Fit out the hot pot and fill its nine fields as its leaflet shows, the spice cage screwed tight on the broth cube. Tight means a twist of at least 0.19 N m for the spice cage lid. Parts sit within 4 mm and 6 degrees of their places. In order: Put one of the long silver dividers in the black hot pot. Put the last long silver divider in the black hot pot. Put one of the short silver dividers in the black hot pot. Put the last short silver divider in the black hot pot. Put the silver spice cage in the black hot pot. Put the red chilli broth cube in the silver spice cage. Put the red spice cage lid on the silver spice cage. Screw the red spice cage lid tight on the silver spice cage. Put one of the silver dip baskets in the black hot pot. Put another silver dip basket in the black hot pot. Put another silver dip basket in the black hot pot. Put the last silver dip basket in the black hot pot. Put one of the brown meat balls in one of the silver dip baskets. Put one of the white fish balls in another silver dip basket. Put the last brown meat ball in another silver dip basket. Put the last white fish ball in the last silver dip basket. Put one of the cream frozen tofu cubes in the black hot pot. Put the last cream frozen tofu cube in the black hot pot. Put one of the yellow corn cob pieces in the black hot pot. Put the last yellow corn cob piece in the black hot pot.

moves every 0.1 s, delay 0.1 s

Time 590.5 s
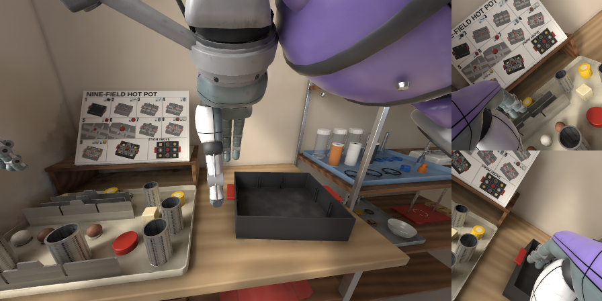C521 R497523300500600500502500600096t515488623i521606624m504606625r487607622e566502286 L401528301500600500498500400096t515512623i521394624m504394625r487393622e373527226 E501520

hold
E500509
E519514
E554512
E593507
E622502
E635501
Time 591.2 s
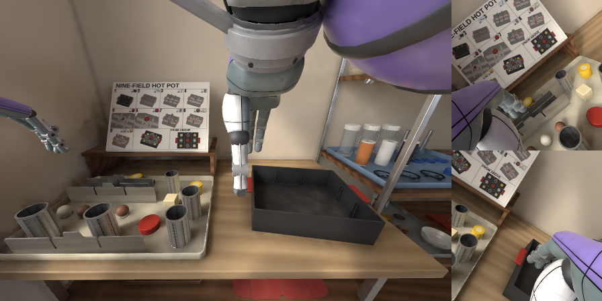C523 R506525299500600500512500599096t515488623i521606624m504606625r487607622e573504277 L411530310500600500488500401096t515512623i521394624m504394625r487393622e375529238 E514523

E599531
E558553
E522555
hold
hold
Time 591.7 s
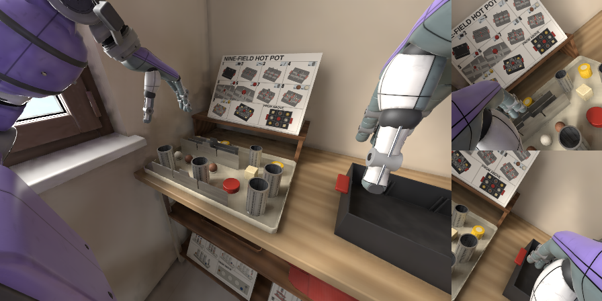C530 R537519284500600500561500579096t515488623i521606624m504606625r487607622e584498231 L461523341500600500439500421096t515512623i521394624m504394625r487393622e394523299 E538533

hold
hold
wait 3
E496505
E486514
E478522
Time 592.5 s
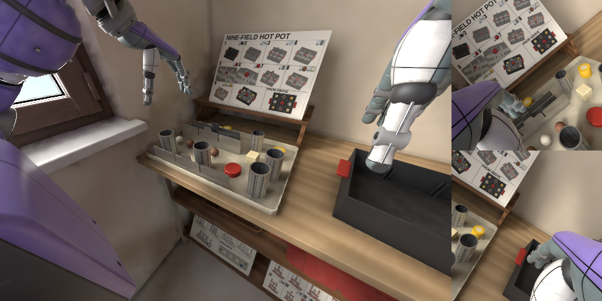C535 R542519287500600500562500578096t515488623i521606624m504606625r487607622e589498234 L467524346500600500438500422096t515512623i521394624m504394625r487393622e399523304 E538535

E480519
hold
hold
hold
hold
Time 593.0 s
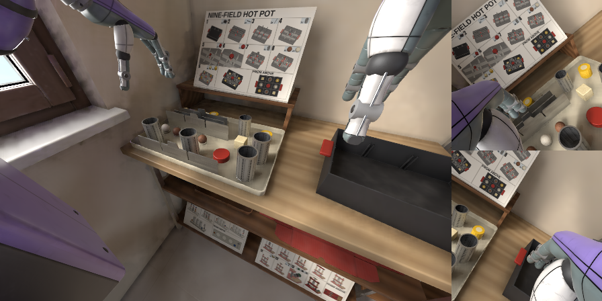C540 R538517292500600500555500583096t515488623i521606624m504606625r487607622e588496242 L458522344500600500444500417096t515512623i521394624m504394625r487393622e393521296 E533540

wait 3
R500496500e499496499 L500496500e499495499
R499488499e499489498 L499488499e498487497
R499480499e498482497 L499480499e498477495
R500475499e497479497 L500475499e498471494
R500474500e497478497 L500474500e498469494
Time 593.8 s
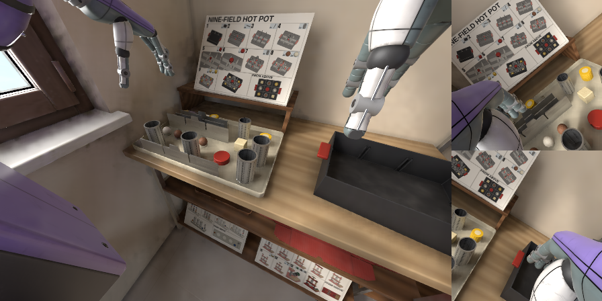C540 R537516291500600500555500583096t515488623i521606624m504606625r487607622e587496241 L457520343500600500445500417096t515512623i521394624m504394625r487393622e392518294 E533540

R500476500e497478497 L500475500501500500500e498471494
R500479500501500500500e498480497 L500479500e498474494
R500480500e499482497 L501480500e498475495
R500480500e498481498 L500480500e498475495
R500480501e498480498 L500480501e498474495
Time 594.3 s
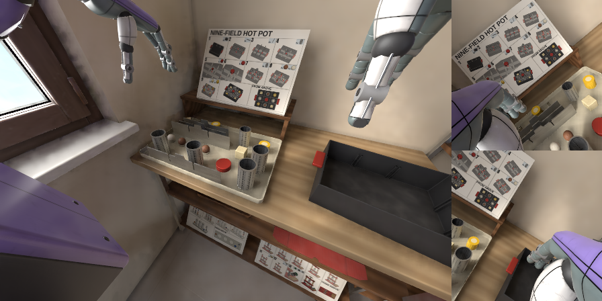C540 R538513293500600501555499583096t515488623i521606624m504606625r487607622e586495242 L458518345500600501445501417096t515512623i521394624m504394625r487393622e392513294 E533540

R501481501e499480497 L500481501e498474495
R501488501499500500500e500485498 L501487501499500500500e498480497
Le499489498
L500500501
hold
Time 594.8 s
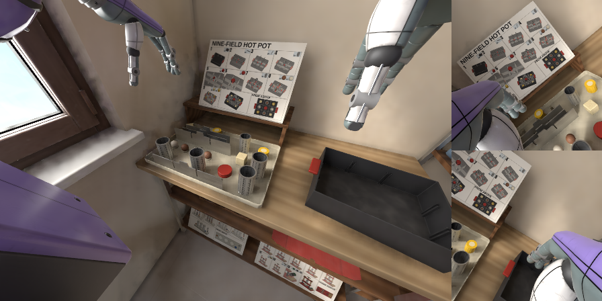C540 R539519298500600500555500584096t515488623i521606624m504606625r487607622e588499246 L458524350500600500445500416096t515512623i521394624m504394625r487393622e392515296 E533540

hold
hold
R507501494e507497490
R515502487e515493477
R526503478e522490461
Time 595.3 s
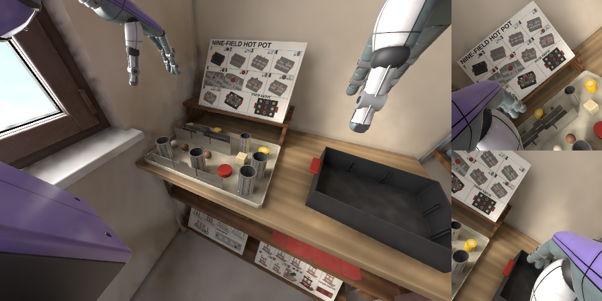C540 R542519295500600500555500584096t515488623i521606624m504606625r487607622e591498241 L458523350500600500445500416096t515512623i521394624m504394625r487393622e392515295 E533540

R531504473e525491452
R534505471e525500453
R535505472e524510458
R535505473e522516461
R535504473
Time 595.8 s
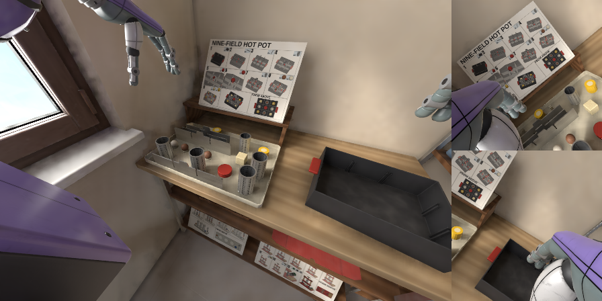C540 R559521281500600500555500584096t515488623i521606624m504606625r487607622e603499219 L458523350500600500445500416096t515512623i521394624m504394625r487393622e392515296 E533540

R535505471
R535506471
R535507472
R534506473
R534505473e504519455
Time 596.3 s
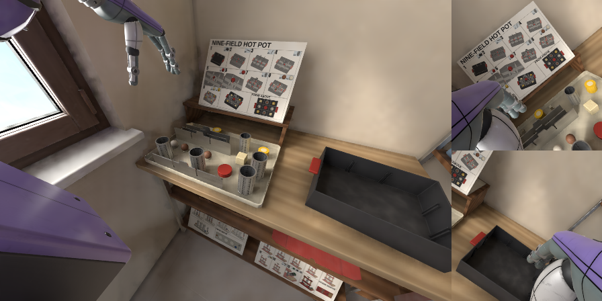C540 R577525266500600500555500584096t515488623i521606624m504606625r487607622e610511196 L458523350500600500445500416096t515512623i521394624m504394625r487393622e392515295 E533540

R534505473e500517456
R534505472
R534506473
R535506472
R534505472
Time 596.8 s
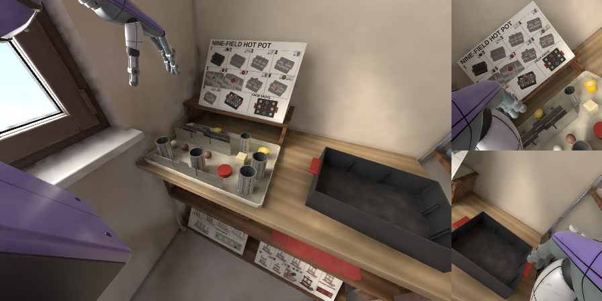C540 R594528253500600500555500584096t515488623i521606624m504606625r487607622e609519178 L458523350500600500445500416096t515512623i521394624m504394625r487393622e392515296 E533540

R534505471
R533506472
R531505475
R526504480
R519504485
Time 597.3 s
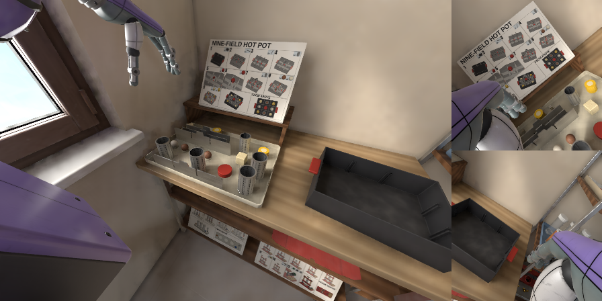C540 R612530238500600500555500584096t515488623i521606624m504606625r487607622e602528159 L458523350500600500445500416096t515512623i521394624m504394625r487393622e392515296 E533540

R512503491
R506501496
R502500499
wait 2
R500500500 E491506
E467522
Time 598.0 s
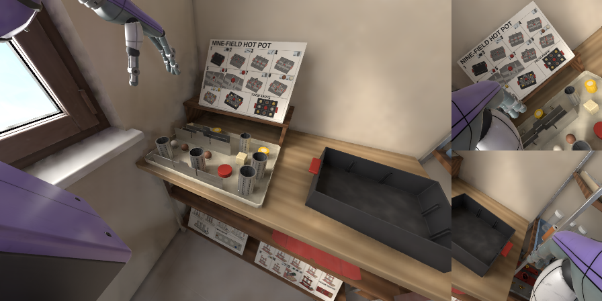C540 R615531236500600500555500584096t515488623i521606624m504606625r487607622e601529156 L458523350500600500445500416096t515512623i521394624m504394625r487393622e392515295 E533540

E434545
E406564
E393572
E402566
E430547
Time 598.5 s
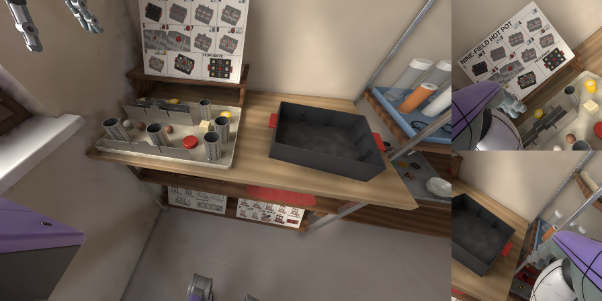C551 R613525265500600500529500596096t515488623i521606624m504606625r487607622e622523185 L431517331500600500471500404096t515512623i521394624m504394625r487393622e382509260 E511555

hold
hold
hold
hold
hold
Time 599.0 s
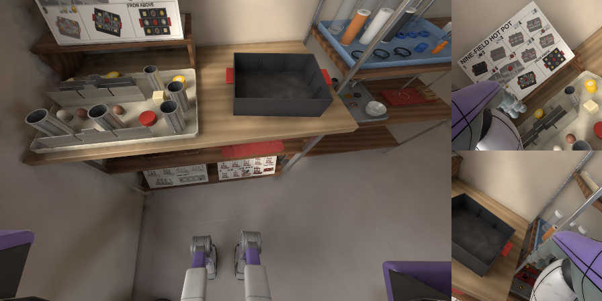C562 R600525303500600500501500600096t515488623i521606624m504606625r487607622e631523229 L406517314500600500499500400096t515512623i521394624m504394625r487393622e380509233 E500562

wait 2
B505499500
B518496500
B533493500
B546491500
B554489500
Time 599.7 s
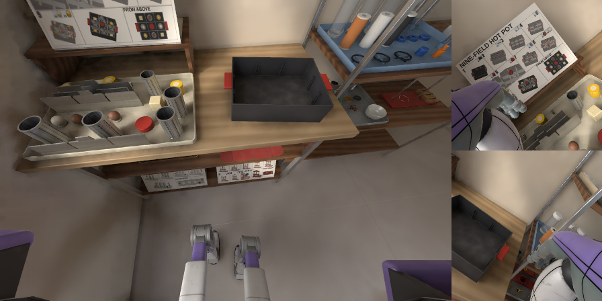C562 R594523309500600500501500600096t515488623i521606624m504606625r487607622e625521235 L401515320500600500499500400096t515512623i521394624m504394625r487393622e374507239 E500562

B556488499
B553489499
B543491500
B528494500
B512497500
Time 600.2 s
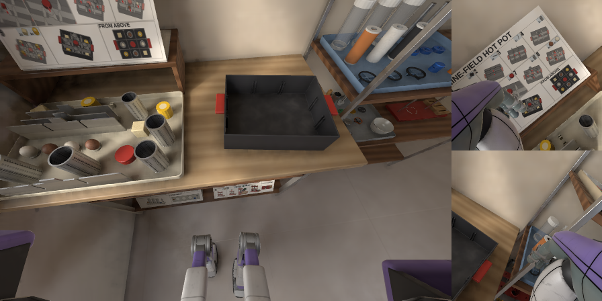C562 R594523304500600500499500600096t515488623i521606624m504606625r487607622e626520228 L401515313500600499501499400096t515512623i521394624m504394625r487393622e375506228 E500562

hold
hold
hold
hold
hold
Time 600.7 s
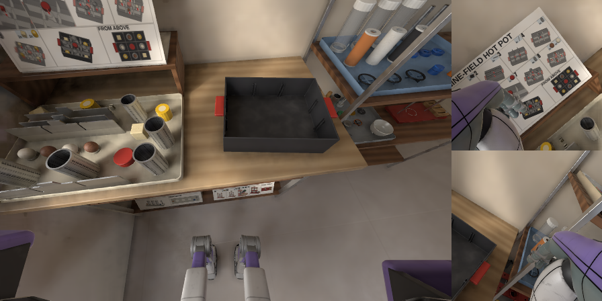C562 R597524302500600500499500600096t515488623i521606624m504606625r487607622e629522228 L404516310500600500501500400096t515512623i521394624m504394625r487393622e378508228 E500562

hold
hold
E506497
E528487
E561471
E595455
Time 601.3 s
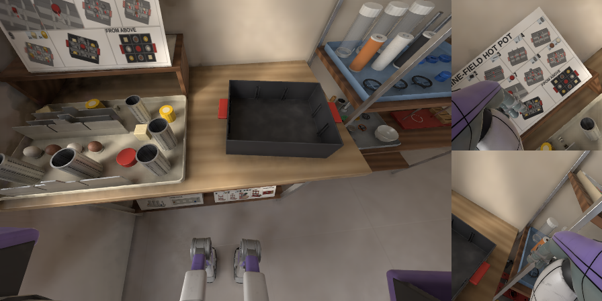C561 R597523299500600500503500600096t515488623i521606624m504606625r487607622e626521224 L404515315500600500497500400096t515512623i521394624m504394625r487393622e375507234 E505559

E617444
E622442
E609448
E578463
hold
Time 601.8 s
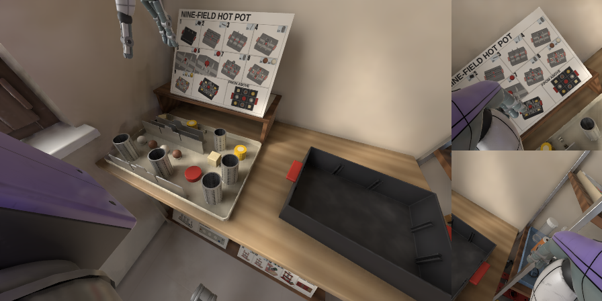C546 R612530235500600500554500584096t515488623i521606624m504606625r487607622e598528155 L454522348500600500446500416096t515512623i521394624m504394625r487393622e388514293 E538544

hold
hold
hold
hold
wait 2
L495506496499499499500t500495501i500505501m500506500r500506500
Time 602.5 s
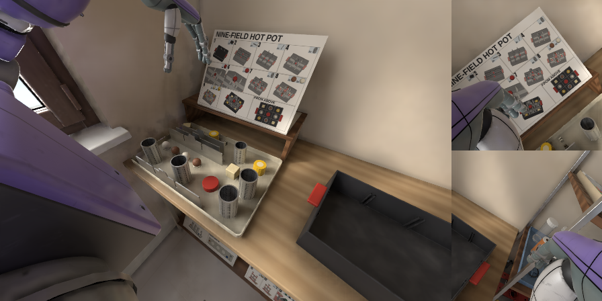C542 R612532220500600500566500575096t515488623i521606624m504606625r487607622e587530144 L473524356500600500434500425096t515512623i521394624m504394625r487393622e400516312 E542542

L490513492t500489501i500511501m500511500r500511500
L485521487498498498500t500489501i500512501m500512500r500512500
L482525484498497498500t500487500i500512500m500512500r500512500
L480527482498497497500t500488500i500511500m500512500r500512500e517567509
L479528482497496498500t500488500i500511500m500512500r500512500e509554498
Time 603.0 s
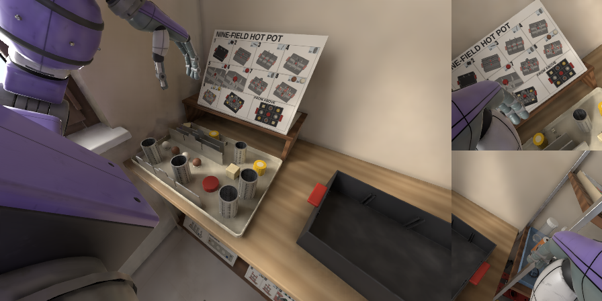C542 R612532220500600500566500575096t515488623i521606624m504606625r487607622e587530144 L466534349505600498437502423070t515495624i521411626m504410625r488410622e405545318 E542542

L478529481497496498500t500487500i500511500m500512500r500512500e500543487
L479528481497497498500t500488500i500512500m500512500r500512500e492535479
L477528481497497498500t500490500i500512500m500512500r500512500e487531472
L478528482497497498500t500491500i500512500m500512500r500512500e487529470
L480528482497496498500t500491500i500513500m500512500r500512500e489529468
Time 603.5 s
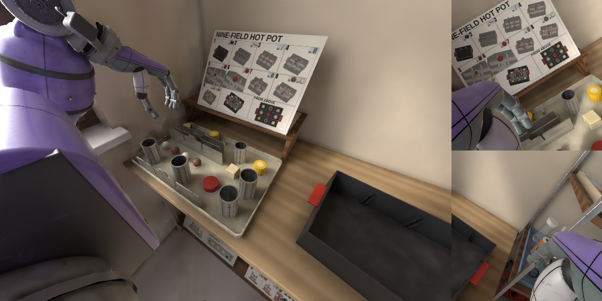C542 R612532220500600500566500575096t515488623i521606624m504606625r487607622e587530144 L455549339511599494442501419035t515479624i521429626m504429625r488429622e402566306 E542542

L481529482497496498500t500490500i500506500m500511500r500510500e490528465
L484530485497498498500t500490500i500506500m500505500r500505500e490525461
L487533487498498498500t500496500i500503500m500503500r500503500e490522457
L492535491t500496500e489517454
L496537493t500497499i500504499m500502499e489512454
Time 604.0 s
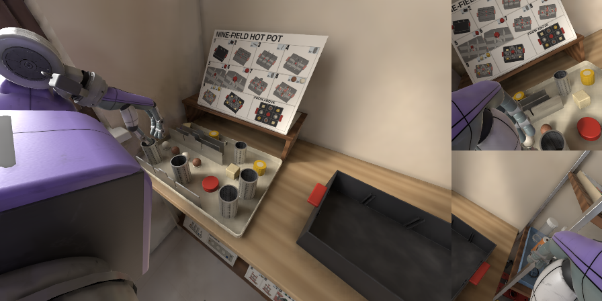C542 R612532220500600500566500575096t515488623i521606624m504606625r487607622e587530144 L448566331515598491446501416015t515468625i521439626m504439626r487438622e397579285 E542542

L497533495t500498500i500501500m500501500e491507460
L498528496e494504466
L498521497i500499500e496500475
L499514498e497499483
L500507499500500500500e498499492
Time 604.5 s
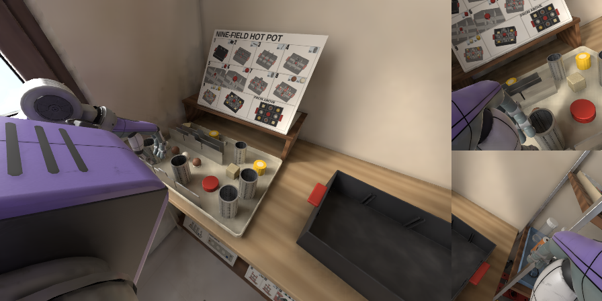C542 R612532220500600500566500575096t515488623i521606624m504606625r487607622e587530144 L446579329515598491446500416012t515467625i521440625m504440626r488439622e393580268 E542542

Le500499498
hold
hold
Lt500498500i500502500m500502500r500503500
L499502500t500495499
L499504500t500498500
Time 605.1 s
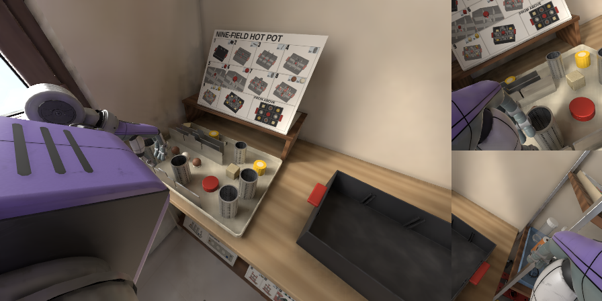C542 R612532220500600500566500575096t515488623i521606624m504606625r487607622e587530144 L446580329515598491446500416009t515465624i521441625m504441626r487441622e393581267 E542542

L499505500t500496499i500502499m500501499
L499505500t500501500i500501500
L499506500
L499506500m500500501
L499505500
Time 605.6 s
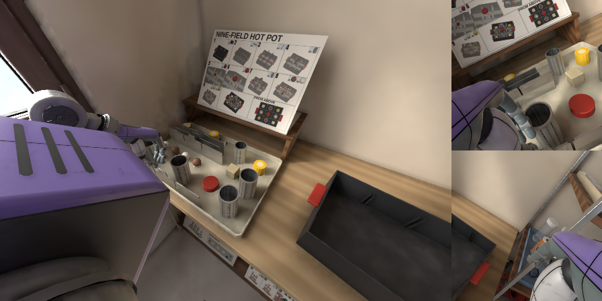C542 R612532220500600500566500575096t515488623i521606624m504606625r487607622e587530144 L446582329515598491446500416006t515464624i521443625m504442625r488442622e394581266 E542542

L499505500
L499506500
L499506501
L500506501
L500506500
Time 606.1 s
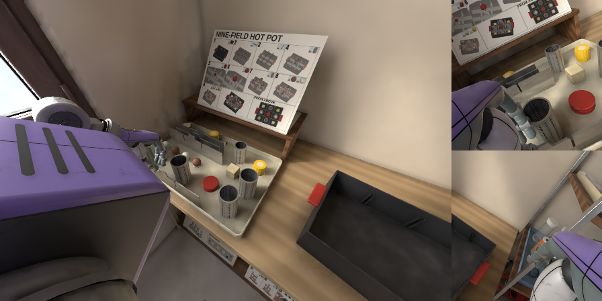C542 R612532220500600500566500575096t515488623i521606624m504606625r487607622e587530144 L446586329515598491446500416007t515464624i521443625m504442626r488442622e395583263 E542542

L500506500
L500506500
L500506500
L500506500
L500506500
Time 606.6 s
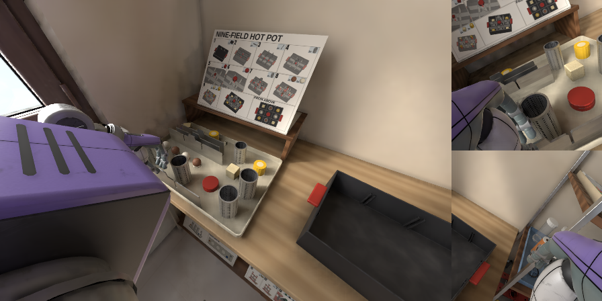C542 R612532220500600500566500575096t515488623i521606624m504606625r487607622e587530144 L446589329515598491446500416007t515464624i521443625m504442626r488442622e396584261 E542542

L500506500
L500505499
L500504500
L500503500
hold
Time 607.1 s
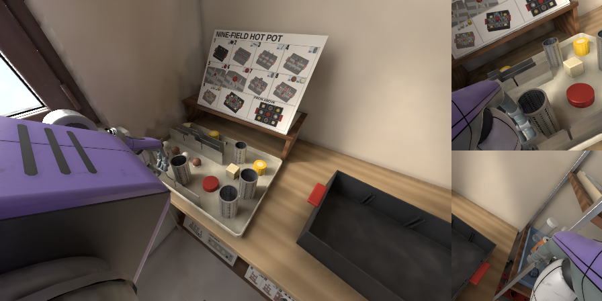C542 R612532220500600500566500575096t515488623i521606624m504606625r487607622e587530144 L446591329515598491446500416007t515464624i521443625m504442626r488442622e396585259 E542542

hold
Lm500501499r500501500
Lt500496500i500505500m500506499r500505500
hold
Lt500496500i500505500r500505500
Lt500499500m500499500r500505500
Lt501488495i499506497m500503498r500505500
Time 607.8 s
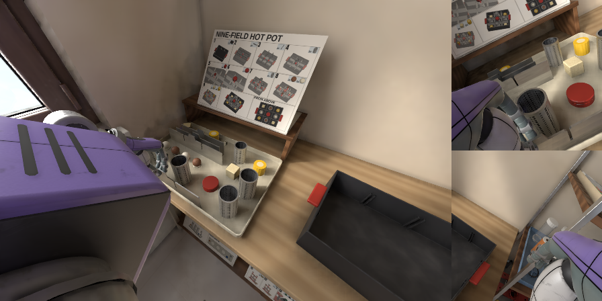C542 R612532220500600500566500575096t515488623i521606624m504606625r487607622e587530144 L446591329515598491446500416001t515462625i521447626m504447625r487447622e396585259 E542542

Lt503477490i499512494m500506497
Lt504470486i499516492m501509496
Lt503473487m501509496r501506497
Lt503473487i497516493r501507496
Lt502472486
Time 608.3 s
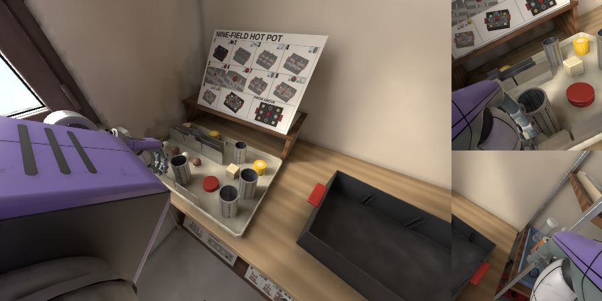C542 R612532220500600500566500575096t515488623i521606624m504606625r487607622e587530144 L446592329515598491446500416000t517460624i527449625m505448625r487450622e396585259 E542542

Li493515493
Lr502507497
hold
hold
hold
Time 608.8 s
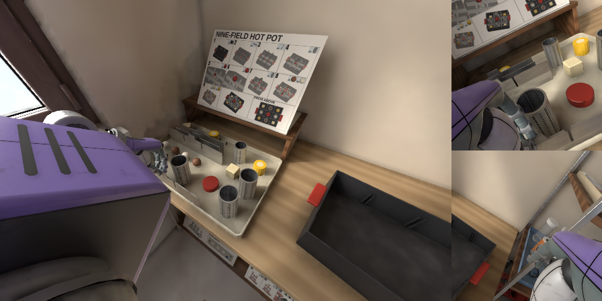C542 R612532220500600500566500575096t515488623i521606624m504606625r487607622e587530144 L446591329515598491446501416000t515460624i521448625m504447625r487450622e396585259 E542542

hold
L499500500
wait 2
L499499499
L499496499
L500492499
L501486500
L501481500
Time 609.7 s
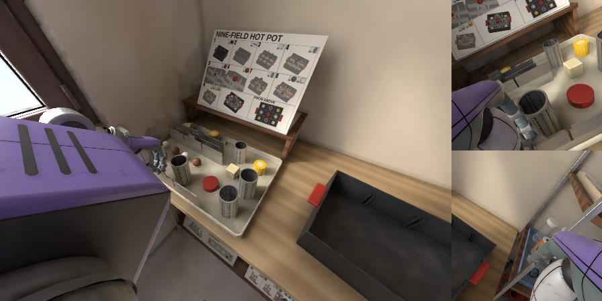C542 R612532220500600500566500575096t515488623i521606624m504606625r487607622e587530144 L445588329515598491446500416000t515460624i521448625m504447625r487450623e395584261 E542542

L500478500
L500478500r502508496
L500479500t504473487i498518491r501503498
L500480501t504474487
L500481501
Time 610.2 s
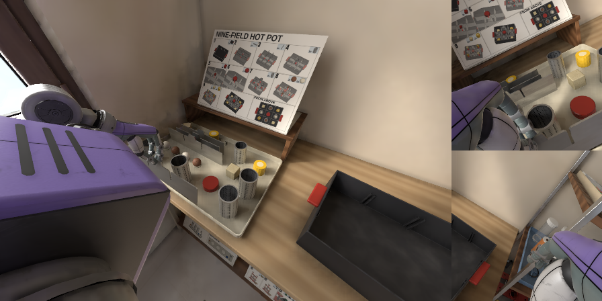C542 R612532220500600500566500575096t515488623i521606624m504606625r487607622e587530144 L445578329515599491446500416000t515459623i522447625m504447625r489457619e392579268 E542542

L500481500
L500481499m500509495r499499501
L499481499e493486511
L499481500e490481508
L500481500e492482509
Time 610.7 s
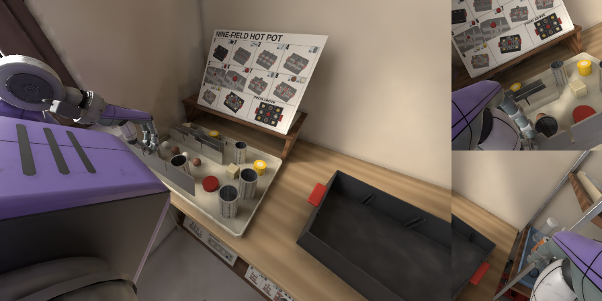C542 R612532220500600500566500575096t515488623i521606624m504606625r487607622e587530144 L445568329515599491446500416000t515459623i522447625m503447625r488455620e389572274 E542542

L501482500r500499501
L500486500
L500489500
L500492500
hold
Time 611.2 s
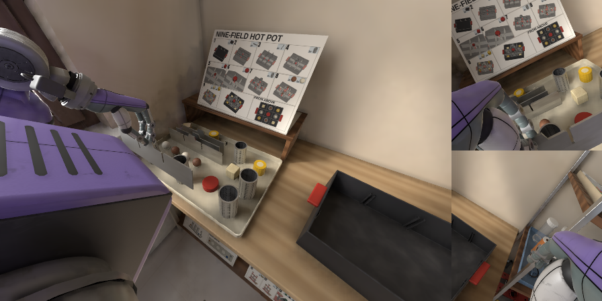C542 R612532220500600500566500575096t515488623i521606624m504606625r487607622e587530144 L445561329515599491446500416000t515459623i522447625m503447625r488454621e388568279 E542542

L500498500
hold
hold
E498500
E481504
E452512
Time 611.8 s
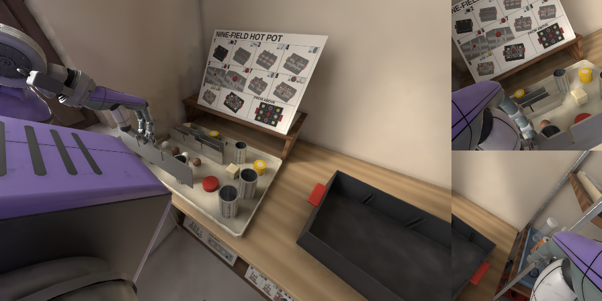C542 R612532220500600500566500575096t515488623i521606624m504606625r487607622e587530144 L445560329515598491446500416000t515459623i522447625m503447625r488454621e388568279 E542542

Li497518491m502510494r500499500 E419520
E398526
E397526
Lt504474488m500510495r500501499 E418521
hold
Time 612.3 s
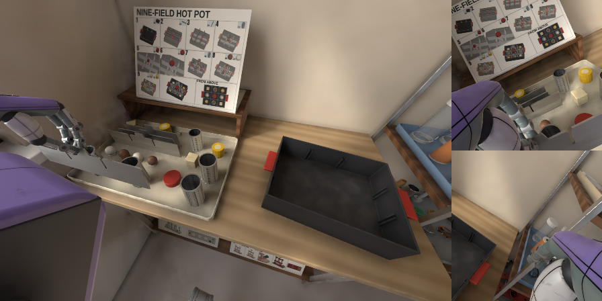C546 R614529257500600500539500592096t515488623i521606624m504606625r487607622e614526176 L421557307517598496475500403000t516459623i522447625m505447625r488454621e382564241 E520548

hold
hold
hold
hold
hold
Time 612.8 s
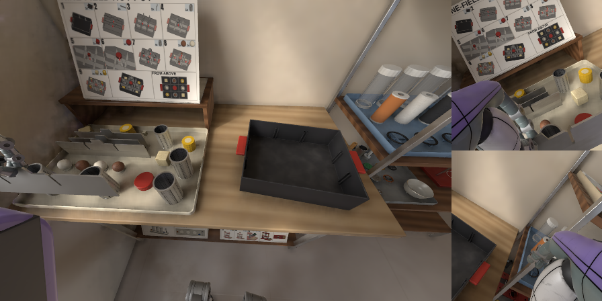C551 R606528280500600500516500599096t515488623i521606624m504606625r487607622e625526202 L407557283517598500499500400000t516459624i522447625m504447625r488455620e385564210 E510550

hold
L501500507500501500500
L503500515501502500500
L505499524502503500500
L506498530503504500500
L507498533504505499500
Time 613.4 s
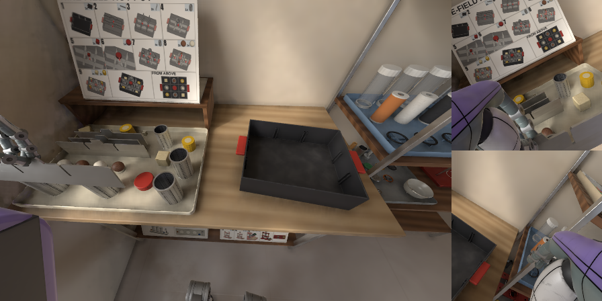C551 R606528280500600500516500599096t515488623i521606624m504606625r487607622e625526202 L408556292517598501495502400000t516459624i522447625m504447625r488455620e382560215 E510550

L507499533504504499500
L507500532504504500500
L507499533504504500500
L507499533504504500500
L506498533504504499500
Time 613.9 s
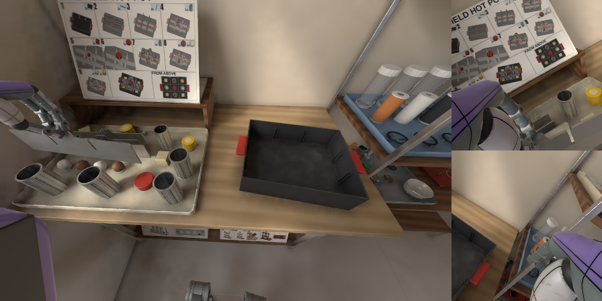C551 R606528280500600500516500599096t515488623i521606624m504606625r487607622e625526202 L412556310518598506487508401000t516459624i522447625m504447625r488455620e378553225 E510550

L506498533504504499500
L507498532503504500500
L506498529503504500500
L505499525503503500500
L503499518503502499500
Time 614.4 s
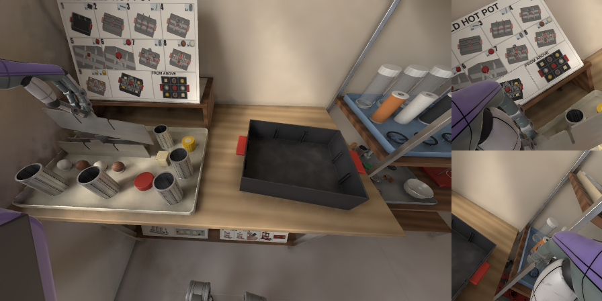C551 R606528280500600500516500599096t515488623i521606624m504606625r487607622e625526202 L415556325519598509480513403000t516459624i522447625m504447625r488455620e376544235 E510550

L502499512
L501499505501501500500
Li497519491m501511494r500501500
hold
hold
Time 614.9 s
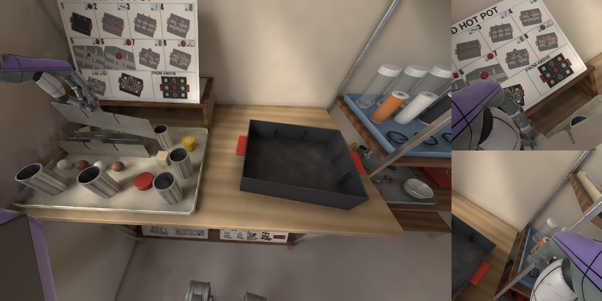C551 R606528280500600500516500599096t515488623i521606624m504606625r487607622e625526202 L415556329520597510478514403000t515459624i521447625m504447625r488455620e376542237 E510550

Li499518491m501510494r500499500
Le501506502
Le503511505
Li501517492m501509495r500501500e504514506
Le504514506
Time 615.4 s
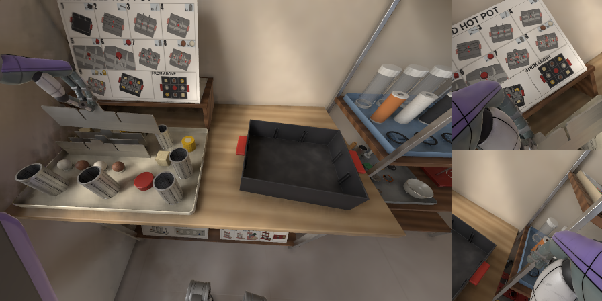C551 R606528280500600500516500599096t515488623i521606624m504606625r487607622e625525202 L415555329520597511478515403000t516459624i518447625m504448624r488455620e376546238 E510550

Le505516507
Li500519491m500508496r500499500e506518509
Le507519511
Le508520511
Lt503475488i501518492r501501500e510521513
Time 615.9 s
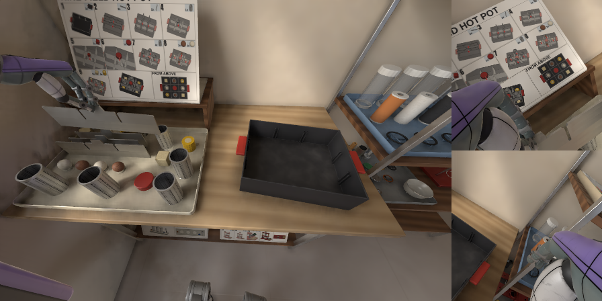C551 R606528280500600500516500599096t515488623i521606624m504606625r487607622e625526202 L415556329520597510478515403000t516459624i519447625m505448624r488454620e380555243 E510550

Le512521514
hold
Le504506505
L500500500
hold
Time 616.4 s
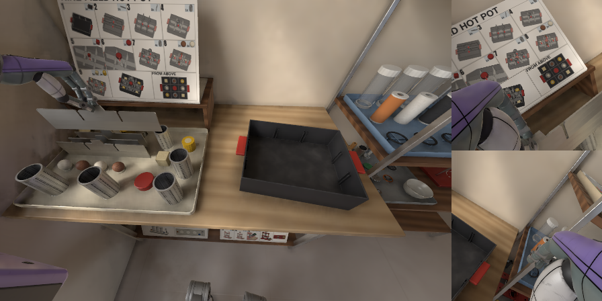C551 R606528280500600500516500599096t515488623i521606624m504606625r487607622e625526202 L415556329520597510478515403000t516459624i516447625m505449624r489455620e383562248 E510550

Lt501475488m500507496
hold
L506500501
L513501503
L523500504
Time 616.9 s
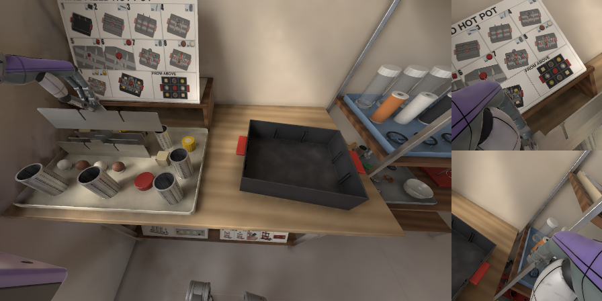C551 R606528280500600500516500599096t515488623i521606624m504606625r487607622e625526202 L418556329520597510478514403000t516459623i516446625m504449624r489455620e383561248 E510550

L532500505
L536500505501499500500
L537501506t500475488i503519491
L537501505
L536501505500500499500
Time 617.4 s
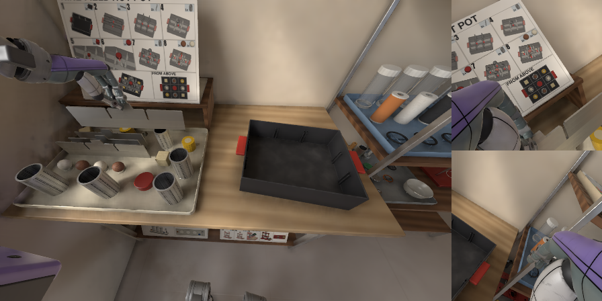C551 R606528280500600500516500599096t515488623i521606624m504606625r487607622e625526202 L436557332519598511479515403000t516459624i520447625m504449624r489455621e381552253 E510550

L536500505e507494523
L537500505t499475488r500503498e515507529
L537501506
L538502507
L537501506501499500500
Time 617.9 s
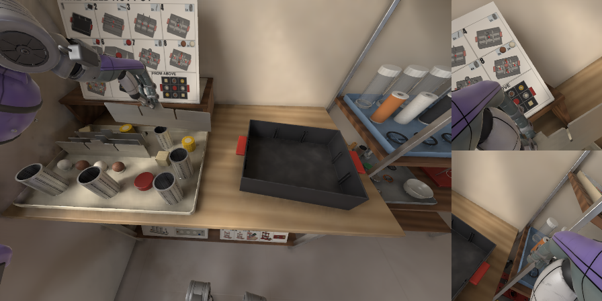C551 R606528280500600500516500599096t515488623i521606624m504606625r487607622e625526202 L455558336520597511479515403000t516459624i521447625m504448624r488454621e389555268 E510550

L538500505
L536500504
L536500503
L536499502
L536499500r500499500
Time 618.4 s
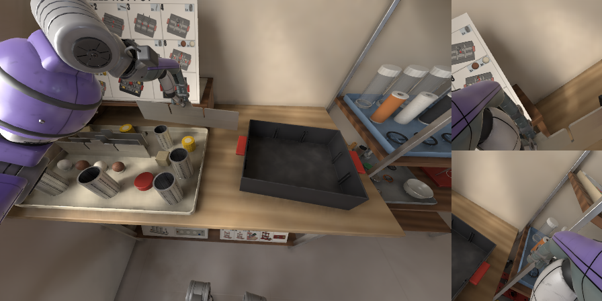C551 R606528280500600500516500599096t515488623i521606624m504606625r487607622e625526202 L475558338520597511480515403000t515459624i521447625m504447625r488456619e405559284 E510550

L536499499500499499500
L535499498
L535500497
L536500497
L536501496
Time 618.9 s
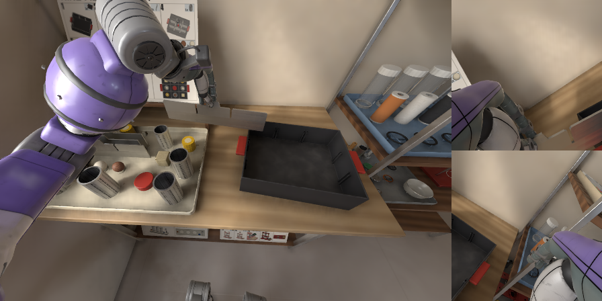C551 R606528280500600500516500599096t515488623i521606624m504606625r487607622e625526202 L494558337520597511481515403000t515459624i521447625m504447625r488455620e421561294 E510550

L537500496
L537500496500499500500
L537500495
L537500495
L538500495e532494508
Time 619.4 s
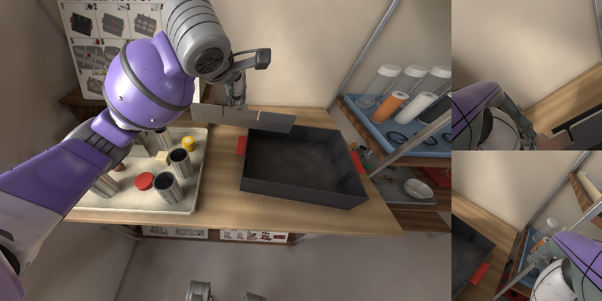C551 R606528280500600500516500599096t515488623i521606624m504606625r487607622e625526202 L513558335520597511482515403000t515459624i521447625m504447625r488455620e439560300 E510550

L537500495
L538500496
L539500496500499500500e530488506
L538500495e525479508
L538500495e521474508
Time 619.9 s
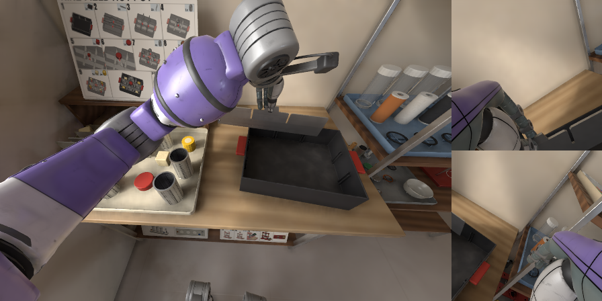C551 R606528280500600500516500599096t515488623i521606624m504606625r487607622e625526202 L533559333519597512483515403000t515459624i521447625m504447625r488455620e454554304 E510550

L537501496e522473506
L536502496e522473504
L533505495e522480501
L528510495t498476488e520492498
L520514497
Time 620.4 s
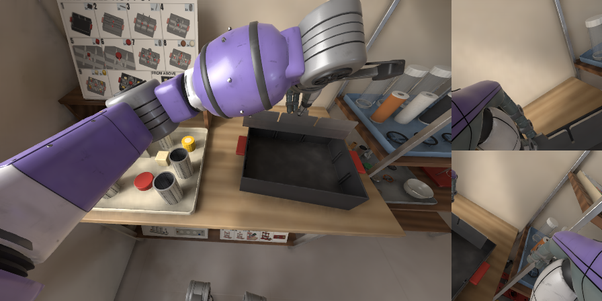C551 R606528280500600500516500599096t515488623i521606624m504606625r487607622e625526202 L551561331519597512483515403000t515459624i521447625m504447625r488455620e466543305 E510550

L513515498
L507511499
L503507500
hold
hold
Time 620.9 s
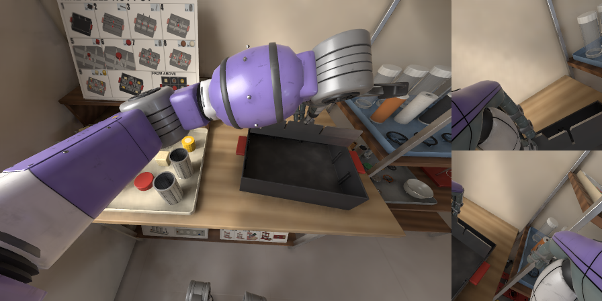C551 R606528280500600500516500599096t515488623i521606624m504606625r487607622e625526202 L555566331520597512483515403000t515460623i521448625m504447625r488455620e469546304 E510550

hold
L499500500500499500500
L498502501499499499500
L498503501498499499500
L498503501
L499503501
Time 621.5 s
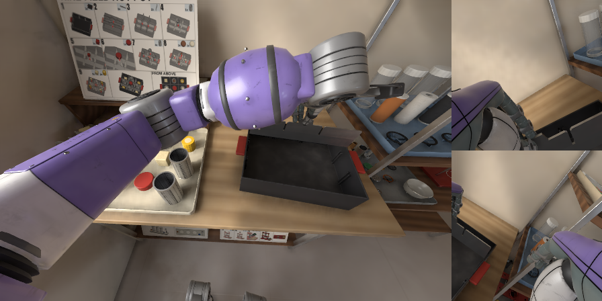C550 R603524281500600500517500599096t515488623i521606624m504606625r487607622e622521203 L552563333521597510484514402000t515460623i521448625m504447625r488455620e466542306 E510550

L499504500
L499505500
L499505499
L500505499
L500504500
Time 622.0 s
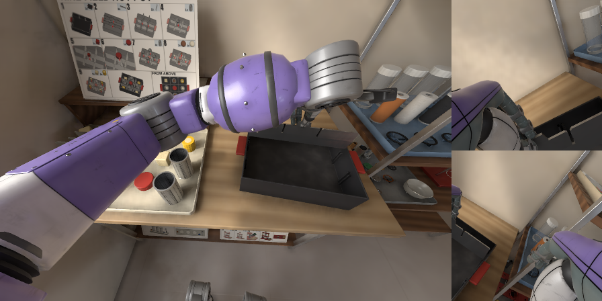C551 R606528280500600500516500599096t515488623i521606624m504606625r487607622e625526202 L554570331520597510484513402000t515460623i521448625m504447625r488455620e468549304 E510550

L500504501t500476489i498517492m501510495
L499504501
hold
hold
hold
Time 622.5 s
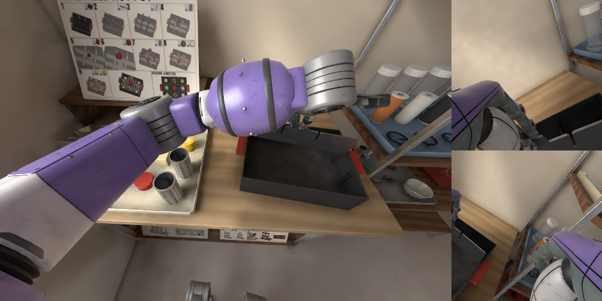C551 R606528280500600500516500599096t515488623i521606624m504606625r487607622e625526202 L554572331520597510485513402000t514460624i524449625m503447625r488455620e467549303 E510550

Lt501474488m501511494
L501500500499499500500
L501500500499498500500
L501499500500497500500
L500498500500497500500
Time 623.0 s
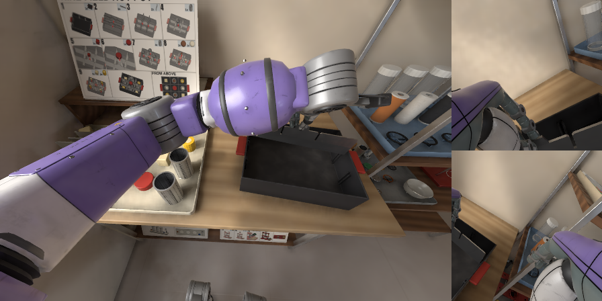C551 R606528280500600500516500599096t515488623i521606624m504606625r487607622e625526202 L554572331520597510486513402000t514460624i524449625m503447625r488455620e468549303 E510550

L500498499499497501500t503474488i495516492m502512493
L501499499499497501500
L501499499500497500500
L500499500500497500500
L500499500500497500500
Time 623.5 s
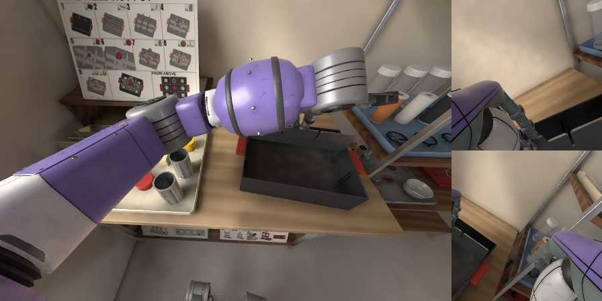C551 R606528280500600500516500599096t515488623i521606624m504606625r487607622e625526202 L554571331519598510492512401000t514460624i523449625m501447625r488455620e470549303 E510550

L500499500499497501500
hold
L501499500500498500500
Lt504474488i497517491m504512493
hold
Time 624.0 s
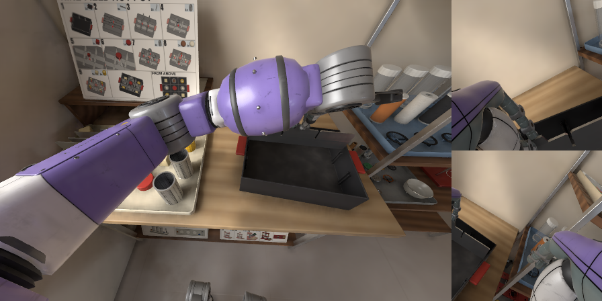C550 R603524281500600500517500599096t515488623i521606624m504606625r487607622e622521203 L553567333518598510495511401000t514460624i523449625m501448625r488455620e470544305 E510550

hold
Lt505474488i499515493m498508496
hold
hold
L500500499t507473488i493517491m499511494
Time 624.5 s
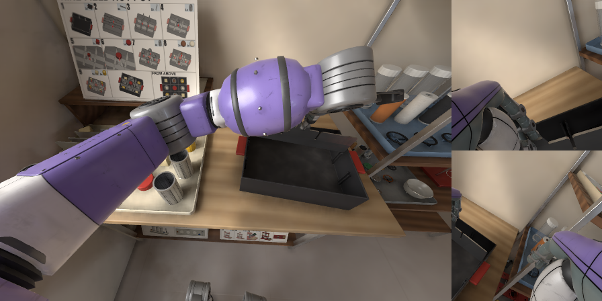C551 R606528280500600500516500599096t515488623i521606624m504606625r487607622e625526202 L555571331518598510496511401000t512460624i526452624m506445626r488455620e472549302 E510550

L499501498t510474488i493515491m499514492
L500502498
L500502499t512473488i498512494
L500502500
L500502500t514472487i499511494m503514492
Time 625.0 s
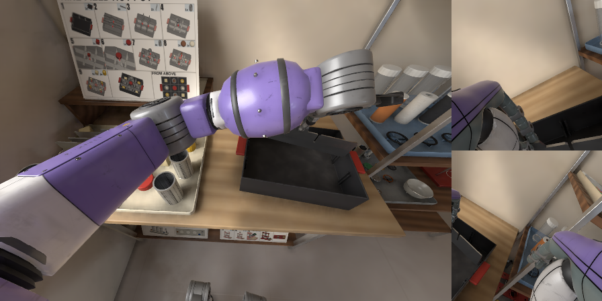C551 R606528280500600500516500599096t515488623i521606624m504606625r487607622e625526202 L555572330518598510496511401000t510461624i520452624m502446625r488455620e472549302 E510550

L499501500500499500500i500510495
hold
Li497514493
L500500500i497517491
Li496519490m503509495
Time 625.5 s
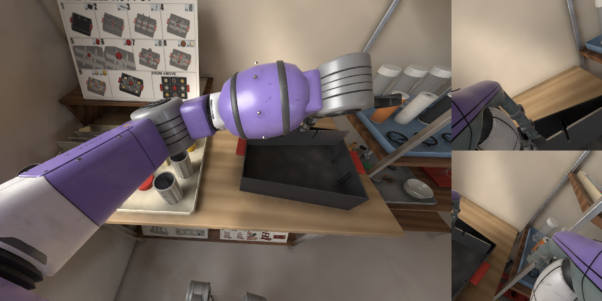C551 R606528280500600500516500599096t515488623i521606624m504606625r487607622e625526202 L555573331518598510497511401000t514461624i523448625m502450623r488455620e472550302 E510550

hold
Lt507474488i499515493m503507496
L501498500t506478491i498513494m501505497r500499501e499496501
L501497500t505481493i497512495m501504498
L500497501t504483494i495511495m500504498
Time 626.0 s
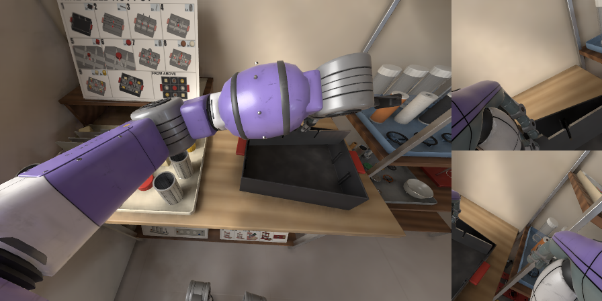C551 R606528280500600500516500599096t515488623i521606624m504606625r487607622e625526202 L555573331518598510497511401000t517461624i525449625m505449624r488455620e472549302 E510550

L500497501t504485495i499509497
Lt504486495i499509496m500502499
Lt503487495
Li500508496
Lt502488496i500508497
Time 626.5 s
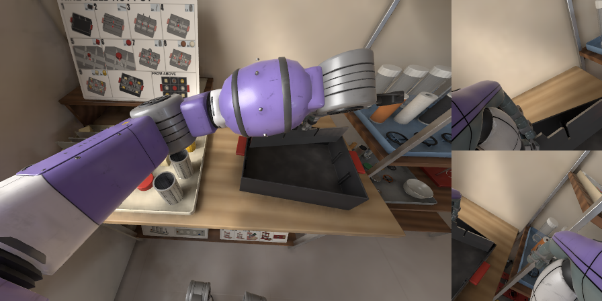C551 R606528280500600500516500599096t515488623i521606624m504606625r487607622e625526202 L555572331518598510497511401000t517461624i520447625m505449624r488454621e472548303 E510550

Lr500499500
Lt502489496m500502499
hold
Lt501489496
hold
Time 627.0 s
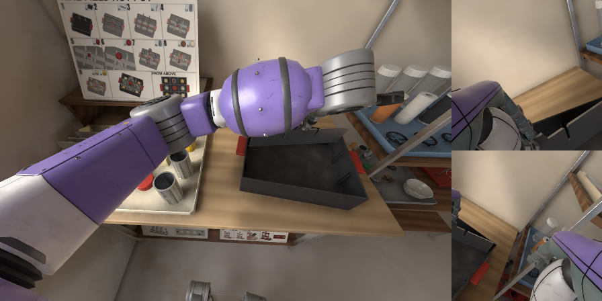C551 R606528280500600500516500599096t515488623i521606624m504606625r487607622e625526202 L555572331518598510497511401000t517461624i521447625m505449624r488453621e472548303 E510550

hold
hold
hold
hold
hold
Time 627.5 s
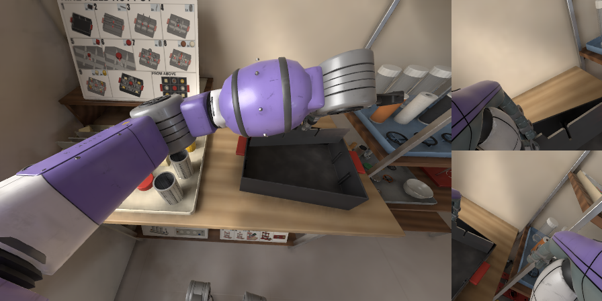C551 R606528280500600500516500599096t515488623i521606624m504606625r487607622e625526202 L555572331518598510497511401000t517461624i521447625m505448624r488453621e472548303 E510550

hold
hold
hold
hold
hold
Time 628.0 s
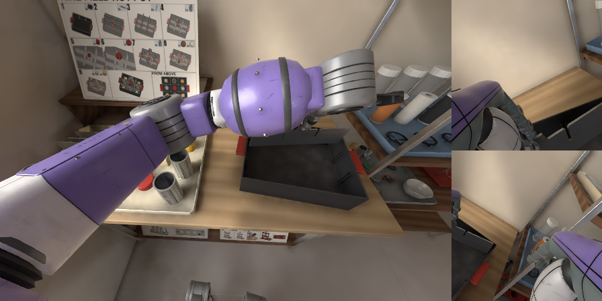C551 R606528280500600500516500599096t515488623i521606624m504606625r487607622e625526202 L555572331518598510497511401000t517461624i521447625m505448624r488453621e472548303 E510550

Lt500489496i499507497m500501499
hold
L500499500500501500500
L500499500499502499500
L499499501499504499500
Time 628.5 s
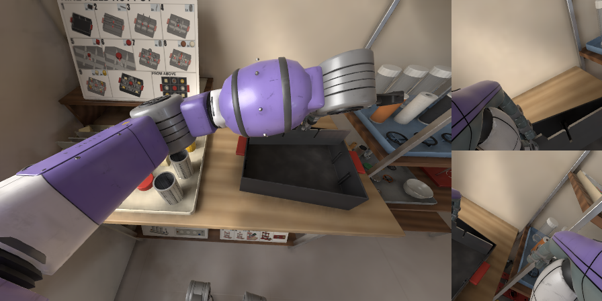C551 R606528280500600500516500599096t515488623i521606624m504606625r487607622e625526202 L555572331518598510496511401000t516461624i520447625m505447624r488453621e472548303 E510550

L499499501499504499500
L500498500499505499500
L500498500498505500500
L499498501499505500500
L499498501499504499500
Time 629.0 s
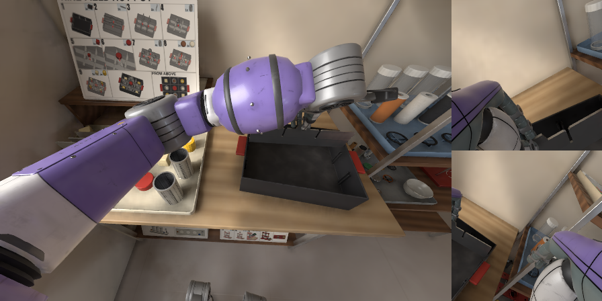C551 R606528280500600500516500599096t515488623i521606624m504606625r487607622e625526202 L555571331520598506488509401000t516461624i520447625m505447624r488453621e469549303 E510550

L499499501499504499500
L500499501499505500500
L500499500500505500500
L500499500500505500500
L500499500500505500500
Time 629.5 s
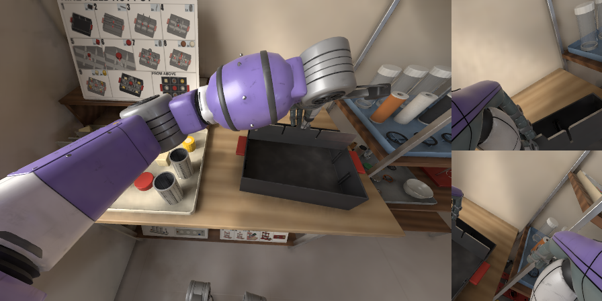C551 R606528280500600500516500599096t515488623i521606624m504606625r487607622e625526202 L555571331521598504480508402000t516461624i520447625m505447624r488453621e467549304 E510550

L500499501500505500500
L500499500500504499500
L500500500500504500500
L500501500
L500501501500501500500t500489496
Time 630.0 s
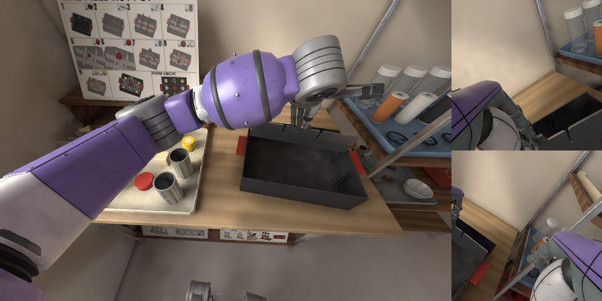C551 R606528280500600500516500599096t515488623i521606624m504606625r487607622e625526202 L555571331522598502472508404000t516461624i520447625m505447624r488453621e465549304 E510550

L500502500
L499502500
hold
hold
L500500500
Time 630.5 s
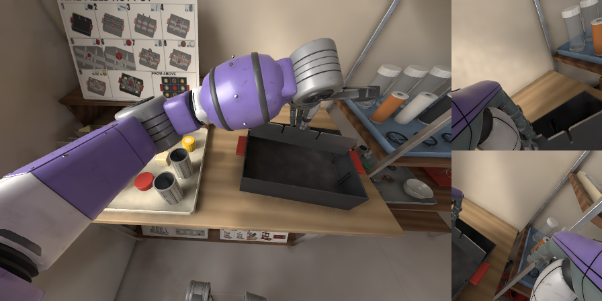C551 R606528280500600500516500599096t515488623i521606624m504606625r487607622e625526202 L555572332522598502472508404000t515461624i520447625m505447624r488453621e465550304 E510550

hold
hold
hold
hold
L501499499
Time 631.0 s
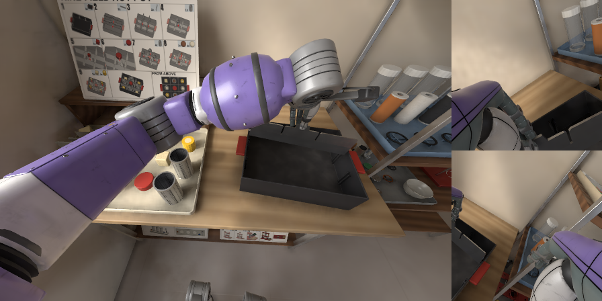C551 R606528280500600500516500599096t515488623i521606624m504606625r487607622e625526202 L555572332522598502472508404000t515461624i520447625m505447624r488453621e465550304 E510550

L501498499500500501500
L502497500500500502500
L502496500501500503500
L502496499501500503500
L501496499501500502500
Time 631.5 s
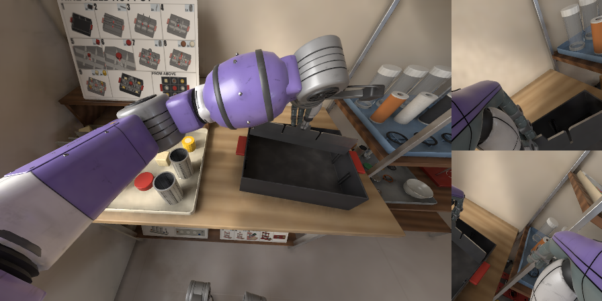C551 R606528280500600500516500599096t515488623i521606624m504606625r487607622e625526202 L555571331519598502471508404000t515461624i520447625m505447624r488453621e466549304 E510550

L501496499501500502500
L501496500501500503500t500489496m499502500
L501496500500499502500
L501497500500498501500
L501497499500497501500
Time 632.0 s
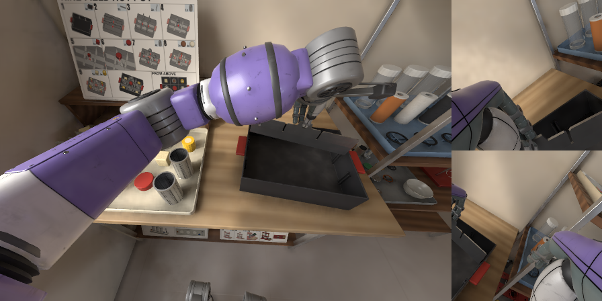C551 R606528280500600500516500599096t515488623i521606624m504606625r487607622e625526202 L556569331515599503472507404000t515461624i520447625m504446625r488453621e469546304 E510550

L501498499500497501500
L501498500500497501500e503494501
L500499500501497501500
L500499500501497501500
L501498500500497501500
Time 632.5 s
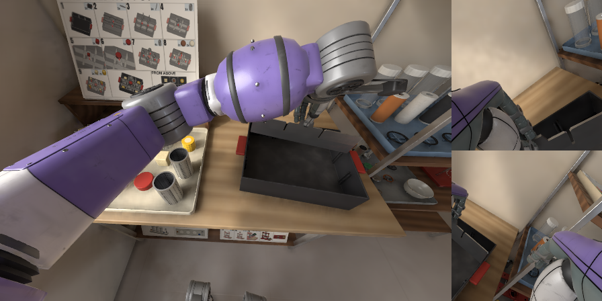C551 R606528280500600500516500599096t515488623i521606624m504606625r487607622e625526202 L556568331513599504477507403000t515461624i520447625m504446625r488453621e471544304 E510550

L501498500500497501500m501504498
hold
L500501500500499500500
L500502500
L500502500
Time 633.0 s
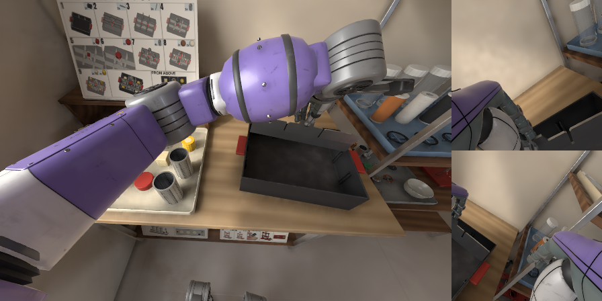C550 R603523281500600500517500599096t515488623i521606624m504606625r487607622e622521203 L554564333512599505480507402000t515461624i520447625m504447625r488453621e470539306 E510550

L500501500
hold
L500500500
hold
hold
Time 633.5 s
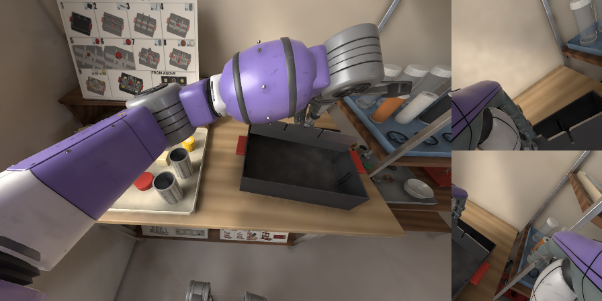C551 R606528280500600500516500599096t515488623i521606624m504606625r487607622e625526202 L556569331512599505481507402000t515461624i520447625m504447625r488453621e473544303 E510550

hold
L501499500500499500500
L501498500501499501500
L501498500501499501500
L500498500501499501500
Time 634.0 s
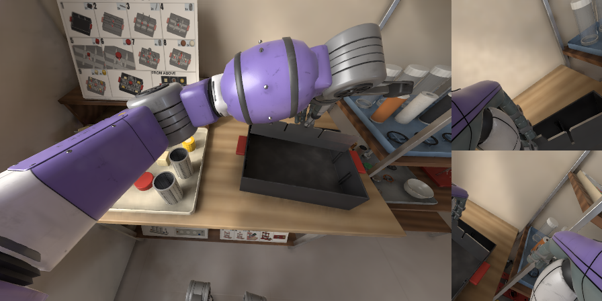C551 R606528280500600500516500599096t515488623i521606624m504606625r487607622e625526202 L557568331511599506481508402000t515461624i520447625m504447625r488453621e474543303 E510550

Li500506498m500503499e501491501
L500498499500499501500e500488502
L500498500500499502500e500487502
L500497500501499501500e501489501
L501498500501499501500e501491500
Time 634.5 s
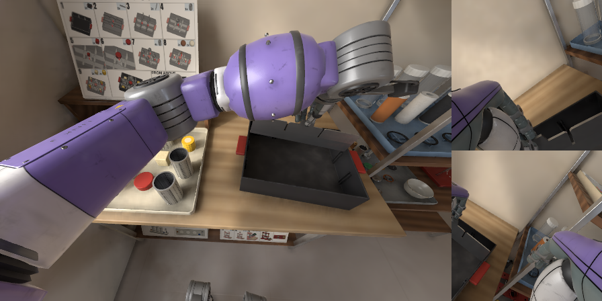C551 R606528280500600500516500599096t515488623i521606624m504606625r487607622e625526202 L556568331509599507483508402000t515461624i521447625m504446625r488453621e474539304 E510550

L501499500e500491501
Le500493501
L499501500
L499501500
L500502500
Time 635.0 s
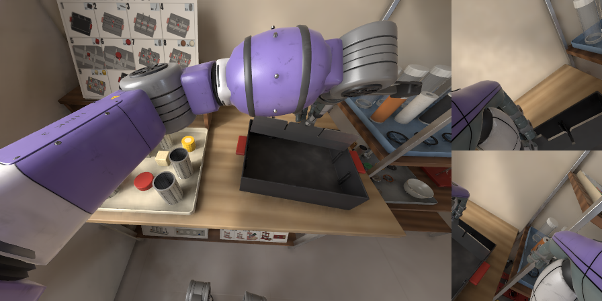C550 R603523281500600500517500599096t515488623i521606624m504606625r487607622e622521203 L554563333508599508483509402000t515461624i521447625m504446625r488453621e471532306 E510550

L500501500
Lm500504498
hold
hold
hold
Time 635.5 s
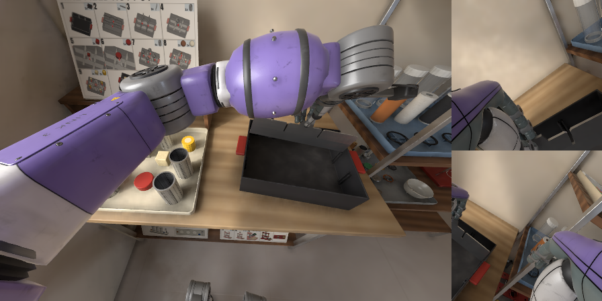C551 R606528280500600500516500599096t515488623i521606624m504606625r487607622e625526202 L557569331508599508484509402000t515461624i521447625m504447625r488453621e474537304 E510550

hold
L500500500
hold
L500501500
L500502500
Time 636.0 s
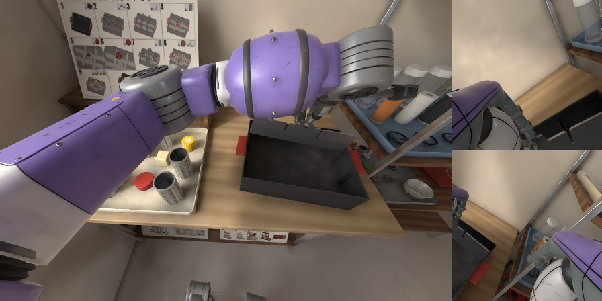C551 R606528280500600500516500599096t515488623i521606624m504606625r487607622e625526202 L557569331508599508484509402000t515461624i521447625m504447625r488453621e474537304 E510550

L500502500
L500501500
L499501500
L499501500
L500501500
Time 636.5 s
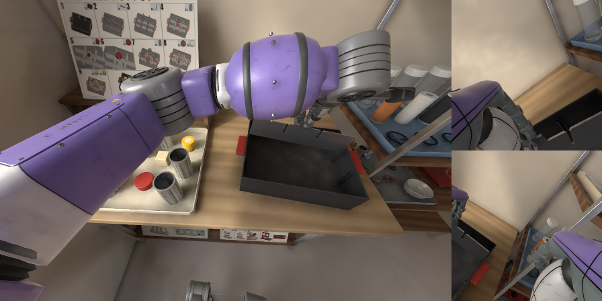C551 R606528280500600500516500599096t515488623i521606624m504606625r487607622e625526202 L556570331508599508484509402000t515461624i521447625m504447625r488453621e473538304 E510550

L501501500
L501501500
L501501500
hold
hold
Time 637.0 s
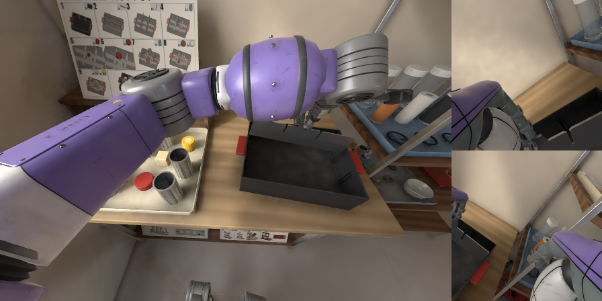C551 R606528280500600500516500599096t515488623i521606624m504606625r487607622e625526202 L557571331508599508484509402000t515461624i521447625m504447625r488453621e474538304 E510550

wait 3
L499500500
L499501500500500499500
L499501500
L499501501499500499500
L499501501499501499500
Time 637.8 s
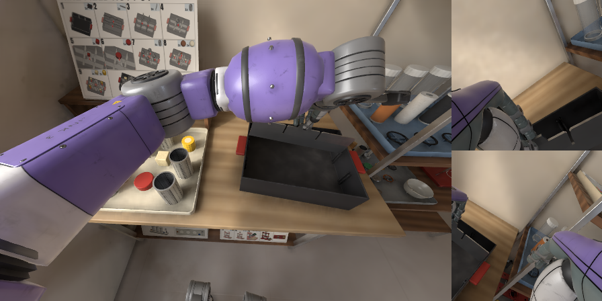C551 R606528280500600500516500599096t515488623i521606624m504606625r487607622e625526202 L556571331509599508484509402000t515461624i521447625m504447625r488453621e473539304 E510550

L498502501500501498500
L498501500500500498500
L499501500
L500501500500500499500
L499502500500500498500
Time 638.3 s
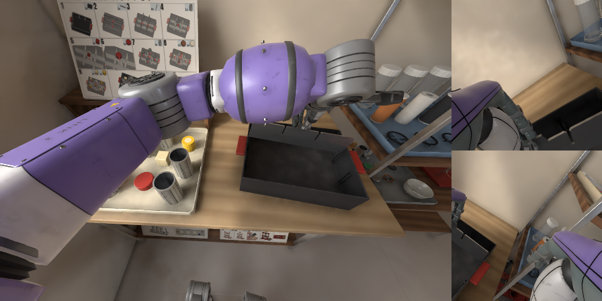C551 R606528280500600500516500599096t515488623i521606624m504606625r487607622e625526202 L556572332512599507484509402000t515461624i521447625m504447625r488453621e471540304 E510550

L499502500
L499502500499500499500
L499502500499500499500
L499501501500500499500
L499500501500500499500
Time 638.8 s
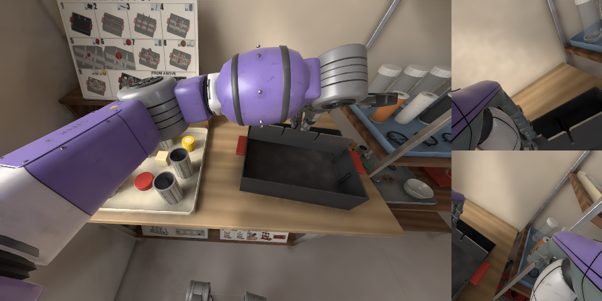C551 R606528280500600500516500599096t515488623i521606624m504606625r487607622e625526202 L556573332514599506484508402000t515461624i521447625m504447625r488453621e470541305 E510550

L500500500500500499500
L500500500
hold
hold
hold
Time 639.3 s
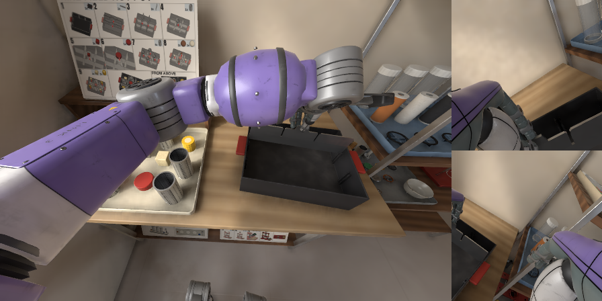C551 R606528280500600500516500599096t515488623i521606624m504606625r487607622e625526202 L555573332515599506484509402000t515461624i521447625m504447625r488453621e469542305 E510550

hold
L500500500
L499501500500500499500
hold
L499501500500500499500
L499501499500500499500
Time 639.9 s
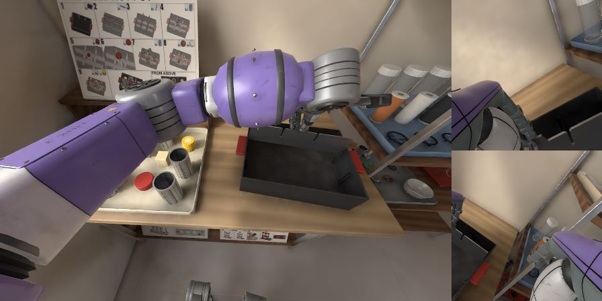C550 R603523281500600500517500599096t515488623i521606624m504606625r487607622e622521203 L553569334516598506483509402000t515461624i521447625m504447625r488453621e466538307 E510550

L499502499
L499502500500500499500
hold
L499501500
L500501500
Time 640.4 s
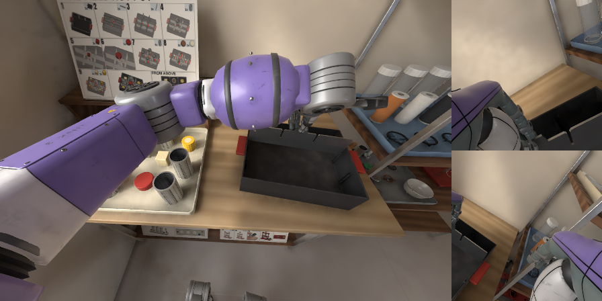C550 R603523281500600500517500599096t515488623i521606624m504606625r487607622e622521203 L553570333518598506483509402000t515461624i521447625m504447625r488453621e465539307 E510550

L500502500
hold
L500501500499500499500e498498501
L500501500
L500501500500500500500
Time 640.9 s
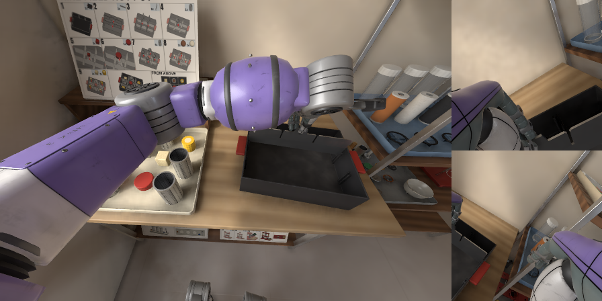C551 R606528280500600500516500599096t515488623i521606624m504606625r487607622e625526202 L555576332518598506484509402000t515461624i521447625m504447625r488453621e467543305 E510550

hold
hold
Li500506498m500505498
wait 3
L499501500
L499503500
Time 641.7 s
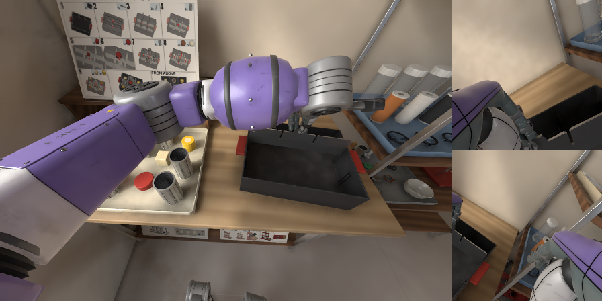C551 R606528280500600500516500599096t515488623i521606624m504606625r487607622e625526202 L555576332518598506484509402000t515461624i521447625m503447625r488453621e467543305 E510550

L500505500
L501505500
L501505499
L500504499
L500504500
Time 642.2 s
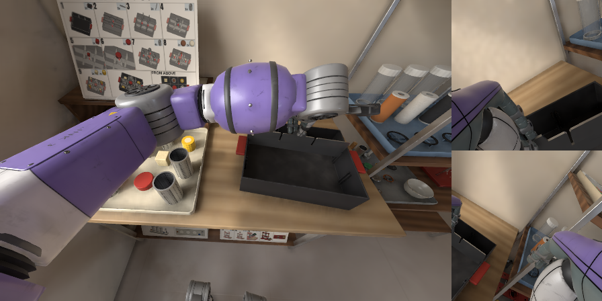C551 R606528280500600500516500599096t515488623i521606624m504606625r487607622e625526202 L555579332518598506484509402000t515461624i521447625m503447625r488453621e467545304 E510550

L500504500
L500505500
L500505500
L500505500
L500505500
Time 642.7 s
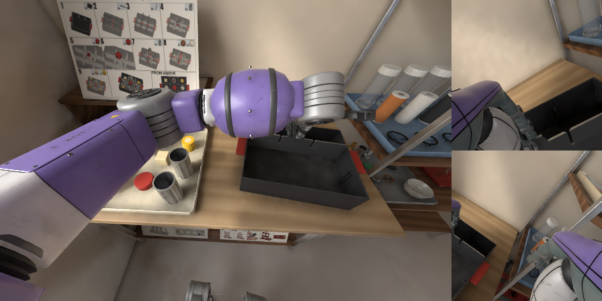C551 R606528280500600500516500599096t515488623i521606624m504606625r487607622e625526202 L555582332518598506484509402000t515461624i521447625m503447625r488453621e467546304 E510550

L500504500
L500504500
L499505500
L499505500
L500505500
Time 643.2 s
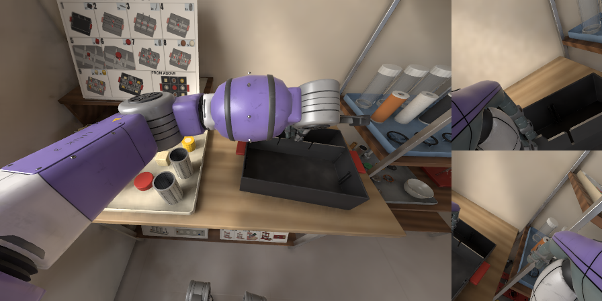C551 R606528280500600500516500599096t515488623i521606624m504606625r487607622e625526202 L555584332518598506484509402000t515461624i521447625m503447625r488453621e466548304 E510550

L500505500
L500505500
L500504500
L500503500
L500502500
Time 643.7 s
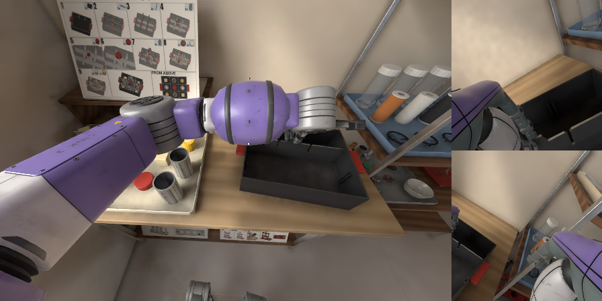C551 R606528280500600500516500599096t515488623i521606624m504606625r487607622e625526202 L555587332518598506484509402000t515461624i521447625m503447625r488453621e466549304 E510550

L500503500
L500500500
hold
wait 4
Lt501490497m501505497
L500500499t500495499i500503499m500502499
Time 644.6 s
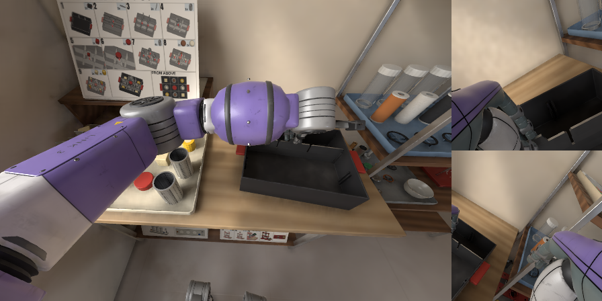C551 R606528280500600500516500599096t515488623i521606624m504606625r487607622e625526202 L555587332518598506484509402000t515461624i521447625m504447625r488453621e466549304 E510550

Lt500501500i500499500m499500500
Lm500499500r500499500
Lt500501500i500498500m500498500r500498500
Lt500502500i500498500m500497500r500497500
Lt500503500i500496500m500496500r500496500
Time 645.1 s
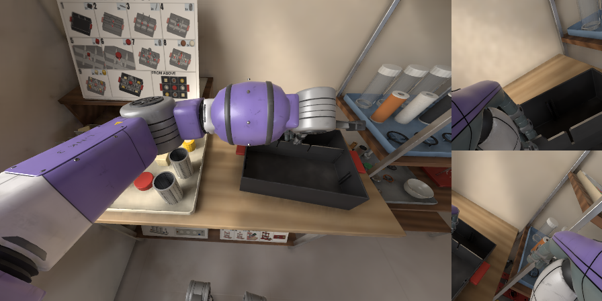C551 R606528280500600500516500599096t515488623i521606624m504606625r487607622e625526202 L555587331518598506484509402003t515463624i521445626m503445625r488451621e466550304 E510550

Lt500505500i500495500m500495500r500492500
Lt500503500m501496500r500492501
Lr499492501
Lr499495501
hold
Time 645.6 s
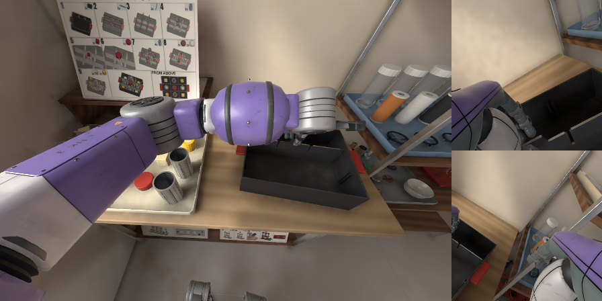C551 R606528280500600500516500599096t515488623i521606624m504606625r487607622e625526202 L555587331518598506484509402012t515467624i521440626m504440625r488441621e466550304 E510550

hold
Lr500499500
hold
L500500501
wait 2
L500499500t500499500i500501500m500501500r500501500
L500491501t501498500i500502500r500503500
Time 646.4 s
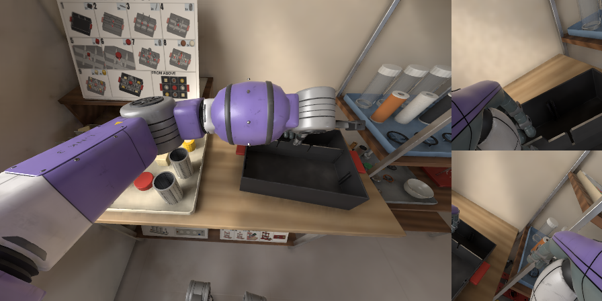C551 R606528280500600500516500599096t515488623i521606624m504606625r487607622e625526202 L555587332518598506484509402012t515467624i521440626m504440625r487439622e466549304 E510550

L499481501t501493498i500504499m500502499
L496471500t500498500i500502500m500501500
L491466500t500495499i500503499m500502500
L481472501t500502500i500499500m500499500e485485506
L471484502499499501500t500501501i500499500m500501500e475490505
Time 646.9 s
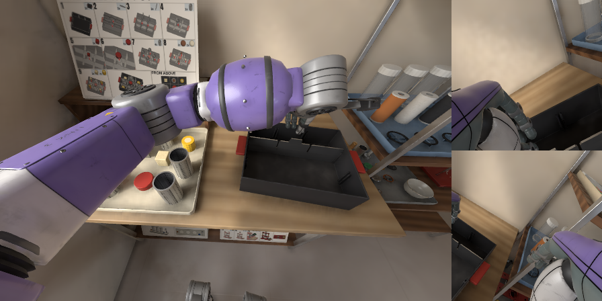C550 R603523281500600500517500599096t515488623i521606624m504606625r487607622e622521203 L549569334518598506483509402004t515462623i521444625m504442625r487442622e461539308 E510550

L463492503498499502500e468496504
L458495503e463499502
L455498503499499502500e460501500
L455498502499499502500e459500498
L455499502498499502500e460500496
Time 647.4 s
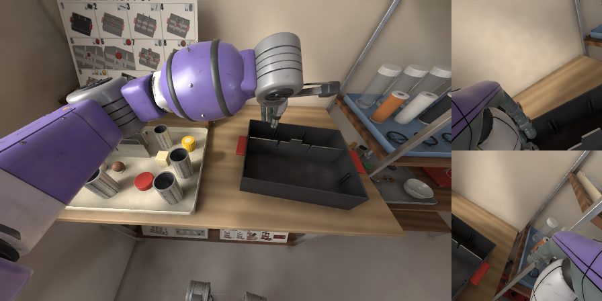C551 R606528280500600500516500599096t515488623i521606624m504606625r487607622e625526202 L529571333516599505486507401006t515464625i521442625m504442625r487442622e444543306 E510550

L457498502498499502500e461499494
L456497503498499502500e461498492
L455499503e460498489
L455499503498499502500
L455497503
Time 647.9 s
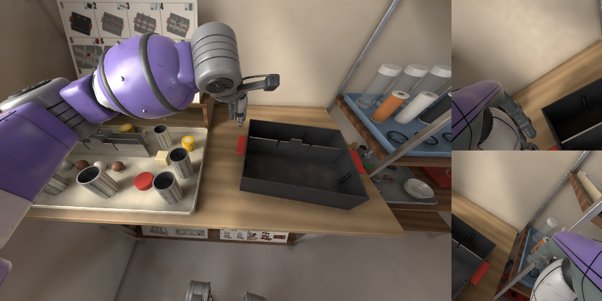C550 R603523281500600500517500599096t515488623i521606624m504606625r487607622e622521203 L503565336513599502486504401006t515464625i521442625m504442625r487442622e421537303 E510550

L455497502499499502500
L455498502499499502500
L454498503498499502500
L456499503498499501500e465492476
L457498502499499501500
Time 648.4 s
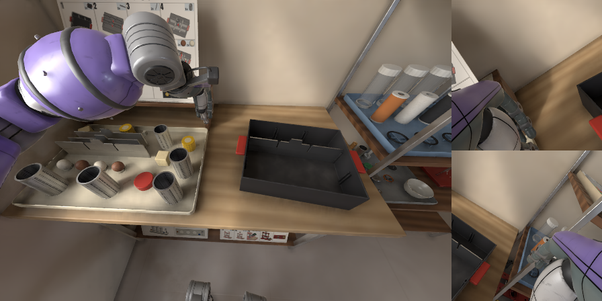C551 R606528280500600500516500599096t515488623i521606624m504606625r487607622e625526202 L482568335510599500489501401006t515464625i521442625m504442625r487442622e403540289 E510550

L456498501499499502500
L456498500499499501500
L455500499
L454501498500499500500
L455501497500498500500
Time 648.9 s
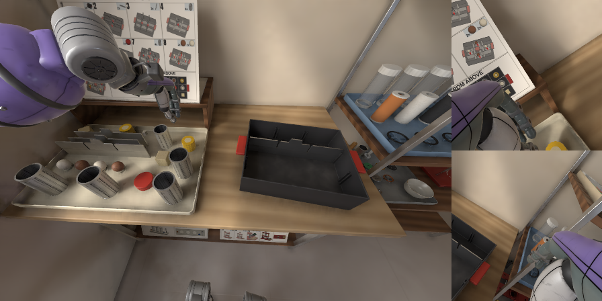C551 R606528280500600500516500599096t515488623i521606624m504606625r487607622e625526202 L458568334509600499490500400006t515464625i521442625m504442625r487442622e387536272 E510550

L456501497
L458501498
L456500498500499500500
L455500497
L453499497500498500500
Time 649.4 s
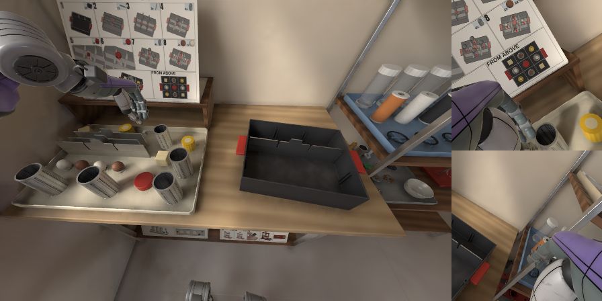C551 R606528280500600500516500599096t515488623i521606624m504606625r487607622e625526202 L435568332509600499492500400006t515464625i521442625m504442625r487442622e378530253 E510550

L455499497
L454499498
L455499498500499501500
L453499497e497493477
L455501496500498500500e498496480
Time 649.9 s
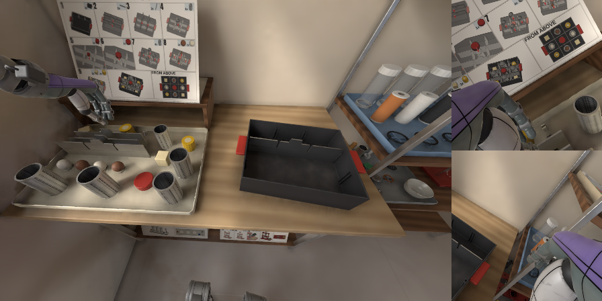C551 R606528280500600500516500599096t515488623i521606624m504606625r487607622e625526202 L411568331509600500494500400006t515464625i521442625m504442625r487442622e375524238 E510550

L460505497
L467510498
L480518498
L491524498
L497522499
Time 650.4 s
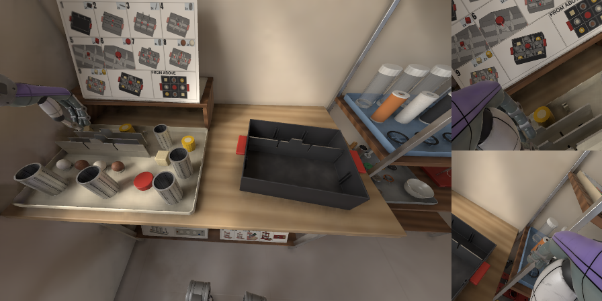C551 R606527280500600500516500599096t515488623i521606624m504606625r487607622e625526202 L397574329509600500495500400006t515464625i521442625m504442625r487442622e375522232 E510550

L499516500
L500508500
hold
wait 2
L500501500
L500502500
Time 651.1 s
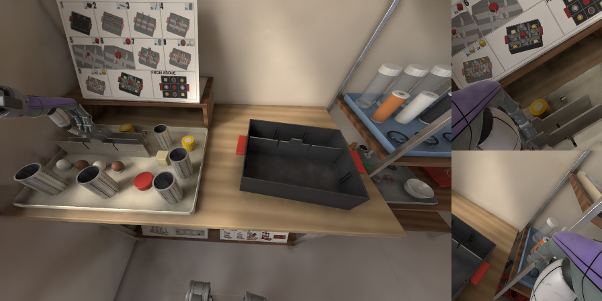C551 R606527280500600500516500599096t515488623i521606624m504606625r487607622e625526202 L396579329509600500496500400006t515464625i521442625m504442625r487442622e375522232 E510550

L500504500
L501505500
L501506500
L501506500
L500506501
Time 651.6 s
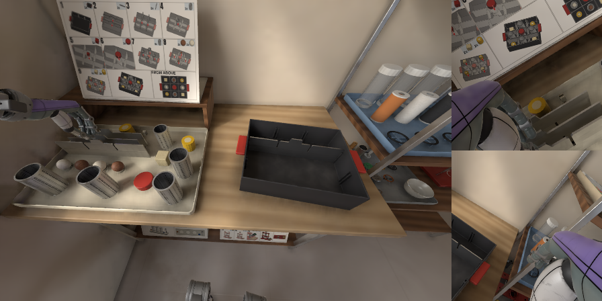C551 R606527280500600500516500599096t515488623i521606624m504606625r487607622e625526202 L397581329509600500496500400006t515464625i521442625m504442625r487442622e375523233 E510550

L500506501
L500506500
L500506500500499500500
L500506500
L500506500
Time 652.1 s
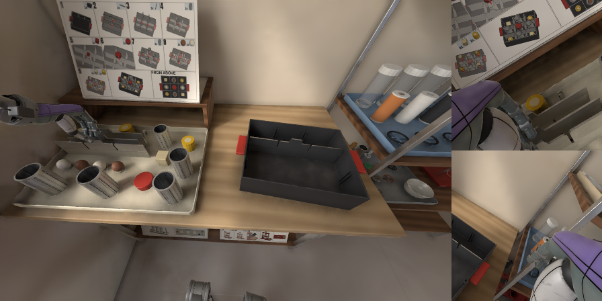C551 R606527280500600500516500599096t515488623i521606624m504606625r487607622e625526202 L397584329509600500496500400006t515464625i521442625m504442625r487442622e375523233 E510550

L500505500
L500505500
L500506500m500498501
L500500500
Lm500495502
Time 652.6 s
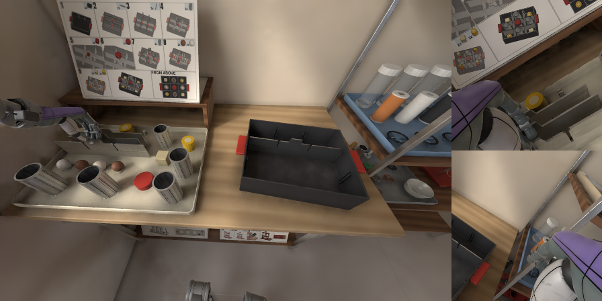C550 R603523281500600500517500599096t515488623i521606624m504606625r487607622e622521203 L394581332509600501496501400005t515464625i521442625m504446624r487442622e372518236 E510550

hold
L500500500m500496502
Lm499495502
hold
Lt500494500i500504500m500502501r500505500
Lm500504500
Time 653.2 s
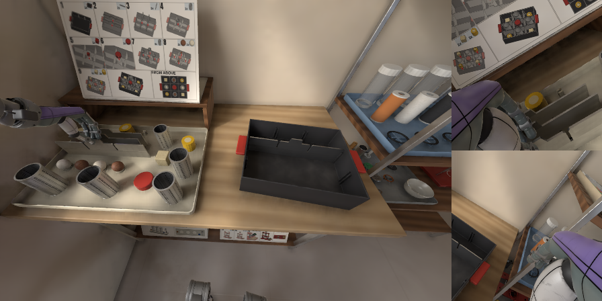C551 R606527280500600500516500599096t515488623i521606624m504606625r487607622e625526202 L397585329509600500497500400006t515464625i521442625m504443625r487442622e375523234 E510550

Lt500494499i500505500m500505500r500505500
Lt500497499m500501499r500504500
Lt500493497i500502499m500501499r500504500
Lt501487496i499504498m500502499
Lt501484494i499506497m500504498
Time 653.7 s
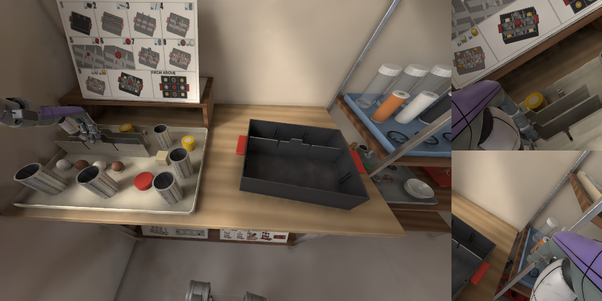C551 R606527280500600500516500599096t515488623i521606624m504606625r487607622e625526202 L397585329509600500497500400000t515460625i521446626m504445625r487450622e375523234 E510550

Lt501486495i499507497
Li500508497m501505498
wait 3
L500497500
L500493500
L500487499
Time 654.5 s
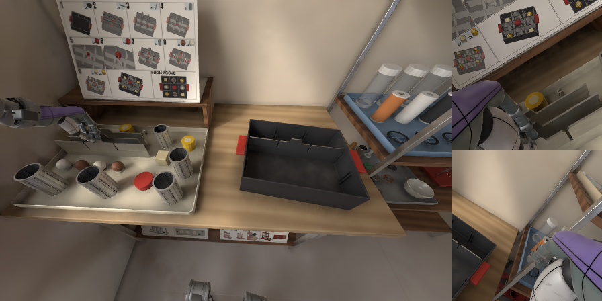C551 R606527280500600500516500599096t515488623i521606624m504606625r487607622e625526202 L396585329509600500497500400000t515458624i522445625m504445626r487451622e375523233 E510550

L500484499
L500482499
L500481499
L500481499
L499482499
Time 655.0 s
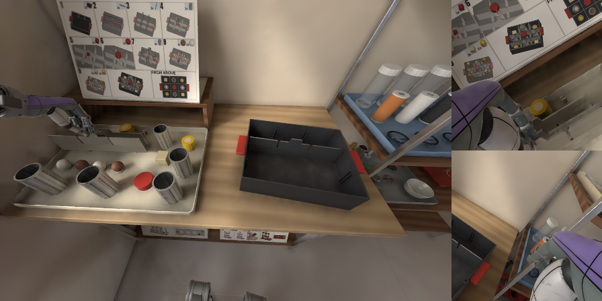C551 R606527280500600500516500599096t515488623i521606624m504606625r487607622e625526202 L396576329509600500497500400000t515458624i522445625m504445626r487451622e375522232 E510550

L499483499
L499483499
L500482499
L500482498
L500482499
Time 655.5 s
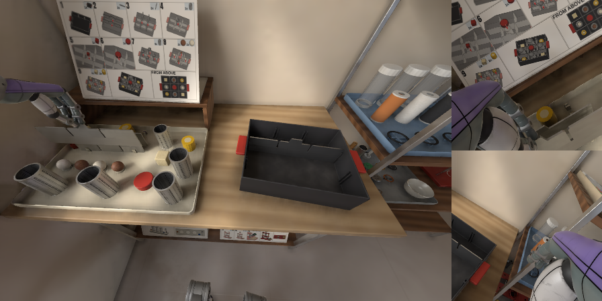C551 R606527280500600500516500599096t515488623i521606624m504606625r487607622e625526202 L396567328509600500497500400000t515458624i522445625m504445626r487451622e375521231 E510550

L500483499
L500485500
L500487499t502488496m500506497
L501490500
L501493500
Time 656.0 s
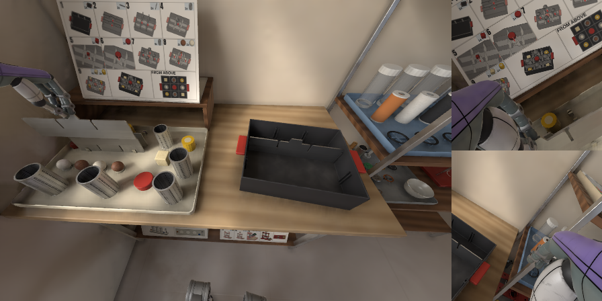C551 R606527280500600500516500599096t515488623i521606624m504606625r487607622e625526202 L396559327509600500497500400000t515459624i522446625m504445626r487451622e375521231 E510550

L500496500
hold
hold
hold
L507499500500501500500
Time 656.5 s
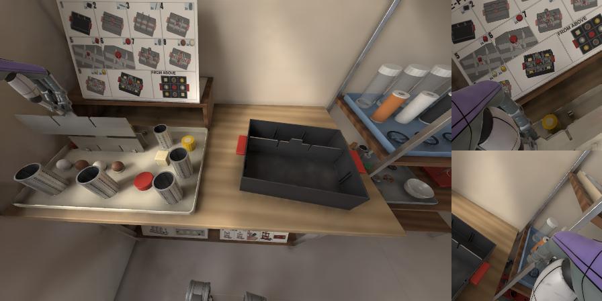C551 R606527280500600500516500599096t515488623i521606624m504606625r487607622e625526202 L396558327509600500497500400000t516459625i522446625m504445625r487451622e375521231 E510550

L515498499
L523498498500501500500
L528498497500501500500
L531499497e500505508
L533499496501502500500e500506509
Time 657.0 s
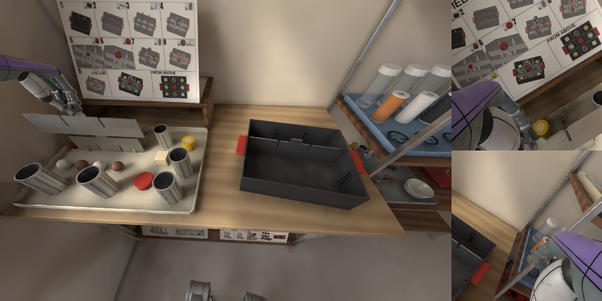C551 R606527280500600500516500599096t515488623i521606624m504606625r487607622e625526202 L406557327509600500495500400000t516459625i522446625m504446625r487451622e375522234 E510550

L533499497
L532498497
L532499497500502499500
L531499498t501489496i499505498m500501500r500499500
L531500498
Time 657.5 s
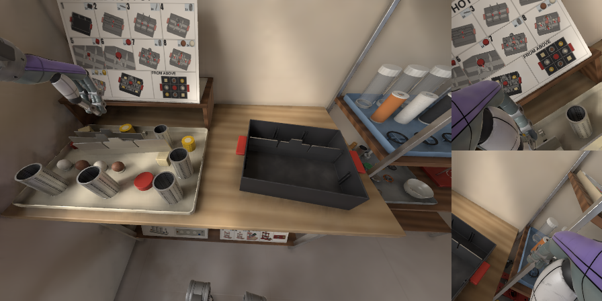C551 R606528280500600500516500599096t515488623i521606624m504606625r487607622e625526202 L424557325509600501492501400000t515455624i522447625m504449624r487451622e375525241 E510550

L531500497500501500500t501490496
L532499496501502500500i499506498r500499500
L531499497501502500500
L531499497
L531500497500501499500
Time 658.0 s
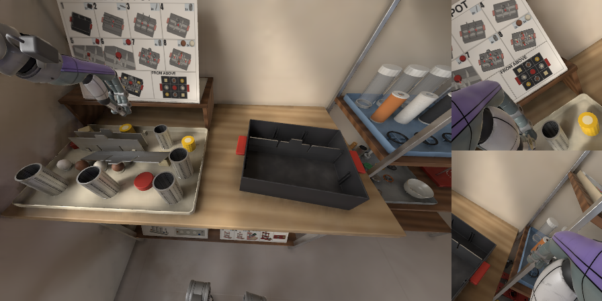C551 R606528280500600500516500599096t515488623i521606624m504606625r487607622e625526202 L440557324509600501490502401000t515454623i521446625m504448625r487449622e378529253 E510550

L532500497500502499500m500502499
L533500497501502500500
L533500497501502500500
L532499498
L532499497500501500500
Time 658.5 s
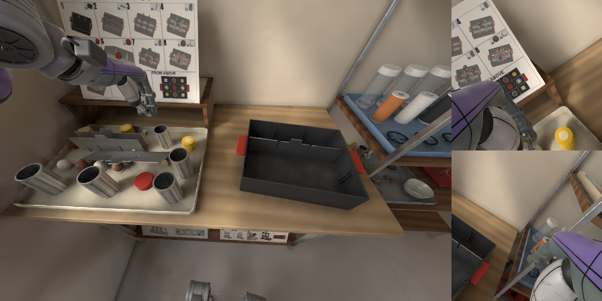C551 R606528280500600500516500599096t515488623i521606624m504606625r487607622e625526202 L456557323510599502487503401000t515454623i521446625m504448624r487449622e383533265 E510550

L533500496500502500500
L532500497e521503528
L532499497501501500500
L532499497
L533499496500501501500
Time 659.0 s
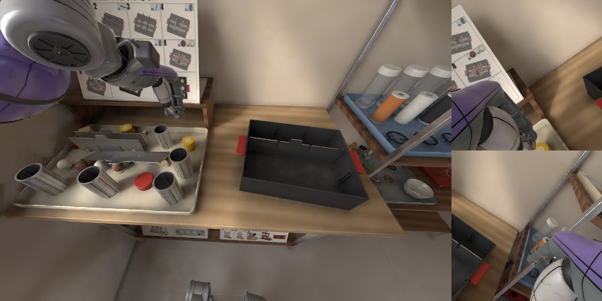C551 R606528280500600500516500599096t515488623i521606624m504606625r487607622e625526202 L474556322510599503485504401000t515454623i521446625m504448624r487449622e397537284 E510550

L534499496
L533500495500501501500
L532500494500501501500e532497522
L532500494500501501500e530490520
L532500494500501501500e529485517
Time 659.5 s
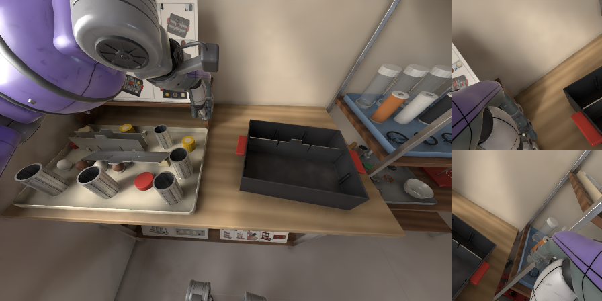C551 R606528280500600500516500599096t515488623i521606624m504606625r487607622e625526202 L491556319508600502484504401000t515454623i521446625m504448624r487449622e414535297 E510550

L532500494e528482514
L533499495501501501500e530480513
L532499495e532485512
L532498496e531484510
L532498496500501501500e531483508
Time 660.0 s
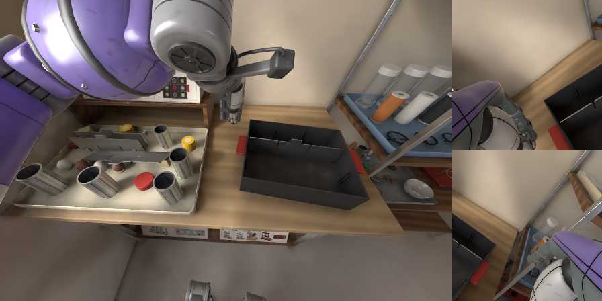C551 R606528280500600500516500599096t515488623i521606624m504606625r487607622e625526202 L507556317506600503482504402000t515454623i521446625m504448624r487449622e427528303 E510550

L532499495e532486506
Re500499499 L532500495e532486504
L533500495500501500500e532483503
L532500495500501501500e533488502
L533496496e534491500
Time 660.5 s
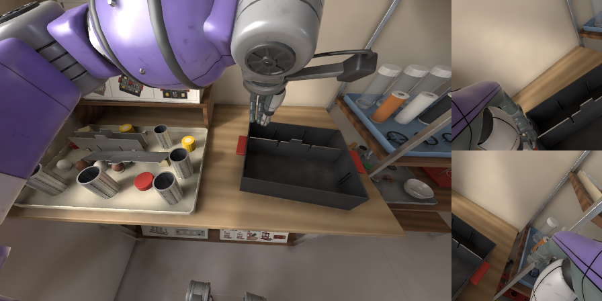C551 R606528280500600500516500599096t515488623i521606624m504606625r487607622e625526203 L525555315505600503481503402000t515454623i521446625m504448624r487449622e447518306 E510550

L532498496501501501500e532488498
L531500496e529484496
L531500496e529487495
L531501495500501501500
L531504494
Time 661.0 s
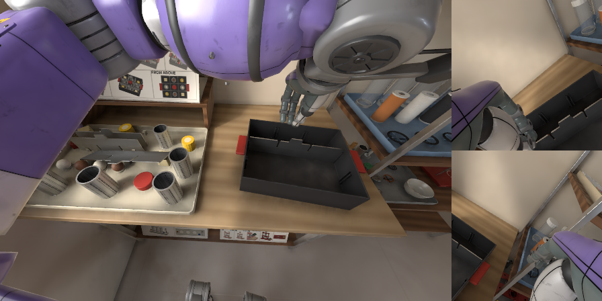C550 R603523281500600500517500599096t515488623i521606624m504606625r487607622e622521203 L540550314503600503479504402000t515454623i521446625m504448624r487449622e462508307 E510550

L527510494501500501500
L522517495501500501500
L514520497
L507520499
L501516500500500500500
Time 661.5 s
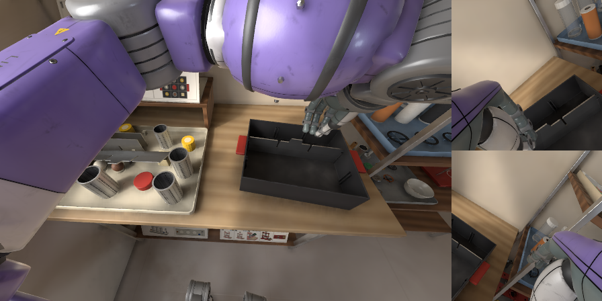C550 R603523281500600500517500599096t515488623i521606624m504606625r487607622e622521203 L551557312500600504478504402000t515454623i521446625m504448624r487449622e472512305 E510550

L500512499
hold
hold
L500500500
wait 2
L492496501t501492497i500506498m500501500r500499500e492493501
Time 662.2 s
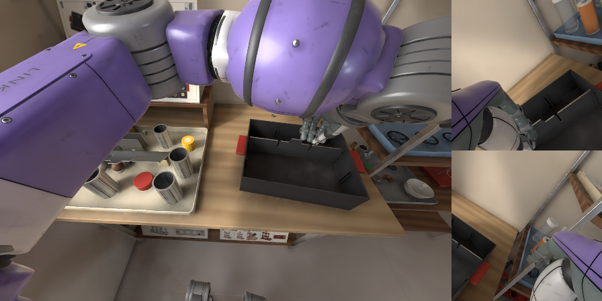C551 R606527280500600500516500599096t515488623i521606624m504606625r487607622e625526202 L553566310500600504479504402000t515454623i521446625m504448624r487449622e474518303 E510550

L483490503t501499499i500502499m500498500r500496500e483491503
L474483507t500508501i500497500m500495501r500493500
L467479509t500510501i500495500m500494501r500493500
L463478510
L461481510
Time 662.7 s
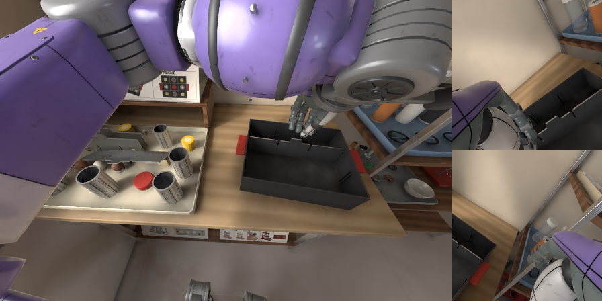C550 R603523281500600500517500599096t515488623i521606624m504606625r487607622e622521203 L539554315501600504478504402004t515462624i521443625m504443625r487442622e458509308 E510550

L459486510e457492500
L457490509499500500500
L456494509
L455496509499500499500
L454498508
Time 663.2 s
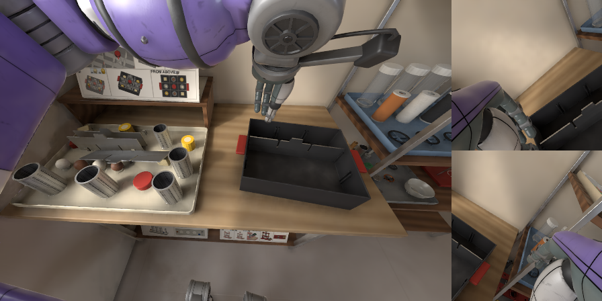C551 R605527280500600500517500599096t515488623i521606624m504606625r487607622e624526202 L520552319502600503478503403008t515464624i521441625m504442626r487441622e436513306 E510550

L453498508499500500500e451505487
L454498507499500500500e452503483
L455499507
L455500507499500499500
L455499509
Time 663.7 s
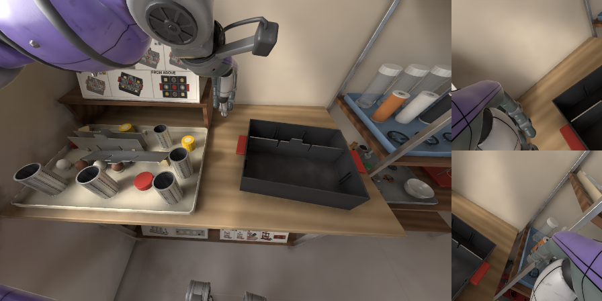C551 R606527280500600500516500599096t515488623i521606624m504606625r487607622e625526202 L498551321503600502479503402008t515464624i521441625m504442626r487441622e416516297 E510550

L454499509499500499500
L454500508
L455500508499500500500e465506467
L454500509499500500500e468505466
L455499509499500499500
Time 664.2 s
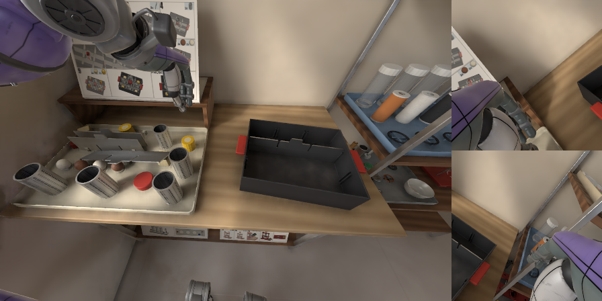C551 R606527280500600500516500599096t515488623i521606624m504606625r487607622e625526202 L471551325504600501478502402008t515464624i521441625m504442626r487441622e391521277 E510550

L455499508
L455500507499499499500
L456499506
L456499503499500500500
L455499500499500500500
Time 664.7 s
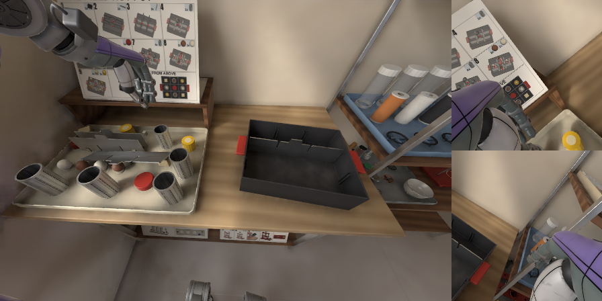C551 R606528280500600500516500599096t515488623i521606624m504606625r487607622e625526202 L450551328506600499479501402008t515464624i521441625m504442626r487441622e382525263 E510550

L456499497
L455499494500500500500
L456499490500501500500
L457499486e492506466
L458499484e494508467
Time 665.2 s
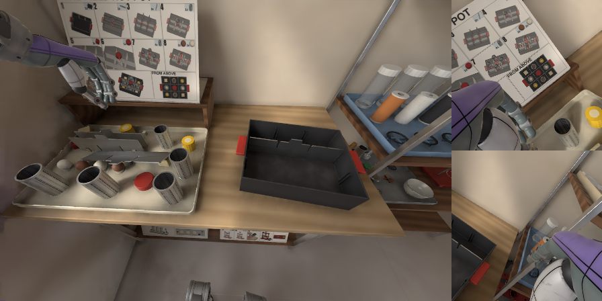C551 R606528280500600500516500599096t515488623i521606624m504606625r487607622e625526202 L425551325507600499478500402008t515464624i521441625m504442626r487441622e375528242 E510550

L457499482500501500500e495508467
L457500482
L458501483
L458501484
L459499485
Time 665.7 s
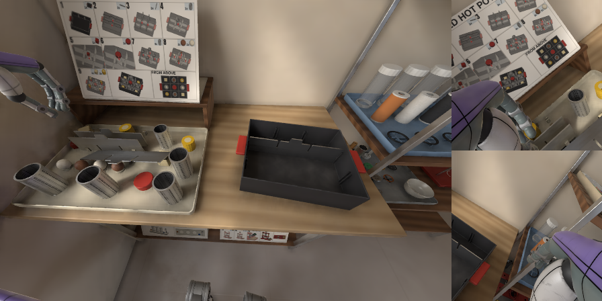C551 R606527280500600500516500599096t515488623i521606624m504606625r487607622e625526202 L402550315507600499477500403008t515464624i521441625m504442626r487441622e374530225 E510550

L458499484499501500500
L458499484e501505486
L462500486e501506490
L468500488500500501500
L478500492500501501500
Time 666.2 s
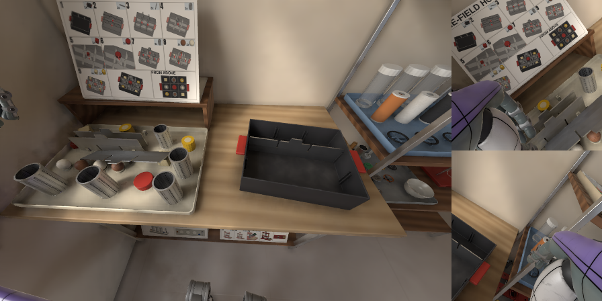C551 R606527280500600500516500599096t515488623i521606624m504606625r487607622e625526202 L383550308507600498476500403008t515464624i521441625m504442626r487441622e375532219 E510550

L486500495
L493500497
hold
L500500500
hold
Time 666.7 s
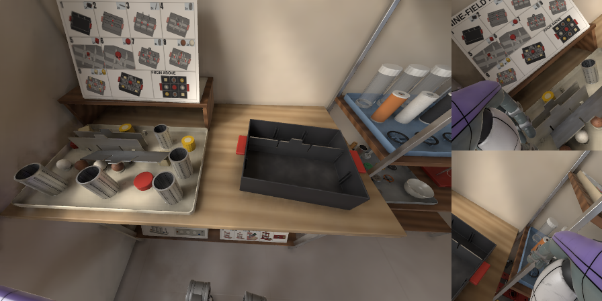C551 R606527280500600500516500599096t515488623i521606624m504606625r487607622e625526202 L376550305506600498475500403008t515464624i521441625m504442626r487441622e375532217 E510550

hold
Lt500505501i500493502m500497500r500501499
Lt500519503i501479504m500485503r501510492
Lt500536501i502467502m501474503r503521473
Lt500541498i502466498m502463501r503519455
Lt500531496i502472495m502466497r502508456
Li501484496m502477496r500499475
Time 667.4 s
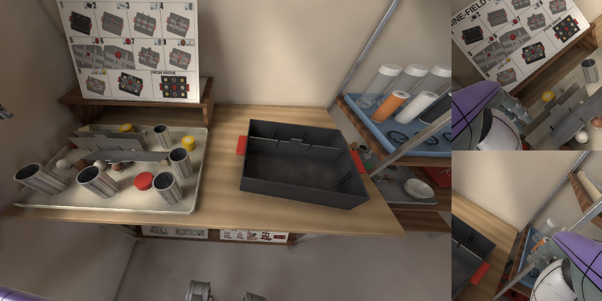C551 R606527280500600500516500599096t515488623i521606624m504606625r487607622e625526202 L376550305506600498475500403079t515502626i523406627m505410629r491463585e375532217 E510550

Lr500499491
Lr500499496
L501501500t500498501i500506501m500503500
L507505498500499500500t500492501i500512501m500509500
L515509496t500489501i500515501m500513500
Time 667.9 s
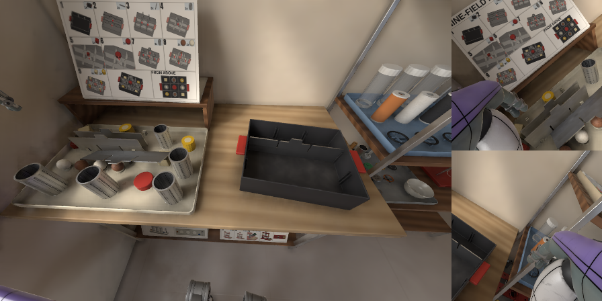C551 R606527280500600500516500599096t515488623i521606624m504606625r487607622e625526202 L377550305506600498475500403096t515511623i524398625m507396625r490460567e375533217 E510550

L525514493500498499500t500487501i500505500m500512500
L533518492500498498500i500505500m500506500
L536520491500498498500i500502500m500504500e503505484
L537521490500497499500i499500500m500501500e504506485
L536521490500497499500t500502500i500503500m500504500r500500499e503504486
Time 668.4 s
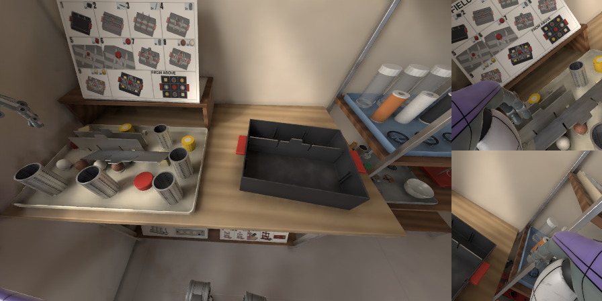C551 R606527280500600500516500599096t515488623i521606624m504606625r487607622e625526202 L392559302508600498479500402072t515497625i524410625m506409625r490460566e377535208 E510550

L536522490499498499500t500500499i500501500m500501500e503502488
L535521491500498498500t500499500i500501500m500501500e502501490
L533523491500497498500t501492500i500502500m500503500r500500499e502501492
L525524493t501500500i500499500m500500501r500500501e502500494
L515525496t500500499m500499500e501500496
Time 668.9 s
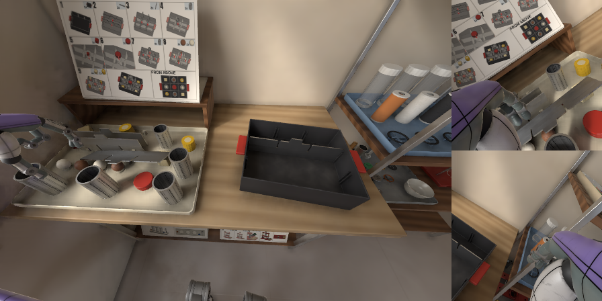C551 R606527280500600500516500599096t515488623i521606624m504606625r487607622e625526202 L409569297510600498484500401069t515496625i524411625m506411625r490460565e378535204 E510550

L507521498t500503500i500499500e501500498
L503515499e500500499
L501508500
hold
hold
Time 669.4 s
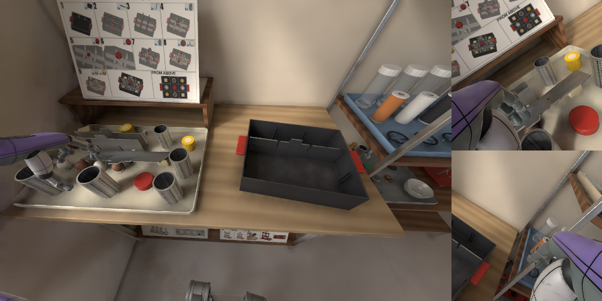C551 R606528280500600500516500599096t515488623i521606624m504606625r487607622e625526202 L413579296510599498484500401071t515496625i524411625m506411625r490460566e379535203 E510550

hold
L499502500
L499505500
L499508500
L500510500
L500512500
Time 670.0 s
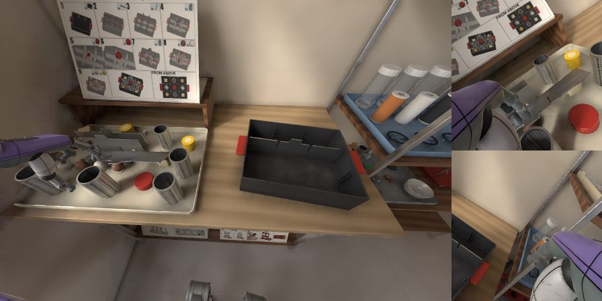C551 R606528280500600500516500599096t515488623i521606624m504606625r487607622e625526202 L413581296510599498484500401071t515496625i524411625m506411625r490460566e379535203 E510550

L501512500
L501511500
L500509500
L499507500
L500504500e500504500
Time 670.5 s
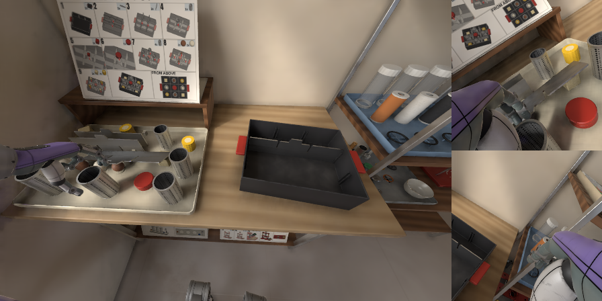C551 R606528280500600500516500599096t515488623i521606624m504606625r487607622e625526202 L413587296510599498484500401071t515496625i524411625m506411625r490460566e379535203 E510550

L500502500
hold
hold
hold
Lt500496500i500505500m500505500
hold
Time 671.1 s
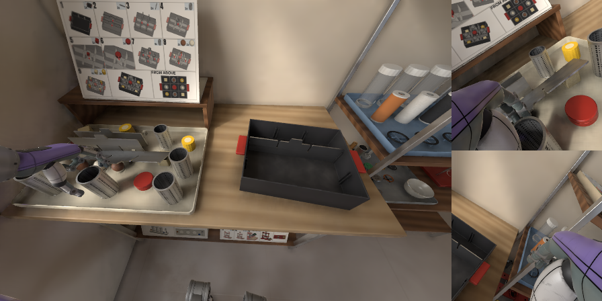C551 R606527280500600500516500599096t515488623i521606624m504606625r487607622e625526202 L413587296510599498484500401069t515496625i524412625m506411625r490460566e379535203 E510550

Lm500505500
Lt500497500i500505500m500505500
Lt500497500i500505500m500505500
Lt500497500i500505500m500505500
Lt500497500i500505500m500505500
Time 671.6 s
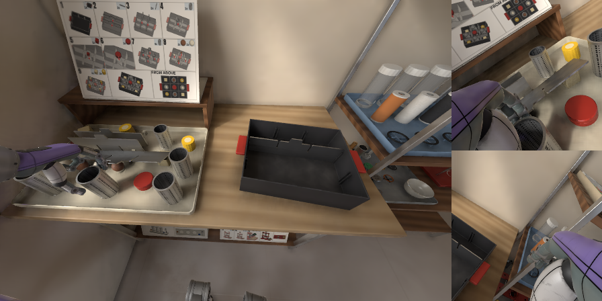C551 R606527280500600500516500599096t515488623i521606624m504606625r487607622e625526202 L413587296510599498484500401056t515490625i524420625m506420625r490460566e379535203 E510550

Lt500496500i500505500m500505500
Li500505500m500505500
Lt500496500i500505500m500505500
Lt500501500i500500499m500505500
Lt500495499i500502499m500501499r500500499
Lt500489499i499504499m500503499r500500497
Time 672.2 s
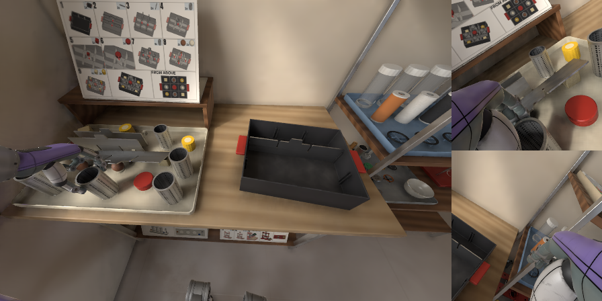C551 R606527280500600500516500599096t515488623i521606624m504606625r487607622e625526202 L413587296510599498484500401049t515490625i524424625m506426626r490460566e379535203 E510550

Lt501483498i499507499m500504498
Lm500506498r500500497
Lt501485498i499509499m500508498r500500497
Lr500500497
Lr500500497
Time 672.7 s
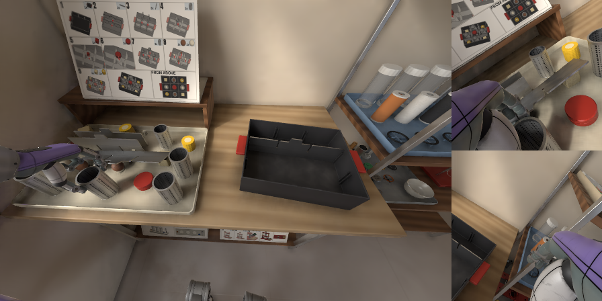C551 R606527280500600500516500599096t515488623i521606624m504606625r487607622e625526202 L413588296510599498484500401047t515487624i524425625m506426625r490460562e379535203 E510550

Lr500500497
hold
Lm500507499r500499497
L500498500
L501495500
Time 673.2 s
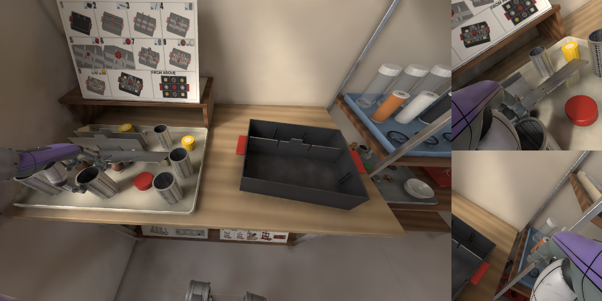C551 R606527280500600500516500599096t515488623i521606624m504606625r487607622e625526202 L413587296510599498484500401047t515487624i523425625m506426625r490459558e379535203 E510550

L498493500r499499499
L493494500
L488496500
L485498500r500498499
L483499500
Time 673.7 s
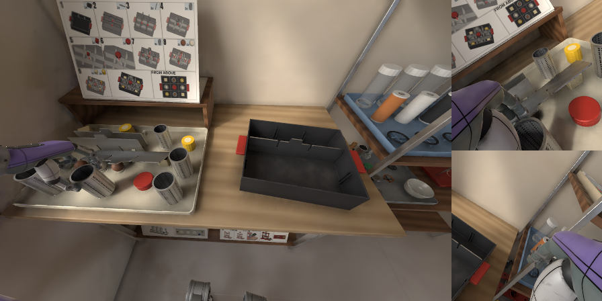C551 R606527280500600500516500599096t515488623i521606624m504606625r487607622e625526202 L410585296510599498484500401046t515487624i523425625m506426625r489458556e379535202 E510550

L483500500
L484500500e501503497
L484500500e501504498
L483500500e501503498
L483500500e501501499
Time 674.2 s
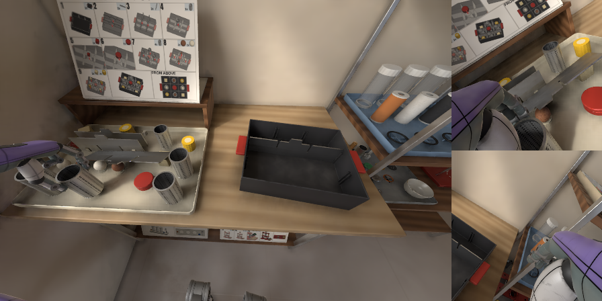C551 R606528280500600500516500599096t515488623i521606624m504606625r487607622e625526202 L401585296510599498484500401046t515487624i523425625m506426625r490456555e380536200 E510550

L484500501e500501499
L483500500e500501499
L483500499e500502499
L483500499
L486502500
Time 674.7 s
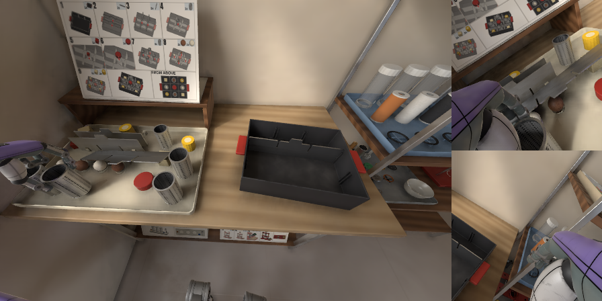C551 R606528280500600500516500599096t515488623i521606624m504606625r487607622e625526202 L392585296510599498484500401046t515487624i523425625m506426625r490456555e380536199 E510550

L491505500
L496506500
L498506500
L500504501
hold
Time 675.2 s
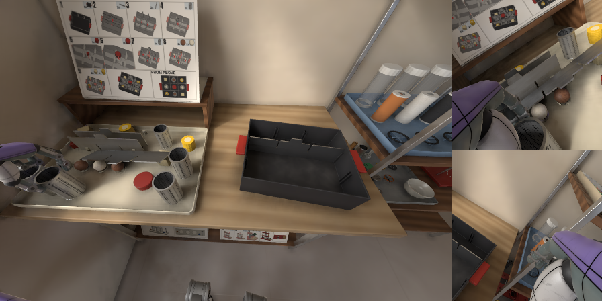C551 R606527280500600500516500599096t515488623i521606624m504606625r487607622e625526202 L388587296510599498484500401046t515487624i523425625m506426625r490456555e380536199 E510550

hold
hold
Lt500492500i500504500m500503499
Lt500499500i500501500m500501500
Lt500501500i500499500m500499500
Lt500501500i500498500m500498500
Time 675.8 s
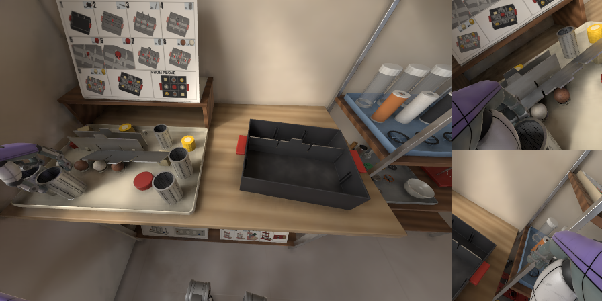C551 R606527280500600500516500599096t515488623i521606624m504606625r487607622e625526202 L389587296510599498484500401049t515489624i524425625m506426626r490456555e380536199 E510550

Lt500502500i500497500m500497500
Lt500502500i500497500m500497500
Lt500507500i500490500m500489500r500502504
Lt500508500i500489500m500488500r500501505
Lt500505500r500501505
Lt500501500r500501505
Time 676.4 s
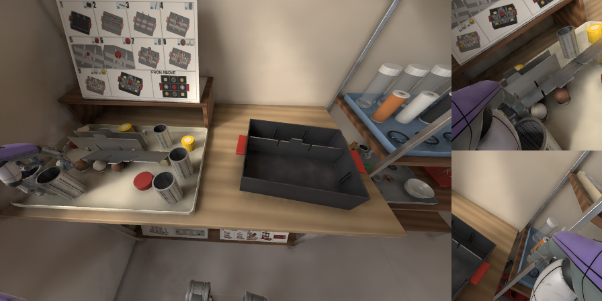C551 R606527280500600500516500599096t515488623i521606624m504606625r487607622e625526202 L389587296510599498484500401068t515496625i524413626m506413626r490458559e380536199 E510550

Lr500501505
Lr500501504
Lr500501503
hold
hold
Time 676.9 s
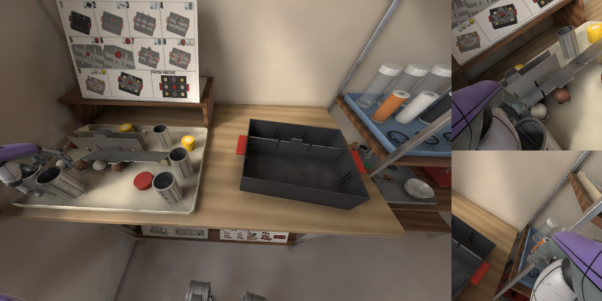C551 R606527280500600500516500599096t515488623i521606624m504606625r487607622e625526202 L389587296510599498484500401070t515496625i524411625m506411626r490460566e380536199 E510550

hold
L499488500
L499476500
L500471499e500499501
L500473499
L500483500
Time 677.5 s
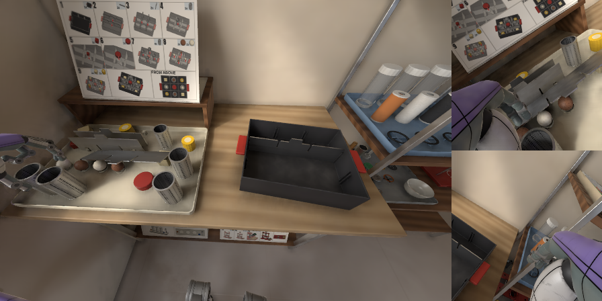C550 R603523281500600500517500599096t515488623i521606624m504606625r487607622e622521203 L386572299510599499483500401070t515496625i524411625m506411626r490460566e377531202 E510550

hold
hold
L500500500
L501500500t500498500i500503500m500503500
L504499501502500500500t500492500i500508500m500508500
L508498502505499499500t500489500i500512500m500512500
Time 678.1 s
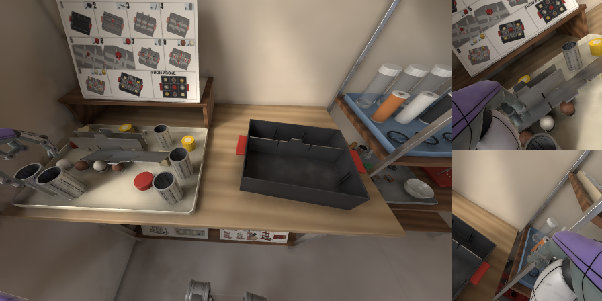C551 R606527280500600500516500599096t515488623i521606624m504606625r487607622e625526202 L389575296510599499484501401065t515494625i524414625m506414626r490460566e380535199 E510550

L513496503509499498500t500489500i500512500m500512500
L517496503512499498500t500490500i500512500m500512500
L518496503513499498500t500490500i500512500m500512500
L518496503513499497500t500490500i500505500m500506500e509514485
L518496503513499497500t500491500i500505500m500505500e510516487
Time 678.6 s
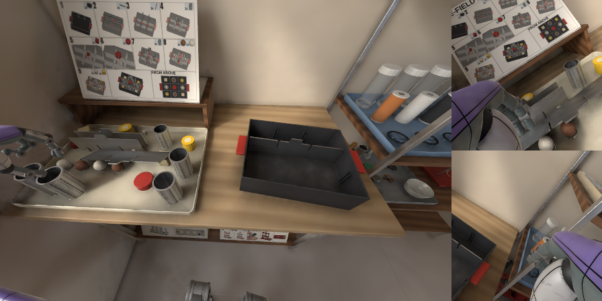C551 R606527280500600500516500599096t515488623i521606624m504606625r487607622e625526202 L397573299513597519486521403031t515478625i524432626m506432626r490460566e384540193 E510550

L518496504513499497500t500497499i500503499m500503499e510517487
L518496504513499497500t500499500i500503500m500502500
L518498503513498497500t500498500m500502500
L516499503513498498500t500493499i499502500m500503499r500500499
L514502504513499498500t500499500i500501500m500501500r501500500e509510490
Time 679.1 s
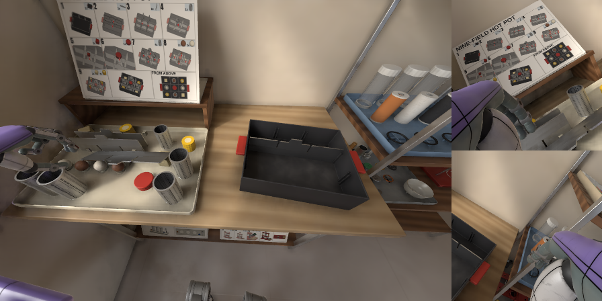C551 R606528280500600500516500599096t515488623i521606624m504606625r487607622e625526202 L407572302516589542490544411021t515472624i524435625m506436625r490460566e389548186 E510550

L511507504513499498500t499500500i500499500m500499500
L510511504513499498500t500502500r500500501
L509513504513499498500t500501500i500499500
L508514504513499499500
L507514504513499499500
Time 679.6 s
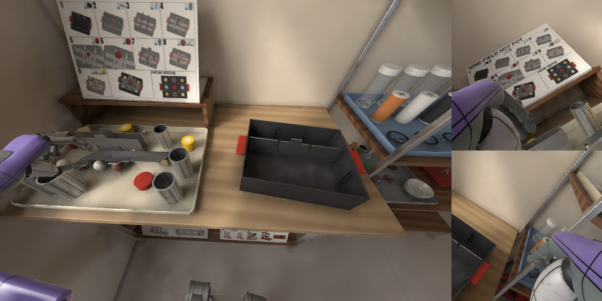C551 R606527280500600500516500599096t515488623i521606624m504606625r487607622e625526202 L412576305518576563493564424022t515472624i524435625m506435625r490460566e395555183 E510550

L507515504512499499500
L505518504509499499500
L503520502505499499500
L503520501e489490510
L502519500e489489511
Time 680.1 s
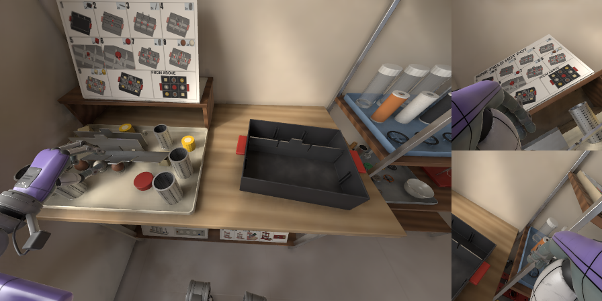C551 R606527280500600500516500599096t515488623i521606624m504606625r487607622e625526202 L415585306517566573496574433022t515472624i524435625m506435625r490460566e392552185 E510550

L501515500e490491510
L500511500e493494507
L500506500
hold
hold
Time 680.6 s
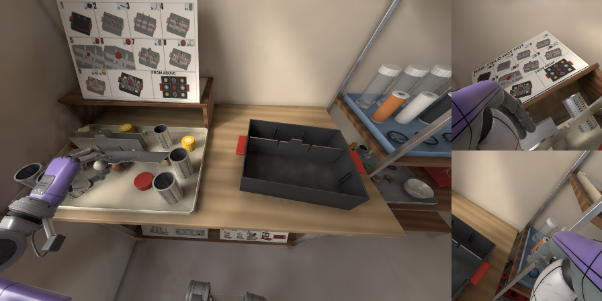C551 R606528280500600500516500599096t515488623i521606624m504606625r487607622e625526202 L415590306517567573496574433022t515472624i524435625m506435625r490460566e389550189 E510550

hold
L500500500
L500501501e497497504
L500502503e495496507
L501502505e495498508
L501502505e495499508
L501503505e495499509
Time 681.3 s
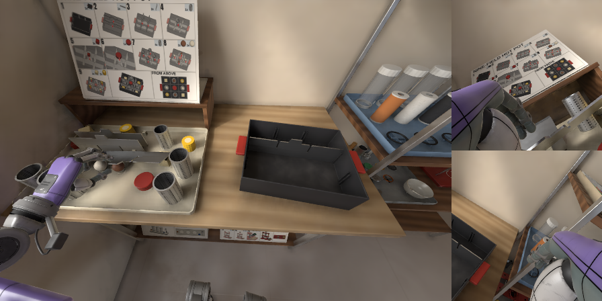C551 R606528280500600500516500599096t515488623i521606624m504606625r487607622e625526202 L415591308518567573496574433022t515472624i524435625m506435625r490460566e386549192 E510550

L501503505e495499509
L501503506e494498510
L501504505e495499509
L501502505e497501507
L502502505e499504505
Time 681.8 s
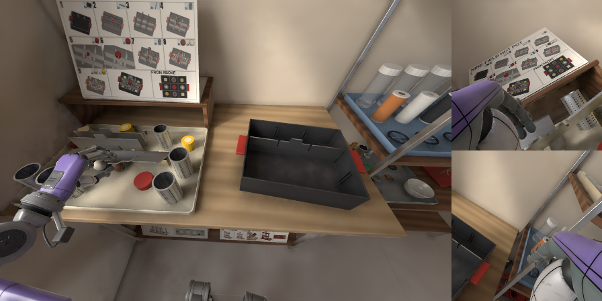C551 R606527280500600500516500599096t515488623i521606624m504606625r487607622e625526202 L416592311518567572495574433022t515472624i524435625m506435625r490460566e384548196 E510550

L502503505
L501503505
L501503504
L501501503
L501501502
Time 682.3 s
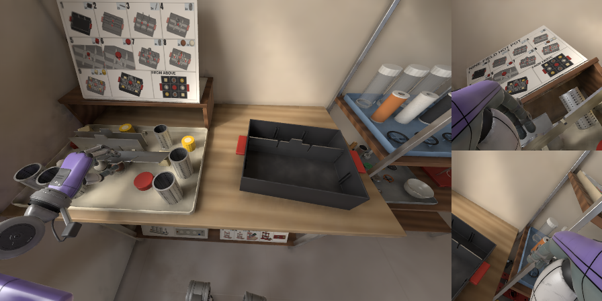C551 R606528280500600500516500599096t515488623i521606624m504606625r487607622e625526202 L416594313518567572496574433022t515472624i524435625m506435625r490460566e383550199 E510550

hold
L500500501
hold
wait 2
Lt500496500i500505500m500505500
hold
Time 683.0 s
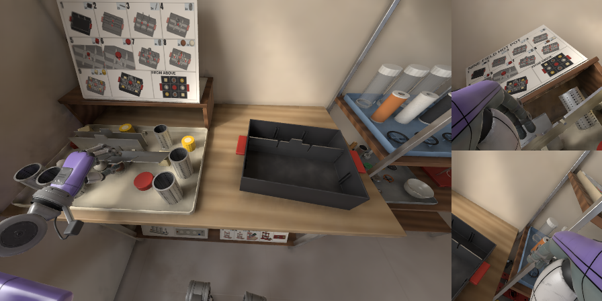C551 R606528280500600500516500599096t515488623i521606624m504606625r487607622e625526202 L416594314517567573495574433021t515471624i524435625m506435625r490460566e383550199 E510550

Lt500496500i500505500m500505500
Lt500496500i500505500m500505500
Li500505500m500505500
Lt500496500i500505500m500505500
Lt500496500i500505500m500506500
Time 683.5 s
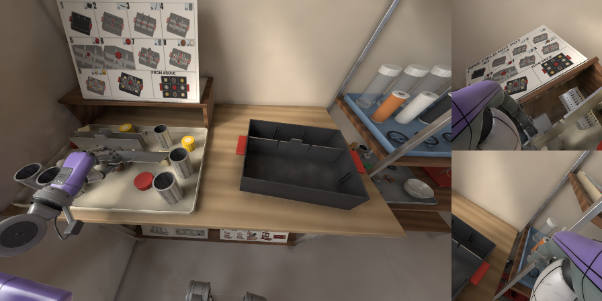C551 R606528280500600500516500599096t515488623i521606624m504606625r487607622e625526202 L416594314518567572495574433007t515465624i524444626m506444626r490460566e383550199 E510550

Lt500496500i500505500m500506500
Lt500498500i500505500
Lt501494498i499503498m500502498r500500499
Lt501486495i498506497m499505496r500500497
Lt502480492i497508496m499507495
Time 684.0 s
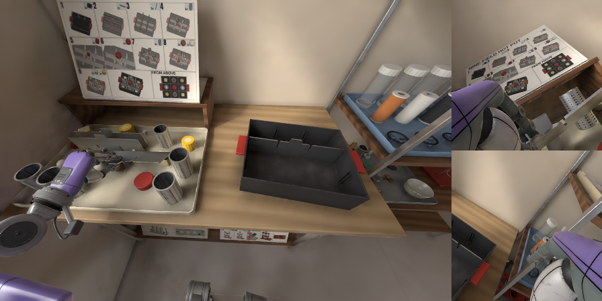C551 R606528280500600500516500599096t515488623i521606624m504606625r487607622e625526202 L416594314518567573496574433001t515464624i524447626m507448625r490460566e383550199 E510550

Li498509496r500500497
Li498510496m499508496r500500497
hold
Lt502482493r500500497
Lr500500497
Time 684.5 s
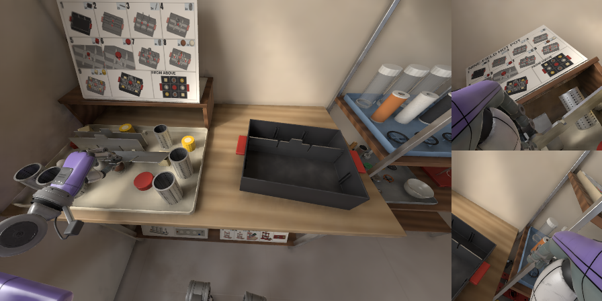C551 R606528280500600500516500599096t515488623i521606624m504606625r487607622e625526202 L416594314518566573496574433000t515462624i524447625m506448625r490460561e383550199 E510550

hold
Lr500499497
L500499500
L500497500499500501500
L500493501r500499499
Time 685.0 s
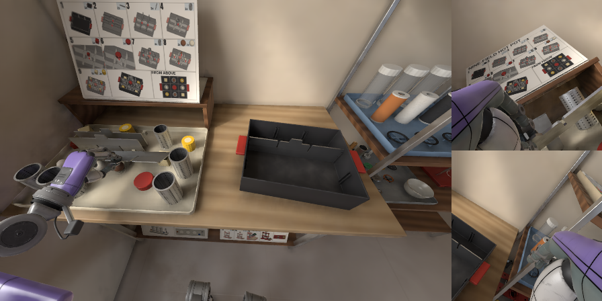C551 R606528280500600500516500599096t515488623i521606624m504606625r487607622e625526202 L416593314517567573496574433000t515462624i524447625m506448625r490459557e383550199 E510550

L499489503498499501500
L499486504497499501500e496490502
L500485504497499501500e495486505
L500486503498499502500
L500487503498499502500
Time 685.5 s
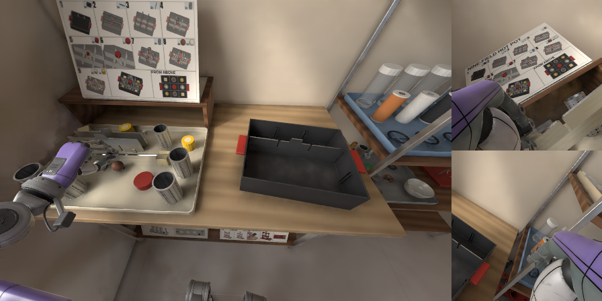C551 R606527280500600500516500599096t515488623i521606624m504606625r487607622e625525202 L416586315515570570495571430000t515460623i524447625m506448625r490458556e381543201 E510550

L499487503497499501500
L499486504496499501500
L499486504495499502500
L500486504494500502500
L500485504493500502500
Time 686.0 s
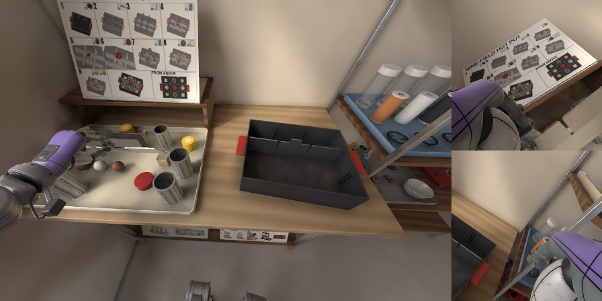C551 R606528280500600500516500599096t515488623i521606624m504606625r487607622e625526202 L415580317512576564494564424000t515460623i524447625m506448625r490458556e377530207 E510550

L500486504493499502500
L500487504493499502500
L500486504493499502500
L499486504494500502500e504466514
L499487504494500502500t501484494i498510496m500509495r500499499e507458518
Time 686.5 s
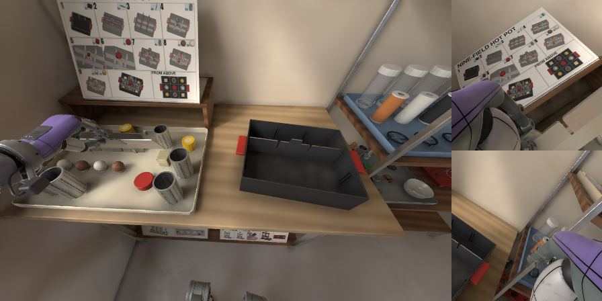C551 R606528280500600500516500599096t515488623i521606624m504606625r487607622e625526202 L415574319509584553493554416000t515460623i524447625m506448625r490458556e377514213 E510550

L500488504493500502500e511453521
L501488504493500501500e515453521
L501488504493500501500e518456520
L501489503493500502500e520459519
L501490503493501502500e521464517
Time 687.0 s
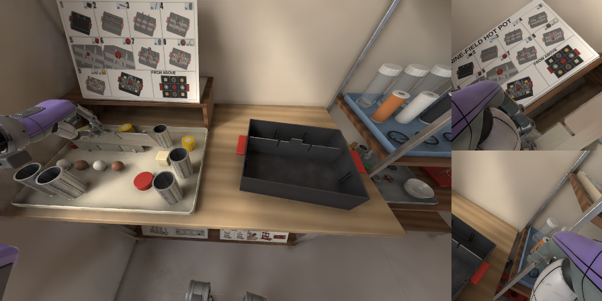C551 R606527280500600500516500599096t515488623i521606624m504606625r487607622e625526202 L415568320506591541492542409000t515461623i524448625m507448625r490457555e385489224 E510550

L501490503493501501500e521469515
L501490503493501501500e521472513
L500490503492501502500e522474511
L500491503492500502500e521478510
L500490503492500501500e521480509
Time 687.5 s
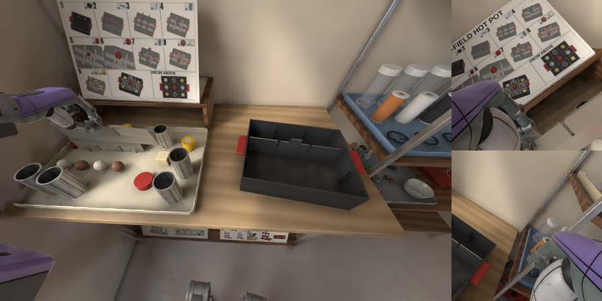C551 R606528280500600500516500599096t515488623i521606624m504606625r487607622e625526202 L415563321504596528489528405000t515461623i524448625m507448625r490457555e396475231 E510550

L501490503493501501500
L500490503493501502500
L500491503493500502500
L501492503494500501500
L501494502495500500500
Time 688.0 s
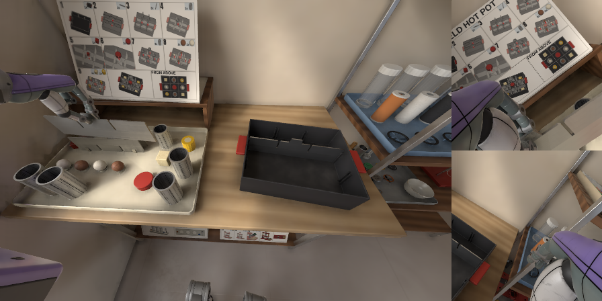C551 R606527280500600500516500599096t515488623i521606624m504606625r487607622e625526202 L416559322502599515488515402000t515461623i524448625m507448625r490457555e406467235 E510550

L500495501497500500500t503484494
L499497501498500501500
hold
hold
hold
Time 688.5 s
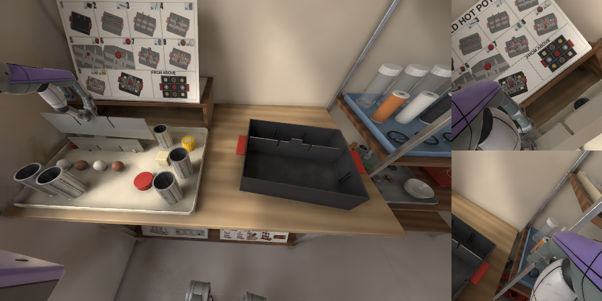C551 R606527280500600500516500599096t515488623i521606624m504606625r487607622e625526202 L416558323501599512488512401000t515461623i524448625m507448625r490457555e408466236 E510550

hold
hold
L499500500
hold
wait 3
L501499500500501499500
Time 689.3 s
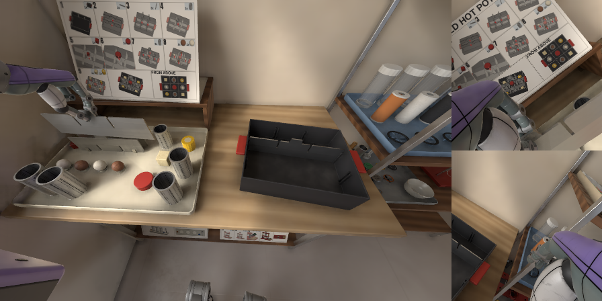C551 R606527280500600500516500599096t515488623i521606624m504606625r487607622e625526202 L415558323501599512488512401000t515461623i524448625m507448625r490457555e407466236 E510550

L502499499
L503498497500502500500
L505497494500503500500
L507497492500504500500
L507497490500505500500e493504488
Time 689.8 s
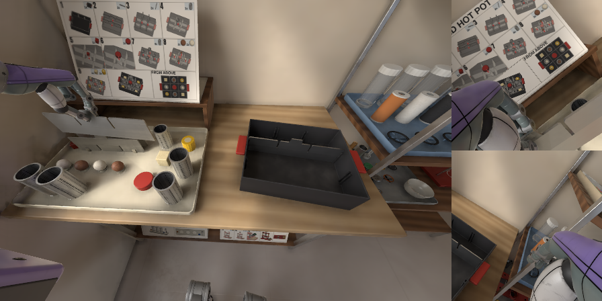C551 R606527280500600500516500599096t515488623i521606624m504606625r487607622e625526202 L417557321503599512484512402000t515461623i524448625m507448625r490457555e406467233 E510550

L507498490500505500500e490507486
L507499489500506500500e488509485
L507499490500506500500e486512485
L506499491500505500500e482516485
L504501493500504500500e478521486
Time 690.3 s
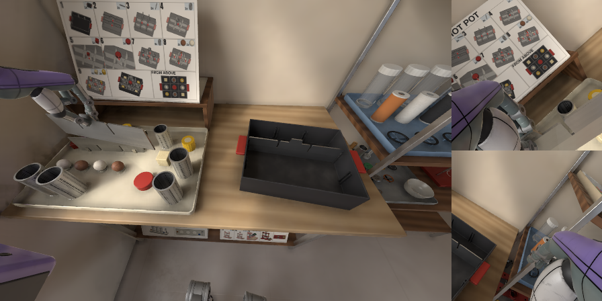C551 R606527280500600500516500599096t515488623i521606624m504606625r487607622e625526202 L421556316504599512474512404000t515461623i524448625m507448625r490457555e400472226 E510550

L502502495500504500500e473530487
L501502498e467541488
L500501501499501500500i497510496e465550491
L499500504e468553496
L498499507500499500500e474551502
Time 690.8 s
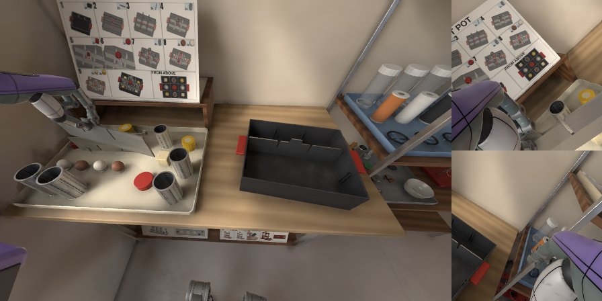C551 R606528280500600500516500599096t515488623i521606624m504606625r487607622e625526202 L422558314504599511470512405000t515461623i524448625m507448625r490457555e383494220 E510550

L498498509500498501500e480546507
L498496512500497501500e484541513
L497493515500495500500e488537518
L496490518500493500500e492533522
L496489518500493500500e495527524
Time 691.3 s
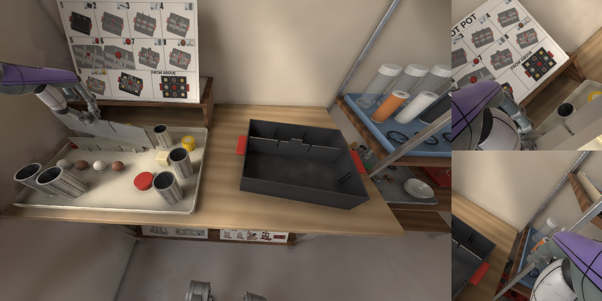C551 R606527280500600500516500599096t515488623i521606624m504606625r487607622e625526202 L420555321504599512476512404000t515461623i524449625m507448625r490457555e376515228 E510550

L497486517500493501500e497522524
L498486515500493501500e499514521
L499491510500495500500e501511517
L499493506500497500500
L499496503
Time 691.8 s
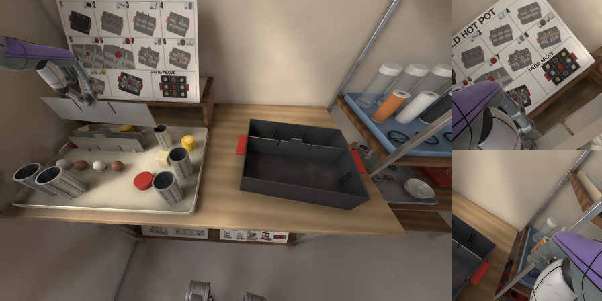C551 R606527280500600500516500599096t515488623i521606624m504606625r487607622e625526202 L419549328502599512487512402000t515461623i524449625m507448625r490457555e375522237 E510550

hold
hold
L506501499501500500500
L513502498
L521502498501500501500
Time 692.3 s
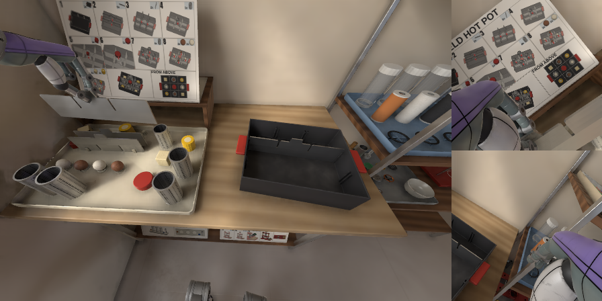C551 R606527280500600500516500599096t515488623i521606624m504606625r487607622e625526202 L419549328502599512488512402000t515461623i524449625m507448625r490457555e375522238 E510550

L526502498
L530503499501500501500
L531504499
L530503499
L529503498501501501500
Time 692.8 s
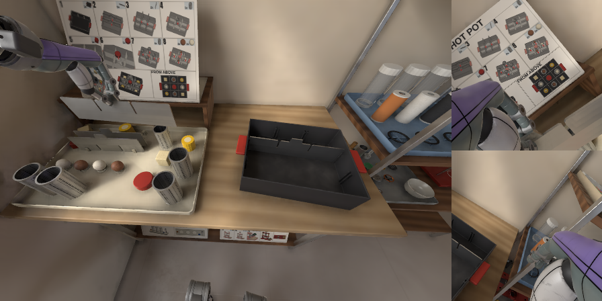C551 R606527280500600500516500599096t515488623i521606624m504606625r487607622e625526202 L433550328500599513488513402000t515461623i524449625m507448625r490457555e376527247 E510550

L529504497e509509526
L530504497e511509528
L530503497501500501500
L528504497
L529504498
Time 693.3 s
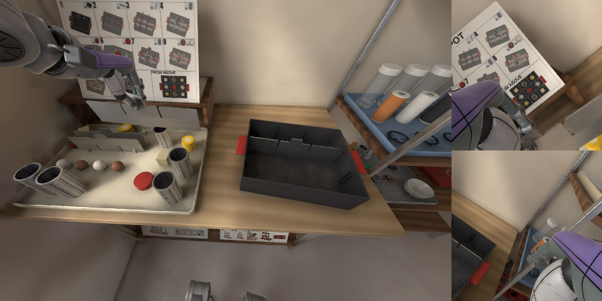C551 R606527280500600500516500599096t515488623i521606624m504606625r487607622e625526202 L450553327498599515487515402000t515461623i524449625m507448625r490457555e383534265 E510550

L529504499501500501500
L530503498501501501500
L529503497
L529503496501500501500
L529503496
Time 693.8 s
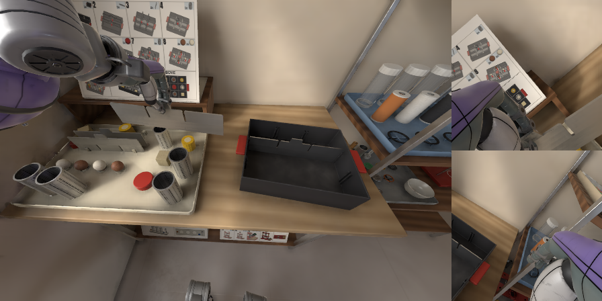C551 R606527280500600500516500599096t515488623i521606624m504606625r487607622e625526202 L465555326497599516486516402000t515461623i524449625m507448625r490457555e394539281 E510550

L529503496
L529503497500501501500e527501523
L530502496t504484494i497510495e527496522
L529502495e526491520
L529502494500500501500e526488519
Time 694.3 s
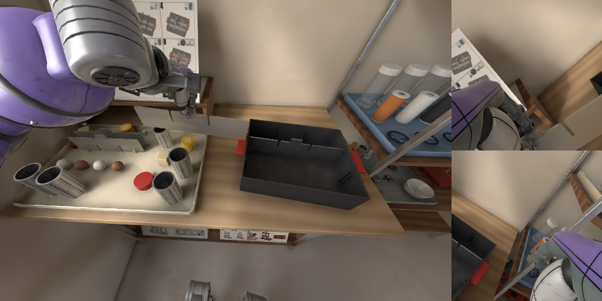C551 R606527280500600500516500599096t515488623i521606624m504606625r487607622e625526202 L480557324496598517485516402000t515461624i524449625m507448625r490457555e408539293 E510550

L529500493e527485517
L529499493e527483516
L528500493500500501500e528483515
L528500494e528482513
L528498495501501501500e528481510
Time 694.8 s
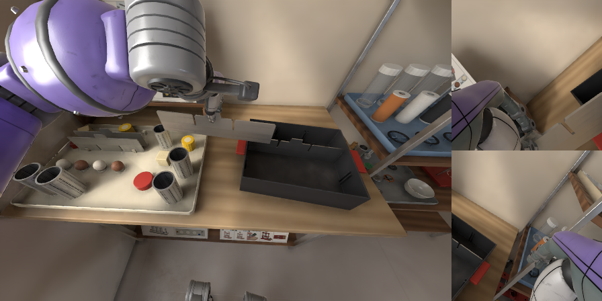C551 R606527280500600500516500599096t515488623i521606624m504606625r487607622e625526202 L495557321494598517485516402000t516461624i524449625m507448625r490457555e423530302 E510550

L529500495e529481509
L529501495e529481507
L529501495500500501500e530481506
Re500499498 L530499494e532480504
L529501494e531482503
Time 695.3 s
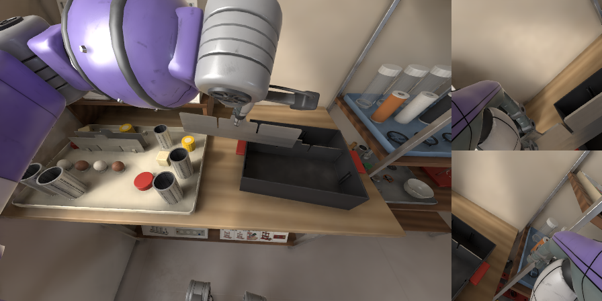C551 R606528280500600500516500599096t515488623i521606624m504606625r487607622e625526202 L510558319492598518484517403000t516461624i524449625m507448625r490457555e439521306 E510550

L529499494500501501500e530479500
L529500495e530482499
L530501495e531489499
L529500495500500500500e530493498
L529501495
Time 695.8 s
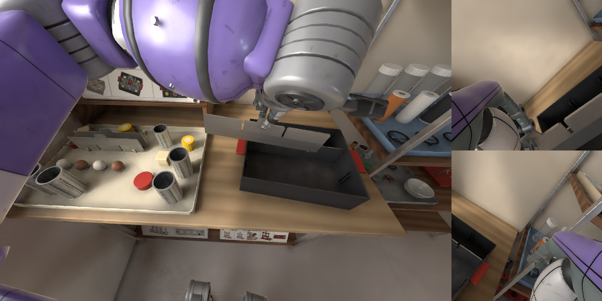C550 R603523281500600500517500599096t515488623i521606624m504606625r487607622e622521203 L524553318491598518483516403000t516461624i524449625m507448625r490457555e453508308 E510550

L529500495500501501500
L528498495501501501500
L528501494
L528503494
L528503493
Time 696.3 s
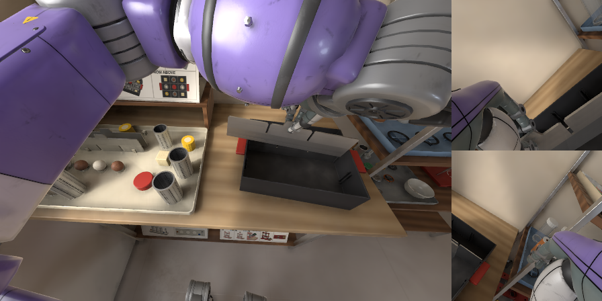C551 R606527280500600500516500599096t515488623i521606624m504606625r487607622e625526202 L541558313489598518483516403000t516461624i524449625m507448625r490457555e471513303 E510550

L526504493500500501500
L522510495501500502500e524502492
L517517498e519506494
L510520500e512509497
L504519500500501500500
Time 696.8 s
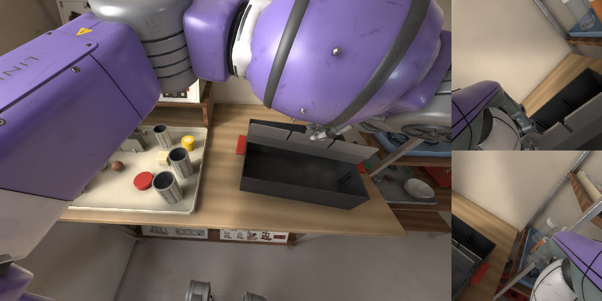C550 R603523281500600500517500599096t515488623i521606624m504606625r487607622e622521203 L550560313487597519482516403000t516461624i524449625m507448625r490457555e480512302 E510550

L501515500
L501511500500500500500
L501505500
hold
hold
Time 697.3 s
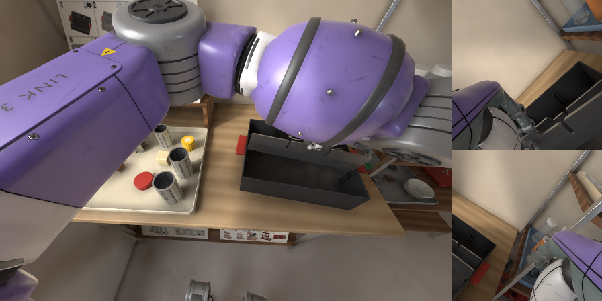C551 R606527280500600500516500599096t515488623i521606624m504606625r487607622e625526202 L553570312487597519482516403000t516461624i524449625m507448625r490457555e483519300 E510550

hold
hold
L501499499499499501500
hold
L501500499499499501500
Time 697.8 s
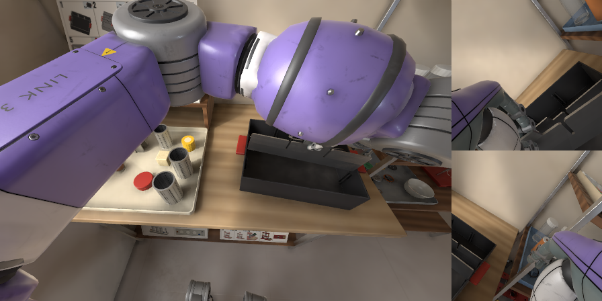C551 R606527280500600500516500599096t515488623i521606624m504606625r487607622e625526202 L553570311486597518483515403000t516461624i524449625m507448625r490457555e484519300 E510550

L501500500499499501500
L501499500498500501500
L500499500499500501500
L499501500
hold
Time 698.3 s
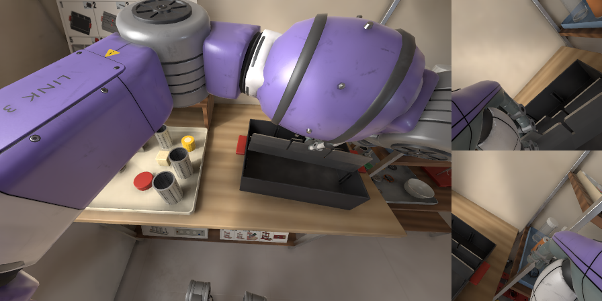C550 R603523281500600500517500599096t515488623i521606624m504606625r487607622e622521203 L551566313485597516483513402000t516461624i524449625m507448625r490457555e482515302 E510550

L500502500
L500502500
hold
hold
L500500500
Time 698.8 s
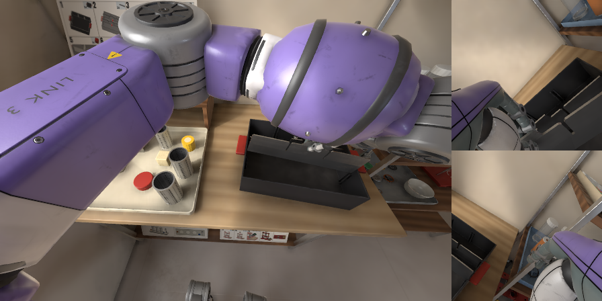C551 R606527280500600500516500599096t515488623i521606624m504606625r487607622e625526202 L553571311484597516483514402000t516461624i524449625m507448625r490457555e484519300 E510550

hold
Lt502484494i497509496m499510494
hold
hold
L500499500499500500500
L499500500m497509495
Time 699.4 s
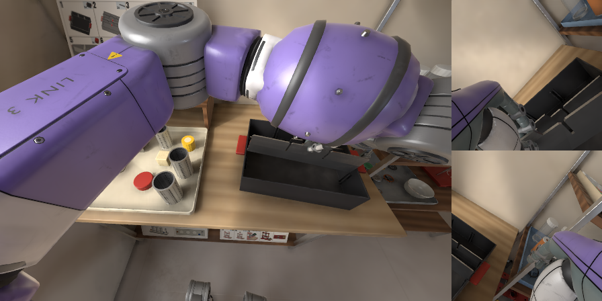C551 R606527280500600500516500599096t515488623i521606624m504606625r487607622e625526202 L553571311484597516483513402000t516461624i524449625m508448625r490457555e484520300 E510550

L499501500
L500502500
L500502500
L500502500
L500502500
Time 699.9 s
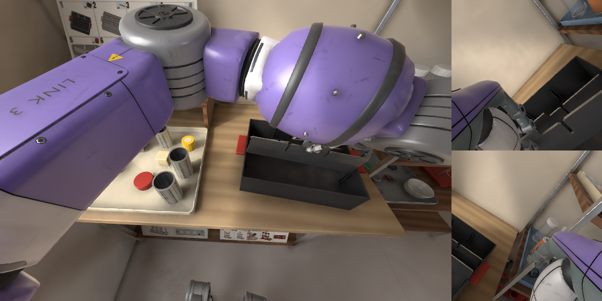C551 R606527280500600500516500599096t515488623i521606624m504606625r487607622e625526202 L553572311484598515483513402000t515461624i524449625m506448625r490457555e484520300 E510550

L500502500
hold
L500501500500500499500
L500502500
L500502500500500498500
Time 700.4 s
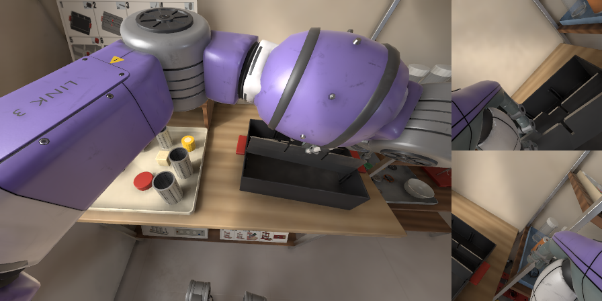C550 R603523281500600500517500599096t515488623i521606624m504606625r487607622e622521203 L551569313485598515483513402000t515461624i524449625m506448625r490457555e481517303 E510550

L499502500500500498500
L499502500499500498500
L499502500
L499502500500500498500
L499502501500500498500
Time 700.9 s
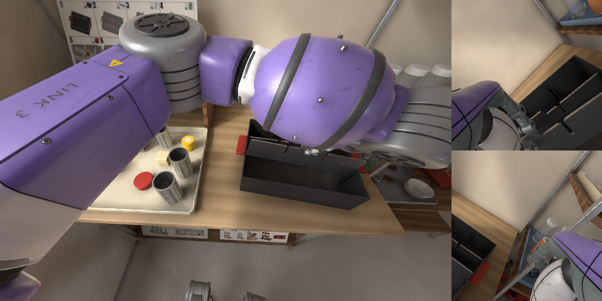C551 R606527280500600500516500599096t515488623i521606624m504606625r487607622e625526202 L553575311488598515484512402000t515461624i524449625m506448625r490457555e482522301 E510550

L499501501
L499501500500500499500
L499501499500500498500
hold
L499500500
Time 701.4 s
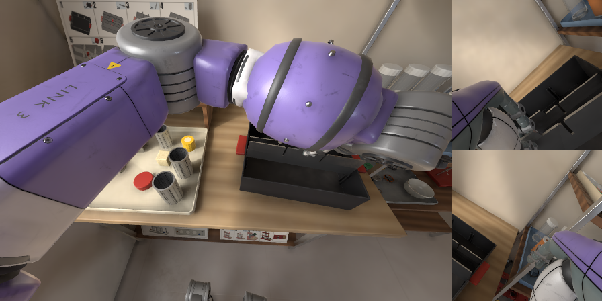C550 R603523281500600500517500599096t515488623i521606624m504606625r487607622e622521203 L550571313491599515483513402000t515461624i524449625m506448625r490457555e478519304 E510550

hold
L500500500
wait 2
L500500500
hold
L499501500499500499500
hold
L499501500500500499500
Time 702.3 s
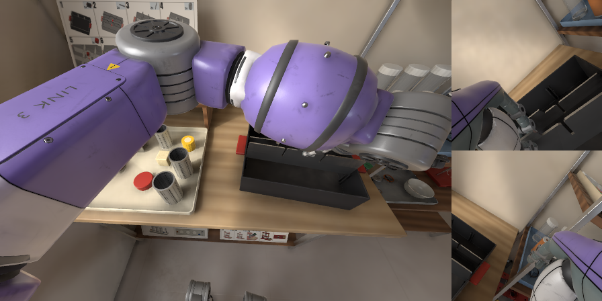C550 R603523281500600500517500599096t515488623i521606624m504606625r487607622e622521203 L550572313492599514483512402000t515461624i524449625m506448625r490457555e478519304 E510550

L499501500500500499500
L499502500
L500502500500499499500e499498500
hold
L500501500
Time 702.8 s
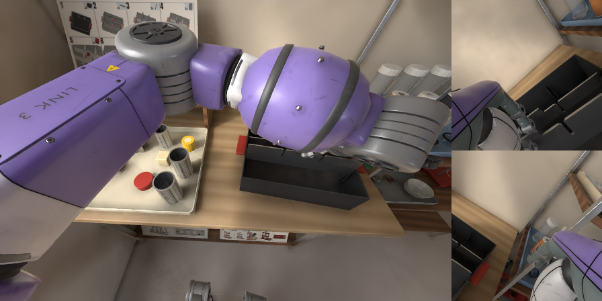C551 R606527280500600500516500599096t515488623i521606624m504606625r487607622e625525202 L552577311494599514485513402000t515461624i524449625m506448625r490457555e479524302 E510550

L500502499
L500502500
L500502500
L499501500
hold
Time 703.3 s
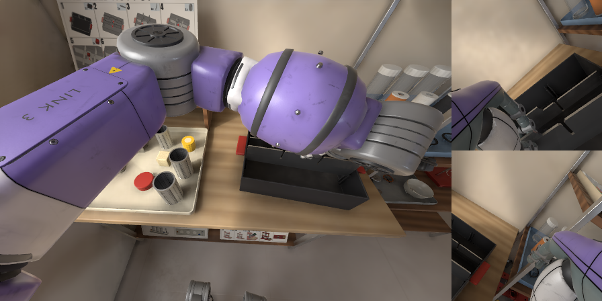C551 R606528280500600500516500599096t515488623i521606624m504606625r487607622e625526202 L552579311493599514485513402000t515461624i524449625m506448625r490457555e479525302 E510550

L500500500
hold
L500500500
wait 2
L500500500
L500501500e499506501
L500503500e499510501
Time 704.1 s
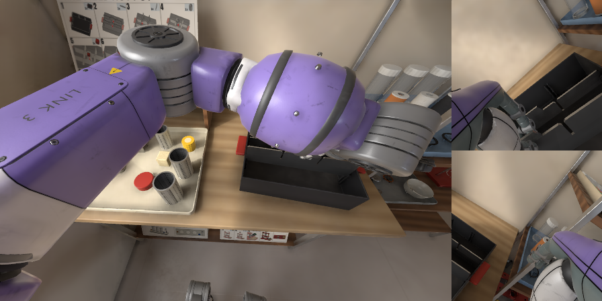C551 R606528280500600500516500599096t515488623i521606624m504606625r487607622e625526202 L552579311494599514485513402000t515461624i524449625m506448625r490457555e479526303 E510550

L500504500e499512501
L500505500
L500505500
L500505500
L500505499
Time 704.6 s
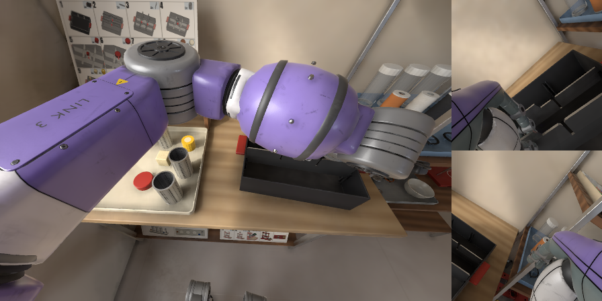C550 R603523281500600500517500599096t515488623i521606624m504606625r487607622e622521203 L550577313494599514484513402000t515461624i524449625m506448625r490457555e477525305 E510550

L500505500
L500505500
L500504500
L500504500t502483494e499508500
L501505500e498512500
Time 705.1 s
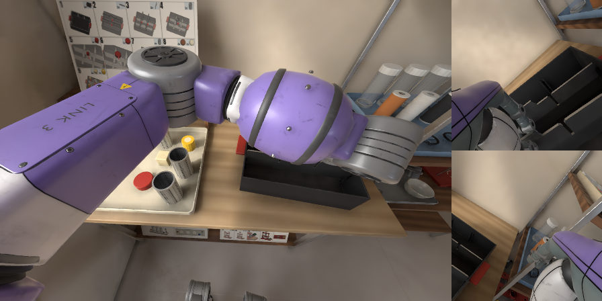C551 R606527280500600500516500599096t515488623i521606624m504606625r487607622e625526202 L552584311493599514485513402000t515461624i524449625m506448625r490457555e479531303 E510550

L500505500e498513500
L500505500
L500504500
L500504500
L500505499
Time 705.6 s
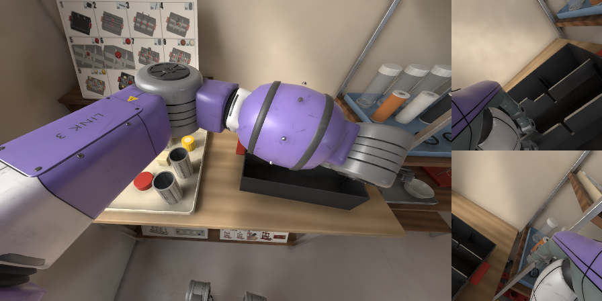C551 R606527280500600500516500599096t515488623i521606624m504606625r487607622e625526202 L552587311494599514485513402000t515461624i524449625m506448625r490457555e479536302 E510550

L500505499
L500505500
L500505500500501499500
L500504500
L500502500500500500500
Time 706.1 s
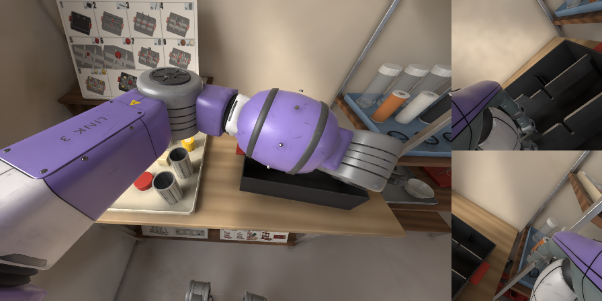C550 R603523281500600500517500599096t515488623i521606624m504606625r487607622e622521203 L550585313495599514484513402000t515461624i524449625m506448625r490457555e476533305 E510550

L500502500
L500500500500500500500
hold
hold
hold
hold
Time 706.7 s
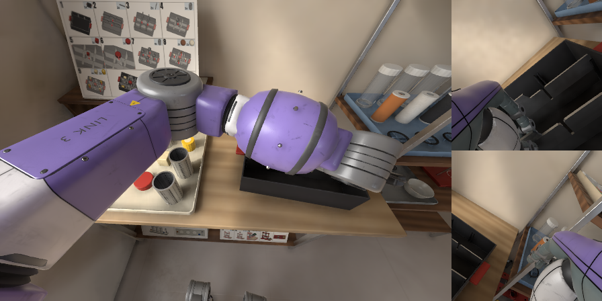C551 R606527280500600500516500599096t515488623i521606624m504606625r487607622e625526202 L552589311494599514484513402000t515461624i523448625m507448625r490457555e479537302 E510550

hold
Lt502484494i497508497m500508496
Lt501493498i499504499m500504498
Lt500501500i501500500m499500500
Li501499500m500499500
Lt500502500i500498500m500498500
Lt500502500i500498500m500498500
Lt500504500i500496500m500496500
Lt500504500i500494500m500494500r500502504
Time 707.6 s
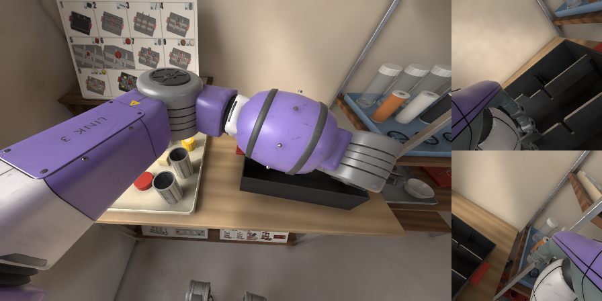C551 R606527280500600500516500599096t515488623i521606624m504606625r487607622e625526202 L552589311494599514484513402004t515464624i524446625m506445625r490457555e479537302 E510550

Lt500502500r500501505
Li500496500r500500506
Lr500501506
Lm500499500r500501505
Lr500502504
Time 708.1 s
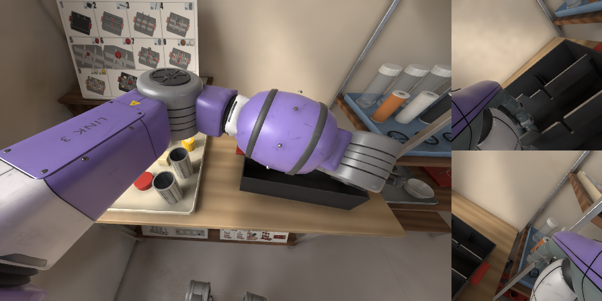C551 R606527280500600500516500599096t515488623i521606624m504606625r487607622e625526202 L552589311494599514484513402012t515467624i524440625m506440625r490459563e479537302 E510550

hold
hold
L500491500i499500500
L499481500t501495499i499502500m500502499r500500499
L498470501t500498500m500502500r500500501
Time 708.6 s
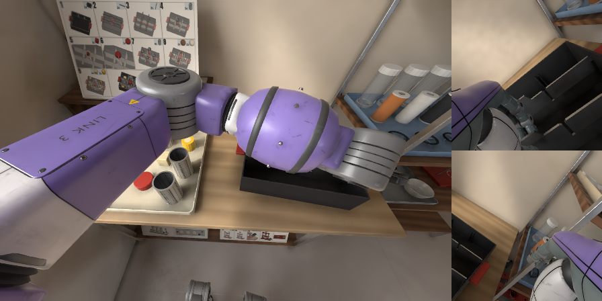C551 R606527280500600500516500599096t515488623i521606624m504606625r487607622e625526202 L552586311494599514484513402012t515466624i524440625m506439625r490460566e478536303 E510550

L495465502t500497499m500502499r500499500
L486469505499499500500t500501500m500501500r500500501e486478505
L475480507498499500500e474475508
L464487510498499499500t500501501m500500501e463480509
L458493511498499500500t500501501e456491509
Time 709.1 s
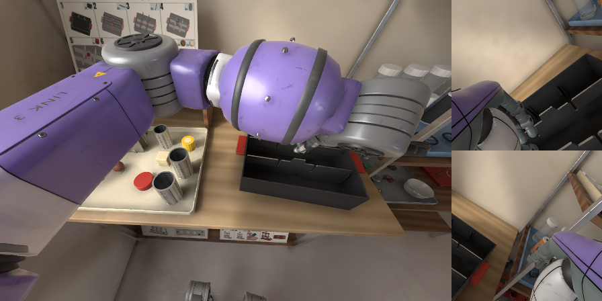C550 R603523281500600500517500599096t515488623i521606624m504606625r487607622e622521203 L540568316495599512485511402009t515465624i523442625m506441625r490460566e466521308 E510550

L456496512497499499500e454497506
L455498512
L456497513498500500500
L456498513497499500500
L456497514497499499500
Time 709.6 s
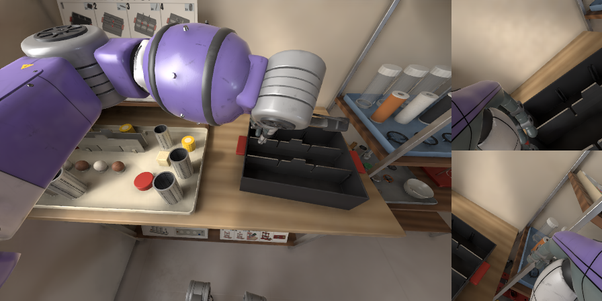C551 R606528280500600500516500599096t515488623i521606624m504606625r487607622e625526202 L519571320496600508487508401009t515466625i523442625m506441625r490460566e443526307 E510550

L456497515498499499500e451498490
Re500501502 L456497514498499500500e452497487
L457497513498499500500e454498485
L457497512497499499500
L457494512
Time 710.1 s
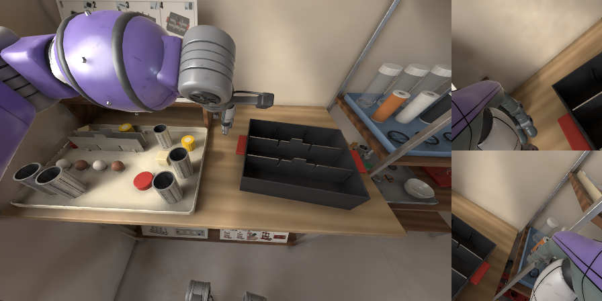C551 R606527280500600500516500599096t515488623i521606624m504606625r487607622e625526203 L496569327498600504488504401009t515466625i523442625m506441625r490460566e418525299 E510550

L457495512498499500500
L457496511497499500500
L457497510
L457499508498499499500
L456500506
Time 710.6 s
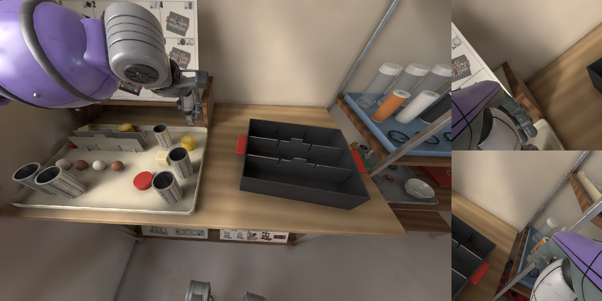C551 R605527280500600500517500599096t515488623i521606624m504606625r487607622e624526202 L474567333499600500488500401009t515466625i523442625m506441625r490460566e398527288 E510550

L454500505
L454500504500499500500
L455499504500498500500
L454500503500498500500
L456501502500498500500
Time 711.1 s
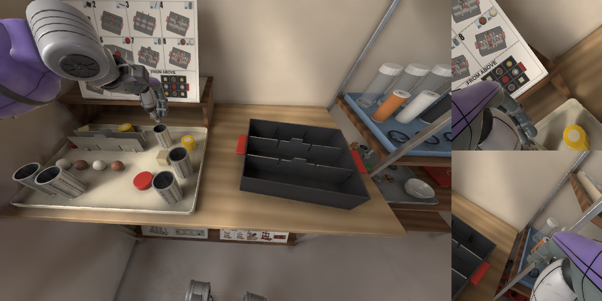C550 R604526278500600500518500598096t515488623i521606624m504606625r487607622e621525200 L448566335500600500490500401009t515466625i523442625m506441625r490460566e382527270 E510550

L456500502
L456499502500499500500
L455499502500498501500
L455499502
L455499501500499500500
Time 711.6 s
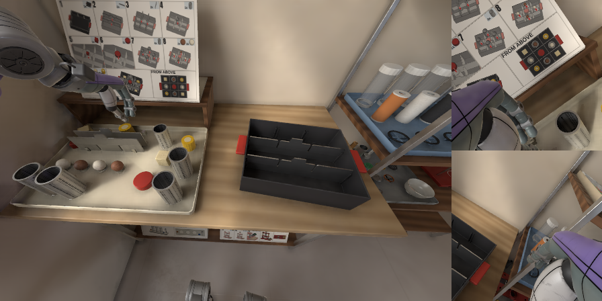C550 R604526278500600500518500598096t515488623i521606624m504606625r487607622e621525200 L425565336499600500492500400009t515466625i523442625m506441625r490460566e375527254 E510550

L453500501500499500500
L453501501500498500500
L457502501500498500500
L461506501
L468511502500499500500
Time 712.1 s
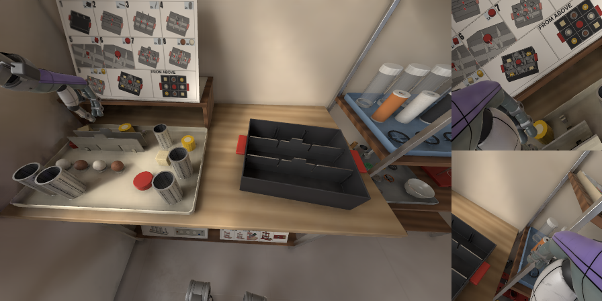C550 R604526278500600500518500598096t515488623i521606624m504606625r487607622e621525200 L402566336500600500495500400009t515466625i523442625m506441625r490460566e372527243 E510550

L480520501
L491526500
L498524499
L499517499
L500508499
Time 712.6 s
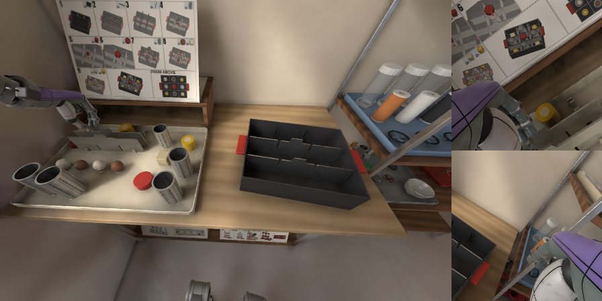C550 R604526278500600500518500598096t515488623i521606624m504606625r487607622e621525200 L396576337500600499495499400009t515466625i523442625m506441625r490460566e372527241 E510550

L500503499
hold
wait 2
L500502500
L500504501
L500505501
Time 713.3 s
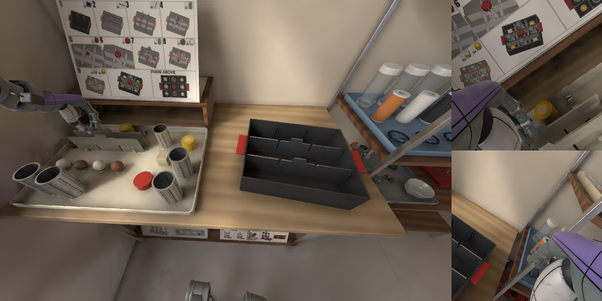C550 R604526278500600500518500598096t515488623i521606624m504606625r487607622e621525200 L396578336500600500495500400009t515466625i523442625m506441625r490460566e372527241 E510550

L500505501
L500506501
L500506501
L500506501
L500506500
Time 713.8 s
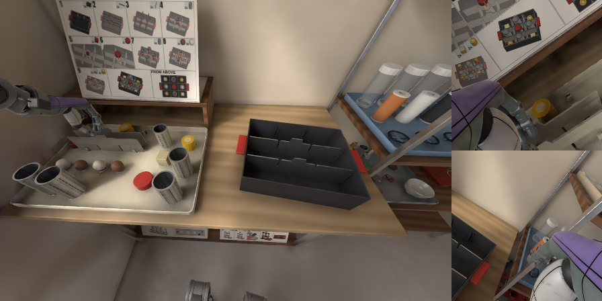C550 R604526278500600500518500598096t515488623i521606624m504606625r487607622e621525200 L396581337500600500495500400009t515466625i523442625m506441625r490460566e372527242 E510550

L500506500
L500505501
L500505501
L500506500
L500506500
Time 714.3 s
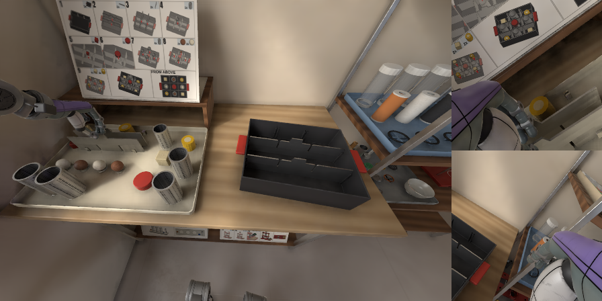C550 R604526278500600500518500598096t515488623i521606624m504606625r487607622e621525200 L396584337500600500495500400009t515466625i523442625m506441625r490460566e372527242 E510550

L500500500
hold
L500500500500500500500m500498500
Lm500499500
hold
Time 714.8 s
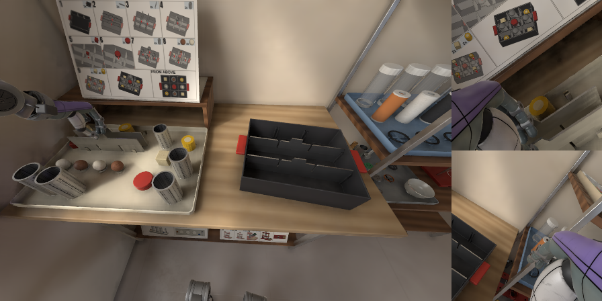C550 R605526281500600500517500599096t515488623i521606624m504606625r487607622e623525203 L396584337500600500496500400009t515466625i523442625m506441625r490460566e374527242 E510550

hold
hold
L500500500501500500500
L500500499502500500500
L499500498504500500500
L499499497505500500500
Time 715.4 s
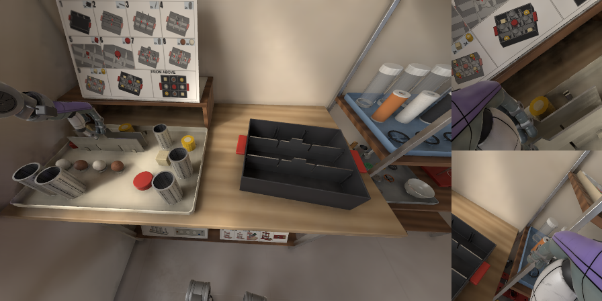C550 R605526281500600500517500599096t515488623i521606624m504606625r487607622e623525203 L397584337500600502496502400009t515466625i523442625m506441625r490460566e373527241 E510550

L499499497506500500500
L500499498507500499500
L499500498507500499500
L500500497506500499500
L500500497506500500500
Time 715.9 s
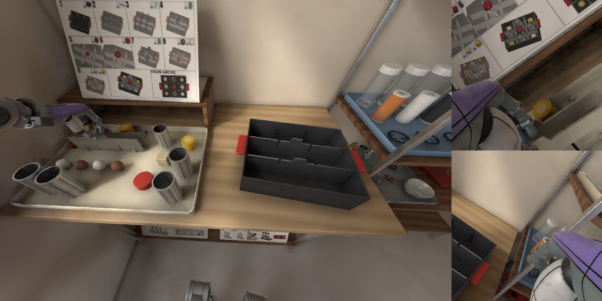C550 R605524282500600500517500599096t515488623i521606624m504606625r487607622e624523205 L396582338500599513497513401009t515466625i523442625m506441625r490460566e373524236 E510550

L500500498506500500500
L500502499504500500500
L500504499502500500500
L501506500
L500506500
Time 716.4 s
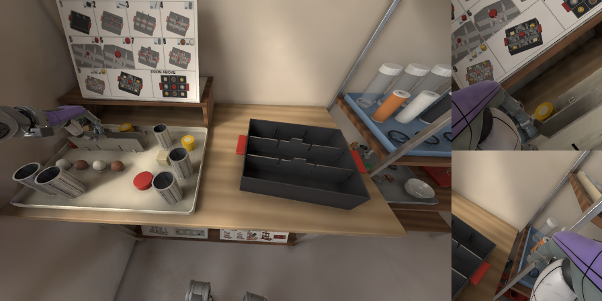C550 R604526278500600500518500598096t515488623i521606624m504606625r487607622e621525200 L396584336500598520495520402009t515466625i523442625m506441625r490460566e371525233 E510550

L500505501
L500505500
L500504500
hold
L500501500
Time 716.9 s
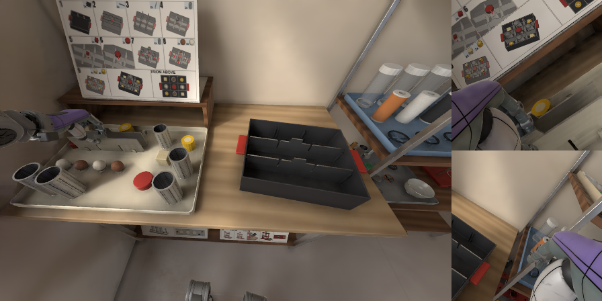C550 R604526278500600500518500598096t515488623i521606624m504606625r487607622e621525200 L396587336500598520495520402009t515466625i523442625m506441625r490460566e371525233 E510550

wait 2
Lt500498500m500501500
Lt500494500i500504500m500505500
hold
Lt500494500i500505500m500505500
Li500505500m500505500
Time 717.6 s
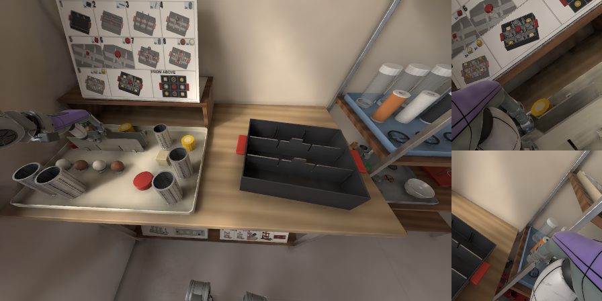C550 R604526278500600500518500598096t515488623i521606624m504606625r487607622e621525200 L396587336500598520495520402002t515461625i523445625m506445626r490460566e371525233 E510550

Lt500497499i500501500m500501499
Lt501489496i499504498m499504497r500500498
Lt502481492i498506496m499507495r500500497
Lt502478491i498509496m499510495
Lt502480492r500500497
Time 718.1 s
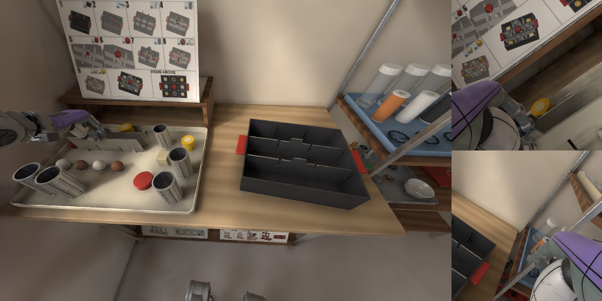C550 R604526278500600500518500598096t515488623i521606624m504606625r487607622e621525200 L396587336500598520495520402000t515459624i523446625m506445625r490460565e371525233 E510550

Lr500500497
hold
L500497500r500500497
L500493500
L499487500r500499497
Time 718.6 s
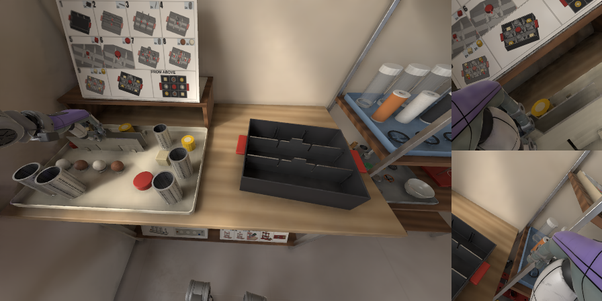C550 R605526281500600500517500599096t515488623i521606624m504606625r487607622e623525203 L396586336500598520496520402000t515459624i524446625m506446625r490460560e373525233 E510550

L499483500
L500481500
L501481500i498510496r500499498
L501481499
L501482498499500500500
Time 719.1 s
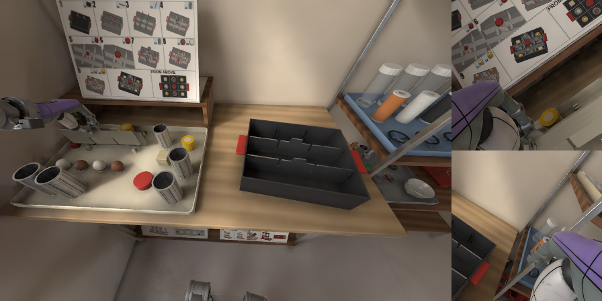C550 R604526278500600500518500598096t515488623i521606624m504606625r487607622e621525200 L396577336500598520495520402000t515459624i524446625m506446625r490458557e371524231 E510550

L501481498r500499499
L502481499498500500500
L502481499e500503501
L502482499498500499500
L502482499498500499500
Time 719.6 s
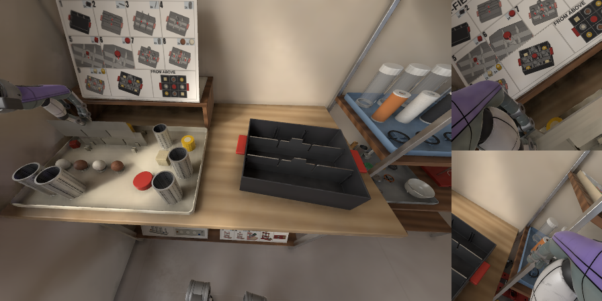C550 R605526281500600500517500599096t515488623i521606624m504606625r487607622e623525203 L397567335501598518497518402000t515459624i524446625m506446625r490457556e373524231 E510550

L503482499498500500500
L503483499498500500500
L502485499498500500500
L501489499
L501492499
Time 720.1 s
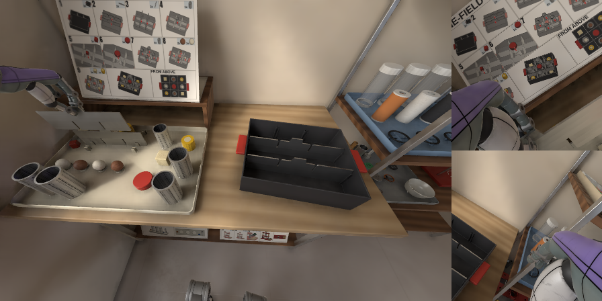C551 R605527280500600500517500598096t515488623i521606624m504606625r487607622e624526202 L399560334501599514496514401000t515459624i524446625m506446625r490457556e373525233 E510550

L501495500
hold
hold
L506500500499502500500
L512500499499505500500
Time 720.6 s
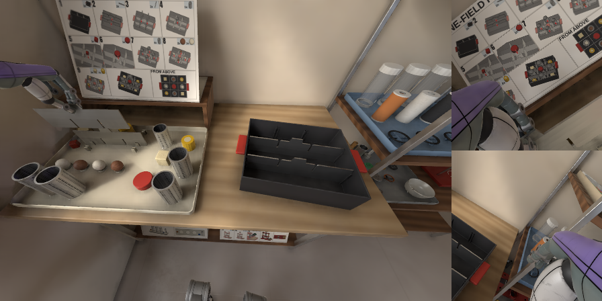C550 R605526281500600500517500599096t515488623i521606624m504606625r487607622e623525203 L399558334501599514496514401000t515459624i524446625m506446625r490457556e373524233 E510550

L519500499500507501500
L524499498501509501500
L527499498500510500500
L528499499500510500500
L528500499500510500500
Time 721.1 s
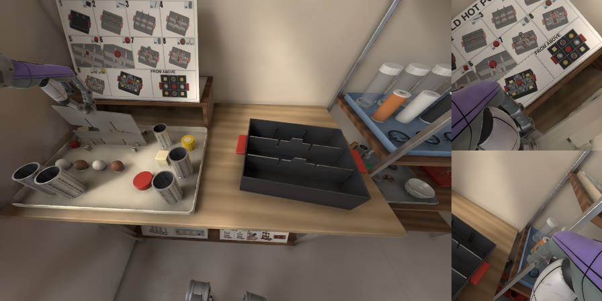C550 R605526281500600500517500599096t515488623i521606624m504606625r487607622e623525203 L410558333502599514482514403000t515459624i524446625m506446625r490457556e373524236 E510550

L528500499500510500500
L528499498500511500500
L527499497500511500500
L527500498500510499500
L526500499499510500500
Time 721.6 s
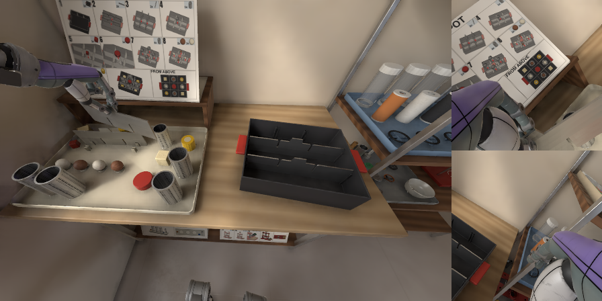C550 R605526281500600500517500599096t515488623i521606624m504606625r487607622e623525203 L426558333505599513462514408000t515459624i524446625m506446625r490457556e374525242 E510550

L527500499499510500500
L527499499500510500500
L527499499500510500500
L527499499500510500500
L527500499500510500500
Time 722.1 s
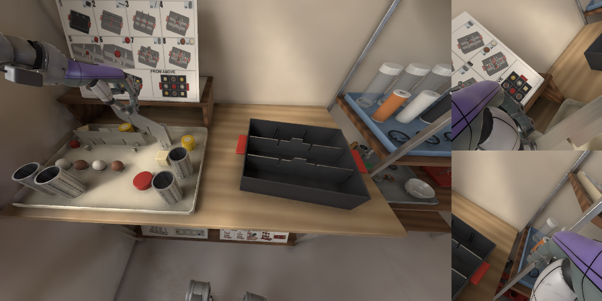C550 R605526281500600500517500599096t515488623i521606624m504606625r487607622e623525203 L440558332506599511446513417000t515459624i524446625m506446625r490457556e376527252 E510550

L527499498500510500500
L527499498500510500500
L528499498500510500500e506500519
L528499498500510500500e506499518
L528498498500510500500
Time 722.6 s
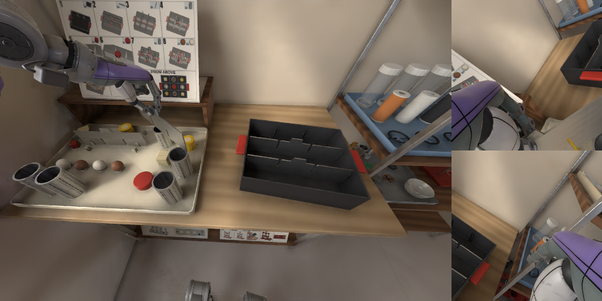C551 R606527280500600500516500599096t515488623i521606624m504606625r487607622e625525202 L456559329508599510432513428000t515459624i524446625m506446625r490457556e380529259 E510550

L528500497500510500500
L529499497500510500500
L529500497500509500500
L530500498500509499500
L531500499500508499500
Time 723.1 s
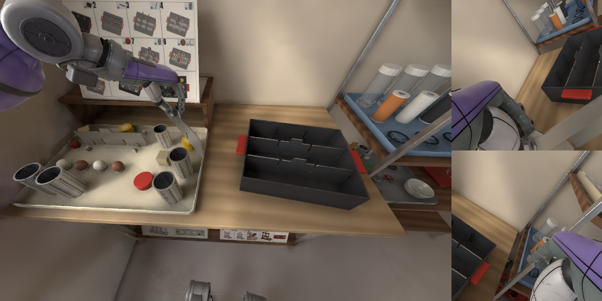C551 R606527280500600500516500599096t515488623i521606624m504606625r487607622e625526202 L471559328510599509421513441000t515459624i524446625m506446625r490457556e386531270 E510550

L531500499500508500500t503481492i497511495e516500523
L532501498500509500500e517499523
L532501497500509500500
L531500497500508500500
L531498497501508499500
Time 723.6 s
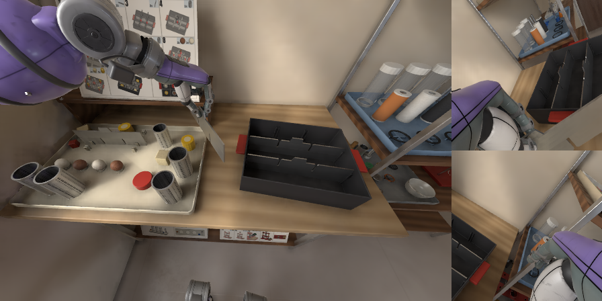C551 R605526280500600500517500598096t515488623i521606624m504606625r487607622e624526203 L488559328511599507412512455000t515459624i523446625m506446625r490457556e395531285 E510550

L530500496501508499500
L530501496500508500500
L531500495500509500500
L531499495500509500500
L531499496500509500500e524498516
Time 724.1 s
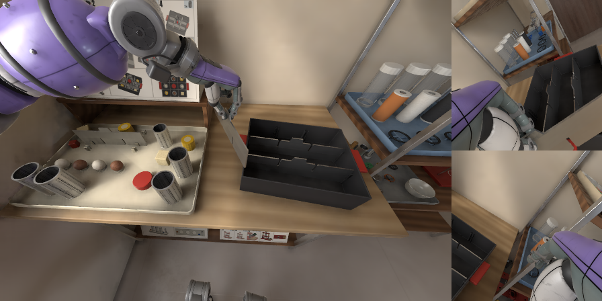C550 R605525280500600500517500599096t515488623i521606624m504606625r487607622e623525203 L504558326512599505406513469000t515459624i523446625m506446625r490457556e406531295 E510550

L530499497500508500500
L531500497500508499500
L531501497500508500500
L532499498500509500500
L532499498500509500500
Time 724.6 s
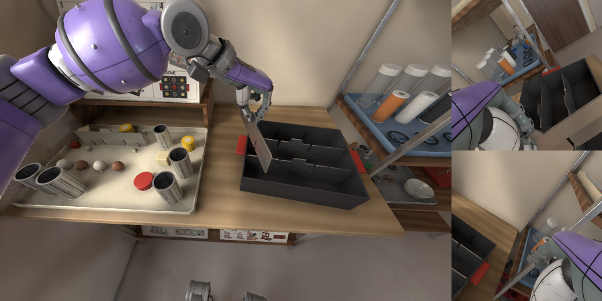C551 R606527280500600500516500599096t515488623i521606624m504606625r487607622e625526202 L519560324512599503403513481000t515459624i523446625m506446625r490457556e418533299 E510550

L531500497500508499500
L530499497501508499500e528498509
L531499497501508500500e530496508
L531498498500508500500e531498507
L530499497500508500500e531500506
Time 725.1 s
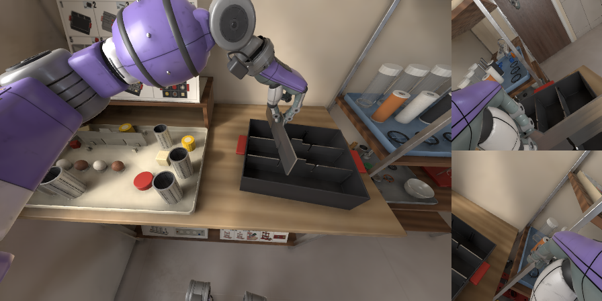C551 R606527280500600500516500599096t515488623i521606624m504606625r487607622e625526202 L537559322513599501401513498000t515459624i523446625m506446625r490457556e438533306 E510550

L530500497500509499500e531501504
L531499497500509499500
L532499497500508500500
L531502496500507500500
L531503496501507499500
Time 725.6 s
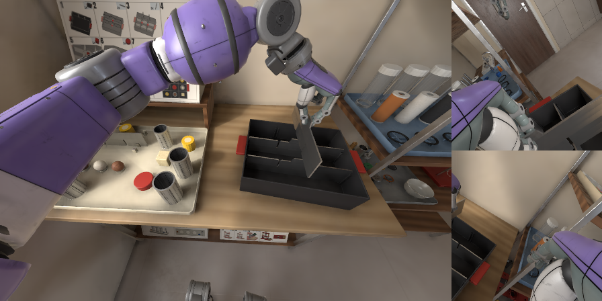C551 R606527280500600500516500599096t515488623i521606624m504606625r487607622e625526202 L552560321512599499401512512000t515459624i523446625m506446625r490457556e452533307 E510550

L529507495
L525511495
L517515496500500500500
L509516498
L503515499
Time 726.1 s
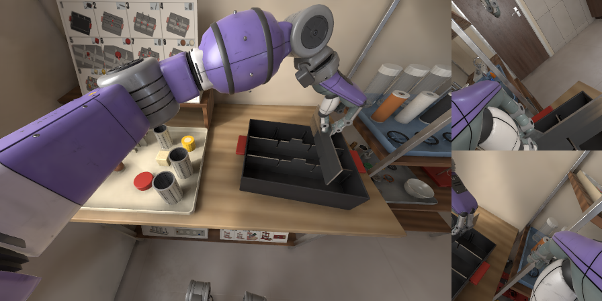C550 R603523281500600500517500599096t515488623i521606624m504606625r487607622e622521204 L562561321513599499402513518000t515459624i523446625m506446625r490457556e463531308 E510550

L500512500e498503501
hold
L499501501
L500499500
hold
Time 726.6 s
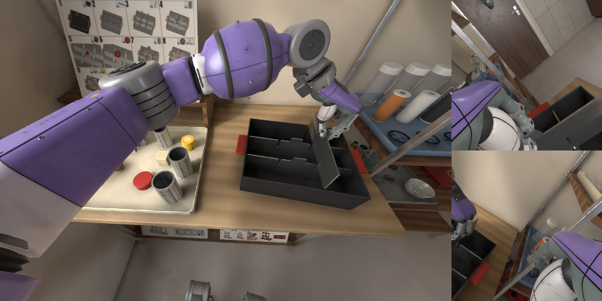C551 R605527280500600500517500598096t515488623i521606624m504606625r487607622e624526202 L565569319513599499403513518000t515459624i523446625m506446625r490457556e466536308 E510550

hold
hold
L501500500500500501500t502481492i498510496
L502500501
L502500501
L502500500500500501500
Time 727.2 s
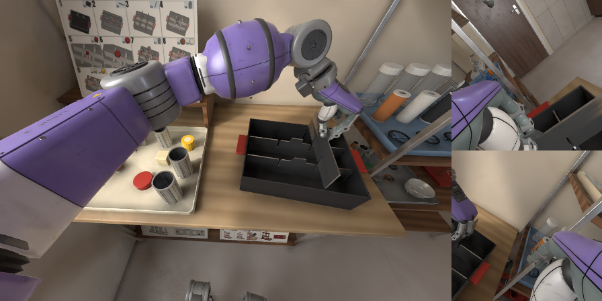C550 R605526281500600500517500599096t515488623i521606624m504606625r487607622e623525203 L565568320512599499402512518000t515459624i523446625m506446625r490457556e466535308 E510550

L502500500
hold
L502499501501500501500
hold
hold
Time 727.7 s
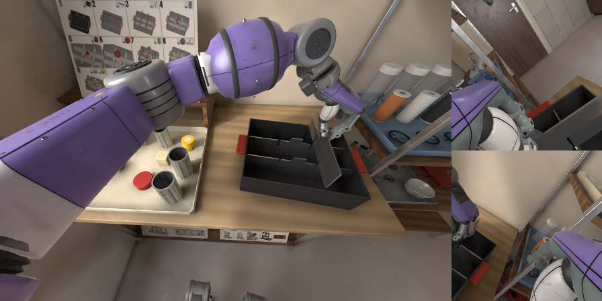C550 R605526281500600500517500599096t515488623i521606624m504606625r487607622e623525203 L566568321510599499402510518000t515459624i523446625m506446625r490457556e468534308 E510550

hold
hold
hold
hold
L500500499500501500500
hold
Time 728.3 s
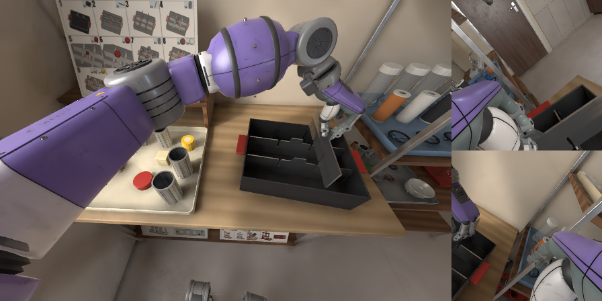C551 R605527280500600500517500598096t515488623i521606624m504606625r487607622e624526202 L566569320510599500402510519000t515459624i523446625m506446625r490457556e469535307 E510550

L499501500499501500500
L499502500
L499503500
L500503499
L500503499
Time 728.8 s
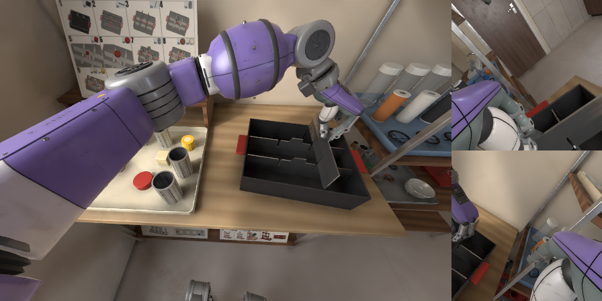C551 R605527280500600500517500598096t515488623i521606624m504606625r487607622e624526202 L566570320510599499403510520000t515459624i523446625m506446625r490457556e468536307 E510550

L500503500
L500503500
L500503500
L500502500
L500502501
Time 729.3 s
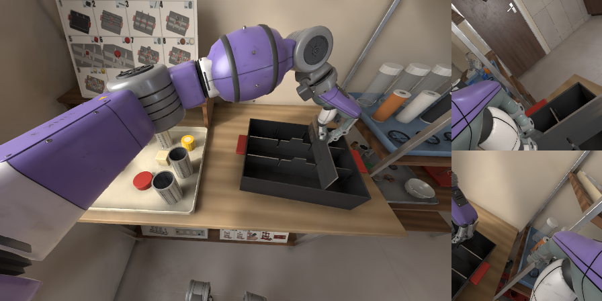C551 R605527280500600500517500598096t515488623i521606624m504606625r487607622e624526202 L566572320510599499403511520000t515459624i523446625m506446625r490457556e468537307 E510550

L500502501
L500503500t501482493
L500502499
L500502499
L500501500
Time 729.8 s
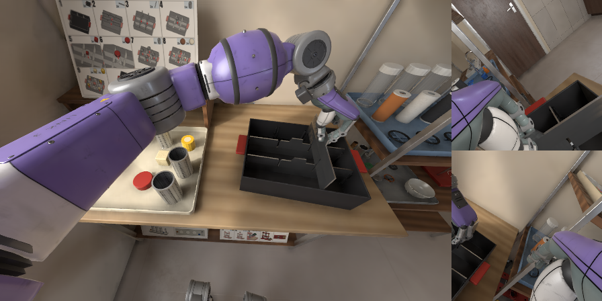C551 R605527280500600500517500598096t515488623i521606624m504606625r487607622e624526202 L566573320510599499403511520000t514459624i523446625m506446625r490457556e468538307 E510550

hold
hold
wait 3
L500500500
L500501500
hold
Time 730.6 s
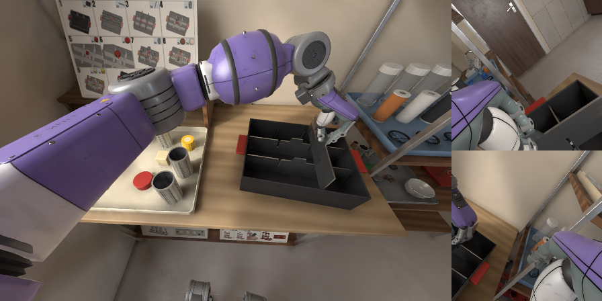C551 R605527280500600500517500598096t515488623i521606624m504606625r487607622e624526202 L566573320510599499403511520000t514459624i523446625m506446625r490457556e468538307 E510550

L500502500
L500503500
L500503500
L500502500
L500502500
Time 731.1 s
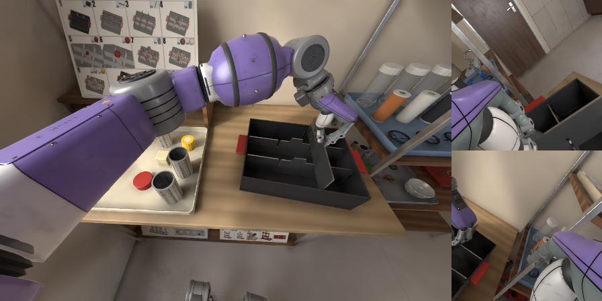C551 R605527280500600500517500598096t515488623i521606624m504606625r487607622e624526202 L566575320510599499403511520000t514459624i523446625m506446625r490457556e468539307 E510550

L500503499
L500503500
L499503500
L500503500
L500503500
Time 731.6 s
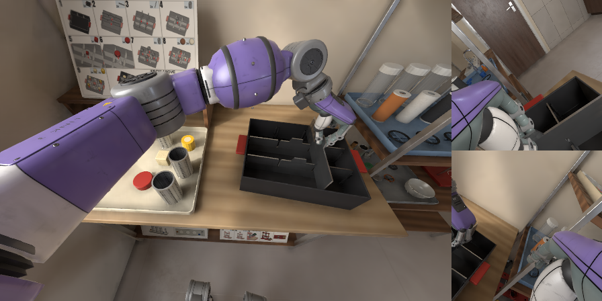C551 R605527280500600500517500598096t515488623i521606624m504606625r487607622e624526202 L566576320510599499403510520000t514459624i523446625m506446625r490457556e468540307 E510550

L500502500
L500502500
L500502500
L500502500
hold
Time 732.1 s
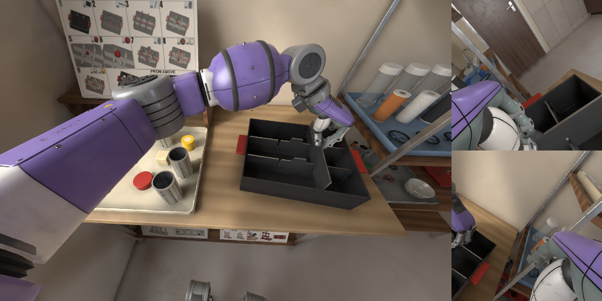C550 R605526281500600500517500599096t515488623i521606624m504606625r487607622e623525203 L565577320510599499402511519000t514459624i523446625m506446625r490457556e467540307 E510550

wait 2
L500500500
L500501500
L500503500
L500504499
L500505499
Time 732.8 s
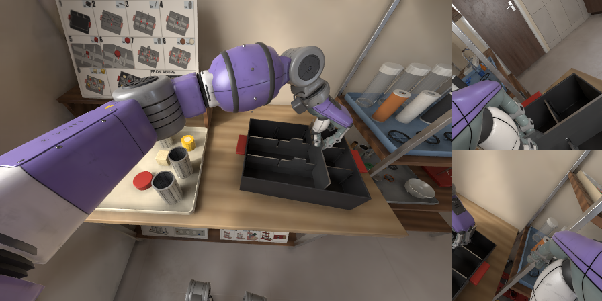C551 R605527280500600500517500598096t515488623i521606624m504606625r487607622e624526202 L566579320510599499403511520000t514459624i523446625m506446625r490457556e468542307 E510550

L500505500
L500505500
L500505500
L500505500
L499504501501499500500
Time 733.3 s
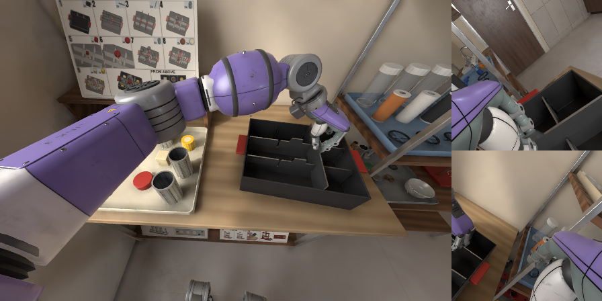C551 R605527280500600500517500598096t515488623i521606624m504606625r487607622e624526202 L566582319510599499403510520000t514459624i523446625m506446625r490457556e468543306 E510550

L499505500
L500505499500500500500
L500505499
L500505500
L500505500
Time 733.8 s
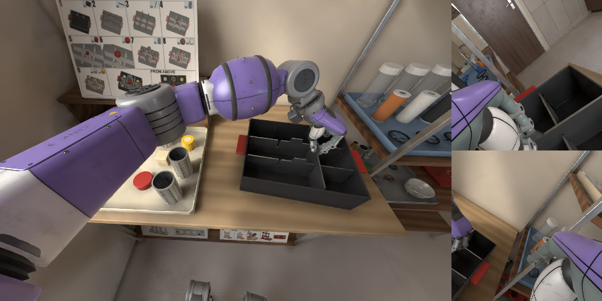C550 R605526281500600500517500599096t515488623i521606624m504606625r487607622e623525203 L565583320510599499402510519000t514459624i523446625m506446625r490457556e467544306 E510550

L500505500
L500504500
L500504500
L500504500
L500504500
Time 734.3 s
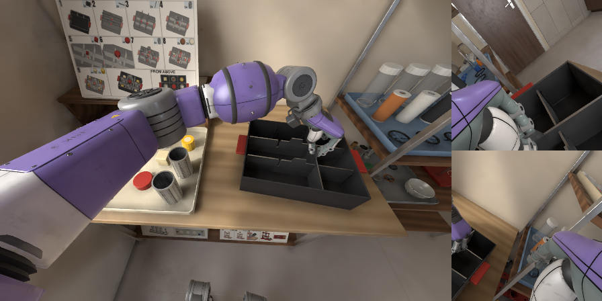C551 R605527280500600500517500598096t515488623i521606624m504606625r487607622e624526202 L566587319510599499402510519000t514459624i523446625m506446625r490457556e468546306 E510550

L500503500
L500502500
hold
L500501500
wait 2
Lt501490497i499505498m500504498
Lt501500500i500501500m500501500
Lt500501500i500499500m500499500
Lt500501500i500498500m500498500
Lt500502500i500498500m500498500
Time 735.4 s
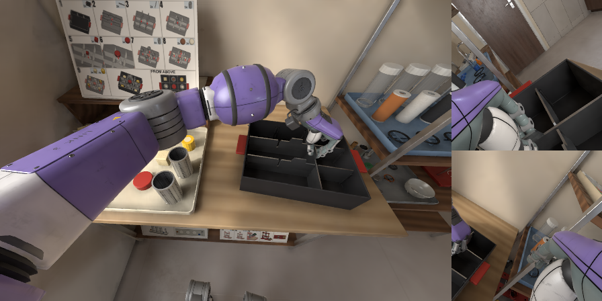C550 R605526281500600500517500599096t515488623i521606624m504606625r487607622e623525203 L565587320510599499402510519001t514461625i523445625m506445625r490457556e467546306 E510550

L500501500t500502500i500497500m500497500
Lt500506499i500494500m500495500r500501504
Li501496500m500496500r500502506
Lr500503507
Lt501502500r500501506
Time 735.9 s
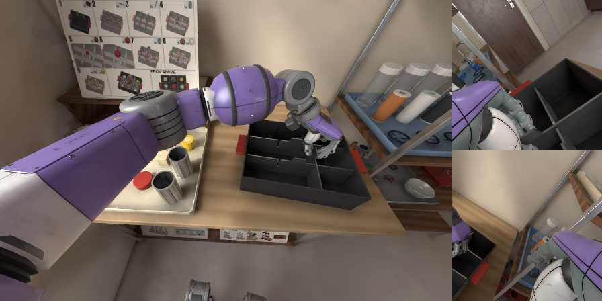C550 R605526281500600500517500599096t515488623i521606624m504606625r487607622e623525203 L565587320510599499402510519012t514467624i524440625m506440625r490459561e467546306 E510550

Lr500500504
Lr500500503
hold
hold
L500495500e499494501
L499491500
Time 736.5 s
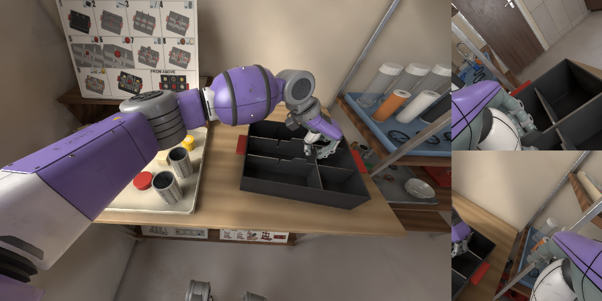C550 R605526281500600500517500599096t515488623i521606624m504606625r487607622e623525203 L565587320510599499402510519013t515468624i524440625m506439625r490460566e467545306 E510550

L499488500
L500489500
L501488500
L500489500
hold
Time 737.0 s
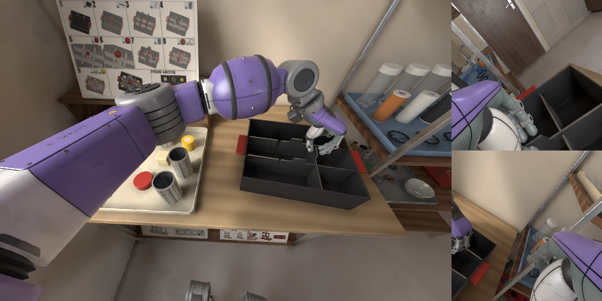C550 R604526278500600500518500598096t515488623i521606624m504606625r487607622e621525200 L565581318510599499403510520013t515468624i524440625m506439625r490460566e466542306 E510550

L500497501
hold
L500500500
L500499500t500498500i500502500m500502500
L500491500t500497500i500501500
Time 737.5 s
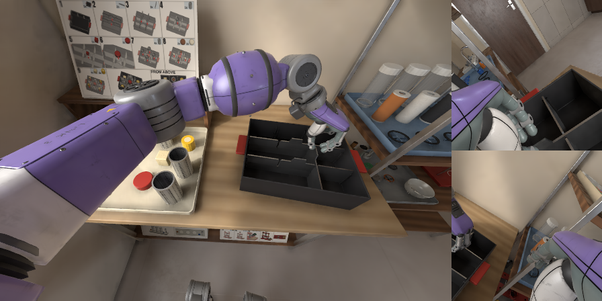C551 R605527280500600500517500598096t515488623i521606624m504606625r487607622e624526202 L566581320510599499402510519013t515468624i524440625m506439625r490460566e468543307 E510550

L498482501500499500500t501492498i499503499m500504498r500499498
L488480502500496500500t500499500i500501500m500501500r500499500
L476483503500493500500r500500501e472489506
L464487504500490500500e460490506
L458493504499489501500m500499500e455494503
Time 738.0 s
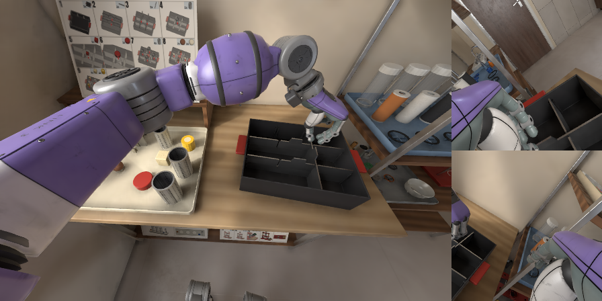C550 R605524282500600500517500599096t515488623i521606624m504606625r487607622e624523205 L556570323510599501401510509008t515465624i524442625m506442625r490460566e457535310 E510550

L456495505499489501500e454496500
L456495505499488501500e454496498
L455495504499488501500e454495495
L455496503499488501500e456496492
L456494503500488500500e457495489
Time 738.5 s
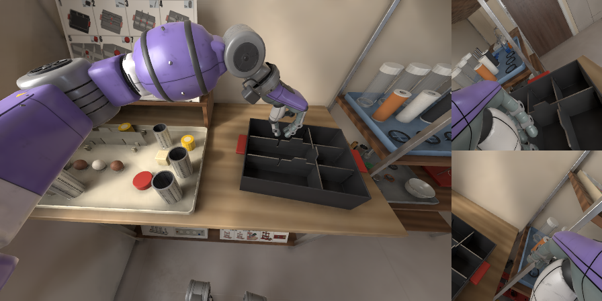C551 R605526280500600500517500599096t515488623i521606624m504606625r487607622e624525202 L533569323509600502401510488009t515465624i524442625m506441625r490460566e433535307 E510550

L456495502499488501500e458496487
L455494503499488501500e460495485
L456494503499489501500e462495483
L457494504500489501500e464495481
L457495505500488501500e466495479
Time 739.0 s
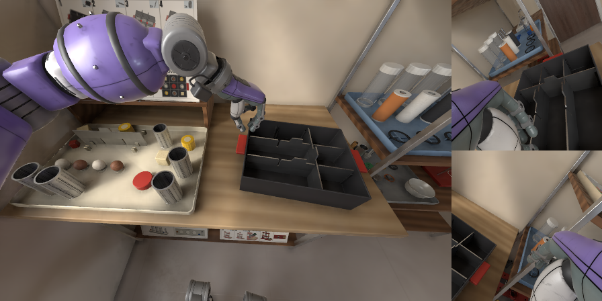C551 R605526280500600500517500599096t515488623i521606624m504606625r487607622e624526202 L512567324509600503405509469009t515465624i524442625m506441625r490460566e415533300 E510550

L455495506499488501500
L455494505499488501500
L456494505499488501500
L457495505500488501500
L457496505500488501500
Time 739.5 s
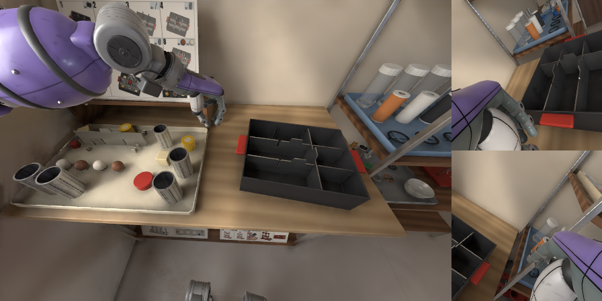C551 R606527280500600500516500599096t515488623i521606624m504606625r487607622e625526202 L486564326507600504416508446009t515465624i524442625m506441625r490460566e395532282 E510550

L456496504500488501500
L455498505500487500500
L456500506500487500500
L456503507501486499500
L455503508502486499500
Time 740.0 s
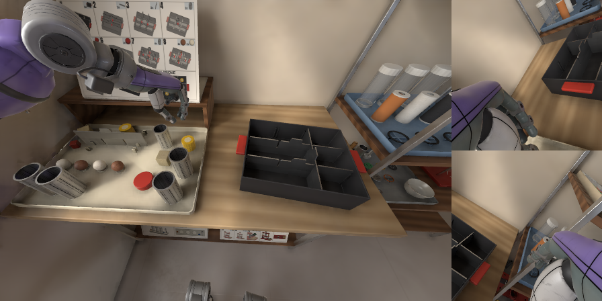C551 R606527280500600500516500599096t515488623i521606624m504606625r487607622e625526202 L463564329506600506432509427009t515465624i524442625m506441625r490460566e383531266 E510550

L456504509502486499500
L456505509502486500500
L457506508502486500500
L457506507503485499500
L457506508503485499500
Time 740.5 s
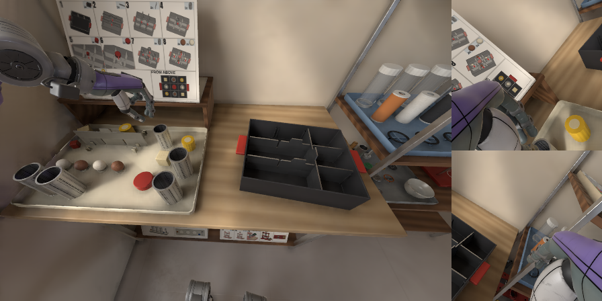C551 R606527280500600500516500599096t515488623i521606624m504606625r487607622e625526202 L439566333505599512453513413009t515465624i524442625m506441625r490460566e377529250 E510550

L457505509502485499500
L456505510502485499500e496498481
L457505509502486499500e496500483
L456505508503485499500e497500484
L456503508503485499500e498499485
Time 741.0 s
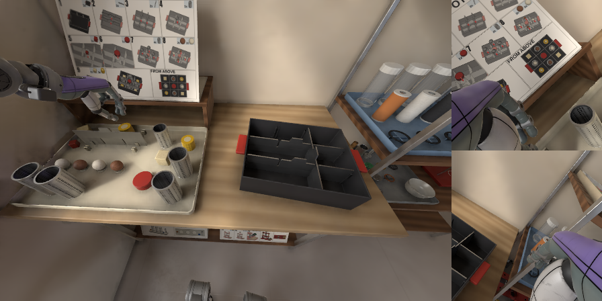C551 R605526280500600500517500598096t515488623i521606624m504606625r487607622e624526202 L417568340504598517477518404009t515465624i524442625m506441625r490460566e374527242 E510550

L457506507502485500500
L460510507502486500500
L471516505502491500500
L480522503
L489521502
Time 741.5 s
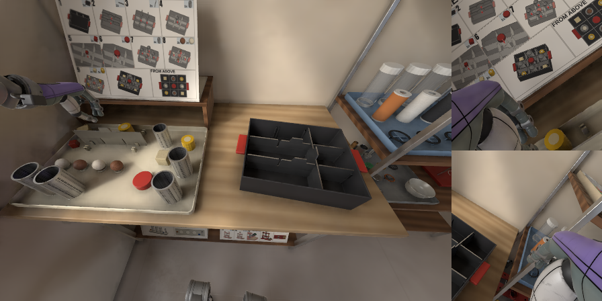C551 R605526280500600500517500598096t515488623i521606624m504606625r487607622e624526203 L399575343501598521495521402009t515465624i524442625m506441625r490460566e374526238 E510550

L495515502500500500500
L498508501
hold
hold
hold
L500501500
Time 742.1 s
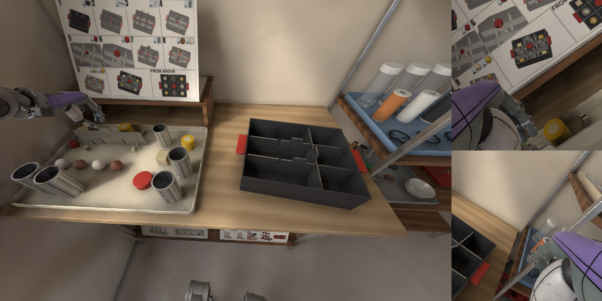C551 R605526280500600500517500598096t515488623i521606624m504606625r487607622e624526203 L398579343501598521495521402009t515465624i524442625m506441625r490460566e374527239 E510550

L500502500
L500504500
L501505500
L500505499
L500505499
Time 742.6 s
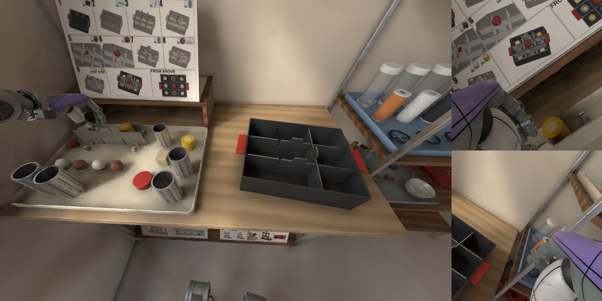C551 R605526280500600500517500598096t515488623i521606624m504606625r487607622e624526203 L398581343501598521495521402009t515465624i524442625m506441625r490460566e374527239 E510550

L500506499
L500506500
L500506500
L500505500
L501505500
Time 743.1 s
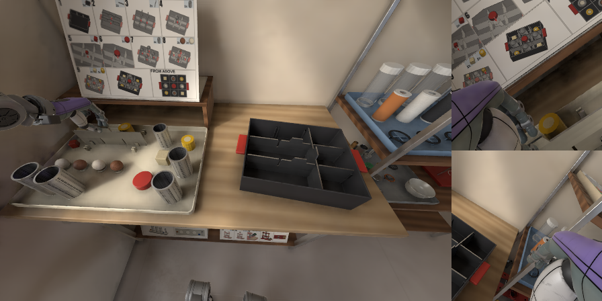C551 R605526280500600500517500598096t515488623i521606624m504606625r487607622e624526203 L398584343501598521495521402009t515465624i524442625m506441625r490460566e374527239 E510550

L500506500
L500507500
L500506500
L500505500
L500504500
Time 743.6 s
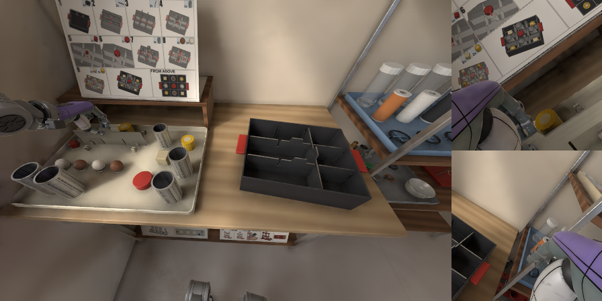C550 R605525280500600500517500599096t515488623i521606624m504606625r487607622e623525203 L397586343501598521496521402009t515465624i524442625m506441625r490460566e373526240 E510550

L500502501
L500501501
hold
hold
Lt500496500i500505500m500505500
hold
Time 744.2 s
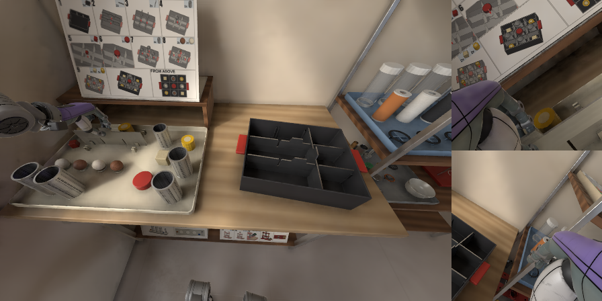C551 R605526280500600500517500598096t515488623i521606624m504606625r487607622e624526203 L398587343501598521495521402008t515465624i524442625m506442625r490460566e374527240 E510550

Lt500496500i500505500m500505500
Lt500496500i500505500m500505500
Lt500498499i499502499m500501499r500500499
Lt501490496i498505497m500504497r500500498
Lt502483493i498507496m499507496r500500497
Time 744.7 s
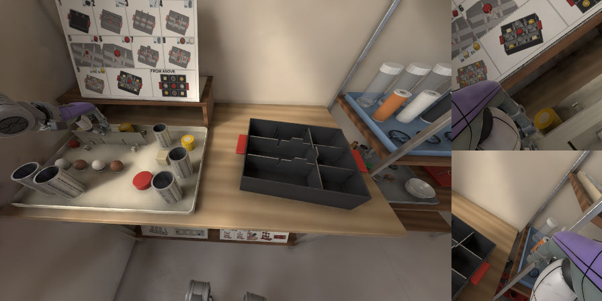C551 R605526280500600500517500598096t515488623i521606624m504606625r487607622e624526203 L398587343501598521495521402000t515462624i524447625m506446625r490460566e374527240 E510550

Lt502481492i498508496m499508496r500500497
Li498509497r500500497
Lt502483493r500500497
Lr500500497
L500498500r500500497
L500494500
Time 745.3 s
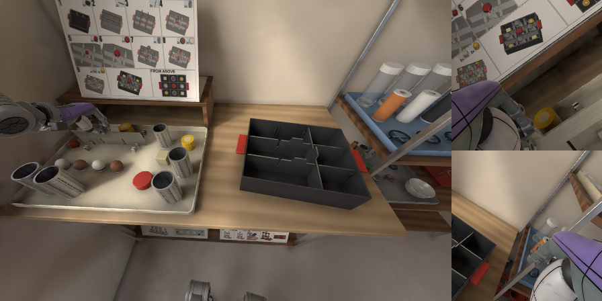C550 R605525280500600500517500599096t515488623i521606624m504606625r487607622e623525203 L397586343501598521496521402000t515460623i523447625m506447625r490460560e373526240 E510550

L500489499r500499497
L500485499
L501482499
L501481499r500499499
L501481499
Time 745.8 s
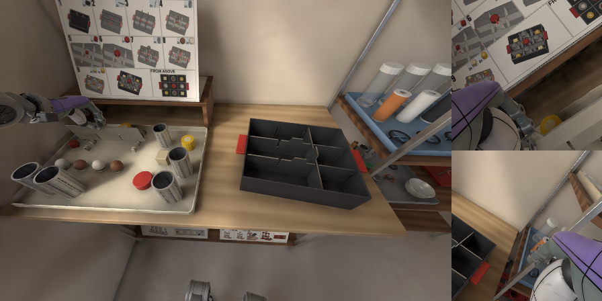C550 R605525280500600500517500599096t515488623i521606624m504606625r487607622e623525203 L397579343501598521496521402000t515460623i523447625m506447625r490459557e373525238 E510550

L501481499499500500500
L502481499498500500500i498509496r500499499
L502482499498500500500
L502481499498500500500e499504502
L501481499498500500500
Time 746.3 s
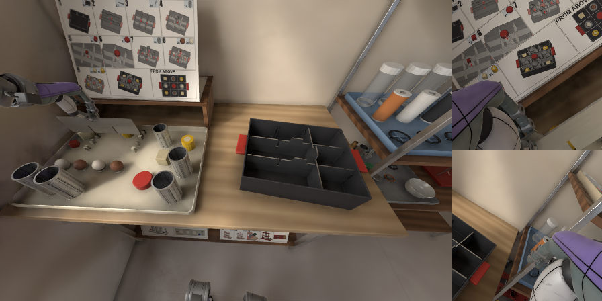C550 R605525280500600500517500599096t515488623i521606624m504606625r487607622e623524203 L398569342501598518496518402000t515460623i523447625m506447625r490457556e373525238 E510550

L501481500498500500500
L501483499498500500500
L502481500498500500500
L502484499
L502488499499500500500
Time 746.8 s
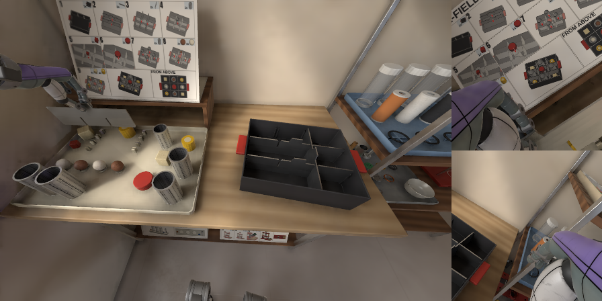C551 R606527280500600500516500599096t515488623i521606624m504606625r487607622e625526202 L399561339501599515497515401000t515460623i523447625m506447625r490457556e375527237 E510550

L501492499499500500500
L501495500
hold
hold
L500499500
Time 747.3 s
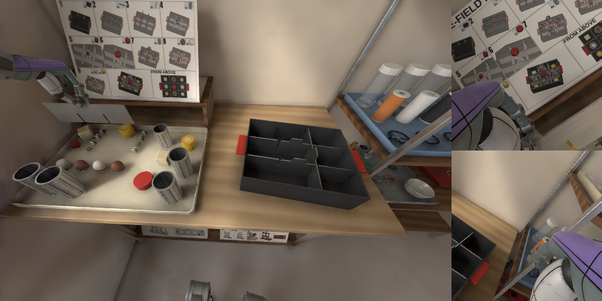C550 R605526281500600500517500599096t515488623i521606624m504606625r487607622e623525203 L399558342501599514496514401000t515460623i523447625m506447625r490457556e373526241 E510550

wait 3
L507500499500503500500
L516500497500506500500
L526499495500509501500
L533499495499512501500
L535500495499513500500
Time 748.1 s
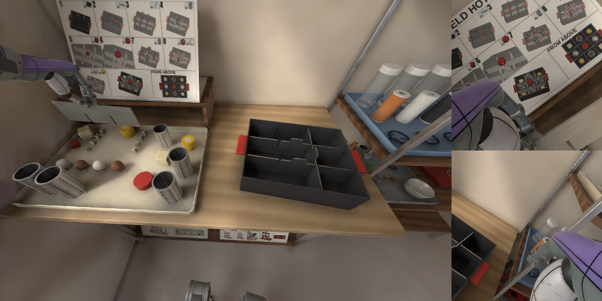C551 R606527280500600500516500599096t515488623i521606624m504606625r487607622e625526202 L409559337501599513484513402000t515460623i523447625m506447625r490457556e375527240 E510550

L535500494499513500500t501484493
L535499494500513500500
L537499494500514500500
L536499494499514500500
L536499494499513500500
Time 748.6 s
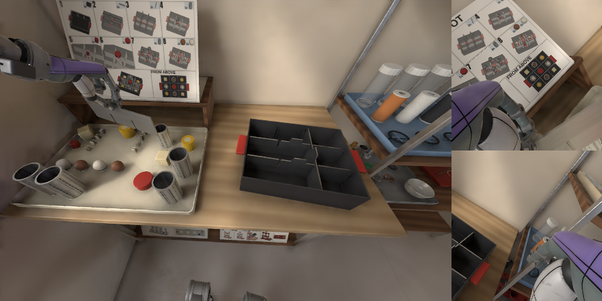C551 R606527280500600500516500599096t515488623i521606624m504606625r487607622e625526203 L428559335504599512461512409000t515460623i523447625m506447625r490457556e376528246 E510550

L536499495500513500500
L537499495500513500500
L536499495499513500500
L535499494499513500500
L535499494499513500500
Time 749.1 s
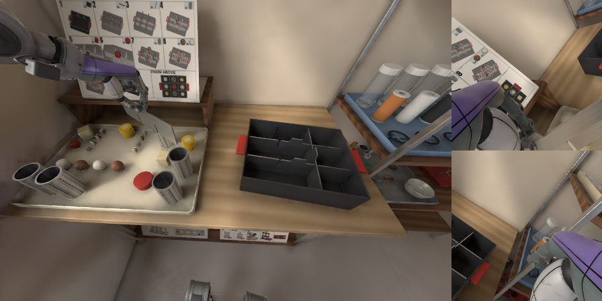C551 R606527280500600500516500599096t515488623i521606624m504606625r487607622e625526203 L447559332506599510441511420000t515460623i523447625m506447625r490457556e379529256 E510550

L537499494500514500500e509500523
L537499494500514500500e511499524
L535499495500513500500e513500524
L535500495500513500500e514502525
L535500496500513500500e516501525
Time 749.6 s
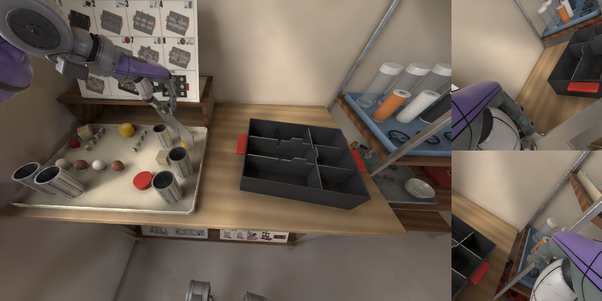C551 R605527280500600500517500598096t515488623i521606624m504606625r487607622e624526202 L467558331508599508422511438000t515460623i523447625m506447625r490457556e384529271 E510550

L536501496500513500500e518502526
L536500497500513500500e519501526
L535502497500513500500
L534499497500514499500
L534499497500513499500
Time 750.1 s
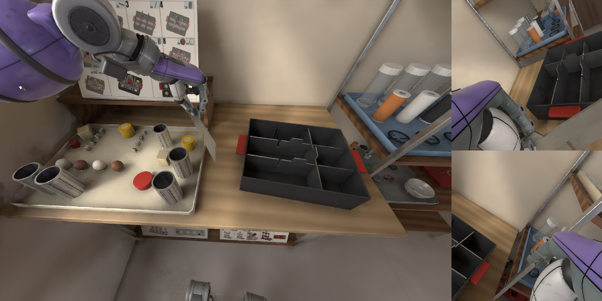C550 R605526281500600500517500599096t515488623i521606624m504606625r487607622e623525203 L485558330509599505409511459000t515460623i523447625m506447625r490457556e394530285 E510550

L535499498500513500500
L537499498500513500500
L538498498500513500500
L537498497500513500500e530498521
L536498497501513499500e531498519
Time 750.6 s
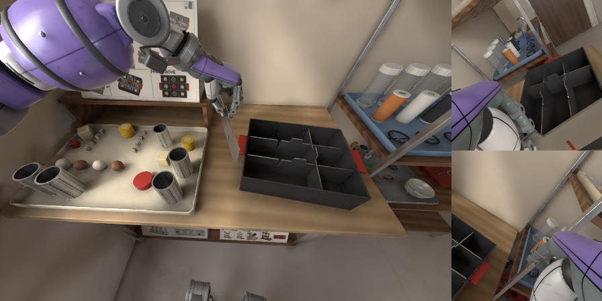C551 R605527280500600500517500598096t515488623i521606624m504606625r487607622e624526202 L505558328510599503402510482000t515460623i523447625m506447625r490457556e410532297 E510550

L537500497500513499500e533500518
L536501498500513500500
L536501497500513500500
L537500496501513500500
L535501497501513500500
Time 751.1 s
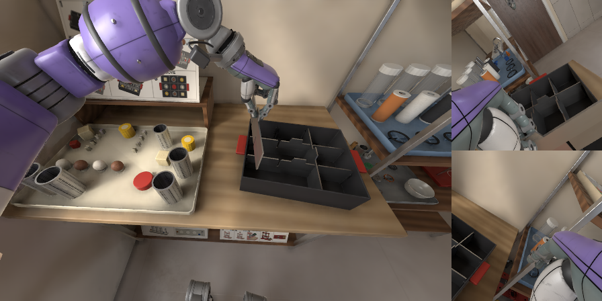C550 R604524281500600500517500599096t515488623i521606624m504606625r487607622e623523204 L521556328510599500401510504000t515460623i523448625m506447625r490457556e423529306 E510550

L535501498500512499500
L535505497500509499500e535500507
L532510496500504500500
L522515496
L512517498
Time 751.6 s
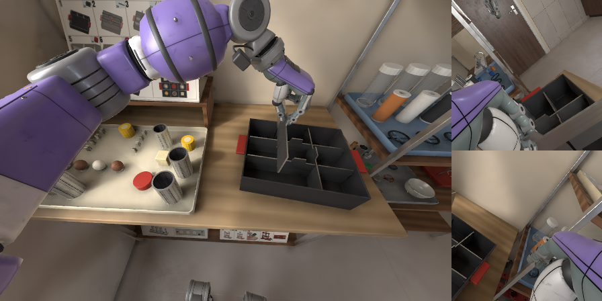C551 R605527280500600500517500598096t515488623i521606624m504606625r487607622e624526202 L541563324510599499402510519000t515460623i523448625m506447625r490457556e445534309 E510550

L504516500
L501512500
hold
L499502500
hold
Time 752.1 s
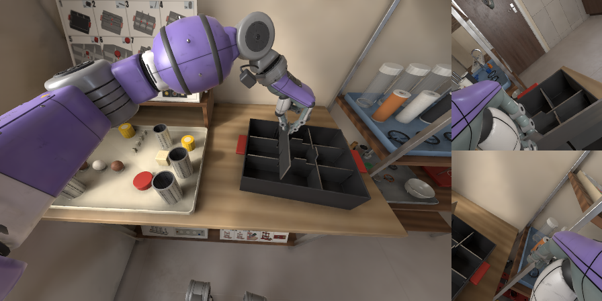C550 R605526281500600500517500599096t515488623i521606624m504606625r487607622e623525203 L541567325510599499402510518000t515460623i523448625m506447625r490457556e445536309 E510550

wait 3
L501499500500500499500
L501500499
L500501499500500499500
L500501499500499498500t502485494
L500500500499499498500
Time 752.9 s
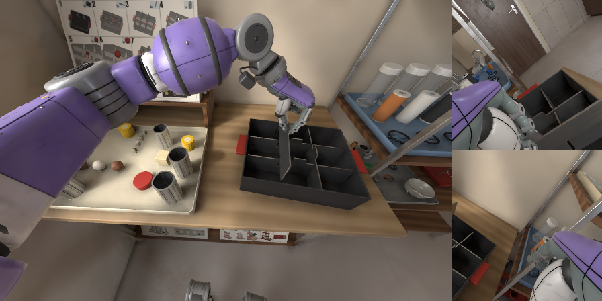C551 R605527280500600500517500598096t515488623i521606624m504606625r487607622e624526202 L542568324512599499402512519000t515460623i523448625m506447625r490457556e445538309 E510550

hold
L500500500500500499500
L500500499500500499500
hold
hold
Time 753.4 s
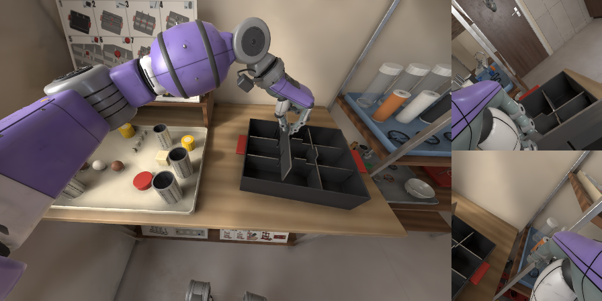C551 R605527280500600500517500598096t515488623i521606624m504606625r487607622e624526202 L542568324514599498403514518000t515460623i523448625m506447625r490457556e444538308 E510550

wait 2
L500500500
L500501500
L500502500500499500500
L499502500
L499502500
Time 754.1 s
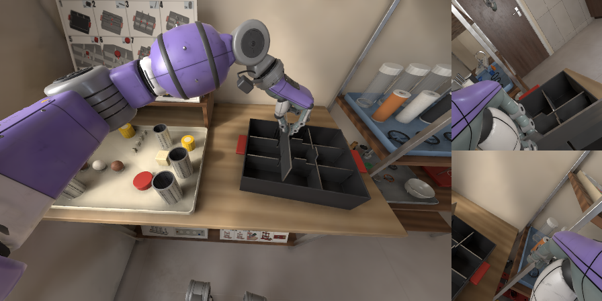C551 R605527280500600500517500598096t515488623i521606624m504606625r487607622e624526202 L542569324514599498403514517000t515460623i523448625m506447625r490457556e444539308 E510550

L499503499
L500503499
L500503500
L500503500
L500503500
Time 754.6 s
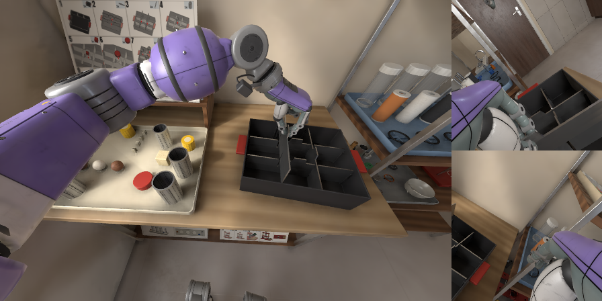C550 R605526281500600500517500599096t515488623i521606624m504606625r487607622e623525203 L541570325514599498402514517000t515460623i523448625m506447625r490457556e442539308 E510550

L499503500
L499503500
L500503500
L501503500
L501503499
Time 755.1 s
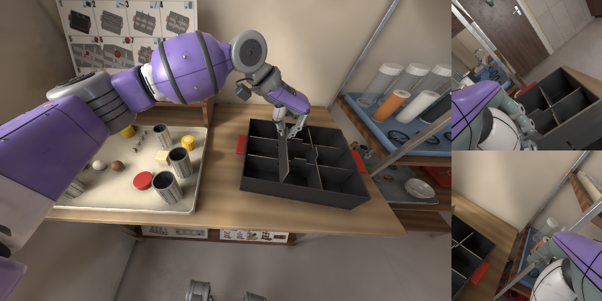C550 R605526281500600500517500599096t515488623i521606624m504606625r487607622e623525203 L541572325514599498402514517000t515460623i523448625m506447625r490457556e442540308 E510550

L500503499
L500502499
L500502500
L500503500
L500503500
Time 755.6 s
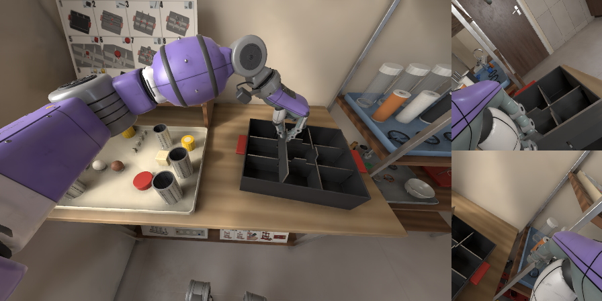C550 R605526281500600500517500599096t515488623i521606624m504606625r487607622e623525203 L541573324514599498402514517000t515460623i523448625m506447625r490457556e442541308 E510550

L500503500
L500503500t502485495m500509495
L500503501
L500503500
L500502500
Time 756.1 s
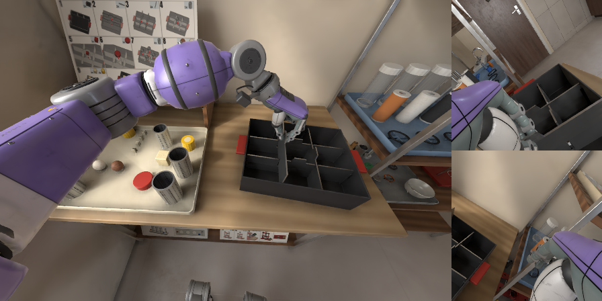C550 R605526281500600500517500599096t515488623i521606624m504606625r487607622e623525203 L541575324514599498402514517000t515460624i523448625m507447624r490457556e442542308 E510550

L500502500
hold
L500501500
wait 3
L500501500
L500502500
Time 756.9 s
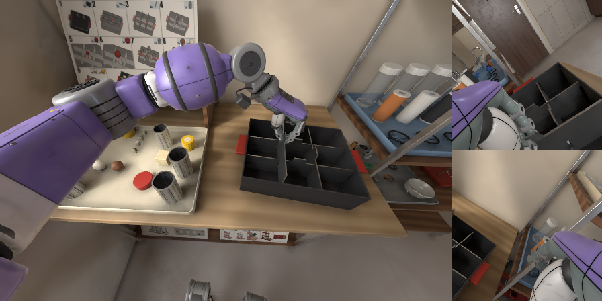C550 R605526281500600500517500599096t515488623i521606624m504606625r487607622e623525203 L541576324514599498402514517000t515460624i523448625m507447624r490457556e442542308 E510550

L500503500e498499500
L500504500e498499500
L500505500e498501499
L500505500
L499505500
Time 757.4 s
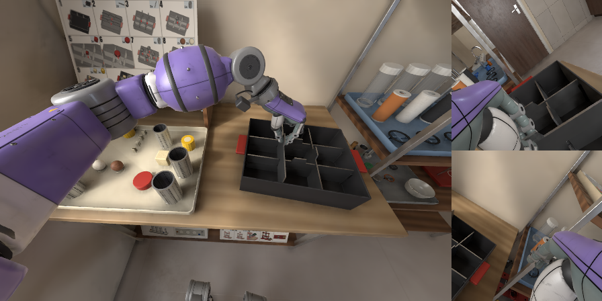C551 R605527280500600500517500598096t515488623i521606624m504606625r487607622e624526202 L542579324514599498403514517000t515460624i523448625m507447624r490457556e443543308 E510550

L499506500
L500506500
L500506500
L500505500
L500505501
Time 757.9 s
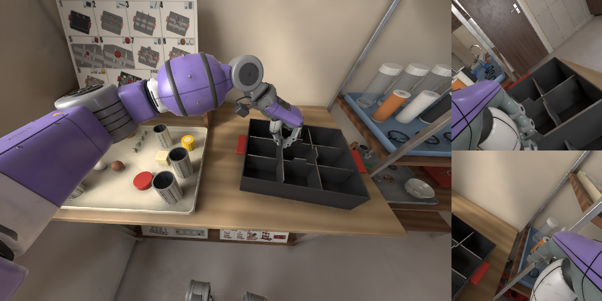C550 R605526281500600500517500599096t515488623i521606624m504606625r487607622e623525203 L541581325514599498402514517000t515460624i523448625m507447624r490457556e442545307 E510550

L500505501
L500506500
L500505500
L500505500
L500505500
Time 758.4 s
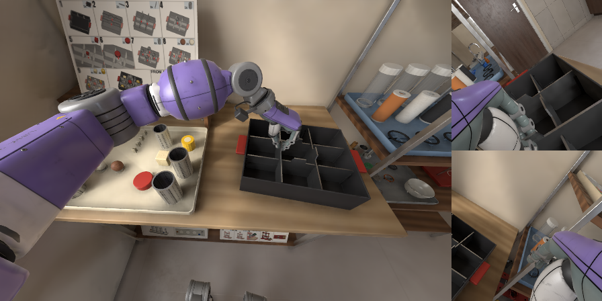C551 R605527280500600500517500598096t515488623i521606624m504606625r487607622e624526202 L542585324514599498403514517000t515460624i523448625m507447624r490457556e443547307 E510550

L500505499
L500505499
L500505499
L500504500
L500503500
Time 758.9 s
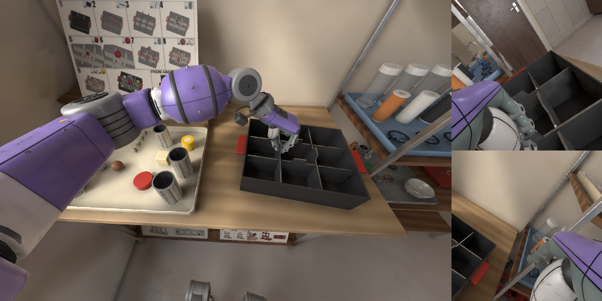C550 R605526281500600500517500599096t515488623i521606624m504606625r487607622e623525203 L541587324515599498402515517000t515460624i523448625m507447624r490457556e442548307 E510550

L500500500t502484494
L500499500500500500500
hold
L500500500
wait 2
Lt501490496i499505498m499505497
Lt500498500i500501500m500501500
Lt500501500i500499500m500499500
Lt500501500i500498500m500499500
Lt500502500i500498500m500498500
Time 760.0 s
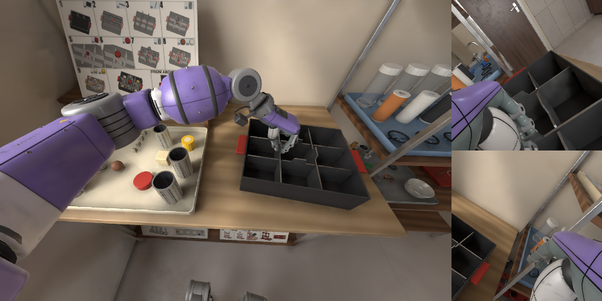C550 R604526278500600500518500598096t515488623i521606624m504606625r487607622e621525200 L540587323515599498403515518001t515462624i523446625m507446625r490457556e441547306 E510550

Lt500502500i500497500m500497500
Lt500504500i500496500m500496500
Lt500503500i500496500m500496500r500501502
Li500496500m500497500r500501505
Lt500501500m500498500r500501505
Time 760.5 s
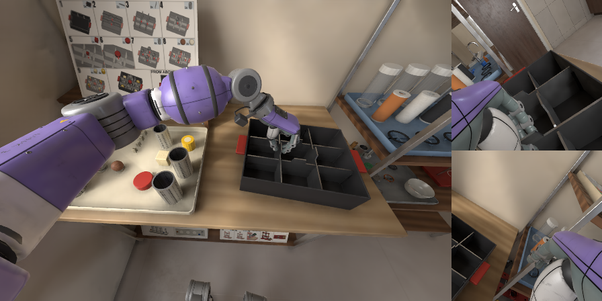C550 R604526278500600500518500598096t515488623i521606624m504606625r487607622e621525200 L540587323515599498403515518010t515466624i523441625m507441625r490458558e441548306 E510550

Lt500501500r500501506
Lr500501505
Lr500501504
Lr500501503
hold
L500498500r500500501
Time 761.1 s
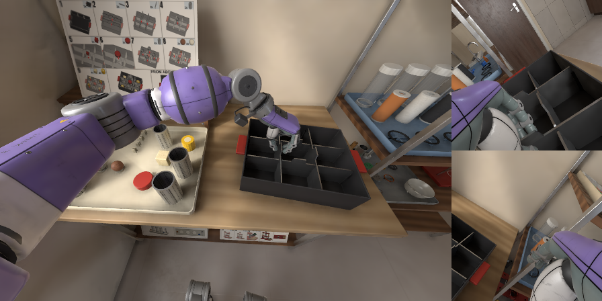C550 R604526278500600500518500598096t515488623i521606624m504606625r487607622e621525200 L540587323515599498403515518012t515467624i523440625m507440625r490460566e441548306 E510550

L500494500
L501490500
L500489500
L500488500
L500488500
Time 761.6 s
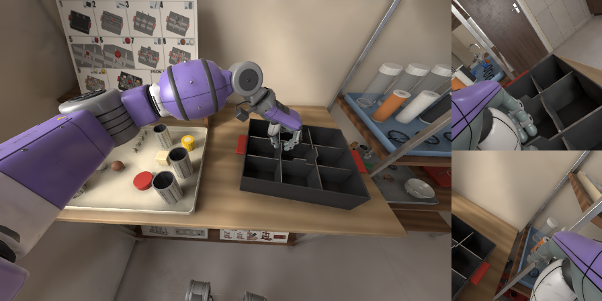C550 R604526278500600500518500598096t515488623i521606624m504606625r487607622e621525200 L540582323515599498403515518012t515467624i523440625m507440625r490460566e441545306 E510550

L500490500
L500494500
hold
hold
L497492500t500502500i500498500m500497500
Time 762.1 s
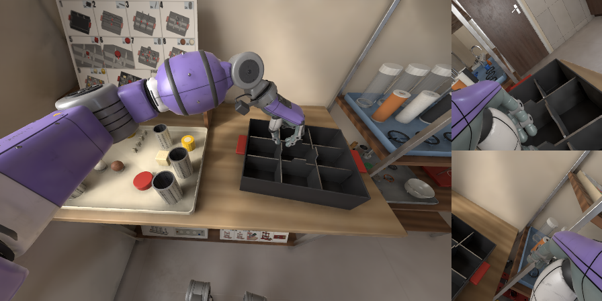C550 R604526278500600500518500598096t515488623i521606624m504606625r487607622e621525200 L540579323515599498403515518012t515467624i523440625m507440625r490460566e441544307 E510550

L492484501t500508500i500492500m500492500
L485476502500499500500t500513500i500487500m500487500
L479473504500498500500t500517500i500483500m499483500
L471481506499495501500t500518500i500482500m499482500e474487497
L464491508499491502500t500517500i500483500m500483500
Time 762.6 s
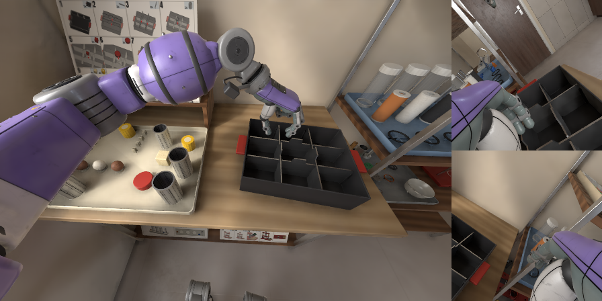C550 R605524282500600500517500599096t515488623i521606624m504606625r487607622e624523205 L532567328514599499402514513047t515484624i524422625m506421625r490460566e434537308 E510550

L459497509499489502500i500489500
L458499508499489502500
L457501508499489502500
L458501508499489502500e465495484
L458502508499489503500
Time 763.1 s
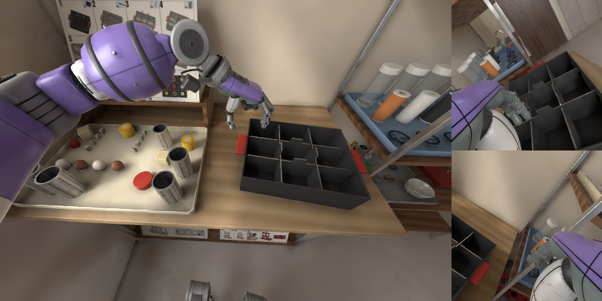C550 R605526281500600500517500599096t515488623i521606624m504606625r487607622e623525203 L510568330511599500401511492070t515495624i524411625m507410625r490460566e415537300 E510550

L459501508499489503500
L458501509499489503500
L458500509500489502500
L458500509500489502500
L458500510499489502500
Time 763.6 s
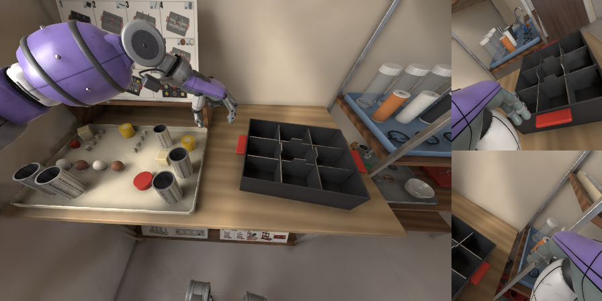C550 R603523281500600500517500599096t515488623i521606624m504606625r487607622e622521204 L488565335507600501404508474070t515495624i524411625m507410625r490460566e401533292 E510550

L460500510499489502500e479493481
L460501509499489503500e481492481
L459500509499489503500
L459501510499489502500
L458502509499489502500
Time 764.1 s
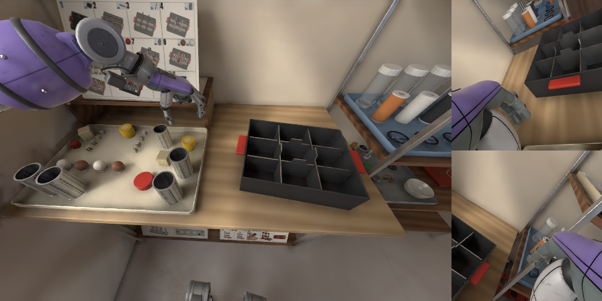C551 R606527280500600500516500599096t515488623i521606624m504606625r487607622e625526202 L466570338503600501412503453070t515495624i524411625m507410625r490460566e391535277 E510550

L459503508500489502500
L464509508500491502500
L469516509500494502500
L475522508
L482524506
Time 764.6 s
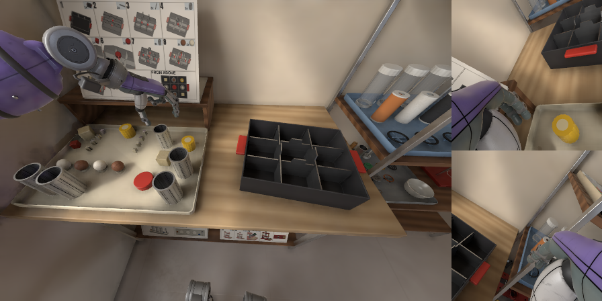C551 R606527280500600500516500599096t515488623i521606624m504606625r487607622e625526202 L448576342500600500419501441070t515495624i524411625m507410625r490460566e385535269 E510550

L488519504
L493513503
L497507502
hold
hold
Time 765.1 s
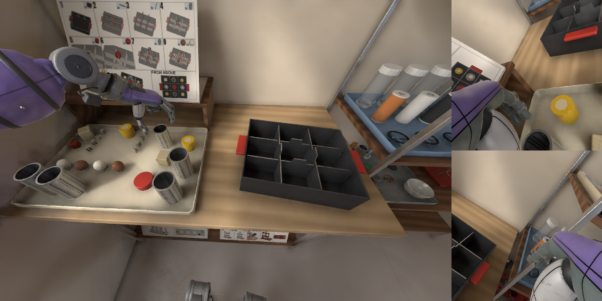C551 R606527280500600500516500599096t515488623i521606624m504606625r487607622e625526202 L444583343500600501419500441070t515495624i524411625m507410625r490460566e385536268 E510550

hold
L500501500
hold
L500503500
L500504500
L500506500
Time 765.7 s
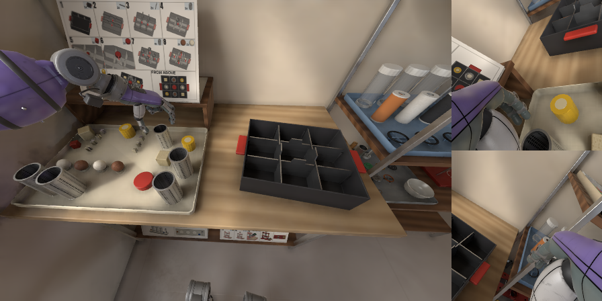C551 R606527280500600500516500599096t515488623i521606624m504606625r487607622e625526202 L444584343500600501419500441070t515495624i524411625m507410625r490460566e385537268 E510550

L500506500
L500506500
L500505500
L500506500
L500506500
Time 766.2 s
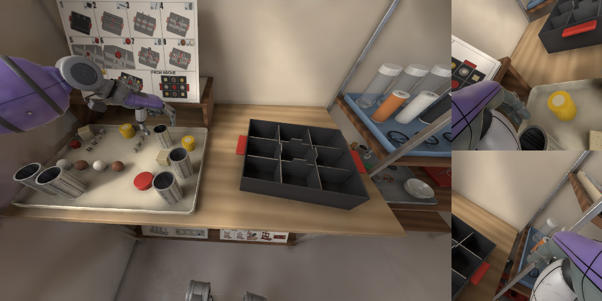C551 R606527280500600500516500599096t515488623i521606624m504606625r487607622e625526202 L444587343500600501419500441070t515495624i524411625m507410625r490460566e385537268 E510550

L500505500
L500504501
L500503501
L500502500
hold
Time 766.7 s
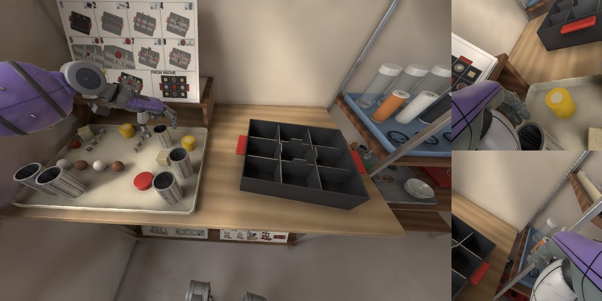C551 R606527280500600500516500599096t515488623i521606624m504606625r487607622e625526202 L444589343500600501419500441070t515495624i524411625m507410625r490460566e385538268 E510550

hold
Lt500498500i500501500m500501500
Lt500494500i500506500m500505500
hold
Lt500494500i500505500m500505500
Lt500495500i500505500m500505500
Li500505500m500505500
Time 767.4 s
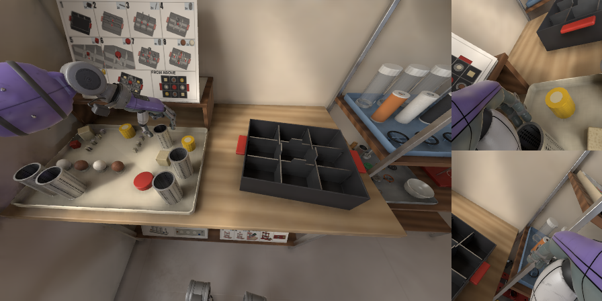C551 R606527280500600500516500599096t515488623i521606624m504606625r487607622e625526202 L444589343500600501419500441058t515489624i523417625m507416625r490460566e385538268 E510550

Lt500496500i500505500m500505500
Lt500496500i500505500m500505500
Lt500496500i500505500m500505500
Lt500496500i500505500m500505500
Lt500496500i500505500m500504500
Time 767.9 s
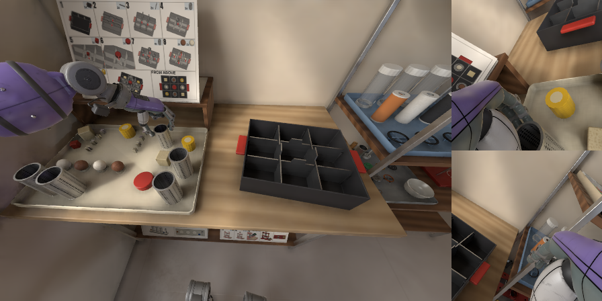C551 R606527280500600500516500599096t515488623i521606624m504606625r487607622e625526202 L444589343500600501419500441045t515484624i524424625m507424625r490460566e385538268 E510550

Lt500501500i500499500m500504500
Li500499500m500505500
Lt501498500i500502500m499500500
Lt501489499i500506499m500502499r500500499
Lt501482497i499509498m500504498r500500497
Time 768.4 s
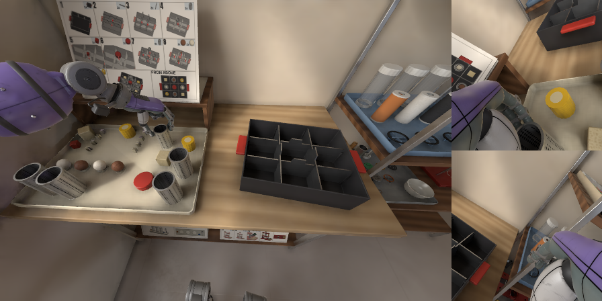C551 R606527280500600500516500599096t515488623i521606624m504606625r487607622e625526202 L444589343500600501419500441042t515484624i524426625m506427625r490460566e385538268 E510550

Lt501481496i499509498m500507498
Lr500500497
Li499510498m500508498r500500497
hold
L500495500r500500497
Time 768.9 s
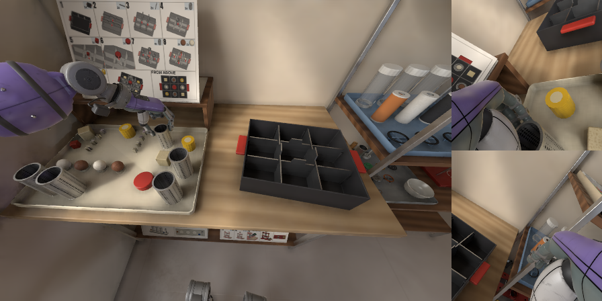C551 R606527280500600500516500599096t515488623i521606624m504606625r487607622e625526202 L444589343500600501419500441040t514481624i524426625m506427625r490460561e385538268 E510550

L500488500
L500479500r500499497
L500472499e499490501
L503469499
L507469498t502483497r500499498
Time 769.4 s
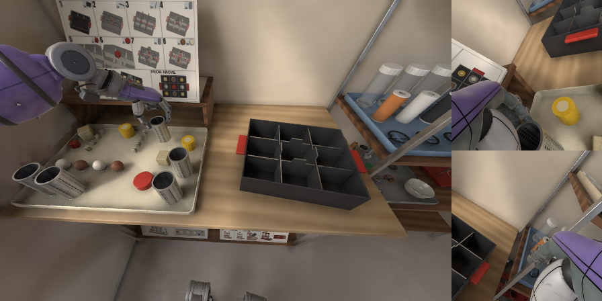C550 R605526281500600500517500599096t515488623i521606624m504606625r487607622e623525204 L444576345500600501419501442040t514481624i524426625m506427625r490459558e384533271 E510550

L512471496
L516474494
L520476492
L522476492
L523479492
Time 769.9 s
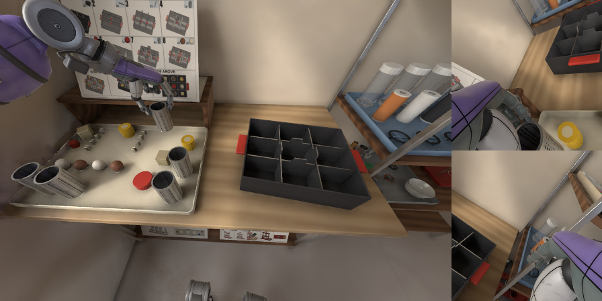C550 R605525280500600500517500599096t515488623i521606624m504606625r487607622e623525203 L453562342500600501418500442040t515481624i524426625m506428625r490458556e386530275 E510550

L525482492
L529488492499501500500
L532494494500502500500e512495515
L534498494500503500500
L531500494500503499500
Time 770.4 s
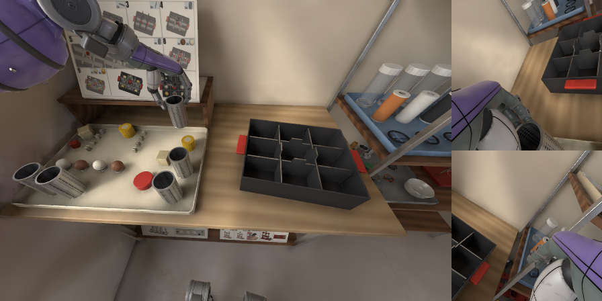C551 R606527280500600500516500599096t515488623i521606624m504606625r487607622e625525202 L469558337500600501418500443040t515481624i524426625m506428625r490458556e393529279 E510550

L531502493
L532500494500502500500
L532500494500502500500
L533502494500503500500
L533502494e519498516
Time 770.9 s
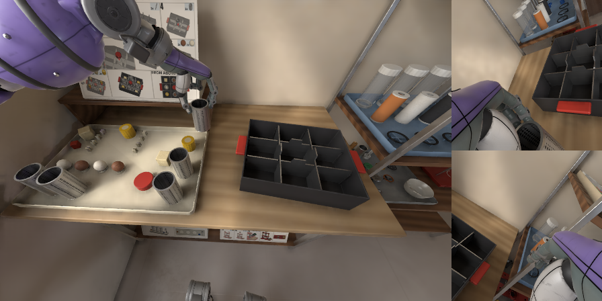C551 R606528280500600500516500599096t515488623i521606624m504606625r487607622e625526202 L486559334500600500415500447040t515481624i524426625m506428625r490458556e401531288 E510550

L534501493500502500500e520496516
L534499493500503499500
L534500493500503499500
L534500494
L535501493501502500500
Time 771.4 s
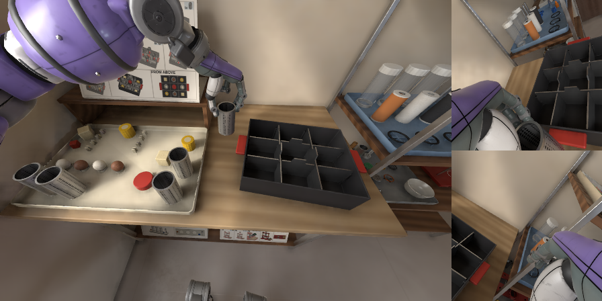C550 R603522281500600500517500599096t515488623i521606624m504606625r487607622e622521204 L500554332501600500413500451040t515481624i524426625m506428625r490458556e408525298 E510550

L535500493500503500500
L535500494500503500500
L533500494500502500500e528495511
L532500494500502500500e526494509
L532500494500502499500
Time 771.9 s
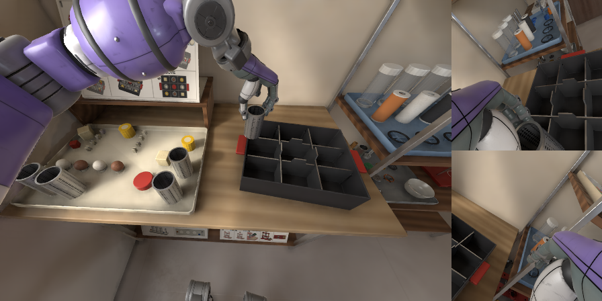C550 R607524280500600500517500599096t515488623i521606624m504606625r487607622e626523203 L524556328500600500411500455040t515481624i524426625m506428625r490458556e430525306 E510550

L533500494501502499500
L533501494501503500500
L533500494
L533501494500502500500
L534502494500502499500
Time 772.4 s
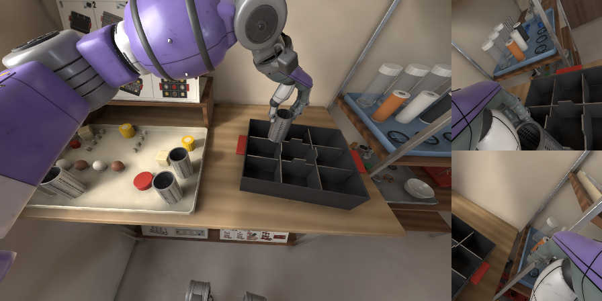C550 R603523281500600500517500599096t515488623i521606624m504606625r487607622e622521204 L537555326500600500409500459039t515481624i524426625m506428625r490458556e442523309 E510550

L531506495500502499500e527499501
L529511495
L523517496
L515525496
L508530498
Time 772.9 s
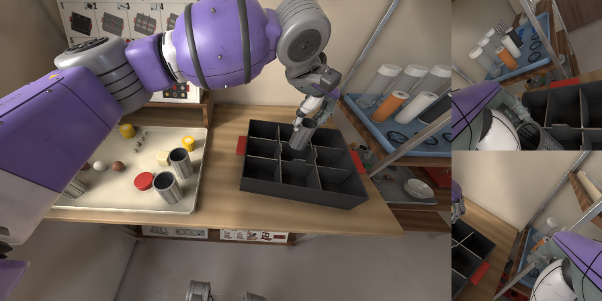C550 R603523281500600500517500599096t515488623i521606624m504606625r487607622e622522203 L550561324501600500408500460039t515481624i524426625m506428625r490458556e453524310 E510550

L503532499
L501531499
L500527499
L500520500e499508500
L500515500
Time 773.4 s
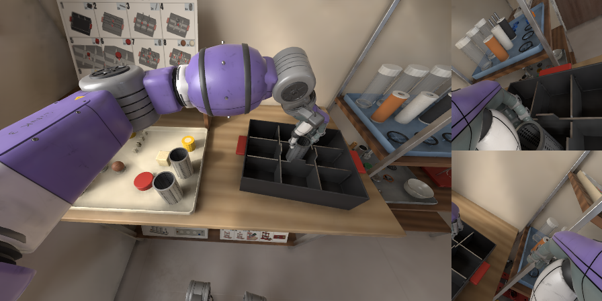C551 R606528280500600500516500599096t515488623i521606624m504606625r487607622e625526202 L554581322501600500409501460039t515481624i524426625m506428625r490458556e456538307 E510550

L500508500
L500504500
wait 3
L500500500i498510498r500499499
L500501500
L500502500
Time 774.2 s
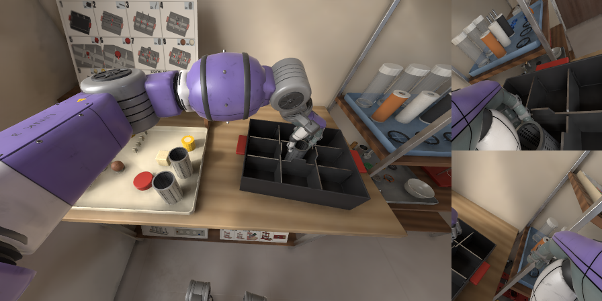C551 R606527280500600500516500599096t515488623i521606624m504606625r487607622e625526202 L554584322501600500409501460039t515481624i524426625m506428625r490457556e456539307 E510550

L500503500
L500503500
L500504500
L500504500
L500503500500500501500
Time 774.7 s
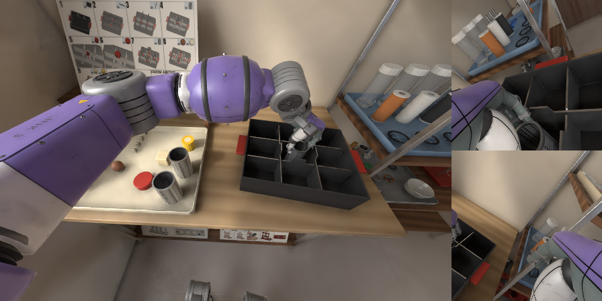C551 R606527280500600500516500599096t515488623i521606624m504606625r487607622e625526202 L554586322501600500409501460040t515481624i524426625m506428625r490457555e456540307 E510550

L500503500
L500503500
L500504500
L500504500
L500504500
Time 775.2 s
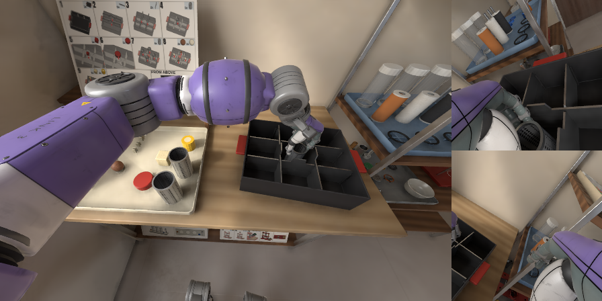C550 R603523281500600500517500599096t515488623i521606624m504606625r487607622e622521204 L552583323500600500408500460040t515481624i524426625m506428625r490457555e454537309 E510550

L500503500
hold
L500501499
hold
hold
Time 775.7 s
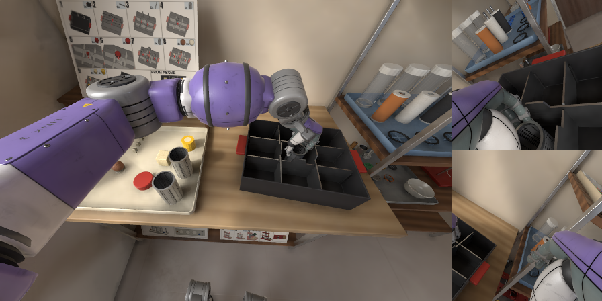C551 R606527280500600500516500599096t515488623i521606624m504606625r487607622e625526202 L554588322500600500409500460039t515481624i524426625m506428625r490457555e456542306 E510550

Lm500507498
Lt500492499i499505499m500503499
Lt500501500i500499500m500500501
L500501500m500499500
Lt500501500i500498500m500498500
Lt500502500i500498500m500498499
Lt500503500i500497500m500497500
Lt500504500i500497500m500497500
Lt500502500m500496500r500501503
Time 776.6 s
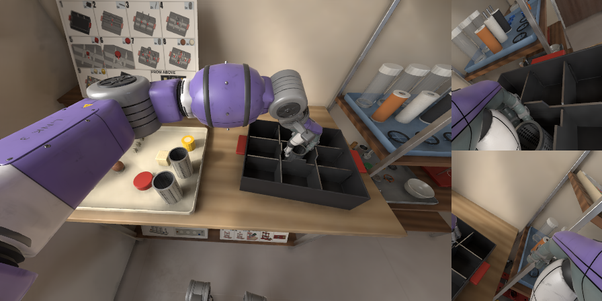C551 R606527280500600500516500599096t515488623i521606624m504606625r487607622e625526202 L554589321500600500409500460048t514486624i524422625m506424625r490457555e456542306 E510550

Lm500497500r500501505
Lr500501505
Lr500501505
Li500499500r500501505
Lr500501505
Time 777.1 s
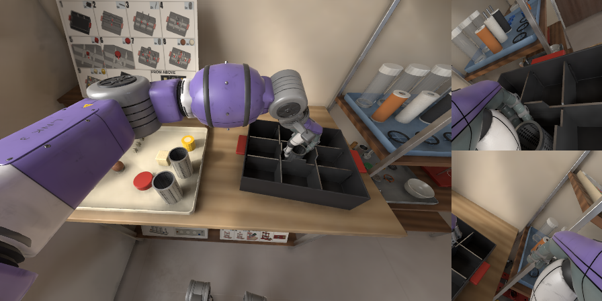C551 R606527280500600500516500599096t515488623i521606624m504606625r487607622e625526202 L554589321500600500409500460051t514487624i524421625m506421625r490459562e456542306 E510550

Lt501499500
hold
L500497500
L500492500
L500488500
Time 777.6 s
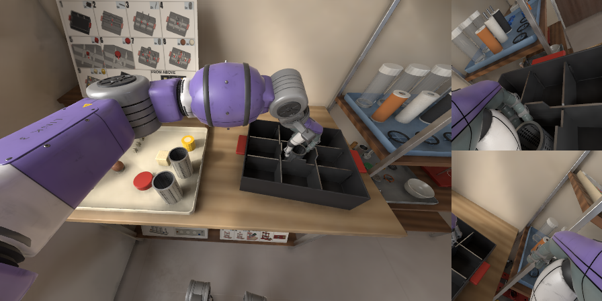C551 R606527280500600500516500599096t515488623i521606624m504606625r487607622e625526202 L554588321500600500409500460051t515486624i524420625m506421625r490459566e456541306 E510550

L500487500
L500488500
L500489500
L500492500
L500496500
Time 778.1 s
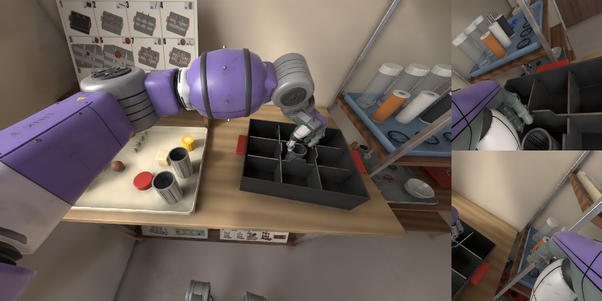C551 R606527280500600500516500599096t515488623i521606624m504606625r487607622e625526202 L554581321500600500409500460051t515486624i524420625m506421625r490459566e457538307 E510550

hold
hold
L500499500
L497491501t500495500i500505500m500504500
L494482502
L488473503t500495500m500504500e489483502
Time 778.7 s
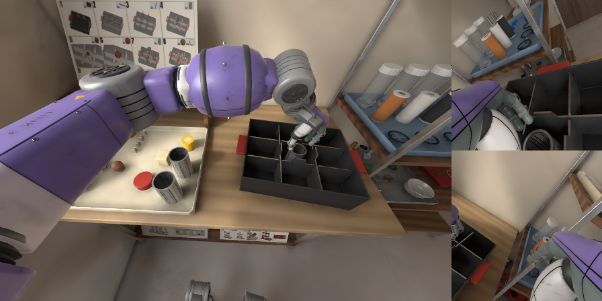C551 R606527280500600500516500599096t515488623i521606624m504606625r487607622e625526202 L553578322500600500409500460047t515484624i524422625m506423625r490459566e455536307 E510550

L482471503500498500500t500496500i500504500m500504500e484481502
L472477503500495500500t500499500i499500500m500500501e474487500
L463487504500493500500t500494499i499503500m500502500r500500499e466494498
L457493505500491500500t500501500i500499500m500499500r500501500e461496496
L454496504499491500500t500495499i500503500m500503499e459498494
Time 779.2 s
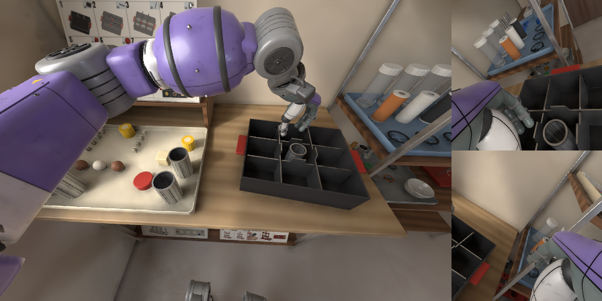C550 R603523281500600500517500599096t515488623i521606624m504606625r487607622e622521203 L537563325501600501412501453037t515478624i523427625m506426625r490459565e438526309 E510550

L454495503499491500500t500501500i500501500m500502500r500500501e459497492
L455495503499491501500t500497500
L454495504500491501500t500492499i500504500m500504500r500499498
L455495504500491500500t500500501i501500500m500501500r499500500
L454497503499490501500t500503500m500499500r500500501
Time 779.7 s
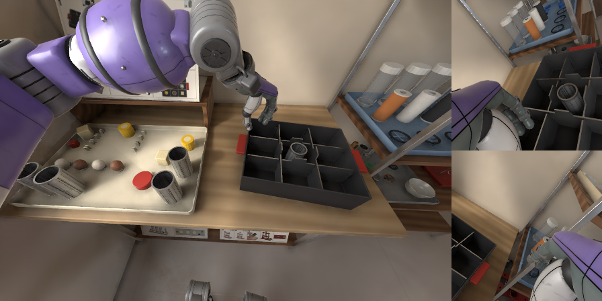C551 R605526280500600500517500598096t515488623i521606624m504606625r487607622e624526202 L515564326501600501420501440029t515473623i523430625m506430625r490459565e419529302 E510550

L454496503499491501500t500506501i500498500e463496480
L455496504500491500500e463496477
L454496504500491500500
L454496504499491501500
L455496505499491501500
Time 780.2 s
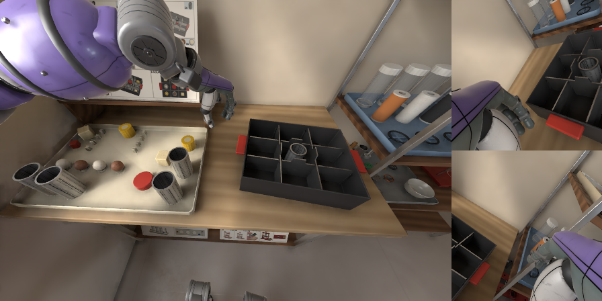C550 R603522281500600500517500599096t515488623i521606624m504606625r487607622e622521204 L488558328501600500432501426036t515479624i524428625m506428625r490459567e398524290 E510550

L456496506500490501500
L457497505500490500500
L456498505500489500500
L456501504500488500500
L455503504500487501500
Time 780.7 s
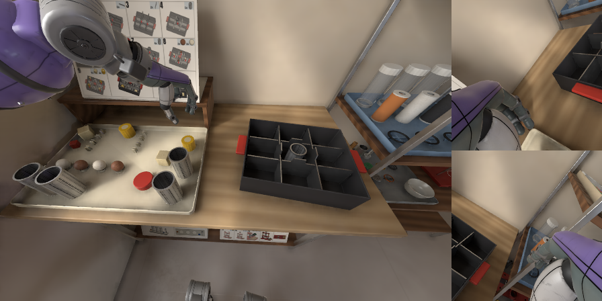C551 R606527280500600500516500599096t515488623i521606624m504606625r487607622e625526202 L467561329501600500448500415036t515479624i524428625m506428625r490459567e387529272 E510550

L454504504500486501500
L455503504500486500500
L455503504500486500500
L454504505500486500500
L454504506500486501500
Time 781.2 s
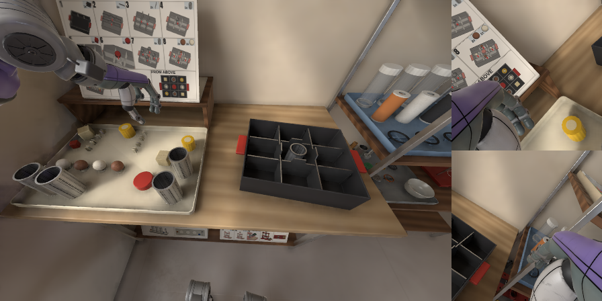C551 R606527280500600500516500599096t515488623i521606624m504606625r487607622e625526202 L443563330501600500471500404036t515479624i524428625m506428625r490459567e379529256 E510550

L455505506500486501500
L454505505500486500500
L454504505500486500500
L453502506500486500500
L455502506500487500500
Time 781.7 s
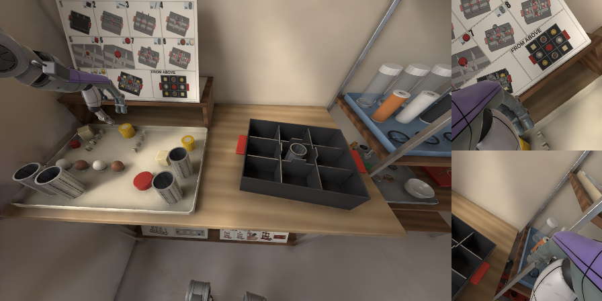C550 R603522281500600500517500599096t515488623i521606624m504606625r487607622e622521204 L417561336501600500496500400036t515479624i524428625m506428625r490459567e373523248 E510550

L454503506500486501500
L454504505500486501500e498502491
L455505505500486500500e498503493
L456507505500487500500
L456508505500488501500
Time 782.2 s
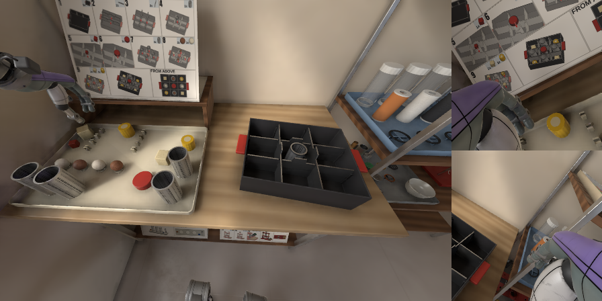C551 R605526280500600500517500598096t515488623i521606624m504606625r487607622e624526203 L395567338501600500520500402036t515479624i524428625m506428625r490459567e374527243 E510550

L457512504500491501500
L458514504500492500500
L460517505500493500500
L460520505500494501500
L465524504501495501500
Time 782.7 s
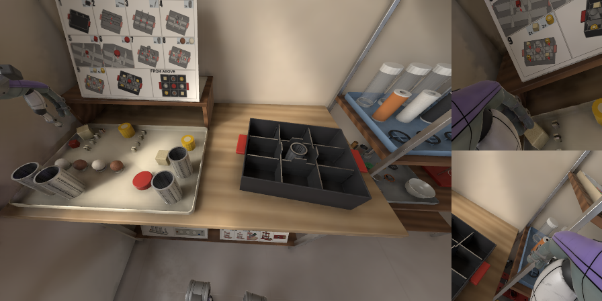C551 R605526280500600500517500598096t515488623i521606624m504606625r487607622e624526203 L375573340501600499534499406036t515479624i524428625m506428625r490459567e374527243 E510550

L471528503501495500500
L482531502
L490531502
L496524501
L497516500500500501500
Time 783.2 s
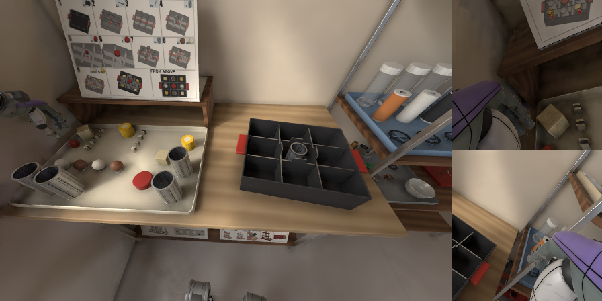C550 R605525281500600500517500599096t515488623i521606624m504606625r487607622e623525203 L361588342501600500540499408036t515479624i524428625m506428625r490459567e374528246 E510550

L498508500
hold
hold
hold
Li500498501m500501500
Lt500508501i499490502m499509496
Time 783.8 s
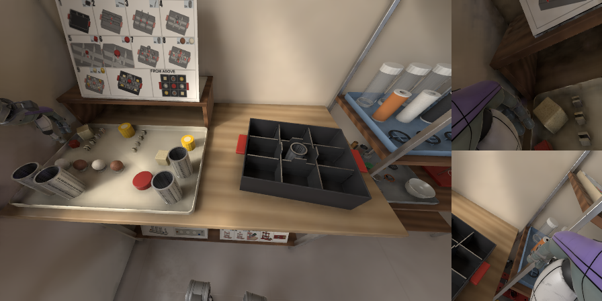C551 R605526280500600500517500598096t515488623i521606624m504606625r487607622e624526203 L361592342500600500540500408036t515479624i524428625m506428625r490459567e375529246 E510550

Lt500517502i496482502m499521480
Lt500527500i495475500m500527461
Lt500522499i494479498m501519456
Lt500518497i495485497
Li497492497m501502489
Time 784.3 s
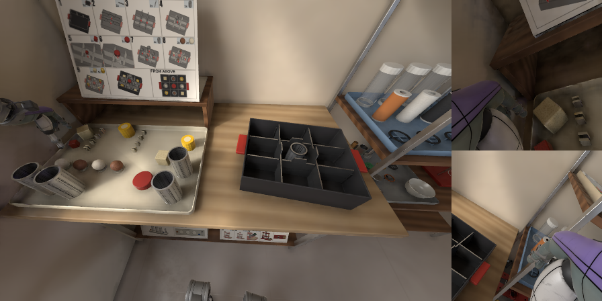C551 R605526280500600500517500598096t515488623i521606624m504606625r487607622e624526203 L361592342500600500540500408062t515506625i518400626m506457582r490459567e375529246 E510550

Lm500500496
Li499497499
L500501500t500494501i499506501
L500501500501501500500t500487502i500512501
L501502501t500484501i500512501
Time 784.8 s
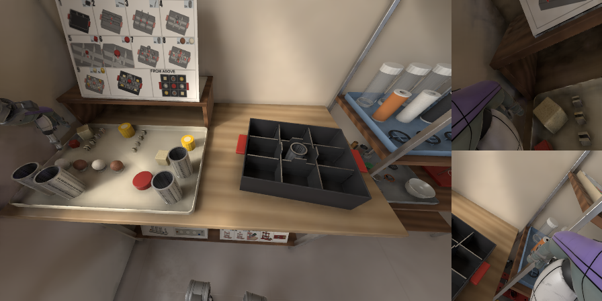C551 R605526280500600500517500598096t515488623i521606624m504606625r487607622e624526203 L361592342500600500539500408062t515506624i515403626m506457574r490459567e375529246 E510550

L501502501502501501500t500487500i500511500
L501502500503502501500t500490500i500510500
L500502500503502501500t500489500i500511500
L500501500502502501500t500487500i500510500
L500502501502502501500t500489500i500511500
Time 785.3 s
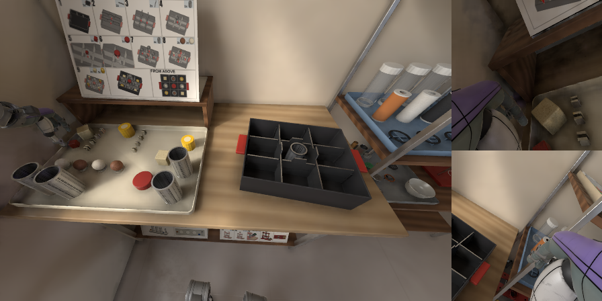C551 R605526280500600500517500598096t515488623i521606624m504606625r487607622e624526203 L362593343498600504537505407034t515487625i515420626m506457574r490459567e375529245 E510550

L500502500503502501500t500491500i500511500
L501502500503502501500t500493500i500506500
L501502499502502501500t500498500i500504500
L500502500502501501500t500497500
L500502500t500497499i500506499r500500499
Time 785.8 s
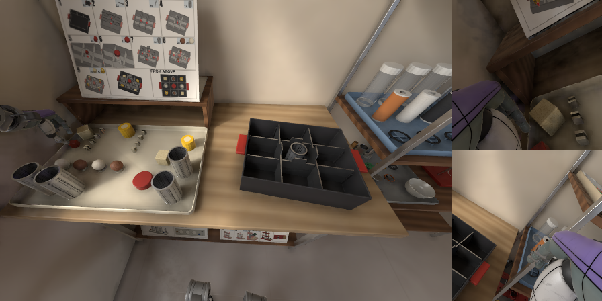C551 R605526280500600500517500598096t515488623i521606624m504606625r487607622e624526203 L362594343497600509533509406019t515478625i515430626m506457574r490459567e374528243 E510550

L500502500501501500500t500498500i500501500
hold
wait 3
L500500500
L500501500
L500503500
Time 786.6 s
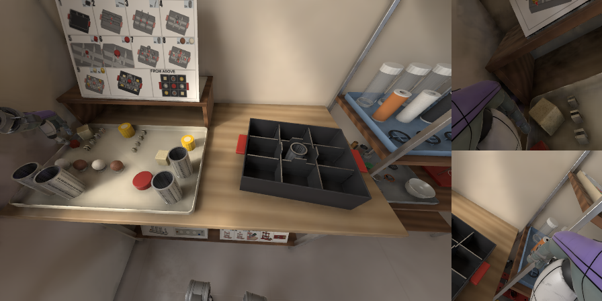C551 R605526280500600500517500598096t515488623i521606624m504606625r487607622e624526203 L362595343497599510533510406017t515476625i516431626m506457574r490459566e374528243 E510550

L500505500
L500506499
L500506499
L500506499
L500505500
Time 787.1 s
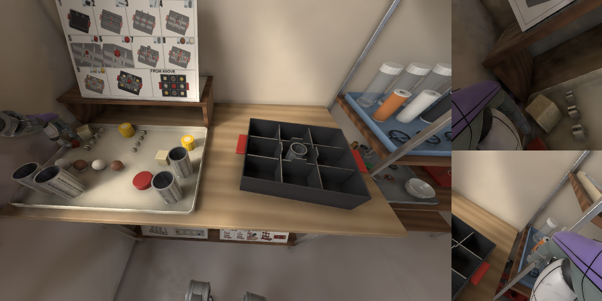C551 R605526280500600500517500598096t515488623i521606624m504606625r487607622e624526203 L362598342497599510533510406017t515476625i516431626m506457574r490459566e374529244 E510550

L500505500
L500506499
L500506499
L500505499
L500504500
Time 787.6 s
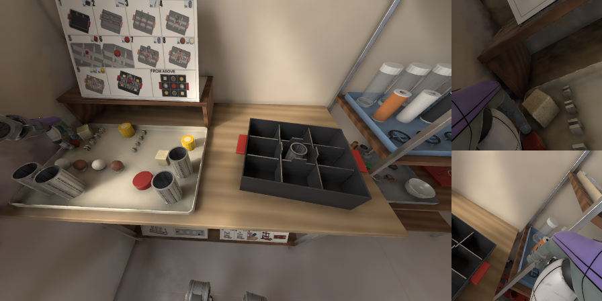C551 R605526280500600500517500598096t515488623i521606624m504606625r487607622e624526203 L362600342497599510533510406017t515476625i516431626m506457574r490459566e374529244 E510550

hold
hold
hold
Lt500495500i500506500
hold
Lt500495500i500507500
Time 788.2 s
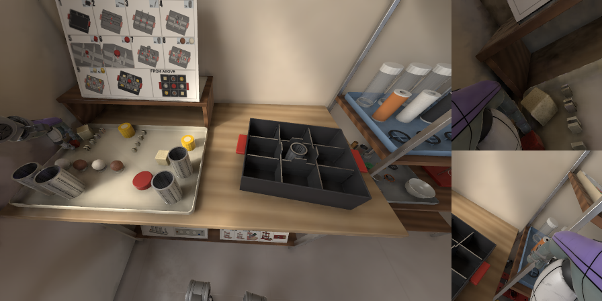C551 R605526280500600500517500598096t515488623i521606624m504606625r487607622e624526203 L362601342497599510533510406014t515474625i516433626m506457574r490459566e375529244 E510550

Lt499495500i500507500
Lt500499499i500503499
L500501500t500495499i501507498m500500499
Lt501490497i501510496m500500497r500500497
Lt502487496i502511496
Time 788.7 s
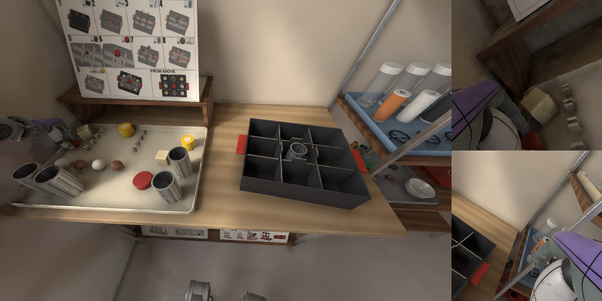C551 R605526280500600500517500598096t515488623i521606624m504606625r487607622e624526203 L362601342497599510533510406009t515471625i516438626m506457573r490459565e374529245 E510550

Lm500500497r500500497
Lt501487497i502511497m500500497r500500497
Lm500500497
Lm500500497r500500497
hold
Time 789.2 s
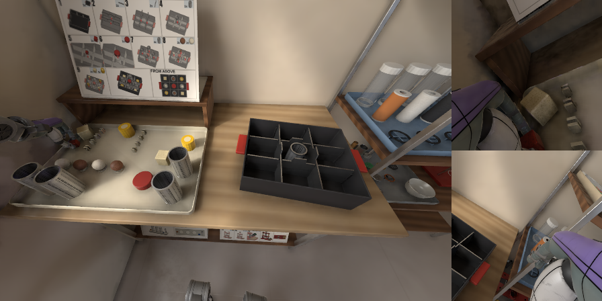C551 R605526280500600500517500598096t515488623i521606624m504606625r487607622e624526203 L362601342497599510533510406008t515470624i516438626m506456568r490459560e375529245 E510550

Li501512496m500500497r500499497
hold
L500497500
L501493500m500500497r500499498
L501489501
L500487501
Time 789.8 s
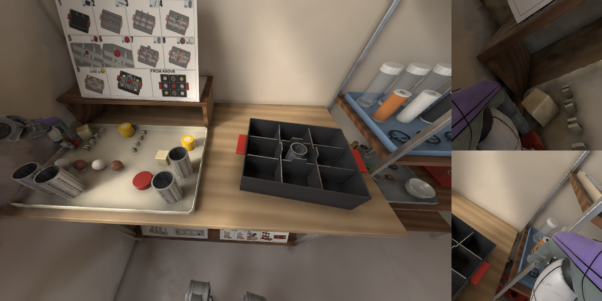C550 R605525280500600500517500599096t515488623i521606624m504606625r487607622e623525203 L361598342497599510533510406008t515470625i515438625m506456564r490458557e374528244 E510550

L500487500m500499499r500499499
L500488499
L500488499
L501488500
L501488500
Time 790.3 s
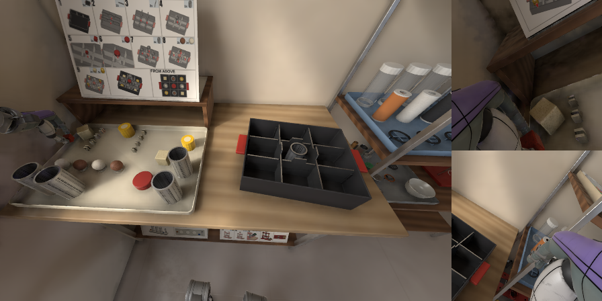C551 R605526280500600500517500598096t515488623i521606624m504606625r487607622e624526203 L362593342497599510533510406008t515470625i515438625m507455563r490457555e374527242 E510550

L501488500
L500491500
hold
hold
hold
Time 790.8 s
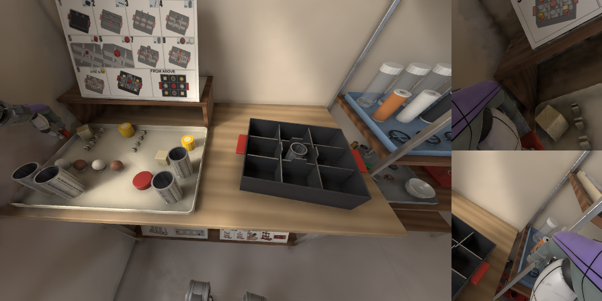C551 R605526280500600500517500598096t515488623i521606624m504606625r487607622e624526203 L362589342497599510532510406008t515470625i515438625m507455563r490457555e374527241 E510550

L506493499500501500500
L512485498500502500500
L519476497499504500500
L524471497499505499500
L527468496498505499500
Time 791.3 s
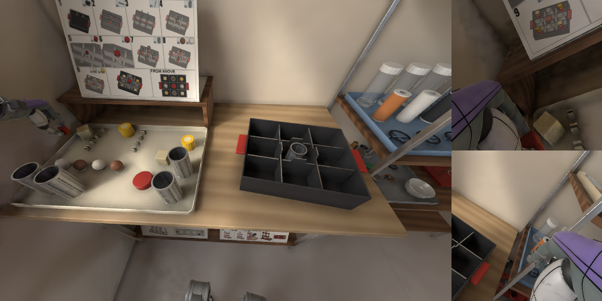C550 R605525280500600500517500599096t515488623i521606624m504606625r487607622e623525203 L367580341497600509529510405008t515470625i515438625m507455563r490457555e373524239 E510550

L528467495498505500500
L532472495498506500500e499502498
L534479495499508499500
L539485496499510499500
L541492495499511500500
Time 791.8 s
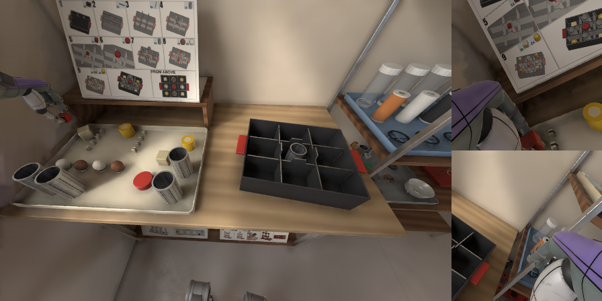C550 R605524282500600500517500599096t515488623i521606624m504606625r487607622e624523205 L384565340499600507518508402008t515470625i515438625m507455563r490457555e374523239 E510550

L545495496499511500500
L545497496499511500500
L545498496499512500500
L545499496499512499500
L544498496499512499500
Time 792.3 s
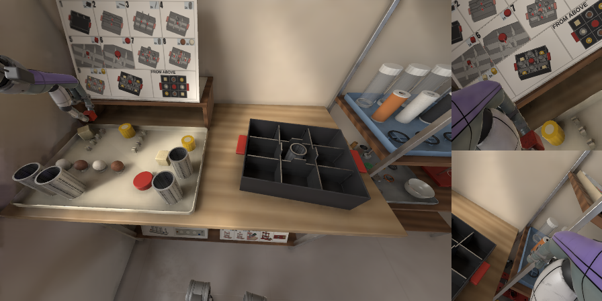C550 R604526278500600500518500598096t515488623i521606624m504606625r487607622e621525200 L406564336499600506496506400008t515470625i515438625m507455563r490457555e372525242 E510550

L545498495499512500500
L545498494500511500500
L545498493500511500500
L545497494499512499500
L543497495499512499500
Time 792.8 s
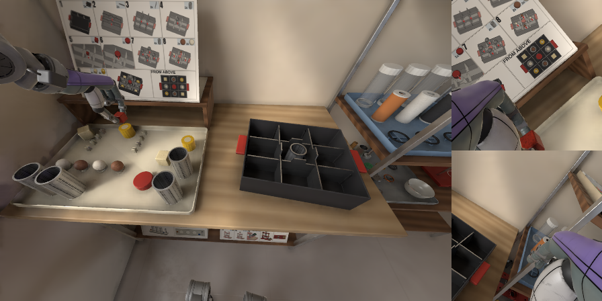C550 R604526278500600500518500598096t515488623i521606624m504606625r487607622e621525200 L430563333501600506476506403008t515470625i515439625m507455563r490457555e374527252 E510550

L542498496499512500500
L542498496499512500500
L543498496499512500500
L543498496500511500500t502487496i502511497
L545498496500512499500
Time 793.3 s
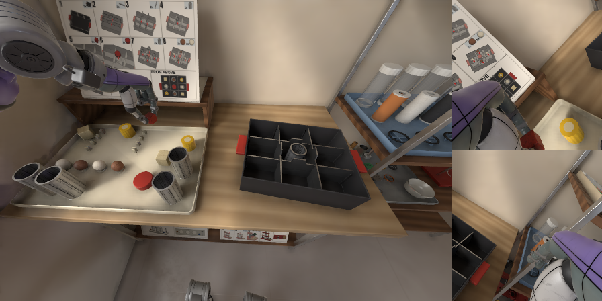C550 R605524282500600500517500599096t515488623i521606624m504606625r487607622e624523205 L453561333501600503457504410008t515470625i515439625m507455563r490457555e382530269 E510550

L546498496500512499500e521503533
L546498495500510500500e522501533
L544499495500509500500
L544501495500508499500
L545503496501507498500
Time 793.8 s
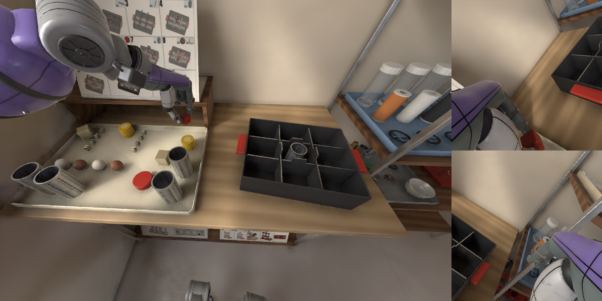C551 R605526280500600500517500598096t515488623i521606624m504606625r487607622e624526203 L478562328502600503440504420008t515469624i516438626m507455563r490457555e394534284 E510550

L544504496501507499500
L543504495501507499500
L544503495501508499500e532502524
L544503496501507499500e532501522
L544503497501507498500e535502520
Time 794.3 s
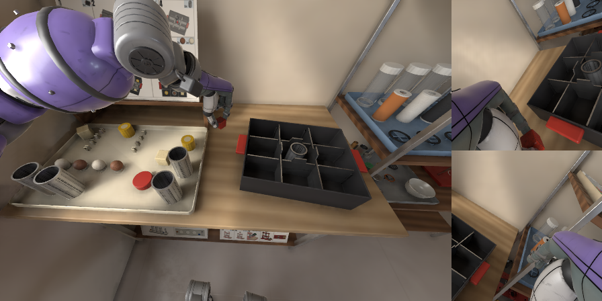C551 R605526280500600500517500598096t515488623i521606624m504606625r487607622e624526203 L501564326504600504430506429008t515469624i516438626m507455563r490457555e411536298 E510550

L544504497501507498500e535504518
L543504497501507499500e535504516
L543503497501507499500e536503514
L544502496501508499500e537502512
L543503496501508499500e536502509
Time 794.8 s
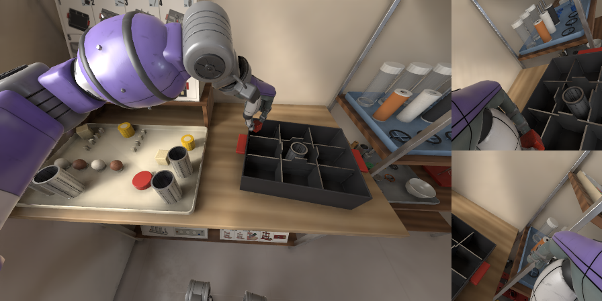C550 R605525280500600500517500599096t515488623i521606624m504606625r487607622e623524204 L524564325507600504422508438008t515469624i516438626m507455563r490457555e430536306 E510550

L543503496501507498500e537502507
L544505495501506498500e538503506
L543510494501505499500e538505504
L539514494501503499500
L528520496501502499500
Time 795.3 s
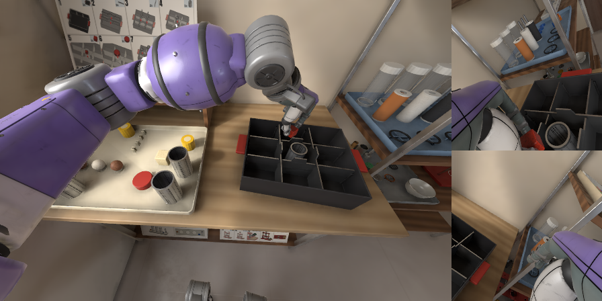C550 R605525280500600500517500599096t515488623i521606624m504606625r487607622e623524204 L547567323509600505415510448008t515469624i516438626m507455563r490457555e449538309 E510550

L515524498
L506521500
L501516499
hold
L499503500
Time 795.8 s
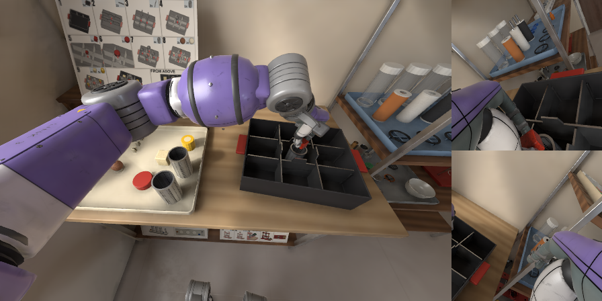C550 R605525280500600500517500599096t515488623i521606624m504606625r487607622e623525203 L553578322509599505415511449008t516469624i516438626m507455563r490457555e452544308 E510550

L500500500
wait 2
L500500500
L500501501
hold
L501502501
L501502501
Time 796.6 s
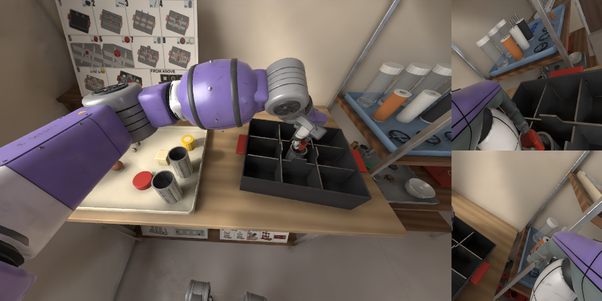C551 R605526280500600500517500598096t515488623i521606624m504606625r487607622e624526203 L554579321509599505415511449008t516469624i516438626m507455563r490457555e453545308 E510550

L501503500
L500503500
L500503500t502489497i502513496
L500503500
L500503500
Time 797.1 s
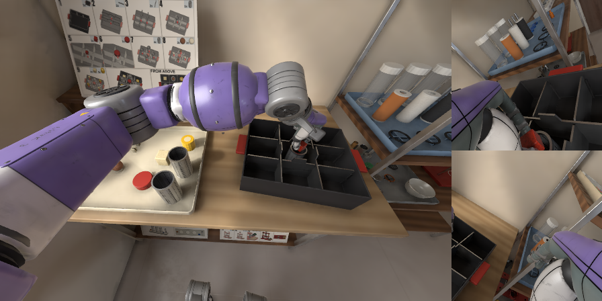C551 R605526280500600500517500598096t515488623i521606624m504606625r487607622e624526203 L554581321509599505414511449008t516469624i516438626m507455563r490457555e454546308 E510550

hold
L500501500
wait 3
Lt500494498i500507498
Lt499500500i500501500
Lt500501500i500499500
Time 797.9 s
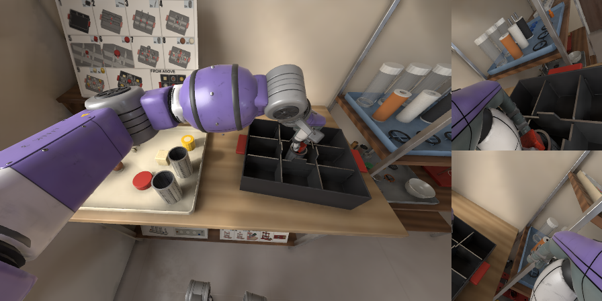C551 R605526280500600500517500598096t515488623i521606624m504606625r487607622e624526203 L554581321509599505415511449009t516470624i515438626m507455563r490457555e454546308 E510550

Lt500501500i500498500
Lt501502500i500498500
Lt501502500i500497500
Lt500504500i500495500m500500503r500502504
Lt499502500m500501506r500503506
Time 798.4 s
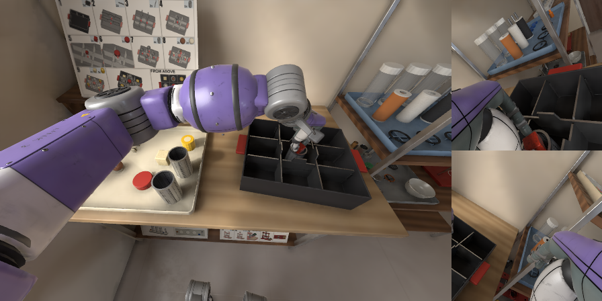C551 R605526280500600500517500598096t515488623i521606624m504606625r487607622e624526203 L554581321509599505415511449013t516473624i516434626m507455563r490457555e454546308 E510550

Li500498499m500500507r500502508
Lm500500506
Li499501500m500500505r500500504
Lm500501504r500500503
Lm500500502
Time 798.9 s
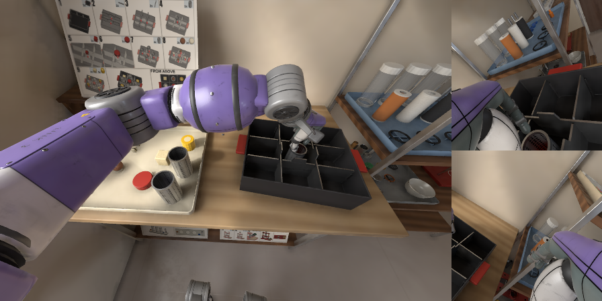C551 R605526280500600500517500598096t515488623i521606624m504606625r487607622e624526203 L554581321509599505415511449016t515475624i515431626m507456572r490459564e454546308 E510550

Lm500500502
hold
L500495500t499505500i500495500
L500486500t499510500i500490500
L495479499500500501500t500510500i500490500
L486475499499500502500e490481503
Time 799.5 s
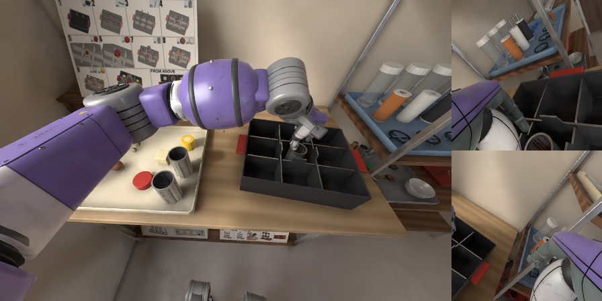C551 R605526280500600500517500598096t515488623i521606624m504606625r487607622e624526202 L553576321509599505414510449028t515483624i515423626m507456575r490459566e453544308 E510550

L475478499498500503500
L466482499497500505500
L460487498497501505500
L459490497497501505500
L457494497498501504500
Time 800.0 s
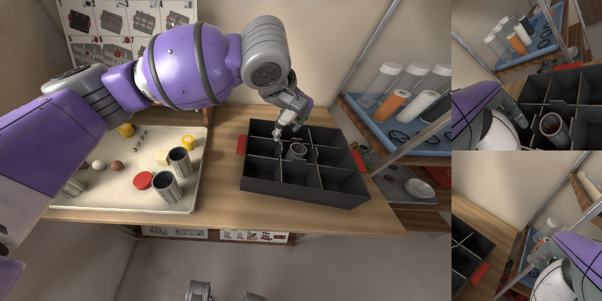C551 R605527280500600500517500599096t515488623i521606624m504606625r487607622e624526202 L536568320502600501414502449032t515485624i515421626m507456575r490459566e440537308 E510550

L456495497
L456497496499500501500e459497489
L457498496e458497486
L456499497e458498483
L458500497
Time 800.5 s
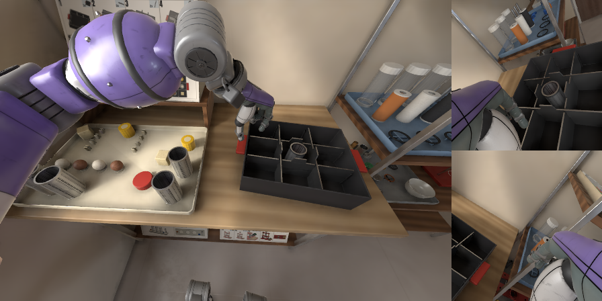C551 R605526280500600500517500599096t515488623i521606624m504606625r487607622e624526202 L513566318500600500414501450032t515485624i515421626m507456575r490459566e418536302 E510550

L456500497
L455500498
L455500498
L456501497
L457500497
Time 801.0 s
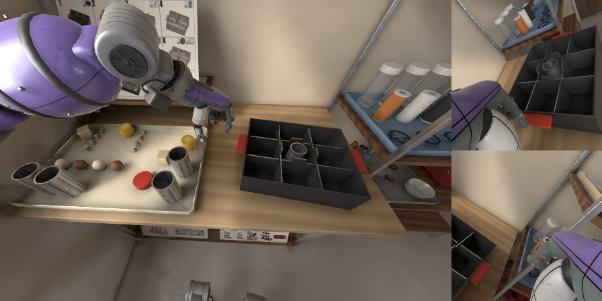C550 R605525281500600500517500599096t515488623i521606624m504606625r487607622e623525203 L488565317500600500414500449032t515485624i515421626m507456575r490459566e397535287 E510550

L456500497
L455499497
L454498496
L455500496
L458503495
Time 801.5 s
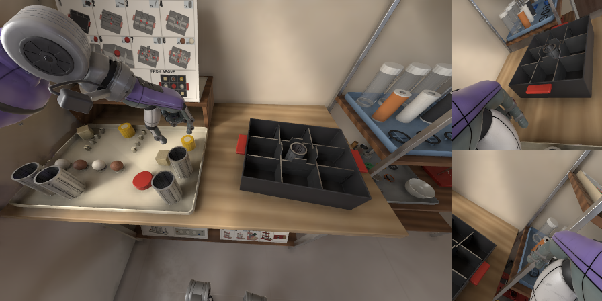C550 R605525280500600500517500599096t515488623i521606624m504606625r487607622e623525203 L465565315500600500414500449032t515485624i515421626m507456575r490459566e381532266 E510550

L460508494
L462512491
L462517487
L464520485
L469524487e494491465
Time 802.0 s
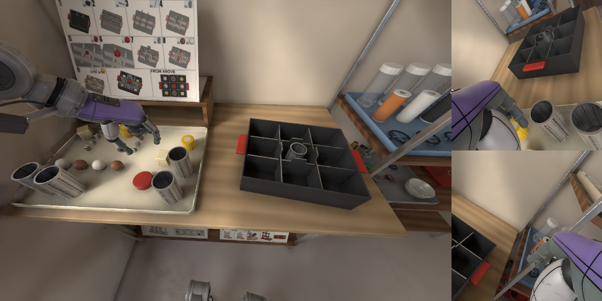C550 R605525280500600500517500599096t515488623i521606624m504606625r487607622e623525203 L445572310500600500414500449032t515485624i515421626m507456575r490459566e374525244 E510550

L475529490
L484532494
L492532496
L497526498
L499519499
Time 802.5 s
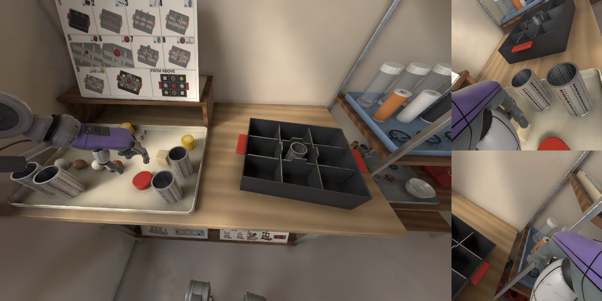C550 R605525280500600500517500599096t515488623i521606624m504606625r487607622e623525204 L437586306500600500414500449032t515485624i515421626m507456575r490459566e373523237 E510550

L499511499
hold
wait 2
Lt500501500i500498500
Lt500507501i502492501m499499511
Lt500516501i505482501m498490532
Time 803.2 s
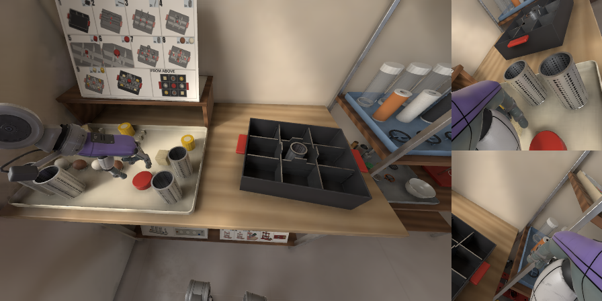C551 R605526280500600500517500598096t515488623i521606624m504606625r487607622e624526203 L438591306500600500414500450032t515485624i515421626m507456575r490459566e374524238 E510550

Lt500521500i506481500m499461547
Lt500520498i506485498m500441539
Li505490497m501455520
Li503494498m501473502
Lm501488499
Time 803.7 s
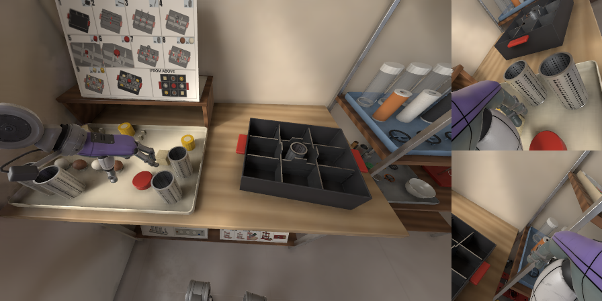C551 R605526280500600500517500598096t515488623i521606624m504606625r487607622e624526203 L438591306500600500414500450095t515511623i523399626m506403626r490459566e374524238 E510550

hold
hold
Lm500499500
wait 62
Lt500492501i500502500m500503500
L500502500t500487501i500508500m500509500
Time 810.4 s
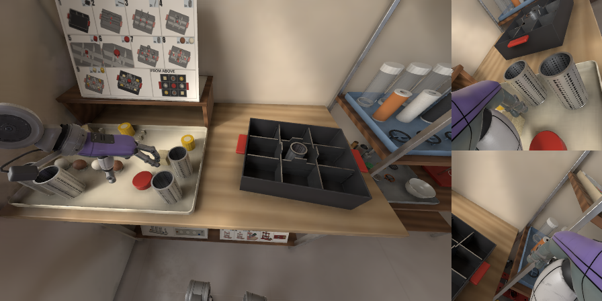C551 R605526280500600500517500598096t515488623i521606624m504606625r487607622e624526203 L438591306500600500414500450096t515511623i523398626m506394625r490459566e374524238 E510550

L501503500t500485501i500510500m500512500
L501505500t500494500m500512500
L501505500t500498500i501500499m500501500
L500506500t500493500i501500500m500503500r500500499
L500506500t500498500i500502500m500503500r500501500
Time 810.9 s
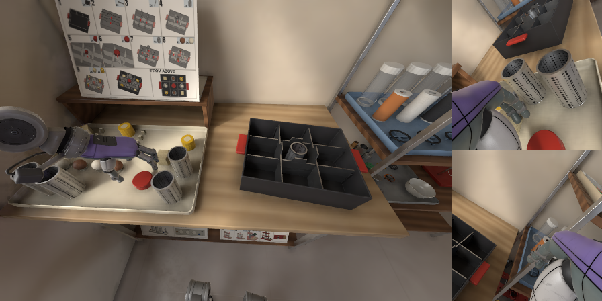C551 R605526280500600500517500598096t515488623i521606624m504606625r487607622e624526203 L438593306500600500414500450076t515497624i524407625m506405625r490459566e374525239 E510550

L501506500t500496500i500501500m500502500
L501505500t500494500i499504500m500504500r500500499
L501505500t499500500i500499500m500501500r500499500
L500506500t500503500i500502500m500502500
L500506500r500500501
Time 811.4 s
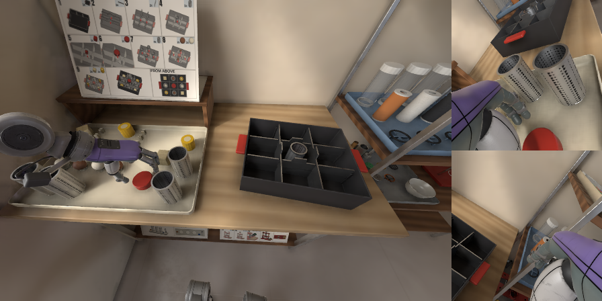C551 R605526280500600500517500598096t515488623i521606624m504606625r487607622e624526203 L438596306500600500414500450069t515493624i524409626m506410625r490459566e374525240 E510550

L500506500
L500506500t500501500
L500506500
L500505500
L500505500
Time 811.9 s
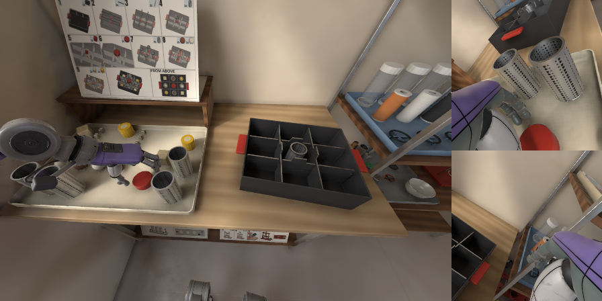C551 R605526280500600500517500598096t515488623i521606624m504606625r487607622e624526203 L438599306500600500414500450070t515496624i524411626m506410625r490460566e374526241 E510550

L500505500
L500504500
hold
hold
L501500500
Lt500495500i500504500m500505500
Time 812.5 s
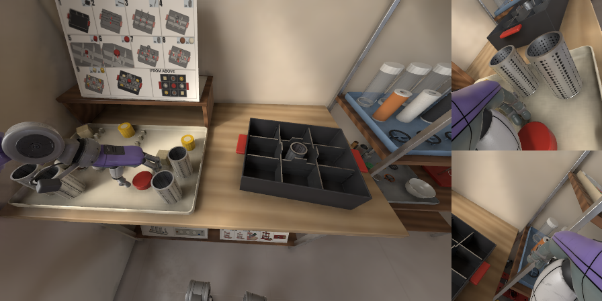C551 R605526280500600500517500598096t515488623i521606624m504606625r487607622e624526203 L438600306500600500414500450070t515496624i524411626m506410625r490460566e374526241 E510550

hold
Lt500495500i500504500m500505500
Lt500496500i500504500m500505500
Lt500496500i500505500m500505500
Lt500496500m500505500
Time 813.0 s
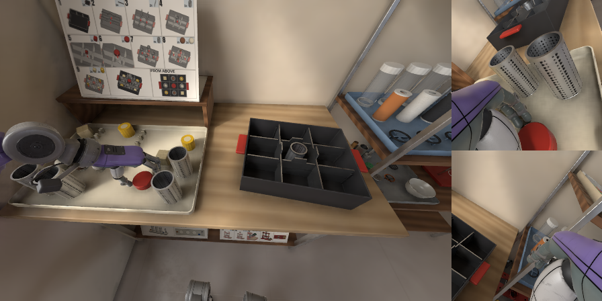C551 R605526280500600500517500598096t515488623i521606624m504606625r487607622e624526203 L439601306500600500414500450058t515490624i524416626m506417626r490460566e374526241 E510550

Lt500496500i500505500m500505500
Lt500496500i500505500m500505500
Lt500501500i500505500m500505500
Lt500496500i500501500m500502500
Lt500488499i500503500m500503499r500500498
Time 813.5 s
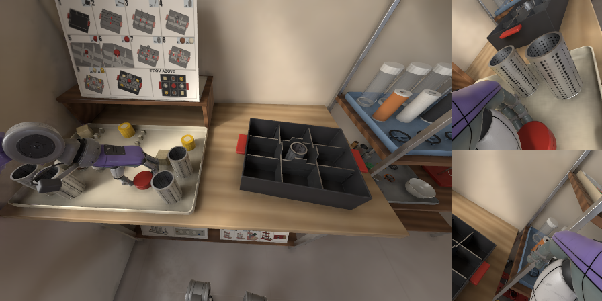C551 R605526280500600500517500598096t515488623i521606624m504606625r487607622e624526203 L439601306500600500414500450051t515489624i524422626m506423626r490460566e374526241 E510550

Lt501480498i499506499m500505498r500500497
Li499507499m500507498
Lt501482497i499510498m500510497r500500497
Lr500500497
hold
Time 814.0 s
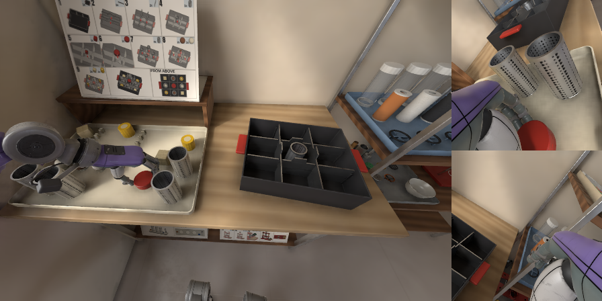C551 R605526280500600500517500598096t515488623i521606624m504606625r487607622e624526203 L439601306500600500414500450049t515485625i524421625m506423625r490460562e374526241 E510550

Lt501482497r500500497
hold
hold
L500498500m500509498r500499497
L500495500
L500493500
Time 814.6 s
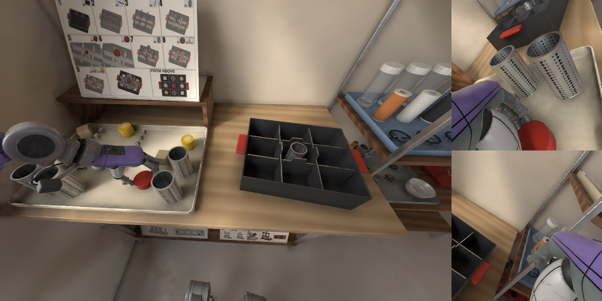C551 R605526280500600500517500598096t515488623i521606624m504606625r487607622e624526203 L439600306500600500414500450049t515486624i524422625m506423625r490459558e374526241 E510550

L500492500r500499499
L500492500
L500492500
L500494500
hold
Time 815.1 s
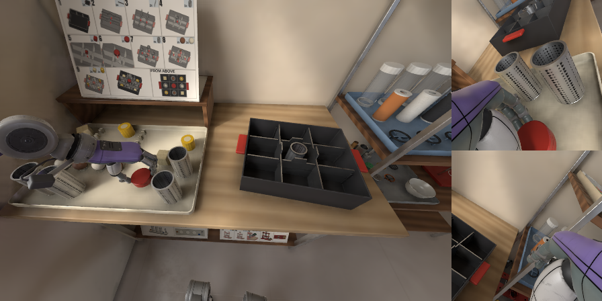C551 R605526280500600500517500598096t515488623i521606624m504606625r487607622e624526203 L439596306500600500414500450049t515486624i524422625m506423625r490458556e374525240 E510550

hold
L500499500
L501491501
L502481501
L504469501
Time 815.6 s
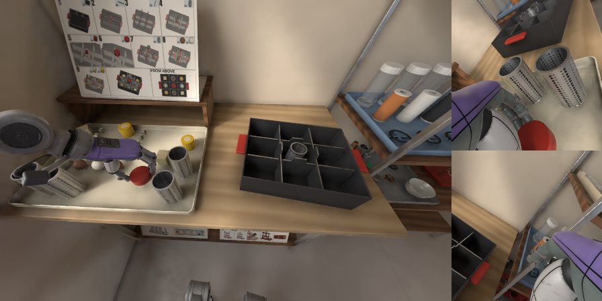C550 R605525280500600500517500599096t515488623i521606624m504606625r487607622e623525204 L438591306500600500414500449049t515486624i524422625m506423625r490458556e373523239 E510550

L506462502
L510462505
L516465507
L524471510
L531474513
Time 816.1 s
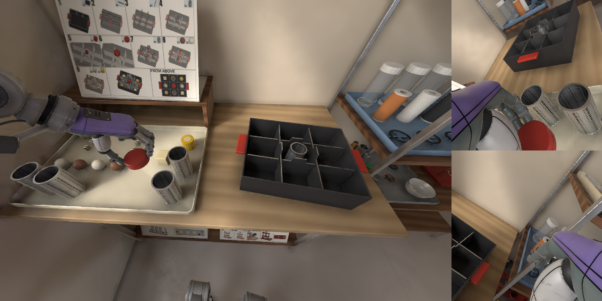C551 R605526280500600500517500598096t515488623i521606624m504606625r487607622e624526203 L444575308500600500414500450049t515486624i524422625m506423625r490458556e374525241 E510550

L536478514
L537483513e513512544
L539489512e516509544
L542494510
L545498508500501500500
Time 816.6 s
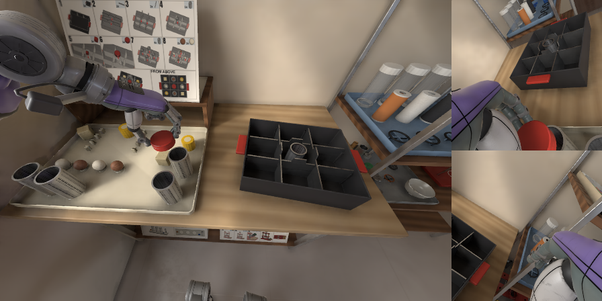C550 R605526280500600500517500599096t515488623i521606624m504606625r487607622e623525204 L465565316500600500414499449049t515486624i524422625m506423625r490458556e382532267 E510550

L546499505t502481497r500499500
L544501503
L542501503
L543501503501501499500
L544502503e536502532
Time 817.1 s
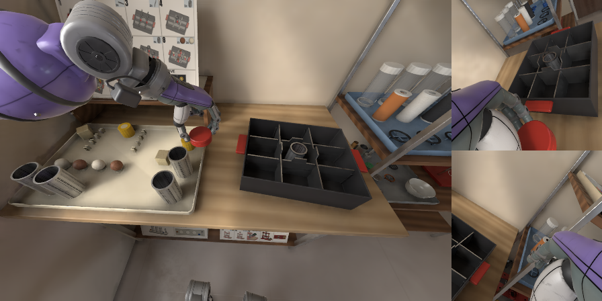C551 R605526280500600500517500598096t515488623i521606624m504606625r487607622e624526203 L489566318500600500413500451048t516486624i524422625m506423625r490457556e398536288 E510550

L544502504
L543500504
L545500503500501500500
L545500503
L546500503
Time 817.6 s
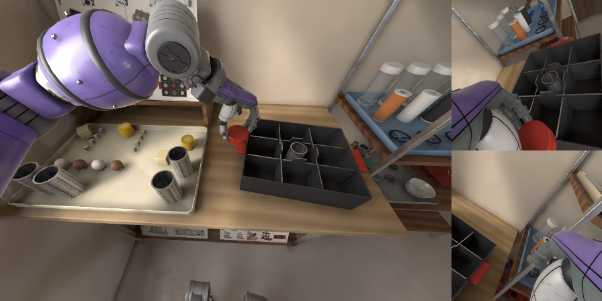C551 R605526279500600500517500598096t515488623i521606624m504606625r487607622e624526203 L510566319500600499412499452048t516486624i524422625m506423625r490457556e414537299 E510550

L545500504e541497516
L544501503e541496513
L544501503501501499500
L543502503
L544505503
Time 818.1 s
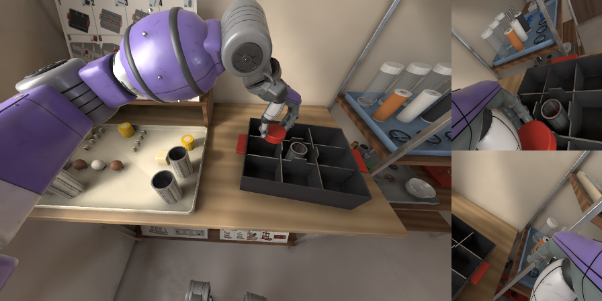C551 R605526280500600500517500598096t515488623i521606624m504606625r487607622e624526203 L536567321500600500412500453048t516486624i524422625m506423625r490457556e441536308 E510550

L543510502
L539515501
L528519500
L517522500e514508498
L507519500
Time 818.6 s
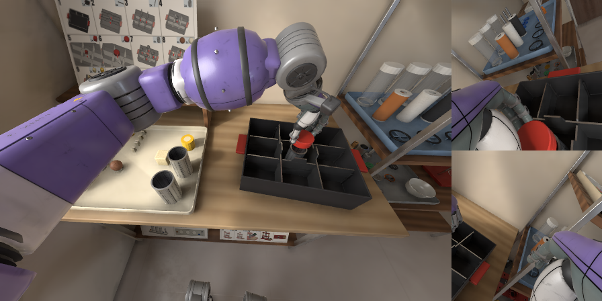C551 R605526280500600500517500598096t515488623i521606624m504606625r487607622e624525203 L553575322500600500412500453048t516486624i524422625m506423625r490457556e458539308 E510550

L502513500
L499508500
hold
hold
hold
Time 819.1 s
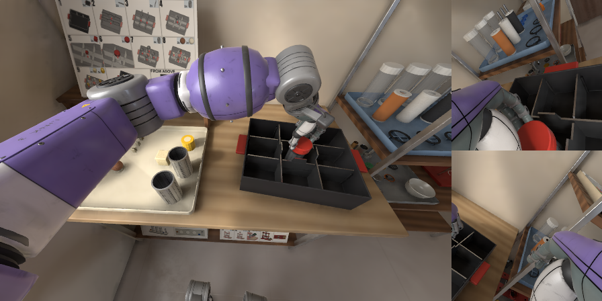C551 R605526280500600500517500598096t515488623i521606624m504606625r487607622e624526203 L554579322500600500412500453048t516486624i524422625m506423625r490457556e457541308 E510550

hold
L501501500
hold
L501502500
L501503501
L501503501
L501502500
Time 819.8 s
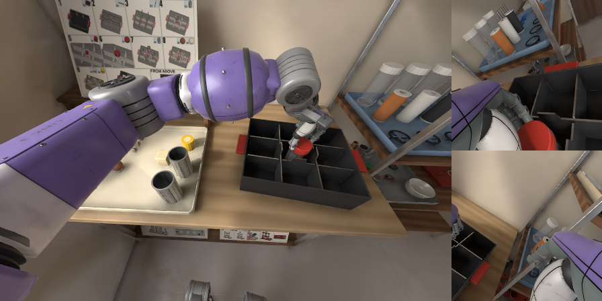C551 R605526280500600500517500598096t515488623i521606624m504606625r487607622e624526203 L554580322500600500412500453048t516486624i524422625m506423625r490457556e458542308 E510550

L500502500
L499502500
L499502500
L500502500t500481497m500508499
L501502500
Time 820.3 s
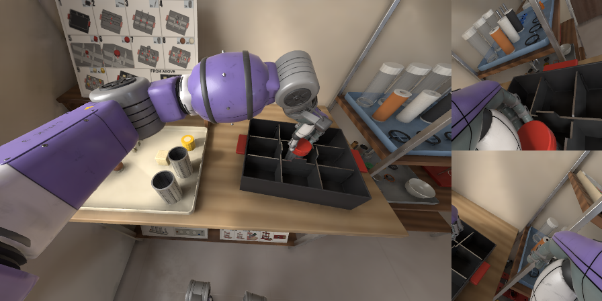C550 R605525280500600500517500599096t515488623i521606624m504606625r487607622e623525203 L553580323500600500412500452048t516486624i524422625m506423625r490457556e457542308 E510550

L501502500
L500503500
hold
L500502500
L500500500
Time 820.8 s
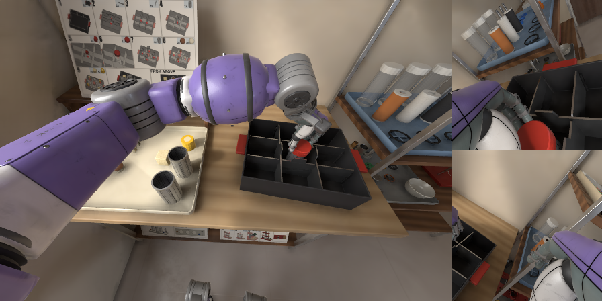C551 R605526280500600500517500598096t515488623i521606624m504606625r487607622e624526203 L554582322500600500412501453048t515486624i524422625m506423626r490457556e458543308 E510550

hold
hold
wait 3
L500501501
L500502501
L500503500
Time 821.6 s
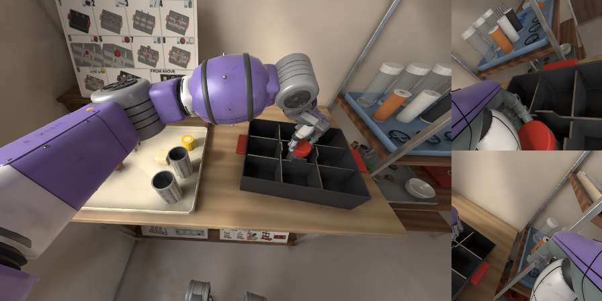C551 R605526280500600500517500598096t515488623i521606624m504606625r487607622e624526203 L554582322500600500412500453048t515486624i524422625m506423626r490457556e458543308 E510550

hold
L499504500500502501500
L499504500500506501500
L500504500500510500500
L499504501499514500500
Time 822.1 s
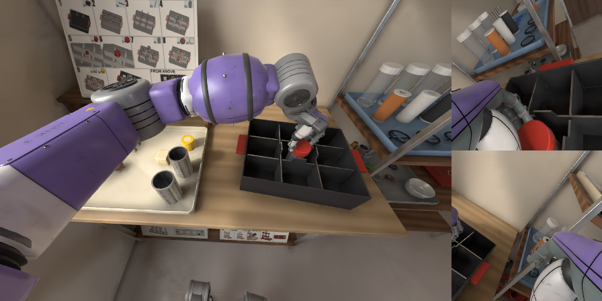C550 R605524282500600500517500599096t515488623i521606624m504606625r487607622e624523205 L554579324500600501409500459048t515486624i524421625m506423626r490457556e457541310 E510550

L499504501499518500500
L500504500500520500500
L500504500500519500500
L500504500500519501500
L500504500500519501500
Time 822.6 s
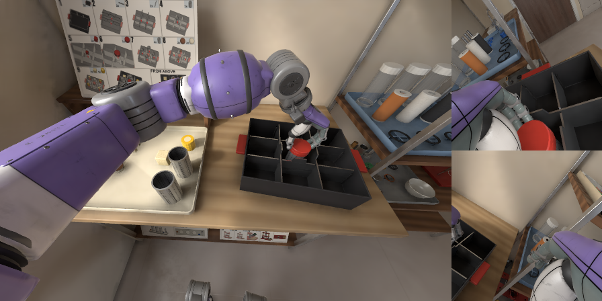C550 R605525280500600500517500599096t515488623i521606624m504606625r487607622e623525204 L554581323500600501400500491048t515485624i524421625m506423626r490457556e458543308 E510550

L499504500499520500500
L499505500499520500500
L499504500500520500500
L500504500500519501500
L500504500500519501500t502482497i499510499m500509498
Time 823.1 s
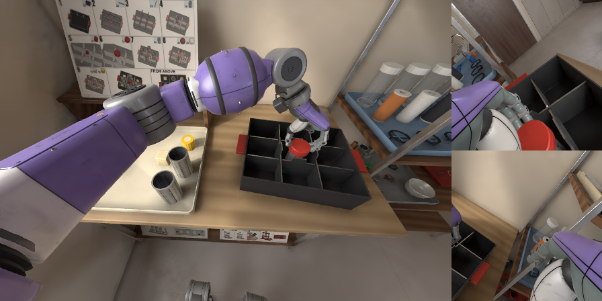C550 R605525280500600500517500599096t515488623i521606624m504606625r487607622e624525204 L554581323500600500403500526048t515485624i524421625m506423626r490457556e463544307 E510550

L500504500500520500500
L499504500500520500500
L499504500500520501500
L499504500500519501500
L500504500500519501500
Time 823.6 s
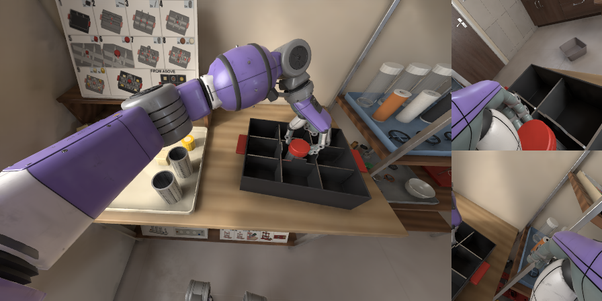C550 R605525280500600500517500599096t515488623i521606624m504606625r487607622e623525204 L554581323500600500418500557048t517485624i524421625m506423625r490457556e472543306 E510550

L499504501500520501500
L499504501500518500500t499482497
L499504500500514500500
L500504500500509501500
L500504500500505501500
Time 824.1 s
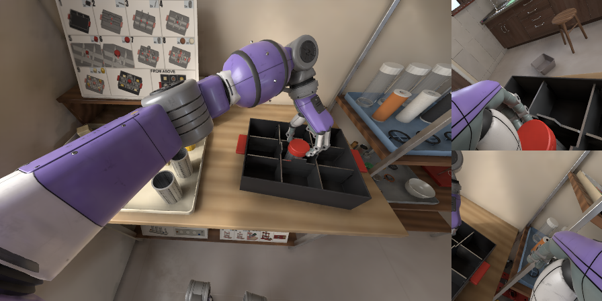C550 R605524282500600500517500599096t515488623i521606624m504606625r487607622e624523205 L554579324501600500436500576048t516485624i524421625m506423625r490457556e480539305 E510550

hold
hold
L500500500500500500500
hold
hold
hold
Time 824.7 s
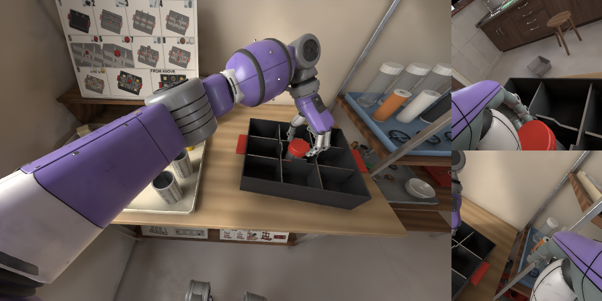C550 R605525280500600500517500599096t515488623i521606624m504606625r487607622e623525204 L553581322500600500438500578048t516485624i524421625m506423625r490457556e482539302 E510550

Lt500484497i499509499m500508498
Lt500493499i500504500m500504499
Lt500501500i500499500m500499500
hold
Lt500501500i500498500m500498500
Lt500501500i500498500m500498500
Lt500503500i500496500m500496500
Lt500504500
Lt500502500i500498500m500496500r500501502
Lr500501505
Lr500503507
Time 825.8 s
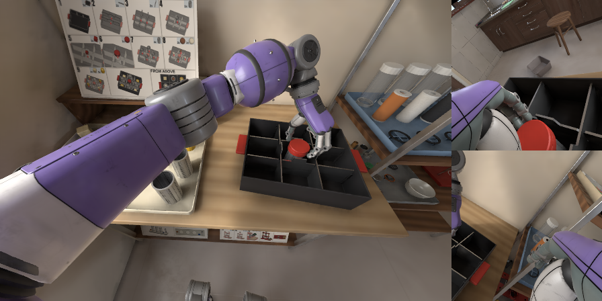C551 R605526280500600500517500598096t515488623i521606624m504606625r487607622e624526203 L554582322500600500438500579059t516491624i524416625m506417625r490457556e483541302 E510550

Lr500502507
Lt499500500
Lr500500503
hold
hold
L501501502
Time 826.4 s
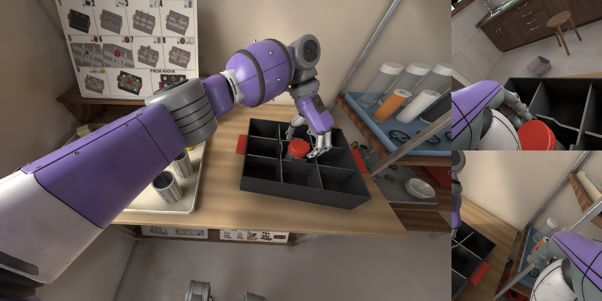C551 R605526280500600500517500598096t515488623i521606624m504606625r487607622e624526203 L554582322500600500438500579060t515491624i524416625m506416625r490460566e483541302 E510550

L501502503
L501501502500494500500e494496504
L501501501500486500500e479496509
L499500501500476500500e466503512
L498500501500467500500e458508512
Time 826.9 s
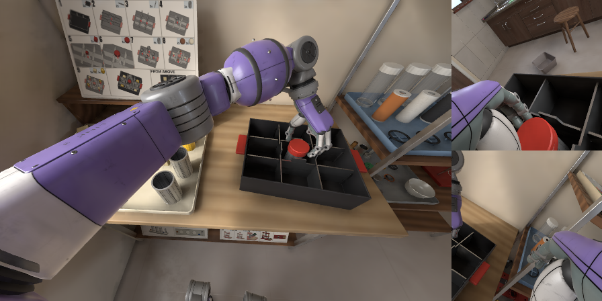C551 R605527280500600500517500599096t515488623i521606624m504606625r487607622e624526202 L555583323500600500428500570060t515491624i524416625m506416625r490460566e476540305 E510550

L498500500500461500500
L499500499500460500500
L499500499500459499500
L499500500500459499500
L499500500499460499500
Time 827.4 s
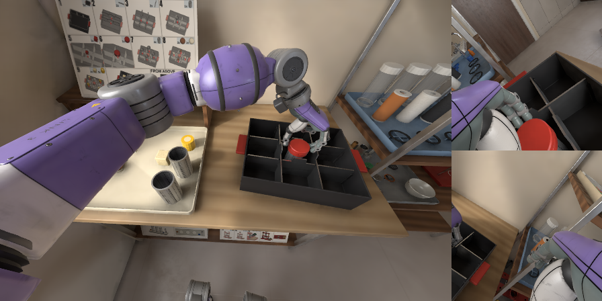C550 R605525280500600500517500599096t515488623i521606624m504606625r487607622e623525203 L553582323499600501400499506060t515491624i524416625m506416625r490460566e457539309 E510550

L499500499499460499500e492488502
L499500498500465499500e499489501
L500500499500474500500
L500500500500484500500
L500500500500493500500
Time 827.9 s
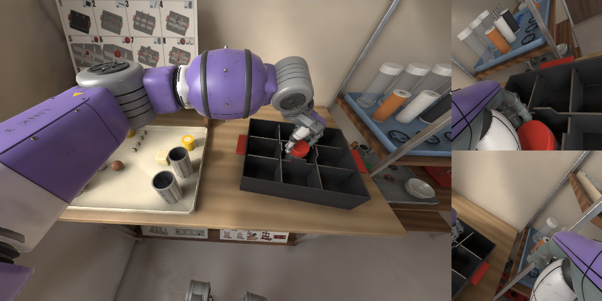C551 R605527280500600500517500599096t515488623i521606624m504606625r487607622e624526202 L554583322500600500412500452060t515491624i524416625m506416625r490460566e457537309 E510550

hold
hold
L500498499t500495500i500504500m500504500
L501496498t500494500i500505500m500505500
L501496498i500505500m500505500
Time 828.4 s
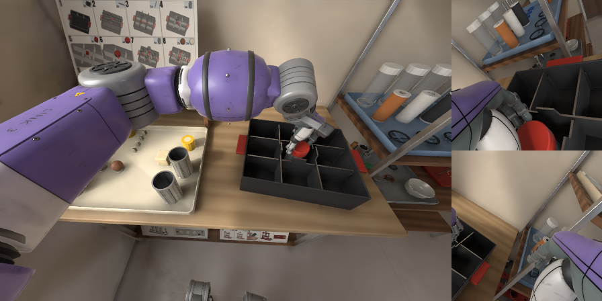C550 R605526281500600500517500599096t515488623i521606624m504606625r487607622e623525203 L553582323500600500416500446056t515489624i524418625m506418626r490460566e457535309 E510550

Lt500495500i500505500m500505500
Lt500501500i499500500m500505500
Lm500505500
Lt501491500i499504500m500503499r500500499
Lt502479497i499510499m500507498r500500497
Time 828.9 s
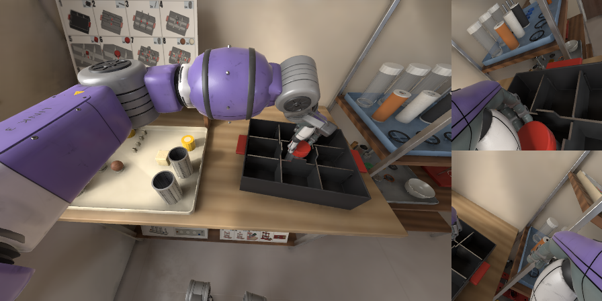C551 R605527280500600500517500598096t515488623i521606624m504606625r487607622e624526202 L554582322500600500415500447052t515489624i523420625m506423626r490460566e458536309 E510550

Lt502470494i499514498m500510496
Lt502473494m500512496r500500497
Lt502473494i499515497m500514496r500500497
hold
Lr500500497
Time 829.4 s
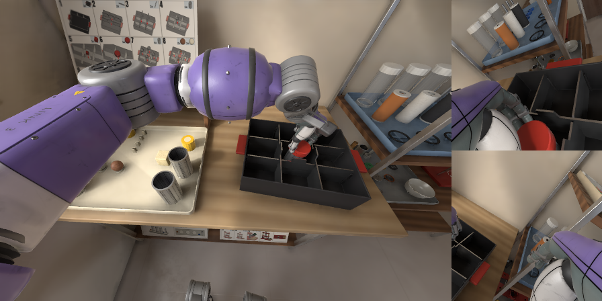C551 R605527280500600500517500598096t515488623i521606624m504606625r487607622e624526202 L554582322500600500415500447048t515485624i524421625m506423625r490460561e458536309 E510550

hold
Li499514498m499513497r500499497
L500501500
L500503500
L500506500r500499498
L500508500
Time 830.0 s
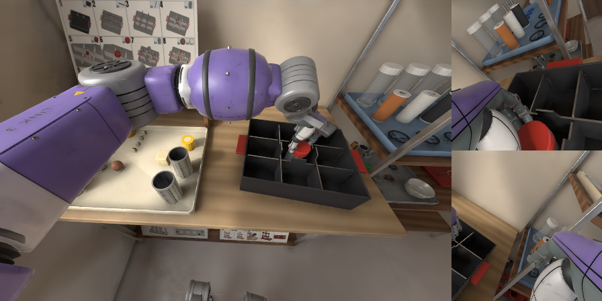C550 R605526281500600500517500599096t515488623i521606624m504606625r487607622e623525203 L553581322500600501416501446048t514485624i524422625m506423625r490458557e457535309 E510550

L500508499
L500508499
L500508499499501501500
L500508500499505501500
L500508499499510501500
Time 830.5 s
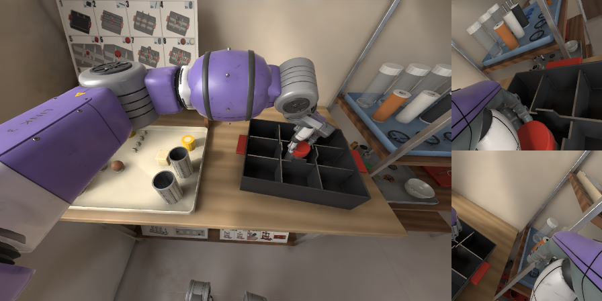C550 R604525278500600500518500598096t515488623i521606624m504606625r487607622e622525201 L553581321500600500414501450048t514486624i524422625m506424625r490458556e456535308 E510550

L500508500500516501500
L500508500500520501500
L500508500499522501500
L500508500499523501500
L500509500499524500500
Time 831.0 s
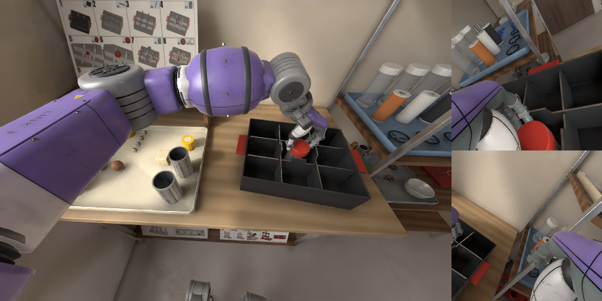C550 R604525278500600500518500598096t515488623i521606624m504606625r487607622e622525201 L553581321500600500402500482048t514486624i524422625m506424625r490458556e455537308 E510550

L500509499500524500500
L500508499500523501500
L501508500500523501500
L501508500499523501500
L501508500499524501500
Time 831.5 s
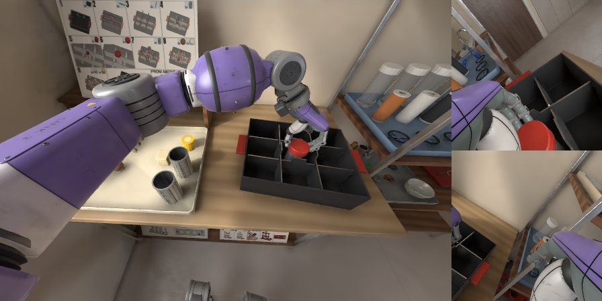C550 R604525278500600500518500598096t515488623i521606624m504606625r487607622e622525201 L553581321501600500403501523048t515486624i524422625m506424625r490458556e460540307 E510550

L501509500500524501500
L501509500500524501500
L501508500500524501500i498513498m500511497r500499500
L501508500500523501500
L500508500500523501500
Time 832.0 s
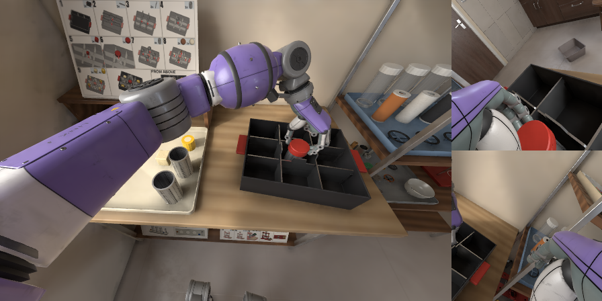C550 R604525278500600500518500598096t515488623i521606624m504606625r487607622e622525201 L553582321500600500418500558048t516486624i523423625m506425625r490457556e469541306 E510550

L500508500500523501500
L501508500500519501500
L501507500501514501500
L500507500501507500500
L500508500500503500500
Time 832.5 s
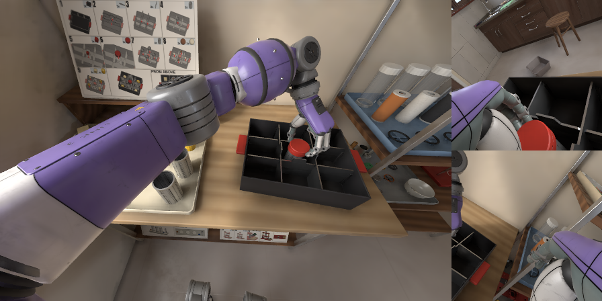C550 R604525278500600500518500598096t515488623i521606624m504606625r487607622e622525201 L554582321501600500441500581048t516486624i523423625m506425625r490457556e483537301 E510550

hold
Lt500472494m500510498
L501501501500500500500
hold
hold
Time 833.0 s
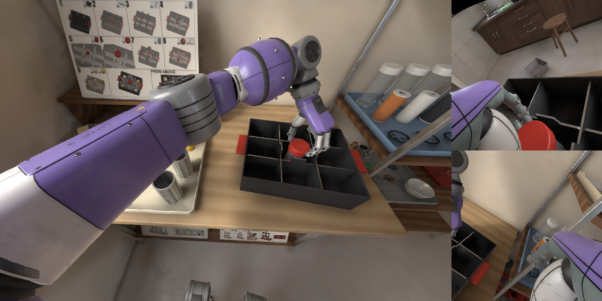C550 R604525278500600500518500598096t515488623i521606624m504606625r487607622e622525201 L554581321501600500441501581048t515486624i523422625m506424625r490457556e484537301 E510550

hold
L500502500
L500500500
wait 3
Lt501478497i499510499m500509498
Lt500493500i500503500m500503500
Lt500501500i500499500m500499500
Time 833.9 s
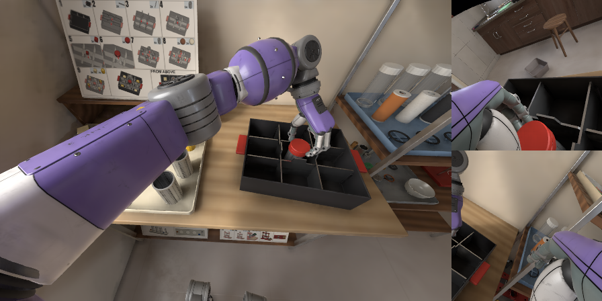C550 R605526281500600500517500599096t515488623i521606624m504606625r487607622e623525203 L554581323501600500441501580049t514486624i523422625m506424626r490457556e484537302 E510550

Lt500501500i500499500m500499500
Lt500501500i500498500m500498500
Lt500502500i500498500m500498500
Lt500504500i500495500m500494500r500501502
Lt501502500i500496500r500501505
Li500498500r500503506
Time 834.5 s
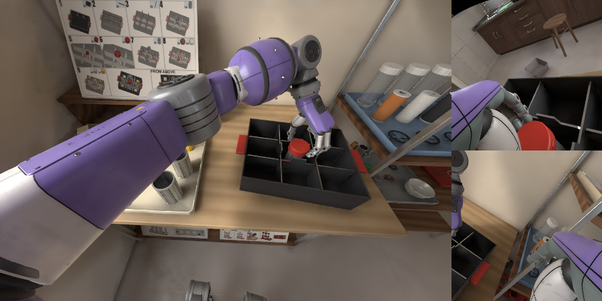C550 R605526281500600500517500599096t515488623i521606624m504606625r487607622e623525203 L554582323501600500441501580058t514491625i523417625m506419626r490457557e484537302 E510550

Lt501499500r500502506
Lt500499500r500501505
Lr500500504
hold
hold
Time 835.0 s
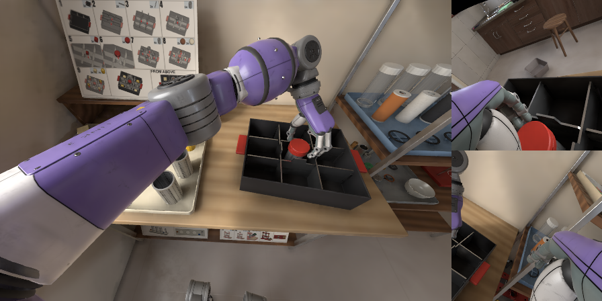C550 R605526281500600500517500599096t515488623i521606624m504606625r487607622e623525203 L554582323501600500441501580059t515490624i523416625m506416626r490460565e484537302 E510550

L500502500500496500500
L500504500500492501500
L499504500500490501500e484501507
L500501500500487500500e481502507
L499500500500477500500e469507510
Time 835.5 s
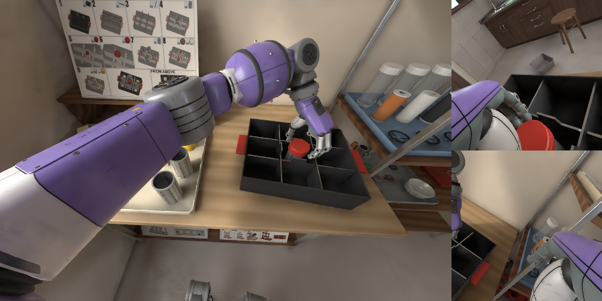C550 R605526281500600500517500599096t515488623i521606624m504606625r487607622e623525203 L554583323500600500433500575059t515490625i523416625m506416626r490460566e480538303 E510550

L499500500500466500500e459509511
L498501500500460500500e457505510
L499500500500459499500e462499507
L499500499500459499500e469494505
L499500499500459499500e477490503
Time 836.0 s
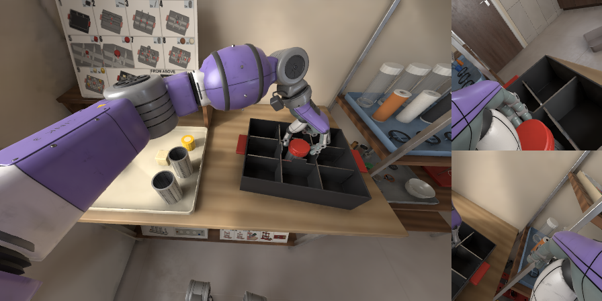C550 R605525280500600500517500599096t515488623i521606624m504606625r487607622e623525203 L554583323499600501402499518059t515490625i523416625m506416626r490460566e459539308 E510550

L499500499499459499500e486488502
L499500499499461499500
L499500499500466500500
L500500500500475500500
L500500500500486500500
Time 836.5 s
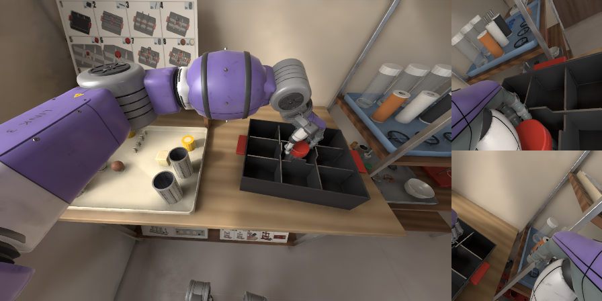C551 R606527280500600500516500599096t515488623i521606624m504606625r487607622e625526202 L553584321500600500410500456059t515490625i523416625m506416626r490460566e456537307 E510550

L500500500
hold
hold
L500497500t500495500i500505500m500505499
L499495500
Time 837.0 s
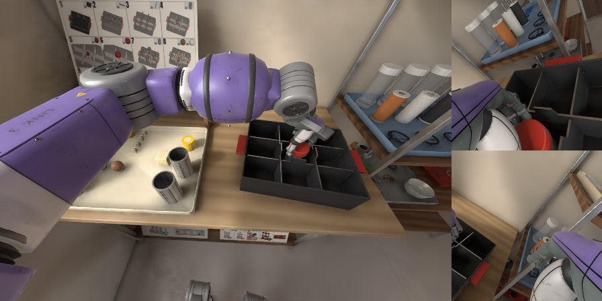C551 R606527280500600500516500599096t515488623i521606624m504606625r487607622e625526202 L553584321500600500416500446058t515490625i523417625m506417626r490460566e457536307 E510550

L499496500i500505500m500505500
Lt500501500i500505500m500505500
L500499500t500494500i500503500m500502500
Lt501482497i500507499m500506498r500500498
Lt502470494i499510498m500510497r500500497
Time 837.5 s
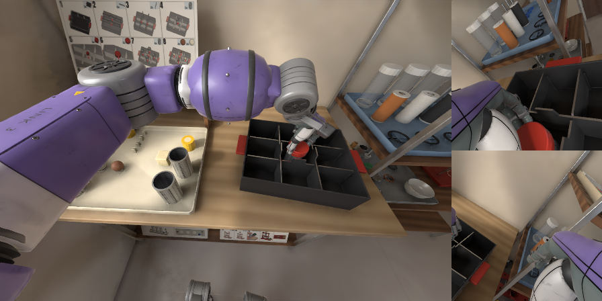C551 R606527280500600500516500599096t515488623i521606624m504606625r487607622e625526202 L553583321500600500416500446050t515487625i524422625m506421625r490460566e457536307 E510550

Lt502470493i499513498m500512496
Lt502471493i498516497m500516496r500500497
Li498517497r500500497
hold
Lr500500497
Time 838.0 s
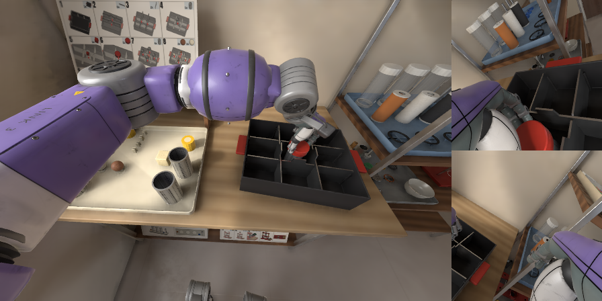C551 R606527280500600500516500599096t515488623i521606624m504606625r487607622e625526202 L553583321500600500416500446048t515485624i524422625m506422625r490460560e457536307 E510550

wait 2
L500501500t503470493r500499498
L500504500
L500507500
L500508500r500499499
L500509500
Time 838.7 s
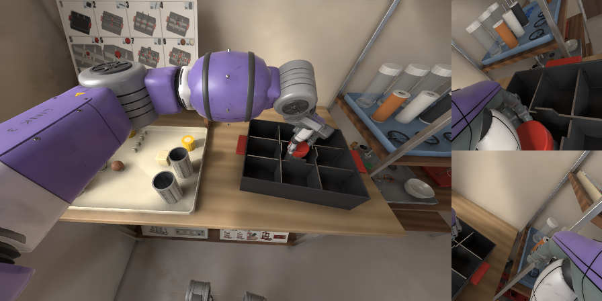C551 R606527280500600500516500599096t515488623i521606624m504606625r487607622e625526202 L553583321500600500416500446048t515485624i524422625m506422625r490459557e457537307 E510550

L499510500
L499510500499503500500i498515498r499499499
L499509500499507500500
L499510500500512501500
L500510501500518501500
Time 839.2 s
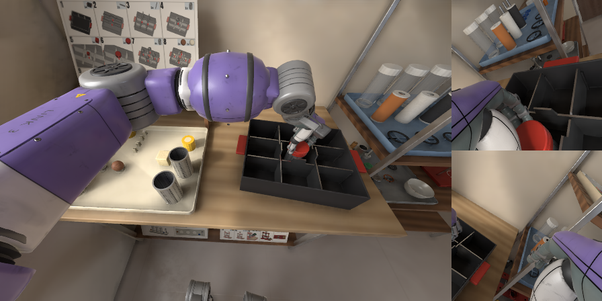C551 R606527280500600500516500599096t515488623i521606624m504606625r487607622e625526203 L554584321500600500413500451048t515485624i524422625m506422625r489457556e457537307 E510550

L500510501500522500500
L500510501499523500500
L499510501499524500500
L500510501500523500500
L500510501500523500500
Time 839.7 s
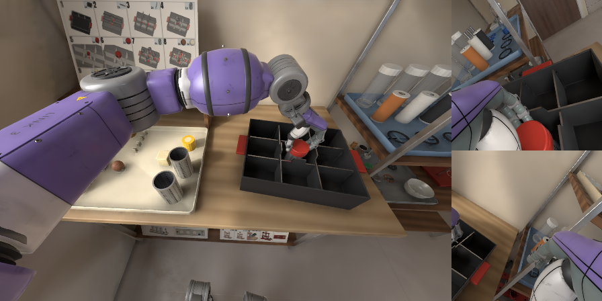C551 R606527280500600500516500599096t515488623i521606624m504606625r487607622e625526203 L554584322500600500401500488048t516485624i523422625m506423625r489457556e457539307 E510550

L500510500500524500500
L500510500500524500500
L500510501500523500500
L501510501499523501500
L501510501499524501500
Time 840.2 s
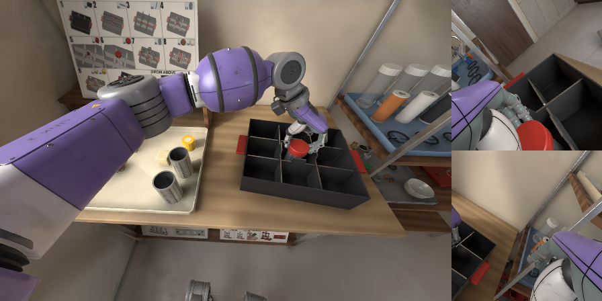C551 R606527280500600500516500599096t515488623i521606624m504606625r487607622e625526203 L554584322500600501404500529048t516485624i523422625m506423625r489457556e465542306 E510550

L501510500500524500500
L500510500500523500500
L501510500499523500500
L501510501499524500500
L501509500500521500500
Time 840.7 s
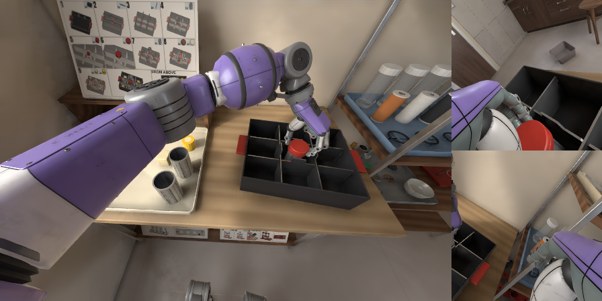C551 R606527280500600500516500599096t515488623i521606624m504606625r487607622e625526203 L554584322500600500424500566048t517486624i523423625m506423625r489457556e478541303 E510550

L501509500500516500500
L501509500500511500500
hold
hold
hold
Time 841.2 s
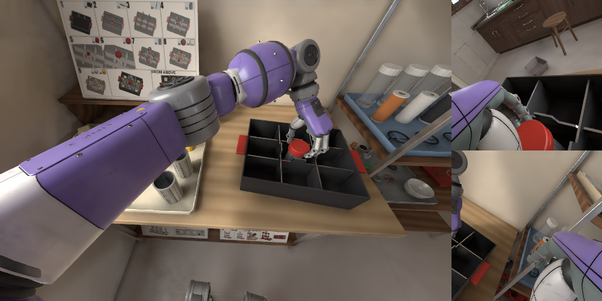C551 R606527280500600500516500599096t515488623i521606624m504606625r487607622e625526203 L555584322500600501440500580048t518486624i523423625m506423625r489457556e485539300 E510550

L501501501
hold
hold
hold
hold
L500500500
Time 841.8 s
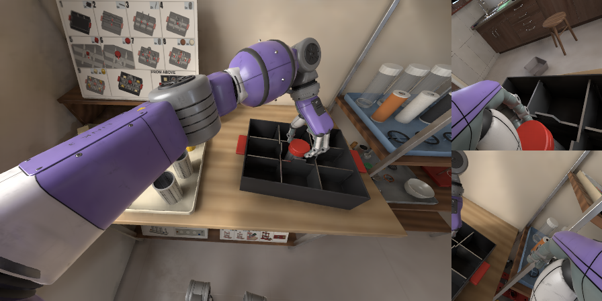C551 R606527280500600500516500599096t515488623i521606624m504606625r487607622e625526203 L555584322500600501440500580048t517485624i524422625m506423625r489457556e485539300 E510550

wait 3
Lt501476495i499512498m500511497
Lt500491499i500505499m500504499
Lt500501500i500499500m500499500
Lt500501500m500499500
Lt500501500i499498500m500498500
Lt500502500i500498500m500498500
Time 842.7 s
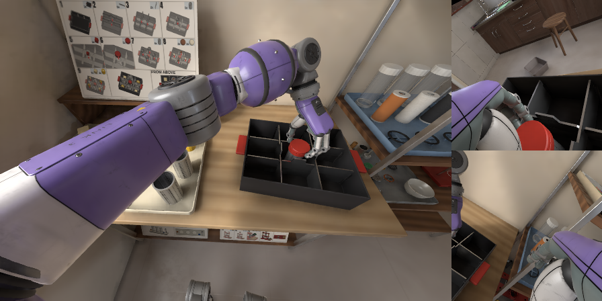C551 R606527280500600500516500599096t515488623i521606624m504606625r487607622e625526202 L555584322500600501440500580052t517488624i524421625m505421625r489457556e485539300 E510550

Lt500505500i500495500m500495500r500500501
Lt499504500m501495500r500501505
Lt499501500i500498500m501497500
Lt499499500r501501505
Lr501501505
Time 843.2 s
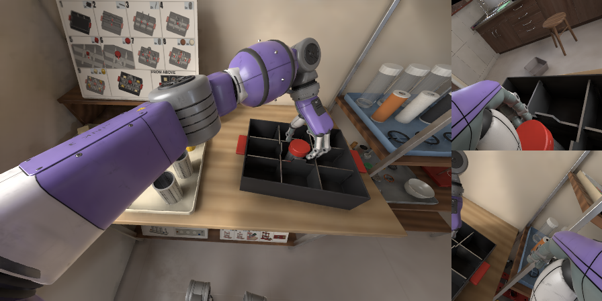C551 R606527280500600500516500599096t515488623i521606624m504606625r487607622e625526202 L554584322500600500440500580060t516491624i524416625m506416625r489458561e485539300 E510550

Lt499499500
Lr500501504
hold
hold
L500499500500496500500
L499498500500492500500
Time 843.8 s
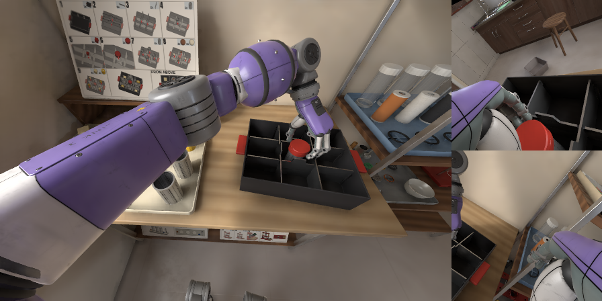C551 R606527280500600500516500599096t515488623i521606624m504606625r487607622e625526202 L555584322500600500439500580059t515490624i524416625m506416625r490459566e484539300 E510550

L498499500499490500500e483501507
L499500500499488500500
L499500500500477500500
L499501500500465500500
L498500500500460500500
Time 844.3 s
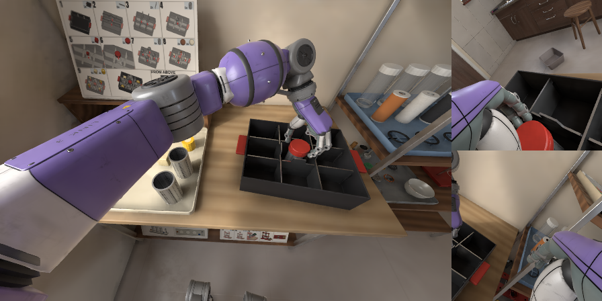C550 R603523281500600500517500599096t515488623i521606624m504606625r487607622e622521204 L552579323499600500419499558059t515490624i524416625m506416625r490459566e468537307 E510550

L498500500500459499500
L499500499500459499500e468491506
L499500499499460499500
L499499499499458500500
L499499499500460499500
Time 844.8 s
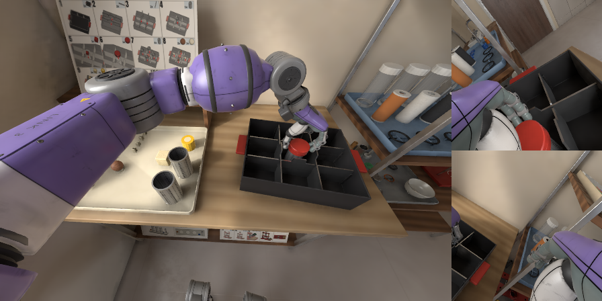C550 R605526281500600500517500599096t515488623i521606624m504606625r487607622e623525203 L553582323499600500401499488059t515490624i524417625m506416625r490459566e455536309 E510550

L500500499500467499500
L500500500500475499500
L500500500500487500500
hold
hold
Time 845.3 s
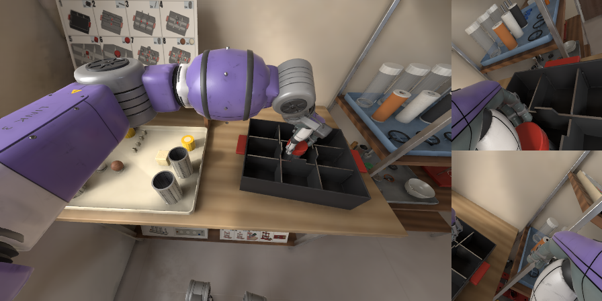C551 R605527280500600500517500598096t515488623i521606624m504606625r487607622e624526202 L553583322500600500415500447059t515490624i524417625m506416625r490459566e457535309 E510550

L500499500t500497500i500503500m500502500
L500498500t500495500i500505500m500505500
Li500505500
Lt500496500i500505500m500505500
Lt500501500i500505500m500499500
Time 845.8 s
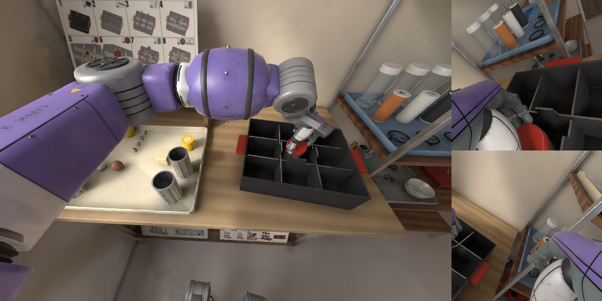C551 R605527280500600500517500598096t515488623i521606624m504606625r487607622e624526202 L553583322500600500415500447051t515487625i524422625m506419625r490459566e457535309 E510550

Li500505500
Lt500495500i500502500m500502500
Lt501482498i499506499m500509499r500500498
Lt502471494i499511498m500514497r500500497
L500500500500499500500t502469493i498514497m500515496
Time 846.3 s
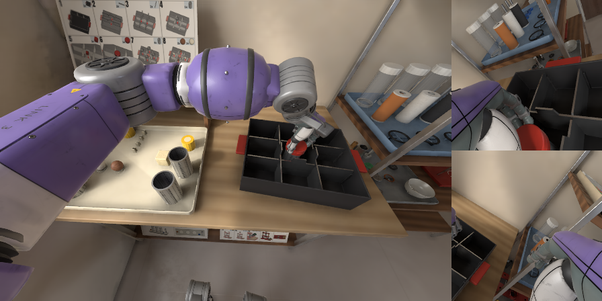C550 R605526281500600500517500599096t515488623i521606624m504606625r487607622e623525203 L552582322500600500415500447048t515485625i524424626m506420625r490459564e456534309 E510550

Lt502469492i498517496m499517495r500500497
Lr500500497
hold
Lt502469492m500516496r500500497
hold
L500503500
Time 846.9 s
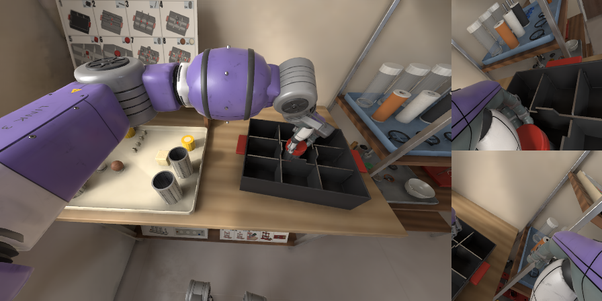C550 R605526281500600500517500599096t515488623i521606624m504606625r487607622e623525203 L552582322500600500416500446047t515485624i523425625m506421625r490459559e456534309 E510550

L500505500i499516497r500499497
L500508500
L500509501
L499509500r500499499
L499510500499501501500
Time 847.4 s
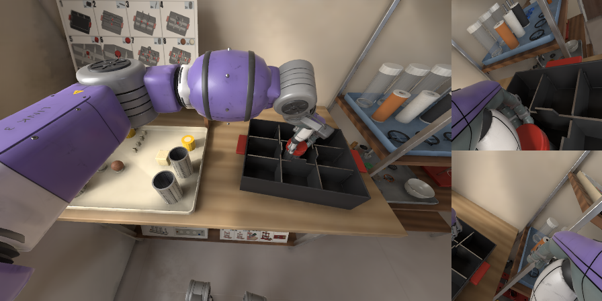C550 R604525278500600500518500598096t515488623i521606624m504606625r487607622e622525201 L552582321501600501415501447047t515485624i524425625m506421625r490458556e456534309 E510550

L499510501499505501500
L499510501499510501500
L499510501500516500500
L499510501500520500500
L499510501500523501500
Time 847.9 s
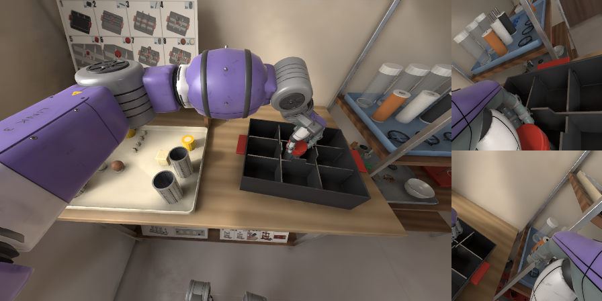C550 R604525278500600500518500598096t515488623i521606624m504606625r487607622e622525201 L552582321500600501407501463047t515485624i524425625m506422625r490458556e455535309 E510550

L500510501499523501500
L500510502499524500500
L500510502500523500500
L501510502500524500500
L501510501500524500500
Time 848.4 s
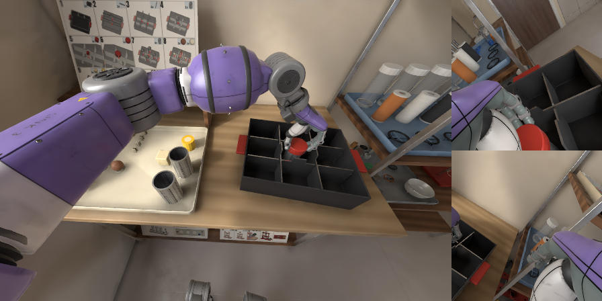C550 R604525278500600500518500598096t515488623i521606624m504606625r487607622e622525201 L552582321500600501400500507047t517486624i524426625m506423625r490458556e457538308 E510550

L501510501499524500500
L501510501499523501500
L501509501500523500500
L502509500500524500500
L502510500500524500500
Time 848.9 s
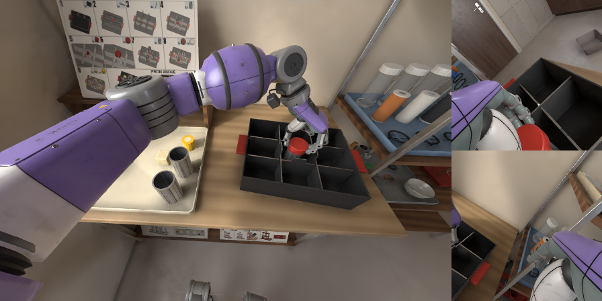C550 R604525278500600500518500598096t515488623i521606624m504606625r487607622e622525201 L553582321500600501410500543047t517486624i524426625m506423624r490458556e464540307 E510550

L502510500500524500500
L501509500499524500500
L501509500499523501500
L501509500500518501500
L502509499500513500500
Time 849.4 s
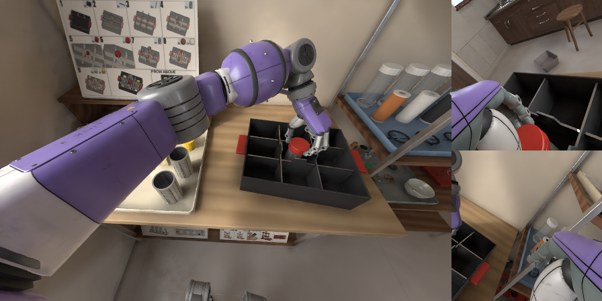C550 R604525278500600500518500598096t515488623i521606624m504606625r487607622e622524201 L553582321500600500436499577047t517486624i524426625m506423624r490458556e480538302 E510550

L502509499500508500500
hold
L501509500499501500500
hold
hold
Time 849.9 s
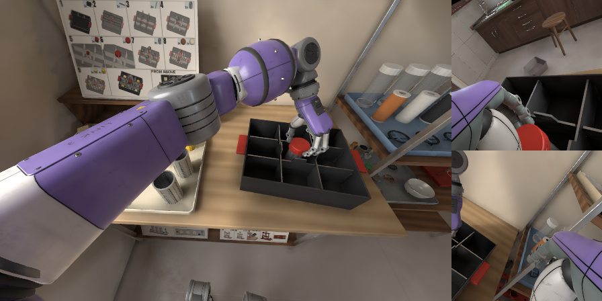C550 R604525278500600500518500598096t515488623i521606624m504606625r487607622e622525201 L553582321500600500442500581047t517486624i524426625m506423624r490458556e484537301 E510550

L501507500
L501505500e500499500
L501504499e499497500
L500502500e499497500
L500501499e499497501
L500500499e498497501
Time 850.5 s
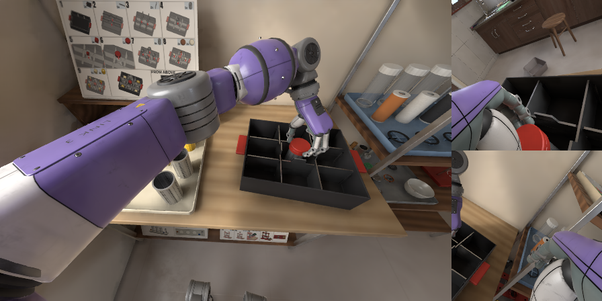C551 R606527280500600500516500599096t515488623i521606624m504606625r487607622e625526203 L554584322500600500440500580047t516486624i524426625m506423625r490458556e485537300 E510550

L500499498e497497502
L499498498e496497502
L499498498t503468492m500515496r500499500
L500499498
hold
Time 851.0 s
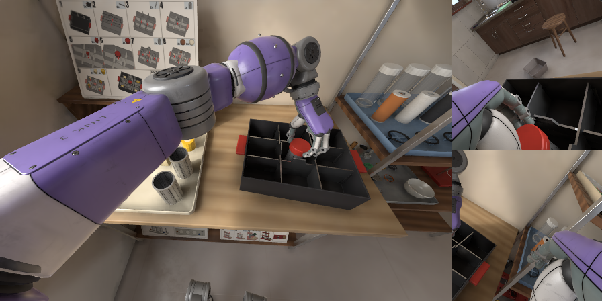C550 R603522281500600500517500599096t515488623i521606624m504606625r487607622e622521204 L552579322500600500441500580047t516486624i524426625m506423625r490457556e481531303 E510550

hold
hold
L499500500
L498500499
L498500499
L498500499
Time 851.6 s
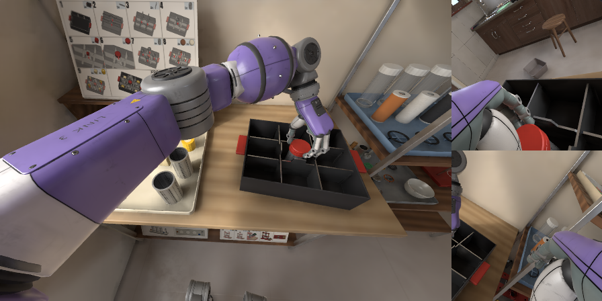C551 R606527280500600500516500599096t515488623i521606624m504606625r487607622e625526202 L553583320500600500440500580047t517486624i524426625m506423625r490457556e482536301 E510550

L499501499
L499501499
hold
hold
hold
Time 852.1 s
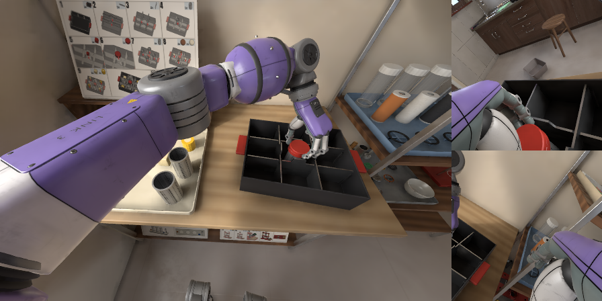C551 R606527280500600500516500599096t515488623i521606624m504606625r487607622e625526202 L553584320500600500440500580047t517486624i524426625m506422625r490457556e481536302 E510550

Lt501484498i499508499m500508499
Lt499500500i500501500m500501500
Lt500501500i500499500m500499500
Lt500501500i500498500m500498500
Lt500501500i500498500m500498500
Lt500502500i500497500m500497500
Lt499505500i500491500m500494500r500502504
Lt499503500i499491500m500495500r500501505
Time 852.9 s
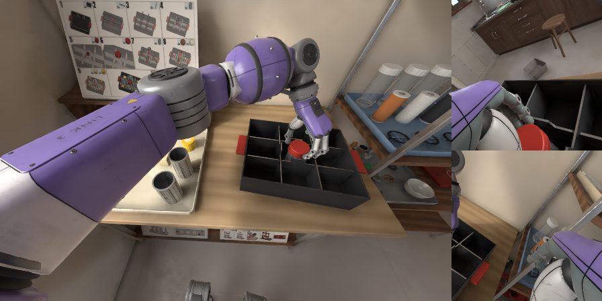C551 R606527280500600500516500599096t515488623i521606624m504606625r487607622e625526202 L553583320500600500440500580054t517490624i524423626m506419625r490457556e481536302 E510550

Lt499501500i499491500m500498500r500501505
Lt499499500i500492500r500501505
Lt499498500i500493499r500501505
Li501496499r500501504
Li501500500
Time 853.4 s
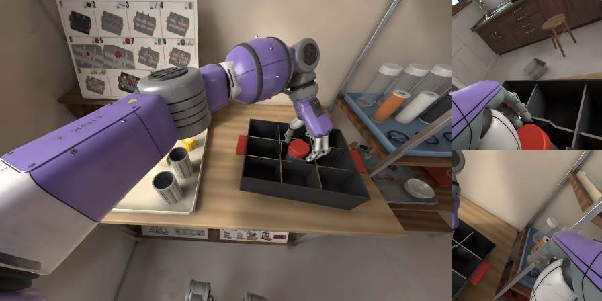C550 R603523281500600500517500599096t515488623i521606624m504606625r487607622e622521204 L551579321500600500441500581062t515491624i523413625m506416625r490459564e479532304 E510550

Li500503500
Li500504501
L500499501
L500495501500499500500i500503500
L501492501500495500500i500503500
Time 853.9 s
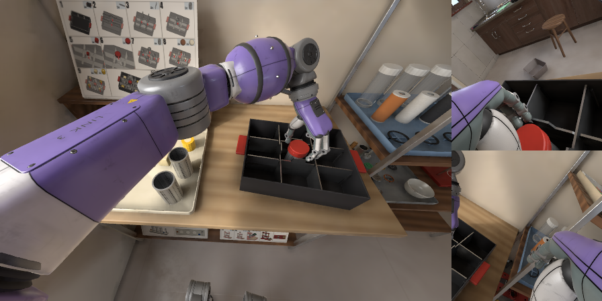C550 R603523281500600500517500599096t515488623i521606624m504606625r487607622e622521204 L551578322500600500440500580060t515490624i524415626m506416625r490459566e479532304 E510550

L501491503500491500500
L501493504500488500500i500499500
L502496504500484500500i500499500e483494506
L502499503500479500500e477495508
L501500502500475500500e471497508
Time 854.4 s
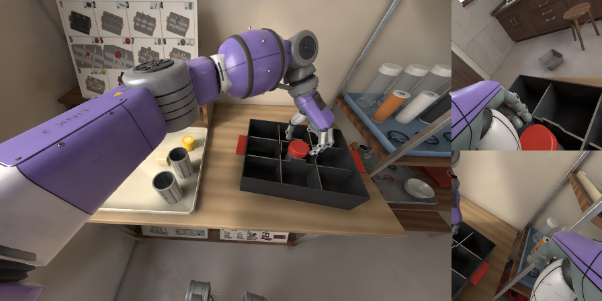C550 R603523281500600500517500599096t515488623i521606624m504606625r487607622e622521204 L552575323499600500422500562059t515490624i524416625m506416625r490459566e471529307 E510550

L500500500500469500500e467496508
L500500500500463500500e466489506
L500500500500459499500e469482504
L500500500500458499500e477474502
L500500499500458499500e487470500
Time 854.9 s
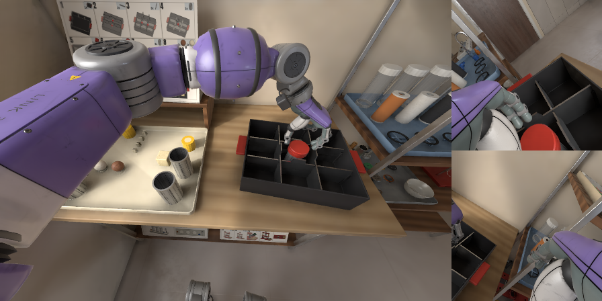C551 R606527280500600500516500599096t515488623i521606624m504606625r487607622e625526202 L554580322499600500400499508059t515490624i524416625m506416625r490459566e461530307 E510550

L500500499500459500500e496476498
Re500500500 L501499499500459499500e504480497
L501499500500459499500
L500501500499457500500
L501497501500457500500
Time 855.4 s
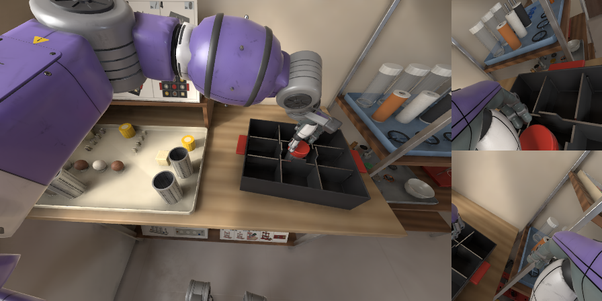C550 R604526278500600500518500598096t515488623i521606624m504606625r487607622e622525200 L553579321500600500425500434059t515490624i524416625m506416625r490459566e460515307 E510550

L500500500500457500500e530492493
L500500500500458500500
L501500500500457500500e535511493
L501500500500458501500e533530494
L500500500500457501500e534535492
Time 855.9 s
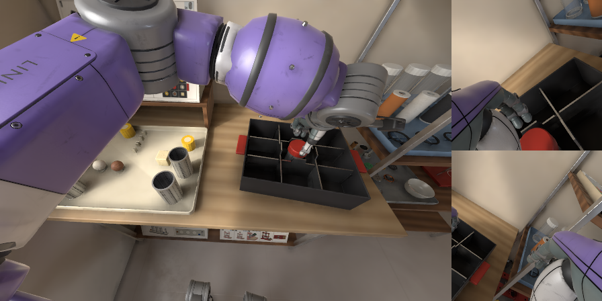C550 R605524282500600500517500599096t515488623i521606624m504606625r487607622e624523205 L554577325501600500494500400059t515490624i524416625m506416625r490459566e477518306 E510550

L499500500500457501500
L499501499500462501500
L500501499500472501500e524503487
L499501499499482501500e516498490
hold
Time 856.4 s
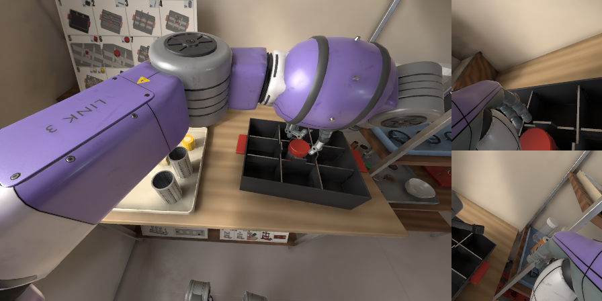C551 R605526280500600500517500598096t515488623i521606624m504606625r487607622e624525202 L554579322500600500549500413059t515490624i524416625m506416625r490459566e491525298 E510550

L500500500500498500500
hold
hold
L500501499t500499500i500501500
L500502498t500494500i500503500m500503500r500500499
L499502498t500498500i500502500m500502500r500501500
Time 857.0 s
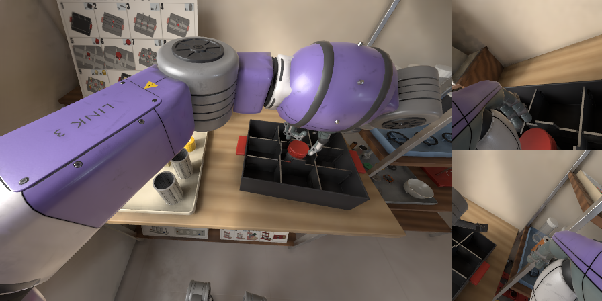C551 R606528280500600500516500599096t515488623i521606624m504606625r487607622e625526202 L554581322500600500552500414059t515490624i524416625m506416625r490459566e492527297 E510550

L499502498t500496500i500502500m500502500
Lt500501500i501500500r500500501
Li501500500
Lt500502500i500499500
Li499500500
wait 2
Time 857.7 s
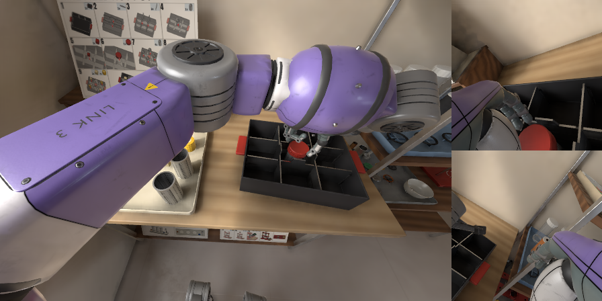C551 R606528280500600500516500599096t515488623i521606624m504606625r487607622e625526202 L554582321500600500551500414055t515488624i523418625m506418625r490460566e492527297 E510550

Lt500495500i500505500m500505500
hold
Lt500495500i500505500m500505500
Lt500496500i500505500m500505500
Lt500501500i500505500m501505500
Li500501500m501502500
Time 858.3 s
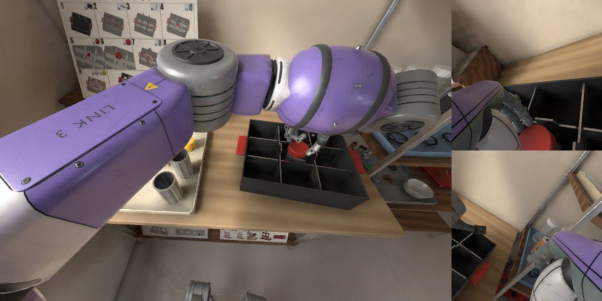C551 R606528280500600500516500599096t515488623i521606624m504606625r487607622e625526202 L554582321500600500551500414045t515484625i524424626m506424625r490460566e492527297 E510550

Lt500494499i500501499m500501499r500500499
Lt501490499i500501499m500501499r500500497
Lt501490499i500503499m500502499
Li500503500m500504499r500500497
Li500503500r500500497
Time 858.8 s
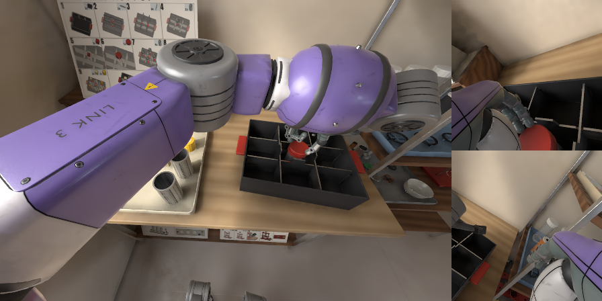C551 R606528280500600500516500599096t515488623i521606624m504606625r487607622e625526202 L554581321500600500551500414039t515480624i524427625m506425625r490460563e492527297 E510550

L500502500t500494499i500503500m500504499
L500504500t500493499m500505499r500500497
Lr500500497
L500505500t500496500i500501500m500503500
Lr500499498
Lt500497500
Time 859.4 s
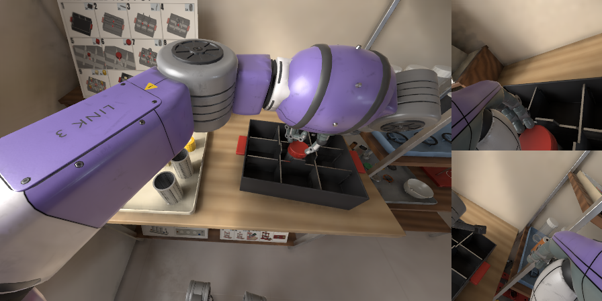C551 R606528280500600500516500599096t515488623i521606624m504606625r487607622e625526202 L554581321500600500552500414038t515480624i524428625m506425625r490459558e492527297 E510550

L500506500t500498500r500498499
Lt500499500i499500500m500502499r500499501
Li500499500
L500505500t500499500r500501502
L500505500500502500500r500501502
L500505500500507500500
L500506500500514500500t500498500i500501500
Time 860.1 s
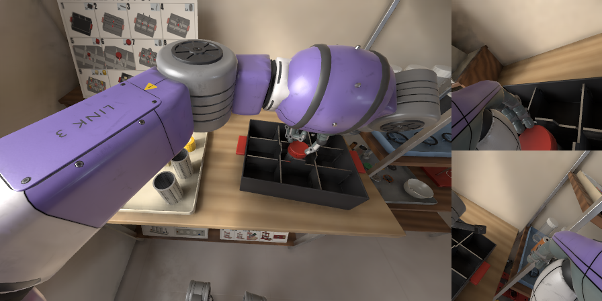C551 R606528280500600500516500599096t515488623i521606624m504606625r487607622e625526202 L554581321501600500550500413039t515480624i524427625m506425625r490459560e490527298 E510550

L500506500500520501500t500497500m500503500r500500499
L500505500500523501500
L500505499499524501500
L500506499499525500500r500499499
L500506499500525500500
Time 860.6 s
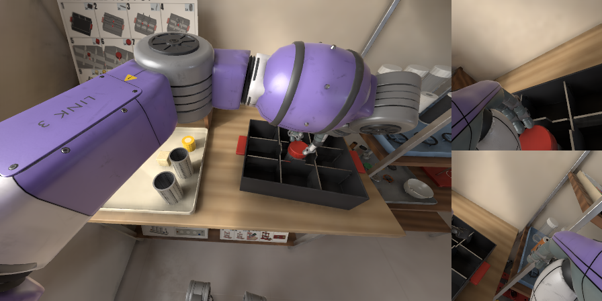C551 R606528280500600500516500599096t515488623i521606624m504606625r487607622e625526202 L554581321500600500520500402038t515480624i524427625m506425625r490459559e483526301 E510550

L500506498500524500500t500498500
L500506498500524501500t500499500i500500501m500502500r500500501
L500506499500525501500r500501501
L499506499499525500500
L499506498499525500500t499500500r500501501
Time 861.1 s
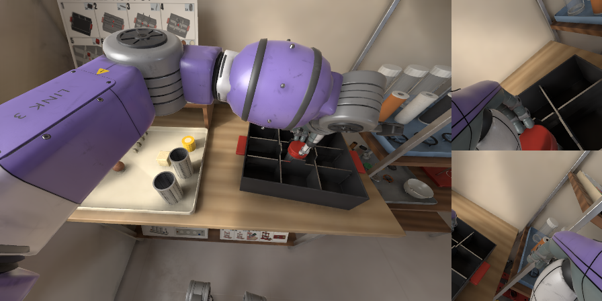C551 R606528280500600500516500599096t515488623i521606624m504606625r487607622e625526202 L554581321500600500472500404038t516479624i524427625m506425626r490458559e470526305 E510550

L499507498499525500500t499501500i500499499m500502499r500500501
L500507498499525500500t499502500m500501499r500500502
L499507498500525501500i500499500r500500502
L499506499500524501500t499499500i500500501m500502499
L499506499499524500500t500495499i500503500m500504499r500500499
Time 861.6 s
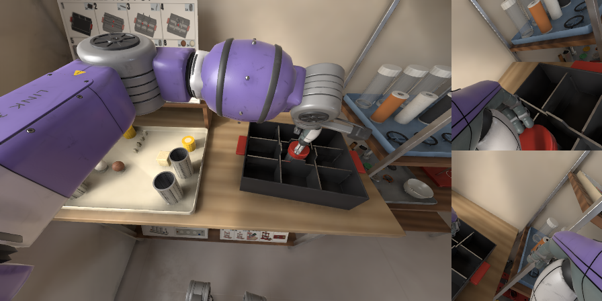C551 R606528280500600500516500599096t515488623i521606624m504606625r487607622e625526202 L554582321500600500434500425039t516479624i523426625m506425625r490459562e461528307 E510550

L499506499499525500500t500493499m500505499r500500497
L498507499500525500500
L498507499500524500500t500494500r500499497
L498507500500524501500t500495500r500499497
L499507500499524501500
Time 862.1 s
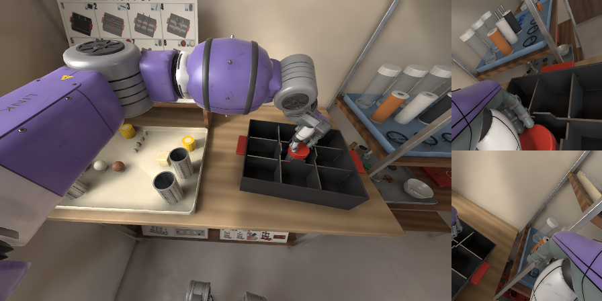C551 R606528280500600500516500599096t515488623i521606624m504606625r487607622e625526202 L554582320500600500408500460038t516479624i524427625m506424625r490458558e456530308 E510550

L499507500499524500500r500499498
L498507500500525500500t499496499i500502500m500504499
L498507500500525501500t499497499
L498507500500524501500t499497500r500500501
L498507500500524500500
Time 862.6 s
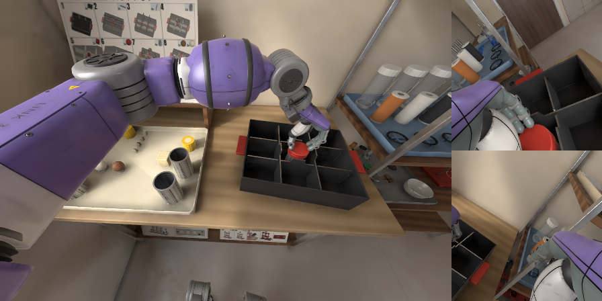C551 R606528280500600500516500599096t515488623i521606624m504606625r487607622e625526202 L554582320499600500400499502039t516479623i524427625m506424625r490457556e458535307 E510550

L498507500499525500500
L499507501499525501500
L499507500500525501500
L498507500500524501500
L498507501500522500500t500498500i500501500m500503500r500501501
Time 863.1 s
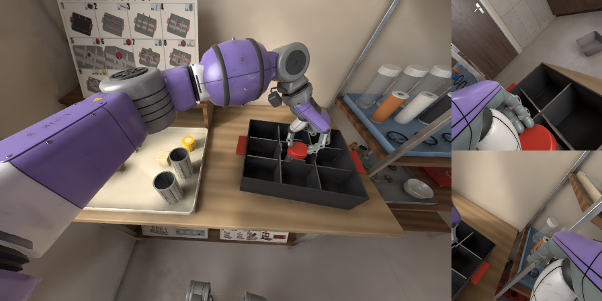C551 R606528280500600500516500599096t515488623i521606624m504606625r487607622e625526202 L554582320500600500409500541038t516479624i524427625m506425625r490457557e465538306 E510550

L499507501500517500500
L499507500500511501500
Lt500499500r500500501
hold
Lr500500501
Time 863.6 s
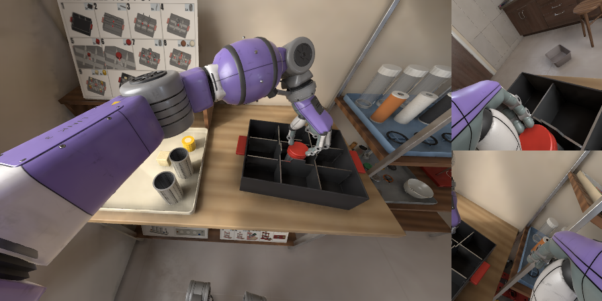C551 R606528280500600500516500599096t515488623i521606624m504606625r487607622e625526202 L554582320500600500422500563038t516479624i524427625m506425625r490458558e473539304 E510550

Lr500500501
L498505501t499500500i500500501m500502499r500501502
L498502501t500502500i500499500m500501500r500501504
L499499502t500504500i500497500m500499500r500501505
L499496501t500505500i500496500m500498500r500501505
L500494500500499500500r500501504
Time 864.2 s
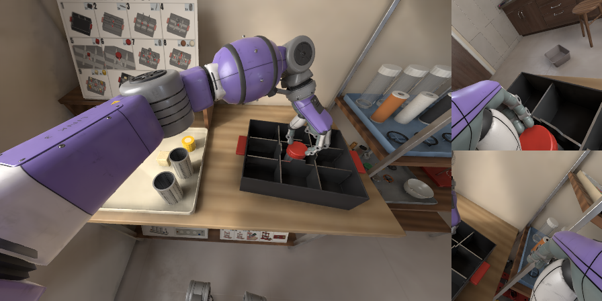C551 R606528280500600500516500599096t515488623i521606624m504606625r487607622e625526202 L553581320499600500422499563043t515482624i524424625m506424625r490459564e472538304 E510550

L500495500500496500500
L500498501500491500500r500500501
L499500501500486500500
L499500501500480500500
L499500500500474499500
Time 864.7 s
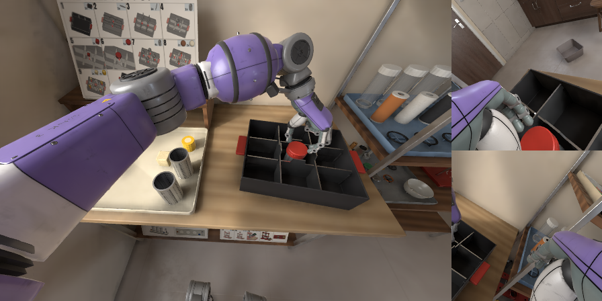C550 R603523281500600500517500599096t515488623i521606624m504606625r487607622e622522203 L551575322499600500411499546046t515484624i524423625m506423625r490460566e464534308 E510550

L500500500500467499500e472492506
L500500500500461500500
L500500499500458500500
L500499499500456499500
L500500499499456499500
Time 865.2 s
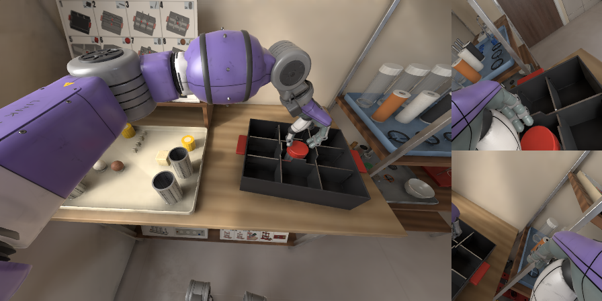C550 R605526281500600500517500599096t515488623i521606624m504606625r487607622e623525203 L552578322499600500402499479046t515484624i524423625m506423625r490460566e455530310 E510550

L500500500499456500500
L501500500500456500500
L500500500500456500500e524491497
L500500499500455500500e529492496
L500500500500456500500e534495494
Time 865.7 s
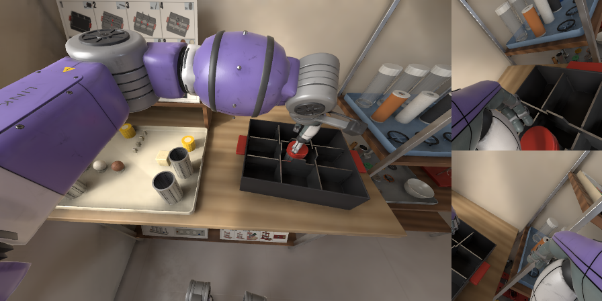C551 R606527280500600500516500599096t515488623i521606624m504606625r487607622e625526202 L553579320500600499447499415046t515484624i524423625m506423625r490460566e464526306 E510550

L501501500500455501500e537499492
L501498500501455501500e541500489
L500500499500455501500e542503486
L500500499500456501500e539504484
L500501499500461501500e534505485
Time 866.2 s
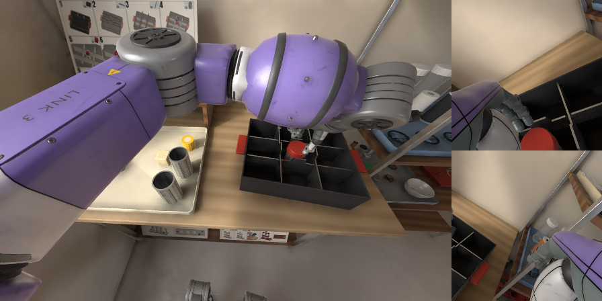C550 R603522281500600500517500599096t515488623i521606624m504606625r487607622e622520203 L551574322501600500524500403046t515484624i524423625m506423625r490460566e481521303 E510550

L500502499499472501500
L500500500500483500500
L500500500500493500500
hold
hold
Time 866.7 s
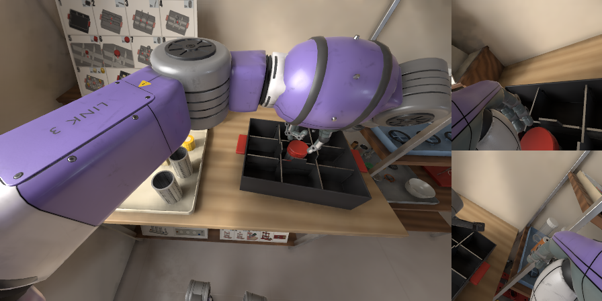C551 R605526280500600500517500598096t515488623i521606624m504606625r487607622e624526203 L553578321501600500550499413046t515484624i524423625m506423625r490460566e490527299 E510550

hold
Lt500505500i500495500m500495500
L499502500
L499503500
L499504500
L499504500
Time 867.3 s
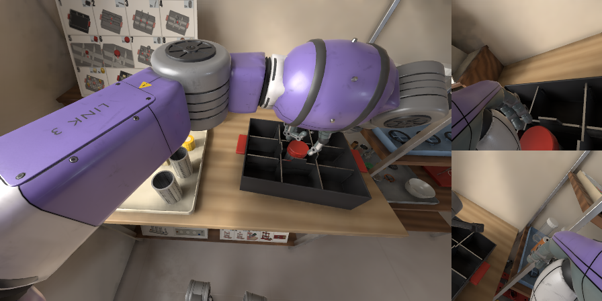C551 R605526280500600500517500598096t515488623i521606624m504606625r487607622e624526203 L553579321501600499550499413055t515488624i524418625m506418625r490460566e490528299 E510550

L499505499
L499504499
L499503500
L500502500
hold
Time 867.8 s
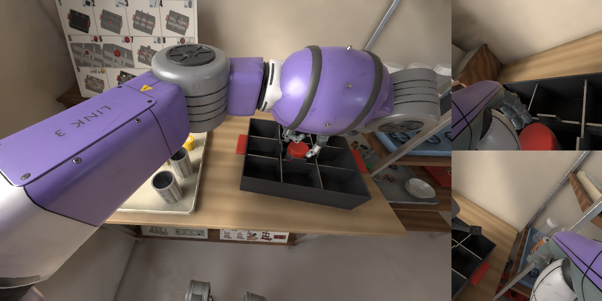C551 R605526280500600500517500598096t515488623i521606624m504606625r487607622e624526203 L552581321501600500550499413056t515489624i524418625m506418625r490460566e490529300 E510550

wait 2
Lt500493500i500505500m500505500
hold
Li500505500m500505500
Lt500500501i500501500m501500500
Lt500494500i500503500m500502500r500500499
Lt501492499m500503499r500500497
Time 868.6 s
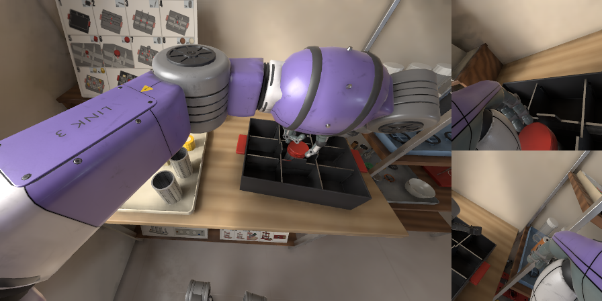C551 R605526280500600500517500598096t515488623i521606624m504606625r487607622e624526203 L553581320501600499550499413050t515486625i524421625m506421625r490460566e490529299 E510550

Li500504500
Lt501492499m500504499r500500497
Li499505499r500499498
Lr500499498
Lr500499498
hold
L501501501
hold
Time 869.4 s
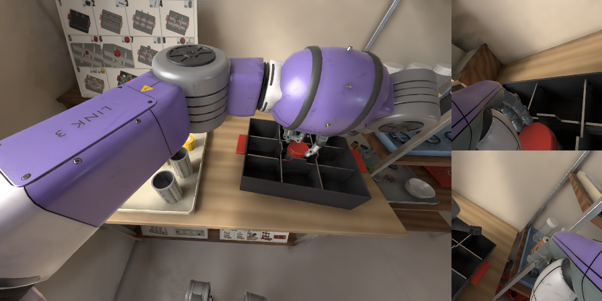C550 R605525280500600500517500599096t515488623i521606624m504606625r487607622e623525204 L552580321501600499550499413048t515485624i524422625m506422625r490459561e489528300 E510550

L502501501
L503501501
L503500501
hold
L501501501
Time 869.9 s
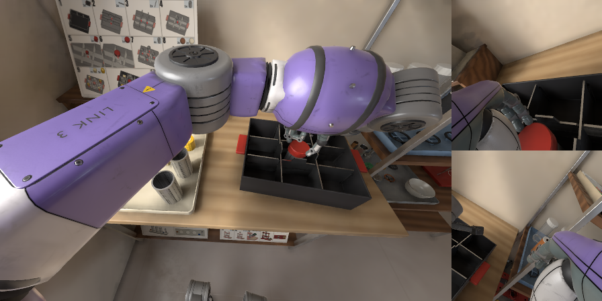C550 R605525280500600500517500599096t515488623i521606624m504606625r487607622e623525204 L553580322501600499550499413048t515485624i524422625m506422625r490459561e490528299 E510550

hold
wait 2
L500502500
L499504499
L498505499
L498505499
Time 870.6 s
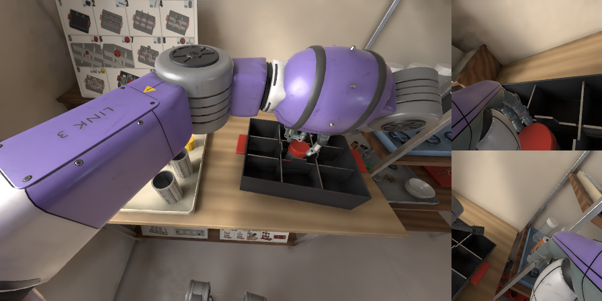C550 R605525280500600500517500599096t515488623i521606624m504606625r487607622e623525204 L552580322501600500550499413047t515485624i524422625m506422625r490459561e490528300 E510550

L499505499
L500506500
L500506500
hold
L500506500500502500500
L500506500500506501500
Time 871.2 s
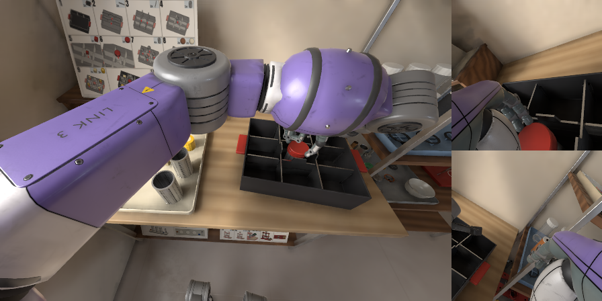C550 R604525278500600500518500598096t515488623i521606624m504606625r487607622e622524201 L551580320501600500549499413048t514485624i523422625m506423625r490459561e488528299 E510550

L500506500500512501500
L500506501499517500500
L500507501499520500500
L499506501500521500500
L499506500500521501500
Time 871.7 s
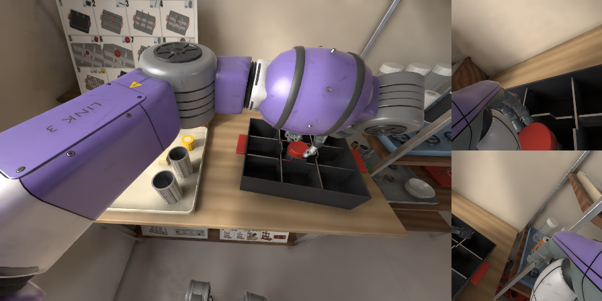C550 R603525278500600500518500598096t515488623i521606624m504606625r487607622e622524201 L551580320501600500525499403048t515485624i523422625m506423625r490459561e481527302 E510550

L500507500500521501500
L500507501500521500500
L500506501499521500500
L499506501499522501500
L499507500500521501500
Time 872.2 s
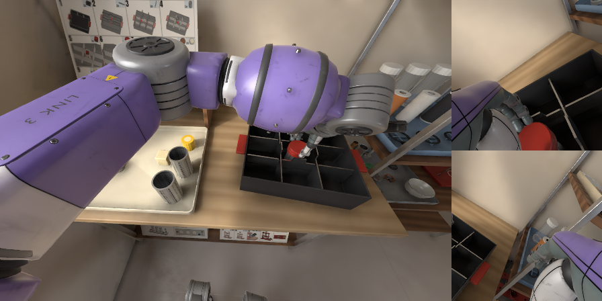C550 R604525278500600500518500598096t515488623i521606624m504606625r487607622e622524201 L551580320500600499488499401048t516485624i523422625m506423625r490459561e472527306 E510550

L500507500500522500500
L500507500499521500500
L499507500499522500500
L499507500500521501500
L500507500500521501500
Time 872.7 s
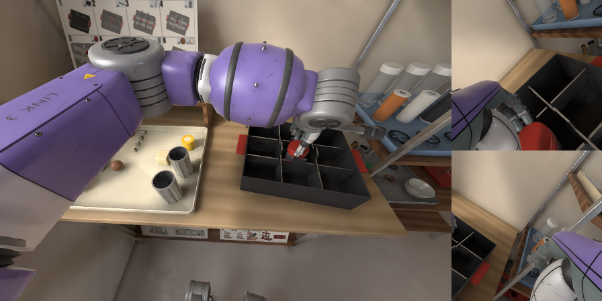C550 R604525278500600500518500598096t515488623i521606624m504606625r487607622e622524201 L551581320500600499451500413048t516485624i523421625m506423625r490459561e463528308 E510550

L500507500500521500500
L499507500499521500500
L499507500499522501500
L500508500500522501500
L499507500500521500500
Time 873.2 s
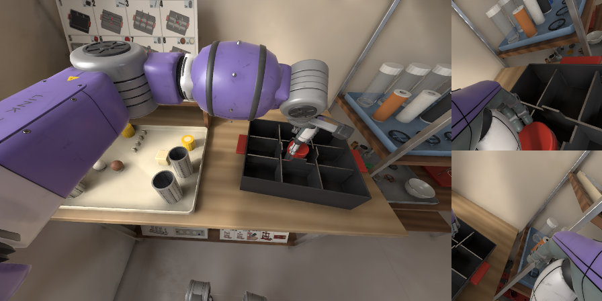C550 R604525278500600500518500598096t515488623i521606624m504606625r487607622e622524201 L551581320499600500422499437049t516485624i523421625m506423625r490459561e457529309 E510550

L499507500499521500500
L499508501499521501500t499490499m500504500r500500499
L500508501500521501500
L500508501500522501500t499488499i500506500r500499498
L499507501500522500500t499486499m500505500
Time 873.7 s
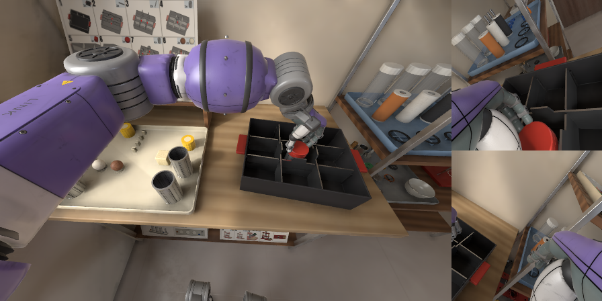C550 R604525278500600500518500598096t515488623i521606624m504606625r487607622e622524201 L552581320499600500405499469049t517486624i523421625m506423625r490459560e454531309 E510550

L499508501500522500500
L499508501500521501500t499484498i500508500m500506499r500500498
L500508500500521501500
L500508500500522501500
L500508500499522501500i499508499r500499499
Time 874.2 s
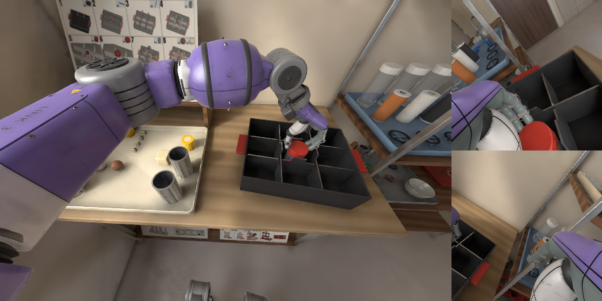C550 R604525278500600500518500598096t515488623i521606624m504606625r487607622e622524201 L552581321499600501400499503048t517485624i524421626m506423625r490458557e456534308 E510550

L500508500499522501500
L500508500500521500500
L499508500500521500500
L500508500500522501500
L500508501500519501500
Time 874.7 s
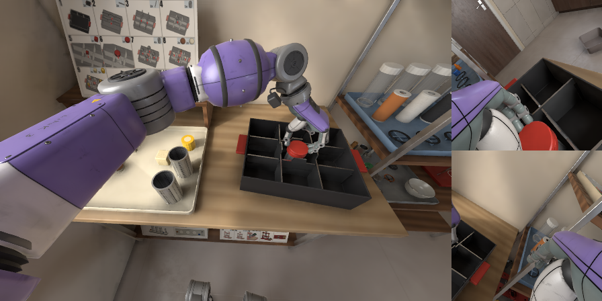C550 R604525278500600500518500598096t515488623i521606624m504606625r487607622e622524201 L552581321500600501410499543048t518485624i523421625m506423625r490457556e465538307 E510550

L500507500500513500500
L499507500500509500500
L499508500500508501500
L500508500500507501500
L500500501500500500500
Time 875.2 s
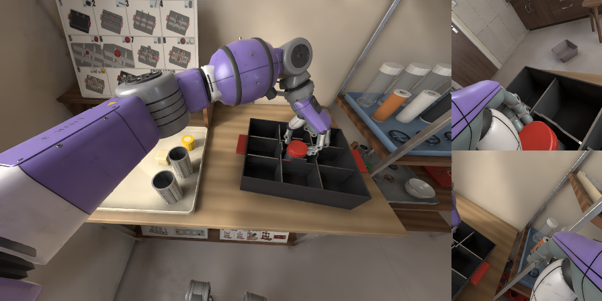C550 R604525278500600500518500598096t515488623i521606624m504606625r487607622e622524201 L552581320500600501421499561048t518485624i523421625m506423625r490457556e470538306 E510550

hold
L500502500
Lt499492499i500505499m500503499
Lt499493499i500504499r500501502
L500500500
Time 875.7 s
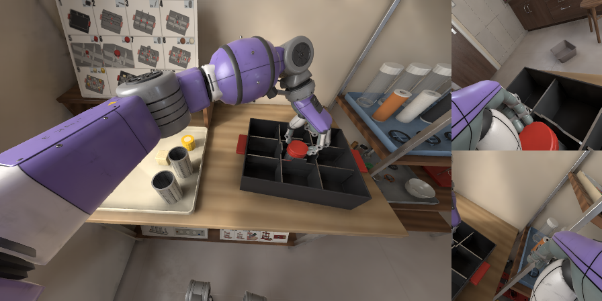C550 R605525280500600500517500599096t515488623i521606624m504606625r487607622e624525204 L553581322500600502419499559048t517485624i524421625m506423625r490457557e470538307 E510550

Lm500502500r500501503
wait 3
Lt500496500i500502500m500501500
Lt500501500i500500501m500500499
Li500499500m500499500
Lt500502500i500498500m500498500
Lt500502500i500498499m500497500
Lt500503500i500497500m500497500
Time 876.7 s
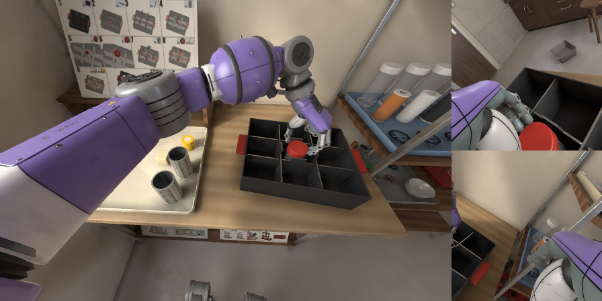C551 R605526280500600500517500598096t515488623i521606624m504606625r487607622e624526203 L554582322500600501419499559053t516487624i524419625m506420625r490458560e471539306 E510550

Lt500504500i500497500m500497500
Lt500503500i500498500m500497500r500500501
Lt500501500r500501503
Lr500501505
hold
Lt499500500r500501503
Lr500501502
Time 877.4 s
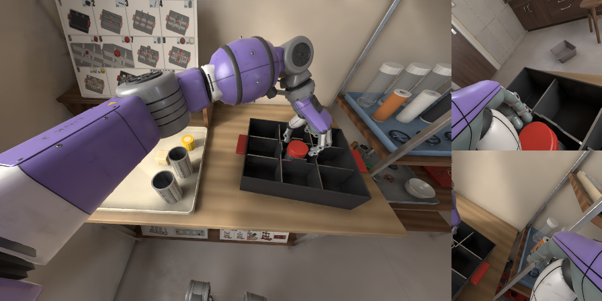C551 R605526280500600500517500598096t515488623i521606624m504606625r487607622e624526203 L554582322500600501419499559058t515490624i524417625m506417625r490460565e471539306 E510550

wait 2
L500503501
L500506501499499500500
L501506500
L501503500
L500501500
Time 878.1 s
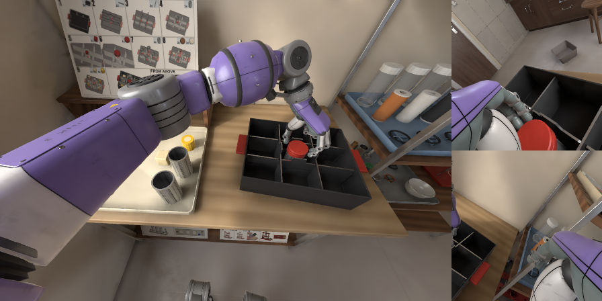C551 R605526280500600500517500598096t515488623i521606624m504606625r487607622e624526203 L554583322500600500419500559058t515490624i524417625m506417625r490460566e471540306 E510550

L500501500499500500500
hold
L500500500
Lt500497500i500503500m500502500
Lt500494500i500506500m500505500
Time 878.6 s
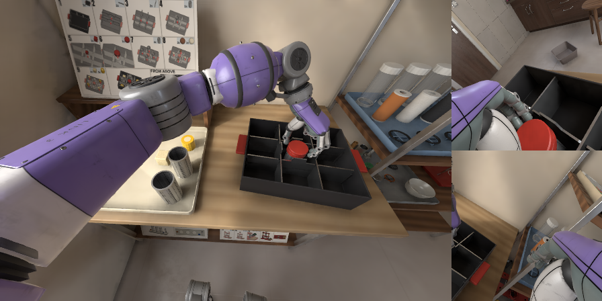C551 R605526280500600500517500598096t515488623i521606624m504606625r487607622e624526202 L554584322500600500419500559057t515490624i524417625m506417625r490460566e471541306 E510550

hold
Lt500500501i500505500m500504500
Lt500501500i499500500m500504500
Lm500504501
Lt500500499m500504500
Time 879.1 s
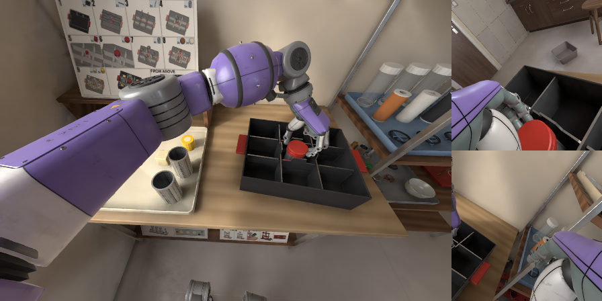C551 R605526280500600500517500598096t515488623i521606624m504606625r487607622e624526203 L554584322500600500419500559052t515489625i524421625m506423625r490460566e471541306 E510550

Lt501496500i500502501m500501500
Lt501488499i500506500m500503498r500499498
Lt501481498i500509499m500506498r500500497
Lm500507498
Lt501482498i499510499m500509498r500500497
Lr500500497
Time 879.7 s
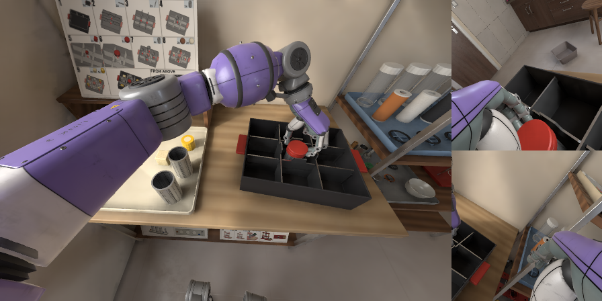C550 R605525280500600500517500599096t515488623i521606624m504606625r487607622e623525203 L553583322500600500419500558048t515486624i524422625m506424625r490460563e471540306 E510550

hold
Lr500500497
hold
hold
L500499500t502482497r500499498
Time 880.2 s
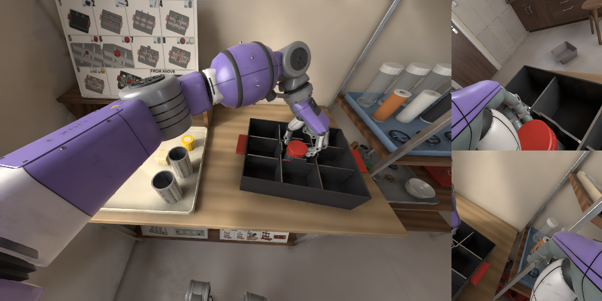C551 R605526280500600500517500598096t515488623i521606624m504606625r487607622e624526203 L554584322500600500419500559048t515487624i524422625m506425625r490460559e471541306 E510550

hold
L500498500
L500498500i499510498r500499499
L500498500500497500500
L500498500500493500500
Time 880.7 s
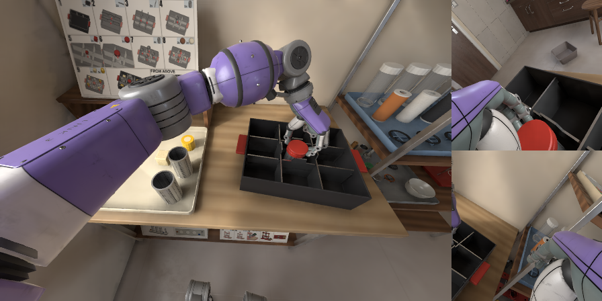C551 R605526280500600500517500598096t515488623i521606624m504606625r487607622e624526203 L554583322500600500418500557048t515487624i524422625m506425625r490458557e471540306 E510550

L500499500500489500500r500499499
L500499500500485499500
L500499500500484499500
L500499501500484500500
L501500501500484500500e487495503
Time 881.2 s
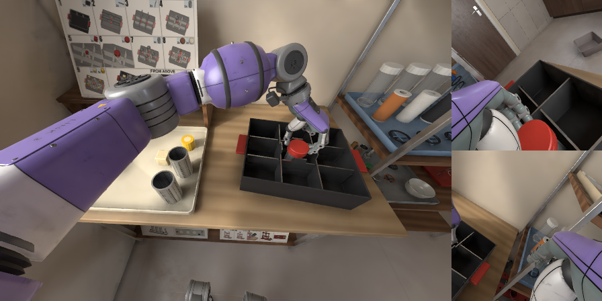C550 R605525280500600500517500599096t515488623i521606624m504606625r487607622e623525203 L553581323500600500406500534048t515487624i524423625m506425625r490457556e463540308 E510550

L501500500500484500500
L500500500500484500500
L500499500500484500500
L501500500500484500500
L501500500500484500500
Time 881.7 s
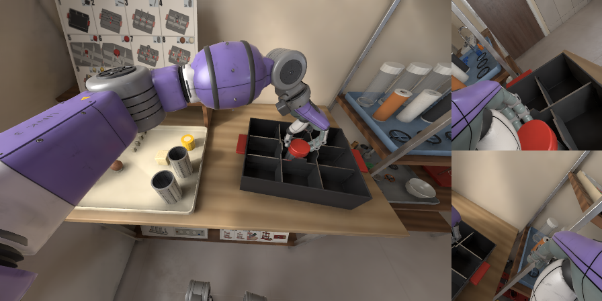C551 R605526279500600500517500598096t515488623i521606624m504606625r487607622e624526203 L554582322500600500400500506048t515487624i524423625m506425625r490457556e459538309 E510550

L500500500500483500500
L500499501501484500500
L500499500501484500500
L501500500500484499500e498492500
L500500500500485500500
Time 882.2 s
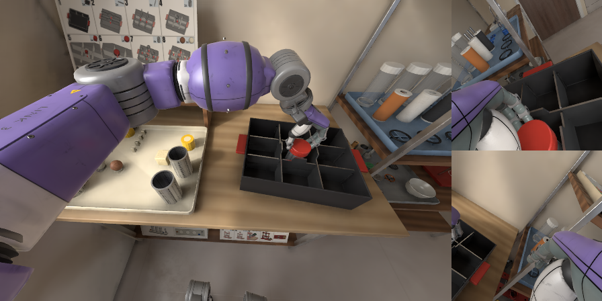C551 R605526279500600500517500598096t515488623i521606624m504606625r487607622e624525202 L554582322500600500403500476048t515487624i524423625m506425625r490457556e457534309 E510550

L500499501500488500500
L500500500500491500500
L500500500500494500500
hold
hold
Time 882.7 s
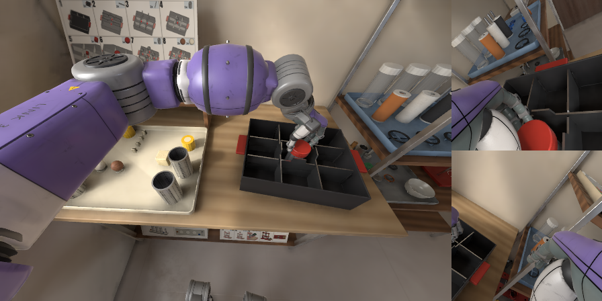C551 R605527280500600500517500598096t515488623i521606624m504606625r487607622e624526202 L554583322500600500408500462048t515487624i524423625m506425625r490457556e457534309 E510550

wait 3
L500500501
L499500501
L499501501
L499501501
L500502501
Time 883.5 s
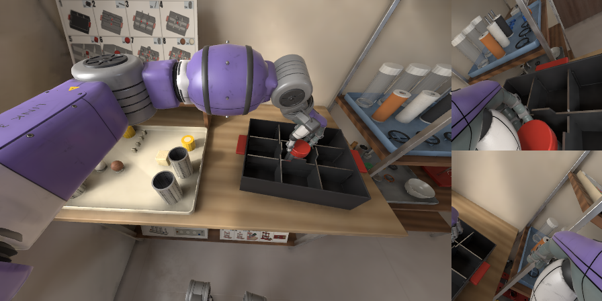C551 R605527280500600500517500598096t515488623i521606624m504606625r487607622e624526202 L554583323500600500407500462048t515487624i524423625m506425625r490457556e457534309 E510550

L500502500
L500502500
L500501500
L500501501
hold
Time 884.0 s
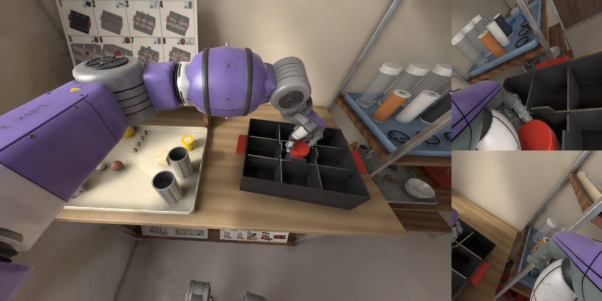C551 R605527280500600500517500598096t515488623i521606624m504606625r487607622e624526202 L554584323500600500407500462048t515487624i524423625m506425625r490457556e457535309 E510550

L500501500
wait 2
Lt500491499i499505499m500504499
Lt500501500i500501500m500501500
L500501500i500499500m500499500
Lt500501500i500498500m500498500
Lt500501500i500497500m500497500
Lt500502500i500497500m500497500
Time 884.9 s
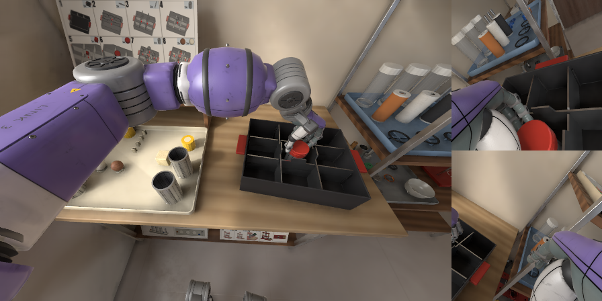C550 R605526281500600500517500599096t515488623i521606624m504606625r487607622e623525203 L553583324500600500408500462054t515490624i524419625m506422625r490457556e456534309 E510550

Lt500503500
Lt500502500
Lt500499500m500497500r500502504
Lr500503506
Lr500502508
Lt500498500
Lr500500504
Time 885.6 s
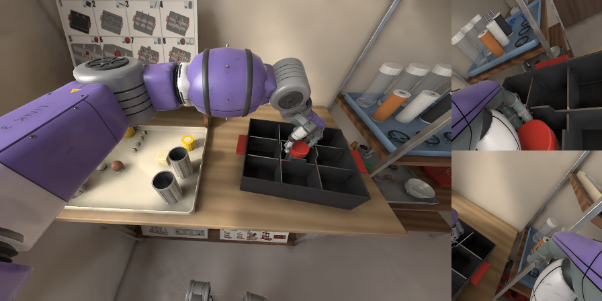C550 R605526281500600500517500599096t515488623i521606624m504606625r487607622e623525203 L553583324500600500408500462057t515490624i524418625m506418625r490460563e456534309 E510550

L500498500
L500495500
L500493499
L499492499
L499492499
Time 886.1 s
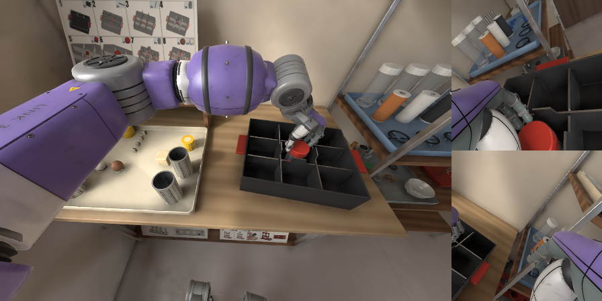C550 R605526281500600500517500599096t515488623i521606624m504606625r487607622e623525203 L553582324500600501408500462056t515489624i524418625m506418625r490460565e456533309 E510550

L499492499
L500494499
hold
L500500499r500500501
hold
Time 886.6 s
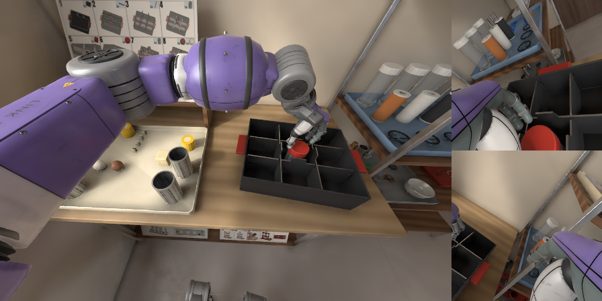C550 R605526281500600500517500599096t515488623i521606624m504606625r487607622e623525203 L553578323500600500408500462055t515489624i524418625m506418625r490460565e455532309 E510550

hold
Lt500495500i500505500m500504500
hold
Lt500495500m500505500
Lt500497500i499501500m500501500r500500499
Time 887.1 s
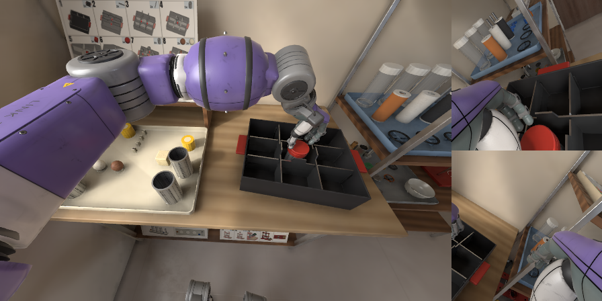C550 R605526281500600500517500599096t515488623i521606624m504606625r487607622e623525203 L553579323500600500408500462046t515484624i524423625m506423625r490460566e455532309 E510550

Lt501492499i499504500m500503499r500500498
Lt500499500i500501500m501500500r500500499
Lt500495500i500503500m500503500
Lt500503501i500498501m500500501r500500501
Li500499500
Lt500503500
hold
L500501500
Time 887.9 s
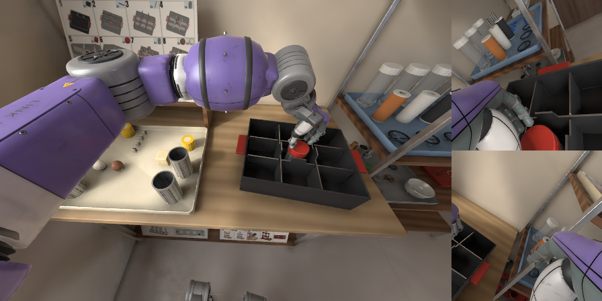C550 R605526281500600500517500599096t515488623i521606624m504606625r487607622e623525203 L553579323500600500408500462043t515482624i524424625m506424625r490460566e455532309 E510550

L500504500
L500507500
L500508500
L500507500
L500509500
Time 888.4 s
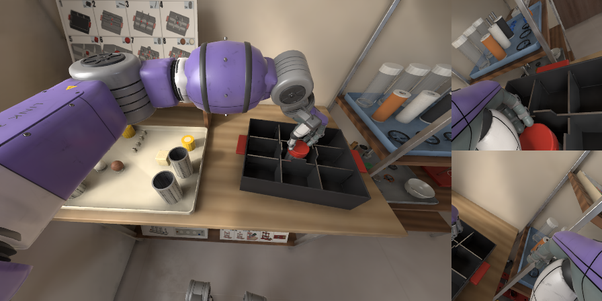C550 R603525278500600500518500598096t515488623i521606624m504606625r487607622e621525201 L552580321500600501407501463044t515483624i524424625m506424625r490460566e454533309 E510550

L499512500
L499513500m501499500
L499515500i500499501
L499516500t501498501
L499516500t501496500i500501500m500501500
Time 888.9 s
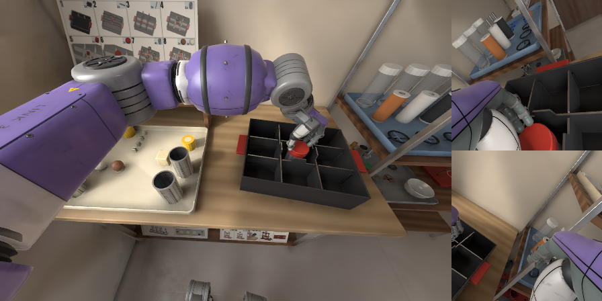C550 R604525278500600500518500598096t515488623i521606624m504606625r487607622e622525201 L553581321501600501407501463048t514485624i524422626m507423625r490460566e455533309 E510550

L499516501t501491500i500505499m499504499r500500498
L500509501500500500500m499506499r500500497
L499507500t501487499i499506499
L499509500500501501500t501486498i499507499m500505499r500500497
L499512500499502501500t501485498m500506499r500500497
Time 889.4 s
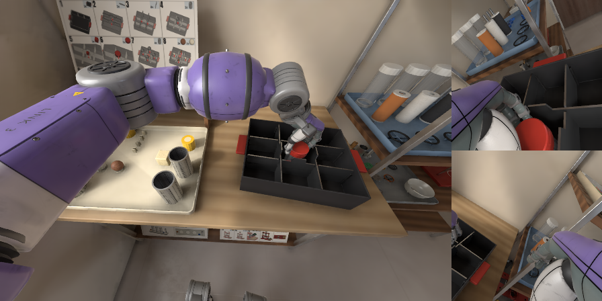C550 R604525278500600500518500598096t515488623i521606624m504606625r487607622e622525201 L552585321500600501407500463049t514487624i524422625m506424625r490460563e455535309 E510550

L499513500499504500500t501484498
L499513500500507500500t501483498i499508499m500506499r500500497
L499511500500508501500
L500507500500508500500i499508499m500505499r500499497
L500508499500509500500t501493499i500506500m500503500
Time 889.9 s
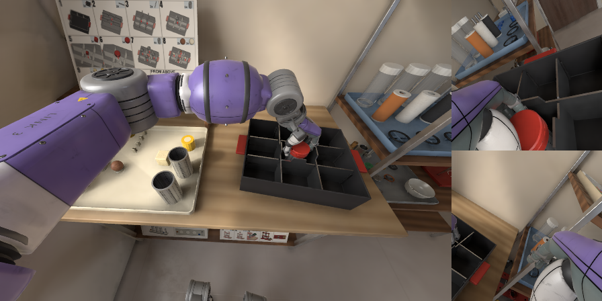C550 R605526280500600500517500599096t515488623i521606624m504606625r487607622e623525203 L553589323500600500404500473039t515479624i524423625m506427624r490460558e455538309 E510550

L500509500500509500500t501496500i500505500m500501500
L500509500499508500500t500504501i500501501m501497501r500499500
L500508500499508500500r500500503
L499509499500509501500r500500505
L500511499500509501500r500501506
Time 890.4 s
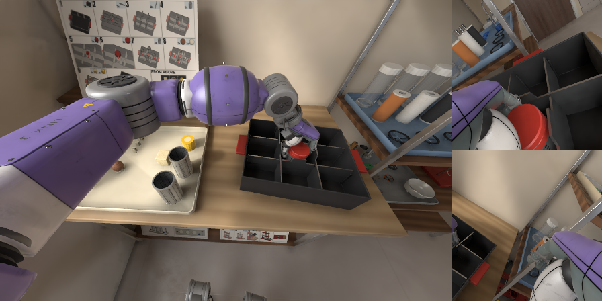C550 R603525278500600500518500598096t515488623i521606624m504606625r487607622e622525201 L552592321500600501401500489043t515482624i524424626m507426625r490460558e455541308 E510550

L500512502499508501500t501500500m500498501r500500506
L500510502500508501500
L501501501500499500500m501497500r500499505
Lt498503500m502497500r500499506
L501500501499499501500r500499506
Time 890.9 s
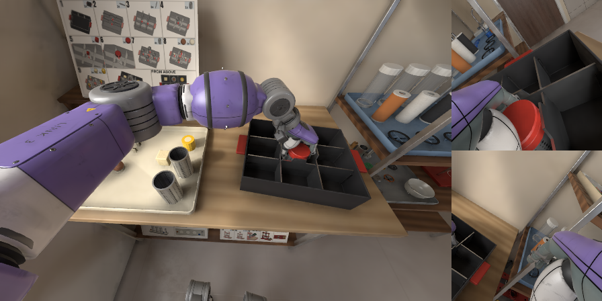C550 R604526278500600500518500598096t515488623i521606624m504606625r487607622e622525201 L552594321501600502400502493041t515481625i524424626m505426625r490461563e454542308 E510550

Lt499503500m502496500r500498506
Li500500499r500498504
Lt499504499r500497504
L501499502t500505499m503496499
L501498502499500501500r500496504
L501497502498499501500t500507500m503495500r500496504
L501496502498498501500t500508500r500495504
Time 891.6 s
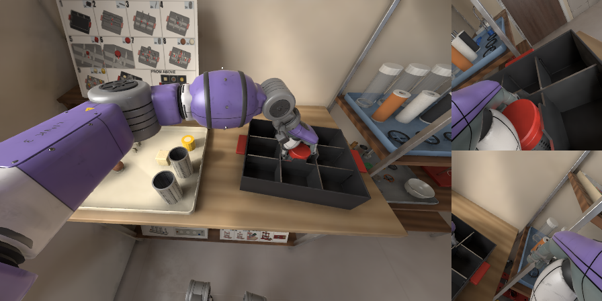C550 R604525278500600500518500598096t515488623i521606624m504606625r487607622e622525201 L552594320501600502400501492040t515479624i524423625m506426624r490461566e454542308 E510550

L502495502498497501500t500509501i500502500m503494501
L501494502498497501500t500509500
L501494502499497500500t500509500m503495500
L501493502500497499500i500502500r500498502
L501493503500497499500r500498502
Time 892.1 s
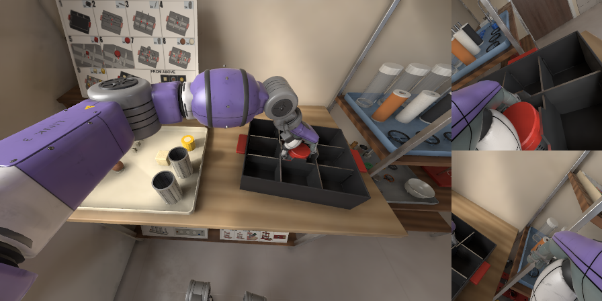C550 R605524282500600500517500599096t515488623i521606624m504606625r487607622e624523205 L553591323499600499401499484045t515483624i524423625m507423625r490458568e456540310 E510550

L501492503500497499500t499506500
L500493503500496500500t499504501m501498500
L499496502500496501500i500499500m499500500
L500497500500496500500t499500500m498503500r500502498
L500497499500497500500t499499500m498504500r500503497
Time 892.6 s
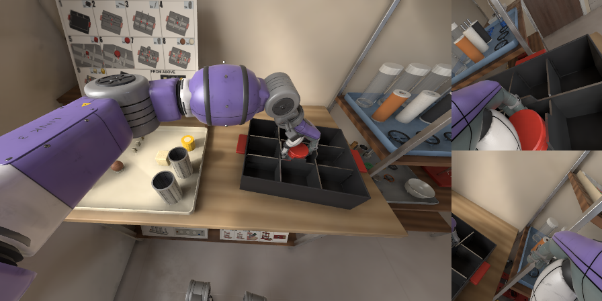C551 R605527280500600500517500599096t515488623i521606624m504606625r487607622e624526202 L553592322499600499402499478051t515488625i524424625m508420625r490457570e456541308 E510550

L500497500500496500500t500497500
L500497500499496500500t500496500
L500497500499497500500t500496500
L500497500500497500500
hold
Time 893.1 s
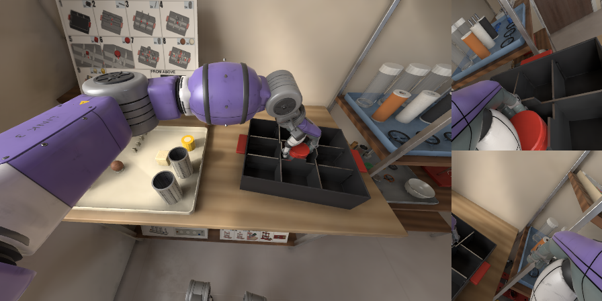C551 R605527280500600500517500598096t515488623i521606624m504606625r487607622e624526202 L553590322500600499404499472046t515484625i524424625m507423625r490459567e456540309 E510550

L500499499500498500500
hold
L500499500
Lt500499499
hold
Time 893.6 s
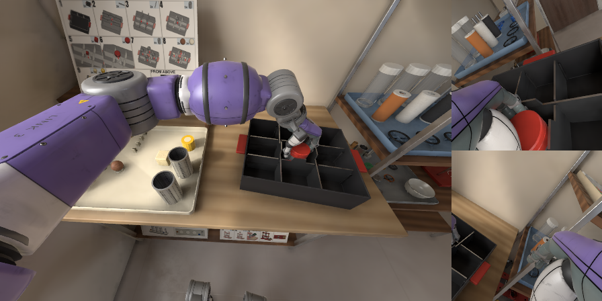C551 R605527280500600500517500598096t515488623i521606624m504606625r487607622e624526202 L554590322500600499405499470045t515483625i524423625m507423625r490459567e456540309 E510550

Lt500499499
hold
Lt501504500i499496500m500496500
Lt501508500i499491500m500493500
Lt501509500i499491500
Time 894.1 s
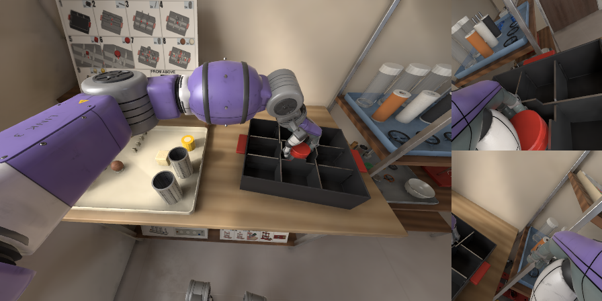C550 R605526281500600500517500599096t515488623i521606624m504606625r487607622e623525203 L553589322500600499405499469048t515485624i523421625m507422625r490459567e455539309 E510550

Lt500505500i500495500
Li501500500
Lt499499500
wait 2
Lt500500501
L500500499
L500499498501499500500
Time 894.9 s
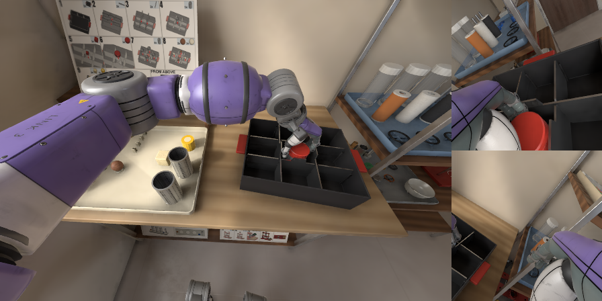C550 R605526281500600500517500599096t515488623i521606624m504606625r487607622e623525203 L553588322500600499405499469059t515490624i524416625m507417625r490459567e455539309 E510550

L500498497501498500500
L500497498501498500500
L500496499501498500500
L500495499
L499495499500499500500
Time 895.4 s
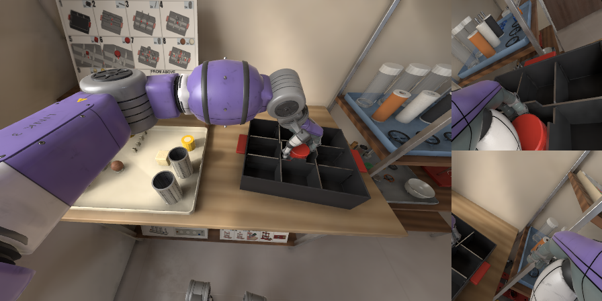C550 R605526281500600500517500599096t515488623i521606624m504606625r487607622e623525203 L553587321500600501406500466059t515490625i524416625m507417625r490459567e455538309 E510550

L499495500500498500500e499494501
L500495500e500494501
L501495500500499500500e500496500
L501494500500499500500e500497500
L500496500500498500500e500497500
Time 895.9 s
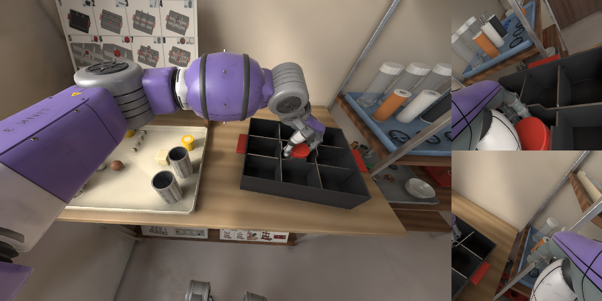C551 R605526280500600500517500598096t515488623i521606624m504606625r487607622e624525202 L554585320500600501407500464059t515490625i524416625m507417625r490459567e456536309 E510550

L500497500
L500497500
L500498500
hold
L500499500500499500500
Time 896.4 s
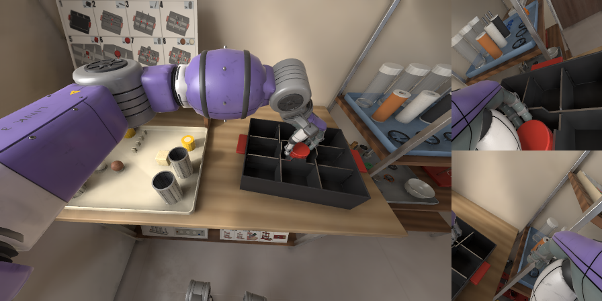C550 R605526281500600500517500599096t515488623i521606624m504606625r487607622e623525203 L553583321500600501407500463059t515490625i524416625m507417625r490459567e455535309 E510550

hold
hold
Li500501500m500501500
Lt500496500i500505500m500505500
hold
Li500505500m500505500
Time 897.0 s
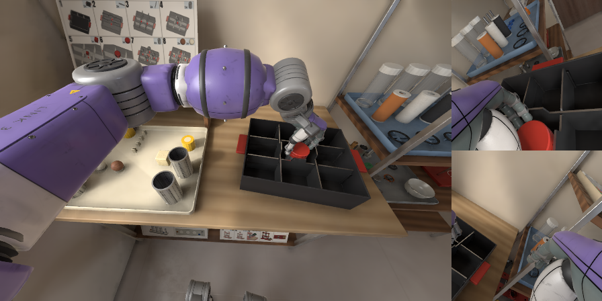C550 R605526281500600500517500599096t515488623i521606624m504606625r487607622e623525203 L553583321500600501408500462053t515488625i524419625m507420625r490459567e455534309 E510550

Lt500496500i500505500m500505500
Lt500499500i500501500m500501500
Lt501486498i499506499m499506498r500500498
Lt502473495i499511499m499511497r500500497
Lt502468493i498515498m499514496
Lr500500497
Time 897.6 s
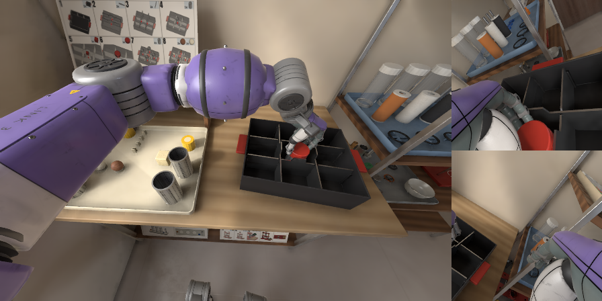C550 R605526281500600500517500599096t515488623i521606624m504606625r487607622e623525203 L553583321500600501408500462048t515485624i524421625m506422625r490459564e455535309 E510550

Lt502468492i498518497m500517496r500500497
hold
Lr500500497
hold
Lr500499497
hold
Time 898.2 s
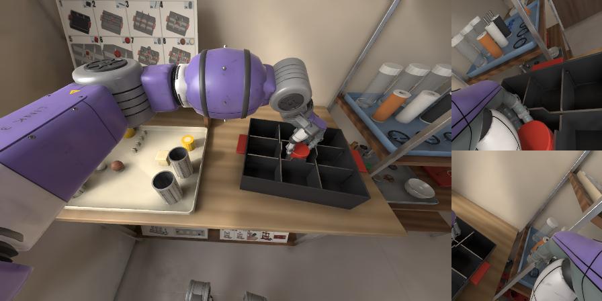C550 R605526281500600500517500599096t515488623i521606624m504606625r487607622e623525203 L553583321500600501408500462048t515485625i524422625m506423625r490459559e455535309 E510550

hold
Lr500499498
hold
L500499500
L500498500
L500498501
L501498502
L501499502499499500500
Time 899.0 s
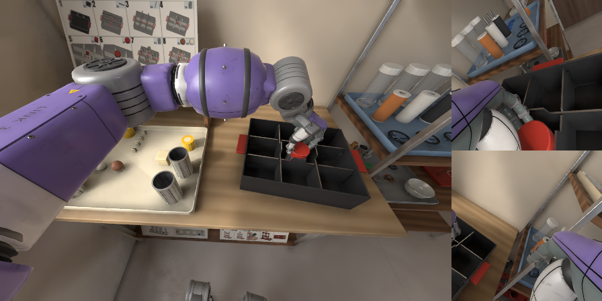C551 R605527280500600500517500598096t515488623i521606624m504606625r487607622e624526202 L553583321500600501407500462048t515485625i524422625m506423625r490458556e456535309 E510550

L501499502
L500500503500499500500
L500500503500498500500
L500500503
hold
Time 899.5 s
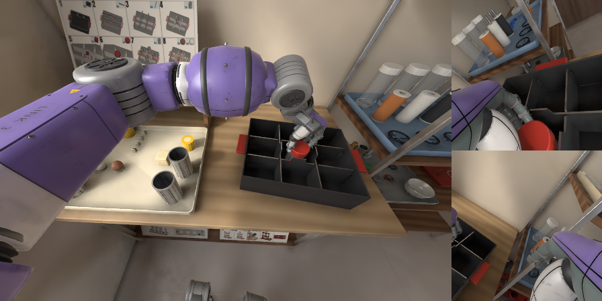C551 R605527280500600500517500598096t515488623i521606624m504606625r487607622e624526202 L554583322500600500408500460048t515485625i524422625m506423625r490458556e456535309 E510550

L501500501
hold
hold
Lt501468492r500499499
hold
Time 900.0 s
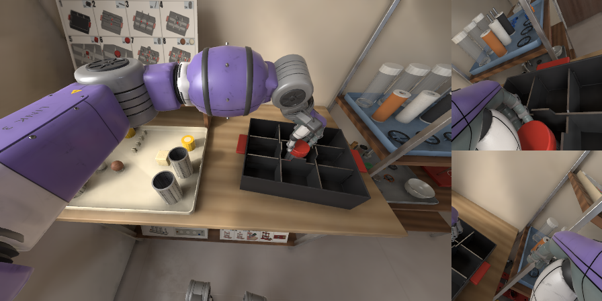C551 R605527280500600500517500598096t515488623i521606624m504606625r487607622e624526202 L554583323500600500408500460048t515485625i524422625m506423625r490458556e457535309 E510550

hold
hold
L500500501
L500501502
hold
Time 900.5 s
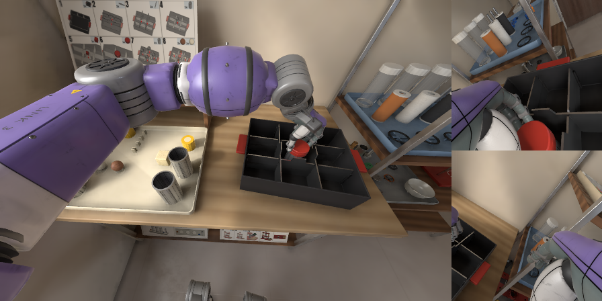C551 R605527280500600500517500598096t515488623i521606624m504606625r487607622e624526202 L554583323500600500408500460048t514485624i524422625m506423625r490457555e457536309 E510550

L500502500
L500503500
L500503500
L500504501500499500500
L500506501
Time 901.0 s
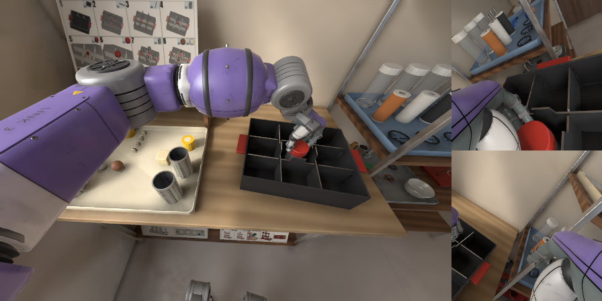C550 R604525278500600500518500598096t515488623i521606624m504606625r487607622e622525201 L553583322500600500408500460048t514485624i524422625m506423625r490457555e455535308 E510550

L500507500500500500500
L500508500
L500509500
hold
L500509501t504467492m500515496
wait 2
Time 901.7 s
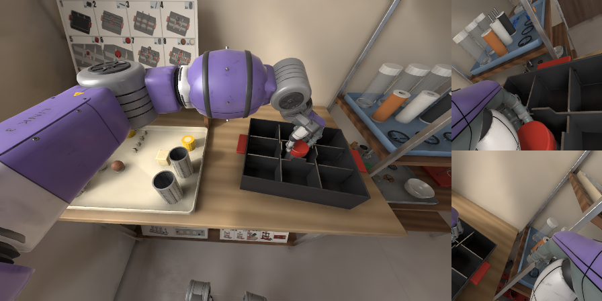C550 R604526278500600500518500598096t515488623i521606624m504606625r487607622e622525201 L553583322501600500408501460048t514486624i524423625m506424625r490457555e455535309 E510550

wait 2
L499510500
L498511499
L497512499
L497513499
L497514499
L497515499
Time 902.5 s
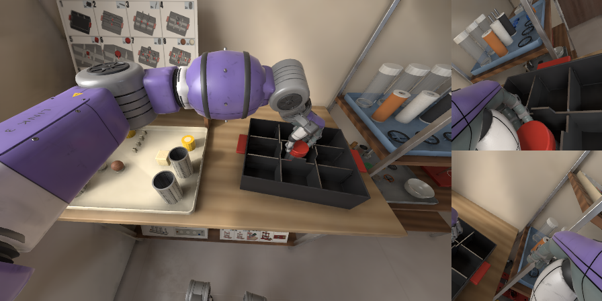C550 R604526278500600500518500598096t515488623i521606624m504606625r487607622e622525201 L553583322502600501408502460048t514486624i524423625m506424625r490457555e454536309 E510550

L497515499499503502500
L497515499499506502500
L497515499499507502500
L497515499499507502500
L497515499499507502500
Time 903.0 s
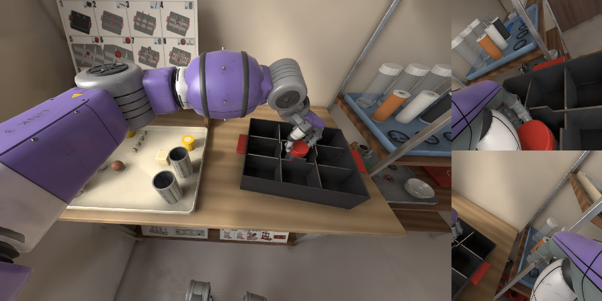C550 R604526278500600500518500598096t515488623i521606624m504606625r487607622e622525201 L552583322502600501405502468048t516485624i523422625m505424625r490457555e454536309 E510550

L498515499499507502500
L498515499499506502500
L498515499499505502500
hold
L497515499499503502500e499503500
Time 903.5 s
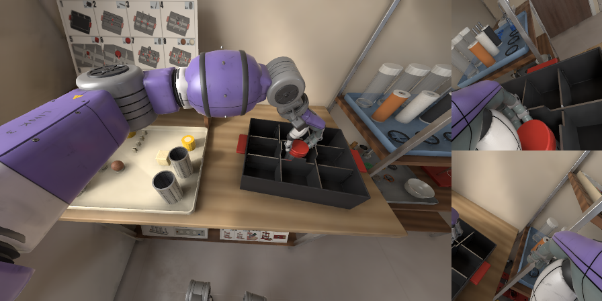C550 R604525278500600500518500598096t515488623i521606624m504606625r487607622e622525201 L553583322502600501403502476047t517485624i523422625m505424625r490457555e454537309 E510550

L497515498500503502500
L498515499500503502500
L498515499499503502500
L498515499499503502500
L498515499499503502500
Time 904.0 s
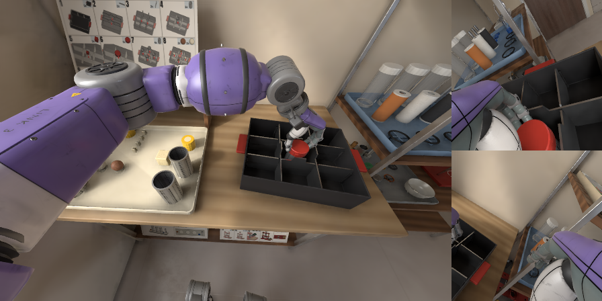C550 R604525278500600500518500598096t515488623i521606624m504606625r487607622e622524201 L552583322502600501402502480047t517485624i523422625m505424625r490457555e454536309 E510550

L498515499499504502500
hold
L498515499499503501500
L498515499500505501500
L497515499500507502500
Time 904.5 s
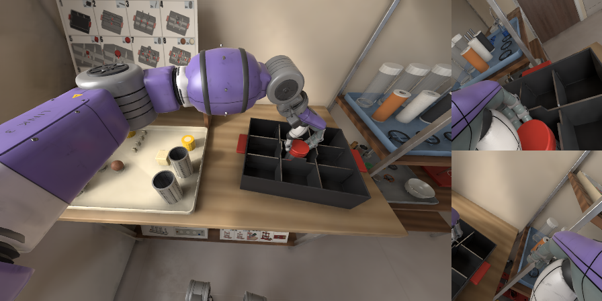C550 R604525278500600500518500598096t515488623i521606624m504606625r487607622e622524201 L553583322502600501401502486047t517485624i523422625m505424625r490457555e454536309 E510550

L498515499499508502500
L498515500499508502500
L497515500499508502500
L497515500500508502500
L497515500500508502500
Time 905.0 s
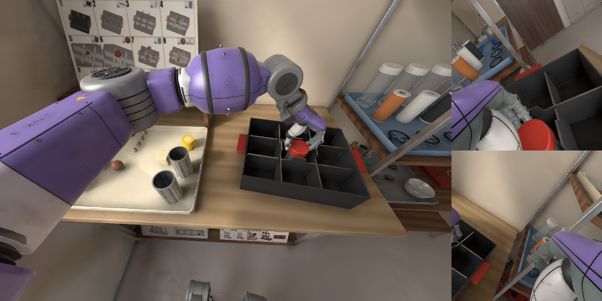C550 R604525278500600500518500598096t515488623i521606624m504606625r487607622e622524201 L553583322502600501400502499047t518485624i523422625m505424625r490457555e455537308 E510550

L497516500499508502500
hold
hold
hold
hold
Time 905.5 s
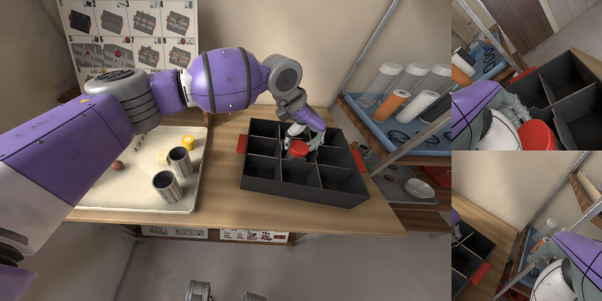C550 R604525278500600500518500598096t515488623i521606624m504606625r487607622e622524201 L553583322502600500400502505047t519485624i523422625m505424625r490457555e456538308 E510550

hold
L498516501500502502500
L499516501500503502500
L499517501500505502500
L498517501500506501500
L498517501500506501500
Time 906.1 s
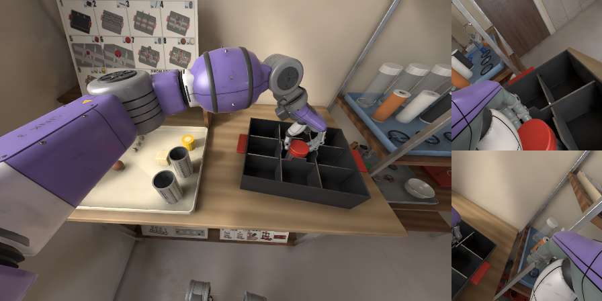C550 R604525278500600500518500598096t515488623i521606624m504606625r487607622e622524201 L553583322502600500401502510047t520485624i523422625m505425625r490457555e457539308 E510550

L498517501500506502500
L498517501500507502500
L497517501499507502500
L497517501499506501500
L498517501500506501500
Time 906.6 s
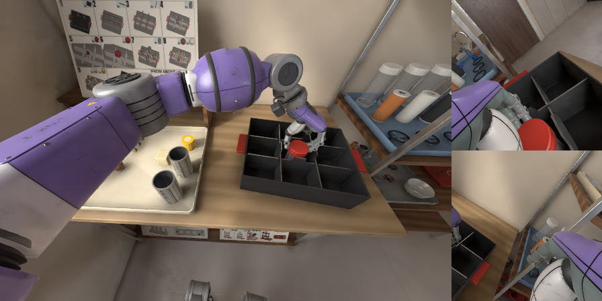C550 R604525278500600500518500598096t515488623i521606624m504606625r487607622e622524201 L553583322502600500402502520047t521485624i523422625m505425625r490457555e459540308 E510550

L498517501500505502500
L498518501500504502500
L498518501500503502500e501504499
L497517501500503502500
L497517501500503501500
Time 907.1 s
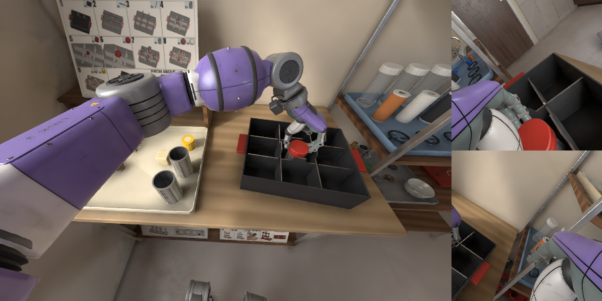C550 R604525278500600500518500598096t515488623i521606624m504606625r487607622e622524201 L553583322501600500403501524047t521485624i523422625m505425624r490457555e460540308 E510550

L498518501500503501500
L498518501500503502500
L498517500500503502500
L498517501500503502500
L497518501500503501500
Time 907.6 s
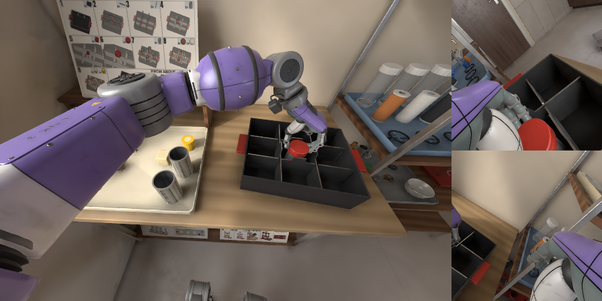C550 R604525278500600500518500598096t515488623i521606624m504606625r487607622e622525201 L553583322501600500404501528047t521485624i523422625m505425624r490457555e461539308 E510550

L497518501500503501500
L498517501500503502500
L498517501500505502500
L498518501500506502500
hold
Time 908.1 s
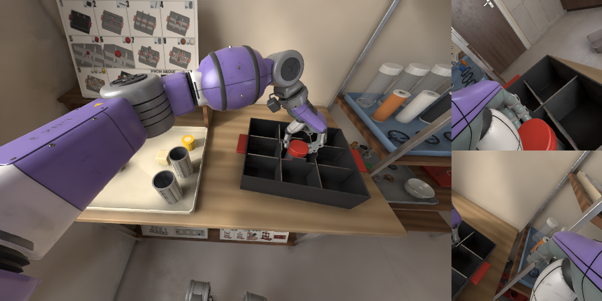C550 R604525278500600500518500598096t515488623i521606624m504606625r487607622e622524201 L553583322501600500406501533047t521485624i523422625m505425624r490457555e462540307 E510550

hold
hold
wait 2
L497517501
hold
L497517501500501501500
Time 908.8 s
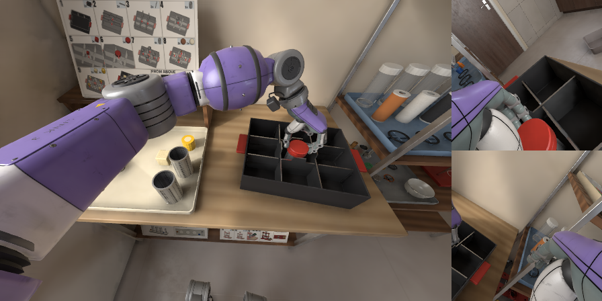C550 R604525278500600500518500598096t515488623i521606624m504606625r487607622e622525201 L553583322501600500406501534047t521485624i523422625m505425624r490457555e462540307 E510550

hold
hold
L498518501
L499519501
L499520501500502502500
L499520501500503502500
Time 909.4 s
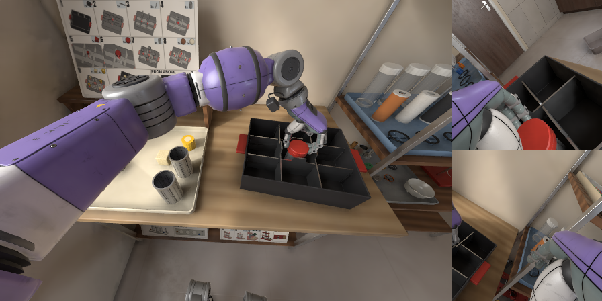C550 R604525278500600500518500598096t515488623i521606624m504606625r487607622e622525201 L553583322502600500406502534047t521486624i523422625m505425624r490457555e462540307 E510550

L498520501500504502500
L498518501500506501500
L498514500500506501500
L498514500500506502500
L498515501500506502500
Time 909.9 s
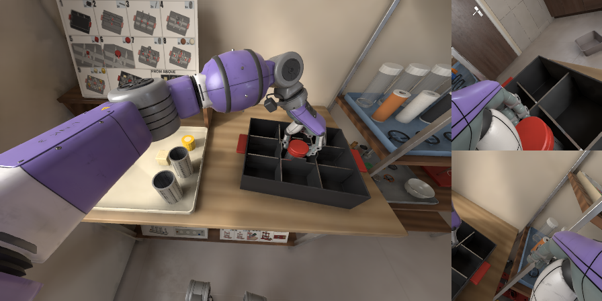C550 R604525278500600500518500598096t515488623i521606624m504606625r487607622e622524201 L553585322502600500409501542047t520486624i524422625m505426624r490457555e465541307 E510550

L498515501500507502500
L498514501500507502500
L498514500500507502500
L498514501500506501500
L498514501500506501500
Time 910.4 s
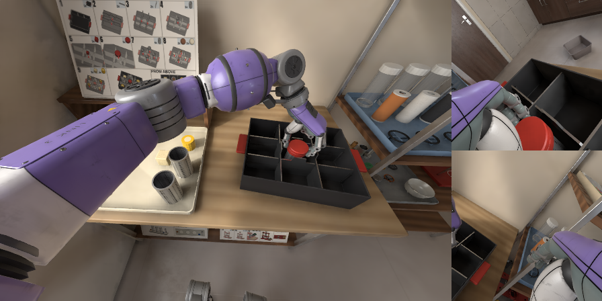C550 R604525278500600500518500598096t515488623i521606624m504606625r487607622e622524201 L553585322502600500414502551047t520485624i524422625m505426624r490457555e467541306 E510550

L498514501500506502500
L498514501500507502500
L498514501500507502500
L498514501500506502500
L498514501501506502500
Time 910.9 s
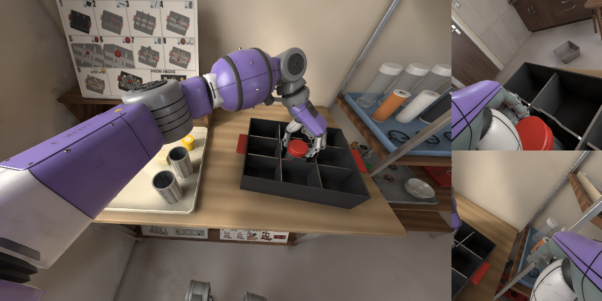C550 R604525278500600500518500598096t515488623i521606624m504606625r487607622e622524201 L553585322501600500420501560047t520486624i524422625m505426624r490457555e471541305 E510550

L498514501501506501500
hold
L498514501500502502500
hold
hold
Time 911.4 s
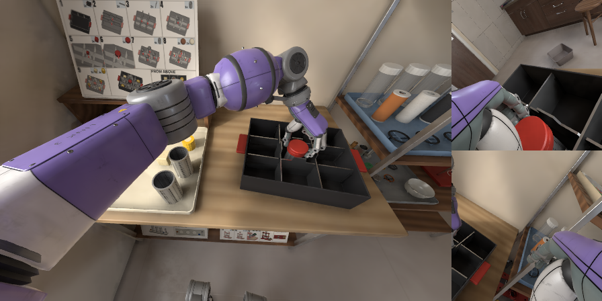C550 R604525278500600500518500598096t515488623i521606624m504606625r487607622e622524201 L553585322501600500423501563047t520486624i524422625m505426624r490457555e473541305 E510550

L498512501500499501500
L498510501500497501500
L497507501500496502500
L497505501500496502500
L498504502500497501500
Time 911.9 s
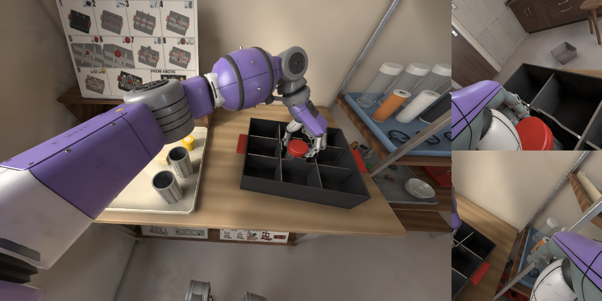C550 R604525278500600500518500598096t515488623i521606624m504606625r487607622e622524201 L553585322501600500419501559047t518485624i524422625m505425624r490457555e470541305 E510550

L498502502500498501500e496497501
Lt502468492e497496501
L499501501501499501500
hold
hold
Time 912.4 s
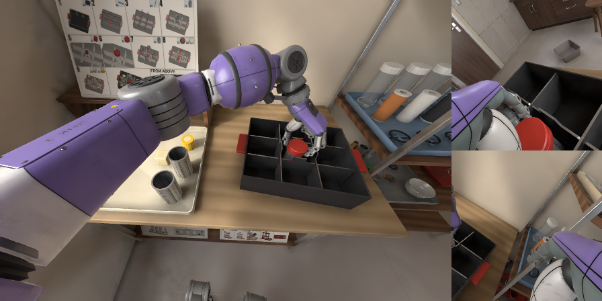C550 R605525280500600500517500599096t515488623i521606624m504606625r487607622e623525204 L553584324500600500417500556047t517485624i524422625m505425625r490457555e470540307 E510550

hold
Lt501483498i499509499m500508498
Lt499500500i500501500m500501500
Lt500501500i500499500m500499500
Lt500501500i500498500m500498500
Lt500501500i500497500m500498500
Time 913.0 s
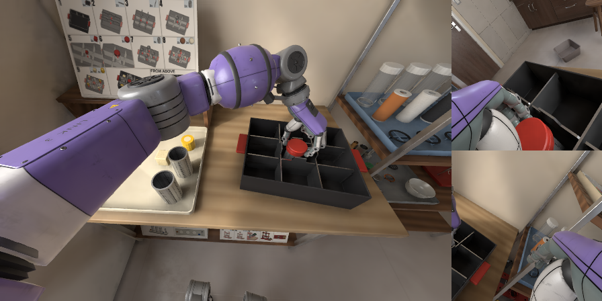C551 R605526280500600500517500598096t515488623i521606624m504606625r487607622e624526203 L554586323500600500418500557052t517488624i525420625m505423625r490457555e471541306 E510550

Lt500502500i500497500m500497500
Lt499504500i499495500m501494500r500502504
Lt499502500i499497500r500503506
Lt498500500i499500500m501497500r500503507
Lr500501506
Lm501499501r500500505
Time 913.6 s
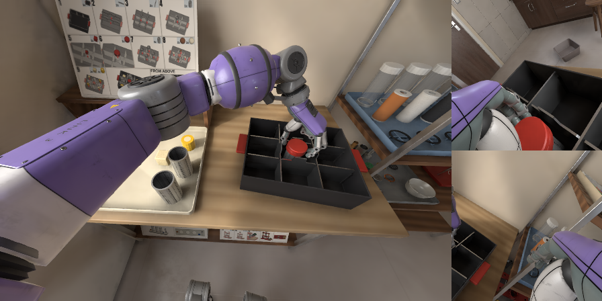C550 R605525280500600500517500599096t515488623i521606624m504606625r487607622e623525204 L553585324500600500417500556058t516491624i524416625m506418625r490460562e470540306 E510550

hold
Lt500499500
Lm500499500
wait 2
L500499500
L500498499m500498500
L500497499m500499500
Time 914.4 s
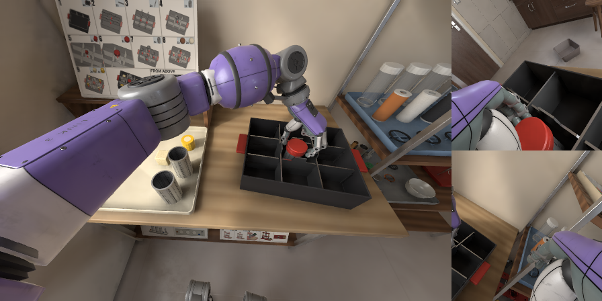C550 R605525280500600500517500599096t515488623i521606624m504606625r487607622e623525204 L553584324500600500417500556057t515489624i524417625m507417625r490460566e470539307 E510550

L499497500
L499497500m500501500
L499497499
L500497499
hold
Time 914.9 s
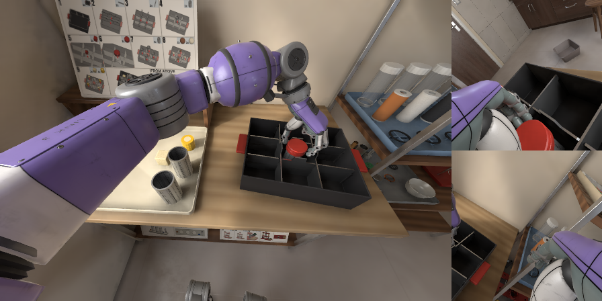C551 R605526280500600500517500598096t515488623i521606624m504606625r487607622e624526203 L553584323500600500418500557057t515489624i524417625m507417625r490460566e470540306 E510550

hold
L500500500
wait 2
Lt500495500i500505500m500505500
hold
Li500505500m500505500
Lt500501500i500499500m500502500
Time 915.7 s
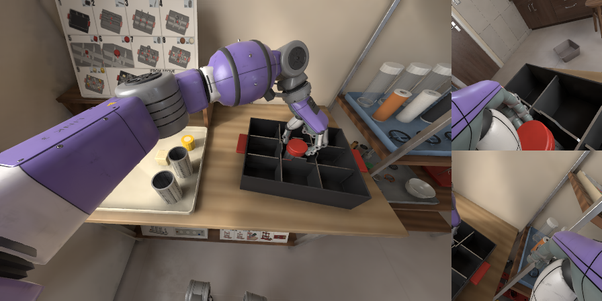C551 R605526280500600500517500598096t515488623i521606624m504606625r487607622e624526203 L553583323500600500418500557052t515487625i524420626m507421626r490460566e470540306 E510550

Lt500489499i500505500m500505499r500500499
Lt501476496i499511498m499510497r500500497
Lt502466492i499516497m499515495
Lt503469493i498516497r500500497
Lt503468492i498518497m500516496r500500497
Lt503468492
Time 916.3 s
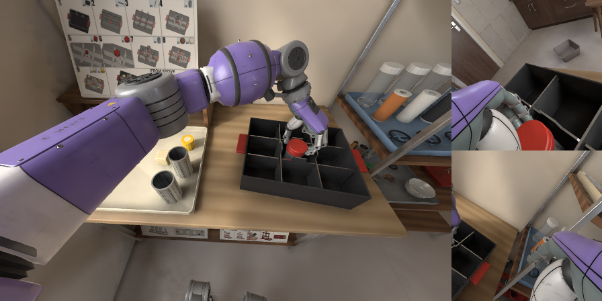C551 R605526280500600500517500598096t515488623i521606624m504606625r487607622e624526203 L553583323500600500418500557048t515485624i524422625m506422625r490460562e470540306 E510550

Lr500500497
R499501501500500501500t500505501i500495501m500494500r500495500 L500499500r500499497
R498503503501500504500t500511501i500489501m500489500r500489500 L500497500
R496506507502501508500t500507502i500496501m500496500r500494500 L500494499r500499497
R494509510502501511500t500516502i500492501m500495500r500493500 L501492499
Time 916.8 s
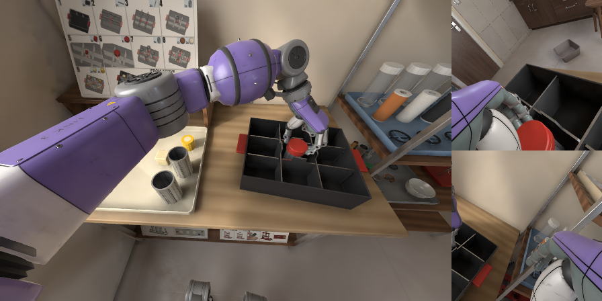C550 R603526282494600502517499598086t515496625i521597626m504598625r488598622e623525203 L552581323500600500417500556048t515485624i524422625m506423625r490459558e469538307 E510550

R494511511502501512500t500503500i500497500m500497500r500498500 L501491500
R494512512503501512500t500507501i500495501m500497500r500497500 L501490500r500499499
R494512513503501513500t500515500i500491501m500494500 L501489500
R493511512503502513500t500497499i500502499m500499500 L501490500
R493511512503502513500t500504500i500497500m500497500 L501491500
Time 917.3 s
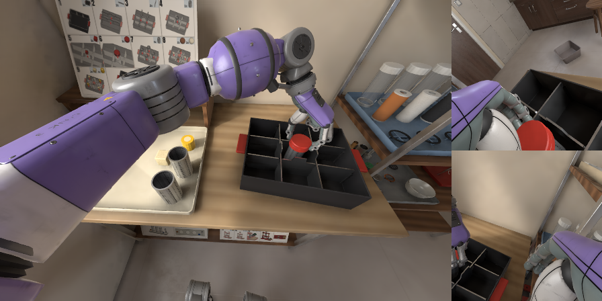C551 R600533287474596505519500598067t515510626i521590627m504594625r488595622e623527200 L554578322500600500418500557048t515485624i524422625m506423625r490457556e471537307 E510550

R493511512504501513500t500488498i500506499m500501500 L500490499
R493512512504501514500i500502499m500501500 L500490499
R493511512503501513500 L500490500500499500500
R493511513503501513500 L500490501500498500500
R493512513503501513500 L500490501500497500500
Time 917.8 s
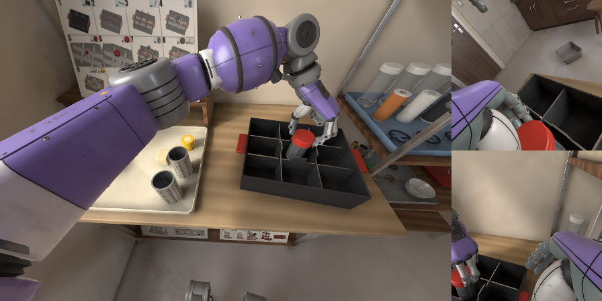C551 R595539295450586512522499598080t515499624i521594625m504594625r488595622e623529197 L554572322500600500417500555048t515485624i524422625m506423625r490457556e471534307 E510550

R493512512503502513500 L500490500499496500500
R493512511503502513500 L500490500500496500500
R493513511503501513500 L500490500500497500500
R493513512503501513500 L501491500500497500500
R492513513503501513500 L501491500500496500500
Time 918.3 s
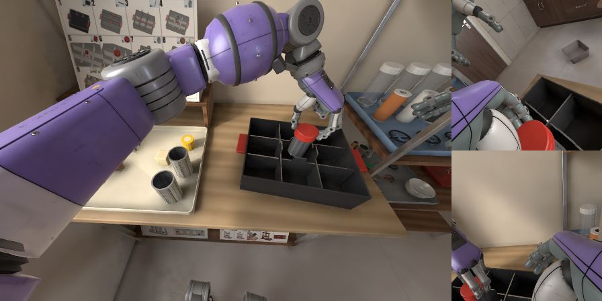C550 R590544302432571517523500597080t515499624i521594625m504594625r488595622e622528197 L553566323500600500413500550048t515485624i524422625m506423625r490457556e469531308 E510550

R491512512503501513500 L501491500500496500500
R490513512503501513500 L501490499500496499500e497492501
R490513512503502511500 L501490499500497499500
R489513512503501509500 L500490500500497500500
R488512511502500508500 L500492501500496500500
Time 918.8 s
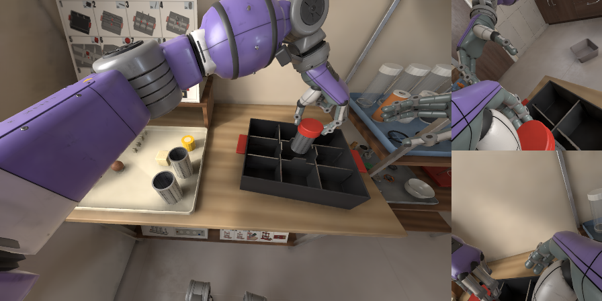C550 R585549310419555521525500597080t515499624i521594625m504594625r488595622e624527202 L554560325500600500410500544048t515485624i524422625m506423625r490457556e468527309 E510550

R487511511502500508500 L500490500500496500500
R486512511502500507500 L500490500500496500500
R485513511502500507500 L500489499500496500500
R485513511502500508500 L500490500500497500500
R488510509502501506500 L500491500500497500500
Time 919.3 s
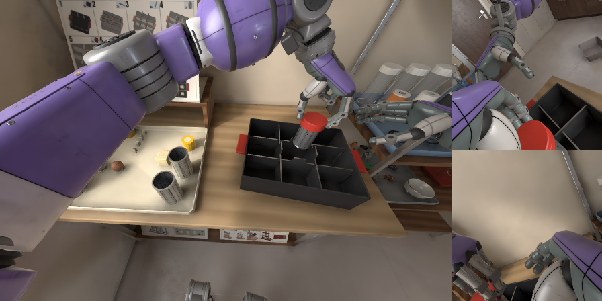C550 R576556312412542523526500597080t515499624i521594625m504594625r488595622e622529204 L553557321500600500408500538048t515485624i524422625m506423625r490457556e465525307 E510550

R493506505501501503500 L500493500
R498502502 L500495500500498500500
R500500500 L500497500
L500498500
hold
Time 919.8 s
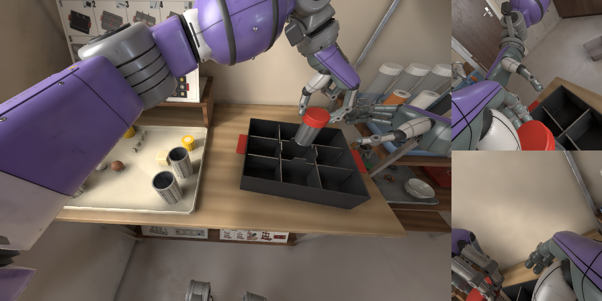C550 R574557314411539524527500596080t515499624i521594625m504594625r488595622e622530206 L553554321500600500407500536048t515485624i524422625m506423625r490457556e465524307 E510550

hold
Rt500502500i500497500m500499500r500499500
R499500501t500503500r500496500
R497501501t500509501i500494501m500497500
R495502502500499499500t500503500i500498500m500497500
R495503502t500505500i500497500m500498500
R495502502500499499500t500498500i500501500m500498500r500499500
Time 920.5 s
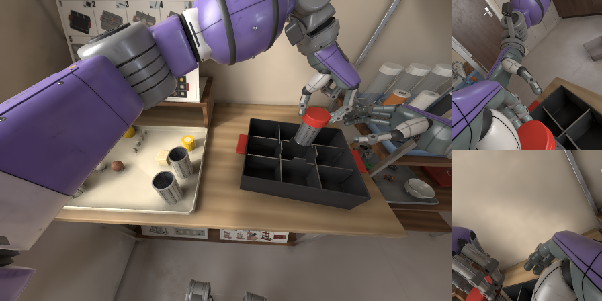C551 R574559316411540523525500597070t515505625i521589625m504591625r488592622e625531209 L554555322500600500406500535048t515485624i524422625m506423625r490457556e467525308 E510550

R495502502m500499500
R495502502500499500500
R495502503500498499500
R495502503
R495502503
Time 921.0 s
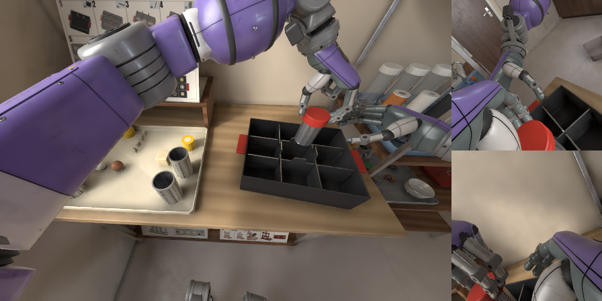C550 R571559318411541521523499597072t515503625i521590626m504590625r488591622e624530212 L554554323500600500406500535048t515485624i524422625m506423625r490457556e466524308 E510550

R495502502499499500500
R495502502
R495502503500499499500
R495503503
R495503503500499499500
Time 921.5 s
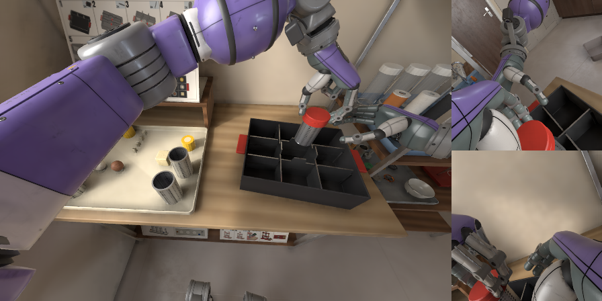C550 R568560319411542519521500598072t515503625i521590626m504590625r488591622e624530215 L554554323500600500406500535048t515485624i524422625m506423625r490457556e466524308 E510550

R495503502
R495502502500499499500
R495502502
R496502502500499499500
R496502502
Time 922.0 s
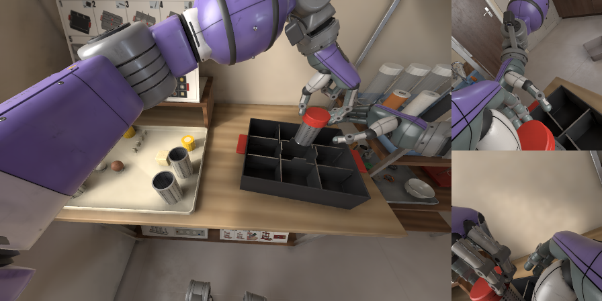C551 R566563319412543518520499598072t515503625i521590626m504590625r488591622e625532216 L555555323500600500406500535048t515485624i524422625m506423625r490457556e467525308 E510550

R496502502
R495502501
R495503501499499500500
R494503501
R494503502500500500500
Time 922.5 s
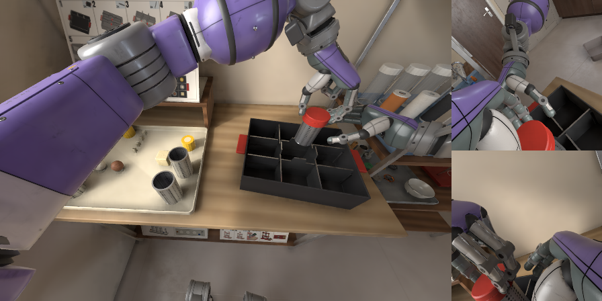C550 R563563321412544516518500598072t515503625i521590626m504590625r488591622e624531219 L554554323500600500406500535048t515485624i524422625m506423625r490457556e466524308 E510550

R495503502
R495503501
R495502501
R495502501
R495502501
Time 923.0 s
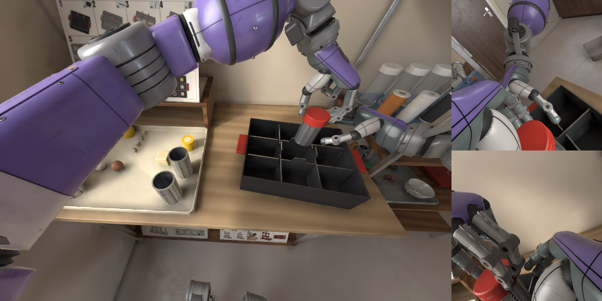C551 R562565321412544517519500598072t515503625i521590626m504590625r488591622e625532220 L555555323500600500406500535048t515485624i524422625m506423625r490457556e467525308 E510550

R495502501
R495502501
R494502500
R494503500
R495503501
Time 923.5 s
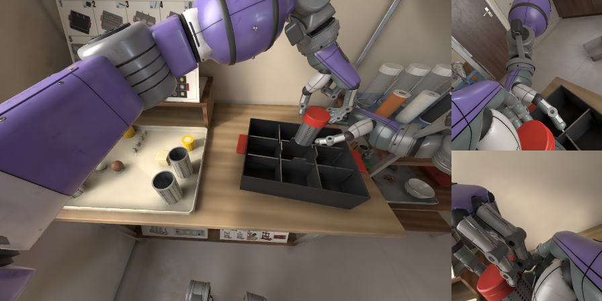C550 R557566322412544517519500598072t515503625i521590626m504590625r488591622e624531223 L554554323500600500406500535048t515485624i524422625m506423625r490457556e466524308 E510550

R495503502
R495503501
R495503501
R495503501
R495502501e499504503
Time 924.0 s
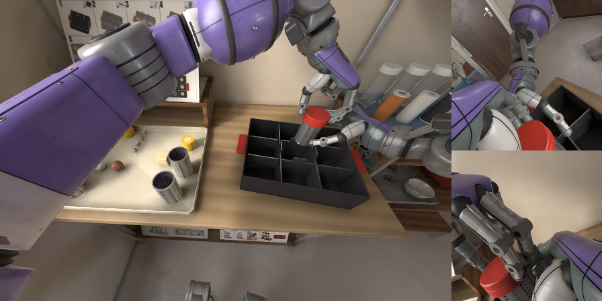C550 R555567322412544517519500598072t515503625i521590626m504590625r488591622e624531225 L554554323500600500406500535048t515485624i524422625m506423625r490457556e466524308 E510550

R496501501
R497502500
hold
hold
hold
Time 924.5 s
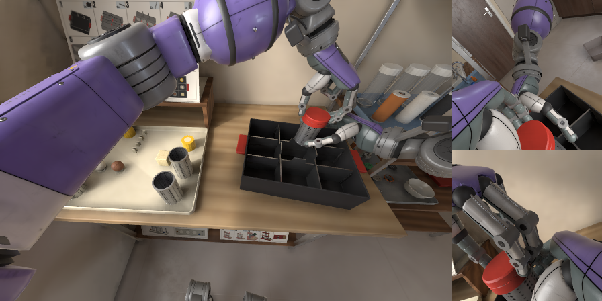C551 R554569321411544516518500598072t515503625i521590626m504590625r488591622e625533225 L554556322500600500406500534048t515485624i524422625m506423625r490457556e467525306 E510550

R501500501t500502500i500497500m500496500r500496500
R502500501t500503500i500496500m500495500r500495500
R502500500t500503500i500496500m500495500r500495500
R502500499t500503500i500496500m500495500r500495500
Rt500503500i500496500m500495500r500495500
R501500500t500503500i500496500m500495500r500495500
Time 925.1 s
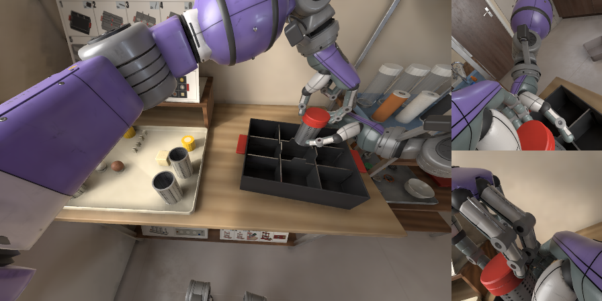C551 R555569321412544516518500598062t515507625i521584626m504583625r488583622e625534224 L554556322500600500406500534048t515485624i524422625m506423625r490457556e466525306 E510550

Rt500503500i500496500m500495500r500495500
Rt500503500i500495500m500495500r500495500
Rt500503500i500495500m500495500r500495500
Rt500504500i500495500m500495500r500495500
Rt500504500i500495500m500495500r500495500
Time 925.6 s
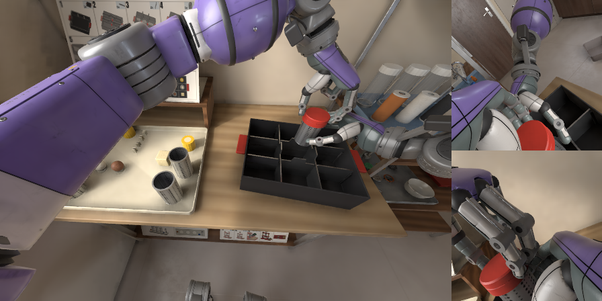C551 R555569322411544516518500598051t515511625i521578626m504576625r488577622e625534224 L554556322500600500406500534048t515485624i524422625m506423625r490457556e466525306 E510550

Rt500504500i500495500m500495500r500495500
Rt500505500i500494500m500495500r500495500
Rt500505500i500494500m500499500r500495500
Rt500502500i500499500m500499500r500495500
Rt501513498i500493498m500496498
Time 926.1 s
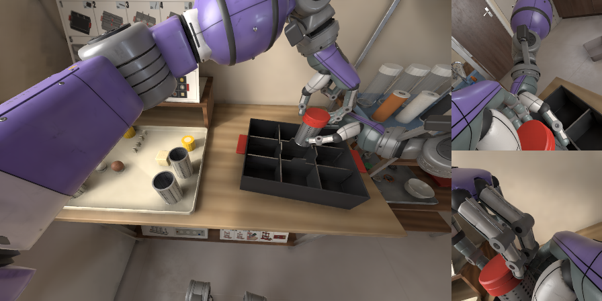C551 R555569322412544516518500598043t515514625i521572626m504572626r488568622e625534224 L554556322500600500406500534048t515485624i524422625m506423625r490457556e467525306 E510550

Rt502525494i500487496m500492497r500497499
Rt502533491i499482495m500490497r500495499
hold
Rt502533491i499481495m500489497r500495499 L500500500500501500500
L500500500500502500500
L499500499500504500500
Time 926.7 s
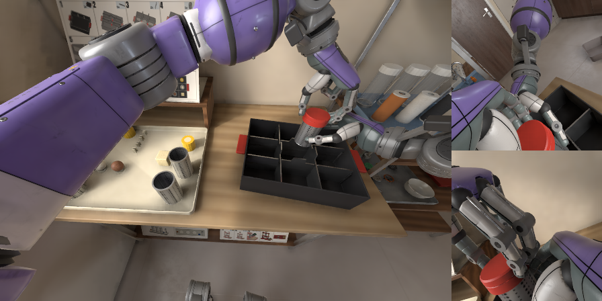C551 R555569322412544516518500598039t516516624i521571625m504571625r487568622e625534224 L554556322500600500406500535048t515485624i524422625m506423625r490457556e467525306 E510550

Rt501533491 L499500500500505500500
L499500500500505500500
L500500500500505500500
L500500500500505500500t500468491m500515496r500499500
L500500500500506500500
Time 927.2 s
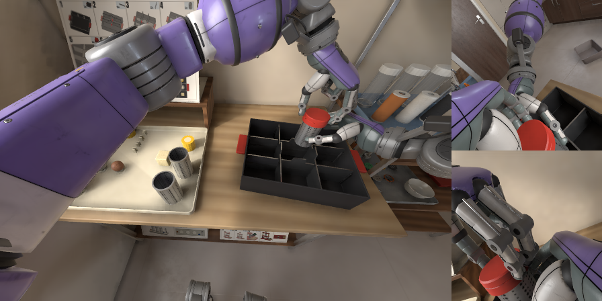C551 R555569322412544516518500598039t516516625i521570625m503570625r487567621e625534224 L554556322501600500410501543048t517485624i523421625m506423625r490457556e469526305 E510550

L500500500500505500500
hold
L499500500500502501500
L499500500500503500500t498469492
Rt499534490i500483495 L499500500500503500500
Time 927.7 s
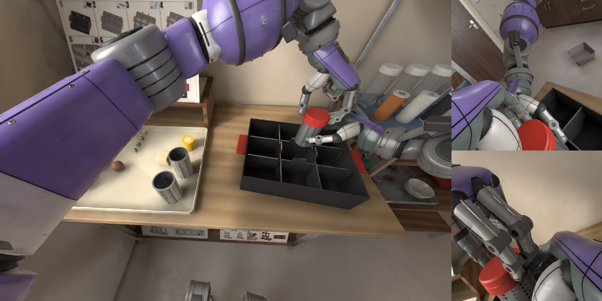C551 R555569322412544517518500598039t517516625i521570625m503570625r487567621e625533224 L554556322501600500412501547047t517484624i523421626m506423625r490456556e471526305 E510550

hold
L500500500501502501500t497469491m501515496
L500500500501503500500
L499501500500503500500
Rt498534490r501496499 L499501500500503500500t496469491
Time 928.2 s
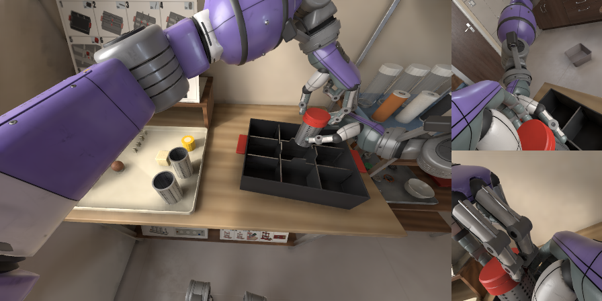C550 R553565323412544517519500598039t517516625i521570625m503570625r487567621e622529226 L552551324501600500414501551048t517484624i523421626m506423625r490456556e469521307 E510550

R500500500500500500500 L500500500500500500500
hold
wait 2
Rt497534490
L500499500501500500500
L500499500501497500500
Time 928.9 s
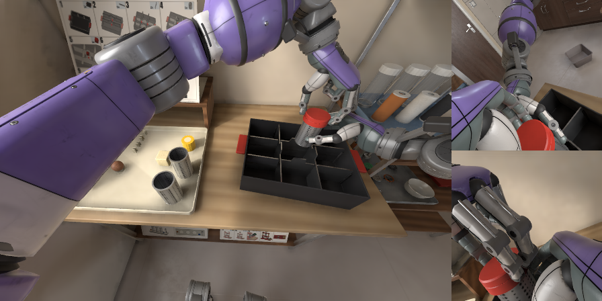C551 R555569322412544518519499598039t516516625i521570625m503570625r488567621e625533224 L554556322501600500413501549048t516484624i523421626m506422626r490456556e471526305 E510550

L499500500500496500500t496469492
L499500500500496500500
L499499500500497500500
hold
hold
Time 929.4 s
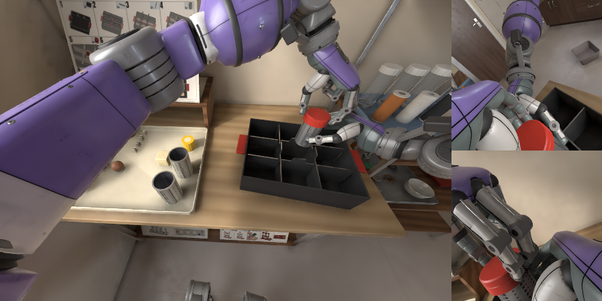C551 R555569322412544517519500598039t516516625i521570625m503570625r488567621e625533224 L554556322501600500410501543048t513484624i523421626m507422626r490456556e469526305 E510550

Rt498529493i499485496m501492498r500497499
Rt498512498i500494499m501497499r500499500
Rt500499500i500501500m500501500r500501500 Lt500469492
Rt500499500
Rt499499500i500501500m499502500r500502500
Rt499499500i500501500m500502500r500503500
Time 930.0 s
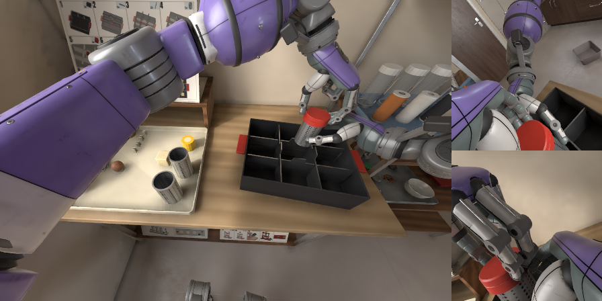C551 R555569322412544517519500598043t517513625i521572625m504572625r488568621e625533224 L554556322501600500410501543047t512484624i524422626m507422626r490456556e469526306 E510550

Rt499497500i500504500m500505500r500505500 Lt504469492
Rt499493499i500511500m500510500r500512500
Rt499490499i500518499m500515500r500514501
Ri500514500m500514500r500515501
Ri500507500r500512500 Lt506468492
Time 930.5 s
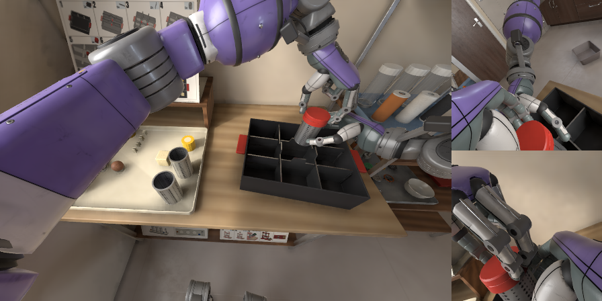C551 R555569322412544517519500598065t515506624i521587625m503585625r487582622e625533224 L554555322501600500410501544047t511484624i524422626m507422626r490456556e469526305 E510550

Rt500499500 L500500500
hold
hold
R501499500
R507496498500500499500
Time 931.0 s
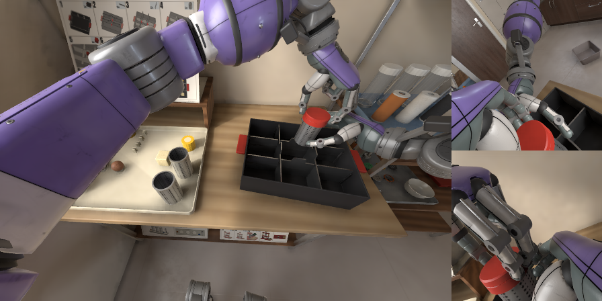C551 R555569322412544517518500598072t515503624i521590626m503591625r487591622e625533224 L554555322501600500410501544048t514485624i524422626m507422626r490456556e469526305 E510550

R514493497499500497500
R518490496499500496500
R518490496499500496500 L500500500t505468492m499516495
R518490497499501497500
R518491497499501497500
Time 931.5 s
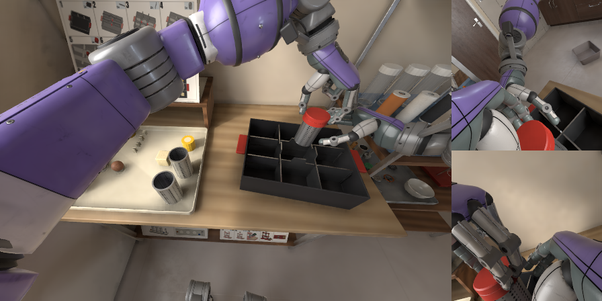C550 R561561322414549517519500598072t515503624i521590626m503591625r487591622e623527220 L552551324501600500410501544048t514485624i524422626m507422626r490456556e467522308 E510550

R519491497499500497500
R516492497500500497500
R509495498500500498500
hold
hold
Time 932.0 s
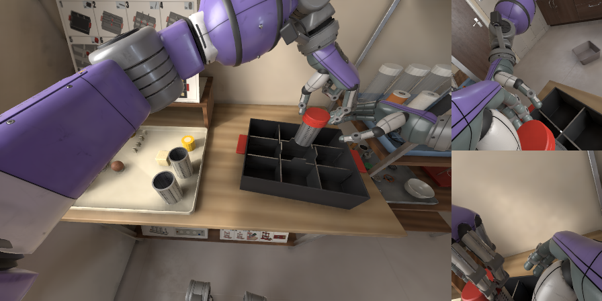C550 R568557320417553517520500598072t515503624i521590626m503591625r487591622e623526216 L552551324501600500410501544048t516485624i524422626m506423625r490456556e467522308 E510550

R500500500
R501499499t500498500i500502500m501502500r500502500
R503498497499500498500t500492500i500507500m501507500r500507500 L500501500500498500500
R505495494499500496500t500488500i500511500m500513500r500513500 L500502500500496500500
R509492490499500494500t500487499i499510499m500514500r500513500 L500504500500494500500
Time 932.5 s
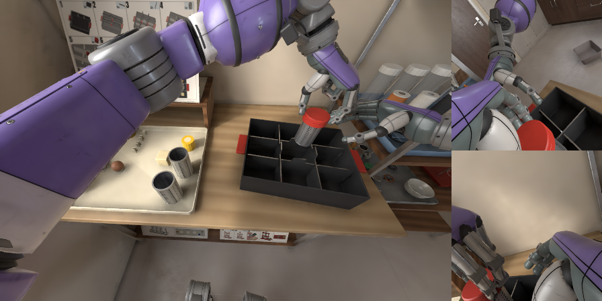C550 R569556319418555517520500598086t515496624i522598626m504597625r487598622e623526215 L552552324501600500409501542048t516485624i524422626m506423625r490456556e466522308 E510550

R512490487499500493500i499506499m500509500 L500505499500492500500
R512490486498500492500i500505499 L499505500500492500500
R511488486498500492500 L499505500500491500500
R511489487498500492500 L499505500500491500500
R511488487498499492500 L500506500500491500500
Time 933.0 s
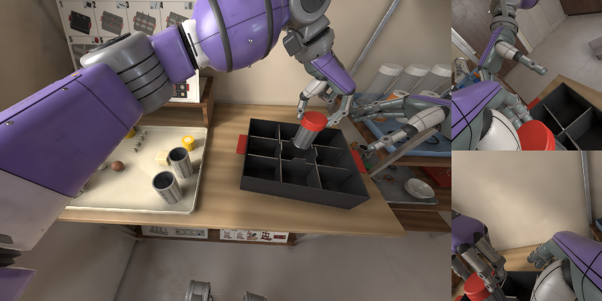C551 R577556311426565515520500598096t515488623i521605624m504606625r487606622e626529208 L554559322501600500404501528048t516485624i524422626m506423625r490456556e465528306 E510550

R512489486498499492500 L500506500499492500500
R512489486498500492500 L500506500499492500500
R512489487498500492500 L500506501500491500500e493497501
R511489487498500492500 L500506500500491500500
R511488487499500492500 L500505500500491500500
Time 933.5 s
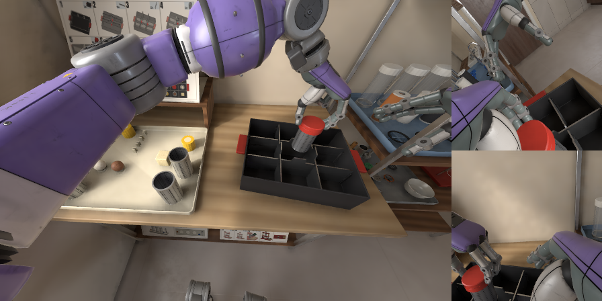C551 R585550303437577512520500598096t515488623i521604625m504606625r487606622e625529201 L554562322501600500401501511048t516485624i524422626m506423625r490456556e461528307 E510550

R511489487498499492500 L500506500500491500500
R511488487498499491500 L500506500500491500500
R510488487498500491500 L500506500500492500500
R510487487498500490500 L500505500500492500500
R510487487498499489500 L499505499500491500500
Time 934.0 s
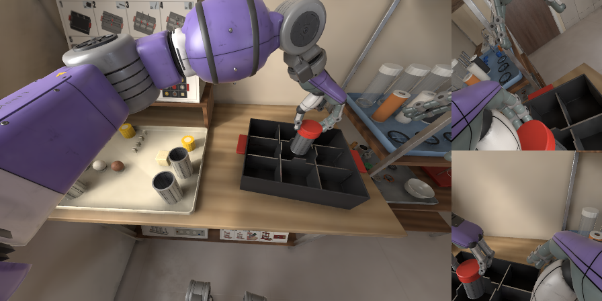C551 R591544296450586510520500598096t515488623i521604625m504606625r487606622e624528198 L554565322501600500400501495048t516485624i524422626m506423625r490456556e458528307 E510550

R510487488498499489500 L499505500500491500500
R509487489498499489500 L499505500500491500500
R508487490497499490500 L500505500500491501500
R509487489497499489500 L500507500500491501500
R509487489498499490500 L500509500500492500500
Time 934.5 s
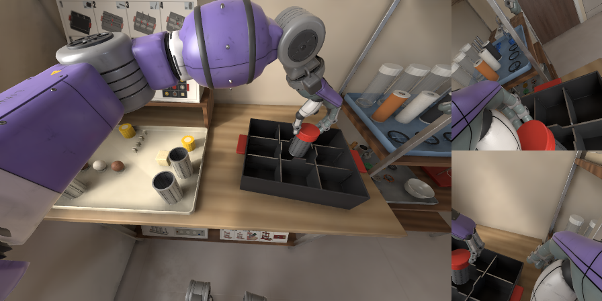C551 R597538290468595506518500598096t515488623i521604625m504606625r487606622e624528199 L554568322500600500402500479048t516485624i524422626m506423625r490456556e457527307 E510550

R509487489498499490500 L500510500500492500500e498499500
R509487489498499489500 L500512501500493500500e499500500
R508488489498499489500 L500512501500495500500e499502500
R509487489498499489500 L499515500500495500500
R509487489497500490500 L500516500500495500500
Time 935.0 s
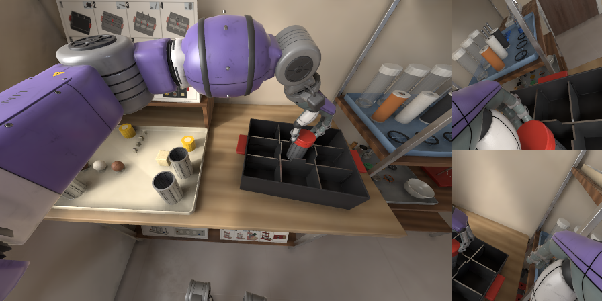C550 R600527286487599503517499599096t515488623i521604625m504606625r487606622e622522202 L552571324500600500405500468048t516485624i524422626m506423625r490456556e454524310 E510550

R508489490498500491500 L500515500500495500500
R506491492498499492500 L500513500500496500500
R504493494498499494500 L500509499500497500500
R503495496499500496500 L500506500
L500503500
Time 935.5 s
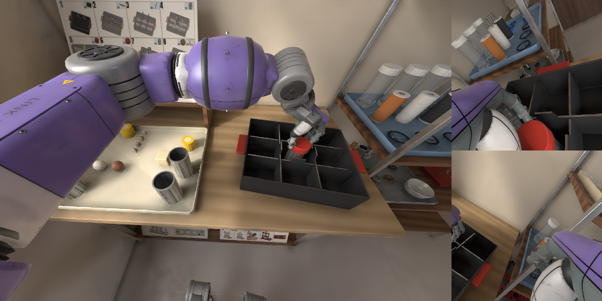C551 R606527280499600500516500599096t515488623i521604625m504606625r487606622e625525203 L554581322500600499408500461048t516485624i524422626m506423625r490456556e456532307 E510550

hold
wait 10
Lt502468492m500515496
hold
hold
hold
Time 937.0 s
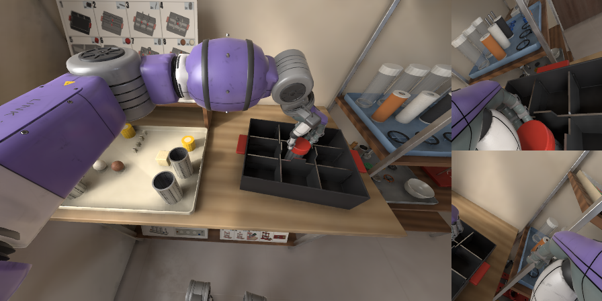C551 R606527280500600500516500599096t515488623i521604625m504606625r487606622e625525203 L554581322500600500408500461048t515485624i524422626m507423625r490456556e456532307 E510550

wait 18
L500501500
hold
L500502500
L500503500
L500504500
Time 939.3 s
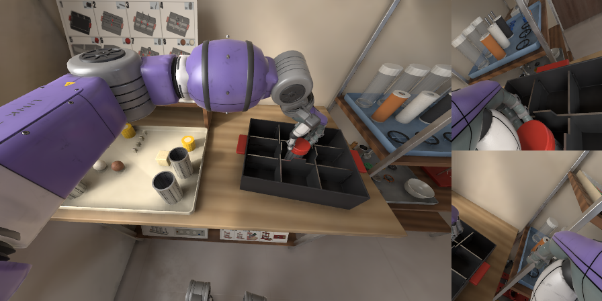C551 R606527280500600500516500599096t515488623i521604625m504606625r487606622e625525203 L554582322500600500408500461048t515485624i524422626m507423625r490456556e456532307 E510550

L500503500
L500503500
L500503500
L500504500
L500503500
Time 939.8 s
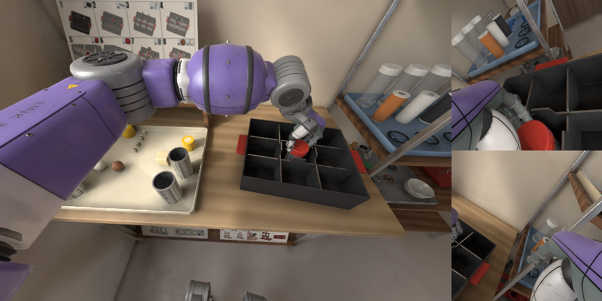C551 R606527280500600500516500599096t515488623i521604625m504606625r487606622e625525203 L554584322500600500408500461048t515485624i524422626m507423625r490456556e456533307 E510550

L500503500
L500500500
hold
hold
hold
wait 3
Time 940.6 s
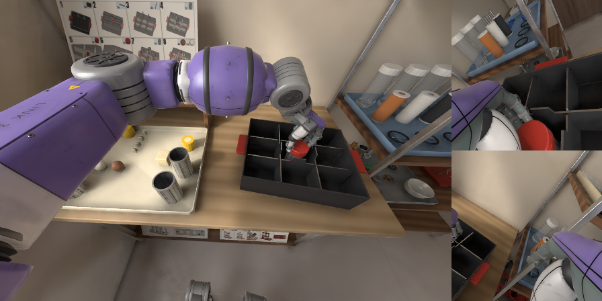C551 R606527280500600500516500599096t515488623i521604625m504606625r487606622e625525203 L554584322500600500408500461048t515485624i524422626m507423625r490456556e456534307 E510550

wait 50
Lt504468492i498518496m499515496
hold
hold
hold
hold
hold
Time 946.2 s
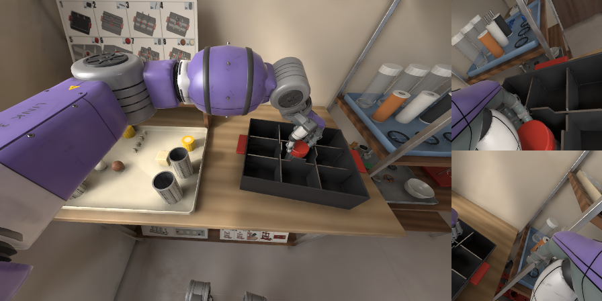C551 R606527280500600500516500599096t515488623i521604625m504606625r487606622e625525203 L554584322500600500408500461047t517485624i523422625m506423625r490456556e456534307 E510550

hold
Lt501468492
hold
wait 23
Lt501468492
hold
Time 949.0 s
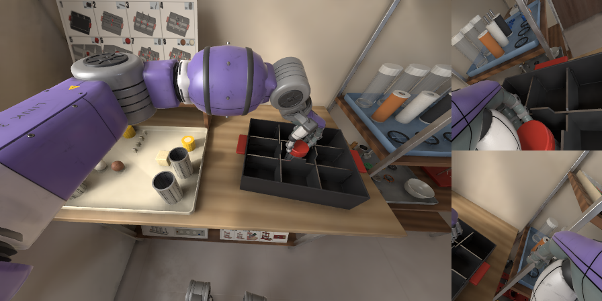C551 R606527280500600500516500599096t515488623i521604625m504606625r487606622e625525203 L554584322500600500408500461047t515485624i523422625m506423625r490456556e456534307 E510550

hold
hold
hold
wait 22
Lt504468492
Lt502483498i499509499m500508498
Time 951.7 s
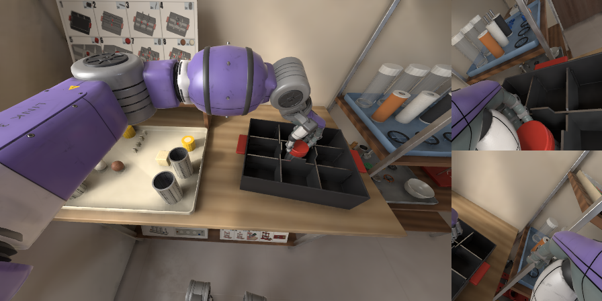C551 R606527280500600500516500599096t515488623i521604625m504606625r487606622e625525203 L554584322500600500408500461047t514485624i523422625m506423625r490456556e456534307 E510550

Lt499500500i500501500m500501500
Lt499501500i500499500m500499500
Lt499501500i500498500m500498500
Lt500501500i500497500m500497500
Lt500501500i500497500m500497500
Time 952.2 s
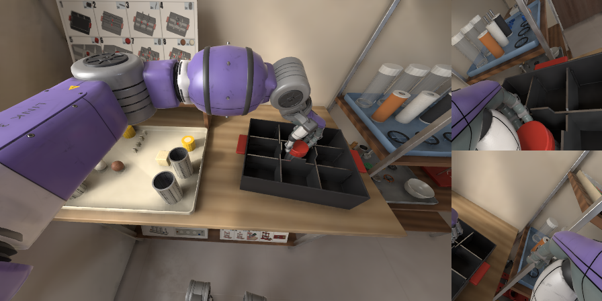C551 R606527280500600500516500599096t515488623i521604625m504606625r487606622e625525203 L554584322500600500408500461053t514488624i523420625m506421626r490456556e456534307 E510550

Lt501504500i500495500m500495500r500502504
Lt501502500i500497500m500497500r500503506
Lt501501500i500499500r500503507
Lt500499500i500501500r500501505
Lr500500504
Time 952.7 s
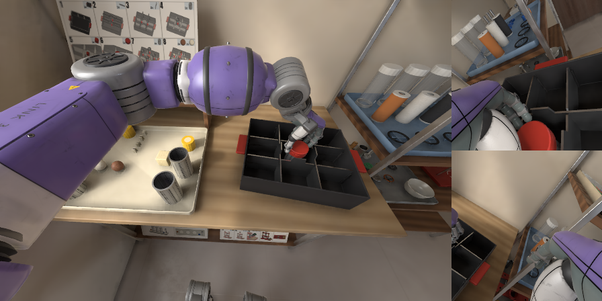C551 R606527280500600500516500599096t515488623i521604625m504606625r487606622e625525203 L554584322500600500408500461059t515491624i524416625m506417625r490460563e456534307 E510550

Lt500499500
Lt500499500r500500502
hold
L500497500
L500493500
L500491500
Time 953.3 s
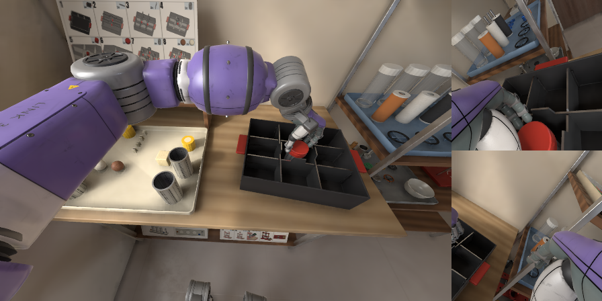C551 R606527280500600500516500599096t515488623i521604625m504606625r487606622e625525203 L554583322500600500408500461058t515490624i523417625m506417625r490460566e456533307 E510550

L501490499
L501490499
L501490499
L500493500
hold
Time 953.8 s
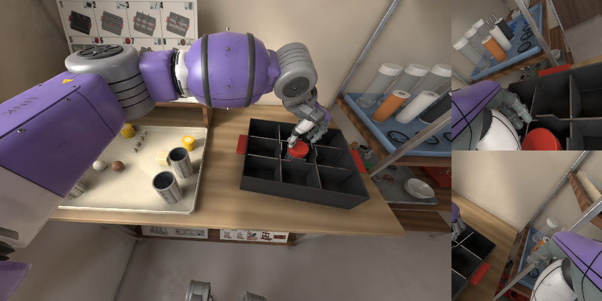C551 R606527280500600500516500599096t515488623i521604625m504606625r487606622e625525203 L554578322500600500408500461058t515490624i523417625m506417625r490460566e457531307 E510550

hold
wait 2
L494493500t500504500i500495500m500495500
L488486499t500508500i500492500m500492500
L478484499
L469486498500501500500
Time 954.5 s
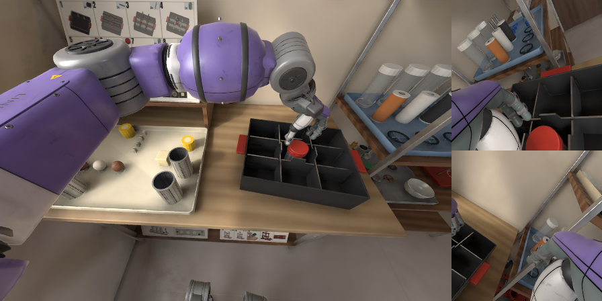C550 R603522282500600500517500599096t515488623i521604625m504606625r487606622e622521204 L547569323500600500407500462071t515496625i524410626m506410626r490460566e449524310 E510550

L463492498500502500500e463494498
L459497497500503500500
L457499496500504500500
L458499496499504500500
L457500497499503501500
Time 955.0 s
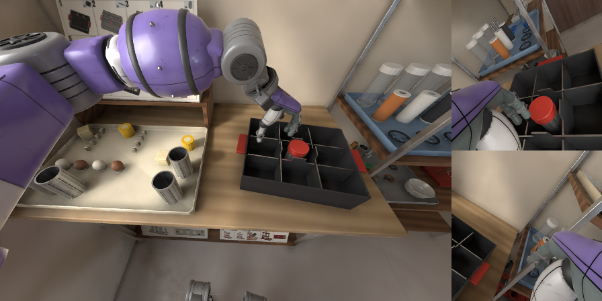C550 R605525281500600500517500599096t515488623i521604625m504606625r487606622e623524204 L527570321501600500406501467073t515497624i524409625m506409625r490460566e430527307 E510550

L457500496500503501500e461500486
L457500496500504501500e460499483
L458501496499504500500e462501481
L458501496499503500500
L458501496500503501500
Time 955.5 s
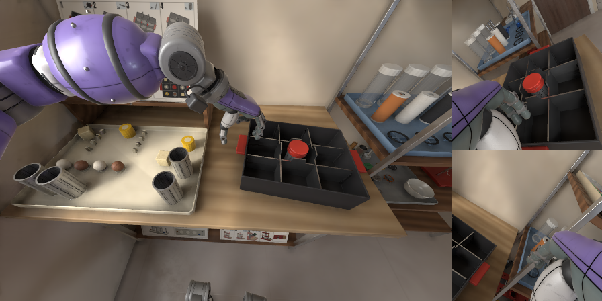C551 R606527280500600500516500599096t515488623i521604625m504606625r487606622e625526203 L505572317501600500404501472073t515497624i524409625m506409625r490460566e409529295 E510550

L458500497500503501500
L459501497499503500500
L457500497499504500500
L458500497500504501500
L460502496500503501500
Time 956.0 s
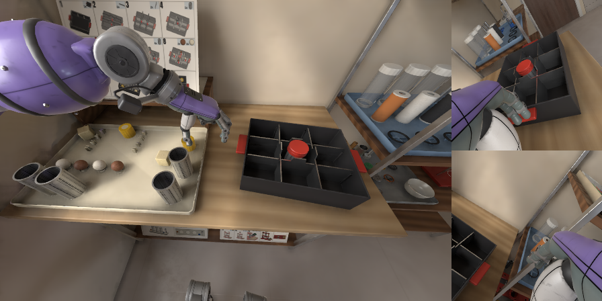C551 R606527280500600500516500599096t515488623i521604625m504606625r487606622e625525203 L483571315500600500402500478073t515497624i524409625m506409625r490460566e393531280 E510550

L463506496500502500500e479499472
L470512497e483499476
L476516497
L483515497
L489510499
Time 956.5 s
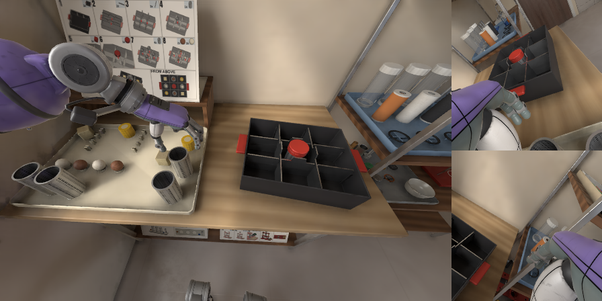C550 R605525281500600500517500599096t515488623i521604625m504606625r487606622e623524204 L468576315501600501402501481073t515497624i524409625m506409625r490460566e383530270 E510550

L495506500
L498502500
hold
hold
hold
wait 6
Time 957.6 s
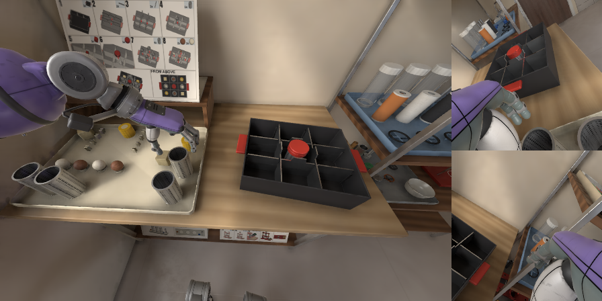C550 R605525281500600500517500599096t515488623i521604625m504606625r487606622e623524204 L466577315500600500402500481073t515497624i524409625m506409625r490460566e383530269 E510550

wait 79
L500502501
L500503501
L500505500500501500500
L500506500
L500507500
L500506500
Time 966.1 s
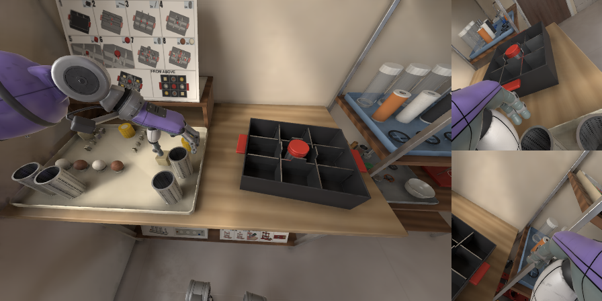C551 R606526280500600500517500598096t515488623i521604625m504606625r487606622e624525203 L467580315500600500402500482073t515497624i524409625m506409625r490460566e383532270 E510550

L500506500
L500506500
L500506500
L500505500
L500505500
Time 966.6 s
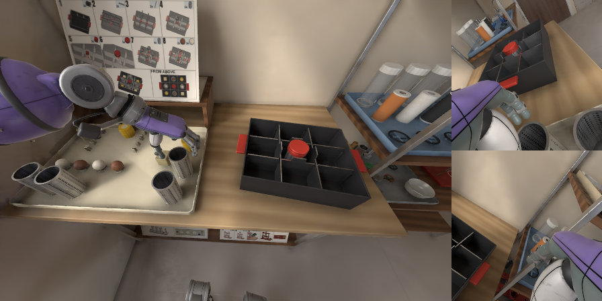C550 R605525281500600500517500599096t515488623i521604625m504606625r487606622e623524204 L466582315500600500402500482073t515497624i524409625m506409625r490460566e383532269 E510550

L500503501
L500502501
hold
hold
hold
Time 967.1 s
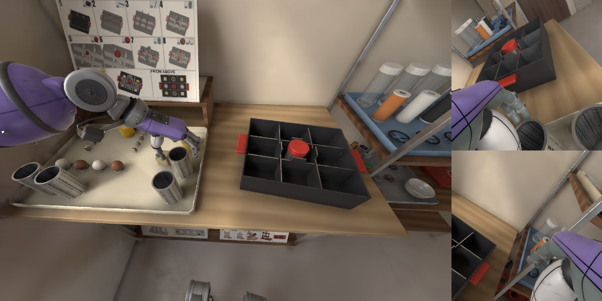C550 R605525281500600500517500599096t515488623i521604625m504606625r487606622e623524204 L466584316500600500402500482073t515497624i524409625m506409625r490460566e383532270 E510550

hold
Lt500496500i500504500m500504500
Lt500495500m500505500
Lt500495500i500505500
Lt500495500i500505500m500505500
Lt500496500i500505500m500505500
Lt500496500i500505500m500505500
Lt500496500i500505500m500505500
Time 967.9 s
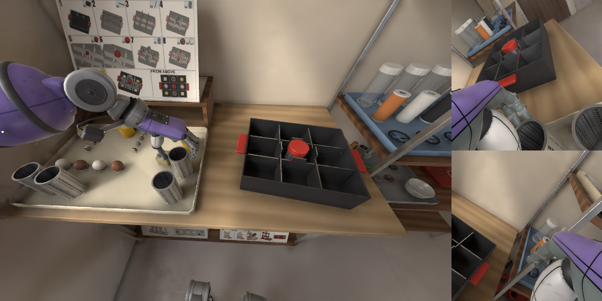C550 R605525281500600500517500599096t515488623i521604625m504606625r487606622e623524204 L466584316500600500402500482058t515490624i523417625m506417626r490460566e383532270 E510550

Lt500496500i500505500m500505500
Lt500496500i500505500m500505500
Lt500496500i500505500m500505500
Lt500501500i500499500m500505500
Lt500497500i500501500m500501500
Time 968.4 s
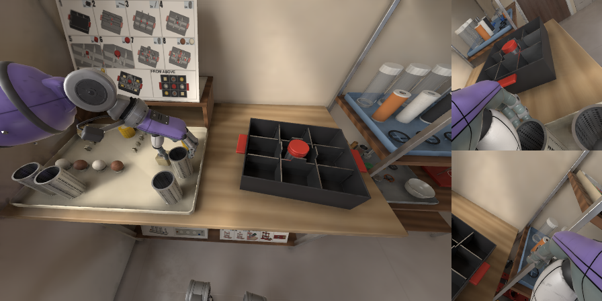C551 R606526280500600500517500598096t515488623i521604625m504606625r487606622e624525203 L467585315500600500402500482050t515488625i524422626m506424626r490460566e384533270 E510550

Lt500491499i500504499m500503499r500500498
Lt501484498i500507499m500505498r500500497
Lt501484498i499507499m500506498
Lt501484498i499508499m500508498r500500497
Li499509499r500500497
hold
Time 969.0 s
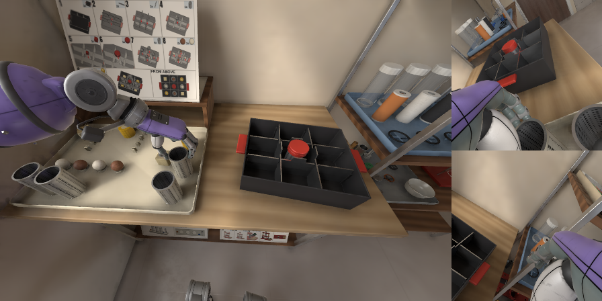C550 R605525281500600500517500599096t515488623i521604625m504606625r487606622e623524204 L466584316500600500402500482047t515486624i524423625m506424625r490460562e383532270 E510550

Lr500499497
L500495500
L500488500
L501479501i499508499r500499497
L503473501499500501500
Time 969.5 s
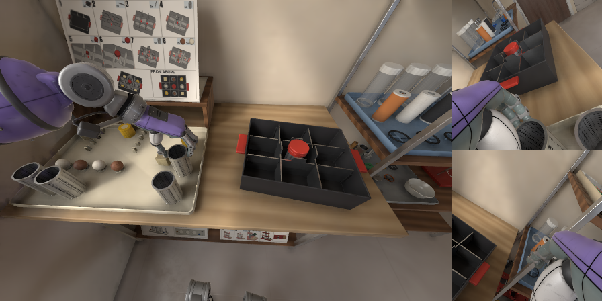C550 R605525281500600500517500599096t515488623i521604625m504606625r487606622e623524204 L466579316500600500402500482047t515486624i524423625m506424625r490458558e383531270 E510550

L506469504
L509470506
L511470508
L513470509e511489516
L516472509
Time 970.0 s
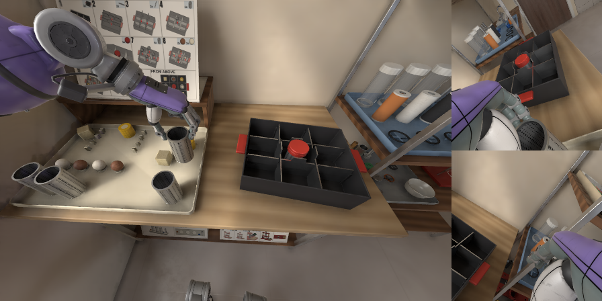C550 R605525281500600500517500599096t515488623i521604625m504606625r487606622e623524204 L470565318500600500402500482047t515486624i524423625m506424625r490458556e386528275 E510550

L518477509
L522484509500499500500
L526491509
L529496509500498500500
L531499509501497500500
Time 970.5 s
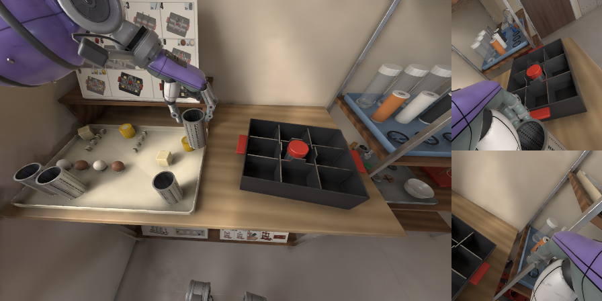C551 R606527280500600500516500599096t515488623i521604625m504606625r487606622e625525203 L484557322499600499402499479047t515486624i524423625m506424625r490458556e397526285 E510550

L532500508e522495519
L533501508500498499500e524494519
L532500509500498499500
L532500509500498500500
L532499509501498500500
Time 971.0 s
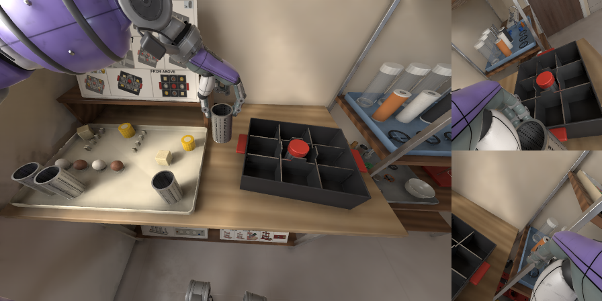C551 R606526280500600500517500598096t515488623i521604625m504606625r487606622e624525203 L500557327500600499403500477047t515486624i524423625m506424625r490458556e408523296 E510550

L532500508501497500500
L531500508
L531500508500498499500
L531502509500498499500e527496510
Re500498498 L532502510501498500500
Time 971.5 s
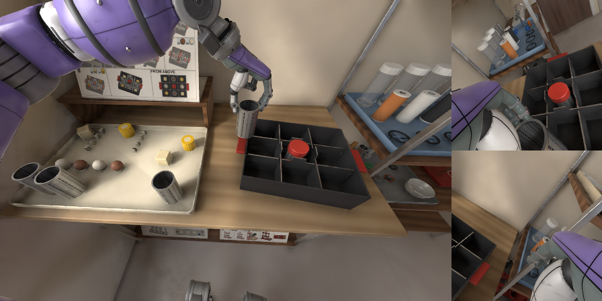C551 R606526280500600500517500598096t515488623i521604625m504606625r487606622e624525202 L518557333500600499404500473047t515486624i524423625m506424625r490458556e426522304 E510550

L532501509501497500500
L531502508
L532499508500498499500
L532500509500498499500e530496504
L533500509501498500500
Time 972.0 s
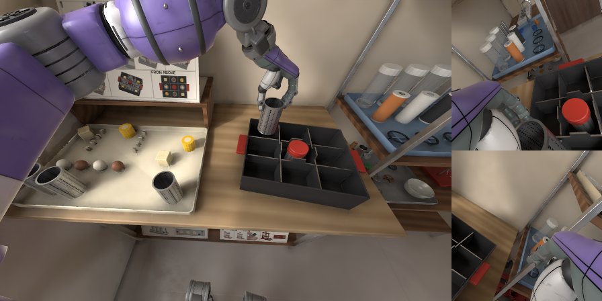C551 R606527280500600500516500599096t515488623i521604625m504606625r487606622e625525203 L533558336500600499405500468047t515486624i524423625m506424625r490458556e439521306 E510550

L532499508501498500500
L532501507501497500500
L531501507
L530504506
L528509504
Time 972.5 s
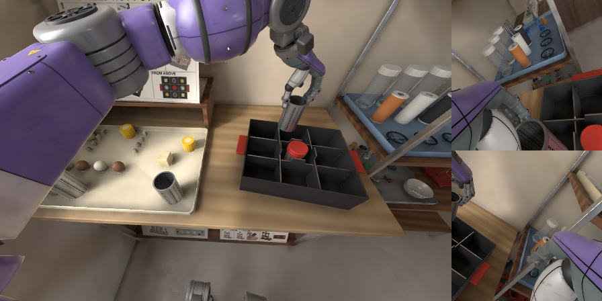C551 R606528280500600500516500599096t515488623i521604625m504606625r487606622e625526202 L551560341499600500407499464047t515486624i524423625m506424625r490458556e460521307 E510550

L521517502
L511524501500499499500e508510500
L504531500e501513501
L500532501e499515502
L500530501
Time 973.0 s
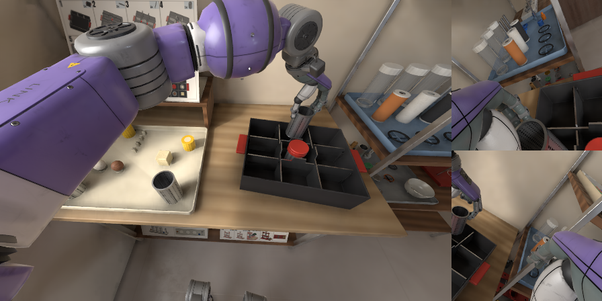C550 R605524283500600500517500599096t515488623i521604625m504606625r487606622e624523205 L557569344500600500407500464047t515486624i524423625m506424625r490458556e465524310 E510550

L499528500
L500519499
L500515499
L500508499
hold
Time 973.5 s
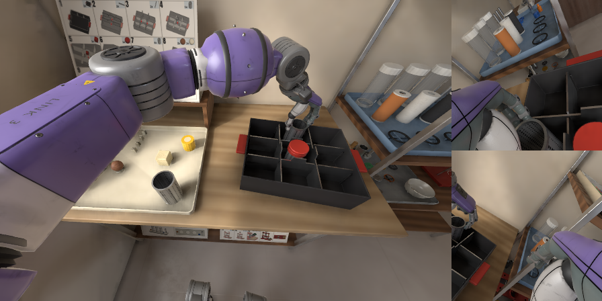C550 R605525281500600500517500599096t515488623i521604625m504606625r487606622e623524204 L557580342500600500406500465047t515486624i524423625m506424625r490458556e464531308 E510550

L500500500
hold
hold
L500500500
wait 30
L500501501
L501502501
L502503501
L502502501
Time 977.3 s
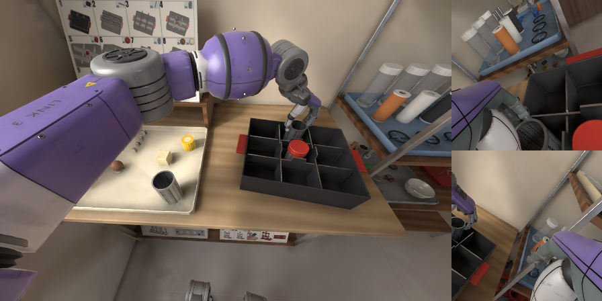C550 R605525281500600500517500599096t515488623i521604625m504606625r487606622e623524204 L557581343500600500406500465047t515486624i524423625m506424625r490458556e465531308 E510550

L501502501
L500503501
L500503500
L500503500
L500503500
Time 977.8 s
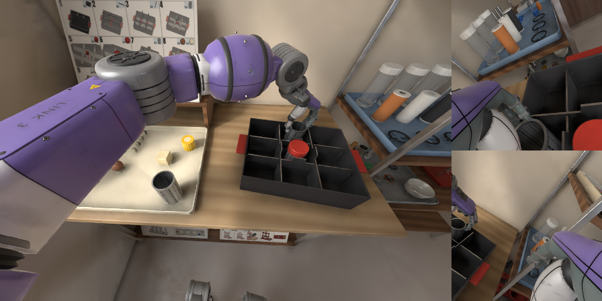C550 R605525281500600500517500599096t515488623i521604625m504606625r487606622e623524204 L557582343500600500406500465047t515486624i524423625m506424625r490458556e465532308 E510550

L499504500
L499503500
L499503500
L500502500
L500502500
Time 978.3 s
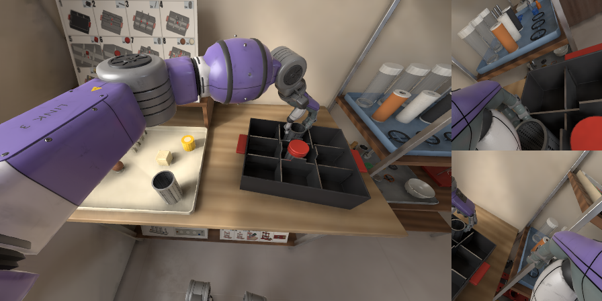C550 R605525281500600500517500599096t515488623i521604625m504606625r487606622e623524204 L557584343500600500406500465047t515486624i524423625m506424625r490458556e465533308 E510550

L500500500
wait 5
Lt501486498i499507499m500506498r500499500
Lt500494500i500503500m500503500
Lt500501500i500499500m500499500r500501500
Lt500501500r500501500
Lt500502500i500498500m500498500
Lt500502500i500498500m500498500
Lt500504500i500495500m500495500
Lm500494500r500501505
Lt500501500r500502506
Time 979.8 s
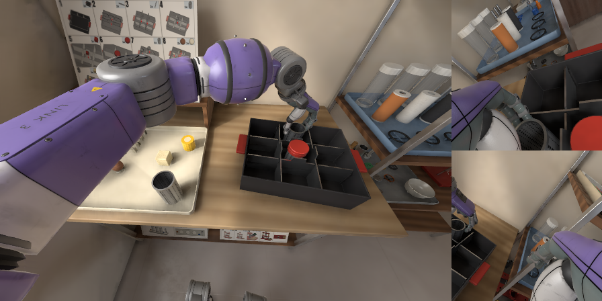C550 R605525281500600500517500599096t515488623i521604625m504606625r487606622e623524204 L557584343500600500406500465058t515491624i524418625m506419626r490458557e465533308 E510550

Lr500501508
Lt500499500
Lr500500504
hold
hold
L500499500
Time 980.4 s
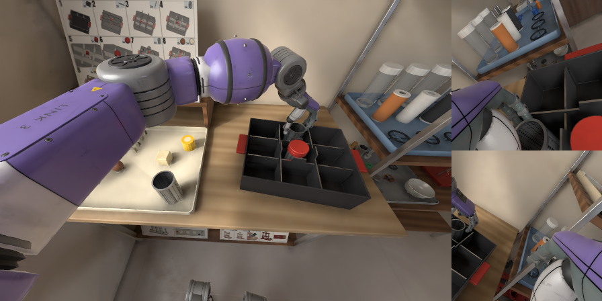C550 R605525281500600500517500599096t515488623i521604625m504606625r487606622e623524204 L557584343500600500406500465059t515491624i524417625m506416625r490460566e465533308 E510550

L500496500
L500492500
L500490500
L500489500
L500489500
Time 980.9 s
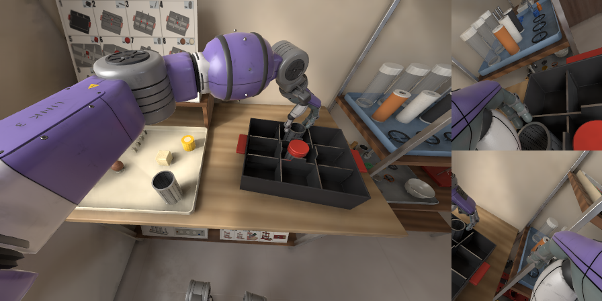C550 R605525281500600500517500599096t515488623i521604625m504606625r487606622e623524204 L557580343500600500406500465059t515491624i524417625m506416625r490460566e465531308 E510550

L500490500
L500494500
hold
hold
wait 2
L493495498t500501500i500498500m500498500
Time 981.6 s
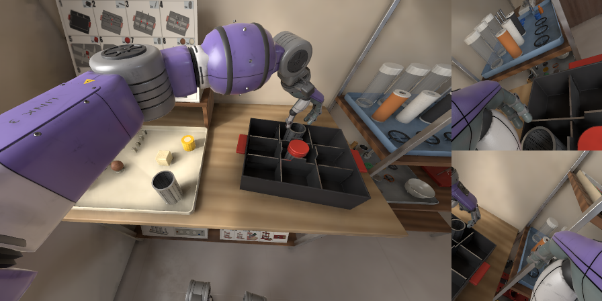C550 R605525281500600500517500599096t515488623i521604625m504606625r487606622e623524204 L557577343500600500406500465059t515491624i524417625m506416625r490460566e465530308 E510550

L485490495t500507500i500492500m500493500
L475486492500501500500m500493500
L468486488500503500500
L464490485500505501500e460493501
L463495482499507501500m500499500e460496499
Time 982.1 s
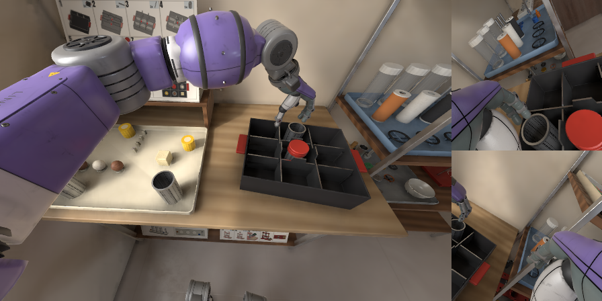C551 R606527280500600500517500598096t515488623i521604625m504606625r487606622e624526203 L545572337500600501405500469073t515497624i524409625m506409625r490460566e450528309 E510550

L464499481499508500500e461500497
L463499481500509500500
L463500481499508500500
L462500481499508501500
L462500481499508501500
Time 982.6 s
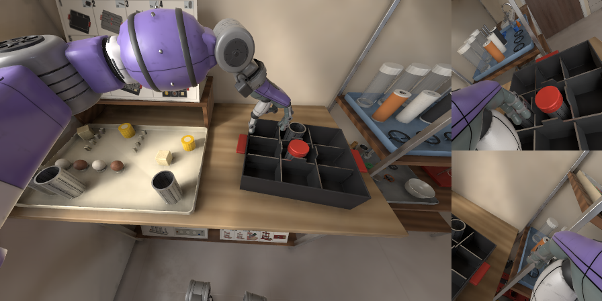C550 R605525281500600500517500599096t515488623i521604625m504606625r487606622e623524204 L525571328500600501402500482074t515498624i524409625m506409625r490460566e429527306 E510550

L462500481499508500500
L463500481499508500500e465501485
L461501480500509501500e465500483
L462500480500508501500e466501481
L463500481499508500500e468503480
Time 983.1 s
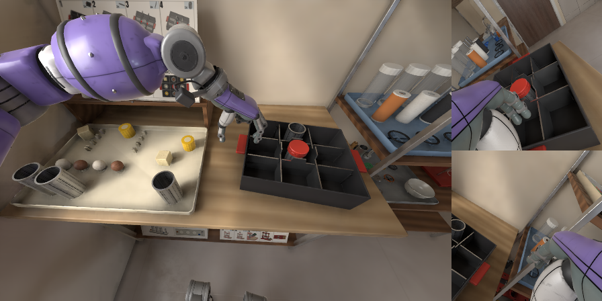C550 R605526281500600500517500599096t515488623i521604625m504606625r487606622e623524204 L505571317500600501400500497074t515498624i524409625m506409625r490460566e410529298 E510550

L462499482499508500500e469502478
L462499482499508501500e469502476
L462498481499508501500e470500474
L462499480499508500500
L463500480499509500500
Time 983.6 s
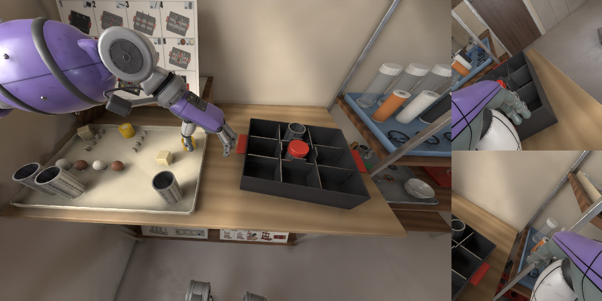C550 R605526281500600500517500599096t515488623i521604625m504606625r487606622e623524204 L487571308500600500400500509074t515498624i524409625m506409625r490460566e397530288 E510550

L463501480500508501500
L464505481500506501500
L466509482499504500500
L470513484
L477514488
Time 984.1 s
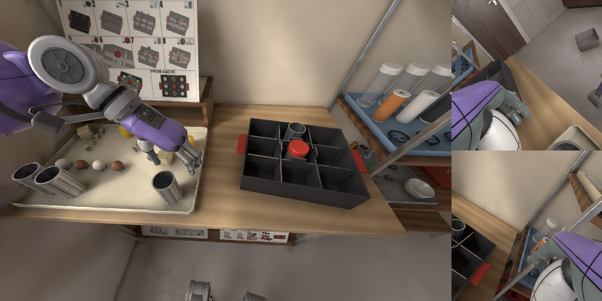C551 R606526280500600500517500598096t515488623i521604625m504606625r487606622e624525203 L468575297501600500402500521074t515498624i524409625m506409625r490460566e382531267 E510550

L484511491
L489507494
L495504497
L498502499
hold
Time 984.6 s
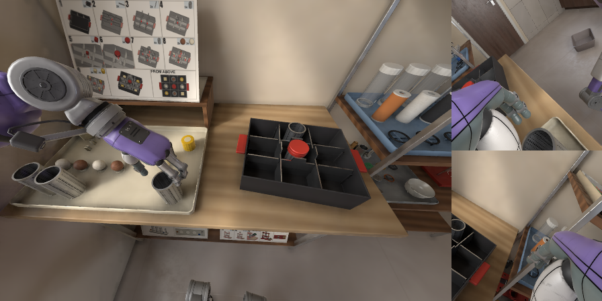C550 R605525281500600500517500599096t515488623i521604625m504606625r487606622e623524204 L462577295500600500402500520074t515498624i524409625m506409625r490460566e379530261 E510550

hold
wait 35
L499502500
L499504501
L500505501
L501506500
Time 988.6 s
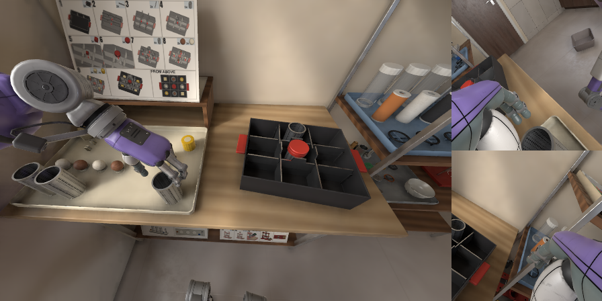C551 R606526280500600500517500598096t515488623i521604625m504606625r487606622e624525203 L462580295500600500402500521074t515498624i524409625m506409625r490460566e379532261 E510550

L500506500
L500505500
L500505500
L500506500
L500506500
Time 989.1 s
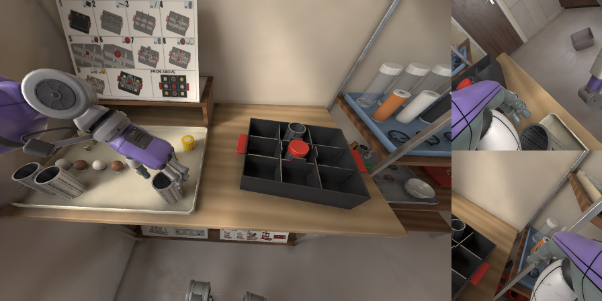C550 R605525281500600500517500599096t515488623i521604625m504606625r487606622e623524204 L462582295500600500402500520074t515498624i524409625m506409625r490460566e379531261 E510550

L500505500
L501504500
L501503500
L500502500
hold
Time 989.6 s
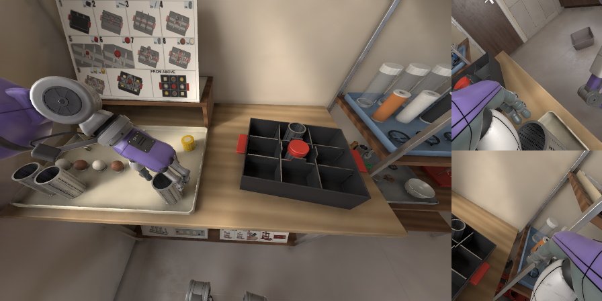C550 R605525281500600500517500599096t515488623i521604625m504606625r487606622e623524204 L462583295500600500402500520074t515498624i524409625m506409625r490460566e379532261 E510550

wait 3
Lt500495500i500505500m500505500
hold
Lm500505500
Lt500496500i500505500m500505500
Lt500496500i500505500m500505500
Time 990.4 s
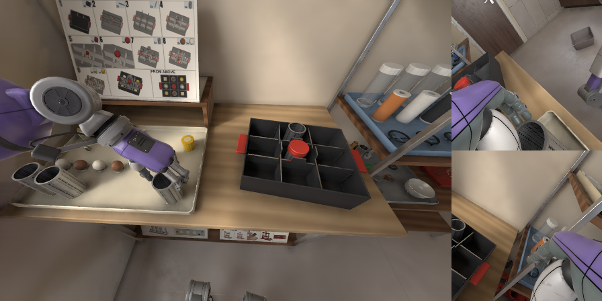C550 R605525281500600500517500599096t515488623i521604625m504606625r487606622e623524204 L462583295500600500402500520064t515493624i524414625m506414626r490460566e379532261 E510550

Lt500496500i500505500m500505500
Lt500496500i500505500m500505500
Lt500496500i500505500m500505500
Lt500496500i500505500m500505500
Lt500496500i500505500m500505500
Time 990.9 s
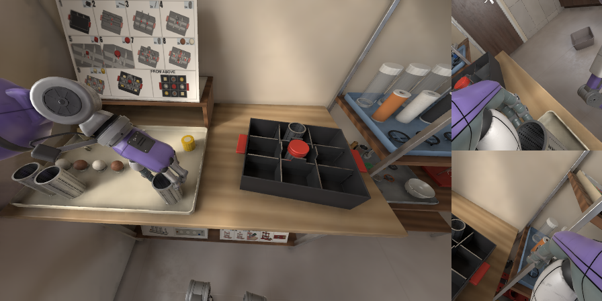C550 R605525281500600500517500599096t515488623i521604625m504606625r487606622e623524204 L462583295500600500402500520051t515488624i524422625m506422626r490460566e379532261 E510550

Lt500501500i499500500m500505500
Lt500497500i499501500m500501500
Lt500491499i499504499m500503498r500500498
Lt501484498i500507499m500505498r500500497
Lt501484498i500507499m500506498
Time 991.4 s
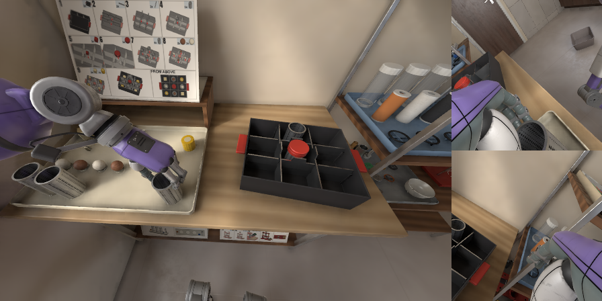C551 R606526280500600500517500598096t515488623i521604625m504606625r487606622e624525203 L463585295500600500402500521048t515487624i523423625m506424625r490460565e379533261 E510550

Lt501484498i500508499m500507499r500500497
Li499509499r500500497
Lm500508498
Lr500499497
hold
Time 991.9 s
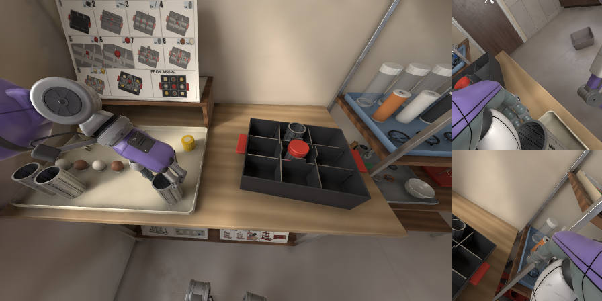C550 R605525281500600500517500599096t515488623i521604625m504606625r487606622e623524204 L462584295500600500402500520047t515486624i524424625m506425625r490459560e379532261 E510550

hold
Li499508499r500499497
hold
L500499500
L500493501
L500486501
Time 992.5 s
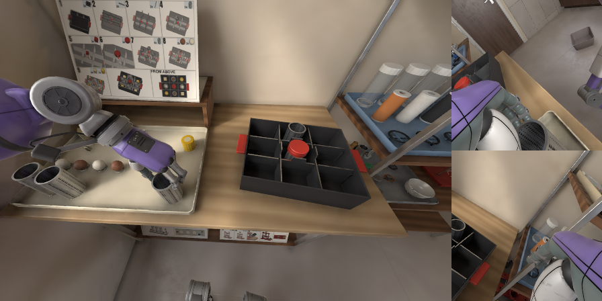C550 R605525281500600500517500599096t515488623i521604625m504606625r487606622e623524204 L462583295500600500402500520047t515486624i524424625m506425625r490458556e379531261 E510550

L501477500
L504470500
L509469502
L513471504e508493517
L516472505e510492520
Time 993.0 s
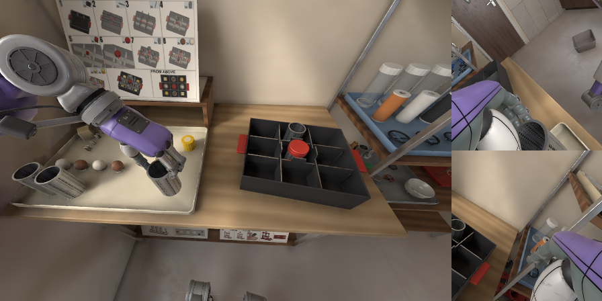C550 R604525278500600500518500598096t515488623i521604625m504606625r487606622e622524201 L463570295500600500402500521047t515486624i524424625m506425625r490458556e378530263 E510550

L518473505e512492522
L520477505
L523481505500499500500
L527488505500498500500
L530494505500497500500
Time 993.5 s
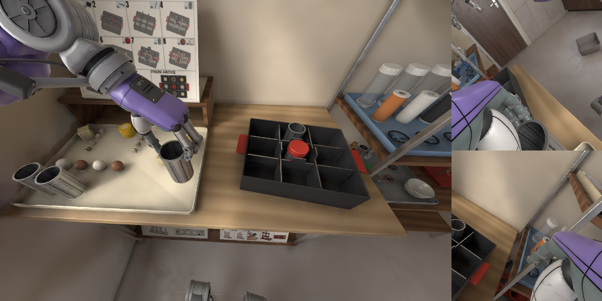C550 R604525279500600500518500598096t515488623i521604625m504606625r487606622e621524201 L476557297500600500402500520047t515486624i524424625m506425625r490458556e387526277 E510550

L532498505500496500500
L533500505500496500500
L532501504501496500500e522494522
L532500503501496499500e523493520
L532500503500496499500e525494520
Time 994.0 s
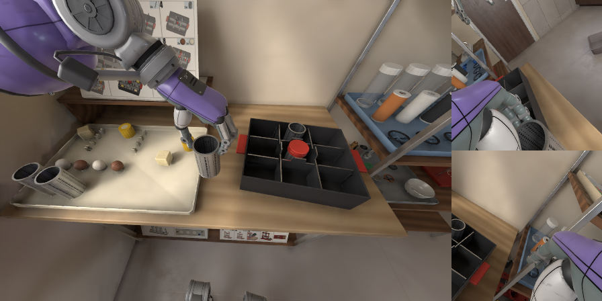C551 R606527280500600500517500598096t515488623i521604625m504606625r487606622e624526203 L494558300499600500401499512047t515486624i524424625m506425625r490458556e401525290 E510550

L532500504500496499500
L532500504500496500500
L532499503501496500500
L532500503501496500500
L533499504500496499500
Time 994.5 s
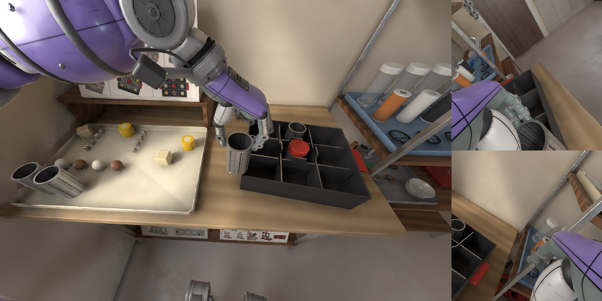C551 R606526280500600500517500598096t515488623i521604625m504606625r487606622e624525203 L510558302499600500400499506047t515486624i524424625m506425625r490458556e412522298 E510550

L533499504500496499500e528492512
L532500503501496499500
L533500503501496500500m500506499r500499499
L533501504500496500500
L534500505500495500500
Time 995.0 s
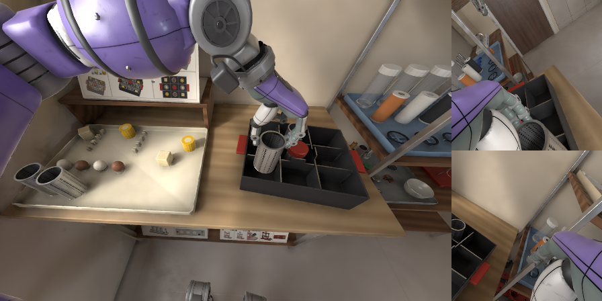C551 R606527280500600500516500599096t515488623i521604625m504606625r487606622e625526203 L529559304499600500400499497047t515486624i524424625m506425625r490457556e431520304 E510550

L534501504500496499500
L533501502501496499500e531495505
L532502500501497500500e530494503
L528506495501498500500e527497502
L523512492e522503502
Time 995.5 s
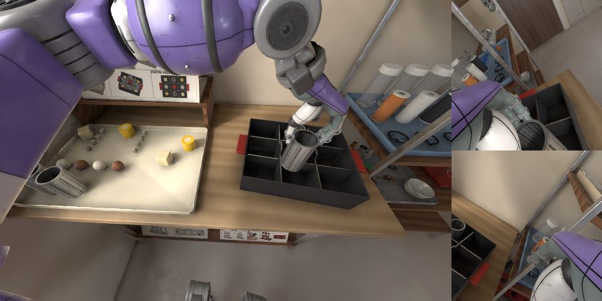C551 R606527280500600500516500599096t515488623i521604625m504606625r487606622e625525203 L545560304499600500400499490047t515486624i524424625m506425625r490457555e448518306 E510550

L516520493500500499500e514507502
Re500500500 L509525496e507512502
L502528498
L499531499
L499530500
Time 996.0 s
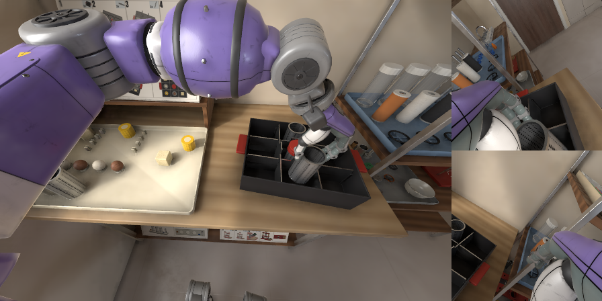C551 R606526280500600500517500598096t515488623i521604625m504606625r487606622e624525203 L550573303500600500400500492047t515486624i524424625m506425625r490457555e452524309 E510550

L501523500
L501517500
L500512500
hold
hold
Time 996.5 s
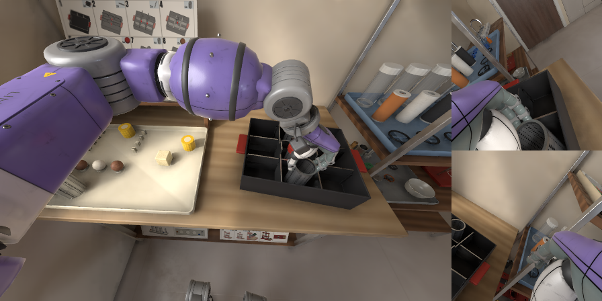C551 R606526280500600500517500598096t515488623i521604625m504606625r487606622e624525203 L550581303500600500400500492047t515486624i524424625m506425625r490457555e452529309 E510550

L500500500
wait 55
L500501500
L501502500
L501503501
L501503500
L501503500
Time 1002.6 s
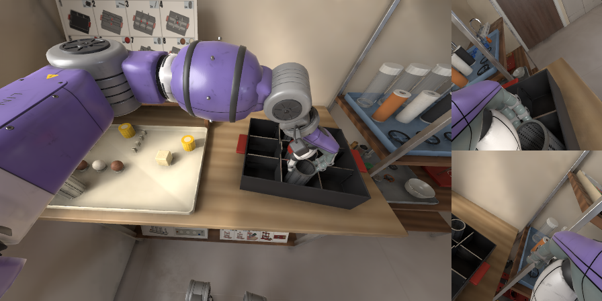C550 R605525281500600500517500599096t515488623i521604625m504606625r487606622e623524204 L550581304500600500400500491047t515486624i524424625m506425625r490457555e451529310 E510550

L500502499
L500502500
L500503500
L500503500
L500503500
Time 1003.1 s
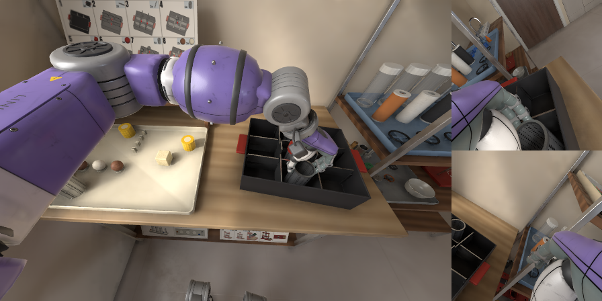C550 R605525281500600500517500599096t515488623i521604625m504606625r487606622e623524204 L550583303500600500400500491047t515486624i524424625m506425625r490457555e452530310 E510550

hold
L499502500
L499502500
L500502500
L500500500
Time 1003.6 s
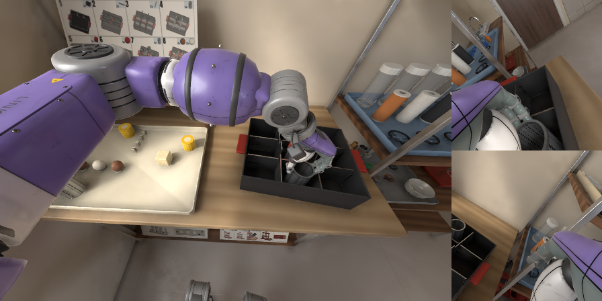C550 R605525281500600500517500599096t515488623i521604625m504606625r487606622e623524204 L550583303500600500400500491047t515486624i524424625m506425625r490457555e451530310 E510550

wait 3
Lt502484498i498509499
hold
hold
Lt501491499i500505499m500504499
Lt500498500i500501500m500501500
Lt499501500i500499500m500499500
Lt499501500i500498500m500498500
Lt499502500i500498500m500497500
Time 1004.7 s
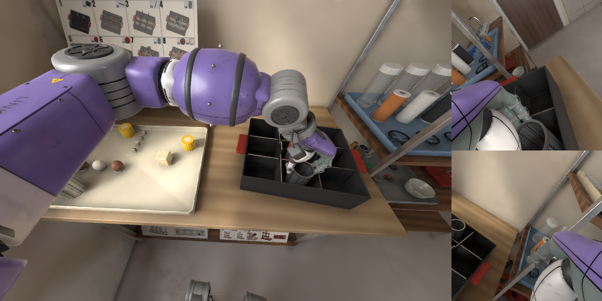C550 R605525281500600500517500599096t515488623i521604625m504606625r487606622e623524204 L550583303500600500400500491051t515488624i523422626m506423626r490457555e451530310 E510550

Lt500502500i500497500m500497500
Lt500505500i500495500m500493500r500501503
Lt500502500r500501505
Lr500501505
Lt500499500r500501505
Lr500501505
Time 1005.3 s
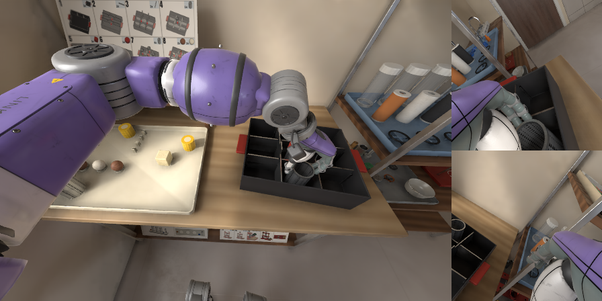C550 R605525281500600500517500599096t515488623i521604625m504606625r487606622e623524204 L550583303500600500400500491060t515491624i523417626m506416626r490458560e451530310 E510550

Lr500501505
hold
hold
L500499500
L500496500
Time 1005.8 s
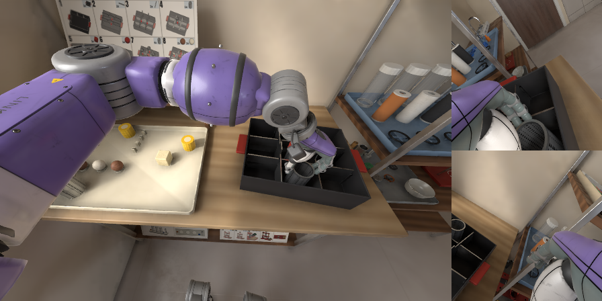C550 R605525281500600500517500599096t515488623i521604625m504606625r487606622e623524204 L550583303500600500400500491059t515490624i523417626m506416626r490459566e451530310 E510550

L500492500
L500490500
L501489500
L501489500
L500491500
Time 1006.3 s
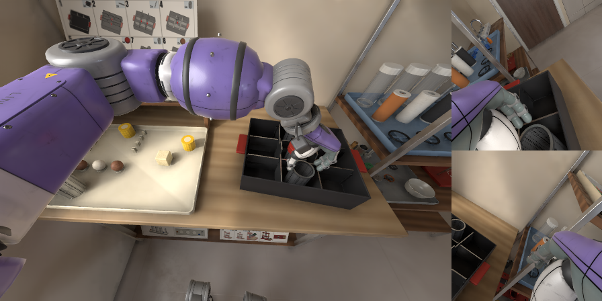C550 R605525281500600500517500599096t515488623i521604625m504606625r487606622e623524204 L550578303500600500400500491059t515490624i523417626m506416626r490459566e451527310 E510550

L499494500
hold
hold
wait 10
L493496503t500501500i500498500m500499500
L483492507t500507500i500493500m500493500
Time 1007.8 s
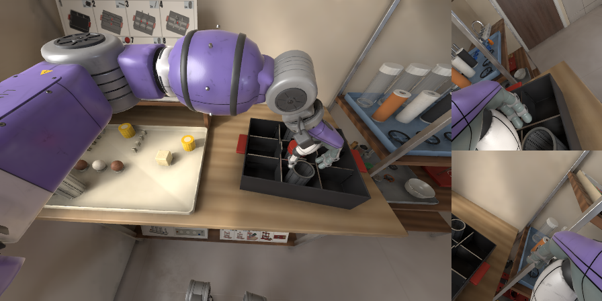C550 R605525281500600500517500599096t515488623i521604625m504606625r487606622e623524204 L549577303500600500400500491059t515490624i523417626m506416626r490459566e450527310 E510550

L471489510500499500500i500492500
L463489510500498500500e463493496
L458492509500496500500e459492493
L456495508500494500500
L455498508499493501500
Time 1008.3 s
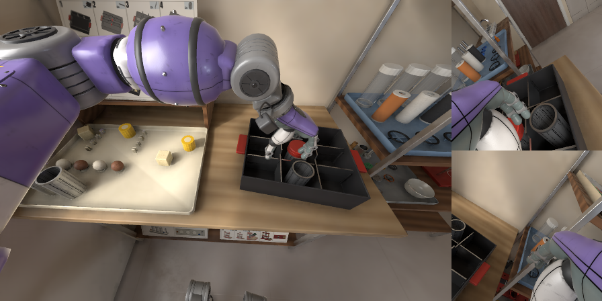C550 R604524282500600500517500598096t515488623i521604625m504606625r487606622e623522204 L531570309500600501401500487073t515497624i523408626m506409626r490459566e430522308 E510550

L455498508499493501500
L455498508500493500500
L455498507500493500500
L455498506500493501500
L456499506499494501500e462498475
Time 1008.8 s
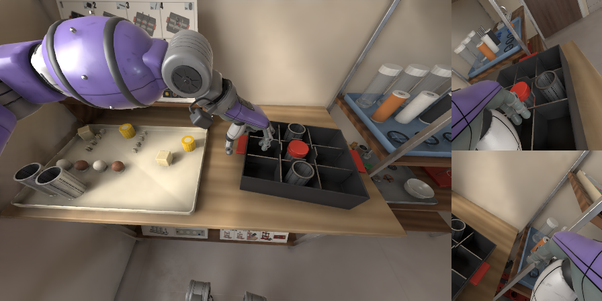C551 R606527280500600500516500599096t515488623i521604625m504606625r487606622e625525203 L508572310500600500404501473074t515497624i523408626m506409626r490459566e409527294 E510550

L456499507499494500500
L454498507500493500500
L455497506500493501500
L455498506500493501500
L456499506500493500500
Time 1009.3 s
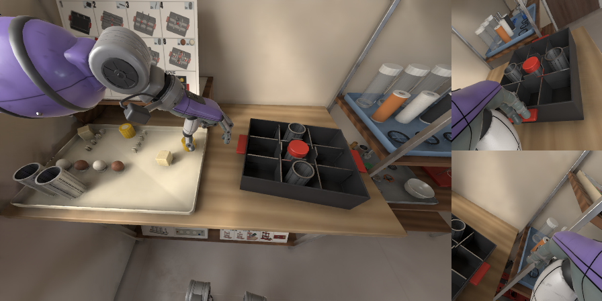C551 R606527280500600500516500599096t515488623i521604625m504606625r487606622e625525203 L485571313500600500408500462074t515497624i523408626m506409626r490459566e391527277 E510550

L455499506499493500500
L455499506499493501500
L456499505500493501500
L456500502500491500500
L456501498500489500500
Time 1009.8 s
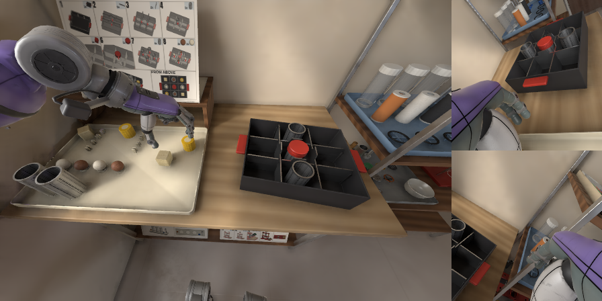C551 R606527280500600500516500599096t515488623i521604625m504606625r487606622e625525203 L461570316500600500414500450074t515497624i523408626m506409626r490459566e380529258 E510550

L455501494500488501500
L454502490500486501500e488504455
L455502489500485500500e490505455
L455502489500485500500e493505455
L456502489500486500500e497503458
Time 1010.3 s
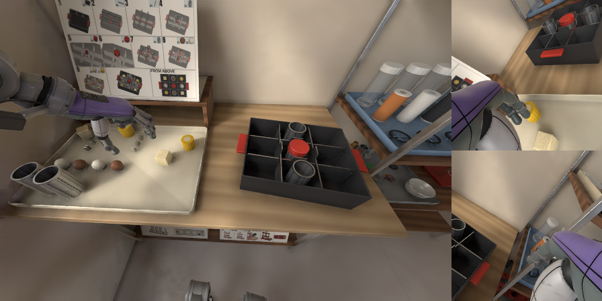C551 R606526280500600500517500598096t515488623i521604625m504606625r487606622e624525203 L438570313500600501427501431074t515497624i523408626m506409626r490459566e374529237 E510550

L455503488499485500500e499503458
L455502487499485501500e502503461
L455502486500485501500e504503462
L456502486500486500500e506503465
L455502487500485500500e506502467
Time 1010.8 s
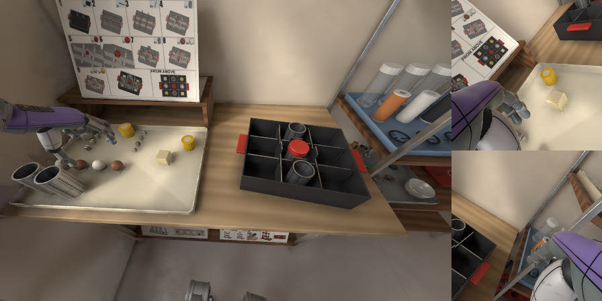C550 R605525281500600500517500599096t515488623i521604625m504606625r487606622e623524204 L413571307500600500449500414074t515497624i523408626m506409626r490459566e374530216 E510550

Re500500500 L457504487499486500500e507503471
L459506488500486501500e507501474
L465511487500488501500e508503478
Re500500501 L473512489500491500500
L481512491499495500500e504502488
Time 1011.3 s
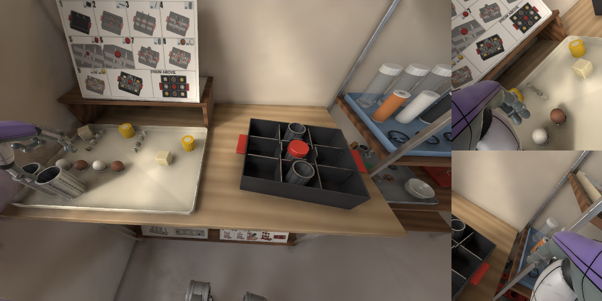C550 R605526281500600500517500599096t515488623i521604625m504606625r487606622e624526204 L393575300500600500471500404074t515497624i523408626m506409626r490459566e378532203 E510550

L486508495500497501500
L493506497500498501500
hold
hold
hold
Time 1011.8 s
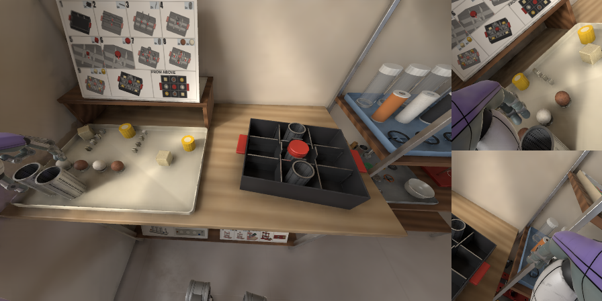C551 R606527280500600500516500599096t515488623i521604625m504606625r487606622e625525203 L389579295500600500476500403074t515497624i523408626m506409625r490459566e381533198 E510550

hold
hold
hold
hold
L499500500
hold
L500500500
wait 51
L500502501
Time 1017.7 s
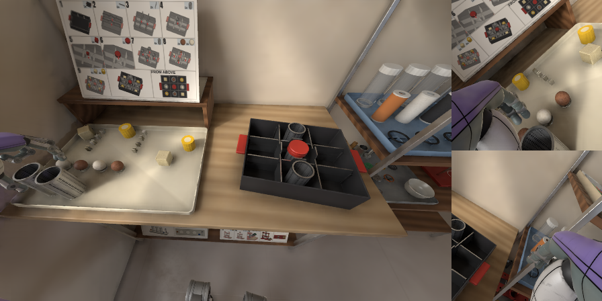C551 R606527280500600500516500599096t515488623i521604625m504606625r487606622e625525203 L389579295500600500476500403074t515497624i523408626m506409625r490459566e380533198 E510550

L500504502
L500505502
L500505501
L500506500
L500506500
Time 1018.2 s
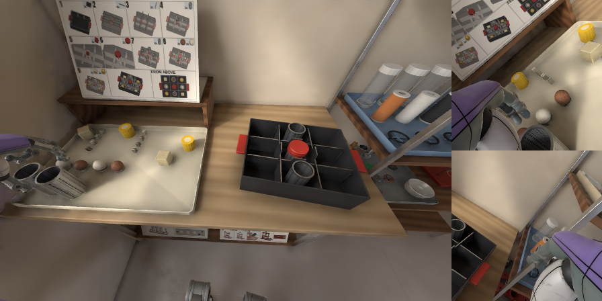C551 R606527280500600500516500599096t515488623i521604625m504606625r487606622e625525203 L389581296500600500476500403074t515497624i523408626m506409625r490459566e380533199 E510550

L500506501
L500506501
L500506501
L500505501
L500504501
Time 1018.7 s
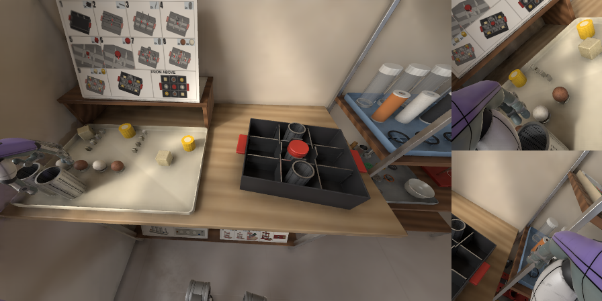C551 R606527280500600500516500599096t515488623i521604625m504606625r487606622e625525203 L389584296500600500476500403074t515497624i523408626m506409625r490459566e380533200 E510550

L499503501
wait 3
Lt500499500m500502500
Lt500495500i500504500m500505500
hold
Lt500495500m500505500
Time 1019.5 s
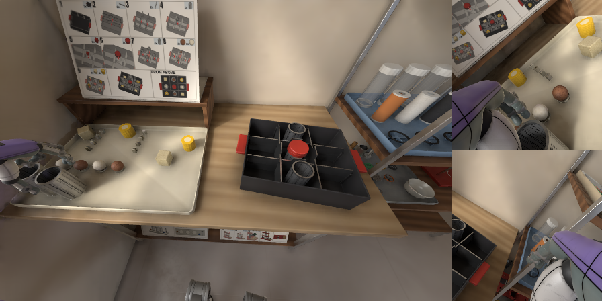C551 R606527280500600500516500599096t515488623i521604625m504606625r487606622e625525203 L388585296500600500476500403071t515496624i523409626m506411626r490459566e380533200 E510550

Lt500496500i500504500m500505500
Lt500496500m500505500
Lt500496500i500504500m500505500
Lt500496500i500504500m500505500
Lt500496500i500504500m500505500
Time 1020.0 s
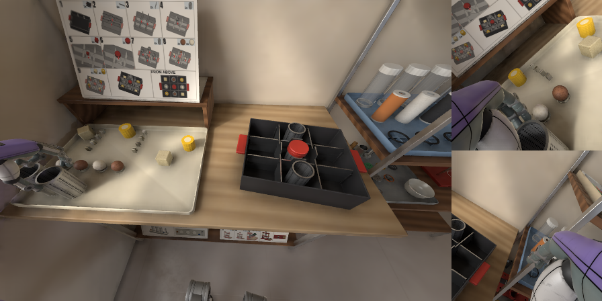C551 R606527280500600500516500599096t515488623i521604625m504606625r487606622e625525203 L388585296500600500476500403057t515489624i523416626m506419626r490459566e380533200 E510550

Lt500496500i500504500m500505500
Lt500496500i500504500m500505500
Lt500496500i500505500m500505500
Lt500501500i500505500m501500500
Li500505500
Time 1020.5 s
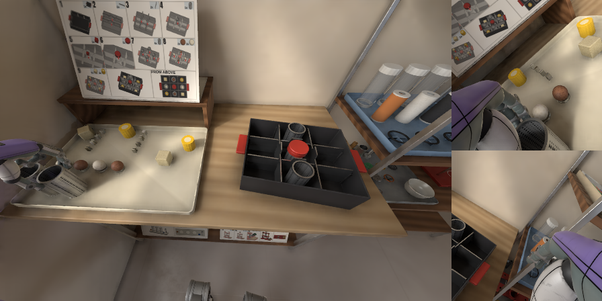C551 R606527280500600500516500599096t515488623i521604625m504606625r487606622e625525203 L388585296500600500476500403048t515486625i523422626m506425626r490459566e380533200 E510550

Lt500494500i500501500m500503499
Lt500487498i500503499m500507498r500500498
Lt501482498i500505499m499509498r500500497
hold
Li499508499m500509498r500500497
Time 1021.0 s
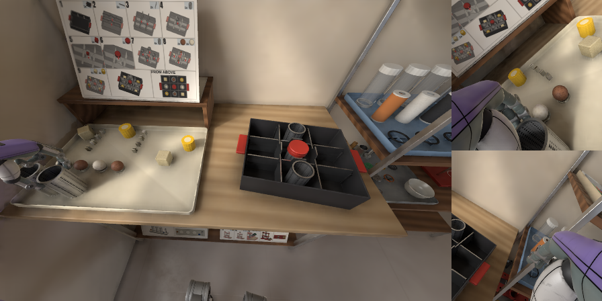C551 R606527280500600500516500599096t515488623i521604625m504606625r487606622e625525203 L388585296500600500476500403046t515485624i524423625m506425625r490459563e380533200 E510550

Lr500500497
hold
Lr500499497
hold
hold
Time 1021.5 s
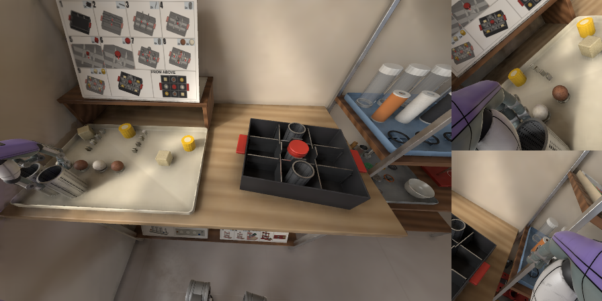C551 R606527280500600500516500599096t515488623i521604625m504606625r487606622e625525203 L388585296500600500476500403046t515485625i523423625m506426626r490458559e380533200 E510550

Lr500499497
hold
hold
hold
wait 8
L501492500
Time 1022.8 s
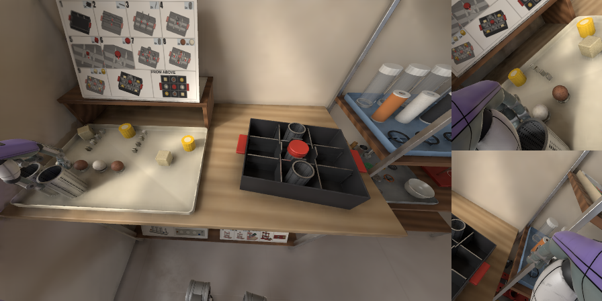C551 R606527280500600500516500599096t515488623i521604625m504606625r487606622e625525203 L388585296500600500476500403046t515485625i523423625m506426626r490458556e380533200 E510550

L502483500e500501501
L506473503e499500504
L512467507e497496509
Re500501501 L518464510e495495515
L521466512e494495519
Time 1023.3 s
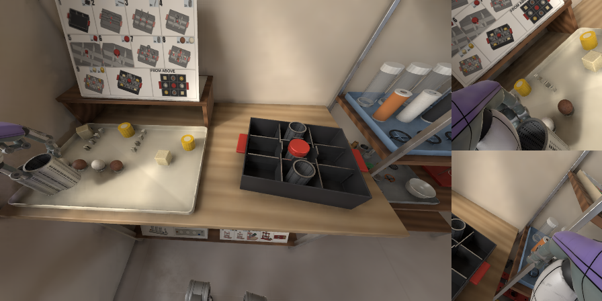C550 R605525281500600500517500599096t515488623i521604625m504606625r487606622e624524204 L392569301500600500475500403046t515485625i523423625m506426626r490458556e377530206 E510550

L526473513500504499500e493495522
L531483513499508499500e493498525
L534488514500511500500
L538493514500513500500
L538495512500514500500
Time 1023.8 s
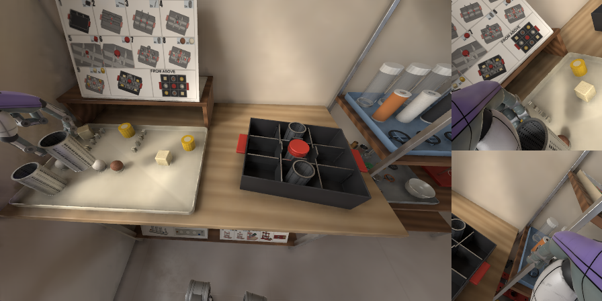C550 R605525281500600500517500599096t515488623i521604625m504606625r487606622e624524204 L409560309500600500461500408046t515485625i523423625m506426626r490458556e374529219 E510550

L539496511500514500500
L539496511500513500500
L541496512500513499500
L540496512500513499500
L540496512501514499500
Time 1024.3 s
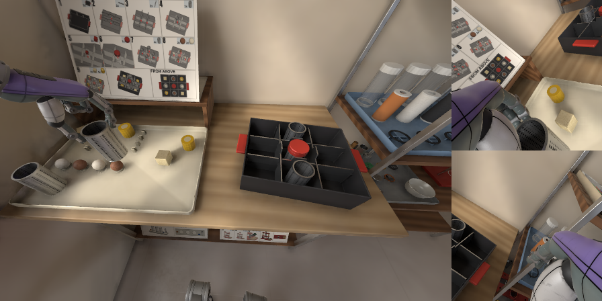C551 R606526280500600500517500598096t515488623i521604625m504606625r487606622e624525203 L431559315500600499439499421045t515485625i523423625m506426626r490458556e374528238 E510550

L540496512501514500500
L539496512500513500500
L540495512500513500500
L539495512500513499500e513496540
Re500498497 L540496511500513499500e516494539
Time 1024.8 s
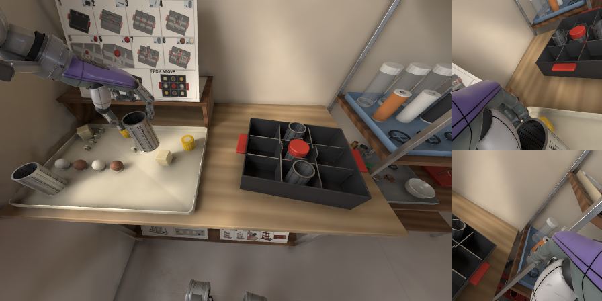C551 R606526280500600500517500598096t515488623i521604625m504606625r487606622e624525203 L451557321500600499422500438045t515485625i523423625m506426626r490458556e379527259 E510550

L540497510500512500500
L540498506501508500500
L541499502501505500500
L542500499500504500500
Re500501500 L542500498500503500500e522494529
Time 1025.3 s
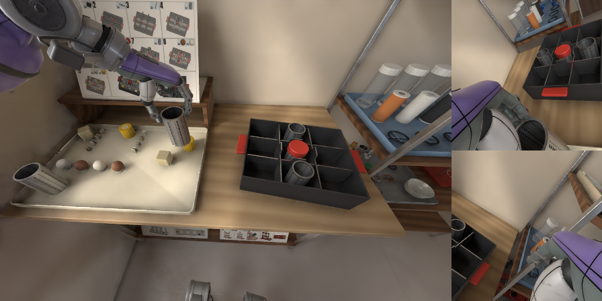C551 R606527280500600500516500599096t515488623i521604625m504606625r487606622e625525203 L473557322499600500414499449045t515485625i523423625m506426626r490458556e389526275 E510550

L542500497500503499500e523493527
L543499496500503499500e526494527
L543499497501503500500e527496527
L541499498501503500500e530495525
L542499498500503500500e532496525
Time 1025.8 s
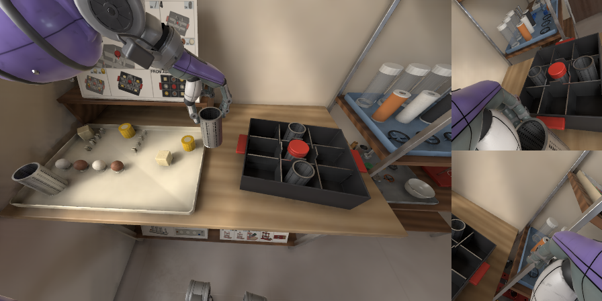C550 R605526281500600500517500599096t515488623i521604625m504606625r487606622e623524204 L494555323499600500411499454045t515485625i523423625m506426626r490458556e402522292 E510550

L542498498500503499500e533495522
L542500498500503499500e533496520
L540499499501503499500
L540501498500503500500
L541501498500503500500
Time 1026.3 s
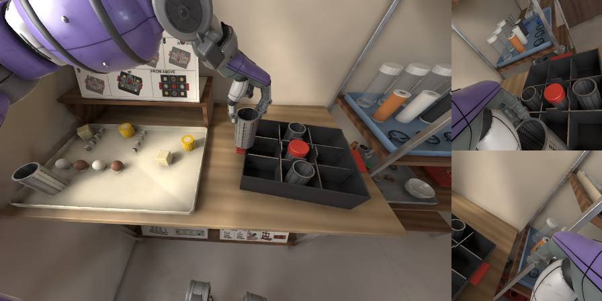C551 R606526280500600500517500598096t515488623i521604625m504606625r487606622e624525203 L517556321500600500408499460045t515485625i523423625m506426626r490458556e422521303 E510550

L540501498500503500500
L539501498500504499500
L541500498501504499500e537496508
L542499498501503499500e539494506
L542499498501503500500e540496504
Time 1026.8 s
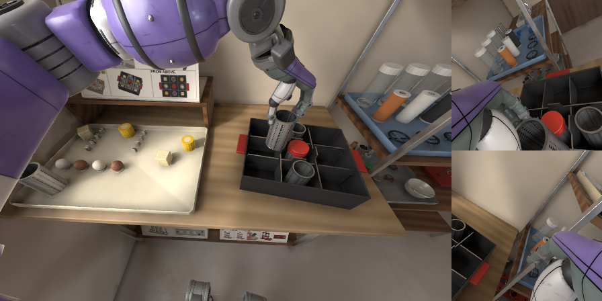C550 R605525281500600500517500599096t515488623i521604625m504606625r487606622e623524204 L538555321500600500406500465045t515485625i523423625m506426626r490458556e441518308 E510550

L540500499500503500500e539498502
L540499499500503499500
L541500498500503499500
L542499498501503500500
L542499498501503500500
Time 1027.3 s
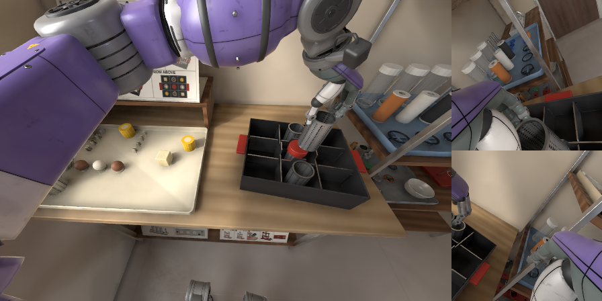C551 R606527280500600500516500599096t515488623i521604625m504606625r487606622e625525203 L560556319499600499405499470045t515485625i523423625m506426626r490458556e464519306 E510550

L541502497e539497491
L537507496500502499500e535493490
L529516496e526499492
L519526497e516508495
L509536499e507521500
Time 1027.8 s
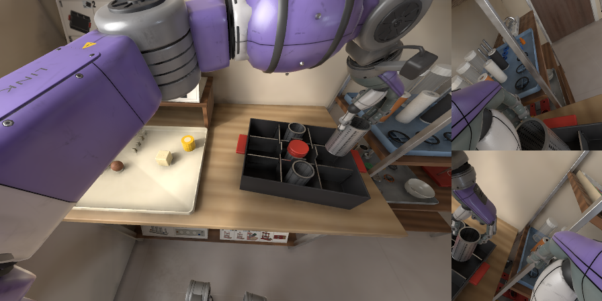C550 R605524283500600500517500599096t515488623i521604625m504606625r487606622e624523206 L577560320499600499404499473045t515485625i523423625m506426626r490458556e480517305 E510550

L503538500e501525502
L499538499
L500528500
L500522500
L500515500
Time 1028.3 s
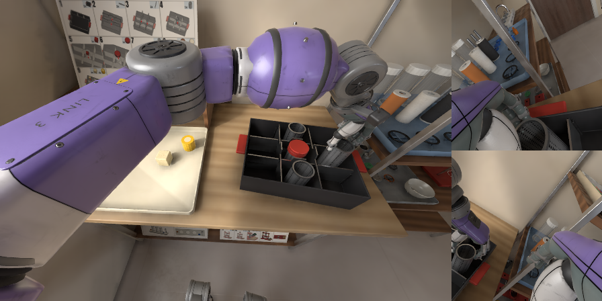C550 R605526281500600500517500599096t515488623i521604625m504606625r487606622e623524204 L578578318500600500404500474045t515485625i523423625m506426626r490458556e480529304 E510550

L500508500
hold
hold
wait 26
L500501500
hold
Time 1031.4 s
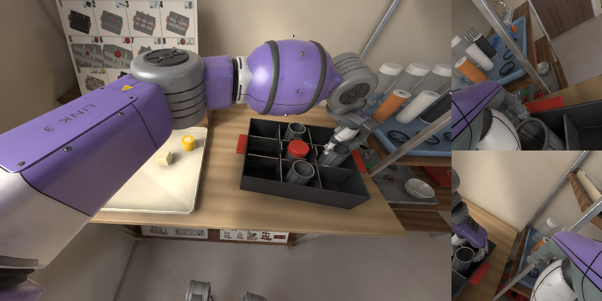C550 R605526281500600500517500599096t515488623i521604625m504606625r487606622e623524204 L578581318500600500404500474045t515485625i523423625m506426626r490458556e480530304 E510550

L501502500
L501503500
L500503501
L500503501
L500503501
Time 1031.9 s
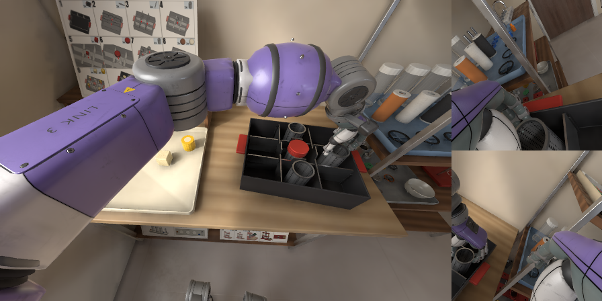C551 R606527280500600500517500598096t515488623i521604625m504606625r487606622e624525203 L579583318500600500403500474045t515485625i523423625m506426626r490458556e481532304 E510550

L501503500
L500502500
L500502500
L500503500
L500504500
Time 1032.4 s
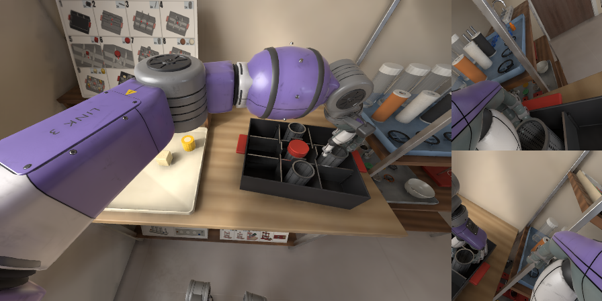C551 R606527280500600500517500598096t515488623i521604625m504606625r487606622e624525203 L579584318500600500403500474045t515485625i523423625m506426626r490458556e481533304 E510550

hold
L500502500
hold
L500500500
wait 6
Lt501489499i499505500m500506499
Lt500497500i500501500m500502500
Lt500501500i500499500m500499500
Lt500501500i500499500m500499500
Lt500502500i500498500m500498500
Lt500502500i500497500m500497500
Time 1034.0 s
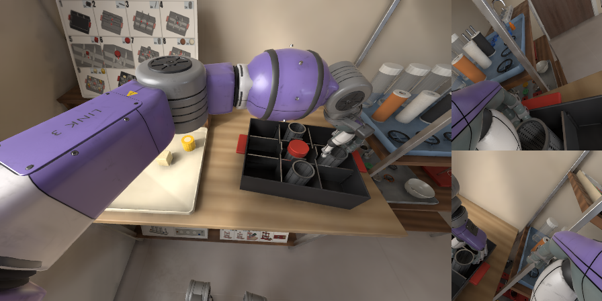C550 R605526281500600500517500599096t515488623i521604625m504606625r487606622e623524204 L578584319500600500404500474049t516487625i524421626m506424626r490458556e481532304 E510550

Lt500506500i500494500m500491500r500501502
Lt500504500i500496500r500501505
Lt500502500m500495500r500501505
Lr500501506
Lt500499500r500501505
Lr500501504
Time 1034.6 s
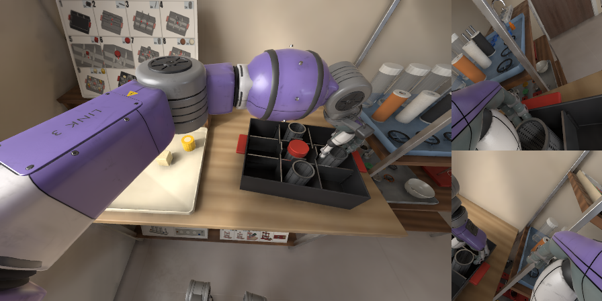C550 R605526281500600500517500599096t515488623i521604625m504606625r487606622e623524204 L578584319500600500404500474060t515491625i524417626m507416626r490459562e480532304 E510550

hold
Lr500500501
hold
Lr500500501
L500499500
L500495500
L500491499
L500489499
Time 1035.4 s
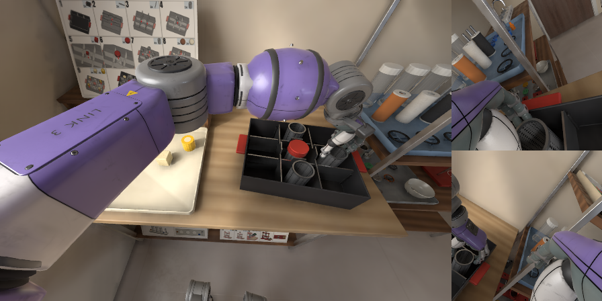C550 R605526281500600500517500599096t515488623i521604625m504606625r487606622e623524204 L578583319500600500404500474059t515491625i524417626m507416626r490460566e480531304 E510550

L500489500
L500489501
L499491500
L499495500
hold
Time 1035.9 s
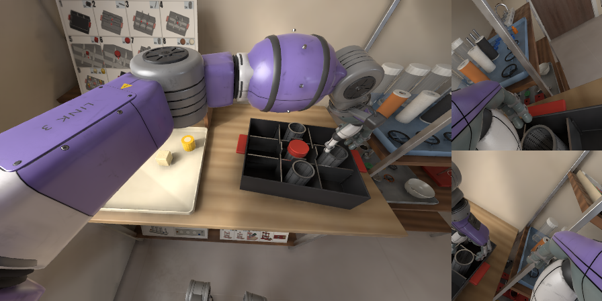C550 R605526281500600500517500599096t515488623i521604625m504606625r487606622e623524204 L578578318500600500404500474059t515491625i524417626m507416626r490460566e480529304 E510550

hold
hold
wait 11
L494494501t500503500i500496500m500497500
L486489502t500507500i500492500m500493500
L474485504500499500500
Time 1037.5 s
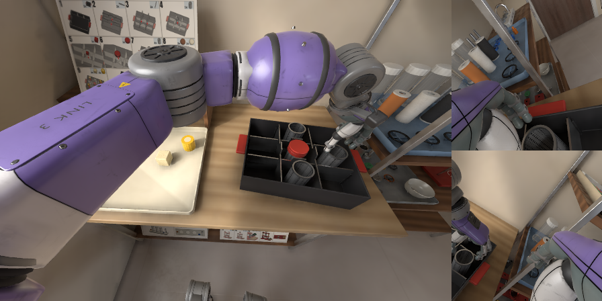C551 R606527280500600500517500598096t515488623i521604625m504606625r487606622e624525203 L578578318500600500403500474060t515491625i524416626m507416626r490460566e480530304 E510550

L464485504500498500500e463489510
L458490504500498500500e459490510
L457497503500497500500
L456500502499497501500
L456497502500497501500
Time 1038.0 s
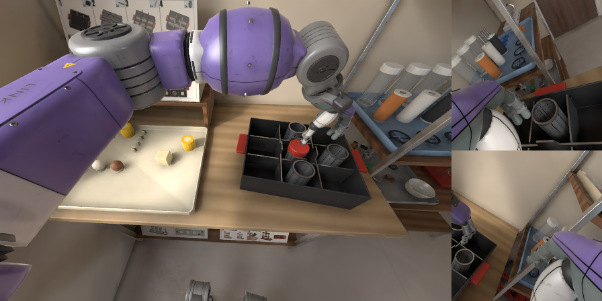C550 R605525281500600500517500599096t515488623i521604625m504606625r487606622e624524204 L556571320501600500405501470073t515497625i524409626m507409626r490460566e456524309 E510550

L456498502500497501500
L455499502499496500500e456497497
L456500501499497500500
L456500500500497501500
L455501500500497501500
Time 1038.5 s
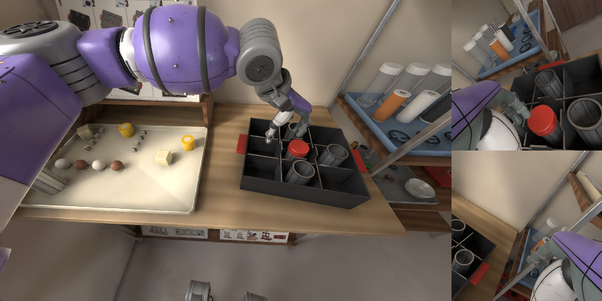C551 R606526280500600500517500598096t515488623i521604625m504606625r487606622e624525203 L534571320501600501407501465074t515498625i524409626m507409626r490460566e434525307 E510550

L455501501499497500500
L455500502499496500500e459499484
L457499502500496501500
L457499501500497501500
L454501500499497501500
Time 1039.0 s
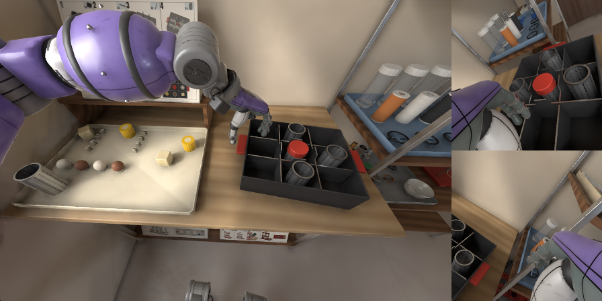C551 R606527280500600500516500599096t515488623i521604625m504606625r487606622e625525203 L513571320501600501409501458074t515498625i524409626m507409626r490460566e416526298 E510550

L454499501499497500500
L456498501500497500500
L456498501500497501500
L456499500500497501500
L456499501500496500500
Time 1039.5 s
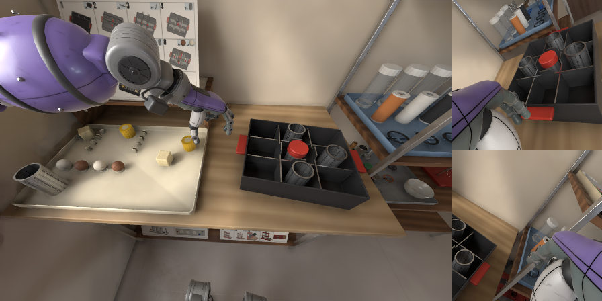C551 R606527280500600500516500599096t515488623i521604625m504606625r487606622e625526203 L486571320500600501412500452074t515498625i524409626m507409626r490460566e393528280 E510550

L456498501499496500500
L456498500499497501500
L456499500500497501500
L456500499500495500500
L455501497500494500500
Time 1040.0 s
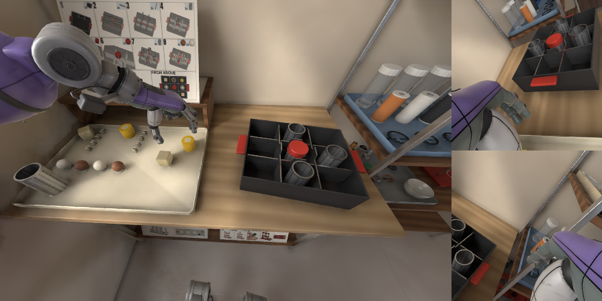C551 R606527280500600500516500599096t515488623i521604625m504606625r487606622e625526203 L463570320500600501415500447074t515498625i524409626m507409626r490460566e381529262 E510550

L455501494500492500500
L455500491500490501500
L456501491499489501500e489503460
Re501503504 L458502491499489500500e492505462
L457502491500488500500e494505462
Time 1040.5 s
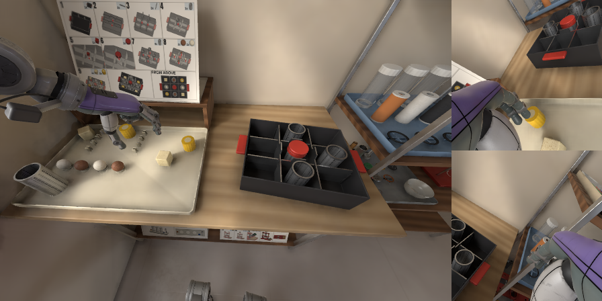C551 R606527280500600500516500599096t515488623i521604625m504606625r487606622e625526203 L440571316500600500426500433074t515498625i524409626m507409626r490460566e375530241 E510550

L457501491500488500500e496503463
L456502491500489501500
L457502491500489501500
L456502490499489500500
L457502491499489500500
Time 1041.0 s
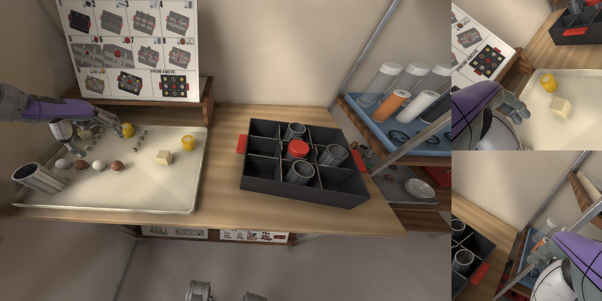C550 R605525281500600500517500599096t515488623i521604625m504606625r487606622e623524204 L416570313500600501440500420074t515498625i524409626m507409626r490460566e373529225 E510550

L457501491500489500500e503504475
L457500491500489501500e503505477
Re500500500 L455501490500488501500e504504479
L456504490500489500500
L456506490500489500500
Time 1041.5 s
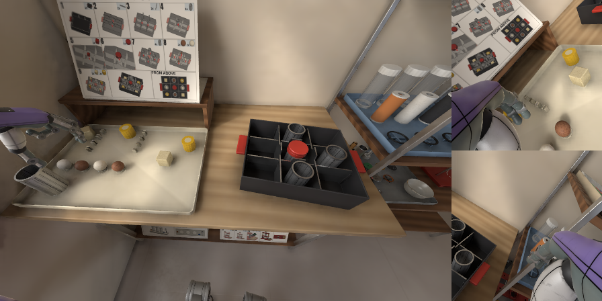C551 R606528280500600500516500599096t515488623i521604625m504606625r487606622e625526203 L394573305500600500459500409074t515498625i524409626m507409626r490460566e377533210 E510550

L458506490500490501500
L464511490499491501500
L471513492500493500500e502504492
Re500500500 L479511494500495500500e502505494
L486508496500497501500
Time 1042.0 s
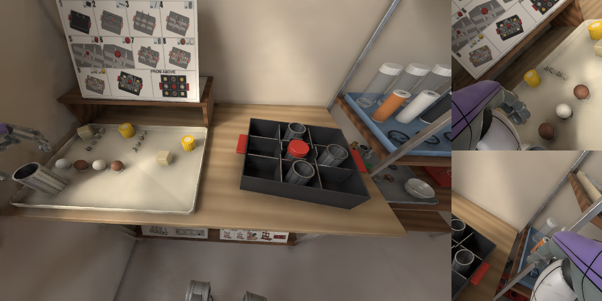C550 R604525279500600500518500598096t515488623i521604625m504606625r487606622e621524200 L374575303500600500472500404074t515498625i524409626m507409626r490460566e375531207 E510550

L494504497500498501500
L498500499
hold
hold
hold
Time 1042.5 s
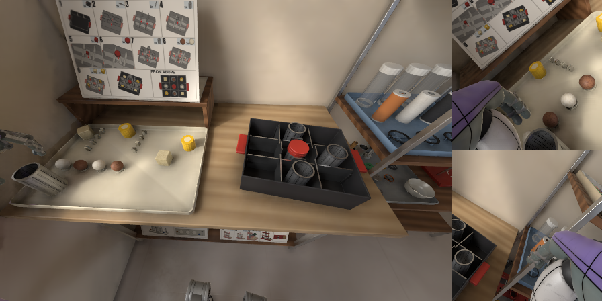C551 R606527280500600500517500598096t515488623i521604625m504606625r487606622e624525203 L373578302499600500475500403074t515498625i524409626m507409626r490460566e377533207 E510550

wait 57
L500501500
L500503500
L500505500
L500506500
L500506499
L500506499
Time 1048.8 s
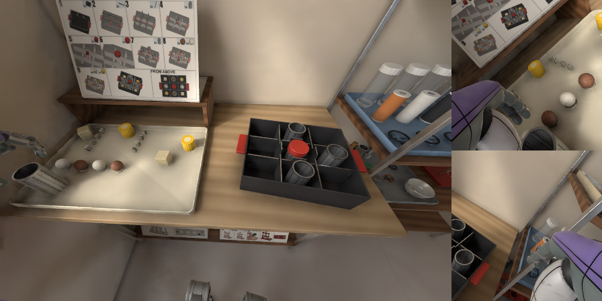C550 R605525281500600500517500599096t515488623i521604625m504606625r487606622e623524204 L372579302499600500475500403074t515498625i524409626m507409626r490460566e377532206 E510550

L500506499
L500506500
L500505500
L501505500
L501505500
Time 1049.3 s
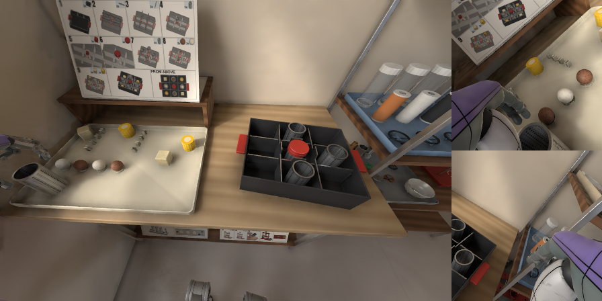C550 R605525281500600500517500599096t515488623i521604625m504606625r487606622e623524204 L372582302499600500475500403074t515498625i524409626m507409626r490460566e377532206 E510550

L500504500
hold
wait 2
Lt500499500i500501500m500502500
Lt500497500i500504500m500505500
hold
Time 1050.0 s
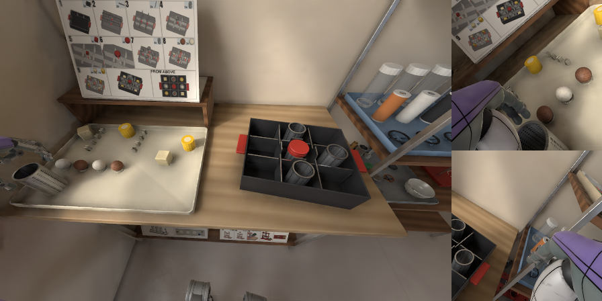C551 R606527280500600500517500598096t515488623i521604625m504606625r487606622e624525203 L373585302499600500475500403073t515497625i524409626m507410626r490460566e377533206 E510550

Lt500497500i500504500m500505500
Lt500497500i500504500m500505500
Lt499497500i500504500m500505500
Lt499497500i500504500m500506500
Lt500497500i500504500m500506500
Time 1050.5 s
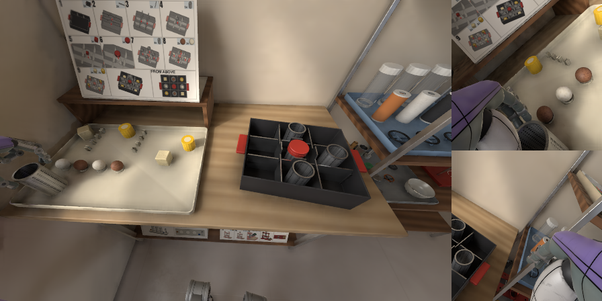C550 R605525281500600500517500599096t515488623i521604625m504606625r487606622e623524204 L372584302499600500475500403060t515492625i524416626m506419626r490460566e377532206 E510550

Lt500497500i500504500m500506500
Lt500497500i500505500m500506500
Lt500496500i500505500m500506500
Lt500496500i500505500m500506500
Lt500501500i500506500m500501499
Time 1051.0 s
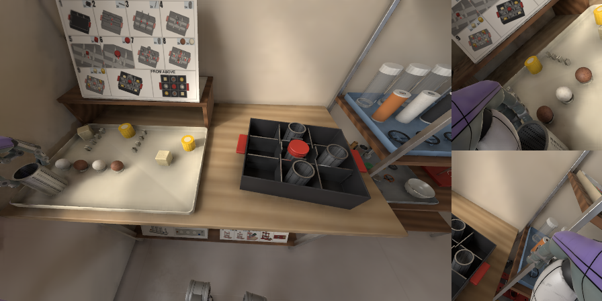C550 R605525281500600500517500599096t515488623i521604625m504606625r487606622e623524204 L372584302499600500475500403050t515490625i524423626m506426626r490460566e377532206 E510550

Li500506500
Lt500498500i500501500m500503499
Lt501490499i500502499m500506499r500500499
Lt501484499i500504499m500508499r500500497
Lt501482498i499506499m500508498
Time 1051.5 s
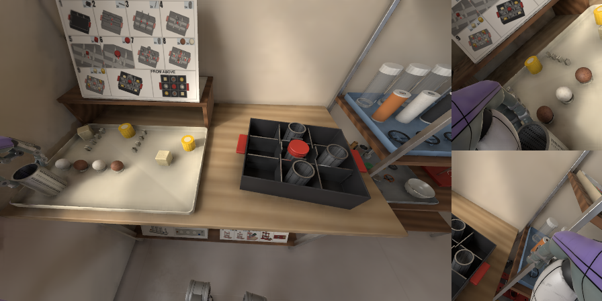C550 R605525281500600500517500599096t515488623i521604625m504606625r487606622e623524204 L372584302499600500475500403048t515490624i524425625m506428626r490460565e377532206 E510550

Lt501484499i499507499r500500497
Lt501483498i499508499m499510497r500500497
Lt501484498
Lr500500497
hold
Lr500499497
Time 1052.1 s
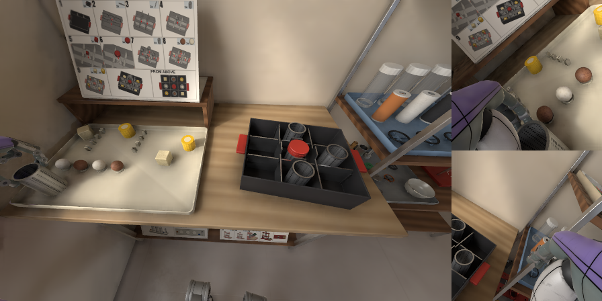C550 R605525281500600500517500599096t515488623i521604625m504606625r487606622e623524204 L372584302499600500475500403047t515489624i524426626m506429626r490460560e377532206 E510550

hold
hold
Lt500484498r500499498
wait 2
Lr500499499
hold
L500499500
L501492499
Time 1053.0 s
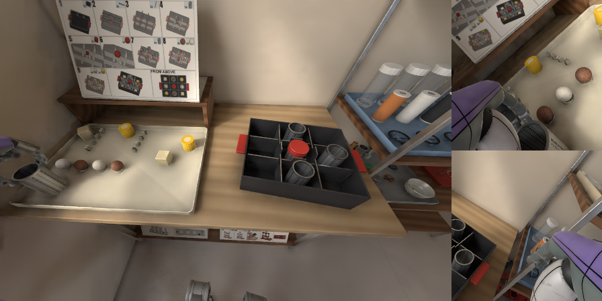C550 R605525281500600500517500599096t515488623i521604625m504606625r487606622e623524204 L372584302499600500475500403047t515489624i524426626m506429626r490457556e377532206 E510550

L503483499
L507474503e499498503
L512469507e498498506
L517468510
L522469511499501499500
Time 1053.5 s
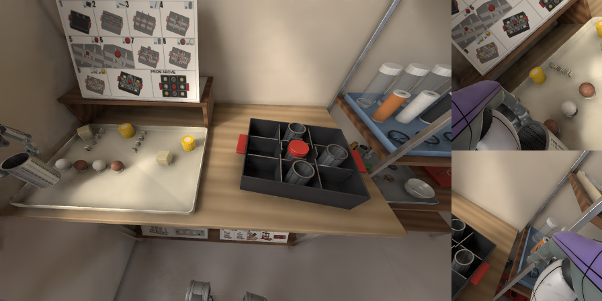C550 R604525279500600500518500598096t515488623i521604625m504606625r487606622e622524201 L375572303499600501474500403046t515489624i524426626m506429626r490457556e375531207 E510550

L528475512499504499500
L533484511500507500500
L538491511500509500500
L541495510500509500500e496501517
L542497510500510500500
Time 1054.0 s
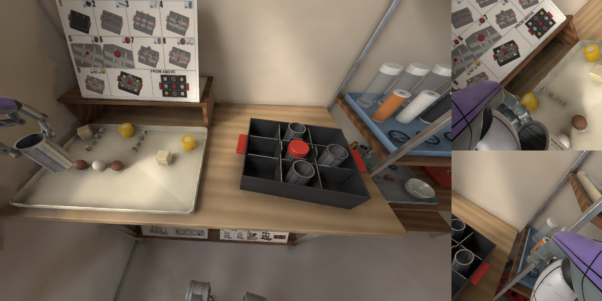C550 R605525281500600500517500599096t515488623i521604625m504606625r487606622e623524204 L395562310499600500464500407046t515489624i524426626m506429626r490457556e374529216 E510550

L540497509500510499500
L541497509500510499500
L541495509500510500500
L541495508500510500500
L540496508500510499500
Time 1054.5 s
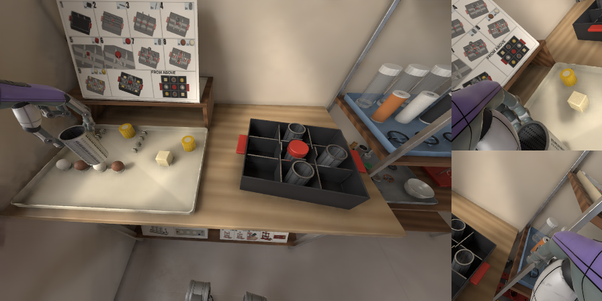C551 R606527280500600500516500599096t515488623i521604625m504606625r487606622e625525203 L417562312499600500448499414046t515489624i524426626m506429626r490457556e374529226 E510550

L539496510500509499500
L539497511500509500500
L539497510500510500500
L540496509500510500500
L539495509501510499500
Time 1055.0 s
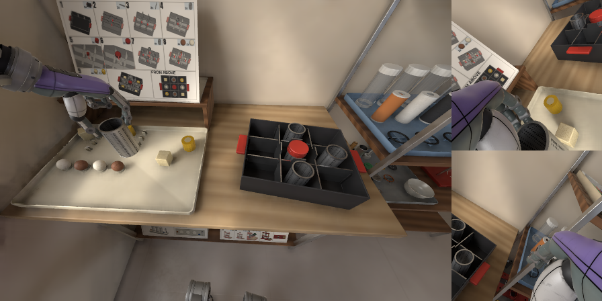C551 R606527280500600500516500599096t515488623i521604625m504606625r487606622e625525203 L437560317499600499434499425046t515489624i524426626m506429626r490457556e376528244 E510550

L539495509501510499500
L539496509500509500500
L541497509500509500500
L542498508500508499500t502484499i498508499m501509497
L542499506500507499500e518496535
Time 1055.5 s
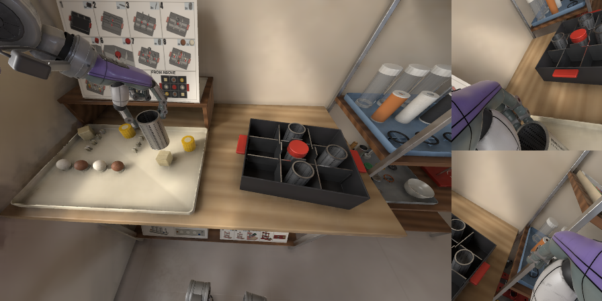C551 R606527280500600500516500599096t515488623i521604625m504606625r487606622e625525203 L458558322500600500423500437046t515489624i524426626m506429626r490457556e382528263 E510550

L541499505500505500500e520495534
L540499504501504500500e520495531
L541500502501504500500
L541499502500504500500
L540500503500504500500
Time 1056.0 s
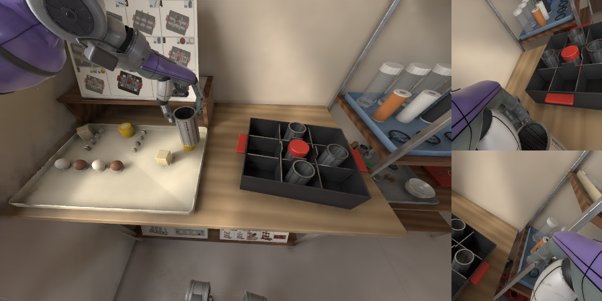C551 R606526280500600500517500598096t515488623i521604625m504606625r487606622e624525203 L480557326499600500417499445046t515489625i523427626m507429625r490457556e394525283 E510550

L540501503500504499500
L541501503501504499500
L541500503501504500500
L542500503500504500500e534494523
L542499503500504499500
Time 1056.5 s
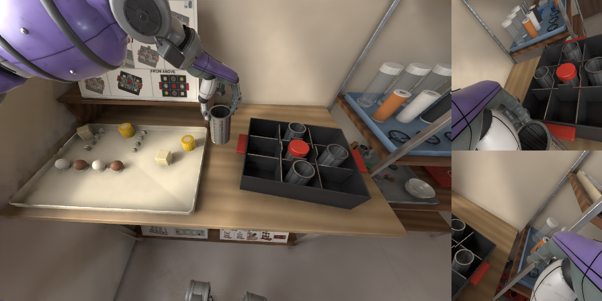C550 R605525281500600500517500599096t515488623i521604625m504606625r487606622e623524204 L501556328499600500413499451046t515489625i523427626m507429625r490457556e409522297 E510550

L541499503500504499500
L540501502500504500500
L539502501501504500500t500483498
L537505500501503500500
L530512498e525502508
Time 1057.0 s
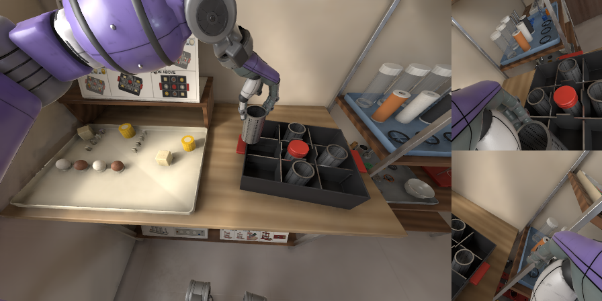C550 R604524282500600500517500598096t515488623i521604625m504606625r487606622e623522204 L522556330499600500410499457046t515489625i523427626m507429625r490457556e427520307 E510550

L524521497e520506506
L513530498e509513503
L505537499e501518501
L501536499e498518500
L500531499e497516499
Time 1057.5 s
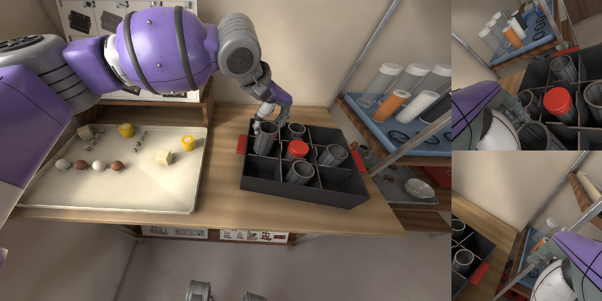C551 R606527280500600500517500598096t515488623i521604625m504606625r487606622e624526203 L530574328499600500410500457046t515489625i523427626m507429625r490457556e434530307 E510550

L500522499
L500516499
L500509499
hold
hold
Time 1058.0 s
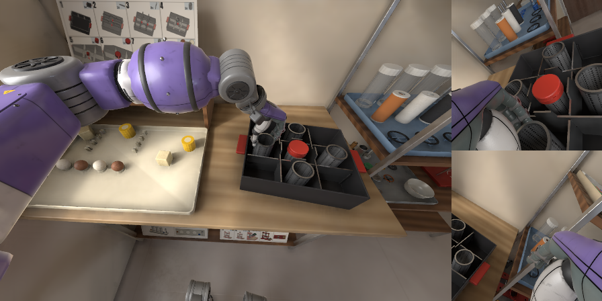C551 R606527280500600500516500599096t515488623i521604625m504606625r487606622e625525203 L529582326500600500410500456046t515489625i523427626m507429625r490457556e433534305 E510550

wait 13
Li500507498m499509497
hold
hold
hold
hold
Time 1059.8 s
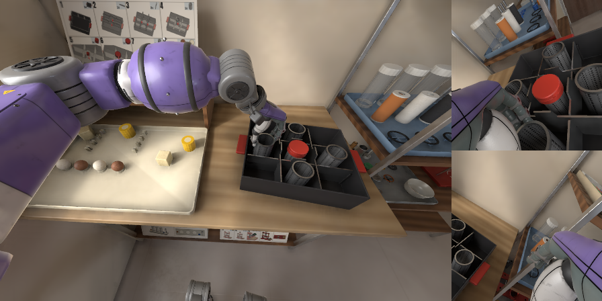C551 R606527280500600500516500599096t515488623i521604625m504606625r487606622e625525203 L529582326500600500410500456046t515489624i524427625m506430625r490457556e433534305 E510550

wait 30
L500500501
L500501501
L500502501
L500502502
L500502502
L500502502
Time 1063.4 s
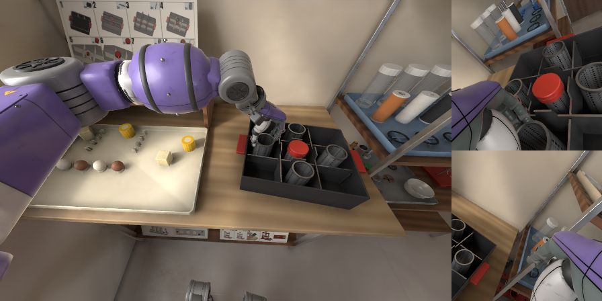C551 R606527280500600500516500599096t515488623i521604625m504606625r487606622e625525203 L529582327500600500410500456046t515489624i524427625m506430625r490457556e433535305 E510550

L500503501
L500503501
L500503500
L500503500
L500503500
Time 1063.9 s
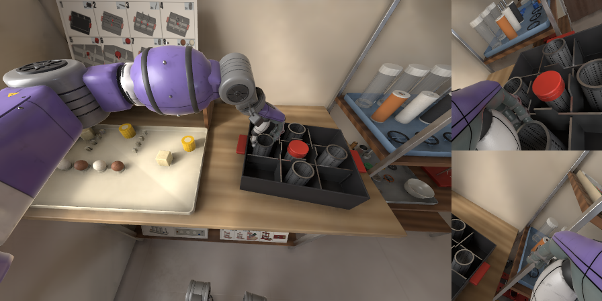C551 R606527280500600500516500599096t515488623i521604625m504606625r487606622e625525203 L529584327500600500410500456046t515489624i524427625m506430625r490457556e434536305 E510550

L500502500
L500502500
L500502500
L500502500
hold
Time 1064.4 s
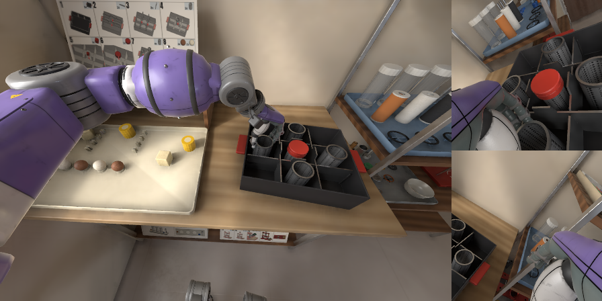C551 R606527280500600500516500599096t515488623i521604625m504606625r487606622e625525203 L529585327500600500410500456046t515489624i524427625m506430625r490457556e434536305 E510550

L500500500
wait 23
Lt501488499i499505499m500507498
Lt500496500i500502500m500502499
Lt500501500i500499500m500499500
Lt500501500
Lt500502500i500498500m500498500
Lt500502500i500497500m500498500
Lt500505500i500493500m500492500r500501502
Lt500504500i500492500m500488500r500501505
Lt500501500m500490500r500501505
Lt500497500r500501505
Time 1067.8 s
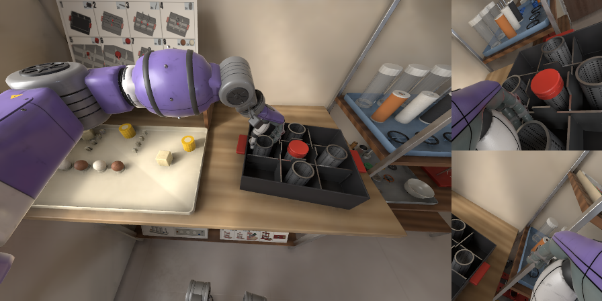C551 R606527280500600500516500599096t515488623i521604625m504606625r487606622e625525203 L529585327500600500410500456062t515495625i524418625m506419625r490458559e434536305 E510550

Lt500496500r500501505
Li500499500r500501505
Lt500498500
hold
hold
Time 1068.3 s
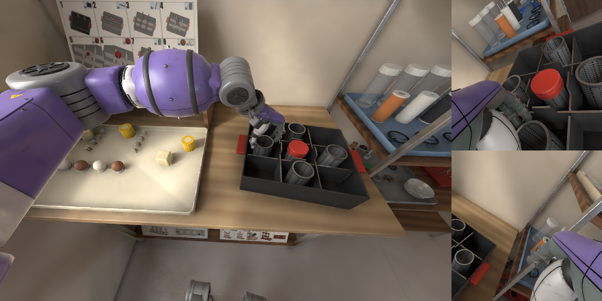C551 R606527280500600500516500599096t515488623i521604625m504606625r487606622e625525203 L529585327500600500410500456061t515492625i524416625m506416625r490460566e434536305 E510550

L500496500
L500492500
L500489500
L500490500
L500490500
L500490500
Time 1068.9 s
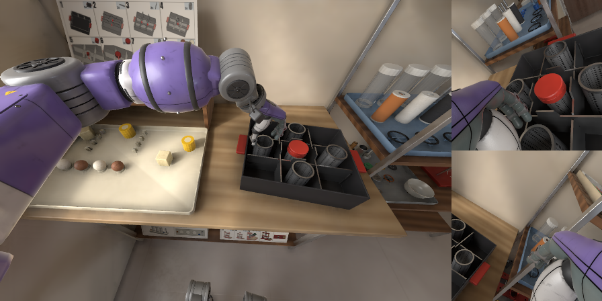C551 R606527280500600500516500599096t515488623i521604625m504606625r487606622e625525203 L529581327500600500410500456061t515491625i524416625m506416625r490460566e434534305 E510550

L500493500
hold
hold
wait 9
L494494500t500495500i500505500m500505500
L486487500
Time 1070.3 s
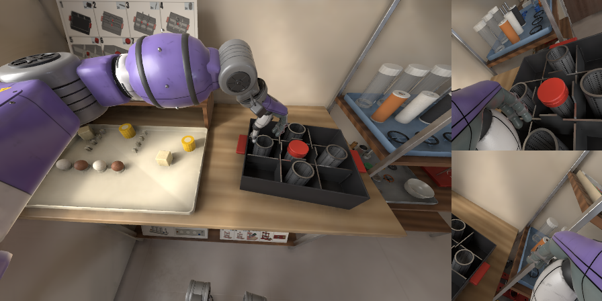C551 R606527280500600500516500599096t515488623i521604625m504606625r487606622e625525203 L529578327500600500410500456060t515491625i524416625m506416625r490460566e433533305 E510550

L475483500500499500500i500505500
L466484499500498500500i500501500m500501500
L459489498500496500500t500493500i500503500m500503500r500500499e462493486
L455495497499495500500t500499500i500501500m500501500r501500500e459495482
L454499497499494500500t500495500i500503500m500503500r500500499e459498479
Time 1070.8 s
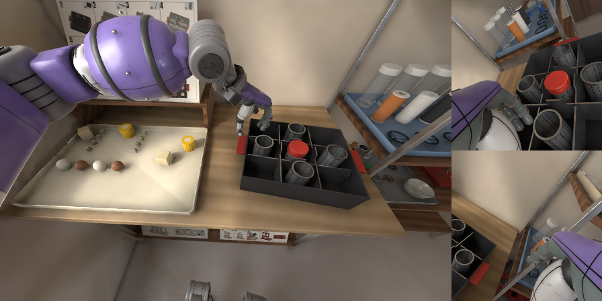C551 R606527280500600500516500599096t515488623i521604625m504606625r487606622e625526203 L513571327500600501412500452047t515484625i524422625m506422625r490460566e416529298 E510550

L455499498499494500500t500502500i500499500m500499500r500500501
L455500498500493500500
L454500498500493500500
L454500498499494501500
L455500498499494501500
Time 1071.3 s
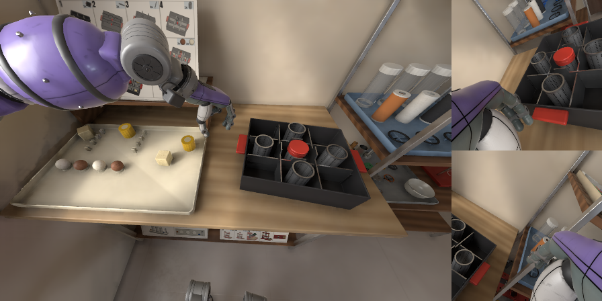C551 R606527280500600500517500598096t515488623i521604625m504606625r487606622e624526202 L489571326501600501418501443048t515485625i524421625m506421625r490460566e397530287 E510550

L456500498500494500500
L456501498500493500500e472497465
L457502498499493500500e477496466
L458503498500492500500
L456507496500489500500
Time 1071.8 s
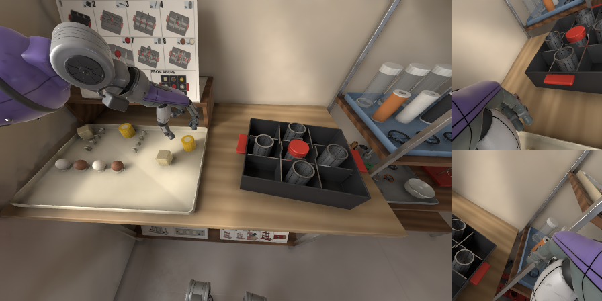C550 R604525278500600500518500598096t515488623i521604625m504606625r487606622e621523200 L465570325501600500425501434049t515485625i524421625m506421625r490460566e381528268 E510550

L455509493501486500500
L456508492502485499500
L456508493502485499500
L457509493501485499500
L456510494501485499500e492499460
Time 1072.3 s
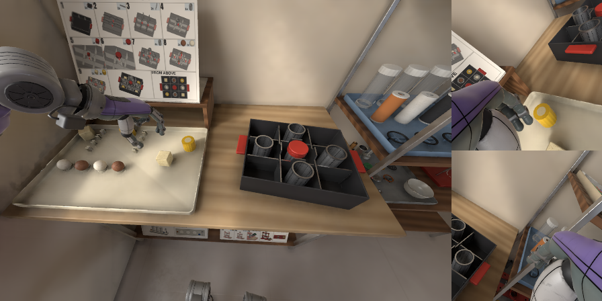C551 R606527280500600500516500599096t515488623i521604625m504606625r487606622e625526202 L443576320502600503445504416049t515485625i524421625m506421625r490460566e375529243 E510550

L457510494502485499500e495500462
L459510494502485499500
L461515493501487500500
L465522494500491500500
L471525496
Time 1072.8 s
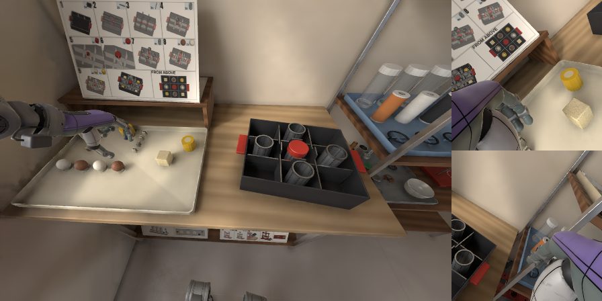C551 R606527280500600500516500599096t515488623i521604625m504606625r487606622e625525203 L421582317502600506468507405049t515485625i524421625m506421625r490460566e374527226 E510550

L479525497
L486520498
L491514498
L495507499500499500500
hold
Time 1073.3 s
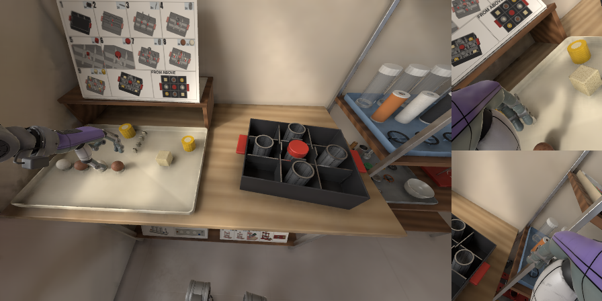C551 R606527280500600500516500599096t515488623i521604625m504606625r487606622e625525203 L413593315502600506470507405049t515485625i524421625m506421625r490460566e374526223 E510550

hold
L500500500
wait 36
L500501500
L500502500
L500504501
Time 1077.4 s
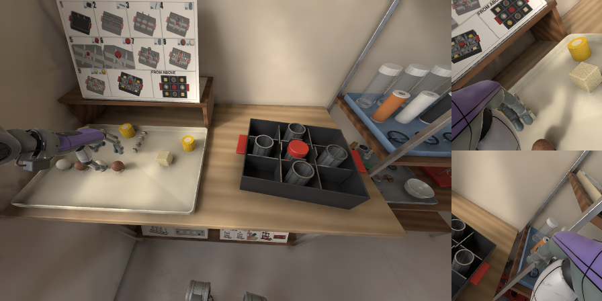C551 R606527280500600500516500599096t515488623i521604625m504606625r487606622e625525203 L412593315502600506471507405049t515485625i524421625m506421625r490460566e374526223 E510550

L500505501
L500506500
L500506500
L500506500
L500506500
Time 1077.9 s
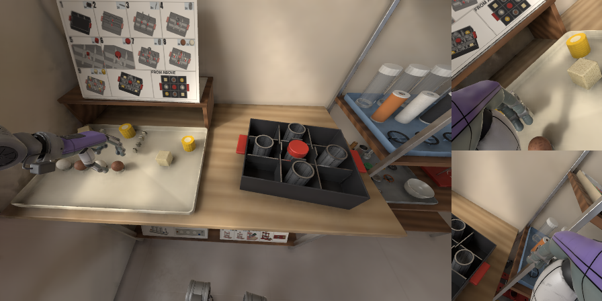C551 R606527280500600500516500599096t515488623i521604625m504606625r487606622e625525203 L412596315502600506471507405049t515485625i524421625m506421625r490460566e374526225 E510550

L500506500
L500506500
L500506500
L500506500e500504501
L500506500
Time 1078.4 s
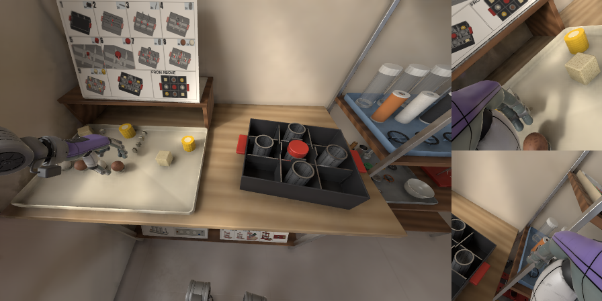C551 R606527280500600500516500599096t515488623i521604625m504606625r487606622e625526203 L412599315502600506471507405049t515485625i524421625m506421625r490460566e374527226 E510550

L500506500
L501505500
L501504500
hold
hold
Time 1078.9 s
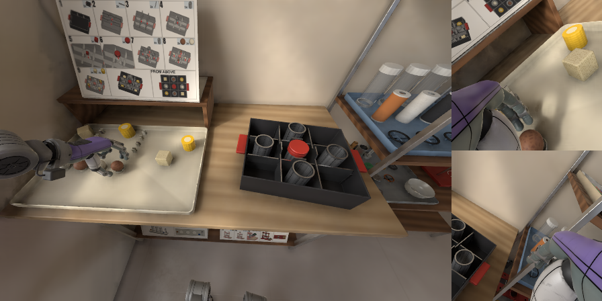C550 R605525281500600500517500599096t515488623i521604625m504606625r487606622e623524204 L412600318502600506470507405049t515485625i524421625m506421625r490460566e373526229 E510550

hold
Lt500498500i500501500m500501500
Lt500495500i500505500m500505500
hold
Lt500495500i500505500m500505500
Lt500495500i500505500m500505500
Li500505500m500505500
Lt500496500i500505500m500505500
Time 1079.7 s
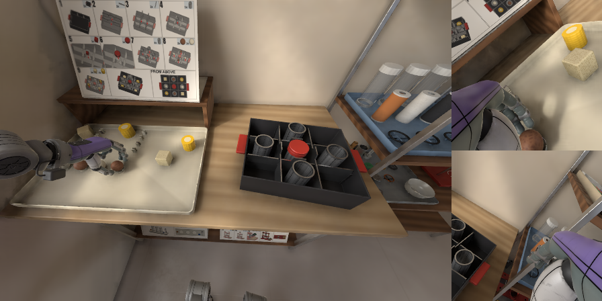C550 R605525281500600500517500599096t515488623i521604625m504606625r487606622e623524204 L412600318502600506470507405037t515479625i524427625m506427625r490460566e373526229 E510550

Lt500500499i500505500m500505500
Li500505500m500505500
Lt500501500i499500500m500505500
Li500499500m500505500
Lt500498500i500502500m500501500
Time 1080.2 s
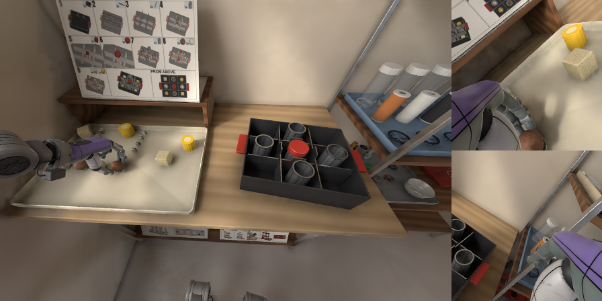C550 R605525281500600500517500599096t515488623i521604625m504606625r487606622e623524204 L412600318502600506470507405031t515480624i524433626m506435626r490460566e373526229 E510550

Lt500493499i500505499m500501499r500500499
Lt501491498m500502498r500500497
Lt500494499m500502499
Lt501493499r500500497
Lt501493499i499504499m500503499r500500497
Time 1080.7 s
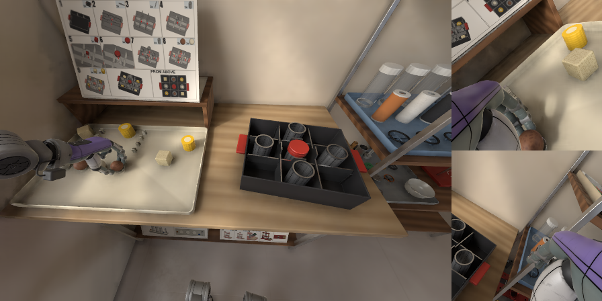C550 R605525281500600500517500599096t515488623i521604625m504606625r487606622e623524204 L412600318502600506470507405029t515478624i524434625m506435625r490460564e373526229 E510550

Lt501492499
Lt501491499i499505499m500505499r500500497
Lr500500497
hold
Lt500491498r500499498
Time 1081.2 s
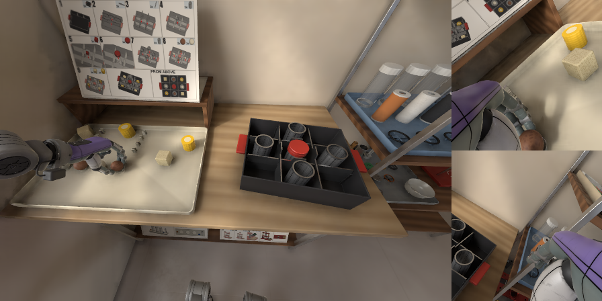C550 R605525281500600500517500599096t515488623i521604625m504606625r487606622e623524204 L412600318502600506470507405028t515478625i524434625m506435626r490459559e373526229 E510550

Lm500504498r500499498
Li500505499
Lr500499498
Lt501490498
Li499505499r500499499
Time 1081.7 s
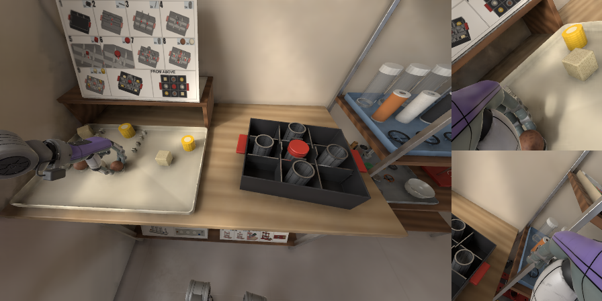C550 R605525281500600500517500599096t515488623i521604625m504606625r487606622e623524204 L412600318502600506470507405028t515478624i524435626m506435625r490458556e373526229 E510550

hold
L500495500m500505498r500499500
L500486500
L503477500t501489498i499506498
L508470501
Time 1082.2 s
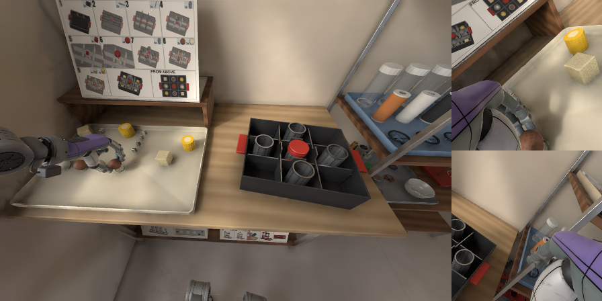C550 R605525281500600500517500599096t515488623i521604625m504606625r487606622e623524204 L412595318502600506470507405028t515478624i524435626m506436625r490457556e373526228 E510550

L513465503
L517465505t501488498
L522467506500501500500e499505510
L525471505500502500500
L528477505500505500500
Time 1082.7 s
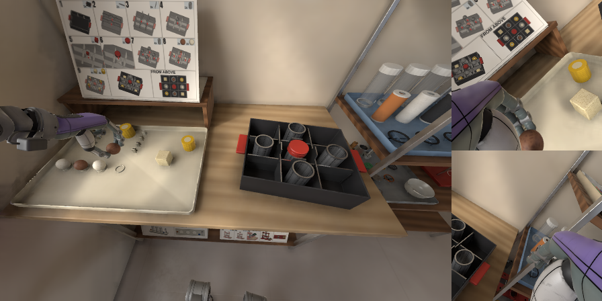C550 R605524283500600500517500599096t515488623i521604625m504606625r487606622e624523205 L422576321502600507469507405028t515478624i524435625m506436625r490457556e373525232 E510550

L531485506500510500500
L534490507500513500500
L536493507500514500500
L537494506500514500500
L536493506500513500500
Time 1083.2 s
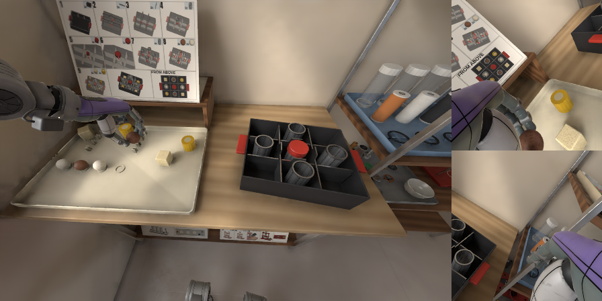C551 R606527280500600500516500599096t515488623i521604625m504606625r487606622e625525203 L438574321503600506452507413027t515478624i524435625m506436625r490457556e375528239 E510550

L536493506500513500500
L537493506500514499500
L537493506501514499500
L537493506500514500500
L537495507500511500500e516498535
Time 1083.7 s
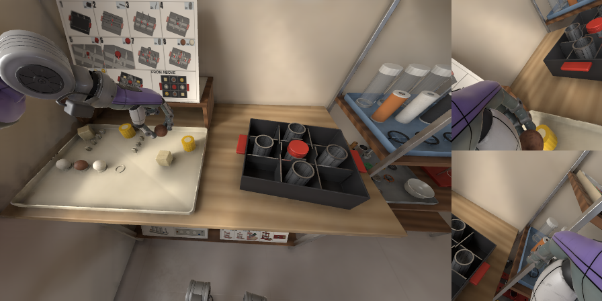C551 R606527280500600500516500599096t515488623i521604625m504606625r487606622e625525203 L460570324505600505430507429027t515478624i524435625m506436625r490457556e381530261 E510550

L538497507500508499500
L539498507501506499500
L539500506501505500500
L540501506500505500500
L541501506500505500500
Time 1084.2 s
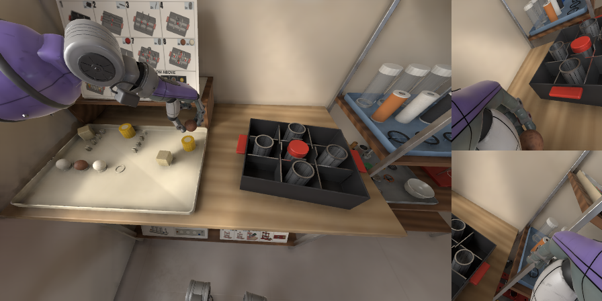C551 R606527280500600500516500599096t515488623i521604625m504606625r487606622e625525203 L478569328505600505422507437027t515477624i524435625m506436625r490457556e389530275 E510550

L540500506500505500500
L538500506500505500500e528498526
L539499506501505499500e530497525
L539499507501505499500e531498523
L539500508500505500500
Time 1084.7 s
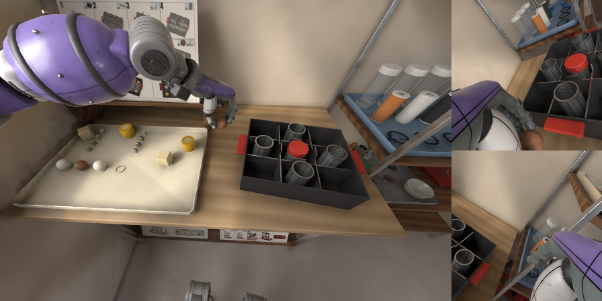C551 R606527280500600500516500599096t515488623i521604625m504606625r487606622e625526203 L501569332506600504416507446027t515477624i524435625m506436625r490457556e407530293 E510550

L540500508500505500500
L540502507500505500500
L539500508501505499500
L538499507501505499500
L539499506501505500500e536497512
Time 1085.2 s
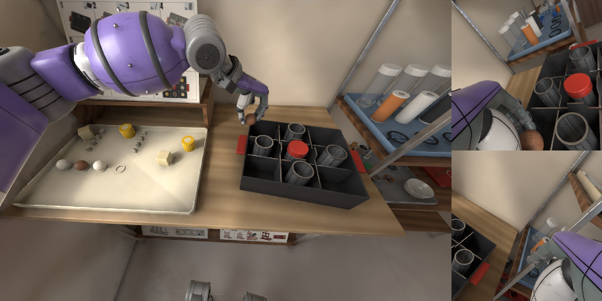C550 R603523282500600500517500599096t515488623i521604625m504606625r487606622e622521204 L520565338506600503411507454027t515477624i524435625m506436625r490457556e424526305 E510550

L540499506500505500500e538496511
L540500507500504500500e538498508
L540500507501504499500
L540499507501505499500
L538503506500504500500
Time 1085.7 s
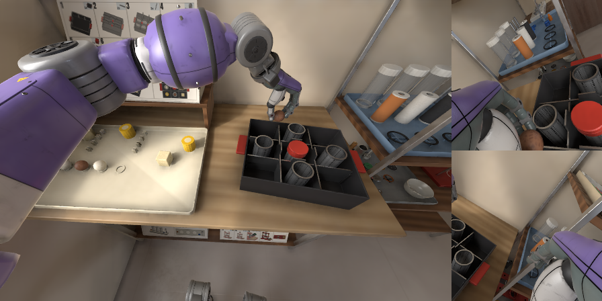C551 R606527280500600500516500599096t515488623i521604625m504606625r487606622e625525203 L541569340506600503408507461027t515477624i524435625m506436625r490457556e443530307 E510550

L539506506500503500500
L531511504501502499500
L522515502
L511516501
L504514501
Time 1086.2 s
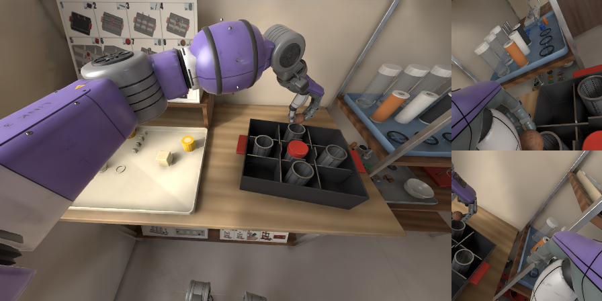C550 R603523282500600500517500599096t515488623i521604625m504606625r487606622e622521204 L555571344507600502406507465027t515477624i524435625m506436625r490457556e460529309 E510550

L501509501
L500505500
hold
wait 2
Lt501487497i499506499
hold
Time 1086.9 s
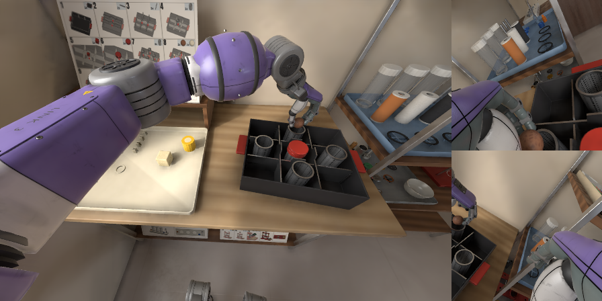C551 R606527280500600500516500599096t515488623i521604625m504606625r487606622e625526203 L557578342507600503407508465027t515477624i524435625m506436625r490457556e462535307 E510550

hold
hold
hold
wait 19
Lt501489498i499506499m500504500
L500501499t501492499i499505499m500503500
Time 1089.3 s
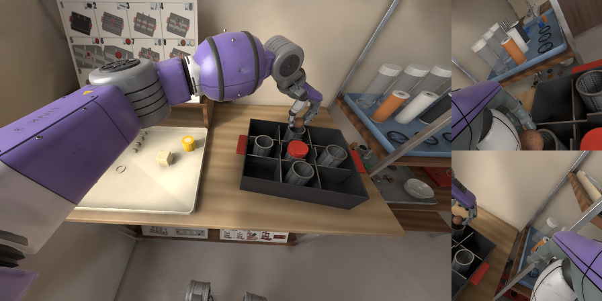C551 R606527280500600500516500599096t515488623i521604625m504606625r487606622e625526203 L557578342507600503407508465027t515477624i524434626m506435625r490457556e462535307 E510550

L501501499t501494499i500504499
L501502499t501495499m500503499r500501501e501496501
L501502499i500503499r500501502e501496501
L501502499t500495499m500502499r500501503e501499500
L501502499t500496499r500501503e502501500
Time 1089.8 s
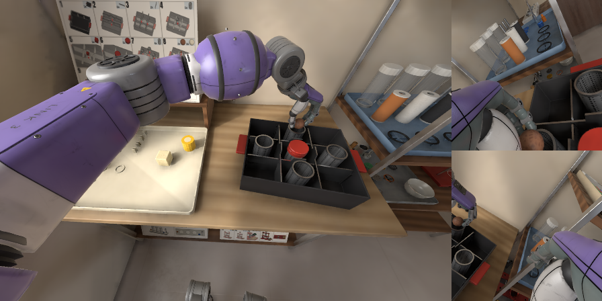C550 R603522282500600500517500599096t515488623i521604625m504606625r487606622e622521204 L556574343507600503406508465028t515478624i525434626m506435626r490458557e460530309 E510550

Le501502500
L500503500r500501502
L500502500
Lr500500502
L500501500r500500501
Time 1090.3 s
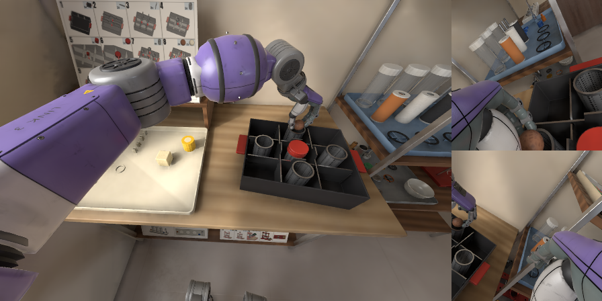C551 R606527280500600500516500599096t515488623i521604625m504606625r487606622e625525203 L558579341507600503407508465029t515478624i525434626m506435626r490459561e462535307 E510550

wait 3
Lt500497500i499502500r500500501
Lt500498500i500501500m500501500
Lt500501500i500499500m500499500r500500499
Lr500500499
Lt500502500i500498500m500498500
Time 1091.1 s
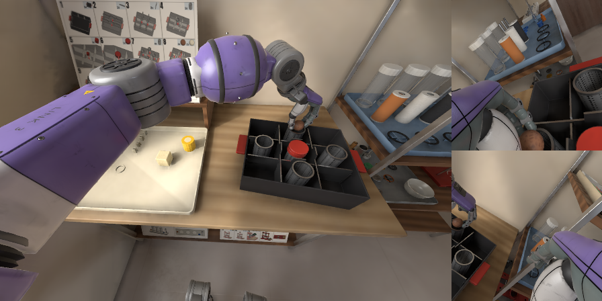C551 R606527280500600500516500599096t515488623i521604625m504606625r487606622e625525203 L558580342507600503407508465030t515479624i525434626m506435626r490459562e462535307 E510550

Lt500502500i500497500m500497500
Lt500504500i500496500m500496500
Lt500503500i500494500m500493500r500500502
Lt500501500r500501504
Lt500498500i499497500
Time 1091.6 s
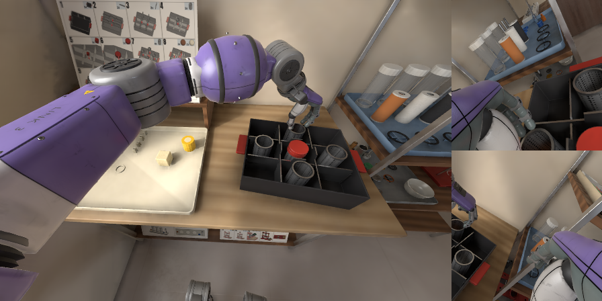C551 R606527280500600500516500599096t515488623i521604625m504606625r487606622e625525203 L558579342507600503407508465040t515483624i525428626m506428626r490459562e462535307 E510550

Lt500497500m500499499
Lr500500501
Lr500500501
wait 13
L497491500t500503500i500498499m500497500
L493483500t500505500i500495499m500495500
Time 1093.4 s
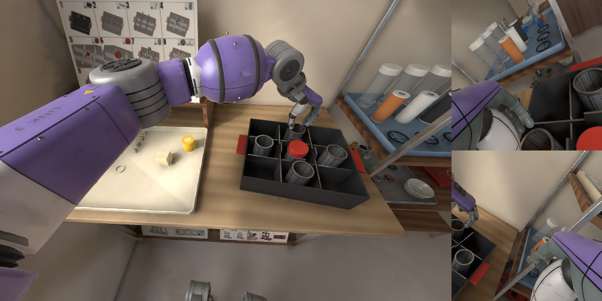C551 R606527280500600500516500599096t515488623i521604625m504606625r487606622e625525203 L558579341507600503407508465039t515480624i524426626m506426625r490460566e462535307 E510550

L481480500
L468482498i500497500
L460487497500498501500
L458493495499497501500e458493499
L457497493499496500500
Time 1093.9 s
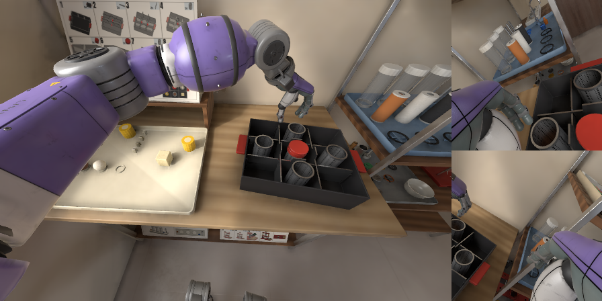C550 R603522282500600500517500599096t515488623i521604625m504606625r487606622e622521204 L544567342507600503407508464049t515485624i524421625m506421625r490460566e448527310 E510550

L456499491499495500500
L455501492499494500500
L456502492500494501500
L457502492500494501500
L457501491499495500500e460497483
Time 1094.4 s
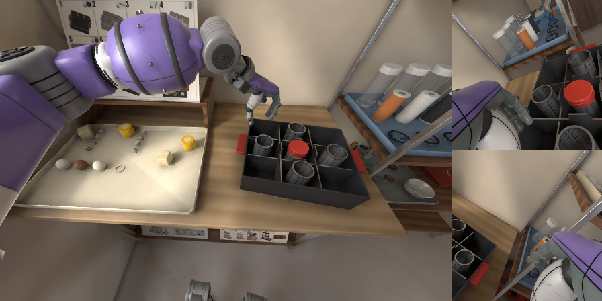C550 R604525279500600500518500598096t515488623i521604625m504606625r487606622e622524201 L522569336507600504410508457049t515485624i524421625m506421625r490460566e425530305 E510550

L455500491499495500500
L455499491499494501500
L456501492499494501500
L457500493500494500500
L456501492500494500500
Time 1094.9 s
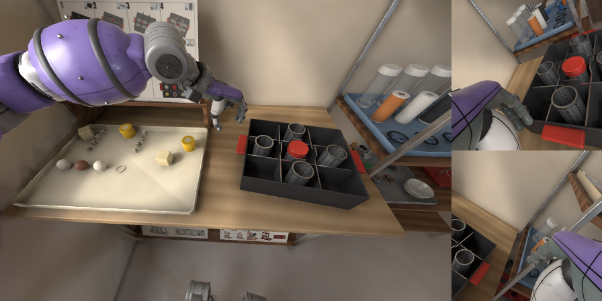C551 R606527280500600500516500599096t515488623i521604625m504606625r487606622e625526203 L498571331506600504417507445049t515485624i524421625m506421625r490460566e402531289 E510550

L457501492499494501500
L457501492499495501500
L458501492500495500500
L457502492500494500500
L455502492499494500500
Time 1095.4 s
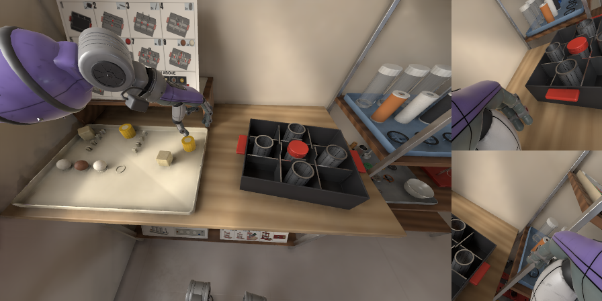C551 R606527280500600500516500599096t515488623i521604625m504606625r487606622e625526203 L475571326506600505423508436049t515485624i524421625m506421625r490460566e386531271 E510550

L455503492499492501500
L457505493500489501500
L457506495500487500500
L457507496500486500500
L457507497499485500500
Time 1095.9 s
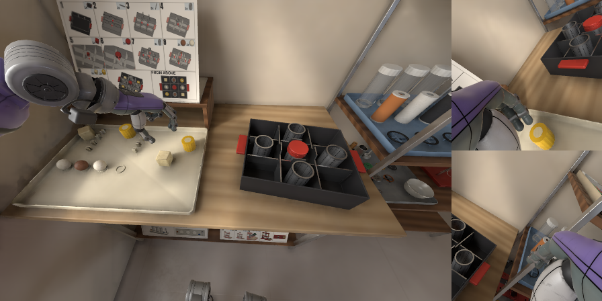C551 R606527280500600500516500599096t515488623i521604625m504606625r487606622e625526202 L451574323505600506436507423049t515485624i524421625m506421625r490460566e377530250 E510550

L457507497499486500500
Re499500500 L456507497500486501500e494499466
L455507496500485501500
L455506496500485500500
L455507495500486500500
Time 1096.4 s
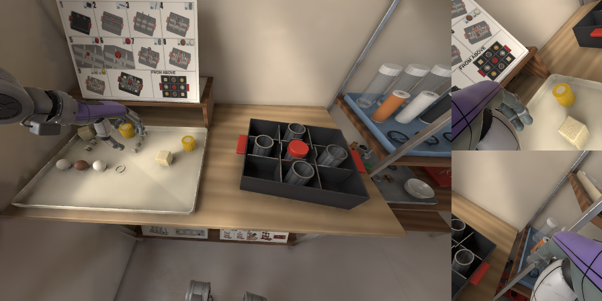C551 R606527280500600500516500599096t515488623i521604625m504606625r487606622e625525202 L428577320503600506459507409049t515485624i524421625m506421625r490460566e374528232 E510550

L457508495500486500500
L457510494500486501500e501499476
L460514494500488501500e501501479
L465518496500491500500
L472522497500495500500
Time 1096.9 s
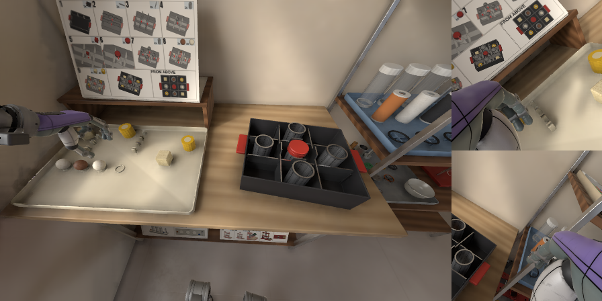C550 R604525279500600500518500598096t515488623i521604625m504606625r487606622e621524201 L407580320501600507478507403049t515485624i524421625m506421625r490460566e371525225 E510550

L479524498
L486520498
L491514498
L496507499
hold
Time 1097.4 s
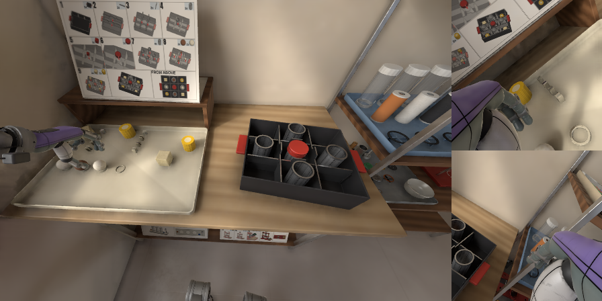C551 R606527280500600500516500599096t515488623i521604625m504606625r487606622e625525202 L398592316501600507484507402049t515485624i524421625m506421625r490460566e375526219 E510550

hold
hold
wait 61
L500501500
L500503500
L500505500
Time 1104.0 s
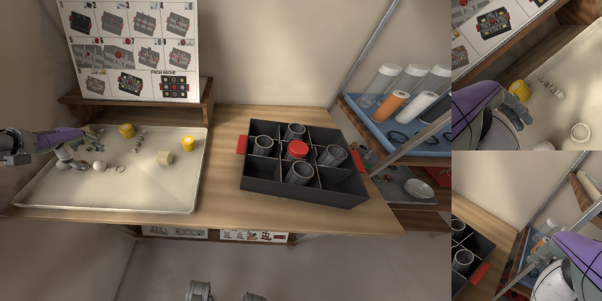C551 R606527280500600500516500599096t515488623i521604625m504606625r487606622e625525202 L397593316501600507484507402049t515485624i524421625m506421625r490460566e375526220 E510550

L499506500
L499506500
L500506500
L501506500
L501506499
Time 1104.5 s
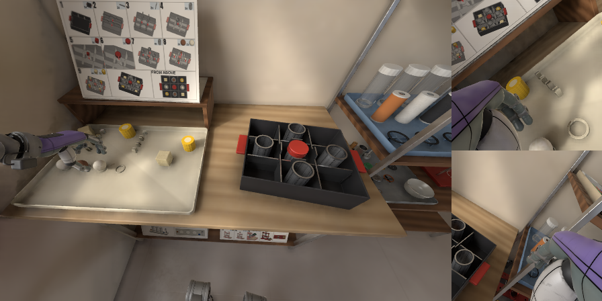C551 R606527280500600500516500599096t515488623i521604625m504606625r487606622e625525202 L397596316501600507484507402049t515485624i524421625m506421625r490460566e375526221 E510550

L500506499
L500506500
L500506500
L500506500
L500506500
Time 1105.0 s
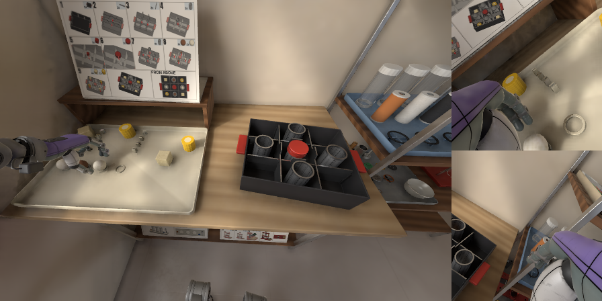C551 R606527280500600500516500599096t515488623i521604625m504606625r487606622e625525202 L397599316501600507484507402049t515485624i524421625m506421625r490460566e375527222 E510550

L500505500
L500504500
L500503500
L500502500
hold
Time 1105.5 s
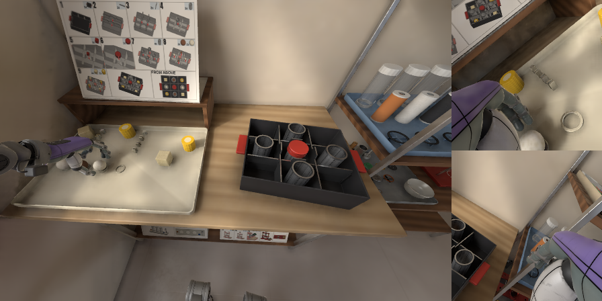C551 R606527280500600500516500599096t515488623i521604625m504606625r487606622e625525202 L398601316501600507484507402049t515485624i524421625m506421625r490460566e374527222 E510550

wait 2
Lt500496500i500503500m500503500
Lt500494500i500505500m500505500
hold
Lt500495500i500504500m500505500
Lt500496500i500504500m500505500
Lt500496500i500504500
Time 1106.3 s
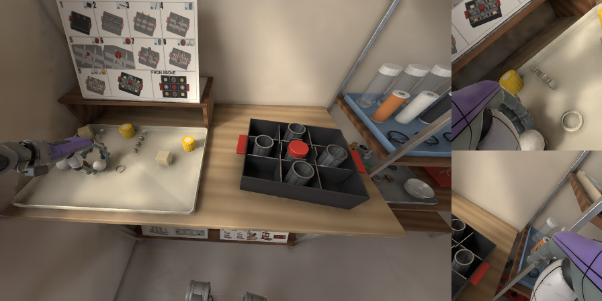C551 R606527280500600500516500599096t515488623i521604625m504606625r487606622e625525202 L397601316501600507484507402038t515479624i524426625m506427625r490460566e374527223 E510550

Lt500501500i500504500m500504500
Li500504500m500504500
Lt500503500i500504500m500504500
Li500504500m500505500
Li500504500m500505500
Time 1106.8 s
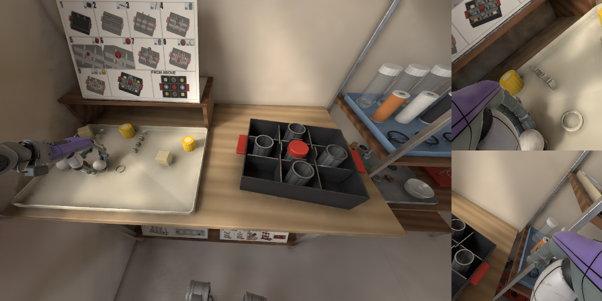C551 R606527280500600500516500599096t515488623i521604625m504606625r487606622e625525202 L397601316501600507484507402032t515480625i524432625m506433625r490460566e374527222 E510550

Li500504500m500505500
Li500505500m499500500
Lt500497500i499500500m500501500
Lt500492499i500501499m500502499
Lt501487498i499503499m500505498r500500497
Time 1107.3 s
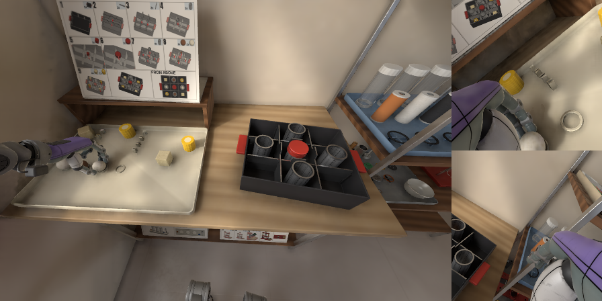C551 R606527280500600500516500599096t515488623i521604625m504606625r487606622e625525202 L397601316501600507484507402030t515481625i523436626m506437625r490460566e374527223 E510550

Lt501490498m500504498
Lt501490498i499505499m500505498r500500497
Lr500500497
Li500506498m500506498
Lr500500497
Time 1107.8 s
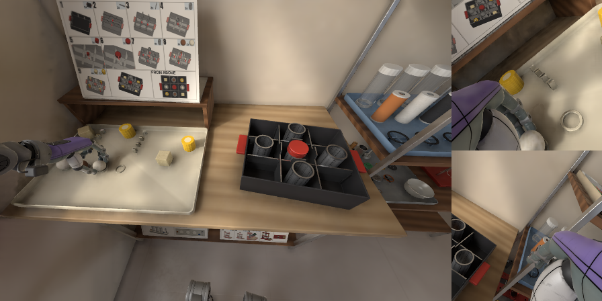C551 R606527280500600500516500599096t515488623i521604625m504606625r487606622e625525202 L397601316501600507484507402028t515479624i524436625m506437625r490460561e374527223 E510550

Lt500490498r500499497
Lt500489498
Lr500499497
Lt501488498r500499498
Lr500499498
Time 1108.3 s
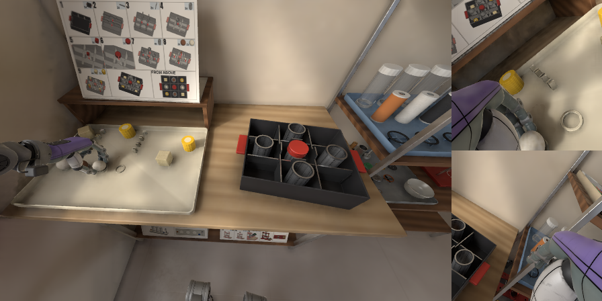C551 R606527280500600500516500599096t515488623i521604625m504606625r487606622e625525202 L397601316501600507484507402028t515480624i524436625m507438625r490458557e374527223 E510550

Lr500499499
Lr500499499
hold
L500498500t502487498
L501490501e500502496
L502480501i499506499m499506498
L506471501
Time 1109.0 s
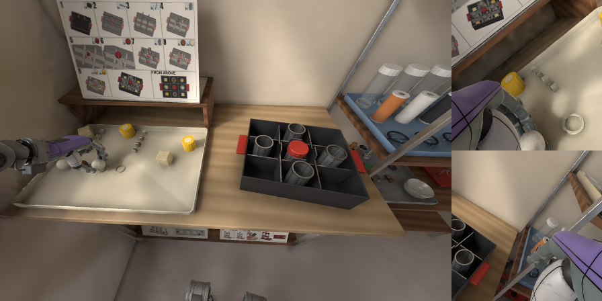C551 R606527280500600500516500599096t515488623i521604625m504606625r487606622e625525202 L398597316501600507484507402028t516479624i524436625m506437625r490457556e375527221 E510550

L511466501
L516465503
L519467504
L523470505500501500500e499504508
L527474505500503500500
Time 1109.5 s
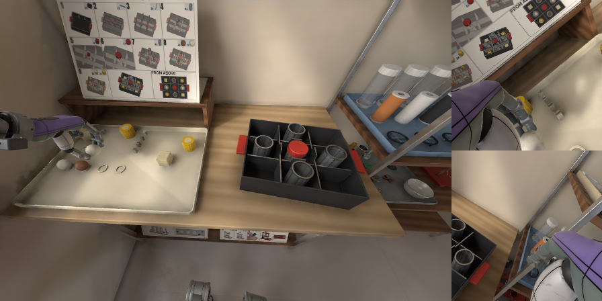C551 R606527280500600500516500599096t515488623i521604625m504606625r487606622e625525202 L405582318501600507484507402027t516479624i524436626m506438625r490457556e375526221 E510550

L531482505500508500500
L536489505499512500500
L539492504499514500500
L539494504500514500500
L539495503500514499500
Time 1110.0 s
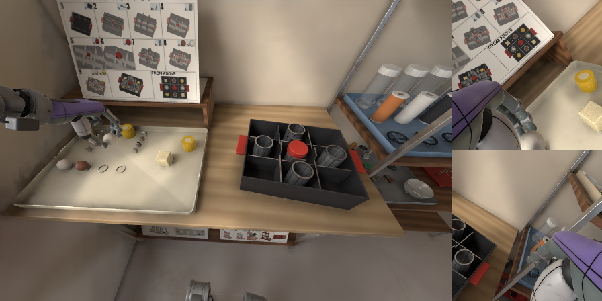C551 R606528280500600500516500599096t515488623i521604625m504606625r487606622e625525202 L425574321502600506465506407027t516479624i524436626m506438625r490457556e374528232 E510550

L539495504500513499500
L537495504500513499500
L538495505500514500500
L538495505500513500500
L538495504500513499500t500487498i498507498
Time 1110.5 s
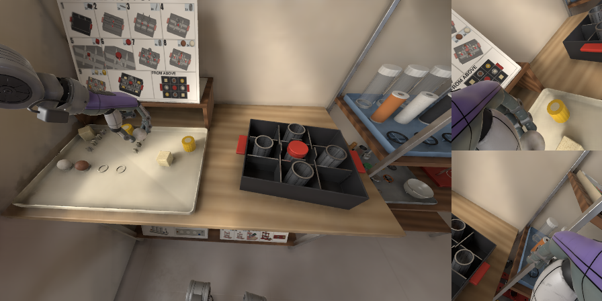C551 R606528280500600500516500599096t515488623i521604625m504606625r487606622e625525202 L445571323504600505443506418027t516479624i524436626m506438625r490457556e377529248 E510550

L539495503500514499500
L540495503501513500500
L540496502501511500500
L539497501500509500500
L539498499500507500500e516500531
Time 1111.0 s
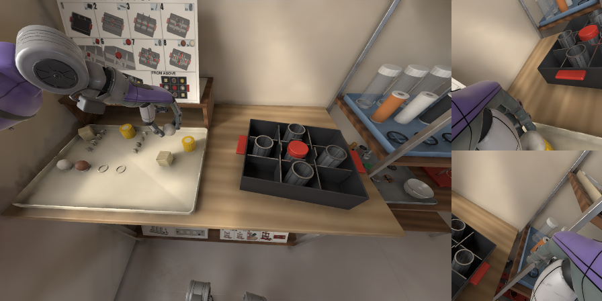C551 R606528280500600500516500599096t515488623i521604625m504606625r487606622e625525202 L466569325505600505427507432027t515479625i523436626m506438625r490457556e383531266 E510550

L541499498500505500500e520498532
L541499498500504500500
L540498498500504499500
L540500497500505499500
L540499497500505500500
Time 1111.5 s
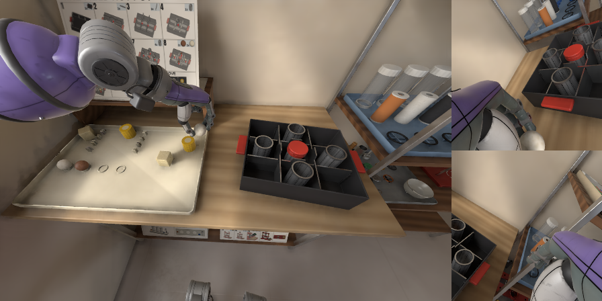C551 R606528280500600500516500599096t515488623i521604625m504606625r487606622e625525202 L487569324505600504421507439027t515479625i523436626m506438625r490457556e395531282 E510550

L540500497501504500500e529498527
L540499497501504499500e530497525
L540500498500505499500e531498523
L539500498500505500500
L539500498500504500500
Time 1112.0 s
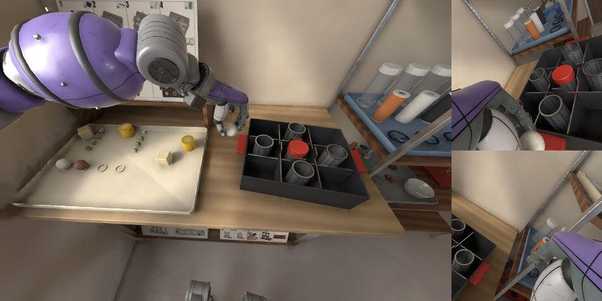C551 R606526280500600500516500599096t515488623i521604625m504606625r487606622e625525203 L506568323506600504417507445027t515479625i523436626m506438625r490457556e408529293 E510550

L539500498500504500500
L540500498500504499500
L540500497501505499500
L539499497501505500500e536497512
L541498496500504500500e538495511
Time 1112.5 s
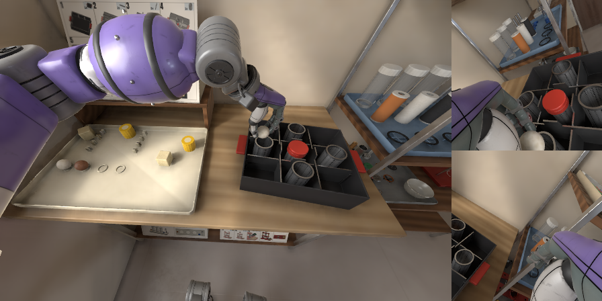C550 R603523282500600500517500599096t515488623i521604625m504606625r487606622e622521204 L525564324506600503412507453027t515479625i523436626m506438625r490457556e424526305 E510550

L540499496500504500500t499487497e538497508
L538500496501504499500e537500506
L539500497501505499500e537500504
L539503497500505500500e538501502
L540499498500504499500
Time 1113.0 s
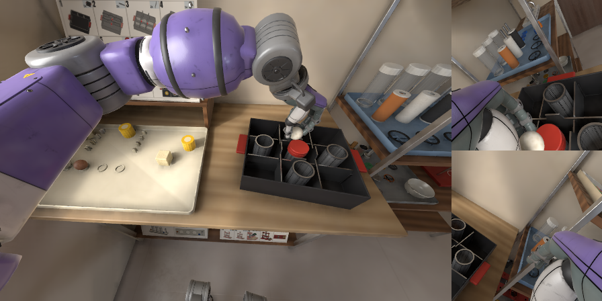C550 R604525279500600500518500598096t515488623i521604625m504606625r487606622e621523200 L549566319506600503408506462027t514479624i523436626m506438625r490457556e449527309 E510550

L540501498500504499500
L540501497500504499500
L539501495501504500500t502487498
L539505494501503500500e538499492
Re500503502 L536509494e534495492
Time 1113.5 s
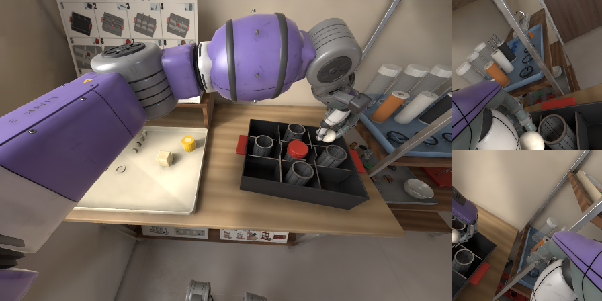C551 R606528280500600500516500599096t515488623i521604625m504606625r487606622e625525202 L569569319506600502406506466027t514479624i523436626m506438625r490457556e467530306 E510550

L525514495500501499500e523495494
L514516497
L506514499
L502512500
L500506500
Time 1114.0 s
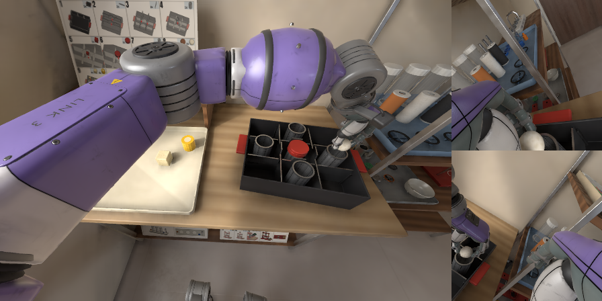C550 R605526281500600500517500599096t515488623i521604625m504606625r487606622e623524203 L579575318507600502405507469027t514479625i523436626m506438625r490457556e477529305 E510550

L500502500
hold
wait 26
L500501500t501490498i499506498m501504499
L500502501t501492498i500505498m501503499
L500502501t501493499i500504499m501502500r500500501
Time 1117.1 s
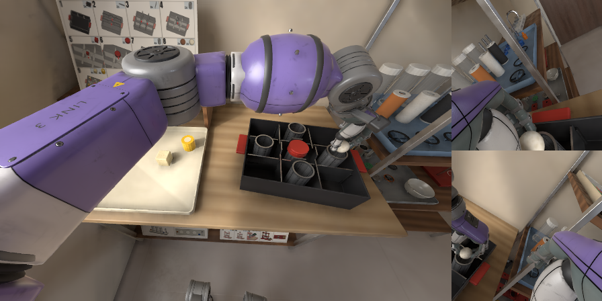C550 R604525279500600500518500598096t515488623i521604625m504606625r487606622e621524201 L578576316507600502405507470028t514479624i524436625m506437626r490457556e476529304 E510550

L501502501t501494499i500503499r500501502
L501503501r500501503
L500503501t501495499i499503499r500501503
L500503501
L500503500t501495500r500501502
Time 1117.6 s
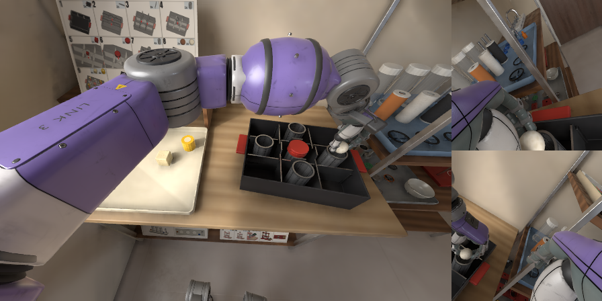C550 R605524283500600500517500599096t515488623i521604625m504606625r487606622e624522205 L579575320507600502405507468028t515480624i524436625m507437626r490458559e478529306 E510550

L500503500i499502500
L500503500r500500502
Lm499502499
Lt500495499i500503499r500500501
hold
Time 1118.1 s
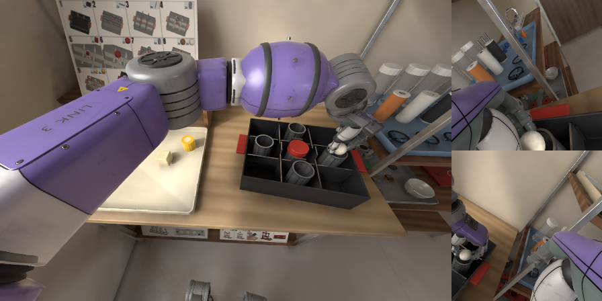C550 R604525279500600500518500598096t515488623i521604625m504606625r487606622e621524201 L578578316507600502405507470029t516480625i523435626m506437626r490459561e477531304 E510550

hold
Lt500496499i500502499m500501499
Lt500498500i500501500m500501500
Lt500501500i500499500m500499500
Lm500499500
Lt500502500i500498500m500498500
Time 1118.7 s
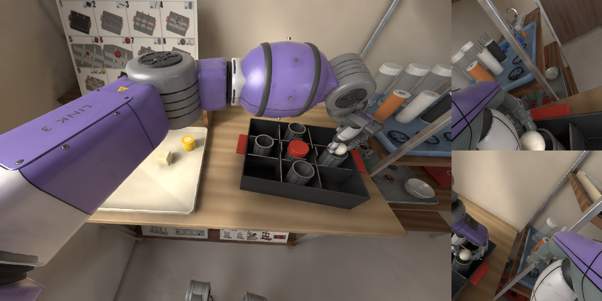C550 R604525279500600500518500598096t515488623i521604625m504606625r487606622e621524201 L578578316507600502405507470030t515481625i524435626m506437626r490459562e477531304 E510550

Lt500502500i500497500m500497500
Lt500504500i500495500m500495500
Lt500502500i500493500m500491500r500500502
Lt500499500r500501503
Lt500496500r500501504
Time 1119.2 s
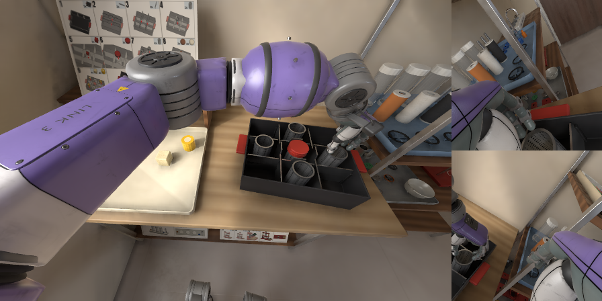C550 R604525279500600500518500598096t515488623i521604625m504606625r487606622e621524201 L578578316507600502405507470041t515484625i524428626m506429626r490459562e477531304 E510550

hold
hold
hold
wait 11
L497492500t500503500i500497500m500497500
L493484499t500505500i500495500m500495500
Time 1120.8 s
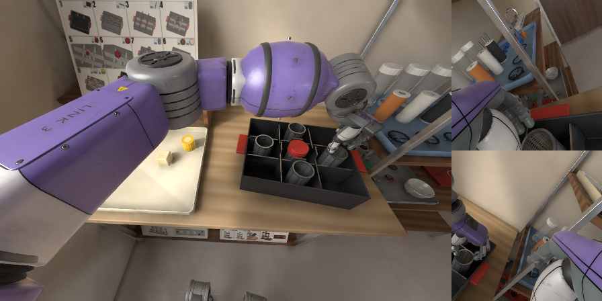C550 R604525279500600500518500598096t515488623i521604625m504606625r487606622e621524201 L578578316507600502405507470039t515480625i524426626m506426626r490460566e477531304 E510550

L479481500
L466483500e466487509
L456487501500498501500
L453491501500497501500
L453497502499496500500m500500499
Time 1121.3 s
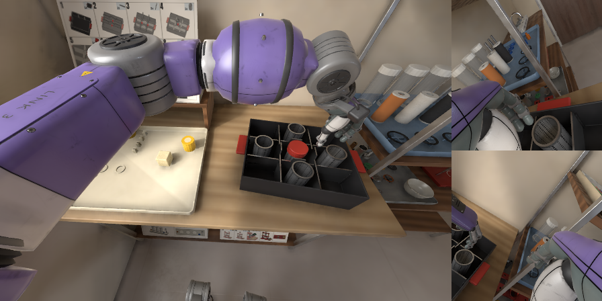C550 R603523282500600500517500599096t515488623i521604625m504606625r487606622e622521203 L562567319507600503406507467049t515485625i524422626m506421626r490460566e458522309 E510550

L452498504500495500500
L453500504499495501500e456497499
L454500504499495501500e457497497
L455501504500495501500e457499494
L455503504500495501500e457501491
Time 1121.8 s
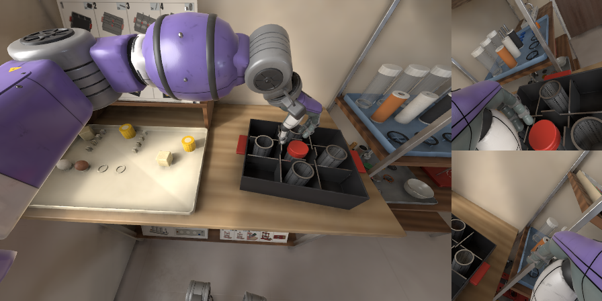C551 R606527280500600500516500599096t515488623i521604625m504606625r487606622e625526202 L542570319507600503409507459049t515485625i524422626m506421625r490460566e441526307 E510550

Re500499500 L454502504500494500500e457500488
L453504503499494501500e457502486
L455501503499495501500e459501484
L455499504500495500500e461500481
L455502503500495500500e461502478
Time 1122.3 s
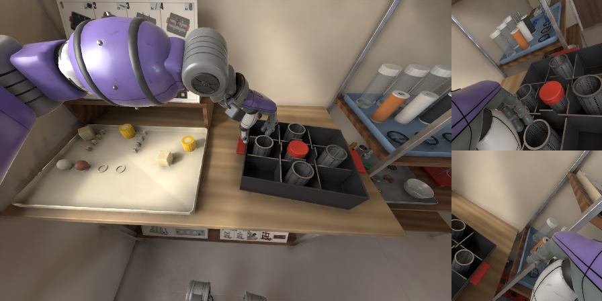C551 R606528280500600500516500599096t515488623i521604625m504606625r487606622e625526203 L515571320506600504414507449049t515485625i524422626m506421625r490460566e414527297 E510550

Re500500501 L455500504500495500500
L456501504499495501500
L456500503499495501500
L456499503500495500500e469498470
L454501502500494500500e470498467
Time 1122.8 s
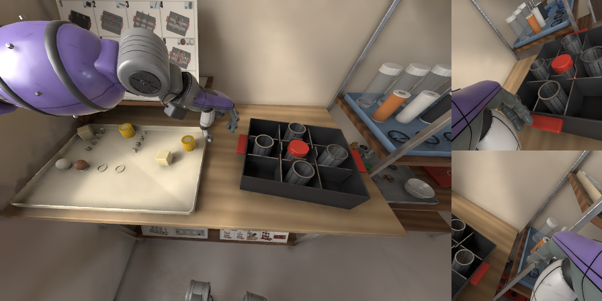C550 R604525279500600500518500598096t515488623i521604625m504606625r487606622e621524201 L491570322506600504418507443049t515485625i524422626m506421625r490460566e394527285 E510550

L454501503500494501500
L455501504499495501500
L454501505499495500500
L455501504500494500500
L454502501500491500500
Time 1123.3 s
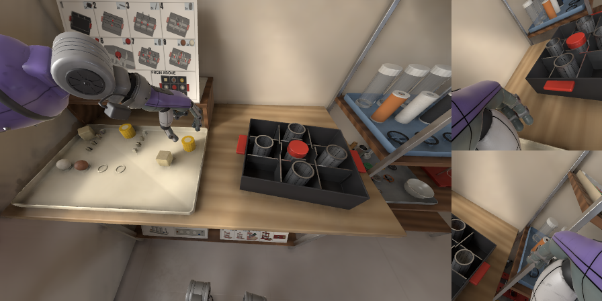C551 R606527280500600500516500599096t515488623i521604625m504606625r487606622e625525202 L468572323505600505426507434049t515485625i524422626m506421625r490460566e382529264 E510550

L454503498500489501500
L454505496500487501500
L456506496500487500500
L454507496500487500500
L453507496500487500500
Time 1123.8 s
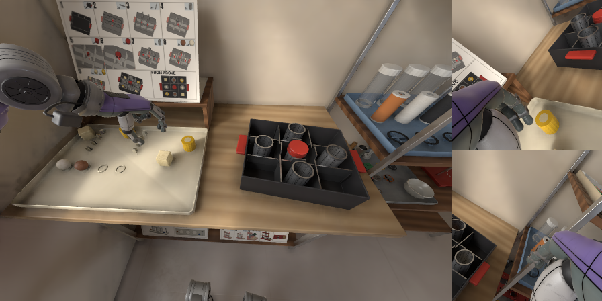C551 R606527280500600500516500599096t515488623i521604625m504606625r487606622e625525202 L444574322504600506441507419049t515485625i524422626m506421625r490460566e376529244 E510550

L453507496500487500500e494502466
L454507497500487501500e497504469
L454507497499487501500
L455507497499487500500
L455506497500487500500
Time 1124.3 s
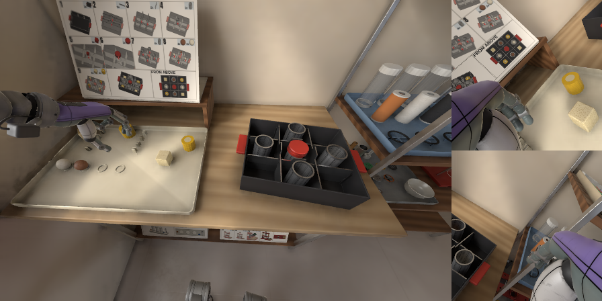C551 R606527280500600500516500599096t515488623i521604625m504606625r487606622e625525203 L419577320503600506462507408049t515485625i524422626m506421625r490460566e374529227 E510550

L455507497500487500500
L455507497500488501500e501502482
L455507497500488501500e502503485
L457512497500489500500e501502487
Re500500501 L463519496500491500500
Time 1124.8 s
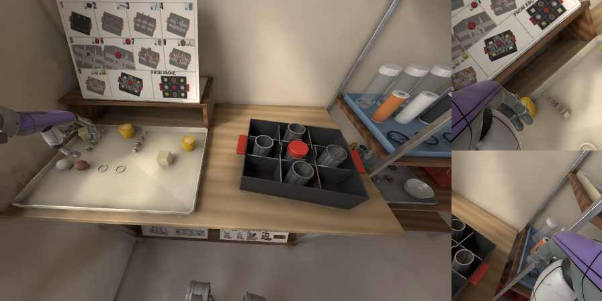C550 R603523282500600500517500599096t515488623i521604625m504606625r487606622e622521204 L393577320501600507483507402049t515485625i524422626m506421625r490460566e372526221 E510550

L470522497e501500495
L480524497
L486518499
L491513499
L496506499
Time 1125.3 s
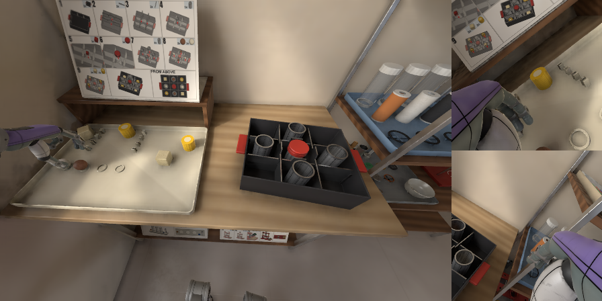C551 R606526280500600500517500598096t515488623i521604625m504606625r487606622e624525202 L383591319501600507488507401049t515485625i524421626m506421625r490460566e374530220 E510550

hold
hold
L500500500
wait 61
L500501500
L500503500
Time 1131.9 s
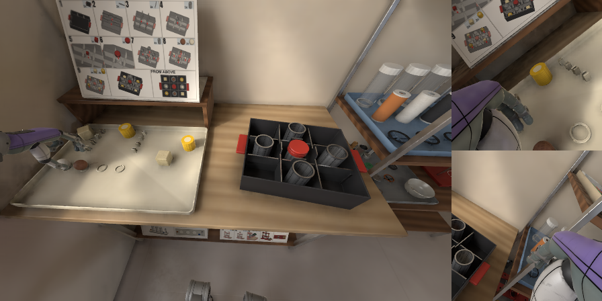C550 R605526281500600500517500599096t515488623i521604625m504606625r487606622e623524203 L382591319501600507488507401049t515485625i524421626m506421625r490460566e374529219 E510550

L500505500
L500506500
L499506500
L499506500
L500506500
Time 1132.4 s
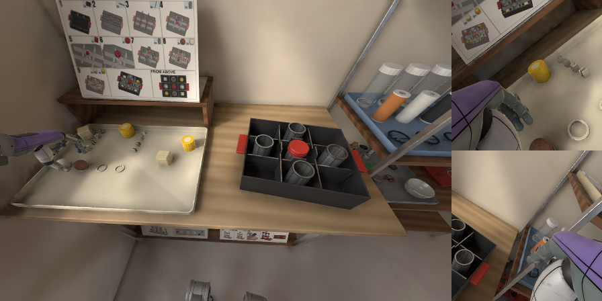C550 R605526281500600500517500599096t515488623i521604625m504606625r487606622e623524203 L382594319501600507488507401049t515485625i524421626m506421625r490460566e374528220 E510550

L500506500
L499506500
L499506500
L500506499
L500506499
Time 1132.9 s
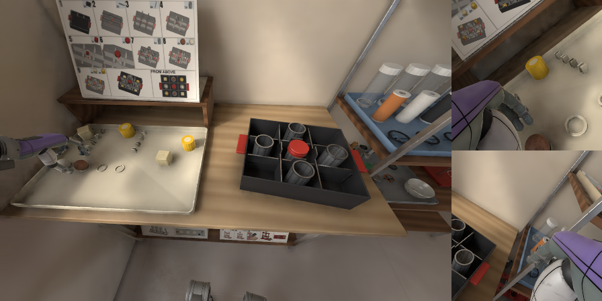C550 R605526281500600500517500599096t515488623i521604625m504606625r487606622e623524203 L382598319501600507488507401049t515485625i524421626m506421625r490460566e373528221 E510550

L500506500
L500505500
L500504500
L500503500
L500502500
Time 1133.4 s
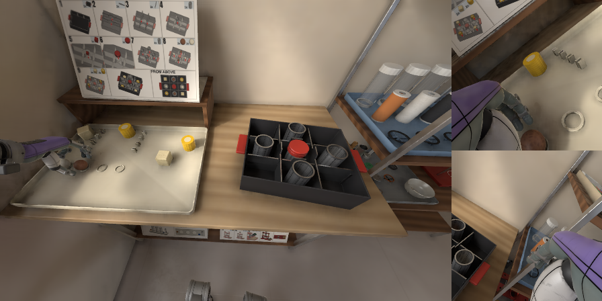C550 R605526281500600500517500599096t515488623i521604625m504606625r487606622e623524203 L381600319501600507488507401049t515485625i524421626m506421625r490460566e373529222 E510550

hold
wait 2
Lt500496500i500504500m500503500
Lt500495500i500505500m500505500
Lt500494500i500505500
Lt500495500i500506500m500504501
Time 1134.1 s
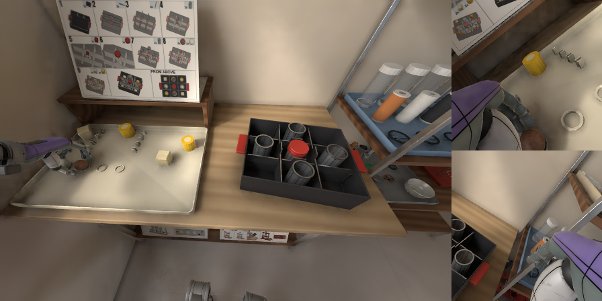C550 R605526281500600500517500599096t515488623i521604625m504606625r487606622e623524203 L382600319501600507488507401041t515481625i524426626m506425625r490460566e373528222 E510550

Lt500495500i500506500m500504501
Lt500495500i500506500m500505500
Lt500495500i500506500m500506500
Lt500500499i499501500m500506500
Lm500505500
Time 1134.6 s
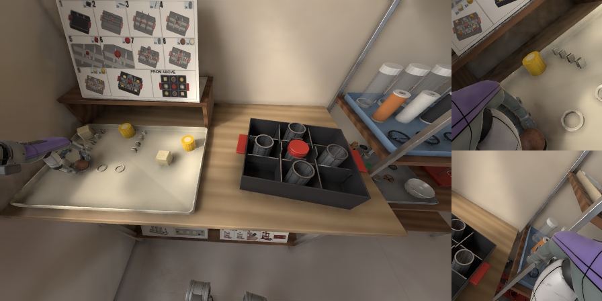C550 R605526281500600500517500599096t515488623i521604625m504606625r487606622e623524203 L382600319501600507488507401030t515477625i524432626m506433626r490460566e373529222 E510550

Lm500506499
Lm500503499
Lt500495499i500504499
Lt500491499i500505499r500500497
hold
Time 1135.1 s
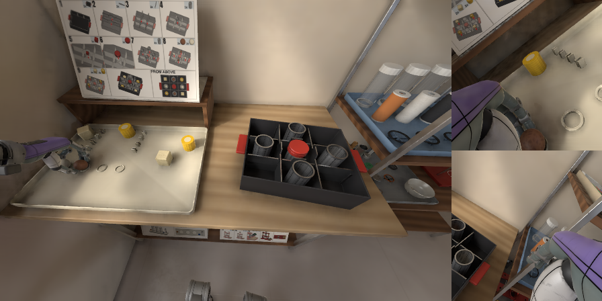C550 R605526281500600500517500599096t515488623i521604625m504606625r487606622e623524203 L382600319501600507488507401029t515478624i523433625m506436625r490460566e373529222 E510550

Lm500503499r500500497
Lt501492499i499505499r500500497
hold
Lr500500497
Lr500499497
hold
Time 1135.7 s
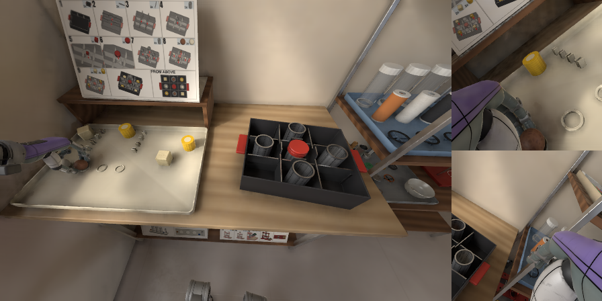C550 R605526281500600500517500599096t515488623i521604625m504606625r487606622e623524203 L382600319501600507488507401028t515477624i523433626m506435625r490460559e373528222 E510550

hold
Lr500499498
hold
L500499500
L500491500
L502482501e500502494
Re500499499 L506472501
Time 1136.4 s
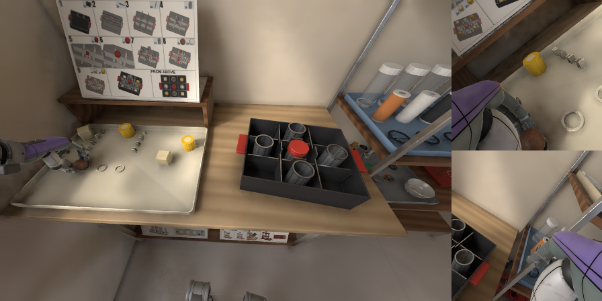C550 R605526281500600500517500599096t515488623i521604625m504606625r487606622e623524203 L382598319501600507488507401028t515477624i523433626m506435625r490458557e373529221 E510550

L511465502e501499494
L516465501
L521465503t501491498r500499499
L524470504500501500500
L528474505500503500500
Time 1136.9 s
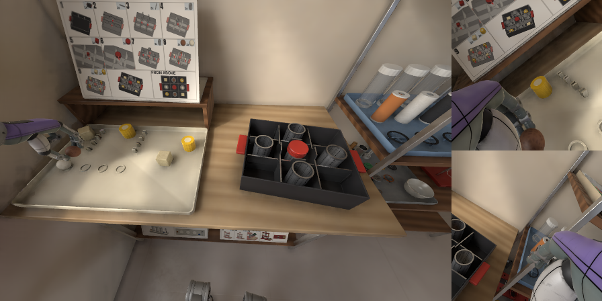C550 R603523282500600500517500599096t515488623i521604625m504606625r487606622e622521204 L388577320500600507489507401028t515477624i523433626m506435625r490458556e372525220 E510550

L532483505500507500500t501491498i499506498m500504498
L536490504500510500500t501493499i500505499m500503499e499503515
L538493504500512500500
L539494504499512500500t501492499
L540495504499512499500
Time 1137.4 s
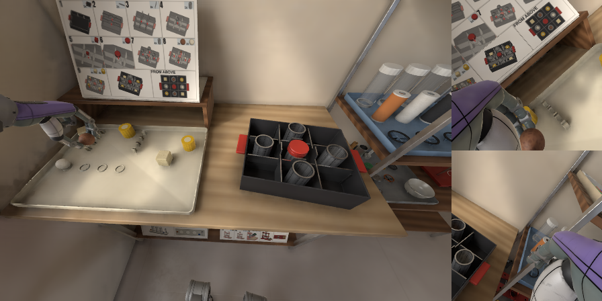C550 R604525279500600500518500598096t515488623i521604625m504606625r487606622e621524201 L407573322501600507472507404028t515477624i524433626m506436625r490457556e371528228 E510550

L540496503500512499500
L541496502500512500500
L540495502500512500500
L541495503500512499500
L540495505500512499500
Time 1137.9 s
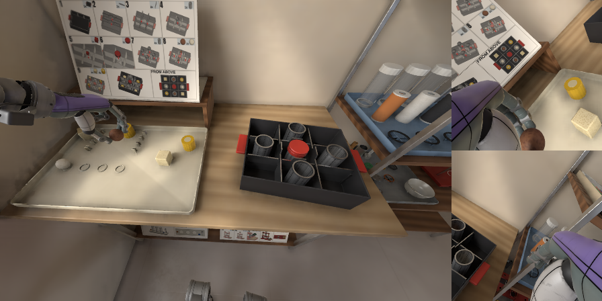C550 R604525279500600500518500598096t515488623i521604625m504606625r487606622e621524201 L426571323502600506454506411028t515477624i524433626m506435625r490457556e372527237 E510550

L541496505500512500500
L542496504500512500500
L541497504500512499500
L541497505500512499500e511498534
Re500499499 L539497504501511500500e513496533
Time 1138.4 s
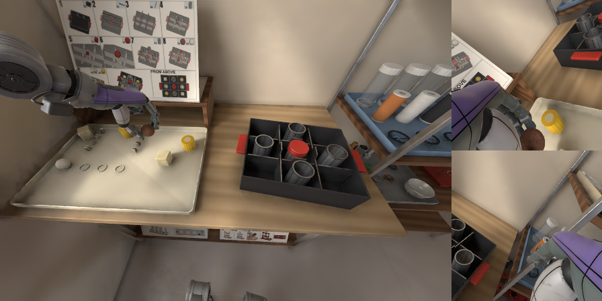C550 R605526281500600500517500599096t515488623i521604625m504606625r487606622e623524203 L451569326504600505435507424027t515477624i524433626m506436625r490457556e378528258 E510550

L539497501501511500500
L539498496500509500500
L540498493500507499500
L540499491500506499500
L540500489500506500500
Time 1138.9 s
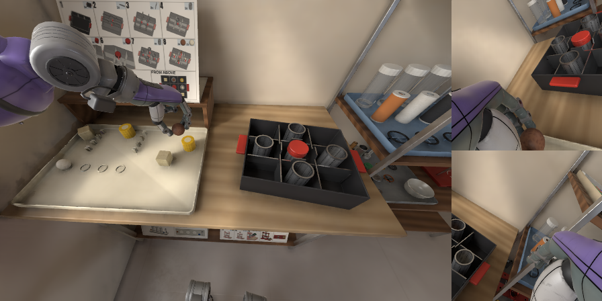C551 R606527280500600500516500599096t515488623i521604625m504606625r487606622e625525203 L470569324505600505425507434027t515477624i524433626m506436625r490457556e384528268 E510550

L539499489500506500500e520496527
L540498489500506500500e523495528
L540498490500506500500e525496528
L540500490500506500500e528499528
L540500491500506499500e529498526
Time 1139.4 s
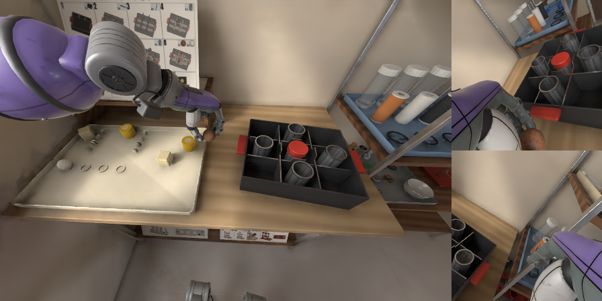C551 R606528280500600500516500599096t515488623i521604625m504606625r487606622e625526202 L491569318505600504418506443027t515477624i524433626m506436625r490457556e396528283 E510550

L540500491500506499500
L539500491501506500500
L539501490501507500500
L538501490500506499500
L539501490500506499500t502492498i498505498m500502499
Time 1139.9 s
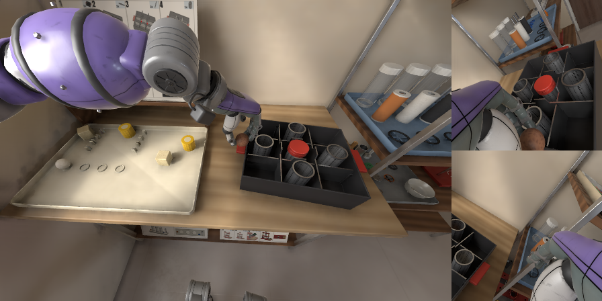C550 R605525281500600500517500599096t515488623i521604625m504606625r487606622e623524204 L513567315506600504411507455027t515477624i524433626m506436625r490457556e415525301 E510550

L540500490500506500500e538496516
L539499489500506500500
L539498488500506500500
L540500487500506499500
L539504486500505499500
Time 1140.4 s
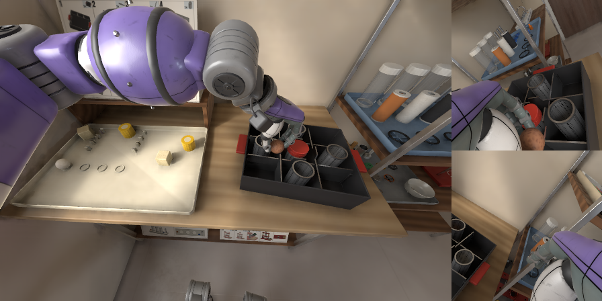C551 R606527280500600500517500598096t515488623i521604625m504606625r487606622e624525203 L535568308506600502406506465027t516476624i523432625m506436625r490457556e437525308 E510550

L535508486
L527513489500501500500t500492499i500506499e528504503
L518516492
L508515496
L502513499
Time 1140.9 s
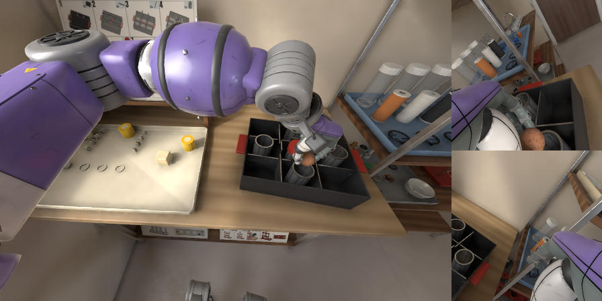C551 R606527280500600500517500598096t515488623i521604625m504606625r487606622e624525203 L549574303506600502405506469027t516476624i524433625m506435625r490457556e449528309 E510550

L500508501
hold
L500500500
hold
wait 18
Lt499492498
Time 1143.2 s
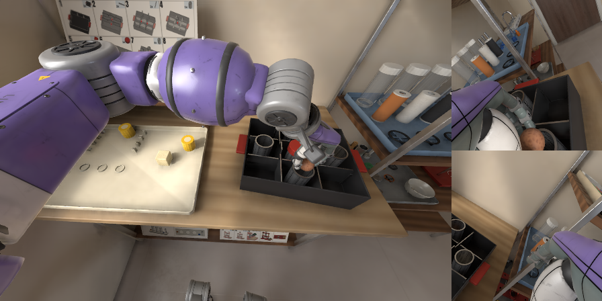C550 R605525281500600500517500599096t515488623i521604625m504606625r487606622e623524204 L549575303506600502405507468027t516476624i524433625m506435625r490457556e449529310 E510550

hold
hold
hold
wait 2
Lt502492499i499505499
Lt502494499i499504499m500502500r500500501
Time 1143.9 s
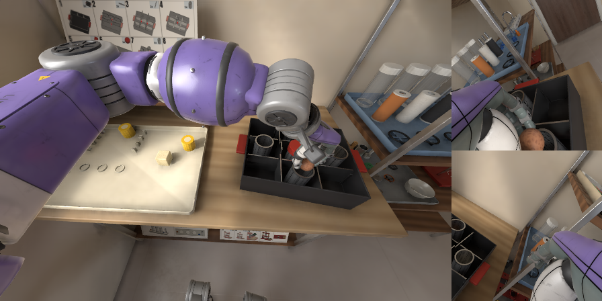C550 R605525281500600500517500599096t515488623i521604625m504606625r487606622e623524204 L549575303506600502405507468027t514476624i524433625m506435625r490457556e449529310 E510550

L500501500t502495499r500500502
L501502501t501496500i500503500m500501500r500501503
L501502501t500496499
L501502501r500501502
L501503501
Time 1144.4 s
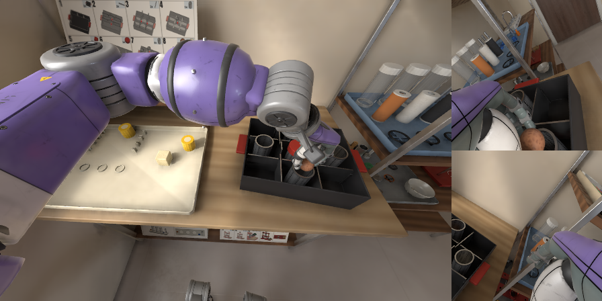C550 R605525281500600500517500599096t515488623i521604625m504606625r487606622e623524204 L549576304506600502405507468028t515477624i524432626m506435626r490458559e449529310 E510550

L501503501i499503499r500501502
L501503500t501497500
L500503500
L500503500r500500501
hold
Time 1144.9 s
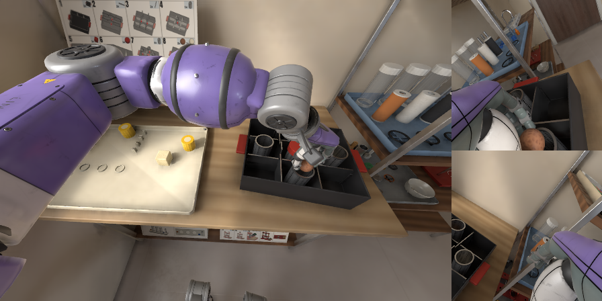C550 R605525281500600500517500599096t515488623i521604625m504606625r487606622e623524204 L549578304506600502405507468029t515478624i523433626m506435626r490459561e449530310 E510550

L500501500
Lr500500501
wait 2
Li500502500
Lt500498500i500501500
Lt500501500i500500499m500499500
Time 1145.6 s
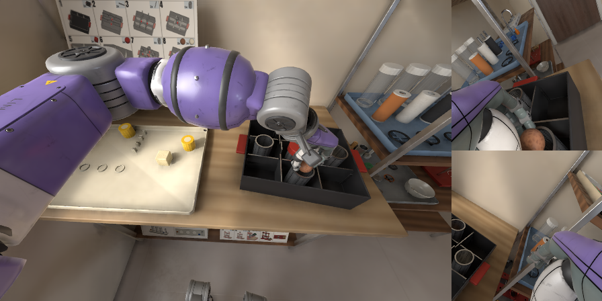C550 R605525281500600500517500599096t515488623i521604625m504606625r487606622e623524204 L549578304506600502405507468029t515478625i524432626m506435626r490459562e449531310 E510550

Li500499500
Lt500502500i500498500m500498500
Lt500502500i500497500m500497500
Lt500504500i500497500m500496500
Lt500502500i500495500m500493500r500500502
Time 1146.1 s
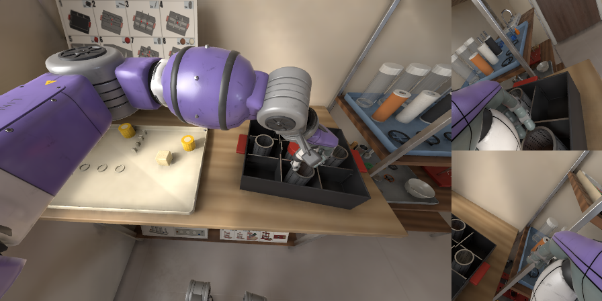C550 R605525281500600500517500599096t515488623i521604625m504606625r487606622e623524204 L549578304506600502405507468035t515481625i524429625m506432626r490459562e449531310 E510550

Lt500500499i500497500r500501503
Lt500499500
Lt500499500r500500502
Lr500500501
Lr500500501
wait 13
L498492500t500501500i500498500m500498500
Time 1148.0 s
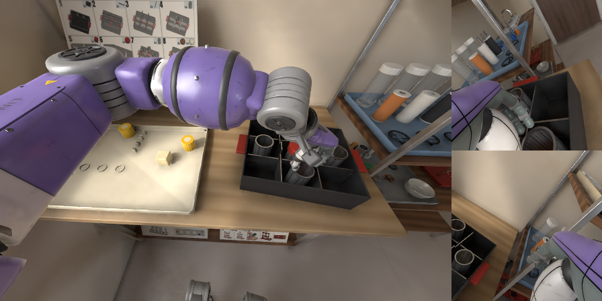C550 R605525281500600500517500599096t515488623i521604625m504606625r487606622e623524204 L549578304506600502405507468039t515481624i524427625m506426626r490460566e449531310 E510550

L494483500t500505500i500495500m500495500
L480479500
L467482500e468487496
L459487502500498500500e459489494
L458492505500497500500e458495492
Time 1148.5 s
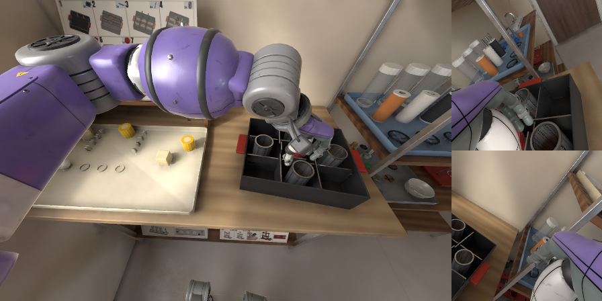C551 R606526280500600500517500598096t515488623i521604625m504606625r487606622e624525202 L540571303507600503405507468048t515485624i524422625m506422626r490460566e437526308 E510550

L457498508500495501500e457499489
L457499511500494501500e457499486
L455501513500493500500e456501482
L456504514499493500500e458503480
Re500502502 L457501515500493500500
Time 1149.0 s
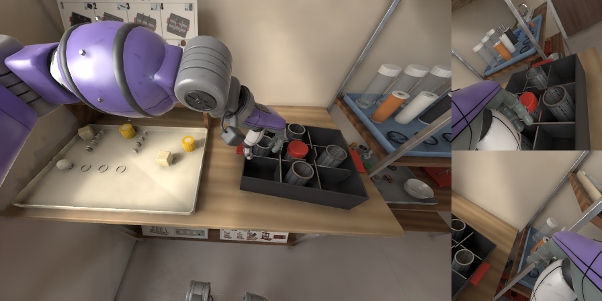C551 R606528280500600500516500599096t515488623i521604625m504606625r487606622e625526202 L519571307506600503409507458049t515485624i524422625m506421626r490460566e419527300 E510550

L457501515500493501500
L457500514500493501500
L457499514500493500500
L456501513499493500500e469499470
L456501514499493501500e471498470
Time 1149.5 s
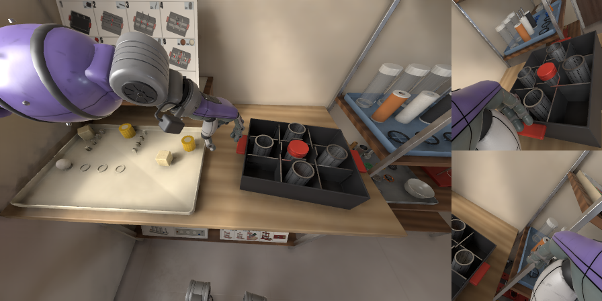C551 R606527280500600500516500599096t515488623i521604625m504606625r487606622e625525203 L494571315506600504416508446049t515485624i524422625m506421626r490460566e395528283 E510550

L456501514500493501500e474500469
L456502513500492500500e476502468
L457501512500493500500
L457502511500493501500
L456501510500492501500
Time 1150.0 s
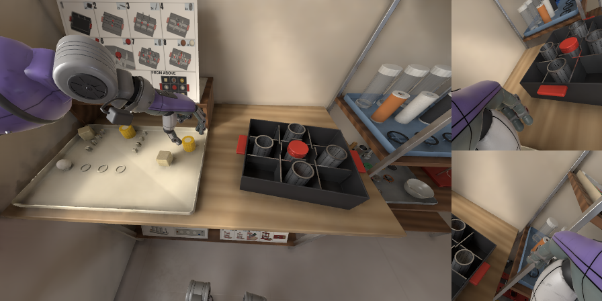C551 R606527280500600500516500599096t515488623i521604625m504606625r487606622e625526203 L471572321506600505424507436049t515485624i524422625m506421626r490460566e383529266 E510550

L455503507500491500500
L454503503500490500500
L455503499500490500500
L455504498500489500500
L456506497500489501500
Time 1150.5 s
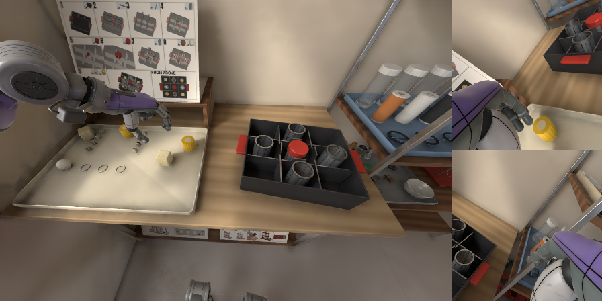C551 R606527280500600500516500599096t515488623i521604625m504606625r487606622e625525202 L449573323505600506435507425049t515485624i524422625m506421626r490460566e377529251 E510550

L455506497500489501500
L455504498500490500500e495502469
L455504499499490500500e496503472
L455505499500489500500e498502475
L455506498500489501500e499500476
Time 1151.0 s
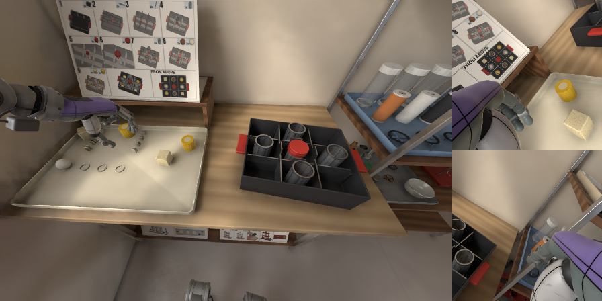C550 R605524283500600500517500599096t515488623i521604625m504606625r487606622e624523205 L425572325504600506450507414049t515485624i524422625m506421626r490460566e373526238 E510550

L455507497500489500500e500500478
L455506497500489500500e501500480
L455505497500490500500e501500483
L455505496500490501500e501501484
L454504496500489501500e501500485
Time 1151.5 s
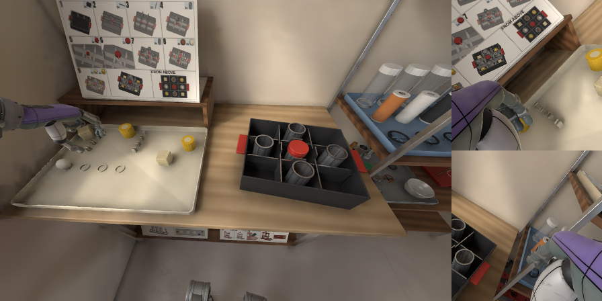C551 R606527280500600500516500599096t515488623i521604625m504606625r487606622e625525203 L399578320502600507470507405049t515485624i524422625m506421626r490460566e375529221 E510550

L455505497500489500500e501501490
L456505498500489500500
L460511497500491501500
L464518497500494501500
L472523497500496500500
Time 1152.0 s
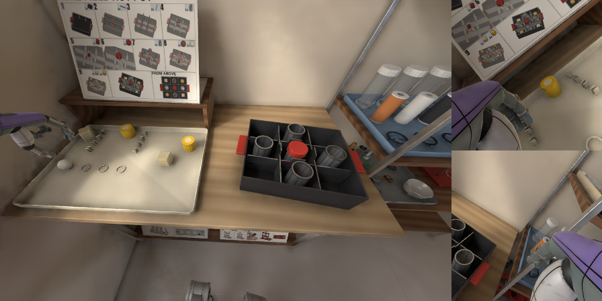C551 R606528280500600500516500599096t515488623i521604625m504606625r487606622e625526202 L377584318501600507487507401049t515485624i524422625m506421626r490460566e375531217 E510550

L479525497
L486520497
L490514498
L495507500
hold
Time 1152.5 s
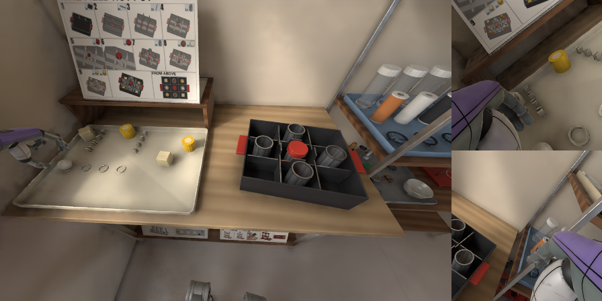C551 R606528280500600500516500599096t515488623i521604625m504606625r487606622e625526202 L368594316501600507490507401049t515485624i524422625m506421626r490460566e375531218 E510550

hold
hold
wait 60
L500502500
L500503500
L500504500
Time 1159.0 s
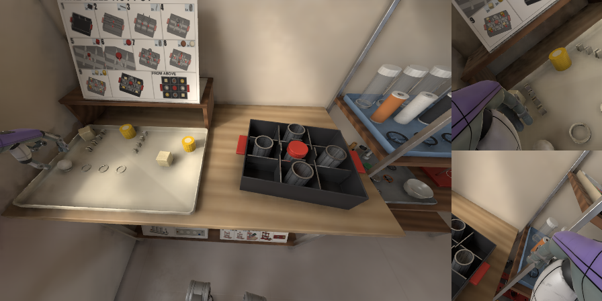C551 R606528280500600500516500599096t515488623i521604625m504606625r487606622e625526202 L368594317501600507490507401049t515485624i524422625m506421626r490460566e375531219 E510550

L500505500
L500506500
L500506501e500504501
L500506500
L500505500
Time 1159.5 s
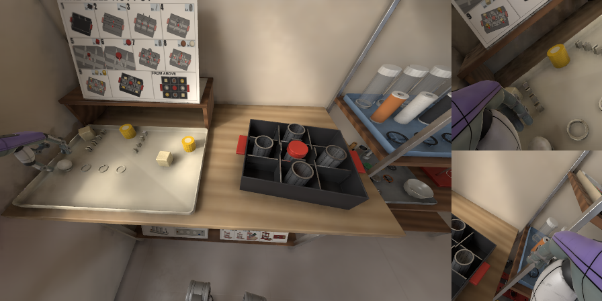C551 R606528280500600500516500599096t515488623i521604625m504606625r487606622e625526202 L368597317501600507490507401049t515485624i524422625m506421626r490460566e375532219 E510550

L500505500
L500506500
L500506500
L500506500
L500506500
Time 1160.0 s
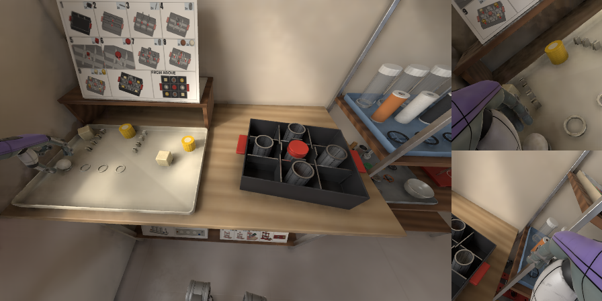C551 R606527280500600500516500599096t515488623i521604625m504606625r487606622e625525203 L368599317501600507490507401049t515485624i524422625m506421626r490460566e375532220 E510550

L500505500
L499504500
L499503500
hold
L500500500
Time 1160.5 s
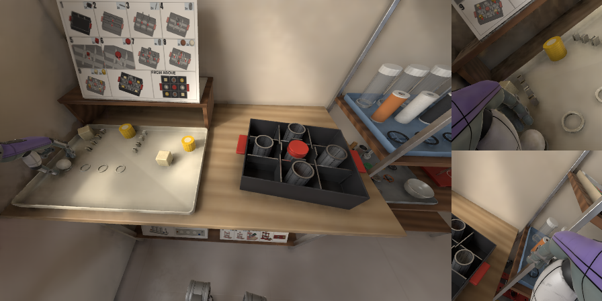C551 R606527280500600500516500599096t515488623i521604625m504606625r487606622e625525203 L367602317501600507490507401049t515485624i524422625m506421626r490460566e375532221 E510550

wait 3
Lt500494500i500504500m500505500
Lt500493500i500505500m500506500
Li500505500
Lt500495500i500505500m500506500
Lt500496500i500505500m500506500
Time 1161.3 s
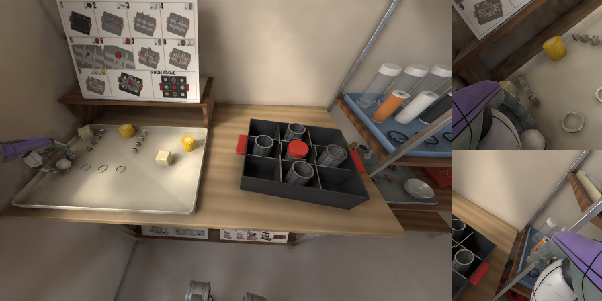C551 R606527280500600500516500599096t515488623i521604625m504606625r487606622e625525203 L367602317501600507490507401037t515479624i524427625m506427626r490460566e375532221 E510550

Lt500496500i500505500m500506500
Lt500501500i500505500m500506500
Lt500501500i500505500m500506500
Lt500497499i500501499m500501499
Lt501490498i500501499m500501498r500500499
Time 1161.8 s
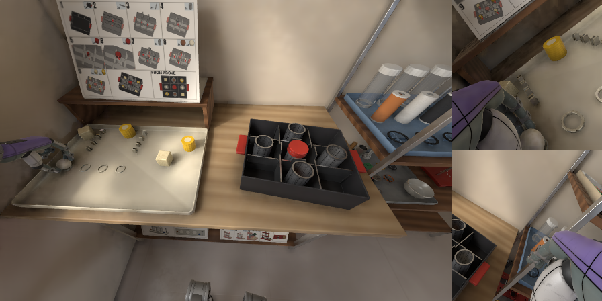C551 R606527280500600500516500599096t515488623i521604625m504606625r487606622e625525203 L367602317501600507490507401030t515479625i524433626m506435626r490460566e375532220 E510550

Lt501485497i499502499m500502498r500500497
Lt501486497i499505499m500505498
Lt501489498i499506499r500500497
Lm500506498r500500497
hold
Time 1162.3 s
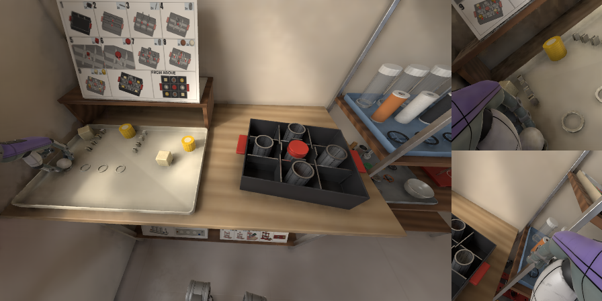C551 R606527280500600500516500599096t515488623i521604625m504606625r487606622e625525203 L367602317501600507490507401027t515475624i524431625m506434625r490460562e375532220 E510550

Lr500500497
hold
L500498500r500499497
L500491500
L500482499
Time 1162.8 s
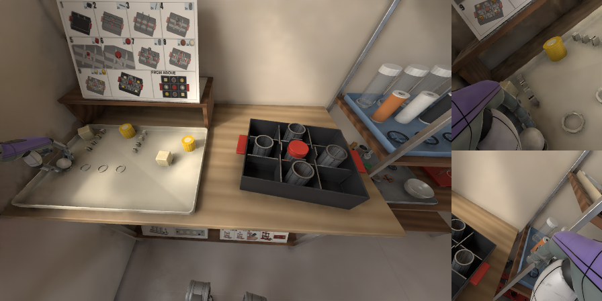C551 R606527280500600500516500599096t515488623i521604625m504606625r487606622e625525203 L367600317501600507490507401028t515475624i524432625m506434625r490459558e375532220 E510550

L505473500t500489498r500499498
L510466502
L515464503e501498494
L519467503r500499499
L523469503500502500500
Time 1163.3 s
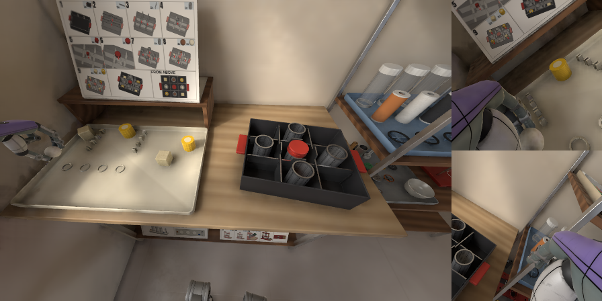C550 R603522282500600500517500599096t515488623i521604625m504606625r487606622e622521204 L371579320501600507489507401027t515475624i524432625m506434625r490458556e372525220 E510550

L527474503500503500500
L532484503499506500500
L538491503500509500500
L541495503500510500500
L542496503500510499500e499502511
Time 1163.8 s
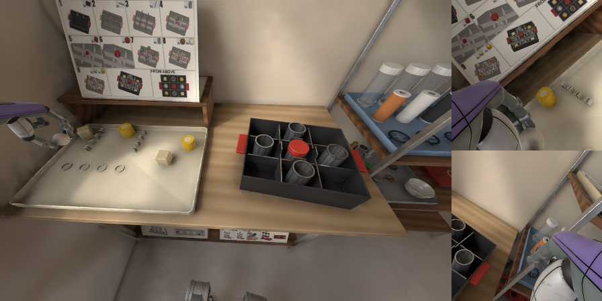C550 R605525281500600500517500599096t515488623i521604625m504606625r487606622e623524204 L390574322501600507477507403027t515475624i524432625m506434625r490457555e373527222 E510550

L541497504500510499500e498503513
Re500498498 L541497504500510500500e499502515
L540496503500510500500
L540497501499510500500
L541494503500510499500
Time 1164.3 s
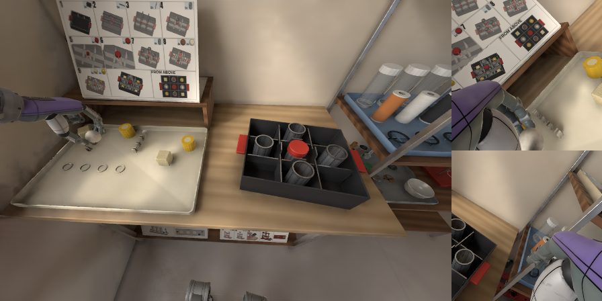C551 R606527280500600500516500599096t515488623i521604625m504606625r487606622e625525203 L412573321502600506461507408027t515475624i524432625m506434625r490457555e374529227 E510550

L541497504500510499500
L540496504500509500500
L542495504500510500500
L542496503500510499500
L542497502500510499500
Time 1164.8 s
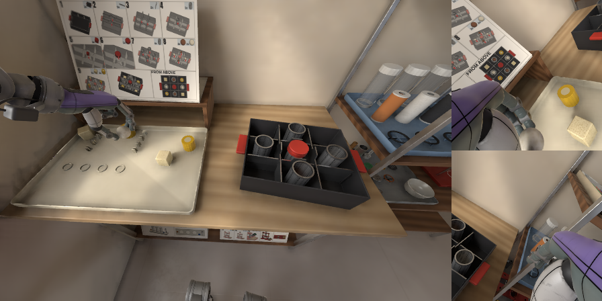C551 R606527280500600500516500599096t515488623i521604625m504606625r487606622e625525203 L434571323504600506446507416027t515475624i524432625m506434625r490457555e375529240 E510550

L541497502500510500500
L539496503500510500500t502489498m500505499
L540496503500510500500
L541496503500510499500e512498534
L542496502500509499500e514497534
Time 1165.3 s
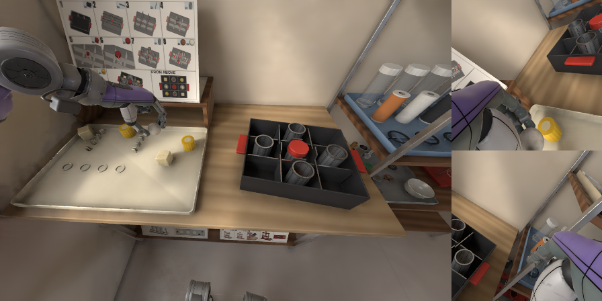C551 R606527280500600500516500599096t515488623i521604625m504606625r487606622e625525203 L455569325505600505431506428027t516475625i524432625m506434626r490457555e379529257 E510550

L541497502501508500500e516497533
L541499501501508500500e518499533
L541499500500507499500
L539500500500506500500
L540500500500506500500
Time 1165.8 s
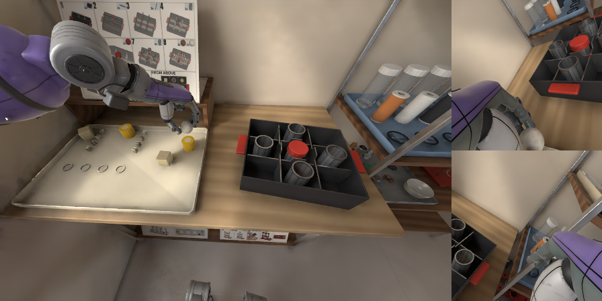C551 R606527280500600500516500599096t515488623i521604625m504606625r487606622e625525202 L477569326505600504422507438027t516475625i524432625m506434626r490457555e389529275 E510550

L541499501500506500500t500489497
L541499502500506499500e527497529
L540499502501506499500
L540499502501506500500
L541499503500506500500
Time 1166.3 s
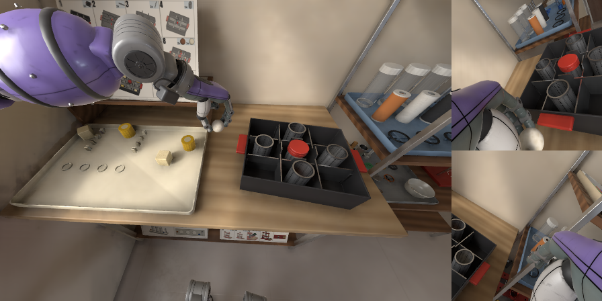C551 R606526280500600500517500598096t515488623i521604625m504606625r487606622e624525203 L499568328506600504415507448027t515475624i524432625m506434626r490457555e403527293 E510550

L541501503500506500500
L541501503500506499500
L540502501501505499500e535498518
L539504498501504500500
L536507496500503500500
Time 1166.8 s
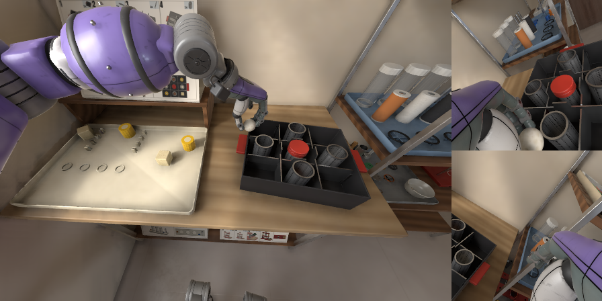C550 R605526281500600500517500599096t515488623i521604625m504606625r487606622e623524204 L519568329506600503410507456027t515475624i524432625m506434626r490457555e421526304 E510550

L527513496
L517517497
L507517498
L502512499501500499500
L500507499
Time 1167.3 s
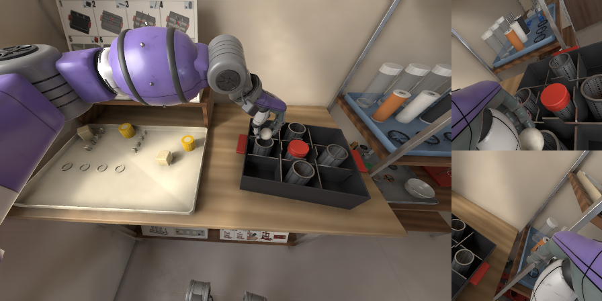C551 R606527280500600500517500598096t515488623i521604625m504606625r487606622e624525203 L529576327506600503410507458027t515475624i524432625m506434626r490457555e429531306 E510550

hold
hold
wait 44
L500501501t499492499i500505499m500504499
Lt499494499i500504499m500503499
L500502500t499495499i500503499r500500501
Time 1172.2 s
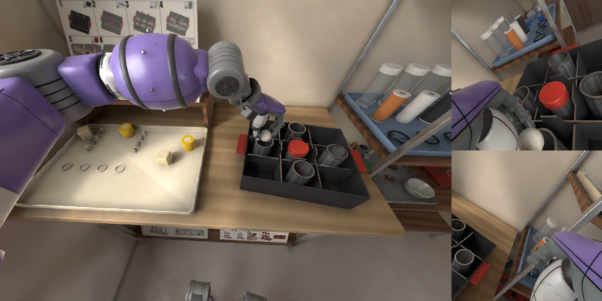C550 R605526281500600500517500599096t515488623i521604625m504606625r487606622e623524204 L528576328507600503410507457028t514476624i524432625m506434626r490457555e428531306 E510550

L500502500t500495499m500502499r500501502
L500503500t501496499r500501503
Li499502500r500501503
L500502500r500501503
L500502500t501496500m500501500
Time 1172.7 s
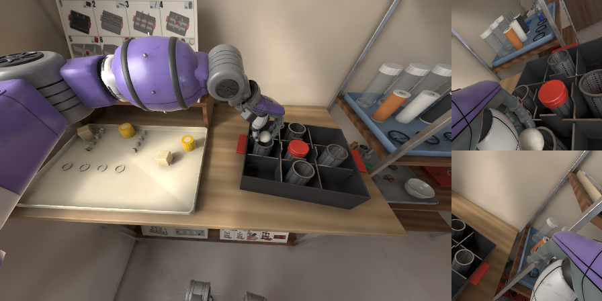C550 R605526281500600500517500599096t515488623i521604625m504606625r487606622e623524204 L528577328507600503410507457028t515476624i524432625m506434625r490459559e428531306 E510550

L499503499r500500502
Lt501497500
L500501500i500502499
Lr500500501
hold
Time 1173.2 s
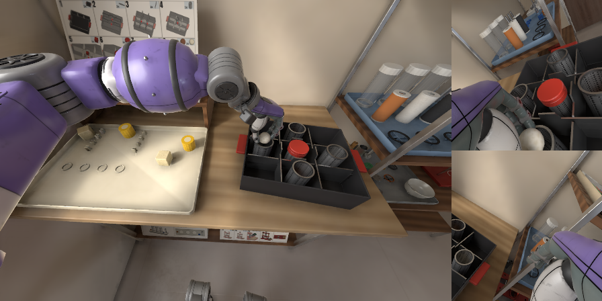C550 R605526281500600500517500599096t515488623i521604625m504606625r487606622e623524204 L528578328507600503410507457029t515477625i524432625m506434626r490459561e428532306 E510550

Lt500497499
hold
hold
hold
Lt500498500i500501500
Lt500499500i500501500m500501500
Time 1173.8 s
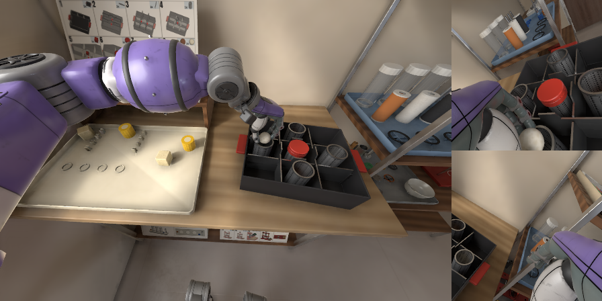C550 R605526281500600500517500599096t515488623i521604625m504606625r487606622e623524204 L528578328507600503410507457029t515477624i524432625m506434626r490459562e428532306 E510550

Lt500501500i500499500m500499500
Lt500502500i500498500m500498500
Lt500502500i500497500m500497500
Lt500503500i500497500m500497500
Lt500502500i500497500m500494500r500501502
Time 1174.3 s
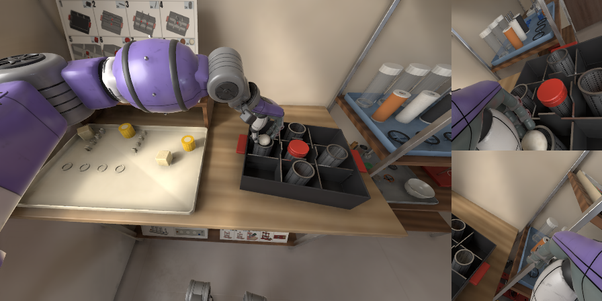C550 R605526281500600500517500599096t515488623i521604625m504606625r487606622e623524204 L528578328507600503410507457034t515479625i524429625m506431626r490459562e428532306 E510550

Lr500501503
Lr500501503
Lr500500502
hold
Lr500500501
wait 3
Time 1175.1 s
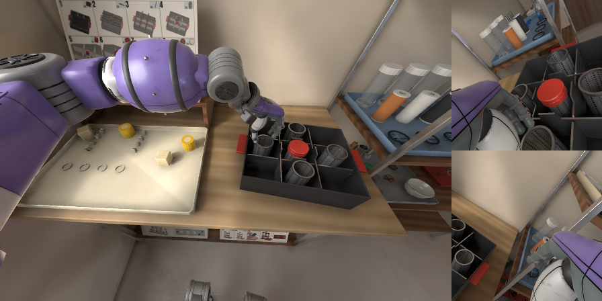C550 R605526281500600500517500599096t515488623i521604625m504606625r487606622e623524204 L528578328507600503410507457039t515481625i524427625m506426626r490460566e428532306 E510550

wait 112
L500492500
L499484500
L492481500500502501500e494486498
L483484499500503501500
L471490499500505501500
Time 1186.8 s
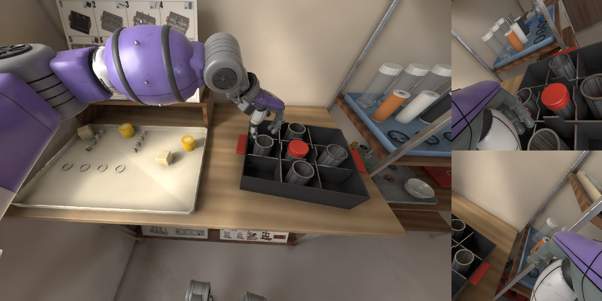C550 R603522282500600500517500599096t515488623i521604625m504606625r487606622e622521204 L524569328506600503409507459039t515481625i524427625m506426626r490460566e425526306 E510550

L464497498500506502500
L460500498501507502500
L460501498501508502500
L461501498500507502500e470499482
L461501499500507502500e471498481
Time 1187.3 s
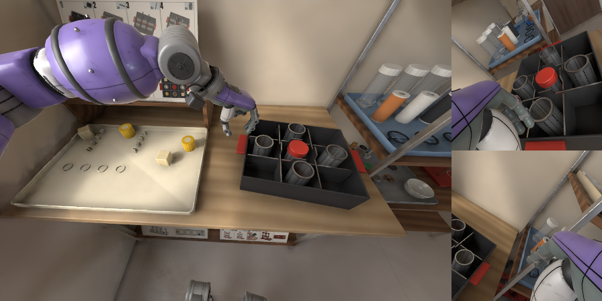C551 R606527280500600500516500599096t515488623i521604625m504606625r487606622e625525202 L505572325503600504405504470039t515481625i524427625m506426626r490460566e409530294 E510550

L461501499500507502500
L461500499500507502500
L461500499500507502500
L461502499500507502500
L460502499500507502500
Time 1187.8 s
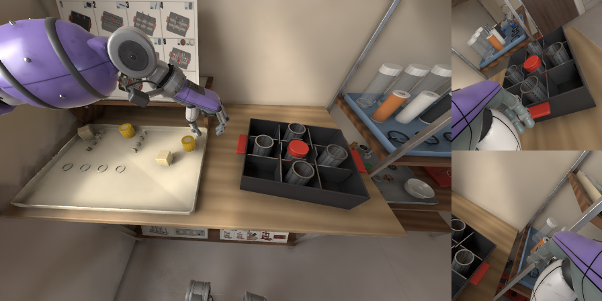C551 R606527280500600500516500599096t515488623i521604625m504606625r487606622e625525203 L484572324501600505402502483039t515481625i524427625m506426626r490460566e396530283 E510550

L460503498501507502500
L461507498501508502500
L463509498501508502500e485499480
L463512500501508502500
L463512501501508502500
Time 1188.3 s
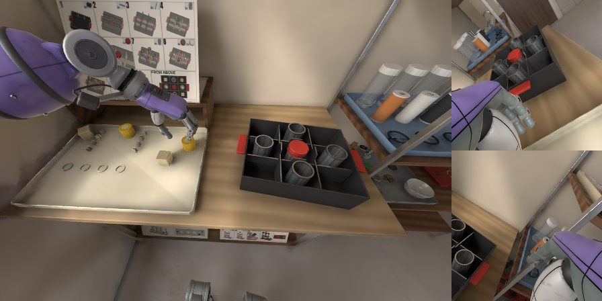C551 R606527280500600500516500599096t515488623i521604625m504606625r487606622e625525203 L464576323499600507400499496039t515481625i524427625m506426626r490460566e387531271 E510550

L462514500501508502500
L465513500501507502500
L474516500501505502500
L485518499500503501500
L494516500500501501500
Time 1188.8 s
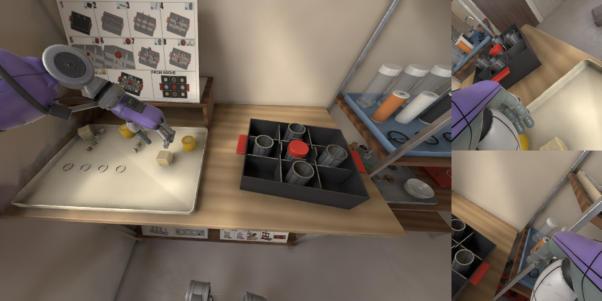C551 R606527280500600500516500599096t515488623i521604625m504606625r487606622e625525203 L448584323498600509400497507039t515481625i524427625m506426626r490460566e383533265 E510550

L499512500
L501507500
hold
L500500500
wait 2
Li499499500
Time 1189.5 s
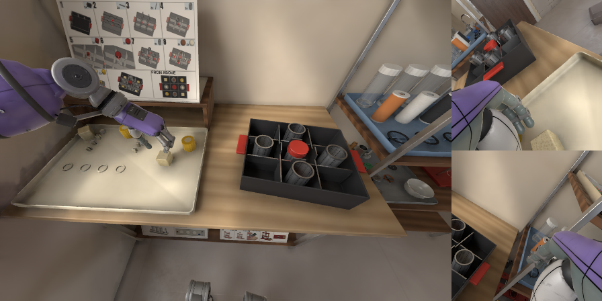C551 R606527280500600500516500599096t515488623i521604625m504606625r487606622e625525203 L448587323497600509400496508039t515481625i524427625m506426626r490460566e383534265 E510550

Lt500505501i499493502m500506497
Lt500515501i496483502m499522483
Lt500524500i494474500m499527466
Lt500524498i493476497m500523455
Lt500519497i494484496m501510467
Lt500510498m501502482
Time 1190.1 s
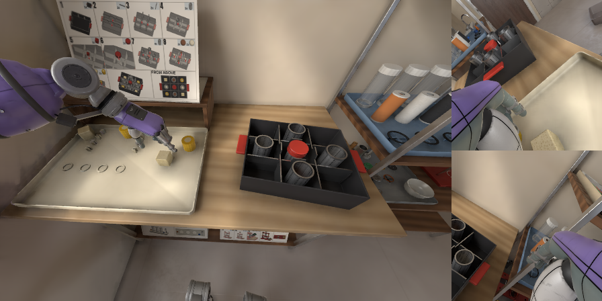C551 R606527280500600500516500599096t515488623i521604625m504606625r487606622e625525203 L448587323497600509400496508066t515508624i516397625m506457580r490460566e383534265 E510550

Li499497499m500500495
Lm500500498
hold
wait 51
L500502500t500497501i500503501
L501505500t500492502i500508502
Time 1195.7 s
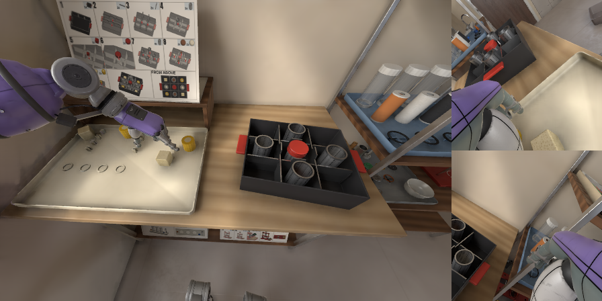C551 R606527280500600500516500599096t515488623i521604625m504606625r487606622e625525203 L448587323497600509400496508072t515512623i515394624m506457575r490460566e383534265 E510550

L502507500500501500500t500489501i500511501
L502509500t500488501i500512501
L502509500t500490500i500511500
L502509500t500490500i500512500
L502509500t500490500i500511500
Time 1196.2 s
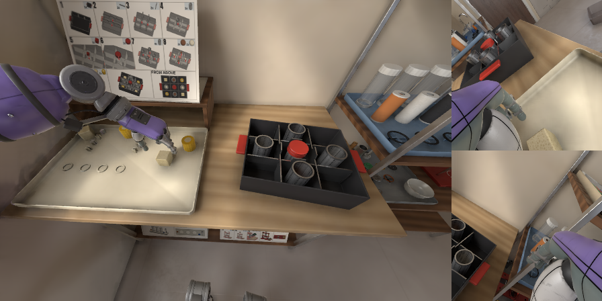C551 R606527280500600500516500599096t515488623i521604625m504606625r487606622e625525203 L449591323497600509400496508048t515497625i515411626m506457575r490460566e383535266 E510550

L502509500500501500500t500490500i500504500
L501509500t500498500i500504500
L501508501t500498500
L500507501t500498500
L500506500
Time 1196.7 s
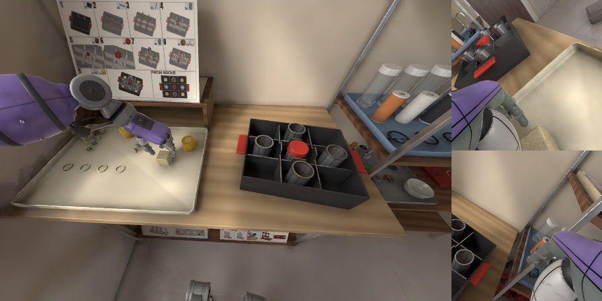C551 R606527280500600500516500599096t515488623i521604625m504606625r487606622e625525203 L450596323497600509401496509035t515488625i515420626m506457575r490460566e384536266 E510550

L500505500t500500499i500502500
L500504500t500499500i500503500m500500498r500500499
Li499500500m500500499r500500501
Lt500499500
Li500498500m500500501r500500501
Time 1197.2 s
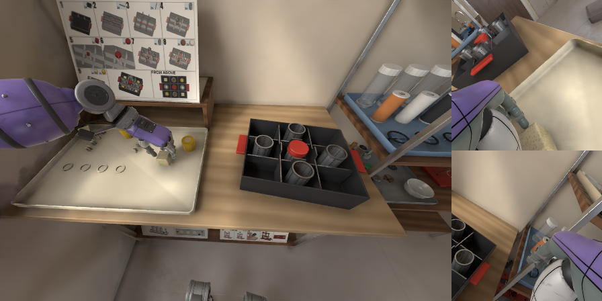C551 R606527280500600500516500599096t515488623i521604625m504606625r487606622e625525203 L449598323497600509401496509032t515486625i515422626m506457573r490460566e384537267 E510550

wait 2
Lt500496500i500504500
Lt500495500i500505500
Lt500495500i500505500
Lt500496500i500506500
Lt500496500i500506500
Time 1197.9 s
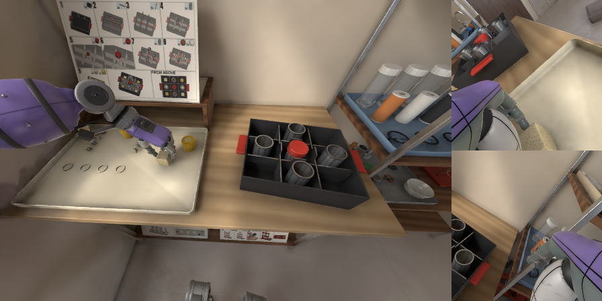C551 R606527280500600500516500599096t515488623i521604625m504606625r487606622e625525203 L449598323497600509401496509025t515481624i515426626m506456574r490460566e384537266 E510550

Lt500496500i500506500
Lt500499500i500503500
Lt500496499i500505499m500500499r500500499
Lt501493499i501508498m500500497r500500497
hold
Lt501491498i501508498m500500497r500500497
Lm500500497r500500497
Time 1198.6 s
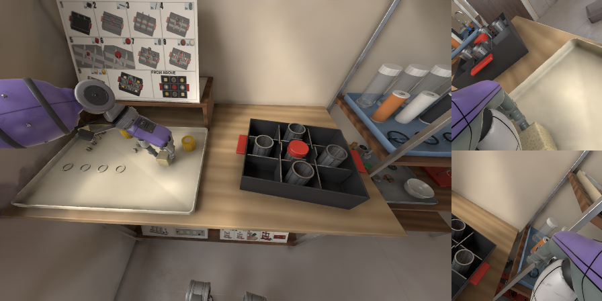C551 R606527280500600500516500599096t515488623i521604625m504606625r487606622e625525203 L449598323497600509401496509021t515479624i516430625m506456571r490460563e384537266 E510550

Lt500491499m500500497r500500497
Lt500492499m500500497r500500497
hold
Lm500500497r500499498
hold
hold
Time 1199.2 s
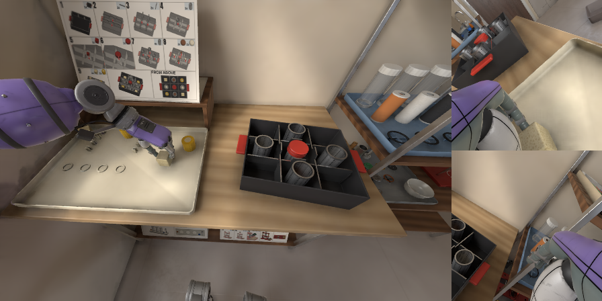C551 R606527280500600500516500599096t515488623i521604625m504606625r487606622e625525203 L449598323497600509401496509021t515479624i515430625m506456567r490459559e384537267 E510550

Lm500499498r500499498
hold
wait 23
L500499500
L500493500
L500485500
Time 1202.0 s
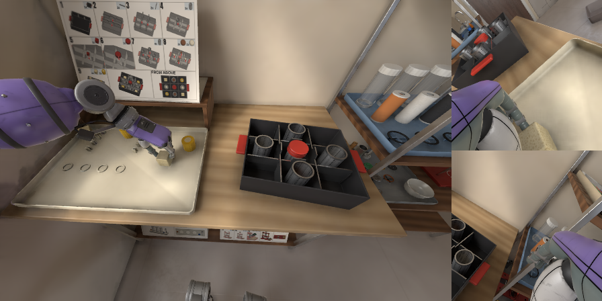C551 R606527280500600500516500599096t515488623i521604625m504606625r487606622e625525203 L449597323497600509401496509021t515479624i515430625m506455564r490458557e384536266 E510550

L502477500
L504474501e500491502
L511476502
L520482503500501500500
L527486504500502500500
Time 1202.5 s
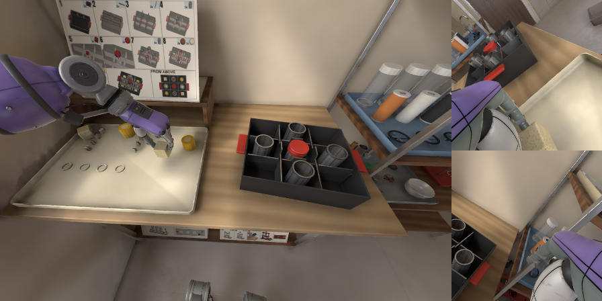C550 R604525278500600500518500598096t515488623i521604625m504606625r487606622e621524201 L453584325497600510401496512021t515479624i515430625m506455564r490458557e383532272 E510550

L529489505500502500500
L532489506500502500500
L531490507500502499500
L532490507500502499500
L530491507500502500500
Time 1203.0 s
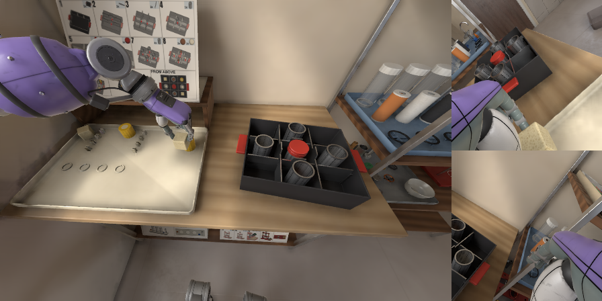C550 R605526281500600500517500599096t515488623i521604625m504606625r487606622e623524204 L470579329498600509401497514021t515479624i515430625m506455564r490458557e392532283 E510550

L530490506500502500500e521494521
L530489505500502500500
L530489505501502500500
L530491505500502500500
L531490506500502499500
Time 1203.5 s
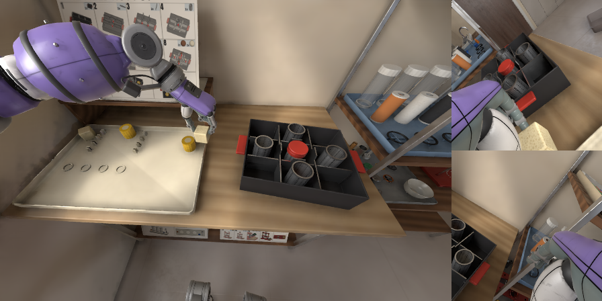C551 R606528280500600500516500599096t515488623i521604625m504606625r487606622e625526202 L486575331498600509402496517021t515479624i515430625m506455564r490458557e405532291 E510550

L531492507
L531495509501501500500
L529498510e526495515
L530500511e527495514
L531500512
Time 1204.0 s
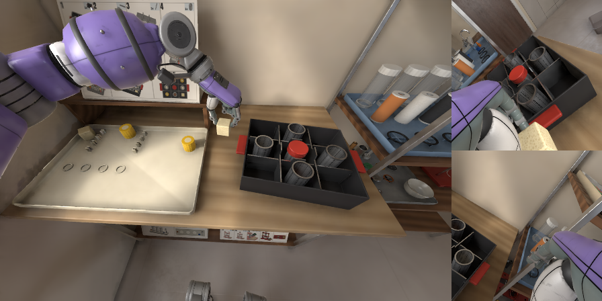C551 R606527280500600500516500599096t515488623i521604625m504606625r487606622e625526203 L502573336498600509402496519021t515479624i515430625m506455564r490458557e418530300 E510550

L532501512
L531501513
L531501513
L530501512
L530504510
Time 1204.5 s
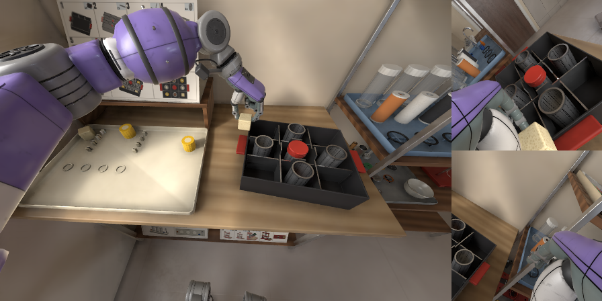C551 R606527280500600500516500599096t515488623i521604625m504606625r487606622e625525202 L518573342498600509402496519021t515479624i515430625m506455564r490458557e435531305 E510550

L530505510e531499505
L527506508
L523506506
L516506503
L511504502
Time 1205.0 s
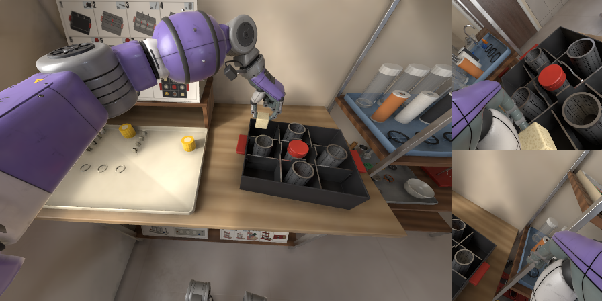C550 R603522282500600500517500599096t515488623i521604625m504606625r487606622e622521204 L529572348498600509402496520021t515479624i515430625m506455564r490458557e447527310 E510550

L505501501
L502500500
L500500500
hold
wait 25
L500503500
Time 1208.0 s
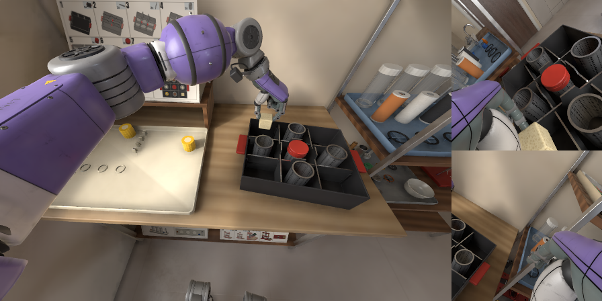C551 R606527280500600500516500599096t515488623i521604625m504606625r487606622e625525203 L533577346498600510402496519021t515479624i515430625m506455564r490458557e451531307 E510550

L500507500499500499500
L500511499
L500513499500500498500
L500513499
L500513500500500499500
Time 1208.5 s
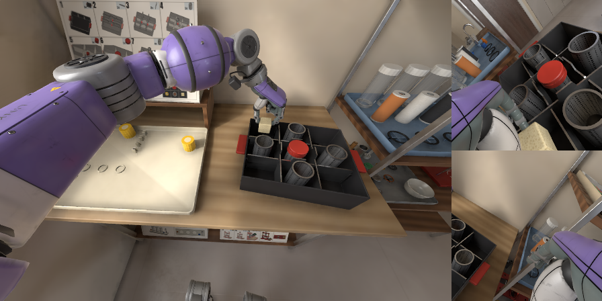C551 R606527280500600500516500599096t515488623i521604625m504606625r487606622e625525203 L533582346500600509402498519021t515479624i515430625m506455564r490458557e450535307 E510550

L500514500
L500514499
L500514499
L500514500e500504500
L500512500e500503500
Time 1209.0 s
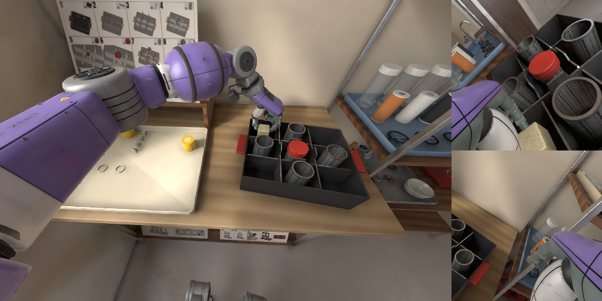C551 R606527280500600500516500599096t515488623i521604625m504606625r487606622e625526203 L533590346501600509402499519021t515479624i515430625m506455564r490458557e450539307 E510550

L500511500e501504499
L500508500
L500506500
hold
hold
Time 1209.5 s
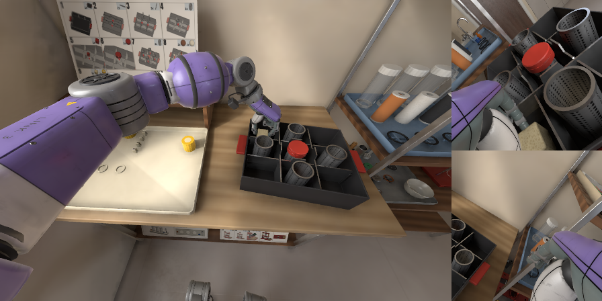C551 R606527280500600500516500599096t515488623i521604625m504606625r487606622e625525202 L533594346501600509402499519021t515479624i515430625m506455564r490458557e450541307 E510550

hold
hold
L500500500
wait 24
L500501500
hold
L500502500
L500502500
L500503500
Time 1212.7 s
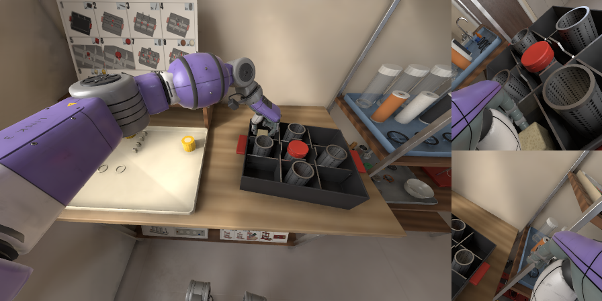C551 R606527280500600500516500599096t515488623i521604625m504606625r487606622e625525202 L533595346501600509402499519021t515479624i515430625m506455564r490458557e450541306 E510550

L500503500
L500503500
L500503500
L499503500
L499503499
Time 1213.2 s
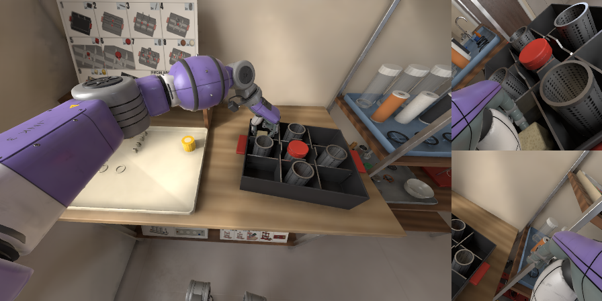C551 R606527280500600500516500599096t515488623i521604625m504606625r487606622e625525202 L533596346501600509402499519021t515479624i515430625m506455564r490458557e450542306 E510550

L500503499
L501503500
L501503500
L500503500
L500502500
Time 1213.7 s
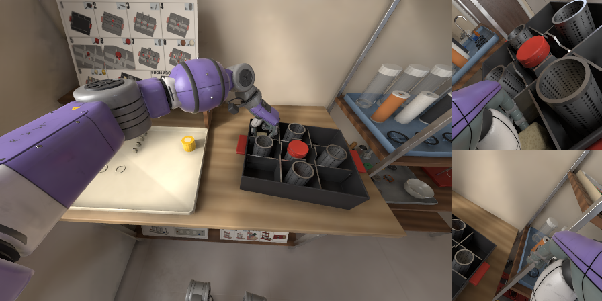C551 R606527280500600500516500599096t515488623i521604625m504606625r487606622e625525202 L533598346501600509402499519021t515479624i515430625m506455564r490458557e450543306 E510550

L500501500
L500502500
hold
L500500500
hold
hold
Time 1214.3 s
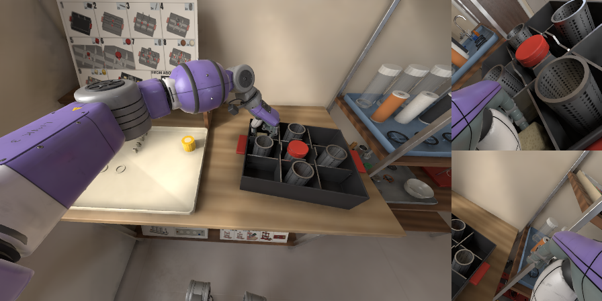C551 R606527280500600500516500599096t515488623i521604625m504606625r487606622e625525203 L533598346500600509402499519021t515479624i515430625m506455564r490458557e450543306 E510550

hold
hold
hold
hold
hold
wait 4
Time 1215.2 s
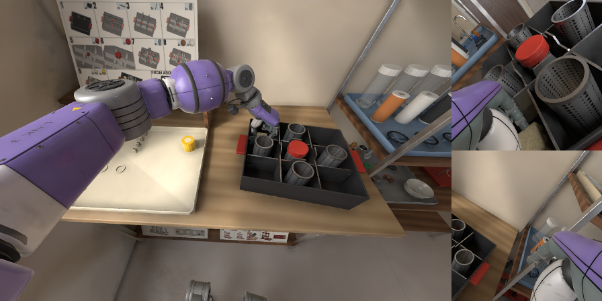C551 R606527280500600500516500599096t515488623i521604625m504606625r487606622e625525203 L533598346500600509402499519021t515479624i515430625m506455564r490458557e450543306 E510550

hold
Lt501495499i500504499
Lt500499500i500501500
Lt500501500i500499500
Lt500502500i500499500
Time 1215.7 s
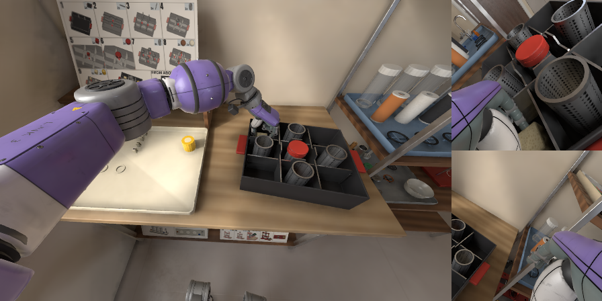C551 R606527280500600500516500599096t515488623i521604625m504606625r487606622e625525203 L533598346500600509402499519022t515479624i515429625m506455564r490458557e450543306 E510550

Lt500502500i500498500
hold
hold
Li500499500m500501504r500501503
Lm500500506r500501505
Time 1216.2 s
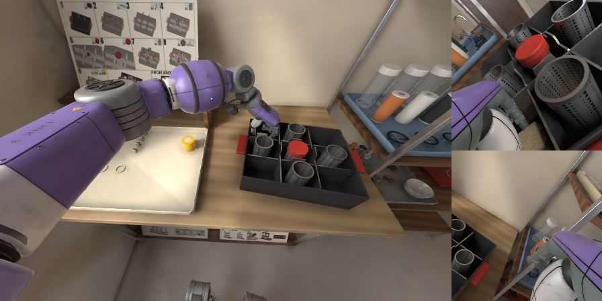C551 R606527280500600500516500599096t515488623i521604625m504606625r487606622e625525202 L533598346501600509402499519025t515481624i515427625m506456565r490458557e450543306 E510550

Lt500499500m500500506r500502506
Lm500500506r500501506
hold
L500498500m500501503
L500495500r500500501
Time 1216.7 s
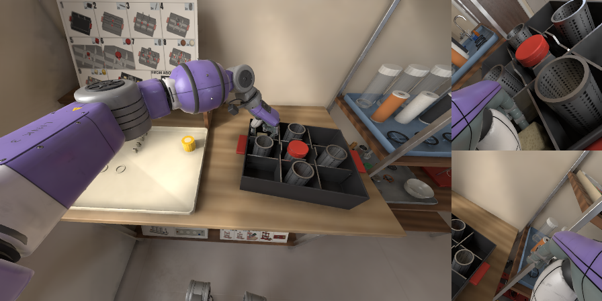C551 R606527280500600500516500599096t515488623i521604625m504606625r487606622e625525202 L533598346501600509402499519024t515480624i515426625m506456573r490460565e450543306 E510550

L500491500m500500501
L500487500
L500485500
L500484500
L500484500
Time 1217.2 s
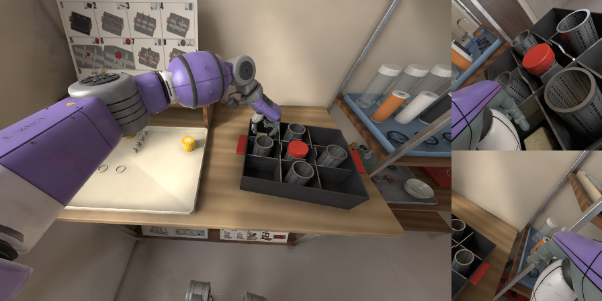C551 R606527280500600500516500599096t515488623i521604625m504606625r487606622e625525202 L533591346501600509402499519024t515480624i515426625m506457574r490460566e450540307 E510550

L500484500
L500484500
L500484500
L500485500
L500487500
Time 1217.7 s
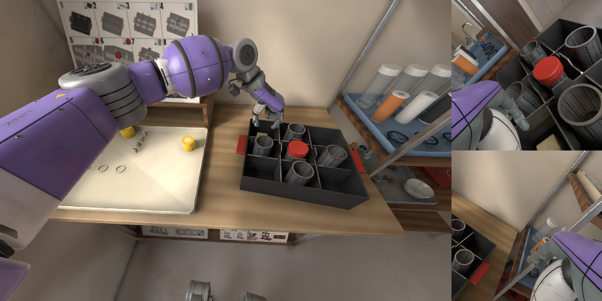C551 R606527280500600500516500599096t515488623i521604625m504606625r487606622e625525202 L533583346501600509402499519024t515480624i515426625m506457574r490460566e449536307 E510550

L500489500
L500492500
L500495500
hold
hold
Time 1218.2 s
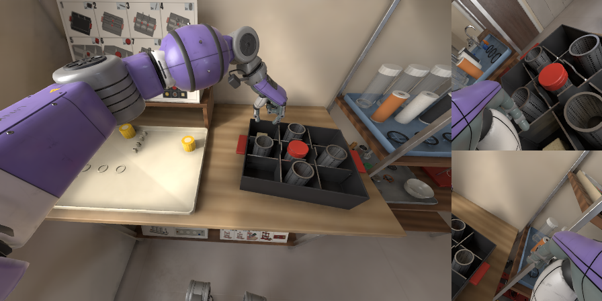C551 R606527280500600500516500599096t515488623i521604625m504606625r487606622e625525203 L533579346501600509402499519024t515480624i515426625m506457574r490460566e449535307 E510550

hold
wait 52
L492499497499497500500t500504500i500496500e488495500
L483497494499494500500t500507500i500493500
L471494490499490499500t500507500
L463492486499488499500i500496500
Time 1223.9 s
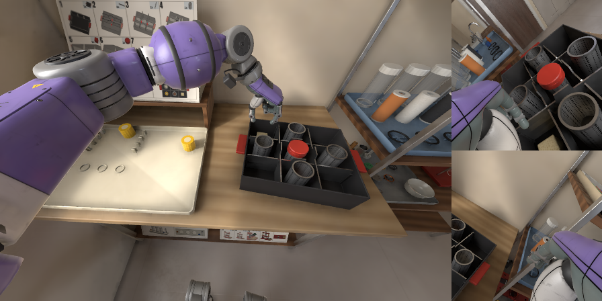C550 R608524281500600500517500599096t515488623i521604625m504606625r487606622e626522203 L531575345500600508401499514031t515485624i515421626m506456574r490460566e447530309 E510550

L459494483498486500500
L461495483498486500500
L462495484498487499500e456492483
L462494485498487499500
L464496487498486500500
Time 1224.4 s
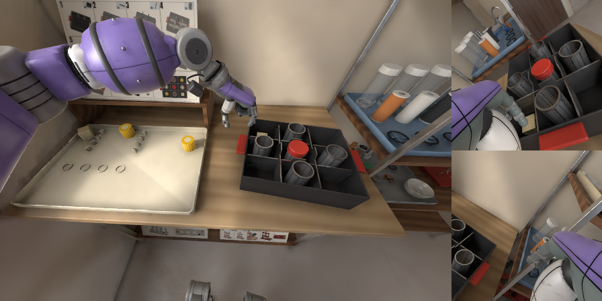C550 R603522282500600500517500599096t515488623i521604625m504606625r487606622e622521204 L504570336500600506401501486035t515487624i515419626m506456574r490460566e413525301 E510550

L465498490499485500500
L466499492499485500500
L466500494500485500500
L466501495500484500500
L468502495500484500500
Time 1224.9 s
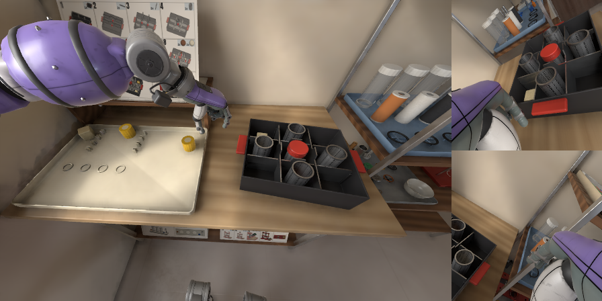C551 R606527280500600500516500599096t515488623i521604625m504606625r487606622e625525202 L489574330499600505408501461035t515487624i515419626m506456574r490460566e402529289 E510550

L468502495499485500500
L467501496499485500500e479496476
L466501496500484500500
L465501496500484501500
L466502496500485501500
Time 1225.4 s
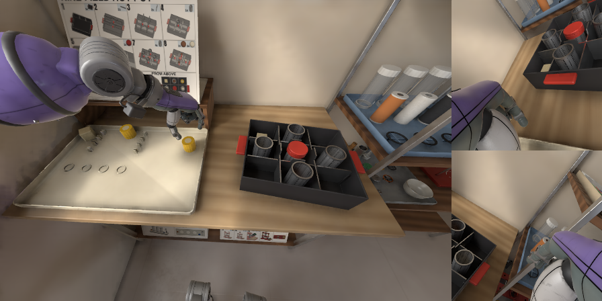C551 R606528280500600500516500599096t515488623i521604625m504606625r487606622e625526202 L470576328498600505424501434035t515487624i515419626m506456574r490460566e387529273 E510550

L465501497500484500500
L466502496500484500500
L467502496500484500500
L467502497500484500500
L467501497500485500500
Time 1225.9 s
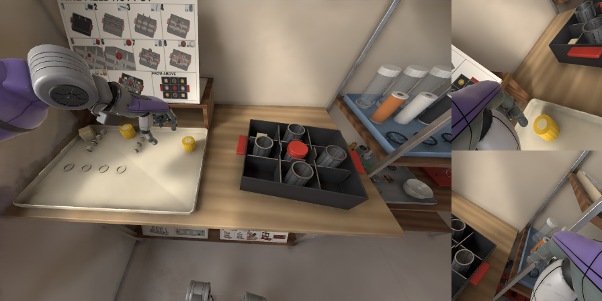C551 R606528280500600500516500599096t515488623i521604625m504606625r487606622e625526202 L452577325497600504447502415035t515487624i515419626m506456574r490460566e380530258 E510550

L466501497500484500500
L465500499500484500500
L464500501500485500500
L463501504500485500500
L464503507500484500500e496504485
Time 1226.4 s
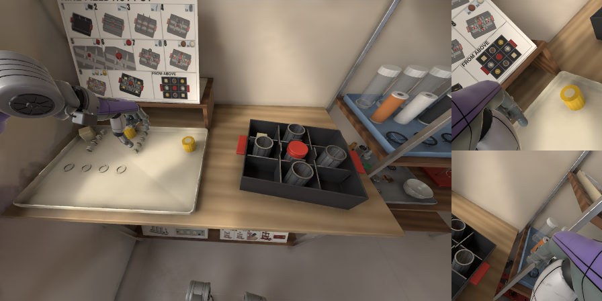C551 R606528281500600500516500599096t515488623i521604625m504606625r487606622e625526202 L433577325497600503473502404035t515487624i515419626m506456574r490460566e376529246 E510550

L464505509500484500500
L463505511501484501500
L464504511501484501500
L464505511500484500500
L464504511500484500500
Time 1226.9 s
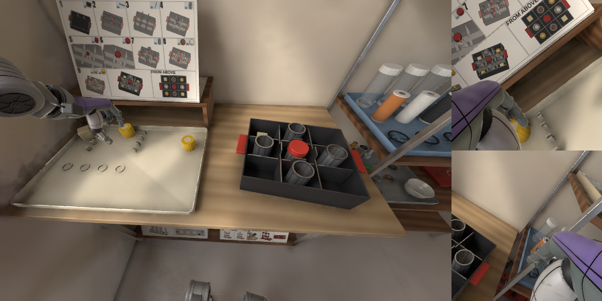C551 R606527280500600500516500599096t515488623i521604625m504606625r487606622e625525203 L414578330496600502501503400035t515487624i515419626m506456574r490460566e375529241 E510550

L463504511501484500500
L464504511501484500500
L464504511501484500500
L464504512500484500500
L464504512500484500500
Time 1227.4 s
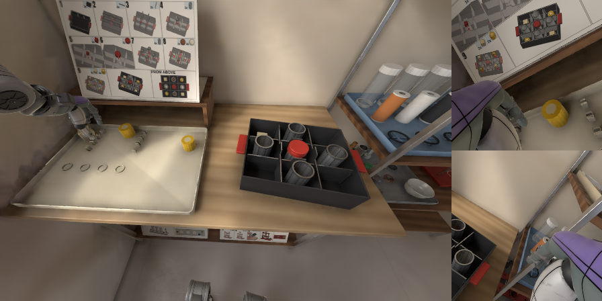C551 R606527280500600500516500599096t515488623i521604625m504606625r487606622e625525203 L395580336496600502530503405035t515487624i515419626m506456574r490460566e375529241 E510550

L464504513501484500500
L465505514501485501500
L466506516501487501500
L467508520501489501500
L468510523501492501500
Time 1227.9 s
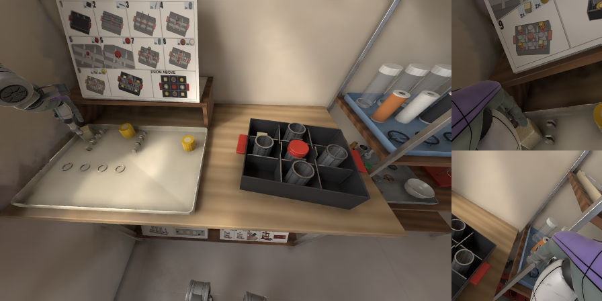C551 R606527280500600500516500599096t515488623i521604625m504606625r487606622e625525203 L376583344495600502553504416035t515487624i515419626m506456574r490460566e376530248 E510550

L472511522501494501500e506501521
L477509520501496501500e506499519
L484507515501497501500e505500515
L490506510501498501500e503501510
L495503505
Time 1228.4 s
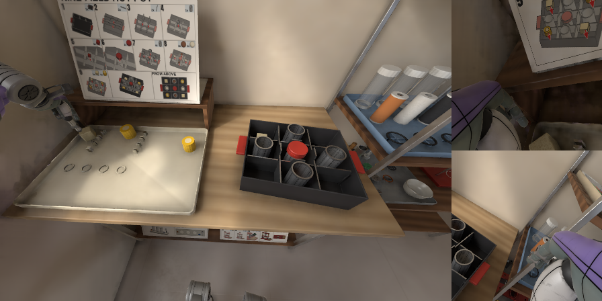C551 R606528281500600500516500599096t515488623i521604625m504606625r487606622e625526202 L365590353495600502560505420035t515487624i515419626m506456574r490460566e379532257 E510550

hold
hold
hold
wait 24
L500502500t500498500i500502500
L500504500t500495500i500504500
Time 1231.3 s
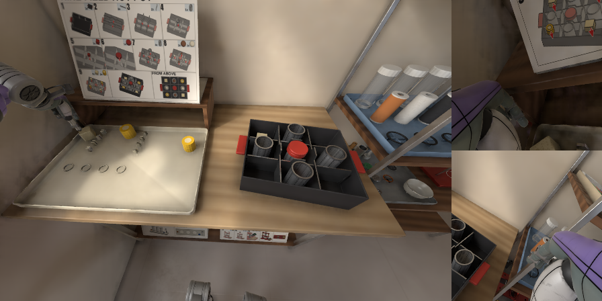C551 R606528280500600500516500599096t515488623i521604625m504606625r487606622e625526202 L365590353494600503560506420034t515487624i515419626m506456574r490460566e379532257 E510550

L500507499t500499500i500502500
L499508499
L498509499t500501500i500499500
L498510499
L499510499
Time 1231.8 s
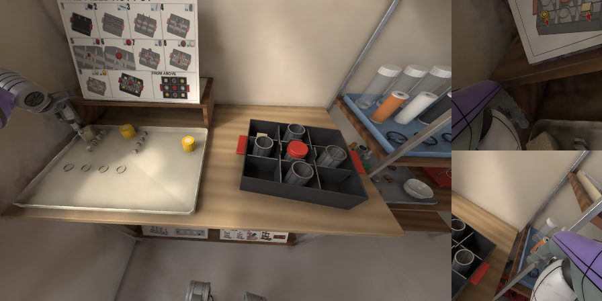C551 R606528280500600500516500599096t515488623i521604625m504606625r487606622e625526202 L364594353494600503560506420032t515486624i515421626m506456574r490460566e379532257 E510550

L500510499
L501509500
L501507500
L500504500
L500503500
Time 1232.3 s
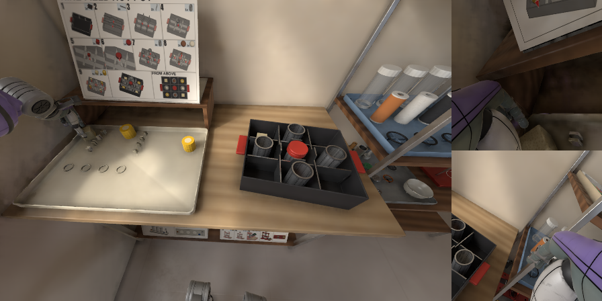C551 R606528280500600500516500599096t515488623i521604625m504606625r487606622e625526202 L364598352494600503560506420032t515485624i515421626m506456574r490460566e380533258 E510550

hold
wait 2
Lt500499500i500501500
Lt500495500i500505500
hold
Lt500495500i500505500
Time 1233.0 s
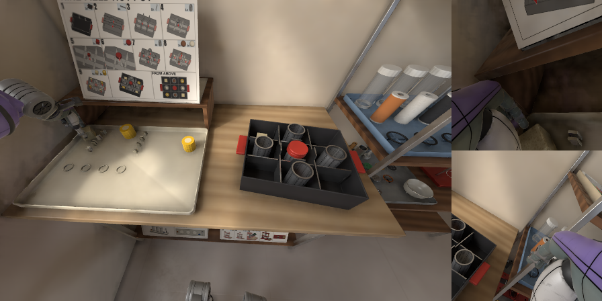C551 R606528280500600500516500599096t515488623i521604625m504606625r487606622e625526202 L364598352494600503560506420027t515482624i515425626m506456574r490460566e380533258 E510550

Lt500496500i500506500
Lt500496500i500506500
Lt500496500i500506500
Lt500499499i500502499
Lt501494499i501506499m500500499r500500499
Lt501493498i501508498m500500497r500500497
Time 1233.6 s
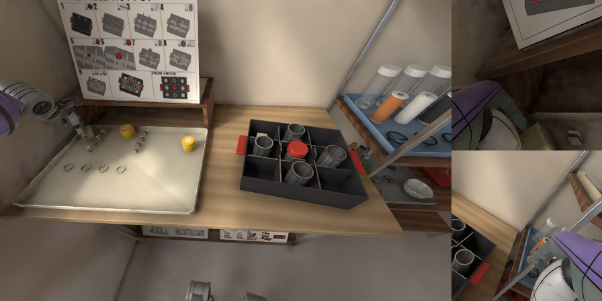C551 R606528280500600500516500599096t515488623i521604625m504606625r487606622e625526202 L364598352494600503560506420022t515480624i515429626m506456574r490460566e380533258 E510550

Lt501492499
Lt500492499m500500497r500500497
Lm500500497r500500497
Lm500500497
Lm500500497r500500497
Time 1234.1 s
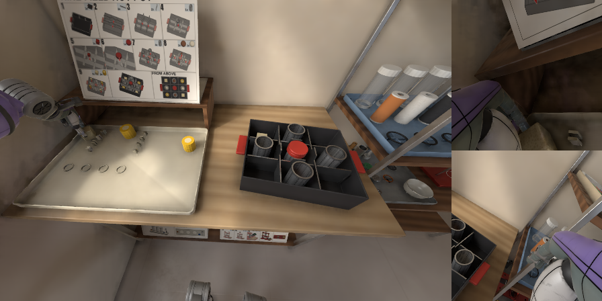C551 R606528280500600500516500599096t515488623i521604625m504606625r487606622e625526202 L364598352494600503560506420021t515479624i515430625m506456570r490460562e380533258 E510550

hold
Lm500500497r500499498
hold
hold
Lm500499499r500499499
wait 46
L501490499
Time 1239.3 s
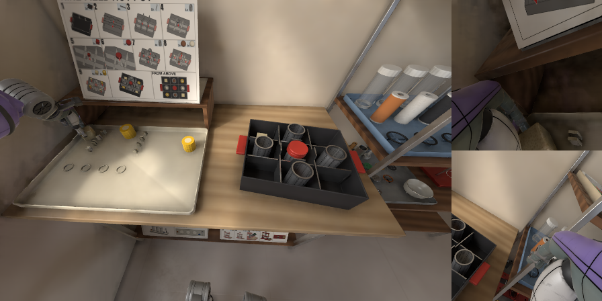C551 R606528280500600500516500599096t515488623i521604625m504606625r487606622e625526202 L364598352494600503560506420021t515479624i515430625m506455565r490458558e380533258 E510550

L503479497
L509471492500502500500
L517469487499505500500
L528475481499510500500
L536484477500513500500
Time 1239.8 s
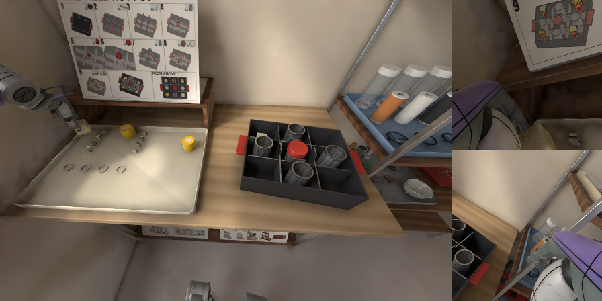C551 R606528280500600500516500599096t515488623i521604625m504606625r487606622e625526202 L372585347494600503553506416021t515479624i515430625m506455565r490458558e377531250 E510550

L539489474500515499500e493500473
L541490473499516499500t502492499r500499500e495501474
Re500501502 L542490474499516499500e496502479
L544490476500516500500
L545492480500516499500
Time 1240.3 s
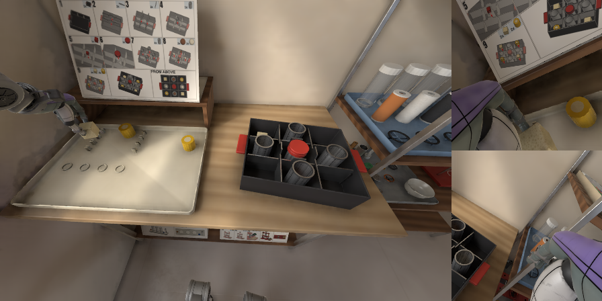C550 R605525281500600500517500599096t515488623i521604625m504606625r487606622e623524203 L393577337495600505528506404021t516479624i515430625m506455565r490457557e373528241 E510550

L547495483499517499500
L548496485499517499500
L547496485499517500500
L547495486499517499500t499492499
L547495487500517499500
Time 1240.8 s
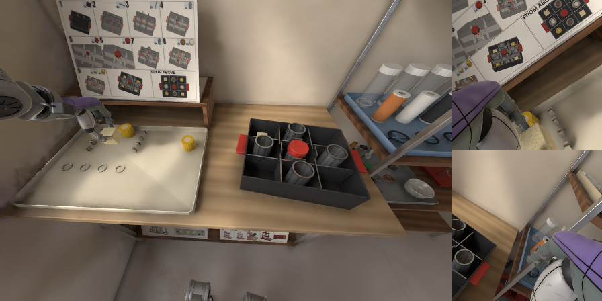C551 R606527280500600500516500599096t515488623i521604625m504606625r487606622e625525203 L418576326496600506498506400021t516479625i515430625m506455565r490457557e375529238 E510550

L548496487500517499500
L548496487500517500500
L548495488499517500500
L548494488499517499500
L549495486500518499500
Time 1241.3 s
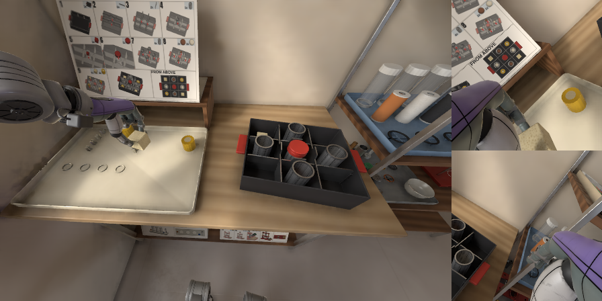C551 R606527280500600500516500599096t515488623i521604625m504606625r487606622e625525203 L441573320498600506471505404021t515479625i515430625m506455565r490457557e376529245 E510550

L548495485500517500500e508497529
L548495486500517500500e511495533
L547495488500517500500e514494535
L548498490499516499500
L549498491500516499500
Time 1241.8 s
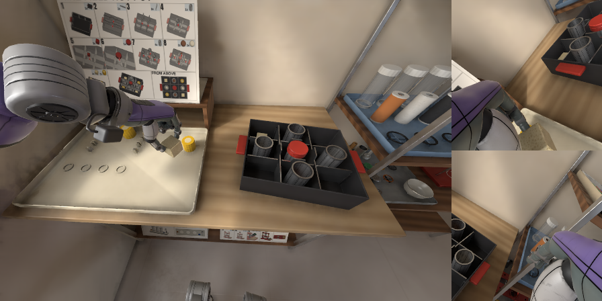C551 R606528280500600500516500599096t515488623i521604625m504606625r487606622e625525202 L466572314500600507443505418021t515479625i515430625m506455565r490457557e381529261 E510550

L548499491500516499500
L548499491500516500500e527496538
Re500501500 L547499491500516500500e531495537
L548499491500517500500e533496535
L549499490500516499500e537498533
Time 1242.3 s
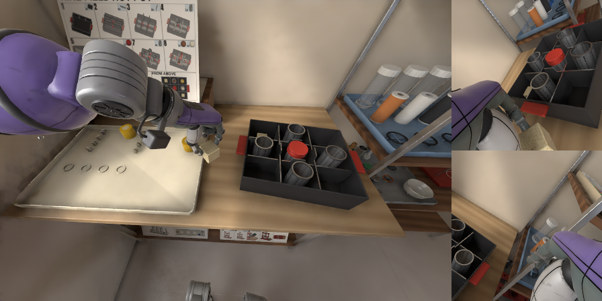C551 R606528280500600500516500599096t515488623i521604625m504606625r487606622e625526202 L495572309502600506419505441021t515479625i515430625m506455565r490457557e399527286 E510550

L549497491500516499500
L549499490500516500500
L550499491500516500500
L549499492500516499500e543497521
Re500502502 L548498492500516499500
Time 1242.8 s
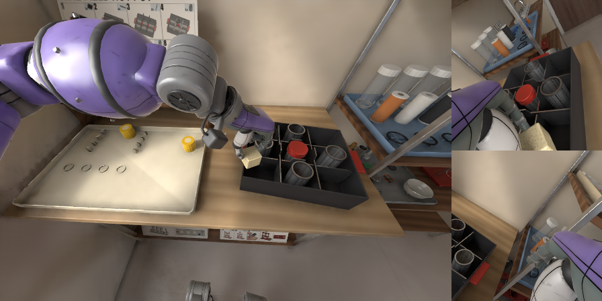C551 R606528281500600500516500599096t515488623i521604625m504606625r487606622e625525202 L521571305503600505406505467021t515478625i515430625m506455565r490457557e421526301 E510550

L547498492500516499500
L546499492500515499500
L539498495
L532499496500499500500e533495505
L524499497500489500500
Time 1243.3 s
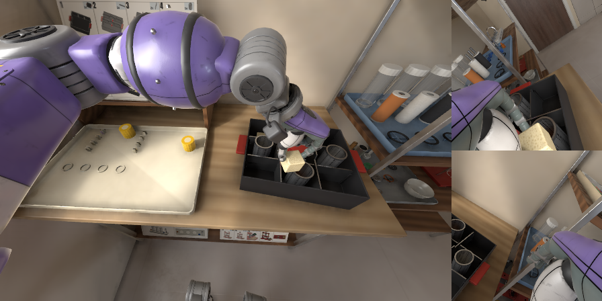C550 R603523282500600500517500599096t515488623i521604625m504606625r487606622e622521204 L540565303504600503401505484021t515478625i515430625m506455565r490457557e440520309 E510550

L519500498501483499500
L517501497501480499500
L516501497500480499500
L516500497500481500500
L516500498500481500500
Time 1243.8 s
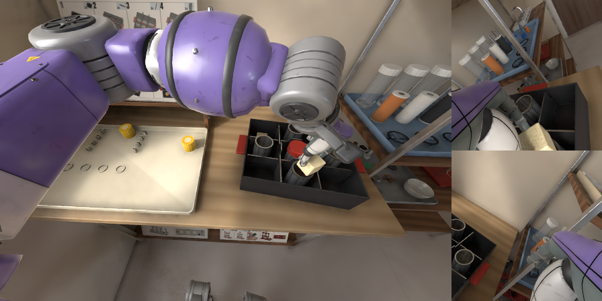C551 R606527280500600500516500599096t515488623i521604625m504606625r487606622e625525202 L552570300503600505412505452021t515478625i515430625m506455565r490457557e456523307 E510550

L517501498501480500500
L516501498501480500500e531494495
L516500498501481500500e532493493
L516500498500481500500t502492498e531495492
L517500498500480500500
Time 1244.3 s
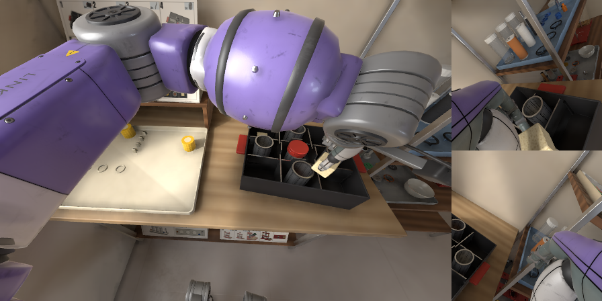C551 R606527280500600500516500599096t515488623i521604625m504606625r487606622e625525203 L560570299501600506432505427021t515478625i515430625m506455565r490457557e469521305 E510550

L516501498500480500500
L516500498500481500500
L516500498500481500500
L516500497501481500500
L515501497501481500500t499493499
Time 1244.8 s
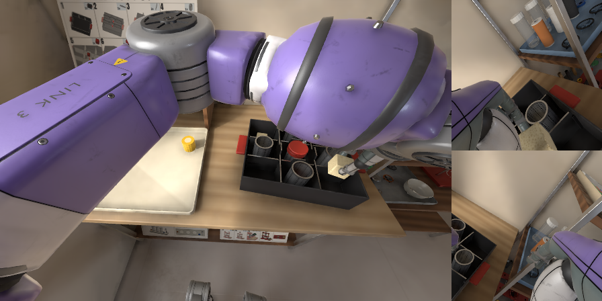C551 R606528280500600500516500599096t515488623i521604625m504606625r487606622e625525202 L568571299499600506462505408021t516478624i515430625m506455565r490457557e486521300 E510550

L514504498501484500500
L512508499500489500500e520502487
L508511499500494500500e512504492
L505512499e507510496
L502509500e503510499
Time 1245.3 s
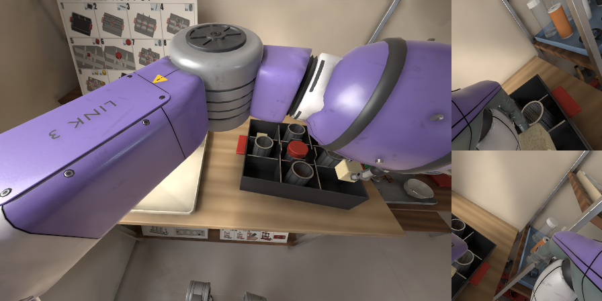C551 R606528280500600500516500599096t515488623i521604625m504606625r487606622e625525202 L574575298498600506482505402021t515479624i515430625m506455565r490457557e498523293 E510550

Le500504500
hold
hold
hold
hold
hold
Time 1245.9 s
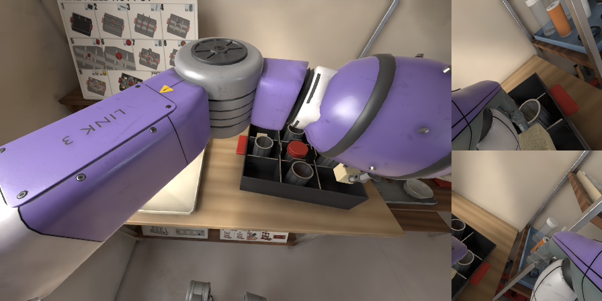C551 R606528280500600500516500599096t515488623i521604625m504606625r487606622e625526202 L574577298498600506482505402021t515479624i515430625m506455565r490457557e498526292 E510550

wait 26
L500500500500504500500
L500500500500507500500
L500499500500511500500t501492499i500506499
L500499500500514500500
L500500500500516500500
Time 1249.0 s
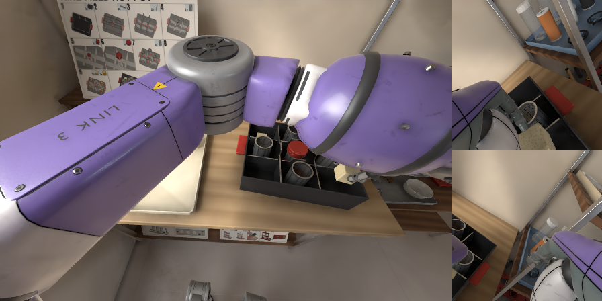C551 R606528281500600500516500599096t515488623i521604625m504606625r487606622e625526202 L575576298498600506470505405021t515478624i515430625m506455565r490457557e496526294 E510550

L499500500500516500500
L499500500500516500500
L500500500500515500500
L500500501500515500500
L500499500499516500500e487498507
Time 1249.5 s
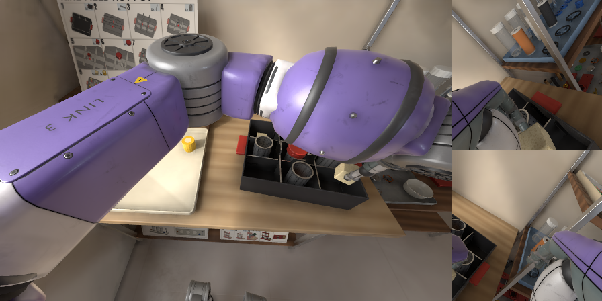C551 R606528280500600500516500599096t515488623i521604625m504606625r487606622e625526202 L575576298500600507444506417021t515478624i514430625m506455565r490457557e489526298 E510550

L500499500499516500500e486498507
L499500500500516500500e485500507
L500500500500516499500
L500501500500515499500
L500500500500515500500
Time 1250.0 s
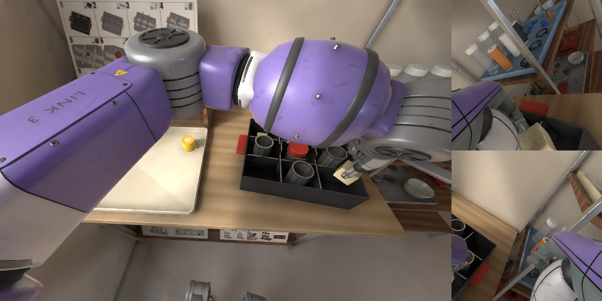C551 R606527280500600500516500599096t515488623i521604625m504606625r487606622e625525202 L574576298503600506421506439021t515478624i514430625m506455565r490457557e481526302 E510550

L500501500500516500500
L500501500499516500500
L500501500499516500500
L500501500500515500500e491501503
L500501500500516500500e493500502
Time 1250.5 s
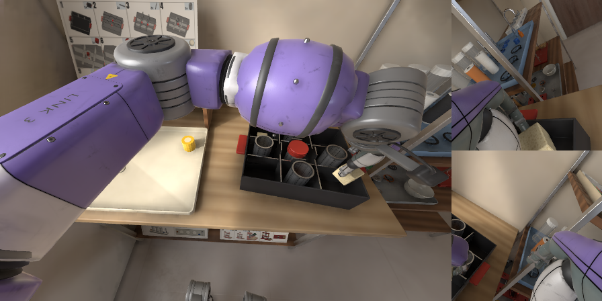C551 R606527280500600500516500599096t515488623i521604625m504606625r487606622e625525202 L575576298504600505408505462021t515478624i514430625m506455565r490457557e477527303 E510550

L501501500500516500500
L501501500500515499500t500493499i502508499
L500502500500515499500
L500500500500516500500
L500500500500516500500
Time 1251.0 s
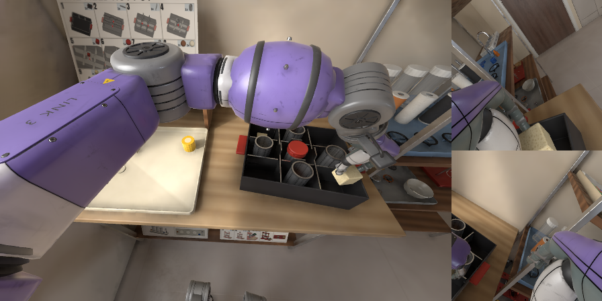C551 R606528280500600500516500599096t515488623i521604625m504606625r487606622e625525202 L575577298505600504400506493021t515478624i516430626m506455565r490457557e474530304 E510550

L501501500499516500500
L500502500499514500500
L500501500500511500500
L499501500500508500500
L500500500500506500500
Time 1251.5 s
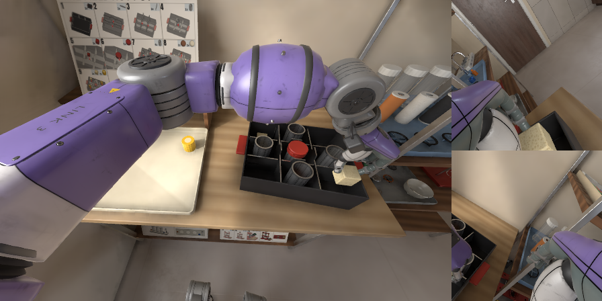C551 R606528280500600500516500599096t515488623i521604625m504606625r487606622e625525202 L575578297506600502401506515021t515478624i516430626m506455565r490457557e474534304 E510550

hold
hold
hold
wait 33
L500503500
L500506500
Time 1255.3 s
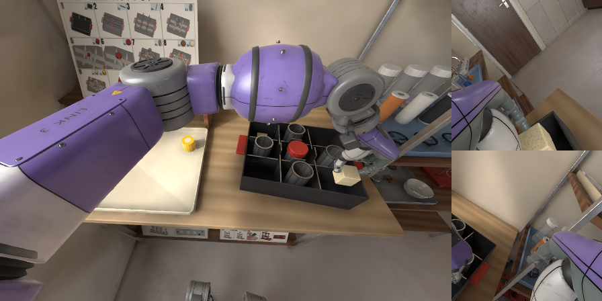C551 R606528280500600500516500599096t515488623i521604625m504606625r487606622e625525202 L575578297506600502402506518021t515478624i516430626m506455565r490457557e475534304 E510550

L500510500t502492498i500507498
L499512500e500503500
L499513499
L500513499
L500514500
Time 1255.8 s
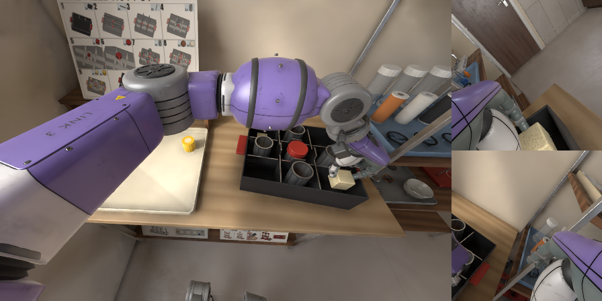C551 R606528280500600500516500599096t515488623i521604625m504606625r487606622e625525202 L575585297506600502402506518021t516478624i515430625m506455565r490457557e474537304 E510550

L500514501t499493499i501507499
L500514501
L500513501
L500511500
L500510500
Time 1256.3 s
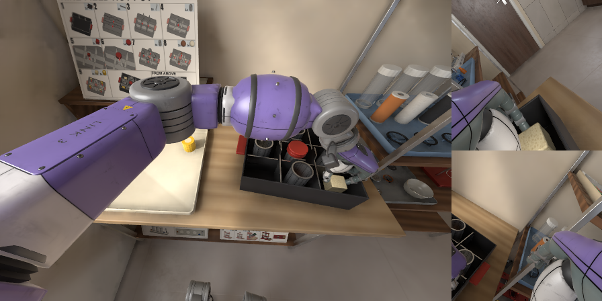C551 R606528280500600500516500599096t515488623i521604625m504606625r487606622e625525202 L575592298506600502402506518021t515478624i515430625m506455565r490457557e474541303 E510550

L500507500
L500504500
L500502500
hold
hold
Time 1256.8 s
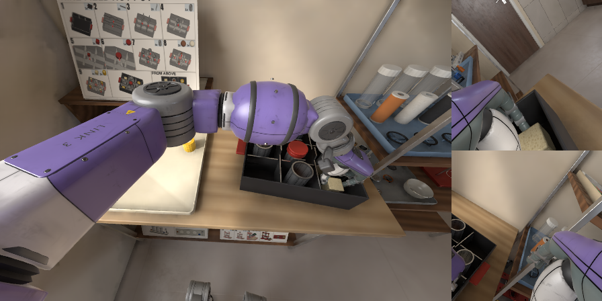C551 R606528280500600500516500599096t515488623i521604625m504606625r487606622e625525202 L575594298506600502402506518021t515478624i515430625m506455565r490457557e475543303 E510550

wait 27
L500501500
L500502500
L500503500501501501500
hold
L501502500500500500500
L500502501
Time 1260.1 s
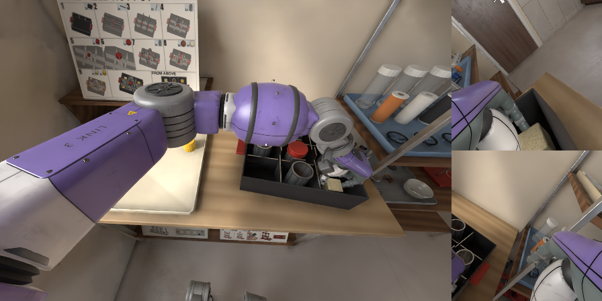C551 R606528280500600500516500599096t515488623i521604625m504606625r487606622e625525202 L575595298506600503402505519021t515478624i515430625m506455565r490457557e475543303 E510550

L500503500
L500503500
hold
L500502500
L500503500
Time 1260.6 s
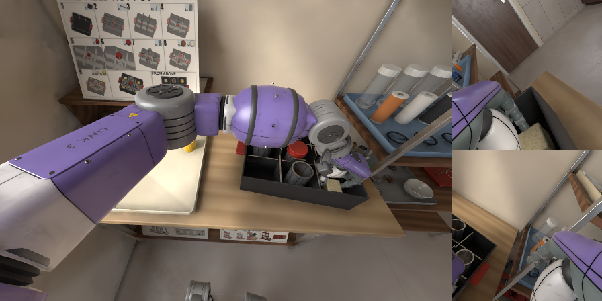C551 R606528280500600500516500599096t515488623i521604625m504606625r487606622e625525202 L575596298506600502402505518021t515478624i515430625m506455565r490457557e475544303 E510550

L500504500
L500503500
L500502500t499493499
L501502500
L501502500
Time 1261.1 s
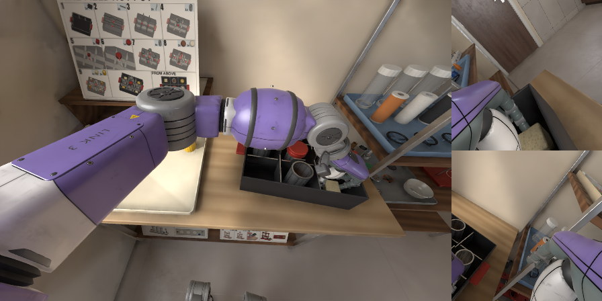C551 R606528280500600500516500599096t515488623i521604625m504606625r487606622e625525202 L575598298506600502402505518021t515478624i515430625m506455565r490457557e475545302 E510550

L500502500
hold
L500500500
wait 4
L500500500
Lt501494499i501506499
Lt500497500i500503500
Lt500501500i500499500
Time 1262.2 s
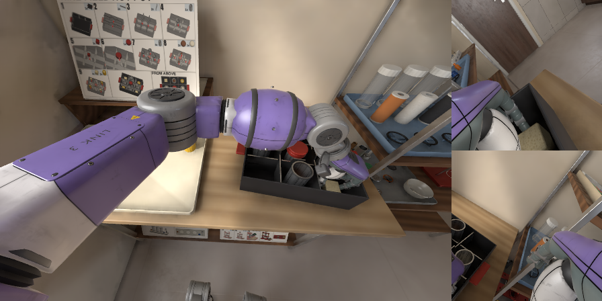C551 R606528280500600500516500599096t515488623i521604625m504606625r487606622e625525202 L575598298506600502402505518021t514478624i515430625m506455565r490457557e475545302 E510550

Li500499500
Lt500502500i500498500
hold
hold
Li500498500m500500502r500501502
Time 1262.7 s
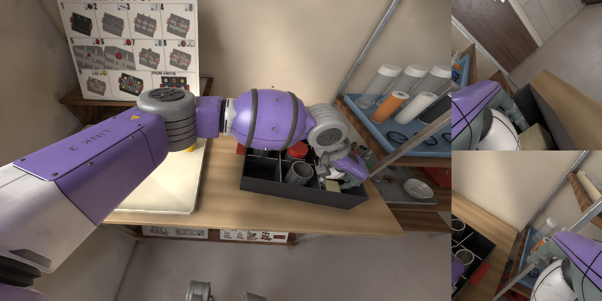C551 R606528280500600500516500599096t515488623i521604625m504606625r487606622e625525202 L575598298506600502402505518024t514481624i515428626m506455565r490457557e475545302 E510550

Lt501500500m500501505r500502505
Lm500500506r500501505
Lm500500506r500501505
Lm500500505r500501504
Lm500500502
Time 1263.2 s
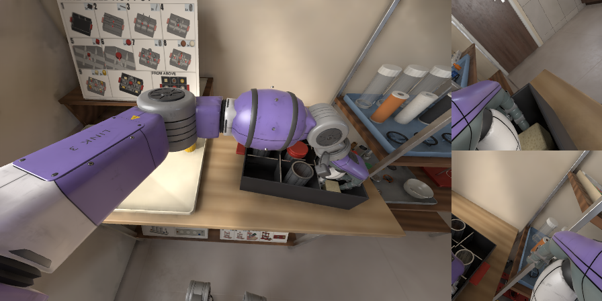C551 R606528280500600500516500599096t515488623i521604625m504606625r487606622e625525202 L575598298506600502402505518025t514481624i515426626m506456572r490459563e475545302 E510550

Lm500500502
Lm500500501r500500501
L500497500
L500493499
L500488500
L500484500
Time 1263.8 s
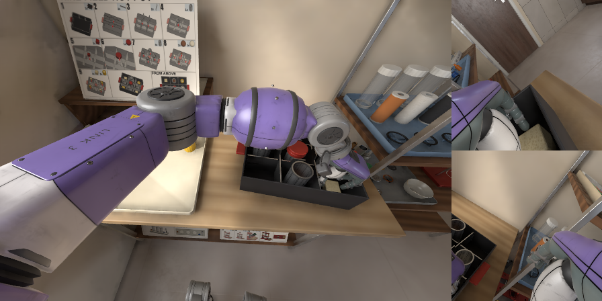C551 R606528280500600500516500599096t515488623i521604625m504606625r487606622e625525202 L575596298506600502402505518025t515481624i515425626m506456574r490460566e475544303 E510550

L499483500
L499484500
L500485500
L500484500
L500484499
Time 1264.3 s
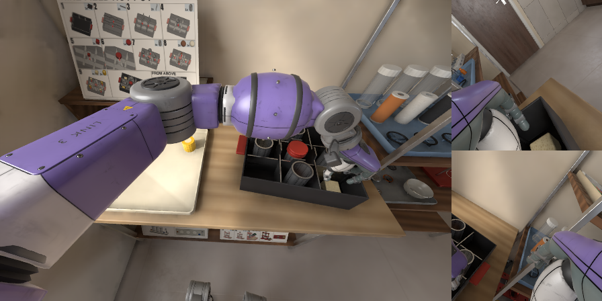C551 R606528280500600500516500599096t515488623i521604625m504606625r487606622e625525202 L575588298506600502402505518025t515481624i515425626m506456574r490460566e475540304 E510550

L500484500
L500486500
L501487500
L500491499
L500494500
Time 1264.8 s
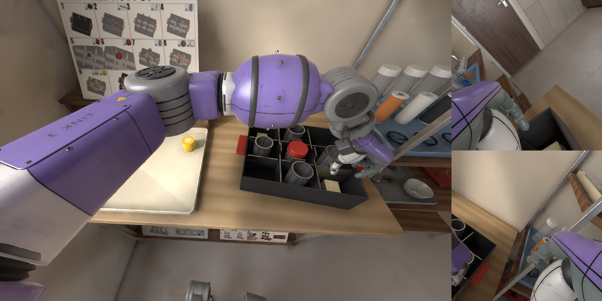C551 R606528280500600500516500599096t515488623i521604625m504606625r487606622e625525202 L575580297506600502402505518025t515481624i515425626m506456574r490460566e475536304 E510550

hold
hold
hold
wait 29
L492496501t500504500i500496500e492494503
L483492503t500510500i500491500
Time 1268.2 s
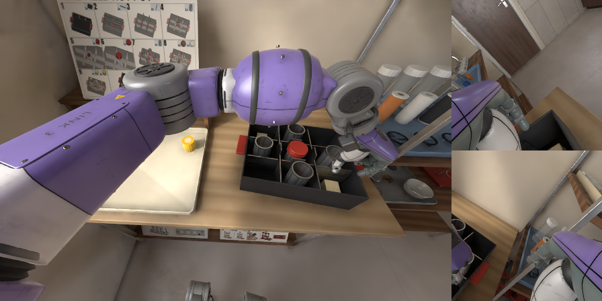C551 R606528280500600500516500599096t515488623i521604625m504606625r487606622e625526202 L575579297506600502402505518025t515481624i515425626m506456574r490460566e474535304 E510550

L472489506500498500500t500511500i500490500
L466491507500496500500
L462495509501495500500
L459499511501493500500e458495504
L459501513501492500500
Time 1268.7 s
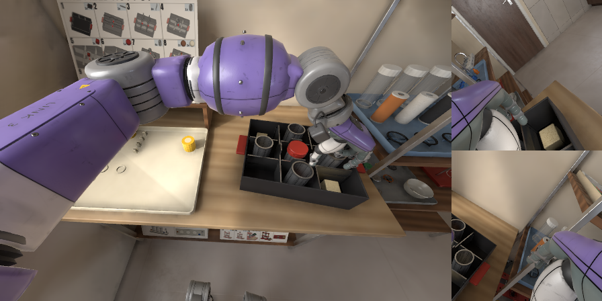C551 R606528280500600500516500599096t515488623i521604625m504606625r487606622e625525202 L558575301506600504401506512041t514492624i515415626m506456574r490460566e455532307 E510550

L460501513501492500500
L460502512501492500500
L459501512501492500500
L459501511501493500500e460497492
L460501511501493501500
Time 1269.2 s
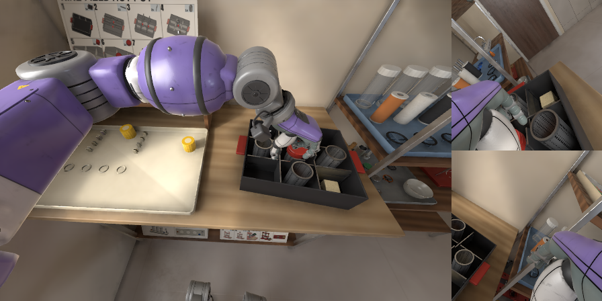C551 R606528281500600500516500599096t515488623i521604625m504606625r487606622e625525202 L537576307507600507400507497042t514492624i515415626m506456574r490460566e433533305 E510550

L460500512501492500500
L461501512501492500500
L461503514501492500500
L462505515501493501500
L462506517501493501500
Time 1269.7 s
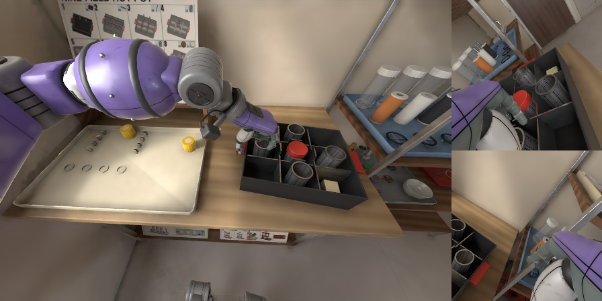C551 R606528281500600500516500599096t515488623i521604625m504606625r487606622e625526202 L516577314506599510402507483042t514492624i515415626m506456574r490460566e413533297 E510550

L462506518501492501500e470499482
L462506519501492501500e470498480
L462506519501493501500e474499480
L463505520501493500500
L463508519501493500500
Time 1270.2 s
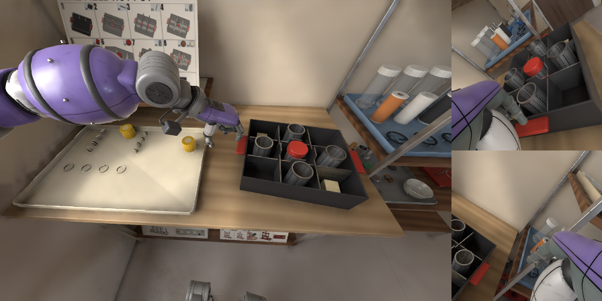C551 R606528280500600500516500599096t515488623i521604625m504606625r487606622e625526202 L495580323503599513405507471042t514492624i515415626m506456574r490460566e399533286 E510550

L463507519501492501500
L462507519501492501500
L463507519501493501500
L465508519501494501500
L471511517
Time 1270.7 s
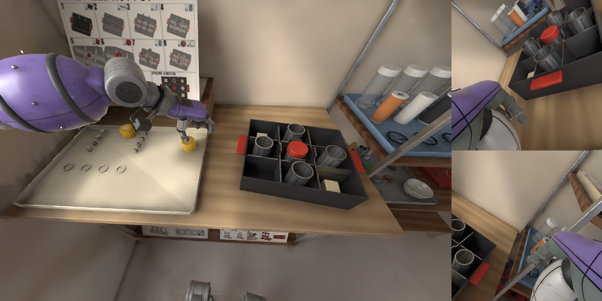C551 R606528280500600500516500599096t515488623i521604625m504606625r487606622e625525202 L475583333500599515409507458042t514492624i515415626m506456574r490460566e390534276 E510550

L477513514501499500500
L484512511
L490509508
L495504505
hold
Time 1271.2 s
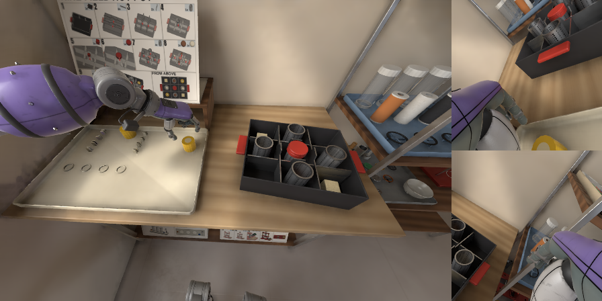C551 R606528280500600500516500599096t515488623i521604625m504606625r487606622e625525202 L466589339500599516410507457042t514492624i515415626m506456574r490460566e389536274 E510550

hold
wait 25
Lt500499500i500499500
L501502500t500497500i500501500
L501504501t501493500i501505500m500500498r500500498
L502507501t500499500i500499500m499500500r499500500e502498503
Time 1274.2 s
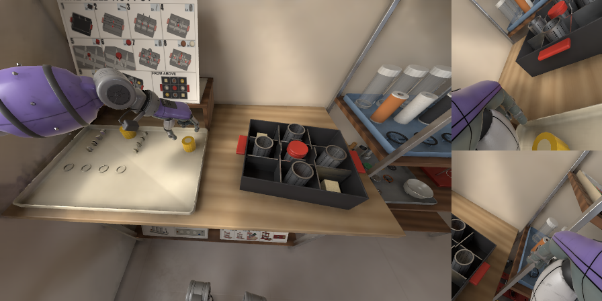C551 R606528280500600500516500599096t515488623i521604625m504606625r487606622e625525202 L466590340500599516410507457038t515489624i515416626m506456574r490460566e389536274 E510550

L502509501t500495500i500504500m500500499r500500499
L502509501t500502500i500499500m500500501r500500501
L501510500
L501510500
L500510500
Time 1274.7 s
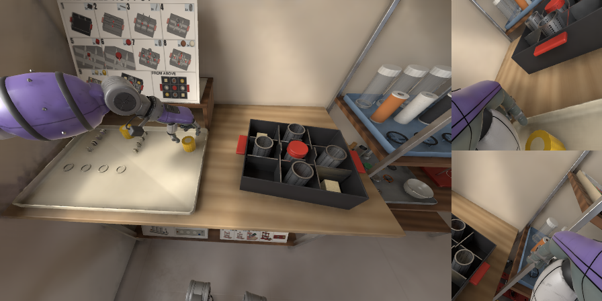C551 R606528280500600500516500599096t515488623i521604625m504606625r487606622e625525202 L467594340500599516410507457038t515489624i515417626m506456574r490460566e390536275 E510550

L500509500
L500508500
L500505500
L500503500
hold
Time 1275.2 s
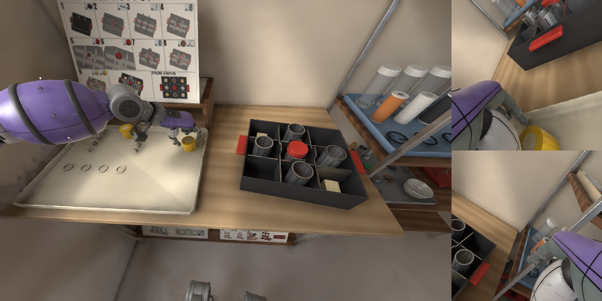C551 R606528280500600500516500599096t515488623i521604625m504606625r487606622e625525202 L467598340500599516410507457038t515489624i515417626m506456574r490460566e390538276 E510550

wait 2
Lt500498500i500501500
Lt500495500i500504500
hold
Lt500496500i500504500
Lt500496500i500505500
Li500505500
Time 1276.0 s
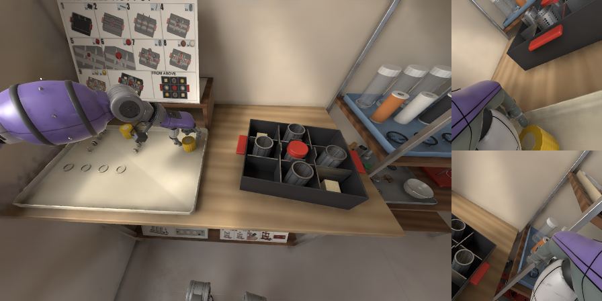C551 R606528280500600500516500599096t515488623i521604625m504606625r487606622e625525202 L467598340500599516410507457031t515485624i515421626m506456574r490460566e390538276 E510550

Lt500496500i500506500
Lt500496500i500506500
Lt500499500i500502500
Lt500495500i500506499m500500499r500500499
Lt501493499i501507498m500500497r500500497
Lt501491499i501509498
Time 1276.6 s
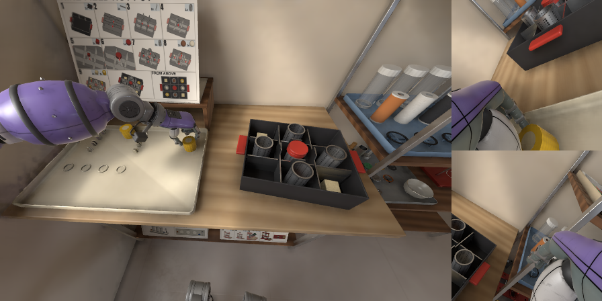C551 R606528280500600500516500599096t515488623i521604625m504606625r487606622e625525202 L467598340500599516410507457026t515482625i515426626m506456573r490460565e390538276 E510550

Lm500500497r500500497
Lm500500497r500500497
Lm500500497
Lm500500497r500500497
hold
Lm500500497r500499498
hold
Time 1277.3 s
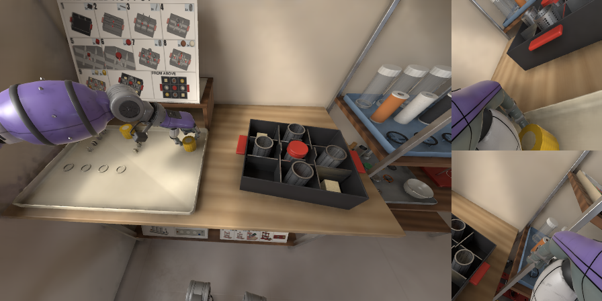C551 R606528280500600500516500599096t515488623i521604625m504606625r487606622e625525202 L467598340500599516410507457026t515482625i515427625m506456566r490459559e390538276 E510550

hold
Lm500499499r500499499
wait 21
L500493499
L500485499
L503476499
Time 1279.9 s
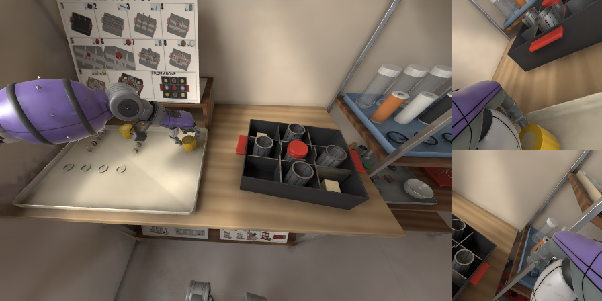C551 R606528280500600500516500599096t515488623i521604625m504606625r487606622e625525202 L467595340500599516410507457026t515482625i515427625m506455565r490458558e390537275 E510550

L507471498
L514472498
L521477497
L528480497
L532484496e516493519
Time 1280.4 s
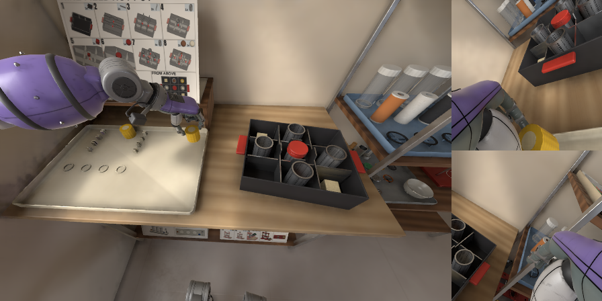C551 R606528280500600500516500599096t515488623i521604625m504606625r487606622e625525202 L475582339500599516410507457026t515482625i515427625m506455565r490458558e392534279 E510550

L534486496
L533487496
L533487496
L533487496
L532489497
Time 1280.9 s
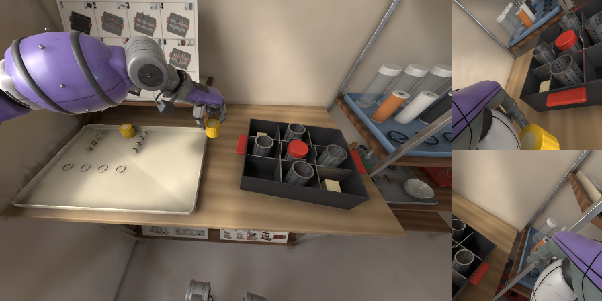C551 R606527280500600500516500599096t515488623i521604625m504606625r487606622e625525202 L493575337500599516410507457026t515482625i515427625m506455565r490458558e403531289 E510550

L533489497
L535491498e526494517
L535494499500501499500e527495516
L536497499501502498500e528497515
L536500499501502498500
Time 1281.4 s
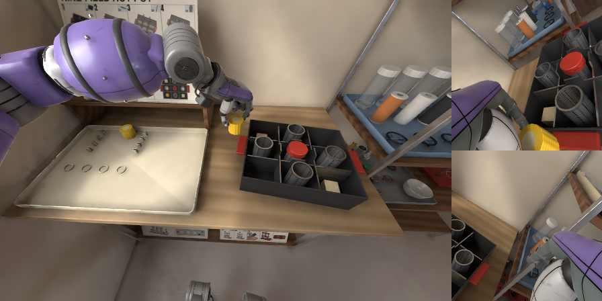C551 R606528281500600500516500599096t515488623i521604625m504606625r487606622e625526202 L511572336501599516410508458026t515482625i515427625m506455565r490458558e416530299 E510550

L536498500501502498500
L536499500
L536499500501502499500
L536500500501502499500
L536499500501502498500e532499508
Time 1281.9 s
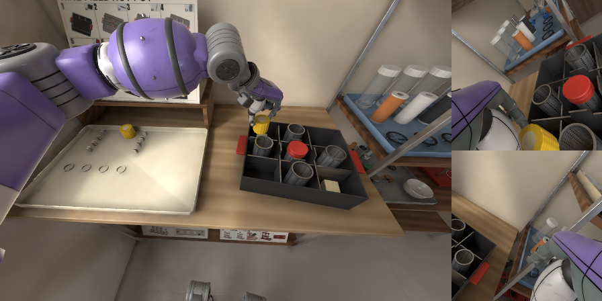C551 R606528280500600500516500599096t515488623i521604625m504606625r487606622e625525202 L530571336503599517408510461026t515482625i515427625m506455565r490458558e433530305 E510550

L536498502501502498500e531497506
L535498502501502498500
L536499501501502498500
L535500500
L536499499501502499500
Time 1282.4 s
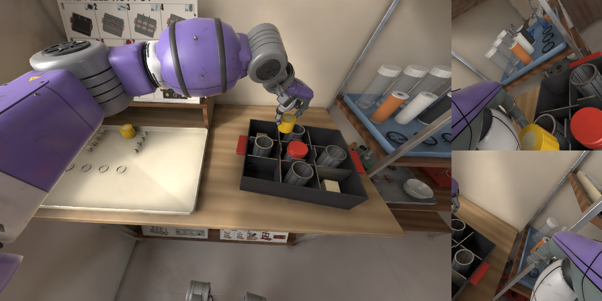C551 R606528281500600500516500599096t515488623i521604625m504606625r487606622e625526202 L549571337507598517408512464026t515482625i515427625m506455565r490458558e450530307 E510550

L536500499t500491498
L536501499e534499497
L537501499500500499500e536498495
L537501499e537499493
L536502499e537501491
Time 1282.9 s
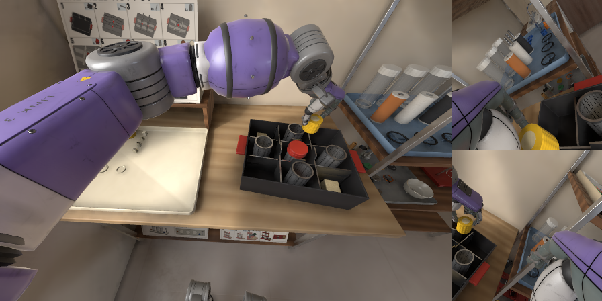C551 R606528280500600500516500599096t515488623i521604625m504606625r487606622e625525202 L569571337508598517407513465026t515481624i515427625m506455565r490458558e469530306 E510550

L534503499e535502490
L526507500e527504491
L519512500
L510512500
L505511499
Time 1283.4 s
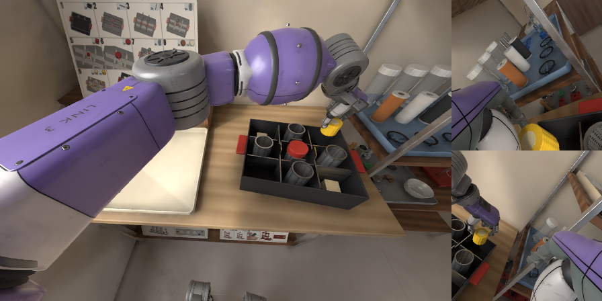C550 R603523282500600500517500599096t515488623i521604625m504606625r487606622e622521204 L579571338508598517407513466026t515481624i515427625m506455565r490458558e480527304 E510550

L502506499
hold
hold
hold
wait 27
L500503500
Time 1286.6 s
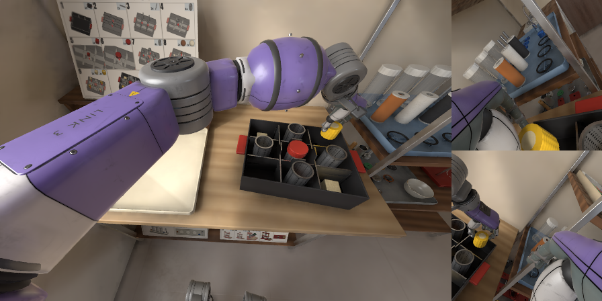C551 R606527280500600500516500599096t515488623i521604625m504606625r487606622e625525202 L581577337508598518407514465026t515481624i515427625m506455565r490458558e483533301 E510550

L500506500
L500510500
L500512500
L500513500
L500513500
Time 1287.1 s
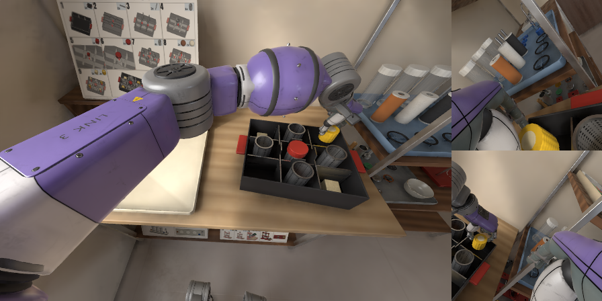C551 R606527280500600500516500599096t515488623i521604625m504606625r487606622e625525202 L581582337508598518407514465026t515481624i515427625m506455565r490458558e483536301 E510550

L500513500
L501514500
L500514500
L500514500
L500512500
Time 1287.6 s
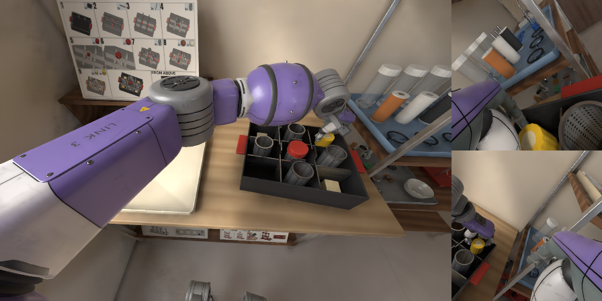C551 R606527280500600500516500599096t515488623i521604625m504606625r487606622e625525202 L581589337508598518407514465026t515481624i515427625m506455565r490458558e483540300 E510550

L500510499
L500508499
L500505500
L500503500
L500501500
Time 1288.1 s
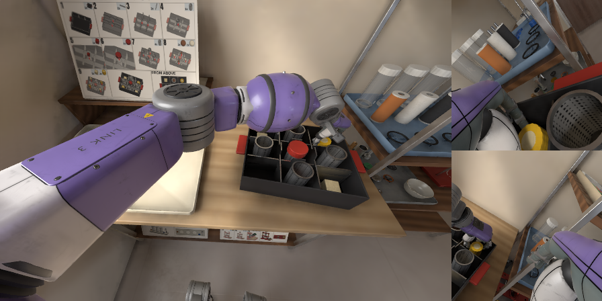C551 R606527280500600500516500599096t515488623i521604625m504606625r487606622e625525202 L582593337508598518407514465026t515481624i515427625m506455565r490458558e484542300 E510550

hold
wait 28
L500501500
hold
L500502500
L500503500e501498500
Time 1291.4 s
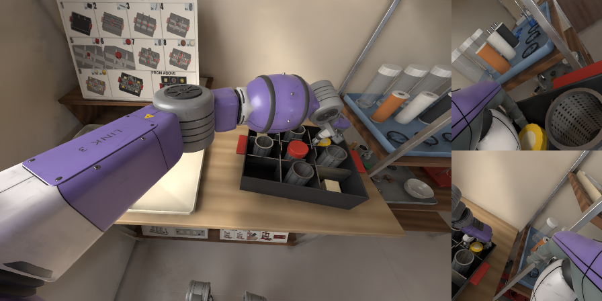C551 R606527280500600500516500599096t515488623i521604625m504606625r487606622e625525202 L582593337508598518407514465026t515481624i515427625m506455565r490458558e484542300 E510550

L500504500
L501503501
L500504501
L500503500
L500503500
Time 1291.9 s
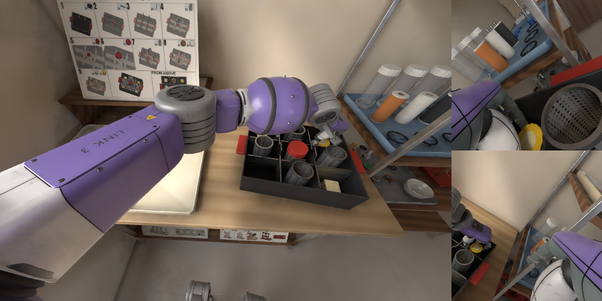C551 R606528280500600500516500599096t515488623i521604625m504606625r487606622e625525202 L582595337508598518407514465026t515481624i515427625m506455565r490458558e484543300 E510550

L500503500
L500503500
L500503500
L500502500
L499502501
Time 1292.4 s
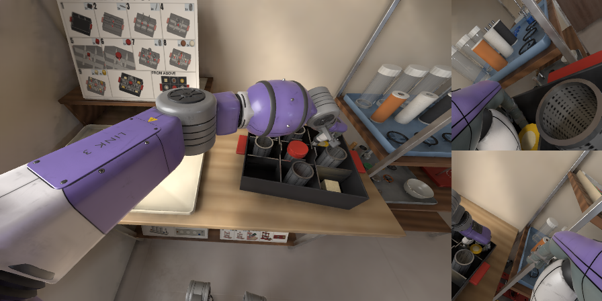C551 R606528280500600500516500599096t515488623i521604625m504606625r487606622e625525202 L582597337508598518407514465026t515481624i515427625m506455565r490458558e484544299 E510550

hold
hold
L500500500
Lt501493499i500506499
Lt500498500i500502500
Lt500501500i500499500
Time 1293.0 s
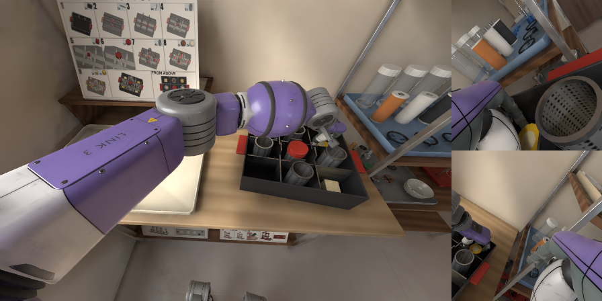C551 R606528280500600500516500599096t515488623i521604625m504606625r487606622e625525202 L582597337508598518407514465026t515481624i515426625m506455565r490458558e484544299 E510550

hold
Lt500502500i500498500
Lt500503500i500498500
hold
Lt500501500i500498500m500500502r500500501
Lm500501505r500501504
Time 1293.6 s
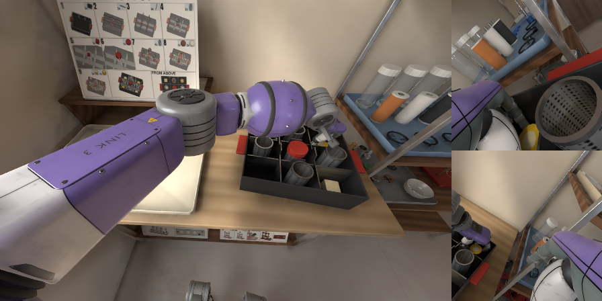C551 R606528280500600500516500599096t515488623i521604625m504606625r487606622e625525202 L582597337508598518407514465031t515485624i515423625m506455565r490458558e484544299 E510550

Lm500501507r500501505
Lm500501506r500501505
Lm500500504r500501504
Lm500500503r500501503
hold
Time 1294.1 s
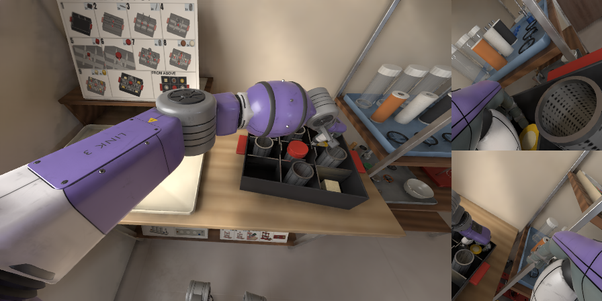C551 R606528280500600500516500599096t515488623i521604625m504606625r487606622e625525202 L582597337508598518407514465031t515485624i515422625m506456573r490460565e484544299 E510550

Lr500500501
L500497500
L501493499
L501488499
L501485499
L500484500
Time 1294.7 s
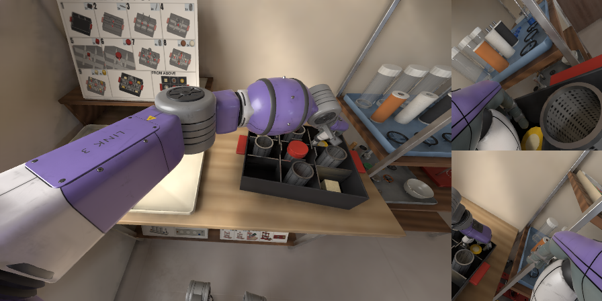C551 R606528280500600500516500599096t515488623i521604625m504606625r487606622e625525202 L582594337508598518407514465031t515485624i515422625m506456574r490460566e484542300 E510550

L500484499
L500484500
L500484500
L500483500
L500483500
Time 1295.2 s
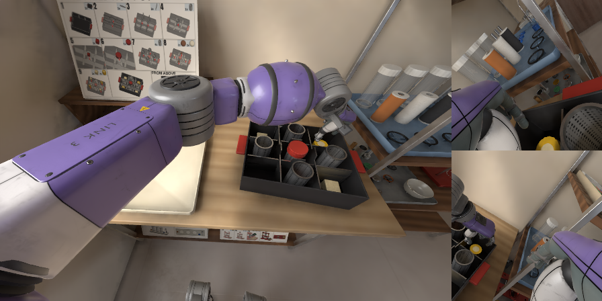C551 R606528280500600500516500599096t515488623i521604625m504606625r487606622e625525202 L582585337508598518407514465031t515485624i515422625m506456574r490460566e483538301 E510550

L500486500e499489501
L500489500
L500492500
L500495500
L500497500
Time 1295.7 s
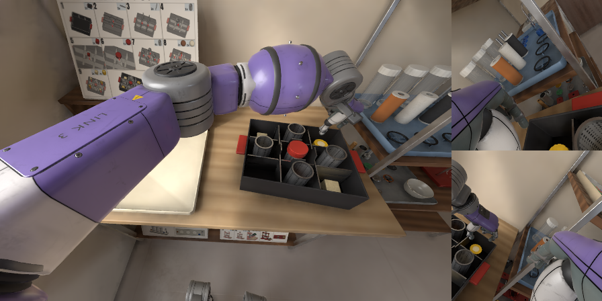C551 R606528280500600500516500599096t515488623i521604625m504606625r487606622e625525202 L582579337508598518407514465031t515485624i515422625m506456574r490460566e483534301 E510550

hold
hold
hold
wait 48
L493495499t500503500i500496500
L484491498t500506500i500494500
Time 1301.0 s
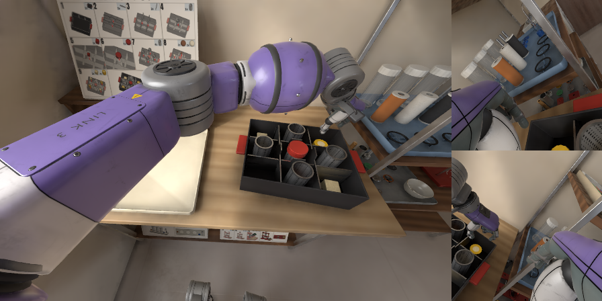C551 R606528280500600500516500599096t515488623i521604625m504606625r487606622e625525202 L581578336508598518407514465031t515485624i515421625m506456574r490460566e482533301 E510550

L473490497500499500500
L465493496499498500500
L461497495499497500500
L460500495499497501500e460496508
L458501495498497501500e459496506
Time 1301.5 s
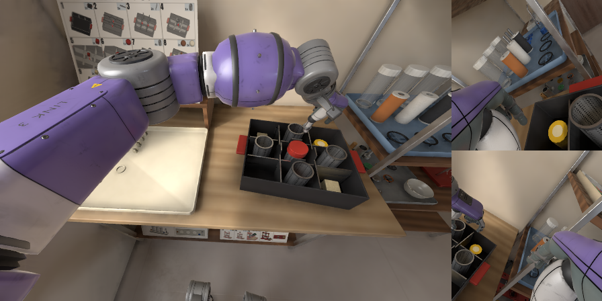C551 R606528280500600500516500599096t515488623i521604625m504606625r487606622e625525202 L563575334507598518409514462039t515491624i515416625m506456574r490460566e463532307 E510550

L459501495498497501500e460498503
L459500495498497501500e460499501
L459500495499497501500e461499499
L459500494499497501500e461499497
L458500493498497501500e461499495
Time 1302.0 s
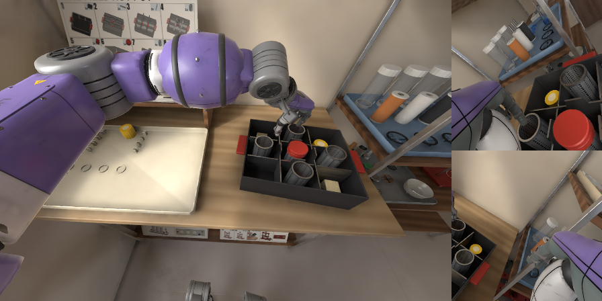C551 R606528280500600500516500599096t515488623i521604625m504606625r487606622e625525202 L541575331506598517411512457039t515491624i515416625m506456574r490460566e442531307 E510550

L459500494498497501500e462499493
L459500495498497501500e462499491
L457500496498496501500e461499488
L456501496498494501500e461499486
L458501497499492500500e463499484
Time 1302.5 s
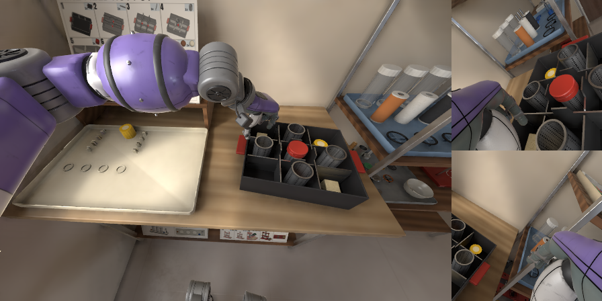C550 R603523282500600500517500599096t515488623i521604625m504606625r487606622e622521203 L517570330504599514414511450039t515491624i515416625m506456574r490460566e419526303 E510550

L457503497499491500500
L458501498499491500500
L458503499498491500500
L459502500498491500500
L458503499498491501500
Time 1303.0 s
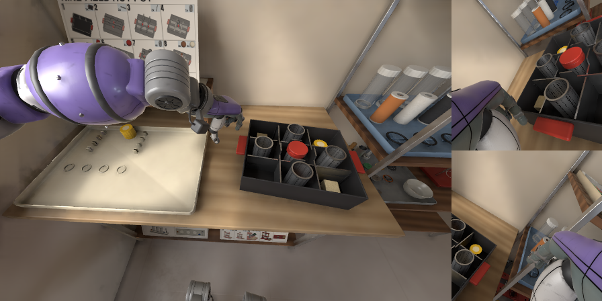C551 R606528281500600500516500599096t515488623i521604625m504606625r487606622e625526202 L499577327503599513423510437039t515491624i515416625m506456574r490460566e406532292 E510550

L457504498499491501500
L459504498499491500500
L459503499499491500500e473496470
L458502499498491500500
L459502499498491500500
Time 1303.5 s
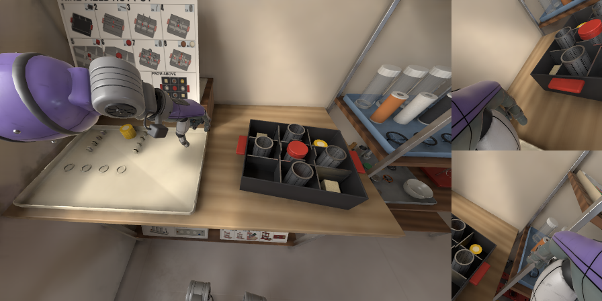C551 R606528281500600500516500599096t515488623i521604625m504606625r487606622e625526202 L477578325501599511434509425039t515491624i515416625m506456574r490460566e391532277 E510550

L459502500499491500500
L458502500499491500500
L459502500499491500500
L459503503499491500500
L458504506499491500500
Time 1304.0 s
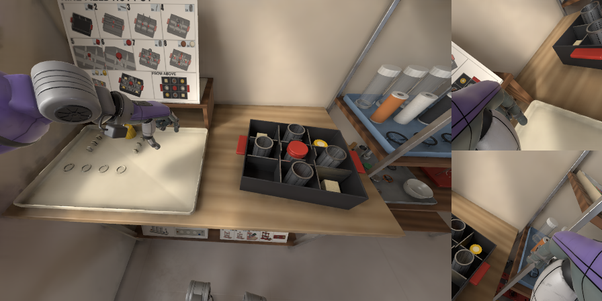C551 R606528281500600500516500599096t515488623i521604625m504606625r487606622e625526202 L452579325500600509449508414039t515491624i515416625m506456574r490460566e379531256 E510550

L460506508499491500500
L460507511500491500500
L460508512500491500500
L460509512500491500500
L460508512500491500500
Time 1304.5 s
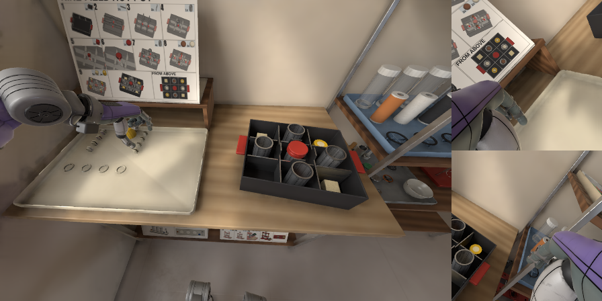C551 R606528281500600500516500599096t515488623i521604625m504606625r487606622e625526202 L433582330499600508462507408039t515491624i515416625m506456574r490460566e376530247 E510550

L461507511500491500500
L461506511500491500500
L460506510500491500500e499501492
L465505509500492500500e499502494
L471505508500493500500e499502497
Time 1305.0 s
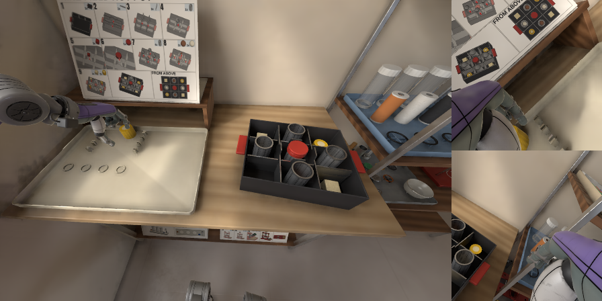C551 R606528280500600500516500599096t515488623i521604625m504606625r487606622e625525202 L412586335498600508478507403039t515491624i515416625m506456574r490460566e375529241 E510550

L479503506500495500500
L485502504500496500500
L493501502
hold
L500500500
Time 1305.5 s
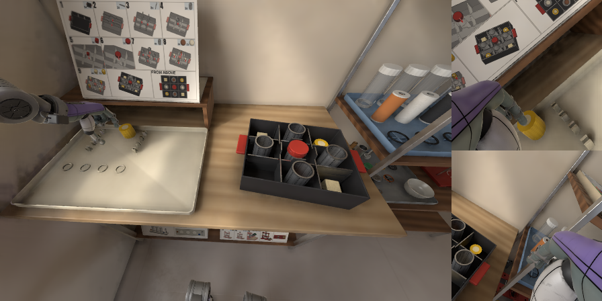C551 R606527280500600500516500599096t515488623i521604625m504606625r487606622e625525203 L404587337498600507484507401039t515491624i515416625m506456574r490460566e375529240 E510550

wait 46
L500501501
L499502503501500500500
L499503505502499500500
L500503505503499500500
L500503505
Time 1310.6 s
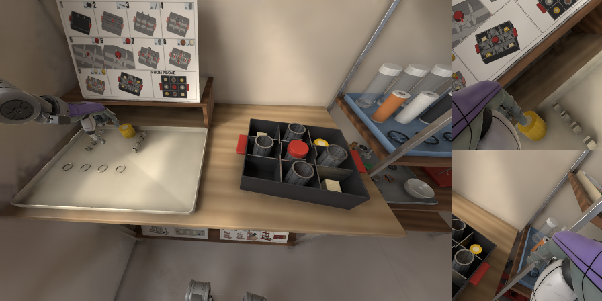C551 R606527280500600500516500599096t515488623i521604625m504606625r487606622e625525203 L404587339498600509485509401039t515491624i515416625m506456574r490460566e375529241 E510550

L500503504502500500500
L500503505502499499500
L500503505502499499500
L499503505502499500500
L499503505502499500500
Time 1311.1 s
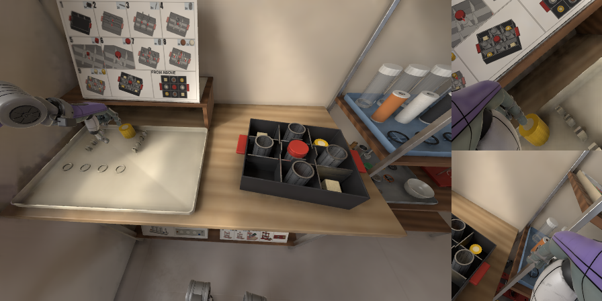C551 R606527280500600500516500599096t515488623i521604625m504606625r487606622e625525203 L403589341498599513486512402039t515491624i515416625m506456574r490460566e375529242 E510550

L499502505502500500500
L499503505502500500500
L500503504503499500500
L500503504
L499503504502499499500
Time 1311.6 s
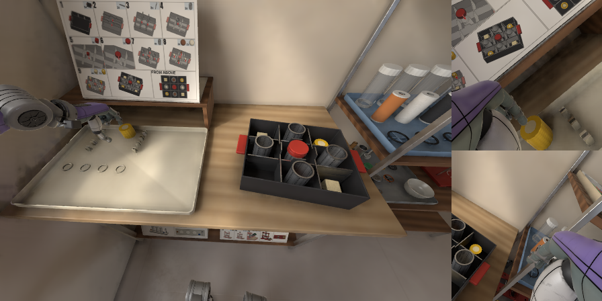C551 R606527280500600500516500599096t515488623i521604625m504606625r487606622e625525203 L403590344498599517488517402039t515491624i515416625m506456574r490460566e376530244 E510550

L499503505502499499500
L499503506502499500500
L499503506502500500500
L499503505502500500500
L499503505502499500500
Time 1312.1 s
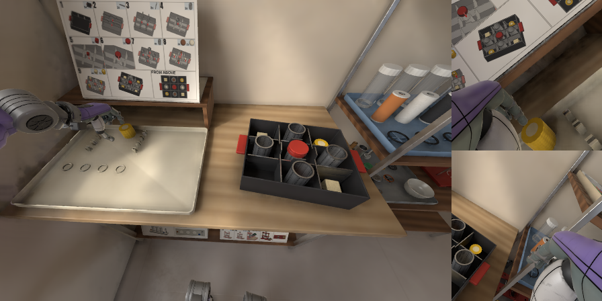C551 R606527280500600500516500599096t515488623i521604625m504606625r487606622e625525203 L403592347499598520489520403039t515491624i515416625m506456574r490460566e376531245 E510550

L500502505502499500500
L500501503
L500501501501500500500
hold
hold
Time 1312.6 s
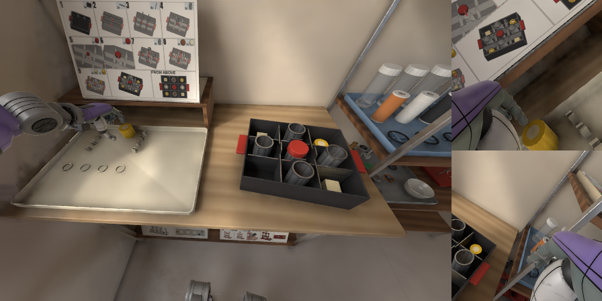C551 R606527280500600500516500599096t515488623i521604625m504606625r487606622e625525202 L402593348499597523490522403039t515491624i515416625m506456574r490460566e376531246 E510550

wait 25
Lt500501500i500499500
L500500501
L500500502
L500501504i500499500
L501501505
L501502505
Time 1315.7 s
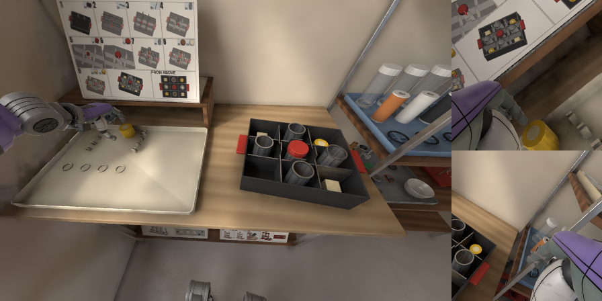C551 R606527280500600500516500599096t515488623i521604625m504606625r487606622e625525203 L403593350499597523489522403041t515492624i515415625m506456574r490460566e376531248 E510550

L500502505
L501502505
L502501505
L501502505
L500503505
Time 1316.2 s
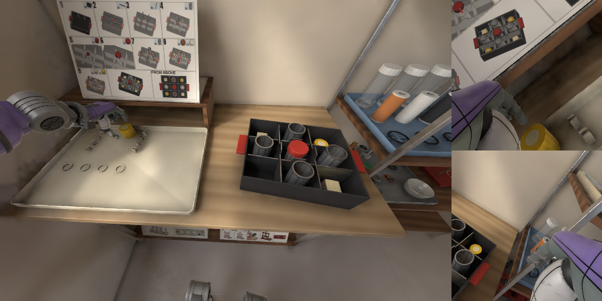C551 R606527280500600500516500599096t515488623i521604625m504606625r487606622e625525203 L403594352499597523489522403041t515492624i515415625m506456574r490460566e377532250 E510550

L500504505
L501504505
L501504505
L500504504
L500504503
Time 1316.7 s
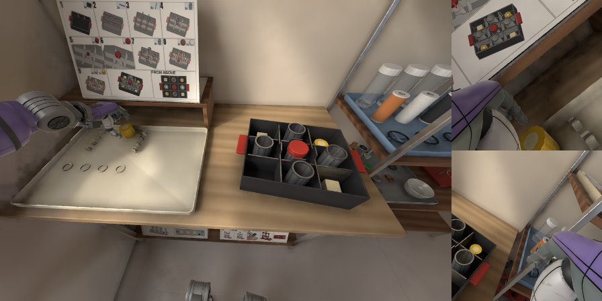C551 R606527280500600500516500599096t515488623i521604625m504606625r487606622e625525203 L403596355499597523490522403041t515492624i515415625m506456574r490460566e378533252 E510550

L500505502
L500504501
L500503500
hold
hold
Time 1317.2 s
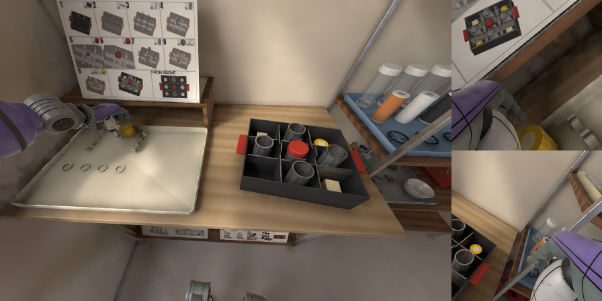C551 R606527280500600500516500599096t515488623i521604625m504606625r487606622e625525202 L403598355499597523490522403041t515492624i515415625m506456574r490460566e378534254 E510550

hold
Lt500499500i500501500
Lt500494500i500505500
hold
Li500505500
Lt500496500i500505500
Li500505500
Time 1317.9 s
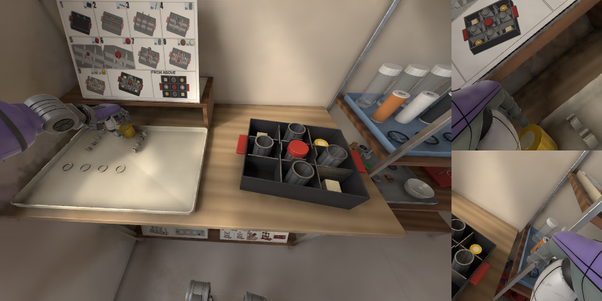C551 R606527280500600500516500599096t515488623i521604625m504606625r487606622e625525203 L403598355499597523490522403032t515486624i515421625m506456574r490460566e378534254 E510550

Lt500497500i500505500
Lt500496500i500505500
Li500505500
Lt501500500i500501500
Lt501496500i501505499m500500499r500500499
Lt501493499i501507498m500500497r500500497
Lt500492499i500508499
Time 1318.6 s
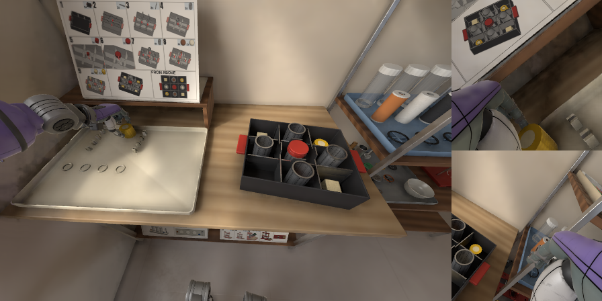C551 R606527280500600500516500599096t515488623i521604625m504606625r487606622e625525203 L403598355499597523490522403027t515483624i515426625m506456574r490460565e378534254 E510550

Lt500492499i500507499m500500497r500500497
Lm500500497r500500497
Lm500500497
Lm500500497r500500497
hold
Lm500500497r500499498
hold
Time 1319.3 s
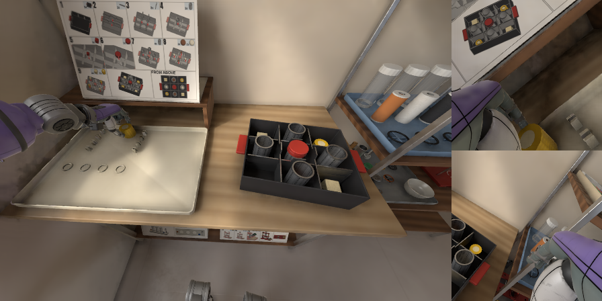C551 R606527280500600500516500599096t515488623i521604625m504606625r487606622e625525203 L403598355499597523490522403026t515483624i515427625m506456566r490459559e378534254 E510550

hold
Lm500499499r500499499
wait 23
L499497495
L499494489
L499490482499501500500
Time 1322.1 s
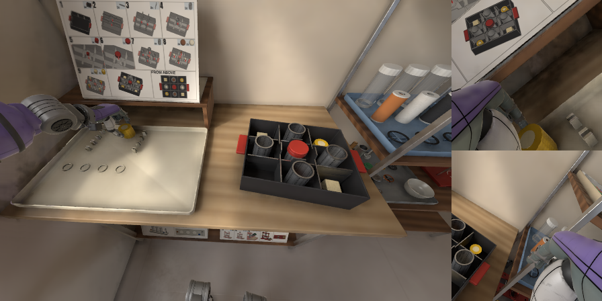C550 R604524282500600500517500598096t515488623i521604625m504606625r487606622e623522204 L402594357499597523488522403027t515483624i515427625m506455565r490458557e376530256 E510550

L500487477498502500500
L501486475498503500500
L504487476498504500500
L509489478498505500500t499492499i501507499
L515490482499506500500
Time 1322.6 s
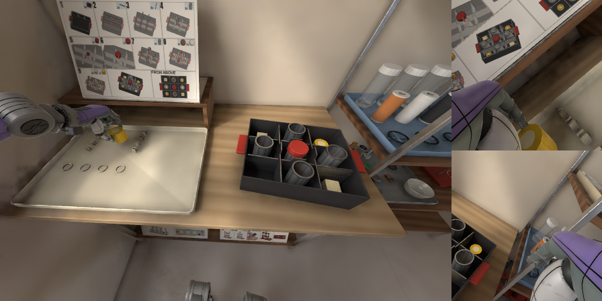C551 R606527280500600500516500599096t515488623i521604625m504606625r487606622e625525203 L405590341499598520484519403027t514483624i515427625m506455565r490458557e375529241 E510550

L521492486499508500500
L524494489499508500500
L526494490499508500500
L526494489499508500500
L527493489499508500500
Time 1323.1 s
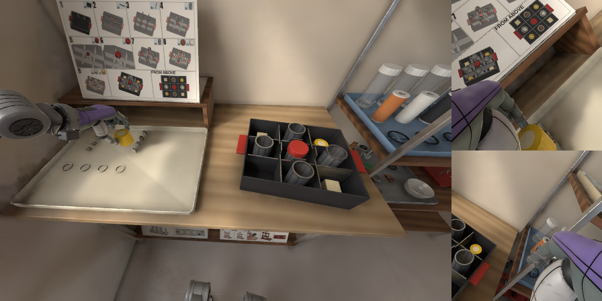C551 R606527280500600500516500599096t515488623i521604625m504606625r487606622e625525203 L417587335502598519470518406027t513483624i515427625m506455565r490458557e375528239 E510550

L527493489499508500500
L527493489499508500500
L527493489500508500500
L527493489500508500500t502493499
L527494489499509500500
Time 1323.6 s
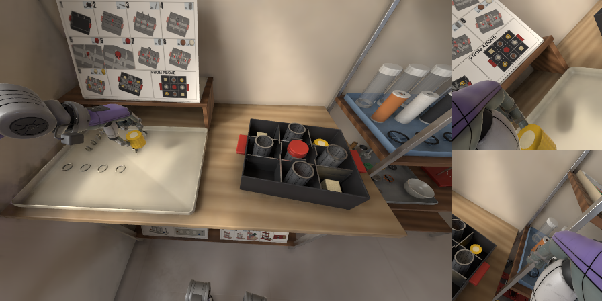C551 R606527280500600500516500599096t515488623i521604625m504606625r487606622e625525203 L432583329504598518457517411027t513483624i515427625m506455565r490458557e375528240 E510550

L526495489499509500500
L526495490499508499500
L526494489499508500500
L527493489500508500500
L526494489500508500500
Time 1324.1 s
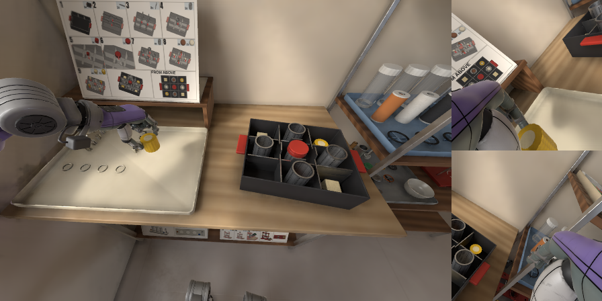C551 R606527280500600500516500599096t515488623i521604625m504606625r487606622e625525203 L446580323506599516444516419027t515483624i515427625m506455565r490458557e376529244 E510550

L527495489499508500500
L527495490499508500500
L529495491499508500500
L529496492500507500500
L529496493500507500500e507503522
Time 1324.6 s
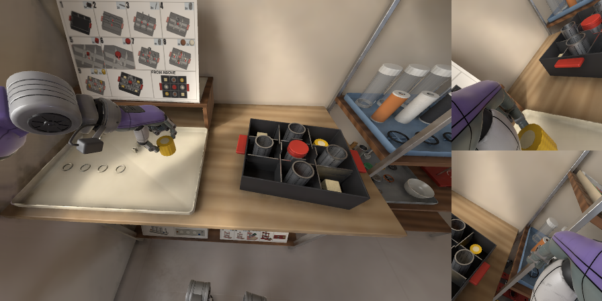C551 R606527280500600500516500599096t515488623i521604625m504606625r487606622e625525203 L460577319508599514433515427027t515483624i515427625m506455565r490458557e378531253 E510550

L529497493500507500500e509502524
L529497495500507500500
L528499495499507500500
L529498494499508500500
L529499494500507500500
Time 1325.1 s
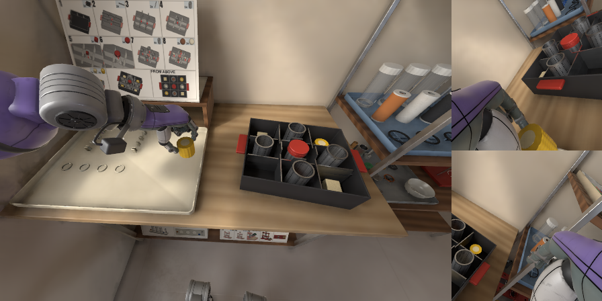C551 R606526280500600500517500598096t515488623i521604625m504606625r487606622e624525203 L476576317509599512423514438027t515483624i515427625m506455565r490458557e383533269 E510550

L529498495500507500500
L530498495500507501500
L530499495500507501500
L530499495500507500500
L529498494500507500500
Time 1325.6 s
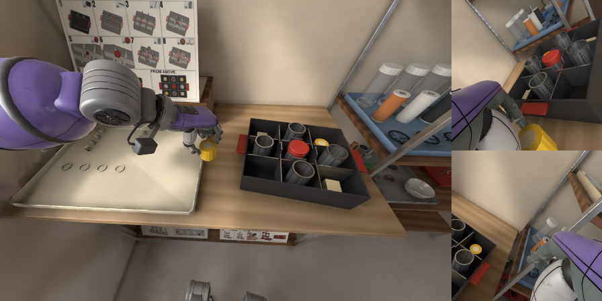C551 R606527280500600500517500598096t515488623i521604625m504606625r487606622e624525203 L491575314509599510416513448027t515483624i515427625m506455565r490458557e393535282 E510550

L529498494500507500500
L529498495500507500500
L529498495499507500500
L529498494499507500500
L528499495500507500500e525498518
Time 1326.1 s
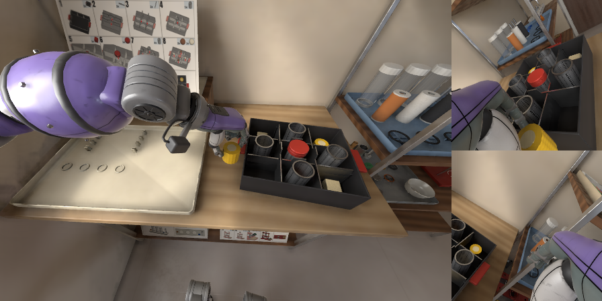C550 R605526281500600500517500599096t515488623i521604625m504606625r487606622e623524203 L504573312510599508410513457027t515483624i515427625m506455565r490458557e402535292 E510550

L529499495500507500500
L529501495
L528503495
L524504495
L520504496
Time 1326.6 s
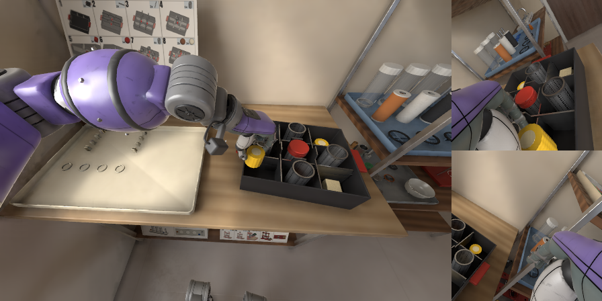C551 R606526280500600500517500598096t515488623i521604625m504606625r487606622e624525203 L522575309510599507407512464027t515483624i515427625m506455565r490458557e419537302 E510550

L514504497
L510503498
L505501499
hold
hold
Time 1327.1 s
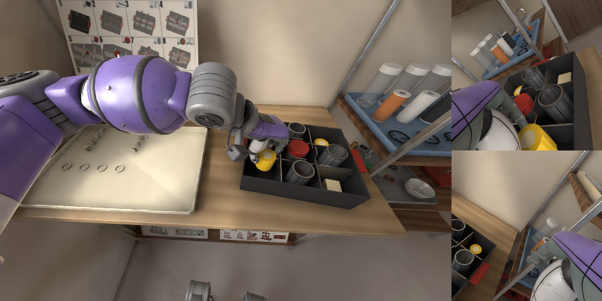C551 R606526280500600500517500598096t515488623i521604625m504606625r487606622e624525203 L526576308511599507407512464027t515483624i515427625m506455565r490458557e424538304 E510550

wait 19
Lt499493499
hold
hold
hold
hold
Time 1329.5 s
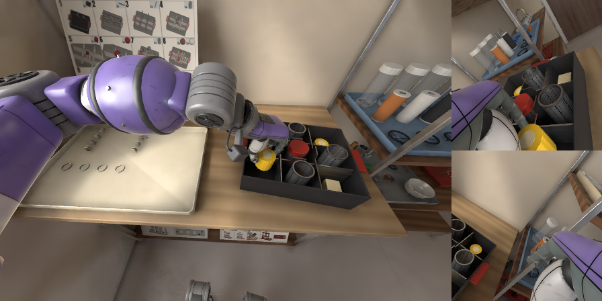C550 R605525281500600500517500599096t515488623i521604625m504606625r487606622e623524203 L525575308511599507408513464026t513482624i515427625m506455565r490458557e423537304 E510550

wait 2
L500503500t502493499
L500507500
L500510499
L500512499
L500514499
L500515500
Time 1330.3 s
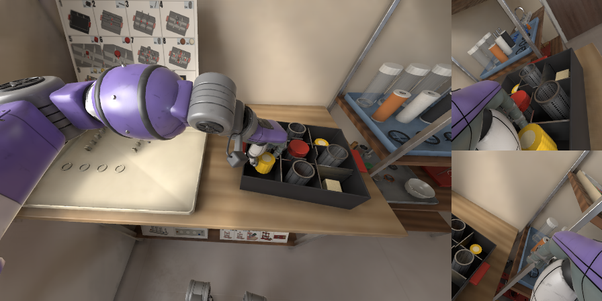C550 R605525281500600500517500599096t515488623i521604625m504606625r487606622e623524203 L525580308511599507408512464027t515482624i515427625m506455565r490458557e423541303 E510550

L500514501
L500514501e500504498
L500513500
L500513500
L500513500500501501500
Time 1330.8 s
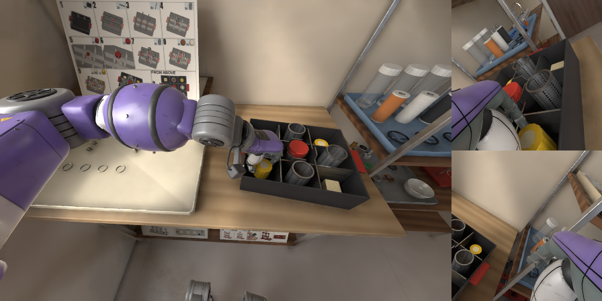C551 R606527280500600500516500599096t515488623i521604625m504606625r487606622e625525202 L526589307510599507408512463027t515482624i515427625m506455565r490458557e423546300 E510550

L500510500
L500507500500500500500
L500505500
hold
hold
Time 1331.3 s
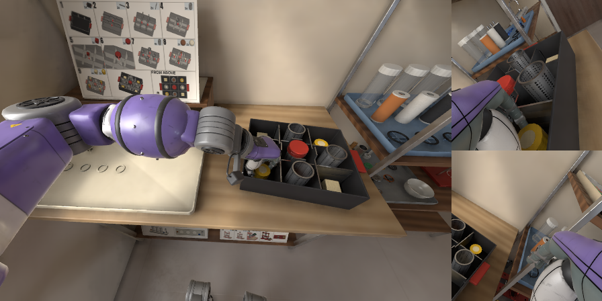C551 R606527280500600500516500599096t515488623i521604625m504606625r487606622e625525202 L526593307510599507408512464027t515482624i515427625m506455565r490458557e423548299 E510550

L500500500
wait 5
Lt499493499
hold
hold
hold
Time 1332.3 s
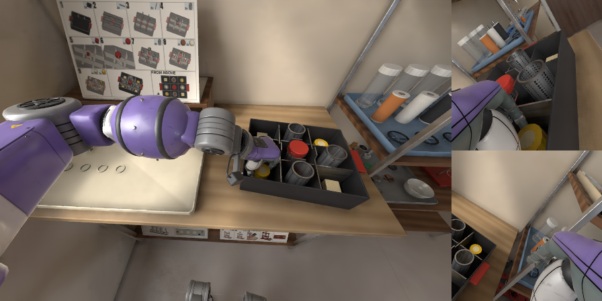C551 R606527280500600500516500599096t515488623i521604625m504606625r487606622e625525202 L526594307510599508408512464026t514482624i515427625m506455565r490458557e423548299 E510550

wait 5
Lt502493499
hold
hold
hold
hold
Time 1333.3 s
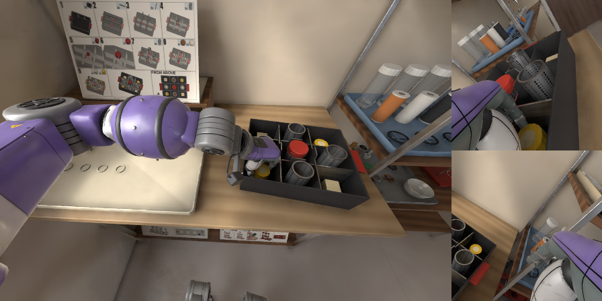C551 R606527280500600500516500599096t515488623i521604625m504606625r487606622e625525202 L526594307510599508408512464027t515482624i515427625m506455565r490458557e423548299 E510550

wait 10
L500501500t499493499
L500502500
L500502500
L500502500
L500503500
L500503500
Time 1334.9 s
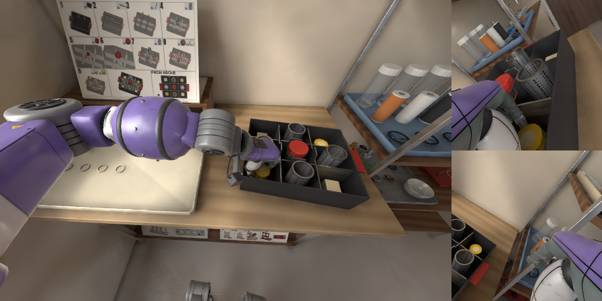C551 R606527280500600500516500599096t515488623i521604625m504606625r487606622e625525202 L526594307510599508408512464026t514482624i515427625m506455565r490458557e423549299 E510550

L499503500
L499503500
L500503500
L500502500
L500502500t502493499
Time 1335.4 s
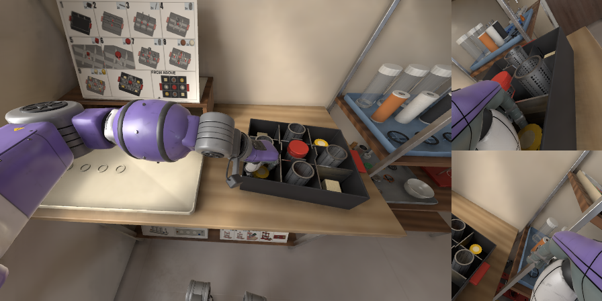C551 R606527280500600500516500599096t515488623i521604625m504606625r487606622e625525202 L526596307510599508408512464026t514482624i515427625m506455565r490458557e423550299 E510550

L500502500
L500502500
hold
L500501500
hold
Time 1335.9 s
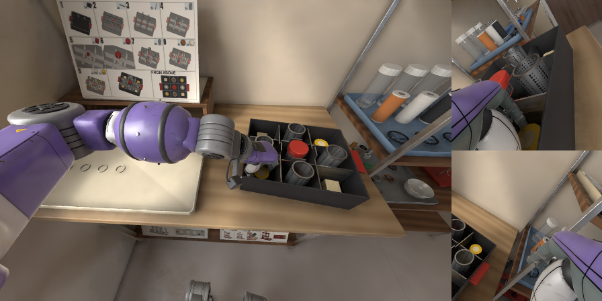C551 R606527280500600500516500599096t515488623i521604625m504606625r487606622e625525202 L526597307510599508408512464027t515482624i515427625m506455565r490458557e423550299 E510550

hold
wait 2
Lt500496500i501503500
Lt500501500i500501500
Li500499500
Lt500502500i500498500
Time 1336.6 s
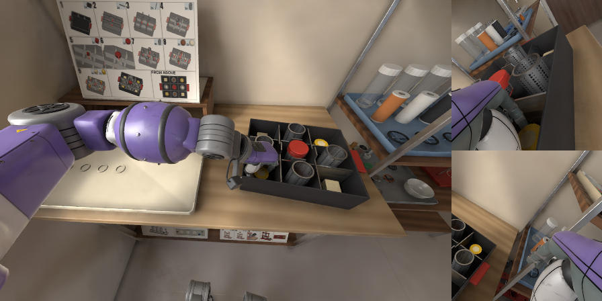C551 R606527280500600500516500599096t515488623i521604625m504606625r487606622e625525202 L526597307510599508408512464028t515484624i515426625m506455565r490458557e423550299 E510550

Lt500502500i500497500
hold
Li500497500m500501502r500501502
Lm500501505r500501505
Li500498500m500500506r500501506
Lm500500506r500501506
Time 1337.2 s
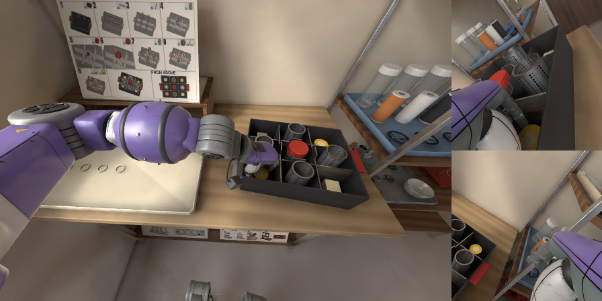C551 R606527280500600500516500599096t515488623i521604625m504606625r487606622e625525202 L526597307510599508408512464032t515486624i515422625m506456568r490459561e423550299 E510550

Lm500500505
hold
Lr500500501
hold
L500497500
L500494500
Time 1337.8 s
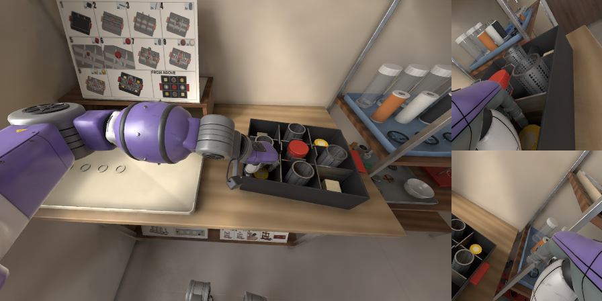C551 R606527280500600500516500599096t515488623i521604625m504606625r487606622e625525202 L526597307510599507408512464032t515486624i515421625m506456574r490460566e423550299 E510550

L500490500
L500486500
L500484500
L499484500
L500485500
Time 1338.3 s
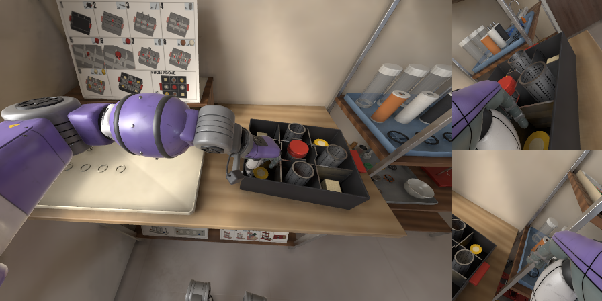C551 R606527280500600500516500599096t515488623i521604625m504606625r487606622e625525202 L526592307510599508408512464032t515486624i515421625m506456574r490460566e423547299 E510550

L501486499
L501485499
L500485499e501488503
L500485499e501487503
L501485500
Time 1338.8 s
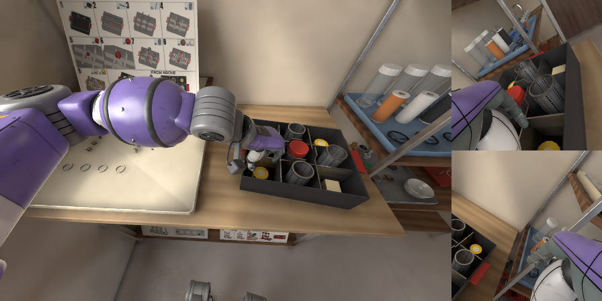C551 R606527280500600500516500599096t515488623i521604625m504606625r487606622e625526203 L526583306510599508408512464032t515486624i515421625m506456574r490460566e423541301 E510550

L501485500
L500488500
L500491501
L500494501
L500497500
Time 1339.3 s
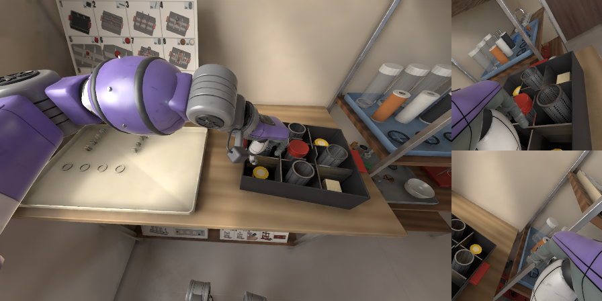C550 R604525279500600500518500598096t515488623i521604625m504606625r487606622e621524201 L525575306510599507407512465032t515486624i515421625m506456574r490460566e422536303 E510550

hold
hold
hold
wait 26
L497494500t500501500i500498500
L494487499t500507500i500492500
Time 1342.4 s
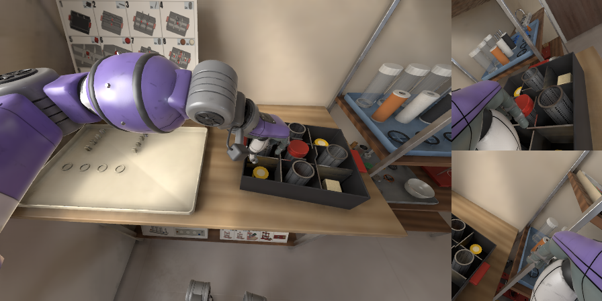C550 R604526279500600500518500598096t515488623i521604625m504606625r487606622e621524201 L524574306510599507407512465033t515486624i515421625m506456574r490460566e422536303 E510550

L490480497t500512500i500487500
L486476496t500517500i500484500
L480478496500498500500t501514500i500484499
L475482495499497501500t500515499i500486498
L472487495499496501500
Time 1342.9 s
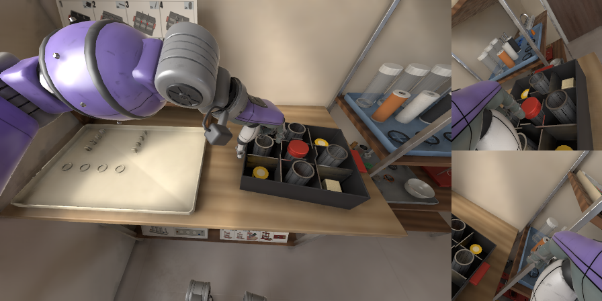C550 R605524283500600500517500599096t515488623i521604625m504606625r487606622e624523205 L516562308510599508408512462064t515506624i515399625m506456574r490460566e415528302 E510550

L471490495499495501500t500506499e474490485
L470491496498495501500e473491483
L469491496498496502500e473492481
L470491496499496502500e475494481
L469490496499495501500e474493477
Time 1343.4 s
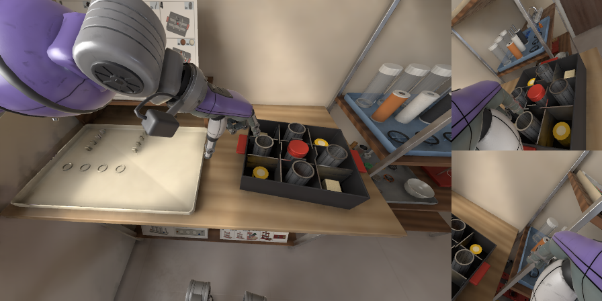C551 R606527280500600500516500599096t515488623i521604625m504606625r487606622e625525202 L501559302507600507412509454072t515512623i515395624m506456574r490460566e402527289 E510550

Re500500500 L469490496498495501500
L469489496498496501500
L469491495499496502500
L469489496499495501500
L469490496499495501500
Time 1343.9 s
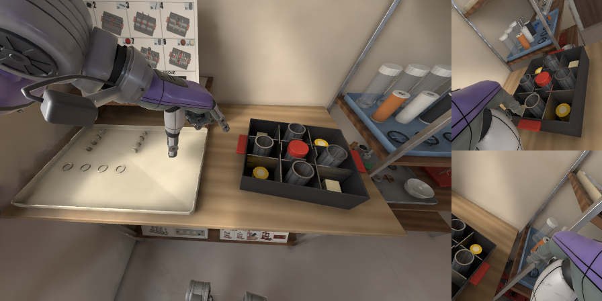C551 R606527280500600500516500599096t515488623i521604625m504606625r487606622e625525202 L485554299505600505416507446072t515512623i515395624m506456574r490460566e389526275 E510550

L468490497499496501500
L469490497498496502500
L470490497498495502500
L474491497499496501500
L477493498499497501500
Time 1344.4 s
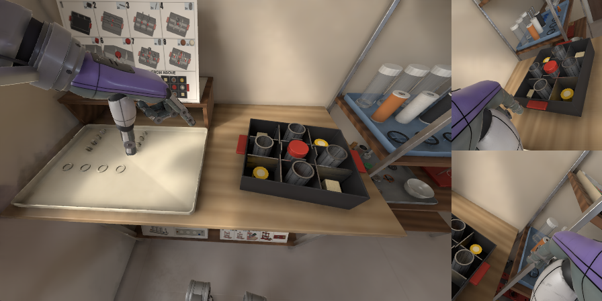C551 R606527280500600500516500599096t515488623i521604625m504606625r487606622e625525202 L469549297503600503421505439072t515512623i515395624m506456574r490460566e380525258 E510550

L484495498499498501500
L489497498499498500500
L494499499
hold
hold
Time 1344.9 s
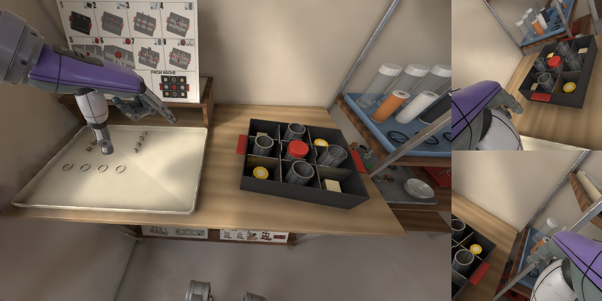C551 R606527280500600500516500599096t515488623i521604625m504606625r487606622e625525202 L463547296503600502422504437072t515512623i515395624m506456574r490460566e378525253 E510550

hold
hold
hold
hold
hold
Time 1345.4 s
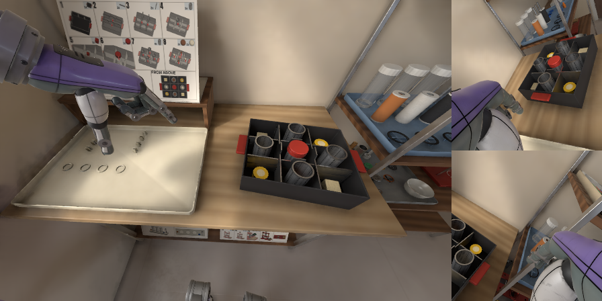C551 R606527280500600500516500599096t515488623i521604625m504606625r487606622e625525202 L463547296503600502422504437072t515512623i515395624m506456574r490460566e378525253 E510550

hold
hold
hold
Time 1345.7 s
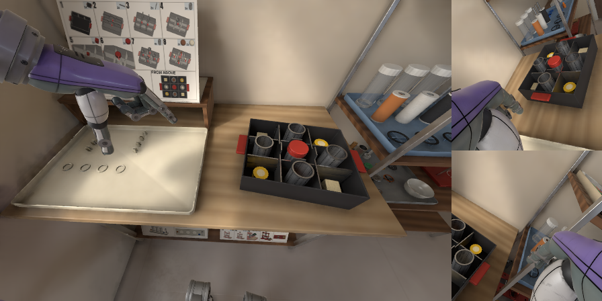C551 R606527280500600500516500599096t515488623i521604625m504606625r487606622e625525202 L463547296503600502422504437072t515512623i515395624m506456574r490460566e378525253 E510550

hold
hold
hold
hold
hold
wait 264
done
